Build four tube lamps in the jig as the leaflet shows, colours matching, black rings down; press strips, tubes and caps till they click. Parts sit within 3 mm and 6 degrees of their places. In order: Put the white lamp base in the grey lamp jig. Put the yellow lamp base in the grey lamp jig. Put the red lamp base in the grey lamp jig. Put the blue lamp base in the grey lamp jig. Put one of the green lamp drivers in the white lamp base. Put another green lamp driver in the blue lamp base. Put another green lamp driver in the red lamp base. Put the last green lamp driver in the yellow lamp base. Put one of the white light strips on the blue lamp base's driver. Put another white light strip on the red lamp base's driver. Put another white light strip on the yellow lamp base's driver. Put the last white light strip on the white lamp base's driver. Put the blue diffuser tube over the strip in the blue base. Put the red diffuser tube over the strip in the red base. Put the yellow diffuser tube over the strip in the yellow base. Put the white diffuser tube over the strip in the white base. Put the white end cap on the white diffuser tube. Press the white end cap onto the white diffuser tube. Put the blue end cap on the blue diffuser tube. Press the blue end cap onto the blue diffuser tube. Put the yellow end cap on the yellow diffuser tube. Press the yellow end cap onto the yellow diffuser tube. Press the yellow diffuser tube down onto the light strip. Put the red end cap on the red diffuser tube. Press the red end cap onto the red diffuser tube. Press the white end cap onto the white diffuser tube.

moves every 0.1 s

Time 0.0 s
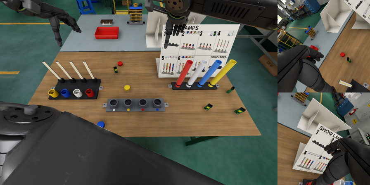C558 R531562354500600500539500592080t513490603i518589604m503589605r489590602l476588586e580519281 L435557349500600500461500408080t513510603i518411604m503410605r489410602l476412586e383519267 E523558

R501499498 L501499498
B499500505
B498498517
R500499498 L500499498 B496496534
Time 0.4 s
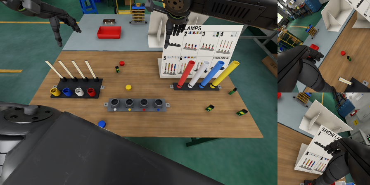C558 R530562354500600500538500592080t513490603i518589604m503589605r489590602l476588586e579519280 L434557348500600500462500408080t513510603i518411604m503410605r489410602l476412586e383519266 E523558

B494495550
B492494561
B491493569
B490493572
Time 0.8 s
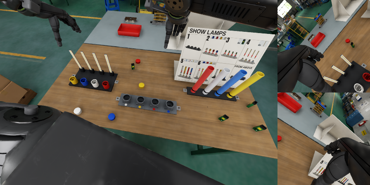C558 R530565357500600500539500592080t513490603i518589604m503589605r489590602l476588586e578522284 L434560352500600500461500408080t513510603i518411604m503410605r489410602l476412586e382522269 E523558

B491493571
B492493564
B493494553
B495496537
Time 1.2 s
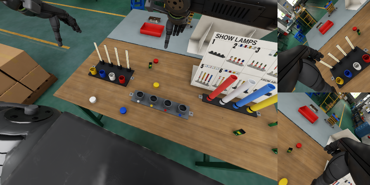C558 R531565353500600500538500593080t513490603i518589604m503589605r489590602l476588586e581521280 L435559346500600500462500407080t513510603i518411604m503410605r489410602l476412586e385521265 E523558

B498498520
hold
hold
hold
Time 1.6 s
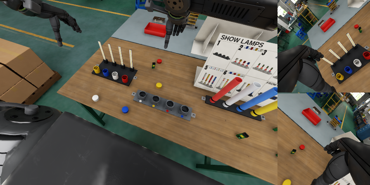C558 R532565353500600500539500592080t513490603i518589604m503589605r489590602l476588586e581522280 L436559348500600500461500408080t513510603i518411604m503410605r489410602l476412586e384521265 E523558

hold
hold
L500499498
hold
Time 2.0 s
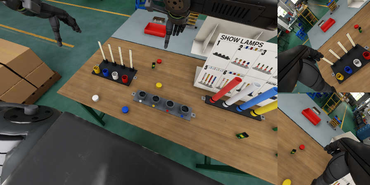C558 R532565352500600500539500592080t513490603i518589604m503589605r489590602l476588586e581521280 L436559348500600500461500408080t513510603i518411604m503410605r489410602l476412586e384521265 E523558

hold
hold
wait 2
E490500
E466501
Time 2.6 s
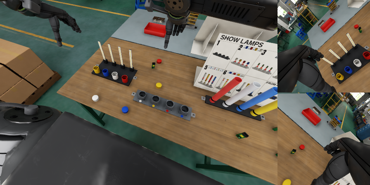C558 R532565352500600500539500592080t513490603i518589604m503589605r489590602l476588586e581521280 L436559347500600500461500408080t513510603i518411604m503410605r489410602l476412586e384521265 E523558

E437501
E417501
E419501
E442501
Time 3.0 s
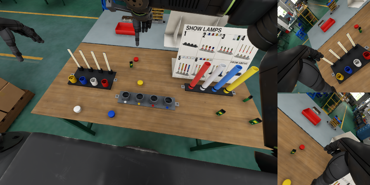C558 R502563358500600500516500599080t513490603i518589604m503589605r489590602l476588586e566520299 L410557331500600500484500401080t513510603i518411604m503410605r489410602l476412586e379520238 E506558

hold
hold
hold
hold
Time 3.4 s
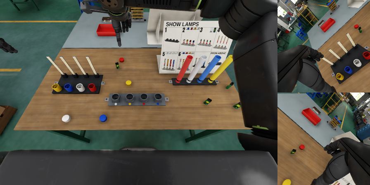C558 R482562357500600500499500600080t513490603i518589604m503589605r489590602l476588586e555518310 L395556314500600500501500400080t513510603i518411604m503410605r489410602l476412586e381518217 E500558

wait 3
R501500499 L501500499
Re499498501 Le499496501
Re499495502 Le499492501
Re500492503 Le499486500
Re500490504 Le499483500
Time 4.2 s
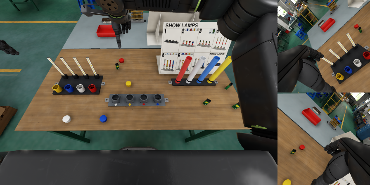C558 R480565358500600500501500600080t513490603i518589604m503589605r489590602l476588586e553520309 L393559317500600500499500400080t513510603i518411604m503410605r489410602l476412586e377519220 E500558

Re500488504 Le499479501
Re500487504 Le499477501
Re499486504 Le499475502
Re499486504 Le499475503
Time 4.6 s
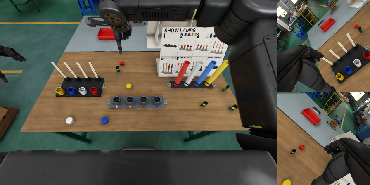C558 R483573356500600500499500600080t513490603i518589604m503589605r489590602l476588586e557524310 L397567314500600500501500400080t513510603i518411604m503410605r489410602l476412586e382520217 E500558

Re499486504 Le498475503
Re499487504 Le498477504
Re499488504 Le498479504
Re499490503 Le498482504
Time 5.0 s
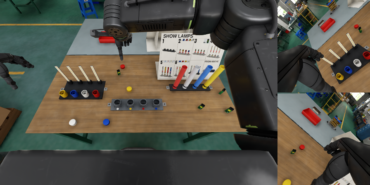C559 R485577358500600500498500600080t513490603i518589604m503589605r489590602l476588586e559523313 L399571314500600500502500400080t513510603i518411604m503410605r489410602l476412586e385516218 E500558

Re499492502 L501498499e498486504
R501498499
hold
hold
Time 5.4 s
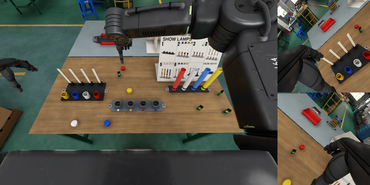C558 R485582357500600500500500600080t513490603i518589604m503589605r489590602l476588586e558526312 L398576315500600500500500400080t513510603i518411604m503410605r489410602l476412586e382517220 E500558

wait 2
Lr500501500
Li501500500m501500500r500517501l501507503
Li502500500r501544490l503531505
Lm502500500r502553464l506551488
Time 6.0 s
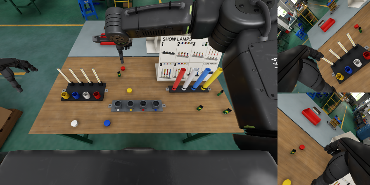C558 R485581357500600500500500600080t513490603i518589604m503589605r489590602l476588586e558526312 L398576315500600500500500400080t513510603i519411604m504410605r490431602l478423590e382518220 E500558

Lr502536457l505545464
Ll505522461
hold
hold
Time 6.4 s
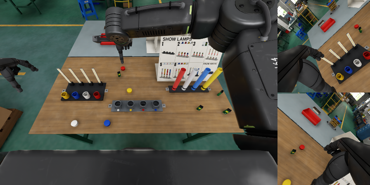C558 R485581357500600500500500600080t513490603i518589604m503589605r489590602l476588586e558526312 L398576315500600500500500400080t513511603i520411604m505410605r492467560l482467553e382518220 E500558

R504499497500499500500e502496499 L502501499r500500496l500500498
R508499495500498500500e507492498 L503502500500501500500t500499500i500501500m500501500l500500499
R515499492500496500500e514486496 L504505502r500500498
R522500490500494500500e521483494 L506507504500502500500t500499500m500502500r500500499
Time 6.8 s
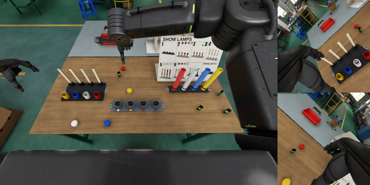C558 R486582356500600500499500600080t513490603i518589604m503589605r489590602l476588586e560524311 L399577315500600500500500400080t513510603i520412604m505411605r492467556l482467550e382518220 E500558

R531501487500492500500 L508511506500502500500m500501500
R538502484500490500500 L509515507500503500500t500498501i500502501m500502500
R544503481500488500500e550495488 L510519510500504500500
R549504479500487500500 L510521512501504500500t500497501i500503501m500503500
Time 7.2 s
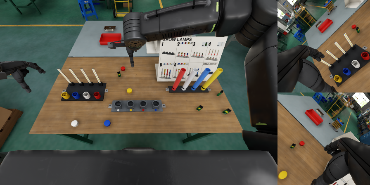C558 R497583352500600501488499599080t513490603i518589604m503589605r489590602l476588586e572521309 L401582318501600499496499400080t513508604i520413605m505413605r492467556l482467550e380521224 E500558

R553504477499486500500 L512524515501505500500
R556503475499485500500 L514526517500505500500t500497500i500503500m500503500
R557502474499485500500e564504470 L515528518500506501500t500496501i500501500
R557501474499485500500 L516530519500506501500t500488502i500505501m500506500r500500498l500500498
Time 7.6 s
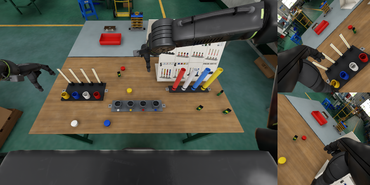C558 R514584344500600500473500596080t513490603i518589604m503589605r489590602l476588586e592521301 L404590323501600499491499400075t513505605i519417605m505416605r492467556l482467550e377528232 E500558

R556501474500485500500 L516530520501506501500t500498500i500501500m500501500r500500499l500500499
R555503474499485500500 L516531519501506500500t500490501i500505501m500505500r500499498l500500499
R556505475500485500500 L517531518501506500500t500505498i500499499m500502500r500500501l500500501
R557507476499485499500 L516531517500506500500t500501499i500502499m500503500r500500501
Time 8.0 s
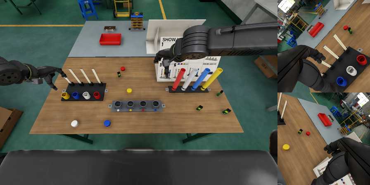C558 R531585337500600500457499590080t513490603i518589604m503589605r489590602l476588586e611526288 L409600330500600500484500401063t513497606i519420606m505421605r492466554l482467549e374540240 E500558

R557511477500484499500e546520445 L515532516500506501500t500502499i500502499
R555514479499483499500 L514534515500506501500t500495500i500502500m500504500
R552517482500482500500 L513535514501505500500t501482500i500508501m500511499r500500498l500500498
R550519485500481500500 L511535514501504500500t500499500i500502500m500501500r500499500l501500500
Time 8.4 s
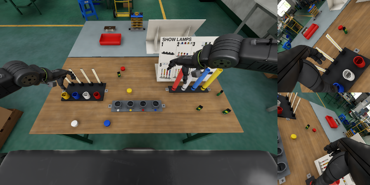C558 R546588331500600500444500583080t513490603i518589604m503589605r489590602l476588586e624533271 L413610334500600499478499402061t513497605i519422605m505424605r492466555l482467550e375552247 E500558

R550523488500480500500 L509537512501503500500t500496500i500505500m500502500r500500499l500500499
R551525489500480500500 L507538509t499507499i500499499m500496500r500500501l500500501
R551527491500479500500 L505536506m500498500
R549528492500479500500 L503532504
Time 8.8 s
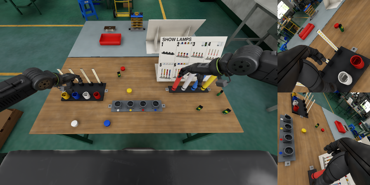C558 R564597327499600500425499566080t513490603i518589604m503589605r489590602l476588586e631541256 L416623339500600500475500403056t513494604i519426605m505425605r492466555l482467550e377561251 E500558

R544528493500480499500 L502527502t500502500
R537526494500482499500 L502524502m500501500
R531523494500485499500 L501520501
R526518495500488499500 L501516501
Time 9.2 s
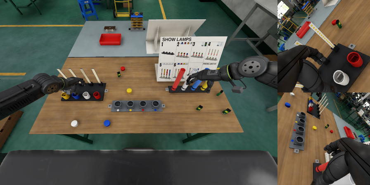C558 R577605325500600500413500550080t513490603i518589604m503590605r489590602l476588586e632545251 L416631340500600500475500403058t512496604i519425605m505425605r492466555l482467550e378566253 E500558

R520513496500491500500 L501511501
R515509497500493500500 L501507501
hold
R505502499
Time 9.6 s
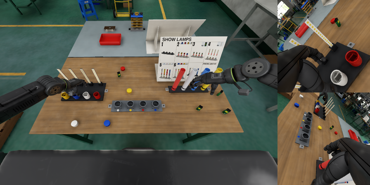C558 R582609324499600500409499542080t513490603i518589604m503589605r489590602l476588586e632546251 L417635340500600500475500403058t512496604i519425605m505426605r492466555l482467550e379568254 E500558

L500500499
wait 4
R499499498
L500499498
hold
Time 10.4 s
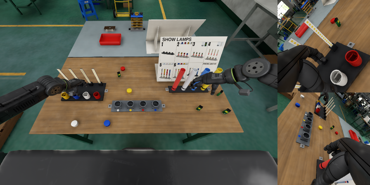C558 R583609324500600500409500541080t513490603i518589604m503590605r489590602l476588586e632546250 L417635340500600500475500403058t512496604i519425605m505426605r492466555l482467550e379568254 E500558

hold
L500499499
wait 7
L500501499t500499500
L501504498i500501500
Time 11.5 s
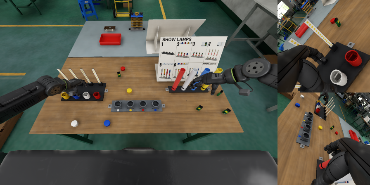C558 R583609324500600500409500541080t513490603i518589604m503590605r489590602l476588586e632546250 L417635340500600500475500403058t512496604i519425605m505426605r492466555l482467550e379568253 E500558

L501508499t500494500i500504500m500503500
R500499499 L501513499t500498500i500503500m500502500
L500518500t500495500i500503500m500503500
L500521501t501500500m500500501
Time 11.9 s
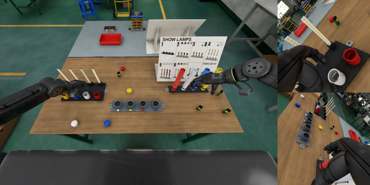C558 R583609324500600500409500541080t513490603i518589604m503590605r489590602l476588586e632546250 L417637340500600500475500403052t513493604i519428605m505428605r492466555l482467550e380570254 E500558

L500522500t500499500m500501500
L500520499m500501500
L500516499
L500511499
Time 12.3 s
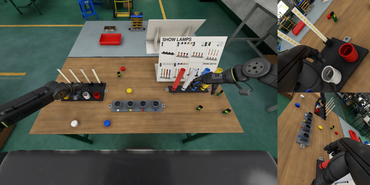C558 R583609324500600500409500541080t513490603i518589604m503590605r489590602l476588586e632546250 L417645340500600500475500403050t513492604i519429605m505429605r492466555l482467550e381574255 E500558

hold
hold
hold
hold
Lt500497500i501504500m500503500
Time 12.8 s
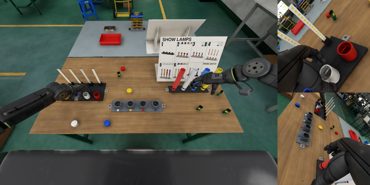C558 R583609324500600500409500541080t513490603i518589604m503590605r489590602l476588586e632546250 L417647340500600500475500403050t513492604i519429605m505429605r492466555l482467550e382575255 E500558

Lt500492500i501509500m500508500
Lt500488500i500512500m500512500
Lt500489500i500511500m500512500
Lt500498499i500501500m500501499
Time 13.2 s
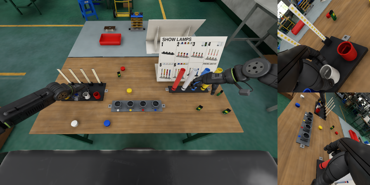C558 R583609324500600500409500541080t513490603i518589604m503589605r489590602l476588586e632546250 L417647340500600500475500403031t513483605i520440605m505439606r492466555l482467550e382575255 E500558

Lt500493498i499501499m500503498r500500499l500500499
Lt501485496i499504499m500505497r500500497l501500498
Lt501483496i499507499m500508498
Li499508499m500509498l501500498
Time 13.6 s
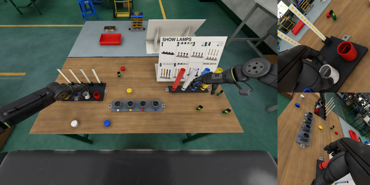C558 R583609324500600500409500541080t513490603i518589604m503590605r489590602l476588586e632546250 L417647340500600500475500403029t513481604i520440605m505438605r492466554l482467549e382575255 E500558

Li499509498m500510497r500500498l501500498
Lt500490498i499506499m500507498r500500498
Lr500500498l500500498
Lr500500498l500500498
Li500505499r500500498
hold
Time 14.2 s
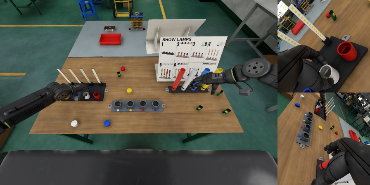C558 R583609324500600500409500541080t513490603i518589604m503590605r489590602l476588586e632546250 L417647340500600500475500403029t513482604i520441605m506439605r492467550l483467545e382575255 E500558

L500498499r500499498l500499499
L500495499
L500488499
L501481500
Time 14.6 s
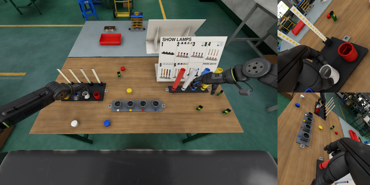C558 R583609324500600500409500541080t513490603i518589604m503589605r489590602l476588586e632546250 L417645340500600500475500403029t513482604i520441605m506439605r492466548l482466544e382574255 E500558

L501475499r499499499l500499499
L501471499
L503470497
L508471496
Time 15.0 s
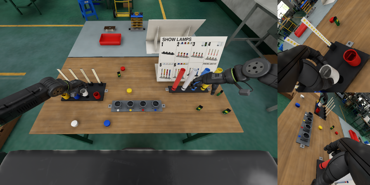C558 R583609324500600500409500541080t513490603i518589604m503590605r489590602l476588586e632546250 L417637340500600500475500403029t513482604i520441605m506439605r491465547l482465543e380570254 E500558

L517476494
L529483491
L540490488t501488498r500499500
L550495485t501486497i499506498m499508498
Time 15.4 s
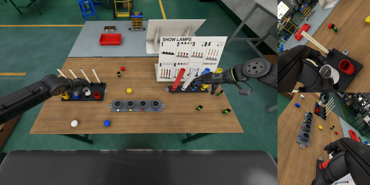C558 R583609324500600500409500541080t513490603i518589604m503589605r489590602l476588586e632546250 L427631338500600500475500403029t513482604i520441605m506439605r491464547l482465543e380569254 E500558

L556497483t501484496i499507498
L560497482t501483496i499508498m499509498e515526515
L563497481
L564499481
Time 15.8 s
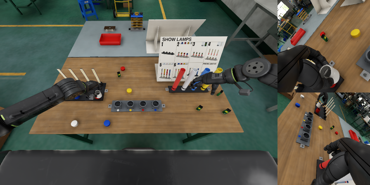C558 R583609324500600500409500541080t513490603i518589604m503590605r489590602l476588586e632546250 L443630333500600500475500403028t513481604i520441605m505439605r491464547l482465543e384577258 E500558

L562500481
L558501481
L551503483
L543505485
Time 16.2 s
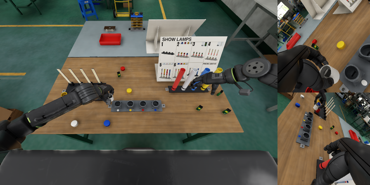C558 R583609324500600500409500541080t513490603i518589604m503590605r489590602l476588586e632546250 L464631327500600500475500403028t513481604i520441605m504439605r491464547l482465543e392589263 E500558

L531511489
L519517492t500487497i499506499m501507498
L509520495t500488498i499505499
L503518497t500489498m500506498
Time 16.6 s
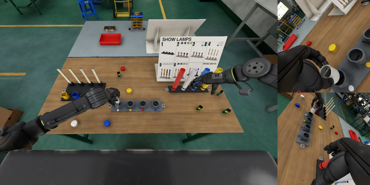C558 R583609324500600500409500541080t513490603i518589604m503590605r489590602l476588586e632546250 L470636325500600500475500403029t513482604i520441605m505439605r491464547l482465543e398595264 E500558

L500513498m500506498
hold
hold
hold
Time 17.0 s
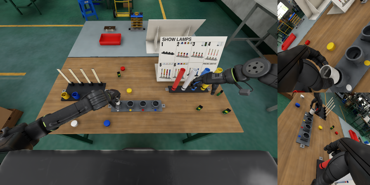C558 R583609324500600500409500541080t513490603i518589604m503589605r489590602l476588586e632546250 L471638324500600500475500403029t513482604i520441605m505439605r491464547l482465543e399596263 E500558

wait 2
L499500500
hold
L500501501500501500500
L501502500500502500500
L501504500500503500500
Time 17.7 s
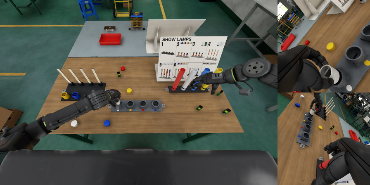C558 R583609324500600500409500541080t513490603i518589604m503590605r489590602l476588586e632546250 L471639325500600500474500404029t513482604i520441605m505439605r491464547l482465543e399596264 E500558

L501505500500503500500
L500505499
L499505499
L499506498
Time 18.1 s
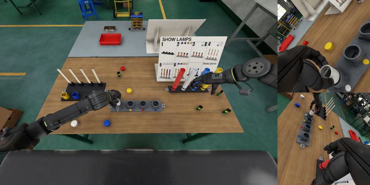C558 R583609324500600500409500541080t513490603i518589604m503590605r489590602l476588586e632546250 L471641325500600500472500404029t513482604i520441605m505439605r491464547l482465543e399596263 E500558

L499506499
L499507499t500487497
L499508500t500488497i499504499
L499499500t500486497i499505499m500506499
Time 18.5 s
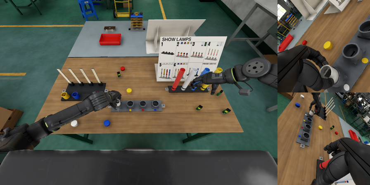C559 R578614323499600500409500542080t513490603i518589604m503590605r489590602l476588586e627550250 L466648324500600500471500404029t513482604i520441605m505439605r491464547l482465543e394601262 E500558

Lt500485497i499506499m500507498
Lt500486497
hold
hold
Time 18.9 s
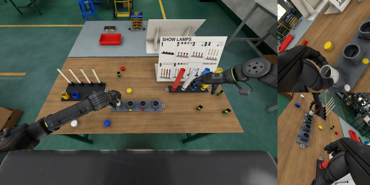C558 R583609324500600500409500541080t513490603i518589604m503590605r489590602l476588586e632546250 L471642325500600500472500404029t512482604i520442605m505439605r491464547l482465543e399597263 E500558

hold
Lt500489498i500504499m500506498
L499500499
L500501499
L499502499
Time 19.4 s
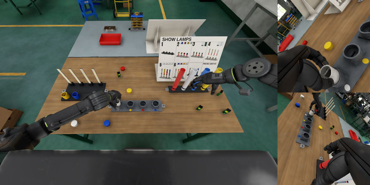C558 R583609324500600500409500541080t513490603i518589604m503590605r489590602l476588586e632546250 L471642325500600500472500404029t512482604i520442605m506439605r491464547l482465543e399597263 E500558

L499503499
L499503500
L499504500
L499505500t501488497
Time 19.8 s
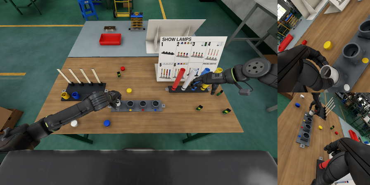C558 R583609324500600500409500541080t513490603i518589604m503590605r489590602l476588586e632546250 L471643325500600500472500404029t512482604i520442605m506440605r491464547l482465543e399597263 E500558

L499507499
L499508499
L499508499
L499507499
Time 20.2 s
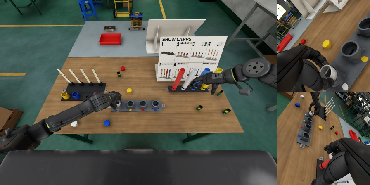C558 R583609324500600500409500541080t513490603i518589604m503589605r489590602l476588586e632546250 L471645325500600500472500404029t513482604i520442605m506440605r491464547l482465543e400598262 E500558

L499505498
L499504499
L499504499t501487497i499505499
L499500499t501485497i499506499m499507498
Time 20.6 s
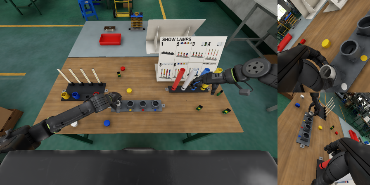C558 R583609324500600500409500541080t513490603i518589604m503590605r489590602l476588586e632546251 L471646325500600500472500404029t513482604i520442605m506440605r491464547l482465543e400598262 E500558

L499499499t501484496
hold
Li499507498
hold
hold
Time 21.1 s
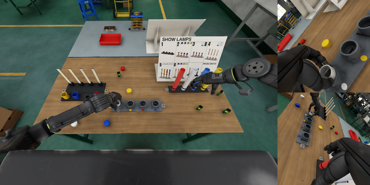C558 R583609324500600500409500541080t513490603i518589604m503590605r489590602l476588586e632546251 L471646325500600500472500404029t513482604i520441605m505439605r491464547l482465543e400598262 E500558

Lt501488498i499505499m500506499
Lt500496500i500502500m500502500
Lt500501500i500499500m500499500
Lt500501500i500499500m500499500
Lt500501500i500498500m500498500
Lt500502500i500497500m500497500
Lt500506500i500493500m500494500r500501501l500500501
Lt500510500i500489500m500491500r500501504l500501503
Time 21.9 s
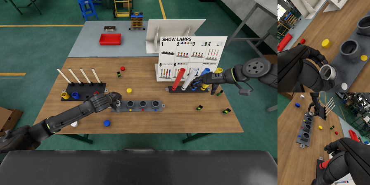C558 R583609324500600500409500541080t513490603i518589604m503589605r489590602l476588586e632546250 L471646325500600500472500404040t513487604i520435605m505434605r492465548l482465544e400598262 E500558

Lr500501503
Lr500501506l500501504
Lr500501504
Li500499500r500501504l500500502
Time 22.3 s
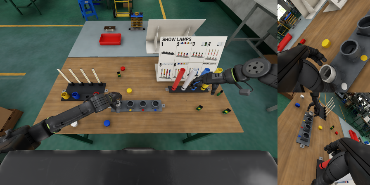C558 R583609324500600500409500541080t513490603i518589604m503589605r489590602l476588586e632546250 L471646325500600500472500404053t513494604i520428605m505428605r492466554l482466548e400598262 E500558

Lr500500502l501501502
hold
Ll500500501
Ll500500501
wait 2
L499495499
L499489498
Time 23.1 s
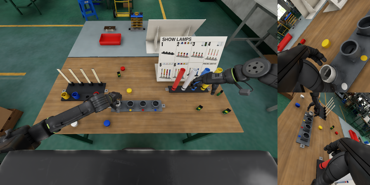C558 R583609324500600500409500541080t513490603i518589604m503590605r489590602l476588586e632546250 L471645325500600500472500404054t513494604i520428605m505428605r492466555l482467550e400598262 E500558

L499480499
L497473499
L491470501
L481473503
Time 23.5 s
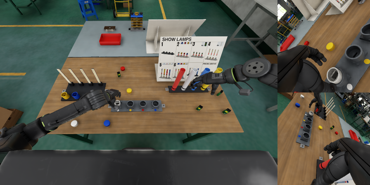C558 R583609324500600500409500541080t513490603i518589604m503589605r489590602l476588586e632546250 L469638325500600500472500404054t513494604i520428605m505428605r492466556l482467550e398596263 E500558

L467480506
L455488508
L442495509
L434499510500499500500
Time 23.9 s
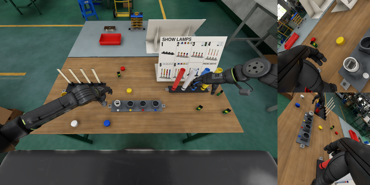C558 R583609324499600500409500541080t513490603i518589604m503590605r489590602l476588586e632546250 L455634327500600500472500404054t513494604i520428605m505428605r492466556l482467550e390587260 E500558

L429500511
L427500511
L426500512500499500500
L425500513
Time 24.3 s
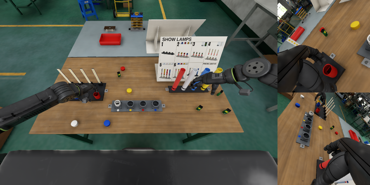C558 R583609324500600500409500541080t513490603i518589604m503590605r489590602l476588586e632546250 L433634331500600500472500404054t513494604i520428605m505428605r492466556l482467550e381573253 E500558

L425501513m501499500
L424500512501499500500
L424500512501498500500
L425499512
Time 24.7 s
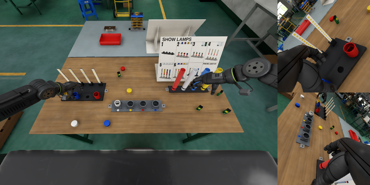C558 R583609324500600500409500541080t513490603i518589604m503590605r489590602l476588586e632546250 L409635336501600500473500404054t513494604i520428605m506427605r492466556l482467550e377563250 E500558

L429499511
L435499510
L445501509
L456505508t500499500m500501500
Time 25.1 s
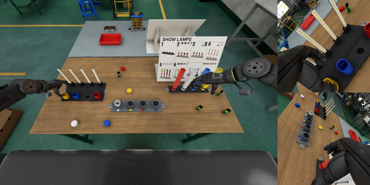C558 R583609324500600500409500541080t513490603i518589604m503590605r489590602l476588586e632546250 L389635339501600500474500403054t513494604i520428605m506427605r492466556l482467550e376561249 E500558

L469512506500499501500
L480520504
L489525501
L496528500
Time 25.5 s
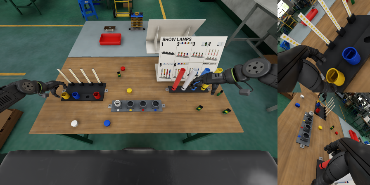C558 R583609324500600500409500541080t513490603i518589604m503590605r489590602l476588586e632546250 L382641341500600500475500403053t513494604i520428605m506428605r492466556l482467550e378566251 E500558

L499524499
L500519499
L500512499
hold
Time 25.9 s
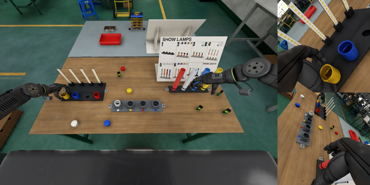C558 R583609324500600500409500541080t513490603i518589604m503590605r489590602l476588586e632546250 L382647341500600500475500403053t513494604i520428605m506428605r492466556l482467550e380570253 E500558

hold
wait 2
L500498499t500497500i500503500m500502500
L500497498t500495500i499503500
Lt500498500
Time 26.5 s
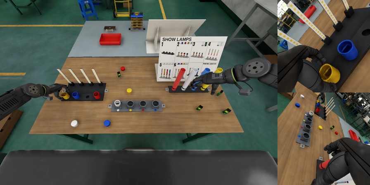C558 R583609324500600500409500541080t513490603i518589604m503589605r489590602l476588586e632546250 L382647341500600500475500403049t513491604i520430605m506429605r492466556l482467550e380570253 E500558

Lt500494500i500507500m500507500
Lt500489500i500512500m500512500
Lt500489500i500512500m500512500
L500499499t500498500i500501500m500501500
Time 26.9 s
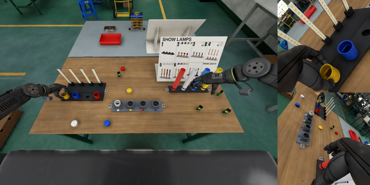C558 R583609324500600500409500541080t513490603i518589604m503590605r489590602l476588586e632546250 L382647340500600500475500403031t513483605i520440605m506439605r492466556l482467550e380570253 E500558

Lt500494499i500502500m500501499r500500499l500500499
Lt501486497i499505499m499504498r500500497l500500498
Lt501484496i499508498m499508497l501500498
Li499508498l501500498
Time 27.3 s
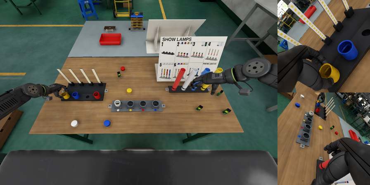C558 R583609324500600500409500541080t513490603i518589604m503590605r489590602l476588586e632546250 L382647340500600500475500403029t513481604i520439605m505439605r492466553l482467548e379570253 E500558

Lt501484496i499511498m500510498r500500498l501500498
Lr500500498
Lr500500498l500500498
hold
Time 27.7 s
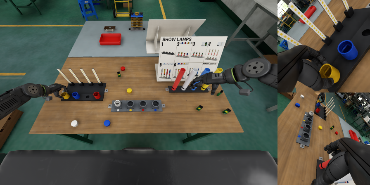C558 R583609324500600500409500541080t513490603i518589604m503590605r489590602l476588586e632546250 L382647340500600500475500403028t513482604i520440605m505440605r492466551l483467546e379570253 E500558

Lt501483496m500508497r500500498l500500498
L500497499
L501492499
L500485498r500499498l500499499
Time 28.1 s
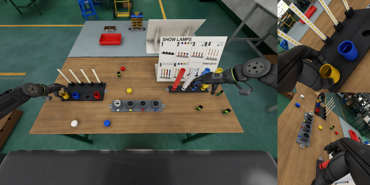C558 R583609324500600500409500541080t513490603i518589604m503590605r489590602l476588586e632546250 L382646340500600500475500403028t513482604i520440605m505441605r492466549l482467544e379569252 E500558

L500477498
L500472497
L501469498
L505469498
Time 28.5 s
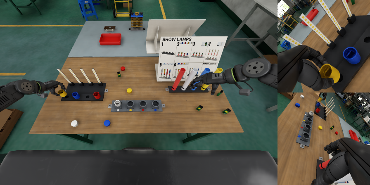C558 R583609324500600500409500541080t513490603i518589604m503590605r489590602l476588586e632546250 L382638340500600500475500403028t513482604i520440605m505441605r492466548l482466544e377564251 E500558

L512471497500500499500
L524478496
L537486494
L549493492
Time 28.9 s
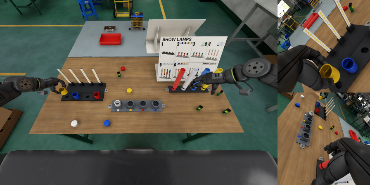C558 R583609324500600500409500541080t513490603i518589604m503590605r489590602l476588586e632546250 L389631339500600500475500403028t513482604i520440605m505441605r492466548l482466544e376559249 E500558

L558496490
L564496490
L568496491
L570496491e505515510
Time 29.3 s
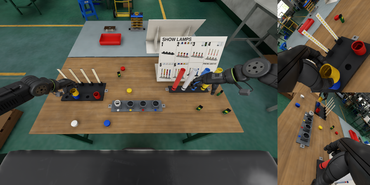C558 R583609324500600500409500541080t513490603i518589604m503590605r489590602l476588586e632546250 L409630336500600500475500403028t513482604i520441605m505441605r492466548l482466544e376560249 E500558

L571498490
L571498489
L571500488
L571499489
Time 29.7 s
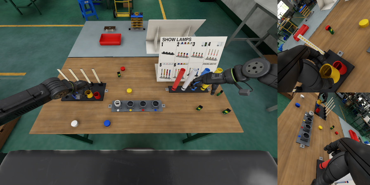C558 R583609324500600500409500541080t513490603i518589604m503590605r489590602l476588586e632546250 L432630333500600500475500403028t513482604i520441605m505441605r492466548l482466544e379568253 E500558

L570498490
L570497490
L569497489
L570498488
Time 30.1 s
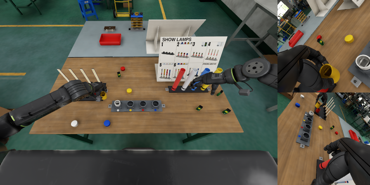C558 R583609324500600500409500541080t513490603i518589604m503590605r489590602l476588586e632546250 L454630330500600500475500403028t513482604i520441605m505441605r492466548l482466544e386581260 E500558

L570499489
L569500489e546539530
L566500490
L560501490e540518534
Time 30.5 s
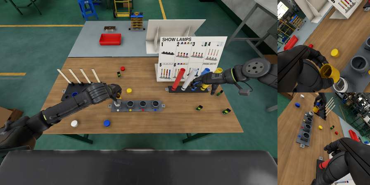C558 R583609324500600500409500541080t513490603i518589604m503589605r489590602l476588586e632546250 L473630327500600500475500403028t513482604i520441605m505441605r492466548l482466544e400594269 E500558

L553501491e529496544
L541504492e520483544
L529508495500501500500
L517513496
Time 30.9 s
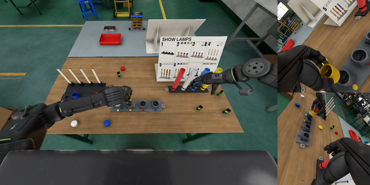C558 R582609324500600500409500541080t513490603i518589604m503590605r489590602l476588586e632546250 L489632325500600500475500403028t513482604i520441605m505441605r492466548l482466544e408593281 E500558

L508518497
L503519497
L500519498
L499514499
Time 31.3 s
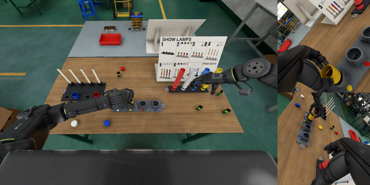C558 R583609324500600500409500541080t513490603i518589604m503590605r489590602l476588586e632546250 L491637324500600500474500403028t513482604i521441605m505441605r492466548l482466544e411595281 E500558

hold
Li498510497m501507498r500499499l500499499
hold
hold
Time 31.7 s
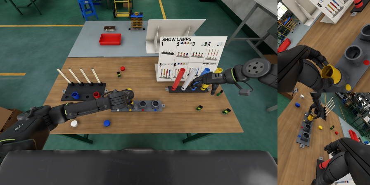C558 R583609324500600500409500541080t513490603i518589604m503590605r489590602l476588586e632546250 L490639324500600500474500403028t513482604i520441605m505441605r492465547l482465543e411595280 E500558

hold
hold
hold
L498499499
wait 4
L499500500
L499501500501499500500t503482495r499499500
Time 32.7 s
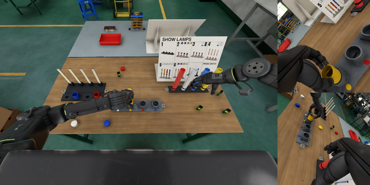C558 R583609324500600500409500541080t513490603i518589604m503589605r489590602l476588586e632546250 L490639324500600500474500403028t513482604i520441605m505441605r492465547l482465543e410595280 E500558

L499501501
L499502501500498500500
L499503500
L499504499
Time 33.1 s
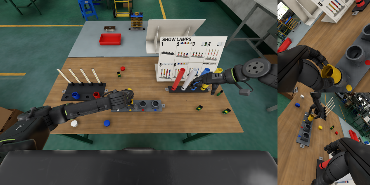C558 R583609324500600500409500541080t513490603i518589604m503590605r489590602l476588586e632546250 L490640325500600500476500403028t514482604i520441605m505441605r491464547l482465543e411596280 E500558

L499504499
L499505499t501483495
L498506499
L498507499e499499500
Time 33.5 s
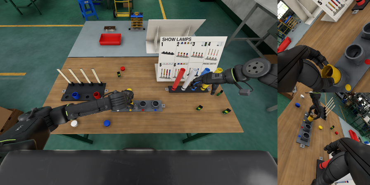C558 R583609324500600500409500541080t513490603i518589604m503589605r489590602l476588586e632546250 L490641325500600500476500403028t514482604i520441605m505441605r491464547l482465543e411596280 E500558

L498507499
L499507499
L499507499
L499507499
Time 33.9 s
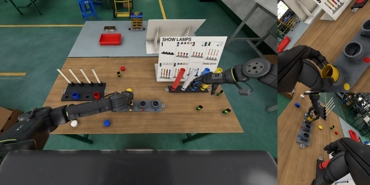C558 R583609324500600500409500541080t513490603i518589604m503589605r489590602l476588586e632546250 L490644325500600500476500403028t514482604i520441605m505441605r491464547l482465543e411596280 E500558

L499506499
L499505499t500483496m500506498
L499504499
L499504499
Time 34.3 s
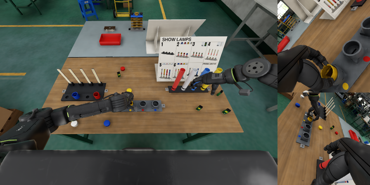C558 R583609324500600500409500541080t513490603i518589604m503590605r489590602l476588586e632546250 L490646325500600500476500403028t513482604i520441605m505441605r491464547l482465543e411597279 E500558

L499504499
L499499499
hold
hold
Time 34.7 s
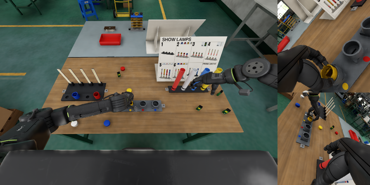C558 R583609324500600500409500541080t513490603i518589604m503590605r489590602l476588586e632546251 L490646325500600500476500403028t513482604i520441605m505441605r491464547l482465543e411597279 E500558

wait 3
L498500499t500490498i499506499m500503499
Lt500499500i500501500m500501500
Lt500501500i500499500m500499500
Lt500502500i500499500m500498500
Lt500502500i500498500m500498500
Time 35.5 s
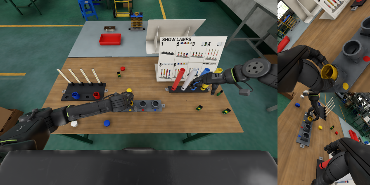C558 R582609324499600500409500541080t513490603i518589604m503589605r489590602l476588586e631546250 L490645325500600500476500403032t513484604i521439605m505439605r491464547l482465543e411597279 E500558

Lt500503500i500498500m500497500
Lt500507500i499492500m500492500r500500501l500501502
Lt500509500i499489500m500490500r500500503l500502505
Lt499507500i499492500r500501503l500501504
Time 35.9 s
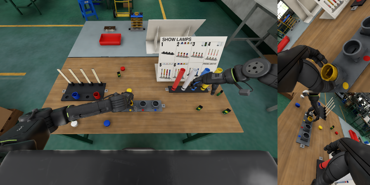C558 R583609324500600500409500541080t513490603i518589604m503590605r489590602l476588586e632546250 L490646325500600500476500403046t513490604i520432605m505432605r491464548l482466545e411597279 E500558

Li500496500r500502505l500500502
Lm500498500r500501503l501500501
Lr500500503l501500501
Lr500500502
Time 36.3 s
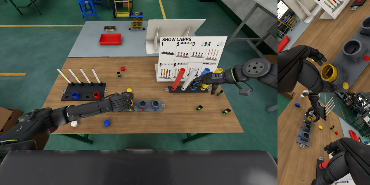C558 R583609324500600500409500541080t513490603i518589604m503589605r489590602l476588586e632546250 L490646325500600500476500403054t512494604i520428605m505428605r491466553l482467547e411597279 E500558

Ll500500501
Lr500500501l500500501
Lr500500501l500500501
Ll500500501
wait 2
L500496500l501500501
L501491500
L500483500
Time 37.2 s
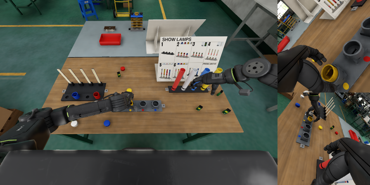C558 R583609324500600500409500541080t513490603i518589604m503589605r489590602l476588586e632546250 L490645325500600500476500403054t512494604i520428605m505427605r491466555l482467550e411597279 E500558

L499476500
L492472501
L486472503
L473479506
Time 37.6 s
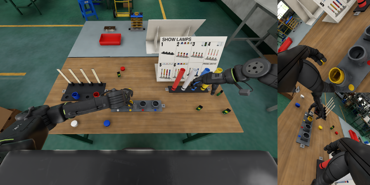C558 R583609324499600500409500541080t513490603i518589604m503590605r489590602l476588586e632546250 L488637326500600500476500403054t512494604i520428605m505427605r491466555l482467550e409594281 E500558

L461488510
L447495513e461472483
L438497515
L433498516
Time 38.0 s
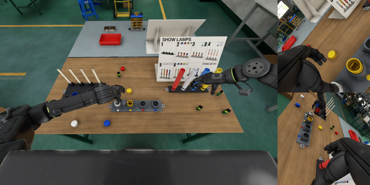C558 R582609324499600500409500541080t513490603i518589604m503590605r489590602l476588586e632546250 L474634329500600500476500403054t512494604i520428605m505427605r491466555l482467550e398587276 E500558

L432498516501501500500
L432498517
L434498517
L438498517
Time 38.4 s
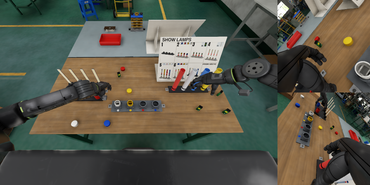C558 R583609324499600500409500541080t513490603i518589604m503589605r489590602l476588586e632546250 L453634335500600500475500403054t512494604i520428605m505427605r491466555l482467550e387576268 E500558

L444499515500500500500
L454503512
L464509509m500501500
L476517505
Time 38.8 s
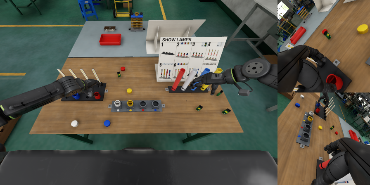C558 R583609324500600500409500541080t513490603i518589604m503590605r489590602l476588586e632546250 L438635340501600500475500403054t512494604i520428605m505427605r491466555l482467550e383570263 E500558

L485523502t500499500m500500501
L493526500i500501500m500500501
L497527499
L499524499m500501500
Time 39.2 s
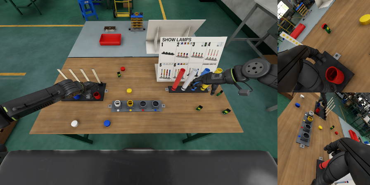C558 R583609324500600500409500541080t513490603i518589604m503589605r489590602l476588586e632546250 L434643340500600500475500403053t512493604i520428605m505428606r491466555l482467550e383572263 E500558

L500519499
L500512499e502504504
hold
hold
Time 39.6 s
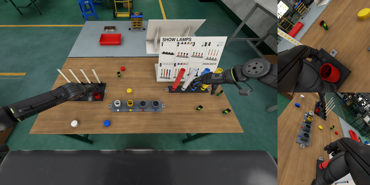C558 R583609324500600500409500541080t513490603i518589604m503589605r489590602l476588586e632546250 L434647340500600500475500403052t512493604i520428605m505428606r491466555l482467550e384574263 E500558

hold
hold
L500500500t500498500i500502500m500502499
L500501500t500495500
Lt500498500i500502500m500502500
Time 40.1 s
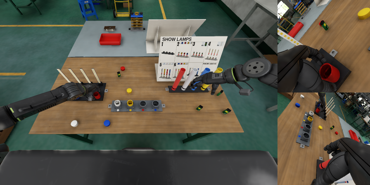C558 R583609324500600500409500541080t513490603i518589604m503590605r489590602l476588586e632546250 L434647340500600500475500403050t512492604i520429605m505429605r491466555l482467550e384574264 E500558

Lt500494500i500507500m500507500
Lt500489500i500512500m500512500
Lt500489500i500512500m500512500
Lt500491500i500505500m500505500
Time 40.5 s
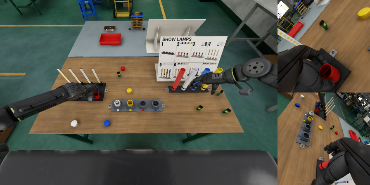C558 R583609324500600500409500541080t513490603i518589604m503590605r489590602l476588586e632546250 L434647341500600500475500403031t512483605i520439606m505440605r491466555l482467550e384574264 E500558

Lt500500499m500500499
Lt501494499i499503499m500502499l500500499
Lt501488497i499507498m500506498r500500497l500500498
Lt502485497i499508498m500507498
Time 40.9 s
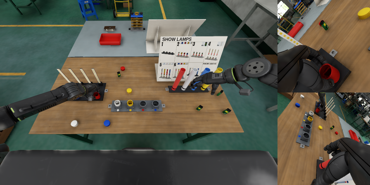C558 R583609324500600500409500541080t513490603i518589604m503590605r489590602l476588586e632546250 L434647341500600500475500403030t512483604i520440605m505441605r491466554l482467549e384574264 E500558

Ll501500498
Lt501485496i499508498m500507498r500500498l501500498
Lr500500498
Lt501485497r500500498l500500498
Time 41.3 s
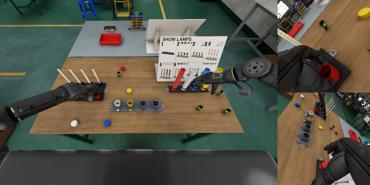C558 R583609324500600500409500541080t513490603i518589604m503590605r489590602l476588586e632546250 L434647341500600500475500403029t513482604i520441605m505441605r492466551l483467546e384574264 E500558

hold
Lr500500498l500500498
hold
L500498499
L500495499r500499498l500499499
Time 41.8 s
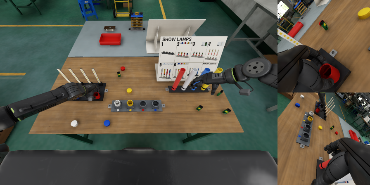C558 R583609324500600500409500541080t513490603i518589604m503589605r489590602l476588586e632546250 L434647341500600500475500403029t513483604i520441605m505441605r492466549l482467544e384574264 E500558

L500491499
L500489499
L500486500
L500481501
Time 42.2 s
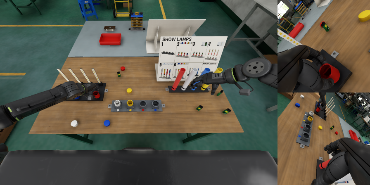C558 R583609324500600500409500541080t513490603i518589604m503590605r489590602l476588586e632546250 L434644341500600500475500403029t513483604i520441605m505441605r492465548l482466544e384573264 E500558

L500475501
L501469500
L506468497
L513470495
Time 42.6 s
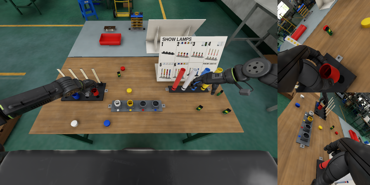C558 R583609324500600500409500541080t513490603i518589604m503590605r489590602l476588586e632546250 L434636341500600500475500403029t513482604i520441605m505441605r492465548l482466543e382569263 E500558

L526477492
L540486490
L553494488
L562498487
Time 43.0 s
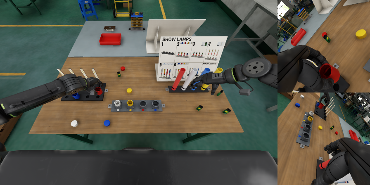C558 R583609324500600500409500541080t513490603i518589604m503590605r489590602l476588586e632546250 L445630338500600500475500403029t513482604i520441605m505441605r492465548l482466543e384571266 E500558

L567500486e529529529
L571500484
L572500483500501500500
L572498484
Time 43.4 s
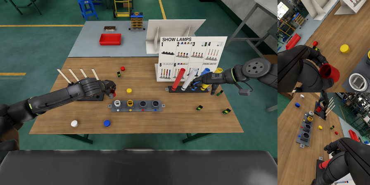C558 R583609324500600500409500541080t513490603i518589604m503590605r489590602l476588586e632546250 L464631335500600500475500403029t513482604i520441605m505441605r492465548l482466543e394581275 E500558

L571498485e550530533
L570498485e552521535
L567498485e550506541
L563498484e548483550
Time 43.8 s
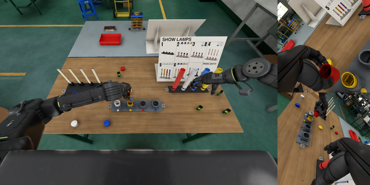C558 R583609324500600500409500541080t513490603i518589604m503590605r489590602l476588586e632546250 L489631329500600500474500403029t513482604i520441605m505441605r492465548l482466543e409589286 E500558

L555499486e545468552
L546500488e543464547
L535504491e537470535
L525510493e529479524
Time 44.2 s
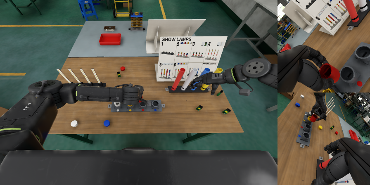C558 R582609324500600500409500541080t513490603i518589604m503589605r489590602l476588586e631546250 L504631326500600500474500403029t513482604i521441605m505441605r492465548l482466543e423580301 E500558

L515515496e522485515
L507519497e515489510
L502519498e510493506
L499517499
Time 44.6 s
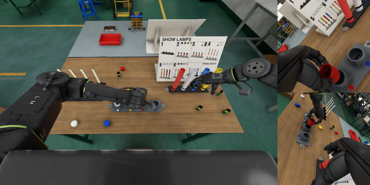C558 R582609324500600500409500541080t513490603i518589604m503590605r489590602l476588586e631546250 L510636325500600500474500403029t513482604i521441605m505441605r492465548l482466543e429575305 E500558

L499513499
hold
hold
hold
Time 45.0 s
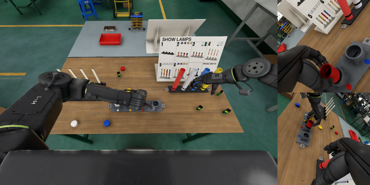C558 R582609324500600500409500541080t513490603i518589604m503589605r489590602l476588586e631546250 L510640325500600500474500403029t513482604i521441605m505441605r492465548l482466543e429576305 E500558

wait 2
L499500500500499500500
hold
L500501501500498500500
L500502501500498500500
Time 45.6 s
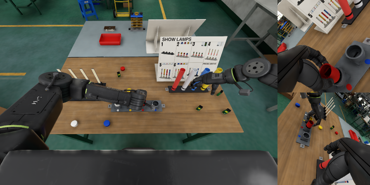C558 R582609324500600500409500541080t513490603i518589604m503590605r489590602l476588586e632546250 L510640325500600500475500403029t513482604i521441605m505441605r492465548l482466543e430576305 E500558

L499503500500498500500
L499504500
L499505499
L499506499
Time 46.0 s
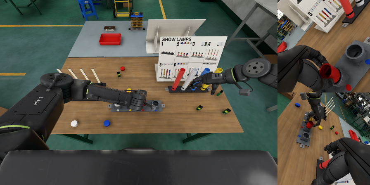C558 R582609324500600500409500541080t513490603i518589604m503590605r489590602l476588586e631546250 L510641325500600500477500403029t513482604i521441605m505441605r492465548l482466543e430577304 E500558

L500507499
L499507499
L500508499
L499508500
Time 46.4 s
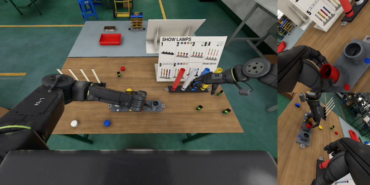C558 R582609324500600500409500541080t513490603i518589604m503590605r489590602l476588586e631546250 L510643325500600500477500403029t513483604i521441605m505442605r492465548l482466543e431579304 E500558

L499507499
L499506499
L499506499
L500506499e503500500
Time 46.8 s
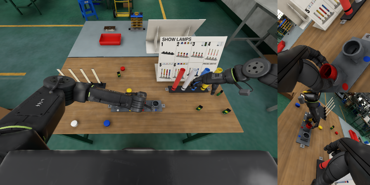C558 R582609324500600500409500541080t513490603i518589604m503589605r489590602l476588586e632546250 L510646325500600500477500403029t513483604i521441605m505442605r492465548l482466543e431580303 E500558

L500505499
L500504499
L499499499
hold
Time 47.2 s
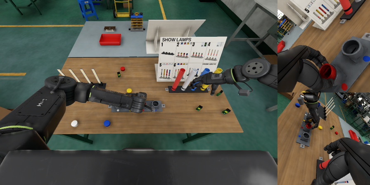C558 R582609324500600500409500541080t513490603i518589604m503590605r489590602l476588586e632546251 L510647325500600500477500403029t513483604i520441605m505442604r492465548l482466543e432580304 E500558

hold
hold
hold
hold
Lt501486497i499506499m500505499r500499499l500499499
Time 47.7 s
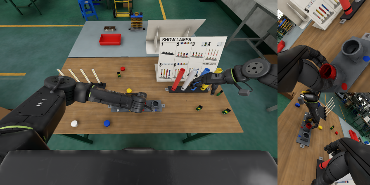C558 R582609324500600500409500541080t513490603i518589604m503590605r489590602l476588586e631546250 L510647325500600500477500403029t513483604i520441605m505442605r492465548l482466543e431580304 E500558

L500500500t500494499i499503500m500502500
Lt500501500i500499500m500499500r500501500l500500501
Lr500501501l500501501
Lt500501500i500498500m500498500
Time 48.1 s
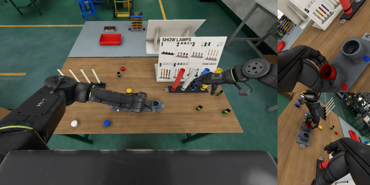C558 R582609324500600500409500541080t513490603i518589604m503589605r489590602l476588586e632546250 L510647325500600500477500403032t512485605i521440605m505441605r492465547l482465544e432580304 E500558

Lt500502500i500497500m500497500
Lt500504500i500495500m500494500
Lt500510500i500490500m500486501r500500503l500500502
Lt500508500i500491500r500501503l500500503
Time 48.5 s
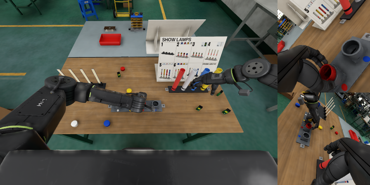C558 R582609324500600500409500541080t513490603i518589604m503590605r489590602l476588586e631546250 L510647325500600500477500403042t512489605i521434605m505434605r492466549l481466544e432580304 E500558

Lt500505500m500493500r500499504l500501502
Lr500500504l501502503
Li499499500r500500504l501501503
Lr500501503l501501502
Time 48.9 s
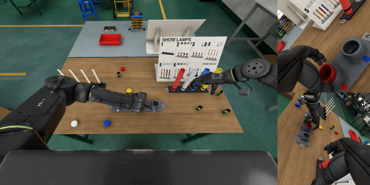C558 R582609324500600500409500541080t513490603i518589604m503590605r489590602l476588586e631546250 L510647325500600500477500403054t512494605i520428605m505427605r492466554l482468548e432580304 E500558

Ll500500501
Ll500500501
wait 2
L499495498
L500490498
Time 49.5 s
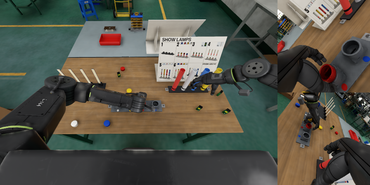C558 R582609324500600500409500541080t513490603i518589604m503589605r489590602l476588586e631546250 L510647325500600500477500403054t512494605i520428605m505427605r492466555l482468550e432580304 E500558

L500480499
L499472499e498483508
L493468500
L486470501
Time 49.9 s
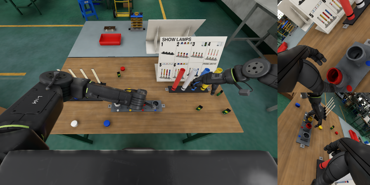C558 R582609324499600500409500541080t513490603i518589604m503589605r489590602l476588586e631546250 L509638325500600500477500403054t512494605i520428605m505427605r492466555l482468550e430576305 E500558

L471478502e472480498
L457487503
L443494505
L433498507e441482476
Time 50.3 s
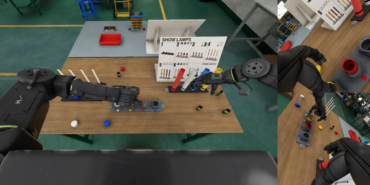C558 R582609324499600500409500541080t513490603i518589604m503590605r489590602l476588586e631546250 L496634327500600500477500403054t512494605i520428605m505427605r492466555l482468550e419570303 E500558

L428500508
L426500509
L425501508500501500500e444478459
L425501507
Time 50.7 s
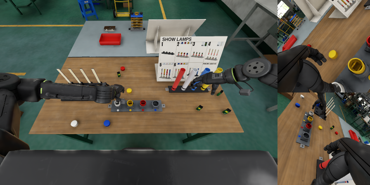C558 R583609324499600500409500541080t513490603i518589604m503589605r489590602l476588586e632546250 L473634330500600500476500403054t512494605i520428605m505427605r492466555l482468550e400564292 E500558

L425501508
L426501508
L425499510
L425499510e471480457
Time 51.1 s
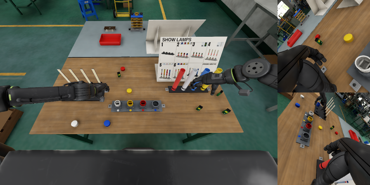C558 R583609324499600500409500541080t513490603i518589604m503590605r489590602l476588586e632546250 L450635333500600500476500403054t512494605i520428605m505427605r492466555l482468550e386558278 E500558

L424499511
L424499512
L425499512
L427499512
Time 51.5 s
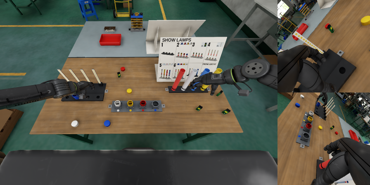C558 R583610324500600500409500541080t513490603i518589604m503590605r489590602l476588586e632546251 L426635337500600500476500403054t512494605i520428605m505427605r492466555l482468550e380553266 E500558

L430498510
L434498509501500500500
R500499499 L442501507
L453506504
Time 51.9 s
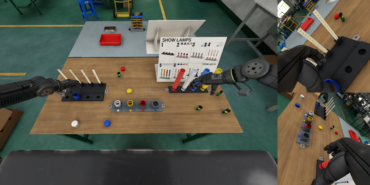C558 R583610324500600500409500541080t513490603i518589604m503590605r489590602l476588586e632546251 L406635340501600500476500403054t512494605i520428605m505427605r492466555l482468550e377551260 E500558

L468514502t500499500
L480520500t501500500
L490526499t501495500i500503500m500502500
L495527499500501501500t500499500i501500500m500501500e505513511
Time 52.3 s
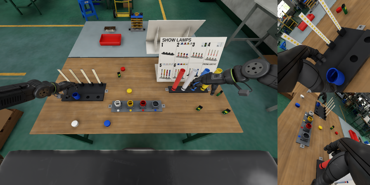C558 R583610324500600500409500541080t513490603i518589604m503590605r489590602l476588586e632546251 L399642340501600500476500403051t513492605i520429605m505428605r492466555l482468550e378552261 E500558

L498525498
L499520498i500499500
L500512498
hold
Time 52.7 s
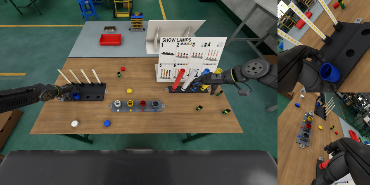C558 R583610324500600500409500541080t513490603i518589604m503589605r489590602l476588586e632546250 L399648340500600500475500403052t513493605i520428605m505428605r492466555l482468550e379555263 E500558

hold
L500500499
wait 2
L501499499t500499500i500501500m500501500
L501499500t500494500i500503500m500503500r500500499
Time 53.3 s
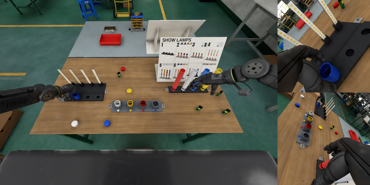C558 R583610324500600500409500541080t513490603i518589604m503590605r489590602l476588586e632546250 L399649340500600500475500403052t513493605i520428605m505428605r492466555l482468550e379556264 E500558

Lt500496500i500505500m500505500r499500500
L501500500t500491500i500510500m500509500
Lt500489500i500512500m500512500r500500501
Lt500489500i500511500m500511500
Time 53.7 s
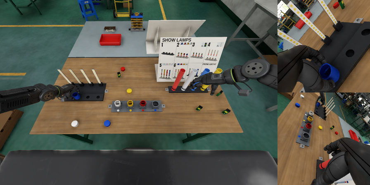C558 R583610324500600500409500541080t513490603i518589604m503589605r489590602l476588586e632546251 L399649340500600500475500403038t513486605i520436605m505436605r491466555l482468550e379556264 E500558

Lt500497499i500501500m500501500
Lt501492498i499502499m500501499r500500498l500499499
Lt501486496i499505498m500503498l501500498
Lm500505498r500500497l501500498
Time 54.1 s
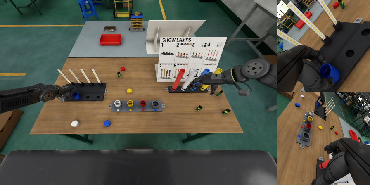C558 R583610324500600500409500541080t513490603i518589604m503590605r489590602l476588586e632546251 L399649340500600500475500403029t513481604i520439605m505439605r492466554l482467548e379556264 E500558

Lt501486497i499509498m500508498l501500498
Lt501487497r500500498l500500498
Lr500500498l500500498
Lt501489498i499508499m500506499r500500498l500500498
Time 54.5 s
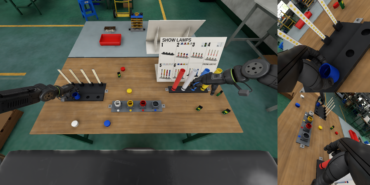C558 R583610324500600500409500541080t513490603i518589604m503590605r489590602l476588586e632546251 L399649340500600500475500403029t513481604i520440605m505440605r492467551l482467546e379556264 E500558

Lt501491499i499506499m500505499r500500498
Lr500500498l500499498
Lt501490498r500500498
Lm500504499r500499498
L501499499
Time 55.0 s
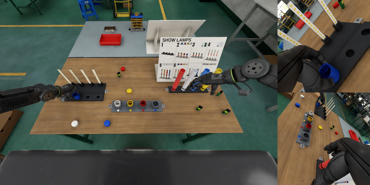C558 R583610324500600500409500541080t513490603i518589604m503589605r489590602l476588586e632546250 L399649340500600500475500403029t513482605i520440605m505440605r492466549l482466544e379556264 E500558

hold
hold
hold
L501496499
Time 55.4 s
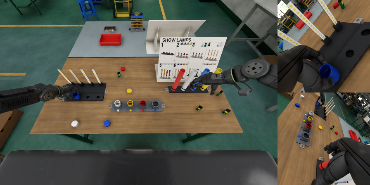C558 R583610324500600500409500541080t513490603i518589604m503590605r489590602l476588586e632546251 L399649340500600500475500403029t513482604i520440605m505440605r492466548l482466544e379556264 E500558

L501493499
L500489499
L500486498
L501480498
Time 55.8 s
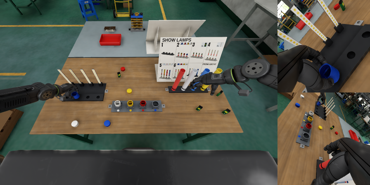C558 R583610324500600500409500541080t513490603i518589604m503590605r489590602l476588586e632546250 L399645340500600500475500403029t513482604i520440605m505440605r492466548l482466544e379555263 E500558

L501475498
L503470499
L506467500
L515471499
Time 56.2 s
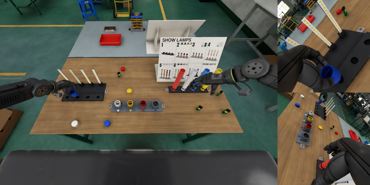C558 R583610324500600500409500541080t513490603i518589604m503590605r489590602l476588586e632546251 L400638340500600500475500403029t513482604i520440605m505440605r492466548l482466544e377552258 E500558

L524476499
L539486497
L551493495t500489498m501505498r500499499l500499499
L563497493t500488498i500506499m501506498
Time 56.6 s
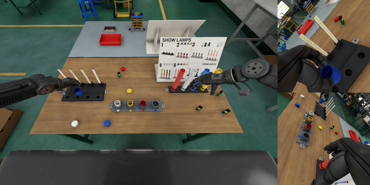C558 R583610324500600500409500541080t513490603i518589604m503589605r489590602l476588586e632546251 L410632340500600500475500403029t513482604i520440605m505440605r492466548l482466543e377551258 E500558

L570498492500500499500t500486497i499507499
L574498491t500485497m500507498r499499499
L576497490t501485497e514510534
L576498489
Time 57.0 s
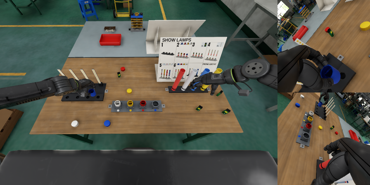C558 R583610324500600500409500541080t513490603i518589604m503590605r489590602l476588586e632546251 L436631337500600500475500403029t512482604i520440605m505440605r491464547l482465543e380555265 E500558

L575499489m500507497
L574499489
L573498489e532516546
L573497489
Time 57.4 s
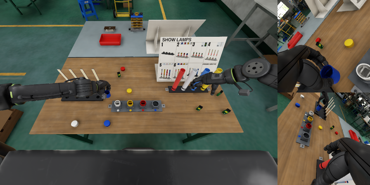C558 R583609324500600500409500541080t513490603i518589604m503589605r489590602l476588586e632546250 L459631334500600500475500403029t512482605i520440605m505440605r491464547l482465543e387559279 E500558

L573497489
L574498488
L574500488e555520544
L573499488
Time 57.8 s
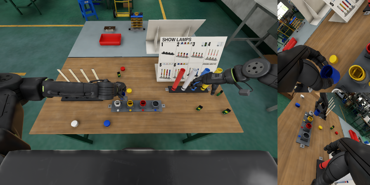C558 R583609324500600500409500541080t513490603i518589604m503590605r489590602l476588586e632546250 L482630331500600500475500403029t512482605i520440605m505440605r491464547l482465543e401565293 E500558

L572498489
L572499490e567509535
L572500492e573496535
L570501493e578481534
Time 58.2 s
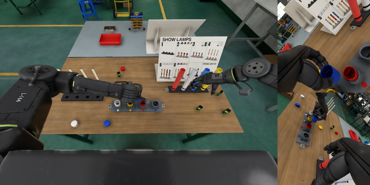C558 R583609324500600500409500541080t513490603i518589604m503589605r489590602l476588586e632546250 L506630328500600500475500403029t512482605i520440605m505440605r491464547l482465543e422568305 E500558

L567500493t503486497i499508498m500507498e576479526
L560499493
L551500492
L538505493
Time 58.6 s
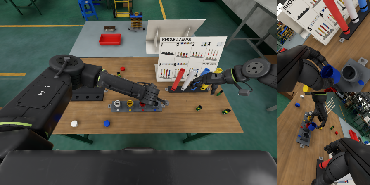C558 R582609324500600500409500541080t513490603i518589604m503590605r489590602l476588586e631546250 L524631326500600500475500403029t514482605i520441605m505440605r491464547l482465543e444564312 E500558

L527511495
L515517497e519510498
L506520498t500485496
L501520498
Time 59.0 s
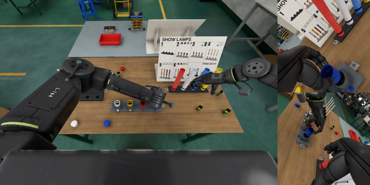C558 R582609324500600500409500541080t513490603i518589604m503590605r489590602l476588586e631546250 L530636325500600500475500403029t513482605i520441605m505440605r491464547l482465543e451567311 E500558

L499517499
L499511499
Lt500490498i499505499m500504499
hold
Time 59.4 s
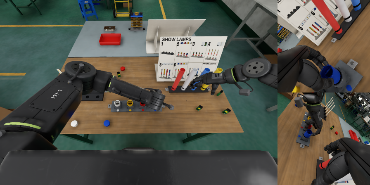C558 R582609324500600500409500541080t513490603i518589604m503590605r489590602l476588586e631546250 L530640325500600500475500403029t513482604i520440605m505440605r491464547l482465543e452570310 E500558

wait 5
L498499500
hold
hold
hold
hold
L500500498500499500500
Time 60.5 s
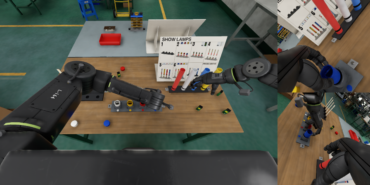C558 R582609324500600500409500541080t513490603i518589604m503590605r489590602l476588586e631546250 L530640325501600500475500403029t513482604i520440605m505440605r491464547l482465543e452570310 E500558

hold
L500500498500498500500
L500499498500498500500
L500501498
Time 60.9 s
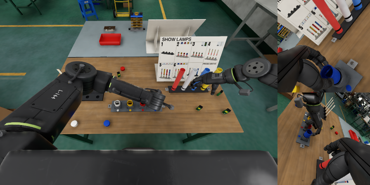C558 R582609324500600500409500541080t513490603i518589604m503590605r489590602l476588586e631546250 L530640325500600500476500403029t513482604i520440605m505440605r491464547l482465543e452570310 E500558

L500502499
L499504499
L499505499
L499506499
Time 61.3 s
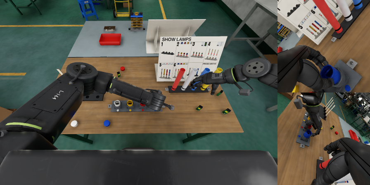C558 R582609324500600500409500541080t513490603i518589604m503589605r489590602l476588586e631546250 L530641325500600500477500403029t513482604i520440605m505440605r491464547l482465543e453571310 E500558

L499506499
L499506499
L499506499
L499506499
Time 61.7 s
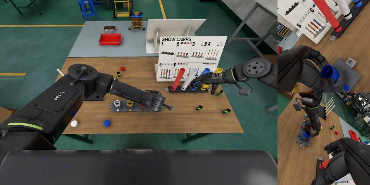C558 R582609324500600500409500541080t513490603i518589604m503589605r489590602l476588586e631546250 L530643325500600500477500403029t513482604i520440605m505440605r491464547l482465543e453573309 E500558

L500506499
L500506499
L499505499
L499504499
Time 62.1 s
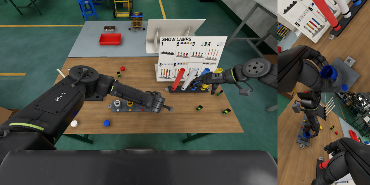C558 R582609324500600500409500541080t513490603i518589604m503590605r489590602l476588586e631546250 L530645325500600500477500403029t512482604i520441605m505440605r491464547l482465543e454574309 E500558

L499503499
L499503499t502488498i499506499m500505499
L499499499t503486497m500506498
Lt503485496i499507498
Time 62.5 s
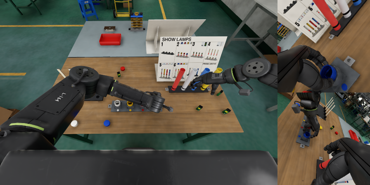C558 R582609324500600500409500541080t513490603i518589604m503590605r489590602l476588586e631546250 L530645325500600500477500403029t512482604i520441605m505440605r491464547l482465543e454574309 E500558

hold
Lt502485497
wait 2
Lt502487497i499506499
Lt501494499i500503500m500503500
Lt500501500i500499500m500499500
Lt500501500
Lt500502500i500498500m500498500
Lt500502500i500498500m500498500
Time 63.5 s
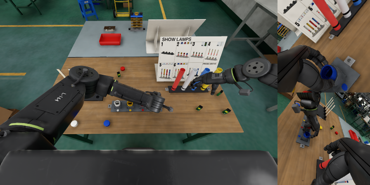C558 R582609324500600500409500541080t513490603i518589604m503590605r489590602l476588586e631546250 L530645325500600500477500403033t513485604i520439605m505438605r491464547l482465543e453574309 E500558

Lt500504500i500496500m500496500
Lt500509500i500491500m500490500r500500503l500500502
Li500490500r500501503l500501503
Lr500502506l501502505
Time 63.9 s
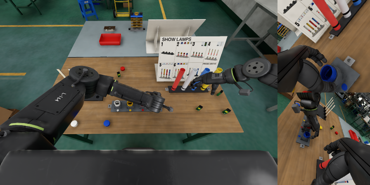C558 R582609324500600500409500541080t513490603i518589604m503590605r489590602l476588586e631546250 L530645325500600500477500403050t512492605i520429605m505429605r491465550l482466545e453574309 E500558

Lm501497500r500500504l500501503
L499500499r500500503l500500503
Lr500500502l500500501
Ll500500501
Lr500500502l500500501
Lr500500501
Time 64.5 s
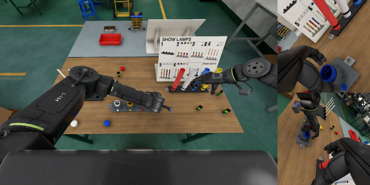C558 R582609324500600500409500541080t513490603i518589604m503589605r489590602l476588586e631546250 L530646325500600500477500403054t512494604i520428605m506427605r491466555l482467550e453574309 E500558

Ll501501501
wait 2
L499495499
L499489498
L499480498
L498473499500499500500
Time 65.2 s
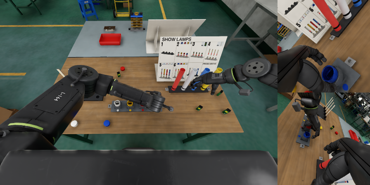C558 R582609324500600500409500541080t513490603i518589604m503590605r489590602l476588586e631546250 L530643325500600500477500403054t512494604i520428605m506427605r491466555l482468550e453573309 E500558

L495469503500498500500e494481507
L489469510500497500500t500499500i500501500e492475508
L479477520500494500500m500501500
L468485529500490500500t500498500i500502500m500502500
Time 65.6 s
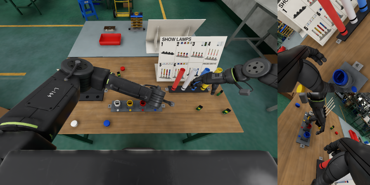C558 R582609324499600500409500541080t513490603i518589604m503590605r489590602l476588586e631546250 L528634327501600500480500402053t512493604i520428605m506428605r491466555l482468550e450566311 E500558

L458493538500487500500t500495500i500503500e471488502
L452496544500486500500t500498500m500502500e472483502
L449498547500485500500t500497500e475474503
L448499547501485500500t500493500i499504500m500504500r500500499l500499499
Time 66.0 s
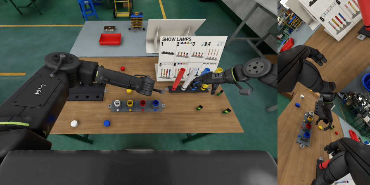C558 R582609324500600500409500541080t513490603i518589604m503590605r489590602l476588586e632546250 L514632340501600500494500400047t513490604i520431605m506430605r491466555l482468550e441561312 E500558

L448501548501484500500t500499500i500501500m500501500r500500501l500499500e479484499
L449502548500484501500t500495500i500504500m500503500r500500499
L448501549500484500500t500502500i501500500m500501500r500500501l500500501
L448501548500484500500t500501500i500501500m500502500
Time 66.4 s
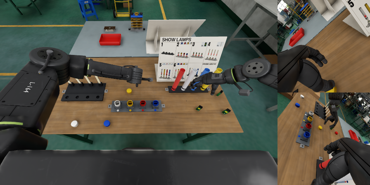C558 R582609324499600500409500541080t513490603i518589604m503589605r489590602l476588586e631546250 L498633356500600500512500401040t513486605i520434605m506433605r491466555l482467550e434558311 E500558

L448499549501484500500t500501500
L449498549501485500500t500499500i500502500m500502500e493499499
L450497548501485501500t500496500i500502500
L451496546501485501500t500498500
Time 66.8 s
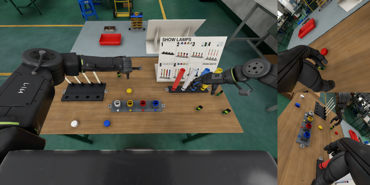C558 R583609323500600500409500541080t513490603i518589604m503590605r489590602l476588586e632546250 L482633372501600500529500404039t513486605i520435605m505434605r491466556l482467550e430558310 E500558

L455497542501486500500t500497500i500502500m500501500
L459500537501487500500t500492499i499504500m500504500r500500498l500500498
L468507528501490500500t500499500i500501500m500501500r500501500l500501500
L477514520501493500500t500502500m500501500
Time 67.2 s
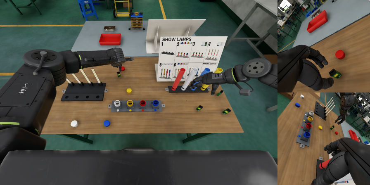C558 R582609323500600500409500541080t513490603i518589604m503589605r489590602l476588586e632546250 L469633385501600500542500409030t513481604i520438605m505437605r491466555l482467549e431559310 E500558

L486522510r500500501l500500501
L492526505t500502500
L497528500
L499527498e515516499
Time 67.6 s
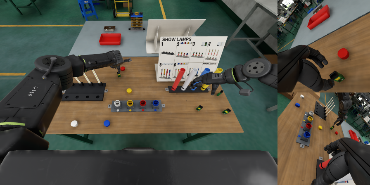C558 R583609323500600500409500541080t513490603i518589604m503590605r489590602l476588586e632546250 L465640388500600500545500411035t513484604i520437605m505437605r491466556l482467550e435565310 E500558

L499523497
L500518497
L499511498
hold
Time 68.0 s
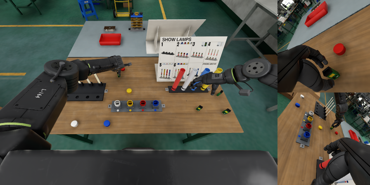C558 R582609323500600500409500541080t513490603i518589604m503590605r489590602l476588586e632546250 L465647388500600500545500411035t513484604i520437605m505437605r491466556l482467550e438568310 E500558

hold
hold
hold
L500500499t500499500
Lt500494500i500503500m500502500r500500499l500500499
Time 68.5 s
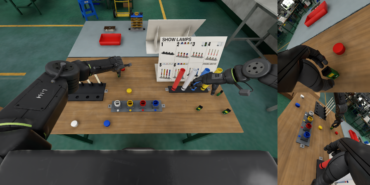C558 R582609323500600500409500541080t513490603i518589604m503589605r489590602l476588586e632546250 L465648388500600501545500411035t513484604i520437605m505437605r491466556l482467550e438569310 E500558

Lt500498500i500502500r501500500l501500500
L500499499t500495500i500505500m500504500
Lt500496500i500505500m500504500
Lm500504500r499500500
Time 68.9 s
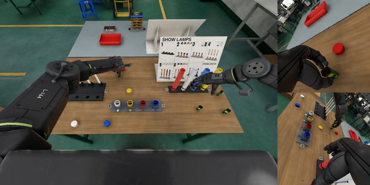C558 R582609323500600500409500541080t513490603i518589604m503590605r489590602l476588586e632546250 L466648388500600501545500411025t513479604i520442605m505441605r492466556l483467550e439569310 E500558

Lt500496500i500505500m500504500r499500500
Lt500496500i500505500m500504500
Li500505500m500504500
Lt500496500i500505500m500504500
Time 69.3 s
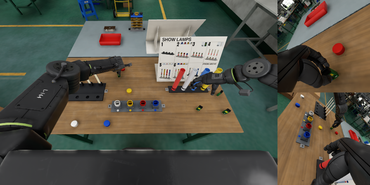C558 R582609323500600500409500541080t513490603i518589604m503589605r489590602l476588586e632546250 L466648388500600501545500411015t513474604i520448605m505445605r491466556l483467550e439569310 E500558

Lt500496500i500505500m500504500
Lt500496500i500505500m500504500
Lt500501500i500501500m500504500
hold
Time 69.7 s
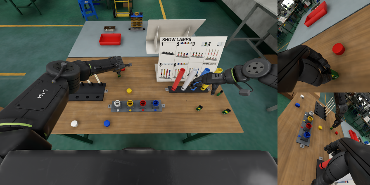C558 R582609323500600500409500541080t513490603i518589604m503590605r489590602l476588586e632546250 L466648388500600501545500411010t513473605i521451606m505450605r491466556l483467550e439569310 E500558

Lt500493498i499504499m500501499
Lt501486496i499506498m500502498r500500498l500500498
Lt501483495i498508498m500504498
Lt502486495i498507497r500500497l500500498
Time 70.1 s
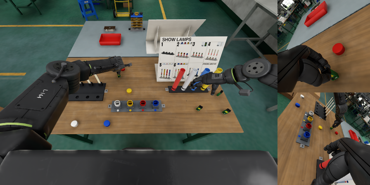C558 R582609323500600500409500541080t513490603i518589604m503590605r489590602l476588586e632546250 L466648388500600501545500411008t512471604i520452606m506449605r491466555l482467549e439569310 E500558

Li498508497m499506498l500500498
Lr500500498
L499498499t502488496m499506497r500500498l501500498
L498495498
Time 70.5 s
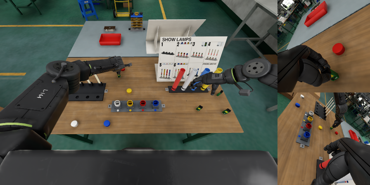C558 R582609323500600500409500541080t513490603i518589604m503589605r489590602l476588586e632546250 L466648388500600501545500411007t512471604i520451606m505450605r492466552l482467547e439569310 E500558

L498491498r500500498l500500498
L498487498
L498483499t502487496r500500498l500500498
L498479499
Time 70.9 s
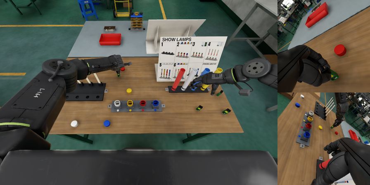C558 R582609323500600500409500541080t513490603i518589604m503590605r489590602l476588586e632546250 L465645388500600501545500411007t512471604i520452606m505450605r492467550l482467545e437567310 E500558

L498474499
L499469499m500505498r500499499l500499499
L500467495e488479502
L500467489499501500500
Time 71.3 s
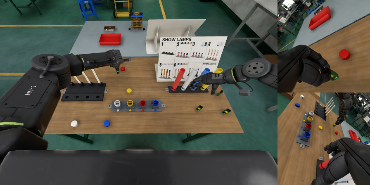C558 R583609323499600500409500541080t513490603i518589604m503590605r489590602l476588586e632546250 L465636388500600501545501411007t512471604i520452606m505450605r492466548l482466543e433562310 E500558

L502472479499502500500
L502480468499504500500r500499499l500499500
L503488456500506500500
L503495446500508500500e467488489
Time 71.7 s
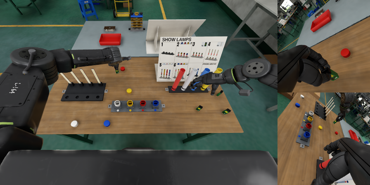C558 R582609323499600500409500541080t513490603i518589604m503589605r489590602l476588586e632546250 L466629379500600501542501409007t512471604i520452606m505450605r492465547l482465543e424556309 E500558

L502498440499508500500
L501500437499508500500
L500501435498508500500
L501501435499509500500e473497485
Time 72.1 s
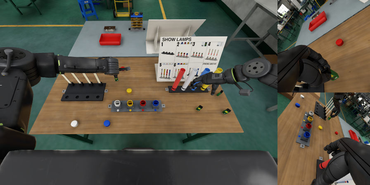C558 R583609323499600500409500541080t513490603i518589604m503590605r489590602l476588586e632546250 L467628361500600501534501406007t512471604i520452606m505450605r492465547l482465543e414553304 E500558

L502500436499509500500
L503499438499509500500
L504498441498508500500e483499489
L504498444498507500500
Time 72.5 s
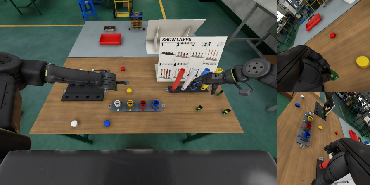C558 R583609324499600500409500541080t513490603i518589604m503590605r489590602l476588586e632546250 L468628341500600501524501403007t512471604i520452606m505450605r492465547l482465543e407553300 E500558

L504499450499507500500
L503502457499506500500e494504495
L503507467
L502512479499503500500
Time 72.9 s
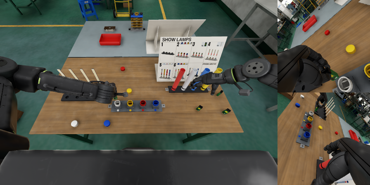C558 R583609324500600500409500541080t513490603i518589604m503589605r489590602l476588586e632546250 L469628327500600500518500402007t512471604i520452606m505450605r492465547l482465543e404554298 E500558

L501516488
L501516495
L500512498
L500507499
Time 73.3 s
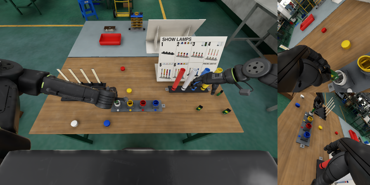C558 R583609324500600500409500541080t513490603i518589604m503590605r489590602l476588586e632546250 L470633325499600500516500401007t512471604i520452606m505450605r492465547l482465543e405557298 E500558

hold
hold
hold
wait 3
L500500499501501499500
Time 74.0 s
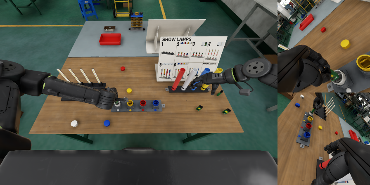C558 R583609324500600500409500541080t513490603i518589604m503589605r489590602l476588586e632546250 L470634325500600499516500401007t512471604i520452606m505450605r492465547l482465543e405557298 E500558

hold
L500500499502502499500
L499500499502502499500
L499500499503503499500
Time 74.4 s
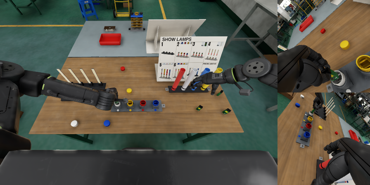C558 R583609324500600500409500541080t513490603i518589604m503589605r489590602l476588586e632546250 L470634325501600501514501401007t512471604i520452606m505450605r492465547l482465543e405558298 E500558

L500501499503503498500
L500503499503503498500
L500505499
L499507499
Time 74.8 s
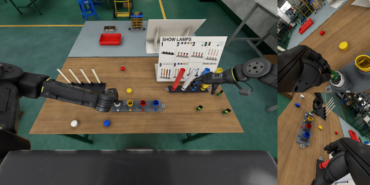C558 R583609324500600500409500541080t513490603i518589604m503589605r489590602l476588586e632546250 L470635325502600504512504401007t512471604i520452606m505450605r492465547l482465543e404558297 E500558

L498507499
L499507499e503501502
L499506499
L499506499
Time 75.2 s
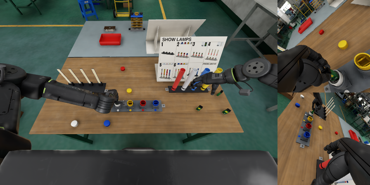C558 R583609324500600500409500541080t513490603i518589604m503590605r489590602l476588586e632546250 L470637325502600504512504401007t512471604i520452606m505450605r492465547l482465543e404559297 E500558

L500506499
L500506500
L500507500
L500508499
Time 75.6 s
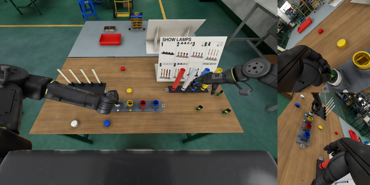C558 R583609324500600500409500541080t513490603i518589604m503590605r489590602l476588586e632546250 L470640325502600504511504401007t512471604i520452606m505450605r492465547l482465543e405561297 E500558

L500508498
L500508498
L500506498
L500505499
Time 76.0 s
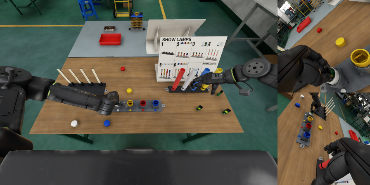C558 R583609324500600500409500541080t513490603i518589604m503590605r489590602l476588586e632546250 L471642325502600504512504401007t512471604i520452606m505450605r492465547l482465543e405562297 E500558

L500505499
hold
L499503499
hold
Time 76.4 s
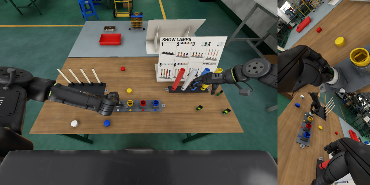C558 R583609324500600500409500541080t513490603i518589604m503590605r489590602l476588586e632546250 L471643325503600504512504401007t512471604i520452606m505450605r492465547l482465543e406563298 E500558

hold
L500499499
hold
Lt503488496i499509497r500499499
L499500499
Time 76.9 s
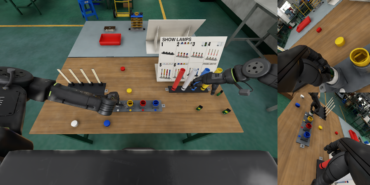C558 R583609324500600500409500541080t513490603i518589604m503589605r489590602l476588586e632546250 L471643325502600504512504401007t512471604i520452606m505450605r492465547l482465543e406563297 E500558

hold
hold
Lt502492498i499505498m500503499
Lt500499500i500501500m500501500
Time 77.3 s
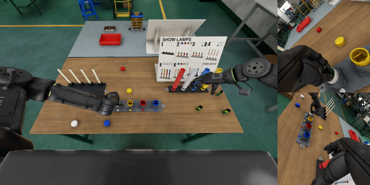C558 R583609324500600500409500541080t513490603i518589604m503589605r489590602l476588586e632546250 L471643325502600504512504401008t513471604i521452606m505450605r492464547l482465543e406563297 E500558

Lt500501500i500499500m500499500
Lt500501500i500498500m500498500
Lt500502500i500498500m500498500
L500500499t500502500i500497500m500497500
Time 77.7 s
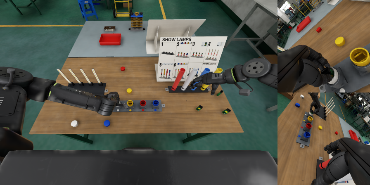C558 R583609324500600500409500541080t513490603i518589604m503590605r489590602l476588586e632546250 L471643325502600504512504401012t512474605i521449606m505448605r492464547l482465543e406563297 E500558

Lt500507500i499491500m500493500r500501502l500500501
Lt500508499i499490499m500492500r500501503l501502503
Lt500509500r500502506l500502504
Lr500500504l500501502
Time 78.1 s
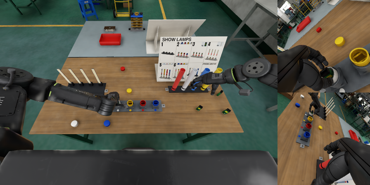C558 R583609324500600500409500541080t513490603i518589604m503590605r489590602l476588586e632546250 L471643325502600504512504401028t512481604i520440605m506440605r492465550l482467546e406563297 E500558

Lt500502500i500499500r500500502l500500501
Lr500500502l500500501
hold
Ll500500501
Lr500500502l501500503
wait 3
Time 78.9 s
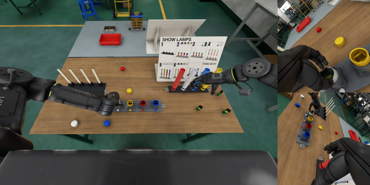C558 R583609324500600500409500541080t513490603i518589604m503589605r489590602l476588586e632546250 L471643325502600504512504401030t512482604i520439605m506439605r492466555l482467550e406563297 E500558

Rr500496501
Ri501500500m501500500r500476499l501487505
Ri502500500r501449481l504461502
Rm502500500r502451459l506447481
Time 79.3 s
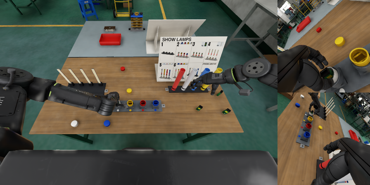C558 R583609324500600500409500541080t513490603i519589604m504589605r489549593l478560591e632546250 L471643325502600504512504401030t512482604i520439605m506439605r492466555l482467550e406563297 E500558

Rr503472456l505461461
Rl503484465
Rl501499483
Rr500500498l500502495
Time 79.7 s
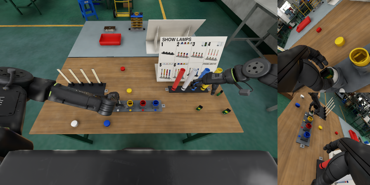C558 R583609324500600500409500541080t513489603i520589604m505589605r491534556l482532553e632546250 L471643325502600504512504401030t512482604i520439605m506439605r492466555l482467550e406563297 E500558

R500499499r500500499l500501497 L499498499
R502500499l500500498 L499494499
R505501499t500501500i500499500m500499500 L499489499i500499500m500499500
R509502498501501499500 L499482499
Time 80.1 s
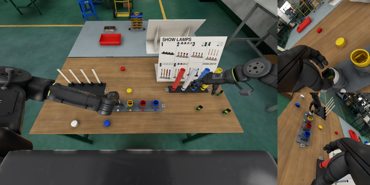C558 R584609324499600500409500541080t513490603i520588604m505589605r491534556l482533550e632546250 L471641325502600504512504401031t512482604i520439605m506439605r492466555l482467550e405563297 E500558

R512503498501502499500i500497501 L498476499t500501500i500498500m500498500
R516504498502503499500t500502501i500498501m500497500 L496471499
R520505499502503499500t500504501i500496501m500496500 L493471499500502500500t500502500e489480495
R526506500502503499500t500508502m500499500 L491475500500505500500
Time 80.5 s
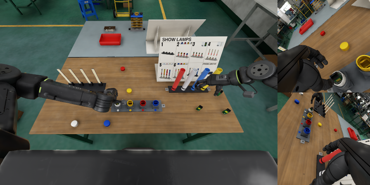C558 R589611324500600502410500544079t513493604i520584606m505586605r491534556l482533550e632547247 L470633325503600504511504401034t512484604i520437605m506437605r492466555l482467550e402558296 E500558

R531507501502504499500t500503501i501500500m500499500 L488481500500509501500
R534509501502504498500t500503500i500498500m500499500 L483485499499513501500
R537510500502505498500t500512501i500494501m500493500r500500499l500500499 L478488498499516501500m500499500
R539511499503505498500t500499500i500499500m500499500r501500500 L473488497499518500500e467487464
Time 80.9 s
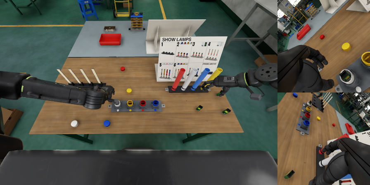C558 R600614324502600504412500548067t513502606i520580606m505582605r492534555l482533550e632548244 L464628325502600503497503400035t512484604i520437605m506437605r492466555l482467550e396552291 E500558

R541511500503505498500t500501499i500497499m500495500r500500501 L470488497500519500500i500499500e464490457
R543513501503505497500m500495500r500500501l501500500 L469487497500520500500e465494452
R543514504503505497500t500505499i500494500m500490500 L469487497500521501500t501501500
R542514508503506497500t500503499i500495500m500495500 L469486498500521501500
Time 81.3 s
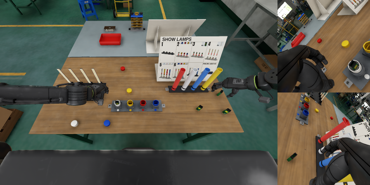C558 R614618325504600507415500553061t513502605i520577605m505575605r492534556l482533550e633548243 L455624324502600502475503403036t512485604i520436605m506436605r492466555l482467550e385549277 E500558

R539514512503506497500t500505500i500495500m500495500 L469487498500521501500m500499500e478494454
R534515514503505497500t500505500i500496500m500495500 L469487498500521500500
R530516514503505498500t500506500i500495500m500495500 L469487498500521500500i500499500e484498457
R527516516503505498500t500505500i500495500m500496500 L468486498500520500500
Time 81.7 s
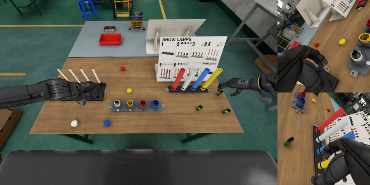C558 R625623330506599509418500558049t513508604i520571605m505570605r492534556l482533550e632548248 L445620324502600501453502412037t513485604i520436605m506436605r492466555l482467550e378547263 E500558

R525515517502505498500t500505500i500495500m500497500 L468486499500520500500t500501500
R523515519502504497500t500510499i500496500m500495499r500500499 L468486499500520501500
R522516521502504498500t499500500i500499500m500499500e492509527 L469486498500521501500
R521516522503504498500t500502500i500498500m500498500 L470486498500521501500
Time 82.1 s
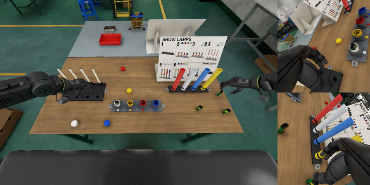C558 R633628336509599511421500561040t512514604i520567605m505566605r492534555l482533550e630549256 L435616323501600501435501424038t513486604i520435605m506435605r492466555l482467550e375547252 E500558

R519516522503505498500t501508499i500494499m500495499r500500498l500500499 L470487498500521500500m500499500
R517514522t500501500i500499500m500499500r500500501l500500501e489518525 L470487498499521500500
R515513520502504498500t500507500i500497500m500497500r500500499l500500499 L471487499499521500500
R513512516501503498500t500497501i500501501m500501501r500500501l500500501 L473488498500520501500
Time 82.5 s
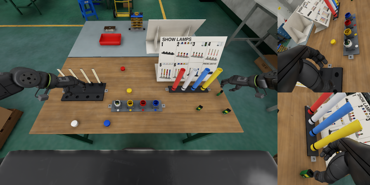C558 R639633343511599513424500565032t513519604i520563605m505563605r492534555l482533549e627554265 L426612323501600500420500441038t513486604i520435605m506435605r492466555l482467550e374547247 E500558

R510512512501503498500i500499500m500499500 L476490499500517500500t500501500i500499500
R506512508501502499500t500497500 L480492498500514500500
R504512504e493515508 L484493499500511500500
R502510501 L488495499500509501500
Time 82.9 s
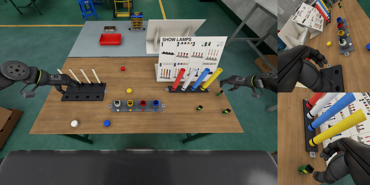C558 R641637346512598513425500566034t513516604i520563605m505563605r492534556l482533550e625559269 L419609323501600500411501454039t513487604i520435605m506435605r492466555l482467550e374547246 E500558

R501508499 L492497499
L495498499
L498499499500501500500
L499499499
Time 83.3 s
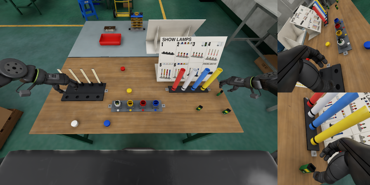C558 R642639346512598513425500566034t513516604i520563605m505563605r492534556l482533550e624561270 L418609323500600500410500457039t513487604i520435605m506435605r492466555l482467550e374547247 E500558

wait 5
L500500499
hold
hold
R500500499
R500502500t500501500
R500504499
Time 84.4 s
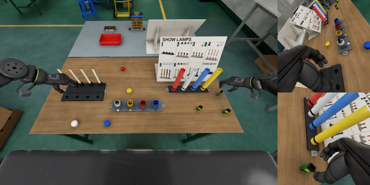C558 R642639346512598513425500566034t513516604i520563605m505563605r492534556l482533550e624561270 L418609323500600500410500457039t513487604i520435605m506435605r492466555l482467550e374547247 E500558

R500507499e496510502
R501509499i500499500
R501511498i501500500
R501513498i500499500m500499500
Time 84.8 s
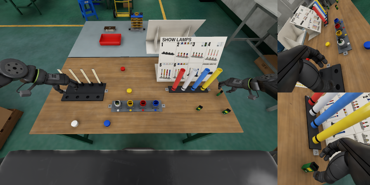C558 R642642346512598513425500566033t513517604i520562605m505563605r492534556l482533550e623564271 L418609323500600500410500457039t513487604i520435605m506435605r492466555l482467550e374547247 E500558

R500514498500499500500
R499512499
R500511499m500501500e493514506
R500508499m500500501
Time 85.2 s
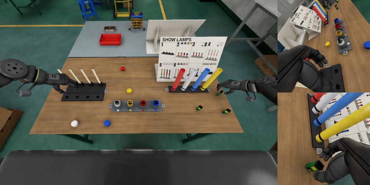C558 R642647346511598513425500566033t513517604i520562605m505562605r492534556l482533550e620568273 L418609323500600500410500457039t513487604i520435605m506435605r492466555l482467550e374547247 E500558

R500505499
R500502499m500499500
hold
hold
hold
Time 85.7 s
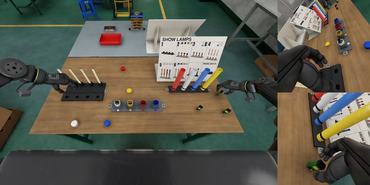C558 R642648346512598513425500566032t513517604i520562605m505562605r492534556l482533550e620570273 L418609323500600500410500457039t513487604i520435605m506435605r492466555l482467550e374547247 E500558

R500500499t500502500i500498500m500498500
R500501499t500504500
Rt500502500
Rt500504500i500496500m500495500
Rt500504500i500496500
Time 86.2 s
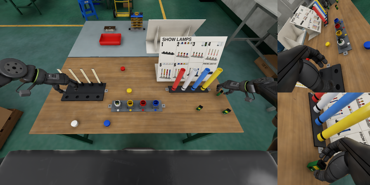C558 R642648346512598513425500566028t513519604i520560605m505560605r492534556l482533550e619570274 L418609323500600500410500457039t513487604i520435605m506435605r492466555l482467550e374547247 E500558

Ri500496500m500495500
Rt500504500i500495500m500495500
Rt499504500m500495500
Rt499504500i500495500m500495500
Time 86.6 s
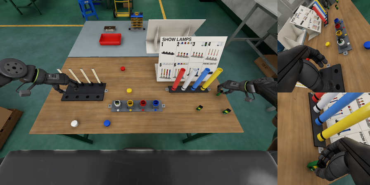C558 R642648346512598513425500566017t513524604i520554605m505553605r492534556l482533550e619570274 L418609323500600500410500457039t513487604i520435605m506435605r492466555l482467550e374547247 E500558

Rt500504500i500495500m500495500
Rt500504500i500495500m500495500
Rt500499500i500495500m500497500
Rt500504499i500499499m500499499
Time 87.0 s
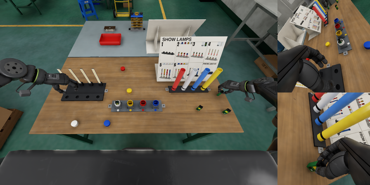C558 R642648346512598513425500566010t512526605i520549606m505548606r492534556l482533550e619570274 L418609323500600500410500457039t513487604i520435605m506435605r492466555l482467550e374547247 E500558

Rt501510497i499498499m500497498r500500498l500500499
Rt502516495i499496498m500495497l501500498
Ri499494498m500494497r500500497
Ri499493498m499493497l501500498
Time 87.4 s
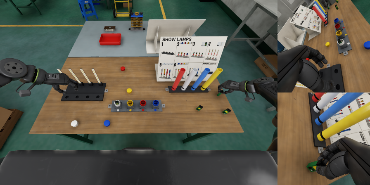C558 R642648346512598513425500566008t513528604i520549605m506548605r492534554l482533549e619570273 L418609323500600500410500457039t513487604i520435605m506435605r492466555l482467550e374547247 E500558

Rr500500498l500500498
R500498499t501513496r500500498l500500498
R500495499r500500498l500500498e501501498
R500491499
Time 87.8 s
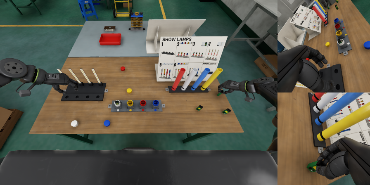C558 R642648346512598513425500566007t513528604i520549606m505548605r492533551l482533546e619570273 L418609323500600500410500457039t513487604i520435605m506435605r492466555l482467550e374547247 E500558

R499487499r500500498l500501498
R499482499
R499476499
R498471500i499493497r500501498l500501499
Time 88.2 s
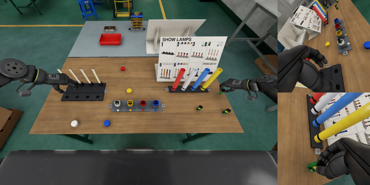C558 R642643346512598513425500566007t513528604i520549606m505548605r492533549l482534544e622567270 L418609323500600500410500457039t513487604i520435605m506435605r492466555l482467550e374547247 E500558

R498467500
R497465498
R495464495
R490468489500502500500r499501499l500501499
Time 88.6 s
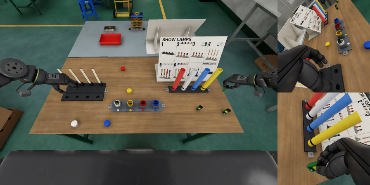C558 R641633346512598513425500566007t513528604i520548605m505548605r492534548l482534544e626561265 L418609323500600500410500457039t513487604i520435605m506435605r492466555l482467550e374547247 E500558

R483476483500506500500
R474485476500511501500
R465493468500515501500
R457497464500517501500
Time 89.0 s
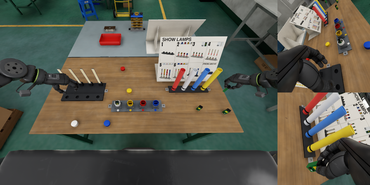C558 R635627340514598512431501573007t513528604i520548605m505548605r491535547l482535543e631554253 L418609323500600500410500457039t513487604i520435605m506435605r492466555l482467550e374547247 E500558

R451499464500518501500
R445499470500516501500
R441499477500514501500 L500500499
R438498485501512502500
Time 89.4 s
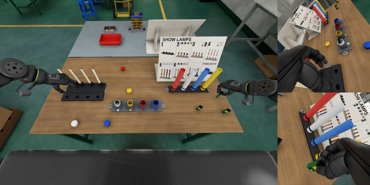C558 R621627331516598509445502583007t513528604i520548605m505548605r491535547l482535543e633548243 L418609323500600500410500457039t513487604i520435605m506435605r492466555l482467550e374547247 E500558

R437496490501511501500
R436495494501511501500
R437496495501511501500
R438498496501511501500
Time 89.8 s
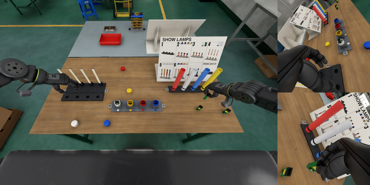C558 R599626327516598507456501590007t513528604i520548605m505548605r491535547l482535543e633549244 L418609323500600500410500457039t513487604i520435605m506435605r492466555l482467550e374547247 E500558

R438500498501511501500
R437501499500511501500
R436502499500511501500
R436502498500511500500
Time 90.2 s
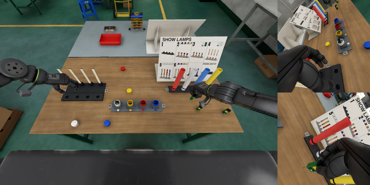C558 R579626327516599505467501595007t513528604i520548605m505548605r491535547l482535543e631556254 L418609323500600500410500457039t513487604i520435605m506435605r492466555l482467550e374547247 E500558

R436500497501511500500e479530549
R436499497501511500500
R436499497501510500500
R439499497500510500500e462528554
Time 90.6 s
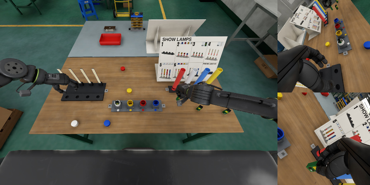C558 R559626326517599504479500598007t513528604i520548605m505548605r491535547l482535543e623566269 L418609323500600500410500457039t513487604i520435605m506435605r492466555l482467550e375547247 E500558

R442499496500508501500e459500564
R448498497500508500500e452465575
R454498497500507500500e444441578
R460499499500507499500e436435571
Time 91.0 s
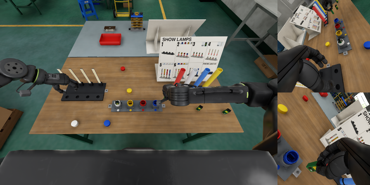C558 R540627325516599502488500599007t513528604i520548605m505548605r491535547l482535543e609562291 L418609323500600500410500457039t513487604i520435605m506435605r492466555l482467550e375546247 E500558

R468502498500507499500e441450553
R476505498500506499500e449467536
R484509497e461482523 Le500499502
R491515498
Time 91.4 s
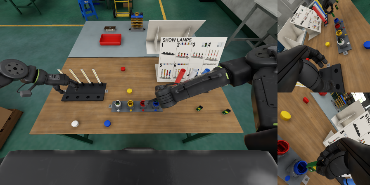C558 R532629325517599501494500600007t513528604i520548605m505548605r491535547l482535543e593549305 L418609323500600500410500457039t513487604i520435605m506435605r492466555l482467550e375546247 E500558

R497517498
R500515500
R501510500
hold
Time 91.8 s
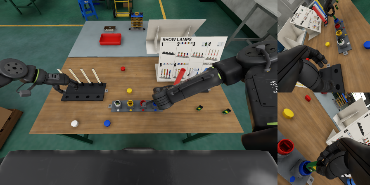C558 R530633325517599501495500600007t513528604i520548605m505548605r491535547l482535543e589550307 L418609323500600500410500457039t513487604i520435605m506435605r492466555l482467550e375547247 E500558

R501502499500500500500
hold
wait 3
R502499499
hold
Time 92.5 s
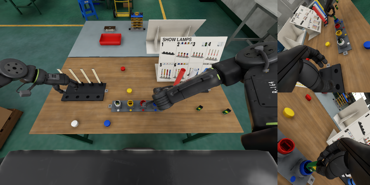C558 R531634325517598501495500600007t513528604i520548605m505548605r491535547l482535543e589551307 L418609323500600500410500457039t513487604i520435605m506435605r492466555l482467550e375547247 E500558

hold
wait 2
R501500500500501500500
Re495498502
R500500500501501499500
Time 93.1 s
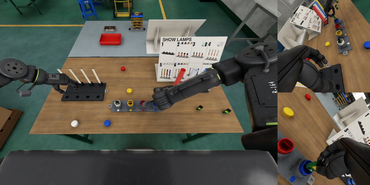C558 R531634325517598501496500600007t513528604i520548605m505548605r491535547l482535543e589551307 L418609323500600500410500457039t513487604i520435605m506435605r492466555l482467550e375547247 E500558

hold
R500500500502501498500e491498504
R500501500502502498500e488497505
R501502500502502497500e485495506
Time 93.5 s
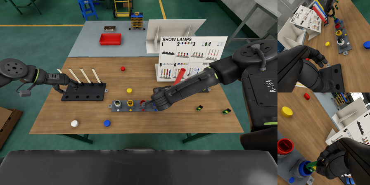C558 R530634325519598502497499600007t513528604i520548605m505548605r491535547l482535543e587550308 L418609323500600500410500457039t513487604i520435605m506435605r492466555l482467550e375547247 E500558

R501504499502502498500e486494506
R501505499
R501506499
R501506500
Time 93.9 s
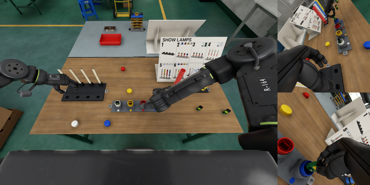C558 R531636325521598503498497600007t513528604i520548605m505548605r491535547l482535543e583549309 L418609323500600500410500457039t513487604i520435605m506435605r492466555l482467550e375547247 E500558

R502507499
R501507499
R500507499
R500507499
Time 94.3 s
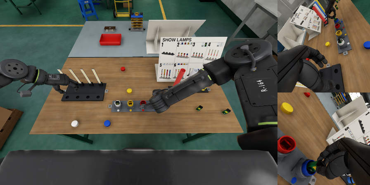C558 R531638325521598503498497600007t513528604i520548605m505548605r491535547l482535543e583551309 L418609323500600500410500457039t513487604i520435605m506435605r492466555l482467550e375547247 E500558

R501506499
R501506499
R501506499
R501507499
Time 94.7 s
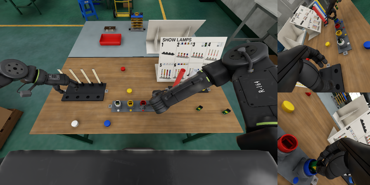C558 R531640325521598503498497600007t513528604i520548605m505548605r491535547l482535543e582553309 L418609323500600500410500457039t513487604i520435605m506435605r492466555l482467550e375547247 E500558

R501507499
R501507500e495503501
R501506500
R501505499
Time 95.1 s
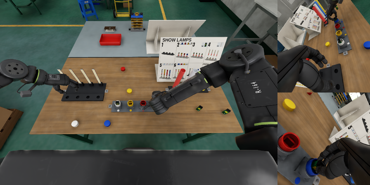C558 R531643326521598503498497600007t513528604i520548605m505548605r491535547l482535543e581554309 L418610323500600500410500457039t513487604i520435605m506435605r492466555l482467550e375547247 E500558

R501504498
hold
R502502499
hold
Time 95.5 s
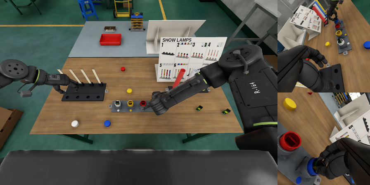C558 R531644325521598503498497600007t513528604i520548605m505548605r491535547l482535543e581555310 L418610323500600500410500457039t513487604i520435605m506435605r492466555l482467550e375547247 E500558

hold
Rt500512496i498495498m500494497r500501500
Rt500505499i499498500m500498499
Rt500499500i501500500m500501500r500499500
Ri501501500r500499500
Rt500498500i500502500m500502500
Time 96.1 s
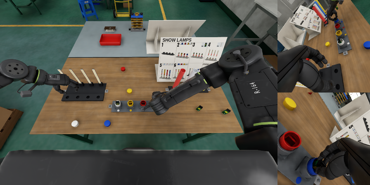C558 R531644326521598503498497600010t512526605i520549605m505549605r491535547l482535543e581555310 L418610323500600500410500457039t513487604i520435605m506435605r492466555l482467550e375547247 E500558

Rt500498500i500503500m500502500
Rt500496500i500505500m500505500
Rt500490500i500512500m500510500r500500503l500499501
Rt500488500i500514500m500509500r500499503l501498504
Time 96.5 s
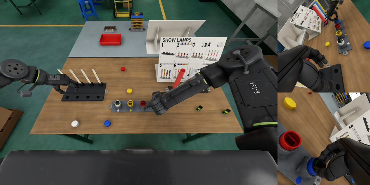C558 R531644326521598503498497600018t513524604i519553604m505557605r491534548l482535543e581555309 L418610323500600500410500457039t513487604i520435605m506435605r492466555l482467550e375547247 E500558

Rt500487500i500515501r500499506l501497504
Rt500488500i500511501l500499504
Ri500500501r500500502l500500503
Rt501489501i500496500r500500502
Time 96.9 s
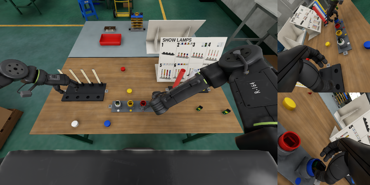C558 R531644326521598503498497600030t512519603i520564605m505560605r492534553l482533548e581555309 L418610323500600500410500457039t513487604i520435605m506435605r492466555l482467550e375547247 E500558

hold
Rt501489502i500497500r500500502l500500501
hold
Rt501488501l500500501
hold
Rt501487501
R501500497t501487501i500501500m500501500
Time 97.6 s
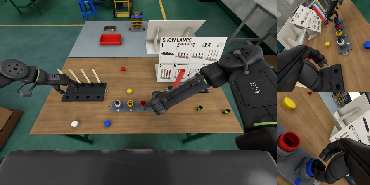C558 R531644326521598503498497600029t513519604i520560605m505560605r492534555l482533550e581555309 L418610323500600500410500457039t513487604i520435605m506435605r492466555l482467550e375547246 E500558

R501496497t501486502
R501489497t501485501m500501500
R501480499t500501500i500501500
R504475499t499506499i500500499
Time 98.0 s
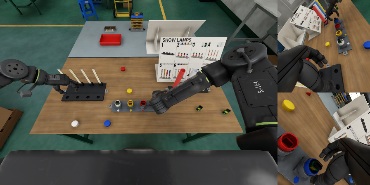C558 R531641325521598503498497600041t513508605i520562605m505561605r492534555l482533550e582553309 L418610323500600500410500457039t513487604i520435605m506435605r492466555l482467550e375547247 E500558

R510474499500502500500t499501500i500501500m500501500
R520477497500504501500t499503500e519482493
R533484495501507502500t500503500
R546490493501510502500t500509499i500497500m500497499r500500499l500500499
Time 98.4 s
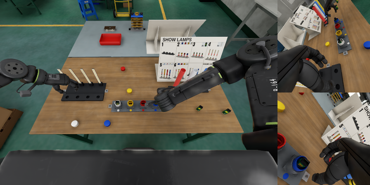C558 R537633325520598503503497600037t513512605i520562605m505562605r492534555l482533550e588547307 L418609323500600500410500457039t513487604i520435605m506435605r492466555l482467550e375547247 E500558

R557494493501512503500t500504500i500501500m500501500r500500501l500499500e546490474
R564496493501514503500i500501500
R566498493501515504500r500500501l500500501
R567500492501515504500e557502450
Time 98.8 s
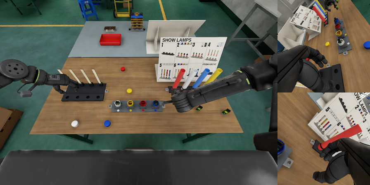C558 R554633323517599501516496599035t513515605i520563605m505563605r492534556l482532550e604545298 L418610323500600500410500457039t513487604i520435605m506435605r492466555l482467550e375547247 E500558

R569502491501515504500e559512437
R571502490501515503500e559519425
R571500488501516503500e552520419
R571499488501516503500e542517418
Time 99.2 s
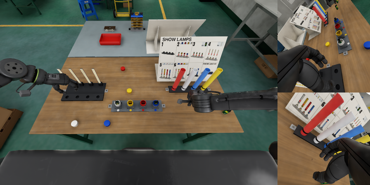C558 R578632320512599499534497594035t513515605i520563605m505563605r492534556l482533550e623549276 L418609323500600500410500457039t513487604i520435605m506435605r492466555l482467550e375547247 E500558

R571499490501516503500
R571499492501515503500i500501500
R571499493502515503500
R571500492502515503500
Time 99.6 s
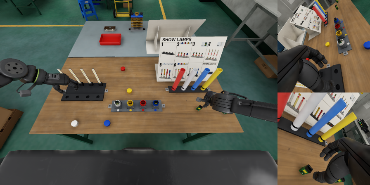C558 R597632318508600499548497588035t513515605i520563605m505563605r492534556l482533550e631551254 L418609323500600500410500457039t513487604i520435605m506435605r492466555l482467550e374547247 E500558

R571501492502515503500
R571501492501515503500
R570501491501515503500
R566502491501514503500
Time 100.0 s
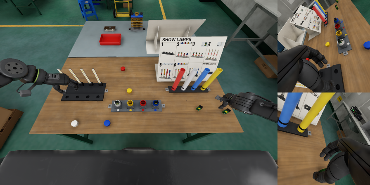C558 R623633316503600499563499578035t513515605i520564605m505563605r492534556l482533550e633550240 L418609323500600500410500457039t513487604i520435605m506435605r492466555l482467550e374547247 E500558

R558502492501513503500
R547504494501511503500
R534509496501509502500
R523516497i500499500
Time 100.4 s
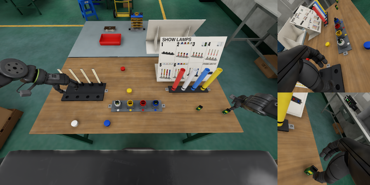C558 R637635314500600499572501569035t513515605i520564605m505563605r492534556l482533550e633549235 L418609323500600500410500457039t513487604i520435605m506435605r492466555l482467550e374547247 E500558

R513522497
R506525497
R502525498
R500523498
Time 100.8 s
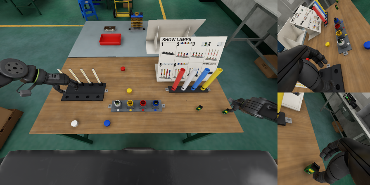C558 R640642313500600499573501569035t513515605i520563605m505563605r492534556l482533550e633550240 L418609323500600500410500457039t513487604i520435605m506435605r492466555l482467550e374547247 E500558

R499519499
R499515499
hold
hold
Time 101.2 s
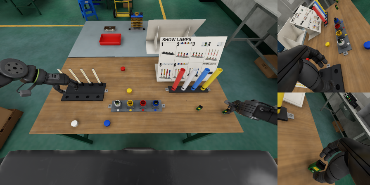C558 R639648313500600499573500569035t513515605i520563605m505563605r492534556l482533550e633551244 L418609323500600500410500457039t513487604i520435605m506435605r492466555l482467550e374547247 E500558

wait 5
R499499499
hold
hold
hold
R500500499t500503500i500498500m500498500
hold
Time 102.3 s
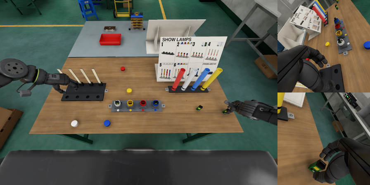C558 R639648313500600499573500568034t513516605i520562605m505563605r492534556l482533550e633551244 L418609323500600500410500457039t513487604i520435605m506435605r492466555l482467550e374547247 E500558

Rt500508498i500496499m500496499r500500498l501500498
Rt500505500i500495500m500496500r500500499l501500500
Rt500504500m500495500
Rt500502500i500496500m500496500r500500501
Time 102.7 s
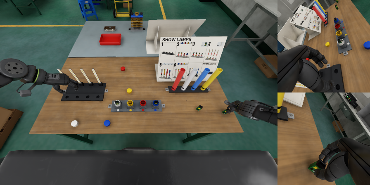C558 R639648313500600499573500568022t513522604i520557605m505557605r492534555l482533550e633551244 L418609323500600500410500457039t513487604i520435605m506435605r492466555l482467550e374547247 E500558

Rt500504500i500495500m500495500
Ri500495500m500495500
Rt500503500i500495500m500495500
Rt500504500i500495500m500495500
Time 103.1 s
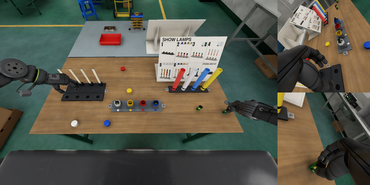C558 R639648313500600499573500568012t513526604i520551605m505551605r492534556l483533550e633551244 L418609323500600500410500457039t513487604i520435605m506435605r492466555l482467550e374547247 E500558

Rt500504500i500495500m500495500
Rt500504500i500495500m500495500
Rt500502499i500498499m500499499
Rt501508497i499497498m500498498r500500499l500500499
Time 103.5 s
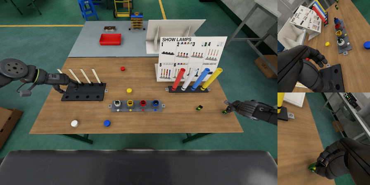C558 R639648313500600499573500568009t513526605i520548606m505549605r492534556l483533550e633551244 L418609323500600500410500457039t513487604i520435605m506435605r492466555l482467550e374547247 E500558

Rt501514495i499495497m500496497r500500497l500500498
Rt501514495m500494497
Rt501512496i499494498l501500498
Rr500500498l501500498
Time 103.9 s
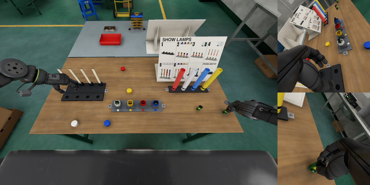C558 R639648313500600499573500569007t513529604i520549605m506549605r492533553l483533548e633551244 L418609323500600500410500457039t513487604i520435605m506435605r492466555l482467550e374547247 E500558

Rr500500498
Rr500500498l500500498
hold
Rr500500498l500500498
R500498499
R501495499
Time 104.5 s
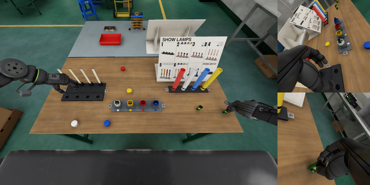C558 R639648313500600499573500569007t513529604i520548605m506549605r492533550l482533545e633551244 L418609323500600500410500457039t513487604i520435605m506435605r492466555l482467550e374547247 E500558

R501491500r500501498l500501499
R501487500
R500483500
R499477499
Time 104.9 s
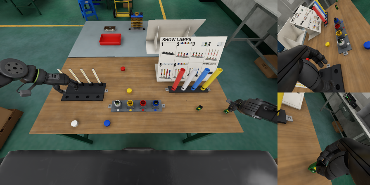C558 R639644313500600499573500568007t513529604i520548605m506549605r492534548l482534544e633550242 L418609323500600500410500457039t513487604i520435605m506435605r492466555l482467550e374547247 E500558

R499473499t502512496r500501499l500501499
R500469499
R498467499
R493466499
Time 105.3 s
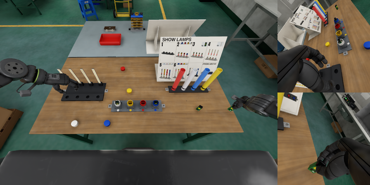C558 R639634313500600500573500568007t513529604i520549605m506549605r492535547l482535543e633549235 L418609323500600500410500457039t513487604i520435605m506435605r492466555l482467550e374547247 E500558

R484470500500498500500
R473477501500495500500i498493498r499501500
R461485502500493500500
R451492502500491500500
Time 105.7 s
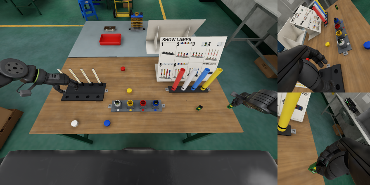C558 R631627314501600499569500572007t513529604i520549605m506549605r491536547l482535543e633548232 L418609323500600500410500457039t513487604i520435605m506435605r492466555l482467550e374547247 E500558

R444495504500490500500
R440497505500489500500
R436498506500488501500
R434498506500488501500
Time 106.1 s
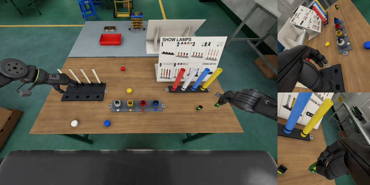C558 R614626316501600500562500579007t513529604i520549605m506549605r491536547l482535543e633549238 L418609323500600500410500457039t513487604i520435605m506435605r492466555l482467550e374547247 E500558

R433498506500489501500
R434498505500489500500
R435499504500489500500
R436500503500489500500e490507549
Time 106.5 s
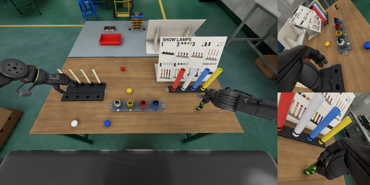C558 R591626318501600500550500587007t513529604i520549605m506549605r491536547l482535543e632551250 L418609323500600500410500457039t513487604i520435605m506435605r492466555l482467550e375547247 E500558

R437501504500489501500
R438501506500489501500
R438500506500488501500
R439499505500488500500e474509554
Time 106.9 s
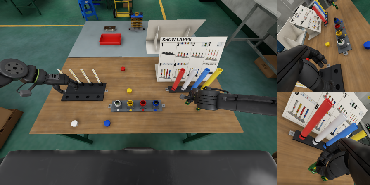C558 R571626320501600500539500592007t513529604i520548605m506549605r491536547l482535543e627554267 L418609323500600500410500457039t513487604i520435605m506435605r492466555l482467550e375547247 E500558

R438498504500489500500e468500559
R437499504500489500500e458489566
R437499504500489501500e449480567
R438499503500489500500e445477563
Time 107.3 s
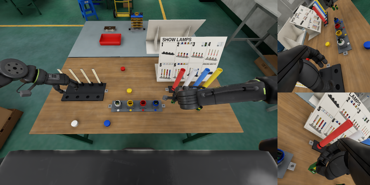C558 R550626321501600500528500596007t513529604i520548605m506549605r491536547l482535543e615553287 L418609323500600500410500457039t513487604i520435605m506435605r492466555l482467550e375547247 E500558

R439498503500489500500e443482554
R440499502500489500500e442487546
R441500503500489500500e438483541 Le500502501
R440500504500489501500e433477537
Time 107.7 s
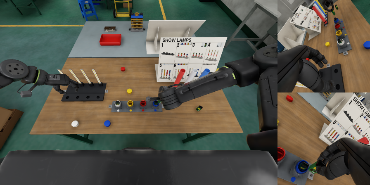C558 R532630322501600500518500598007t513529604i520548605m506549605r491536547l482535543e595551303 L417613323500600500410500457039t513487604i520435605m506435605r492466555l482467550e373550247 E500558

R443500506500489501500 Le500504501
R448499505500491500500e446487521
R458502504500492500500e453490514
R468504502500494501500t500512496m499495498e460491510 Le500501501
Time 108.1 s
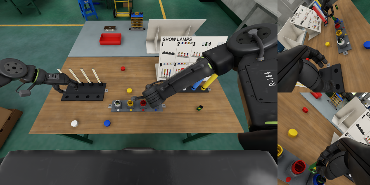C558 R515626324501600500506500600007t513529604i520548605m506549605r491536547l482535543e578542311 L418609323500600500410500457039t513487604i520435605m506435605r492466555l482467550e375547246 E500558

R478510502500496501500
R488515501
R495518501
R499516500
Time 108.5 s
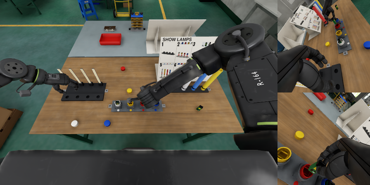C558 R511631325501600500503500600007t512529604i519548605m505549605r491536547l482535543e571543313 L418609323500600500410500457039t513487604i520435605m506435605r492466555l482467550e375547247 E500558

R500512499
hold
hold
hold
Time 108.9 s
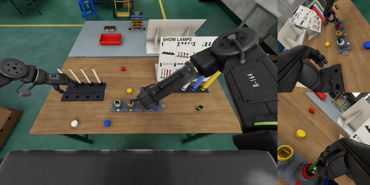C558 R510633325500600500503500600007t512529604i519548605m505549605r491536547l482535543e570545313 L418609323500600500410500457039t513487604i520435605m506435605r492466555l482467550e375547247 E500558

hold
hold
hold
R502500499
hold
hold
R502499499
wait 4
R501500499
R501500499501499500500
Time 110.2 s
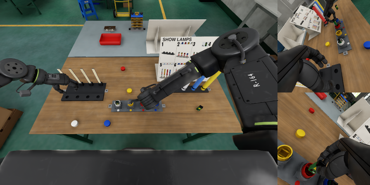C558 R511633325500600500503500600007t512529604i519548605m505549605r491536547l482535543e571545313 L418609323500600500410500457039t513487604i520435605m506435605r492466555l482467550e375547247 E500558

R501501498502499500500
hold
R501501498503499501500
R501501499503499501500
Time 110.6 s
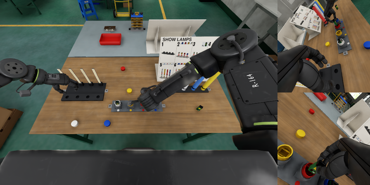C558 R511634325500600502502498600007t512529604i519548605m505549605r491536547l482535543e571546313 L418609323500600500410500457039t513487604i520435605m506435605r492466555l482467550e375547247 E500558

R501502499503499501500
R501503499503499501500t502511497
R501504499502500501500e497504500
R501505500 Le500499502
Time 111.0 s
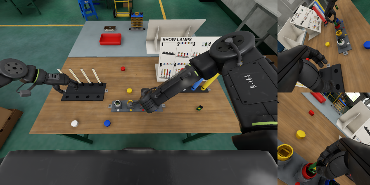C558 R511635325499600505501495600007t513528604i519548605m505549605r491536547l482535543e571547313 L418609323500600500410500457039t513487604i520435605m506435605r492466555l482467550e375547247 E500558

R501506500
R501508499
R501507499
R501507499
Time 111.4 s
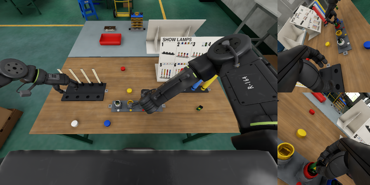C558 R511638325499600505502495600007t513528604i519548605m505549605r491536547l482535543e570549313 L418609323500600500410500457039t513487604i520435605m506435605r492466555l482467550e375547247 E500558

R501506499
R500507499e496502501
R500507499
R500508499 L501499499
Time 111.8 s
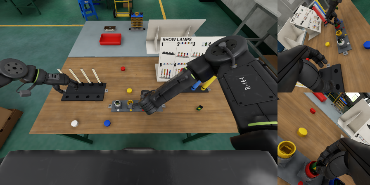C558 R511640325499600505502495600007t513528604i519548605m505549605r491536547l482535543e569550313 L418609323500600500410500457039t513487604i520435605m506435605r492466555l482467550e375547247 E500558

R501507499
R502506499
R502506499
R501506499
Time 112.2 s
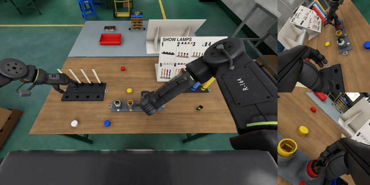C558 R511642325499600505502495600007t513528604i519548605m505549605r491536547l482535543e569552313 L418609323500600500410500457039t513487604i520435605m506435605r492466555l482467550e375547247 E500558

R501505499
R501504499
R501503499t500511496
hold
R501499499
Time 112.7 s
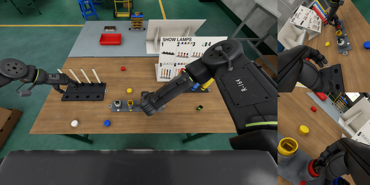C558 R511643325499600505502495600007t513529604i519548605m505549605r491536547l482535543e569553313 L418609323500600500410500457039t513487604i520435605m506435605r492466555l482467550e375547247 E500558

R501499499
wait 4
Rt501510497m500496498
Rt500505499i500497499m500498499
Rt500499500i500501500m500501500
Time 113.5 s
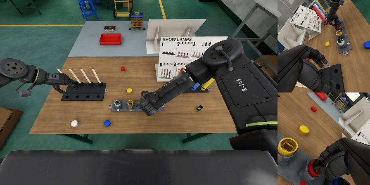C558 R511643325499600505502495600008t512528604i520548605m505549605r491536547l482535543e569553313 L418609323500600500410500457039t513487604i520435605m506435605r492466555l482467550e375547247 E500558

Rt500499500
Rt500498500i500502500m500502500
Rt500498500i500502500m500502500
Rt500496500i500504500m500504500
Ri500506500m500505500r500500501l500499501
Rr500498505l500498505
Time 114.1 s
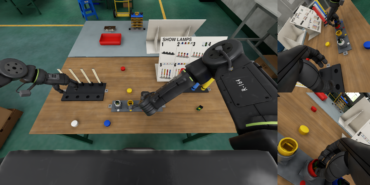C558 R511643325499600505502495600018t512523604i520554605m505554605r491536547l482535543e569553313 L418609323500600500410500457039t513487604i520435605m506435605r492466555l482467550e375547247 E500558

Rm500503500r500499504l500499503
hold
Rr500500502l501500501
hold
Rl500500501
Rr500500502l500500501
Rl500500501
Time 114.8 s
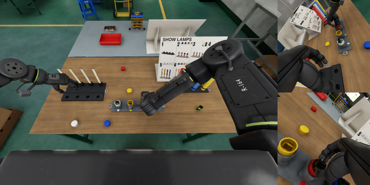C558 R511643325499600505502495600021t512522604i520557606m505557605r491534554l482533548e569553313 L418609323500600500410500457039t513487604i520435605m506435605r492466555l482467550e375547247 E500558

Rl500500501
R501499499t500499500i500501500m500501500r500500501l500500501
R501495499l500500501
R502489499t500497500i500503500m500503500
R502482498l501500501
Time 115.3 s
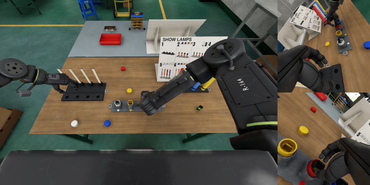C558 R511642325499600505502495600024t512521604i520558606m505558605r491534555l482533549e569552313 L418609323500600500410500457039t513487604i520435605m506435605r492466555l482467550e375547247 E500558

R505476498t500497500i500503500m500503500
R512474498500502500500e513480499
R522478498500504500500t500498500
R536487497500507500500
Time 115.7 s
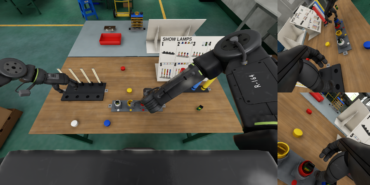C558 R515633325499600505504495600030t512518604i520561606m505561605r491534555l482533550e573546312 L418608323500600500410500457039t513487604i520435605m506435605r492466555l482467550e375547246 E500558

R548495495499510500500i500501500m500501500e536491490
R557499494499512500500
R563500494499513500500t501499500e546492482
R566500494499514500500
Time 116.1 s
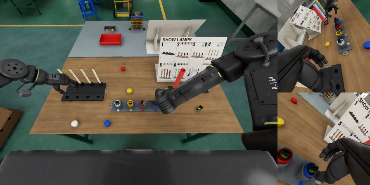C558 R532634323499600504517496599032t512517604i520562606m505562605r491534555l482533550e586545308 L418609323500600500410500457039t513487604i520435605m506435605r492466555l482467550e375547247 E500558

R568499494499515500500e553491472
R569498495498515500500e558497463 Le500502501
R570499495498515500500t500499500i500501500m500501500e565506452
R571500497498515500500e567516440 Le500497503
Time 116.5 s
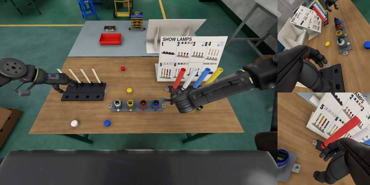C558 R554632322499600502532498595033t513517604i520562606m505562605r491534555l482533550e604543297 L418608323500600500410500457039t513487604i520435605m506435605r492466555l482467550e375547246 E500558

R572502496499515500500e563522432
R572502496499515500500e555522428
R570501495500514499500t500499500i500501500m500501500e545519428
R569500493499514499500
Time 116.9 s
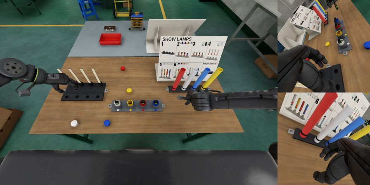C558 R576633321499600501547499588034t513516604i520563606m505563605r491534555l482533550e623549275 L418608323500600500410500457039t513487604i520435605m506435605r492466555l482467550e374547247 E500558

R565499492499513499500
R559501493499513499500
R549504494500511500500e512503463
R537510496500508500500
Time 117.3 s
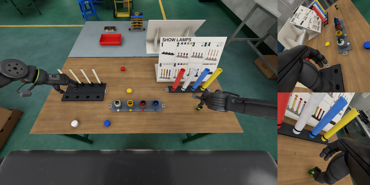C558 R594635320499600500558500581035t513516604i520563606m505564605r491534555l482533550e630551259 L418609323500600500410500457039t513487604i520435605m506435605r492466555l482467550e374547247 E500558

R526517497500505500500
R515522498
R508525499i500499500m500499500
R503526500
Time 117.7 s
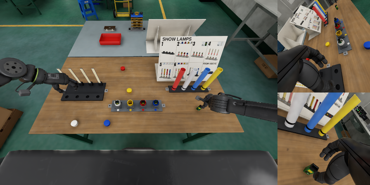C558 R599640319500600500561500579035t513516604i520563606m505563605r491534555l482533550e630552257 L418608323500600500410500457039t513487604i520435605m506435605r492466555l482467550e374547247 E500558

R501525500
R500521499
R499515498
R499508499
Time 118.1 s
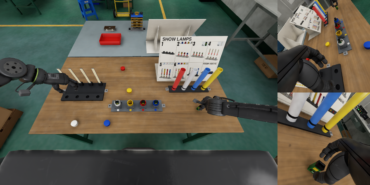C558 R599647319500600500561500579034t513516604i520562606m505563605r491534555l482533550e629555261 L418608323500600500410500457039t513487604i520435605m506435605r492466555l482467550e374547247 E500558

hold
hold
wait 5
R500498499t500503500i500497500m500497500
R499497498t500504500m500498500
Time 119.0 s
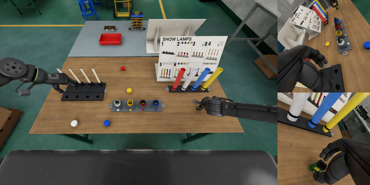C558 R599648319500600500561500579033t513516604i520562606m505562605r491534555l482533550e629555262 L418608323500600500410500457039t513487604i520435605m506435605r492466555l482467550e375547247 E500558

Rt500501500i500497500
Rt500504500i500494500m500495500
R500499499i500494500
Ri500494499m500495500
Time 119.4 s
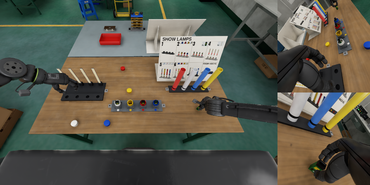C558 R599647319500600500561500579024t513520604i520556606m505557605r491534555l482533550e629555261 L418608323500600500410500457039t513487604i520435605m506435605r492466555l482467550e375547247 E500558

Rt500503500i500494499m500495500
Rt500503500i500495500m500495500
Rt500504500m500495500
Rt500504500i500496500m500495500
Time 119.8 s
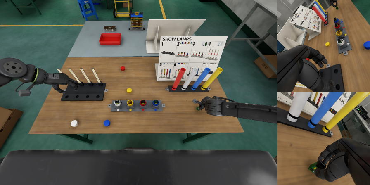C558 R599647319500600500561500579014t513523604i520550605m505551605r491534555l482533550e629555261 L418608323500600500410500457039t513487604i520435605m506435605r492466555l482467550e375547247 E500558

Rt500504500i500495500m500495500
Rt500504500i500495500m500495500
Rt500499500i500500499m500497500
Rt500505499i499498499m500498499
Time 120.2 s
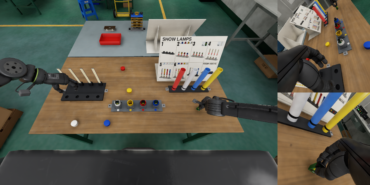C558 R599647319500600500561500579010t513524605i520546606m505547606r491534555l482533550e629555261 L418608323500600500410500457039t513487604i520435605m506435605r492466555l482467550e375547247 E500558

Rt501512497i499496498m500497498r500500498l500500498
Rt501516495i499494498m500496497
Rt501514496m500495497r500500498
Rt501514496i498492498m499493497r500500498l500500498
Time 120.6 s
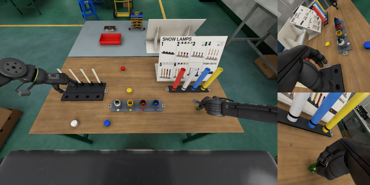C558 R599647319500600500561500579007t513527604i520547605m506548605r491534553l482533548e629555261 L418608323500600500410500457039t513487604i520435605m506435605r492466555l482467550e374547247 E500558

Rt501513496i498492497m499492497r500500498
Rr500500498l501500498
hold
Rr500500498l500500498
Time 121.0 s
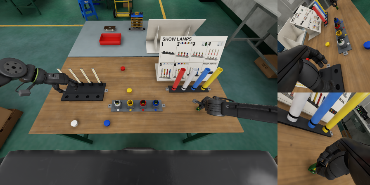C558 R599647319500600500561500579007t513527604i520546605m505547606r491534551l483533546e629555261 L418608323500600500410500457039t513487604i520435605m506435605r492466555l482467550e375547247 E500558

R500498499
R500495499
R500491498r500501498l500501499
R500489498
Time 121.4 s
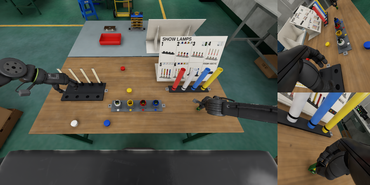C558 R599646319500600500561500579007t513527604i520546605m505547606r491534549l482534544e629554261 L418608323500600500410500457039t513487604i520435605m506435605r492466555l482467550e374547247 E500558

R500484498
R500479498
R500472498r500501499l500501499
R501468498
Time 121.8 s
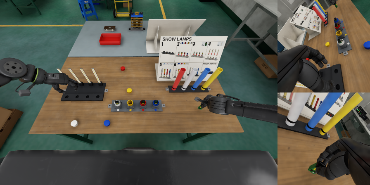C558 R599640319500600500561500579007t513527604i520546605m505547606r491535548l482535544e630553257 L418608323500600500410500457039t513487604i520435605m506435605r492466555l482467550e374547247 E500558

R498466498
R494465499
R484469501500499500500
R472477502500496500500
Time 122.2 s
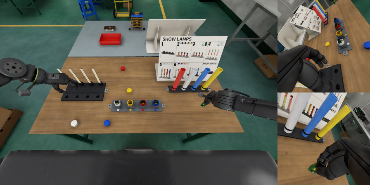C558 R597629319500600500561500579007t513527604i520546605m505547605r492536547l482535543e631550252 L418608323500600500410500457039t513487604i520435605m506435605r492466555l482467550e374547247 E500558

R459486503500494500500
R449492504500492500500
R442496504500491500500e483503549
R440498504500491500500
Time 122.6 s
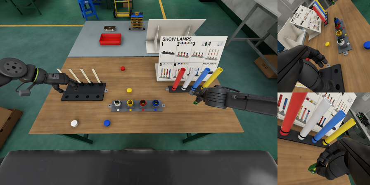C558 R583626320500600500555500584007t513527604i520546605m505547605r492536547l482535543e629551262 L418608323500600500410500457039t513487604i520435605m506435605r492466555l482467550e375547247 E500558

R437500504500491501500e470495563
R437501503500491501500e460483571
R437500503500491500500e450472576
R438498502500491499500e440468572
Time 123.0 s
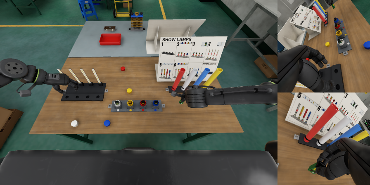C558 R562627321499600500546500589007t513527604i520546605m505547605r492536547l482535543e618549283 L418609323500600500410500457039t513487604i520435605m506435605r492466555l482467550e374547247 E500558

R438497501500491499500e435472564
R437497501500490500500e433478554
R437497501500490500500e434484544
R436499502499490501500e431484538
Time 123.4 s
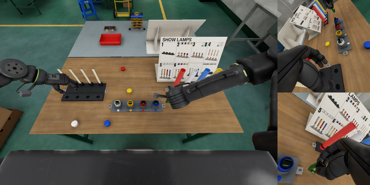C558 R543626322500600500537500593007t513527604i520546605m505547605r492536547l482535543e597541302 L418609323500600500410500457039t513487604i520435605m506435605r492466555l482467550e375547247 E500558

R437500502500491501500e426481532
R438499503500491501500e426480525
R439499502500491500500
R440499501500491500500e443497512
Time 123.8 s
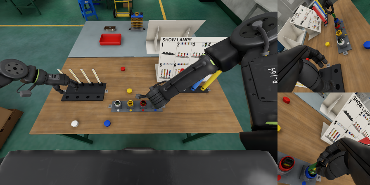C558 R523626323500600500527500596007t513527604i520546605m505547605r492536547l482535543e574536311 L418609323500600500410500457039t513487604i520435605m506435605r492466555l482467550e375547247 E500558

R440499501500491500500
R440499502500491501500
R443499503500491501500e456507503
R449500502500492501500
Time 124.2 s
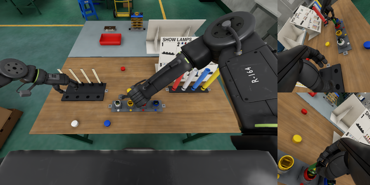C558 R503626324501600500518500598007t513527604i520546605m505547605r492536547l482535543e559537314 L418609323500600500410500457039t513487604i520435605m506435605r492466555l482467550e375547247 E500558

R458502501500493501500
R469506501500495501500
R480511501
R490516501500498501500e491519500
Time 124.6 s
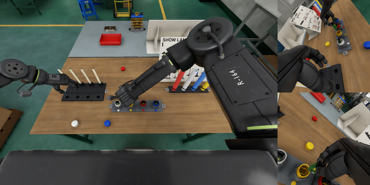C558 R492628325500600499512501599007t513527604i520546605m505547605r492536547l482535543e550541314 L418609323500600500410500457039t513487604i520435605m506435605r492466555l482467550e375547247 E500558

R496517500
R499515500e501521500
R500511499
R501506499501500500500
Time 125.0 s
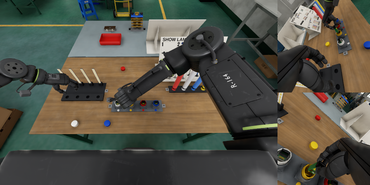C558 R490633325500600499511501599007t513527604i520546605m505547605r492536547l482535543e549546314 L418609323500600500410500457039t513487604i520435605m506435605r492466555l482467550e375547247 E500558

hold
hold
R501500499
Rt502514495i499494498
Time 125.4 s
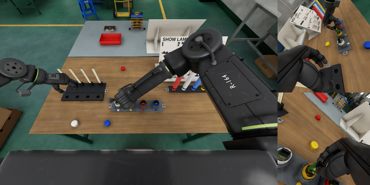C558 R490633325500600500510500599007t513527604i520546605m505547605r492536547l482535543e549547314 L418608323500600500410500457039t513487604i520435605m506435605r492466555l482467550e375547247 E500558

hold
hold
hold
hold
R501500499500499500500
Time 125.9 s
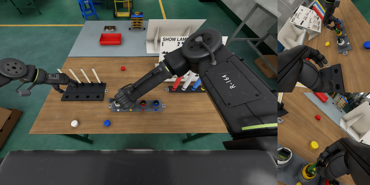C558 R490633325500600500510500599007t513527604i520547606m505547606r492536547l482535543e549547314 L418608323500600500410500457039t513487604i520435605m506435605r492466555l482467550e375547247 E500558

R501500498500498500500
R501500499500497500500
R501500499500497500500
R501500499500496500500
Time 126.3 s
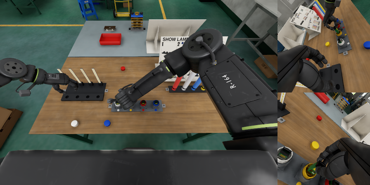C558 R490633325500600500508500600007t513527604i520547606m505547606r492536547l482535543e550547314 L418608323500600500410500457039t513487604i520435605m506435605r492466555l482467550e375547247 E500558

R501501499501495500500
R502501499501495500500t501513496i498492497m500493496
R502501499501495500500
R502501498500496500500
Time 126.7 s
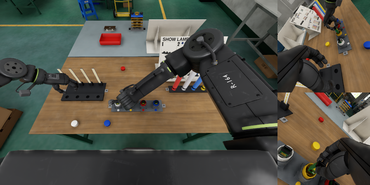C558 R491634325500600501502499600007t513527604i520546606m506547605r492536547l482535543e550546314 L418608323500600500410500457039t513487604i520435605m506435605r492466555l482467550e375547247 E500558

R501503498
R501505498
R501507498
R501507498
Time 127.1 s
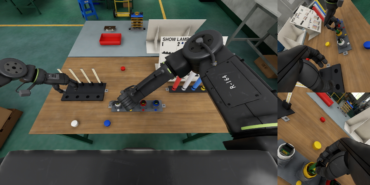C558 R491635325500600500500500600007t513527604i520546606m506546605r492536547l482535543e551547314 L418608323500600500410500457039t513487604i520435605m506435605r492466555l482467550e375547247 E500558

R502507498
R502506499
R502506499
R502507499
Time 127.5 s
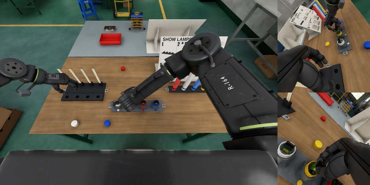C558 R491638325500600500501500600007t513527604i520546605m506546605r492536547l482535543e551549314 L418608323500600500410500457039t513487604i520435605m506435605r492466555l482467550e375547247 E500558

R501508499
R501499499
hold
hold
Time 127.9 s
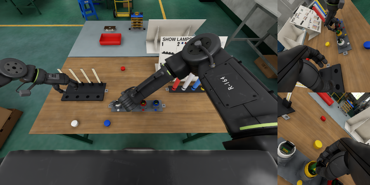C558 R491638325500600500501500600007t513527604i520546605m506547605r492536547l482535543e551549314 L418608323500600500410500457039t513487604i520435605m506435605r492466555l482467550e375547247 E500558

hold
hold
hold
hold
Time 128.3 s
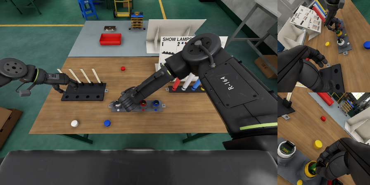C558 R491637325500600500501500600007t513527604i520546605m506547605r492536547l482535543e551549314 L418608323500600500410500457039t513487604i520435605m506435605r492466555l482467550e375547247 E500558

R500499499
hold
R500498500
R501498500501500500500
R501498500502500500500
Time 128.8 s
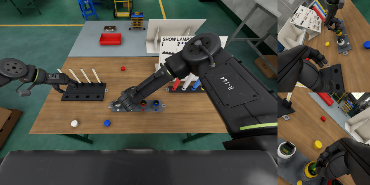C558 R491637325500600501501499600007t513527604i520546605m506547605r492536547l482535543e551549314 L418608323500600500410500457039t513487604i520435605m506435605r492466555l482467550e375547246 E500558

R501499499503499501500
R501499499503499501500
R501500499503499501500
hold
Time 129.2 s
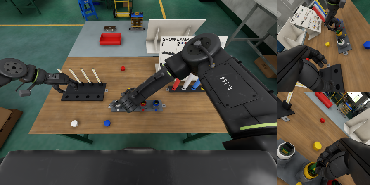C558 R491637325500600504500496600007t513527604i520546605m506547605r492536547l482535543e551549314 L418608323500600500410500457039t513487604i520435605m506435605r492466555l482467550e375547247 E500558

R500500499502500500500
R500500499
hold
hold
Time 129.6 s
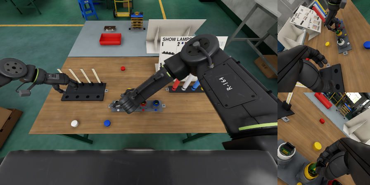C558 R490637325500600505500495600007t513527604i520546605m506547605r492536547l482535543e550550314 L418608323500600500410500457039t513487604i520435605m506435605r492466555l482467550e375547247 E500558

Rt502514496i499493498m499494498
hold
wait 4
R502500500
R502501500
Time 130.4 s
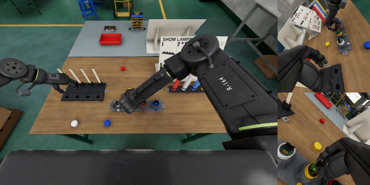C558 R490637325500600505500495600007t513527604i521546606m505547606r492536547l482535543e550550314 L418608323500600500410500457039t513487604i520435605m506435605r492466555l482467550e375547247 E500558

R502502500
R502503499
R502503499
R502504499
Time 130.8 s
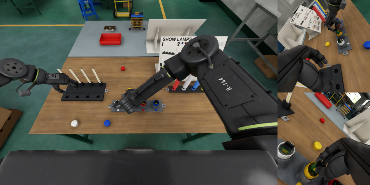C558 R491638326500600505500495600007t513527604i521546606m505547606r492536547l482535543e550551314 L418608323500600500410500457039t513487604i520435605m506435605r492466555l482467550e375547247 E500558

R501505499
R501505499
R500506499
R500506499
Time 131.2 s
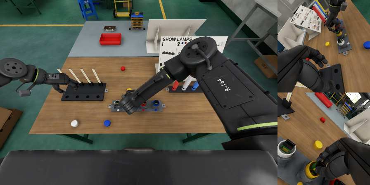C558 R491640326500600505500495600007t513527604i521546606m505547606r492536547l482535543e550552314 L418608323500600500410500457039t513487604i520435605m506435605r492466555l482467550e375547247 E500558

R500506498500501501500
R500505499
R501504499
R501503499
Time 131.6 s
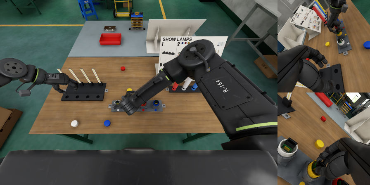C558 R491642326499600505500495600007t513527604i521546606m505547606r492536547l482535543e550554313 L418608323500600500410500457039t513487604i520435605m506435605r492466555l482467550e375547247 E500558

Re502508499
R501502498
Re505511499
hold
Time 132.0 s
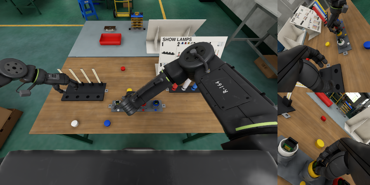C558 R491643325499600505501495600007t513527604i521546606m505547605r492536547l482535543e551556313 L418609323500600500410500457039t513487604i520435605m506435605r492466555l482467550e375547247 E500558

Ri497492496
R501499499
hold
hold
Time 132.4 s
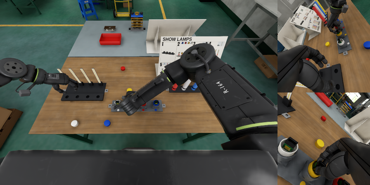C558 R491642325499600505501495600007t513527604i520546605m505547605r492536547l482535543e552556313 L418608323500600500410500457039t513487604i520435605m506435605r492466555l482467550e375547247 E500558

hold
R501500499
hold
Rt501509497i499495498m500496498
Rt500502500i500499500m500499500
Rt500499500i500501500m500501500
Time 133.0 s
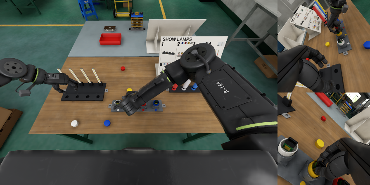C558 R491642325499600505501495600009t513526605i520547606m505547606r492536547l482535543e552556313 L418608323500600500410500457039t513487604i520435605m506435605r492466555l482467550e375547247 E500558

Rt500499500i500501500m500502500
Rt500498500i500502500m500502500
Rt500498500i500503500m500503500
Rt500494500i500508500m500508500r500500501l500500501
Rt500497500r500499504l500500503
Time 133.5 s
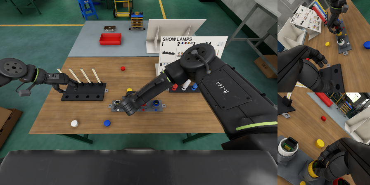C558 R491642325499600505501495600016t513523605i520551606m505552606r492536548l482535543e552556313 L418608323500600500410500457039t513487604i520435605m506435605r492466555l482467550e375547246 E500558

Rr500499503l500499503
Rt500501500r500498503l501498505
Rr500498503
Rl500500502
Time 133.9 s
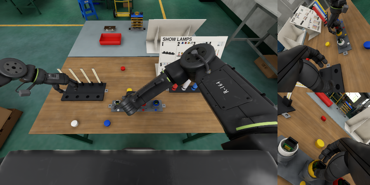C558 R491642325499600505501495600022t513521605i520556606m505557606r492534551l482534547e552556313 L418608323500600500410500457039t513487604i520435605m506435605r492466555l482467550e375547247 E500558

Rr500500502l500500502
hold
Rr500500501
Rr500500501
hold
Rr500501501 Lt500501501i500498501m500501500
Lt500507501i498491501m499512494
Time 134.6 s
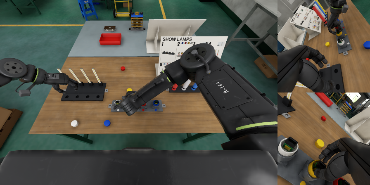C558 R491642325499600505501495600022t513522605i520556606m505557606r492534555l482533550e552556313 L418608323500600500410500457041t513488605i520433606m506435605r492466555l482467550e375547246 E500558

Lt500515501i496483501m499522481
Lt500520499i495481498m499526468
Lt500517498i494486497m500516466
Li498494498m500506479
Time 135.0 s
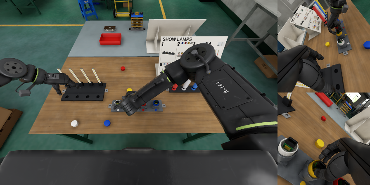C558 R491642325499600505501495600022t513522605i520556606m505557606r492534555l482533550e552556313 L418608323500600500410500457057t513508604i514414605m504463569r492466555l482467550e375547246 E500558

Li498496499m501501490
Lm501500496
Li499500500
R501496499i500501500m500501500 L502499500500499500500m500500499
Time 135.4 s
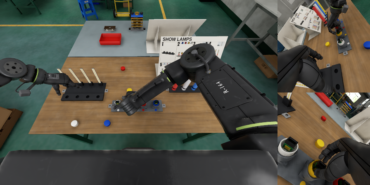C558 R491642325499600505501495600022t513522605i520556606m505557606r492534555l482533550e552556313 L418608323500600500410500457060t512510603i513413604m506463563r492466555l482467550e375547246 E500558

R501492500 L502499502500498500500t500499500i499500500
R501485500t500498500i500502500m500502500e500488501 L504499505500495500500t500497501i500504501
R501478501t500499500i500500499m500500499 L505499509500493500500t500497501i500501500
R503472501t500496500i500503500m500503500 L507499513500490500500i500501501
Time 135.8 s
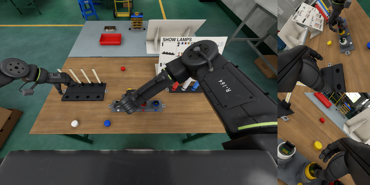C558 R491638326499600505501495600024t513521605i520558605m505558605r492534555l482533550e552554314 L419609325500600500412500452056t513508604i513415605m505463563r492466555l482467550e375546248 E500558

R507470500500499500500t500499500i500501500m500501500 L507499516500487500500t500497500i500501500
R515473500501496500500t500497500i500503500m500503500 L509498519501484500500t500496501i500505501
R524479498502492501500t499500500i500501500m500501500e526477501 L511497522501481500500t500499500i500501500
R535483497502487501500t500497500i500503500m500503500 L512496524501480500500t500495500i500501499
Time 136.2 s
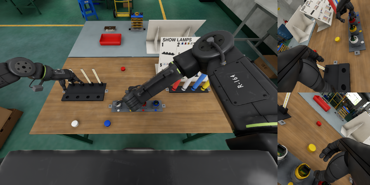C558 R495631326498600506496493600029t513518605i520560605m505560605r492534555l482533550e558548314 L422609331500600500422500438050t513505605i513421607m505463563r492466555l482467550e376545252 E500558

R545484498503483501500t500499500i500501500m500501500 L513496526501479500500i500499499
R552485498503481501500t500497500i500503500m500503500 L513496527501478501500t500496500i500499499
R556485497503480502500t500499500i500501500m500501500e575484481 L513497526500478501500t500496500i500498499
R556486497503479502500t500497500i500502500m500502500e584492472 L514497527501478500500t500496500i500503498
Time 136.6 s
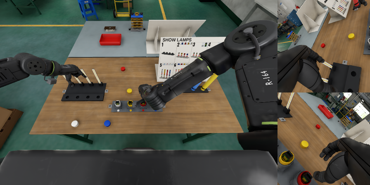C558 R511626326495599509475490596034t512516605i520563605m505563605r492534555l482533550e576540311 L425609340500600499439499421043t513499605i513423607m505463563r492466555l482467550e377544258 E500558

R556486497503479502500t500499500i500501500m500501500e589500461 L513496527501479500500t500496500i500500499
R556486498503479502500t500497500i500502500m500502500e589503450 L513496528501479500500t500496500i500491498
R557487498503479502500t500499500i500501500m500501500e585505440 L512496528501479500500t500496500e512491529
R558487499503479502500t500497500i500502500m500502500e576504433 L512497528501478500500
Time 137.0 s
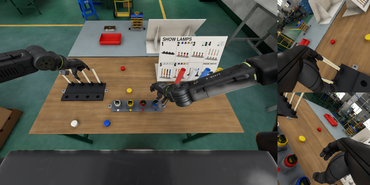C558 R528621325491599511454486588038t512514605i520564605m505565605r492534555l482533550e604540297 L429607349500600500459500409042t513494605i513415605m505463563r492466555l482467550e380541266 E500558

R558486500503479502500t500499500i500501500m500501500e565500430 L512497527501478500500t500496500
R559486500503479502500t500498500i500503500m500502500e553495431 L512498526501478501500
R558485499503479502500t500499500i500501500m500501500e541490435 L511497525501479501500t500496500
R552485498503481503500t500497500i500503500m500503500 L509497522501481501500t500492500
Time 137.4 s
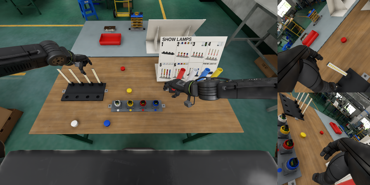C558 R547617325487599511435483574041t512512605i520566605m505566605r492534555l482533550e623539275 L432606358500600500481500402039t513490605i513415605m505463563r492466555l482467550e385539276 E500558

R542487498503484503500m500502500 L506498517501485500500t500499500i500504501m500500499
R534488500503487502500 L504499513500489500500t500504500i500501500m500501500
R531490501502488501500i500501500m500501500 L503501511500491500500t499500500i500505500
R535490502502486501500 L502505512500492500500t500495500i500509500
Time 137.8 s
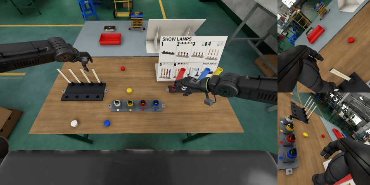C558 R558613325484598511425480563046t512510605i520569605m505568605r492534555l482533550e629539261 L433606363500600500494500400035t512489605i513419606m505464563r492466555l482467550e388538281 E500558

R541489502503484502500t500499500i500501500m500501500 L503509514501492500500t500492500i500511500
R545488502503482503500m500501500 L502514511501494500500t500494500i499511500m500499500
R544488500503482504500 L502517507t500500499i500510500
R540489500503483503500t500498500i500501500m500501500 L500519503t500499500i500511500e507505509
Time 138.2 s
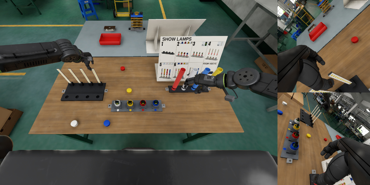C558 R572610326479597510415477548047t512509605i520569605m505569605r492534555l482533550e632545251 L434610366500600500500500400022t513483604i513433606m505463563r492466555l482467550e391540285 E500558

R534491500503486502500m500501500 L499520501i500501500
R527493500502489501500 L498518500t500492499i500505499m500500499r500500499l500500499
R519495499501492501500 L499515499500500500500t500499500m500501500r500501500l499500500
R511497499501495500500 L499511499t500498499i500505499l499500500
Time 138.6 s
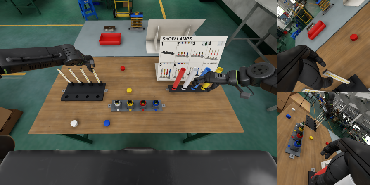C558 R581608326476597510411474537049t512508605i520570605m505570605r492534555l482533550e632546249 L434616367500600500501500400016t513480604i513439605m505464562r492466555l482467550e392541287 E500558

R505498499 Lt500502500i500499500r500500501l500500501
Lt500499500i500501500m500499500l501500500
Lt501494499i501506499m500499499r500499499l501500499
L500499499t501488498i501511498m500500497r500500497l501500498
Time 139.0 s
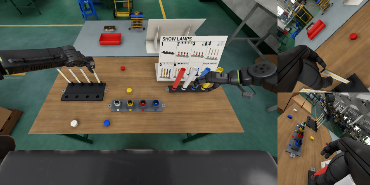C558 R582607326476597510410474536049t512508605i520570605m505570605r492534555l482533550e632546249 L434617367500600500501500400014t513479604i513441605m505463562r492466555l482467550e393542288 E500558

Lt500502501i500498501m500500499r499500500l500500499
Li499496501m500500501r500500501l500500501
hold
Lr500500501
R499499498
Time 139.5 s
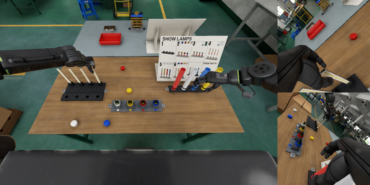C558 R582607326476597510410474536049t512508605i520570605m505570605r492534555l482533550e632546249 L434617367500600500501500400016t513481605i513441605m505463562r492466556l482467550e393542288 E500558

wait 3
R499500499 Lt500496499i500503500
Lt500493499
L499499499t500498500i500499500
Lt500499500i500501500
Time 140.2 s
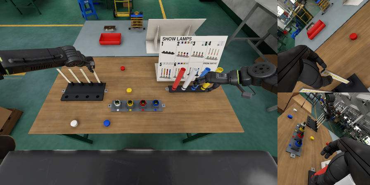C558 R581608326476597510410474536049t512508605i520570605m505570605r492534555l482533550e632546249 L434617367500600500500500400010t513476604i513443605m505463562r492466556l482467550e393542288 E500558

Lt501492498i501510498m500500499r500500498l500500499
Lt500498500i500502500m500500501r500500499l500501500
Lt500497500i500503500m500500501r500500501l500501500
L499500499t499499501i499501501m500500501r500500501l500500501
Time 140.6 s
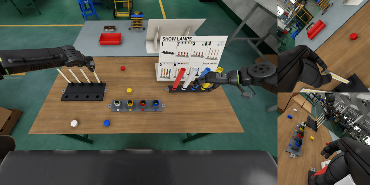C558 R581608326476597510410474536049t512508605i520570605m505570605r492534555l482533550e632546249 L434617367500600500501500400005t513473604i513446605m505464562r492466555l482468550e392542287 E500558

Li500503501
Lt500497500i500504500l500499500
Lt500496500i501505500
Lt500496500i501506500
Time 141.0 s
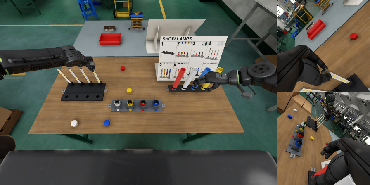C558 R581608326476597510410474536049t512508605i520570605m505570605r492534555l482533550e632546249 L434617367500600500501500400000t513470604i513451605m505464563r492466556l482467550e392542287 E500558

Lt500496500
Lt500496500i501506499
Lt501491497i502510496m500500499r500500499l500500499
Lt502480491i503520490m500500497r500500497l500500498
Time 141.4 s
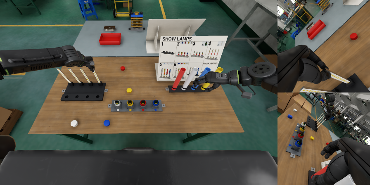C558 R581608326476597510410474536049t512508605i520570605m505570605r492534555l482533550e632546249 L434617367500600500501500400000t513468605i514454606m505463562r492466555l482467550e392542287 E500558

Lt504472484i505527483l501500498
Li505526484m500500497l501500498
Lt504472485i505527484m500500497r500500498l501499498
Li505526485r500500498
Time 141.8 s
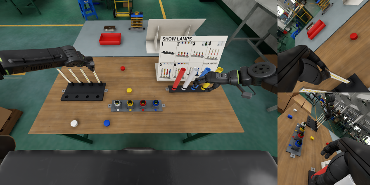C558 R581608326476597510410474536049t512508605i520570605m505570605r492534555l482533550e632546249 L434617367500600500501500400000t512467604i514456605m505463558r492466552l482466547e393542287 E500558

Lm500500497r500500498l500500498
hold
Lm500500497r500500498l500500498
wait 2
L500496498m500499498r500499498l500499498
L500493498
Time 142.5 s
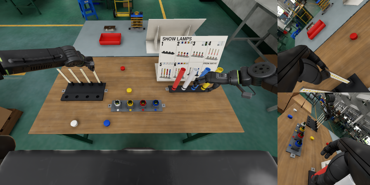C558 R581608326476597510410474536049t512508605i520570605m505570605r492534555l482533550e632546249 L434617367500600500501500400000t512467604i514455605m505463554r492466549l482466544e392542287 E500558

L500489498
L501486499
L501484499r499499499
L500483499
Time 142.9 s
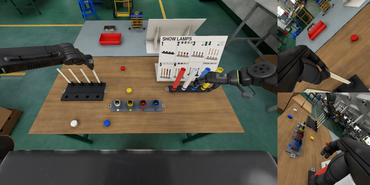C558 R581608326476597510410474536049t512508605i520570605m505570605r492534555l482533550e632546249 L434613367500600500501500400000t512466604i514455605m505462553r492465547l482465543e392541287 E500558

L499481499
L499479499
L498476499
L498471499
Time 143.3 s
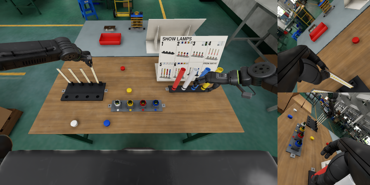C558 R581608326476597510410474536049t512508605i520570605m505570605r492534555l482533550e632546249 L434608367500600500501500400000t511466604i514455605m505462553r491465547l482465543e391538285 E500558

L500468498e499486496
L504467496
L513471492t509474486r500499500
L524477488
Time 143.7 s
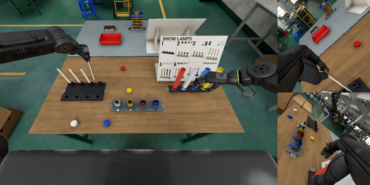C558 R581607326476597510410474536049t512508605i520570605m505570605r492534555l482533550e632546249 L435597366500600500501500400000t506465603i515457605m505462553r491465547l482465543e390534284 E500558

L537484483t513474486
R500499499 L546490479t510475487i505524485
L552494476e517490517
L555498475
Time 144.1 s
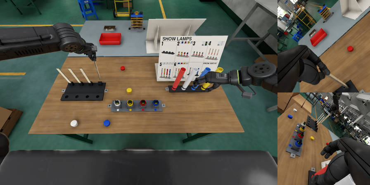C558 R581607326476597510410474536049t512508605i520570605m505570605r492534555l482533550e632546249 L448593360500600500501500400000t503457599i517470598m505462553r491464547l482465543e393532286 E500558

L556500475t512484492i502509494
L556501476t507491496i499499502
L555500477e531493526
L494499501500500500500i500499501
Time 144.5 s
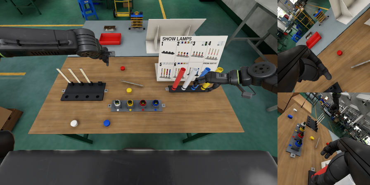C558 R581607326476597510410474536049t512508605i520570605m505570605r492534555l482533550e632546249 L466593353500600500501500400000t510449596i518478594m505461553r491464547l482465543e401529294 E500558

Li501501499
hold
hold
hold
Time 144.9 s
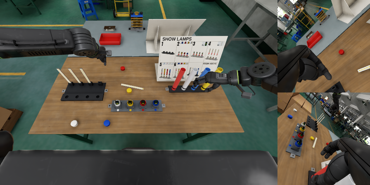C558 R581608326476597510410474536049t512508605i520570605m505570605r492534555l482533550e632546249 L460593355500600500501500400000t511449596i518478593m505460553r491464547l482465543e398530291 E500558

Lt505494497i500500501m500501500
Lt503498499i498492505
Lt502514507i495473513m500502502r500500501
Lt499535510i495455513m500503505l500500501
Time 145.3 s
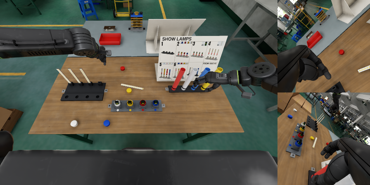C558 R581608326476597510410474536049t512508605i520570605m505570605r492534555l482533550e632546249 L460593355499600500501500400000t510451598i517473598m505460554r491464547l482465543e398530291 E500558

Lt498550508i497442508m500502505r500502505l500501503
Lt504552504m500501507r500502507l501502505
Lt503532498i499474496m500502504r500501504l501502505
Lt504517497i500489497m500501503r500500502
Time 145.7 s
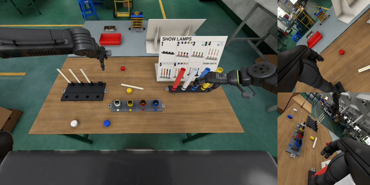C558 R581608326476597510410474536049t512508605i520570605m505570605r492534555l482533550e632546249 L460593355500600500501500400050t511503605i513418606m505464561r491466553l482467548e398530291 E500558

Lm500500501r500500502l500500502
Lt501504499
L499500499t500501500i500499500l500500501
L501502500
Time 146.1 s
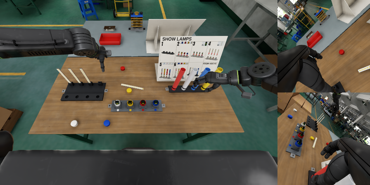C558 R581608326476597510410474536049t512508605i520570605m505570605r492534555l482533550e632546249 L460593355499600500501500400060t513510603i513411604m505464562r491466555l482467550e398530291 E500558

L504505500500501500500t500498501i500502501
L510510501500502500500t500495502i500505502
L515515502500503500500t500488503i500511503m500500498r500500499l500499499
L520522503500504500500t500497501i500502501m500500501r500500501l500500501
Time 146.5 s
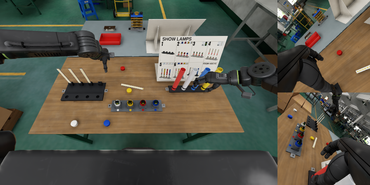C558 R581608326476597510410474536049t512508605i520570605m505570605r492534555l482533550e632546249 L463597356499600500499500400049t513503605i513419606m505464561r491466555l482467549e400531293 E500558

L525528504500505500500t500499500i500501500m500500501r500500501l500500501
L530533504501506499500t500492501i500508501m500500499r500500499l500500499
L535536503501507499500t500499499i499501499m500499500r500500499l501500500e528517523
L538539503501508499500t500498496i499505492m500500501r500501500
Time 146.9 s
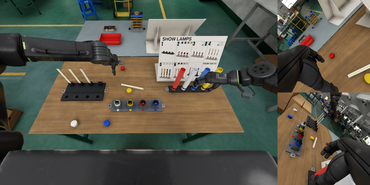C558 R581608326476597510410474536049t512508605i520570605m505570605r492534555l482533550e632546249 L473607358500600500492500400044t513499605i513422606m505463562r491466555l482467550e406536300 E500558

L539541503500508500500t500496490i500506486m500500501r500500501l500500501
L540541504500508500500t500491486i501509487
L540541505500508499500t500490488i501509492
L538541505501508499500t500490493i500509497e535527516
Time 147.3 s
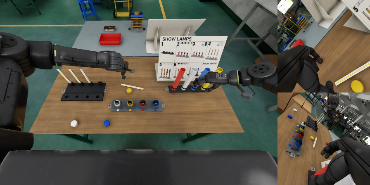C558 R581608326476597510410474536049t512508605i520570605m505570605r492534555l482533550e632546249 L486620359500600500483500401028t513489591i513434592m505463562r491466556l482467550e417544307 E500558

L535540504501508499500t500490498i500506499
L528538502501507500500t500496500i500505500
L521535501501505500500t501498500i501505500
L513532501
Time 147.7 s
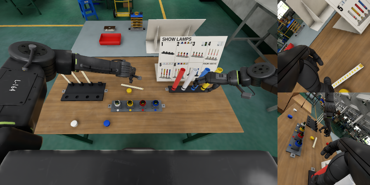C558 R581608326476597510410474536049t512508605i520570605m505570605r492534555l482533550e632546249 L494632360500600500477500403019t513483591i514440591m505463562r491466556l482467550e427552310 E500558

L509530501t500499500i500502500
L505529501500501499500t500497500
L501529501t500499500i500502500e511519500
L500529500t500495498i501506498m500500498r500500498l500500498
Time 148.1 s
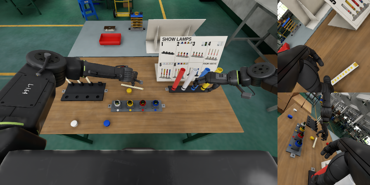C558 R581608326476597510410474536049t512508605i520570605m505570605r492534555l482533550e632546249 L497643361500600500475500403015t514481591i514443591m505463562r491466556l482467550e431559310 E500558

L499527500t500500499i500501500m501500500r500500499l500500499
L499523499t501499500i500498500m500500501r500500501
L499517499t500500501m500500501r500500501l500500501
L499511499
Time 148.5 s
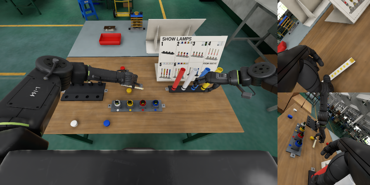C558 R581608326476597510410474536049t512508605i520570605m505570605r492534555l482533550e632546249 L497650361500600500475500403013t514479590i514443591m505463562r491466556l482467550e433564310 E500558

hold
hold
hold
L499499499
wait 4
L498499499
hold
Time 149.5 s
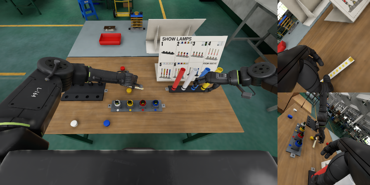C558 R581608326476597510410474536049t512508605i520570605m505570605r492534555l482533550e632546249 L497651361500600500475500403013t514479591i514442591m505463562r491466556l482467550e434565310 E500558

hold
L499499499
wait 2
L499500499
L499502499
L499505499
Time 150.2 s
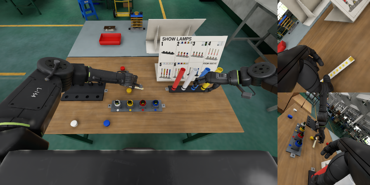C558 R581608326476597510410474536049t512508605i520570605m505570605r492534555l482533550e632546249 L496651361500600500475500403013t514479591i514442591m505463562r491466556l482467550e433565310 E500558

L499507500
L499510500
L498512500
L498513499e507507500
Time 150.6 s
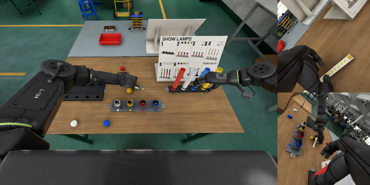C558 R581608326476597510410474536049t512508605i520570605m505570605r492534555l482533550e632546249 L496654362500600500475500403013t514479591i514442591m505463562r491466556l482467550e434568309 E500558

L498512499
L499509499
L499505498501499500500
L499503498
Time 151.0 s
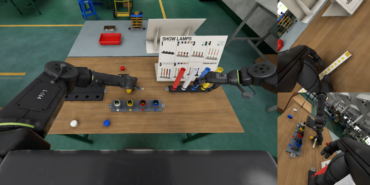C558 R581607326476597510410474536049t512508605i520570605m505570605r492534555l482533550e632546249 L496657362500600500475500403013t514479591i514442591m505463562r491466556l482467550e436569309 E500558

L499501498
L499500499500500500500
hold
hold
hold
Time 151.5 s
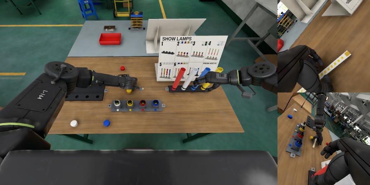C558 R581607326476597510410474536049t512508605i520570605m505570605r492534555l482533550e632546249 L496657362500600500476500403013t514479591i514442591m505463562r491466556l482467550e436569309 E500558

hold
L499500499
hold
L499501498
L499501499
L499501499
L499501499
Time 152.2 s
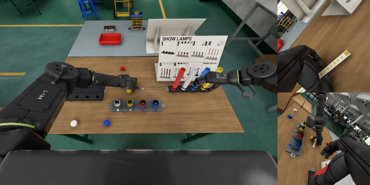C558 R581607326476597510410474536049t512508605i520570605m505570605r492534555l482533550e632546249 L496658362500600500476500403013t514479591i514442591m505463562r491466556l482467550e436570309 E500558

L499501499
L499501499
hold
hold
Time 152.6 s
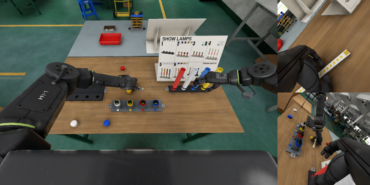C558 R581607326476597510410474536049t512508605i520570605m505570605r492534555l482533550e632546249 L496658362500600500476500403013t514479591i514442591m505463562r491466556l482467550e436570309 E500558

hold
Lt501497500i500502501
Lt500495500i500504501
Li500505500
Lt500497500i500505500
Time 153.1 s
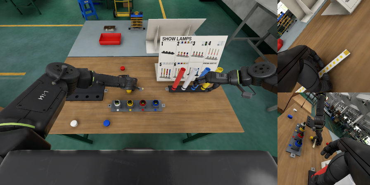C558 R581607326476597510410474536049t512508605i520570605m505570605r492534555l482533550e632546249 L496658362500600500476500403008t514475591i515446592m505463562r491466556l482467550e436570309 E500558

Li501505500
Lt501499500i501505500
Lt501498500i501505500
Lt500502499i500501499
L499500499t500499498i500503498m500500499r500500499l501500499
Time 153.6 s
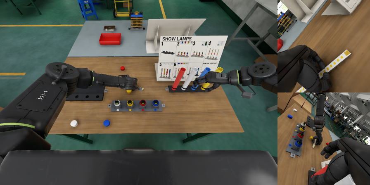C558 R581607326476597510410474536049t512508605i520570605m505570605r492534555l482533550e632546249 L496658362500600500476500403004t515474591i515451592m505464562r491466556l482467550e436570309 E500558

Lt500497498i500504497m500500497r500500497l501500498
L500501499
Lt500496499m500500497l500500498
Lt500495498i501505498m500500497r500500498l500500498
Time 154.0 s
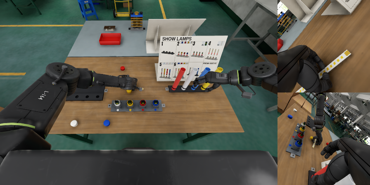C558 R581607326476597510410474536049t512508605i520570605m505570605r492534555l482533550e632546249 L496658362500600500476500403004t515474590i515451591m506463559r491466553l482467548e436570309 E500558

Lr500500498
Lm500500497r500500498l501500498
hold
Lm500500497r500500498l500499498
L499500499
hold
Lm500499499r500499498l500499499
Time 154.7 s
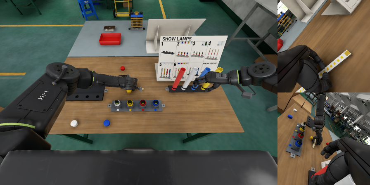C558 R581607326476597510410474536049t512508605i520570605m505570605r492534555l482533550e632546249 L496658362500600500476500403004t515474590i515451592m506463554r492466549l482466544e436570309 E500558

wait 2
Lt500498499i500502499
Lt500500499i500501500m500501500r500501501
Lt500501500i500499500
Lt500502500i500498500
Lt500503500i500497500
Lt500504500i500497500
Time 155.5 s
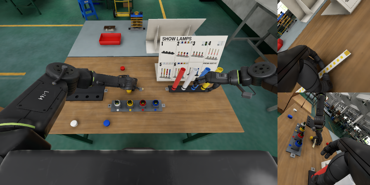C558 R581607326476597510410474536049t512508605i520570605m505570605r492534555l482533550e632546249 L496659362500600500476500403007t515476590i515449592m506463553r492466549l482465544e436570309 E500558

Lt500504501i499493500m500500504r500500502l500501501
Lt500501501m500500505l501502503
Lm500501506r500499504l500501504
Lm500500505r500500503l500501504
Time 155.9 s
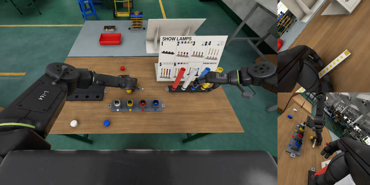C558 R581607326476597510410474536049t512508605i520570605m505570605r492534555l482533550e632546249 L496659362500600500476500403013t514479590i514443592m506464557r492466551l482467546e436570309 E500558

Lm500500504r500500503
hold
Lr500500502l500500501
Ll500500501
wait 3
L499500499
L499501499
hold
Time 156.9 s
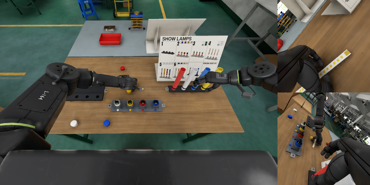C558 R581607326476597510410474536049t512508605i520570605m505570605r492534555l482533550e632546249 L496659362500600500476500403012t514478591i514443591m506464562r492466555l482467550e436570309 E500558

L499501499
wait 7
Li500500501
hold
Lt499500500
hold
Li499500501
Lt501500500
hold
Li499499501
hold
hold
L499501498501500500500
L499501498502500500500
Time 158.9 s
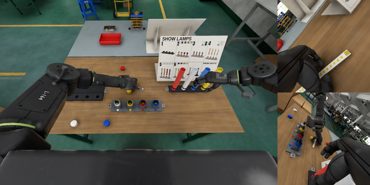C558 R581607326476597510410474536049t512508605i520570605m505570605r492534555l482533550e632546249 L496659362500600501476501403012t515478590i514443591m506464562r492466555l482467550e436571309 E500558

L499501498503500499500
L499501498504500499500
Lt499500500
hold
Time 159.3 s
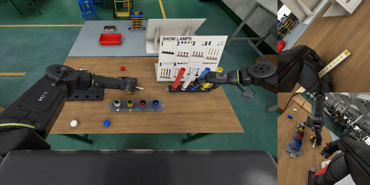C558 R581607326476597510410474536049t512508605i520570605m505570605r492534555l482533550e632546249 L496659362501600505476505403012t515478590i514443592m506464562r492466555l482467550e435572308 E500558

L499501498501500500500t499501500
hold
Lt500501501
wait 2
L499502499
hold
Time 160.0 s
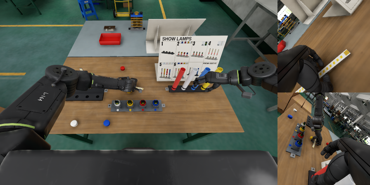C558 R581607326476597510410474536049t512508605i520570605m505570605r492534555l482533550e632546249 L496659362501600505476505403012t514478590i514442592m506464562r492466555l482467550e435572308 E500558

hold
hold
Lt501496501i501505500
L499501499
Li501505499
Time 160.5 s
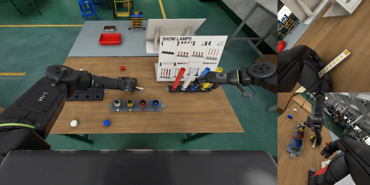C558 R581607326476597510410474536049t512508605i520570605m505570605r492534555l482533550e632546249 L496659362501600505476505403007t515475590i515447592m506464562r492466555l482467550e435572308 E500558

Lt500498500i500505500
Lt500498500i500505500
Li500505500
Lt500502500i500501500
Lt500499499i500502498m500500499r500500499
Lt501496498i501504497m500500497r500500497l501500498
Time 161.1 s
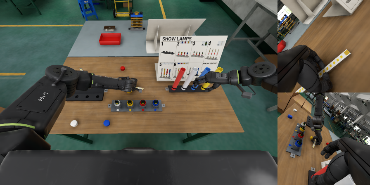C558 R581607326476597510410474536049t512508605i520570605m505570605r492534555l482533550e632546249 L496659362501600505476505403005t514475590i515451591m506464562r492466555l482467550e435572308 E500558

Li501504498
Li501504499m500500497
L499498499m500500497r500500498l501500498
L500497499t500496499r500500498
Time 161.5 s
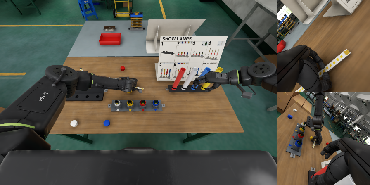C558 R581607326476597510410474536049t512508605i520570605m505570605r492534555l482533550e632546249 L496659362501600505476505403004t515474590i516451591m506464558r492466552l483467547e435572308 E500558

L500494499t500495499i500505498m500500497r500500498l500500498
L500492499
L499489499i501506498m500500497r500500498l500500498
L499488499
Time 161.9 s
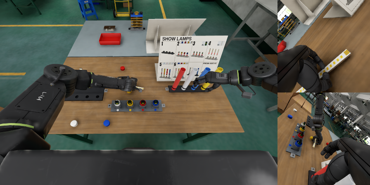C558 R581607326476597510410474536049t512508605i520570605m505570605r492534555l482533550e632546249 L496657361501600505476505403003t515474590i515451592m506464555r492466550l483467545e434571308 E500558

L499487500
L499487500t501494497m500499499r500499499l500499499
L499488500
L500490499
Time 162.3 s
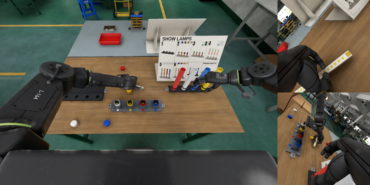C558 R581607326476597510410474536049t512508605i520570605m505570605r492534555l482533550e632546249 L496653362501600505476505403003t515474591i516452592m506463553r492466548l482467544e433569308 E500558

L500492499r499499499l500499499
L500494499
hold
hold
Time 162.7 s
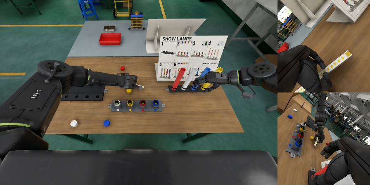C558 R581607326476597510410474536049t512508605i520570605m505570605r492534555l482533550e632546249 L496651362501600505476505403004t515474591i516452592m506463553r491465548l482466543e432568309 E500558

Lm500499500r500499499l500499500
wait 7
L499498499
hold
L499496498501500500500
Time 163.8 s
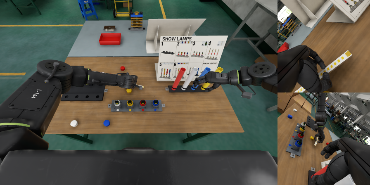C558 R581607326476597510410474536049t512508605i520570605m505570605r492534555l482533550e632546249 L496651362501600505476505403004t515474590i516452592m506462553r491464547l482465543e432567309 E500558

L500495498
L499492498501501500500
L499491499501501501500
L498489499501501501500
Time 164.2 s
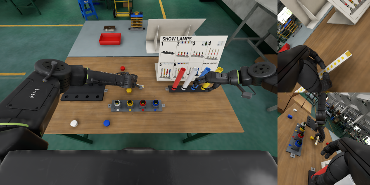C558 R581607326476597510410474536049t512508605i520570605m505570605r492534555l482533550e632546249 L496649361500600506475506403004t515474590i516452592m506462553r491464547l482465543e431566309 E500558

L499489498502501501500e499491502
L499487498502501501500
L499486498502502502500
L500485498502502502500
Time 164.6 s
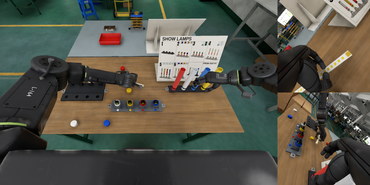C558 R581608326476597510410474536049t512508605i520570605m505570605r492534555l482533550e632546249 L496646361499600508474508404004t515474590i516452592m506462553r491464547l482465543e431564309 E500558

L500483498502502502500
L501482497503502502500
L501481497504502503500
L502482497505504504500
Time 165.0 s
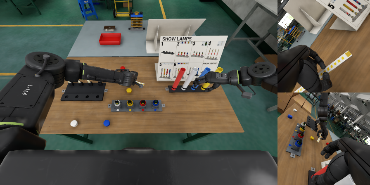C558 R581608326476597510410474536049t512508605i520570605m505570605r492534555l482533550e632546249 L497639361496599512471510405004t515474590i516452592m506462553r491464547l482465543e430560310 E500558

L502482497507505506500
L502484496508506507500
L502485495509506508500e504490503
L503485495510506508500
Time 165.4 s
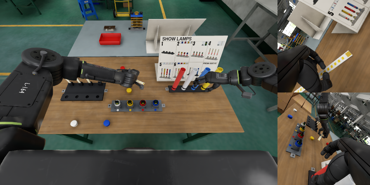C558 R581608326476597510410474536049t512508605i520570605m505570605r492534555l482533550e632546249 L497634360490597521464516408004t515474590i516452592m506462553r491464547l482465543e430558310 E500558

L503485495510507508500
L504485495510507508500
L503485495509507508500
L503486494509507508500
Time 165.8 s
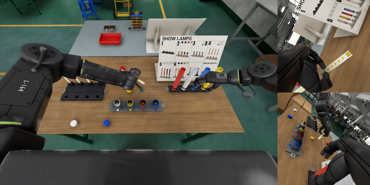C558 R581607326476597510410474536049t512508605i520570605m505570605r492534555l482533550e632546249 L499629359484593532455522413004t515474590i516452592m506462553r491464547l482465543e431554311 E500558

L503486495509507508500
L503486495510506508500
L504486495510506508500e509491503
L505487495510506507500
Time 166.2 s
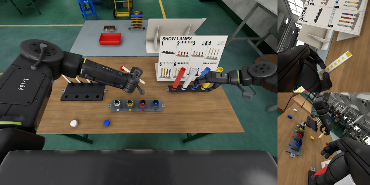C558 R581607326476597510410474536049t512508605i520570605m505570605r492534555l482533550e632546249 L500625358478588543447527419004t515474590i516452592m506462553r491464547l482465543e432552312 E500558

L505488495509507507500
L506489494509507508500
L505489493509507508500
L506490493510507508500
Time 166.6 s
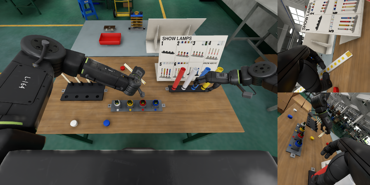C558 R581607326476597510410474536049t512508605i520570605m505570605r492534555l482533550e632546248 L502621357475581553439529427004t515474590i516452592m506462553r491464547l482465543e435550312 E500558

L506490494510507508500t502494497
L505493495510506508500
L504495496509506508500
L503497496509506508500
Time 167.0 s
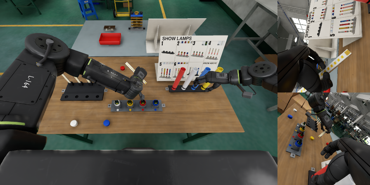C558 R581607326476597510410474536049t512508605i520570605m505570605r492534555l482533550e632546249 L503619356472572563431531434004t516474590i516452592m506462553r491464547l482465543e437549313 E500558

L503497496510507508500e501508500
Re500498502 L502498496510507508500e496516498
L502498495510507507500e493520497
L502497496510506507500e493520496
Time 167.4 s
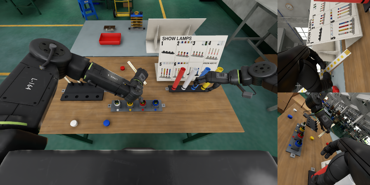C558 R581607326476597510410474536049t512508605i520570605m505570605r492534555l482533550e632546248 L504618355471562573424531443004t516474590i516452592m506462553r491464547l482465543e437552313 E500558

L503498495510507507500e494520496
L503498495510507508500e494519496
L503498495509507508500e494519496
L503497495509506508500e494519495
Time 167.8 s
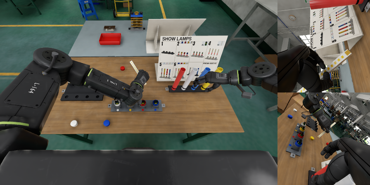C558 R581608326476597510410474536049t512508605i520570605m505570605r492534555l482533550e632546249 L506617355472553580418530451004t516474590i516452592m506462553r491464547l482465543e435559312 E500558

L504497495509506508500e494519495
L504497495510507507500e494519494
L503499495510507508500e493519494
L502499495510507508500e492518493
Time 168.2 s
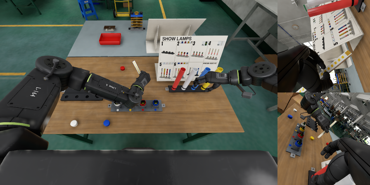C558 R581607326476597510410474536049t512508605i520570605m505570605r492534555l482533550e632546249 L507616353474543587412527460004t516474590i516452592m506462553r491464547l482465543e433564310 E500558

L501499495510507508500e492518492
L502499495510507507500e492517492
L502499495510507507500e493517492
L503499495510507508500e493517492
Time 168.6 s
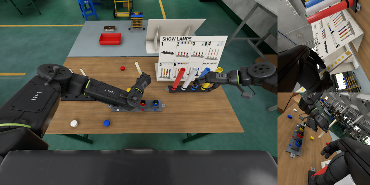C558 R581608326476597510410474536049t512508605i520570605m505570605r492534555l482533550e632546249 L508616352478529593407523471004t516473590i516452592m506462553r491464547l482465543e430570307 E500558

L503498495510507508500e493517492
L504498496510507508500e493516491
L503498496510507507500t499495498e493515491
L503499496509506507500e495513492
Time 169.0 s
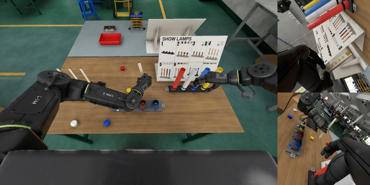C558 R581608326476597510410474536049t512508605i520570605m505570605r492534555l482533550e632546249 L510615351483518597404517480004t516473590i516452592m506462553r491464547l482465543e428575305 E500558

L503500496509506507500
L503500496508506506500e497508495
L502499497508505506500
L501499497507505505500
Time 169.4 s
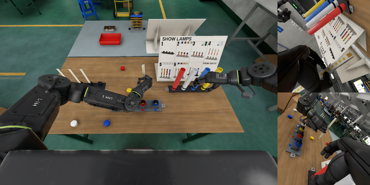C558 R581608326476597510410474536049t512508605i520570605m505570605r492534555l482533550e632546249 L511615351488508599401511487004t515473590i516452592m506462553r491464547l482465543e427578303 E500558

L501498497506504505500
L501498497505504504500
L502498497504503504500
L502499497504503503500
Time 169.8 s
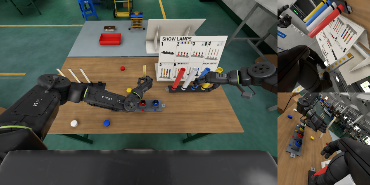C558 R581608326476597510410474536049t512508605i520570605m505570605r492534555l482533550e632546249 L512615350492502600401507492004t515473590i516452592m506462553r491464547l482465543e427578303 E500558

L501499498503502502500
L500499498503502502500
hold
hold
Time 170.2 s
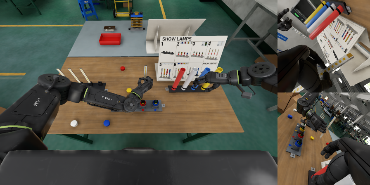C558 R581608326476597510410474536049t512508605i520570605m505570605r492534555l482533550e632546249 L513615350494499600400505494004t515473590i516452592m506462553r491464547l482465543e427578303 E500558

hold
R497497499500501500500
R494494500500503500500t501500500m500499500
R489489501500505499500t500501500m500499500
R484484502500507499500t500502500i500499500
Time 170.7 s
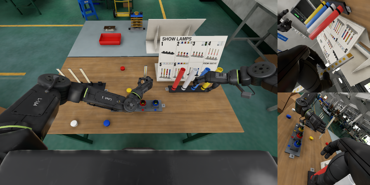C558 R580607326476597510411474537049t512508605i520570605m505570605r492534555l482533550e632546248 L513615350494499600400505494004t515473590i516452592m506462553r491464547l482465543e427578303 E500558

R479479504500510499500t500504500i500498500m500498500
R474474506499513499500t500501500
R470469508499516499500t500503500i500498500m500498500
R466465508499518498500t500507499i500496500m500496499r500500498l500500499
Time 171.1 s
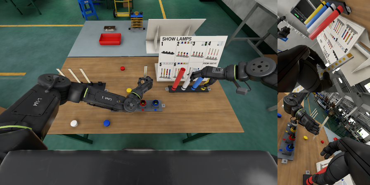C558 R573599329480597512416476549044t513511605i520568605m505568605r492534555l482533550e632545248 L513615350494499600400505494004t515473590i516452592m506462553r491464547l482465543e427578303 E500558

R462465508499519498500t500501500i500499500m500499500r500499500l500499500
R459466508499520498500t500506500i500496500m500496500r500500499l500500499e497489519
R456469508499521499500t500499500i500499500m500500501r500500501l500500501
R454472509499521499500
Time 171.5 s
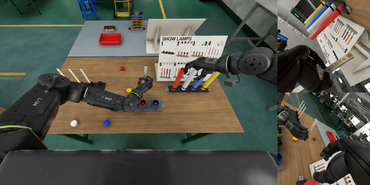C558 R561589332486598514428480566036t513516605i520564605m505564605r492534554l482533550e631542253 L513614350494499600400505494004t515473590i516452592m506462553r491464547l482465543e427578303 E500558

R452476510499521499500t500498500m500501500
R451481511499521499500t501500500i500499500m500499500
R447485512500521499500t500501500
R444487513500521499500i500499500
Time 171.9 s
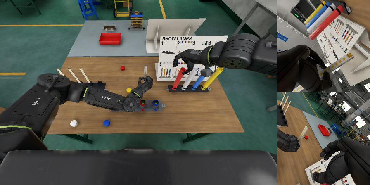C558 R547582335491598515444483581037t513514604i520564605m505564606r492534555l482533550e625533268 L513614350494499600400505494004t515473590i516452592m506462553r491464547l482465543e427577303 E500558

R441489513500521499500t500505499i500498499m500497499l500500499
R441491512500521499500t500502500i500499500m500498500e446474564
R442492511500520499500t500504500i500498500m500497499
R445493509500519499500t500500501m500499500l501500500
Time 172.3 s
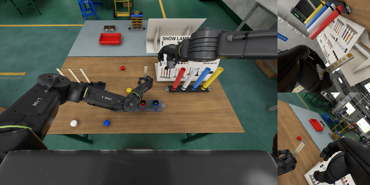C558 R529579340496599515464484592032t513517604i520563605m505562605r492534555l482533550e610525288 L513614350494499600400505494004t515473590i516452592m506462553r491464547l482465543e427577303 E500558

R451494508500518499500i500499500
R458496507499516499500t499500500e444481533 L500499499
R469499506500512499500t500500499e453482522
R478502504500509499500i500499500
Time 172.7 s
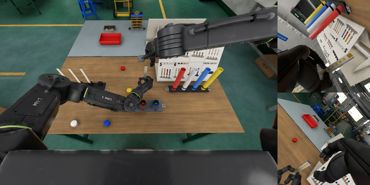C558 R516578342500599515479486597031t512518605i520562605m505561605r492534555l483533550e592520300 L513614349494499600400505494004t515473590i516452592m506462553r491464547l482465543e427577303 E500558

R488508503e478494509
R495513503t500499500i500501500
R499514502t500504500i500499500m500498500
R500513501t500500501m500499500
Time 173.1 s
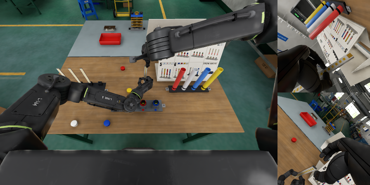C558 R512582344502599515485486598030t513518604i520561605m505561605r492534555l483533550e587519302 L513614350494499600400505494004t515473590i516452592m506462553r491464547l482465543e427577303 E500558

Rt500504500i500497500m500498500
Rt500499500i501500500m500501500
Rt500499500i500501500m500501500
Rm500501500
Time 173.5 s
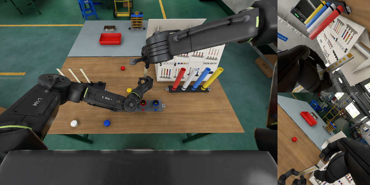C558 R512584344502599515485486598030t512518604i520561605m505561605r492534555l483533550e586520303 L513614350494499600400505494004t515473590i516452592m506462553r491464547l482465543e427577303 E500558

R500500499
hold
Li501506496
hold
R500501499i500499500m500499500
R500503499t500501500i500498500m500498500
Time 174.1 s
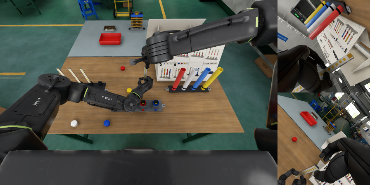C558 R512584344502599515485486598029t512518604i520560605m505560605r492534555l483533550e586520303 L513614350494499600400505494004t515474591i516452592m506462553r491464547l482465543e427577303 E500558

R500508500t500505500
R499511501t500502500
R499514502t500503500i500499500m500498500
R499515502t500499500i500499500
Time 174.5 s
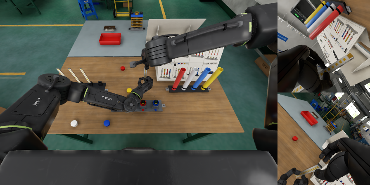C558 R512588345502599515485486598024t513522604i520558605m505558605r492534555l483533550e586522304 L513614350494499600400505494004t515474591i516453591m506462553r491464547l482465543e427577303 E500558

R500513501t500504500i500499500
R500509500t500499500
R500505499t500499500
hold
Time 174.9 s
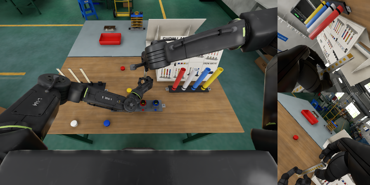C558 R512591345502599515485486598024t513521604i520558605m505557605r492534555l483533550e586525305 L513614350494499600400505494004t515474591i516453591m506462553r491464547l482465543e427577303 E500558

hold
hold
Rt500503500i500498500m500498500
R500500499i500499500m500499500
Rt501508498i500497499m500497499r500500499l500500499
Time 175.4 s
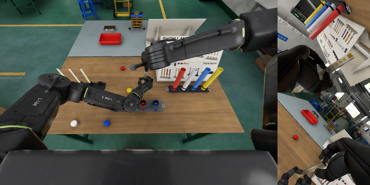C558 R512591345502599515485486598020t513523604i520557605m505556605r492534555l483533550e585525305 L513614350494499600400505494004t515474591i516453591m506462553r491464547l482465543e427577303 E500558

Rt500501500i500501500m500499500r500500501l500499500
Rt500504499i500498500m500498500r500500499l500500499 Li500505497
Rt499498501i500500501r500500501l500500501
Rt500502500i500496500m500496500
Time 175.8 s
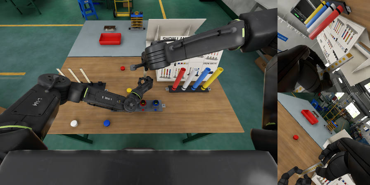C558 R512591345502599515485486598016t513526604i520555605m505554605r492534555l482533550e585525305 L513614350494499600400505494004t515474591i515453591m506462553r491464547l482465543e427577303 E500558

Ri500496500m500496500
Rt500503500i500495500m500496500
Rt500503500i500496500m500496500
Ri500495500m500496500
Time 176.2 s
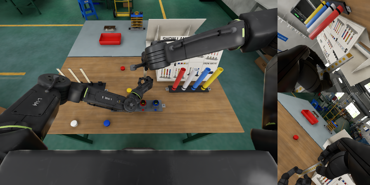C558 R512591345502599515485486598009t513528604i520550605m505550605r492534556l482533550e585525305 L513614350494499600400505494004t515474591i515453591m506462553r491464547l482465543e427577303 E500558

Rt500503500i500495500m500496500
Rt500503500i500495500m500495500
Rt500503500i500495500m500495500
Rt500501499i500498499m500500499
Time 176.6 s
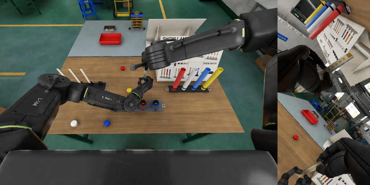C558 R512591345502599515485486598002t513530605i520546606m505544605r492534556l482533550e585525305 L513614350494499600400505494004t515474591i515453591m506462553r491464547l482465543e427577303 E500558

Rt500507497i499497498m500499498r500500498l500500499
Rt501513495i498495497m499497497l500500498
Rm499496498r500500497
Ri499494497l501500498
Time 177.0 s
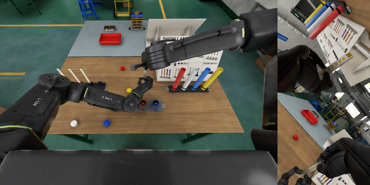C558 R512591346502599515485486598001t513532603i519546605m505544604r492534553l482533548e585525305 L513614350494499600400505494004t515474591i515452591m506462553r491464547l482465543e427577303 E500558

Rr500500498l501500498
Ri499493498r500500498
Rr500500498l500500498
Rt500508497i498494498r500500498l500500498
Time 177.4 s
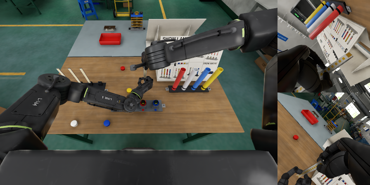C558 R512591346502599515485486598000t513532603i520546605m504544604r492534551l483533546e585525305 L513614350494499600400505494004t515474590i515452592m506462553r491464547l482465543e427577303 E500558

Rt500506498i499495498m500498499r500500498
Rr500500498l500500498
Rr500501498 Lt500497499i500502499
Rl500501499 Lt500499500i500501500
Lt500501500i500499500
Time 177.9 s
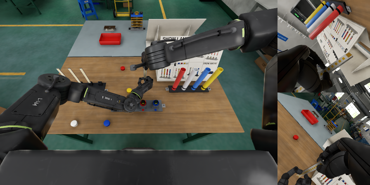C558 R512591346502599515485486598001t513531604i520546605m505544604r492534549l482533544e585525305 L513614350494499600400505494004t515474590i515452592m506462553r491464547l482465543e427577303 E500558

Lt500502500i500498500
Rr499501499l500501499 Lt500503500i500497499
Lt499506500i499493499m500501502r500500501l500500501
Lt499509502i499489500m500501505r500503503l500500503
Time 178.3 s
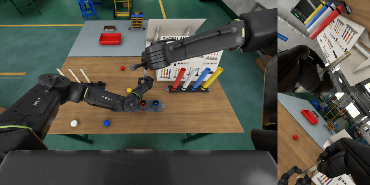C558 R512591345502599515485486598000t512533603i520545605m505543604r491535548l482535543e585525305 L513614350494499600400505494009t515477590i515448591m506462553r491464547l482465543e427577303 E500558

Rr500501499 Lt499506500i499491500r500502505l500501503
Rt502505499 Lt499502500m500500505r500501503l501502505
Lm500500505r500500502l501502503
Lr500500502
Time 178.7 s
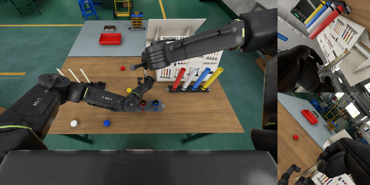C558 R512591346502599515485486598000t512533603i520545605m505543604r491536547l482535543e585525305 L513614350494499600400505494018t514482591i514440591m506463560r492466552l482467548e427577303 E500558

Ll500500501
Lr500500502l500500502
Lr500500502
Rt502506498i498495498
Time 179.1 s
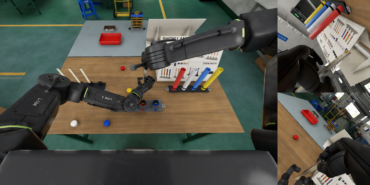C558 R512591345502599515485486598000t512533603i520545605m505543604r491536547l482535543e585525305 L513614350494499600400505494018t514482591i514439591m506463562r492466554l482467550e427577303 E500558

Lr500500502
Lr500500501
hold
hold
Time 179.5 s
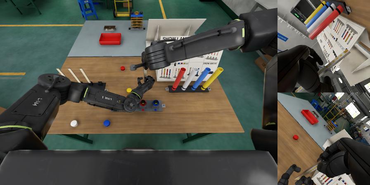C558 R512591345502599515485486598000t512533603i519545605m505543604r491536547l482535543e585525305 L513614350494499600400505494018t514482591i514439591m506463562r492467555l482467550e427577303 E500558

L501500498
hold
hold
L500499499
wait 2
L500499495
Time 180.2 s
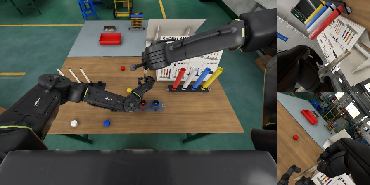C558 R512591345502599515485486598000t512533603i519545605m505543604r491536547l482535543e585525305 L513614349494499600400505494018t514482591i514439591m506463562r492467555l482467550e427578303 E500558

L500499490t500501500i500499500
L499500484
L498500480e493510492
L493499479499500499500t500501500
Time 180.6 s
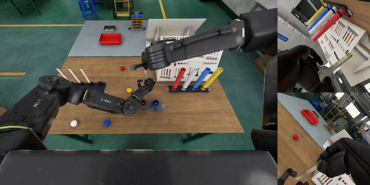C558 R512591345502599515485486598000t512533603i519545605m505543604r491536547l482535543e585525305 L513615345494499600400505494019t514483591i514439591m506463562r492467555l482467550e426579302 E500558

R500500498 L486498480497500499500t500501500i500499500
L475496484494500498500
L466496488492500497500t500502500i500498500
R500499499 L457494491491500497500
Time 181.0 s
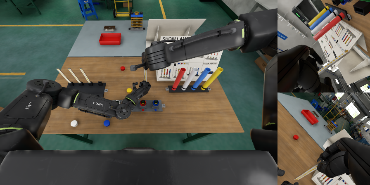C558 R512592345502599515485486598000t512533603i519545605m505543604r491536547l482535543e585525305 L507614340494504600400506494021t514484591i514437591m506463562r492467555l482467550e419579299 E500558

L453493492490500496500e454478482
R500499499 L452492494488500496500i499499500
L454493494486499495500
L458493495484499495500
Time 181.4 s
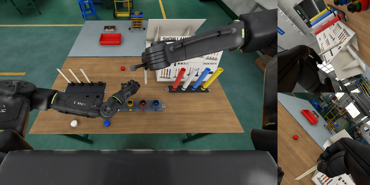C558 R512592345502599515485486598000t512533603i519545605m505543604r491536547l482535543e586525305 L490613338495520598401510492023t514485591i513436591m506463562r492467555l482467550e404572292 E500558

L460494493483499494500
L462494493482500493500e464472472
L462496492481500493500
L462495493480500493500
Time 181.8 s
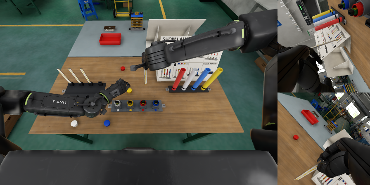C558 R512592345502599515485486598000t512533603i519545605m505543604r491536547l482535543e586525305 L480612336496536593402515490023t514485591i513436591m506463562r492467555l482467550e392564283 E500558

L462495493480500493500
L461494494480499493500t500501500
L461495493480499493500
L461496493480499493500
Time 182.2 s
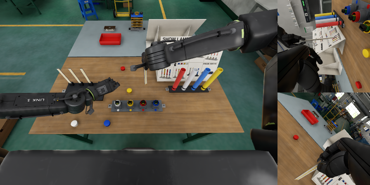C558 R512592346502599515485486598000t512533603i519545605m505543604r491536547l482535543e586525305 L466611334500559581403520485024t514486591i513436591m506463562r492467555l482467550e383556271 E500558

L464497492481500494500
L474497494486500495500e488491471
Le493502480
Le497511487
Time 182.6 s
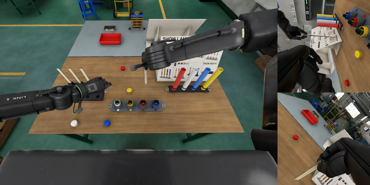C558 R512591346502599515485486598000t512533603i519545605m505543604r491536547l482535543e586525305 L458610332503570572404523482024t514486591i513436591m506463562r492467555l482467550e378552261 E500558

Le499515490
L501499499e499515491
Le500516491
Le500516491
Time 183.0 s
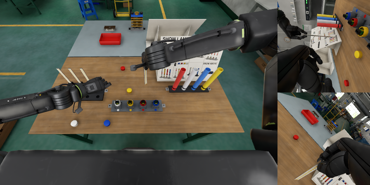C558 R512592346502599515485486598000t512533603i519545605m505543604r491536547l482535543e586525305 L458610332503570571404523482024t514486591i513436591m506463562r492467555l482467550e378556257 E500558

Le500516491
Le501516492
Le501517491
Le502518491
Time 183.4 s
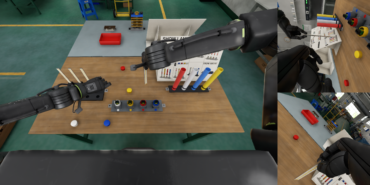C558 R512591346502599515485486598000t512533603i519545605m505543604r491536547l482535543e586525305 L458610332503570571404523482024t514486591i513436591m506463562r492467555l482467550e378561254 E500558

Le503519490
Le503520490
L500499499e504520489
L491498497496500499500
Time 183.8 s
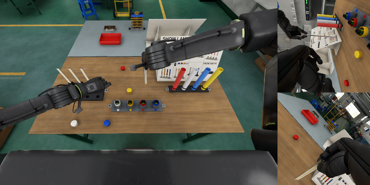C558 R512591346502599515485486598000t512533603i519545605m505543604r491536547l482535543e586525305 L458610332503570571404523482024t514486591i513436591m506463562r492467555l482467550e378567251 E500558

L479496496489500497500
L467495494484500495500
L461495494481499494500t499501500i500499500
L459495494481499493500
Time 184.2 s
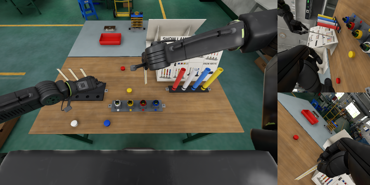C558 R512592346502599515485486598000t512533603i519545605m505543604r491536547l482535543e586525305 L448610330507581558405524478024t513486591i513435591m506463562r492467555l482467550e376557249 E500558

L460494494480499492500
L462494494480499492500
L464493494480500492500
L464493495481500492500
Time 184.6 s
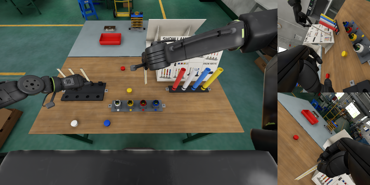C558 R512592346502599515485486598000t512533603i519545605m505543604r491536547l482535543e586525305 L437609328512590542407525472025t513487591i513435591m506463562r492467555l482467550e375550245 E500558

L464494496481500492500
L465495495482500493500
L467497495483500494500
L472497495485500495500
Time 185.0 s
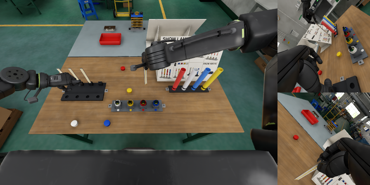C558 R512592346502599515485486598000t512533603i519545605m505543604r491536547l482535543e586525305 L424608326520596521410527466025t513487591i513435591m506463562r492467555l482467550e375548244 E500558

L476497495487500496500
L483498496490500497500
L488498498493500498500
L493499499
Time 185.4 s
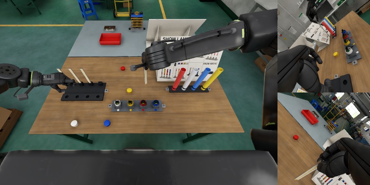C558 R512592346502599515485486598000t512533603i519545605m505543604r491536547l482535543e586525305 L418608325524596511411526464025t513487591i513435591m506463562r492467555l482467550e375549245 E500558

L497499499
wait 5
L502499499
hold
hold
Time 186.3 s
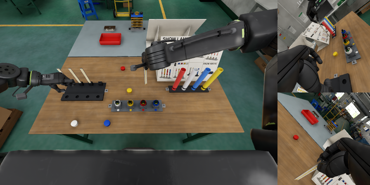C558 R512592346502599515485486598000t512533603i519545605m505543604r491536547l482535543e586525305 L418608325524597510411526463025t513487591i513435591m506463562r492467555l482467550e375549245 E500558

hold
R502499499500501500500
R502500498
R504500497500502500500
R505500495500503501500
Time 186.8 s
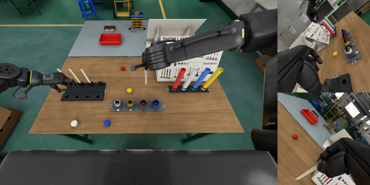C558 R512592345502599515486486598000t512533603i519545605m505543604r491536547l482535543e586525305 L418608325524597510411526463025t513487591i513435591m506463562r492467555l482467550e375549245 E500558

R506500494500504501500
R506499493499504501500e501497498
R508500492499505501500
R509500490499506501500e500491497
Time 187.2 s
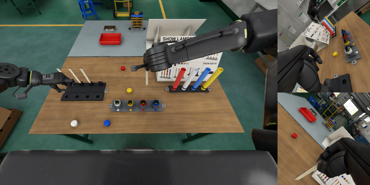C558 R514592344502599514490486599000t512533603i519545605m505543604r491536547l482535543e587525305 L418607325524597510411526463025t513487591i513435591m506463562r492467555l482467550e375549245 E500558

R511501488499507501500e500489497
R511500487499507501500e499487496
R513500486499508502500e500488496
R514501485499509502500e501489495
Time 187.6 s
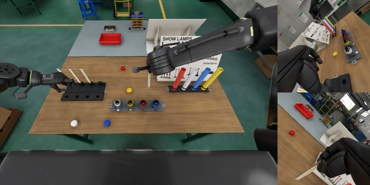C558 R517592340501599513498487599000t512533603i519545605m505543604r491536547l482535543e587521303 L418607325524597510411526463025t513487591i513435591m506463562r492467555l482467550e375549245 E500558

R515501484499510502500e499486495
R515502484498511502500e496484495
R515501484498512502500e495481494
R516501484498512502500e494480493
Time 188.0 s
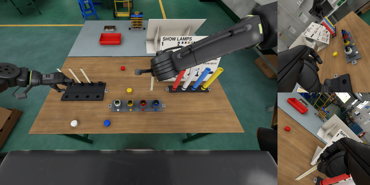C558 R522592335500599512510489599000t512533603i519545605m504543604r491536547l482535543e587516302 L418607325524597510411526463025t513487591i513435591m506463562r492467555l482467550e375549245 E500558

R516502483498512502500e493480493
R515502482498511502500e492480493
R514502483498511502500t502507498i499493498m500497499e492483494
R514502484499510502500t502509497i499493497m500496499e494486495
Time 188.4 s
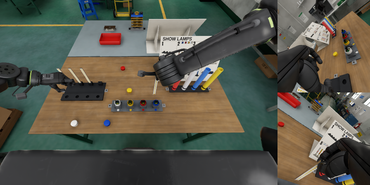C558 R526593330498600510522491597000t512533603i519545605m505543604r491536547l482535543e585510299 L418607325524597510411526463025t513487591i513435591m506463562r492467555l482467550e375549245 E500558

R513502486499510501500t502507497m500497499e495489496
R512502488499509501500t502505498i499495497m500499499e495490496
R511502490499508501500i499495498e495491496
R509503492499507501500t502506498e495492497
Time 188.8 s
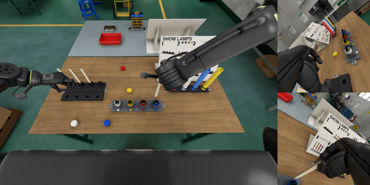C558 R530594327498600509532492594000t512533603i520544604m505543603r491536547l482535543e583507298 L418607325524597510411526463025t513487591i513435591m506463562r492467555l482467550e375549245 E500558

R508505493499505501500
R506506495
R504508496
R502509498
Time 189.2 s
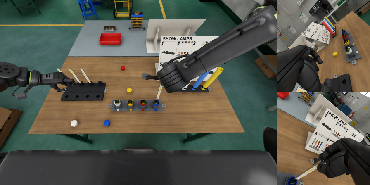C558 R532596325497600508537493593000t512533603i520544605m505543603r491536547l482535543e583506298 L418607325524597510411526463025t513487591i513435591m506463562r492467555l482467550e375549245 E500558

R501509499
R501508499
R501506499
R501504498
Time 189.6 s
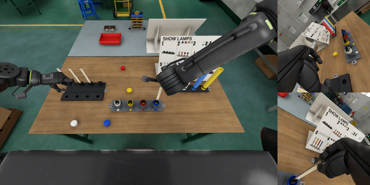C558 R532598325498600508537494593000t512533603i520544605m505543603r491536547l482535543e582508299 L418607325524597510411526463025t513487591i513435591m506463562r492467555l482467550e375549245 E500558

hold
hold
hold
hold
hold
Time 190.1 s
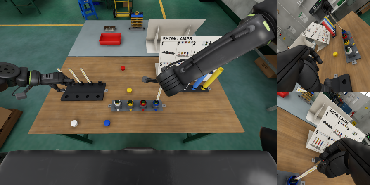C558 R532599325497600508537493593000t512533603i520544605m505543603r491536547l482535543e582509300 L418607325524597510411526463025t513487591i513435591m506463562r492467555l482467550e375549245 E500558

R502500499
R503500499
hold
hold
hold
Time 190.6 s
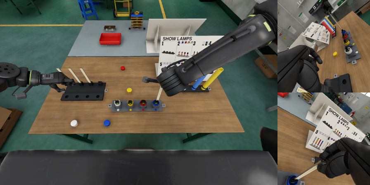C558 R532599325497600508537493593000t512533603i520544605m505543603r491536547l482535543e582509300 L418607325524597510411526463025t513487591i513435591m506463562r492467555l482467550e375549245 E500558

R501499499
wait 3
R500500499500501500500
Rt503506498
R500501499500502500500
R500501499500502501500
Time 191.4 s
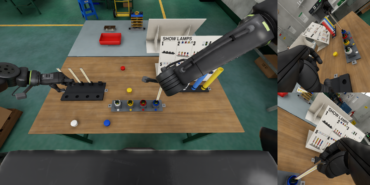C558 R532599325498600508538494592000t512533603i520544605m505543603r491536547l482535543e582509300 L418607325524597510411526463025t513487591i513435591m506463562r492467555l482467550e375549245 E500558

R500501499499502501500
R500501498499502501500e495499502
R500501498499502500500
R500501498500502500500
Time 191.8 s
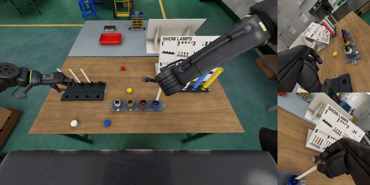C558 R531600325497600507540495592000t513533603i520544605m505543603r491536547l482535543e581509300 L418607325524597510411526463025t513487591i513435591m506463562r492467555l482467550e375549245 E500558

R500501498500502500500
R501501499500502501500
hold
hold
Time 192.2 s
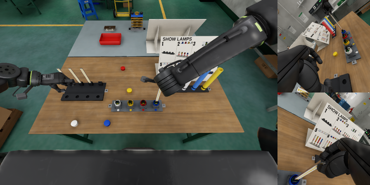C558 R531601324497600507542495591000t513533603i520544605m505543603r491536547l482535543e580509301 L418608325524597510411526463025t513487591i513435591m506463562r492467555l482467550e375549245 E500558

R501500499
hold
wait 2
R501500499
R501500500500501500500
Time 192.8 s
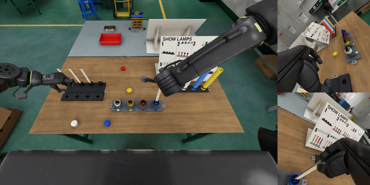C558 R531601325497600507542495591000t513533603i520544605m505543603r491536547l482535543e580510301 L418608325524597510411526463025t513487591i513435591m506463562r492467555l482467550e375549245 E500558

hold
R502500500
R502501500500501500500
hold
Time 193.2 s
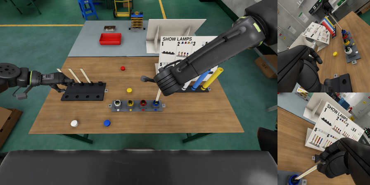C558 R531601325497600507543495590000t513533603i520544605m505543603r491536547l482535543e580510301 L418608325524597510411526463025t513487591i513435591m506463562r492467555l482467550e375549245 E500558

R502502500500501500500
R501502500
R501503500
R501503499
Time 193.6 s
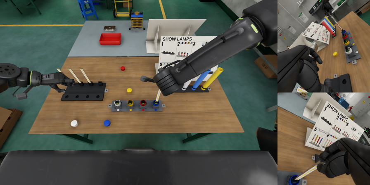C558 R531602325497600507544495590000t513533603i520544605m505543603r491536547l482535543e580510302 L418608325524597510411526463025t513487591i513435591m506463562r492467555l482467550e375549245 E500558

R501503499
hold
R501502499
R501502498
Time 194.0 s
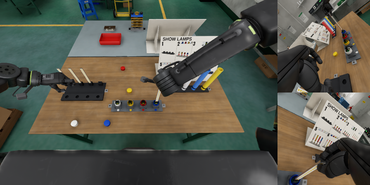C558 R531603325497600507544495590000t513533603i520544605m505543603r491536547l482535543e580511302 L418608325524597510411526463025t513487591i513435591m506463562r492467555l482467550e375549245 E500558

R501503498
R501503498
hold
R501502499
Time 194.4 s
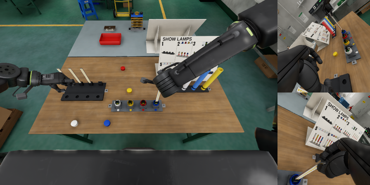C558 R531604325497600507544495590000t513533603i520544605m505543603r491536547l482535543e579512303 L418608325524597510411526463025t513487591i513435591m506463562r492467555l482467550e375549245 E500558

hold
R502502499
hold
Rt503508498i498494498m500498500
R501499499t503510497i498493497m500497499
hold
Ri498492497
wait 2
R501500499
Rt503506499i498494498m500499500
Rt503506498
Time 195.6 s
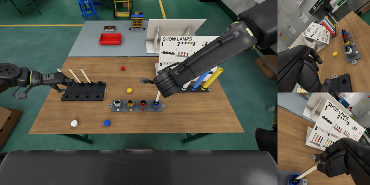C558 R532604325497600507543495590000t513533604i519545605m505543604r491536547l482535543e580512303 L418608325524597510411526463025t513487591i513435591m506463562r492467555l482467550e375549245 E500558

hold
Rt503508497i499493497m500497499
R502500499t503506498m500498499
hold
R501499499
R501498499
R501497499
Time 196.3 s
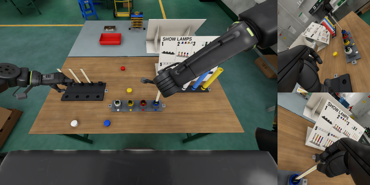C558 R532604325497600507544495590000t513533604i520544605m505542604r491536547l482535543e580512303 L418608325524597510411526463025t513487591i513435591m506463562r492467555l482467550e375549245 E500558

hold
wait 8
R501500499
hold
R501501499
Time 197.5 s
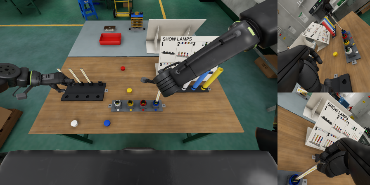C558 R532604325497600507544495590000t513533604i520544605m505542604r491536547l482535543e580512302 L418608325524597510411526463025t513487591i513435591m506463562r492467555l482467550e375549245 E500558

hold
R501501499
R501501499
R501501498
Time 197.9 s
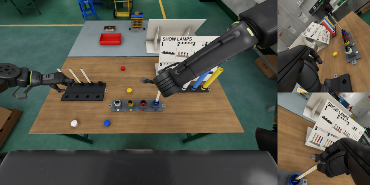C558 R532604325497600507544495590000t513533604i520544605m505542604r491536547l482535543e580512303 L418608325524597510411526463025t513487591i513435591m506463562r492467555l482467550e375549245 E500558

R501501498
hold
hold
R501501499
hold
R501500499t502508497
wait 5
Rt502506498i498495498
Rt501502499i499498499m500499499
Rt500499500i500501500m500501500
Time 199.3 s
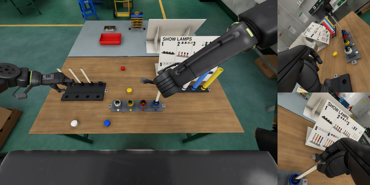C558 R532604325497600507544495590000t512532604i520545605m505542604r491536547l482535543e580512303 L418608325524597510411526463025t513487591i513435591m506463562r492467555l482467550e375549245 E500558

Rt500499500
Rt500498500i500502500m500502500
Rt500498500i500502500m500503500
Rt500495500i500506500m500507501r500500501l500500501
Rt500489500i500512500m500513501r500500503l500500502
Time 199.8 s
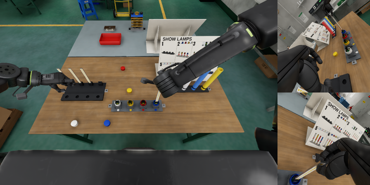C558 R532604325497600507544495590005t512529604i520548605m505546604r491536547l482535543e580512303 L418608325524597510411526463025t513487591i513435591m506463562r492467555l482467550e375549245 E500558

Rt500491501m500512501r500499503l500499502
Rr500498505l501498505
R501499499r500499503l500499503
Rr500500503l500500503
Rr500500502l500500501
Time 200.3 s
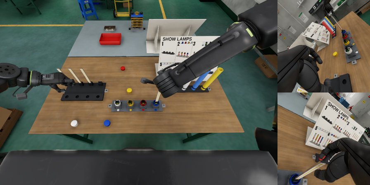C558 R532604325497600507544495590025t512520605i520558605m505558605r492534553l482533548e580512303 L418608325524597510411526463025t513487591i513435591m506463562r492467555l482467550e375549245 E500558

Rl500500501
Rr500500502l500500501
Rl500500502
Rr500500501
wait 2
Li500499501m500500501
Lt501503505i500494507m499500508
Lt502511512i502486513m498492526
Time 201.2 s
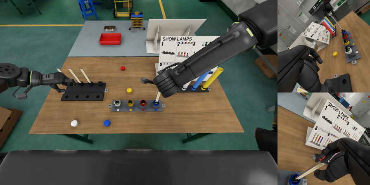C558 R532604325497600507544495590025t512520605i520559605m505558605r492534555l482533550e580512303 L418608325524597510411526463029t513488594i513431596m505463567r492467555l482467550e375549245 E500558

Lt500519512i505480511m499468539
Lt501519507i504486505m500455533
Lt499513501i505494501m501462517
Lt499506499i503497499m502477502
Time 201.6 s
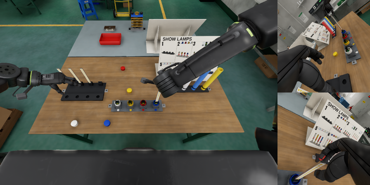C558 R532604325497600507544495590025t512520605i520559605m505558605r492534555l482533550e580512303 L418608325524597510411526463078t514508604i518413605m504423606r492467555l482467550e375549245 E500558

Lm501487499
hold
Lm500496500
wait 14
R501496499t500499500m501501500 L501499500500499500500m500501500
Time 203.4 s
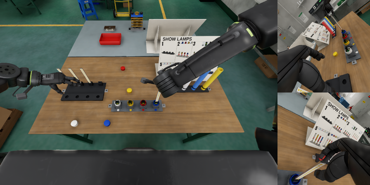C558 R532604325497600507544495590025t512520605i520559605m505558605r492534555l482533550e580512303 L418608325524597510411526463080t513510603i520414605m505410605r492467555l482467550e375549245 E500558

R501491499i500501500 L501499501500498500500t500499500i500498499m500502500
R501484499m500501500 L501498503499496501500
R502479498t500498500i500502500m500502500e502481489 L501498505499495501500t500498501i500499500m500502500
R503475499 L502497508499492501500
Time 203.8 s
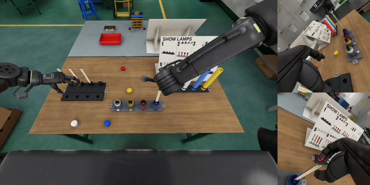C558 R532600325497600507543495590027t512519605i520560605m505559605r492534555l482533550e581510301 L418607326523597510412525460080t513509603i519415606m505412605r492467555l482467550e375549245 E500558

R505474499 L502498510498490501500t500497501i500500499m500503500
R507478500501497500500 L502498513498488502500i501499500
R511485499501493500500t501499500i500501500m500501500 L502498515498487502500t500496500i500501500m500503500
R515492500502488500500e524495484 L501497518498485503500t500497501i500502501
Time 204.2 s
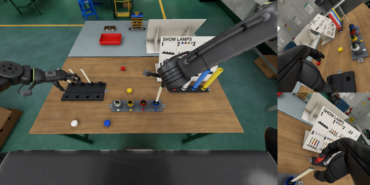C558 R533593325497600507541495591030t512518605i520561605m505561605r492534555l482533550e585504296 L418607330521597510417523450079t513506604i520414605m505415605r492467555l482467550e375550247 E500558

R519497501502484500500t500498500i500501500m500501500 L500497519497484503500t500493502i500505501m500504501r500500498l500500499
R522500500502481500500t500499500m500501500e541509479 L499497519497483503500t500497500i500504500m500504501r500499500l500501500
R525501499502480500500t500499500i500501500m500501500e552520476 L499497519497482502500i500502499m500505500
R527503498503479500500t500499500m500501500e558529472 L500497518497482502500i500502499m500504500r500500501
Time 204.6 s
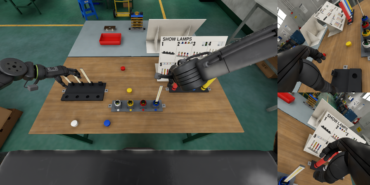C558 R539593326495600508523493597032t513517605i520562605m505562605r492534555l482533550e597506290 L417607337516598510427518435069t513501605i520419606m505420606r492466555l482468550e375552249 E500558

R527504500503479500500i500502500m500501500e559534468 L501497518497482503500t499498499i500503499m500504499
R527505500503479500500t500499500i500501500e556538463 L502497518497483503500t500496500i500505500m500503500l500499500
R527505500503479500500t500498500i500501500m500501500e552540458 L501497518497483503500t500498500i500501500m500501500
R526505498503479500500m500501500e548541454 L501497520498483503500t500493500i500504500m500504500r500500499l500499499
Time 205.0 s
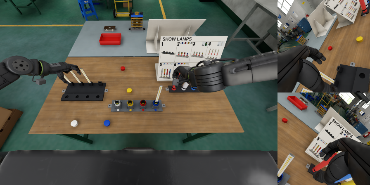C558 R547594326493599510500490600035t513516605i520563605m505563605r492534555l482533550e615517279 L417606343512599508440514421062t513498605i520423605m505423605r492466555l482467550e376554252 E500558

R526504498503479500500i500501500m500502500e542542451 L501497521498483503500t500496500i500506500m500505500r500500501l501500500
R526504498503479499500m500501500 L501497521497483503500t500496500r500500501
R526505499503479500500t500499500i500502500m500501500 L501497521497482502500t500498500i500502500m500501500r500500501
R527505499504478500500 L500497520497482502500t500493500i500503500m500503500r500500498l500500499
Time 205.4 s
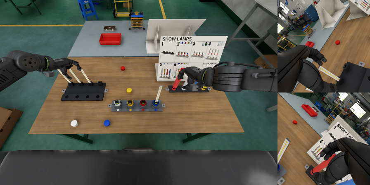C558 R555596326491599511477487597037t512514605i520564605m506565605r492534555l482533550e627530263 L417605350507600506456509411053t513494605i520429605m505428605r492466556l483467550e377557257 E500558

R528505499504478500500t500498500m500501500 L500497519497482503500t500496500i500505500m500505500r500500499l499500500
R528504499504478500500 L499496519497483503500t500496500l499500500
R528504499503479500500i500501500m500502500 L499496519497483503500t500498500i500502500m500501500l500500501
R528504500503479500500m500501500 L499497520497483503500t500492499i500503500m500503499r500500499l501500499
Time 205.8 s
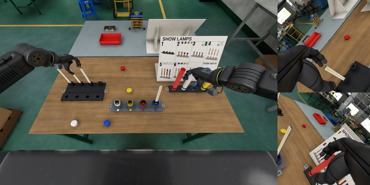C558 R564597326488599512455484588040t512513605i520566605m506566605r492534555l482533550e632543248 L417604356504600504473504404043t513489605i520433605m505432605r492466555l482467550e380560263 E500558

R528505501503479499500t500499500i500502500m500501500 L500497520498483503500t500497500i500504500m500505500r500500501l501500500
R529505501504478499500i500501500m500501500e501514484 L501499518498484503500t500497500
R529505500504478499500t500498500i500501500 L502500516498486502500t500497500m500501500r500500501
R528505499504478500500m500501500 L502506514498488502500t500499500i500502500m500501500
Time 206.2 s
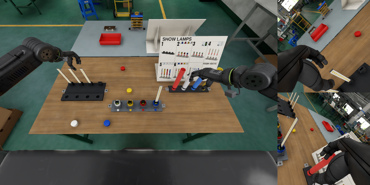C558 R572599326486598512438482576042t512512605i520567605m506567605r492534555l482533550e633550241 L417604362501600501489501401035t513485604i520437605m505437605r492466556l482467550e383563270 E500558

R525506499503478500500t500498500i500502500m500502500 L501511514499490501500i500501500
R521507500503478501500 L500515511500493501500t500496500i500503500m500503500r500500499l500500499
R516510500503479501500t500498500i500502500m500502500 L500516507t500498500i500502500m500502500r500500499l500500501
R510513500503480502500e499490516 L500517503501498500500i500501500m500501500r500499500l500500501
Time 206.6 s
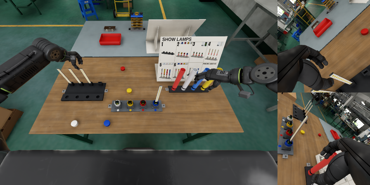C558 R580602326483598511420479557046t512510605i520569605m506569605r492534555l482533550e633549242 L417609366500600500500500400030t513481604i520439605m505439605r492466555l482467550e386566274 E500558

R506514499503482503500i500502500m500501500 L500517501t500495499i500503500m500503500r500500499l500500499
R502514498502485503500i500501500m500501500e498495518 L500517500t499500500i501500500m500500501r500500501l500500499e503508501
R500512499502488502500t500499500 L499516500500500500500t500496500i500502500m500502500r500500499
R499510499501491502500 L499514499t500501500r500500501l500500501
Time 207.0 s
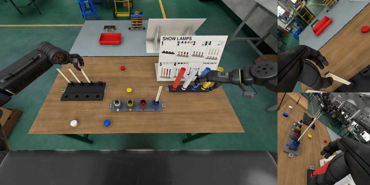C558 R582605326478597511413476542048t512509605i520570605m506570605r492534555l482533550e632546247 L417613367500600500501500400026t513479604i520441605m505440605r492466555l482467549e387568274 E500558

R500507499501493501500 L499510499t500501500i500501500
L500506498
hold
R500500499
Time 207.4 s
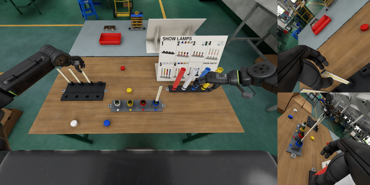C558 R581608326476597510410474536049t512508605i520570605m506570605r492534555l482533550e632546249 L417616367500600500501500400026t512480604i520442605m505441605r492466556l482467550e387568274 E500558

hold
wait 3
L499499499
R499499498
L498499499
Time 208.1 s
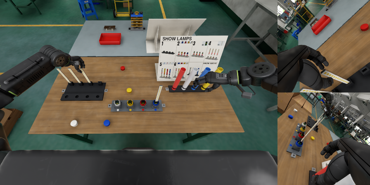C558 R581608326476597510410474535049t512508605i520570605m506570605r492534555l482533550e632546249 L417616367500600500501500400026t512480604i520442605m505441605r492466556l482467550e387568274 E500558

R498499499
R499499499
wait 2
L499502500t500498500i500502500m500502500
L499503500t500497500r500500499l500500499
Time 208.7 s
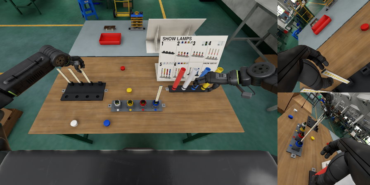C558 R581608326476597510410474535049t512508605i520570605m506570605r492534555l482533550e632546249 L416616367500600500501500400025t512480604i520442605m505441605r492466556l482467550e387568274 E500558

L499504500t500499500r500500499
L499504499t500499500
Lt500495499i499503499m500503499
L499501499t500501500i499500500m501500500r500500501l500500501
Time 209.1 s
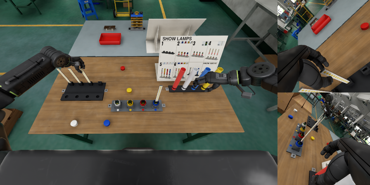C558 R581608326476597510410474535049t512508605i520570605m506570605r492534555l482533550e632546249 L416618367500600500501500400021t513477604i520444605m505443605r492466555l482467549e387569274 E500558

Lt500496500i500502500m500502500r499500500l501500500
Lt500500501i501500501m500501501r500500501
Lt500499500m499500500
Lt500495498i500503499m500503499r500500499l500500499
Lt500499500i500501500m500501500r500500499l500500501
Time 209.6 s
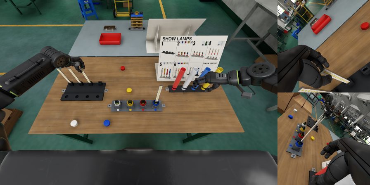C558 R581608326476597510410474535049t512508605i520570605m506570605r492534555l482533550e632546249 L416618367500600500501500400014t513473603i520447605m505446605r492466555l482467549e387569274 E500558

Lt500495499i499503499m500503499l499500500
Lt501492498i499504499m500504499r500500498l500500498
Lt500501501i500502501m500501501r500500501l500500501
Lt500500501i500502501m500503501l501500501
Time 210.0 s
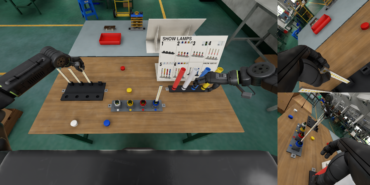C558 R581608326476597510410474535049t512508605i520570605m506570605r492534555l482533550e632546249 L416618367500600500501500400008t513470603i520449605m505448605r492466555l482467549e387569274 E500558

Li501503501m500503501
Lt500497501i500506500m500505500
Li500506500m500505500
Lt500496500i500506499m500505500
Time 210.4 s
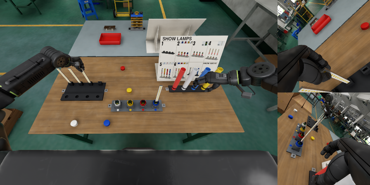C558 R581608326476597510410474535049t512508605i520570605m506570605r492534555l482533550e632546249 L416618367500600500501500400003t513469605i520454606m505454606r492466556l482467550e387569274 E500558

Lt500499500i500503500m500505500
Lt500494498i499503499m500501499r500500499
Lt501488496i498505498m500502498r500500498l500500498
Lt501484494i498507497m499504497r500500497
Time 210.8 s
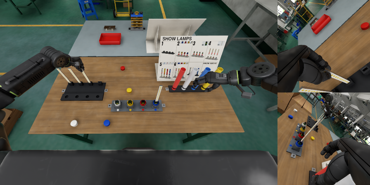C558 R581608326476597510410474535049t512508605i520570605m506570605r492534555l482533550e632546249 L416618367500600500501500400001t513468605i520455606m505454605r492466554l482467549e387569274 E500558

Lt501486495m499505497
Li498508497m500506497r500500498l501500498
Lm500506497r500500498
L500498499r500500498l501500498
L500497499
L500494499r500500498l500500498
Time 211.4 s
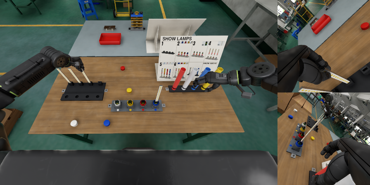C558 R581608326476597510410474535049t512508605i520570605m506570605r492534555l482533550e632546249 L416618367500600500501500400000t513468605i520455606m505455605r492467551l483467546e387569274 E500558

L500491499
L500489499
L500488499r500499498l500499499
L500487498
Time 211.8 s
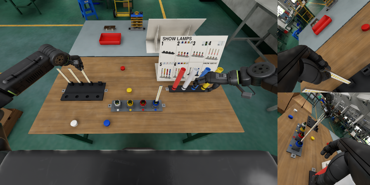C558 R581608326476597510410474535049t512508605i520570605m506570605r492534555l482533550e632546249 L416615367500600500501500400000t513468605i520455606m505455605r492466549l482467545e387568274 E500558

L500486498
L500485498
L500485499r499499499l500499499
L500485499
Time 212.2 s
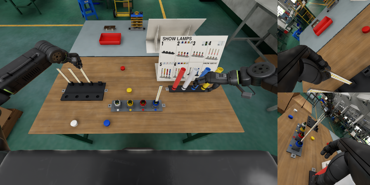C558 R581608326476597510410474535049t512508605i520570605m506570605r492534555l482533550e632546249 L416611367500600500501500400000t513468604i520455606m505455605r492466548l482466544e386567274 E500558

L500483499
L500481499
L501478499
L502477499t502486495r500499499
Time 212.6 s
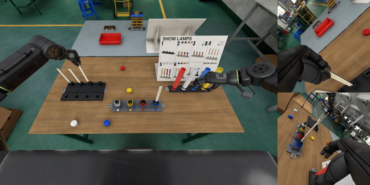C558 R581608326476597510410474535049t512508605i520570605m506570605r492534555l482533550e632546249 L416605367500600500501500400000t512468604i520456606m505455605r491465547l482465543e386565274 E500558

L502476498
L505476497
L511479494
L518484492
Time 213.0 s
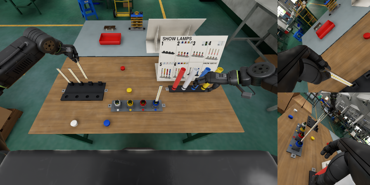C558 R581608326476597510410474535049t512508605i520570605m506570605r492534555l482533550e632546249 L418598366500600500501500400000t512468604i520456606m505455605r491464547l482465543e386563275 E500558

L523491489
L527496486t501490497i499506498m500504498
L531499483
L534499482t502488496i499507497m500505498
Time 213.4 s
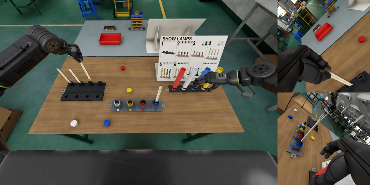C558 R581608326476597510410474535049t512508605i520570605m506570605r492534555l482533550e632546249 L426596363500600500501500400000t512468605i520456606m505454605r491464547l482465543e386563275 E500558

L537499482t502487495e504500507
L537499483t502486495m499506497e504495509
L536498484e504489511
L535498484m499507496e505486512
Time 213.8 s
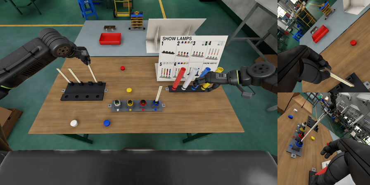C558 R581608326476597510410474535049t512508605i520570605m506570605r492534555l482533550e632546249 L436596358500600500501500400000t512466604i521456606m505455605r491464547l482465543e387562277 E500558

L535498484t503489496i497508497m500506497e506485514
L536499484e507484515
L537499483e508483517
L538499482e510482518
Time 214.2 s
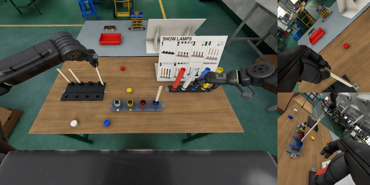C558 R581608326476597510410474535049t512508605i520570605m506570605r492534555l482533550e632546249 L449596353500600500501500400000t512466604i520456606m505456605r491464547l482465543e389558282 E500558

L538498482e512481520
L537499482e515481521
L536500482e516481521
L535500482e517478521
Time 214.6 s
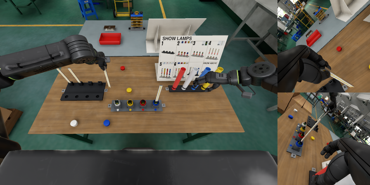C558 R579612328476597509410474535049t512508605i520570605m506570605r492534555l482533550e630550251 L458600348500600500502500400000t512466604i520456606m505456604r491464547l482465543e391556288 E500558

L535499482e520476522
L534499482e521473521
L534499483e525472522
L534500484i498509496m500504498e528472522
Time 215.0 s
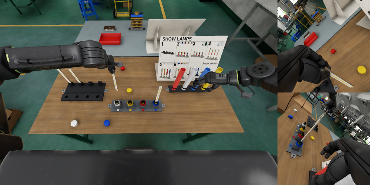C558 R581608326476597510410474535049t512508605i520570605m506570605r492534555l482533550e632546249 L471596343500600500501500400000t512466604i520456606m505456604r491464547l482465543e400544295 E500558

L534500483e531471521
L534500483t503490497i498508497e534469520
L534499482t503491497m500503499e536467519
L534499482t503490496m500504498e539468517
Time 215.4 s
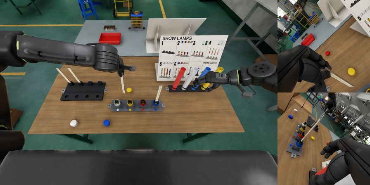C558 R579612328476597509410474535049t512508605i520570605m506570605r492534555l482533550e630550251 L481600338500600500502500400000t513466604i521456606m505456605r491464547l482465543e407538302 E500558

L535498482t503489496i497509497e541470516
L534499483t503491497i497508497e542473513
L534498483t503492498m499503499e543475511
L532499483t503490496m499504498e543476508
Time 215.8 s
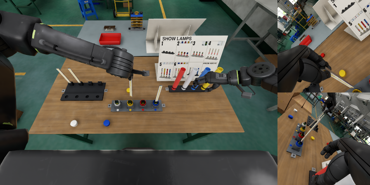C558 R581608326476597510410474535049t512508605i520570605m506570605r492534555l482533550e632546249 L495595332500600500501500400000t513467604i520456606m505456605r491464547l482465543e423525306 E500558

L530499485t503491497i498507497m500502499e541477506
L527499487t503490496m500503499e539478503
L523499489t503492497m500502499e536478500
L520499490e531482499
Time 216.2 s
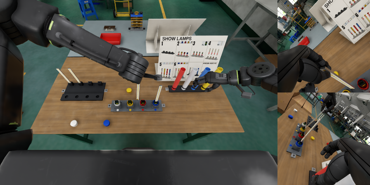C558 R581608326476597510410474535049t512508605i520570605m506570605r492534555l482533550e632546249 L504595328500600500501500400000t512466604i521456606m505456605r491464547l482465543e436518307 E500558

L517499490
L514500492
L511504493
L507507495
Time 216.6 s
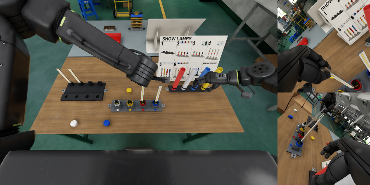C558 R581608326476597510410474535049t512508605i520570605m506570605r492534555l482533550e631546249 L509595326500600500501500400000t512467604i520456606m505456605r491464547l482465543e442515308 E500558

L503508496
L500508497
L499507498
hold
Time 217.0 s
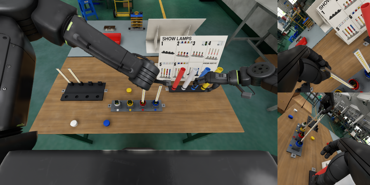C558 R581608326476597510410474535049t512508605i520570605m506570605r492534555l482533550e631546249 L510598325500600500501500400000t512467604i520456606m505456605r491464547l482465543e444517308 E500558

hold
L499501499
hold
L499500499
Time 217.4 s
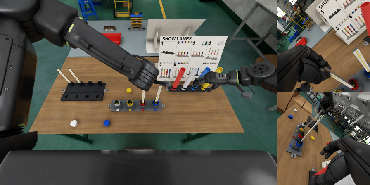C558 R581608326476597510410474535049t512508605i520570605m506570605r492534555l482533550e632546249 L510599325500600500501500400000t512467604i520456606m505456605r491464547l482465543e444518309 E500558

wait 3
L499499499500499500500
L499499499501498500500e505495498
L499500500501496500500e509492497
L499500500501495499500e511490496
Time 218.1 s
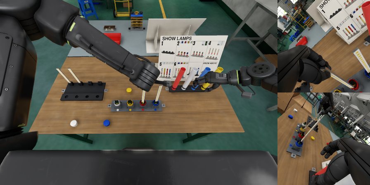C558 R581608326476597510410474535049t512508605i520570605m506570605r492534555l482533550e632546249 L510599325500600501503501400000t512467604i520456606m505456605r491464547l482465543e446516308 E500558

L498500499501494499500
L498499499502493500500e511493498
L498499499502492500500t504492498i497508497
L498499499502492500500e512495498
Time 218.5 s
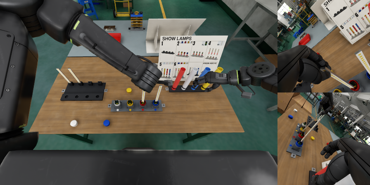C558 R581608326476597510410474535049t512508605i520570605m506570605r492534555l482533550e632546249 L510599325500600502511502401000t513467604i520456606m505456605r491464547l482465543e449514308 E500558

L498500499502491500500e513494497
L498501498502491500500e515492496
L498501498502491500500e516492496
L498500498502492500500e516492496
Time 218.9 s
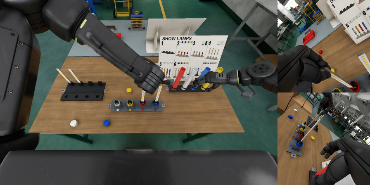C558 R581608326476597510410474535049t512508605i520570605m506570605r492534555l482533550e632546249 L510599325500600504520504402000t513467605i519456606m505456605r491464547l482465543e453512306 E500558

L498500499502492500500e515493496
L498500499502491500500
L499501499502491499500
L499501499502491499500
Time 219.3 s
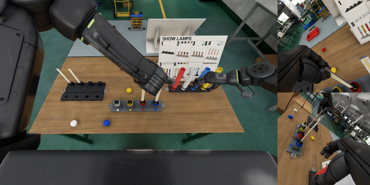C558 R581608326476597510410474535049t512508605i520570605m506570605r492534555l482533550e631546249 L509600325500600506530506405000t513467605i519456606m505456605r491464547l482465543e457511306 E500558

L499501499502491499500e505508503
L499500499502491500500
L499500498502492500500
L499500498502492500500
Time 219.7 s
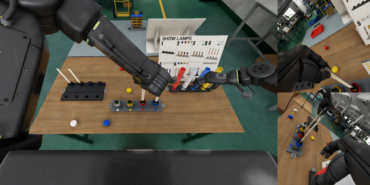C558 R581608326476597510410474535049t512508605i520570605m506570605r492534555l482533550e631546249 L509600325500600508539508408000t513467605i519456606m505456605r491464547l482465543e459512306 E500558

L499500498502493500500
L499500499502494500500e508500499
L499500499501495500500
L499500499501496499500
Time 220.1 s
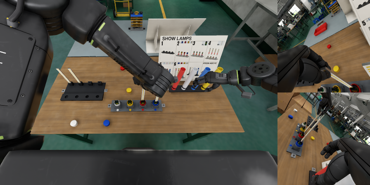C558 R581608326476597510410474535049t512508605i520570605m506570605r492534555l482533550e631546249 L509600325499599510545509411000t513467605i519456606m505456605r491464547l482465543e461513306 E500558

hold
Lm500501500
hold
hold
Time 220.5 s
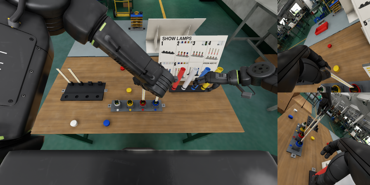C558 R581608326476597510410474535049t512508605i520570605m506570605r492534555l482533550e631546249 L509600325500599510546509412000t513467605i519456606m505456605r491464547l482465543e461513306 E500558

hold
hold
L498499499
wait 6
L498500499500501500500
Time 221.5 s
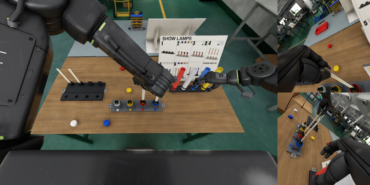C558 R581608326476597510410474535049t512508605i520570605m506570605r492534555l482533550e631546249 L509600325500599510546509412000t513467605i519456606m505456605r491464547l482465543e461513306 E500558

hold
L498500499500502500500
L499500499500502500500
L499500499500503500500
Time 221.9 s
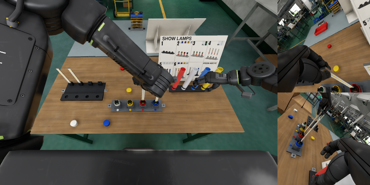C558 R581608326476597510410474535049t512508605i520570605m506570605r492534555l482533550e631546249 L509600325500599510545509411000t513467605i519456606m505456605r491464547l482465543e461513306 E500558

L499501499499503500500
L499501499499503500500
Le497504502
L499499498500502500500
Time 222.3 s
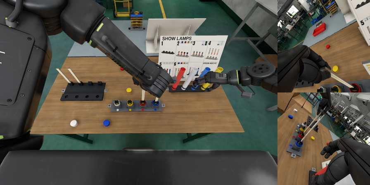C558 R581608326476597510410474535049t512508605i520570605m506570605r492534555l482533550e631546249 L509601325500600509542509410000t513467605i519456606m505456605r491464547l482465543e460513306 E500558

L499499498t503492497i499508497
hold
hold
hold
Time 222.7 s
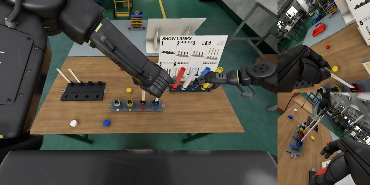C558 R581608326476597510410474535049t512508605i520570605m506570605r492534555l482533550e632546249 L509601325500600509541509409000t513466604i521456606m505456605r491464547l482465543e460513306 E500558

L499500499
hold
L499501499
hold
L499501499t503491497i497508496m500502498
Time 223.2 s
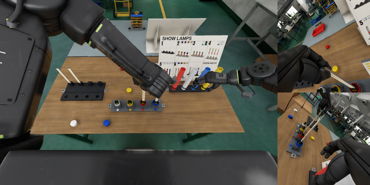C558 R581608326476597510410474535049t512508605i520570605m506570605r492534555l482533550e631546249 L509601325500600509541509409000t513467604i521456606m505456605r491464547l482465543e460513307 E500558

L499501499i497509496
L499501499
L499502499
Lm500502500
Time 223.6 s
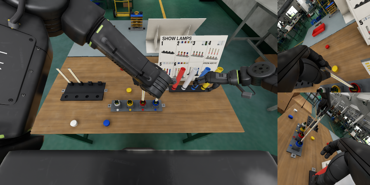C558 R581608326476597510410474535049t512508605i520570605m506570605r492534555l482533550e631546249 L509602325500600509541509409000t512466604i521456605m505456604r491464547l482465543e460514307 E500558

L499502499
L498502499
L498503499
L499499499t504489496i497509496m500503498
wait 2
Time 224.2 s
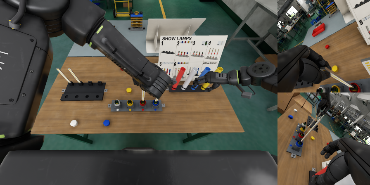C558 R581608326476597510410474535049t512508605i520570605m506570605r492534555l482533550e631546250 L509602325500600509541509409000t512466604i521456605m505456604r491464547l482465543e460514307 E500558

Lm500502499
hold
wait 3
L499500498500499500500
hold
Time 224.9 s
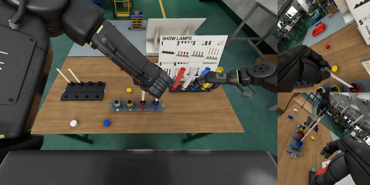C558 R581608326476597510410474535049t512508605i520570605m506570605r492534555l482533550e631546249 L509602325500600509541509409000t512466604i521456605m505456605r491464547l482465543e460514307 E500558

L499500498500498500500
L499499498500497500500
L499499498500497500500e505498499
L499499499500496500500
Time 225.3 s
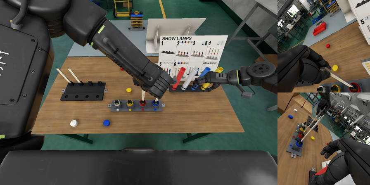C558 R581608326476597510410474535049t512508605i520570605m506570605r492534555l482533550e631546249 L509602324499600509543509410000t512466604i521456605m505456605r491464547l482465543e461514307 E500558

L499499499501496500500
L499499499501496499500e506498498
L499500498500496499500
hold
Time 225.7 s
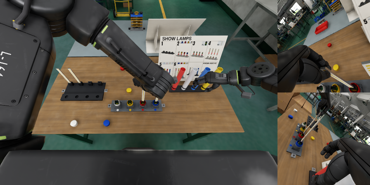C558 R581608326476597510410474535049t512508605i520570605m506570605r492534555l482533550e631546249 L509602324499600510547509412000t512466604i521456605m505456605r491464547l482465543e462513306 E500558

L499500498500498500500
L499501499
hold
L499501499
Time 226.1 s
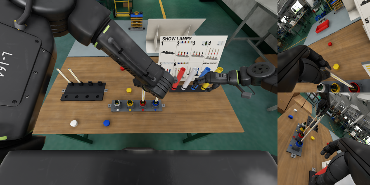C558 R581608326476597510410474535049t512508605i520570605m506570605r492534555l482533550e631546249 L509602324499600510549509413000t512466604i521456605m505456605r491464547l482465543e463514306 E500558

hold
L499501499
hold
Lt505490496i497510496
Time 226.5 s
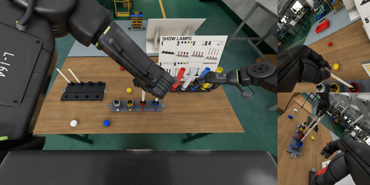C558 R581608326476597510410474535049t512508605i520570605m506570605r492534555l482533550e631546249 L509603324499600510549509413000t512466604i521456605m505456605r491464547l482465543e463514306 E500558

hold
hold
hold
hold
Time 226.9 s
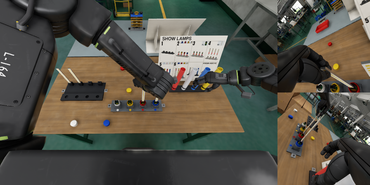C558 R581608326476597510410474535049t512508605i520570605m506570605r492534555l482533550e631546249 L509603324499600510549509413000t513466604i521457606m505456605r491464547l482465543e463514306 E500558

L499500499t505489496
hold
L499501499i496510495m500503499
hold
L499501498
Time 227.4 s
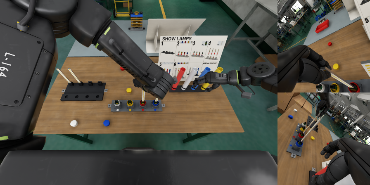C558 R581608326476597510410474535049t512508605i520570605m506570605r492534555l482533550e631546249 L509603324499600510549509413000t513466604i521457605m505456605r491464547l482465543e463514306 E500558

L499501498
L499502498
L499502499
L499502499
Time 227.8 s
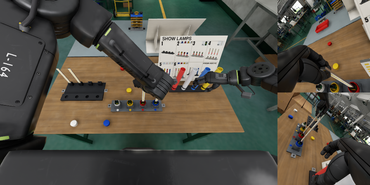C558 R581608326476597510410474535049t512508605i520570605m506570605r492534555l482533550e631546249 L509604324499600510549509413000t513466604i521456605m505456605r491464547l482465543e463515307 E500558

hold
L499501499
L499501499
hold
L499502499
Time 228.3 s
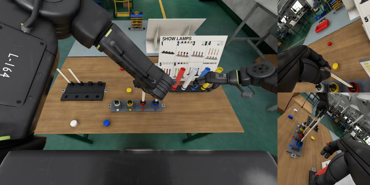C558 R581608326476597510410474535049t512508605i520570605m506570605r492534555l482533550e631546249 L509605324499600510549509413000t513466604i521456605m505456605r491464547l482465543e464515307 E500558

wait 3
L499499499
hold
hold
L499500499
hold
hold
Lt504491497i497508497m500502499
Lt502497499i499503499m500501500
Lt500501500i500499500m500499500
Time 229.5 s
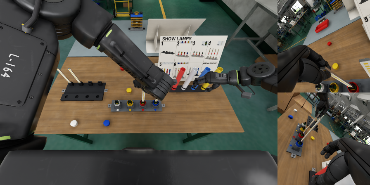C558 R581608326476597510410474535049t512508605i520570605m506570605r492534555l482533550e631546249 L509605324499600510549509413000t513466604i520456606m505456605r491464547l482465543e464515307 E500558

Lt500501500m500499500
Lt500502500i500498500m500498500
Lt500502500i500498500m500497500
Lt500505500i500494499m500493500r500500501l500500501
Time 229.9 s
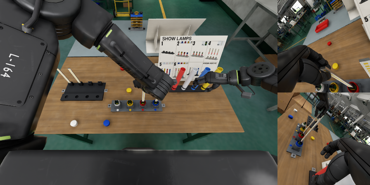C558 R581608326476597510410474535049t512508605i520570605m506570605r492534555l482533550e631546249 L509605324499600510549509413003t513469604i521453606m505453605r491464547l482465543e464515307 E500558

Lt500505500i500494499r500500503
Li499495500r500503504l500502504
Lr500502505l500501503
Lt500503500i499497500m500497500r500500503l501502503
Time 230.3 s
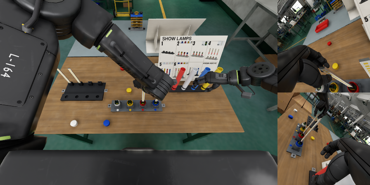C558 R581608326476597510410474535049t512508605i520570605m506570605r492534555l482533550e631546249 L509605324499600510549509413013t513474604i520447605m505448605r491467552l482466546e464515307 E500558

Lt500507500i500493500m500493500r500500503l501501503
Li500494500r500499503
Lr500500502
Lr500500502l500500501
hold
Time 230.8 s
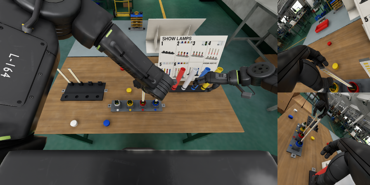C558 R581608326476597510410474535049t512508605i520570605m506570605r492534555l482533550e631546249 L509605324499600510549509413026t512480604i520441605m505441605r492466556l482468550e464515307 E500558

hold
hold
L499499499
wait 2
L499496499
L499493499
L498488499e498491496
L498485499m500499500
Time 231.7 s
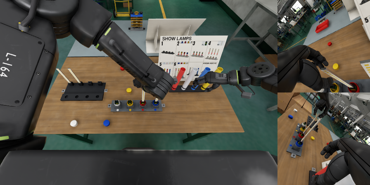C558 R581608326476597510410474535049t512508605i520570605m506570605r492534555l482533550e631546249 L509603324499600510549509413026t512480604i520441605m505441605r492466556l482468550e463514306 E500558

L498483499
L499481499e496486494
L499481499
L498481500t500501500i500499500
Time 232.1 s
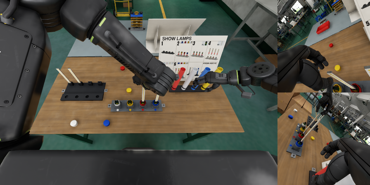C558 R581608326476597510410474535049t512508605i520570605m506570605r492534555l482533550e631546249 L509597324499600510549509413027t512480604i520441605m505440605r492466556l482468550e462510305 E500558

L496482501
L493484503500501500500e490488495
L486489504499503500500e487485492
L479494506498505500500e484482490
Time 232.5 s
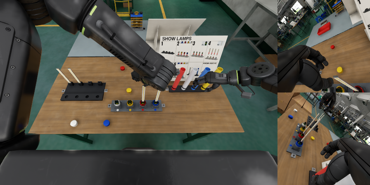C558 R581608326476597510410474535049t512508605i520570605m506570605r492534555l482533550e631546249 L508593325500600510548509413028t512481604i520440605m505440605r492466556l482468550e459506303 E500558

L470497508498507500500
L464498511497508500500t500501500i500499500m500499500
L456500514497509500500e455493495
L450500517496510500500i500499500m500499500
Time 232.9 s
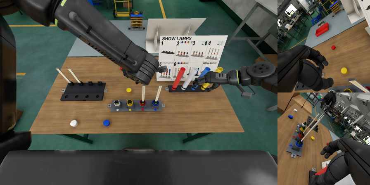C558 R581608326476597510410474535049t512508605i520570605m506570605r492534555l482533550e631546249 L498592329500600507540506409029t512482604i520440605m505440605r492466556l482468550e448502301 E500558

L444500519496512500500
L442499519496513500500t500501500i500499500m500499500e425512490
L440499519496513500500e416526488
L440501517497512501500e412540484
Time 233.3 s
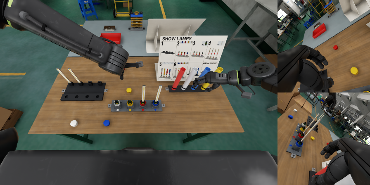C558 R581608326476597510410474535049t512508605i520570605m506570605r492534555l482533550e631546249 L480592335501600502528501404031t512482604i520439605m505439605r492466556l482468550e426504297 E500558

L438504518498510501500e417547479
L438506519499508500500e426548473
L438507520500507500500e434549469
L438508521501506500500e443548466
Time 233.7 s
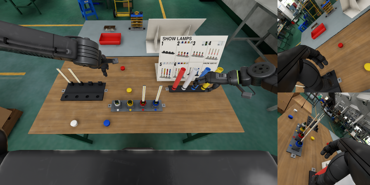C558 R581608326476597510410474535049t512508605i520570605m506570605r492534555l482533550e632546249 L462593341501600499517499402031t512483604i520438605m505438605r492466556l482468550e401518290 E500558

L438509520501506501500e452546465
L437510521501505501500t501501500m500499500
L438510520500506501500
L439510520500506500500
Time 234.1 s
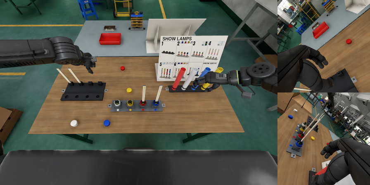C558 R581608326476597510410474535049t512508605i520570605m506570605r492534555l482533550e632546249 L442596348501600499511499401032t513483604i520438605m505438605r492466556l482468550e387531279 E500558

L440510520501506500500e481522474
L440510520501506500500i500499500
L439511519501506500500
L440510519501506500500
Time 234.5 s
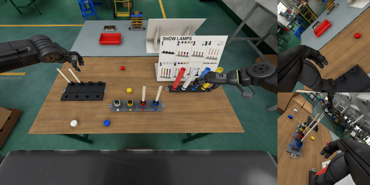C558 R581608326476597510410474535049t512508605i520570605m506570605r492534555l482533550e632546249 L423600355501600499504499400033t513483604i520438605m505437605r492466556l482468550e382537271 E500558

L442509518501505501500
L446508517501505501500
L453507517501504501500
L461507516501503500500t500498500i500502500m500502500
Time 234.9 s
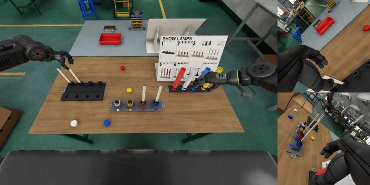C558 R581608326476597510410474535049t512508605i520570605m506570605r492534555l482533550e632546249 L408603360501600499499499400033t513483604i520437605m505437605r492466556l482468550e381540269 E500558

L473509515501500500500t500497500r500500499
L484511512501497500500t500499500r500500499
L493513508500496501500t500498500i500501500m500501500
L498513505500497501500t500494499i500504499m500503499r500500499l500499499
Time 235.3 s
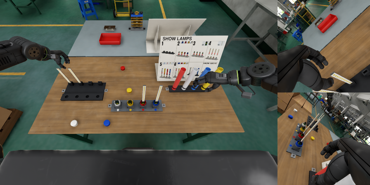C558 R581608326476597510410474535049t512508605i520570605m506570605r492534555l482533550e632546249 L399606366501600500499500400029t513481604i520439605m505439605r492466555l482468550e382541272 E500558

L500513503t499500500i500501500m500501500r500500501l500500501
L500514502t500496500i500502500m500502500r500500499l500500499e504501507
L500514501t500501501i500499501m500500501r500500501l500500501
L500514499t500495500i500502500m500502500r500500499l500500499
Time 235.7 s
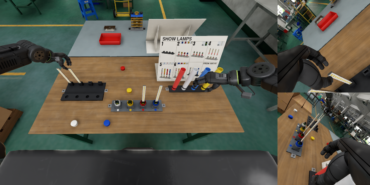C558 R581608326476597510410474535049t512508605i520570605m506570605r492534555l482533550e632545249 L399611367500600500500500400024t513478604i520441605m505441605r492466555l482467549e383542274 E500558

L499514499t500502500i500499500m500500501r500500501l500500501
L500512499i500500499
L500511499i500499500m500499500
L501509498
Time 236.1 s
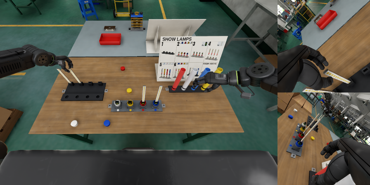C558 R581608326476597510410474535049t512508605i520570605m506570605r492534555l482533550e632546250 L399616367500600500500500400025t513479604i520441605m505441606r492466556l482467550e384544275 E500558

L500506498
hold
hold
hold
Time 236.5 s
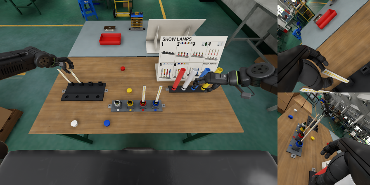C558 R581608326476597510410474535049t512508605i520570605m506570605r492534555l482533550e632546250 L399618367500600500500500400026t513480604i520441605m505441605r492466556l482467550e384544276 E500558

hold
hold
hold
L501499499
hold
hold
L501499499
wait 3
Lt500499500m500501500
Lt500495499i500503499m500503499r500500499l500500499
Lt500500501i500501500m500501500r500500499l501500500
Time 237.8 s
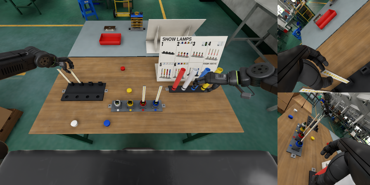C558 R581608326476597510410474535049t512508605i520570605m506570605r492534555l482533550e632546250 L399618367500600500500500400022t513477604i520442605m505443605r492466555l482467550e384544276 E500558

Lt500496500i500502500m500502500l500500499
Lt500501501i500500501m500500501r500500501l500500501
Lt500497500i500501500m500502500r500500501l500499500
Lt500493498i500504499m500504499r500500498l500500499
L501500499t500499500i500501500m500501500r501500500l501500500
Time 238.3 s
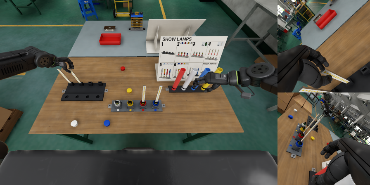C558 R581608326476597510410474535049t512508605i520570605m506570605r492534555l482533550e632546250 L399618367500600500500500400015t513473604i520445605m505446605r492466554l482467549e384544276 E500558

Lt500496499i500503500m500502499r500500499l500500499
Lt500502501i500500501m500501501r500500501l500500501
Lt500501500m500501500
Lt500496499i500502499m500503499r500500499l500500499
Lt500497501i500506500m500504500r500500501l501500500
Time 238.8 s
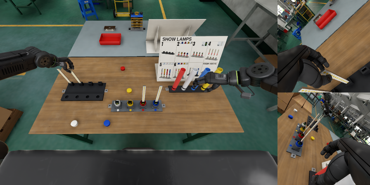C558 R581608326476597510410474535049t512508605i520570605m506570605r492534555l482533550e632546250 L399618367500600500500500400015t513474604i520445606m505447605r492466555l482467550e384544276 E500558

Lt500498501m500504501
Lt500498501i500504500m500504501r500500501l500500501
Lt500495500i500506500m500505500
Lt500495500i500506500m500506500
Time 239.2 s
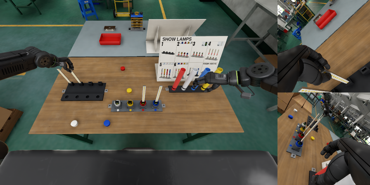C558 R581608326476597510410474535049t512508605i520570605m506570605r492534555l482533550e632546250 L399618367500600500500500400006t513470605i520451605m505452606r492466556l482467550e384544276 E500558

Lt500495500i500506500m500506500
Lt500496499i499502499m500502499
Lt501491496i499503498m499503497r500500498l500500499
Lt501486494i498504497m499505496l500500498
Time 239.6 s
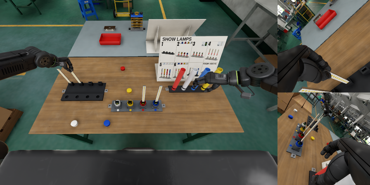C558 R581608326476597510410474535049t512508605i520570605m506570605r492534555l482533550e632546250 L399618367500600500500500400000t513468605i520457605m506454606r492466555l482467550e384544276 E500558

Lm499507496r500500497l501500498
Li499503499m499508496l501500498
Lt502489496r500500498l501500498
Lr500500498l500500498
L500497499r500500498l500500498
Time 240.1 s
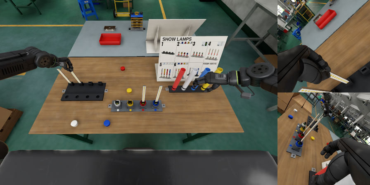C558 R581608326476597510410474535049t512508605i520570605m506570605r492534555l482533550e632546250 L399618367500600500500500400000t512466604i519458605m504453606r492466551l483467546e384544276 E500558

L499496499
L500493499m500509496r500500498l500500498
L500491499
L501489499
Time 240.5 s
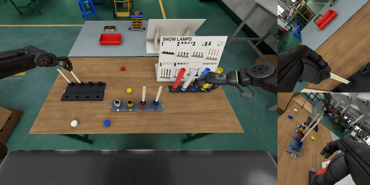C558 R581608326476597510410474535049t512508605i520570605m506570605r492534555l482533550e632546249 L399616367500600500500500400000t512466604i519458605m504454606r492466549l482467544e384544275 E500558

L500487499t501489496r500499498l500499499
L500486499
L500485499
L500485498
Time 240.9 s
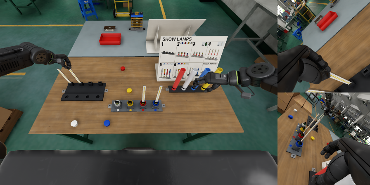C558 R581608326476597510410474535049t512508605i520570605m506570605r492534555l482533550e632546249 L399612367500600500500500400000t512466604i519458604m504454606r492466548l482466544e384543274 E500558

L501485497
L501485497i500502499r499499499l500499499
L502484497
L504484498
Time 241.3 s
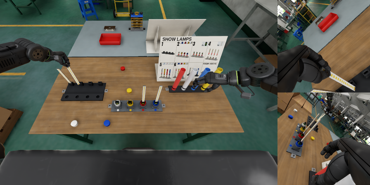C558 R581608326476597510410474535049t512508605i520570605m506570605r492534555l482533550e632546250 L399608366500600500500500400000t514464604i520457605m504456605r491465547l482465543e383542273 E500558

L505485498t498491496i499504498r500499500
L505487497
L504489497
L502491497
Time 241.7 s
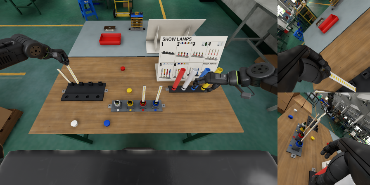C558 R581608326476597510410474535049t512508605i520570605m506570605r492534555l482533550e632546250 L401604366500600500500500400000t514464603i520457604m504456605r492464547l482465543e382541272 E500558

L502493498
hold
Lt497492497
hold
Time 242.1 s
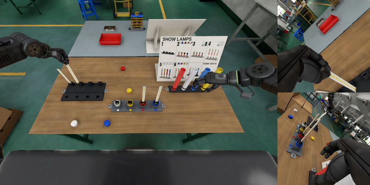C558 R581608326476597510410474535049t512508605i520570605m506570605r492534555l482533550e632546250 L401603365500600500500500400000t514464603i520457604m504456605r492464547l482465543e382540272 E500558

L500499499
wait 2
L501499499t496492497
L502498498
L505497497
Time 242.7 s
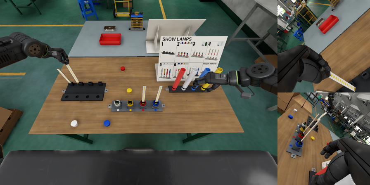C558 R581608326476597510410474535049t512508605i520570605m506570605r492534555l482533550e632546250 L402602365500600500500500400000t514464604i520457604m504456605r492464547l482465543e382540272 E500558

L507495496
L509494494
L511493493
L512492492
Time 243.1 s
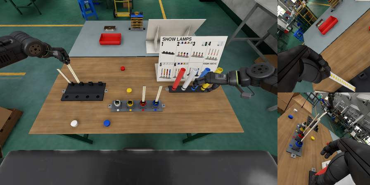C558 R581608326476597510410474535049t512508605i520570605m506570605r492534555l482533550e632546250 L404601364500600500500500400000t514464604i520457604m504456605r492464547l482465543e382540271 E500558

L514492492
L516491491t495492497m501507496
L518490490
L521491488500502499500
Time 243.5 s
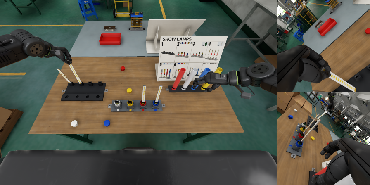C558 R581608326476597510410474535049t512508605i520570605m506570605r492534555l482533550e632546250 L410598361500600500500500400000t514465604i520458604m506455605r492464547l482465543e381539270 E500558

L523492487501504499500t495491496m499506497
L526494487501507499500
L528496486502509500500
L531498485502510499500e500497499
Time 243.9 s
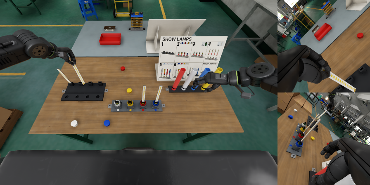C558 R581608326476597510410474535049t512508605i520570605m506570605r492534555l482533550e632546250 L418596358501600501493501400000t513465604i520458604m505455605r492464547l482465543e381539268 E500558

L533500483502510499500
L533500483502510499500
L533501483501510499500
L533501484502510499500
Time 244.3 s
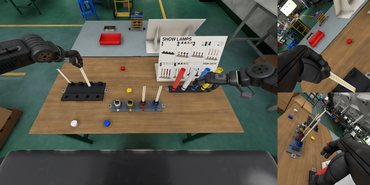C558 R581608326476597510410474535049t512508605i520570605m506570605r492534555l482533550e632546250 L428596353502600503482504402000t513465604i520458604m505455605r492464547l482465543e380539268 E500558

L533501485502511499500
L532501485502511499500
L531500484502511499500
L530500483502511499500
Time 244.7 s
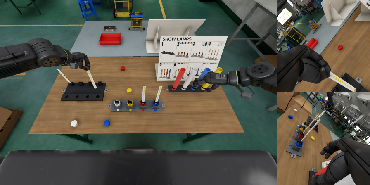C558 R581608326476597510410474535049t512508605i520570605m506570605r492534555l482533550e632546250 L437597349503600505472506404000t513465604i520458604m505455605r492464547l482465543e381539268 E500558

L530500483502510499500
L531499483501510499500e504497507
L532499483501510499500
L533499484502511499500t496492497i499504499m500507496
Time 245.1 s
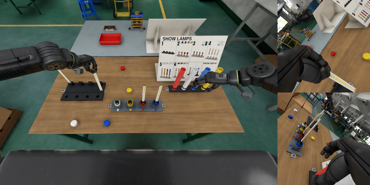C558 R581608326476597509410474535049t512508605i520570605m506570605r492534555l482533550e632546250 L447596344504600507462508408000t513465604i520458604m505455605r492464547l482465543e382538270 E500558

L533499484502511499500
L533499484502511499500
L532499484502511499500
L532500484502510499500
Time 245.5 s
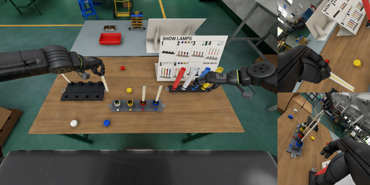C558 R581608326476597510410474535049t512508605i520570605m506570605r492534555l482533550e632546249 L458596339505599508451510413000t513465604i519459604m506455605r492464547l482465543e383538273 E500558

L532500484502510499500e509496515
L532500484502510499500
L532499484502511499500
L532499484502511499500
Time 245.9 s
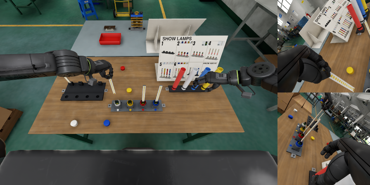C558 R581608326476597510410474535049t512508605i520570605m506570605r492534555l482533550e632546249 L469596334507599510441513421000t513465604i519459604m506455605r492464547l482465543e386537278 E500558

L532498484502510499500
L531498485502510500500
L529498486502510499500
L527499486501509499500
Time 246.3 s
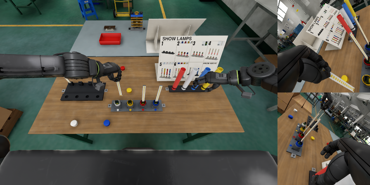C558 R581608326476597510410474535049t512508605i520570605m506570605r492534555l482533550e632546249 L479596330509599511432514428000t513465604i519459604m506455605r492464547l482465543e390537284 E500558

L525499486501508499500
L522499487501507499500
L519500489502506500500e511498513
L516501491501506499500
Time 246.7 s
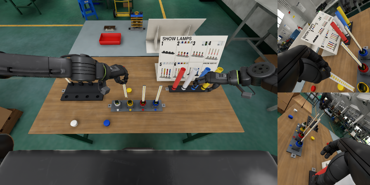C558 R581608326476597510410474535049t512508605i520570605m506570605r492534555l482533550e632546249 L487596326510599512427515433000t513465604i519459604m506455605r492464547l482465543e393537288 E500558

L513501492501505499500
L510503493501504499500
L507505495
L504507497
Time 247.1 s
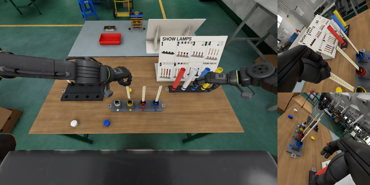C558 R581608326476597510410474535049t512508605i520570605m506570605r492534555l482533550e632546249 L490597324511599512425517437000t513465604i519459604m506455605r492464547l482465543e395538291 E500558

L502508498500501500500
L500507499
L499505499
L499503499
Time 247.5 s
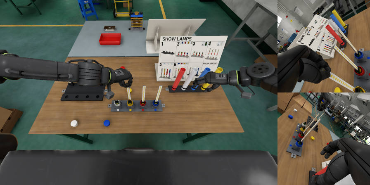C558 R581608326476597510410474535049t512508605i520570605m506570605r492534555l482533550e632546249 L491599324511599512424516437000t513465604i519459604m506455605r492464547l482465543e396539291 E500558

L499502499
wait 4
L499499499
hold
L499500499500499500500
hold
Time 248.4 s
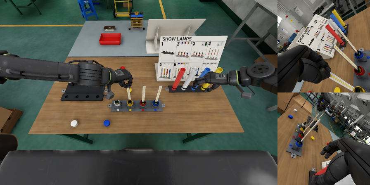C558 R581608326476597510410474535049t512508605i520570605m506570605r492534555l482533550e632546249 L490600324511599512424516437000t513465604i519459604m506455605r492464547l482465543e396540291 E500558

L499500498500498500500
L499499498500497500500
L499499498500496500500
L499500499500495500500
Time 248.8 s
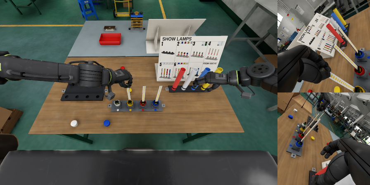C558 R581608326476597510410474535049t512508605i520570605m506570605r492534555l482533550e632546249 L490600324511599512426516435000t513465604i519459604m506455605r492464547l482465543e396540292 E500558

L500500499499494500500
L500500499499493499500
L500500498499493499500
L499500498500493500500
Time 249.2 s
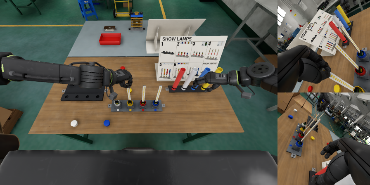C558 R581608326476597510410474535049t512508605i520570605m506570605r492534555l482533550e632546249 L491600324510599512430516430000t513465604i519459604m506455605r492464547l482465543e397542292 E500558

L499500498500493500500
L499500498499493500500
L499501498499493500500
L499501498499493500500
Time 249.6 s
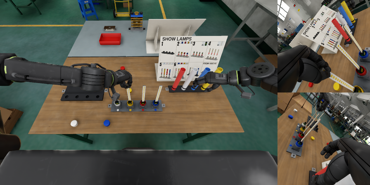C558 R581608326476597510410474535049t512508605i520570605m506570605r492534555l482533550e632546250 L490600324509599512436515424000t513465604i519459604m506455605r492464547l482465543e398543293 E500558

L499500499500493500500
L499500499500494500500
L499500499500495500500
hold
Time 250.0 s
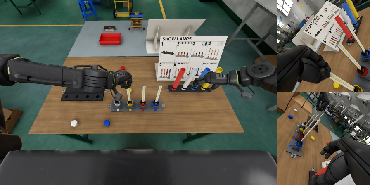C558 R581608326476597510410474535049t512508605i520570605m506570605r492534555l482533550e632546249 L490601324508599512442515420000t513465604i519459604m506455605r492464547l482465543e399544294 E500558

L499499499500498500500
hold
L499499499500499500500
hold
hold
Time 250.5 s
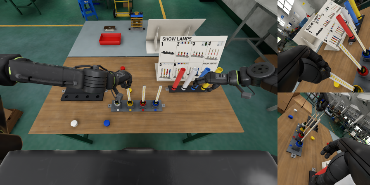C558 R581608326476597510410474535049t512508605i520570605m506570605r492534555l482533550e632546249 L490601324508599512444515419000t513465604i519459604m506455605r492464547l482465543e399544295 E500558

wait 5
L499500498
hold
L499500498500501499500
Le499496499
L499500499500502499500
L499500498500502500500
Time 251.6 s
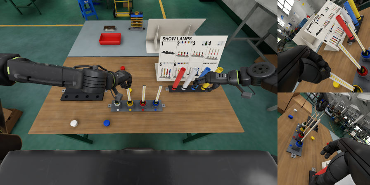C558 R581608326476597510410474535049t512508605i520570605m506570605r492534555l482533550e632546249 L490601324509599512443515419000t513465604i519459604m506455605r492464547l482465543e399543294 E500558

L499499498499502500500t498491496
L499500498499503500500
L499501499
L500501500500503500500
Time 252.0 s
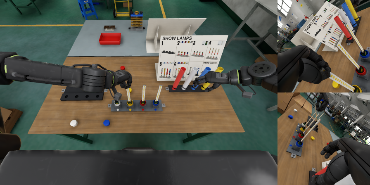C558 R579612328476597509410474535049t512508605i520570605m506570605r492534555l482533550e630550251 L488605324509599511441514420000t513465604i519459604m506455605r492464547l482465543e396546294 E500558

L500501499
L500501499
L499501499
L498501499
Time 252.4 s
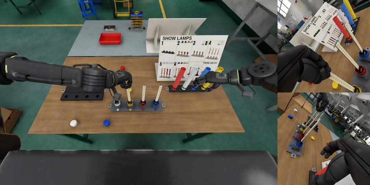C558 R579612328476597509410474535049t512508605i520570605m506570605r492534555l482533550e630550251 L488605325509599511440514422000t513465604i519459604m506455605r492464547l482465543e396547294 E500558

L498502499
L498503499
hold
L499500499
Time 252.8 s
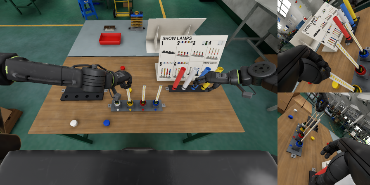C558 R579612328476597509410474535049t512508605i520570605m506570605r492534555l482533550e630550251 L488606325509599511440514422000t513465604i519459604m506455605r492464547l482465543e396547294 E500558

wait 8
L499500500
hold
L499499499
L499498499
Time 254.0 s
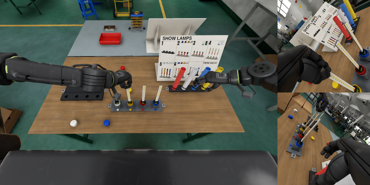C558 R579612328476597509410474535049t512508605i520570605m506570605r492534555l482533550e630550251 L488605325509599511440514421000t513465604i519459604m506455605r492464547l482465543e396547294 E500558

hold
hold
L500499500
hold
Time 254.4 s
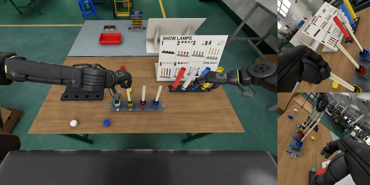C558 R579612328476597509410474535049t512508605i520570605m506570605r492534555l482533550e630550251 L488605325509599511440514421000t513465604i519459604m506455605r492464547l482465543e396547294 E500558

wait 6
L499499500
hold
hold
L499499500
L499500500
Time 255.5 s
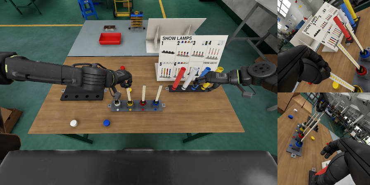C558 R579612328476597509410474535049t512508605i520570605m506570605r492534555l482533550e630550251 L488605325509599511440514421000t513465604i519459604m506455605r492464547l482465543e396547294 E500558

L499501499
L500502499
L500502499
L500502499
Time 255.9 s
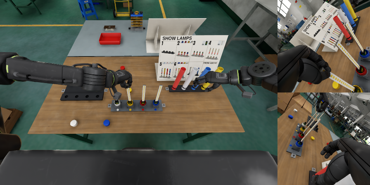C558 R579612328476597509410474535049t512508605i520570605m506570605r492534555l482533550e630550251 L488605325509599511440514421000t513465604i519459604m506455605r492464547l482465543e396547294 E500558

L499502499
L499502499
L499502499
L499502499
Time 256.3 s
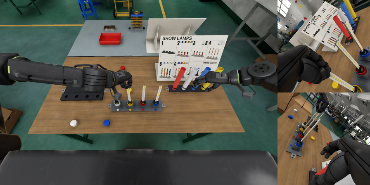C558 R579612328476597509410474535049t512508605i520570605m506570605r492534555l482533550e630550251 L488606325509599511440514421000t513465604i519459604m506455605r492464547l482465543e396548294 E500558

hold
L499501499
L499501499
L499502499
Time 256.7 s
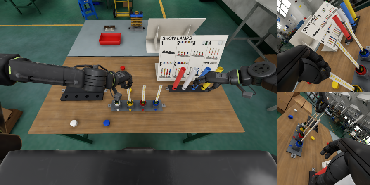C558 R579612328476597509410474535049t512508605i520570605m506570605r492534555l482533550e630550251 L488607326509599511440514421000t513465604i519459604m506455605r492464547l482465543e396548294 E500558

L499502499
L499502499
L499502499
Lt499491497
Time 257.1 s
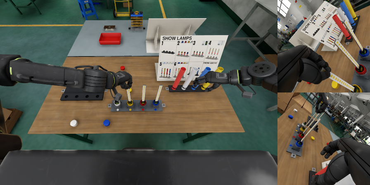C558 R579612328476597509410474535049t512508605i520570605m506570605r492534555l482533550e630550251 L488608326509599511440514421000t513465604i519459604m506455605r492464547l482465543e396549294 E500558

L499502499
hold
L498502499
hold
L499499499
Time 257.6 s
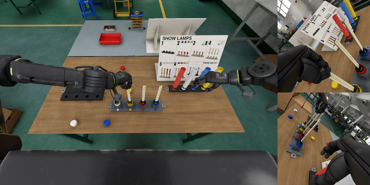C558 R579612328476597509410474535049t512508605i520570605m506570605r492534555l482533550e630550251 L488608326509599511440514421000t513465604i519459604m506455605r492464547l482465543e396549294 E500558

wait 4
L499500499
Lt499495498i499502499m499505498
Lt500499500i500501500m500501500
Lt500501500i500499500m500499500
Lt500502500i500498500m500498500
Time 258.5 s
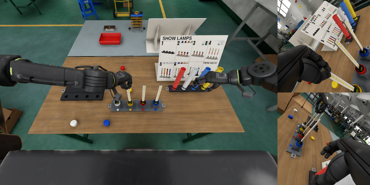C558 R579612328476597509410474535049t512508605i520570605m506570605r492534555l482533550e630550251 L488608326509599511440514421000t513466604i519459605m505454605r492464547l482465543e396549294 E500558

Lt500502500i500497500
Lt500503500i500497500m500498500
Lt500506500i501491500m500494499r500500501l500501502
Li501489501m500494499r500503503l500501503
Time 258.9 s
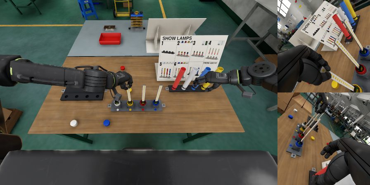C558 R579612328476597509410474535049t512508605i520570605m506570605r492534555l482533550e630550251 L488608326509599511440514421002t513469604i519456604m505451605r492464547l482465543e396549294 E500558

Lt499504500i500489501m500495499r500502505l501502503
Li500492501m500497500r500501503l501501504
Lt500505500i499492500m500495500r500500502l500500503
Lt500509500i500494500m500493500r500500502l500500503
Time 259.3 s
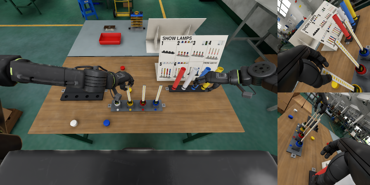C558 R579612328476597509410474535049t512508605i520570605m506570605r492534555l482533550e630550251 L488608326509599511440514421018t513474604i520443605m505444605r492466552l482467548e396549294 E500558

Li500497500m500495500
Lr500500502
Lr500500502l500500501
L499499499
hold
Lr500500501
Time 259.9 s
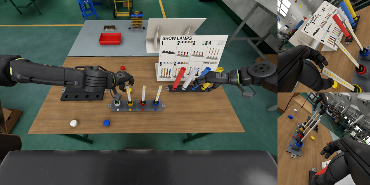C558 R579612328476597509410474535049t512508605i520570605m506570605r492534555l482533550e630550251 L488608326509599511440514421030t513482604i520439605m505439605r492466556l482467550e396549294 E500558

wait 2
L499496499
L499493499
L499488499
L499485499
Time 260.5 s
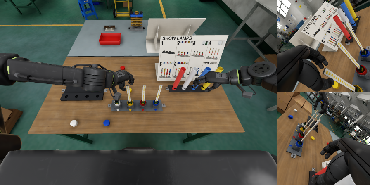C558 R579612328476597509410474535049t512508605i520570605m506570605r492534555l482533550e630550251 L488606326509599511440514421030t513482604i520439605m505439605r492466556l482467550e396548294 E500558

L499483499
L499483498
L499482498
L498482499
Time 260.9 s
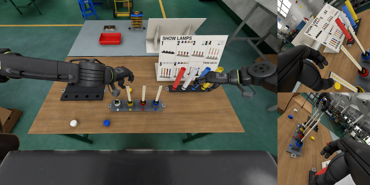C558 R579612328476597509410474535049t512508605i520570605m506570605r492534555l482533550e630550251 L488600326509599511440514421030t513482604i520439605m505439605r492466556l482467550e395545293 E500558

L495484501500499500500
L491486503500498500500
L484491505499496500500
L477495507499495500500
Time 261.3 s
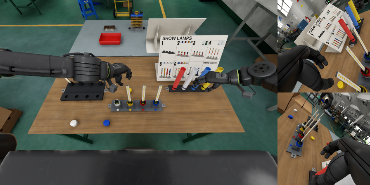C558 R579612328476597509410474535049t512508605i520570605m506570605r492534555l482533550e630550251 L485596327509599511442514420030t513482604i520439605m505439605r492466556l482467550e394542291 E500558

L469498510498493501500e483496481
L462500512498492501500i500499500
L456499516498491502500
L451499519498489502500
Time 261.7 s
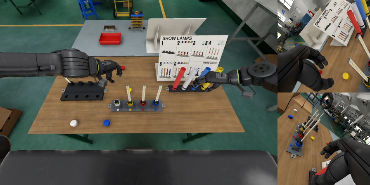C558 R579612328476597509410474535049t512508605i520570605m506570605r492534555l482533550e630550251 L475596330507599509448512416030t513482604i520439605m505439605r492466556l482467550e388542284 E500558

L447499521498488502500
L444499520497487502500t500501500m500499500
L442502520497488502500e483502471
L441505520498488502500
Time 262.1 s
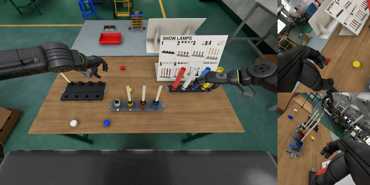C558 R579612328476597509410474535049t512508605i520570605m506570605r492534555l482533550e630550251 L455596338504600507460508408032t512483604i520439605m505438605r492466556l482467550e381543275 E500558

L439508520498489502500
L438509519498490501500
L438509519498492501500
L439509519499492501500
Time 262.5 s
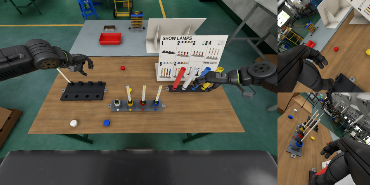C558 R579612328476597509410474535049t512508605i520570605m506570605r492534555l482533550e630550251 L438599344503600505469505405032t512483604i520439605m505438605r492466556l482467550e377545266 E500558

L440508520499492501500
L441508520499492501500i500499500
L440509519499492501500e498501493
L441511518499492501500
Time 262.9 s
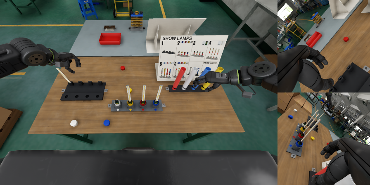C558 R579612328476597509410474535049t512508605i520570605m506570605r492534555l482533550e630550251 L420602350502600503477504403032t512483604i520438605m505438605r492466556l482467550e376547262 E500558

L441510518499492501500
L441509519499492501500t500501500m500499500
L442507519499492501500
L443507519499492501500
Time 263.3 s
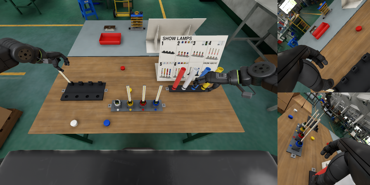C558 R579612328476597509410474535049t512508605i520570605m506570605r492534555l482533550e630550252 L398606357501600502487502401033t512484604i520438605m505437605r492466556l482467550e376547262 E500558

L446506518499492501500
L450507517499493501500m500499500
L458507516499493501500t501496500i500502500m500501500r500500499
L465509514500494501500t500499500r500499500
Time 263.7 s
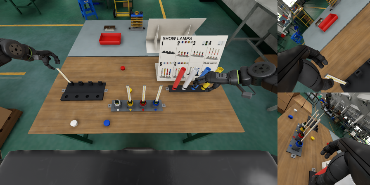C558 R579612328476597509410474535049t512508605i520570605m506570605r492534555l482533550e630550251 L383608362501600500494500400031t513482604i520439605m505437605r492466555l482467550e377548266 E500558

L478510512500494501500t500498500i500501500m500501500r500499500e508499516
L488511510500494501500t500494499i500503499m500503499r500500499l500500499
L496511508500495501500t500501500i500499500m500499500r500501500l501500500
L499511506t500497500i500502500m500501500
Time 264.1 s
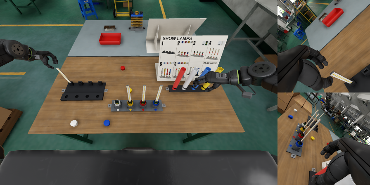C558 R579612328476597509410474535049t512508605i520570605m506570605r492534555l482533550e630550251 L378612366500600500500500400028t513480604i520440605m505439604r492466555l482467550e379548270 E500558

L501512503t500502501i500500501m500500501r500500501l500500501
L501512501t500499500
L501512499t500494499i500503500m500503500r500499499l500500499
L501512499t500499500i500501500m500501500r500500499l500501500
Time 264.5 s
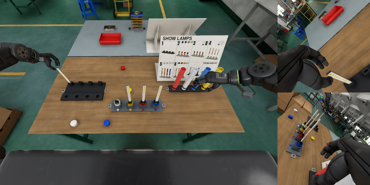C558 R579612328476597509410474535049t512508605i520570605m506570605r492534555l482533550e630550251 L378615366500600500501500400025t513478604i520441605m505440605r492466555l482467550e380549272 E500558

L501512498t500502501m500501500r500501500l501500500
L500512498r500500501
L500511498
L499509499
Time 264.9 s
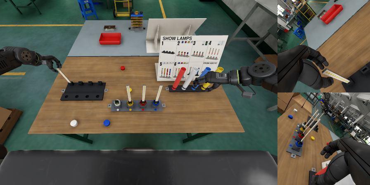C558 R579612328476597509410474535049t512508605i520570605m506570605r492534555l482533550e630550251 L379619366500600500501500400026t513480605i520442605m505441605r492466556l483467550e380551273 E500558

L499506499
hold
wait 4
L501499499
L502499499
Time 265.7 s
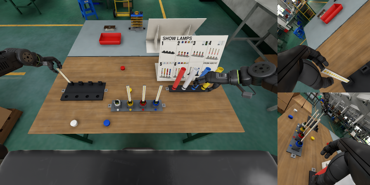C558 R579612328476597509410474535049t512508605i520570605m506570605r492534555l482533550e630550251 L378621366500600500501500400026t513480605i520442605m505441605r492466556l483467550e381551273 E500558

hold
hold
hold
Lt500497500i500502500m500502500l499500500
Lt500495499m500501500
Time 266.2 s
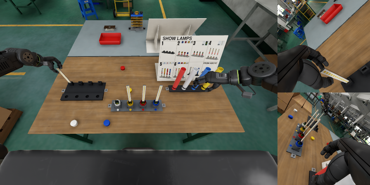C558 R579612328476597509410474535049t512508605i520570605m506570605r492534555l482533550e630550251 L379621366500600500501500400024t513479605i520442605m505442605r492466556l482467550e381551273 E500558

L500499500t501490498i500504499m500503499r500500498l500500498
Lt500498500i500503500m500504500r500500499l501500500
L500498501t500498500i500502500m500501500
Lt499502501m500500501r500500501l500500501
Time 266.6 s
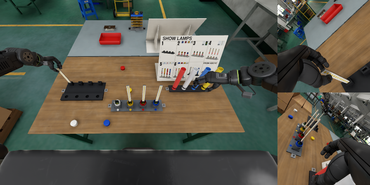C558 R579612328476597509410474535049t512508605i520570605m506570605r492534555l482533550e630550251 L379621367500600500501500400016t513474604i520446605m505444605r492466555l483467550e381551274 E500558

Lt500499500i500501500m500501500
L501499499t500501500m500502500
Lt500499500i500502500m500503500
Lt500497500m500501500
Lt501492498i500503499m500502499r500500498l500500498
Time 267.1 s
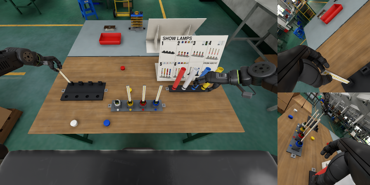C558 R579612328476597509410474535049t512508605i520570605m506570605r492534555l482533550e630550251 L379621367500600500501500400014t513473604i520447605m505446605r492466556l482467550e381551274 E500558

Lt500497500i500503500m500504500r500501500l500501500
Lt500497500i500504500r500500501l500500501
Lm500504501r500500501l500500501
Lt499497500i500505500m500505500
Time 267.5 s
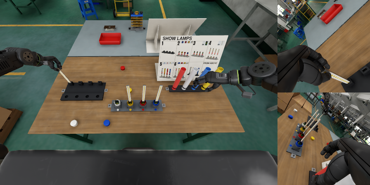C558 R579612328476597509410474535049t512508605i520570605m506570605r492534555l482533550e630550251 L379621367500600500501500400005t513469604i520451605m505450605r492466556l482467550e381551274 E500558

Lt500497500i500504500m500505500
Lt500498500i500505500m500506500
Lt500498499i500501499m500501499
Lt501492497i499502499m500502498r500500499l500500499
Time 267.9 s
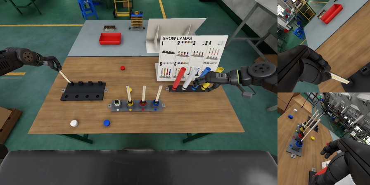C558 R579612328476597509410474535049t512508605i520570605m506570605r492534555l482533550e630550251 L379621367500600500501500400002t513469605i520455606m505454606r492466556l482467550e381551274 E500558

Lt501487495i499503498m499503497r500500497l501500498
Li499505498m499505497
Ll501500498
Li499506498r500500498l501500498
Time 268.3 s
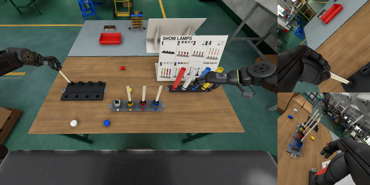C558 R579612328476597509410474535049t512508605i520570605m506570605r492534555l482533550e630550251 L379621367500600500501500400001t513467604i520454605m505454605r492466553l483467548e381551274 E500558

Lt501493498i499504499m500503499r500500498
Lr500500498l500500498
Lr500500498l500500498
Lr500500498l500500498
hold
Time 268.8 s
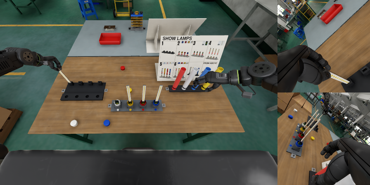C558 R579612328476597509410474535049t512508605i520570605m506570605r492534555l482533550e630550251 L379621367500600500501500400001t513467604i520454606m505453605r492467549l483467545e381551274 E500558

hold
L500497498r500499499l500499499
L500495498
L500492499
L500490499
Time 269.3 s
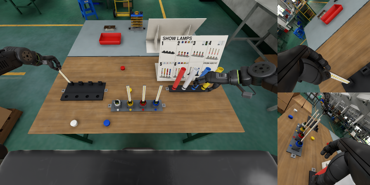C558 R579612328476597509410474535049t512508605i520570605m506570605r492534555l482533550e630550251 L379620367500600500501500400001t513467604i520454606m505453605r492466549l482466544e381551273 E500558

L500488499r499499499l500499499
L500487499
L501487499
L501487499
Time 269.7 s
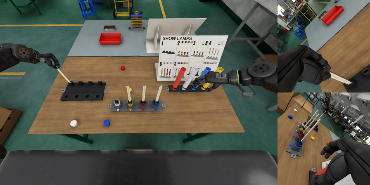C558 R579612328476597509410474535049t512508605i520570605m506570605r492534555l482533550e630550251 L379616367500600500501500400001t513467604i520454606m505453605r491465548l482465543e380550272 E500558

L502487498
L502486498
L502485497
L503485498i499504498m500504498r500499499
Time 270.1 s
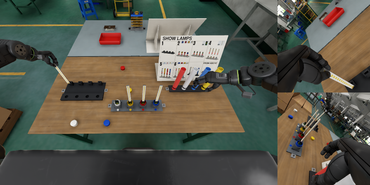C558 R579612328476597509410474535049t512508605i520570605m506570605r492534555l482533550e630550251 L379612367500600500501500400000t513466604i520454605m505454605r491465548l482465543e380549271 E500558

L504485497
L504486498
L503486498
L503489498
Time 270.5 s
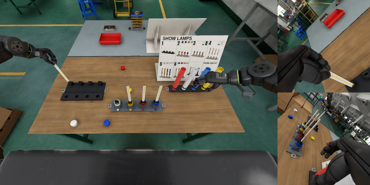C558 R579612328476597509410474535049t512508605i520570605m506570605r492534555l482533550e630550251 L380607366500600500501500400000t513466604i520455605m505454605r491464547l482465543e379548270 E500558

L502492498
L502495498
L501496498
hold
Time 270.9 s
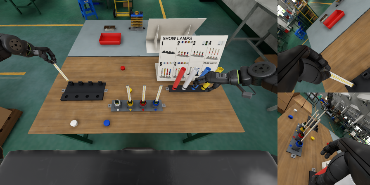C558 R579612328476597509410474535049t512508605i520570605m506570605r492534555l482533550e630550251 L381606366500600500501500400000t513466604i520455605m505454605r491464547l482465543e379547269 E500558

hold
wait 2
L501499499
L503498498
L505497497
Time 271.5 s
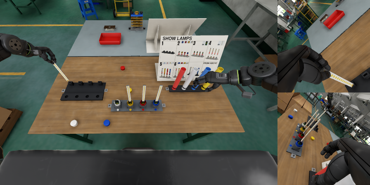C558 R579612328476597509410474535049t512508605i520570605m506570605r492534555l482533550e630550251 L381606366500600500501500400000t513466604i520455605m505454605r491464547l482465543e379547269 E500558

L507495495
L509494494t499494498i499504499m500503499
L510493493e499495496
L513492492
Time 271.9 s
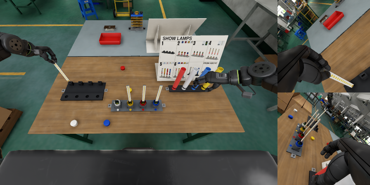C558 R579612328476597509410474535049t512508605i520570605m506570605r492534555l482533550e630550251 L383604365500600500501500400000t513466604i520455605m505454605r491464547l482465543e378546268 E500558

L515491492
L517490491
L519491490
L522491488
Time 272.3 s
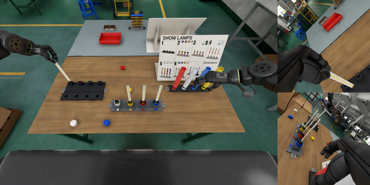C558 R579611328476597509410474535049t512508605i520570605m506570605r492534555l482533550e630550251 L388601362500600500501500400000t513466604i520455605m505454605r491464547l482465543e377545266 E500558

L524492487500501499500t500493497m500504498
L527494486501502499500t500491497i499505498m500505498
L529496486501503500500t500490497
L531498485501503500500t500491497
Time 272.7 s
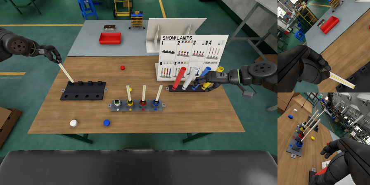C558 R579611328476597509410474535049t512508605i520570605m506570605r492534555l482533550e630550251 L397599358500600501500501400000t513465604i520456605m505454605r491464547l482465543e376545263 E500558

L533499484500503500500m500506497
L533499484500503500500t500491496i498505498m499507497
L533499483500504500500
L533499483501504499500e500497499
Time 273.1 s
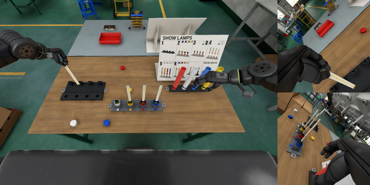C558 R579611328476597509410474535049t512508605i520570605m506570605r492534555l482533550e630550251 L407599354500600501496501400000t512465604i519456605m505454605r491464547l482465543e376545261 E500558

L533500483501504499500
L533499482501503499500
L534499482500503500500
L534499482500503500500
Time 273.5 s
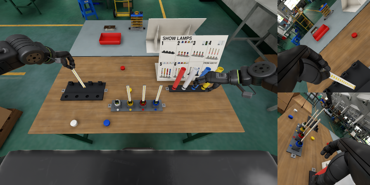C558 R579612328476597509410474535049t512508605i520570605m506570605r492534555l482533550e630550251 L418599349500600502493502400000t512465603i519456605m504455605r491464547l482465543e376545261 E500558

L534500483501503500500
L534500483501503500500
L535500483501504500500
L535499484
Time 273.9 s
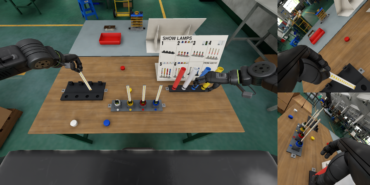C558 R579612328476597509410474535049t512508605i520570605m506570605r492534555l482533550e630550251 L429599344500600503489503401000t512465603i519456605m504455605r491464547l482465543e376545263 E500558

L534499484500504499500
L533499483500503499500
L532499483501503499500
L533499483501503500500e506494515
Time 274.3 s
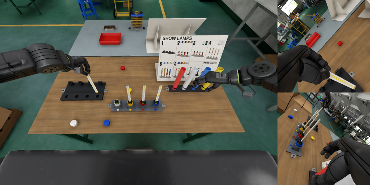C558 R579612328476597509410474535049t512508605i520570605m506570605r492534555l482533550e630550251 L439599339500600504486504401000t512465603i519456605m504455605r491464547l482465543e378544266 E500558

L533499483501504500500
L534499483
L533499484500503500500
L532500485501503500500
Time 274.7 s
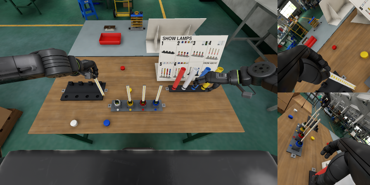C558 R579612328476597509410474535049t512508605i520570605m506570605r492534555l482533550e630550252 L450599334500600505482504402000t512465603i519456605m504455605r491464547l482465543e380543272 E500558

L530501485501503500500
L528501486501503499500e513495520
L525501487500503499500
L522500488500503500500t500492498i500503499
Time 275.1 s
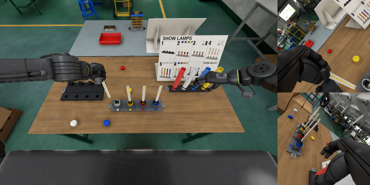C558 R579612328476597509410474535049t512508605i520570605m506570605r492534555l482533550e630550251 L459599330500600506479505402000t512465603i519456605m504455605r491464547l482465543e384541279 E500558

L520500489t499494498i500502499m500505497
L518500489500502500500
L515500491
L511502492
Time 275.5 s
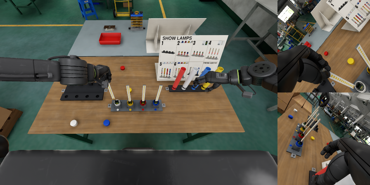C558 R579612328476597509410474535049t512508605i520570605m506570605r492534555l482533550e630550251 L466599327500600505477505403000t512466604i520456605m505454605r491464547l482465543e388540284 E500558

L508504494501501500500
L505506496
L503508498
L501508499
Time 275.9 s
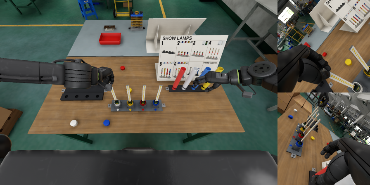C558 R579612328476597509410474535049t512508605i520570605m506570605r492534555l482533550e630550251 L468601326500600506476506403000t512466604i520456604m505454605r491464547l482465543e389541286 E500558

L500506500
hold
hold
hold
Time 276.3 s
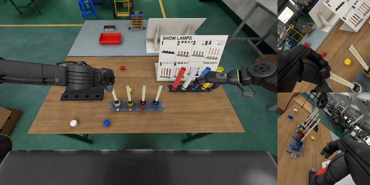C558 R579612328476597509410474535049t512508605i520570605m506570605r492534555l482533550e630550251 L468603326500600506476506403000t512466604i520456604m505455605r491464547l482465543e390542286 E500558

hold
hold
hold
L499500499
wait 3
L499500498500501500500
L500500498500502500500
hold
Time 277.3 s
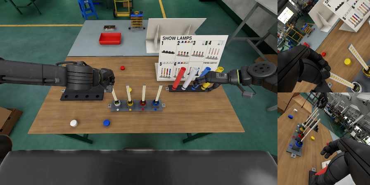C558 R579612328476597509410474535049t512508605i520570605m506570605r492534555l482533550e630550251 L468603326500600506476506403000t512466604i520456604m505455605r491464547l482465543e389542286 E500558

L500500497501503500500
L499500497501504500500
L499501497502505500500
L499501497501505500500
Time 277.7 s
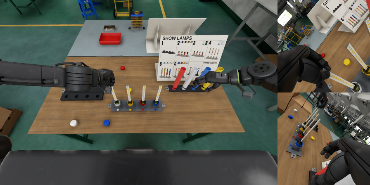C558 R579612328476597509410474535049t512508605i520570605m506570605r492534555l482533550e630550251 L468603325500600507473507404000t512466604i520456604m505455605r491464547l482465543e389543285 E500558

L499501497502505500500
L499501497502505500500
L500501497502505500500
L500501497501505500500
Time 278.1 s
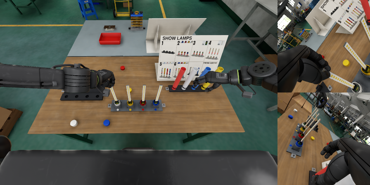C558 R579612328476597509410474535049t512508605i520570605m506570605r492534555l482533550e630550251 L468604325500600509467509406000t512466604i520456604m505455605r491464547l482465543e387543284 E500558

L500501497501504500500
L500501498501504500500
hold
L499500499
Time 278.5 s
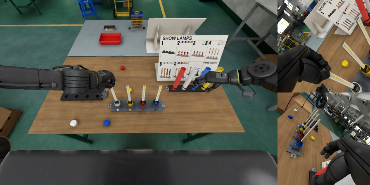C558 R579612328476597509410474535049t512508605i520570605m506570605r492534555l482533550e630550251 L468604325501600510462509408000t512466604i520456604m505455605r491464547l482465543e387544283 E500558

hold
L499499499
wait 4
L500500499
hold
hold
hold
L499501499
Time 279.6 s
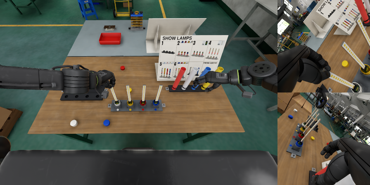C558 R579612328476597509410474535049t512508605i520570605m506570605r492534555l482533550e630550251 L468604325501599510462509408000t512466604i520456604m505455605r491464547l482465543e387544283 E500558

hold
L499502499
L499502499
L499502499
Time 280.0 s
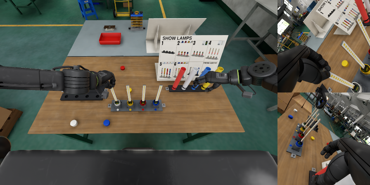C558 R579612328476597509410474535049t512508605i520570605m506570605r492534555l482533550e630550251 L468605325501600510462509408000t512466604i520456604m505455605r491464547l482465543e387544283 E500558

L499502498
L499502498e499498500
L499502499
L500502499
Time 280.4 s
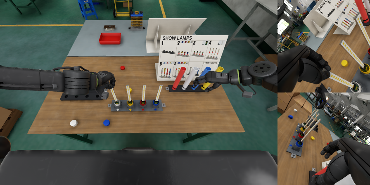C558 R579611328476597509410474535049t512508605i520570605m506570605r492534555l482533550e630550251 L468606324501600510462509408000t512466604i520456604m505455605r491464547l482465543e387544283 E500558

L500502500
L500502499
hold
L499501499
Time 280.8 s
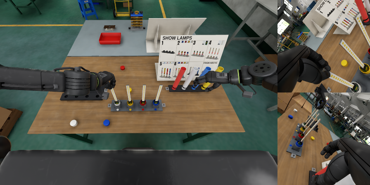C558 R579611328476597509410474535049t512508605i520570605m506570605r492534555l482533550e630550251 L468606325501599510462510408000t512466604i520456604m505455605r491464547l482465543e387544284 E500558

L499502499
L499502499
L499502499
L499502499
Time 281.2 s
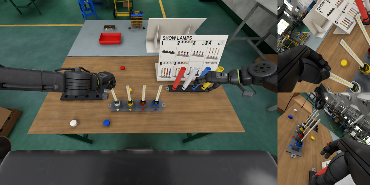C558 R579611328476597509410474535049t512508605i520570605m506570605r492534555l482533550e630550251 L468607325501599510462510408000t512466604i520456604m505455605r491464547l482465543e387544284 E500558

L499502499
L499503499
hold
Lt499492497m500506497
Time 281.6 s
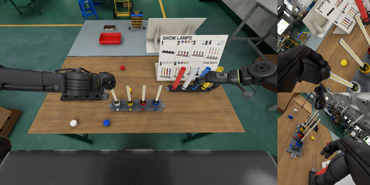C558 R579611328476597509410474535049t512508605i520570605m506570605r492534555l482533550e630550251 L468607325501599510462510408000t512465604i520456604m505455605r491464547l482465543e387545284 E500558

L499499499t499491497i499503499
Lt499490496m500507497
hold
L499500499i499504499
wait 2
Lt499494498i499503499m500505498
Lt500498499i500501499m500502499
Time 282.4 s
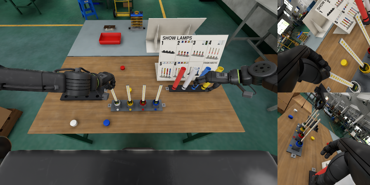C558 R579611328476597509410474535049t512508605i520570605m506570605r492534555l482533550e630550251 L468607325501599510462510408000t512466604i520456605m505454605r491464547l482465543e387545284 E500558

Lt500501500i500499500m500499500
Lt500501500i500498500m500498500
Lt500502500i500497500m500498500
Lt500502500i500497500m500498500
Lt500505500i500494500m500495500r500500501l500500501
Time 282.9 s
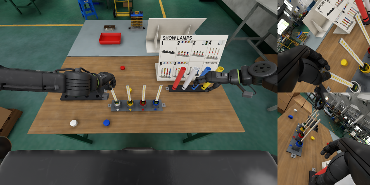C558 R579611328476597509410474535049t512508605i520570605m506570605r492534555l482533550e630550251 L468607325501600510462509408003t512468604i520453605m505451605r491464547l482465543e387545284 E500558

Lr500500503l500501503
Lt500504501i500496501r500501503
Lt500503501r500502505l500501504
Lt500505500i500496500m500497500r500501504
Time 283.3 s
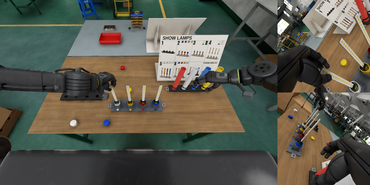C558 R579611328476597509410474535049t512508605i520570605m506570605r492534555l482533550e630550251 L468607325501600510462509408012t512473604i520448606m505447605r492465551l482466546e387545284 E500558

Lt500509500i500492500m500493500r500499503l500500502
Lr500500502l500500501
Ll500500501
hold
Lr500501501l501501502
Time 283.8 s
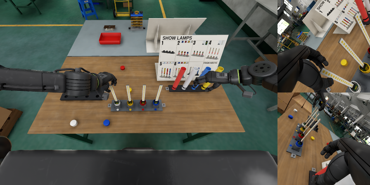C558 R579611328476597509410474535049t512508605i520570605m506570605r492534555l482533550e630550251 L468607325501600510462509408029t512481604i520440606m505440605r492466555l482467550e387545284 E500558

hold
L499499499r500500501
L500498499
hold
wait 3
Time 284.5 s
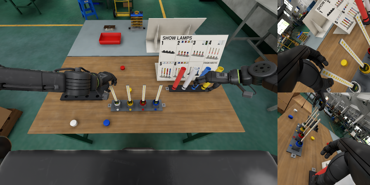C558 R579611328476597509410474535049t512508605i520570605m506570605r492534555l482533550e630550251 L468607325501599510462509408029t512482604i520440606m505440605r492466556l482468550e387545284 E500558

R500498500 L499497499
R501498501500501499500 L499494499
R502497503500502499500 L499490499
R503496505499503499500 L499486499
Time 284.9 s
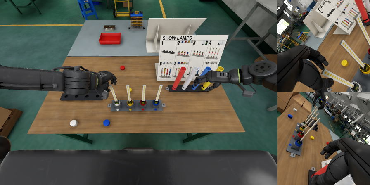C558 R579611328477597509410475535049t512508605i520570605m506570605r492534555l482533550e630550251 L468605325501600510462509408029t512482604i520440606m505440605r492466556l482468550e387544283 E500558

R504494507499504498500 L499483499
R506493508499505498500 L499482499
R507492511499506497500e499499504 L499481499
R509491513498507497500 L498481499500501500500m500499500
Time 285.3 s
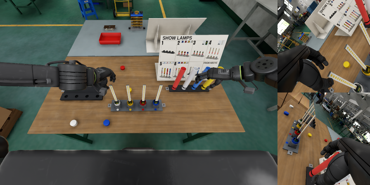C558 R581609332479597509412477541049t512508605i520570605m506570605r492534555l482533550e630549252 L468599325501599510462510408029t512482604i520440606m505440605r492466556l482468550e386541282 E500558

R510490515498508496500 L496485499500502499500
R512489517498508496500 L493489500501503499500t501501500i500499500
R513489518498509495500 L489494499501505498500
R515489520497510495500e498497511 L485497499502506498500i500498500m500499500e486502478
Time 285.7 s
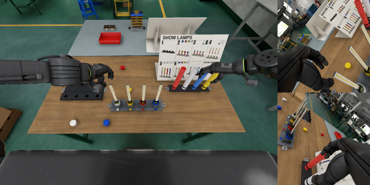C558 R585605337485598508415483549049t512508605i520570605m506570605r492534555l482533550e629548254 L466595325502599511459511409030t513482604i520439606m505439605r492466556l482468550e384540278 E500558

R515488522497511494500 L481499499502508497500t500501500
R516489523497512494500 L478500500503510497500t500502500m500498500
R516490523497512494500 L474501500503511497500
R514491523497512495500 L472501499503512497500t500502500i500498500m500498500
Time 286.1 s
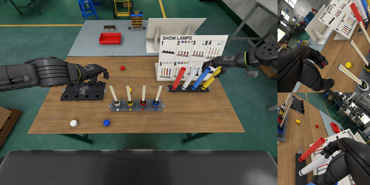C558 R591603345492599506421490560049t512508605i520570605m506570605r492534555l482533550e628547259 L459596325506599513450514415034t513484604i520438606m505437606r492466556l482468550e378543268 E500558

R512494522497511495500 L470501499504513496500
R510496522497511496500 L469502500504514496500t500502500i500498500m500498500
R510499521498511496500 L469503500504514496500
R509502521498510497500 L469504501504514496500t500502500i500498500m500498500
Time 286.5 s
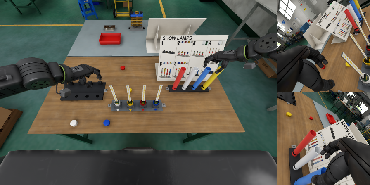C558 R595602352496600503429495570049t512508605i520570605m506570605r492534555l482533550e627545264 L450597325513598515438520424037t513486604i520436606m505435606r492466556l482468550e374548254 E500558

R508504519498509497500 L470505500504514496500
R507504517498508497500 L470506499504514496500t500502500i500498500m500498500
R506504513498507497500 L471507499504513495500
R505505510499506498500 L471508499504513495500t500502500i500498500m500498500
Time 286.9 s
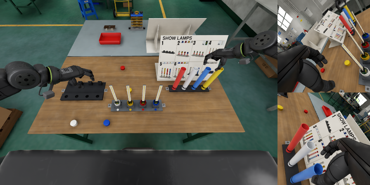C558 R597604358499600500435499576049t512508605i520570605m506570605r492534555l482533550e625544269 L441599325520597517429526435041t513488604i520434606m505433606r492466556l482468550e372551245 E500558

R504506506 L471509500504513495500
R503508504500503499500 L471510500504514495500t500502500i500498500m500498500
R502509502 L473512501504514495500t500502500
R500511501 L475513501504513495500t500502500i500498500m500498500
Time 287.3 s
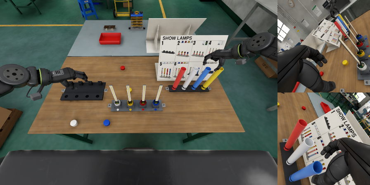C558 R598606359500600500437500578049t512508605i520570605m506570605r492534555l482533550e624544271 L432603325528595517421532447045t512490604i520432606m505431606r492466556l482468550e372553241 E500558

R500511500 L477513501503512495500
R500512499 L479512500503511495500t500502500
R501511499 L481510500503510496500
R501511499t501501500i500499500 L482509500503508497500i500499500m500499500
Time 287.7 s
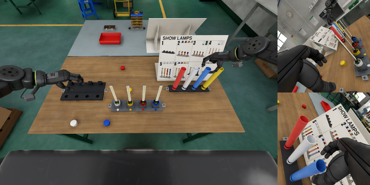C558 R598610360500600500437500578049t512508605i520570605m506570605r492534555l482533550e624545272 L426607326535592516418538458048t512491604i520430606m505430606r492466556l482468550e372553243 E500558

R500511499 L485507499502507498500
R500510499 L488505499501505498500
R499508498 L491503498501504499500
R500506498 L494502498501503499500
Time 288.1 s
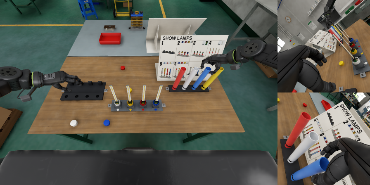C558 R598614360500600500437500578048t513509605i520569605m506570605r492534555l482533550e623547273 L422608326538591516416541464049t512492604i520430606m505430606r492466556l482468550e372553245 E500558

L496501498
hold
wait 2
R500499500t500502500i500498500m500497500
R501500500t500504500m500498500l501500499
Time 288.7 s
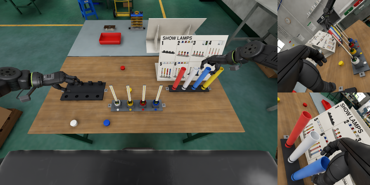C558 R598614359500600500437500578047t513509605i520569605m506570605r492534555l482533550e623547273 L421609325538591516416541465049t512492604i520430606m505430606r492466556l482468550e372553245 E500558

R501500501t500502500i500498500l501500500
Rt500502500m500499500
Rt500508499i499496500m500496499r500500499l500500499
Rt500501500i500499500m500499500r500499500l500499500
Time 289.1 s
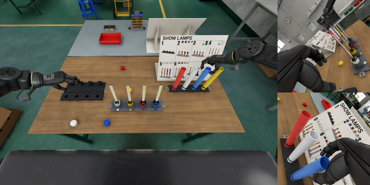C558 R598614360500600500437500578041t513513605i520566605m506567605r492534555l482533550e623547273 L421609326538591516416541465049t512492604i520430606m505430606r492466556l482468550e372553245 E500558

Rt500506500i500496500m500496500r500500499l500500499
Rt500499500i500498500m500499500r500500501l500500501
Rt500503500
Rt500508499i500496500m500496500r500500499l500500499
Rt500504500i500495500r500499500l500499500
Rt500503500i500495500m500496500r500500501l500499500
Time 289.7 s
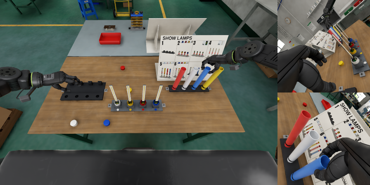C558 R598614360500600500437500578027t513521604i520561605m506562605r492534555l482533549e623547273 L421609326538591516416541465049t512492604i520430606m505430606r492466556l482468550e372553245 E500558

Rt500498500i500499500m500496500r500500501l500500501
Ri500501500m500496500
Rm500496500
Rm500495500
Rt500503500i500498500m500499500
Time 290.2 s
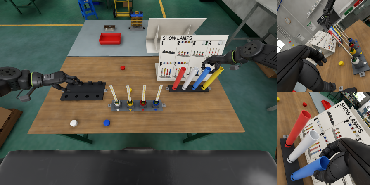C558 R598614360500600500437500578028t513518604i520561605m506556605r492534556l482533550e623547273 L421609326538591516416541465049t512492604i520430606m505430606r492466556l482468550e372553245 E500558

Rt500509498i500495499m500499499r500500498l500500498
Rt500508499l501500498
Rt500507499m500497499r500500497l501500498
Rt500507499i499496500m500495499l501500498
Rt501509498i499495499m499494498r500500498l500500498
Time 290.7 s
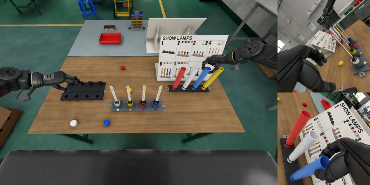C558 R598614360500600500437500578024t513521604i520558605m506557605r492534553l483533548e623547273 L421609325538591516416541465049t512492604i520430606m505430606r492466556l482468550e372553245 E500558

R500498499r500500498l500500498
R500497499t501511498i499495499m500494498r500500498l500500498
R501495500r500500498
R501492500
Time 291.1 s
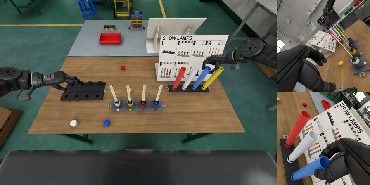C558 R599614360500600500437500578024t513521604i520558605m505557605r492533550l482533545e623547273 L421609325538591516416541465049t512492604i520430606m505430606r492466556l482468550e372553245 E500558

R501490500r500500498l500501498
R500488499
R500486498
R500485498r500501499l500501499
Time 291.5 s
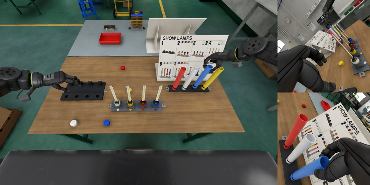C558 R599610360500600500437500578024t513521605i520558605m506557605r492533549l482534544e623546273 L421609325538591516416541465049t512492604i520430606m505430606r492466556l482468550e372553245 E500558

R501485498
R501486499
R500486500
R499487500r500501499
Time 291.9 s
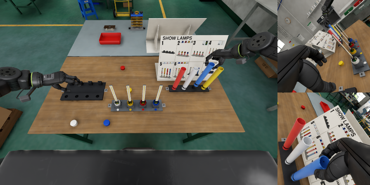C558 R599606360500600500437500578024t513521605i520558605m506557605r492534548l482535543e624545272 L421609326538591516416541465049t512492604i520430606m505430606r492466556l482468550e372553245 E500558

R499486500
R499485499
R500485499
R500486498e499493500
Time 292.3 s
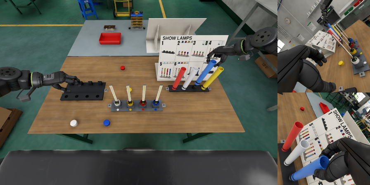C558 R599601360500600500437500578024t513521605i520558605m506557605r492535547l482535543e624544271 L421609325538591516416541465049t512492604i520430606m505430606r492466556l482468550e372553245 E500558

R500487498t500510498r499501499
R500488498
R500490498
R500492499
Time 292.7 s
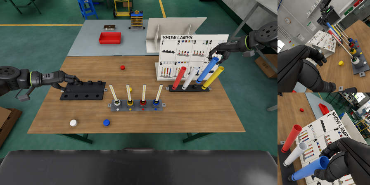C558 R599597360500600500437500578024t513521605i520558605m506557605r491536547l482535543e624541271 L421608326538591516416541465049t512492604i520430606m505430606r492466556l482468550e372553245 E500558

R500494499
hold
R500497499
hold
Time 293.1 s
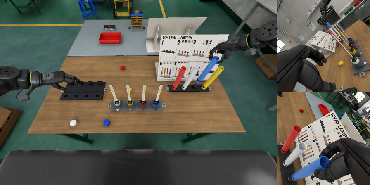C558 R599596360500600500437500578024t513521605i520558605m506557605r491536547l482535543e624541271 L421608326538591516416541465049t512492604i520430606m505430606r492466556l482468550e372553245 E500558

hold
hold
R500497498
R500495498
R499491498
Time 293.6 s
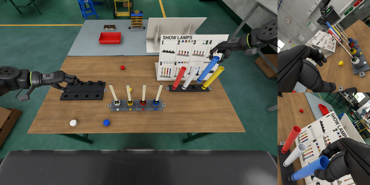C558 R599595360500600500437500578024t513521605i520558605m506557605r491536547l482535543e624541270 L421608325538591516416541465049t512492604i520430606m505430606r492466556l482468550e372553245 E500558

R499488498
R499484498
R499481498
R499477497
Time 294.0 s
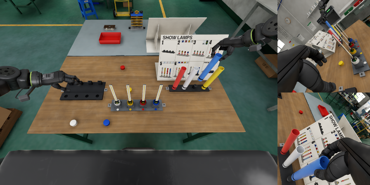C558 R598590360500600500437500578024t513521605i520558605m506557605r491536547l482535543e624540270 L421608326538591516416541465049t512492604i520430606m505430606r492466556l482468550e372553245 E500558

R498474496
R497472492
R496470488
R495469483
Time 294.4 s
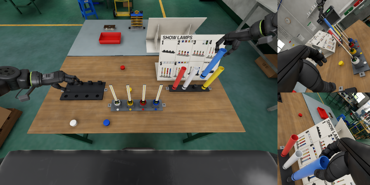C558 R597582358500600500437500578024t513521605i520558605m506557605r491536547l482535543e625538268 L421608325538591516416541465049t512492604i520430606m505430606r492466556l482468550e372553245 E500558

R494467480t500512497i500495499
R491466477t500513496i500494498e505494485
R489466475t500515496i500493498m499493498
R485467474t501515496i499493498
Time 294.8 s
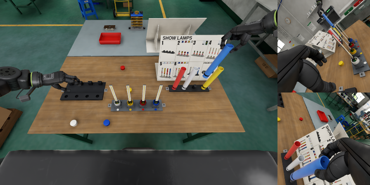C558 R595572351501600501437500578023t512522604i521557605m505557605r491536547l482535543e626538263 L421608326538591516416541465049t512492604i520430606m505430606r492466556l482468550e372553245 E500558

R481469474 L500500499
R476471475
R470473477
R464477478
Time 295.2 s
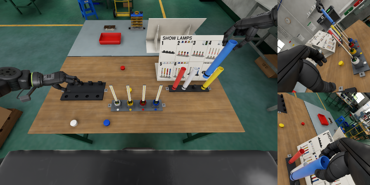C558 R587563343501600501438500578023t512522604i520557605m505557605r491536547l482535543e628538259 L421609326538591516416541465049t512492604i520430606m505430606r492466556l482468550e372553245 E500558

R459480480
R457482480
R457484482499499501500e495486506
R456486483
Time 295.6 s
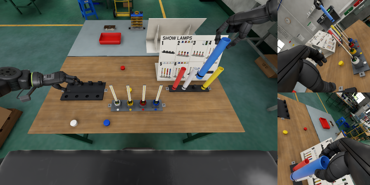C558 R574557338501600500437500578023t512522604i520557605m505557605r491536547l482535543e627535259 L421609326538591516416541465049t512492604i520430606m505430606r492466556l482468550e373553245 E500558

R456489485
R456492486
R456495487
R457496488
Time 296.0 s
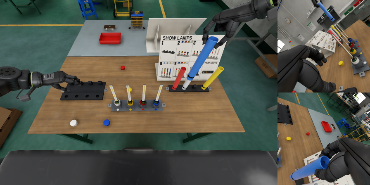C558 R559554333500600500437500578023t512522604i520557605m505557605r491536547l482535543e625530263 L421608326538591516416541465049t512492604i520430606m505430606r492466556l482468550e373553245 E500558

R458497489e488480515
R459498489
R459499489
R461500489
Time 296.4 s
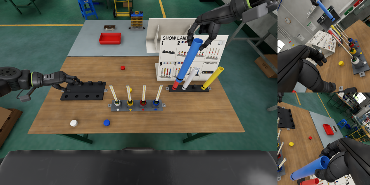C558 R546554330500600500437501578023t512522604i520557605m505557605r491536547l482535543e621524267 L421609326538591516416541465049t512492604i520430606m505430606r492466556l482468550e373553245 E500558

R463500490
R466500491
R469500491t502512497i499494499e484482513
R473499492t502510497i499495499m501495498
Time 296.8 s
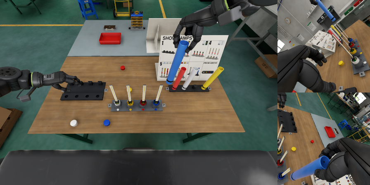C558 R535555328500600499437501578023t513522604i520557605m505557605r491536547l482535543e616518272 L421609326538591516416541465049t512492604i520430606m505430606r492466556l482468550e373553245 E500558

R476498493
R481498494
R485500495t500510498
R491503497
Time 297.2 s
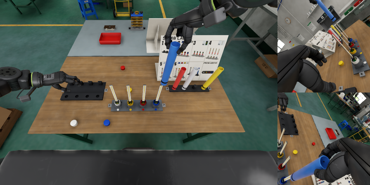C558 R529554326500600499437501578023t513521604i520557605m506557605r491536547l482535543e612514275 L421609326538591516416541465049t512492604i520430606m505430606r492466556l482468550e373553245 E500558

R495506498
R498507498
R500507498
hold
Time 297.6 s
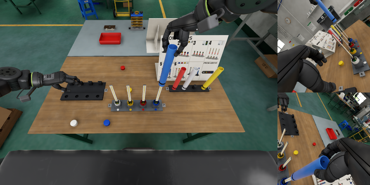C558 R528557326500600500437500578023t513521604i520557605m506557605r491536547l482535543e611514276 L421609326538591516416541465049t512492604i520430606m505430606r492466556l482468550e373553245 E500558

R501502499
hold
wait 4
R502500499
hold
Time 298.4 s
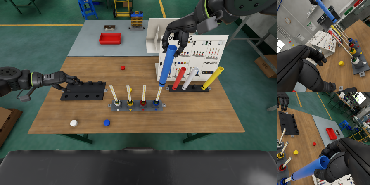C558 R528557326500600500437500578023t513521604i520557605m506557605r491536547l482535543e611514276 L421609326538591516416541465049t512492604i520430606m505430606r492466556l482468550e373553245 E500558

hold
hold
R501499498
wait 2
R501500499
R502502499
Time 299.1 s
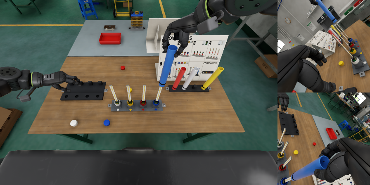C558 R528557326500600500437500578023t513521604i520557605m506557605r491536547l482535543e612515276 L421609326538591516416541465049t512492604i520430606m505430606r492466556l482468550e373553245 E500558

R502503500
R502504500
R502504500
R501504500
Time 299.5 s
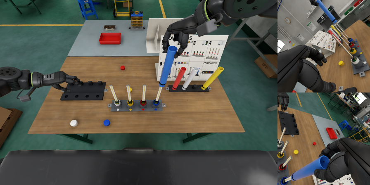C558 R528558326500600499437500578023t513521604i520557605m506557605r491536547l482535543e612515276 L421609326538591516416541465049t512492604i520430606m505430606r492466556l482468550e373553245 E500558

R501505500
R500506499
R500508498
R500509498
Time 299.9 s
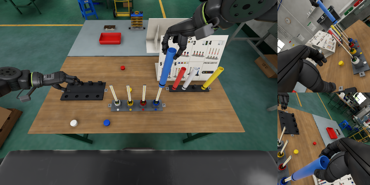C558 R528560326500600500437500578023t513521604i520557605m506557605r491536547l482535543e612516277 L421609326538591516416541465049t512492604i520430606m505430606r492466556l482468550e373553245 E500558

R501509498
R502509499
R502510499
R502512499
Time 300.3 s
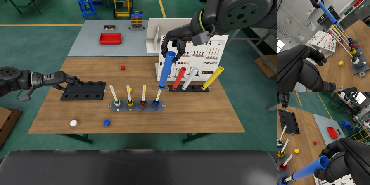C558 R528563326500600499437500578023t513521604i520557605m506557605r491536547l482535543e612517277 L421609326538591516416541465049t512492604i520430606m505430606r492466556l482468550e373553245 E500558

R501514499501500501500e500502501
R501516499
R500517499
R500518499
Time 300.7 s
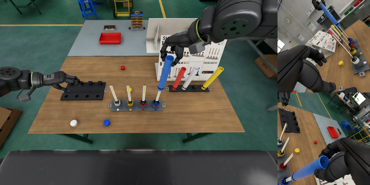C558 R528568326499600500437499578023t513521604i520557605m506557605r491536547l482535543e613518278 L421609326538591516416541465049t512492604i520430606m505430606r492466556l482468550e373553245 E500558

R500519499
R500519499
R501519498
R501519498
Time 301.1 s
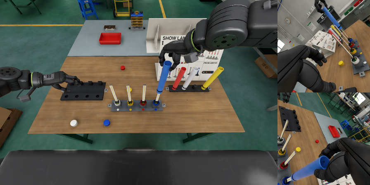C558 R528575326499600500437499578023t513521604i520557605m506557605r491536547l482535543e613520280 L421609326538591516416541465049t512492604i520430606m505430606r492466556l482468550e373553245 E500558

R501519498
R501519498
R501519498
R501519498
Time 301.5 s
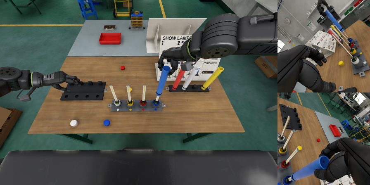C558 R528581326499600500437499578023t513521604i520557605m506557605r491536547l482535543e613523281 L421609326538591516416541465049t512492604i520430606m505430606r492466556l482468550e373553245 E500558

R500518498e497504506
R500518498
R500518499
R501519500
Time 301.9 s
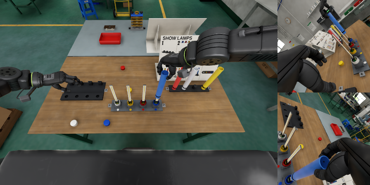C558 R528587326499600500437499578023t513521604i520557605m506557605r491536547l482535543e612525283 L421609326538591516416541465049t512492604i520430606m505430606r492466556l482468550e373553245 E500558

R501518500
R502517500
R502516499
R503514498
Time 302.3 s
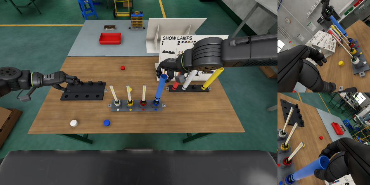C558 R528593326499600500437499578023t513521604i520557605m506557605r491536547l482535543e612527285 L421609326538591516416541465049t512492604i520430606m505430606r492466556l482468550e373553245 E500558

R502513499
R501511499
R501509499
R500508499
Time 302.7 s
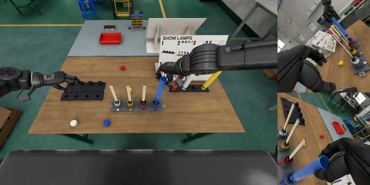C558 R528597326499600500437499578023t513521604i520557605m506557605r491536547l482535543e612530286 L421609326538591516416541465049t512492604i520430606m505430606r492466556l482468550e373553245 E500558

R501506499
hold
hold
hold
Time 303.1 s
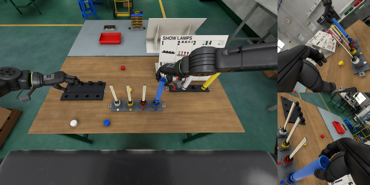C558 R528598326499600500437499578023t513521604i520557605m506557605r491536547l482535543e612531286 L421609326538591516416541465049t512492604i520430606m505430606r492466556l482468550e373553245 E500558

hold
hold
R500500498
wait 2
R500500498
R500501498
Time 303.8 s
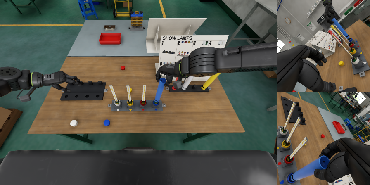C558 R528598326499600500437499578023t513521604i520557605m506557605r491536547l482535543e612531286 L421609326538591516416541465049t512492604i520430606m505430606r492466556l482468550e373553245 E500558

R500501498
R500501498
R500502498
R499502498
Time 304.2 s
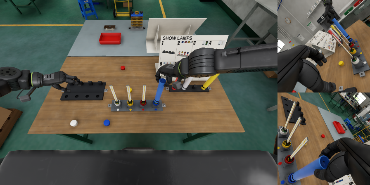C558 R528599326499600500437499578023t513521604i520557605m506557605r491536547l482535543e612531286 L421609326538591516416541465049t512492604i520430606m505430606r492466556l482468550e373553245 E500558

R499503498
R500503499
R501503499
R502503499
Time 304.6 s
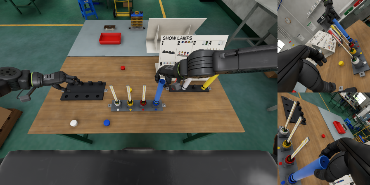C558 R528600326499600500437499578023t513521604i520557605m506557605r491536547l482535543e612532287 L421609326538591516416541465049t512492604i520430606m505430606r492466556l482468550e373553245 E500558

R502503499
R502503500
R501504500
R501504499
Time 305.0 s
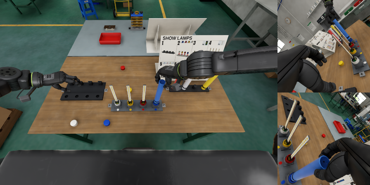C558 R528601326499600500437499578023t513521604i520557605m506557605r491536547l482535543e612533287 L421609326538591516416541465049t512492604i520430606m505430606r492466556l482468550e373553245 E500558

R501503499
R501502499
R501502499e498497501
hold
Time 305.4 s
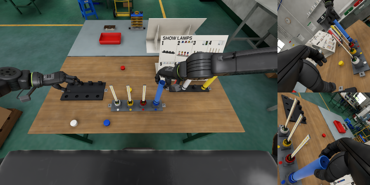C558 R528602326499600500437499578023t513521604i520557605m506557605r491536547l482535543e612533287 L421609326538591516416541465049t512492604i520430606m505430606r492466556l482468550e373553245 E500558

R501501499
hold
hold
R501500499
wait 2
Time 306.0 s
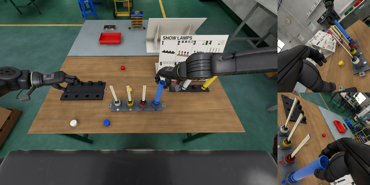C558 R528603326499600500437499578023t513521604i520557605m506557605r491536547l482535543e611532288 L421609326538591516416541465049t512492604i520430606m505430606r492466556l482468550e373553245 E500558

hold
hold
R500500499
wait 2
R500500499
R501501499
R501502499
R501503499
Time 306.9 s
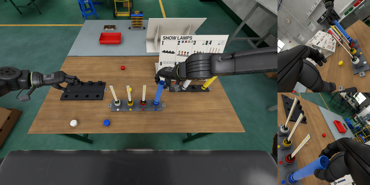C558 R528603326499600500437499578023t513521604i520557605m506557605r491536547l482535543e611533288 L421609326538591516416541465049t512492604i520430606m505430606r492466556l482468550e373553245 E500558

R501503498
R501503498
R501503499
R501503499
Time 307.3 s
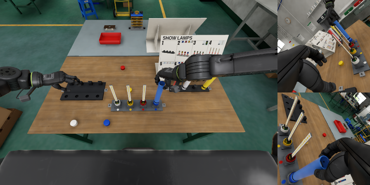C558 R528604326499600500437499578023t513521604i520557605m506557605r491536547l482535543e611533288 L421609326538591516416541465049t512492604i520430606m505430606r492466556l482468550e373553245 E500558

R500503499
R500503498
R500503499
R501503499
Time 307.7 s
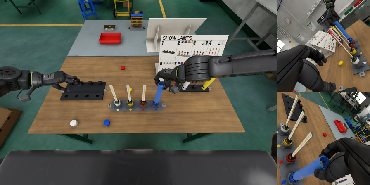C558 R528605326499600500437499578023t513521604i520557605m506557605r491536547l482535543e611534289 L421609326538591516416541465049t512492604i520430606m505430606r492466556l482468550e373553245 E500558

hold
R501502499
R501502498
R500503498t500511497m500496499
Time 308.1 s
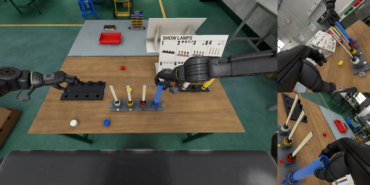C558 R528606326499600500437499578023t513521604i520557605m506557605r491536547l482535543e611535289 L421609326538591516416541465049t512492604i520430606m505430606r492466556l482468550e373553245 E500558

R501504499t500513497
Rt501514496i499494499m500495499
R501499499t501515495i498493498m500493498
R501499499
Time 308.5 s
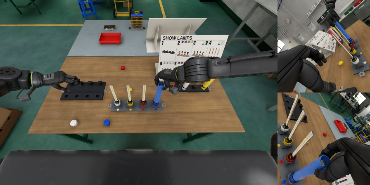C558 R528606326499600500437499578023t513522604i520558605m506557605r491536547l482535543e611535289 L421609326538591516416541465049t512492604i520430606m505430606r492466556l482468550e373553245 E500558

Rt501515496
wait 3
Rt501512497i499494499m500495499
Rt500505499i500498500m500498500
Rt500499500i500501500m500501500
Rt500499500i500501500
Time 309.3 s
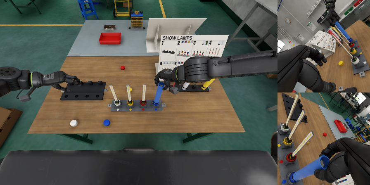C558 R528606326499600500437499578026t513520604i520559605m506558605r491536547l482535543e611535289 L421609326538591516416541465049t512492604i520430606m505430606r492466556l482468550e373553245 E500558

Rt500498500i500502500m500502500
Rt500498500i500502500m500502500
Rt500496500i500504500m500505500
Ri500503500r500500501
Rl500498502
Rr500498505l500499504
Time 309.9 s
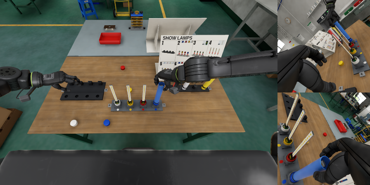C558 R528606326499600500437499578034t513516604i520563605m506563605r491536548l482534543e611535289 L421609326538591516416541465049t512492604i520430606m505430606r492466556l482468550e373553245 E500558

Rt500498500i500502500m500501500r500499503l500499503
Rt500493500i500506500m500506500r500498504
Ri500506500r500498503l500500501
hold
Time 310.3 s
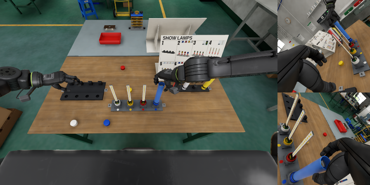C558 R528606326499600500437499578044t513511604i520568605m506568605r491533552l482533547e611535289 L421609326538591516416541465049t512492604i520430606m505430606r492466556l482468550e373553245 E500558

Rr500500502l501500501
Rl501500501
Rl500500501
R501499499r500501501l500500501
Rl500500501
R501498499l500500501
Rl500500501
hold
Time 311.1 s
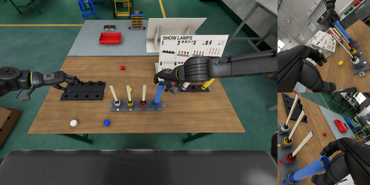C558 R528606326499600500437499578048t513509604i520569605m506569605r491534555l482533549e611535289 L421609326538591516416541465049t512492604i520430606m505430606r492466556l482468550e373553245 E500558

hold
R501497499l501500501
R501494499
R501490499
R501486499
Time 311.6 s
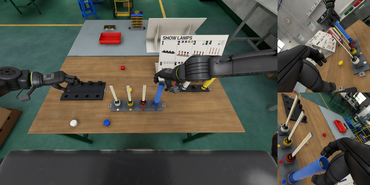C558 R528604326499600500437499578048t513509604i520569605m506569605r491534555l482533550e611534288 L421609326538591516416541465049t512492604i520430606m505430606r492466556l482468550e373553245 E500558

R501483499
R500482499
R501482499
R502482499
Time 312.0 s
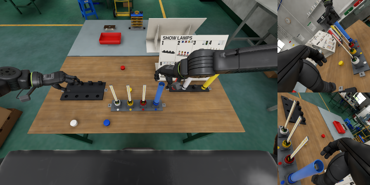C558 R528599326499600500437499578048t513509604i520569605m506569605r491534555l482533550e612531287 L421609326538591516416541465049t512492604i520430606m505430606r492466556l482468550e373553245 E500558

R505483502
R508486505
R512491511
R517496516
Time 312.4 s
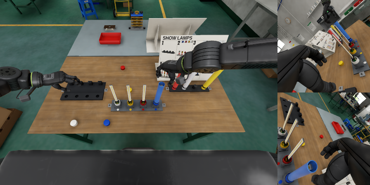C558 R530595328499600500437499578048t513509604i520569605m506569605r491534555l482533550e613529284 L421609326538591516416541465049t512492604i520430606m505430606r492466556l482468550e373553245 E500558

R522499521500500499500e508509493
R527501525
R531502529
R535502533
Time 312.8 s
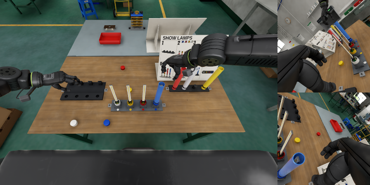C558 R537595336500600500437500577048t513509604i520569605m506569605r491534555l482533550e616532282 L421609326538591516416541465049t512492604i520430606m505430606r492466556l482468550e373553245 E500558

R537502536
R538501537
R536501533
R533501529
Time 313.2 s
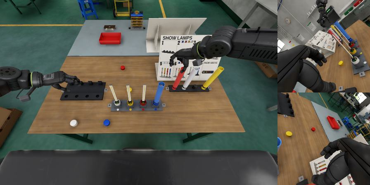C558 R548595347500600500437500577048t513509604i520569605m506569605r491534555l482533550e617534280 L421609326538591516416541465049t512492604i520430606m505430606r492466556l482468550e373553245 E500558

R530504524
R528509521e499504503
R526512518
R523514516
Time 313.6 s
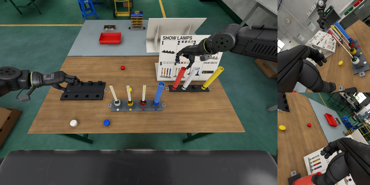C558 R557598355500600500437500577048t513509604i520569605m506569605r491534555l482533550e618536280 L421608326538591516416541465049t512492604i520430606m505430606r492466556l482468550e373553245 E500558

R519515513500501499500
R515515510
R510514506
R507513503
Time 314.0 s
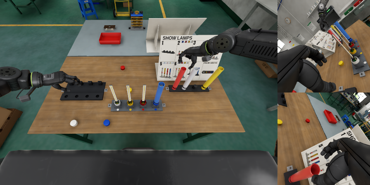C558 R562602359500600499437501578048t513509604i520569605m506569605r491534555l482533550e617538282 L421609325538591516416541465049t512492604i520430606m505430606r492466556l482468550e373553245 E500558

R503513501
R501514500
R501515499
R501516498
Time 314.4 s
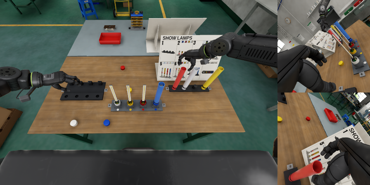C558 R563607359501600499437501578048t513509604i520569605m506569605r491534555l482533550e617540283 L421609326538591516416541465049t512492604i520430606m505430606r492466556l482468550e373553245 E500558

R501516498
R501515498
R501512499
R501510499
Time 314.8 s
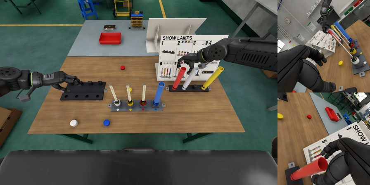C558 R564612359501600499437501578048t513509604i520569605m506569605r491534555l482533550e617542283 L421609325538591516416541465049t512492604i520430606m505430606r492466556l482468550e373553245 E500558

hold
hold
hold
R500500499
hold
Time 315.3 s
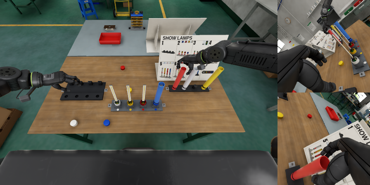C558 R564614359501600500437501578048t513509604i520569605m506569605r491534555l482533550e617543284 L421609325538591516416541465049t512492604i520430606m505430606r492466556l482468550e373553245 E500558

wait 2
Rt500501500
R500500499t500506500i500497500m500497500
Rt500503500i500498500m500498500
R500501499t500503500
Rt500507499i500496499m500496499r500500499l500500499
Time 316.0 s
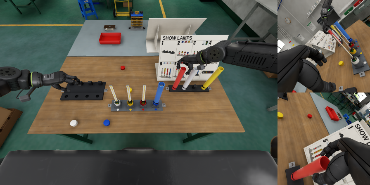C558 R564614359501600500437501578042t513513604i520567605m506567605r491534555l482533550e616543284 L421609325538591516416541465049t512492604i520430606m505430606r492466556l482468550e373553245 E500558

Rt500499500i500499500m500499500r500500501l500499500
R500500498t500504500i500497500m500497500r500500499
Rt500499500r500500501l500500501
Rt500504500r500500499l500501500
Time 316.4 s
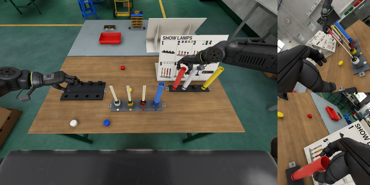C558 R564614359501600500437501578036t513516604i520564605m506564605r492534555l482532550e616543284 L421609325538591516416541465049t512492604i520430606m505430606r492466556l482468550e373553245 E500558

R500499499t500501500i500498500m500498500r500500501
Rt500504500i500495500m500495500
hold
Rt500503500i500495500m500495500l500499500
Rt500503500i500495500m500495500
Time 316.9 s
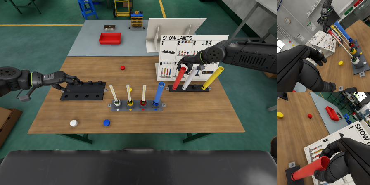C558 R563614359501600500437501578027t513519604i520558605m506559605r492534556l482533550e616543284 L421609325538591516416541465049t512492604i520430606m505430606r492466556l482468550e373553245 E500558

Rt500498500i500495500m500495500
Rt500501500i500499500m500499500
Rt501508499i500498499m500498499r500500498l501501499
Rt501516497i499497499m499497498l501500498
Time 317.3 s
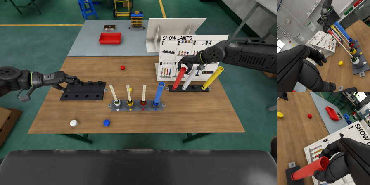C558 R563614359501600500437501578026t513518604i520557605m506557605r492534556l482533550e616543284 L421609325538591516416541465049t512492604i520430606m505430606r492466556l482468550e373553245 E500558

Rt501516496i499494498m499494497r500500497l501500498
Rt501515496i499492498m500492497l500500498
Ri499491498r500500498l501500498
R500498499r500500498
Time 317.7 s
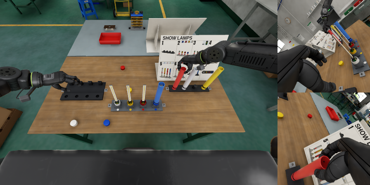C558 R563614359501600500437501578023t513521604i520557605m505557605r492534553l482533547e616543284 L421609325538591516416541465049t512492604i520430606m505430606r492466556l482468550e373553245 E500558

R500497499r500500498l500500498
R500494499
R500491498r500500498l500500498
R500488498
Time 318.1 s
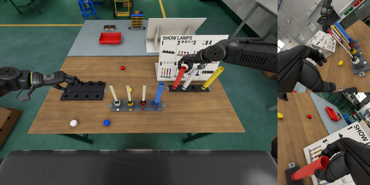C558 R563613359501600500437501578023t513521604i520557605m506557605r492533550l482533545e617543283 L421609325538591516416541465049t512492604i520430606m505430606r492466556l482468550e373553245 E500558

R500486499t500514496r500500498l500501498
R500486500
R501486500
R501486499r500501499l500501499
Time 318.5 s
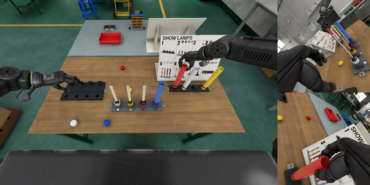C558 R563608359501600500437501578023t512521604i520556605m506557605r492533549l482534543e617541283 L421609326538591516416541465049t512492604i520430606m505430606r492466556l482468550e373553245 E500558

R501485499
R500485499
R500485499
R500485499t502515496m499493498r500501499
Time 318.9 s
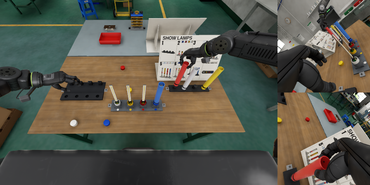C558 R563604359501600500437501578023t512521604i520556605m506557605r492534548l482535543e617540282 L421609325538591516416541465049t512492604i520430606m505430606r492466556l482468550e373553245 E500558

R500486498
R500484498
R500482497
R500479497
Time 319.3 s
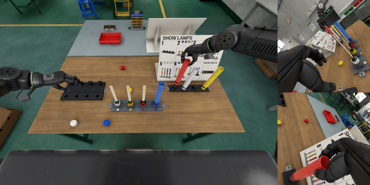C558 R563599359501600500437501578023t513521604i520556605m505556605r492535547l482535543e618539281 L421609325538591516416541465049t512492604i520430606m505430606r492466556l482468550e373553245 E500558

R499478496
R498475495
R497472495
R497469494e500488496
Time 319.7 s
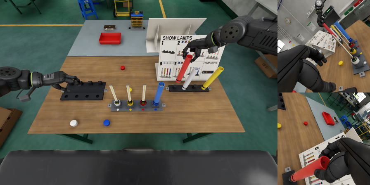C558 R563591358501600500437501578022t513521604i520556605m505556605r492535547l482535543e619537279 L421609325538591516416541465049t512492604i520430606m505430606r492466556l482468550e373553245 E500558

R496467493
R494467492
R491468491
R488467490t500514496r499501500
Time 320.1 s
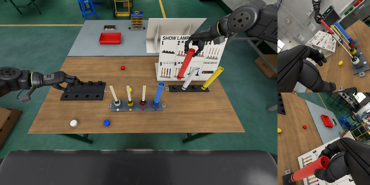C558 R561581356501600500437501578022t513521604i520556605m505556605r492535547l482535543e619533278 L421609326538591516416541465049t512492604i520430606m505430606r492466556l482468550e373553245 E500558

R486467490
R483465488
R480463485e494483499
R477461483
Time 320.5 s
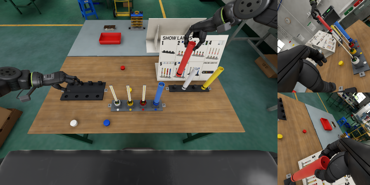C558 R555570352501600500437501578022t512521604i520556605m505557605r491536547l482535543e618529277 L421609326538591516416541465049t512492604i520430606m505430606r492466556l482468550e373553245 E500558

R475460481
R474462481
R473468481
R472474481
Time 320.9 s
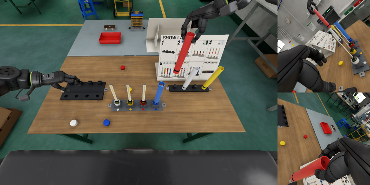C558 R547558347501600500437501578022t512521604i520556605m505557605r491536547l482535543e615523277 L421608326538591516416541465049t512492604i520430606m505430606r492466556l482468550e373553245 E500558

R470478481e489481504
R467484481
R465489481
R464494480
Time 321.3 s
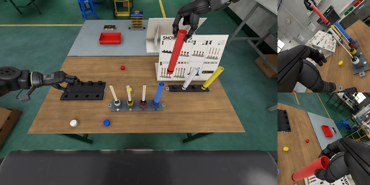C558 R536553341501600500437501578022t512521604i520556605m505557605r491536547l482535543e612518279 L421608326538591516416541465049t512492604i520430606m505430606r492466556l482468550e373553245 E500558

R464497479
R463498479e483483508
R464499480
R465499481
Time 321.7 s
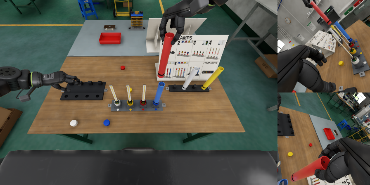C558 R526553335501600500437501578022t512521604i520556605m505557605r491536547l482535543e606512281 L421609326538591516416541465049t512492604i520430606m505430606r492466556l482468550e373553245 E500558

R467500482
R470500483
R474501484e483487506
R478501485
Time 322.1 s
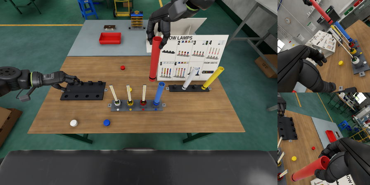C558 R515553330501600500437501578022t512521604i520556605m505557605r491536547l482535543e600508284 L421609326538591516416541465049t512492604i520430606m505430606r492466556l482468550e373553245 E500558

R481501487
R484502489
R487503491
R491506493
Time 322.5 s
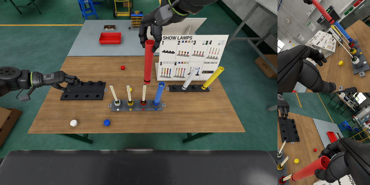C558 R510554327501600500437501578022t512521604i520556605m505557605r491536547l482535543e596505285 L421608326538591516416541465049t512492604i520430606m505430606r492466556l482468550e373553245 E500558

R495508496
R499508497
R501507498
hold
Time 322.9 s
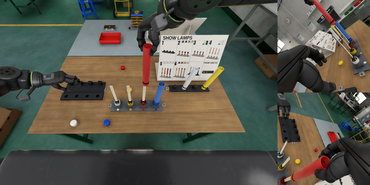C558 R508556326501600500437501578022t512521604i520556605m505557605r491536547l482535543e595505286 L421608326538591516416541465049t512492604i520430606m505430606r492466556l482468550e373553245 E500558

R501502499
R501501499
hold
hold
hold
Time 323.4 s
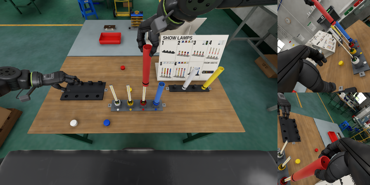C558 R508557326501600500437501578022t512521604i520556605m505557605r491536547l482535543e595505286 L421608326538591516416541465049t512492604i520430606m505430606r492466556l482468550e373553245 E500558

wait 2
R501500499501500501500
hold
R501501498
R502502498501500501500
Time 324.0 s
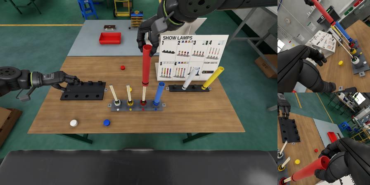C558 R508557326500600500437500578022t512521604i520556605m505557605r491536547l482535543e595505286 L421608326538591516416541465049t512492604i520430606m505430606r492466556l482468550e373553245 E500558

R502502498
R502503498501500502500
R501505498
R501507498
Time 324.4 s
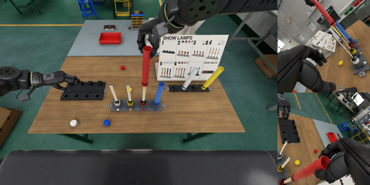C558 R508559326498600501437498578022t512521604i520556605m505557605r491536547l482535543e596506286 L421608326538591516416541465049t512492604i520430606m505430606r492466556l482468550e373553245 E500558

R501508499
R501508499e498500502
R501509499
R501509499t502514497i498491498m501493498
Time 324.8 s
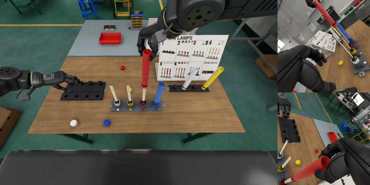C558 R508562326498600501437498578022t512521604i520556605m505557605r491536547l482535543e596507287 L421609326538591516416541465049t512492604i520430606m505430606r492466556l482468550e373553245 E500558

R501510498
R501511498
R501513498
R501515498
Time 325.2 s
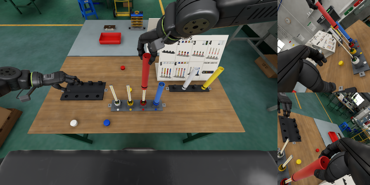C558 R508565326498600501437498578023t513521604i519556606m505556605r491536547l482535543e596508288 L421609326538591516416541465049t512492604i520430606m505430606r492466556l482468550e373553245 E500558

R501517498
R501519499
R501520499
R502520499e497505506
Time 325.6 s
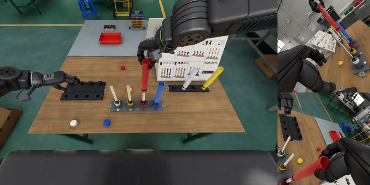C558 R508571326498600501437498578023t513521604i519556606m505556605r491536547l482535543e596510290 L421609326538591516416541465049t512492604i520430606m505430606r492466556l482468550e373553245 E500558

R501520499
R501519499
R501520499
R501519499
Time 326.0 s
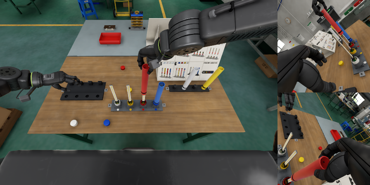C558 R508578326498600501437498578023t513521604i519556606m505556605r491536547l482535543e595512292 L421609326538591516416541465049t512492604i520430606m505430606r492466556l482468550e373553245 E500558

R501519499
R501519499
R501519499
R501519499
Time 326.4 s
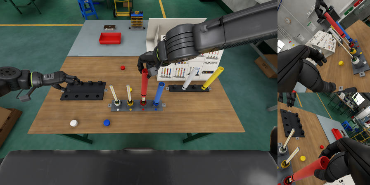C558 R508584326498600501437498578023t513521604i519556606m505556605r491536547l482535543e594515295 L421609326538591516416541465049t512492604i520430606m505430606r492466556l482468550e373553245 E500558

R501518499
R501518499
R501518499e497509507
R501518498
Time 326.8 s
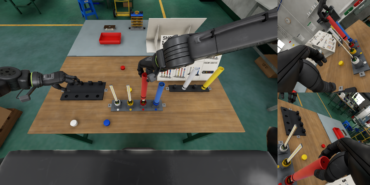C558 R508590326498600501437498578023t513521604i519556606m506556605r491536547l482535543e594519297 L421609326538591516416541465049t512492604i520430606m505430606r492466556l482468550e373553245 E500558

R501517498
R501515498
R501513498
R502511498
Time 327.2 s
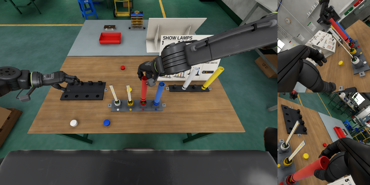C558 R508595326498600501437498578023t513521604i519556606m506556605r491536547l482535543e593521299 L421608326538591516416541465049t512492604i520430606m505430606r492466556l482468550e373553245 E500558

R502509499
R502508499
hold
R501504499
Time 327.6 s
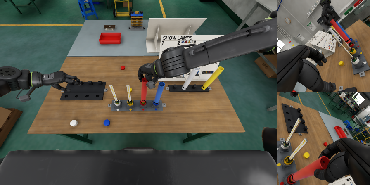C558 R508598326498600501437498578023t513521604i519556606m506556605r491536547l482535543e593524300 L421608326538591516416541465049t512492604i520430606m505430606r492466556l482468550e373553245 E500558

R501502499
hold
Rt500515496i499492497m500494498
hold
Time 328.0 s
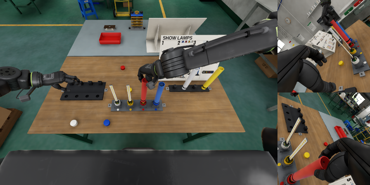C558 R508598326498600501437498578023t512521604i519555605m506556605r491536547l482535543e593524300 L421609326538591516416541465049t512492604i520430606m505430606r492466556l482468550e373553245 E500558

hold
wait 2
R502500499
R503500499
hold
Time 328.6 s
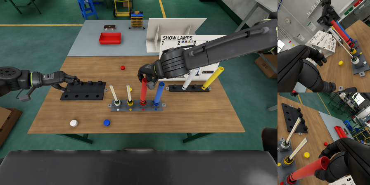C558 R508598326498600501437498578022t512521604i520555605m506556605r491536547l482535543e593524300 L421609326538591516416541465049t512492604i520430606m505430606r492466556l482468550e373553245 E500558

R503500499t502515496i499493498
R502501499
R501501498
R501502498
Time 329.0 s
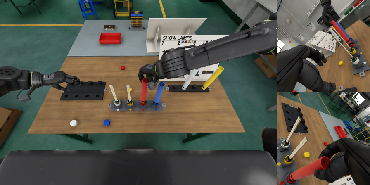C558 R509599326498600501437498578022t512521604i520555605m506556605r491536547l482535543e593525300 L421608326538591516416541465049t512492604i520430606m505430606r492466556l482468550e373553245 E500558

R501502498
R501503498
R501503499
R501504499
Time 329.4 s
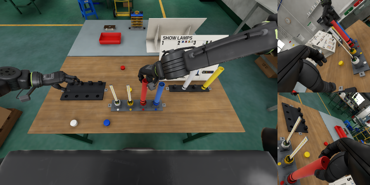C558 R508599326498600501437498578022t512521604i520556605m506556605r491536547l482535543e593525301 L421608326538591516416541465049t512492604i520430606m505430606r492466556l482468550e373553245 E500558

R501500499
R501499499
hold
hold
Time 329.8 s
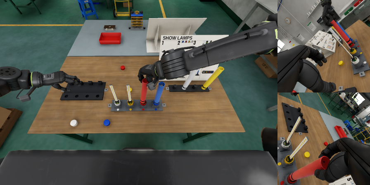C558 R508599326498600501437498578022t512521604i520556605m506557605r491536547l482535543e593525301 L421609326538591516416541465049t512492604i520430606m505430606r492466556l482468550e373553245 E500558

Rt503515496
hold
hold
hold
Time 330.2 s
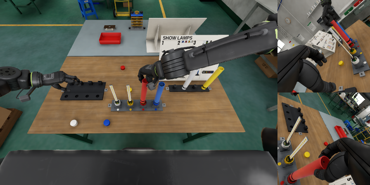C558 R508599326498600501437498578022t513521604i520556605m506557605r491536547l482535543e593525300 L421608326538591516416541465049t512492604i520430606m505430606r492466556l482468550e373553245 E500558

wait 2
R502500500
hold
R502499499
R501499499
R500499499501500499500
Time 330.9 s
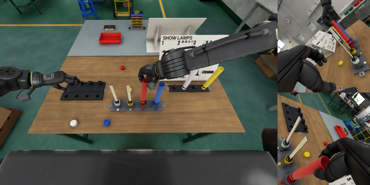C558 R509599326498600501437498578023t514521604i520556605m506557605r491536547l482535543e594525300 L421609326538591516416541465049t512492604i520430606m505430606r492466556l482468550e373553245 E500558

R500499499501500498500
R500499499
R500499499500500498500
hold
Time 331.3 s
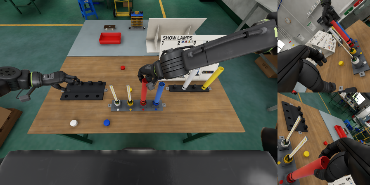C558 R508599326500600502437499578023t514521604i520556605m506557605r491536547l482535543e593524301 L421609326538591516416541465049t512492604i520430606m505430606r492466556l482468550e373553245 E500558

R500499500t500515496
R500499500501500499500
hold
R501499499
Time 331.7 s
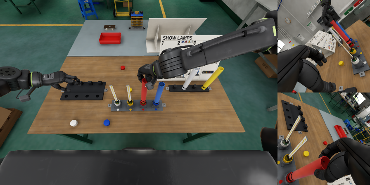C558 R508599326502600502437499578022t513521604i520556605m506557605r491536547l482535543e591524301 L421609326538591516416541465049t512492604i520430606m505430606r492466556l482468550e373553245 E500558

R502499499
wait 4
R501500499
hold
R501501499
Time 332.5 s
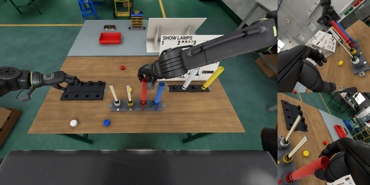C558 R508599326502600503437499578022t513521604i520556605m506557605r491536547l482535543e592524301 L421609326538591516416541465049t512492604i520430606m505430606r492466556l482468550e373553245 E500558

R501502499
R501502499
R501502499
R501502498
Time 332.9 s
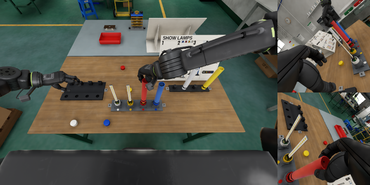C558 R508600326502600503437499578022t513521604i520556605m506557605r491536547l482535543e592524301 L421609326538591516416541465049t512492604i520430606m505430606r492466556l482468550e373553245 E500558

R501502498
R501503498
hold
R501503499
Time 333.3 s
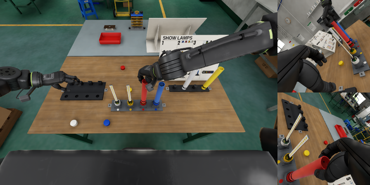C558 R508601326502600502437499578022t513521604i520556605m506557605r491536547l482535543e592525302 L421609326538591516416541465049t512492604i520430606m505430606r492466556l482468550e373553245 E500558

hold
R500503499
hold
R500502499
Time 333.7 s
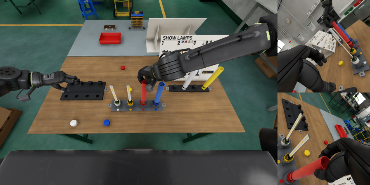C558 R508602326502600503437499578022t513521604i520556605m506557605r491536547l482535543e591526302 L421609326538591516416541465049t512492604i520430606m505430606r492466556l482468550e373553245 E500558

R501502499
R501503499
R502503499
R502503499
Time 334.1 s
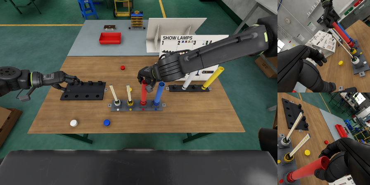C558 R508603326502600502437499578022t513521604i520556605m506557605r491536547l482535543e591527302 L421609326538591516416541465049t512492604i520430606m505430606r492466556l482468550e373553245 E500558

R502503499
R501503499
R501503499
R500503499
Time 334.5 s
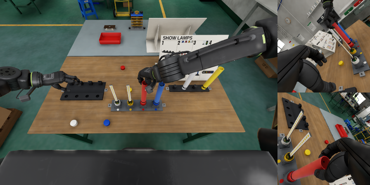C558 R508604326502600502437499578022t513521604i520556605m506557605r491536547l482535543e591528303 L421609326538591516416541465049t512492604i520430606m505430606r492466556l482468550e373553245 E500558

R501504499
hold
R501503499
R501502499
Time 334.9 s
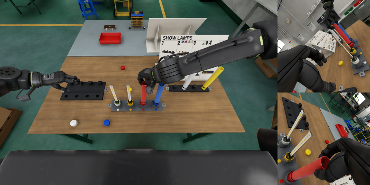C558 R508605326502600502437499578022t513521604i520556605m506557605r491536547l482535543e591529303 L421609325538591516416541465049t512492604i520430606m505430606r492466556l482468550e373553245 E500558

R501503498
R501503498
R501503498
R501503499
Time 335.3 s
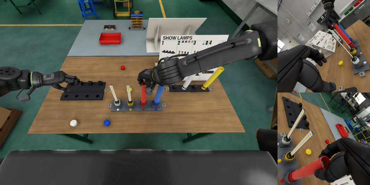C558 R508606326502600503437499578022t513521604i520556605m506557605r491536547l482535543e591530303 L421608325538591516416541465049t512492604i520430606m505430606r492466556l482468550e373553245 E500558

R502503499
R502503499t502515496
R502503499
R501499499
hold
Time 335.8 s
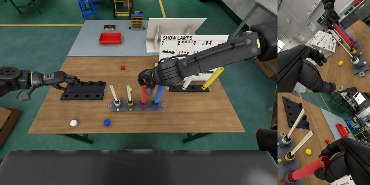C558 R508606326502600503437499578022t513521604i520556605m506557605r491536547l482535543e591530304 L421609326538591516416541465049t512492604i520430606m505430606r492466556l482468550e373553245 E500558

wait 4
Rt501508498i499496499m500496499
Rt500501500i500499500m500499500
Rt500499500i500501500m500501500
Rt500499500i500502500m500502500
Rt500498500i500502500m500502500
Rt500498500i500503500m500503500
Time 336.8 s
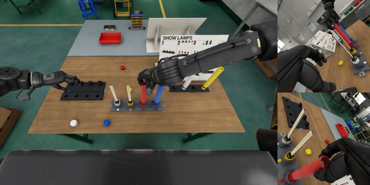C558 R508606326502600503437499578027t513519604i520558605m505559606r491536547l482535543e591530303 L421609326538591516416541465049t512492604i520430606m505430606r492466556l482468550e373553245 E500558

Rt500496500i500505500m500506500r500499502l500499502
Rm500504500r500499503l500499504
Rr501497504
Rr500499505
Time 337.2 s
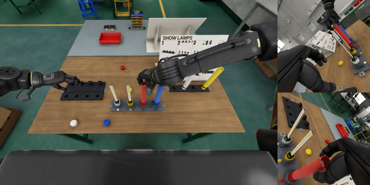C558 R508606326502600503437499578035t513515604i520563605m506564606r491535550l482534545e591530303 L421608326538591516416541465049t512492604i520430606m505430606r492466556l482468550e373553245 E500558

Rt500496500i500504500m500504500l501499503
Rt500494500i500506500m500506499r500501503
Rr500500502
Ri500503500m500503500l500500502
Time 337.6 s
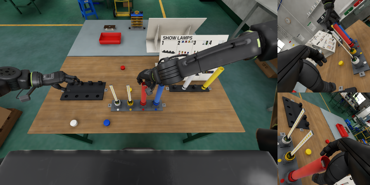C558 R508606326502600503437499578045t513510604i520568605m506569605r492534555l482533549e591530303 L421609326538591516416541465049t512492604i520430606m505430606r492466556l482468550e373553245 E500558

Rr500500501
hold
hold
R501499499
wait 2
R501496500
R501494500
R501490500
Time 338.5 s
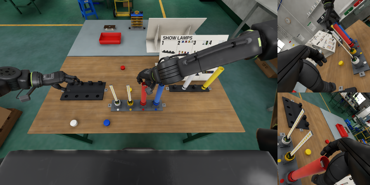C558 R508605326502600503437499578048t513509604i520569605m506570605r492534555l482533550e591529303 L421609326538591516416541465049t512492604i520430606m505430606r492466556l482468550e373553245 E500558

R501487499
R500484499
R500482498
R501480498
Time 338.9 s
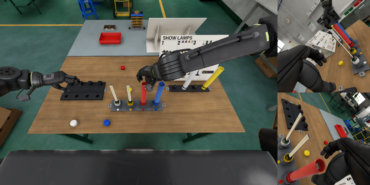C558 R508601326502600503437499578048t513509604i520569605m506570605r492534555l482533550e592526302 L421608325538591516416541465049t512492604i520430606m505430606r492466556l482468550e373553245 E500558

R502480498
R506482500
R511485502
R517490505e514492487
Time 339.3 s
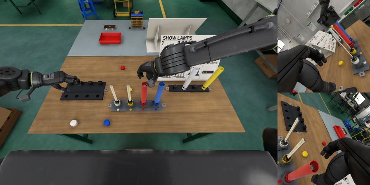C558 R509595326502600503437499578048t513509604i520569605m506570605r492534555l482533550e594523299 L421609326538591516416541465049t512492604i520430606m505430606r492466556l482468550e373553245 E500558

R523494507
R530498509499500500500
R536500510
R542500511
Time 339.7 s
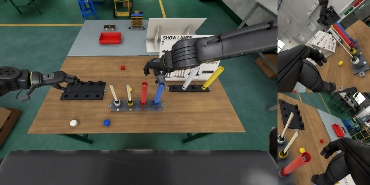C558 R517594329501600502437499578048t513509604i520569605m506570605r492534555l482533550e600522294 L421608326538591516416541465049t512492604i520430606m505430606r492466556l482468550e373553245 E500558

R547500511e537516472
R551500512e539522469
R555500513500500500500e539528466
R557501514
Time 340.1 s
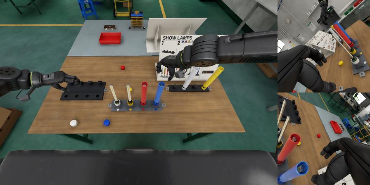C558 R532594334501600502437499578048t513509604i520569605m506570605r492534555l482533550e613528285 L421608326538591516416541465049t512492604i520430606m505430606r492466556l482468550e373553245 E500558

R558501514
R557500515e525523467
R556500516
R557500515499500500500
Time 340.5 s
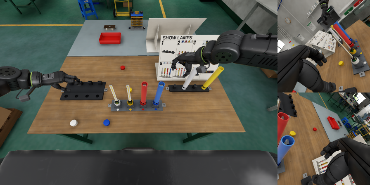C558 R550594339501600501437499578048t513509604i520569605m506570605r492534555l482533550e622536274 L421608326538591516416541465049t512492604i520430606m505430606r492466556l482468550e373553245 E500558

R557499514
R558499514
R558499515
R556500515
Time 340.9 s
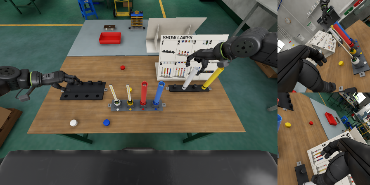C558 R568594344500600500437500578048t513509604i520569605m506570605r492534555l482533550e626541266 L421608326538591516416541465049t512492604i520430606m505430606r492466556l482468550e372553245 E500558

R555500514500500500500
R554501513
R555500513e502502496
R554501512
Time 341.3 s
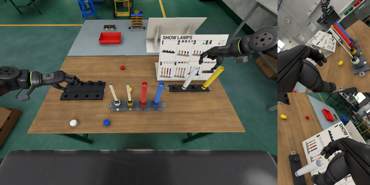C558 R583594348500600500437500578048t513509604i520569605m506570605r492534555l482533550e627543263 L421608326538591516416541465049t512492604i520430606m505430606r492466556l482468550e372552245 E500558

R554501512
R550503512
R546503512
R539506512
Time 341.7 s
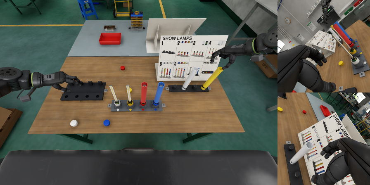C558 R602596353500600500437500578048t513509604i520569605m506570605r492534555l482533550e627545263 L421609326538591516416541465049t512492604i520430606m505430606r492466556l482468550e372553245 E500558

R534509513
R528512514
R523514514
R518515511
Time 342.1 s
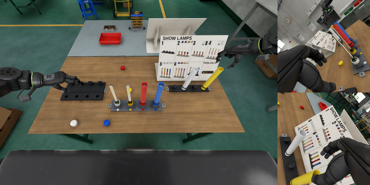C558 R612599358500600500437500577048t513509604i520569605m506570605r492534555l482533550e625546268 L421609326538591516416541465049t512492604i520430606m505430606r492466556l482468550e372553245 E500558

R515515508
R510514505500500500500
R506513502
R503513500
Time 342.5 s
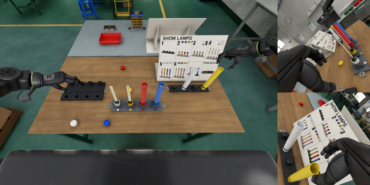C558 R616604360500600500437500577048t513509604i520569605m506570605r492534555l482533550e624547272 L421609325538591516416541465049t512492604i520430606m505430606r492466556l482468550e372553245 E500558

R501514499
R500515499e497502505
R500516499
R500515499
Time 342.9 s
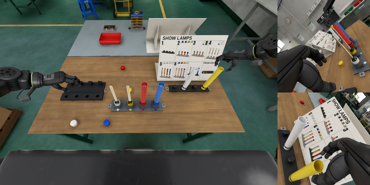C558 R616609360500600500437500577048t513509604i520569605m506570605r492534555l482533550e623548273 L421609326538591516416541465049t512492604i520430606m505430606r492466556l482468550e372553245 E500558

R500514498
R500512498
R500510498
hold
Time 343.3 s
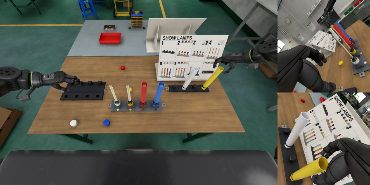C558 R616613360500600500437500577048t513509604i520569605m506570605r492534555l482533550e623549273 L421608326538591516416541465049t512492604i520430606m505430606r492466556l482468550e372553245 E500558

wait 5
R499499499
hold
hold
hold
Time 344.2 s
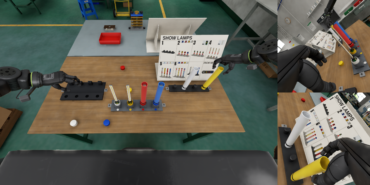C558 R616614360500600500437500578048t513509604i520569605m506570605r492534555l482533550e623549273 L421608326538591516416541465049t512492604i520430606m505430606r492466556l482468550e372553245 E500558

Rt500501500
Rt500506500i500497500m500497500l500500499
Rt500503500i500498500l501500500
R500500499t500503500m500498500
Rt500507499i499496500m500496499r500500498l500500499
Rt500499500i500499500m500499500r500499500l499500500
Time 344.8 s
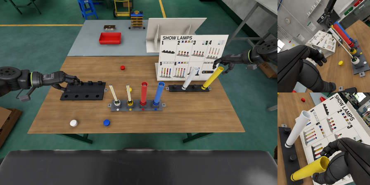C558 R616614360500600500437500578040t513514604i520567605m506567605r492534555l483533550e623549273 L421608326538591516416541465049t512492604i520430606m505430606r492466556l482468550e372553245 E500558

Rt500504500i500497500m500497500r500500499
Rt500499500r500500501l500500501
Rt500504500i500498500l501500500
Rt500501500i500498500m500498500
Rt500504500i500495500m500495500
Rt500504500i500495500m500495500
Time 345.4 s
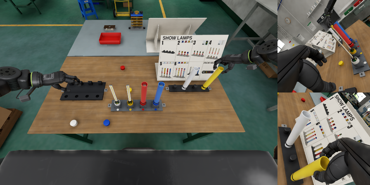C558 R616614360500600500437500578033t513517604i520563605m506563605r492534555l482533550e623549273 L421608326538591516416541465049t512492604i520430606m505430606r492466556l482468550e372553245 E500558

Ri500495500m500495500
Rt500504500i500495500m500495500
Rt500499500i500499500m500495500
Rt500505499i500498499m500498499
Rt501512497i499496499m500497498r500500498l500500498
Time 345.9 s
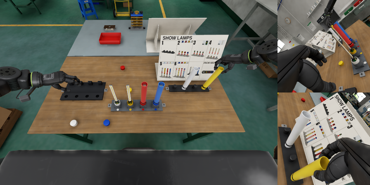C558 R616614360500600500437500578026t513519605i520557605m506557606r492534555l482533550e623549273 L421608326538591516416541465049t512492604i520430606m505430606r492466556l482468550e372553245 E500558

hold
Rt501509498r500500497
Rt500509498i499494498m499495498l501500498
Rr500500498
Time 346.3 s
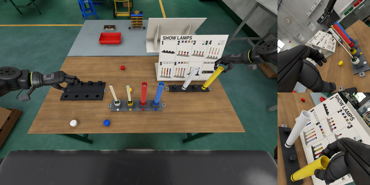C558 R616614360500600500437500578024t513521604i520557605m505557605r492534552l483533547e623549273 L421608326538591516416541465049t512492604i520430606m505430606r492466556l482468550e372553245 E500558

R500498499r500500498l501500498
R500496499t501510498r500500498l500500498
R500493499r500500498
R499490499t501511498r500500498l500500498
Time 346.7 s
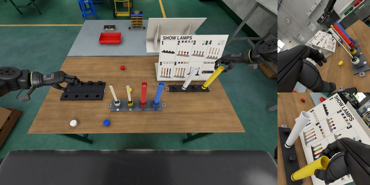C558 R616613360500600500437500577023t513521604i520557605m505557605r492533550l483533545e623549273 L421608326538591516416541465049t512492604i520430606m505430606r492466556l482468550e372553245 E500558

R499488499r500501498
R500487499t500511497l500501499
R500486499
R500485498t500512497r500501499
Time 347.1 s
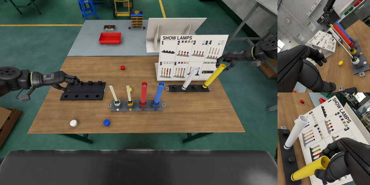C558 R616609360500600500437500578023t512521604i520557605m505557605r492534548l482534544e623548273 L421608326538591516416541465049t512492604i520430606m505430606r492466556l482468550e372553245 E500558

R500484498i499494499m501495499l500501499
R500484498
R500484498t501512497i499493499m500494498r499501499
R500485499l500501500
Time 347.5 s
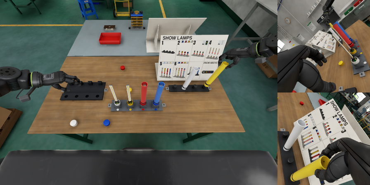C558 R616604360500600500437500578023t512522604i520557605m505558605r492535547l482535543e624547271 L421608326538591516416541465049t512492604i520430606m505430606r492466556l482468550e372553245 E500558

R499486498t501513497
R498486498
R497485495
R496483493
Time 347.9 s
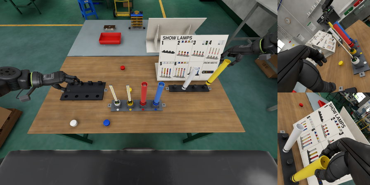C558 R615601360500600500437500578023t512522604i520557605m505557605r491536547l482535543e624546270 L421608326538591516416541465049t512492604i520430606m505430606r492466556l482468550e372553245 E500558

R495480491e503492492
R493478490
R491475489
R489473488
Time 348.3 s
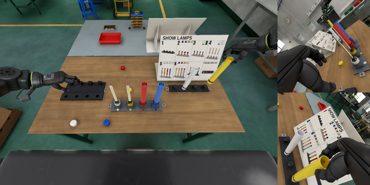C558 R613593357500600500437500578023t512522604i520557605m505557605r491536547l482535543e626544267 L421609326538591516416541465049t512492604i520430606m505430606r492466556l482468550e372553245 E500558

R489471487
R488471486
R486471486
R483471487499500500500
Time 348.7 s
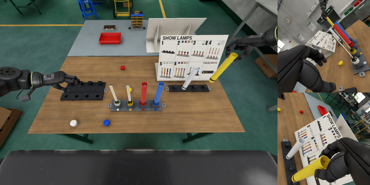C558 R609584353500600500437500578023t512522604i520557605m505557605r491536547l482535543e627543263 L421609326538591516416541465049t512492604i520430606m505430606r492466556l482468550e372553245 E500558

R480470489
R476470490
R472471490
R467472490
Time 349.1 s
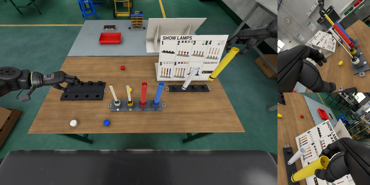C558 R602575350501600500437501578023t512522604i520557605m505557605r491536547l482535543e628541261 L421609326538591516416541465049t512492604i520430606m505430606r492466556l482468550e372553245 E500558

R464473490e498490501
R462473491
R460472491
R460472490
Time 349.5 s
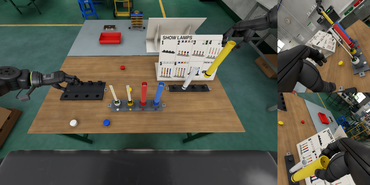C558 R589566347501600500437501578023t512522604i520557605m505557605r491536547l482535543e627538261 L421608326538591516416541465049t512492604i520430606m505430606r492466556l482468550e372553245 E500558

R459471490
R458471490
R456472491
R455475492e491480512
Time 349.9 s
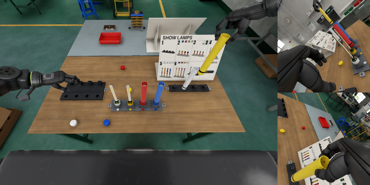C558 R578558345501600499437501578023t512522604i520557605m505557605r491536547l482535543e625534264 L421608326538591516416541465049t512492604i520430606m505430606r492466556l482468550e372553245 E500558

R454479492
R454485491
R453490491
R452495491
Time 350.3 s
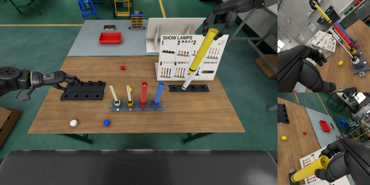C558 R561553342501600499437501578023t512522604i520557605m505557605r491536547l482535543e622528268 L421608326538591516416541465049t512492604i520430606m505430606r492466556l482468550e373553245 E500558

R452498492e486482517
R452498493
R452498494
R451500493
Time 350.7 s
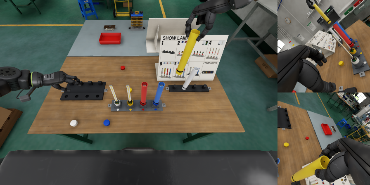C558 R546552340501600499437501578023t512522604i520557605m505557605r491536547l482535543e617522273 L421609326538591516416541465049t512492604i520430606m505430606r492466556l482468550e373553245 E500558

R451501494e477480520
R451501495
R452500496
R451499495
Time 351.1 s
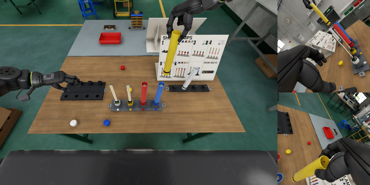C558 R530552339501600499437501578023t512522604i520557605m505557605r491536547l482535543e609515280 L421608326538591516416541465049t512492604i520430606m505430606r492466556l482468550e373553245 E500558

R451499494
R451499494e466480520
R452499493
R454499492
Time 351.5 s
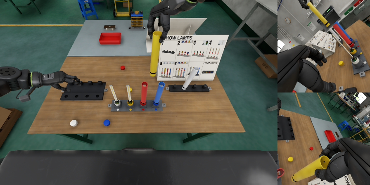C558 R514552337501600499437501578023t512522604i520557605m505557605r491536547l482535543e599509287 L421608326538591516416541465049t512492604i520430606m505430606r492466556l482468550e373553245 E500558

R457500489
R459500486
R463501484e470486508
R467501484i499492498
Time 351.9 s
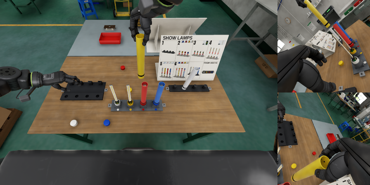C558 R502553334501600499437501578023t512522604i520557605m505557605r491536547l482535543e589505291 L421609325538591516416541465049t512492604i520430606m505430606r492466556l482468550e373553245 E500558

R471502485
R474502487
R477501488
R480501489
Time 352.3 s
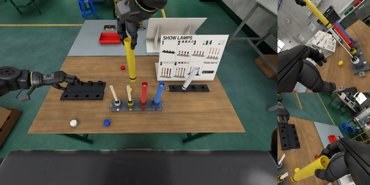C558 R492553329501600499437501578023t512522604i520557605m505557605r491536547l482535543e581501292 L421608326538591516416541465049t512492604i520430606m505430606r492466556l482468550e373553245 E500558

R484502489
R487503490
R490505492
R494507494
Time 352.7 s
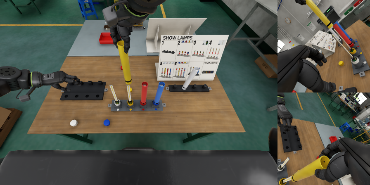C558 R488554327500600499437501578023t512522604i520557605m505557605r491536547l482535543e577500293 L421608326538591516416541465049t512492604i520430606m505430606r492466556l482468550e373553245 E500558

R497508496
R500507497
R501505498e497498500
hold
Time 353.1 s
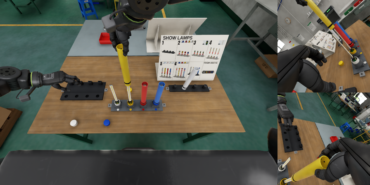C558 R487557326500600499437501578023t512522604i520557605m505557605r491536547l482535543e576500293 L421608326538591516416541465049t512492604i520430606m505430606r492466556l482468550e373553245 E500558

hold
hold
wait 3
R502499499
R503500499
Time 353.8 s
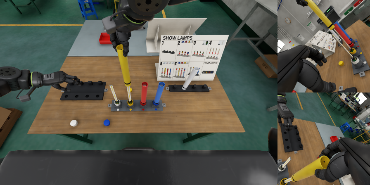C558 R487557326500600499437501578023t512522604i520557605m505557605r491536547l482535543e576500293 L421609326538591516416541465049t512492604i520430606m505430606r492466556l482468550e373553245 E500558

hold
hold
hold
R501499498
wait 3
R502499498
R502499498501500501500
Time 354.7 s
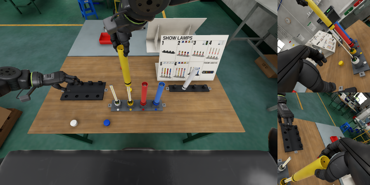C558 R488557326500600499437501578023t512522604i520557605m505557605r491536547l482535543e576500293 L421609326538591516416541465049t512492604i520430606m505430606r492466556l482468550e373553245 E500558

R502500498
R503501497m501495499
R503501497500500502500
R503501497
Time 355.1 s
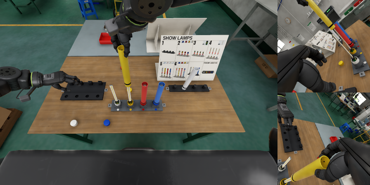C558 R488558326499600500437500578023t512522604i520557605m505558605r491536547l482535543e577500293 L421609326538591516416541465049t512492604i520430606m505430606r492466556l482468550e373553245 E500558

R503502498500500502500
R503503499
R503505499
R502507499
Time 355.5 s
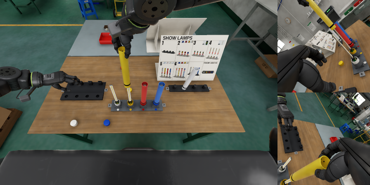C558 R488559325498600500437498578023t512522604i520557605m506558605r491536547l482535543e578500293 L421609326538591516416541465049t512492604i520430606m505430606r492466556l482468550e373553245 E500558

R502508499
R501508499
R501509498
R501509498t502513496
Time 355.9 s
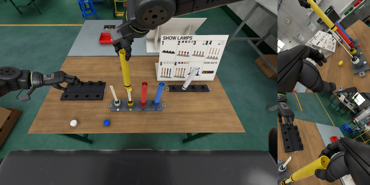C558 R489561326498600500437499578023t512522604i520557605m506558605r491536547l482535543e578501294 L421609326538591516416541465049t512492604i520430606m505430606r492466556l482468550e373553245 E500558

R502511498
R501513499
R501516499
R501518500
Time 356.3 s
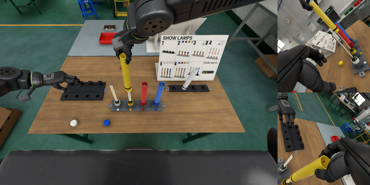C558 R488566325498600500437499578023t512522604i520557605m506558605r491536547l482535543e577503295 L421609326538591516416541465049t512492604i520430606m505430606r492466556l482468550e373553245 E500558

R501519500e496505505
R501519499
R501519498
R502519498
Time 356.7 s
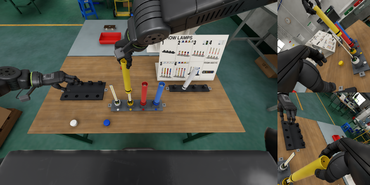C558 R488572326498600500437499578023t512522604i520557605m506558605r491536547l482535543e576504297 L421608325538591516416541465049t512492604i520430606m505430606r492466556l482468550e373553245 E500558

R501520498
R501521498
R500521498
R500519498
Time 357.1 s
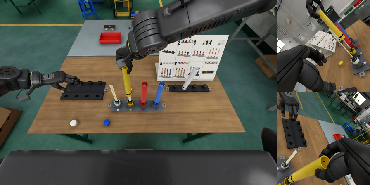C558 R488578325498600500437499578023t512522604i520557605m506558605r491536547l482535543e575507299 L421608326538591516416541465049t512492604i520430606m505430606r492466556l482468550e373553245 E500558

R500519499t503512497m500494498e494508508
R501519499
R502520499
R502520498
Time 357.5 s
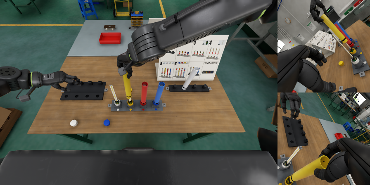C558 R488584326498600500437499578023t514522604i520557605m506557605r491536547l482535543e573510302 L421608326538591516416541465049t512492604i520430606m505430606r492466556l482468550e373553245 E500558

R502520498
R501520499
R501518500
R501516500t500513496i499492497
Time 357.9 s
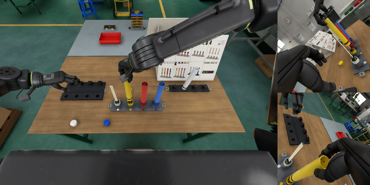C558 R488591325498600500437499578023t514522604i520557605m506557605r491536547l482535543e572514304 L421608326538591516416541465049t512492604i520430606m505430606r492466556l482468550e373553245 E500558

R502513499
R502512498e497507504
R502510498
R502509498
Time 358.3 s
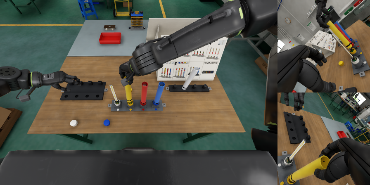C558 R489595325498600500437499578023t513522604i520557605m506557605r491536547l482535543e572517306 L421608325538591516416541465049t512492604i520430606m505430606r492466556l482468550e373553245 E500558

R502507499
R501505499
R501503499
R501501499
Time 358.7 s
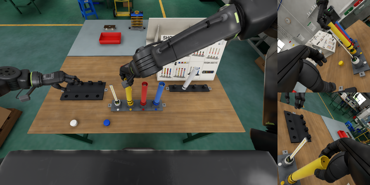C558 R489597325498600500437499578023t513522604i520557605m506557605r491536547l482535543e572518307 L421608326538591516416541465049t512492604i520430606m505430606r492466556l482468550e373553245 E500558

hold
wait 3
R500500500501500500500
hold
R500500499
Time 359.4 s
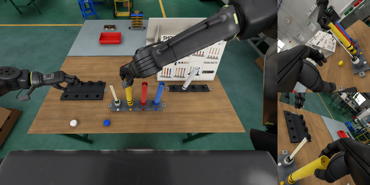C558 R489598326498600501437498578023t513522604i520557605m506557605r491536547l482535543e571518307 L421608325538591516416541465049t512492604i520430606m505430606r492466556l482468550e373553245 E500558

R500500498502500499500
R500500498
R500500499502500499500
R500500499
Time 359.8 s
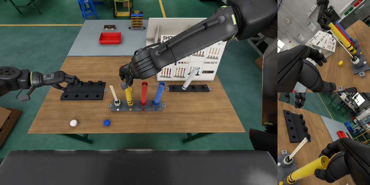C558 R488598326499600502437498578023t513522604i520557605m506557605r491536547l482535543e571518307 L421608325538591516416541465049t512492604i520430606m505430606r492466556l482468550e373553245 E500558

R500500499501500499500
hold
R501500499
R501500499
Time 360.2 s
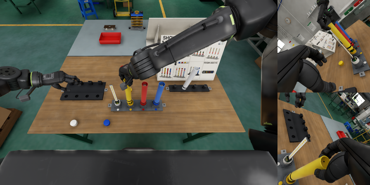C558 R488598326500600503437498578023t513522604i520557605m506557605r491536547l482535543e570518307 L421608325538591516416541465049t512492604i520430606m505430606r492466556l482468550e373553245 E500558

hold
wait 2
R501499499501500500500
hold
R501499498501500499500
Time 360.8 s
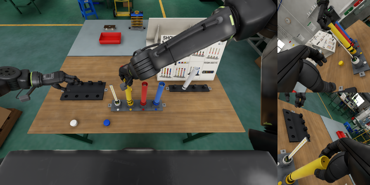C558 R488598326500600504437497578023t513522604i520557605m506557605r491536547l482535543e570518307 L421608325538591516416541465049t512492604i520430606m505430606r492466556l482468550e373553245 E500558

R502499498
R502499498501500499500
R502500498501500499500
hold
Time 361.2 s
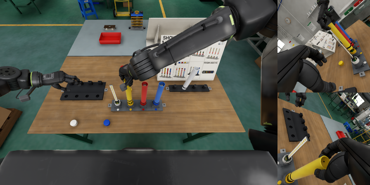C558 R488598326501600504437497577023t513522604i520557605m506557605r491536547l482535543e569518307 L421608325538591516416541465049t512492604i520430606m505430606r492466556l482468550e373553245 E500558

R501500499
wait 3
R502499499
hold
R503499499
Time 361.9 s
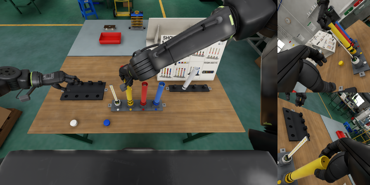C558 R488598326501600505437497577023t513522604i520557605m506557605r491536547l482535543e569518307 L421608325538591516416541465049t512492604i520430606m505430606r492466556l482468550e373553245 E500558

hold
R502501499
hold
R501502499
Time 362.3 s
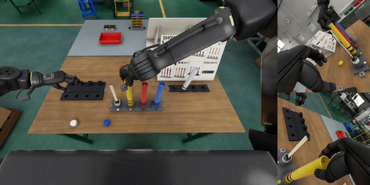C558 R489599326501600505437497577023t513522604i520557605m506557605r491536547l482535543e570518307 L421608326538591516416541465049t512492604i520430606m505430606r492466556l482468550e373553245 E500558

R501502499
R501503499
R501503499t500512497i498493499m500494498
R501503499
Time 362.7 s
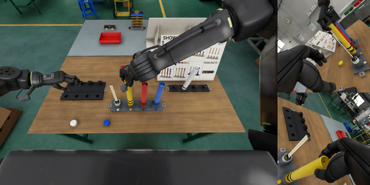C558 R489600326501600505437497577023t513522604i520557605m506557605r491536547l482535543e569519308 L421608325538591516416541465049t512492604i520430606m505430606r492466556l482468550e373553245 E500558

R502503499
R502503499
R502503499
hold
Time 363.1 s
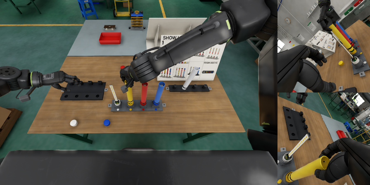C558 R489601326501600504437497577023t512522604i519557605m506557605r491536547l482535543e570520308 L421608325538591516416541465049t512492604i520430606m505430606r492466556l482468550e373553245 E500558

R501502499
R500503499
R500503499
R500503499
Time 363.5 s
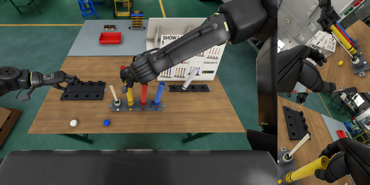C558 R489602326501600505437497577023t512522604i519557605m506557605r491536547l482535543e569521308 L421608326538591516416541465049t512492604i520430606m505430606r492466556l482468550e373553245 E500558

R501502499
R501503499
R501503499e496500501
R501503499
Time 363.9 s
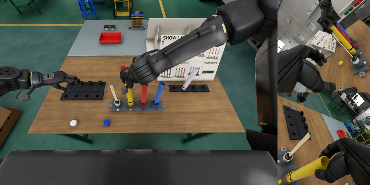C558 R489603326501600504437497577023t512522604i519557605m506557605r491536547l482535543e569521309 L421608325538591516416541465049t512492604i520430606m505430606r492466556l482468550e373553245 E500558

R501503499
hold
R502502498
R502502498
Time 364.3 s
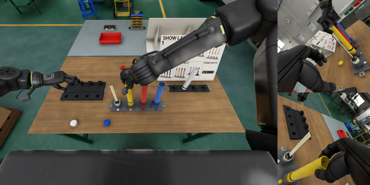C558 R489604326501600505437497577023t512521604i519557605m506557605r491536547l482535543e568522309 L421609325538591516416541465049t512492604i520430606m505430606r492466556l482468550e373553245 E500558

R502503499
R501503499
R501503500
R501503499
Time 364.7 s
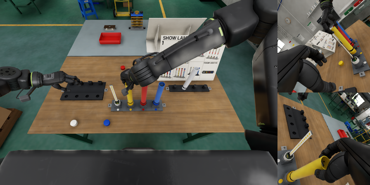C558 R489605326501600505437497578023t512521604i519557605m506557605r491536547l482535543e568523309 L421609325538591516416541465049t512492604i520430606m505430606r492466556l482468550e373553245 E500558

R501503499
R501503499
R501503499
hold
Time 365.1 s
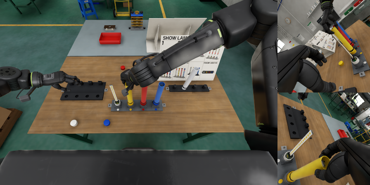C558 R489606326501600505437497577023t512522604i519557605m506557605r491536547l482535543e568523310 L421609326538591516416541465049t512492604i520430606m505430606r492466556l482468550e373553245 E500558

hold
R501499499
hold
hold
hold
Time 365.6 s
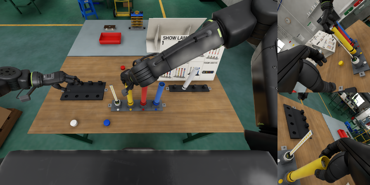C558 R489606326501600505437497577023t512521604i519557605m506557605r491536547l482535543e568523310 L421609326538591516416541465049t512492604i520430606m505430606r492466556l482468550e373553245 E500558

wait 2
Rt501507499i500496499m500496499
Rt500501500i500499500m500499500
R502500499t500499500i500501500m500501500
Rt500499500i499502500m500502500
Rt500498500i499503500m500503500
Rt500498500i500503500m500503500
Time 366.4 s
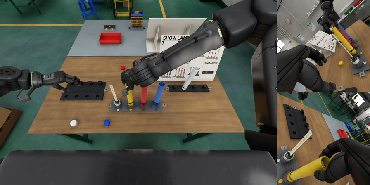C558 R489606326501600505437497577027t512519604i519559605m506559605r491536547l482535543e568523310 L421609326538591516416541465049t512492604i520430606m505430606r492466556l482468550e373553245 E500558

Rt500496500i500504500m500504500
Rt500497500r500500501l500500501
Rr500500503l500498502
Rr500499503l501497503
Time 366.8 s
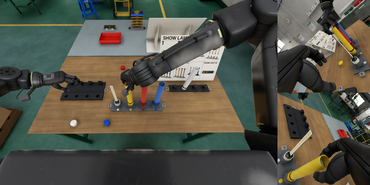C558 R489606326501600505437497577035t512516604i519563605m506563605r491535549l482534544e568524310 L421609325538591516416541465049t512492604i520430606m505430606r492466556l482468550e373553245 E500558

Rt500496500i501504500m500504500r500498505l500499503
Rt500493500i501507500m500506500r500499504l500500502
Rr500499504l500500502
Ri500503500r500500502
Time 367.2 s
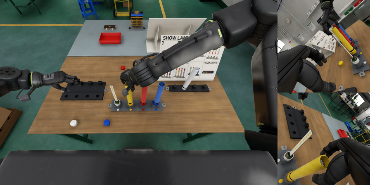C558 R489606326501600505437497577047t512509604i520569605m506569605r491534554l482533548e568524310 L421609325538591516416541465049t512492604i520430606m505430606r492466556l482468550e373553245 E500558

Rr500500502
Rl500500501
R501499498l500500501
Rl501500501
Rl501500501
hold
R501499499l500500501
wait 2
R500496499
R500493499
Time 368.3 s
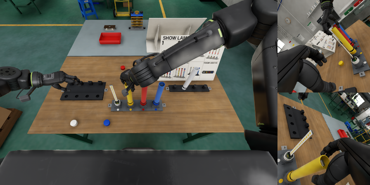C558 R489606326501600505437497577048t512509604i520569605m506569605r491534556l482533550e568523310 L421609325538591516416541465049t512492604i520430606m505430606r492466556l482468550e373553245 E500558

R501489499
R501486498
R502483499
R501482499
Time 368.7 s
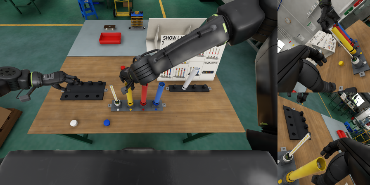C558 R489602326501600505437497577048t512509604i520569605m506569605r491534556l482533550e569521308 L421609325538591516416541465049t512492604i520430606m505430606r492466556l482468550e373553245 E500558

R502481500
R503481500
R507483501
R512486502e510488491
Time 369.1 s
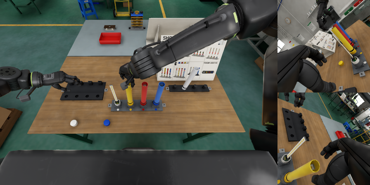C558 R489597326501600505437497577048t512509604i520569605m506569605r491534556l482533550e571517306 L421609325538591516416541465049t512492604i520430606m505430606r492466556l482468550e373553245 E500558

R519491504
R525496506
R532499509
R537500512
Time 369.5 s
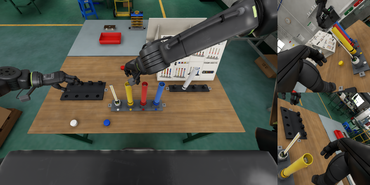C558 R495594328501600505437497577048t512509604i520569605m506569605r491534556l482533550e578515303 L421608326538591516416541465049t512492604i520430606m505430606r492466556l482468550e373553245 E500558

R543499514
R548498515499500500500
R553498516e547511479
R556499516e552522477
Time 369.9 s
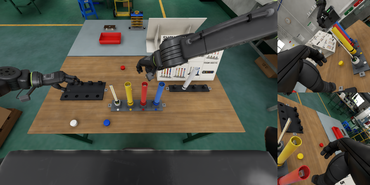C558 R510594333501600504437497577048t512509604i520569605m506569605r491534556l482533550e591516298 L421608325538591516416541465049t512492604i520430606m505430606r492466556l482468550e373553245 E500558

R557500516499501500500e554530475
R557501516e549531473
R557501516e543529471
R557500517499500500500e538527471
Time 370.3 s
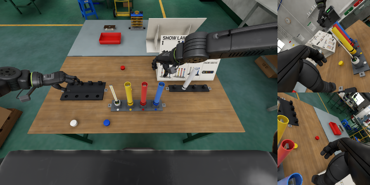C558 R527594339501600503437498578048t512509604i520569605m506569605r491534556l482533550e607526290 L421609325538591516416541465049t512492604i520430606m505430606r492466556l482468550e373553245 E500558

R558499518
R559499518
R559499518499500500500e524521473
R557499517
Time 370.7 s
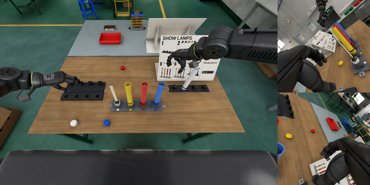C558 R546594345500600502437499578048t512509604i520569605m506569605r491534556l482533550e617533280 L421609326538591516416541465049t512492604i520430606m505430606r492466556l482468550e373553245 E500558

R555500516
R553501515
R551501514499500500500
R548502514
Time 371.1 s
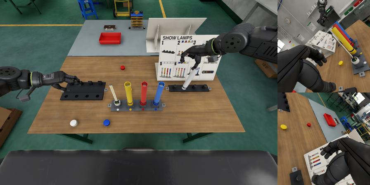C558 R563594351500600501437499578048t512509604i520569605m506569605r491534556l482533550e622538274 L421608326538591516416541465049t512492604i520430606m505430606r492466556l482468550e372553245 E500558

R543505513
R536507514
R530512514
R524514514
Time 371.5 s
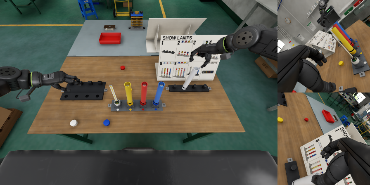C558 R575596355500600500437500578048t512509604i520569605m506569605r491534556l482533550e623541272 L421608326538591516416541465049t512492604i520430606m505430606r492466556l482468550e372553245 E500558

R519516512
R513515510
R509515507
R506515504
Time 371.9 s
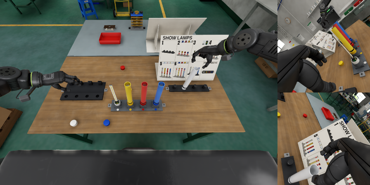C558 R580601359500600500437500578048t512509604i520569605m506569605r491534556l482533550e622543274 L421608326538591516416541465049t512492604i520430606m505430606r492466556l482468550e372553245 E500558

R504515501e497501506
R501516500
R500515499
R500516498
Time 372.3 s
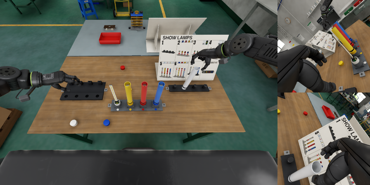C558 R581606360500600500437500578048t512509604i520569605m506569605r491534556l482533550e622543275 L421608326538591516416541465049t512492604i520430606m505430606r492466556l482468550e372553245 E500558

R501515498
R501515499
R501513499
R500511499
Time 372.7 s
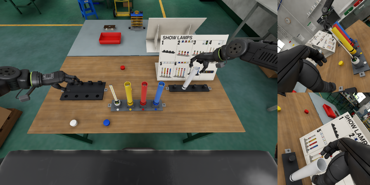C558 R581611360500600500437500578048t512509604i520569605m506569605r491534556l482533550e621545276 L421608326538591516416541465049t512492604i520430606m505430606r492466556l482468550e372553245 E500558

hold
R500503499
hold
hold
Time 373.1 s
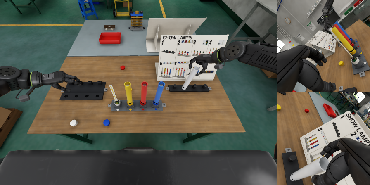C558 R581613360500600500437500578048t512509604i520569605m506569605r491534556l482533550e621546277 L421608326538591516416541465049t512492604i520430606m505430606r492466556l482468550e372553245 E500558

hold
hold
hold
R499499499
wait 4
R500501498t501503500i500499500m500499500
R501501498t501508500i500497500m500496499r500500499l500500499
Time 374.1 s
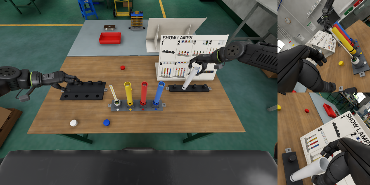C558 R581613360500600500437500578048t512509604i520569605m506569605r491534556l482533550e621546277 L421608326538591516416541465049t512492604i520430606m505430606r492466556l482468550e372553245 E500558

R501502498t500501500i500499500m500499500r501500500l500500501
Rt500505500i500497500m500497500l501500500
R500501499t500499500m500499500l500500501
Rt500505500i500497500m500498500l500500499
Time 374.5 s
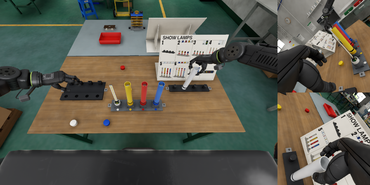C558 R581614360500600500437500578039t513514604i520566606m506566605r492534555l482533550e621546277 L421608326538591516416541465049t512492604i520430606m505430606r492466556l482468550e372553245 E500558

R500500499t500501500m500498500r499500500l499500500
Rt500503500i500498500l501500500
Rt500508499i500495499m500495499r500500498l500500499
Rt500504500i500495500m500496500r500500501l501500500
Rt500503500i500495500m500495500r500500501
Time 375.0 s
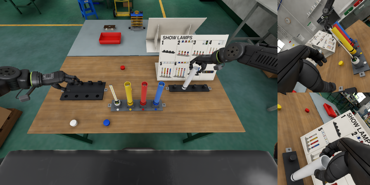C558 R581614360500600500437500578028t513520604i520560605m506561605r492534555l482533549e621546277 L421608326538591516416541465049t512492604i520430606m505430606r492466556l482468550e372553245 E500558

Rt500502500i500496500m500496500r500500501l500500501
Rt500503500i500495500m500495500
Rt500498500i500499500m500498500
Rt500505499i500498499r500500499
Rt501512498i499496499m500497499r500500497l500500498
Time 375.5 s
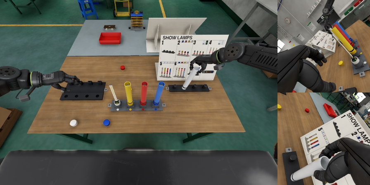C558 R581614360500600500437500578026t513519604i520558605m506558605r492534556l482533550e621546277 L421608326538591516416541465049t512492604i520430606m505430606r492466556l482468550e372553245 E500558

Rt501516496i499494499m499495498l501500498
Rm499494497
Rt501514496i499491498m500492497r500500498l501500498
Rr500500498
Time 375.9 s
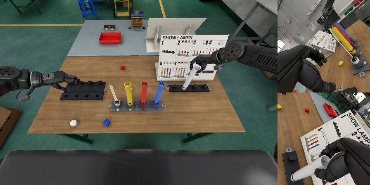C558 R581614360500600500437500578023t513522604i520558606m505558605r492534553l483533548e621546277 L421608326538591516416541465049t512492604i520430606m505430606r492466556l482468550e372553245 E500558

Rr500500498l500500498
R500497498r500500498l500500498
R500495498
R501492498r500500498l500500498
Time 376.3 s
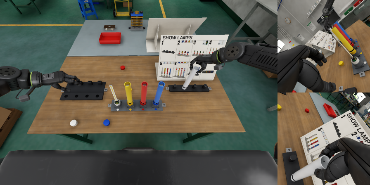C558 R581614360500600500437500578023t513522604i520557605m506558605r492533550l482533546e621546276 L421608326538591516416541465049t512492604i520430606m505430606r492466556l482468550e372553245 E500558

R501489499
R501487499
R500485499r500501499l500501499
R500484499
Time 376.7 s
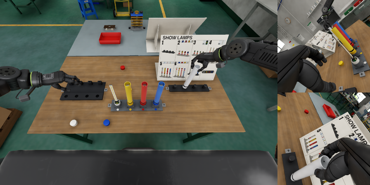C558 R581610359500600500437500578023t513522604i520557605m506558605r492533549l482533544e622545275 L421608326538591516416541465049t512492604i520430606m505430606r492466556l482468550e372553245 E500558

R500484499
R500485498
R500486498r499501499l500501499
R500486498
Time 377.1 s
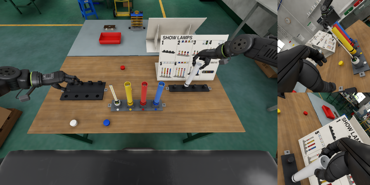C558 R581605359500600500437500578023t513522604i520557605m506558605r492535548l482534543e622544274 L421608326538591516416541465049t512492604i520430606m505430606r492466556l482468550e372553245 E500558

R499486498
R499486498
R499485498
R499483497e500492498
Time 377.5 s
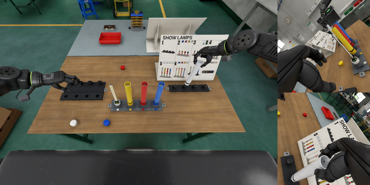C558 R581601359500600500437500578023t513522604i520557605m506558605r491535547l482535543e623543274 L421608326538591516416541465049t512492604i520430606m505430606r492466556l482468550e372553245 E500558

R499481496
R497478495
R496475494
R494471494
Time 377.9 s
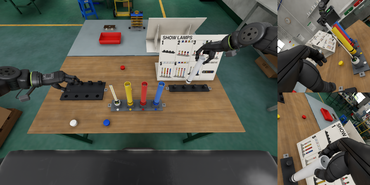C558 R580594358500600501437500578023t513522604i520557605m506558605r491535547l482535543e623540272 L421608326538591516416541465049t512492604i520430606m505430606r492466556l482468550e372553245 E500558

R494469493
R492467493
R491468493
R489469493
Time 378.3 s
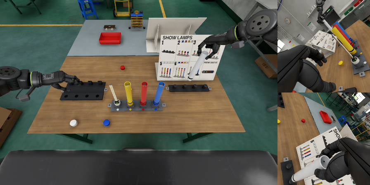C558 R578585356500600500437500578023t513522604i520557605m506558605r491535547l482535543e623538271 L421608326538591516416541465049t512492604i520430606m505430606r492466556l482468550e372553245 E500558

R487469492
R484469490e498487500
R480467488
R476467486
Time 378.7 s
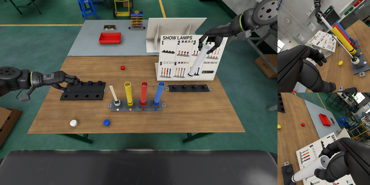C558 R573575354500600501437500578023t513522604i520557605m506558605r491535547l482535543e623535270 L421608326538591516416541465049t512492604i520430606m505430606r492466556l482468550e372552245 E500558

R472466485
R469465485
R467464485
R465465485
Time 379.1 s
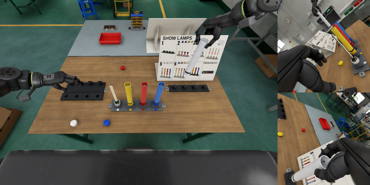C558 R564565349500600501437500578023t513522604i520557605m506558605r491535547l482535543e621531271 L421609326538591516416541465049t512492604i520430606m505430606r492466556l482468550e373553245 E500558

R463468485e488477509
R461472486
R458477487
R455483489
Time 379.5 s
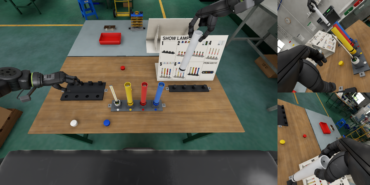C558 R551556345500600501437500578023t513522604i520557605m506558605r491535547l482535543e618524274 L421609326538591516416541465049t512492604i520430606m505430606r492466556l482468550e373553245 E500558

R453489491
R452494492e476479518
R452497492
R453499492
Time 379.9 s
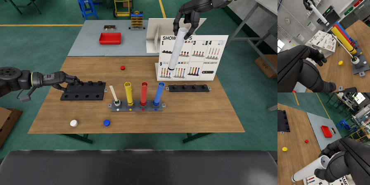C558 R536553343500600500437500578023t513522604i520557605m506558605r491535547l482535543e611517280 L421609326538591516416541465049t512492604i520430606m505430606r492466556l482468550e373553245 E500558

R454500493
R454501494
R454501494e468482519
R454501493
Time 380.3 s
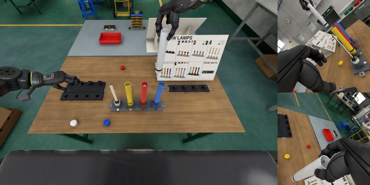C558 R521553341501600500437500578023t513522604i520557605m506558605r491535547l482535543e602512286 L421608326538591516416541465049t512492604i520430606m505430606r492466556l482468550e373553245 E500558

R454500493
R452499492
R450499491e459484516
R450500491
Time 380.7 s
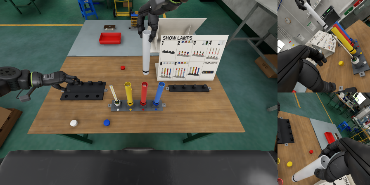C558 R506553339501600500437500578023t513522604i520557605m506557605r491535547l482535543e590506291 L421609326538591516416541465049t512492604i520430606m505430606r492466556l482468550e373553245 E500558

R452500490
R455500489
R457501488
R459501486e462490506
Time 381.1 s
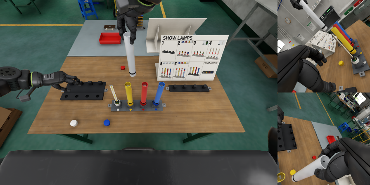C558 R491553336501600500437500578023t513522604i520557605m506557605r491535547l482535543e578502295 L421609325538591516416541465049t512492604i520430606m505430606r492466556l482468550e373553245 E500558

R461502484
R465501483
R469500483
R474500484
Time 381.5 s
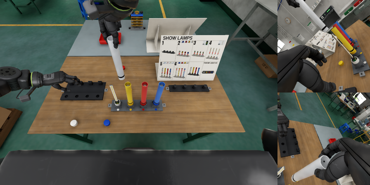C558 R480554332501600500437500578023t513522604i520557605m506557605r491535547l482535543e567499295 L421609326538591516416541465049t512492604i520430606m505430606r492466556l482468550e373553245 E500558

R477500485
R480500488
R483501490
R486503492
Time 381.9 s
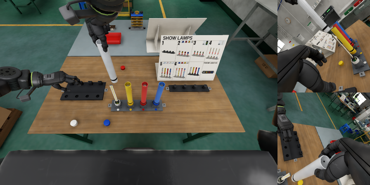C558 R471554327500600500437500578023t513522604i520557605m506557605r491535547l482535543e560498296 L422609326538591516416541465049t512492604i520430606m505430606r492466556l482468550e373553245 E500558

R489505493
R493507495e489499499
R497508496
R500507498
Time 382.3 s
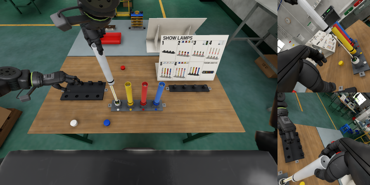C558 R468556326500600500437500578023t513522604i520557605m506557605r491535547l482535543e557498295 L422609326538591516416541465049t512492604i520430606m505430606r492466556l482468550e373553245 E500558

R501506498
hold
hold
hold
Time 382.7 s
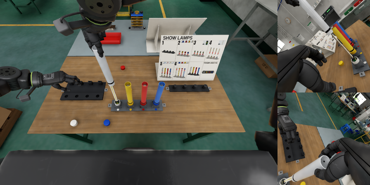C558 R468557326500600500437500578023t513522604i520557605m506557605r491535547l482535543e557498295 L422608326538591516416541465049t512492604i520430606m505430606r492466556l482468550e373553245 E500558

hold
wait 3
R502499498i498491497m500494498r500501499
hold
hold
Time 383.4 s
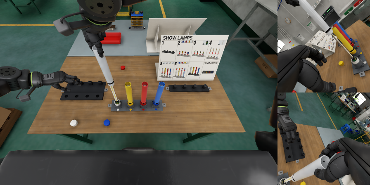C558 R468558326500600500437500578023t513522604i520557605m506557605r491536547l482535543e557498295 L422608326538591516416541465049t512492604i520430606m505430606r492466556l482468550e373553245 E500558

R502499499
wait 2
R501500499
R501501499
R501502498
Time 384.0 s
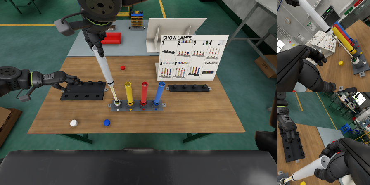C558 R468558326500600500437500578023t513522604i520557605m506557605r491536547l482535543e557498295 L422608326538591516416541465049t512492604i520430606m505430606r492466556l482468550e373553245 E500558

R501503498
R501505498
R501506499
R501507499
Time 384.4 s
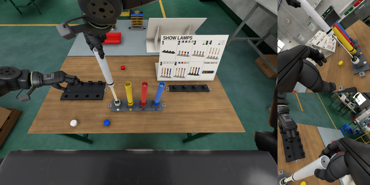C558 R468559326500600500437500578023t513522604i520557605m506557605r491536547l482535543e557498296 L422608326538591516416541465049t512492604i520430606m505430606r492466556l482468550e373553245 E500558

R501507499
R501508498
R501509498
R502510498
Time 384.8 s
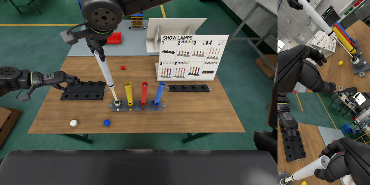C558 R468562325500600500437500578023t513522604i520557605m506557605r491536547l482535543e556499296 L422608326538591516416541465049t512492604i520430606m505430606r492466556l482468550e373553245 E500558

R502512499
R502513500
R502515500
R502517499
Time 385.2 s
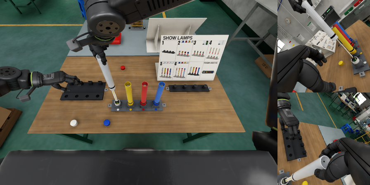C558 R468567326500600500437500578023t513522604i520557605m506557605r491536547l482535543e556500298 L422608326538591516416541465049t512492604i520430606m505430606r492466556l482468550e373553245 E500558

R502518498e494503503
R501519497
R501519497
R501519498
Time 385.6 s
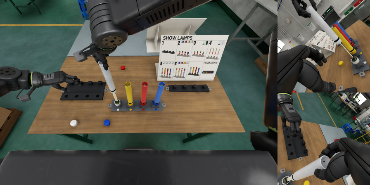C558 R468573325500600500437500578023t513522604i520557605m506557605r491536547l482535543e554502299 L422609326538591516416541465049t512492604i520430606m505430606r492466556l482468550e373553245 E500558

R501519498
R501519499
R501519499
R501519499
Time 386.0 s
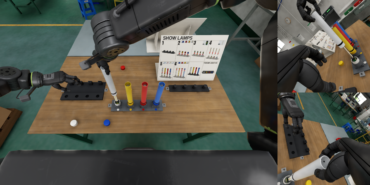C558 R468579325500600500437500578023t513522604i520557605m506557605r491536547l482535543e553504300 L422609326538591516416541465049t512492604i520430606m505430606r492466556l482468550e373553245 E500558

R501518499
R501518499
R501519498
R501520498
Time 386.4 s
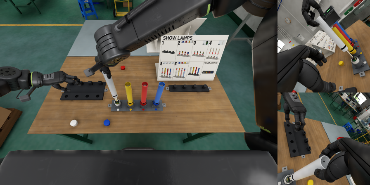C558 R468586325500600500437500578023t513522604i520557605m506557605r491536547l482535543e551507302 L422609326538591516416541465049t512492604i520430606m505430606r492466556l482468550e373553245 E500558

R502520498e498519512
R501519498
R501517498t500514496i499492498
R501516499
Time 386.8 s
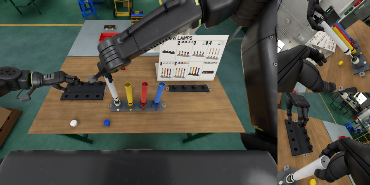C558 R468592325500600500437500578023t512522604i520557605m506558605r491536547l482535543e551512306 L422609326538591516416541465049t512492604i520430606m505430606r492466556l482468550e373553245 E500558

R501515499
R501514499
R501512499e499515507
R501510499e502517508
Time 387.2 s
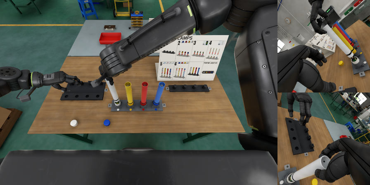C558 R468596325500600500437500578023t512522604i520557605m506558605r491536547l482535543e550516307 L422609325538591516416541465049t512492604i520430606m505430606r492466556l482468550e373553245 E500558

R501508499
R502505499e502513506
R502504498
hold
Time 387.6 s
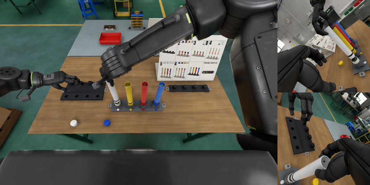C558 R468598325500600500437500578023t512522604i520557605m506558605r491536547l482535543e551520309 L422609325538591516416541465049t512492604i520430606m505430606r492466556l482468550e373553245 E500558

hold
hold
R501499499
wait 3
R501499499t502514496
R500499499
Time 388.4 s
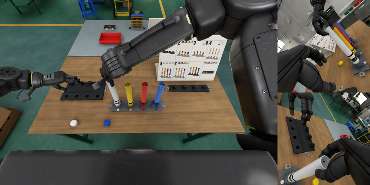C558 R468599325500600500437500578023t512522604i520557605m506558605r491536547l482535543e551520310 L422609325538591516416541465049t512492604i520430606m505430606r492466556l482468550e373553245 E500558

hold
R500499500
R500500500
R500500500
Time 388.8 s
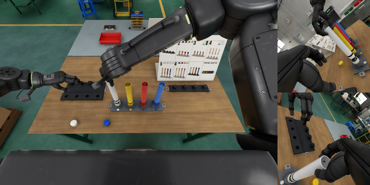C558 R468599325500600500437500578023t513522604i520557605m506558605r491536547l482535543e551520310 L422609325538591516416541465049t512492604i520430606m505430606r492466556l482468550e373553245 E500558

R500501499
R500501499
R501502498
R501502498
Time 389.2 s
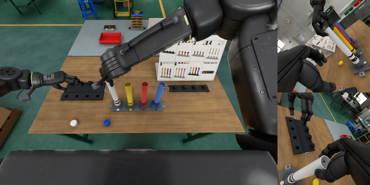C558 R468599325500600500437500578023t513522604i520557605m506558605r491536547l482535543e551521310 L422609325538591516416541465049t512492604i520430606m505430606r492466556l482468550e373553245 E500558

R502502499
R501502499
R501502500
R501502500
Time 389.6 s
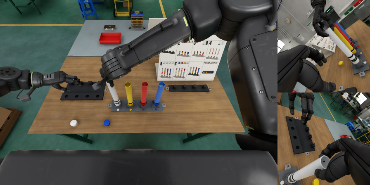C558 R468600325500600500437500578023t513522604i520557605m506558605r491536547l482535543e550521310 L422609325538591516416541465049t512492604i520430606m505430606r492466556l482468550e373553245 E500558

R501502499
R501503499
R502503498
R502504499
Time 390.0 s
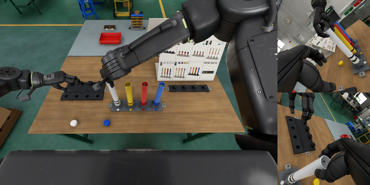C558 R468601326500600500437500578023t513522604i520557605m506558605r491536547l482535543e550522310 L422609325538591516416541465049t512492604i520430606m505430606r492466556l482468550e373553245 E500558

R502504499
R501504499
R502503499
R502503499
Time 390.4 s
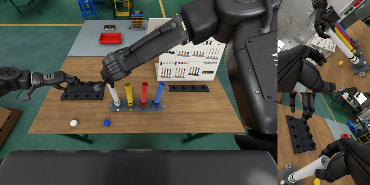C558 R468603326500600500437500578023t513522604i520557605m506558605r491536547l482535543e550523311 L422609325538591516416541465049t512492604i520430606m505430606r492466556l482468550e373553245 E500558

R502502499
R501502498
R501502498
R501503498
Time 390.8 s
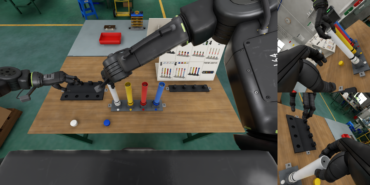C558 R468604326500600500437500578023t513522604i520557605m506558605r491536547l482535543e550524311 L422609325538591516416541465049t512492604i520430606m505430606r492466556l482468550e373553245 E500558

R501503498
R501503498
R501503499
R501503499
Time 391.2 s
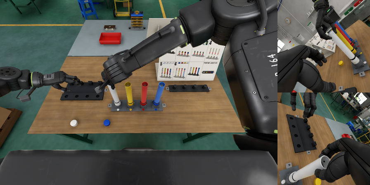C558 R468605325500600500437500578023t513522604i520557605m506558605r491536547l482535543e550525311 L422609325538591516416541465049t512492604i520430606m505430606r492466556l482468550e373553245 E500558

R501503499
R501503499t503515496e501509503
R501503499e503513504
R501503499
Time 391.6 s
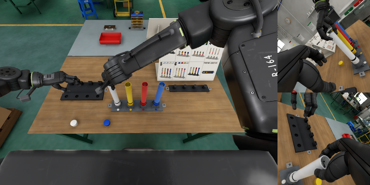C558 R468606325500600500437500578023t514522604i520557605m506557605r491536547l482535543e550527312 L422609325538591516416541465049t512492604i520430606m505430606r492466556l482468550e373553245 E500558

R501503499
R501503499
hold
hold
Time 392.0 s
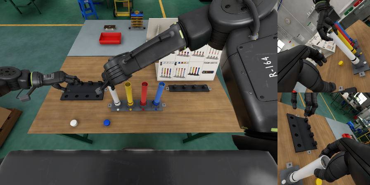C558 R468606325500600501437500578023t514522604i520557605m506557605r491536547l482535543e551528313 L422608326538591516416541465049t512492604i520430606m505430606r492466556l482468550e373553245 E500558

R501499499t500515496m500494499
hold
hold
hold
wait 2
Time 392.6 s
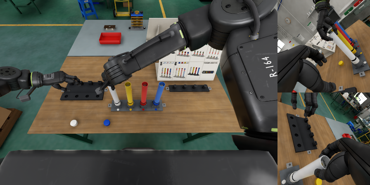C558 R468606325500600500437500578023t513522604i520557605m506557605r491536547l482535543e551528312 L422609326538591516416541465049t512492604i520430606m505430606r492466556l482468550e373553245 E500558

Rt501510498i499494499m500495499
R502500499t500503500i500498500m500499500
Rt500499500i500501500m500501500
Rt500499500i500502500m500502500
R501500499t500499500i500502500m500502500
Rt500498500i500503500m500503500
Rt500495500i500504500m500505500r500500501l500500501
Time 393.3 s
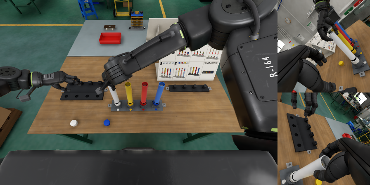C558 R468606325500600500437500578029t513519605i520560605m506561605r491536547l482535543e551528312 L422608326538591516416541465049t512492604i520430606m505430606r492466556l482468550e373553245 E500558

Rt500496500m500504500r500499503l500499503
Rr500498506l500498505
Ri500501500r500500504l500499503
Rt500498500i500503500m500502500r500500502
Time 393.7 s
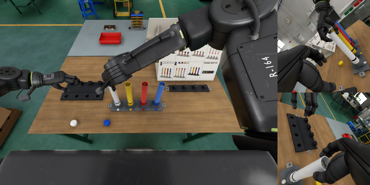C558 R468606325500600500437500578035t513515605i520563605m506564606r491535552l481533547e551528312 L422608325538591516416541465049t512492604i520430606m505430606r492466556l482468550e373553245 E500558

Rt500494500i500507500m500506500r500500502l501500501
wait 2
Rt500498500r500500502l500500501
Rl500500501
Rl500500501
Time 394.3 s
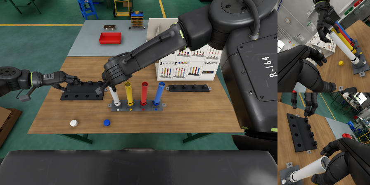C558 R468606325500600500437500578048t513509605i520570605m506570606r492534555l482533549e551528312 L422608325538591516416541465049t512492604i520430606m505430606r492466556l482468550e373553245 E500558

Rr500499501l500500501
R501498499l500500501
hold
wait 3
R501497499 L501499498
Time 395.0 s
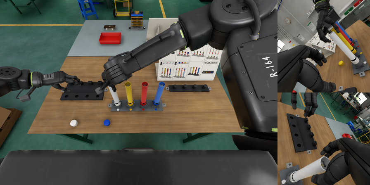C558 R468606325500600500437500578048t513509605i520570605m506570606r492533556l482533550e551528312 L422608325538591516416541465049t512492604i520430606m505430606r492466556l482468550e373553245 E500558

R501493499 L500500497500500501500
R501488499 L500502496
R501485499 L499504495499500502500
R501482499 L498506493499500502500
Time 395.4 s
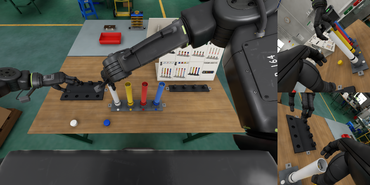C558 R468603326500600500437500578048t513509605i520570605m506570606r492533556l482533550e552526312 L421609325537592515416540464049t512492604i520430606m505430606r492466556l482468550e373553244 E500558

R501481499 L497508491499500503500t500501500i500499500m500499500
R501480499 L496509490499501504500
R501481499 L496509488499501504500
R502482499 L496510486498501505500
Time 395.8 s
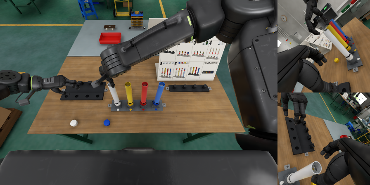C558 R468597326500600500437500578048t513509605i520570605m506570606r492533556l482533550e553523311 L419613322534593514414536465051t512492605i520429606m505429605r492466556l482468550e373553242 E500558

R506483500 L495512484498500505500t500501500
R513486499500499500500e511489496 L494515483498500506500
R520490498501498501500 L493517482498501506500i500499500m500499500
R526495497 L492518481497501507500
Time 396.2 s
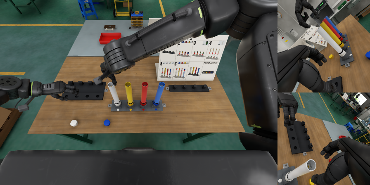C558 R472593326500600501436499577048t513509605i520570605m506570606r492533556l482533550e557520310 L417618316528595512412530464052t512493605i520429606m505428605r492466556l482468550e373554239 E500558

R532498498501497501500 L492518481497501507500
R538500498501497501500 L491518481497501507500
R543501499502496502500e544501492 L491518481497501507500t500501500i500499500m500499500
R549500499502496502500 L491518480498501507500
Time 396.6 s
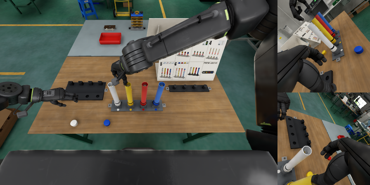C558 R481593326498600502434497575048t513509605i520570605m506570606r492533556l482533550e568520308 L414623311522597509410524464053t512493605i520428606m505428605r492466556l482468550e373555236 E500558

R554499499502495502500t500499500 L492519479497500507500
R559498498502495502500e561503477 L492519479497500507500
R561499498502495502500 L492518480497500507500t500501500i500499500m500499500
R561499498502495502500 L491518481498501507500
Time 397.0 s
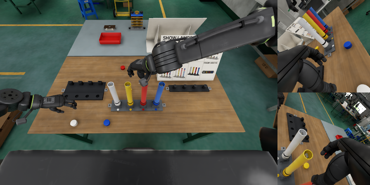C558 R501592326495600505430493571049t513508605i520570605m506570606r492533556l482533550e587521302 L411630304514599505408515464054t512494605i520427606m505427605r492466556l482468550e373555233 E500558

R560499498502495502500e559506462 L491518482498501507500
R560499500502495503500e559513457 L492518484498501507500e500496499
R561500500502495503500e560524453 L494518485498501506500
R562500501502495503500e560536449 L496518488498500505500
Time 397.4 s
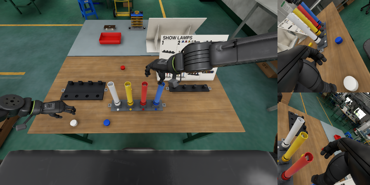C558 R520592326491599507426489567049t513508605i520570605m506570606r492533556l482533550e607525289 L407636299507600503407508465055t512494605i520427606m505426605r492466556l482468550e373554231 E500558

R563501500503495502500e554540445 L498518490498500504500
R563501499503495502500e547542441 L498518493499500504500
R562502498503495502500i500501500m500501500 L498518494499500504500
R558504498503494503500 L498518495499500503500
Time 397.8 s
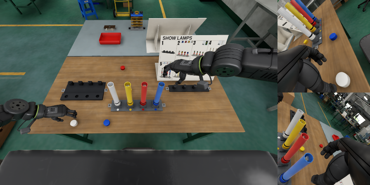C558 R539593327488599510423484562049t513508605i520570605m506570606r492533556l482533550e623538271 L406642297503600501407503464055t512494605i520427606m505426605r492466556l482468550e372554233 E500558

R553507498503493504500 L499518495499500503500
R546511500503492506500 L499517496
R539513501504491507500 L499515497499500502500
R535515501505491509500 L499513497
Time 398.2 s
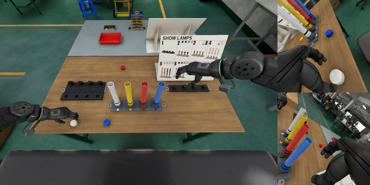C558 R553596327480597512419477554049t513508605i520570605m506571606r492533556l482533550e629547256 L406648296501600500407501464055t512494605i520427606m505426605r492466556l482468550e372555237 E500558

R533516500506490509500 L500511497
R532517499506490509500 L500510498
R530517499506491509500 L500510498
R526516500506492509500 L499510498
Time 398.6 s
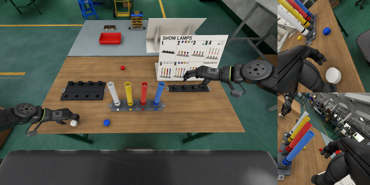C558 R562601327470594515417467545049t513508605i520571605m506571606r492533556l482533550e631551250 L406651296500600500407500464055t512494605i520427606m505426605r492466556l482468550e372555240 E500558

R523515501505493508500 L499511498
R519513501504493507500 L500510498
R517511501504494505500 L500510499
R514509500503495504500 L500509500
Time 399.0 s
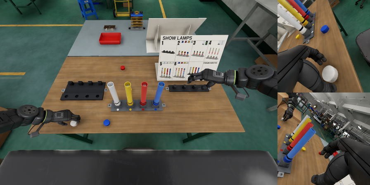C558 R569606328460590517417457536049t513508605i520571605m506571606r492533556l482533550e631552249 L406655296500600500407500464055t512494605i520427606m505426605r492466556l482468550e372556242 E500558

R512507500503496504500 L501509500
R509505500502497503500 L501507499
R507504500 L500505499
R505502499501499501500
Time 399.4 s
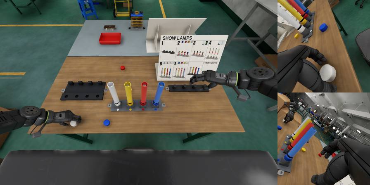C558 R571607328457589517417454532049t513508605i520571605m506571606r492533556l482533550e630552250 L406657296500600500407500464055t512494605i520427606m505426605r492466556l482468550e373556245 E500558

hold
R501500499
hold
hold
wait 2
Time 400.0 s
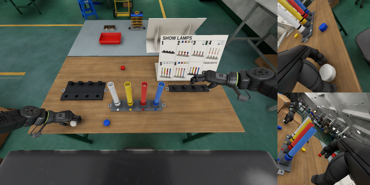C558 R572608328457588517418453532049t513508605i520571605m506571606r492533556l482533550e630552250 L406657296500600500407500464055t512494605i520427606m505426605r492466556l482468550e373556245 E500558

hold
R499499499 L501500500
hold
R499500499
L501499499
hold
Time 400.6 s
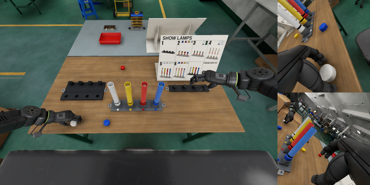C558 R572608328457588517418453532049t513508605i520571605m506571606r492533556l482533550e630552250 L406657296500600500407500464055t512494605i520427606m505426605r492466556l482468550e373556245 E500558

hold
hold
L500501499t500499500i500499500m500501500
R500499499 L499501499t501494500i500501500m500503500r500500499l500500499
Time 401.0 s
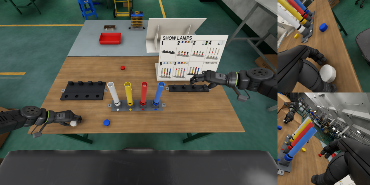C558 R572608328457588517418453532049t513508605i520571605m506571606r492533556l482533550e630552250 L406657296500600500407500464055t512494605i520426606m505427605r492466556l482468550e373556245 E500558

L499502499t500498500m500502500r500500499l500499500
Lt500498500i500503500m500503500r500500499
Li500503500r500500501
Lt500499500i500499500m500501500r500500501
Lt500493500i500501500m500503500r500500499l500500499
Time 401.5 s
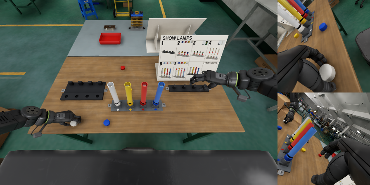C558 R572608328457588517418453532049t513508605i520571605m506571606r492533556l482533550e630552250 L406658296500600500407500464049t513491605i520429606m505430605r492466556l482467550e373557246 E500558

Lt500498500r500500499l500501500
Lt500499500i500504500r500500501
Lt500501500i500500499r500500501
Lt500495499i500501499m500503499r500499500l500500499
Lt500499500i500502500m500503500r500500499l500499500
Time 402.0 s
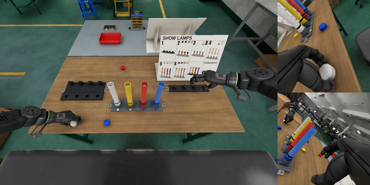C558 R572608328457588517418453532049t513508605i520571605m506571606r492533556l482533550e630552250 L406658296500600500407500464041t513486604i520431605m505434605r492466555l482467550e373557246 E500558

Lt500496500i500505500m500505500r500501500
Lt500496500i500505500m500505500r500501500
Lt500496500i500505500m500505500
Lt500496500i500505500m500505500l500501500
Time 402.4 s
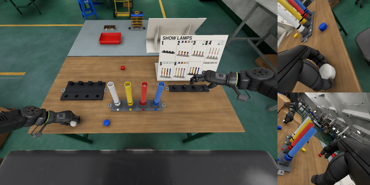C558 R572608328457588517418453532049t513508605i520571605m506571606r492533556l482533550e630552250 L406658296500600500407500464033t513483604i520437605m505439605r492467555l482467550e373557246 E500558

Lt500501500i500504500m501500500
Li500504500m500499500
Li500504500
Li500504500
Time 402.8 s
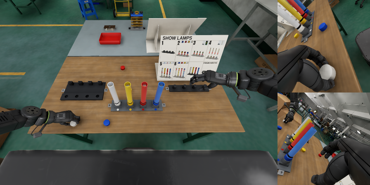C558 R572608328457588517418453532049t513508605i520571605m506571606r492533556l482533550e630552250 L406658296500600500407500464033t513485604i520441605m505438606r492467555l482468550e373557246 E500558

Lt500495499i500501500m500503499r500499500
Lt501491499m500505499r500499498l501499498
Lm500504499r500500497
Lt501491499i499504499m500504499l501500498
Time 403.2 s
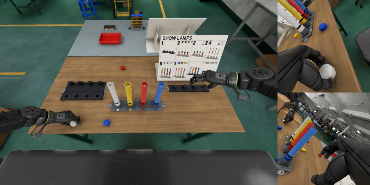C558 R572608328457588517418453532049t513508605i520571605m506571606r492533556l482533550e630552250 L406658296500600500407500464030t513483604i520440605m505439605r492466553l482467548e373557246 E500558

L499499499t500491499i499505499m500505499r500500498l500500498
L499497499t500490498m500506498r500500498l500500498
L499494499i499505499r500500498
L499491499r500500498l500500498
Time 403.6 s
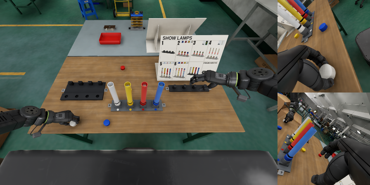C558 R572608328457588517418453532049t513508605i520571605m506571606r492533556l482533550e630552250 L405657296500600500407500464029t513482604i520441605m505440605r492467551l482467546e373556245 E500558

L499489499r500500498
L499488500
L500487500r500499498l500499498
L501487500
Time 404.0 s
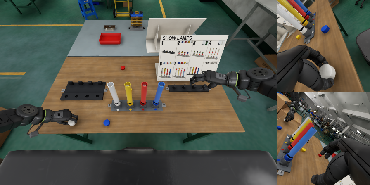C558 R572608328457588517418453532049t513508605i520571605m506571606r492533556l482533550e630552250 L405653296500600500407500464029t513483604i520441605m505440605r492466549l482466544e372556242 E500558

L502486500
L503484500
L505482502r500499499l500499499
L506481503
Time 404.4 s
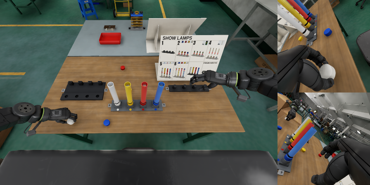C558 R572608328457588517418453532049t513508605i520571605m506571606r492533556l482533550e630552250 L406648296500600500407500464029t513483604i520441605m505440605r492465547l482465543e372555238 E500558

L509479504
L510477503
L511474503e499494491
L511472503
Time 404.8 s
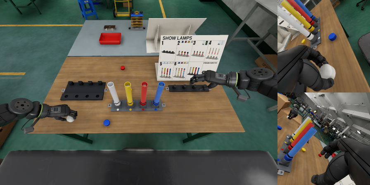C558 R572608328457588517418453532049t513508605i520571605m506571606r492533556l482533550e630552250 L409642298500600500407500464029t513483604i520441605m505440605r492465547l482465543e372554235 E500558

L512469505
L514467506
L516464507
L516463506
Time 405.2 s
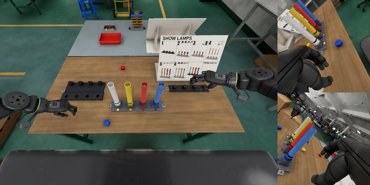C558 R572608328457588517418453532049t513508605i520571605m506571606r492533556l482533550e630552250 L413632300500600500407500464022t513478603i519444605m505443604r492465547l482465543e372552232 E500558

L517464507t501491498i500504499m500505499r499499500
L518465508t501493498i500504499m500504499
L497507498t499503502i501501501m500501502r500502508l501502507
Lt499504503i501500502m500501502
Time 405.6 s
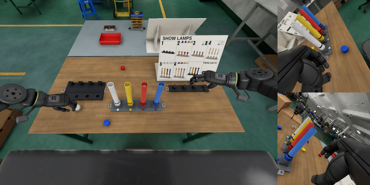C558 R572608328457588517418453532049t513508605i520571605m506571606r492533556l482533550e630552251 L417625301500600500407500464012t513472603i520447605m505447604r492466551l482466546e372552232 E500558

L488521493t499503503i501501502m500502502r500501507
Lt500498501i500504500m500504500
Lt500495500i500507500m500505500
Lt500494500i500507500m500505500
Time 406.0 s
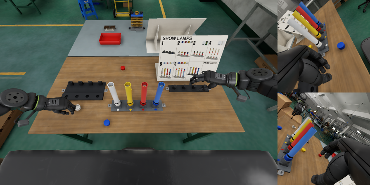C558 R572608328457588517418453532049t513508605i520571605m506571606r492533556l482533550e631552250 L415628300500600500407500464006t513471605i520452606m505452605r491466556l482467550e373552232 E500558

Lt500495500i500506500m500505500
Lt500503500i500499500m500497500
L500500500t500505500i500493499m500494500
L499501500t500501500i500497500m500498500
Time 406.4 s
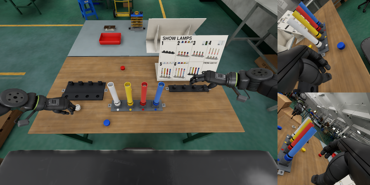C558 R571608328457588517418453532049t513508605i520571605m506571606r492533556l482533550e630552250 L415628300500600500407500464008t513472605i520451605m505450605r491466556l482467550e372552232 E500558

L499502502t500504500i500494500m500496500
L498503503t500502500i500497500m500498500
L498504505t500504500i500496500m500496500
L496505506t500501500i500499500m500499500
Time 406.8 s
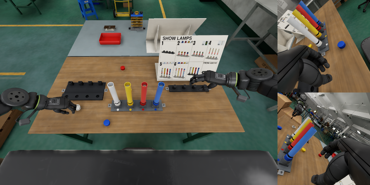C558 R572608328457588517418453532049t513508605i520571605m506571606r492533556l482533550e630552250 L414629302500600500407500464014t513474605i520447606m505447605r491466556l482467550e372552233 E500558

L495507507t500504500i500496500m500496500
L495508508t500502500i500498500m500498500
L494509510t500505500i500495500m500495500
L493509511t500502500i500499500m500499500
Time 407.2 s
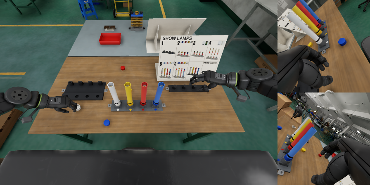C558 R572608328457588517418453532049t513508605i520571605m506571606r492533556l482533550e630552250 L412632305500600499407500464022t513478605i520443606m505443605r491466556l482467550e372553237 E500558

L492511513t500506500i500494500m500494500
L492512513t500501500i500499500m500499500
L492512514t500506500i500494500m500494500
L492512513t500501500i500499500m500499500
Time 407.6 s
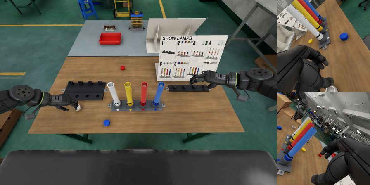C558 R572608328457588517418453532049t513508605i520571605m506571606r492533556l482533550e630552250 L410636309501600499407500464030t512482605i520439606m505439605r491466556l482467550e372554242 E500558

L492512513t500507500i500494500m500494500
L491512513t500501500i500499500m500499500
L490512514501500501500t500506500i500494500m500494500
L490512514t500501500i500499500m500499500
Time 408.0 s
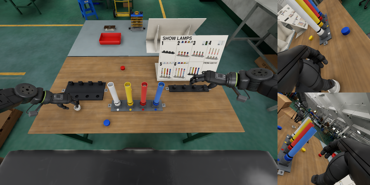C558 R572608328457588517418453532049t513508605i520571605m506571606r492533556l482533550e630552250 L407640314500600500407500464039t512486605i520435606m505434605r491466556l482467550e373555247 E500558

L491512513t500506500i500494500m500494500
L493512512t500501500i500499500m500499500
L494512510t500506500i500494500m500494500
L495512508t500505500
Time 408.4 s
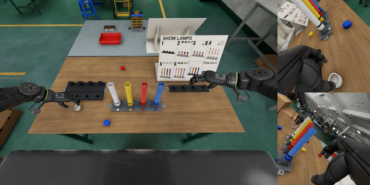C558 R572608328457588517418453532049t513508605i520571605m506571606r492533556l482533550e630552250 L405644318500600500407500465048t512491605i520430606m505430605r491466556l482467550e374557252 E500558

L497512506
L498512505
L498513504
L499513503
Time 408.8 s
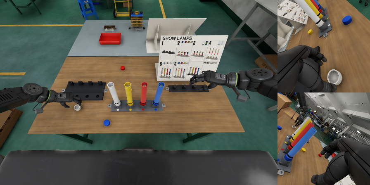C558 R572608328457588517418453532049t513508605i520571605m506571606r492533556l482533550e630552250 L404648320500600500407500464053t512494605i520428606m505428605r491466556l482467550e375558256 E500558

L498512502
L498511501t500501500i499498500
L498510501t501496500i499501500m500502500r500500499
L499510501t501500500i500501500m500500499r500501500
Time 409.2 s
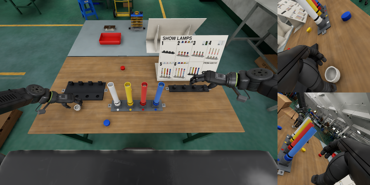C558 R572608328457588517418453532049t513508605i520571605m506571606r492533556l482533550e630552250 L403652320500600500407500464052t513492605i520428606m505428605r491466555l482467550e375560258 E500558

L500510500t500498500i500501500m500502500r500500499e503502509
L501509500t500501500m500499500r500500501
L500508500
L500508500m500499500
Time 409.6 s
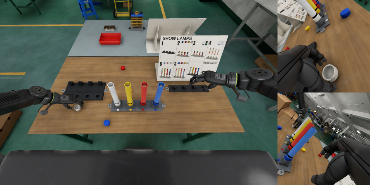C558 R572608328457588517418453532049t513508605i520571605m506571606r492533556l482533550e630552250 L403655321500600500407500464052t513493605i520428606m505428605r492466556l482467550e376561261 E500558

L500508499
L500508499
L500506499t500497500m500502500r500500499
L500504499t500500499m500501500
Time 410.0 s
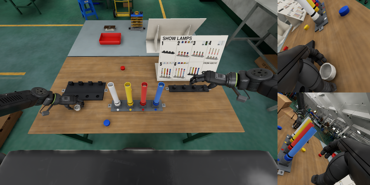C558 R572608328457588517418453532049t513508605i520571605m506571606r492533556l482533550e630552250 L403658321500600500407500464051t513492605i520428606m505428605r492466556l482467550e377563262 E500558

L500502499t500497500i500501500m500502500
Lt500502500m500499500
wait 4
L501499499t500499500i500499500m500501500
L502499499t500495500i500501500m500503500
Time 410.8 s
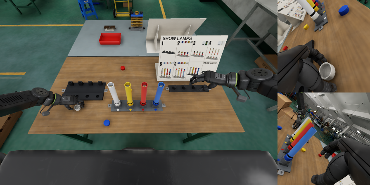C558 R572608328457588517418453532049t513508605i520571605m506571606r492533556l482533550e630552250 L403658321500600500407500464052t513493605i520429606m505428605r492466555l482467550e377563262 E500558

Lt500499500m500502500
L502500499t500497500i500503500m500504500
Li500503500
Lt500495500i500501500
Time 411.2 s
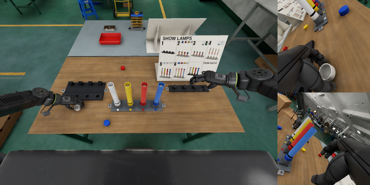C558 R572608328457588517418453532049t513508605i520571605m506571606r492533556l482533550e630552250 L404658321500600500407500464045t513490605i520431606m505432605r492466555l482467550e377563262 E500558

Lt500499500i500501500
Lt500497500i500502500m500502500
Lt500501500i500501500m500499500
Lm500499500
Lm500499500
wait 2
Lt500495500i500505500m500505500
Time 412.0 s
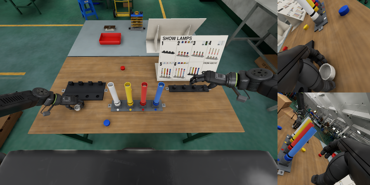C558 R572608328457588517418453532049t513508605i520571605m506571606r492533556l482533550e630552250 L404658320500600500407500464043t513488605i520433606m505433605r492466555l482467550e377563262 E500558

hold
Lt500495500i500505500m500505500
Lt500495500i500507500m500505500
Lt500495500i500507500m500505500
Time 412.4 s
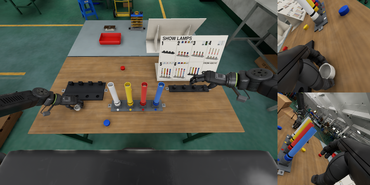C558 R572608328457588517418453532049t513508605i520571605m506571606r492533556l482533550e630552250 L404658321500600500407500464031t513483605i520439606m505439605r492466555l482467550e377563262 E500558

Lt500500499i500502500m500505500
Lt500494499i500503499m500501500
Lt501490498i500504499m500501499r500500498l500500498
hold
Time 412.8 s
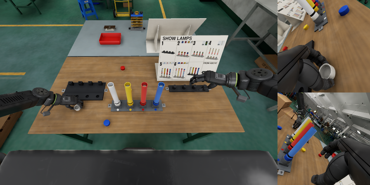C558 R572608328457588517418453532049t513508605i520571605m506571606r492533556l482533550e630552250 L404658321500600500407500464030t513483605i520440606m505440605r492466554l482467549e377563262 E500558

Li499505499m500503499r500500497l500500498
Ll500500498
Lr500500498
hold
L500499499r500499498l500499498
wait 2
L500498499
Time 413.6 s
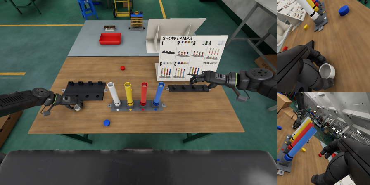C558 R572608328457588517418453532049t513508605i520571605m506571606r492533556l482533550e630552250 L404658320500600500407500464030t513483605i520440606m505440605r492466550l482466545e377563262 E500558

L500497499r500499499
L500497499
L500496499
L500496500
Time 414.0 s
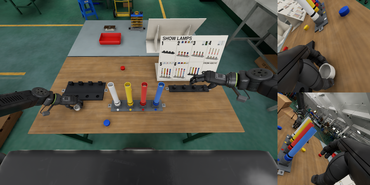C558 R572608328457588517418453532049t513508605i520571605m506571606r492533556l482533550e630552250 L404658320500600500407500464030t513483605i520440606m505440605r492465549l482466545e377563262 E500558

L500495500
L500495500
L500495499
L500496499
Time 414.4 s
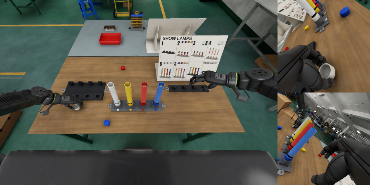C558 R572608328457588517418453532049t513508605i520571605m506571606r492533556l482533550e630552250 L404656321500600500407500464030t513483605i520440606m505440605r492465549l482466545e377562261 E500558

L500496499
hold
L500497499
hold
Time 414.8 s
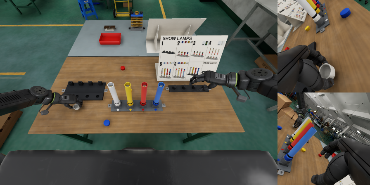C558 R572608328457588517418453532049t513508605i520571605m506571606r492533556l482533550e630552250 L404655321500600500407500464030t513483605i520440606m505440605r492465549l482466545e376561261 E500558

L500498499
hold
hold
L501499499
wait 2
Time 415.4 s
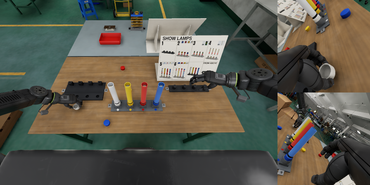C558 R572608328457588517418453532049t513508605i520571605m506571606r492533556l482533550e630552250 L404655321500600500407500464030t513483605i520440606m505440605r492465549l482466545e376561261 E500558

L500499499
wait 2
R499498499499500500500 L499499499
R498497500498501500500 L500498499
R497495500497501501500 L500497499
R496493501495502501500 L501496499
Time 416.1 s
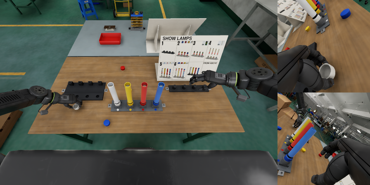C558 R571608328457589516418454533049t513508605i520571605m506571606r492533556l482533550e630552250 L404654321500600500407500464030t513483605i520440606m505440605r492465549l482466545e376561260 E500558

R495490501494502501500 L501496499
R493487502492502501500 L500496499
R491486502491503501500 L500495499
R490484503490503501500 L499495499
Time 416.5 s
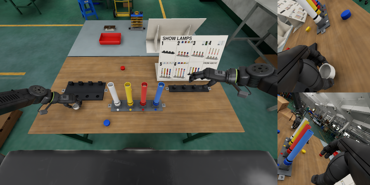C558 R569604329456589510419456539049t513508605i520571605m506571606r492533556l482533550e630551252 L404653321500600500407500464030t513483605i520440606m505440605r492465549l482466545e376561260 E500558

R489482504489504502500 L500494499
R488481505487504502500 L500493500
R488480506486505502500 L500492500
R488480506486505502500 L500492500
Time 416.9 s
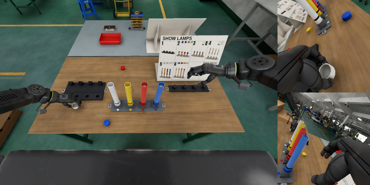C558 R565599330455589500422460548049t513508605i520571605m506571606r492533556l482533550e630550255 L404651321500600500407500464030t513483605i520440606m505440605r492465549l482466545e376560259 E500558

R489480506486505502500 L501491499
R488480505486505502500t500499500 L501491499
R489480505486505503500 L502490499
R489479505485505503500 L502490500
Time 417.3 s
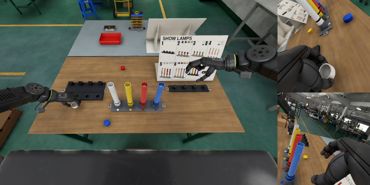C558 R562593332453587488425467558050t513508605i520571605m506571606r492533556l482533550e629548258 L404649321500600500407500464030t513483605i520440606m505440605r492465549l482466545e375559258 E500558

R489479506486505502500 L502489501
R488479506485505502500 L502489502
R488480506486505502500 L503489502t502492499i499506499m500504499
R487481506486505502500i500501500m500501500 L503490502
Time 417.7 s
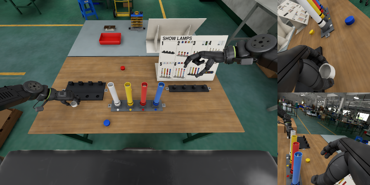C558 R558587333450584478429475566050t513508605i520571605m506571606r492533556l482533550e627545263 L404646321500600500407500464030t513483605i520440606m505440605r492465549l482466545e375558257 E500558

R487482505486505502500 L504490502
R486482505486505502500e494496515 L504490502
R485483505485505503500 L504489503
R485485505485505503500 L504489503
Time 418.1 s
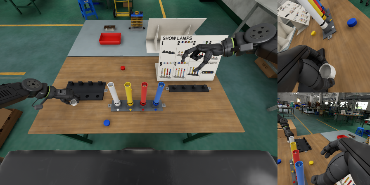C558 R553580335446578467434486574051t513508605i520571605m506571605r492533556l482533550e625543267 L406642322500600500407500464030t514483605i520440606m505441605r492465549l482466545e375557256 E500558

R484486504485505503500 L503489503
R484488504486505502500 L503489503
R483490503486505502500e493498515 L503489502
R483492503486505502500t500499500 L504489502
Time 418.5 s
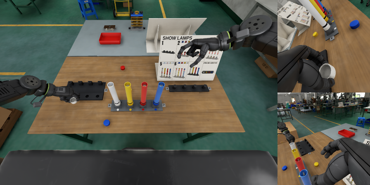C558 R548576337443570458438497579051t513508605i520571605m506571605r492533556l482533550e623541272 L407639324500600500407500464030t514483605i520440606m505441605r492465549l482466545e374556256 E500558

R482493503486505502500 L505489502t499492499m500503499
R481494503486505502500 L505489502
R480495503486505502500e491501516 L504488502
R479497503485505503500i500501500m500501500 L504488502e500496502
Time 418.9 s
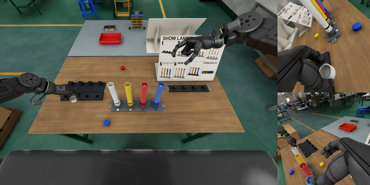C558 R542574338439562450442508581052t513507605i520571605m506571605r492533556l482533550e621540277 L408636324500600500407500464030t513483605i520441606m505441605r492465549l482466545e374556255 E500558

R478498502485505503500e491508517 L504489503
R478499502485505503500 L504490503
R479501502486505502500 L503491502
R481501502486505502500e491508514 L503492501
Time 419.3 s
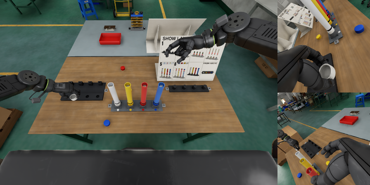C558 R537569337434551445447520582053t513507605i520572605m506572605r492533556l482533550e620538280 L412628325500600500406500465030t512483605i520441606m505441605r492465549l482466545e376550255 E500558

R481500502486505502500 L502492501e500499501
R482500501487505502500e492512513 L502493501
R483499501488504502500 L502493500
R485500501489504502500 L502494500
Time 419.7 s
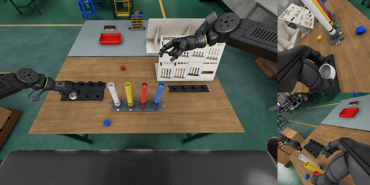C558 R531569338430541441451532581053t513507605i520572605m506572605r492533556l482533550e618540284 L412626326500600500406500465030t512483605i520441606m505441605r492465549l482466545e376549255 E500558

R486500501491503502500e493508509 L502495500
R488500500492503501500 L501495500t502491499
R490500500494503501500 L501496500
R492499500495502501500t500499500
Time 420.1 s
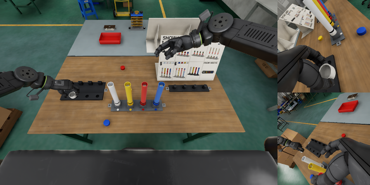C558 R524572340428534439452539579053t513507605i520572605m506572605r492533556l482533550e613546288 L410629326500600500407500464030t513483605i520441606m505441605r492465549l482466545e374554255 E500558

R495500500496501501500 L501498499
R497500500
hold
L501499499
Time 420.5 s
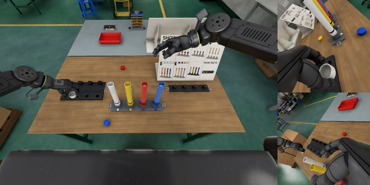C558 R523572340428532439452541578053t513506605i520572605m506572605r492533556l482533550e612546289 L410628326500600500407500464030t514483605i520441606m505441605r492465549l482466545e374554255 E500558

hold
Lt500491498m500502499
hold
hold
R501499499500501500500 L501498499
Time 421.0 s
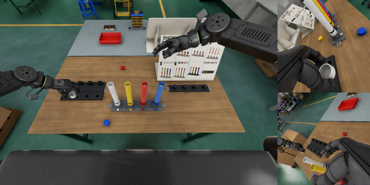C558 R522572340428532439452541578053t513506605i520572605m506572605r492533556l482533550e612546289 L410628326500600500407500464030t513483605i520440606m505440605r492465549l482466545e374554255 E500558

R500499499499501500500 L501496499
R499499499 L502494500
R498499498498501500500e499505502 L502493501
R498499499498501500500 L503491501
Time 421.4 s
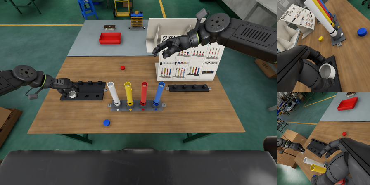C558 R522572340427531439453542578053t513506605i520572605m506572605r492533556l482533550e612546289 L410627327500600500407500464030t513483605i520440606m505440605r492465549l482466545e374553255 E500558

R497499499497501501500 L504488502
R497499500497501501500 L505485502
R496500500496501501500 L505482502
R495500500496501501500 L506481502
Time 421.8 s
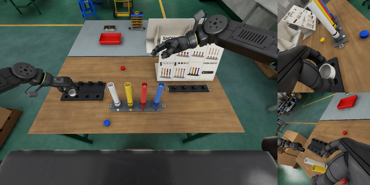C558 R521573341426529439454544577053t513506605i520572605m506572605r492533556l482533550e612548290 L412624328500600500407500464030t513483605i520440606m505440605r492465549l482466545e374553254 E500558

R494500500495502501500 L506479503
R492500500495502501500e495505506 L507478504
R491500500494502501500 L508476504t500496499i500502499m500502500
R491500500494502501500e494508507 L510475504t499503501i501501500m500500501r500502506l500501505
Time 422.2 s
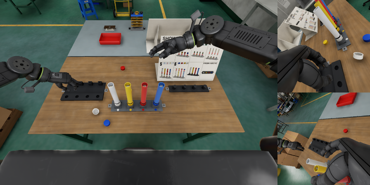C558 R518573341425524439455548575053t513506605i520572605m506572605r492533556l482533550e610549292 L413617329500600500407500464017t514475603i519446605m505443604r492465549l482466545e374552254 E500558

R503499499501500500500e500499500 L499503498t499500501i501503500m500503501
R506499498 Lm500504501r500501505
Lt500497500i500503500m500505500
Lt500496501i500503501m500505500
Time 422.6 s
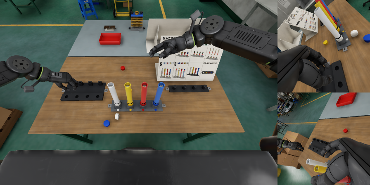C558 R519573341425524439455548575053t513506605i520572605m506572605r492533556l482533550e611549291 L413618329500600500407500464015t513475604i520449605m505446605r492466555l482467549e374552254 E500558

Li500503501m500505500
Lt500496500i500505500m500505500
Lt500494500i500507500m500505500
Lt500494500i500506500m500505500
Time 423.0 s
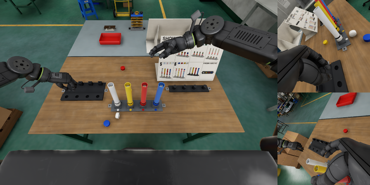C558 R522568340424525440455548576053t513506605i520572605m506572605r492533556l482533550e613544289 L416614328500600500406500465004t513470605i520454606m505453605r492466555l482467550e376548254 E500558

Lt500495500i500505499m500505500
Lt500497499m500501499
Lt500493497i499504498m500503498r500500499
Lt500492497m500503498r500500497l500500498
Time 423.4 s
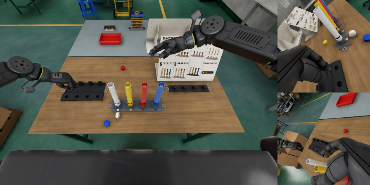C558 R522568340424525440455548576053t513506605i520572605m506572605r492533556l482533550e613544289 L416614328500600500406500465000t513465604i520458605m505456605r492466555l482467550e376548254 E500558

L501500499t501494498r500500498
R502500499501499500500 L502500498t501500499i500498500m500498500l501500499
R503500499502499500500 L503501496t500503500i500496500m500496500r500500502l501500501
R505500498503499500500 L504502495501501500500t500511501i500487501m500489501
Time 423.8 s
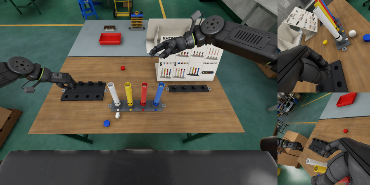C558 R522569340425525439455547576053t513506605i520572605m506572605r492533556l482533550e613544289 L416614328500600500406500465000t513465603i520457605m505455604r492466553l482467548e376548254 E500558

R507500498505499499500 L506503494501502500500t500506501i500495500m500495501l500500502
R509500497506498499500 L508503493501503500500t500508500i500492500m500493500r500500501
R512499497508497499500 L510504492502503500500t500503500i499498500m500498500
R514500496509497499500 L513506491502504501500t500506500i500494500m500494500
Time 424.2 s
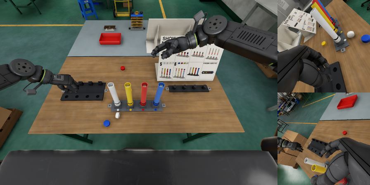C558 R524569339426529440454544577053t513506605i520572605m506572605r492533556l482533550e614544288 L417615327500600501406500467012t513473604i520448605m505448605r492466555l482467550e376548253 E500558

R517500496510497499500 L515508490502504501500t500503500i500497500m500497500
R519499495511496498500 L516509489502505501500t500505500i500495500m500495500
R521499495513496498500 L517510487502505500500
R522499495514495498500 L518510485503506500500t500505500i500495500m500496500
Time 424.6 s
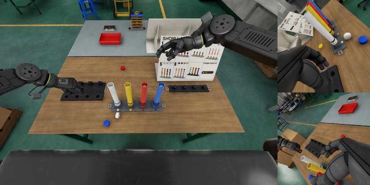C558 R530569338429538441452535580053t513506605i520572605m506572605r492533556l482533550e617545284 L423618323499600504404500472024t513479604i520442605m505442605r492466555l482467550e376548253 E500558

R522499496515495498500 L519511483503507500500i500497500
R522499496515495498500 L520512482503507500500t500504500i500496500m500496500
R522499496515495498500 L521513482503507500500t500503500i500497500
R523500496514495498500 L521513483503507500500t500504500i500496500m500496500
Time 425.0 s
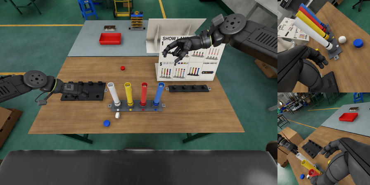C558 R537569337433549445448522583053t513506605i520572605m506572605r492533556l482533550e620545280 L429622319499600507402500479033t512483604i520438605m506438605r492466555l482467550e376549252 E500558

R523501496514495498500 L522514483503507501500m500497500
R522501496515495498500 L522514483503507501500t500505500i500496500m500496500
R521502495515495498500 L523513484503507501500
R520502494515495498500 L522512486503507500500t500504500i500496500m500496500
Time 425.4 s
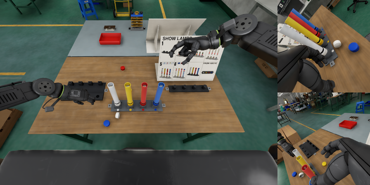C558 R543570337436558449445512582053t513506605i520572605m506572605r492533556l482533550e623546275 L434626314499599510401500486040t512487604i520434605m506434605r492466555l482467550e376550253 E500558

R519503494514495498500e508498487 L521511487503507500500
R518504495514495498500 L519509489503506500500t500503500i500497500m500497500
R518505496515495498500 L518508490502505500500t500503500i500497500m500497500
R517507496515495497500 L518507491502504500500
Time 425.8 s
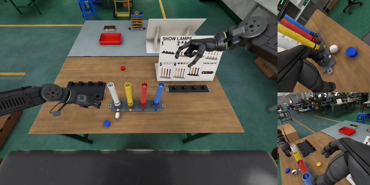C558 R550572336441568457440498580053t513506605i520572605m506572605r492533556l482533550e625546271 L442630310499599513400500494048t512491604i520430605m506430605r492466555l482467550e376552256 E500558

R518509495515495497500 L518507492501504500500
R517511494515495498500 L517507494501504500500
R517513493515495498500 L516506495501504500500t501501500i500499500m500499500
R516515493514495498500 L516506496
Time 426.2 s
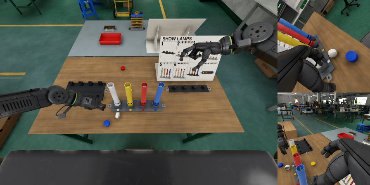C558 R556576335445576466435487575053t513506605i520572605m506572605r492533556l482533550e628547266 L447633309500599515400500498051t512492604i520429605m506429605r492466555l482467550e377553259 E500558

R515515492514495498500t500501500 L517505496502503500500t500502500i500499500m500499500
R513517491514495498500 L517505496501503500500e505502515
R511518491515495498500 L518505496501503499500i500499500m500499500
R511519491515495497500 L517505497501503499500t500501500
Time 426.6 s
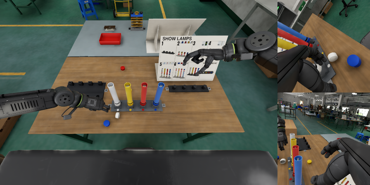C558 R560581332448582475431477569053t513507605i520572605m506572605r492533556l482533550e629549261 L452634308500599516400500501054t512494604i520428605m506428605r492466555l482467550e379554264 E500558

R511519493515495497500m500499500 L517506497501503500500t500501500i500499500m500498500
R512519493515495498500i500499500 L517506497502503500500i500499500
R512519493515495498500 L517506497502503500500t500501500i500499500
R513519493515495498500 L517505498501503500500i500499500
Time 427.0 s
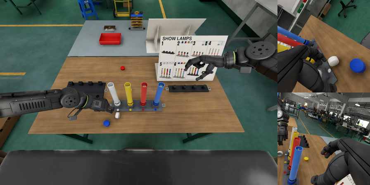C558 R564588331451586486427468560052t513507605i520572605m506572605r492533556l482533550e630549256 L458636307501598517400500505056t512495604i520427605m506426605r492466555l482467550e381555268 E500558

R513518493515495498500 L516505498501503500500t500501500i500499500
R512519493514495498500 L516506498501503500500t500501500
R512520493514495498500 L516506497501503500500t500502500i500499500m500499500e509504516
R511520493514495497500 L517506496501503499500
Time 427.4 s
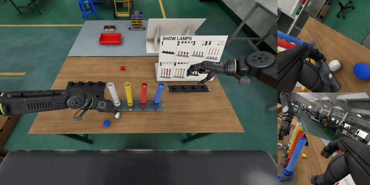C558 R568594329453588498423460550052t513507605i520571605m506571605r492533556l482533550e631550253 L463638307501598518400500508057t512496604i520426605m506426605r492466555l482467550e383557273 E500558

R511520493514496497500 L517505496501503499500i500498500m500498500
R510518493513496498500t500501500 L517505496502503499500
R510516493512496498500 L516505496502503500500t500501500
R509514494510497498500 L515505497
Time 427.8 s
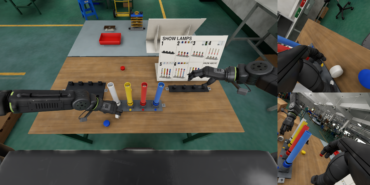C558 R571600328455589509420456540051t513507605i520571605m506571605r492533556l482533550e632550250 L469640306502598520401500511060t512497604i520424605m506424605r492466555l482467550e386559277 E500558

R508513494509497499500 L514505497501502500500
R506510496507498499500 L511504498501502500500
R505508497506498499500 L509503498501502500500
R503505498504498499500i500499500m500499500 L506502498
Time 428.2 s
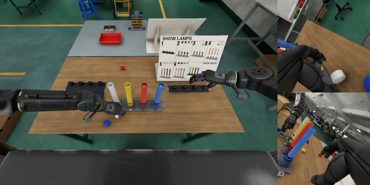C558 R574604327456588516418453534051t513508605i520571605m506571605r492533556l482533550e632550248 L473642305503598520401500514061t512497604i520424605m506424605r492466555l482467550e388561280 E500558

R502503498503499499500 L504501499
hold
R500500498501500500500
hold
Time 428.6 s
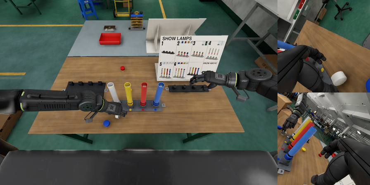C558 R575605327456588518418453532050t513508605i520571605m506571606r492533556l482533550e632550248 L474642305503598521401500514061t512497604i520424605m506424605r492466555l482467550e389562281 E500558

R499499499
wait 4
R499499499
hold
hold
hold
L500500499
hold
L501501499500501500500
L501502499
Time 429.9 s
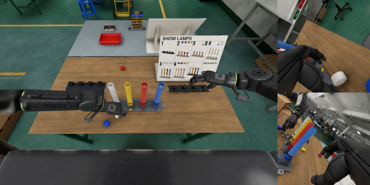C558 R574604327456588518418453532050t513508605i520571605m506571606r492533556l482533550e632550248 L474642305503598521401500514061t512497604i520424605m506424605r492466555l482467550e389562281 E500558

L501504499
L501505499
L501506499
L502506499
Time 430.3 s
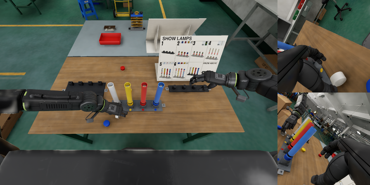C558 R574604327456588518418453532050t513508605i520571605m506571606r492533556l482533550e632550248 L474644305503598520401500515061t512497604i520424605m506424605r492466555l482467550e390563282 E500558

L502507500
L502507500
L502507500
L502506500
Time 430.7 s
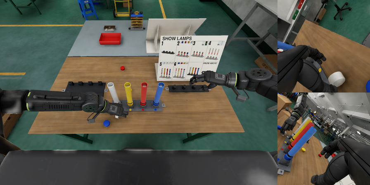C558 R574604327456588518418453532050t513508605i520571605m506571606r492533556l482533550e632550248 L475646306503598520401500515061t512497604i520424605m506424605r492466555l482467550e391564282 E500558

L501506500
L501505500
L501504500
L502502500
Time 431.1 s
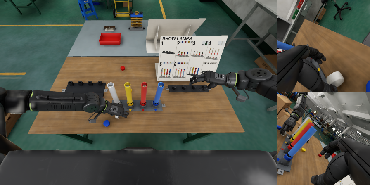C558 R574604327456588518418453532050t513508605i520571605m506571606r492533556l482533550e632550248 L476648306503598520401500515061t512497604i520424605m506424605r492466555l482467550e392565283 E500558

L502501499
L503501498
L503501498
L503500498
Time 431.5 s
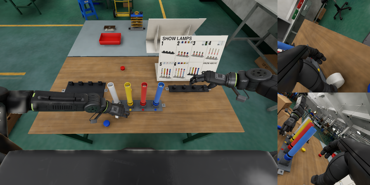C558 R574604327456588518418453532050t513508605i520571605m506571606r492533556l482533550e632550248 L477648306503598521401500515061t512497604i520424605m506424605r492466555l482467550e393566283 E500558

L503500499
L503500499
L503500499
L503500498
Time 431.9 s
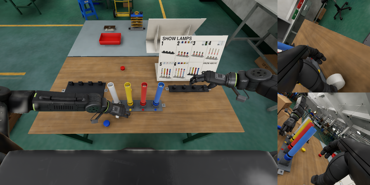C558 R574604327456588518418453532050t513508605i520571605m506571606r492533556l482533550e632550248 L478648306503598520401500515062t512498604i520424605m506424605r492466555l482467550e393567284 E500558

L503501498
L503501498
L503501498
L503500499
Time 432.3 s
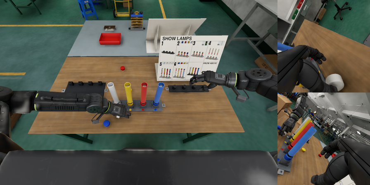C558 R574604327456588518418453532050t513508605i520571605m506571606r492533556l482533550e632550248 L479649306503598520401500515062t512498604i520424605m506424605r492466555l482467550e394568284 E500558

L503499498
L503498498
L503498498
L503499498
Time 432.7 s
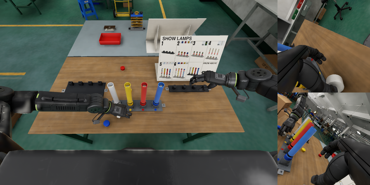C558 R574604327456588518418453532050t513508605i520571605m506571606r492533556l482533550e632550248 L480648305503598521401500515061t512498604i520424605m506424605r492466555l482467550e394568285 E500558

L503500498
L503500498
L503500498
L503500498
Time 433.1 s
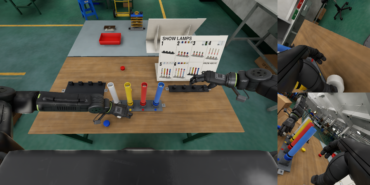C558 R574604327456588518418453532050t513508605i520571605m506571606r492533556l482533550e632550248 L481649305503598521401500515061t512498604i520424605m506424605r492466555l482467550e395569285 E500558

hold
L503500499
L503500499
L503500499
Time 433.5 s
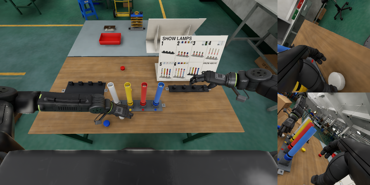C558 R574604327456588518418453532050t513508605i520571605m506571606r492533556l482533550e632550248 L482649305503598520401500515061t512498604i520424605m506424605r492466555l482467550e395570285 E500558

hold
hold
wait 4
L499499499499498499500
L499499500498496499500
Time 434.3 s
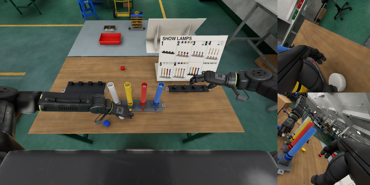C558 R574605327456588518418453532050t513508605i520571605m506571606r492533556l482533550e632550248 L482649305503598520401500515061t512498604i520424605m506424605r492466555l482467550e396570285 E500558

L498499500498494499500
L498499500497493500500t500499500i500501500m500501500
L497499500497492500500
L496499501496491500500
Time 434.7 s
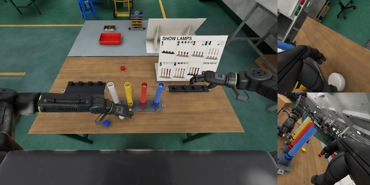C558 R574604327456588518418453532050t513508605i520571605m506571606r492533556l482533550e632550248 L482648305502598517400501508060t512497604i520425605m506424605r492466555l482467550e395571284 E500558

L496500501496490499500t500499500
L496500501496489499500i500501500
L496500501496489499500t500499500
L495500501496489499500t500498500m500501500
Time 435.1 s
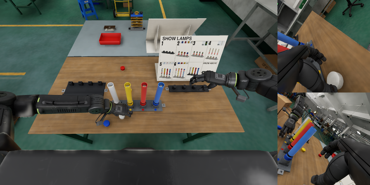C558 R574604327456588518418453532050t513508605i520571605m506571606r492533556l482533550e632550248 L481649305501599514400501498059t512497604i520425605m506425605r492466555l482467550e394572282 E500558

L495500501495489499500
L495499502495489500500i500501500
L496499502495489500500m500501500
L497499501496489500500t500499500
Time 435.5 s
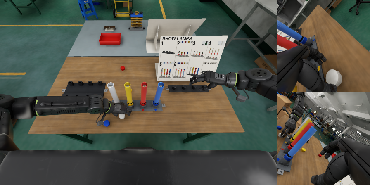C558 R574604327456588518418453532050t513508605i520571605m506571606r492533556l482533550e632550248 L480649306500600507401501484057t512495604i520426605m506426605r492466555l482467550e393573280 E500558

L497500501496489499500i500501500m500501500
L497500501496489499500
L497500501496490499500m500501500
L497500500496490500500t500499500i500501500
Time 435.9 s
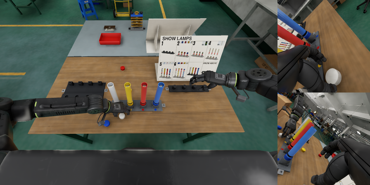C558 R574604327456588518418453532050t513508605i520571605m506571606r492533556l482533550e632550248 L479649307500600503404501472055t512495604i520427605m506427605r492466555l482467550e392575278 E500558

L497501500497492500500t500495500i500502500m500502500
L498502500t500499500i500501500m500501500
L499504500i500501500m500501500
L499505499t500500501i500501500m500501500
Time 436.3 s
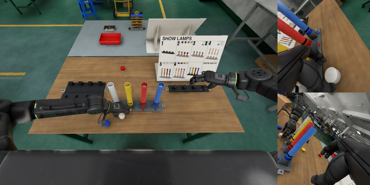C558 R574604327456588518418453532050t513508605i520571605m506571606r492533556l482533550e632550248 L478649307500600500406500466052t512493604i520428605m506428605r492466555l482467550e392576277 E500558

L499505499t500499500m500502500
L499505499m500501500
L499505499t500498500i500501500m500501500
L499506498t500499500
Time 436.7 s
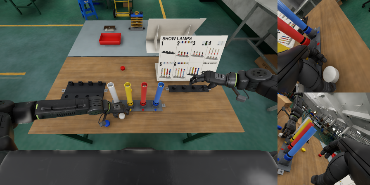C558 R574604327456588518418453532050t513508605i520571605m506571606r492533556l482533550e632550248 L478651307500600500406500466050t513492604i520429605m506429605r492466555l482467550e392576277 E500558

L499506499t500497500i500502500m500502500
L499505499t500500499i500501500m500501500
L499505499t500498500i500501500m500501500
L500504499t500501500i500501500
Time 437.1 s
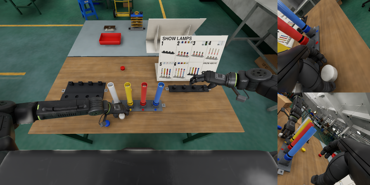C558 R574604327456588518418453532050t513508605i520571605m506571606r492533556l482533550e632550248 L478653307500600500406500466047t513490604i520430605m506430605r492466555l482467550e393577277 E500558

L500503498
L500502499
L500501499
hold
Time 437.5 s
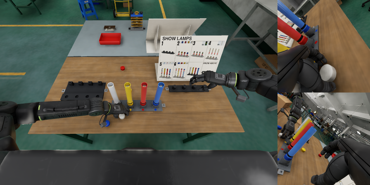C558 R574604327456588518418453532050t513508605i520571605m506571606r492533556l482533550e632550248 L478654307500600500406500466047t513490604i520431605m506431605r492466555l482467550e393578277 E500558

hold
L499501499t500499500i500501500m500501500
Lt500496500i500502500
L499502499t500492500i500504500m500504500r500500498l500500498
L499501499t500499500i500501500m500501500r500499500l500501500
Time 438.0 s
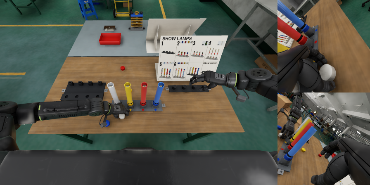C558 R574604327456588518418453532050t513508605i520571605m506571606r492533556l482533550e632550248 L478654307500600500406500466042t513487604i520433605m506432605r492466555l482467550e393578277 E500558

Lt500495500i500503500m500503500r500500499
L499500499t500502500i500501500m500501500r500500501l500500501
hold
Lt500498500i500503500m500502500
Lt500496500i500504500m500505500
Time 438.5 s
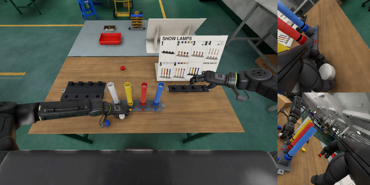C558 R574604327456588518418453532050t513508605i520571605m506571606r492533556l482533550e632550248 L478655307500600500406500466038t513486604i520436605m505435605r492466555l482467550e393578277 E500558

Lt500498500i500501500m500501500
Lt500494499i500503499m500503499r500500499l500500499
Lt501489498i499506499m500505499r500500497l500500498
Ll501500498
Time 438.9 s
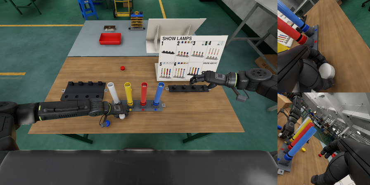C558 R574604327456588518418453532050t513508605i520571605m506571606r492533556l482533550e632550248 L478655307500600500406500466031t513482604i520439605m505438605r492466554l482467549e393578277 E500558

Ll501500498
Li500506499r500500498l501500498
Lm500504499r500500498
Lr500500498l500500498
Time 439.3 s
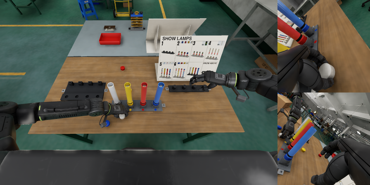C558 R574604327456588518418453532050t513508605i520571605m506571606r492533556l482533550e632550248 L478655307500600500406500466030t513482604i520439605m505439605r492466551l483467547e393578277 E500558

Li499505499r500500498l500500498
Lt500492499i499504499m500503499r500500498
Lt500493499r500499498l500499498
Lt500494499
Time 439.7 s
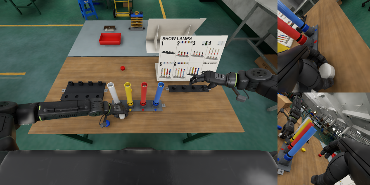C558 R574604327456588518418453532050t513508605i520571605m506571606r492533556l482533550e632550248 L478655307500600500406500466030t512482604i520439605m506439605r492466549l482466544e393578277 E500558

Li499503500m500502500
L500499498t501495499r499499500l500499500
L499498498
L499497498l500500501
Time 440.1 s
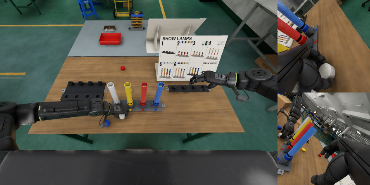C558 R574605327456588518418453532050t513508605i520571605m506571606r492533556l482533550e632550248 L478654306500600500406500466031t513482604i520439605m505438605r491465548l482465544e393578277 E500558

Lt500496499i500503499r500500501
L499497498m500502499
L499498497r500500501l500500501
L498498496t500493499m500502499
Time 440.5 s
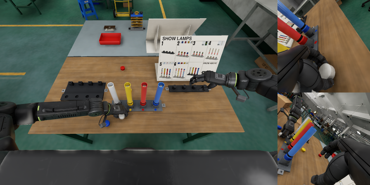C558 R574605327456588518418453532050t513508605i520571605m506571606r492533556l482533550e632550248 L478654306500600500406500466031t513483604i520439605m505439605r491465550l482466545e392578276 E500558

L498498495t501490498i499504499m500503499r500500499l500500499
L497498496m500504499r500499498
L497499497t501490498i499505499l500499498
L498499497
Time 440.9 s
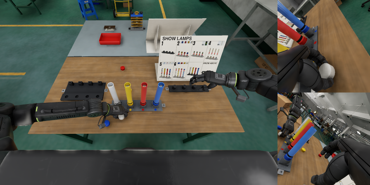C558 R574604327456588518418453532050t513508605i520571605m506571606r492533556l482533550e632550248 L477653305500600500406500466030t513481604i520439605m505439605r491464548l481465544e392577275 E500558

Lr500500499
hold
hold
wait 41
Li500505500m499505499
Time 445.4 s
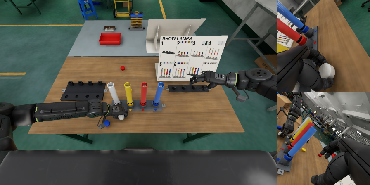C558 R574604327456588518418453532050t513508605i520571605m506571606r492533556l482533550e632550248 L477653305500600500406500466030t513481604i520439605m505439605r491464547l481465543e392577275 E500558

hold
hold
Lt500492499
Lt500493499i499504499m501504499
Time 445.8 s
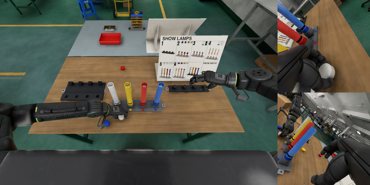C558 R574604327456588518418453532050t513508605i520571605m506571606r492533556l482533550e632550248 L477653305500600500406500466030t512482604i520440606m505439605r491464547l481465543e392577275 E500558

Lt500494499i499503499m501503499
Lt500496499i500502499m500502499r500500501l501501501
Lt500497500i500501500r500500502
Lt500495500i500502500l501501502
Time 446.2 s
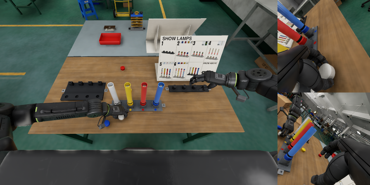C558 R574604327456588518418453532050t513508605i520571605m506571606r492533556l482533550e632550248 L477653305500600500406500466031t512483604i520439605m505439605r492464549l482466544e392577275 E500558

Lt501491499i499504500m500503499l500500501
Lr500500499
Lt501494499i500503499l500500499
Lt500496499i500502499m500502499
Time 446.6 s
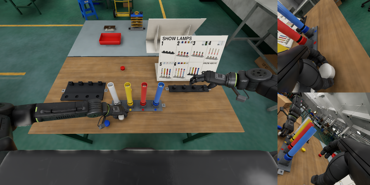C558 R574604327456588518418453532050t513508605i520571605m506571606r492533556l482533550e632550248 L477653305500600500406500466030t513482605i520439605m505439605r492464548l482466544e392577275 E500558

Lt500497500m500501500r500500501l500500501
Lt500498499i500501500r500501502
Lt500495499i499502500
Lm500502500
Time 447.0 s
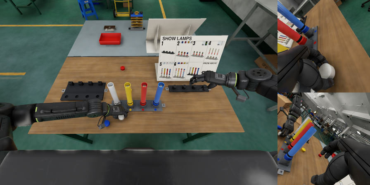C558 R574604327456588518418453532050t513508605i520571605m506571606r492533556l482533550e632550248 L477653305500600500406500466031t512482604i520439605m505438605r492465550l482466545e392577275 E500558

Lt500493499i499504499m500504499
Lt501492499r500499499l501500499
Lt501493499
hold
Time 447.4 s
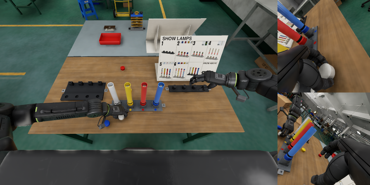C558 R574604327456588518418453532050t513508605i520571605m506571606r492533556l482533550e632550248 L477653305500600500406500466030t513482604i520439605m505439605r492465549l482466545e392577275 E500558

Lt500494499r500500499
Lm501503499
Li500503500
hold
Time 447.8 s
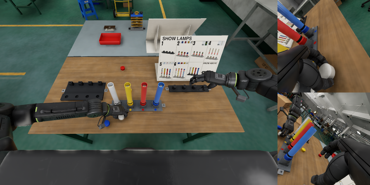C558 R574604327456588518418453532050t513508605i520571605m506571606r492533556l482533550e632550248 L477653305500600500406500466030t512482604i520439605m506439605r492465549l482466544e392577275 E500558

hold
Lt500495499r500500501
Lt500496500m500502500l500500501
Li499502500
Lt501496500m500501500r500500501
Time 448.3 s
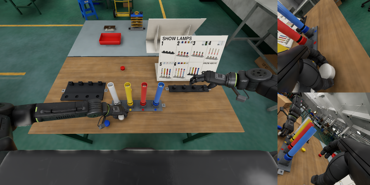C558 R574604327456588518418453532050t513508605i520571605m506571606r492533556l482533550e632550248 L477653305500600500406500466031t512483605i520439606m506439605r492465550l482466545e392577275 E500558

Lt501497500r500501502l500501501
Lt501498499i500501499l500501502
Lm500501500r500501502
Li500501500l500500502
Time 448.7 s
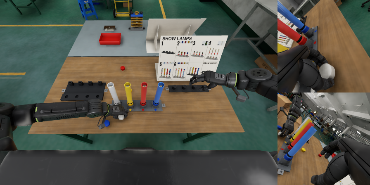C558 R574604327456588518418453532050t513508605i520571605m506571606r492533556l482533550e632550248 L477653305500600500406500466031t513483604i520439605m506439605r492466552l482467547e392577275 E500558

Lt500496500i500502500r500500501
Lt500491499i499504500m500504499l501500500
Lt500490498i499505499r500500498l501500498
Lt500492499
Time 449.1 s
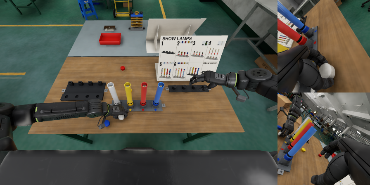C558 R574604327456588518418453532050t513508605i520571605m506571606r492533556l482533550e632550248 L477653305500600500406500466030t513481604i520439606m506439605r492466552l482467547e392577275 E500558

Lt500495499i500504499r500500498l500500498
Lt500496499m500503499r500499499l500499499
Lt500497500i500502500
Lm500501500r500500501l500500501
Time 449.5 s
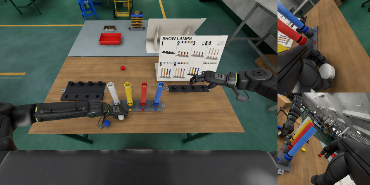C558 R574604327456588518418453532050t513508605i520571605m506571606r492533556l482533550e632550248 L477653305500600500406500466031t512483605i521440605m505439605r492465550l482466545e392577275 E500558

Lt501497500
Lr500500502l500501502
Li499501500
Lr500500502
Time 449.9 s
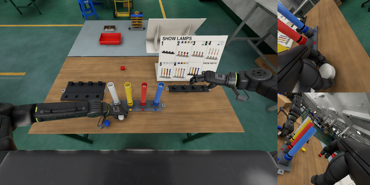C558 R574604327456588518418453532050t513508605i520571605m506571606r492533556l482533550e632550248 L477653305500600500406500466031t513483605i520439606m505439605r492466552l482467547e392577275 E500558

Lt500498500l500500501
Lm500501500
Ll500500501
Lt500498499r500500501
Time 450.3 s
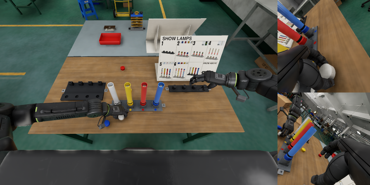C558 R574604327456588518418453532050t513508605i520571605m506571606r492533556l482533550e632550248 L477653305500600500406500466032t513483605i520439606m505439605r492466553l482467548e392577275 E500558

hold
hold
hold
Lt500497500
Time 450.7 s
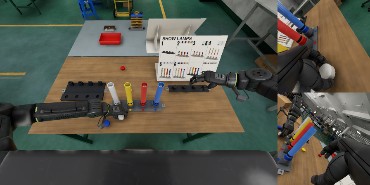C558 R574604327456588518418453532050t513508605i520571605m506571606r492533556l482533550e632550248 L477653305500600500406500466032t513483604i520439606m505439606r492466554l482467549e392577275 E500558

Lt500496499i500502499
Lt500495499r500500499
Lt500496500l500500499
Lt500494500i500503500m500503499
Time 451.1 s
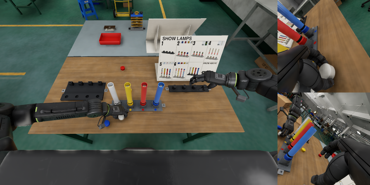C558 R574604327456588518418453532050t513508605i520571605m506571606r492533556l482533550e632550248 L477653305500600500406500466031t513483604i520439605m505439606r492466553l482467548e392577275 E500558

Lt500492499i499504500m500504499r500500498l500500498
Lt500493499r500500498
Lt500495499m500503499r500500498l500499498
Lt501496499i500503499m500502499
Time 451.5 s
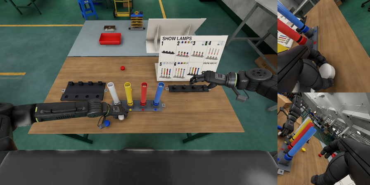C558 R574604327456588518418453532050t513508605i520571605m506571606r492533556l482533550e632550248 L477653305500600500406500466030t512482605i520440606m505439605r492466551l482466546e392577275 E500558

Lt501497499i500502499l501500500
Lm500501500r500500501
Lt500497500l500501502
Lt500493499i499503500m500502499l500500501
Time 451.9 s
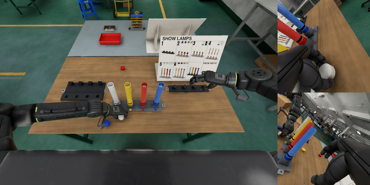C558 R574604327456588518418453532050t513508605i520571605m506571606r492533556l482533550e632550248 L477653305500600500406500466031t513483605i520439605m505439605r492466552l482467547e392577275 E500558

Lt500491499i499504500m500504499r499499499l500500499
Lr499499498
Lt500494499m500503499
Lt500496499i500503499m500502499r500500499l500499499
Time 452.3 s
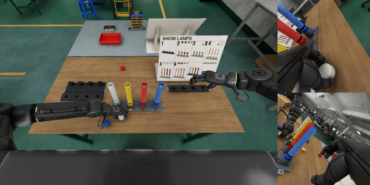C558 R574604327456588518418453532050t513508605i520571605m506571606r492533556l482533550e632550248 L477653305500600500406500466030t512482605i520439606m505439605r491465550l482467546e392577275 E500558

Lt500497499l500499500
Li500502500m500501500r500500501l500500501
Lr500501502
Lt501493499i499503499m500503499
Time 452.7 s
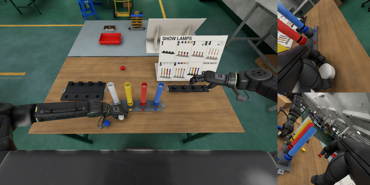C558 R574604327456588518418453532050t513508605i520571605m506571606r492533556l482533550e632550248 L477653305500600500406500466031t512483604i520439606m505439605r491466552l482466546e392577275 E500558

Lm500503499r500500499
Lt501494499i499503499l500500499
Lt501493499
Lt501490498i499505499m500504499r500499499
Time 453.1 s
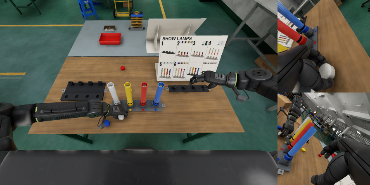C558 R574604327456588518418453532050t513508605i520571605m506571606r492533556l482533550e632550248 L477653305500600500406500466030t513482604i520439605m505439605r491465550l482466546e392577275 E500558

Lr500499498l501499498
hold
L499499499t500491499r500499498
L499498498
L498496498
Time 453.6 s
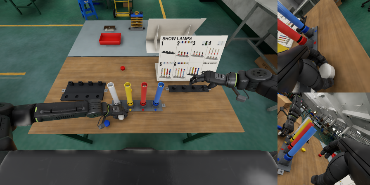C558 R574605327456588518418453532050t513508605i520571605m506571606r492533556l482533550e632550248 L477653305500600500406500466030t512482605i520440605m505439605r492464548l482465544e391577275 E500558

L498494498t500492499i500504500l500500499
L498492499500501500500t500494499i500503500m500503500l499500500
L498491499t500496499m500502500r500501501l500500501
L498489499i499502500r500501502l500501502e497490503
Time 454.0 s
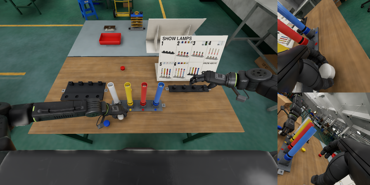C558 R574604327456588518418453532050t513508605i520571605m506571606r492533556l482533550e632550248 L476651304500600500406500466030t512482605i520439606m505439605r492464548l482465544e391576275 E500558

L498488498500501500500t501497500r500501503l501501503
L497485498t501497500m500501500r500501503
L497483498500502500500t501498500l500500502
L496481498r500501502l500500502
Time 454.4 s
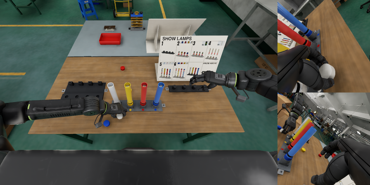C558 R574605327456588518418453532050t513508605i520571605m506571606r492533556l482533550e632550248 L476646304500600500405500468031t513483605i520439606m505439606r492466552l482466547e389573275 E500558

L495478497500502500500t500498499
L494477497500502500500i500501499r500500502
L494475496
L494476497500502500500
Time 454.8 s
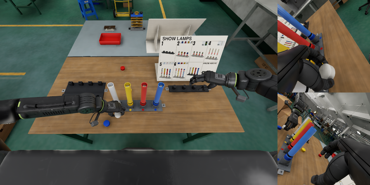C558 R574605327456588518418453532050t513508605i520571605m506571606r492533556l482533550e632550248 L474640304500600500405500469032t513483604i520439605m505439606r492466554l482467548e387568274 E500558

L495475497499502500500t500493499i500503500m500502499
L495475499500503500500t500488498i500506499m500505498r500500498l500500498
L496475499t500488498
L497475501500502500500t500490498r500500498
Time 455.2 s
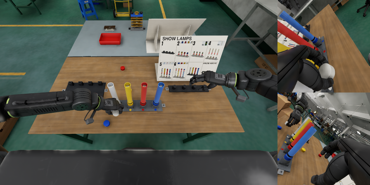C558 R574605327456588518418453532050t513508605i520571605m506571606r492533556l482533550e632550248 L473631303500600500404500472029t512482604i521440605m505439605r492466552l482466546e385564272 E500558

L497474501500502500500t501492499i499504500m500504499r500500498l501499498
L497475501t501493499m500503499r500500498
L497475501500502500500t501494499r500500498l500499498
L498476500t501495499i499503499m500502499r500499499l500500499
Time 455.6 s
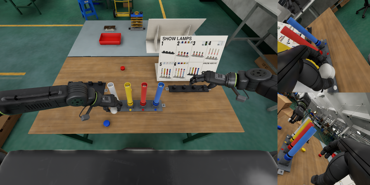C558 R574605327456588518418453532050t513508605i520571605m506571606r492533556l482533550e632550248 L472623304500600500404500474030t512482604i520440606m505439605r492466550l482465544e383560271 E500558

L499476500500502500500t500496500i499502500m500502500l500501501
L499477500500502500500t500497500m500501500r500500501l500501502
L499476500r500500502
L499476500500502500500t500497500l500500502
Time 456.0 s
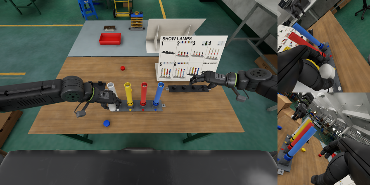C558 R574605327456588518418453532050t513508605i520571605m506571606r492533556l482533550e632550248 L472617304500600500403500475031t512483605i520439606m505439605r492466551l482466546e382557271 E500558

L500476500500502500500i500501499r500500502
L500476500t500498500l500500502
L499475502500502500500r500501502
L499475504m500501500
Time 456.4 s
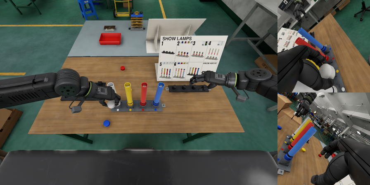C558 R574605327456588518418453532050t513508605i520571605m506571606r492533556l482533550e632550248 L471608305500600500403500478031t512483605i520439605m505439605r492466553l482466548e382554271 E500558

L499475506
L499475507e499488503
L498476508500499499500
L498476509l500501501
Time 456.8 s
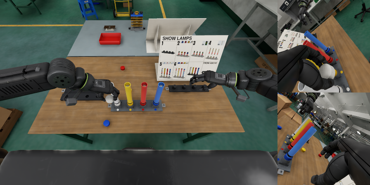C558 R572609329456588517418453531050t513508605i520571605m506571606r492533556l482533550e630555250 L469605308500600500403500477031t512483605i520439605m505439605r492466554l482466548e380555271 E500558

R499499499 L498477510500498500500r500500501
L498478512500498500500
L498480515500498500500
L498484517500498500500
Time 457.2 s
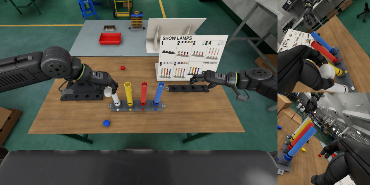C558 R572609329456588517418453531050t513508605i520571605m506571606r492533556l482533550e630555250 L468598312500600500403500475031t512483605i520439605m505439605r492466555l482467549e380552273 E500558

L499488518500497500500
L498493518500497500500
L499496518500496500500
L499498517
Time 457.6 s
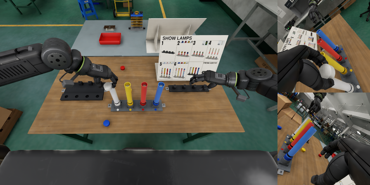C558 R572609329456588517418453531050t513508605i520571605m506571606r492533556l482533550e630555250 L468595318500600499404500471031t512483605i520439605m505439605r492466555l482467549e381552275 E500558

L499500516501497500500
L499501515501497500500
L500501513
L499502510500498500500
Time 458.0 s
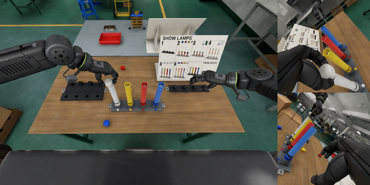C558 R572609329456588517418453531050t513508605i520571605m506571606r492533556l482533550e630555250 L468595324500600500405500469031t512483605i520439605m505439605r492466555l482467549e383552277 E500558

L499504507
L498506504500499500500
L498508502
L499508500
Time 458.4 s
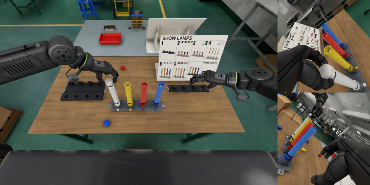C558 R572609329456588517418453531050t513508605i520571605m506571606r492533556l482533550e630555250 L468597325500600500405500468031t512483605i520439605m505439605r492466555l482467549e383553278 E500558

L499507499
L499506498
hold
hold
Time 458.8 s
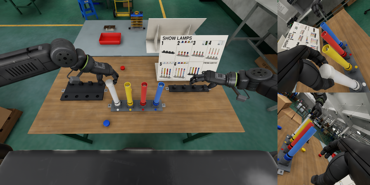C558 R572609329456588517418453531050t513508605i520571605m506571606r492533556l482533550e630555250 L467599325500600500405500468031t512483605i520439605m505439605r492466555l482467549e383554278 E500558

L499501499
hold
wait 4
L500499498
L500500498501500500500
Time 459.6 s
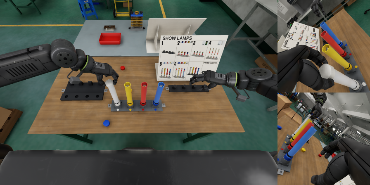C558 R572609329456588517418453531050t513508605i520571605m506571606r492533556l482533550e630555250 L467600325500600500405500468031t512483605i520439605m505439605r492466555l482467549e383554278 E500558

L501500498
L501500499502500500500
hold
L500500499
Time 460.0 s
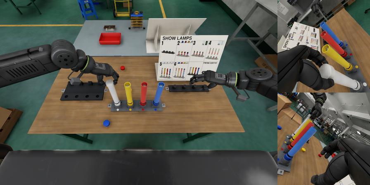C558 R572609329456588517418453531050t513508605i520571605m506571606r492533556l482533550e630555250 L468600325500600501405500468031t512483605i520439605m505439605r492466555l482467549e383554278 E500558

hold
L499502499
L500503499
L500503499
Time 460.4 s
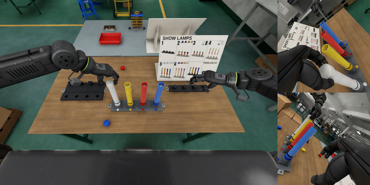C558 R572609329456588517418453531050t513508605i520571605m506571606r492533556l482533550e630555250 L468600325500600502405501468031t512483605i520439605m505439605r492466555l482467549e383554278 E500558

L500503499
L500503499
L500503498
hold
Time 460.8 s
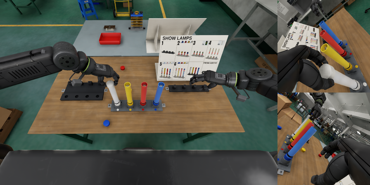C558 R572609329456588517418453531050t513508605i520571605m506571606r492533556l482533550e630555250 L468601325500600502405501468031t512483605i520439605m505439605r492466555l482467549e383554278 E500558

L500502498
L500502499
L499503499
hold
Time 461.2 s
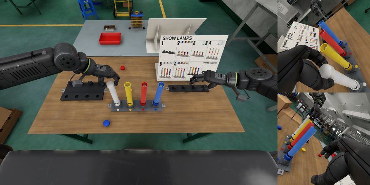C558 R572609329456588517418453531050t513508605i520571605m506571606r492533556l482533550e630555250 L468602325500600502405500468032t512483605i520439605m505439605r492466555l482467549e383555278 E500558

L499502499
L499502499
hold
L499502499
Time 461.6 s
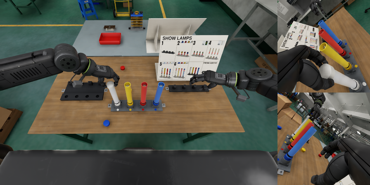C558 R572609329456588517418453531050t513508605i520571605m506571606r492533556l482533550e630555250 L468603325500600502405500468031t512483605i520439605m505439605r492466555l482467549e383555278 E500558

L499502498
Le501497501
L500502499
L500501499
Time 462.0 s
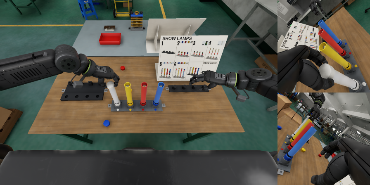C558 R572609329456588517418453531050t513508605i520571605m506571606r492533556l482533550e630555250 L468604325500600502405501468031t512483605i520439605m505439605r492466555l482467549e383555278 E500558

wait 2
Lt501496499i500502500
Lt501491498i500504500m500503499r500500499l501499499
Lt502486497i499506499m500506498r500500498l501500498
Lt502485497i499507499m500507498l501500498
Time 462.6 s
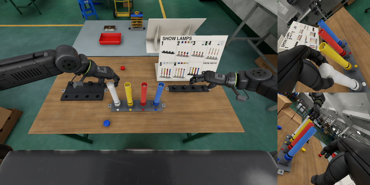C558 R572609329456588517418453531050t513508605i520571605m506571606r492533556l482533550e630555250 L468604325500600502405501468030t512482604i520440605m505439605r492466554l482467548e383555278 E500558

Lr500500498l500500498
Lr500500498l500500498
Li499507498r500500498
Lr500500498l500500498
hold
Lt501486497r500500498l500499498
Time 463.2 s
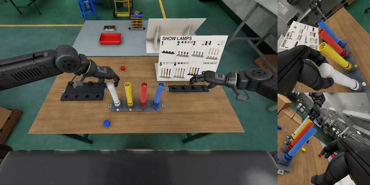C558 R572609329456588517418453531050t513508605i520571605m506571606r492533556l482533550e630555250 L468604325500600502405501468029t513481605i520440605m505439605r492467549l482466544e383555278 E500558

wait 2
L499501499i499507499r500499499l500499499
L499502499
hold
L500502499
L500503499r499499499
hold
L499503499
L499503499
L499504499
hold
L499500499
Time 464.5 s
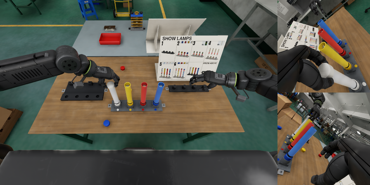C558 R574604327456588518418453532050t513508605i520571605m506571606r492533556l482533550e632550248 L470600324500600502405501469029t513481605i520440605m505439605r491465547l482465543e385550278 E500558

hold
hold
hold
hold
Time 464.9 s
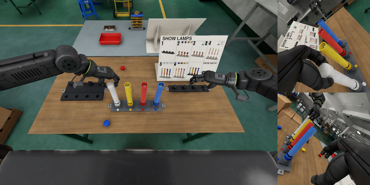C558 R572609329456588517418453531050t513508605i520571605m506571606r492533556l482533550e630555250 L468604325500600502405501468029t513481605i520440605m505439605r491465547l482465543e383555278 E500558

hold
Lt500486497r500499500
Lt500493499i499503500m500503500
Lt500501500i500499500m500500501r500501500
Lm500499500r500501500
Lt500502500i500498500m500498500
Lt500502500i500498500m500498499
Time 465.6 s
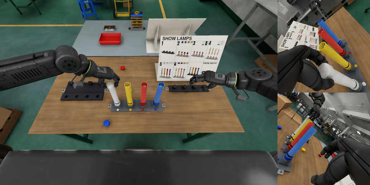C558 R572609329456588517418453531050t513508605i520571605m506571606r492533556l482533550e630555250 L468604325500600502405500468033t512484605i520438605m505437605r491465547l482465543e383555278 E500558

Lt500503500i500497500m500497500
hold
Lt501500500i500499500m500501500r500500503l500500502
Lt500504500i500496500m500497500r500501503l500501503
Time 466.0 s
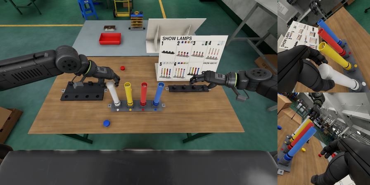C558 R572609329456588517418453531050t513508605i520571605m506571606r492533556l482533550e630555250 L468604325500600502405500468037t513486605i520436605m505436605r491466549l482465544e383555278 E500558

Lt500504500r500501506l500502505
hold
Ll500500502
Lr500500502l501500501
Ll501500502
L499498499
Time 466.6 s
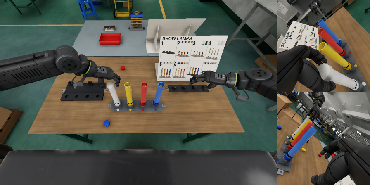C558 R572609329456588517418453531050t513508605i520571605m506571606r492533556l482533550e630555250 L468604325500600502405501468044t512490605i520432605m505432605r492467554l482467548e383555278 E500558

L499495499l500500501
L499490499
L499486500
L498484500
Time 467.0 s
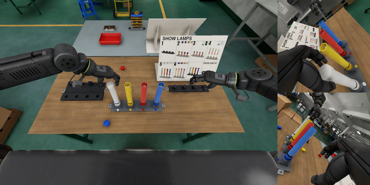C558 R572609329456588517418453531050t513508605i520571605m506571606r492533556l482533550e630555250 L468602325500600502405500468045t512490605i520432605m505432605r492467555l482467550e383554278 E500558

L498484500
L498488500
hold
hold
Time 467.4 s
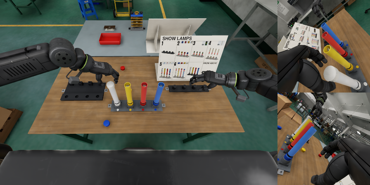C558 R572609329456588517418453531050t513508605i520571605m506571606r492533556l482533550e630555250 L467598325500600502405500468045t512490605i520432605m505432605r492467555l482467550e383553278 E500558

Lt500499500i500501500m500501500
Lt500497500i500502500
Lt501492499i499504499m500504499r500499499l500500499
Lt500495500i500505500m500505500r500500501l500500501
Lt500496500i500505500r500500501
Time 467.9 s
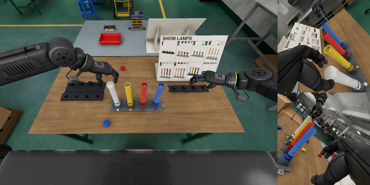C558 R572609329456588517418453531050t513508605i520571605m506571606r492533556l482533550e630555250 L467598325500600502405501468035t513484604i520436605m505436605r492466555l482467550e383553278 E500558

Lt500497500i500504500m500504500l500500501
Lt500496500i500505500m501505500
Lt500496500i500505500
Lt500496500i500504500m500504500
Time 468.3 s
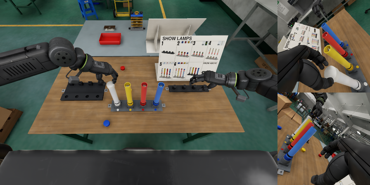C558 R572609329456588517418453531050t513508605i520571605m506571606r492533556l482533550e630555250 L467598325500600502405501468026t513480604i520442605m506441605r492466556l482467551e383553278 E500558

Lt500496500i500505500m500505500
Lt500496500i500505500m500505500
Lt500496500i500505500m500505500
Lt500496500i500505500m500505500
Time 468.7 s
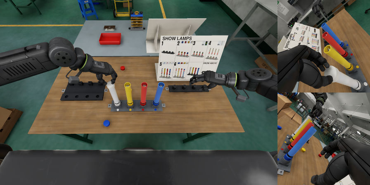C558 R572609329456588517418453531050t513508605i520571605m506571606r492533556l482533550e630555250 L467598325500600502405501468016t513476604i520448605m505447605r492466556l482467551e383553278 E500558

Lt500496500i500505500m500505500
Lt500496500i500505500m500505500
Lt500496500i500505500m500505500
Lt500495500i500505500m500505500
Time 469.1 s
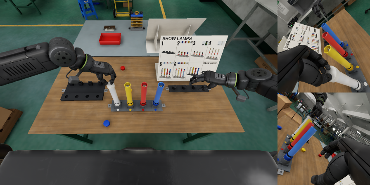C558 R572609329456588517418453531050t513508605i520571605m506571606r492533556l482533550e630555250 L467598325500600502405501468005t513471605i520454605m505453605r492466556l482467551e383553278 E500558

Lt499495500i500505500m500505500
Lt499495500
Lt500495500
Lt501495499i499503499m500503499r500500499l500500499
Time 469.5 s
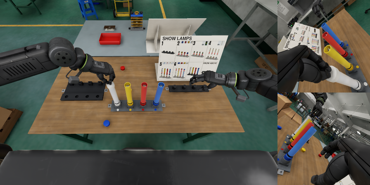C558 R572609329456588517418453531050t513508605i520571605m506571606r492533556l482533550e630555250 L467598325500600502405500468000t512466605i520458606m506457606r492466556l482467551e383553278 E500558

Lt501489496i498506498m499506497r500500498l500500498
Lt501488495r500500497
Lt501486494i498507497m499507496l501500498
Lt502484493i498508497m499508496r500500498l501499498
Lt502483492i497509496m499508495r500500498
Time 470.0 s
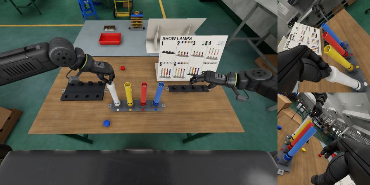C558 R572609329456588517418453531050t513508605i520571605m506571606r492533556l482533550e630555250 L467598325500600502405501468000t512462604i520459605m504460605r492466552l483467547e383553278 E500558

Lt503482492m500509495r500500498l500500498
Lt503483492i497509496r500500498l500500498
L499500498m502506496r500500498
L499501498i498510495r500500498l500500498
L500502498r500499498
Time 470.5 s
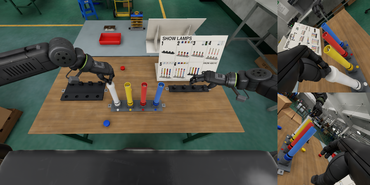C558 R572609329456588517418453531050t513508605i520571605m506571606r492533556l482533550e630555250 L467598325500600502405501468000t512459603i520459605m503462603r492466550l482467545e383553278 E500558

L500503499r500499498l500499498
Li497509496
L499502500r500499499
L499502499l500499499
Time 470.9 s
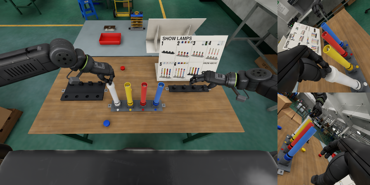C558 R572609329456588517418453531050t513508605i520571605m506571606r492533556l482533550e630555250 L467599325500600502405501468000t512458602i520460605m503462603r492465548l482465543e383553278 E500558

L500503499r500499499
L500504499
Lr500499499
L499505500
hold
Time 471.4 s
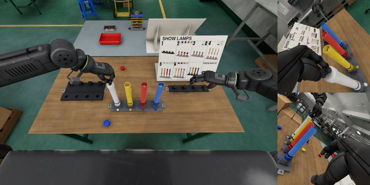C558 R574604327456588518418453532050t513508605i520571605m506571606r492533556l482533550e632550248 L470595325500600502405501469000t512458602i520461604m503462603r492464547l482465542e385549278 E500558

L499505499500500501500i497507497
L499505499
hold
hold
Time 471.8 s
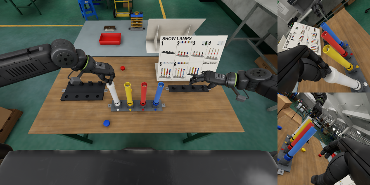C559 R570609326456588518418453532050t513508605i520571605m506571606r492533556l482533550e627555247 L466599324500600502405500469000t512458602i519462604m503462603r492464547l482465542e381554278 E500558

hold
L498506499
hold
L498507499
L498508499
hold
L499500500500500500500
L498500500
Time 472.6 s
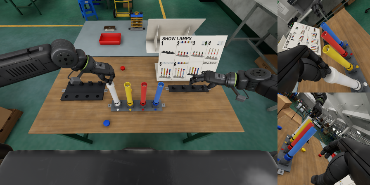C559 R570609326456588518418453532050t513508605i520571605m506571606r492533556l482533550e627555248 L466599324500600502405500469000t512458602i519461604m503462603r492464547l482465542e381554278 E500558

hold
hold
hold
hold
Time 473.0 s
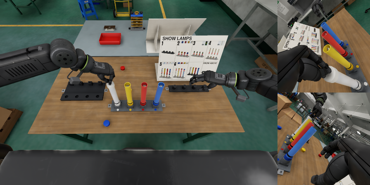C558 R572609329456588517418453531050t513508605i520571605m506571606r492533556l482533550e630555250 L467599326500600502405500468000t512458602i519461605m503462603r492464547l482465542e383553278 E500558

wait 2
L499499499t503491496i498506498m502503499
L499497499t503489495i498506497m502504498
L500493499t502494497i499504498m501502499r500501501l500500501
L500489499t500502501i500499500m500497501r500502505l501502505
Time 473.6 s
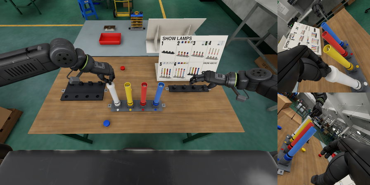C558 R572609329456588517418453531050t513508605i520571605m506571606r492533556l482533550e630555250 L467598326500600502405500468000t514458602i520459605m505462604r492464547l482465543e383553278 E500558

L499488498t499510502i501493501m500491502r500502507l500501505
L497488496t500508502i500496500m501493502r500501506l501502506
L494492492500502500500t500512502i500495499m501489502l500501503
L491496487500503500500t500508502i500497499m501494502r500500503l500501502
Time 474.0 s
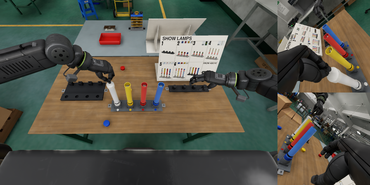C558 R572609329456588517418453531050t513508605i520571605m506571606r492533556l482533550e630555250 L467595325500600502405500468000t513460602i520456606m505459603r492466554l482467549e382552277 E500558

L488500482499505500500t499513502i501491500m501489502l500500501
L485503479499505500500t500505501i500496500m500497501
L483504478499506500500t500508500i500492500m500493500
L482504476499506500500t500503500i499498500m500497500
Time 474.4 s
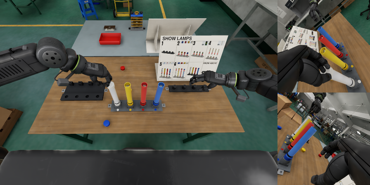C558 R572609329456588517418453531050t513508605i520571605m506571606r492533556l482533550e630555250 L463595320500600502404500472008t513471604i520450605m505450605r492466556l482467550e379552271 E500558

L481506474499507500500t500508500i500492500m500493500
L481509472499507500500t500503500i500497500m500497500
L482514472499507500500t500507500i500493500m500493500
L485519474t500502500i500498500m500498500
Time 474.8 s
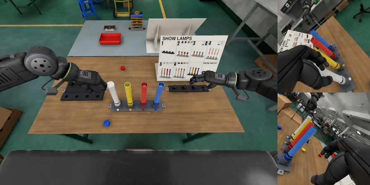C558 R572609329456588517418453531050t513508605i520571605m506571606r492533556l482533550e630555250 L457598311500600501402500480022t513478604i520443605m505443605r492466556l482467550e376553262 E500558

L488525476499502500500t500507500i500494500m500494500
L492530480499498500500t500503500i500498500m500498500
L495534483499496500500t500506500i500495500m500495500
L497536485500495500500t500502500i500498500m500498500
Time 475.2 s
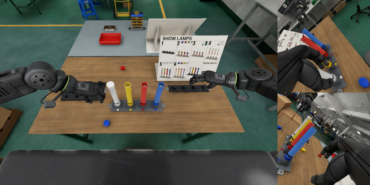C558 R572609329456588517418453531050t513508605i520571605m506571606r492533556l482533550e630555250 L454607304500600500402500480032t512483604i520439605m506438605r492466556l482467550e374554256 E500558

L499537486500495500500t500504500i500495500m500495500
L500538487500495500500i500498500m500498500
L500539488500495500500t500504500i500496500m500496500
L500540489500495500500i500498500m500498500
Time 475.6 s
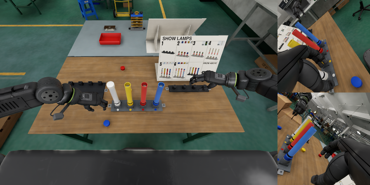C558 R572609329456588517418453531050t513508605i520571605m506571606r492533556l482533550e630555250 L454619301500600500403500475040t512487604i520434605m506434605r492466556l482467550e374556254 E500558

L500539489500495501500t500504500i500496500m500496500
L500537489500495500500t500502500i500498500m500498500
L500533490500496500500t500503500i500497500m500497500
L500530492501497500500
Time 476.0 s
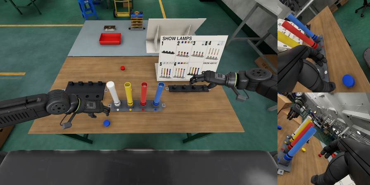C558 R572609329456588517418453531050t513508605i520571605m506571606r492533556l482533550e630555250 L454630298500600499405500470046t512490604i520431605m506431605r492466556l482467550e374560254 E500558

L500527494e503507507
L501525496501498500500
L500524497500499500500
L500525498
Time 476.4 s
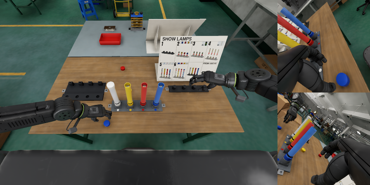C558 R574605327456588518418453532050t513508605i520571605m506571606r492533556l482533550e632551248 L457636296500600500405500468049t512492604i520430605m506430605r492466556l482467550e377558257 E500558

L499525499
L500524499
L499522499
L499520499
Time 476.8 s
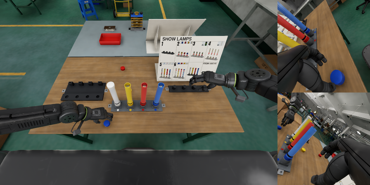C558 R574605327456588518418453532050t513508605i520571605m506571606r492533556l482533550e632551248 L456643296500600500405500468049t512492604i520430605m506430605r492466556l482467550e379562259 E500558

L499517499
L500514499
L500511499
L499510499t500499500i500501500m500501500
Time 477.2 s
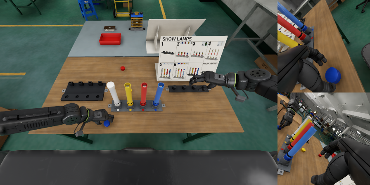C558 R574605327456588518418453532050t513508605i520571605m506571606r492533556l482533550e632551248 L456649295500600500405500468049t512492604i520430605m506430605r492466556l482467550e380564260 E500558

L499509499
L499509499t500498500m499500500
L499509499t500499500m500501500
L499509499t500499500
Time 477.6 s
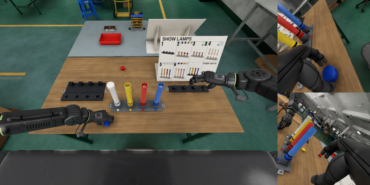C558 R574605327456588518418453532050t513508605i520571605m506571606r492533556l482533550e632551248 L456652295500600500405500468047t512490604i520431605m505430605r492466556l482467550e380566261 E500558

L500508499i500501500
L500507499
hold
hold
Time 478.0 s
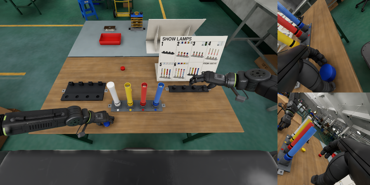C558 R574605327456588518418453532050t513508605i520571605m506571606r492533556l482533550e632551248 L456654295500600500405500468046t512490604i520431605m506431605r492466556l482467550e381567262 E500558

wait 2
L500500499t500497500i500501500m500501500
Lt501493500i500504500m500503500r500500498l500500499
L500501499t500499500i500501500m500501500r500500499l501500500
Lt500495500i500503500m500503500l500500499
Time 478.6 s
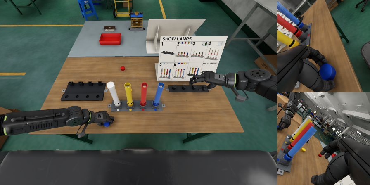C558 R574605327456588518418453532050t513508605i520571605m506571606r492533556l482533550e632551248 L456655295500600500405500468040t513486604i520434605m506433605r492466555l482467549e381567262 E500558

Lt500501500i500501500m500502500r500500501l500500501
L500500500
Lt500497500i500505500m500505500
Lt500500501i500501500m500501500
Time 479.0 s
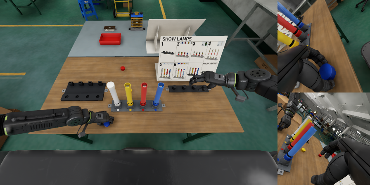C558 R574605327456588518418453532050t513508605i520571605m506571606r492533556l482533550e632551248 L456655296500600500405500468035t513485604i520437605m505437605r492466556l482467550e381567262 E500558

Lt500495500i500503500m500502500r500500499l500500499
Lt500499500i500502500m500502500r499500500l500500499
Lt500497500i500502500m500502500
Lt500493499i500504499m500504499r500500499l500500499
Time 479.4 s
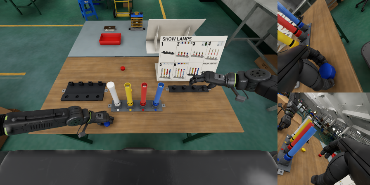C558 R574605327456588518418453532050t513508605i520571605m506571606r492533556l482533550e632551248 L456655296500600500405500468033t513484605i520438605m505438605r491466555l482467550e381567262 E500558

Lr500500497l500500498
Lt500492498i499504499m500504499l501500498
Ll501500498
Lt501493499r500500498l501500498
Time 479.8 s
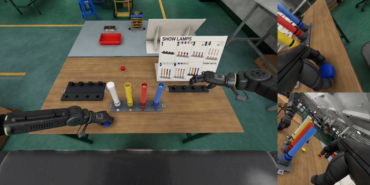C558 R574605327456588518418453532050t513508605i520571605m506571606r492533556l482533550e632551248 L456655296500600500405500468030t512482604i520439605m506439605r491466553l483467547e381567262 E500558

Li500504500r500500498
Lt501492499m500504499r500500498l500500498
Lr500500498
Lr500499498
L500499499t500495499i499503499m500503499l500499499
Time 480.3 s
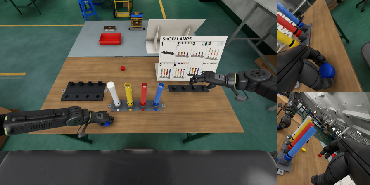C558 R574605327456588518418453532050t513508605i520571605m506571606r492533556l482533550e632551248 L456655296500600500405500468030t513482604i520439606m506439605r492466550l482467545e381567262 E500558

L500498499t500496499
L500496499i500502500m500502500r500499500l500499500
L500493499t501494499i500502500r500499501l500500501
L500491499t501490498i500504499m500504499r500499500
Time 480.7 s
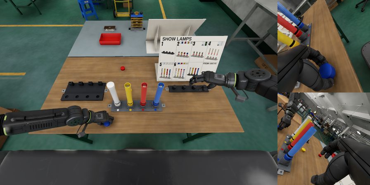C558 R574605327456588518418453532050t513508605i520571605m506571606r492533556l482533550e632551248 L456654295500600500405500468031t513482604i520439606m506439605r492465549l482466545e381567262 E500558

L500489499r500499499l500499499
L500488499t501492499
L500487499t501492499r500500498
L501487500500501500500t501491499i499505500m499505499l500500499
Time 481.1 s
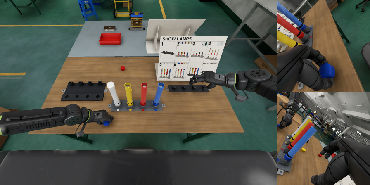C558 R574605327456588518418453532050t513508605i520571605m506571606r492533556l482533550e632551248 L456651296500600500405500468030t513482604i520439605m506439605r492464548l482465544e380565261 E500558

L502486502500502500500r500500499
L504484503
L505482505500503500500t500493499i499503499m500503499
L506480506500504500500t500495499m500502499r500500501l501500501e500492507
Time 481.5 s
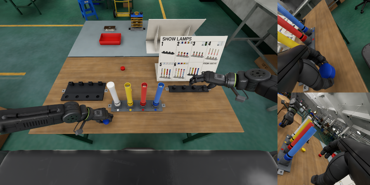C558 R574605327456588518418453532050t513508605i520571605m506571606r492533556l482533550e632551248 L457646297500600500405500470030t513482605i520439606m505439605r492464548l481465543e380563261 E500558

L507476507500504500500t500496499i500502499r500500502l501501502
L508474507500505500500t500497500i500502500m500501500r500501503
L509472507500505500500t500496499l500501502
L510471506500505499500t500492499i500503500m500503500
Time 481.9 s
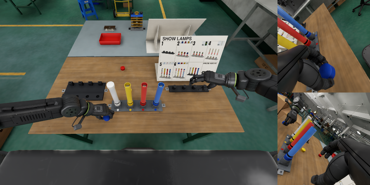C558 R574605327456588518418453532050t513508605i520571605m506571606r492533556l482533550e632550248 L460638299499600500403499475031t513483605i520439606m505439605r492465550l482466545e379560263 E500558

L510470505500505499500t500493499
L510469503500504499500t500495499
L509469503500504500500t500496499m500503499
L508468504500504500500t500497499i499502499m500502499
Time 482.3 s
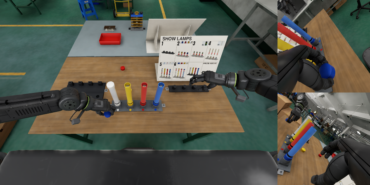C558 R574605327456588518418453532050t513508605i520571605m506571606r492533556l482533550e632550248 L463629301500600500402500480031t512482605i520439606m505439606r492465551l482467546e380558264 E500558

L508468504500505500500t500497500r500500501l500500501
L509468504500505500500i500501500r500500502
L510468503500505500500t501492499i500503500m500503499r500500501
L510468503500504500500t501489498i500504499m500504499r500500499l501500499
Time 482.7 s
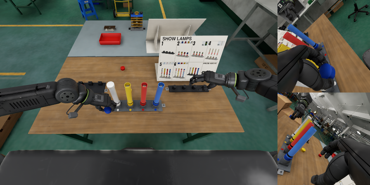C558 R574605327456588518418453532050t513508605i520571605m506571606r492533556l482533550e632550248 L466618302500600500401500485031t512483605i520439605m505439605r492465552l482467547e380556266 E500558

L511469504500504500500t501492498r500500498l501499498
L512469505500504500500t500494499i500503499m500503499r500500498e505489515
L513469507t500495500
L515469509500500500500t500493499
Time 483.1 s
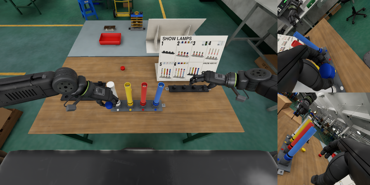C558 R574605327456588518418453532050t513508605i520571605m506571606r492533556l482533550e632551248 L469608304500600500401500489030t513483605i520440605m505439605r492465550l482466545e381552270 E500558

L517470511500498500500t501492499
L518471512500496499500t500493499i499503500
L519472512500496499500t500495499i499502500
L520473511500496499500t500496499m501502500r500500501l500501501
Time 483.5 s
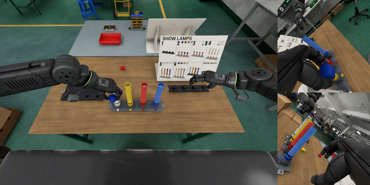C558 R574604327456588518418453532050t513508605i520571605m506571606r492533556l482533550e632550248 L475599308500600500401500486030t513482605i520439605m505439605r492465550l482466545e384550276 E500558

L522474511500496500500t500497499l500501502
L524476512500495500500i500502500r500500502
L528482513500493500500t500495500
L533488513500492500500t501493499i500503500m500503499
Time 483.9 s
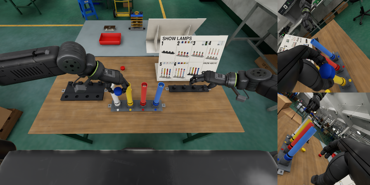C558 R574604327456588518418453532050t513508605i520571605m506571606r492533556l482533550e632550248 L483591312500600500402500481031t512483604i520439605m506439605r492465552l482467547e390547285 E500558

L537493512500491500500t501492499r500500499l500500499e529493533
L539496511501490499500t501494499
L539498510501490499500t500496499i499502499
L539499510501490499500t500497499m500502499l500500501
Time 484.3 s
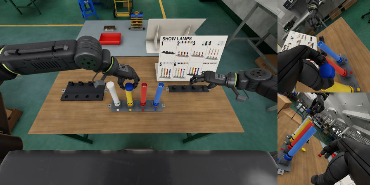C558 R574605327456588518418453532050t513508605i520571605m506571606r492533556l482533550e632550248 L495590316500600499404499471030t513482605i520439606m506439605r492465551l482467546e399545295 E500558

L538500510501490499500m500502500r500500501
L537500510501490499500t500495499
L535501509501491500500t501490499i500504500m499504500
L533501507500491500500t501488498i500505499m499505498r500499498l500499498
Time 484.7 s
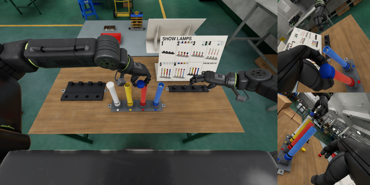C558 R574605327456588518418453532050t513508605i520571605m506571606r492533556l482533550e632550248 L507590320500600500408500461030t513482604i520439605m506439606r492465552l482467547e410545303 E500558

L531501506500492500500t501489498r500500498e532498517
L528501505500493499500t500492498m500504498r500500498
L527500504501494499500t500494499i499503500m500503499r499500498l500500499
L525500503501495499500t500495499r499500499
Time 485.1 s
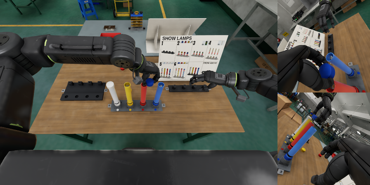C558 R572609328456588517418453531050t513508605i520571605m506571606r492533556l482533550e630555250 L514594323500600499412499453030t513482604i520440605m505439605r492465549l482466545e418549309 E500558

L525500503501495500500t501494499
L523501503501496500500r500500501
L521501503500496500500t500494499l501500501
L519501503500496499500t500495499
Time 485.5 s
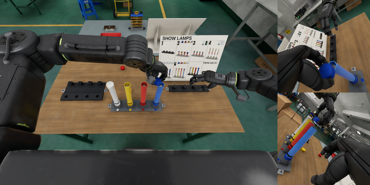C558 R572609328456588517418453531050t513508605i520571605m506571606r492533556l482533550e630555250 L522594325499600500414499449030t513482604i520439606m505439605r491465550l482466545e426549312 E500558

L515502502r500500501
L512503502501497499500i500502500m500502500
L508505501r500500501l500500501
L505506501t500494499i500503499m500503499
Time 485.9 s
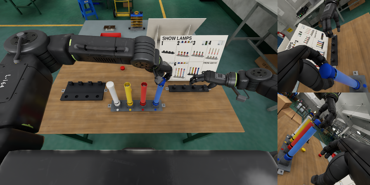C558 R571609328456588517418453531050t513508605i520571605m506571606r492533556l482533550e630555250 L526595325500600500416500446031t513482604i520439606m505439605r491465550l482466546e431550313 E500558

L502508500
L500509500t500495499m500503499
L499508499t500493499
L499506498t500491498i499504499m500504499r500500499l500500499
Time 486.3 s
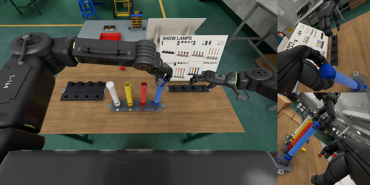C558 R571609328456588517418453531050t513508605i520571605m506571606r492533556l482533550e630555250 L527598326500600500416500446030t513482604i520440605m505439605r491465551l482466546e432552313 E500558

Lt500490498i499505499m500505499r500500498l500500498
hold
Lr500499498l500499498
Lt501490499r500499498
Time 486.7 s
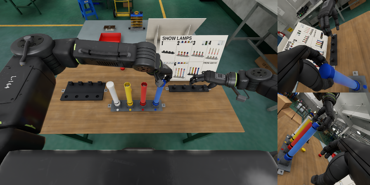C558 R571609328456588517418453531050t513508605i520571605m506571606r492533556l482533550e630555250 L527599326500600500416500446030t512482604i520440605m505439605r491465549l482466544e432553313 E500558

hold
hold
Lt501493499i500504500m500504499
Lt501494499i500503500m500503499r500500501
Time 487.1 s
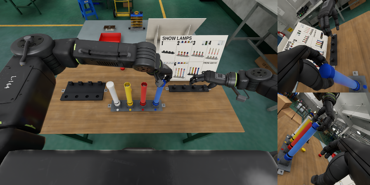C558 R571609328456588517418453531050t513508605i520571605m506571606r492533556l482533550e630555250 L527599326500600500416500446030t512482605i520440605m505439605r491464548l482465543e432553313 E500558

L498499499t500496499i500502500l501501501
Lt500497499m500502499r500501502l501501502
Lm500502500r500501503l500501503
Lt500497500i500501500m500501500r500501503
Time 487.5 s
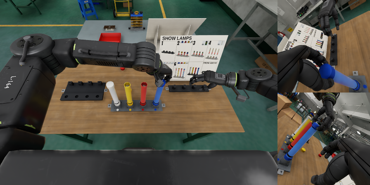C558 R571609328456588517418453531050t513508605i520571605m506571606r492533556l482533550e630555250 L527599326500600500416500446031t512483604i520440606m505439605r492465550l482466545e431553313 E500558

Lt500495500m500502500l500501502
Li500502499
Lt500496499
Lt500497499
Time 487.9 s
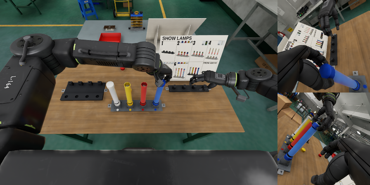C558 R571609328456588517418453531050t513508605i520571605m506571606r492533556l482533550e630555250 L527599326500600500416500446031t512483605i520440605m505439606r492466552l482467547e431553313 E500558

L499500498i500501500r500500501
Lt500496499l500500501
L499501498t501492499i499503500m500503499l500499500
L499501499500500499500t501491499m500504499r500500498l500499499
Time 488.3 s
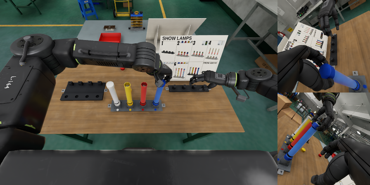C558 R571609328456588517418453531050t513508605i520571605m506571606r492533556l482533550e630555250 L527599326500600500416500446031t512482604i520439605m505439606r492466553l482467548e431553313 E500558

L499501499i499504499l501500498
L499501499499500499500t500494499l500500498
L499501499499500499500t500495499i500503499m500503499r500499499
L499501499t500496499i500502500
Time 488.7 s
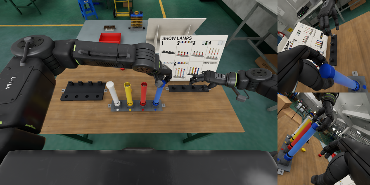C558 R571609328456588517418453531050t513508605i520571605m506571606r492533556l482533550e630555250 L527600326501600499416501446030t513482605i520440605m505439605r492465551l482466545e431553313 E500558

L499501499500500499500t500497499m500502499r500500501l500500501
L499501499t500496499
L499502498t500494499
L499503498t500492499i499503499m500504499
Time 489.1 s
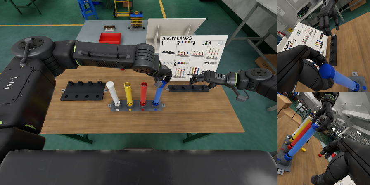C558 R571609328456588517418453531050t513508605i520571605m506571606r492533556l482533550e630555250 L527600326502600499416501446031t512483604i520440605m505439605r492465551l482466546e431554313 E500558

L499503498t500491499i499504499r500500498l500500499
L499503499l500499498
L498502499
L498502499t501493499r500499498
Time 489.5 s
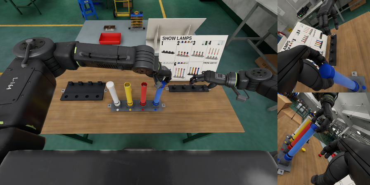C558 R571609328456588517418453531050t513508605i520571605m506571606r492533556l482533550e630555250 L527602326502600499416501446030t512482604i519440605m505439605r492465550l482466545e431555313 E500558

L498502499t501494499i500503500r500499499
L498503498t501495500i500502500m500503500
Lr500500501l501501501
L499502499t500496499m500502499r500501502l501501502e500499500
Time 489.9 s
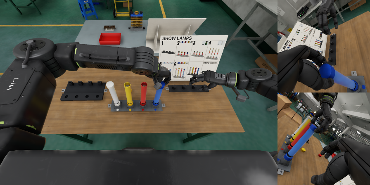C558 R571609328456588517418453531050t513508605i520571605m506571606r492533556l482533550e630555250 L527603325502600499416501446030t513482605i520440606m505439606r492465549l482466545e431555313 E500558

L499502499t500497499r500501502
Li500501499m500502499r500501502l500500502
L500502499t500497500i500501500r500500502
Lt500494499i500502500
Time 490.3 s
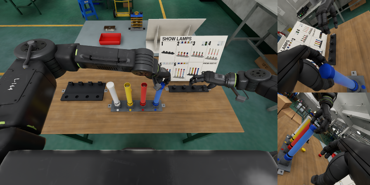C558 R574605327456588518418453532050t513508605i520571605m506571606r492533556l482533550e632550248 L530599324502600499416501446031t513483605i520439605m505439605r492466552l482466547e433551312 E500558

L499502500t500490498i500504499m500504499r500500499
Lr500500498l500500498
Lt500493499
Lr500499498
L499499499t500491499i499504500l500499499
Lr500499498l500499499
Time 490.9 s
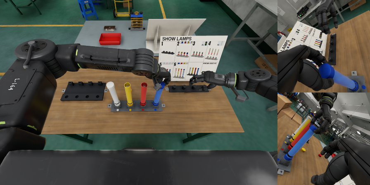C558 R574605327456588518418453532050t513508605i520571605m506571606r492533556l482533550e632550248 L530600325502600499416501446030t512482604i520440605m505439605r492465550l482466545e433551312 E500558

Ll500499498
Lm500505499
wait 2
Lt500494499i500503500m500503500
Lt500499500i500501500m500501500
Lt500501500i500499500m500499500
Lt500501500i500498500m500499500
Lt500502500i500498500m500498500
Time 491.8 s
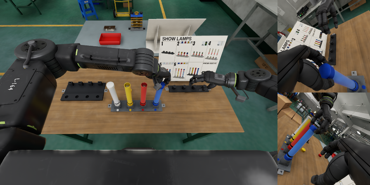C558 R574605327456588518418453532050t513508605i520571605m506571606r492533556l482533550e632550248 L530599324502600499416501446033t512484605i520438606m505437605r492464548l482465543e433551312 E500558

L499500498t500503500i500497500m500497500
hold
Lm500499500r500501502l500501502
Lr500501504l501502503
Lr500501503l500501505
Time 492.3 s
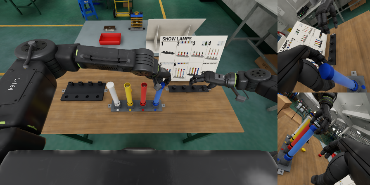C558 R574605327456588518418453532050t513508605i520571605m506571606r492533556l482533550e632550248 L530600324502600499416501446038t512486605i520436606m505435605r492465550l482466545e433551312 E500558

Lt500503500i500497500m500497500l500501503
Li500496500r500500502l500500503
hold
hold
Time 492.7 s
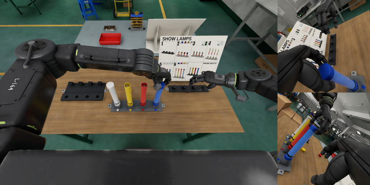C558 R574605327456588518418453532050t513508605i520571605m506571606r492533556l482533550e632550248 L530600324502600499416501446044t512489605i520432606m505432605r492466553l482467549e433551312 E500558

L499499499r500500502l500500501
L499496499
L499492499r500501502
L498487498
L498485498
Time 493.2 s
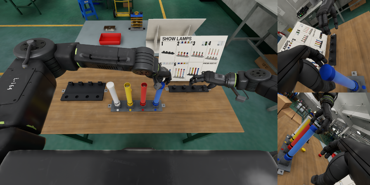C558 R574605327456588518418453532050t513508605i520571605m506571606r492533556l482533550e632550248 L530598324502600499416501446044t512489605i520432606m505432605r492466555l482467550e433550312 E500558

L498485499
L499488499
hold
L499496499
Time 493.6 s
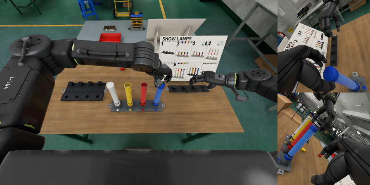C558 R574605327456588518418453532050t513508605i520571605m506571606r492533556l482533550e632550248 L530594324502600499416501446044t512489605i520432606m505432605r492467556l482467550e433548312 E500558

hold
Lt501499500i500501500m500501500
Lt501494499i500503499m500503499r500500499
Lt500497500i500503500m500503500r499500500
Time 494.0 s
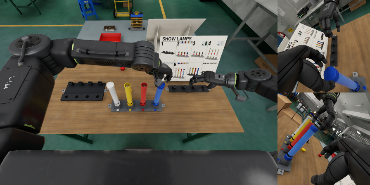C558 R574605327456588518418453532050t513508605i520571605m506571606r492533556l482533550e632550248 L530594324502600499416501446039t513486604i520434605m505434605r492467555l482467550e433548312 E500558

Lt500495500i500505500m500505500
Lt500496500i500505500m500504500
Lt500496500i500505500m500505500
Lt500496500i500505500m500505500r501500500
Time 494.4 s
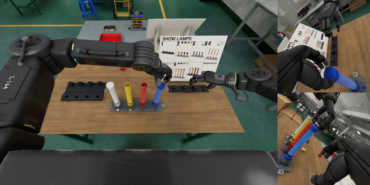C558 R574605327456588518418453532050t513508605i520571605m506571606r492533556l482533550e632550248 L530594324502600499416501446030t513482605i520439605m505439605r491467555l482467550e433548312 E500558

Lt500496500i500505500m500505500
Lt500496500i500506500m500505500
Lt500495500i500505500m500505500
Lt500495500i500505500m500505500
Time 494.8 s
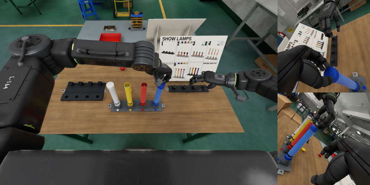C558 R574605327456588518418453532050t513508605i520571605m506571606r492533556l482533550e632550248 L530594324502600499416501446018t513477605i520446605m505446605r492467555l482467550e433548312 E500558

Lt500496500i500506500m500505500
Lt500495500i500506500m500505500
Lt500495500i500506500m500505500
Lt500495500i500506500m500505500
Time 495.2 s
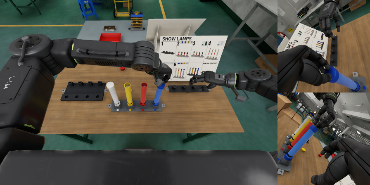C558 R574605327456588518418453532050t513508605i520571605m506571606r492533556l482533550e632550248 L530594324502600499416501446006t513471605i520453606m505452605r492467555l482467550e433548312 E500558

Lt500495500i500506500m500505500
Lt500495500m500505500
Lt500495500m500504500
Lt500497499i499503499m500501499
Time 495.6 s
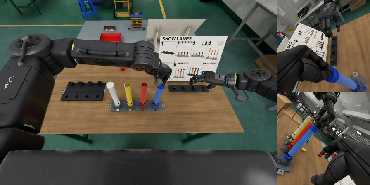C558 R574605327456588518418453532050t513508605i520571605m506571606r492533556l482533550e632550248 L530594324502600499416501446000t513466605i520457606m505457605r492467555l482467550e433548312 E500558

Lt500490497i498506498m500504498r500499499l501500499
Lt501484493i497508496m500507496r500500498l501500498
Lt502479490i497510495m499510495r500500497
Ll500500498
Lr500500498l500500498
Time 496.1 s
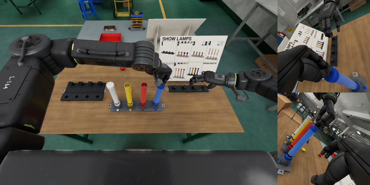C558 R574605327456588518418453532050t513508605i520571605m506571606r492533556l482533550e632550248 L530594324502600499416501446000t513462603i521459605m506459604r492466552l482467547e433548312 E500558

Lt502483492r500500498l500500498
L499500499i496509496r500500498l500500498
L499501499r499500498
L499502499r499500498l500499498
L499502498r500500498
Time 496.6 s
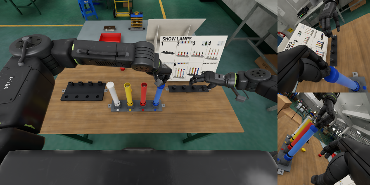C558 R574605327456588518418453532050t513508605i520571605m506571606r492533556l482533550e632550248 L530594324502600499416501446000t513462603i519458605m506460604r492467549l482466545e433548312 E500558

L498502498r500499498l500499498
L498502499
Ll500499499
L499502500r500499499
hold
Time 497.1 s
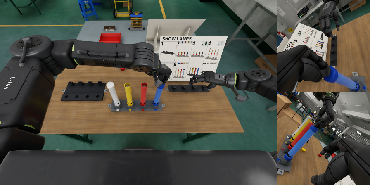C558 R574605327456588518418453532050t513508605i520571605m506571606r492533556l482533550e632550248 L530595324502600499416502446000t513462603i519458605m506460604r492465547l482465543e433549312 E500558

L499503500r500499499
Lr500499499
L499504499
hold
L499505499
hold
L499506499
L498507499
L498508500
hold
L499509500
L499500500
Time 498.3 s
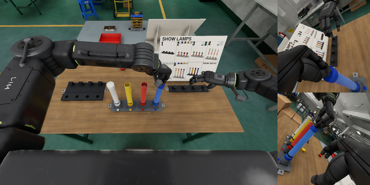C559 R570610326456588518418453532050t513508605i520571605m506571606r492533556l482533550e627555248 L525599324503600500416502447000t513462603i519459605m506460604r492464547l482465543e429554312 E500558

hold
L499500500500500500500
hold
hold
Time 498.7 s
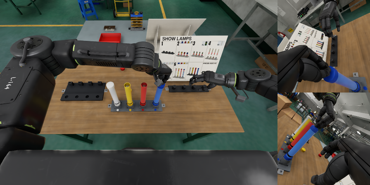C558 R574605327456588518418453532050t513508605i520571605m506571606r492533556l482533550e632550248 L530595325503600499416502446000t513462603i519458605m506460604r492464547l482465543e433549312 E500558

hold
hold
L498501499
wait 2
L498502498
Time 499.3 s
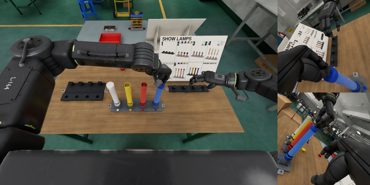C558 R574605327456588518418453532050t513508605i520571605m506571606r492533556l482533550e632550248 L530595325503600500416502446000t513462603i519458605m506460604r492464547l482465543e433549312 E500558

L498503498
hold
L498504499
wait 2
L498505500
hold
L498506499
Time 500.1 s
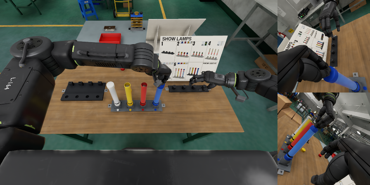C558 R574605327456588518418453532050t513508605i520571605m506571606r492533556l482533550e632551248 L530595325503600500416503446000t513462603i519459605m506460604r492464547l482465543e433550312 E500558

hold
L499507498
hold
hold
L498508499
hold
hold
L498509499
hold
L498510499
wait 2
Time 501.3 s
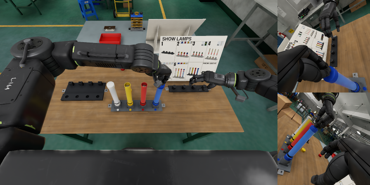C559 R570610326456588518418453532050t513508605i520571605m506571606r492533556l482533550e627555248 L525599323504600500415503447000t513462603i519459605m506460604r492464547l482465543e428555312 E500558

L499506500
L499503501
L499499501
L498496501
hold
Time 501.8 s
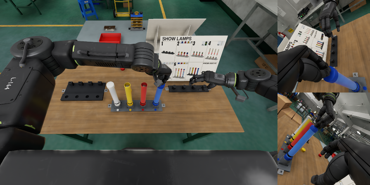C558 R574605327456588518418453532050t513508605i520571605m506571606r492533556l482533550e632551248 L530595325503600499416502446000t513462603i519458605m506460604r492464547l482465543e433549312 E500558

hold
L499497498
hold
hold
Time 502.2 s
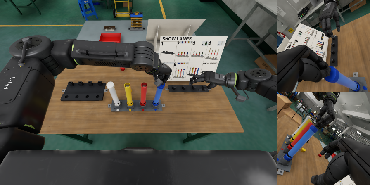C558 R574605327456588518418453532050t513508605i520571605m506571606r492533556l482533550e632550248 L529594324503600499416502446000t513462603i519458605m506460604r492464547l482465543e433549312 E500558

hold
Lt502484493i498509496m499506496r500500501
Lt501492497i499504498m499502499r500502502l500500502
L498499499500500501500t500505500i501492501m499493500r500501505l501503504
Lt499504501i501497500m499495501r500501507l501502506
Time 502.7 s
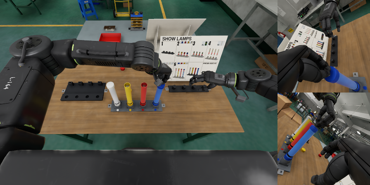C558 R574605327456588518418453532050t513508605i520571605m506571606r492533556l482533550e632550248 L529594324502600499416502446000t513464603i520455606m505456604r492466550l482467546e433549312 E500558

L499498500t499510501i501493500m500491501
Lt499505501i500498500m500496501r500500504l500500503
L500498500500500501500t500508500i500493500m500493500
Lt500502500i500498500m500499500
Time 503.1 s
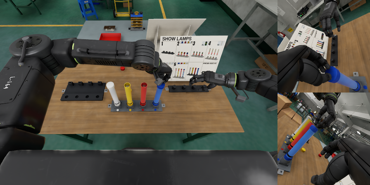C558 R574605327456588518418453532050t513508605i520571605m506571606r492533556l482533550e632550248 L530593325501600499416501446010t512472605i520449606m506449605r492466555l482467550e433548312 E500558

L500499499t500507500i500493500m500494500
L500500499501500501500t500510500i500490500m500490500
L500502499t500515500i500485500m500485500
L499504498t500513500i500487500m500487500
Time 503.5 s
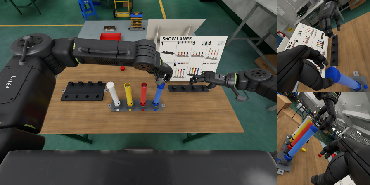C558 R574605327456588518418453532050t513508605i520571605m506571606r492533556l482533550e632550248 L530593325500600500416500446035t512484605i520437606m506437605r492466555l482467550e434548312 E500558

L499506498
L499508498
L499508499
L498507499
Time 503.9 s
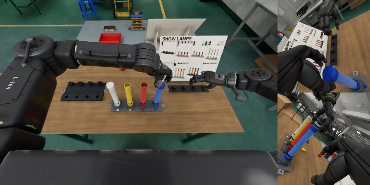C558 R574605327456588518418453532050t513508605i520571605m506571606r492533556l482533550e632550248 L530596325500600500416500446046t512490605i520431606m506431605r492466555l482467550e434549312 E500558

L498507499
L499506499
L499505499
L499503499
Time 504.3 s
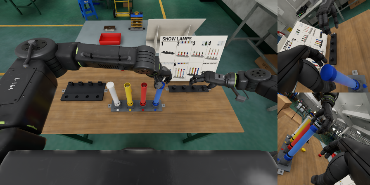C558 R574605327456588518418453532050t513508605i520571605m506571606r492533556l482533550e632550248 L530598325500600500416500446046t512490605i520431606m506431605r492466555l482467550e434551312 E500558

L499502499500500500500
hold
L499501499
hold
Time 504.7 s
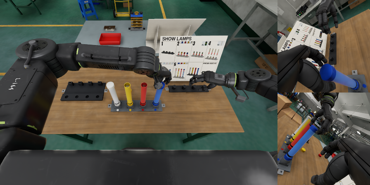C558 R574605327456588518418453532050t513508605i520571605m506571606r492533556l482533550e632550248 L530598325500600500416500446046t512490605i520431606m506431605r492466555l482467550e434551312 E500558

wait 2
Lt500498500i500503500m500503500
L498499498t501495500i500502500m500502500
L498500498t500497500
Lt500495500i500505500m500505500
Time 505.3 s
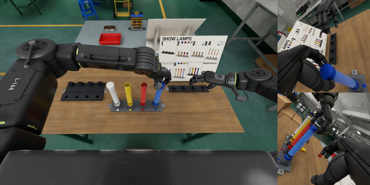C558 R574605327456588518418453532050t513508605i520571605m506571606r492533556l482533550e632550248 L530599325500600500416500446040t513486605i520433606m506433605r492466555l482467550e434551312 E500558

Lt500496500
L499500498t500496500i500506500m500505500
Lt500496500i500506500m500505500
Lt500499500i500506500m500505500
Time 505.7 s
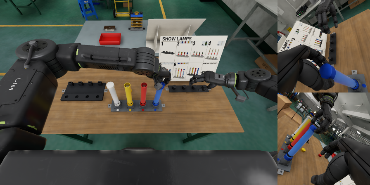C558 R574605327456588518418453532050t513508605i520571605m506571606r492533556l482533550e632550248 L530599324500600500416500446031t513484605i520440606m506439605r492466555l482467550e434551312 E500558

Lt500497499i499502499m500501499
Lt501491498i499502499m500501499r500500499l500500499
Lt501487498i499503499m500503499r500500497l500500498
Li500505499
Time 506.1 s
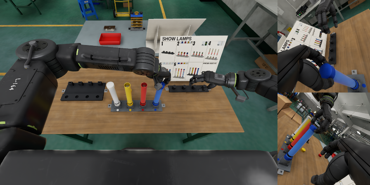C558 R574605327456588518418453532050t513508605i520571605m506571606r492533556l482533550e632550248 L530599324500600500416500446030t513482604i520440605m506439605r492466554l482467549e434551312 E500558

Li499506499m499505499l501500498
Li499507499m499506498r500500498l501500498
Lr500500498
Lr500500498l500500498
hold
Li500506499m500505499r500500498l500500498
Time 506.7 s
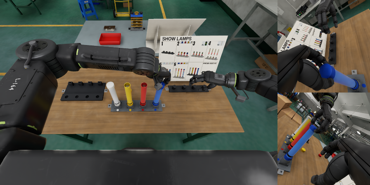C558 R574605327456588518418453532050t513508605i520571605m506571606r492533556l482533550e632550248 L530599324500600500416500446029t513482605i520440606m505440605r492466550l483467545e434551312 E500558

L499499499
hold
L499498499r499499498l500499499
hold
L500498500
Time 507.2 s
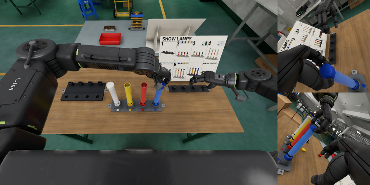C558 R574605327456588518418453532050t513508605i520571605m506571606r492533556l482533550e632550248 L530599324500600500416500446029t513482605i520440606m505439605r491465548l482466543e434551312 E500558

L500498499
hold
L499498499
L499497499
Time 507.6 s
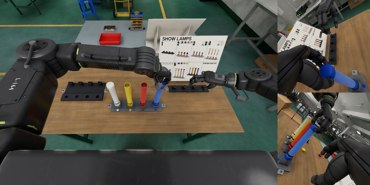C558 R574605327456588518418453532050t513508605i520571605m506571606r492533556l482533550e632550248 L530598325500600500416500446029t513482605i520440606m505439605r491465548l482466543e434551312 E500558

hold
hold
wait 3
L498500499
L498501499
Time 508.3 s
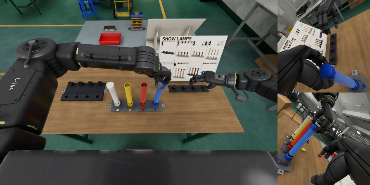C558 R574605327456588518418453532050t513508605i520571605m506571606r492533556l482533550e632550248 L530598325500600500416500446029t513482605i520440606m505439605r491465548l482466543e434551312 E500558

hold
Lt500489498r500499499l500499499
L499500499
hold
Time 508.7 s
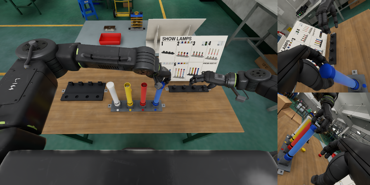C558 R574605327456588518418453532050t513508605i520571605m506571606r492533556l482533550e632550248 L530599325500600500416500446029t512482605i520440606m505439605r491464547l482465542e434551312 E500558

L499501499
hold
L499501498
L499501498
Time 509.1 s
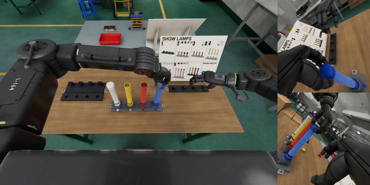C558 R574605327456588518418453532050t513508605i520571605m506571606r492533556l482533550e632550248 L530599325500600500416500446029t512482605i520440606m505439605r491464547l482465542e434552312 E500558

hold
hold
L499499499
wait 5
L499500499t501491498i499505499m500504499
Lt500496499i499502499m500502499
Lt500501500i500499500m500499500
Lt500501500
Lt500501500i500498500m500498500
Lt500502500i500498500m500497500
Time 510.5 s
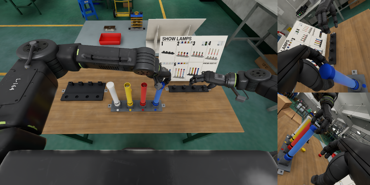C558 R574605327456588518418453532050t513508605i520571605m506571606r492533556l482533550e632550248 L530599325500600500416500446033t512484605i520438606m505437605r491464547l482465542e434552312 E500558

Lt500503500i500496500m500496500
Lm500498500r500500501l500500501
Lr500501503l500501503
Lt501505500i500495500m500496500l500502505
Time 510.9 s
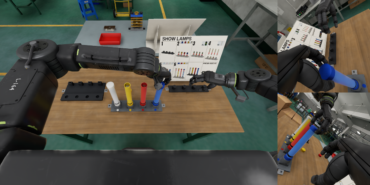C558 R574605327456588518418453532050t513508605i520571605m506571606r492533556l482533550e632550248 L530599325500600500416500446039t512487605i520435606m505435605r491465549l482466544e434552312 E500558

Lr500501505l500501503
hold
Lr500500503l500500501
Lm500499500
Lr500500502l500500501
Ll501500501
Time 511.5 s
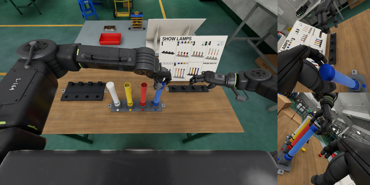C558 R574605327456588518418453532050t513508605i520571605m506571606r492533556l482533550e632550248 L530599325500600500416500446048t513491605i520431606m505430605r492466554l481467548e434552312 E500558

L498499499l501500501
Lr500500501l500500501
Ll500500501
L499499499l500500501
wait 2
L499498499l500500501
L499497499
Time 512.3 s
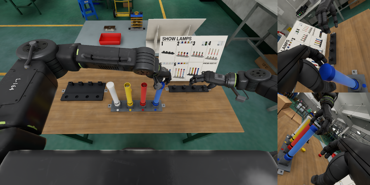C558 R574605327456588518418453532050t513508605i520571605m506571606r492533556l482533550e632550248 L530599325500600500416500446048t513491605i520431606m505430605r492466555l482467549e434552312 E500558

L500495499
L500493499
L500489499
L500486499
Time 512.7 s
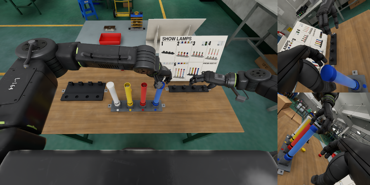C558 R574605327456588518418453532050t513508605i520571605m506571606r492533556l482533550e632550248 L530598325500600500416500446048t513491605i520431606m505430605r492466555l482467550e434551312 E500558

L499483498
L499482498
L499482498
L499483499
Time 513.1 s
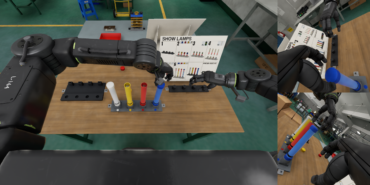C558 R574605327456588518418453532050t513508605i520571605m506571606r492533556l482533550e632550248 L530592325500600500416500446048t513491605i520431606m505430605r492466555l482467550e434548312 E500558

L499486498
L499488499
L499491498
L499493499
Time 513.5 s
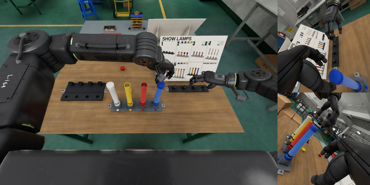C558 R574605327456588518418453532050t513508605i520571605m506571606r492533556l482533550e632550248 L530588325500600500416500446048t513491605i520431606m505430605r492466555l482467550e434546313 E500558

hold
hold
hold
hold
B500503496
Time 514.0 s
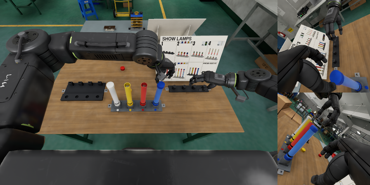C558 R574605327456588518418453532050t513508605i520571605m506571606r492533556l482533550e632550248 L530587325500600500416500446048t513491605i520431606m505430605r492466555l482467550e434545313 E500558

B501512484
B503525468
B505538452
B507547440
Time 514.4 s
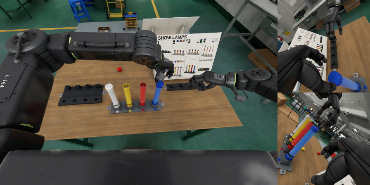C559 R567610322456588518418452533050t513508605i520571605m506571606r492533556l482533550e623555243 L523592321500600500415500448048t513491605i520431606m505430605r492466555l482467550e426550310 E500558

B509553431
B509555428
B508554430
B507548438
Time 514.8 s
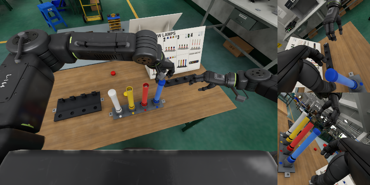C559 R573610323457588519419453535050t513508605i520571605m506571606r492533556l482533550e628555242 L529592323500600500414500450048t513491605i520431606m505430605r492466555l482467550e434550315 E500558

B506539449
B504528464
B502515481
hold
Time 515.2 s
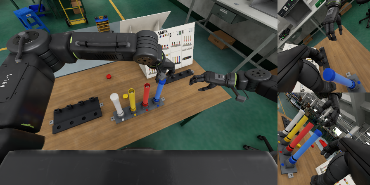C558 R569613325457588518418453533050t513508605i520571605m506571606r492533556l482533550e627558246 L524595323500600500415500447048t513491605i520431606m505430605r492466555l482467550e430553312 E500558

hold
hold
hold
hold
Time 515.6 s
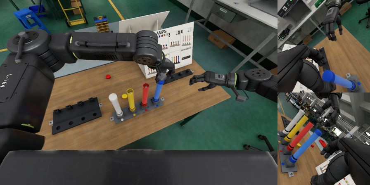C558 R569609325456588518418453532050t513508605i520571605m506571606r492533556l482533550e626555246 L525591323500600500416500446048t513491605i520431606m505430605r492466555l482467550e429549311 E500558

hold
hold
hold
L498500500
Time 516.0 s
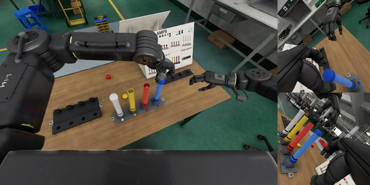C558 R568613325456588518418453532050t513508605i520571605m506571606r492533556l482533550e626558246 L524595323500600500415500447048t513491605i520431606m505430605r492466555l482467550e429553312 E500558

L495500501
L490500502500501500500
L487499504500502500500
L482499505500503500500
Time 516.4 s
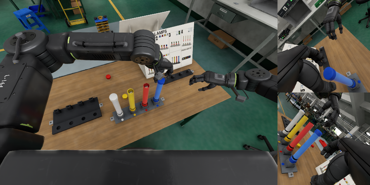C558 R568613325456588518418453532050t513508605i520571605m506571606r492533556l482533550e625558246 L522595324500600500415500447048t513491605i520431606m505430605r492466555l482467550e426553311 E500558

L478500507500503500500
L472500509500504500500
L467500511500504500500
L462500513500505500500
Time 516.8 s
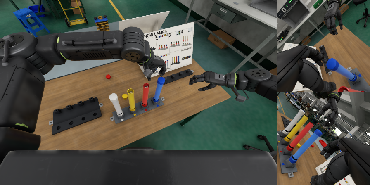C558 R568613325456588518418453532050t513508605i520571605m506571606r492533556l482533550e625558246 L514595327500600500413500451048t513491605i520431606m505430605r492466555l482467550e419554309 E500558

L459501513500505500500
L457500515500506500500
L455500516500506500500
L455500517500506500500e468500482
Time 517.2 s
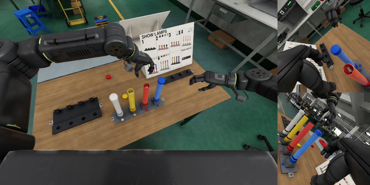C558 R568613325456588518418453532050t513508605i520571605m506571606r492533556l482533550e626558246 L502595332500600500410500456048t513491605i520431606m505430605r492466555l482467550e408555304 E500558

L455501517500506500500
L455506516500506500500
L456512514500507500500
L461520512500509500500
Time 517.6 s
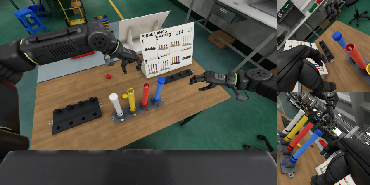C558 R568612325456588518418453532050t513508605i520571605m506571606r492533556l482533550e626558246 L488597338500600500407500462048t513491605i520431606m505430605r492466555l482467550e398556298 E500558

L466526510500510500500
L472532506500511501500
L476537503500511501500
L481542501500511501500
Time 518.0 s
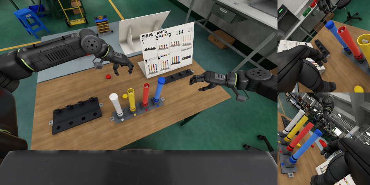C558 R568612325456588518418453532050t513508605i520571605m506571606r492533556l482533550e626558246 L478606341500600500404500473048t513491605i520431606m505430605r492466555l482467550e394562294 E500558

L486544500500511500500e500519496
L490545500500508500500
L493545500500505500500
L496546499500503500500
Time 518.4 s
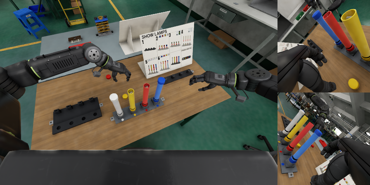C558 R568613325456588518418453532050t513508605i520571605m506571606r492533556l482533550e626558246 L474621341500600499401500483048t513491605i520431606m505430605r492466555l482467550e394568293 E500558

L499546497
L500545496501501500500
L500544496501501500500
L499542497501501500500e508517500
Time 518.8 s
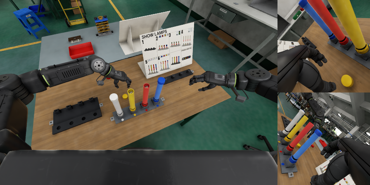C558 R568613325456588518418453532050t513508605i520571605m506571606r492533556l482533550e626558246 L474634341500600499401500485048t513491605i520431606m505430605r492466555l482467550e396575292 E500558

L498540497
L499535497501501500500
L500530497
L500526497500501500500
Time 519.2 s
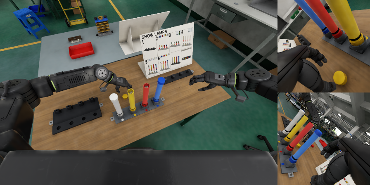C558 R568613325456588518418453532050t513508605i520571605m506571606r492533556l482533550e626558246 L474648340500600500401500486048t513491605i520431606m505430605r492466555l482467550e399580292 E500558

L500522498
L500520498
L499518498
L498517498
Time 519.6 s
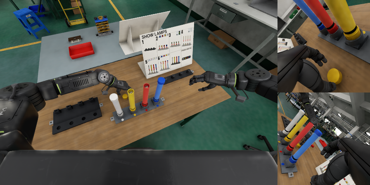C558 R568613325456588518418453532050t513508605i520571605m506571606r492533556l482533550e626558246 L474655340500600499401500487048t513491605i520431606m505430605r492466555l482467550e401584292 E500558

L497516499
L498516500
L499515500
L500513499
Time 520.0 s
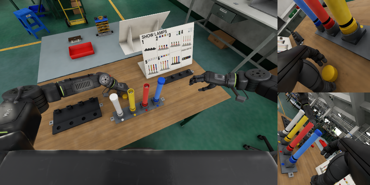C558 R568613325456588518418453532050t513508605i520571605m506571606r492533556l482533550e626558246 L474660340500600499401500487048t513491605i520431606m505430605r492466555l482467550e402587291 E500558

L500509499
L500506498
hold
hold
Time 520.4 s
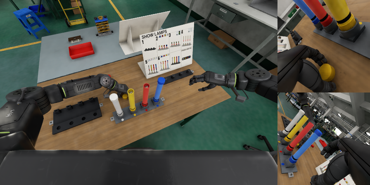C558 R568613325456588518418453532050t513508605i520571605m506571606r492533556l482533550e626558246 L474663339500600499401500487048t513491605i520431606m505430605r492466555l482467550e403588291 E500558

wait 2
L500499500t500498500i500501500m500501500
L500499501t500493500i499503500m500503500r500500499l501500499
L500499502t500496500m500504500r500501500l501500500
L500500501t500496500m500502500
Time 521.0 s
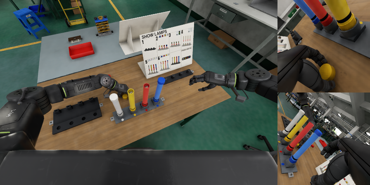C558 R568613325456588518418453532050t513508605i520571605m506571606r492533556l482533550e626558246 L474663340500600499401500487041t513487605i520433606m505433605r492466555l482467550e404589291 E500558

Lt500501500i500501500m500502500
Lt500501500m500501500
Lt500501500
Lt500498500i500503500m500503500
Lt500495500i500505500m500505500
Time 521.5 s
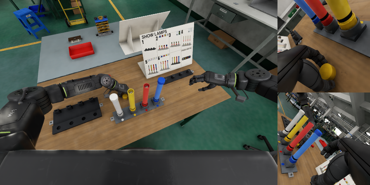C558 R568613325456588518418453532050t513508605i520571605m506571606r492533556l482533550e626558246 L474663340500600499401500487038t513486605i520435606m505436605r492467555l483467550e404589291 E500558

Li500505500
Lt500496499i500502499m500502499
Lt500491498i500504499m500504499r500500498l500500498
Lt500489498i500505499m500505499
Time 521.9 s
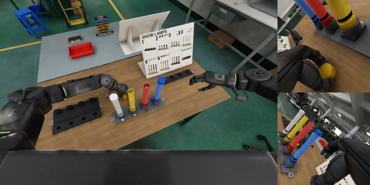C558 R568613325456588518418453532050t513508605i520571605m506571606r492533556l482533550e626558246 L474663340500600499401500487031t513482604i520438605m505439605r492467555l482467550e404589291 E500558

Lr500500497l500500498
Li499506500m500505499l500500498
Lt501491498i499506499r500500498
Lr500500498l501500498
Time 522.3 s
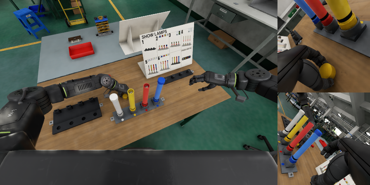C558 R568613325456588518418453532050t513508605i520571605m506571606r492533556l482533550e626558246 L474663340500600499401500487030t512482604i520439605m505439605r492467552l482467547e404589291 E500558

Lt501493499i500504499m500504499r500500498
Lt501494499i500503499m500503499r500500498l500500498
Lr500499498
L500498500t501494499l500499499
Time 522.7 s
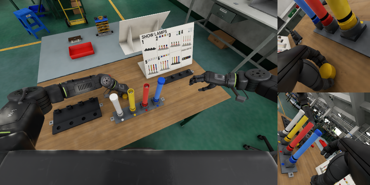C558 R568613325456588518418453532050t513508605i520571605m506571606r492533556l482533550e626558246 L474663340500600499401500487030t513482604i520439605m505440605r492466549l482467545e404589291 E500558

L500497500t501493499
L500495500t501492499i499504500m500504499r500499499l500499499
L499492499t501491499i499505500
L499490499r500499499l500499499
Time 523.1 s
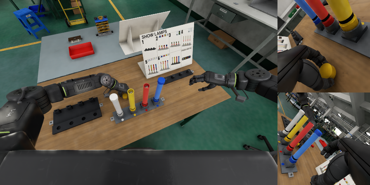C558 R568613325456588518418453532050t513508605i520571605m506571606r492533556l482533550e626558246 L474661340500600500401500487030t513482604i520439606m505440605r492465548l482465544e404588292 E500558

L499488499t500492499e497492503
L500488499t500494499i499503499m500503499
R499499499 L500487499t500496499m500502499r500500501l500501501
L499487499t500497499i500502499r500500502l500501502
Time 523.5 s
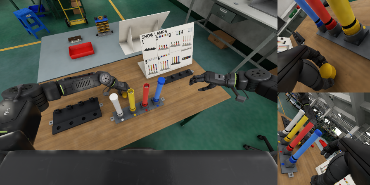C558 R568613325456588518418453532050t513508605i520571605m506571606r492533556l482533550e626558246 L475657341500600500401500487031t513483605i519439605m505440605r492465548l482465544e402586292 E500558

L498486499i500501500m500501500r500500503
L498484499t501494499i500502500m500502500l501501502
L498482499t501489498i499505499m500504499r499500500l501500500
L499480499500499500500m500505499r500500498l500500499
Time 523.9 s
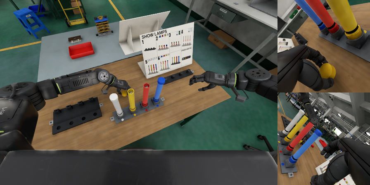C558 R568613325456588518418453532050t513508605i520571605m506571606r492533556l482533550e626558246 L474652340500600500401500487030t513482604i520439605m505439605r491465550l482466546e401583292 E500558

L499478498l500500498
L499475498t500491499r500499498l500500498
L499472499t500492499r500499498l500499499
L499471499m500504499l500499499
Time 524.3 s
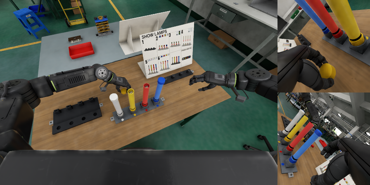C558 R568613325456588518418453532050t513508605i520571605m506571606r492533556l482533550e626558246 L474646340500600500401500486030t513482605i520439605m505440605r492464548l482466544e398580292 E500558

L498469500500499500500t501493499i500503500m500503499
L498469500t501494499m500502499r500500501l500500501e493484501
L498470500t500496499r500501502
L499470499i500502500m501501500l501501502
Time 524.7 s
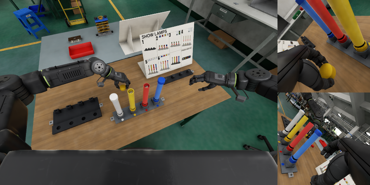C558 R568613325456588518418453532050t513508605i520571605m506571606r492533556l482533550e626558246 L474635341500600500401500485031t513483604i520439606m505440605r492465549l482465544e396575292 E500558

L499469499500499499500t500497500r500501502l501501502
L499468499t500496500r500501502l501501502
L498468499m500502499
L499468499500499500500i499502499l500500501
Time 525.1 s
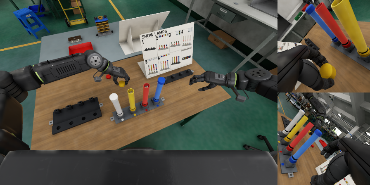C558 R568613325456588518418453532050t513508605i520571605m506571606r492533556l482533550e626558246 L474626341500600500401500484031t513483605i520439606m506439605r492466551l483466546e394571292 E500558

L501469498t501497499r500500501
L503470496500498500500m500501500l500500501e497484502
L504470494500496500500i500501500r500500501
L504470492500494500500t500493499i500503500m500503500
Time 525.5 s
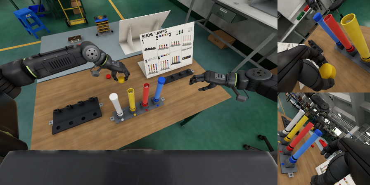C558 R571609326456588518418453532050t513508605i520571605m506571606r492533556l482533550e629555246 L477612339500600500402500481031t513483604i520439605m505439605r492466552l482467547e396563292 E500558

L503470490500493500500t500489498i499505499m500505498r500499498l500500499
L504471489500493500500i499506499r500500498l500500498
L505470488500493500500t501491499r500500498
L507470488500493500500i500505499m500504499r500500498l500500498
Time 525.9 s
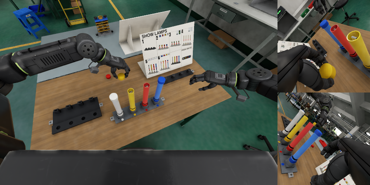C558 R571609326456588518418453532050t513508605i520571605m506571606r492533556l482533550e629555246 L479603336500600500404500473030t513482604i520440605m505440605r492466550l482466545e394558291 E500558

L507471488500493500500r500500498
L508473487500493499500t501492499i499504500m500503500r500499498l500499499
L508478485500493499500t500494499i499503500m500502500
L510483482500493499500t500496499i499502500r499499501
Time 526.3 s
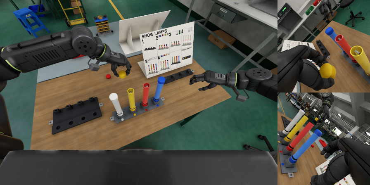C558 R571609326456588518418453532050t513508605i520571605m506571606r492533556l482533550e629555246 L482594332500600501406500466030t513482605i520439606m505439605r492465548l482466544e394554291 E500558

L511489478500494500500t500497499r500500502l500500501
L512494476500494500500m500501499r500501503l500501502
L512498475499495500500t500497500m500501500l500501503
L512500475499495500500r500501502
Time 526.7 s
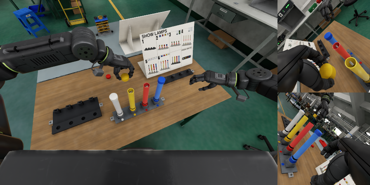C558 R571609326456588518418453532050t513508605i520571605m506571606r492533556l482533550e629555246 L486593325500600500409500459031t513483605i520439606m505439605r492466551l482467546e394553291 E500558

L512501476499496500500t501494499m500503499
L511502477500496500500t501495499e504497504
L510503479500497499500t500496499m500502499
L508504482500497499500t500497500m500501500
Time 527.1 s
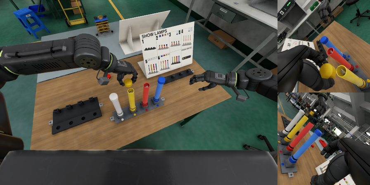C558 R571609326456588518418453532050t513508605i520571605m506571606r492533556l482533550e629555246 L489593319500600500410500455031t513483604i520439606m505440605r492466552l482467547e395552292 E500558

L506505484t500496499
L503506488500498500500t500494499i500503499m500502500
L502507491t500495499r500499499l501500499
L500508494
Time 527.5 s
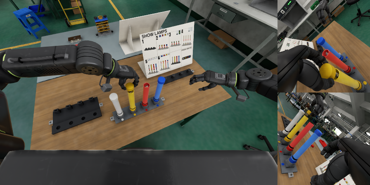C558 R571609326456588518418453532050t513508605i520571605m506571606r492533556l482533550e629555246 L491595315500600500411500454031t513483604i520439605m505439605r492465552l482467547e395553293 E500558

L500509496t500493499m500503499
L500509497i499504499m500504499r500500499l500499499
L500508497t501492499r500500498
L500507498l500500498
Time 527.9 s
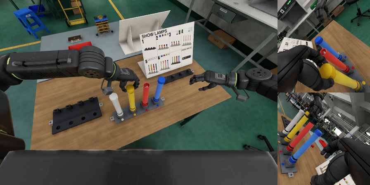C558 R571609326456588518418453532050t513508605i520571605m506571606r492533556l482533550e629555246 L491598315500600500411500454030t513483604i520440605m505440605r492465550l482466546e396555293 E500558

L500506498m500503499l500500499
hold
L499502499t500493499i500503500
Lt500494499
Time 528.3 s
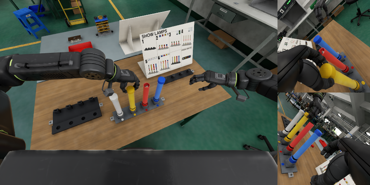C558 R571609326456588518418453532050t513508605i520571605m506571606r492533556l482533550e629555246 L491600314500600500411500454030t513482604i520439605m505440605r492465549l482466545e396556293 E500558

hold
Lt500495499m500502499
Lt500496499i499502499r500500501l500500501
Lt500497500m500501500
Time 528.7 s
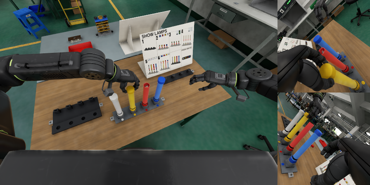C558 R571609326456588518418453532050t513508605i520571605m506571606r492533556l482533550e629555246 L491600315500600500411500454031t513483604i520439605m505440605r492465550l482466545e396556293 E500558

Lt500495500m500502500r500500502
Lt500491498i500504499m500504499r500500501
L499500499t501489498i500505500m500505499r499499499l500500499
L499500500501500499500t500491499m500504499r500500498l500500498
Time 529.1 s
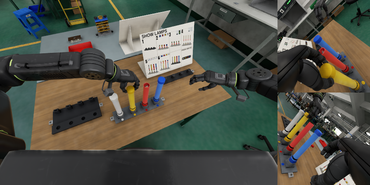C558 R571609326456588518418453532050t513508605i520571605m506571606r492533556l482533550e629555246 L491600315500600500411500454030t513482604i520439605m505440605r492465551l482466546e396556293 E500558

Lt500493499r500500498
L499500500501500498500t500494499i499504499m500503499r500500499
L499500499501500498500t501496499i499503499m500502499l500500501
L500501499501500498500t501496499i499502499r500500501
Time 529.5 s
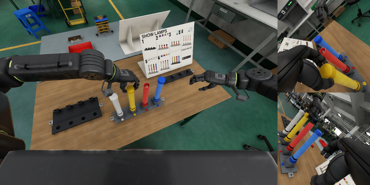C558 R571609326456588518418453532050t513508605i520571605m506571606r492533556l482533550e629555246 L491600315502600501411502454030t513483605i520440605m505440605r492465549l482466544e395556292 E500558

L500501499t501497500i499501500m500501500r500500502l501500502
L499502499t500495500r500501502l501501502
L499503499t500492499i500504500m500503500r500500501
L499503499t500493499i500504499m500503499l500500499
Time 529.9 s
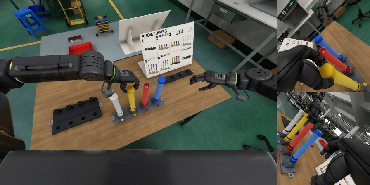C558 R571609326456588518418453532050t513508605i520571605m506571606r492533556l482533550e629555246 L491601315503600502412503454030t513482605i520439606m505439606r492465551l482467546e395557292 E500558

L499503499t500495499i500503499l500499499
L499503499t500497499m500502499
L499503499i499502500l500500501
L499503499t500497499m500501500r500500501l500501502
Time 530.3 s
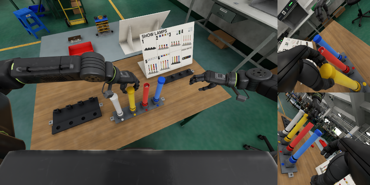C558 R571609326456588518418453532050t513508605i520571605m506571606r492533556l482533550e629555246 L491602315503600501411503454031t513483605i520439605m505440605r492465551l482466546e395558292 E500558

Lt500494499m500502500
L499501499t501492499i500504499m500503499r499500500l500500499
L499501499m500504499r500500498
L499502499
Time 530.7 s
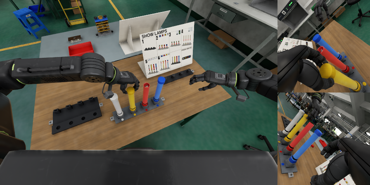C558 R571609326456588518418453532050t513508605i520571605m506571606r492533556l482533550e629555246 L491602315503600502411503454030t513482604i520439605m505440605r491465551l482466546e395558292 E500558

Lt500494499m500503499
L499502499i499503500
Lt500495499m500502499
L499502499
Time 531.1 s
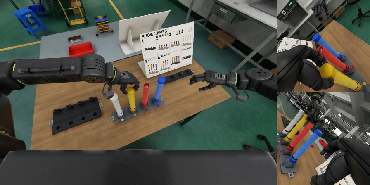C558 R571609326456588518418453532050t513508605i520571605m506571606r492533556l482533550e629555246 L491603315503600502411503454030t513483604i520439606m505440605r492465550l482466545e395558292 E500558

Li500503499r500500501
L499501498
Lt500494499
Lt500491498i499504499m500504499r500500499
Lt501489498i499505499m500505499r500499498l500499499
Li499506499
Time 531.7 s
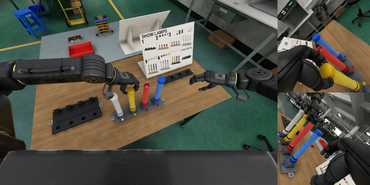C558 R571609326456588518418453532050t513508605i520571605m506571606r492533556l482533550e629555247 L491603315503600502412503454030t513482604i520439605m505440605r492465550l482466545e395559292 E500558

Lr500499498l500499498
hold
Lt500495499i500503499m500503499
Lt500499500i500499500m500499500r500500501l500500501
Lt500501500
Lt500502500i500498500m500498500
Lt500502500i500498500m500498500
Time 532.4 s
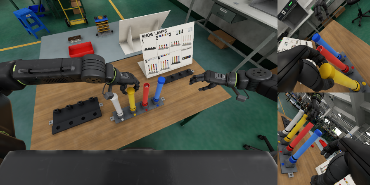C558 R571609326456588518418453532050t513508605i520571605m506571606r492533556l482533550e629555247 L491604315503600502412503454033t513484604i520437605m505438605r492464549l482465544e395559292 E500558

hold
Lt500501500r500501501l500501501
Lt500501500m500499500l501502502
Lt500505500i500496500m500495500r500500502l500500502
Lr500500502l500500503
hold
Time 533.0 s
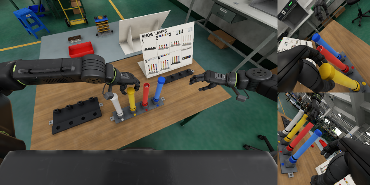C558 R571609326456588518418453532050t513508605i520571605m506571606r492533556l482533550e629555246 L491604315503600502411503454042t513488604i520433605m505433605r492465551l482466547e395559292 E500558

Lr500500502
L499498499l500500501
L499496499r500500502
L499492499r500501503l501501502
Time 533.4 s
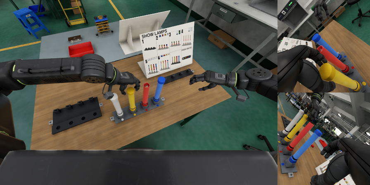C558 R571609326456588518418453532050t513508605i520571605m506571606r492533556l482533550e629555246 L491603315503600502412503454044t513489604i520432605m505432605r492465554l482466549e395559292 E500558

L499488498
L499486498
L499486498
L499489499
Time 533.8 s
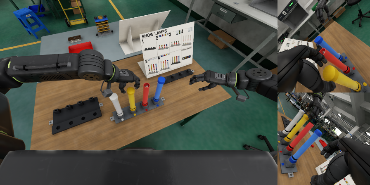C558 R571609326456588518418453532050t513508605i520571605m506571606r492533556l482533550e629555246 L491599315503600502411503454045t513489604i520432605m505432605r492466556l482467550e395557292 E500558

hold
hold
hold
Lt500497500i500501500m500501500
Lt500492500i500503500m500503500r500500499l500500499
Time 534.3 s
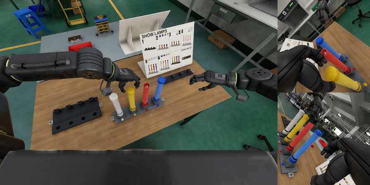C558 R571609326456588518418453532050t513508605i520571605m506571606r492533556l482533550e629555246 L491598315503600502412503454044t513489604i520433605m505432605r492466556l482467550e395556292 E500558

Lt500495500i500505500m500505500r500501500l499500500
Lt500496500i500505500m500505500l499500500
Lt500497500i500504500m500505500l500500501
Lt500497500i500504500m500505500l501500500
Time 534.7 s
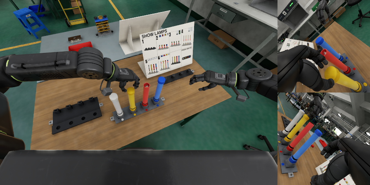C558 R571609326456588518418453532050t513508605i520571605m506571606r492533556l482533550e629555246 L491598315503600502411503454032t513483604i520438605m505438605r492467556l482467550e395556292 E500558

Lt500497500i500504500m500505500
Lt500497500i500504500m500505500
Lt500497500i500504500m500505500
Lt500496500i500504500m500505500r500499500
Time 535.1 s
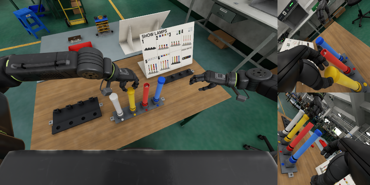C558 R571609326456588518418453532050t513508605i520571605m506571606r492533556l482533550e629555246 L491598315503600502411503454023t513479604i520443605m505444605r492467556l482467550e395556292 E500558

Lt500496500i500504500m500505500
Lt500496500i500504500m500505500
Lt500496500i500504500m500505500
Lt500496500i500504500m500505500
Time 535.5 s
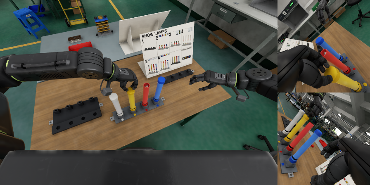C558 R571609326456588518418453532050t513508605i520571605m506571606r492533556l482533550e629555246 L491598315503600502411503454013t513475604i520448605m505450605r492466556l482467550e395556292 E500558

Lt500496500i500504500m500505500
Lt500496500i500505500m500505500
Lt499496500i500505500m500505500
Lt499496500i500505500
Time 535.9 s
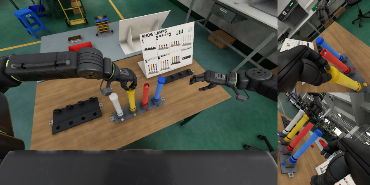C558 R571609326456588518418453532050t513508605i520571605m506571606r492533556l482533550e629555246 L491598315503600502411503454003t513470604i520453605m505456605r492466556l482467550e395556292 E500558

Lt500496500i500505500
Lt500495500
Lt500495500
Lt500496499i499503499m500503499
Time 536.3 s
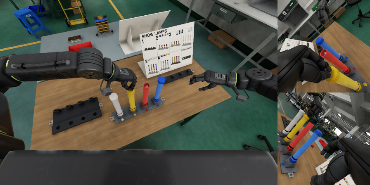C558 R571609326456588518418453532050t513508605i520571605m506571606r492533556l482533550e629555246 L491598315503600502411503454000t513466605i520457606m505458605r492466556l482467550e395556292 E500558

Lt501489496i498506498m500506497r500500498l500500498
Lt502483492i497509496m499509495
Lt502480491i497510496m499509495r500500497
Lm499509495l501500498
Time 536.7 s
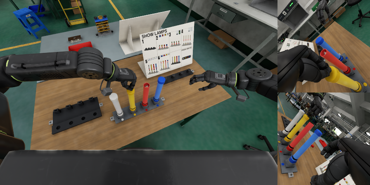C558 R571609326456588518418453532050t513508605i520571605m506571606r492533556l482533550e629555246 L491598315503600502411503454000t512462603i520459605m503460604r492466553l482467548e395556292 E500558

Li497509496r500500498
L499500499t502488495i497507497m500505497r499500498l500500498
L500501499t499495498i498504498m499501499r499500498l500500498
L500502500t500490496i497507497m499503498r500500498
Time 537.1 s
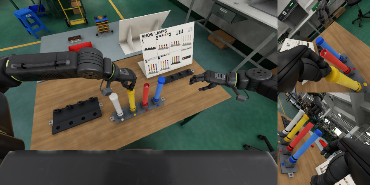C558 R571609326456588518418453532050t513508605i520571605m506571606r492533556l482533550e629555246 L491598315503600502412503454000t513460603i520458605m504461604r492466551l482467546e395556292 E500558

L500503500t502485493i497509496m500506497r500499498l500499499
Lt502484492i496511495m499507496l500499499
L499502499t501486493i497510496m499506496r500499498l500499499
L499502499t500489495i497508496m498504497l500499499
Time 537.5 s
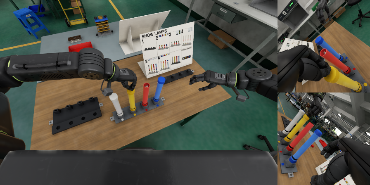C558 R571609326456588518418453532050t513508605i520571605m506571606r492533556l482533550e629555247 L491599315503600502412503454000t515460603i520457606m506462604r492465549l482466545e395556292 E500558

L499503499i497509496r500499499
L499503500t501486493i496510496m499505497
L499504500t502484493i497511496m500506497
L498504499t502484492r500499499l500500499
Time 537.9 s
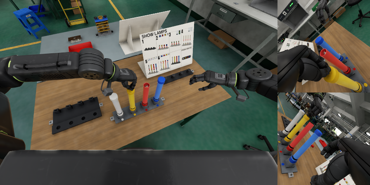C558 R571609326456588518418453532050t513508605i520571605m506571606r492533556l482533550e629555247 L491599315503600502412504454000t514460603i519457606m505462603r492464548l482465544e395557292 E500558

L498505499t501488494i498510495m499504497
Lt501492497i498506498m500502499
L499505498t501491496i498506497m500503498r500501501l500500501
Lt501489495i497507497m500504498
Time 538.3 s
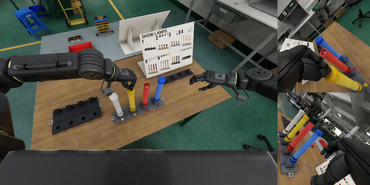C558 R571609326456588518418453532050t513508605i520571605m506571606r492533556l482533550e629555247 L491599315503600502412504454000t513460603i520459605m505462603r492464547l482465543e395557292 E500558

L499506499t501491495i498506497m500503498
L498506499
Lt501488495i497507497m500504498
L498507499t501485493i497508496m499505497
L498507498r500499499l501500499
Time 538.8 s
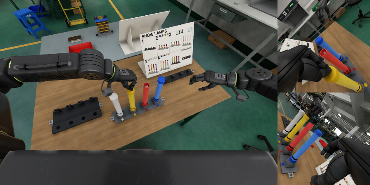C558 R571609326456588518418453532050t513508605i520571605m506571606r492533556l482533550e629555247 L491599315503600502412504454000t513460603i520460605m504462603r492465548l481465544e395557292 E500558

L498508498
L499500500500500500500t502488494i497505497m502504498
L498500499
Lt502489495i498503498
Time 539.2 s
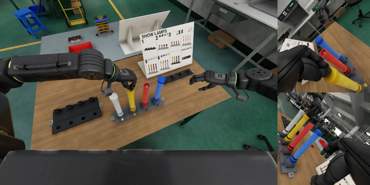C558 R571609326456588518418453532050t513508605i520571605m506571606r492533556l482533550e629555247 L491599316504600502412504454000t514458602i520461604m506462603r492464548l482465543e395557292 E500558

Lt501487494i497507497m499506497
hold
Lt500489495i497507497m498505497
L499501499t499492496i497506498m498504498
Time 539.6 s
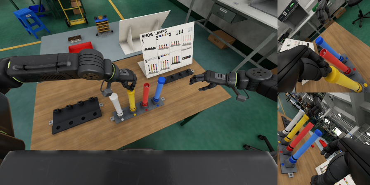C558 R571609326456588518418453532050t513508605i520571605m506571606r492533556l482533550e629555247 L491599315504600502412504454000t515458602i521460605m506462604r492464548l482465543e395557292 E500558

Lt501490495i497506497m499504497
Lt502489494i497507497m500505497
hold
Lt502488494i497507497m501505497
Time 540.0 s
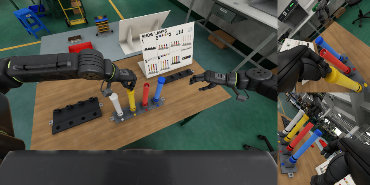C558 R571609326456588518418453532050t513508605i520571605m506571606r492533556l482533550e629555247 L491599315504600502412504454000t512456601i520461604m503463603r492464548l482465543e395557292 E500558

hold
Lt502491496i497506497m501503498
L499500499t501500499i499501498m500497501r500502502l500501503
Lt500509503i501494501m501490504r500502506l501502504
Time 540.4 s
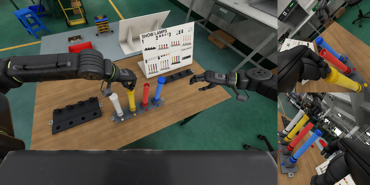C558 R571609326456588518418453532050t513508605i520571605m506571606r492533556l482533550e629555247 L491599315504600502412504454000t512455601i519460605m504465601r492464548l482465543e395557292 E500558

Lt500513504i501493501m501488505r500501504l500501505
Lt500513504r500500503
Lr500500502l500500502
L499499499t500515504i500494501m501487505
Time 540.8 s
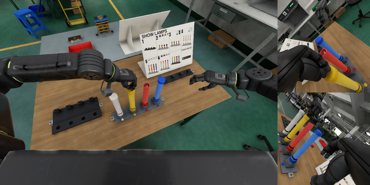C558 R571609326456588518418453532050t513508605i520571605m506571606r492533556l482533550e629555247 L491599315503600502412504454000t513456601i520457604m504464600r492466553l482467549e395557292 E500558

Lr500500502l500500501
L499498499t499517504i500493501m501485505l500500501
L499498499500500501500t499519505i500492501m501484506
L499498499499500501500t498515504m501487505
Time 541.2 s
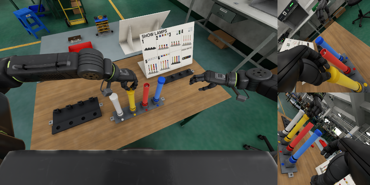C558 R571609326456588518418453532050t513508605i520571605m506571606r492533556l482533550e629555246 L491599315503600502412503454009t513471604i520449605m505449605r492466555l482467550e395557292 E500558

L500498499499500502500t499511501i500492500m500490501
L500498499499500502500t500505500i500497500m500496500
L500499499499500502500t500509500i500493500m500492500
L499500499499500502500t500503500i500498500m500498500
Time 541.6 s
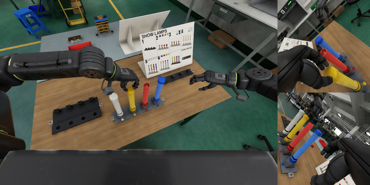C558 R571609326456588518418453532050t513508605i520571605m506571606r492533556l482533550e629555246 L491598315501600500411501454025t512480605i520442605m505441605r492466555l482467550e396556293 E500558

L499502498t500507500i500493500m500494500
L499504498t500509500i500491500m500491500
L499505499
L499505499i500495500
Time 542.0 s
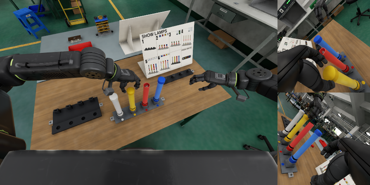C558 R571609326456588518418453532050t513508605i520571605m506571606r492533556l482533550e629555246 L491600315500600500411500454042t512488605i520433605m505433605r492466555l482467550e396556293 E500558

L499505499
L499505499
L498506499
L498506499
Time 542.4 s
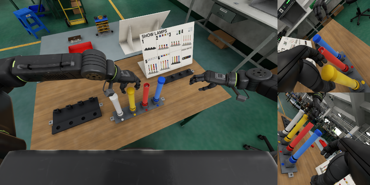C558 R571609326456588518418453532050t513508605i520571605m506571606r492533556l482533550e629555246 L491601315500600500411500454044t512489605i520432605m505432605r492466555l482467550e396557293 E500558

L498505499
L499504499
L499504499
hold
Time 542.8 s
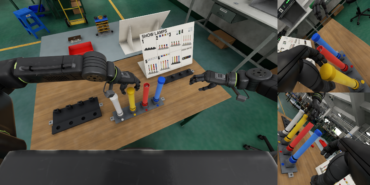C558 R571609326456588518418453532050t513508605i520571605m506571606r492533556l482533550e629555246 L491603315500600500411500454044t512489605i520432605m505432605r492466555l482467550e396558293 E500558

L499502498
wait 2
L499500499
Lt500498500i500502500m500503500
Lt501494500m500502500
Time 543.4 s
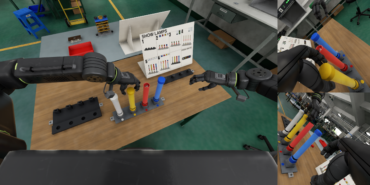C558 R571609326456588518418453532050t513508605i520571605m506571606r492533556l482533550e629555246 L491603315500600500411500454042t512488605i520433605m505433605r492466555l482467550e396558293 E500558

Lt500497500m500502500
Lt500495500i500505500m500505500
Lt500496500i500505500m500505500
Lt500499500i500502500m500502500
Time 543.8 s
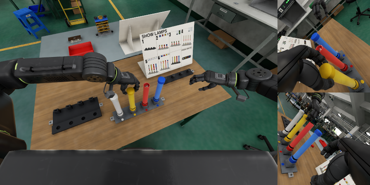C558 R571609326456588518418453532050t513508605i520571605m506571606r492533556l482533550e629555246 L491603315500600500411500454032t512482605i520438605m505438605r492466555l482467550e396558293 E500558

Lt500495499i500502499m500502499
Lt501490498i499504499m500504499r500500498l500500498
Lt501489498i499505499m500505499
Li499505500m500505499r500500498l501500498
Li500506499r500500498l501500498
Lm500506498r499500498
Lm500505499r499500498l500500498
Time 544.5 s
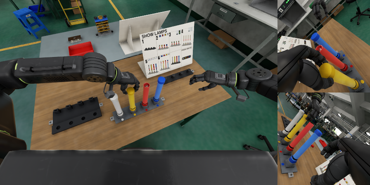C558 R571609326456588518418453532050t513508605i520571605m506571606r492533556l482533550e629555246 L491603315500600500411500454030t513481604i520439605m505439605r492466552l483467547e396558293 E500558

Lt500491498i499504499r500500498l500500498
Lt500492498m500504499r500500498
Lt500493499i499503500m500503499r500499498l500499498
L499499499
L499498499t501491499i499504500m500504499r500499498
L499497499t501492498l500499499
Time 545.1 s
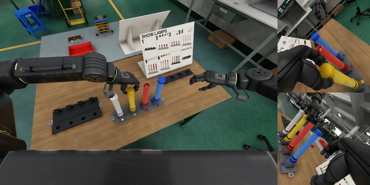C558 R571609326456588518418453532050t513508605i520571605m506571606r492533556l482533550e629555246 L491603315500600500411500454030t512481605i520439605m505438605r492465548l482466544e396558293 E500558

Lt501493498m500503499r500499499
L500498499t500495499i500503499l500499500
L500498499t500496499i500502499r500500501l500500501
Lt500493499i500503499
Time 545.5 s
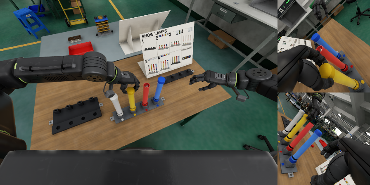C558 R571609326456588518418453532050t513508605i520571605m506571606r492533556l482533550e629555246 L491603315500600500411500454031t512482604i520439605m505439605r492464548l482465543e396558293 E500558

L499498499t501490498i500504499m500504499
Lr500500499l500500499
Lt501490498i499505499m500505499r500499499
hold
hold
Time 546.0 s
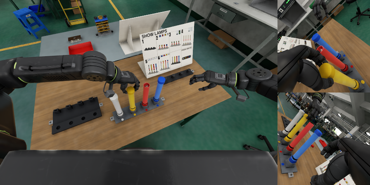C558 R571609326456588518418453532050t513508605i520571605m506571606r492533556l482533550e629555246 L491602315500600500411500454030t513481604i520439605m505439605r492464548l482465543e396558293 E500558

hold
L499499499
L499498499
L499497499
L499496498
L500496498
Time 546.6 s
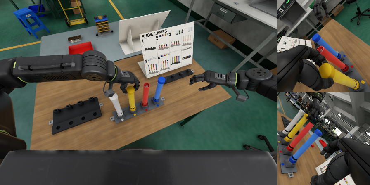C558 R571609326456588518418453532050t513508605i520571605m506571606r492533556l482533550e629555246 L491602315500600500411500454030t513481604i520439605m505439605r492464548l482465543e396558293 E500558

L500496498
L500496499
L500496499
hold
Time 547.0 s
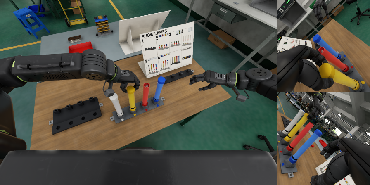C558 R571609326456588518418453532050t513508605i520571605m506571606r492533556l482533550e629555246 L491601315500600500411500454030t513481604i520439605m505439605r492464548l482465543e396557293 E500558

L499497499
hold
hold
hold
hold
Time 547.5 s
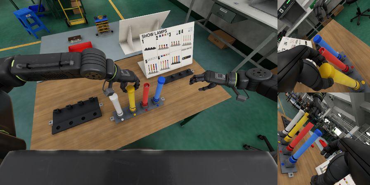C558 R571609326456588518418453532050t513508605i520571605m506571606r492533556l482533550e629555246 L491600315500600500411500454030t513481604i520439605m505439605r492464548l482465543e396557293 E500558

Lt501489498r500500499
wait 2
L499499500
Lt501490498
L499500501
Lt500491499
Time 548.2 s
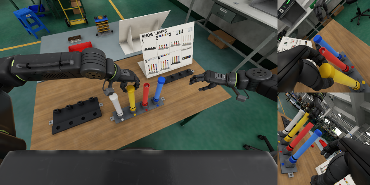C558 R571609326456588518418453532050t513508605i520571605m506571606r492533556l482533550e629555246 L491600315500600500411500454030t513481604i520439605m505439605r492464547l482465543e396557293 E500558

L499501500
L499501499i500504500
L499502499t501492498m500504499
L499502499t501494499i500503500m500503499r500500501
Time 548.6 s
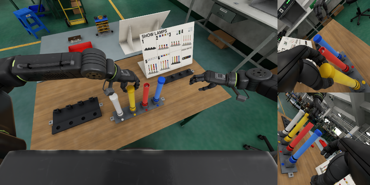C558 R571609326456588518418453532050t513508605i520571605m506571606r492533556l482533550e629555246 L491601315500600500411500454030t512481605i521439605m505439605r492464547l482465543e396557293 E500558

L498503499t501496499i499502499m500502499r500501502l501500501
L498503499t500497500i499501500r500501503l501501502
L499503499t500498500m500502500l501501503
L499503499t500494499i500503500m500503500r500501502
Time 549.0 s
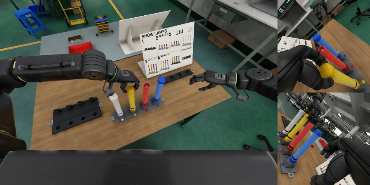C558 R571609326456588518418453532050t513508605i520571605m506571606r492533556l482533550e629555246 L491602315500600500411500454031t512482605i520438606m505438605r492465550l482466545e396558293 E500558

L500503499m500503499l500500501
L499503499t500495499
L499503498t500496499i499502499m500502499
L498503498t501497500i499501500
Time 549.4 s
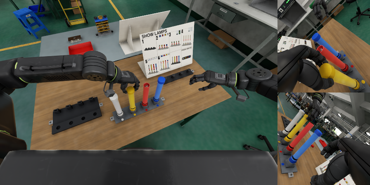C558 R571609326456588518418453532050t513508605i520571605m506571606r492533556l482533550e629555246 L491603315500600500411500454031t512482605i520439605m505438605r492466551l482466546e396558293 E500558

L499503498l500500501
Lt501492498i500503499m500503499
L499502499i500504499r500499499l500500499
L499502499t500494499i500503500
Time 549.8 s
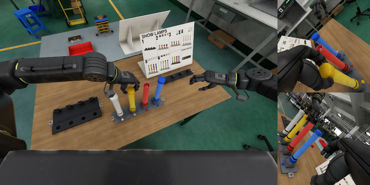C558 R571609326456588518418453532050t513508605i520571605m506571606r492533556l482533550e629555247 L491604315500600500411500454030t513481604i520439605m505439605r492465550l482466546e396559293 E500558

Lt500492499i499504500m500504500
Lt500489498i499506499m500506499r499499498l500499499
L499502499l500499499
Lt501491498i499504499m500504499r500499498l500499498
Lt501493498i499503499m500503499
L499499499t500494499
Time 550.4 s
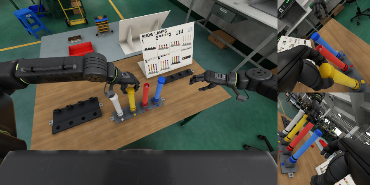C558 R571609326456588518418453532050t513508605i520571605m506571606r492533556l482533550e629555247 L491604315500600500411500454030t512482604i520439605m505439605r492464548l482465543e396559293 E500558

Lm500502499r500501501l500500501
Li500503500m500502500
L499500499
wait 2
Lt501492499i499504499m500504499
Lt501486497i499507499m500507498
Lt502482495i499509498m500509497r500500499
Li499509498r500499499l501500499
L499500498i499509498
L500500498r500499499l500500499
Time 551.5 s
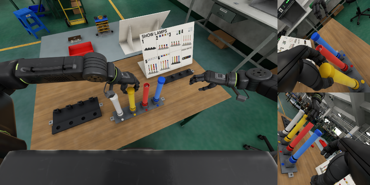C558 R571609326456588518418453532050t513508605i520571605m506571606r492533556l482533550e629555247 L491604315500600500411500454028t513481604i521439605m505439605r492464548l482465543e396559293 E500558

L500501498
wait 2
L499501499
hold
L499502499
hold
L499502500
L499502500
L499503500
hold
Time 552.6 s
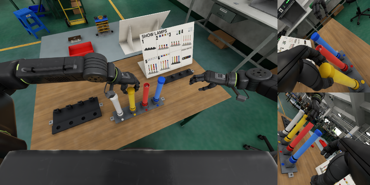C558 R571609326456588518418453532050t513508605i520571605m506571606r492533556l482533550e629555247 L491604315500600500411500454028t513481604i521440605m505440604r492464547l481465543e396559293 E500558

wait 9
Lt502474492i498513497m499512497
Lt503472490i497515496m499513496
L500503499t503471490
Li498515496
L499504499
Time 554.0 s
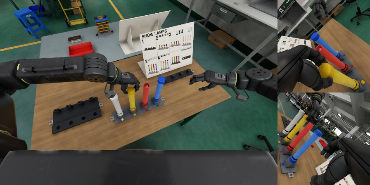C558 R571609326456588518418453532050t513508605i520571605m506571606r492533556l482533550e629555247 L491604315500600500411500454028t512480604i520440605m504440605r492464547l481465543e396559293 E500558

L499504499
hold
L499505499
hold
L499506499
hold
L499507499
hold
L499507500
L499500500500500500500
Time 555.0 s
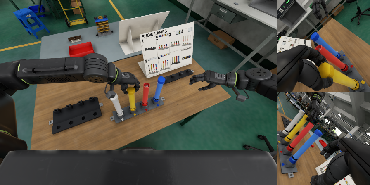C558 R571609326456588518418453532050t513508605i520571605m506571606r492533556l482533550e629555247 L491604316500600500411500454027t512480604i520440605m504440604r492464547l481465543e396560294 E500558

hold
hold
hold
hold
hold
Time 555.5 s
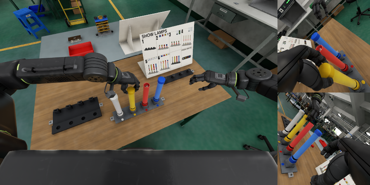C558 R571609326456588518418453532050t513508605i520571605m506571606r492533556l482533550e629555247 L491604315500600500411500454027t512480604i520440605m504440604r492464547l481465543e396559293 E500558

L499501498t502480494i499509498m500509497
L498500498t500495499i500502499m500502499
L498499498t500501500i500499500m500499500
L498499498t500501500i500499500m500499500
L499499498t500501500i500498500m500498500
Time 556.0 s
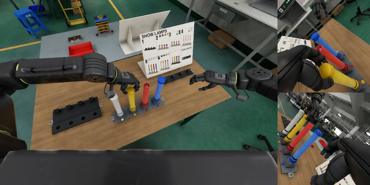C558 R571609326456588518418453532050t513508605i520571605m506571606r492533556l482533550e629555247 L491604315500600500411500454031t512483604i521439605m504438605r492464547l481465543e396559293 E500558

Lt500502500i500498500m500498500
Lt500507500i500495500m500494500r500500501l500500501
Lt500506500i499495500m501495500r500502505l500501503
Lt501503500i499498500m501498500r500501503l500501502
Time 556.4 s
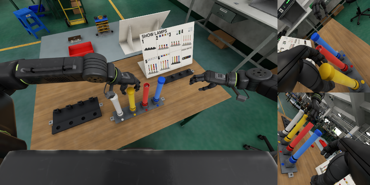C558 R571609326456588518418453532050t513508605i520571605m506571606r492533556l482533550e629555246 L491604315500600500411500454041t512488604i521434605m504433605r492464549l481465544e396559293 E500558

Lr500502505l501501504
L499500499r500501504l500500503
L499501499r500501504
L499503499l500501502
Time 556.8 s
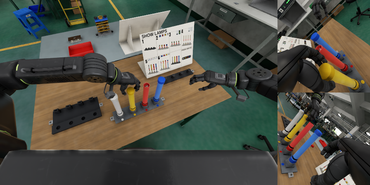C558 R571609326456588518418453532050t513508605i520571605m506571606r492533556l482533550e629555246 L491604315500600500411500454042t513488604i520434605m505434605r492466554l481466548e396559293 E500558

L499505499l501501502
L499506499
L499506499i500499500
L499507499
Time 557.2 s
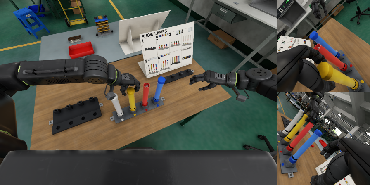C558 R571609326456588518418453532050t513508605i520571605m506571606r492533556l482533550e629555246 L491606315500600500411500454042t513488604i520434605m505434605r492466555l482467550e396560293 E500558

L499507499
L499507499
L499505499
L499504499
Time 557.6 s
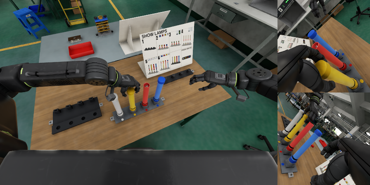C558 R571609326456588518418453532050t513508605i520571605m506571606r492533556l482533550e629555246 L491608315500600500411500454042t513488604i520433605m505434605r492466555l482467550e396562292 E500558

hold
L500501499
hold
hold
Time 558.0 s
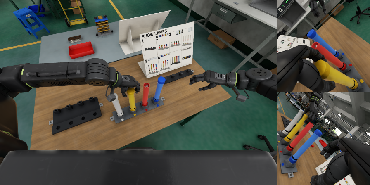C558 R571609326456588518418453532050t513508605i520571605m506571606r492533556l482533550e629555246 L491609315500600500411500454042t513488604i520433605m505434605r492466555l482467550e396562292 E500558

hold
Lt500497500i500502500m500502500
Li500501500m500500501
Lt500493499i500503500m500503500r500500499l500500499
Lt500498500i500503500m500503500r499500500l500500501
Lt500496499l500500499
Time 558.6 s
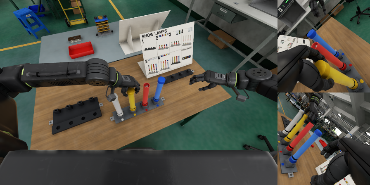C558 R571609326456588518418453532050t513508605i520571605m506571606r492533556l482533550e629555246 L491609315500600500411500454034t513483604i520436605m505436605r492466555l482467550e396562292 E500558

Lt500501500r500500501l500500501
Lt500498500i500501500m500501500r501500500l501500500
Lt500493500i500503500m500503500r500500498l500500499
Lt500497500i500504500m500504500r500499500l501500500
Lt500497500i500504500m500504500r500500501l500500501
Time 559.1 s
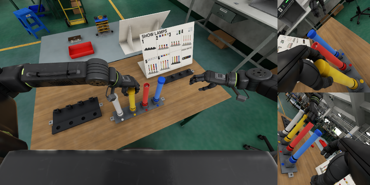C558 R571609326456588518418453532050t513508605i520571605m506571606r492533556l482533550e629555246 L491609315500600500411500454026t513479604i520439605m505440605r492466554l482467549e396562292 E500558

Lt500503500i500504500m500504500r500500501l500500501
Lt500499500i499500500m500501500
Lt500492498i500501499m500502499r500500498l500500498
Lt501485497i499504499m500503499
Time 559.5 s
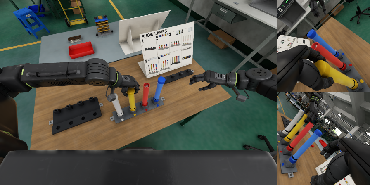C558 R571609326456588518418453532050t513508605i520571605m506571606r492533556l482533550e629555246 L491609315500600500411500454025t513479604i519441605m505441605r492466555l482467550e396562292 E500558

Lt501486497i500506499m500505498r500500497l501500498
Li499507499m500506498l501500498
Lt501488497i499508499m500508498r500500498
Li499508498r500500498l500500498
Lm500507498r500500498l500500498
hold
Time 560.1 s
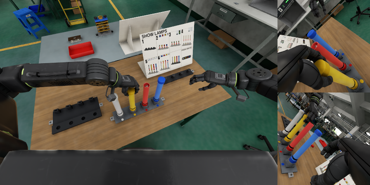C558 R571609326456588518418453532050t513508605i520571605m506571606r492533556l482533550e629555247 L491609315500600500411500454023t513477604i520442605m505442605r492466551l483467546e396562292 E500558

Lr500500498l500500498
L499500499
L499501499
Lr500499498l500499499
L499502499
hold
L499503499
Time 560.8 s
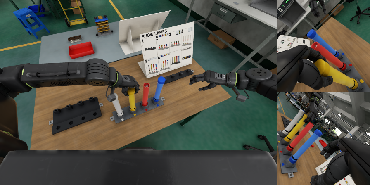C558 R571609326456588518418453532050t513508605i520571605m506571606r492533556l482533550e629555247 L491609315500600500411500454023t513478604i520442605m505442605r492466548l482466544e396562292 E500558

hold
L498503499t501486496i499506499r499499499l500499499
L499500499
hold
hold
L499500499
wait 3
L499499499
L499499498
L499498498
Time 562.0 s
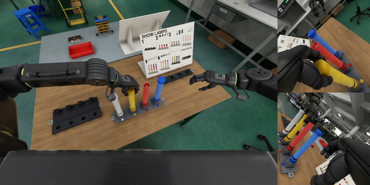C558 R571609326456588518418453532050t513508605i520571605m506571606r492533556l482533550e629555247 L491609315500600500411500454023t513477604i520442605m505442605r491465547l482465543e396562292 E500558

hold
L499497499
L499497499
L499497499
hold
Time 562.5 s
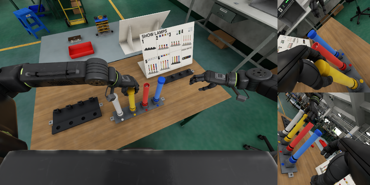C558 R571609326456588518418453532050t513508605i520571605m506571606r492533556l482533550e629555246 L491608315500600500411500454023t513477604i520442605m505442605r491465547l482465543e396562292 E500558

hold
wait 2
L499500500
L499501500
L499502500
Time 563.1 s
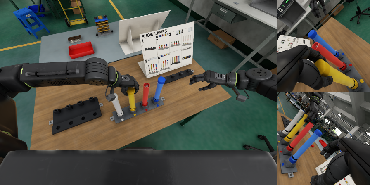C558 R571609326456588518418453532050t513508605i520571605m506571606r492533556l482533550e629555246 L491608315500600500411500454023t513477604i520442605m505442605r491465547l482465543e396562292 E500558

L499503500
hold
L500502499
Lt502490498i499505499m500505499r500499500
Lt500497500i500502500m500502500
Lt500501500i500499500m500499500r500501500
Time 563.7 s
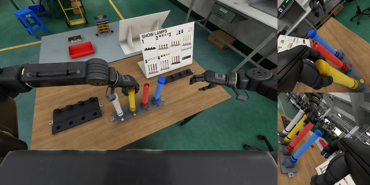C558 R571609326456588518418453532050t513508605i520571605m506571606r492533556l482533550e629555247 L491609315500600500411500454024t513478604i520441605m505442605r491464547l482465543e396562292 E500558

Lt500501500r500501500
Lt500501500i500498500m500498500
Lt500501500i500498500m500498500
Lt500501500i500498500m500498500
Li500499500
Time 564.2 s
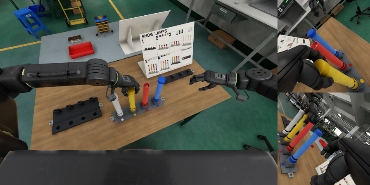C558 R571609326456588518418453532050t513508605i520571605m506571606r492533556l482533550e629555246 L491609315500600500411500454029t513480604i520439605m505439605r491465547l482465543e396562292 E500558

Lt500502500m500498500
Lt500508500i500494500m500493500r500500501l500501503
Lt500508500r500501505
Li500495500r500501504l501501505
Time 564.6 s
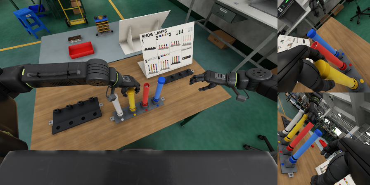C558 R571609326456588518418453532050t513508605i520571605m506571606r492533556l482533550e629555246 L491609315500600500411500454041t513487604i520433605m505433605r492466550l482466545e396562292 E500558

Lt500503500l500500503
Lr500499503
Lt500501500l500500501
Lr500499503l500500501
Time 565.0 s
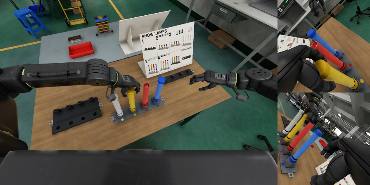C558 R571609326456588518418453532050t513508605i520571605m506571606r492533556l482533550e629555246 L491609315500600500411500454044t513489604i520432605m505432605r492465554l482466548e396562292 E500558

Lr500500502
Ll500500501
Lr500501501
Ll501501502
Ll501501501
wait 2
L499497499
L499494499
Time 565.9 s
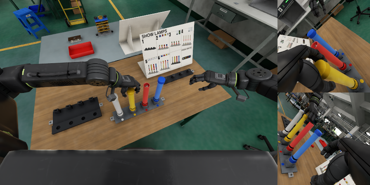C558 R571609326456588518418453532050t513508605i520571605m506571606r492533556l482533550e629555246 L491609315500600500411500454044t513489604i520432605m505432605r492466555l482467550e396562292 E500558

L499489498
L500485498i500499500
L500481499
L500478499
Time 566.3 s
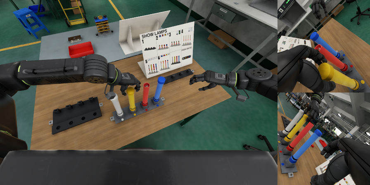C558 R571609326456588518418453532050t513508605i520571605m506571606r492533556l482533550e629555246 L491604315500600500411500454045t513489604i520432605m505432605r492466555l482467550e396560293 E500558

L499478499
L499478499t500501500
L498478499
L498478499
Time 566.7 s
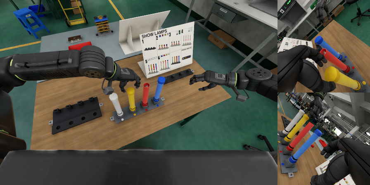C558 R571609326456588518418453532050t513508605i520571605m506571606r492533556l482533550e629555246 L491597315500600500411500454045t513490604i520432605m505432605r492466555l482467550e396557293 E500558

L497479501500499500500
L495483503500498500500m500499500
L490489509500496500500
L486494515500493500500
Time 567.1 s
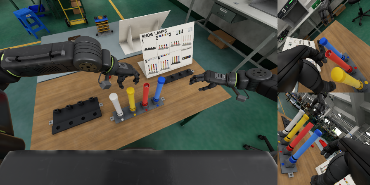C558 R571609326456588518418453532050t513508605i520571605m506571606r492533556l482533550e629555246 L490592317500600500413500451046t513490604i520432605m505431605r492466555l482467550e395554293 E500558

L481498520500491500500
L478501524500489500500i500499500
L475502527500488500500
L473503530500486500500e490498490
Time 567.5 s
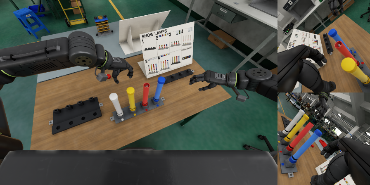C558 R571609326456588518418453532050t513508605i520571605m506571606r492533556l482533550e629555246 L483592325500600500419500441046t513490604i520431605m505431605r492466555l482467550e393554290 E500558

L471505533500485500500
L470506535500484500500t500501500
L469507536501484500500
L469507535501484500500
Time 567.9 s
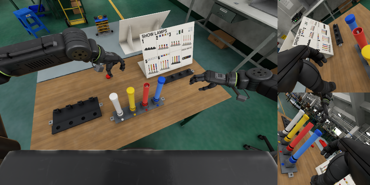C558 R571609326456588518418453532050t513508605i520571605m506571606r492533556l482533550e629555246 L474594336500600500430500428047t513490604i520431605m505431605r492466555l482467550e390554287 E500558

L470510533501485500500
L472513532500485500500
L472518533500485500500
L472523535500486501500
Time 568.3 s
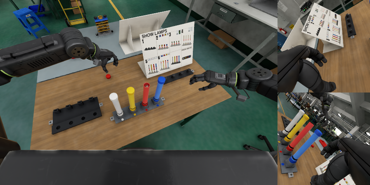C558 R571609326456588518418453532050t513508605i520571605m506571606r492533556l482533550e629555246 L466598346501600499441500419047t513491604i520431605m505431605r492466555l482467550e389556286 E500558

L474530535501487501500
L476535535501487501500e507511506
L478539532501487500500
L479540530501487500500
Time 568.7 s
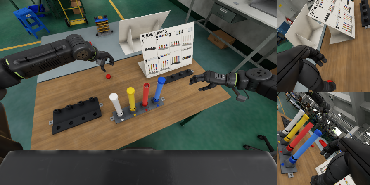C558 R568612325456588518418453532050t513508605i520571605m506571606r492533556l482533550e626558246 L455613359500600499455499411047t513491604i520431605m505431605r492466555l482467550e388563287 E500558

L480542529501488500500
L481542530501488500500
L481541531501488500500
L481540532501488500500
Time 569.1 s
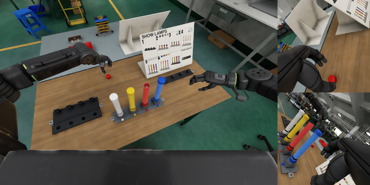C558 R568612325456588518418453532050t513508605i520571605m506571606r492533556l482533550e626558246 L449626369501600499467499405047t513491604i520431605m505431605r492466555l482467550e391568290 E500558

L481539531501488501500
L483536530501489501500
L485533526501490501500
L488529522501491500500
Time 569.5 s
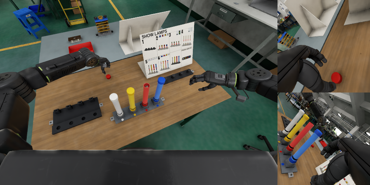C558 R568612325456588518418453532050t513508605i520571605m506571606r492533556l482533550e626558246 L443638378500600499479499402047t513491604i520431605m505431605r492466555l482467550e398574294 E500558

L490526518501492500500e519511511
L492524514501493500500
L494522510501495500500
L495520507
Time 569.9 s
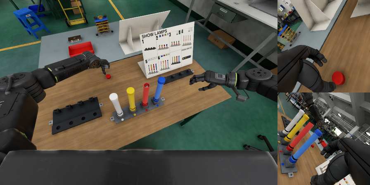C558 R571609325456588518418453532050t513508605i520571605m506571606r492533556l482533550e629555246 L444642382500600499486500401047t513491604i520431605m505431605r492466555l482467550e406574296 E500558

L496519504501498500500
L498519502
L499519501
L500519500
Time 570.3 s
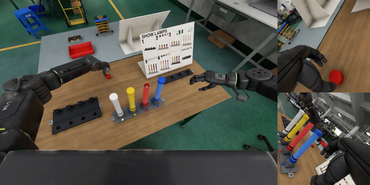C558 R571609325456588518418453532050t513508605i520571605m506571606r492533556l482533550e629555246 L443649384501600500487500401047t513491604i520431605m505431605r492466555l482467550e409578297 E500558

L499518499
L499518498
L499518499
L499517500
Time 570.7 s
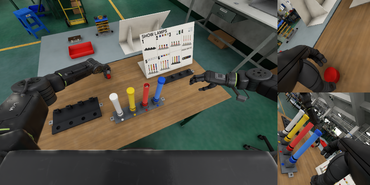C558 R571609325456588518418453532050t513508605i520571605m506571606r492533556l482533550e629555246 L443655384501600500487500401047t513491604i520431605m505431605r492466555l482467550e412581297 E500558

L499515499
L499511499
hold
hold
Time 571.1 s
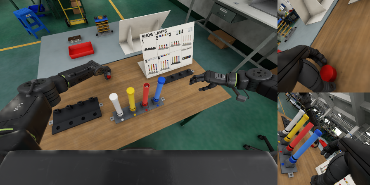C558 R571609325456588518418453532050t513508605i520571605m506571606r492533556l482533550e629555246 L442658384501600500488500401047t513491604i520431605m505431605r492466555l482467550e414583297 E500558

hold
L499500498
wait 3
Lt500498500i500502500m500502500
L500500497t500495500
Lt500498500i500502500m500502500
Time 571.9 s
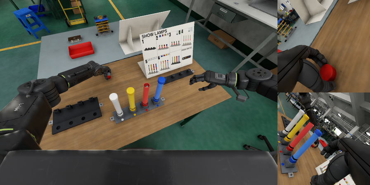C558 R571609325456588518418453532050t513508605i520571605m506571606r492533556l482533550e629555246 L442659384500600500488500401044t513489604i520432605m505432605r492466555l482467550e414583297 E500558

L499501497t500497500i500502500m500502500
Lt500493499i499504500m500504499r500500498l500500499
Lt500498500i500501500m500501500r501500500l500500501
Lt500501500r500500501l500500501
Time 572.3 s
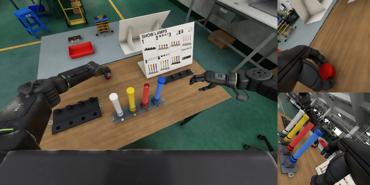C558 R571609325456588518418453532050t513508605i520571605m506571606r492533556l482533550e629555246 L442659384500600500488500401036t513484604i520435605m505435605r492466555l482467550e414583297 E500558

Lt500498500i500505500m500504500r500500501l500500501
Li500502500m500502500l500500499
Lt500499500l500500499
Lt500499500i500501500
Lt500495500i500504500m500503500r500500499
Lt500490498i500506499m500505499r500500497l501500498
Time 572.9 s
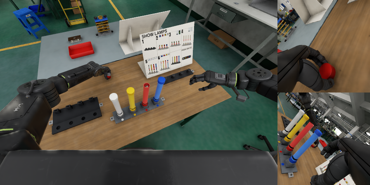C558 R571609325456588518418453532050t513508605i520571605m506571606r492533556l482533550e629555246 L442659384500600500488500401032t513483604i520438605m505437605r492466555l482467550e414583297 E500558

Lt500492499
Lt501492499i499506499m500505499l501500498
Lr500500498l500500498
Li499505499m500504499r500500498
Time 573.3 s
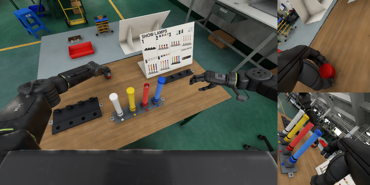C558 R571609325456588518418453532050t513508605i520571605m506571606r492533556l482533550e629555246 L442659384500600500488500401030t513482604i520439605m505439605r492466552l483467547e414583297 E500558

Li500504499m500503499r500500498l500500498
Lt501494499i500503500m500502500r500500498
Lt500495499i500502500m500501500r500499498l500499499
L500498498t500496499
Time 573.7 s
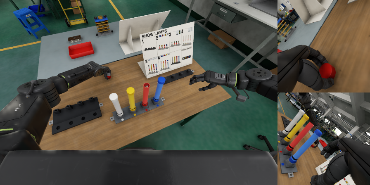C558 R571609325456588518418453532050t513508605i520571605m506571606r492533556l482533550e629555246 L442659384500600500488500401030t513482604i520439606m505439605r492466550l482467545e414583297 E500558

L500496498r499499500
L500494499t501497499l500500501
L500493500t501496499r500500501
L500491500t501495499
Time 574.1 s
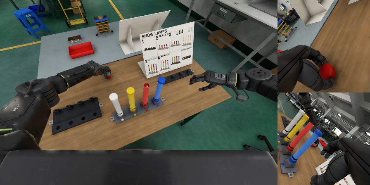C558 R571609325456588518418453532050t513508605i520571605m506571606r492533556l482533550e629555246 L442658384500600500488500401031t513482604i520439606m505439605r492466550l482466546e413583297 E500558

L500489499t500493499i499504499m500503499
L501487499t500492499r500499499l500499499
L501486498
L501486497500501501500t501492499i499504499m500503499r500499498l500499498
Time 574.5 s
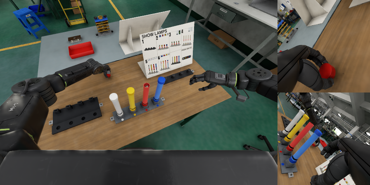C558 R571609325456588518418453532050t513508605i520571605m506571606r492533556l482533550e629555246 L443654384500600500488500401030t513482604i520439605m505439605r492465550l482465545e412581297 E500558

L502486496i499505499e494490501
L503485494500502500500
L504483493499503500500
L505482491
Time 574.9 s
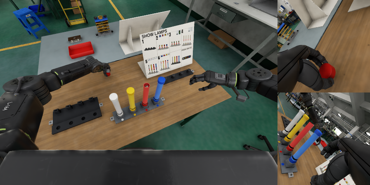C558 R571609325456588518418453532050t513508605i520571605m506571606r492533556l482533550e629555246 L444649382500600500485500401030t513482604i520439605m505439605r492465548l482465544e409578297 E500558

L507481490500503500500
L508479489500504500500
L508476489500504499500t501494499i500504500
L508474488500504499500
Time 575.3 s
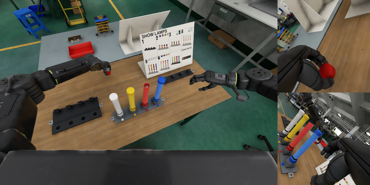C558 R571609325456588518418453532050t513508605i520571605m506571606r492533556l482533550e629555246 L446644380499600500482500402030t513482604i520439605m505439605r492465548l482465544e405575295 E500558

L507473488500504500500t500493499
L507473488500504500500i499504499
L507473488500504500500t500495499
L508473487499504500500t500496499i499503499m500502499r500500501l501501501
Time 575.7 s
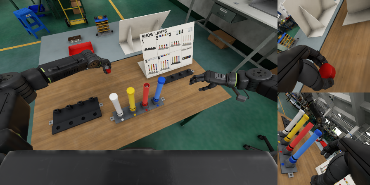C558 R571609325456588518418453532050t513508605i520571605m506571606r492533556l482533550e629555246 L449634376500600501477500403030t513482604i520439605m505439605r492465548l482465544e401572294 E500558

L509472487499504500500m500501500l501501502
L510472488499505500500t501493499m500502500r500501502
L510473488500505500500t501490498i500504499m500503499r499500500l500499500
L511474487500505499500t501489498i499505499m500504499r499499499l500499499e494487499
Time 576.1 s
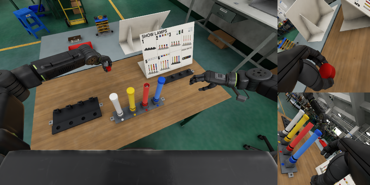C558 R571609326456588518418453532050t513508605i520571605m506571606r492533556l482533550e629555246 L452626372499600500473500404030t513482604i520439605m505439605r491465550l482466545e398568292 E500558

L513475486500505499500i499506499r500499498l500500498
L515478485499505499500r500499498l500500498
L517480484499506500500t501491498
L518481483500507500500
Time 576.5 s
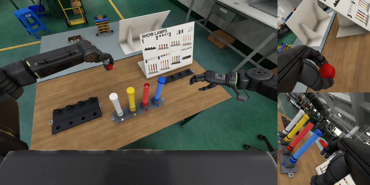C558 R571609326456588518418453532050t513508605i520571605m506571606r492533556l482533550e629555246 L457618368500600500467500406030t513481604i520439605m505439605r491464548l482465543e397564292 E500558

L518482481500507500500
L519482481500507500500i499505499r500500499
L519482482500507500500t500492499
L520482483500507500500
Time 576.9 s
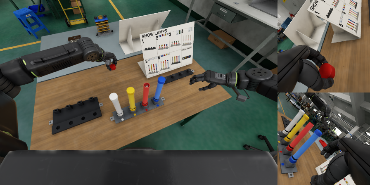C558 R571609326456588518418453532050t513508605i520571605m506571606r492533556l482533550e629555246 L463613362500600500460500408030t513482604i520439605m505439605r491464547l482465543e396562292 E500558

L520483484500507500500
L520484484499507500500
L521485483499507500500m501503499
L520484483499507499500t501493499i500504500r500500501
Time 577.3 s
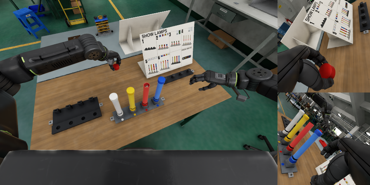C558 R571609326456588518418453532050t513508605i520571605m506571606r492533556l482533550e629555246 L470608357499600500453500412030t513482604i520439605m505439605r491464547l482465543e397561293 E500558

L520484483500507499500t501494499l500500501
L519483483500507499500i500503500m500502500
L518483482500507500500t500496499r500501502l501500502e504490505
L518483481500507500500i499502499l501501502
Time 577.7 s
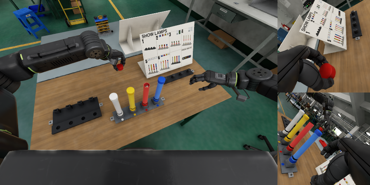C558 R571609326456588518418453532050t513508605i520571605m506571606r492533556l482533550e629555246 L476603352500600500446500416030t513482604i520439606m505439605r492465549l482465544e398559294 E500558

L519484481500507500500t500497499m500501499r500501502
L520484480500507500500t500497500r500501502l500501502
L520484480500507500500t501495500
L519484481500507500500t501493499i500504500m500503500
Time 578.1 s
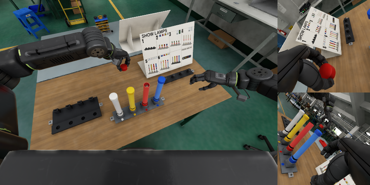C558 R571608326456588518418453532050t513508605i520571605m506571606r492533556l482533550e629555246 L482597346500600500440500420031t513482605i520439605m505439605r492466551l482467546e399556296 E500558

L519483482500507500500t501492499r500499499l500499499
L519485482499507500500r500499498
L520486482499507500500t500495499
L520489482500507500500t500496499i499503499m500502499
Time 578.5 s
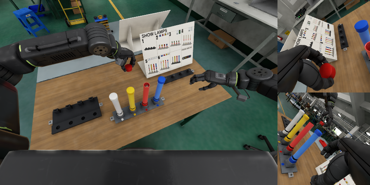C558 R571608326456588518418453532050t513508605i520571605m506571606r492533556l482533550e629555246 L489593341499600500434499425030t513482604i520439606m505439606r492465550l482466545e402554298 E500558

L519492482500507499500r500500501
L519496482500506499500t501496499i499502499
L519499482500506499500l500501501
L520501482500506500500t501494499i500503500
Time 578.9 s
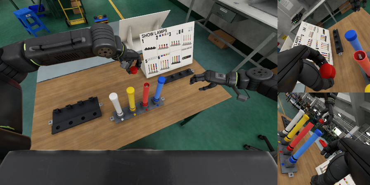C558 R571608326456588518418453532050t513508605i520571605m506571606r492533556l482533550e629555246 L495591335500600500429500430031t513482604i520439605m505439605r492465551l482466546e405553300 E500558

L520501481500506500500t500492499i500504500m500503500
L520501481500505500500r500500499l500499499
L520501481500505500500m500503499r500500498
L519501482500505500500t500495499
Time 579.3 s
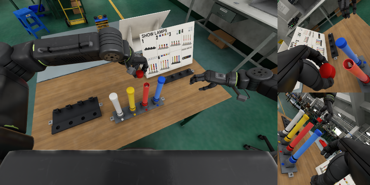C558 R571609326456588518418453532050t513508605i520571605m506571606r492533556l482533550e629555246 L502592330500600500425500434030t513482604i520439606m505439605r492465549l482466545e409554303 E500558

L518501483500505499500t500496499i499503499m500502499r500500499
L516502485500504499500r500500501e512499506
L513503486500504499500l501501501
L510505488
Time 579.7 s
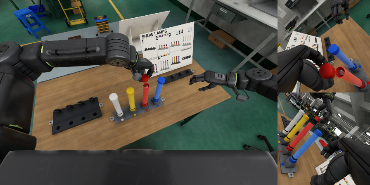C558 R568612325456588518418453532050t513508605i520571605m506571606r492533556l482533550e626558246 L504596326500600500422500437030t513482604i520439605m505439605r492465550l482466545e410558305 E500558

L507507489500502500500t501493499m500503499
L504507492t501492499i499504500r500500499l500499499
L503507494500501500500
L501508496
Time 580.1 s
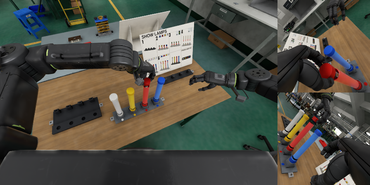C558 R568613325456588518418453532050t513508605i520571605m506571606r492533556l482533550e626558246 L506599323500600500421500439030t513482604i520439606m505439605r492465549l482466545e412559306 E500558

L501508497t501494499l500500499
L500508498t500495499i500503499m500502500
L499507499t500496499l500501500
L499506499r500500501l500500501
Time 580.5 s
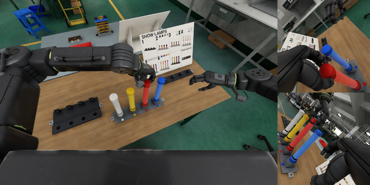C558 R568613325456588518418453532050t513508605i520571605m506571606r492533556l482533550e626558246 L506602323500600500421500439030t513482604i520439605m505439605r492465549l482466544e412561306 E500558

L499505498
Lt500494499
hold
hold
hold
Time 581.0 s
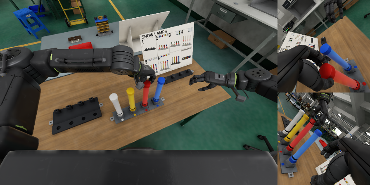C558 R568613325456588518418453532050t513508605i520571605m506571606r492533556l482533550e626558246 L507603323500600500421500439030t513482604i520439605m505439605r492465549l482466545e412562306 E500558

Lr500500499
hold
L499500499
hold
L499501499501500499500
L499501499501500498500
L498501499502500498500
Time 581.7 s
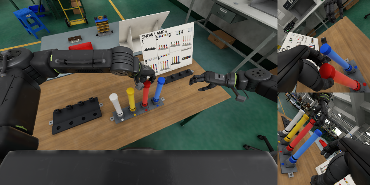C558 R568613325456588518418453532050t513508605i520571605m506571606r492533556l482533550e626558246 L507604323501600501421501439030t513482604i520439605m505439605r492465549l482466545e412562306 E500558

L498501498502500498500
L498501498502500498500
L498502499501500498500
L498502499
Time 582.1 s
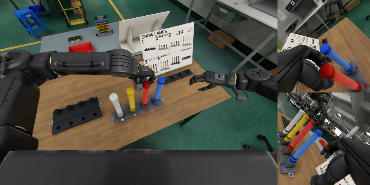C558 R568613325456588518418453532050t513508605i520571605m506571606r492533556l482533550e626558246 L506604323503600502421504439030t513482604i520439605m505439605r492465549l482466545e411563305 E500558

L499502499
L499502498
L499502498
L499503499
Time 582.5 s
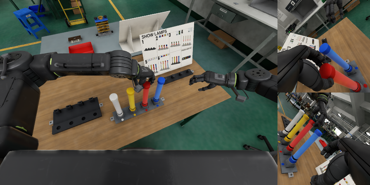C558 R568613325456588518418453532050t513508605i520571605m506571606r492533556l482533550e626558246 L506605322504600502421504439030t513482604i520439605m505439605r492465549l482466545e410564305 E500558

L499503500
L499504500t501494499
hold
L499503499
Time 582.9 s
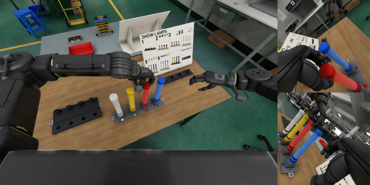C558 R568613325456588518418453532050t513508605i520571605m506571606r492533556l482533550e626558246 L506606323504600502421504439030t513482604i520439605m505439605r492465549l482466545e410565305 E500558

hold
L499502499
L499502499
L499502499
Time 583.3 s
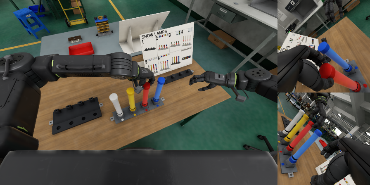C558 R568613325456588518418453532050t513508605i520571605m506571606r492533556l482533550e626558246 L506607323504600502421504439030t513482604i520439605m505439605r492465549l482466545e410565304 E500558

L499502499
L499502500
L499502499t501493499i499504499m500504498l500500499
L499503499t501492499i499505499r500499499
Lt501490499l500500498
L499499499i499505499m500504499r500499498
Lt501490498l500499499
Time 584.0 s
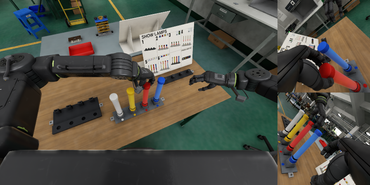C558 R568613326456588518418453532050t513508605i520571605m506571606r492533556l482533550e626558247 L507607323504600502421504439029t513481604i520439605m505439605r492464548l482466543e411566305 E500558

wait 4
Lt501489498i499506499m501505499
Lt501483496i499509498m500508498
L498501499
Lt501485496
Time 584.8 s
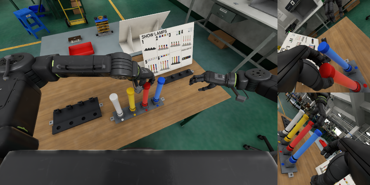C558 R568613326456588518418453532050t513508605i520571605m506571606r492533556l482533550e626558246 L507607323503600502421504439029t513481604i520439605m505440605r492464547l481465543e411565305 E500558

Lt501488497i499507499m501506498
L499501499t501486497i499508499
Lt501485496m500507498
Lt501483496i499510498m500508498
L499502499
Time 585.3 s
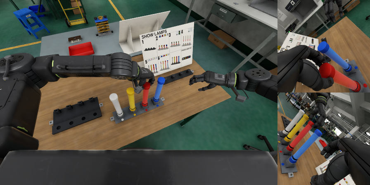C558 R568613326456588518418453532050t513508605i520571605m506571606r492533556l482533550e626558247 L506607323504600502421504439029t513481604i520439605m505440605r492464547l481465543e410566305 E500558

hold
L499503499
hold
L499503499
L499504499
hold
L499500499
hold
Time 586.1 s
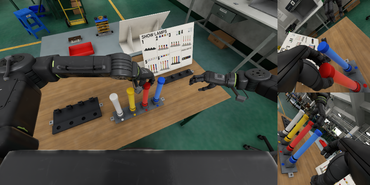C558 R568613326456588518418453532050t513508605i520571605m506571606r492533556l482533550e626558247 L507607323504600502421504439028t513481604i520440605m505440605r492464547l481465543e410566305 E500558

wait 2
L499500499
hold
Lt502485496i498508498
L499501499t501492498i499504499m500504499
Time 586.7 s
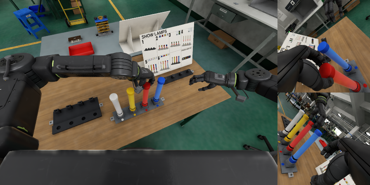C558 R568613326456588518418453532050t513508605i520571605m506571606r492533556l482533550e626558247 L507607323504600502421504439029t513481604i520439605m505440605r492464547l481465543e410566305 E500558

Lt500499500i500501500m500501500
L500502498t500499500i501500500m500501500
Lt500499500i500501500m500501500
L500502499i500501500m500501500
hold
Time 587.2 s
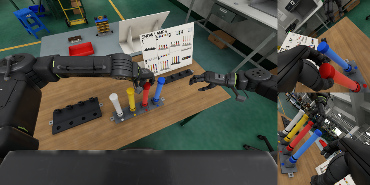C558 R568613326456588518418453532050t513508605i520571605m506571606r492533556l482533550e626558247 L507608323504600502421504439031t513483604i521439605m505439605r492464547l481465543e411566305 E500558

hold
Lt500497500
hold
Lt500496500i499502500
hold
Lt500496499
Lt500500499i500498499m500497499
Lt500501499i500497499m500496499
hold
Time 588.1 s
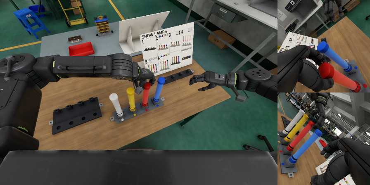C558 R568613326456588518418453532050t513508605i520571605m506571606r492533556l482533550e626558246 L507608323504600502421504439034t513483604i520437605m505436604r492464547l481465543e411566305 E500558

Lt500501500i500498500
Lt500505501i500496501m500497501r500501501l500500501
Lt500506501m500497501r500500503l500500502
Lr500502505l500501503
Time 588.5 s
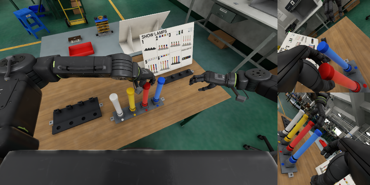C558 R568613325456588518418453532050t513508605i520571605m506571606r492533556l482533550e626558246 L507608323504600502421504439042t512488604i520433606m505433605r492464549l481465544e411566305 E500558

Lr500501503l501502505
L499499499r500502503
L498496499r500501504l501501503
L498492498
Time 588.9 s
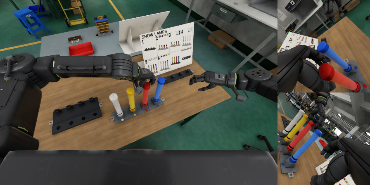C558 R568613325456588518418453532050t513508605i520571605m506571606r492533556l482533550e626558246 L507607323504600502421504439044t512489605i520432606m505432605r492467554l482467549e411566304 E500558

L498487498r500500502l500500501
L499484499
L500484499
L500486500
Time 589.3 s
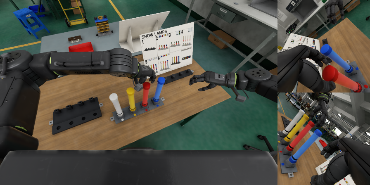C558 R568613325456588518418453532050t513508605i520571605m506571606r492533556l482533550e626558246 L507603323504600502421504439044t512489605i520432606m505432605r492467555l482467550e411564305 E500558

hold
hold
L498498499
Lt500498500i500501500m500501500
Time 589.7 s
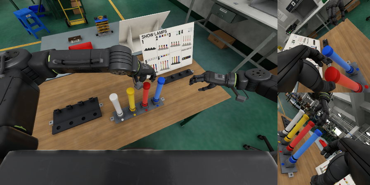C558 R568613325456588518418453532050t513508605i520571605m506571606r492533556l482533550e626558246 L507602323504600502421504439044t512489605i520432606m505432605r492467555l482467550e411563305 E500558

Lt500499500
hold
Lt500495500i500505500m500505500
Li500505500
Lt500495500i500506500m500505500
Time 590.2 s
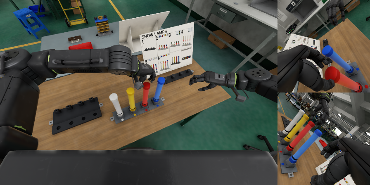C558 R568613325456588518418453532050t513508605i520571605m506571606r492533556l482533550e626558246 L507601323504600502421504439034t513484605i520437606m505437605r492467555l482467550e411563305 E500558

Lt500496500i500506500m500505500
Lt500496500i500506500m500505500
Lt500496500i500507500m500505500
Lt500495500i500507500m500505500
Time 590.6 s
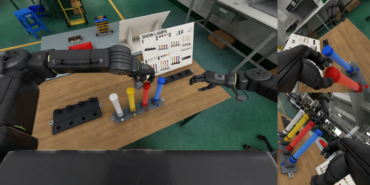C558 R568613325456588518418453532050t513508605i520571605m506571606r492533556l482533550e626558246 L507601323504600502421504439023t513480605i520445606m505443605r492467555l482467550e411563305 E500558

Lt500495500i500507500m500505500
Lt500495500i500507500m500505500
Lt500495500i500507500m500505500
Lt500495500i500507500m500505500
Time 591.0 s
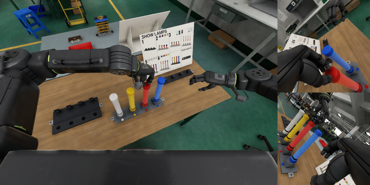C558 R568613325456588518418453532050t513508605i520571605m506571606r492533556l482533550e626558246 L507601323504600502421504439010t513474605i520453606m505449605r492467555l482467550e411563305 E500558

Lt500495500i500506499m500505500
Lt500494500m500505500
Lt500494500m500505500
Lt500494500m500505500
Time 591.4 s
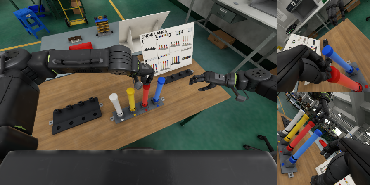C558 R568613325456588518418453532050t513508605i520571605m506571606r492533556l482533550e626558246 L507601323504600502421504439000t513468605i520458605m505455606r492467555l482467550e411563305 E500558

Lt500497499i499500500m500501499
Lt500493497i499503499m500503498
Lt501488495i498506498m500505497r500500498l500500498
Lt502485494i498508497m499507497
Lr500500497l501500498
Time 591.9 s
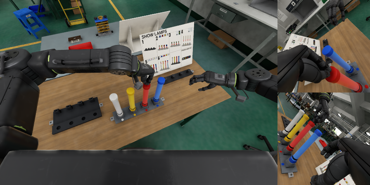C558 R568613325456588518418453532050t513508605i520571605m506571606r492533556l482533550e626558246 L507601323504600502421504439000t513464604i520459605m505458604r492466554l482467549e411563305 E500558

hold
Lt501493497i498503498m500502498r499500500
Lt500501500i499498500m501498500r500500502l500500501
L499500499t500508501i500491501m501491501
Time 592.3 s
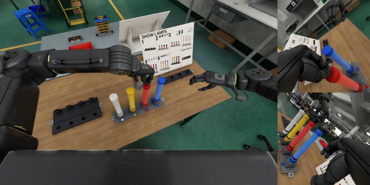C558 R568613325456588518418453532050t513508605i520571605m506571606r492533556l482533550e626558246 L507601323504600502421504439000t512464604i520458605m505458604r492467553l482467548e411563305 E500558

Lt500505501i500495500m501495501r500500502
L499500499500500501500t500510501i500491500m500491501l500500502
L499500499499500501500t500504500i500497500m500498500r500500501
Lt500508500i500493500m500493500
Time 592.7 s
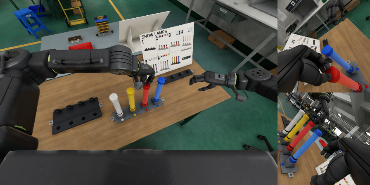C558 R568613325456588518418453532050t513508605i520571605m506571606r492533556l482533550e626558246 L507602323503600502421503439010t512472605i520449605m505449605r492467555l482467550e411562305 E500558

L500499499499500501500t500502500i500498500m500498500
L500499499499500501500t500507500i500493500m500493500
L500500499499500502500t500511500i500489500m500489500
L499502499t500514500i500486500m500486500
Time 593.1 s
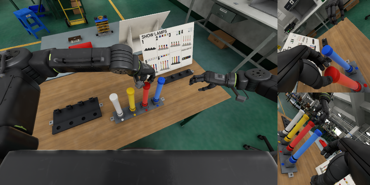C558 R568613325456588518418453532050t513508605i520571605m506571606r492533556l482533550e626558246 L507602323502600501421502439020t512477604i520444605m505444605r492467555l482467550e412562306 E500558

L499504499
L499506499
L499507499
L498507499
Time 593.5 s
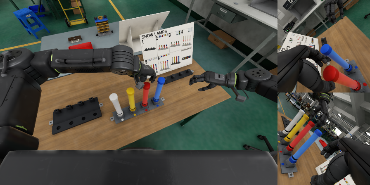C558 R568613325456588518418453532050t513508605i520571605m506571606r492533556l482533550e626558246 L507603323501600500421501439044t512489604i520432605m505432605r492467555l482467550e412563306 E500558

L498507499
L498506499
L499505498
L499504498
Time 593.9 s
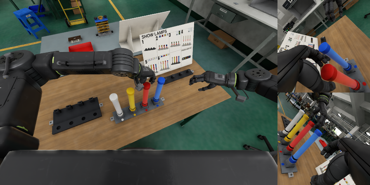C558 R568613325456588518418453532050t513508605i520571605m506571606r492533556l482533550e626558246 L506606323501600500421501439045t512490604i520432605m505432605r492467555l482467550e412564305 E500558

L499504498
hold
hold
L500500499
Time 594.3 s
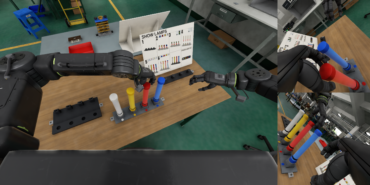C558 R568613325456588518418453532050t513508605i520571605m506571606r492533556l482533550e626558246 L506607323501600500421501439045t512490604i520432605m505432605r492467555l482467550e412565305 E500558

Lt500497500i500502500m500503500
Lt501495500m500502500
Lt500498500m500502500
Lt500496500i500502500m500502500
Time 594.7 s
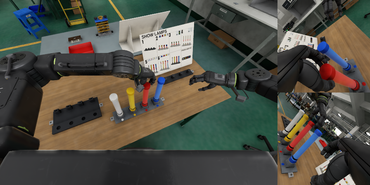C558 R568613325456588518418453532050t513508605i520571605m506571606r492533556l482533550e626558246 L507607323501600500421501439040t513486604i520434605m505434605r492467555l482467550e412565305 E500558

Li500503500m500503500
Lt500496500i500505500m500505500
Lt500499500i500501500m500501500
Lt500494499i500503499m500503499r500499499l500500499
Lt501489498i500505499m500505499r500500497l500500498
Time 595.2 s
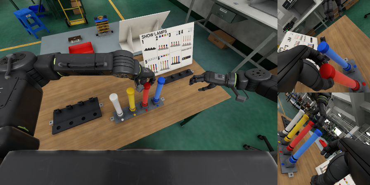C558 R568613325456588518418453532050t513508605i520571605m506571606r492533556l482533550e626558246 L507607323501600500421501439032t513482604i520438605m505438605r492466555l482467550e412565305 E500558

hold
Lm500505499l501500498
Lt501491498i499505499r500500498l501500498
Lr500500498
Lr500500498l500500498
hold
Lr500500498l500500498
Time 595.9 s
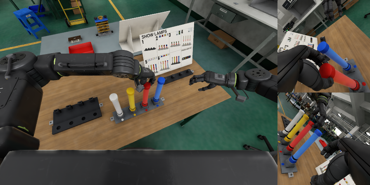C558 R568613325456588518418453532050t513508605i520571605m506571606r492533556l482533550e626558246 L507607323501600500421501439030t513481604i520439605m505439605r492467551l482467546e412565305 E500558

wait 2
L499498499r499499499l500499499
hold
L499497499
hold
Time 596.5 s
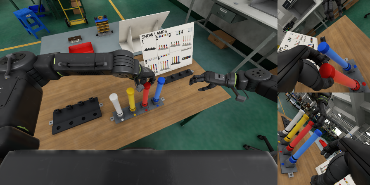C558 R568613325456588518418453532050t513508605i520571605m506571606r492533556l482533550e626558246 L507607323501600500421501439030t513481604i520439605m505439605r491466548l482466544e412565305 E500558

L498498499t500491498m500505498r500499499l500499499
L498498499
hold
hold
hold
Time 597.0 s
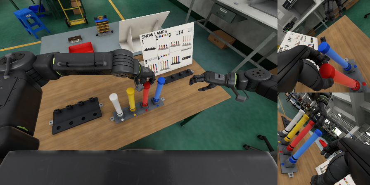C558 R568613325456588518418453532050t513508605i520571605m506571606r492533556l482533550e626558246 L507606323501600500421501439030t513481604i520439605m505439605r492465547l482465543e412565305 E500558

Lm500505499r500499499
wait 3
L499500499
L499501499
hold
L499501498
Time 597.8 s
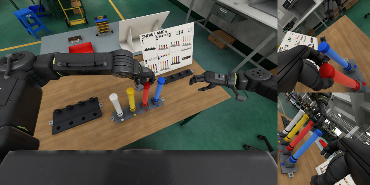C558 R568613325456588518418453532050t513508605i520571605m506571606r492533556l482533550e626558246 L507607323501600500421501439030t512481604i520439605m505439605r492464547l482465543e412565305 E500558

L499501498
hold
Lt501493499i499504500m500504499
Lt500498500i500501500m500501500
Lt500501500i500499500m500499500
L499500499t500501500
Lt500502500i500498500m500498500
Lt500502500i500497500m500497500
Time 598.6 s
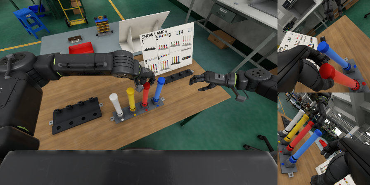C558 R568613326456588518418453532050t513508605i520571605m506571606r492533556l482533550e626558246 L507607323501600500421501439033t512483604i520437605m505437605r492464547l482465543e412565305 E500558

Lt500505500i500495500m500495500r500501501l500501501
Lt500505500r500502503l500500502
Lr500501505l500501503
Lm500499500
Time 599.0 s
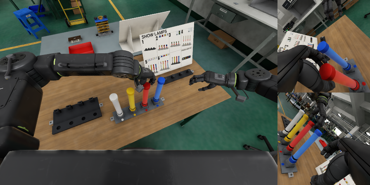C558 R568613325456588518418453532050t513508605i520571605m506571606r492533556l482533550e626558246 L507607323501600500421501439042t512488604i520433605m505433605r492466549l481465544e412565305 E500558

Lr500500502l501502504
Li500499500r500500503
Ll501501503
Lr500500503
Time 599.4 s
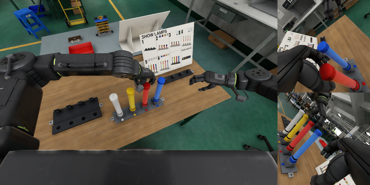C558 R568613325456588518418453532050t513508605i520571605m506571606r492533556l482533550e626558246 L507607323501600500421501439044t512489604i520432605m505432605r492466553l482467549e412565305 E500558

Ll500500501
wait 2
L499497499
L499494499
L499491499
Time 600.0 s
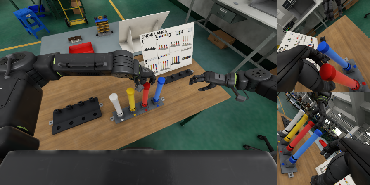C558 R568613325456588518418453532050t513508605i520571605m506571606r492533556l482533550e626558246 L507606323501600500421501439044t512489604i520432605m505432605r492466555l482467550e412565305 E500558

L499487499t500501500m500499500
L499484499
L499481499e500486502
L499479498
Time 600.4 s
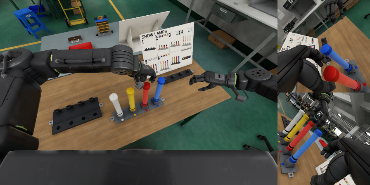C558 R568613325456588518418453532050t513508605i520571605m506571606r492533556l482533550e626558246 L507602323501600500421501439045t512490604i520432605m505432605r492466555l482467550e412562306 E500558

L498479498
L493481496500501500500
L487485494500503500500
L479490491500506500500
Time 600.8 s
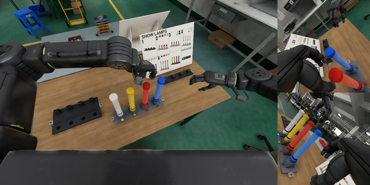C558 R568613325456588518418453532050t513508605i520571605m506571606r492533556l482533550e625558246 L505596322501600500420501440045t512490604i520432605m505431605r492466555l482467550e410558305 E500558

L473493489500508500500
L468496486500509500500
L464498484500510500500
L462500482500511500500
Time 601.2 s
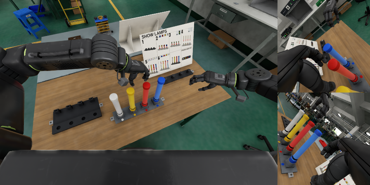C558 R568613325456588518418453532050t513508605i520571605m506571606r492533556l482533550e626558246 L496594318501600501415501447045t512490604i520432605m505431605r492466555l482467550e401558300 E500558

L460501482500512500500
L461500482499512500500
L462500482499512500500
L465500483499511501500
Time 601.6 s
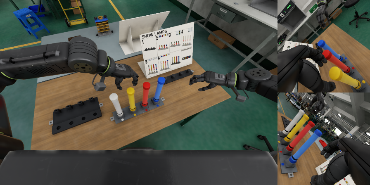C558 R568613326456588518418453532050t513508605i520571605m506571606r492533556l482533550e626558246 L486594314501600501410501457045t512490604i520432605m505431605r492466555l482467550e389558290 E500558

L467501484500510501500
L470501486500509501500
L473502488500508500500
L478504491499506500500
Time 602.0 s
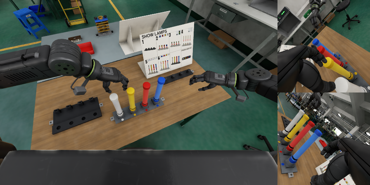C558 R568613326456588518418453532050t513508605i520571605m506571606r492533556l482533550e626558247 L475595309501600501405501468045t512490604i520432605m505431605r492466555l482467550e381558280 E500558

L483507493499505500500e489498483
L488510496
L492512497
L496514499
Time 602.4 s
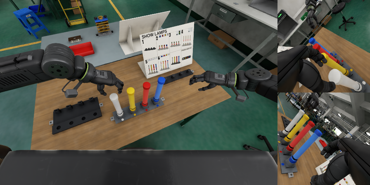C558 R568613326456588518418453532050t513508605i520571605m506571606r492533556l482533550e626558247 L470598307501600500404501473045t512490604i520432605m505431605r492466555l482467550e378558275 E500558

L498514499
L499515499
L499515498
L499514499
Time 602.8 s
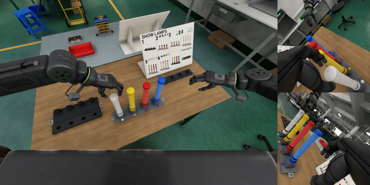C558 R568613326456588518418453532050t513508605i520571605m506571606r492533556l482533550e626558247 L470602307501600500404500473045t512490604i520432605m505431605r492466555l482467550e378559275 E500558

L499513498
L500511499
L500508500
L501505500
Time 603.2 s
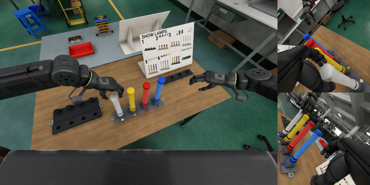C558 R568613326456588518418453532050t513508605i520571605m506571606r492533556l482533550e626558247 L470606307501600500404500473045t512490604i520432605m505431605r492466555l482467550e378561274 E500558

hold
hold
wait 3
Lt500499500i500501500
Lt501494500i500503500m500502500
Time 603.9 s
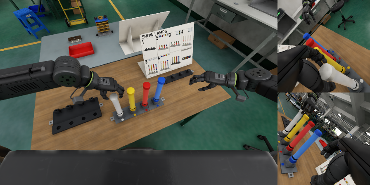C558 R568613326456588518418453532050t513508605i520571605m506571606r492533556l482533550e626558247 L470607307501600500404500473045t512490604i520432605m505431605r492466555l482467550e378561275 E500558

Lt500497500i500502500
Lt500498500m500501500
Lt500494499i500504500m500504499r500500499l500500499
Lt500499500i500501500m500501500r500500501l500500501
Lt500495500i500503500m500503500r500500499l500500499
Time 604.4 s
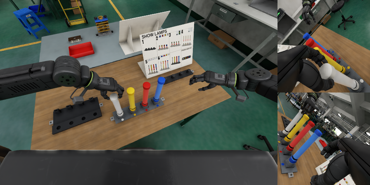C558 R568613326456588518418453532050t513508605i520571605m506571606r492533556l482533550e626558247 L470607307501600500404500473035t513483604i520436605m505435605r492466555l482467549e378561275 E500558

Lt500498501i500504501m500503501r500500501l500500501
Li500504500m500504500
Lt500499500i500501500m500499500
L499500499t500494498i499501499m500501499r500500499l500500499
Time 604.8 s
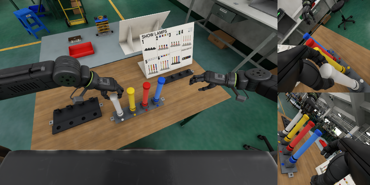C558 R568613326456588518418453532050t513508605i520571605m506571606r492533556l482533550e626558247 L470607307501600500404500473033t513483605i520438605m505437605r492466556l482467550e378561275 E500558

Lt501489497i499503499m500503499r500500497l501500498
Lt501491498i499504499
Li500507499m500504499r500500498l501500498
Lt501494499i500506499r500500498l501500498
Lt500495500i500505500m500502500r500500498l500500498
Lt500495499r500500498l500500498
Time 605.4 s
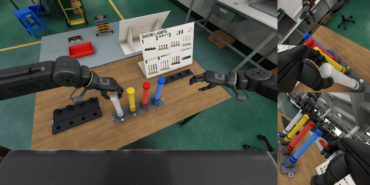C558 R568613326456588518418453532050t513508605i520571605m506571606r492533556l482533550e626558247 L470607307501600500404501473030t513481604i520438605m505438605r492466551l483467547e378561275 E500558

Lt500494499i499504500r500500498l500500498
Lt501492498i499505499m500503499r500499498l500499498
hold
L499499499
hold
L499498499t501492499m500503500r500499499l500499499
hold
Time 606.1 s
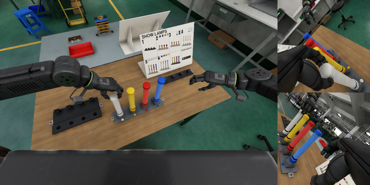C558 R568613326456588518418453532050t513508605i520571605m506571606r492533556l482533550e626558247 L470607307501600500404501473030t513481604i520438605m505438605r492465549l482466544e378561275 E500558

L500497500
hold
L500497499t501493499
Lm500502499
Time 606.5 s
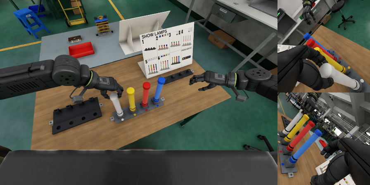C558 R568613326456588518418453532050t513508605i520571605m506571606r492533556l482533550e626558247 L470606308501600500404500473030t513481604i520438605m505438605r492464548l482465544e378561275 E500558

Lt500494499i500504499l500500501
Lr500500501
hold
hold
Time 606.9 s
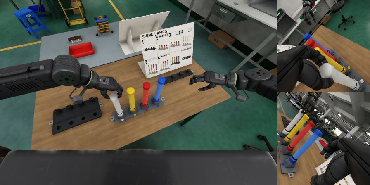C558 R568613326456588518418453532050t513508605i520571605m506571606r492533556l482533550e626558247 L470606308501600500404500473030t512481604i521438605m505438605r492464549l482465544e378561275 E500558

L499500499t501493499
L500501499
L499502499
L500503499r499500499
hold
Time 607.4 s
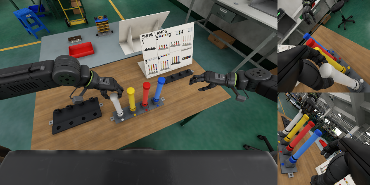C558 R568613326456588518418453532050t513508605i520571605m506571606r492533556l482533550e626558247 L470607308500600500404500473030t513481605i521438605m505438605r492464549l482465544e378561275 E500558

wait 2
Lt501495499i499503500m500502500
Lt500498500i500501500m500501500
Lt500501500i500499500m500499500
Lt500501500i500499500m500499500
Lt500502500i500498500m500498500
hold
Lt500502500i500498500m500498500
Lt500507500i500495500m500495500r500501502l500501502
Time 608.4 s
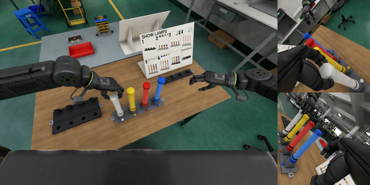C558 R568613326456588518418453532050t513508605i520571605m506571606r492533556l482533550e626558247 L470607308501600500404500473035t512484605i521435605m505436605r491465549l482465544e378561275 E500558

Li500496500m500496500r501502503
Lm500497500r501502503
Li499499500r500502503l500500501
Lr500500504l501501504
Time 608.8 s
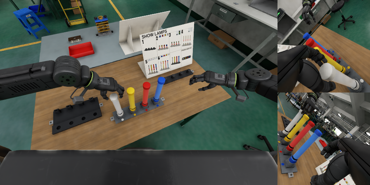C558 R568613326456588518418453532050t513508605i520571605m506571606r492533556l482533550e626558247 L470607308501600500404500473046t512490605i520432605m505432605r492467552l482466546e378561275 E500558

hold
hold
hold
L499499499
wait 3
L500498499
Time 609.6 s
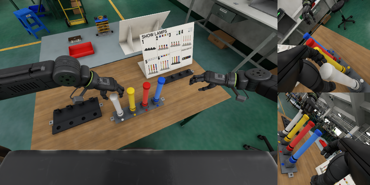C558 R568613326456588518418453532050t513508605i520571605m506571606r492533556l482533550e626558247 L470607308501600500404500473046t512490605i520431605m505432605r492466555l482467550e378561275 E500558

L500495498
L501491498
L501488498m500499500
L500485499
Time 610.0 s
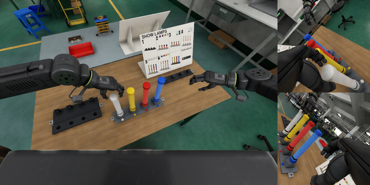C558 R568613326456588518418453532050t513508605i520571605m506571606r492533556l482533550e626558247 L470605307501600500404501473046t512490605i520431605m505432605r492466555l482467550e378561275 E500558

L499482500
L499480500
L499480499t500501500i500499500
L498479499
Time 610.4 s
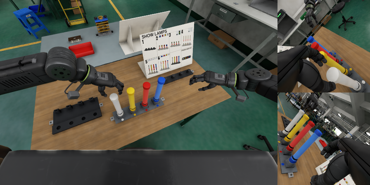C558 R568613326456588518418453532050t513508605i520571605m506571606r492533556l482533550e626558247 L470599308500600500404500473047t512490605i520431605m505431605r492466555l482467550e378559275 E500558

L496479500t500503500i500497500m500498500
L492480501
L487481503t500503500i500497500m500497500
L481483504t500503500i500497500m500497500
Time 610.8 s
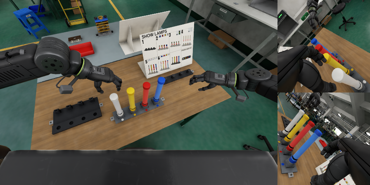C558 R568613326456588518418453532050t513508605i520571605m506571606r492533556l482533550e626558247 L468593308501600500404501473052t512493605i520428605m505429605r492466555l482467550e377556274 E500558

L476484506t500503500m500497500
L472484509t500505500i500496500m500495500
L470483512t500503500m500497500
L468482513t500505500i500494500m500494500
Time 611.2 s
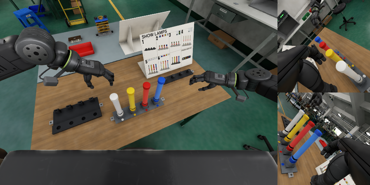C558 R568613326456588518418453532050t513508605i520571605m506571606r492533556l482533550e626558247 L460588311501600500404501473061t512497605i520424605m505424605r492466555l482467550e374555269 E500558

L468482513i500497500m500497500
L469482511500500501500t500506500i500495500m500495500
L471484510t500503500i500497500
L475485508t500504500i500496500m500495500
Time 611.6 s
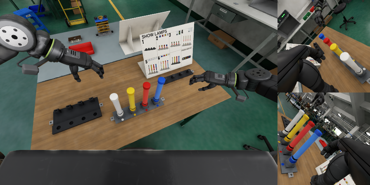C558 R568613326456588518418453532050t513508605i520571605m506571606r492533556l482533550e626558247 L451582315500600500404500473072t512503605i520418605m505419605r492466555l482467550e373553264 E500558

L478487507i500497500
L482489505t501503500m500497500
L485492504i500498500m500498500
L489494503t500501500i500499500
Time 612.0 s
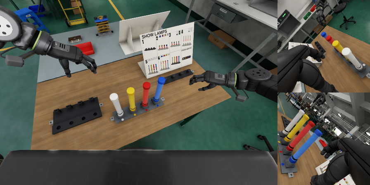C558 R568613326456588518418453532050t513508605i520571605m506571606r492533556l482533550e626558247 L444578318500600500404500473079t513507604i520415605m505415605r492466555l482467550e372553262 E500558

L492496502
L495497501
hold
hold
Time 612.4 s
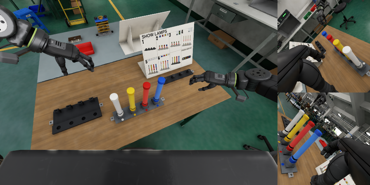C558 R568613326456588518418453532050t513508605i520571605m506571606r492533556l482533550e626558247 L442577318500600500404500473080t512507604i520414605m505414605r492466555l482467550e372552261 E500558

hold
hold
L500500499
hold
L501501499e501497501
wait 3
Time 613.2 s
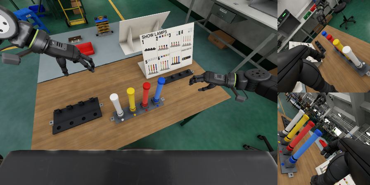C558 R568613326456588518418453532050t513508605i520571605m506571606r492533556l482533550e626558247 L443578319500600500404500473080t512507604i520414605m505414605r492466555l482467550e372552261 E500558

hold
hold
hold
hold
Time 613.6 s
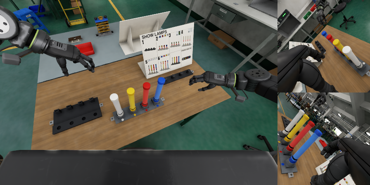C558 R568613326456588518418453532050t513508605i520571605m506571606r492533556l482533550e626558247 L443578319500600500404500473080t512507604i520414605m505414605r492466555l482467550e372552261 E500558

hold
hold
hold
hold
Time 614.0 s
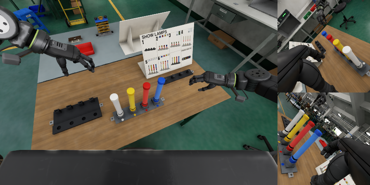C558 R568613326456588518418453532050t513508605i520571605m506571606r492533556l482533550e626558247 L443578319500600500404500473080t512507604i520414605m505414605r492466555l482467550e372552261 E500558

done
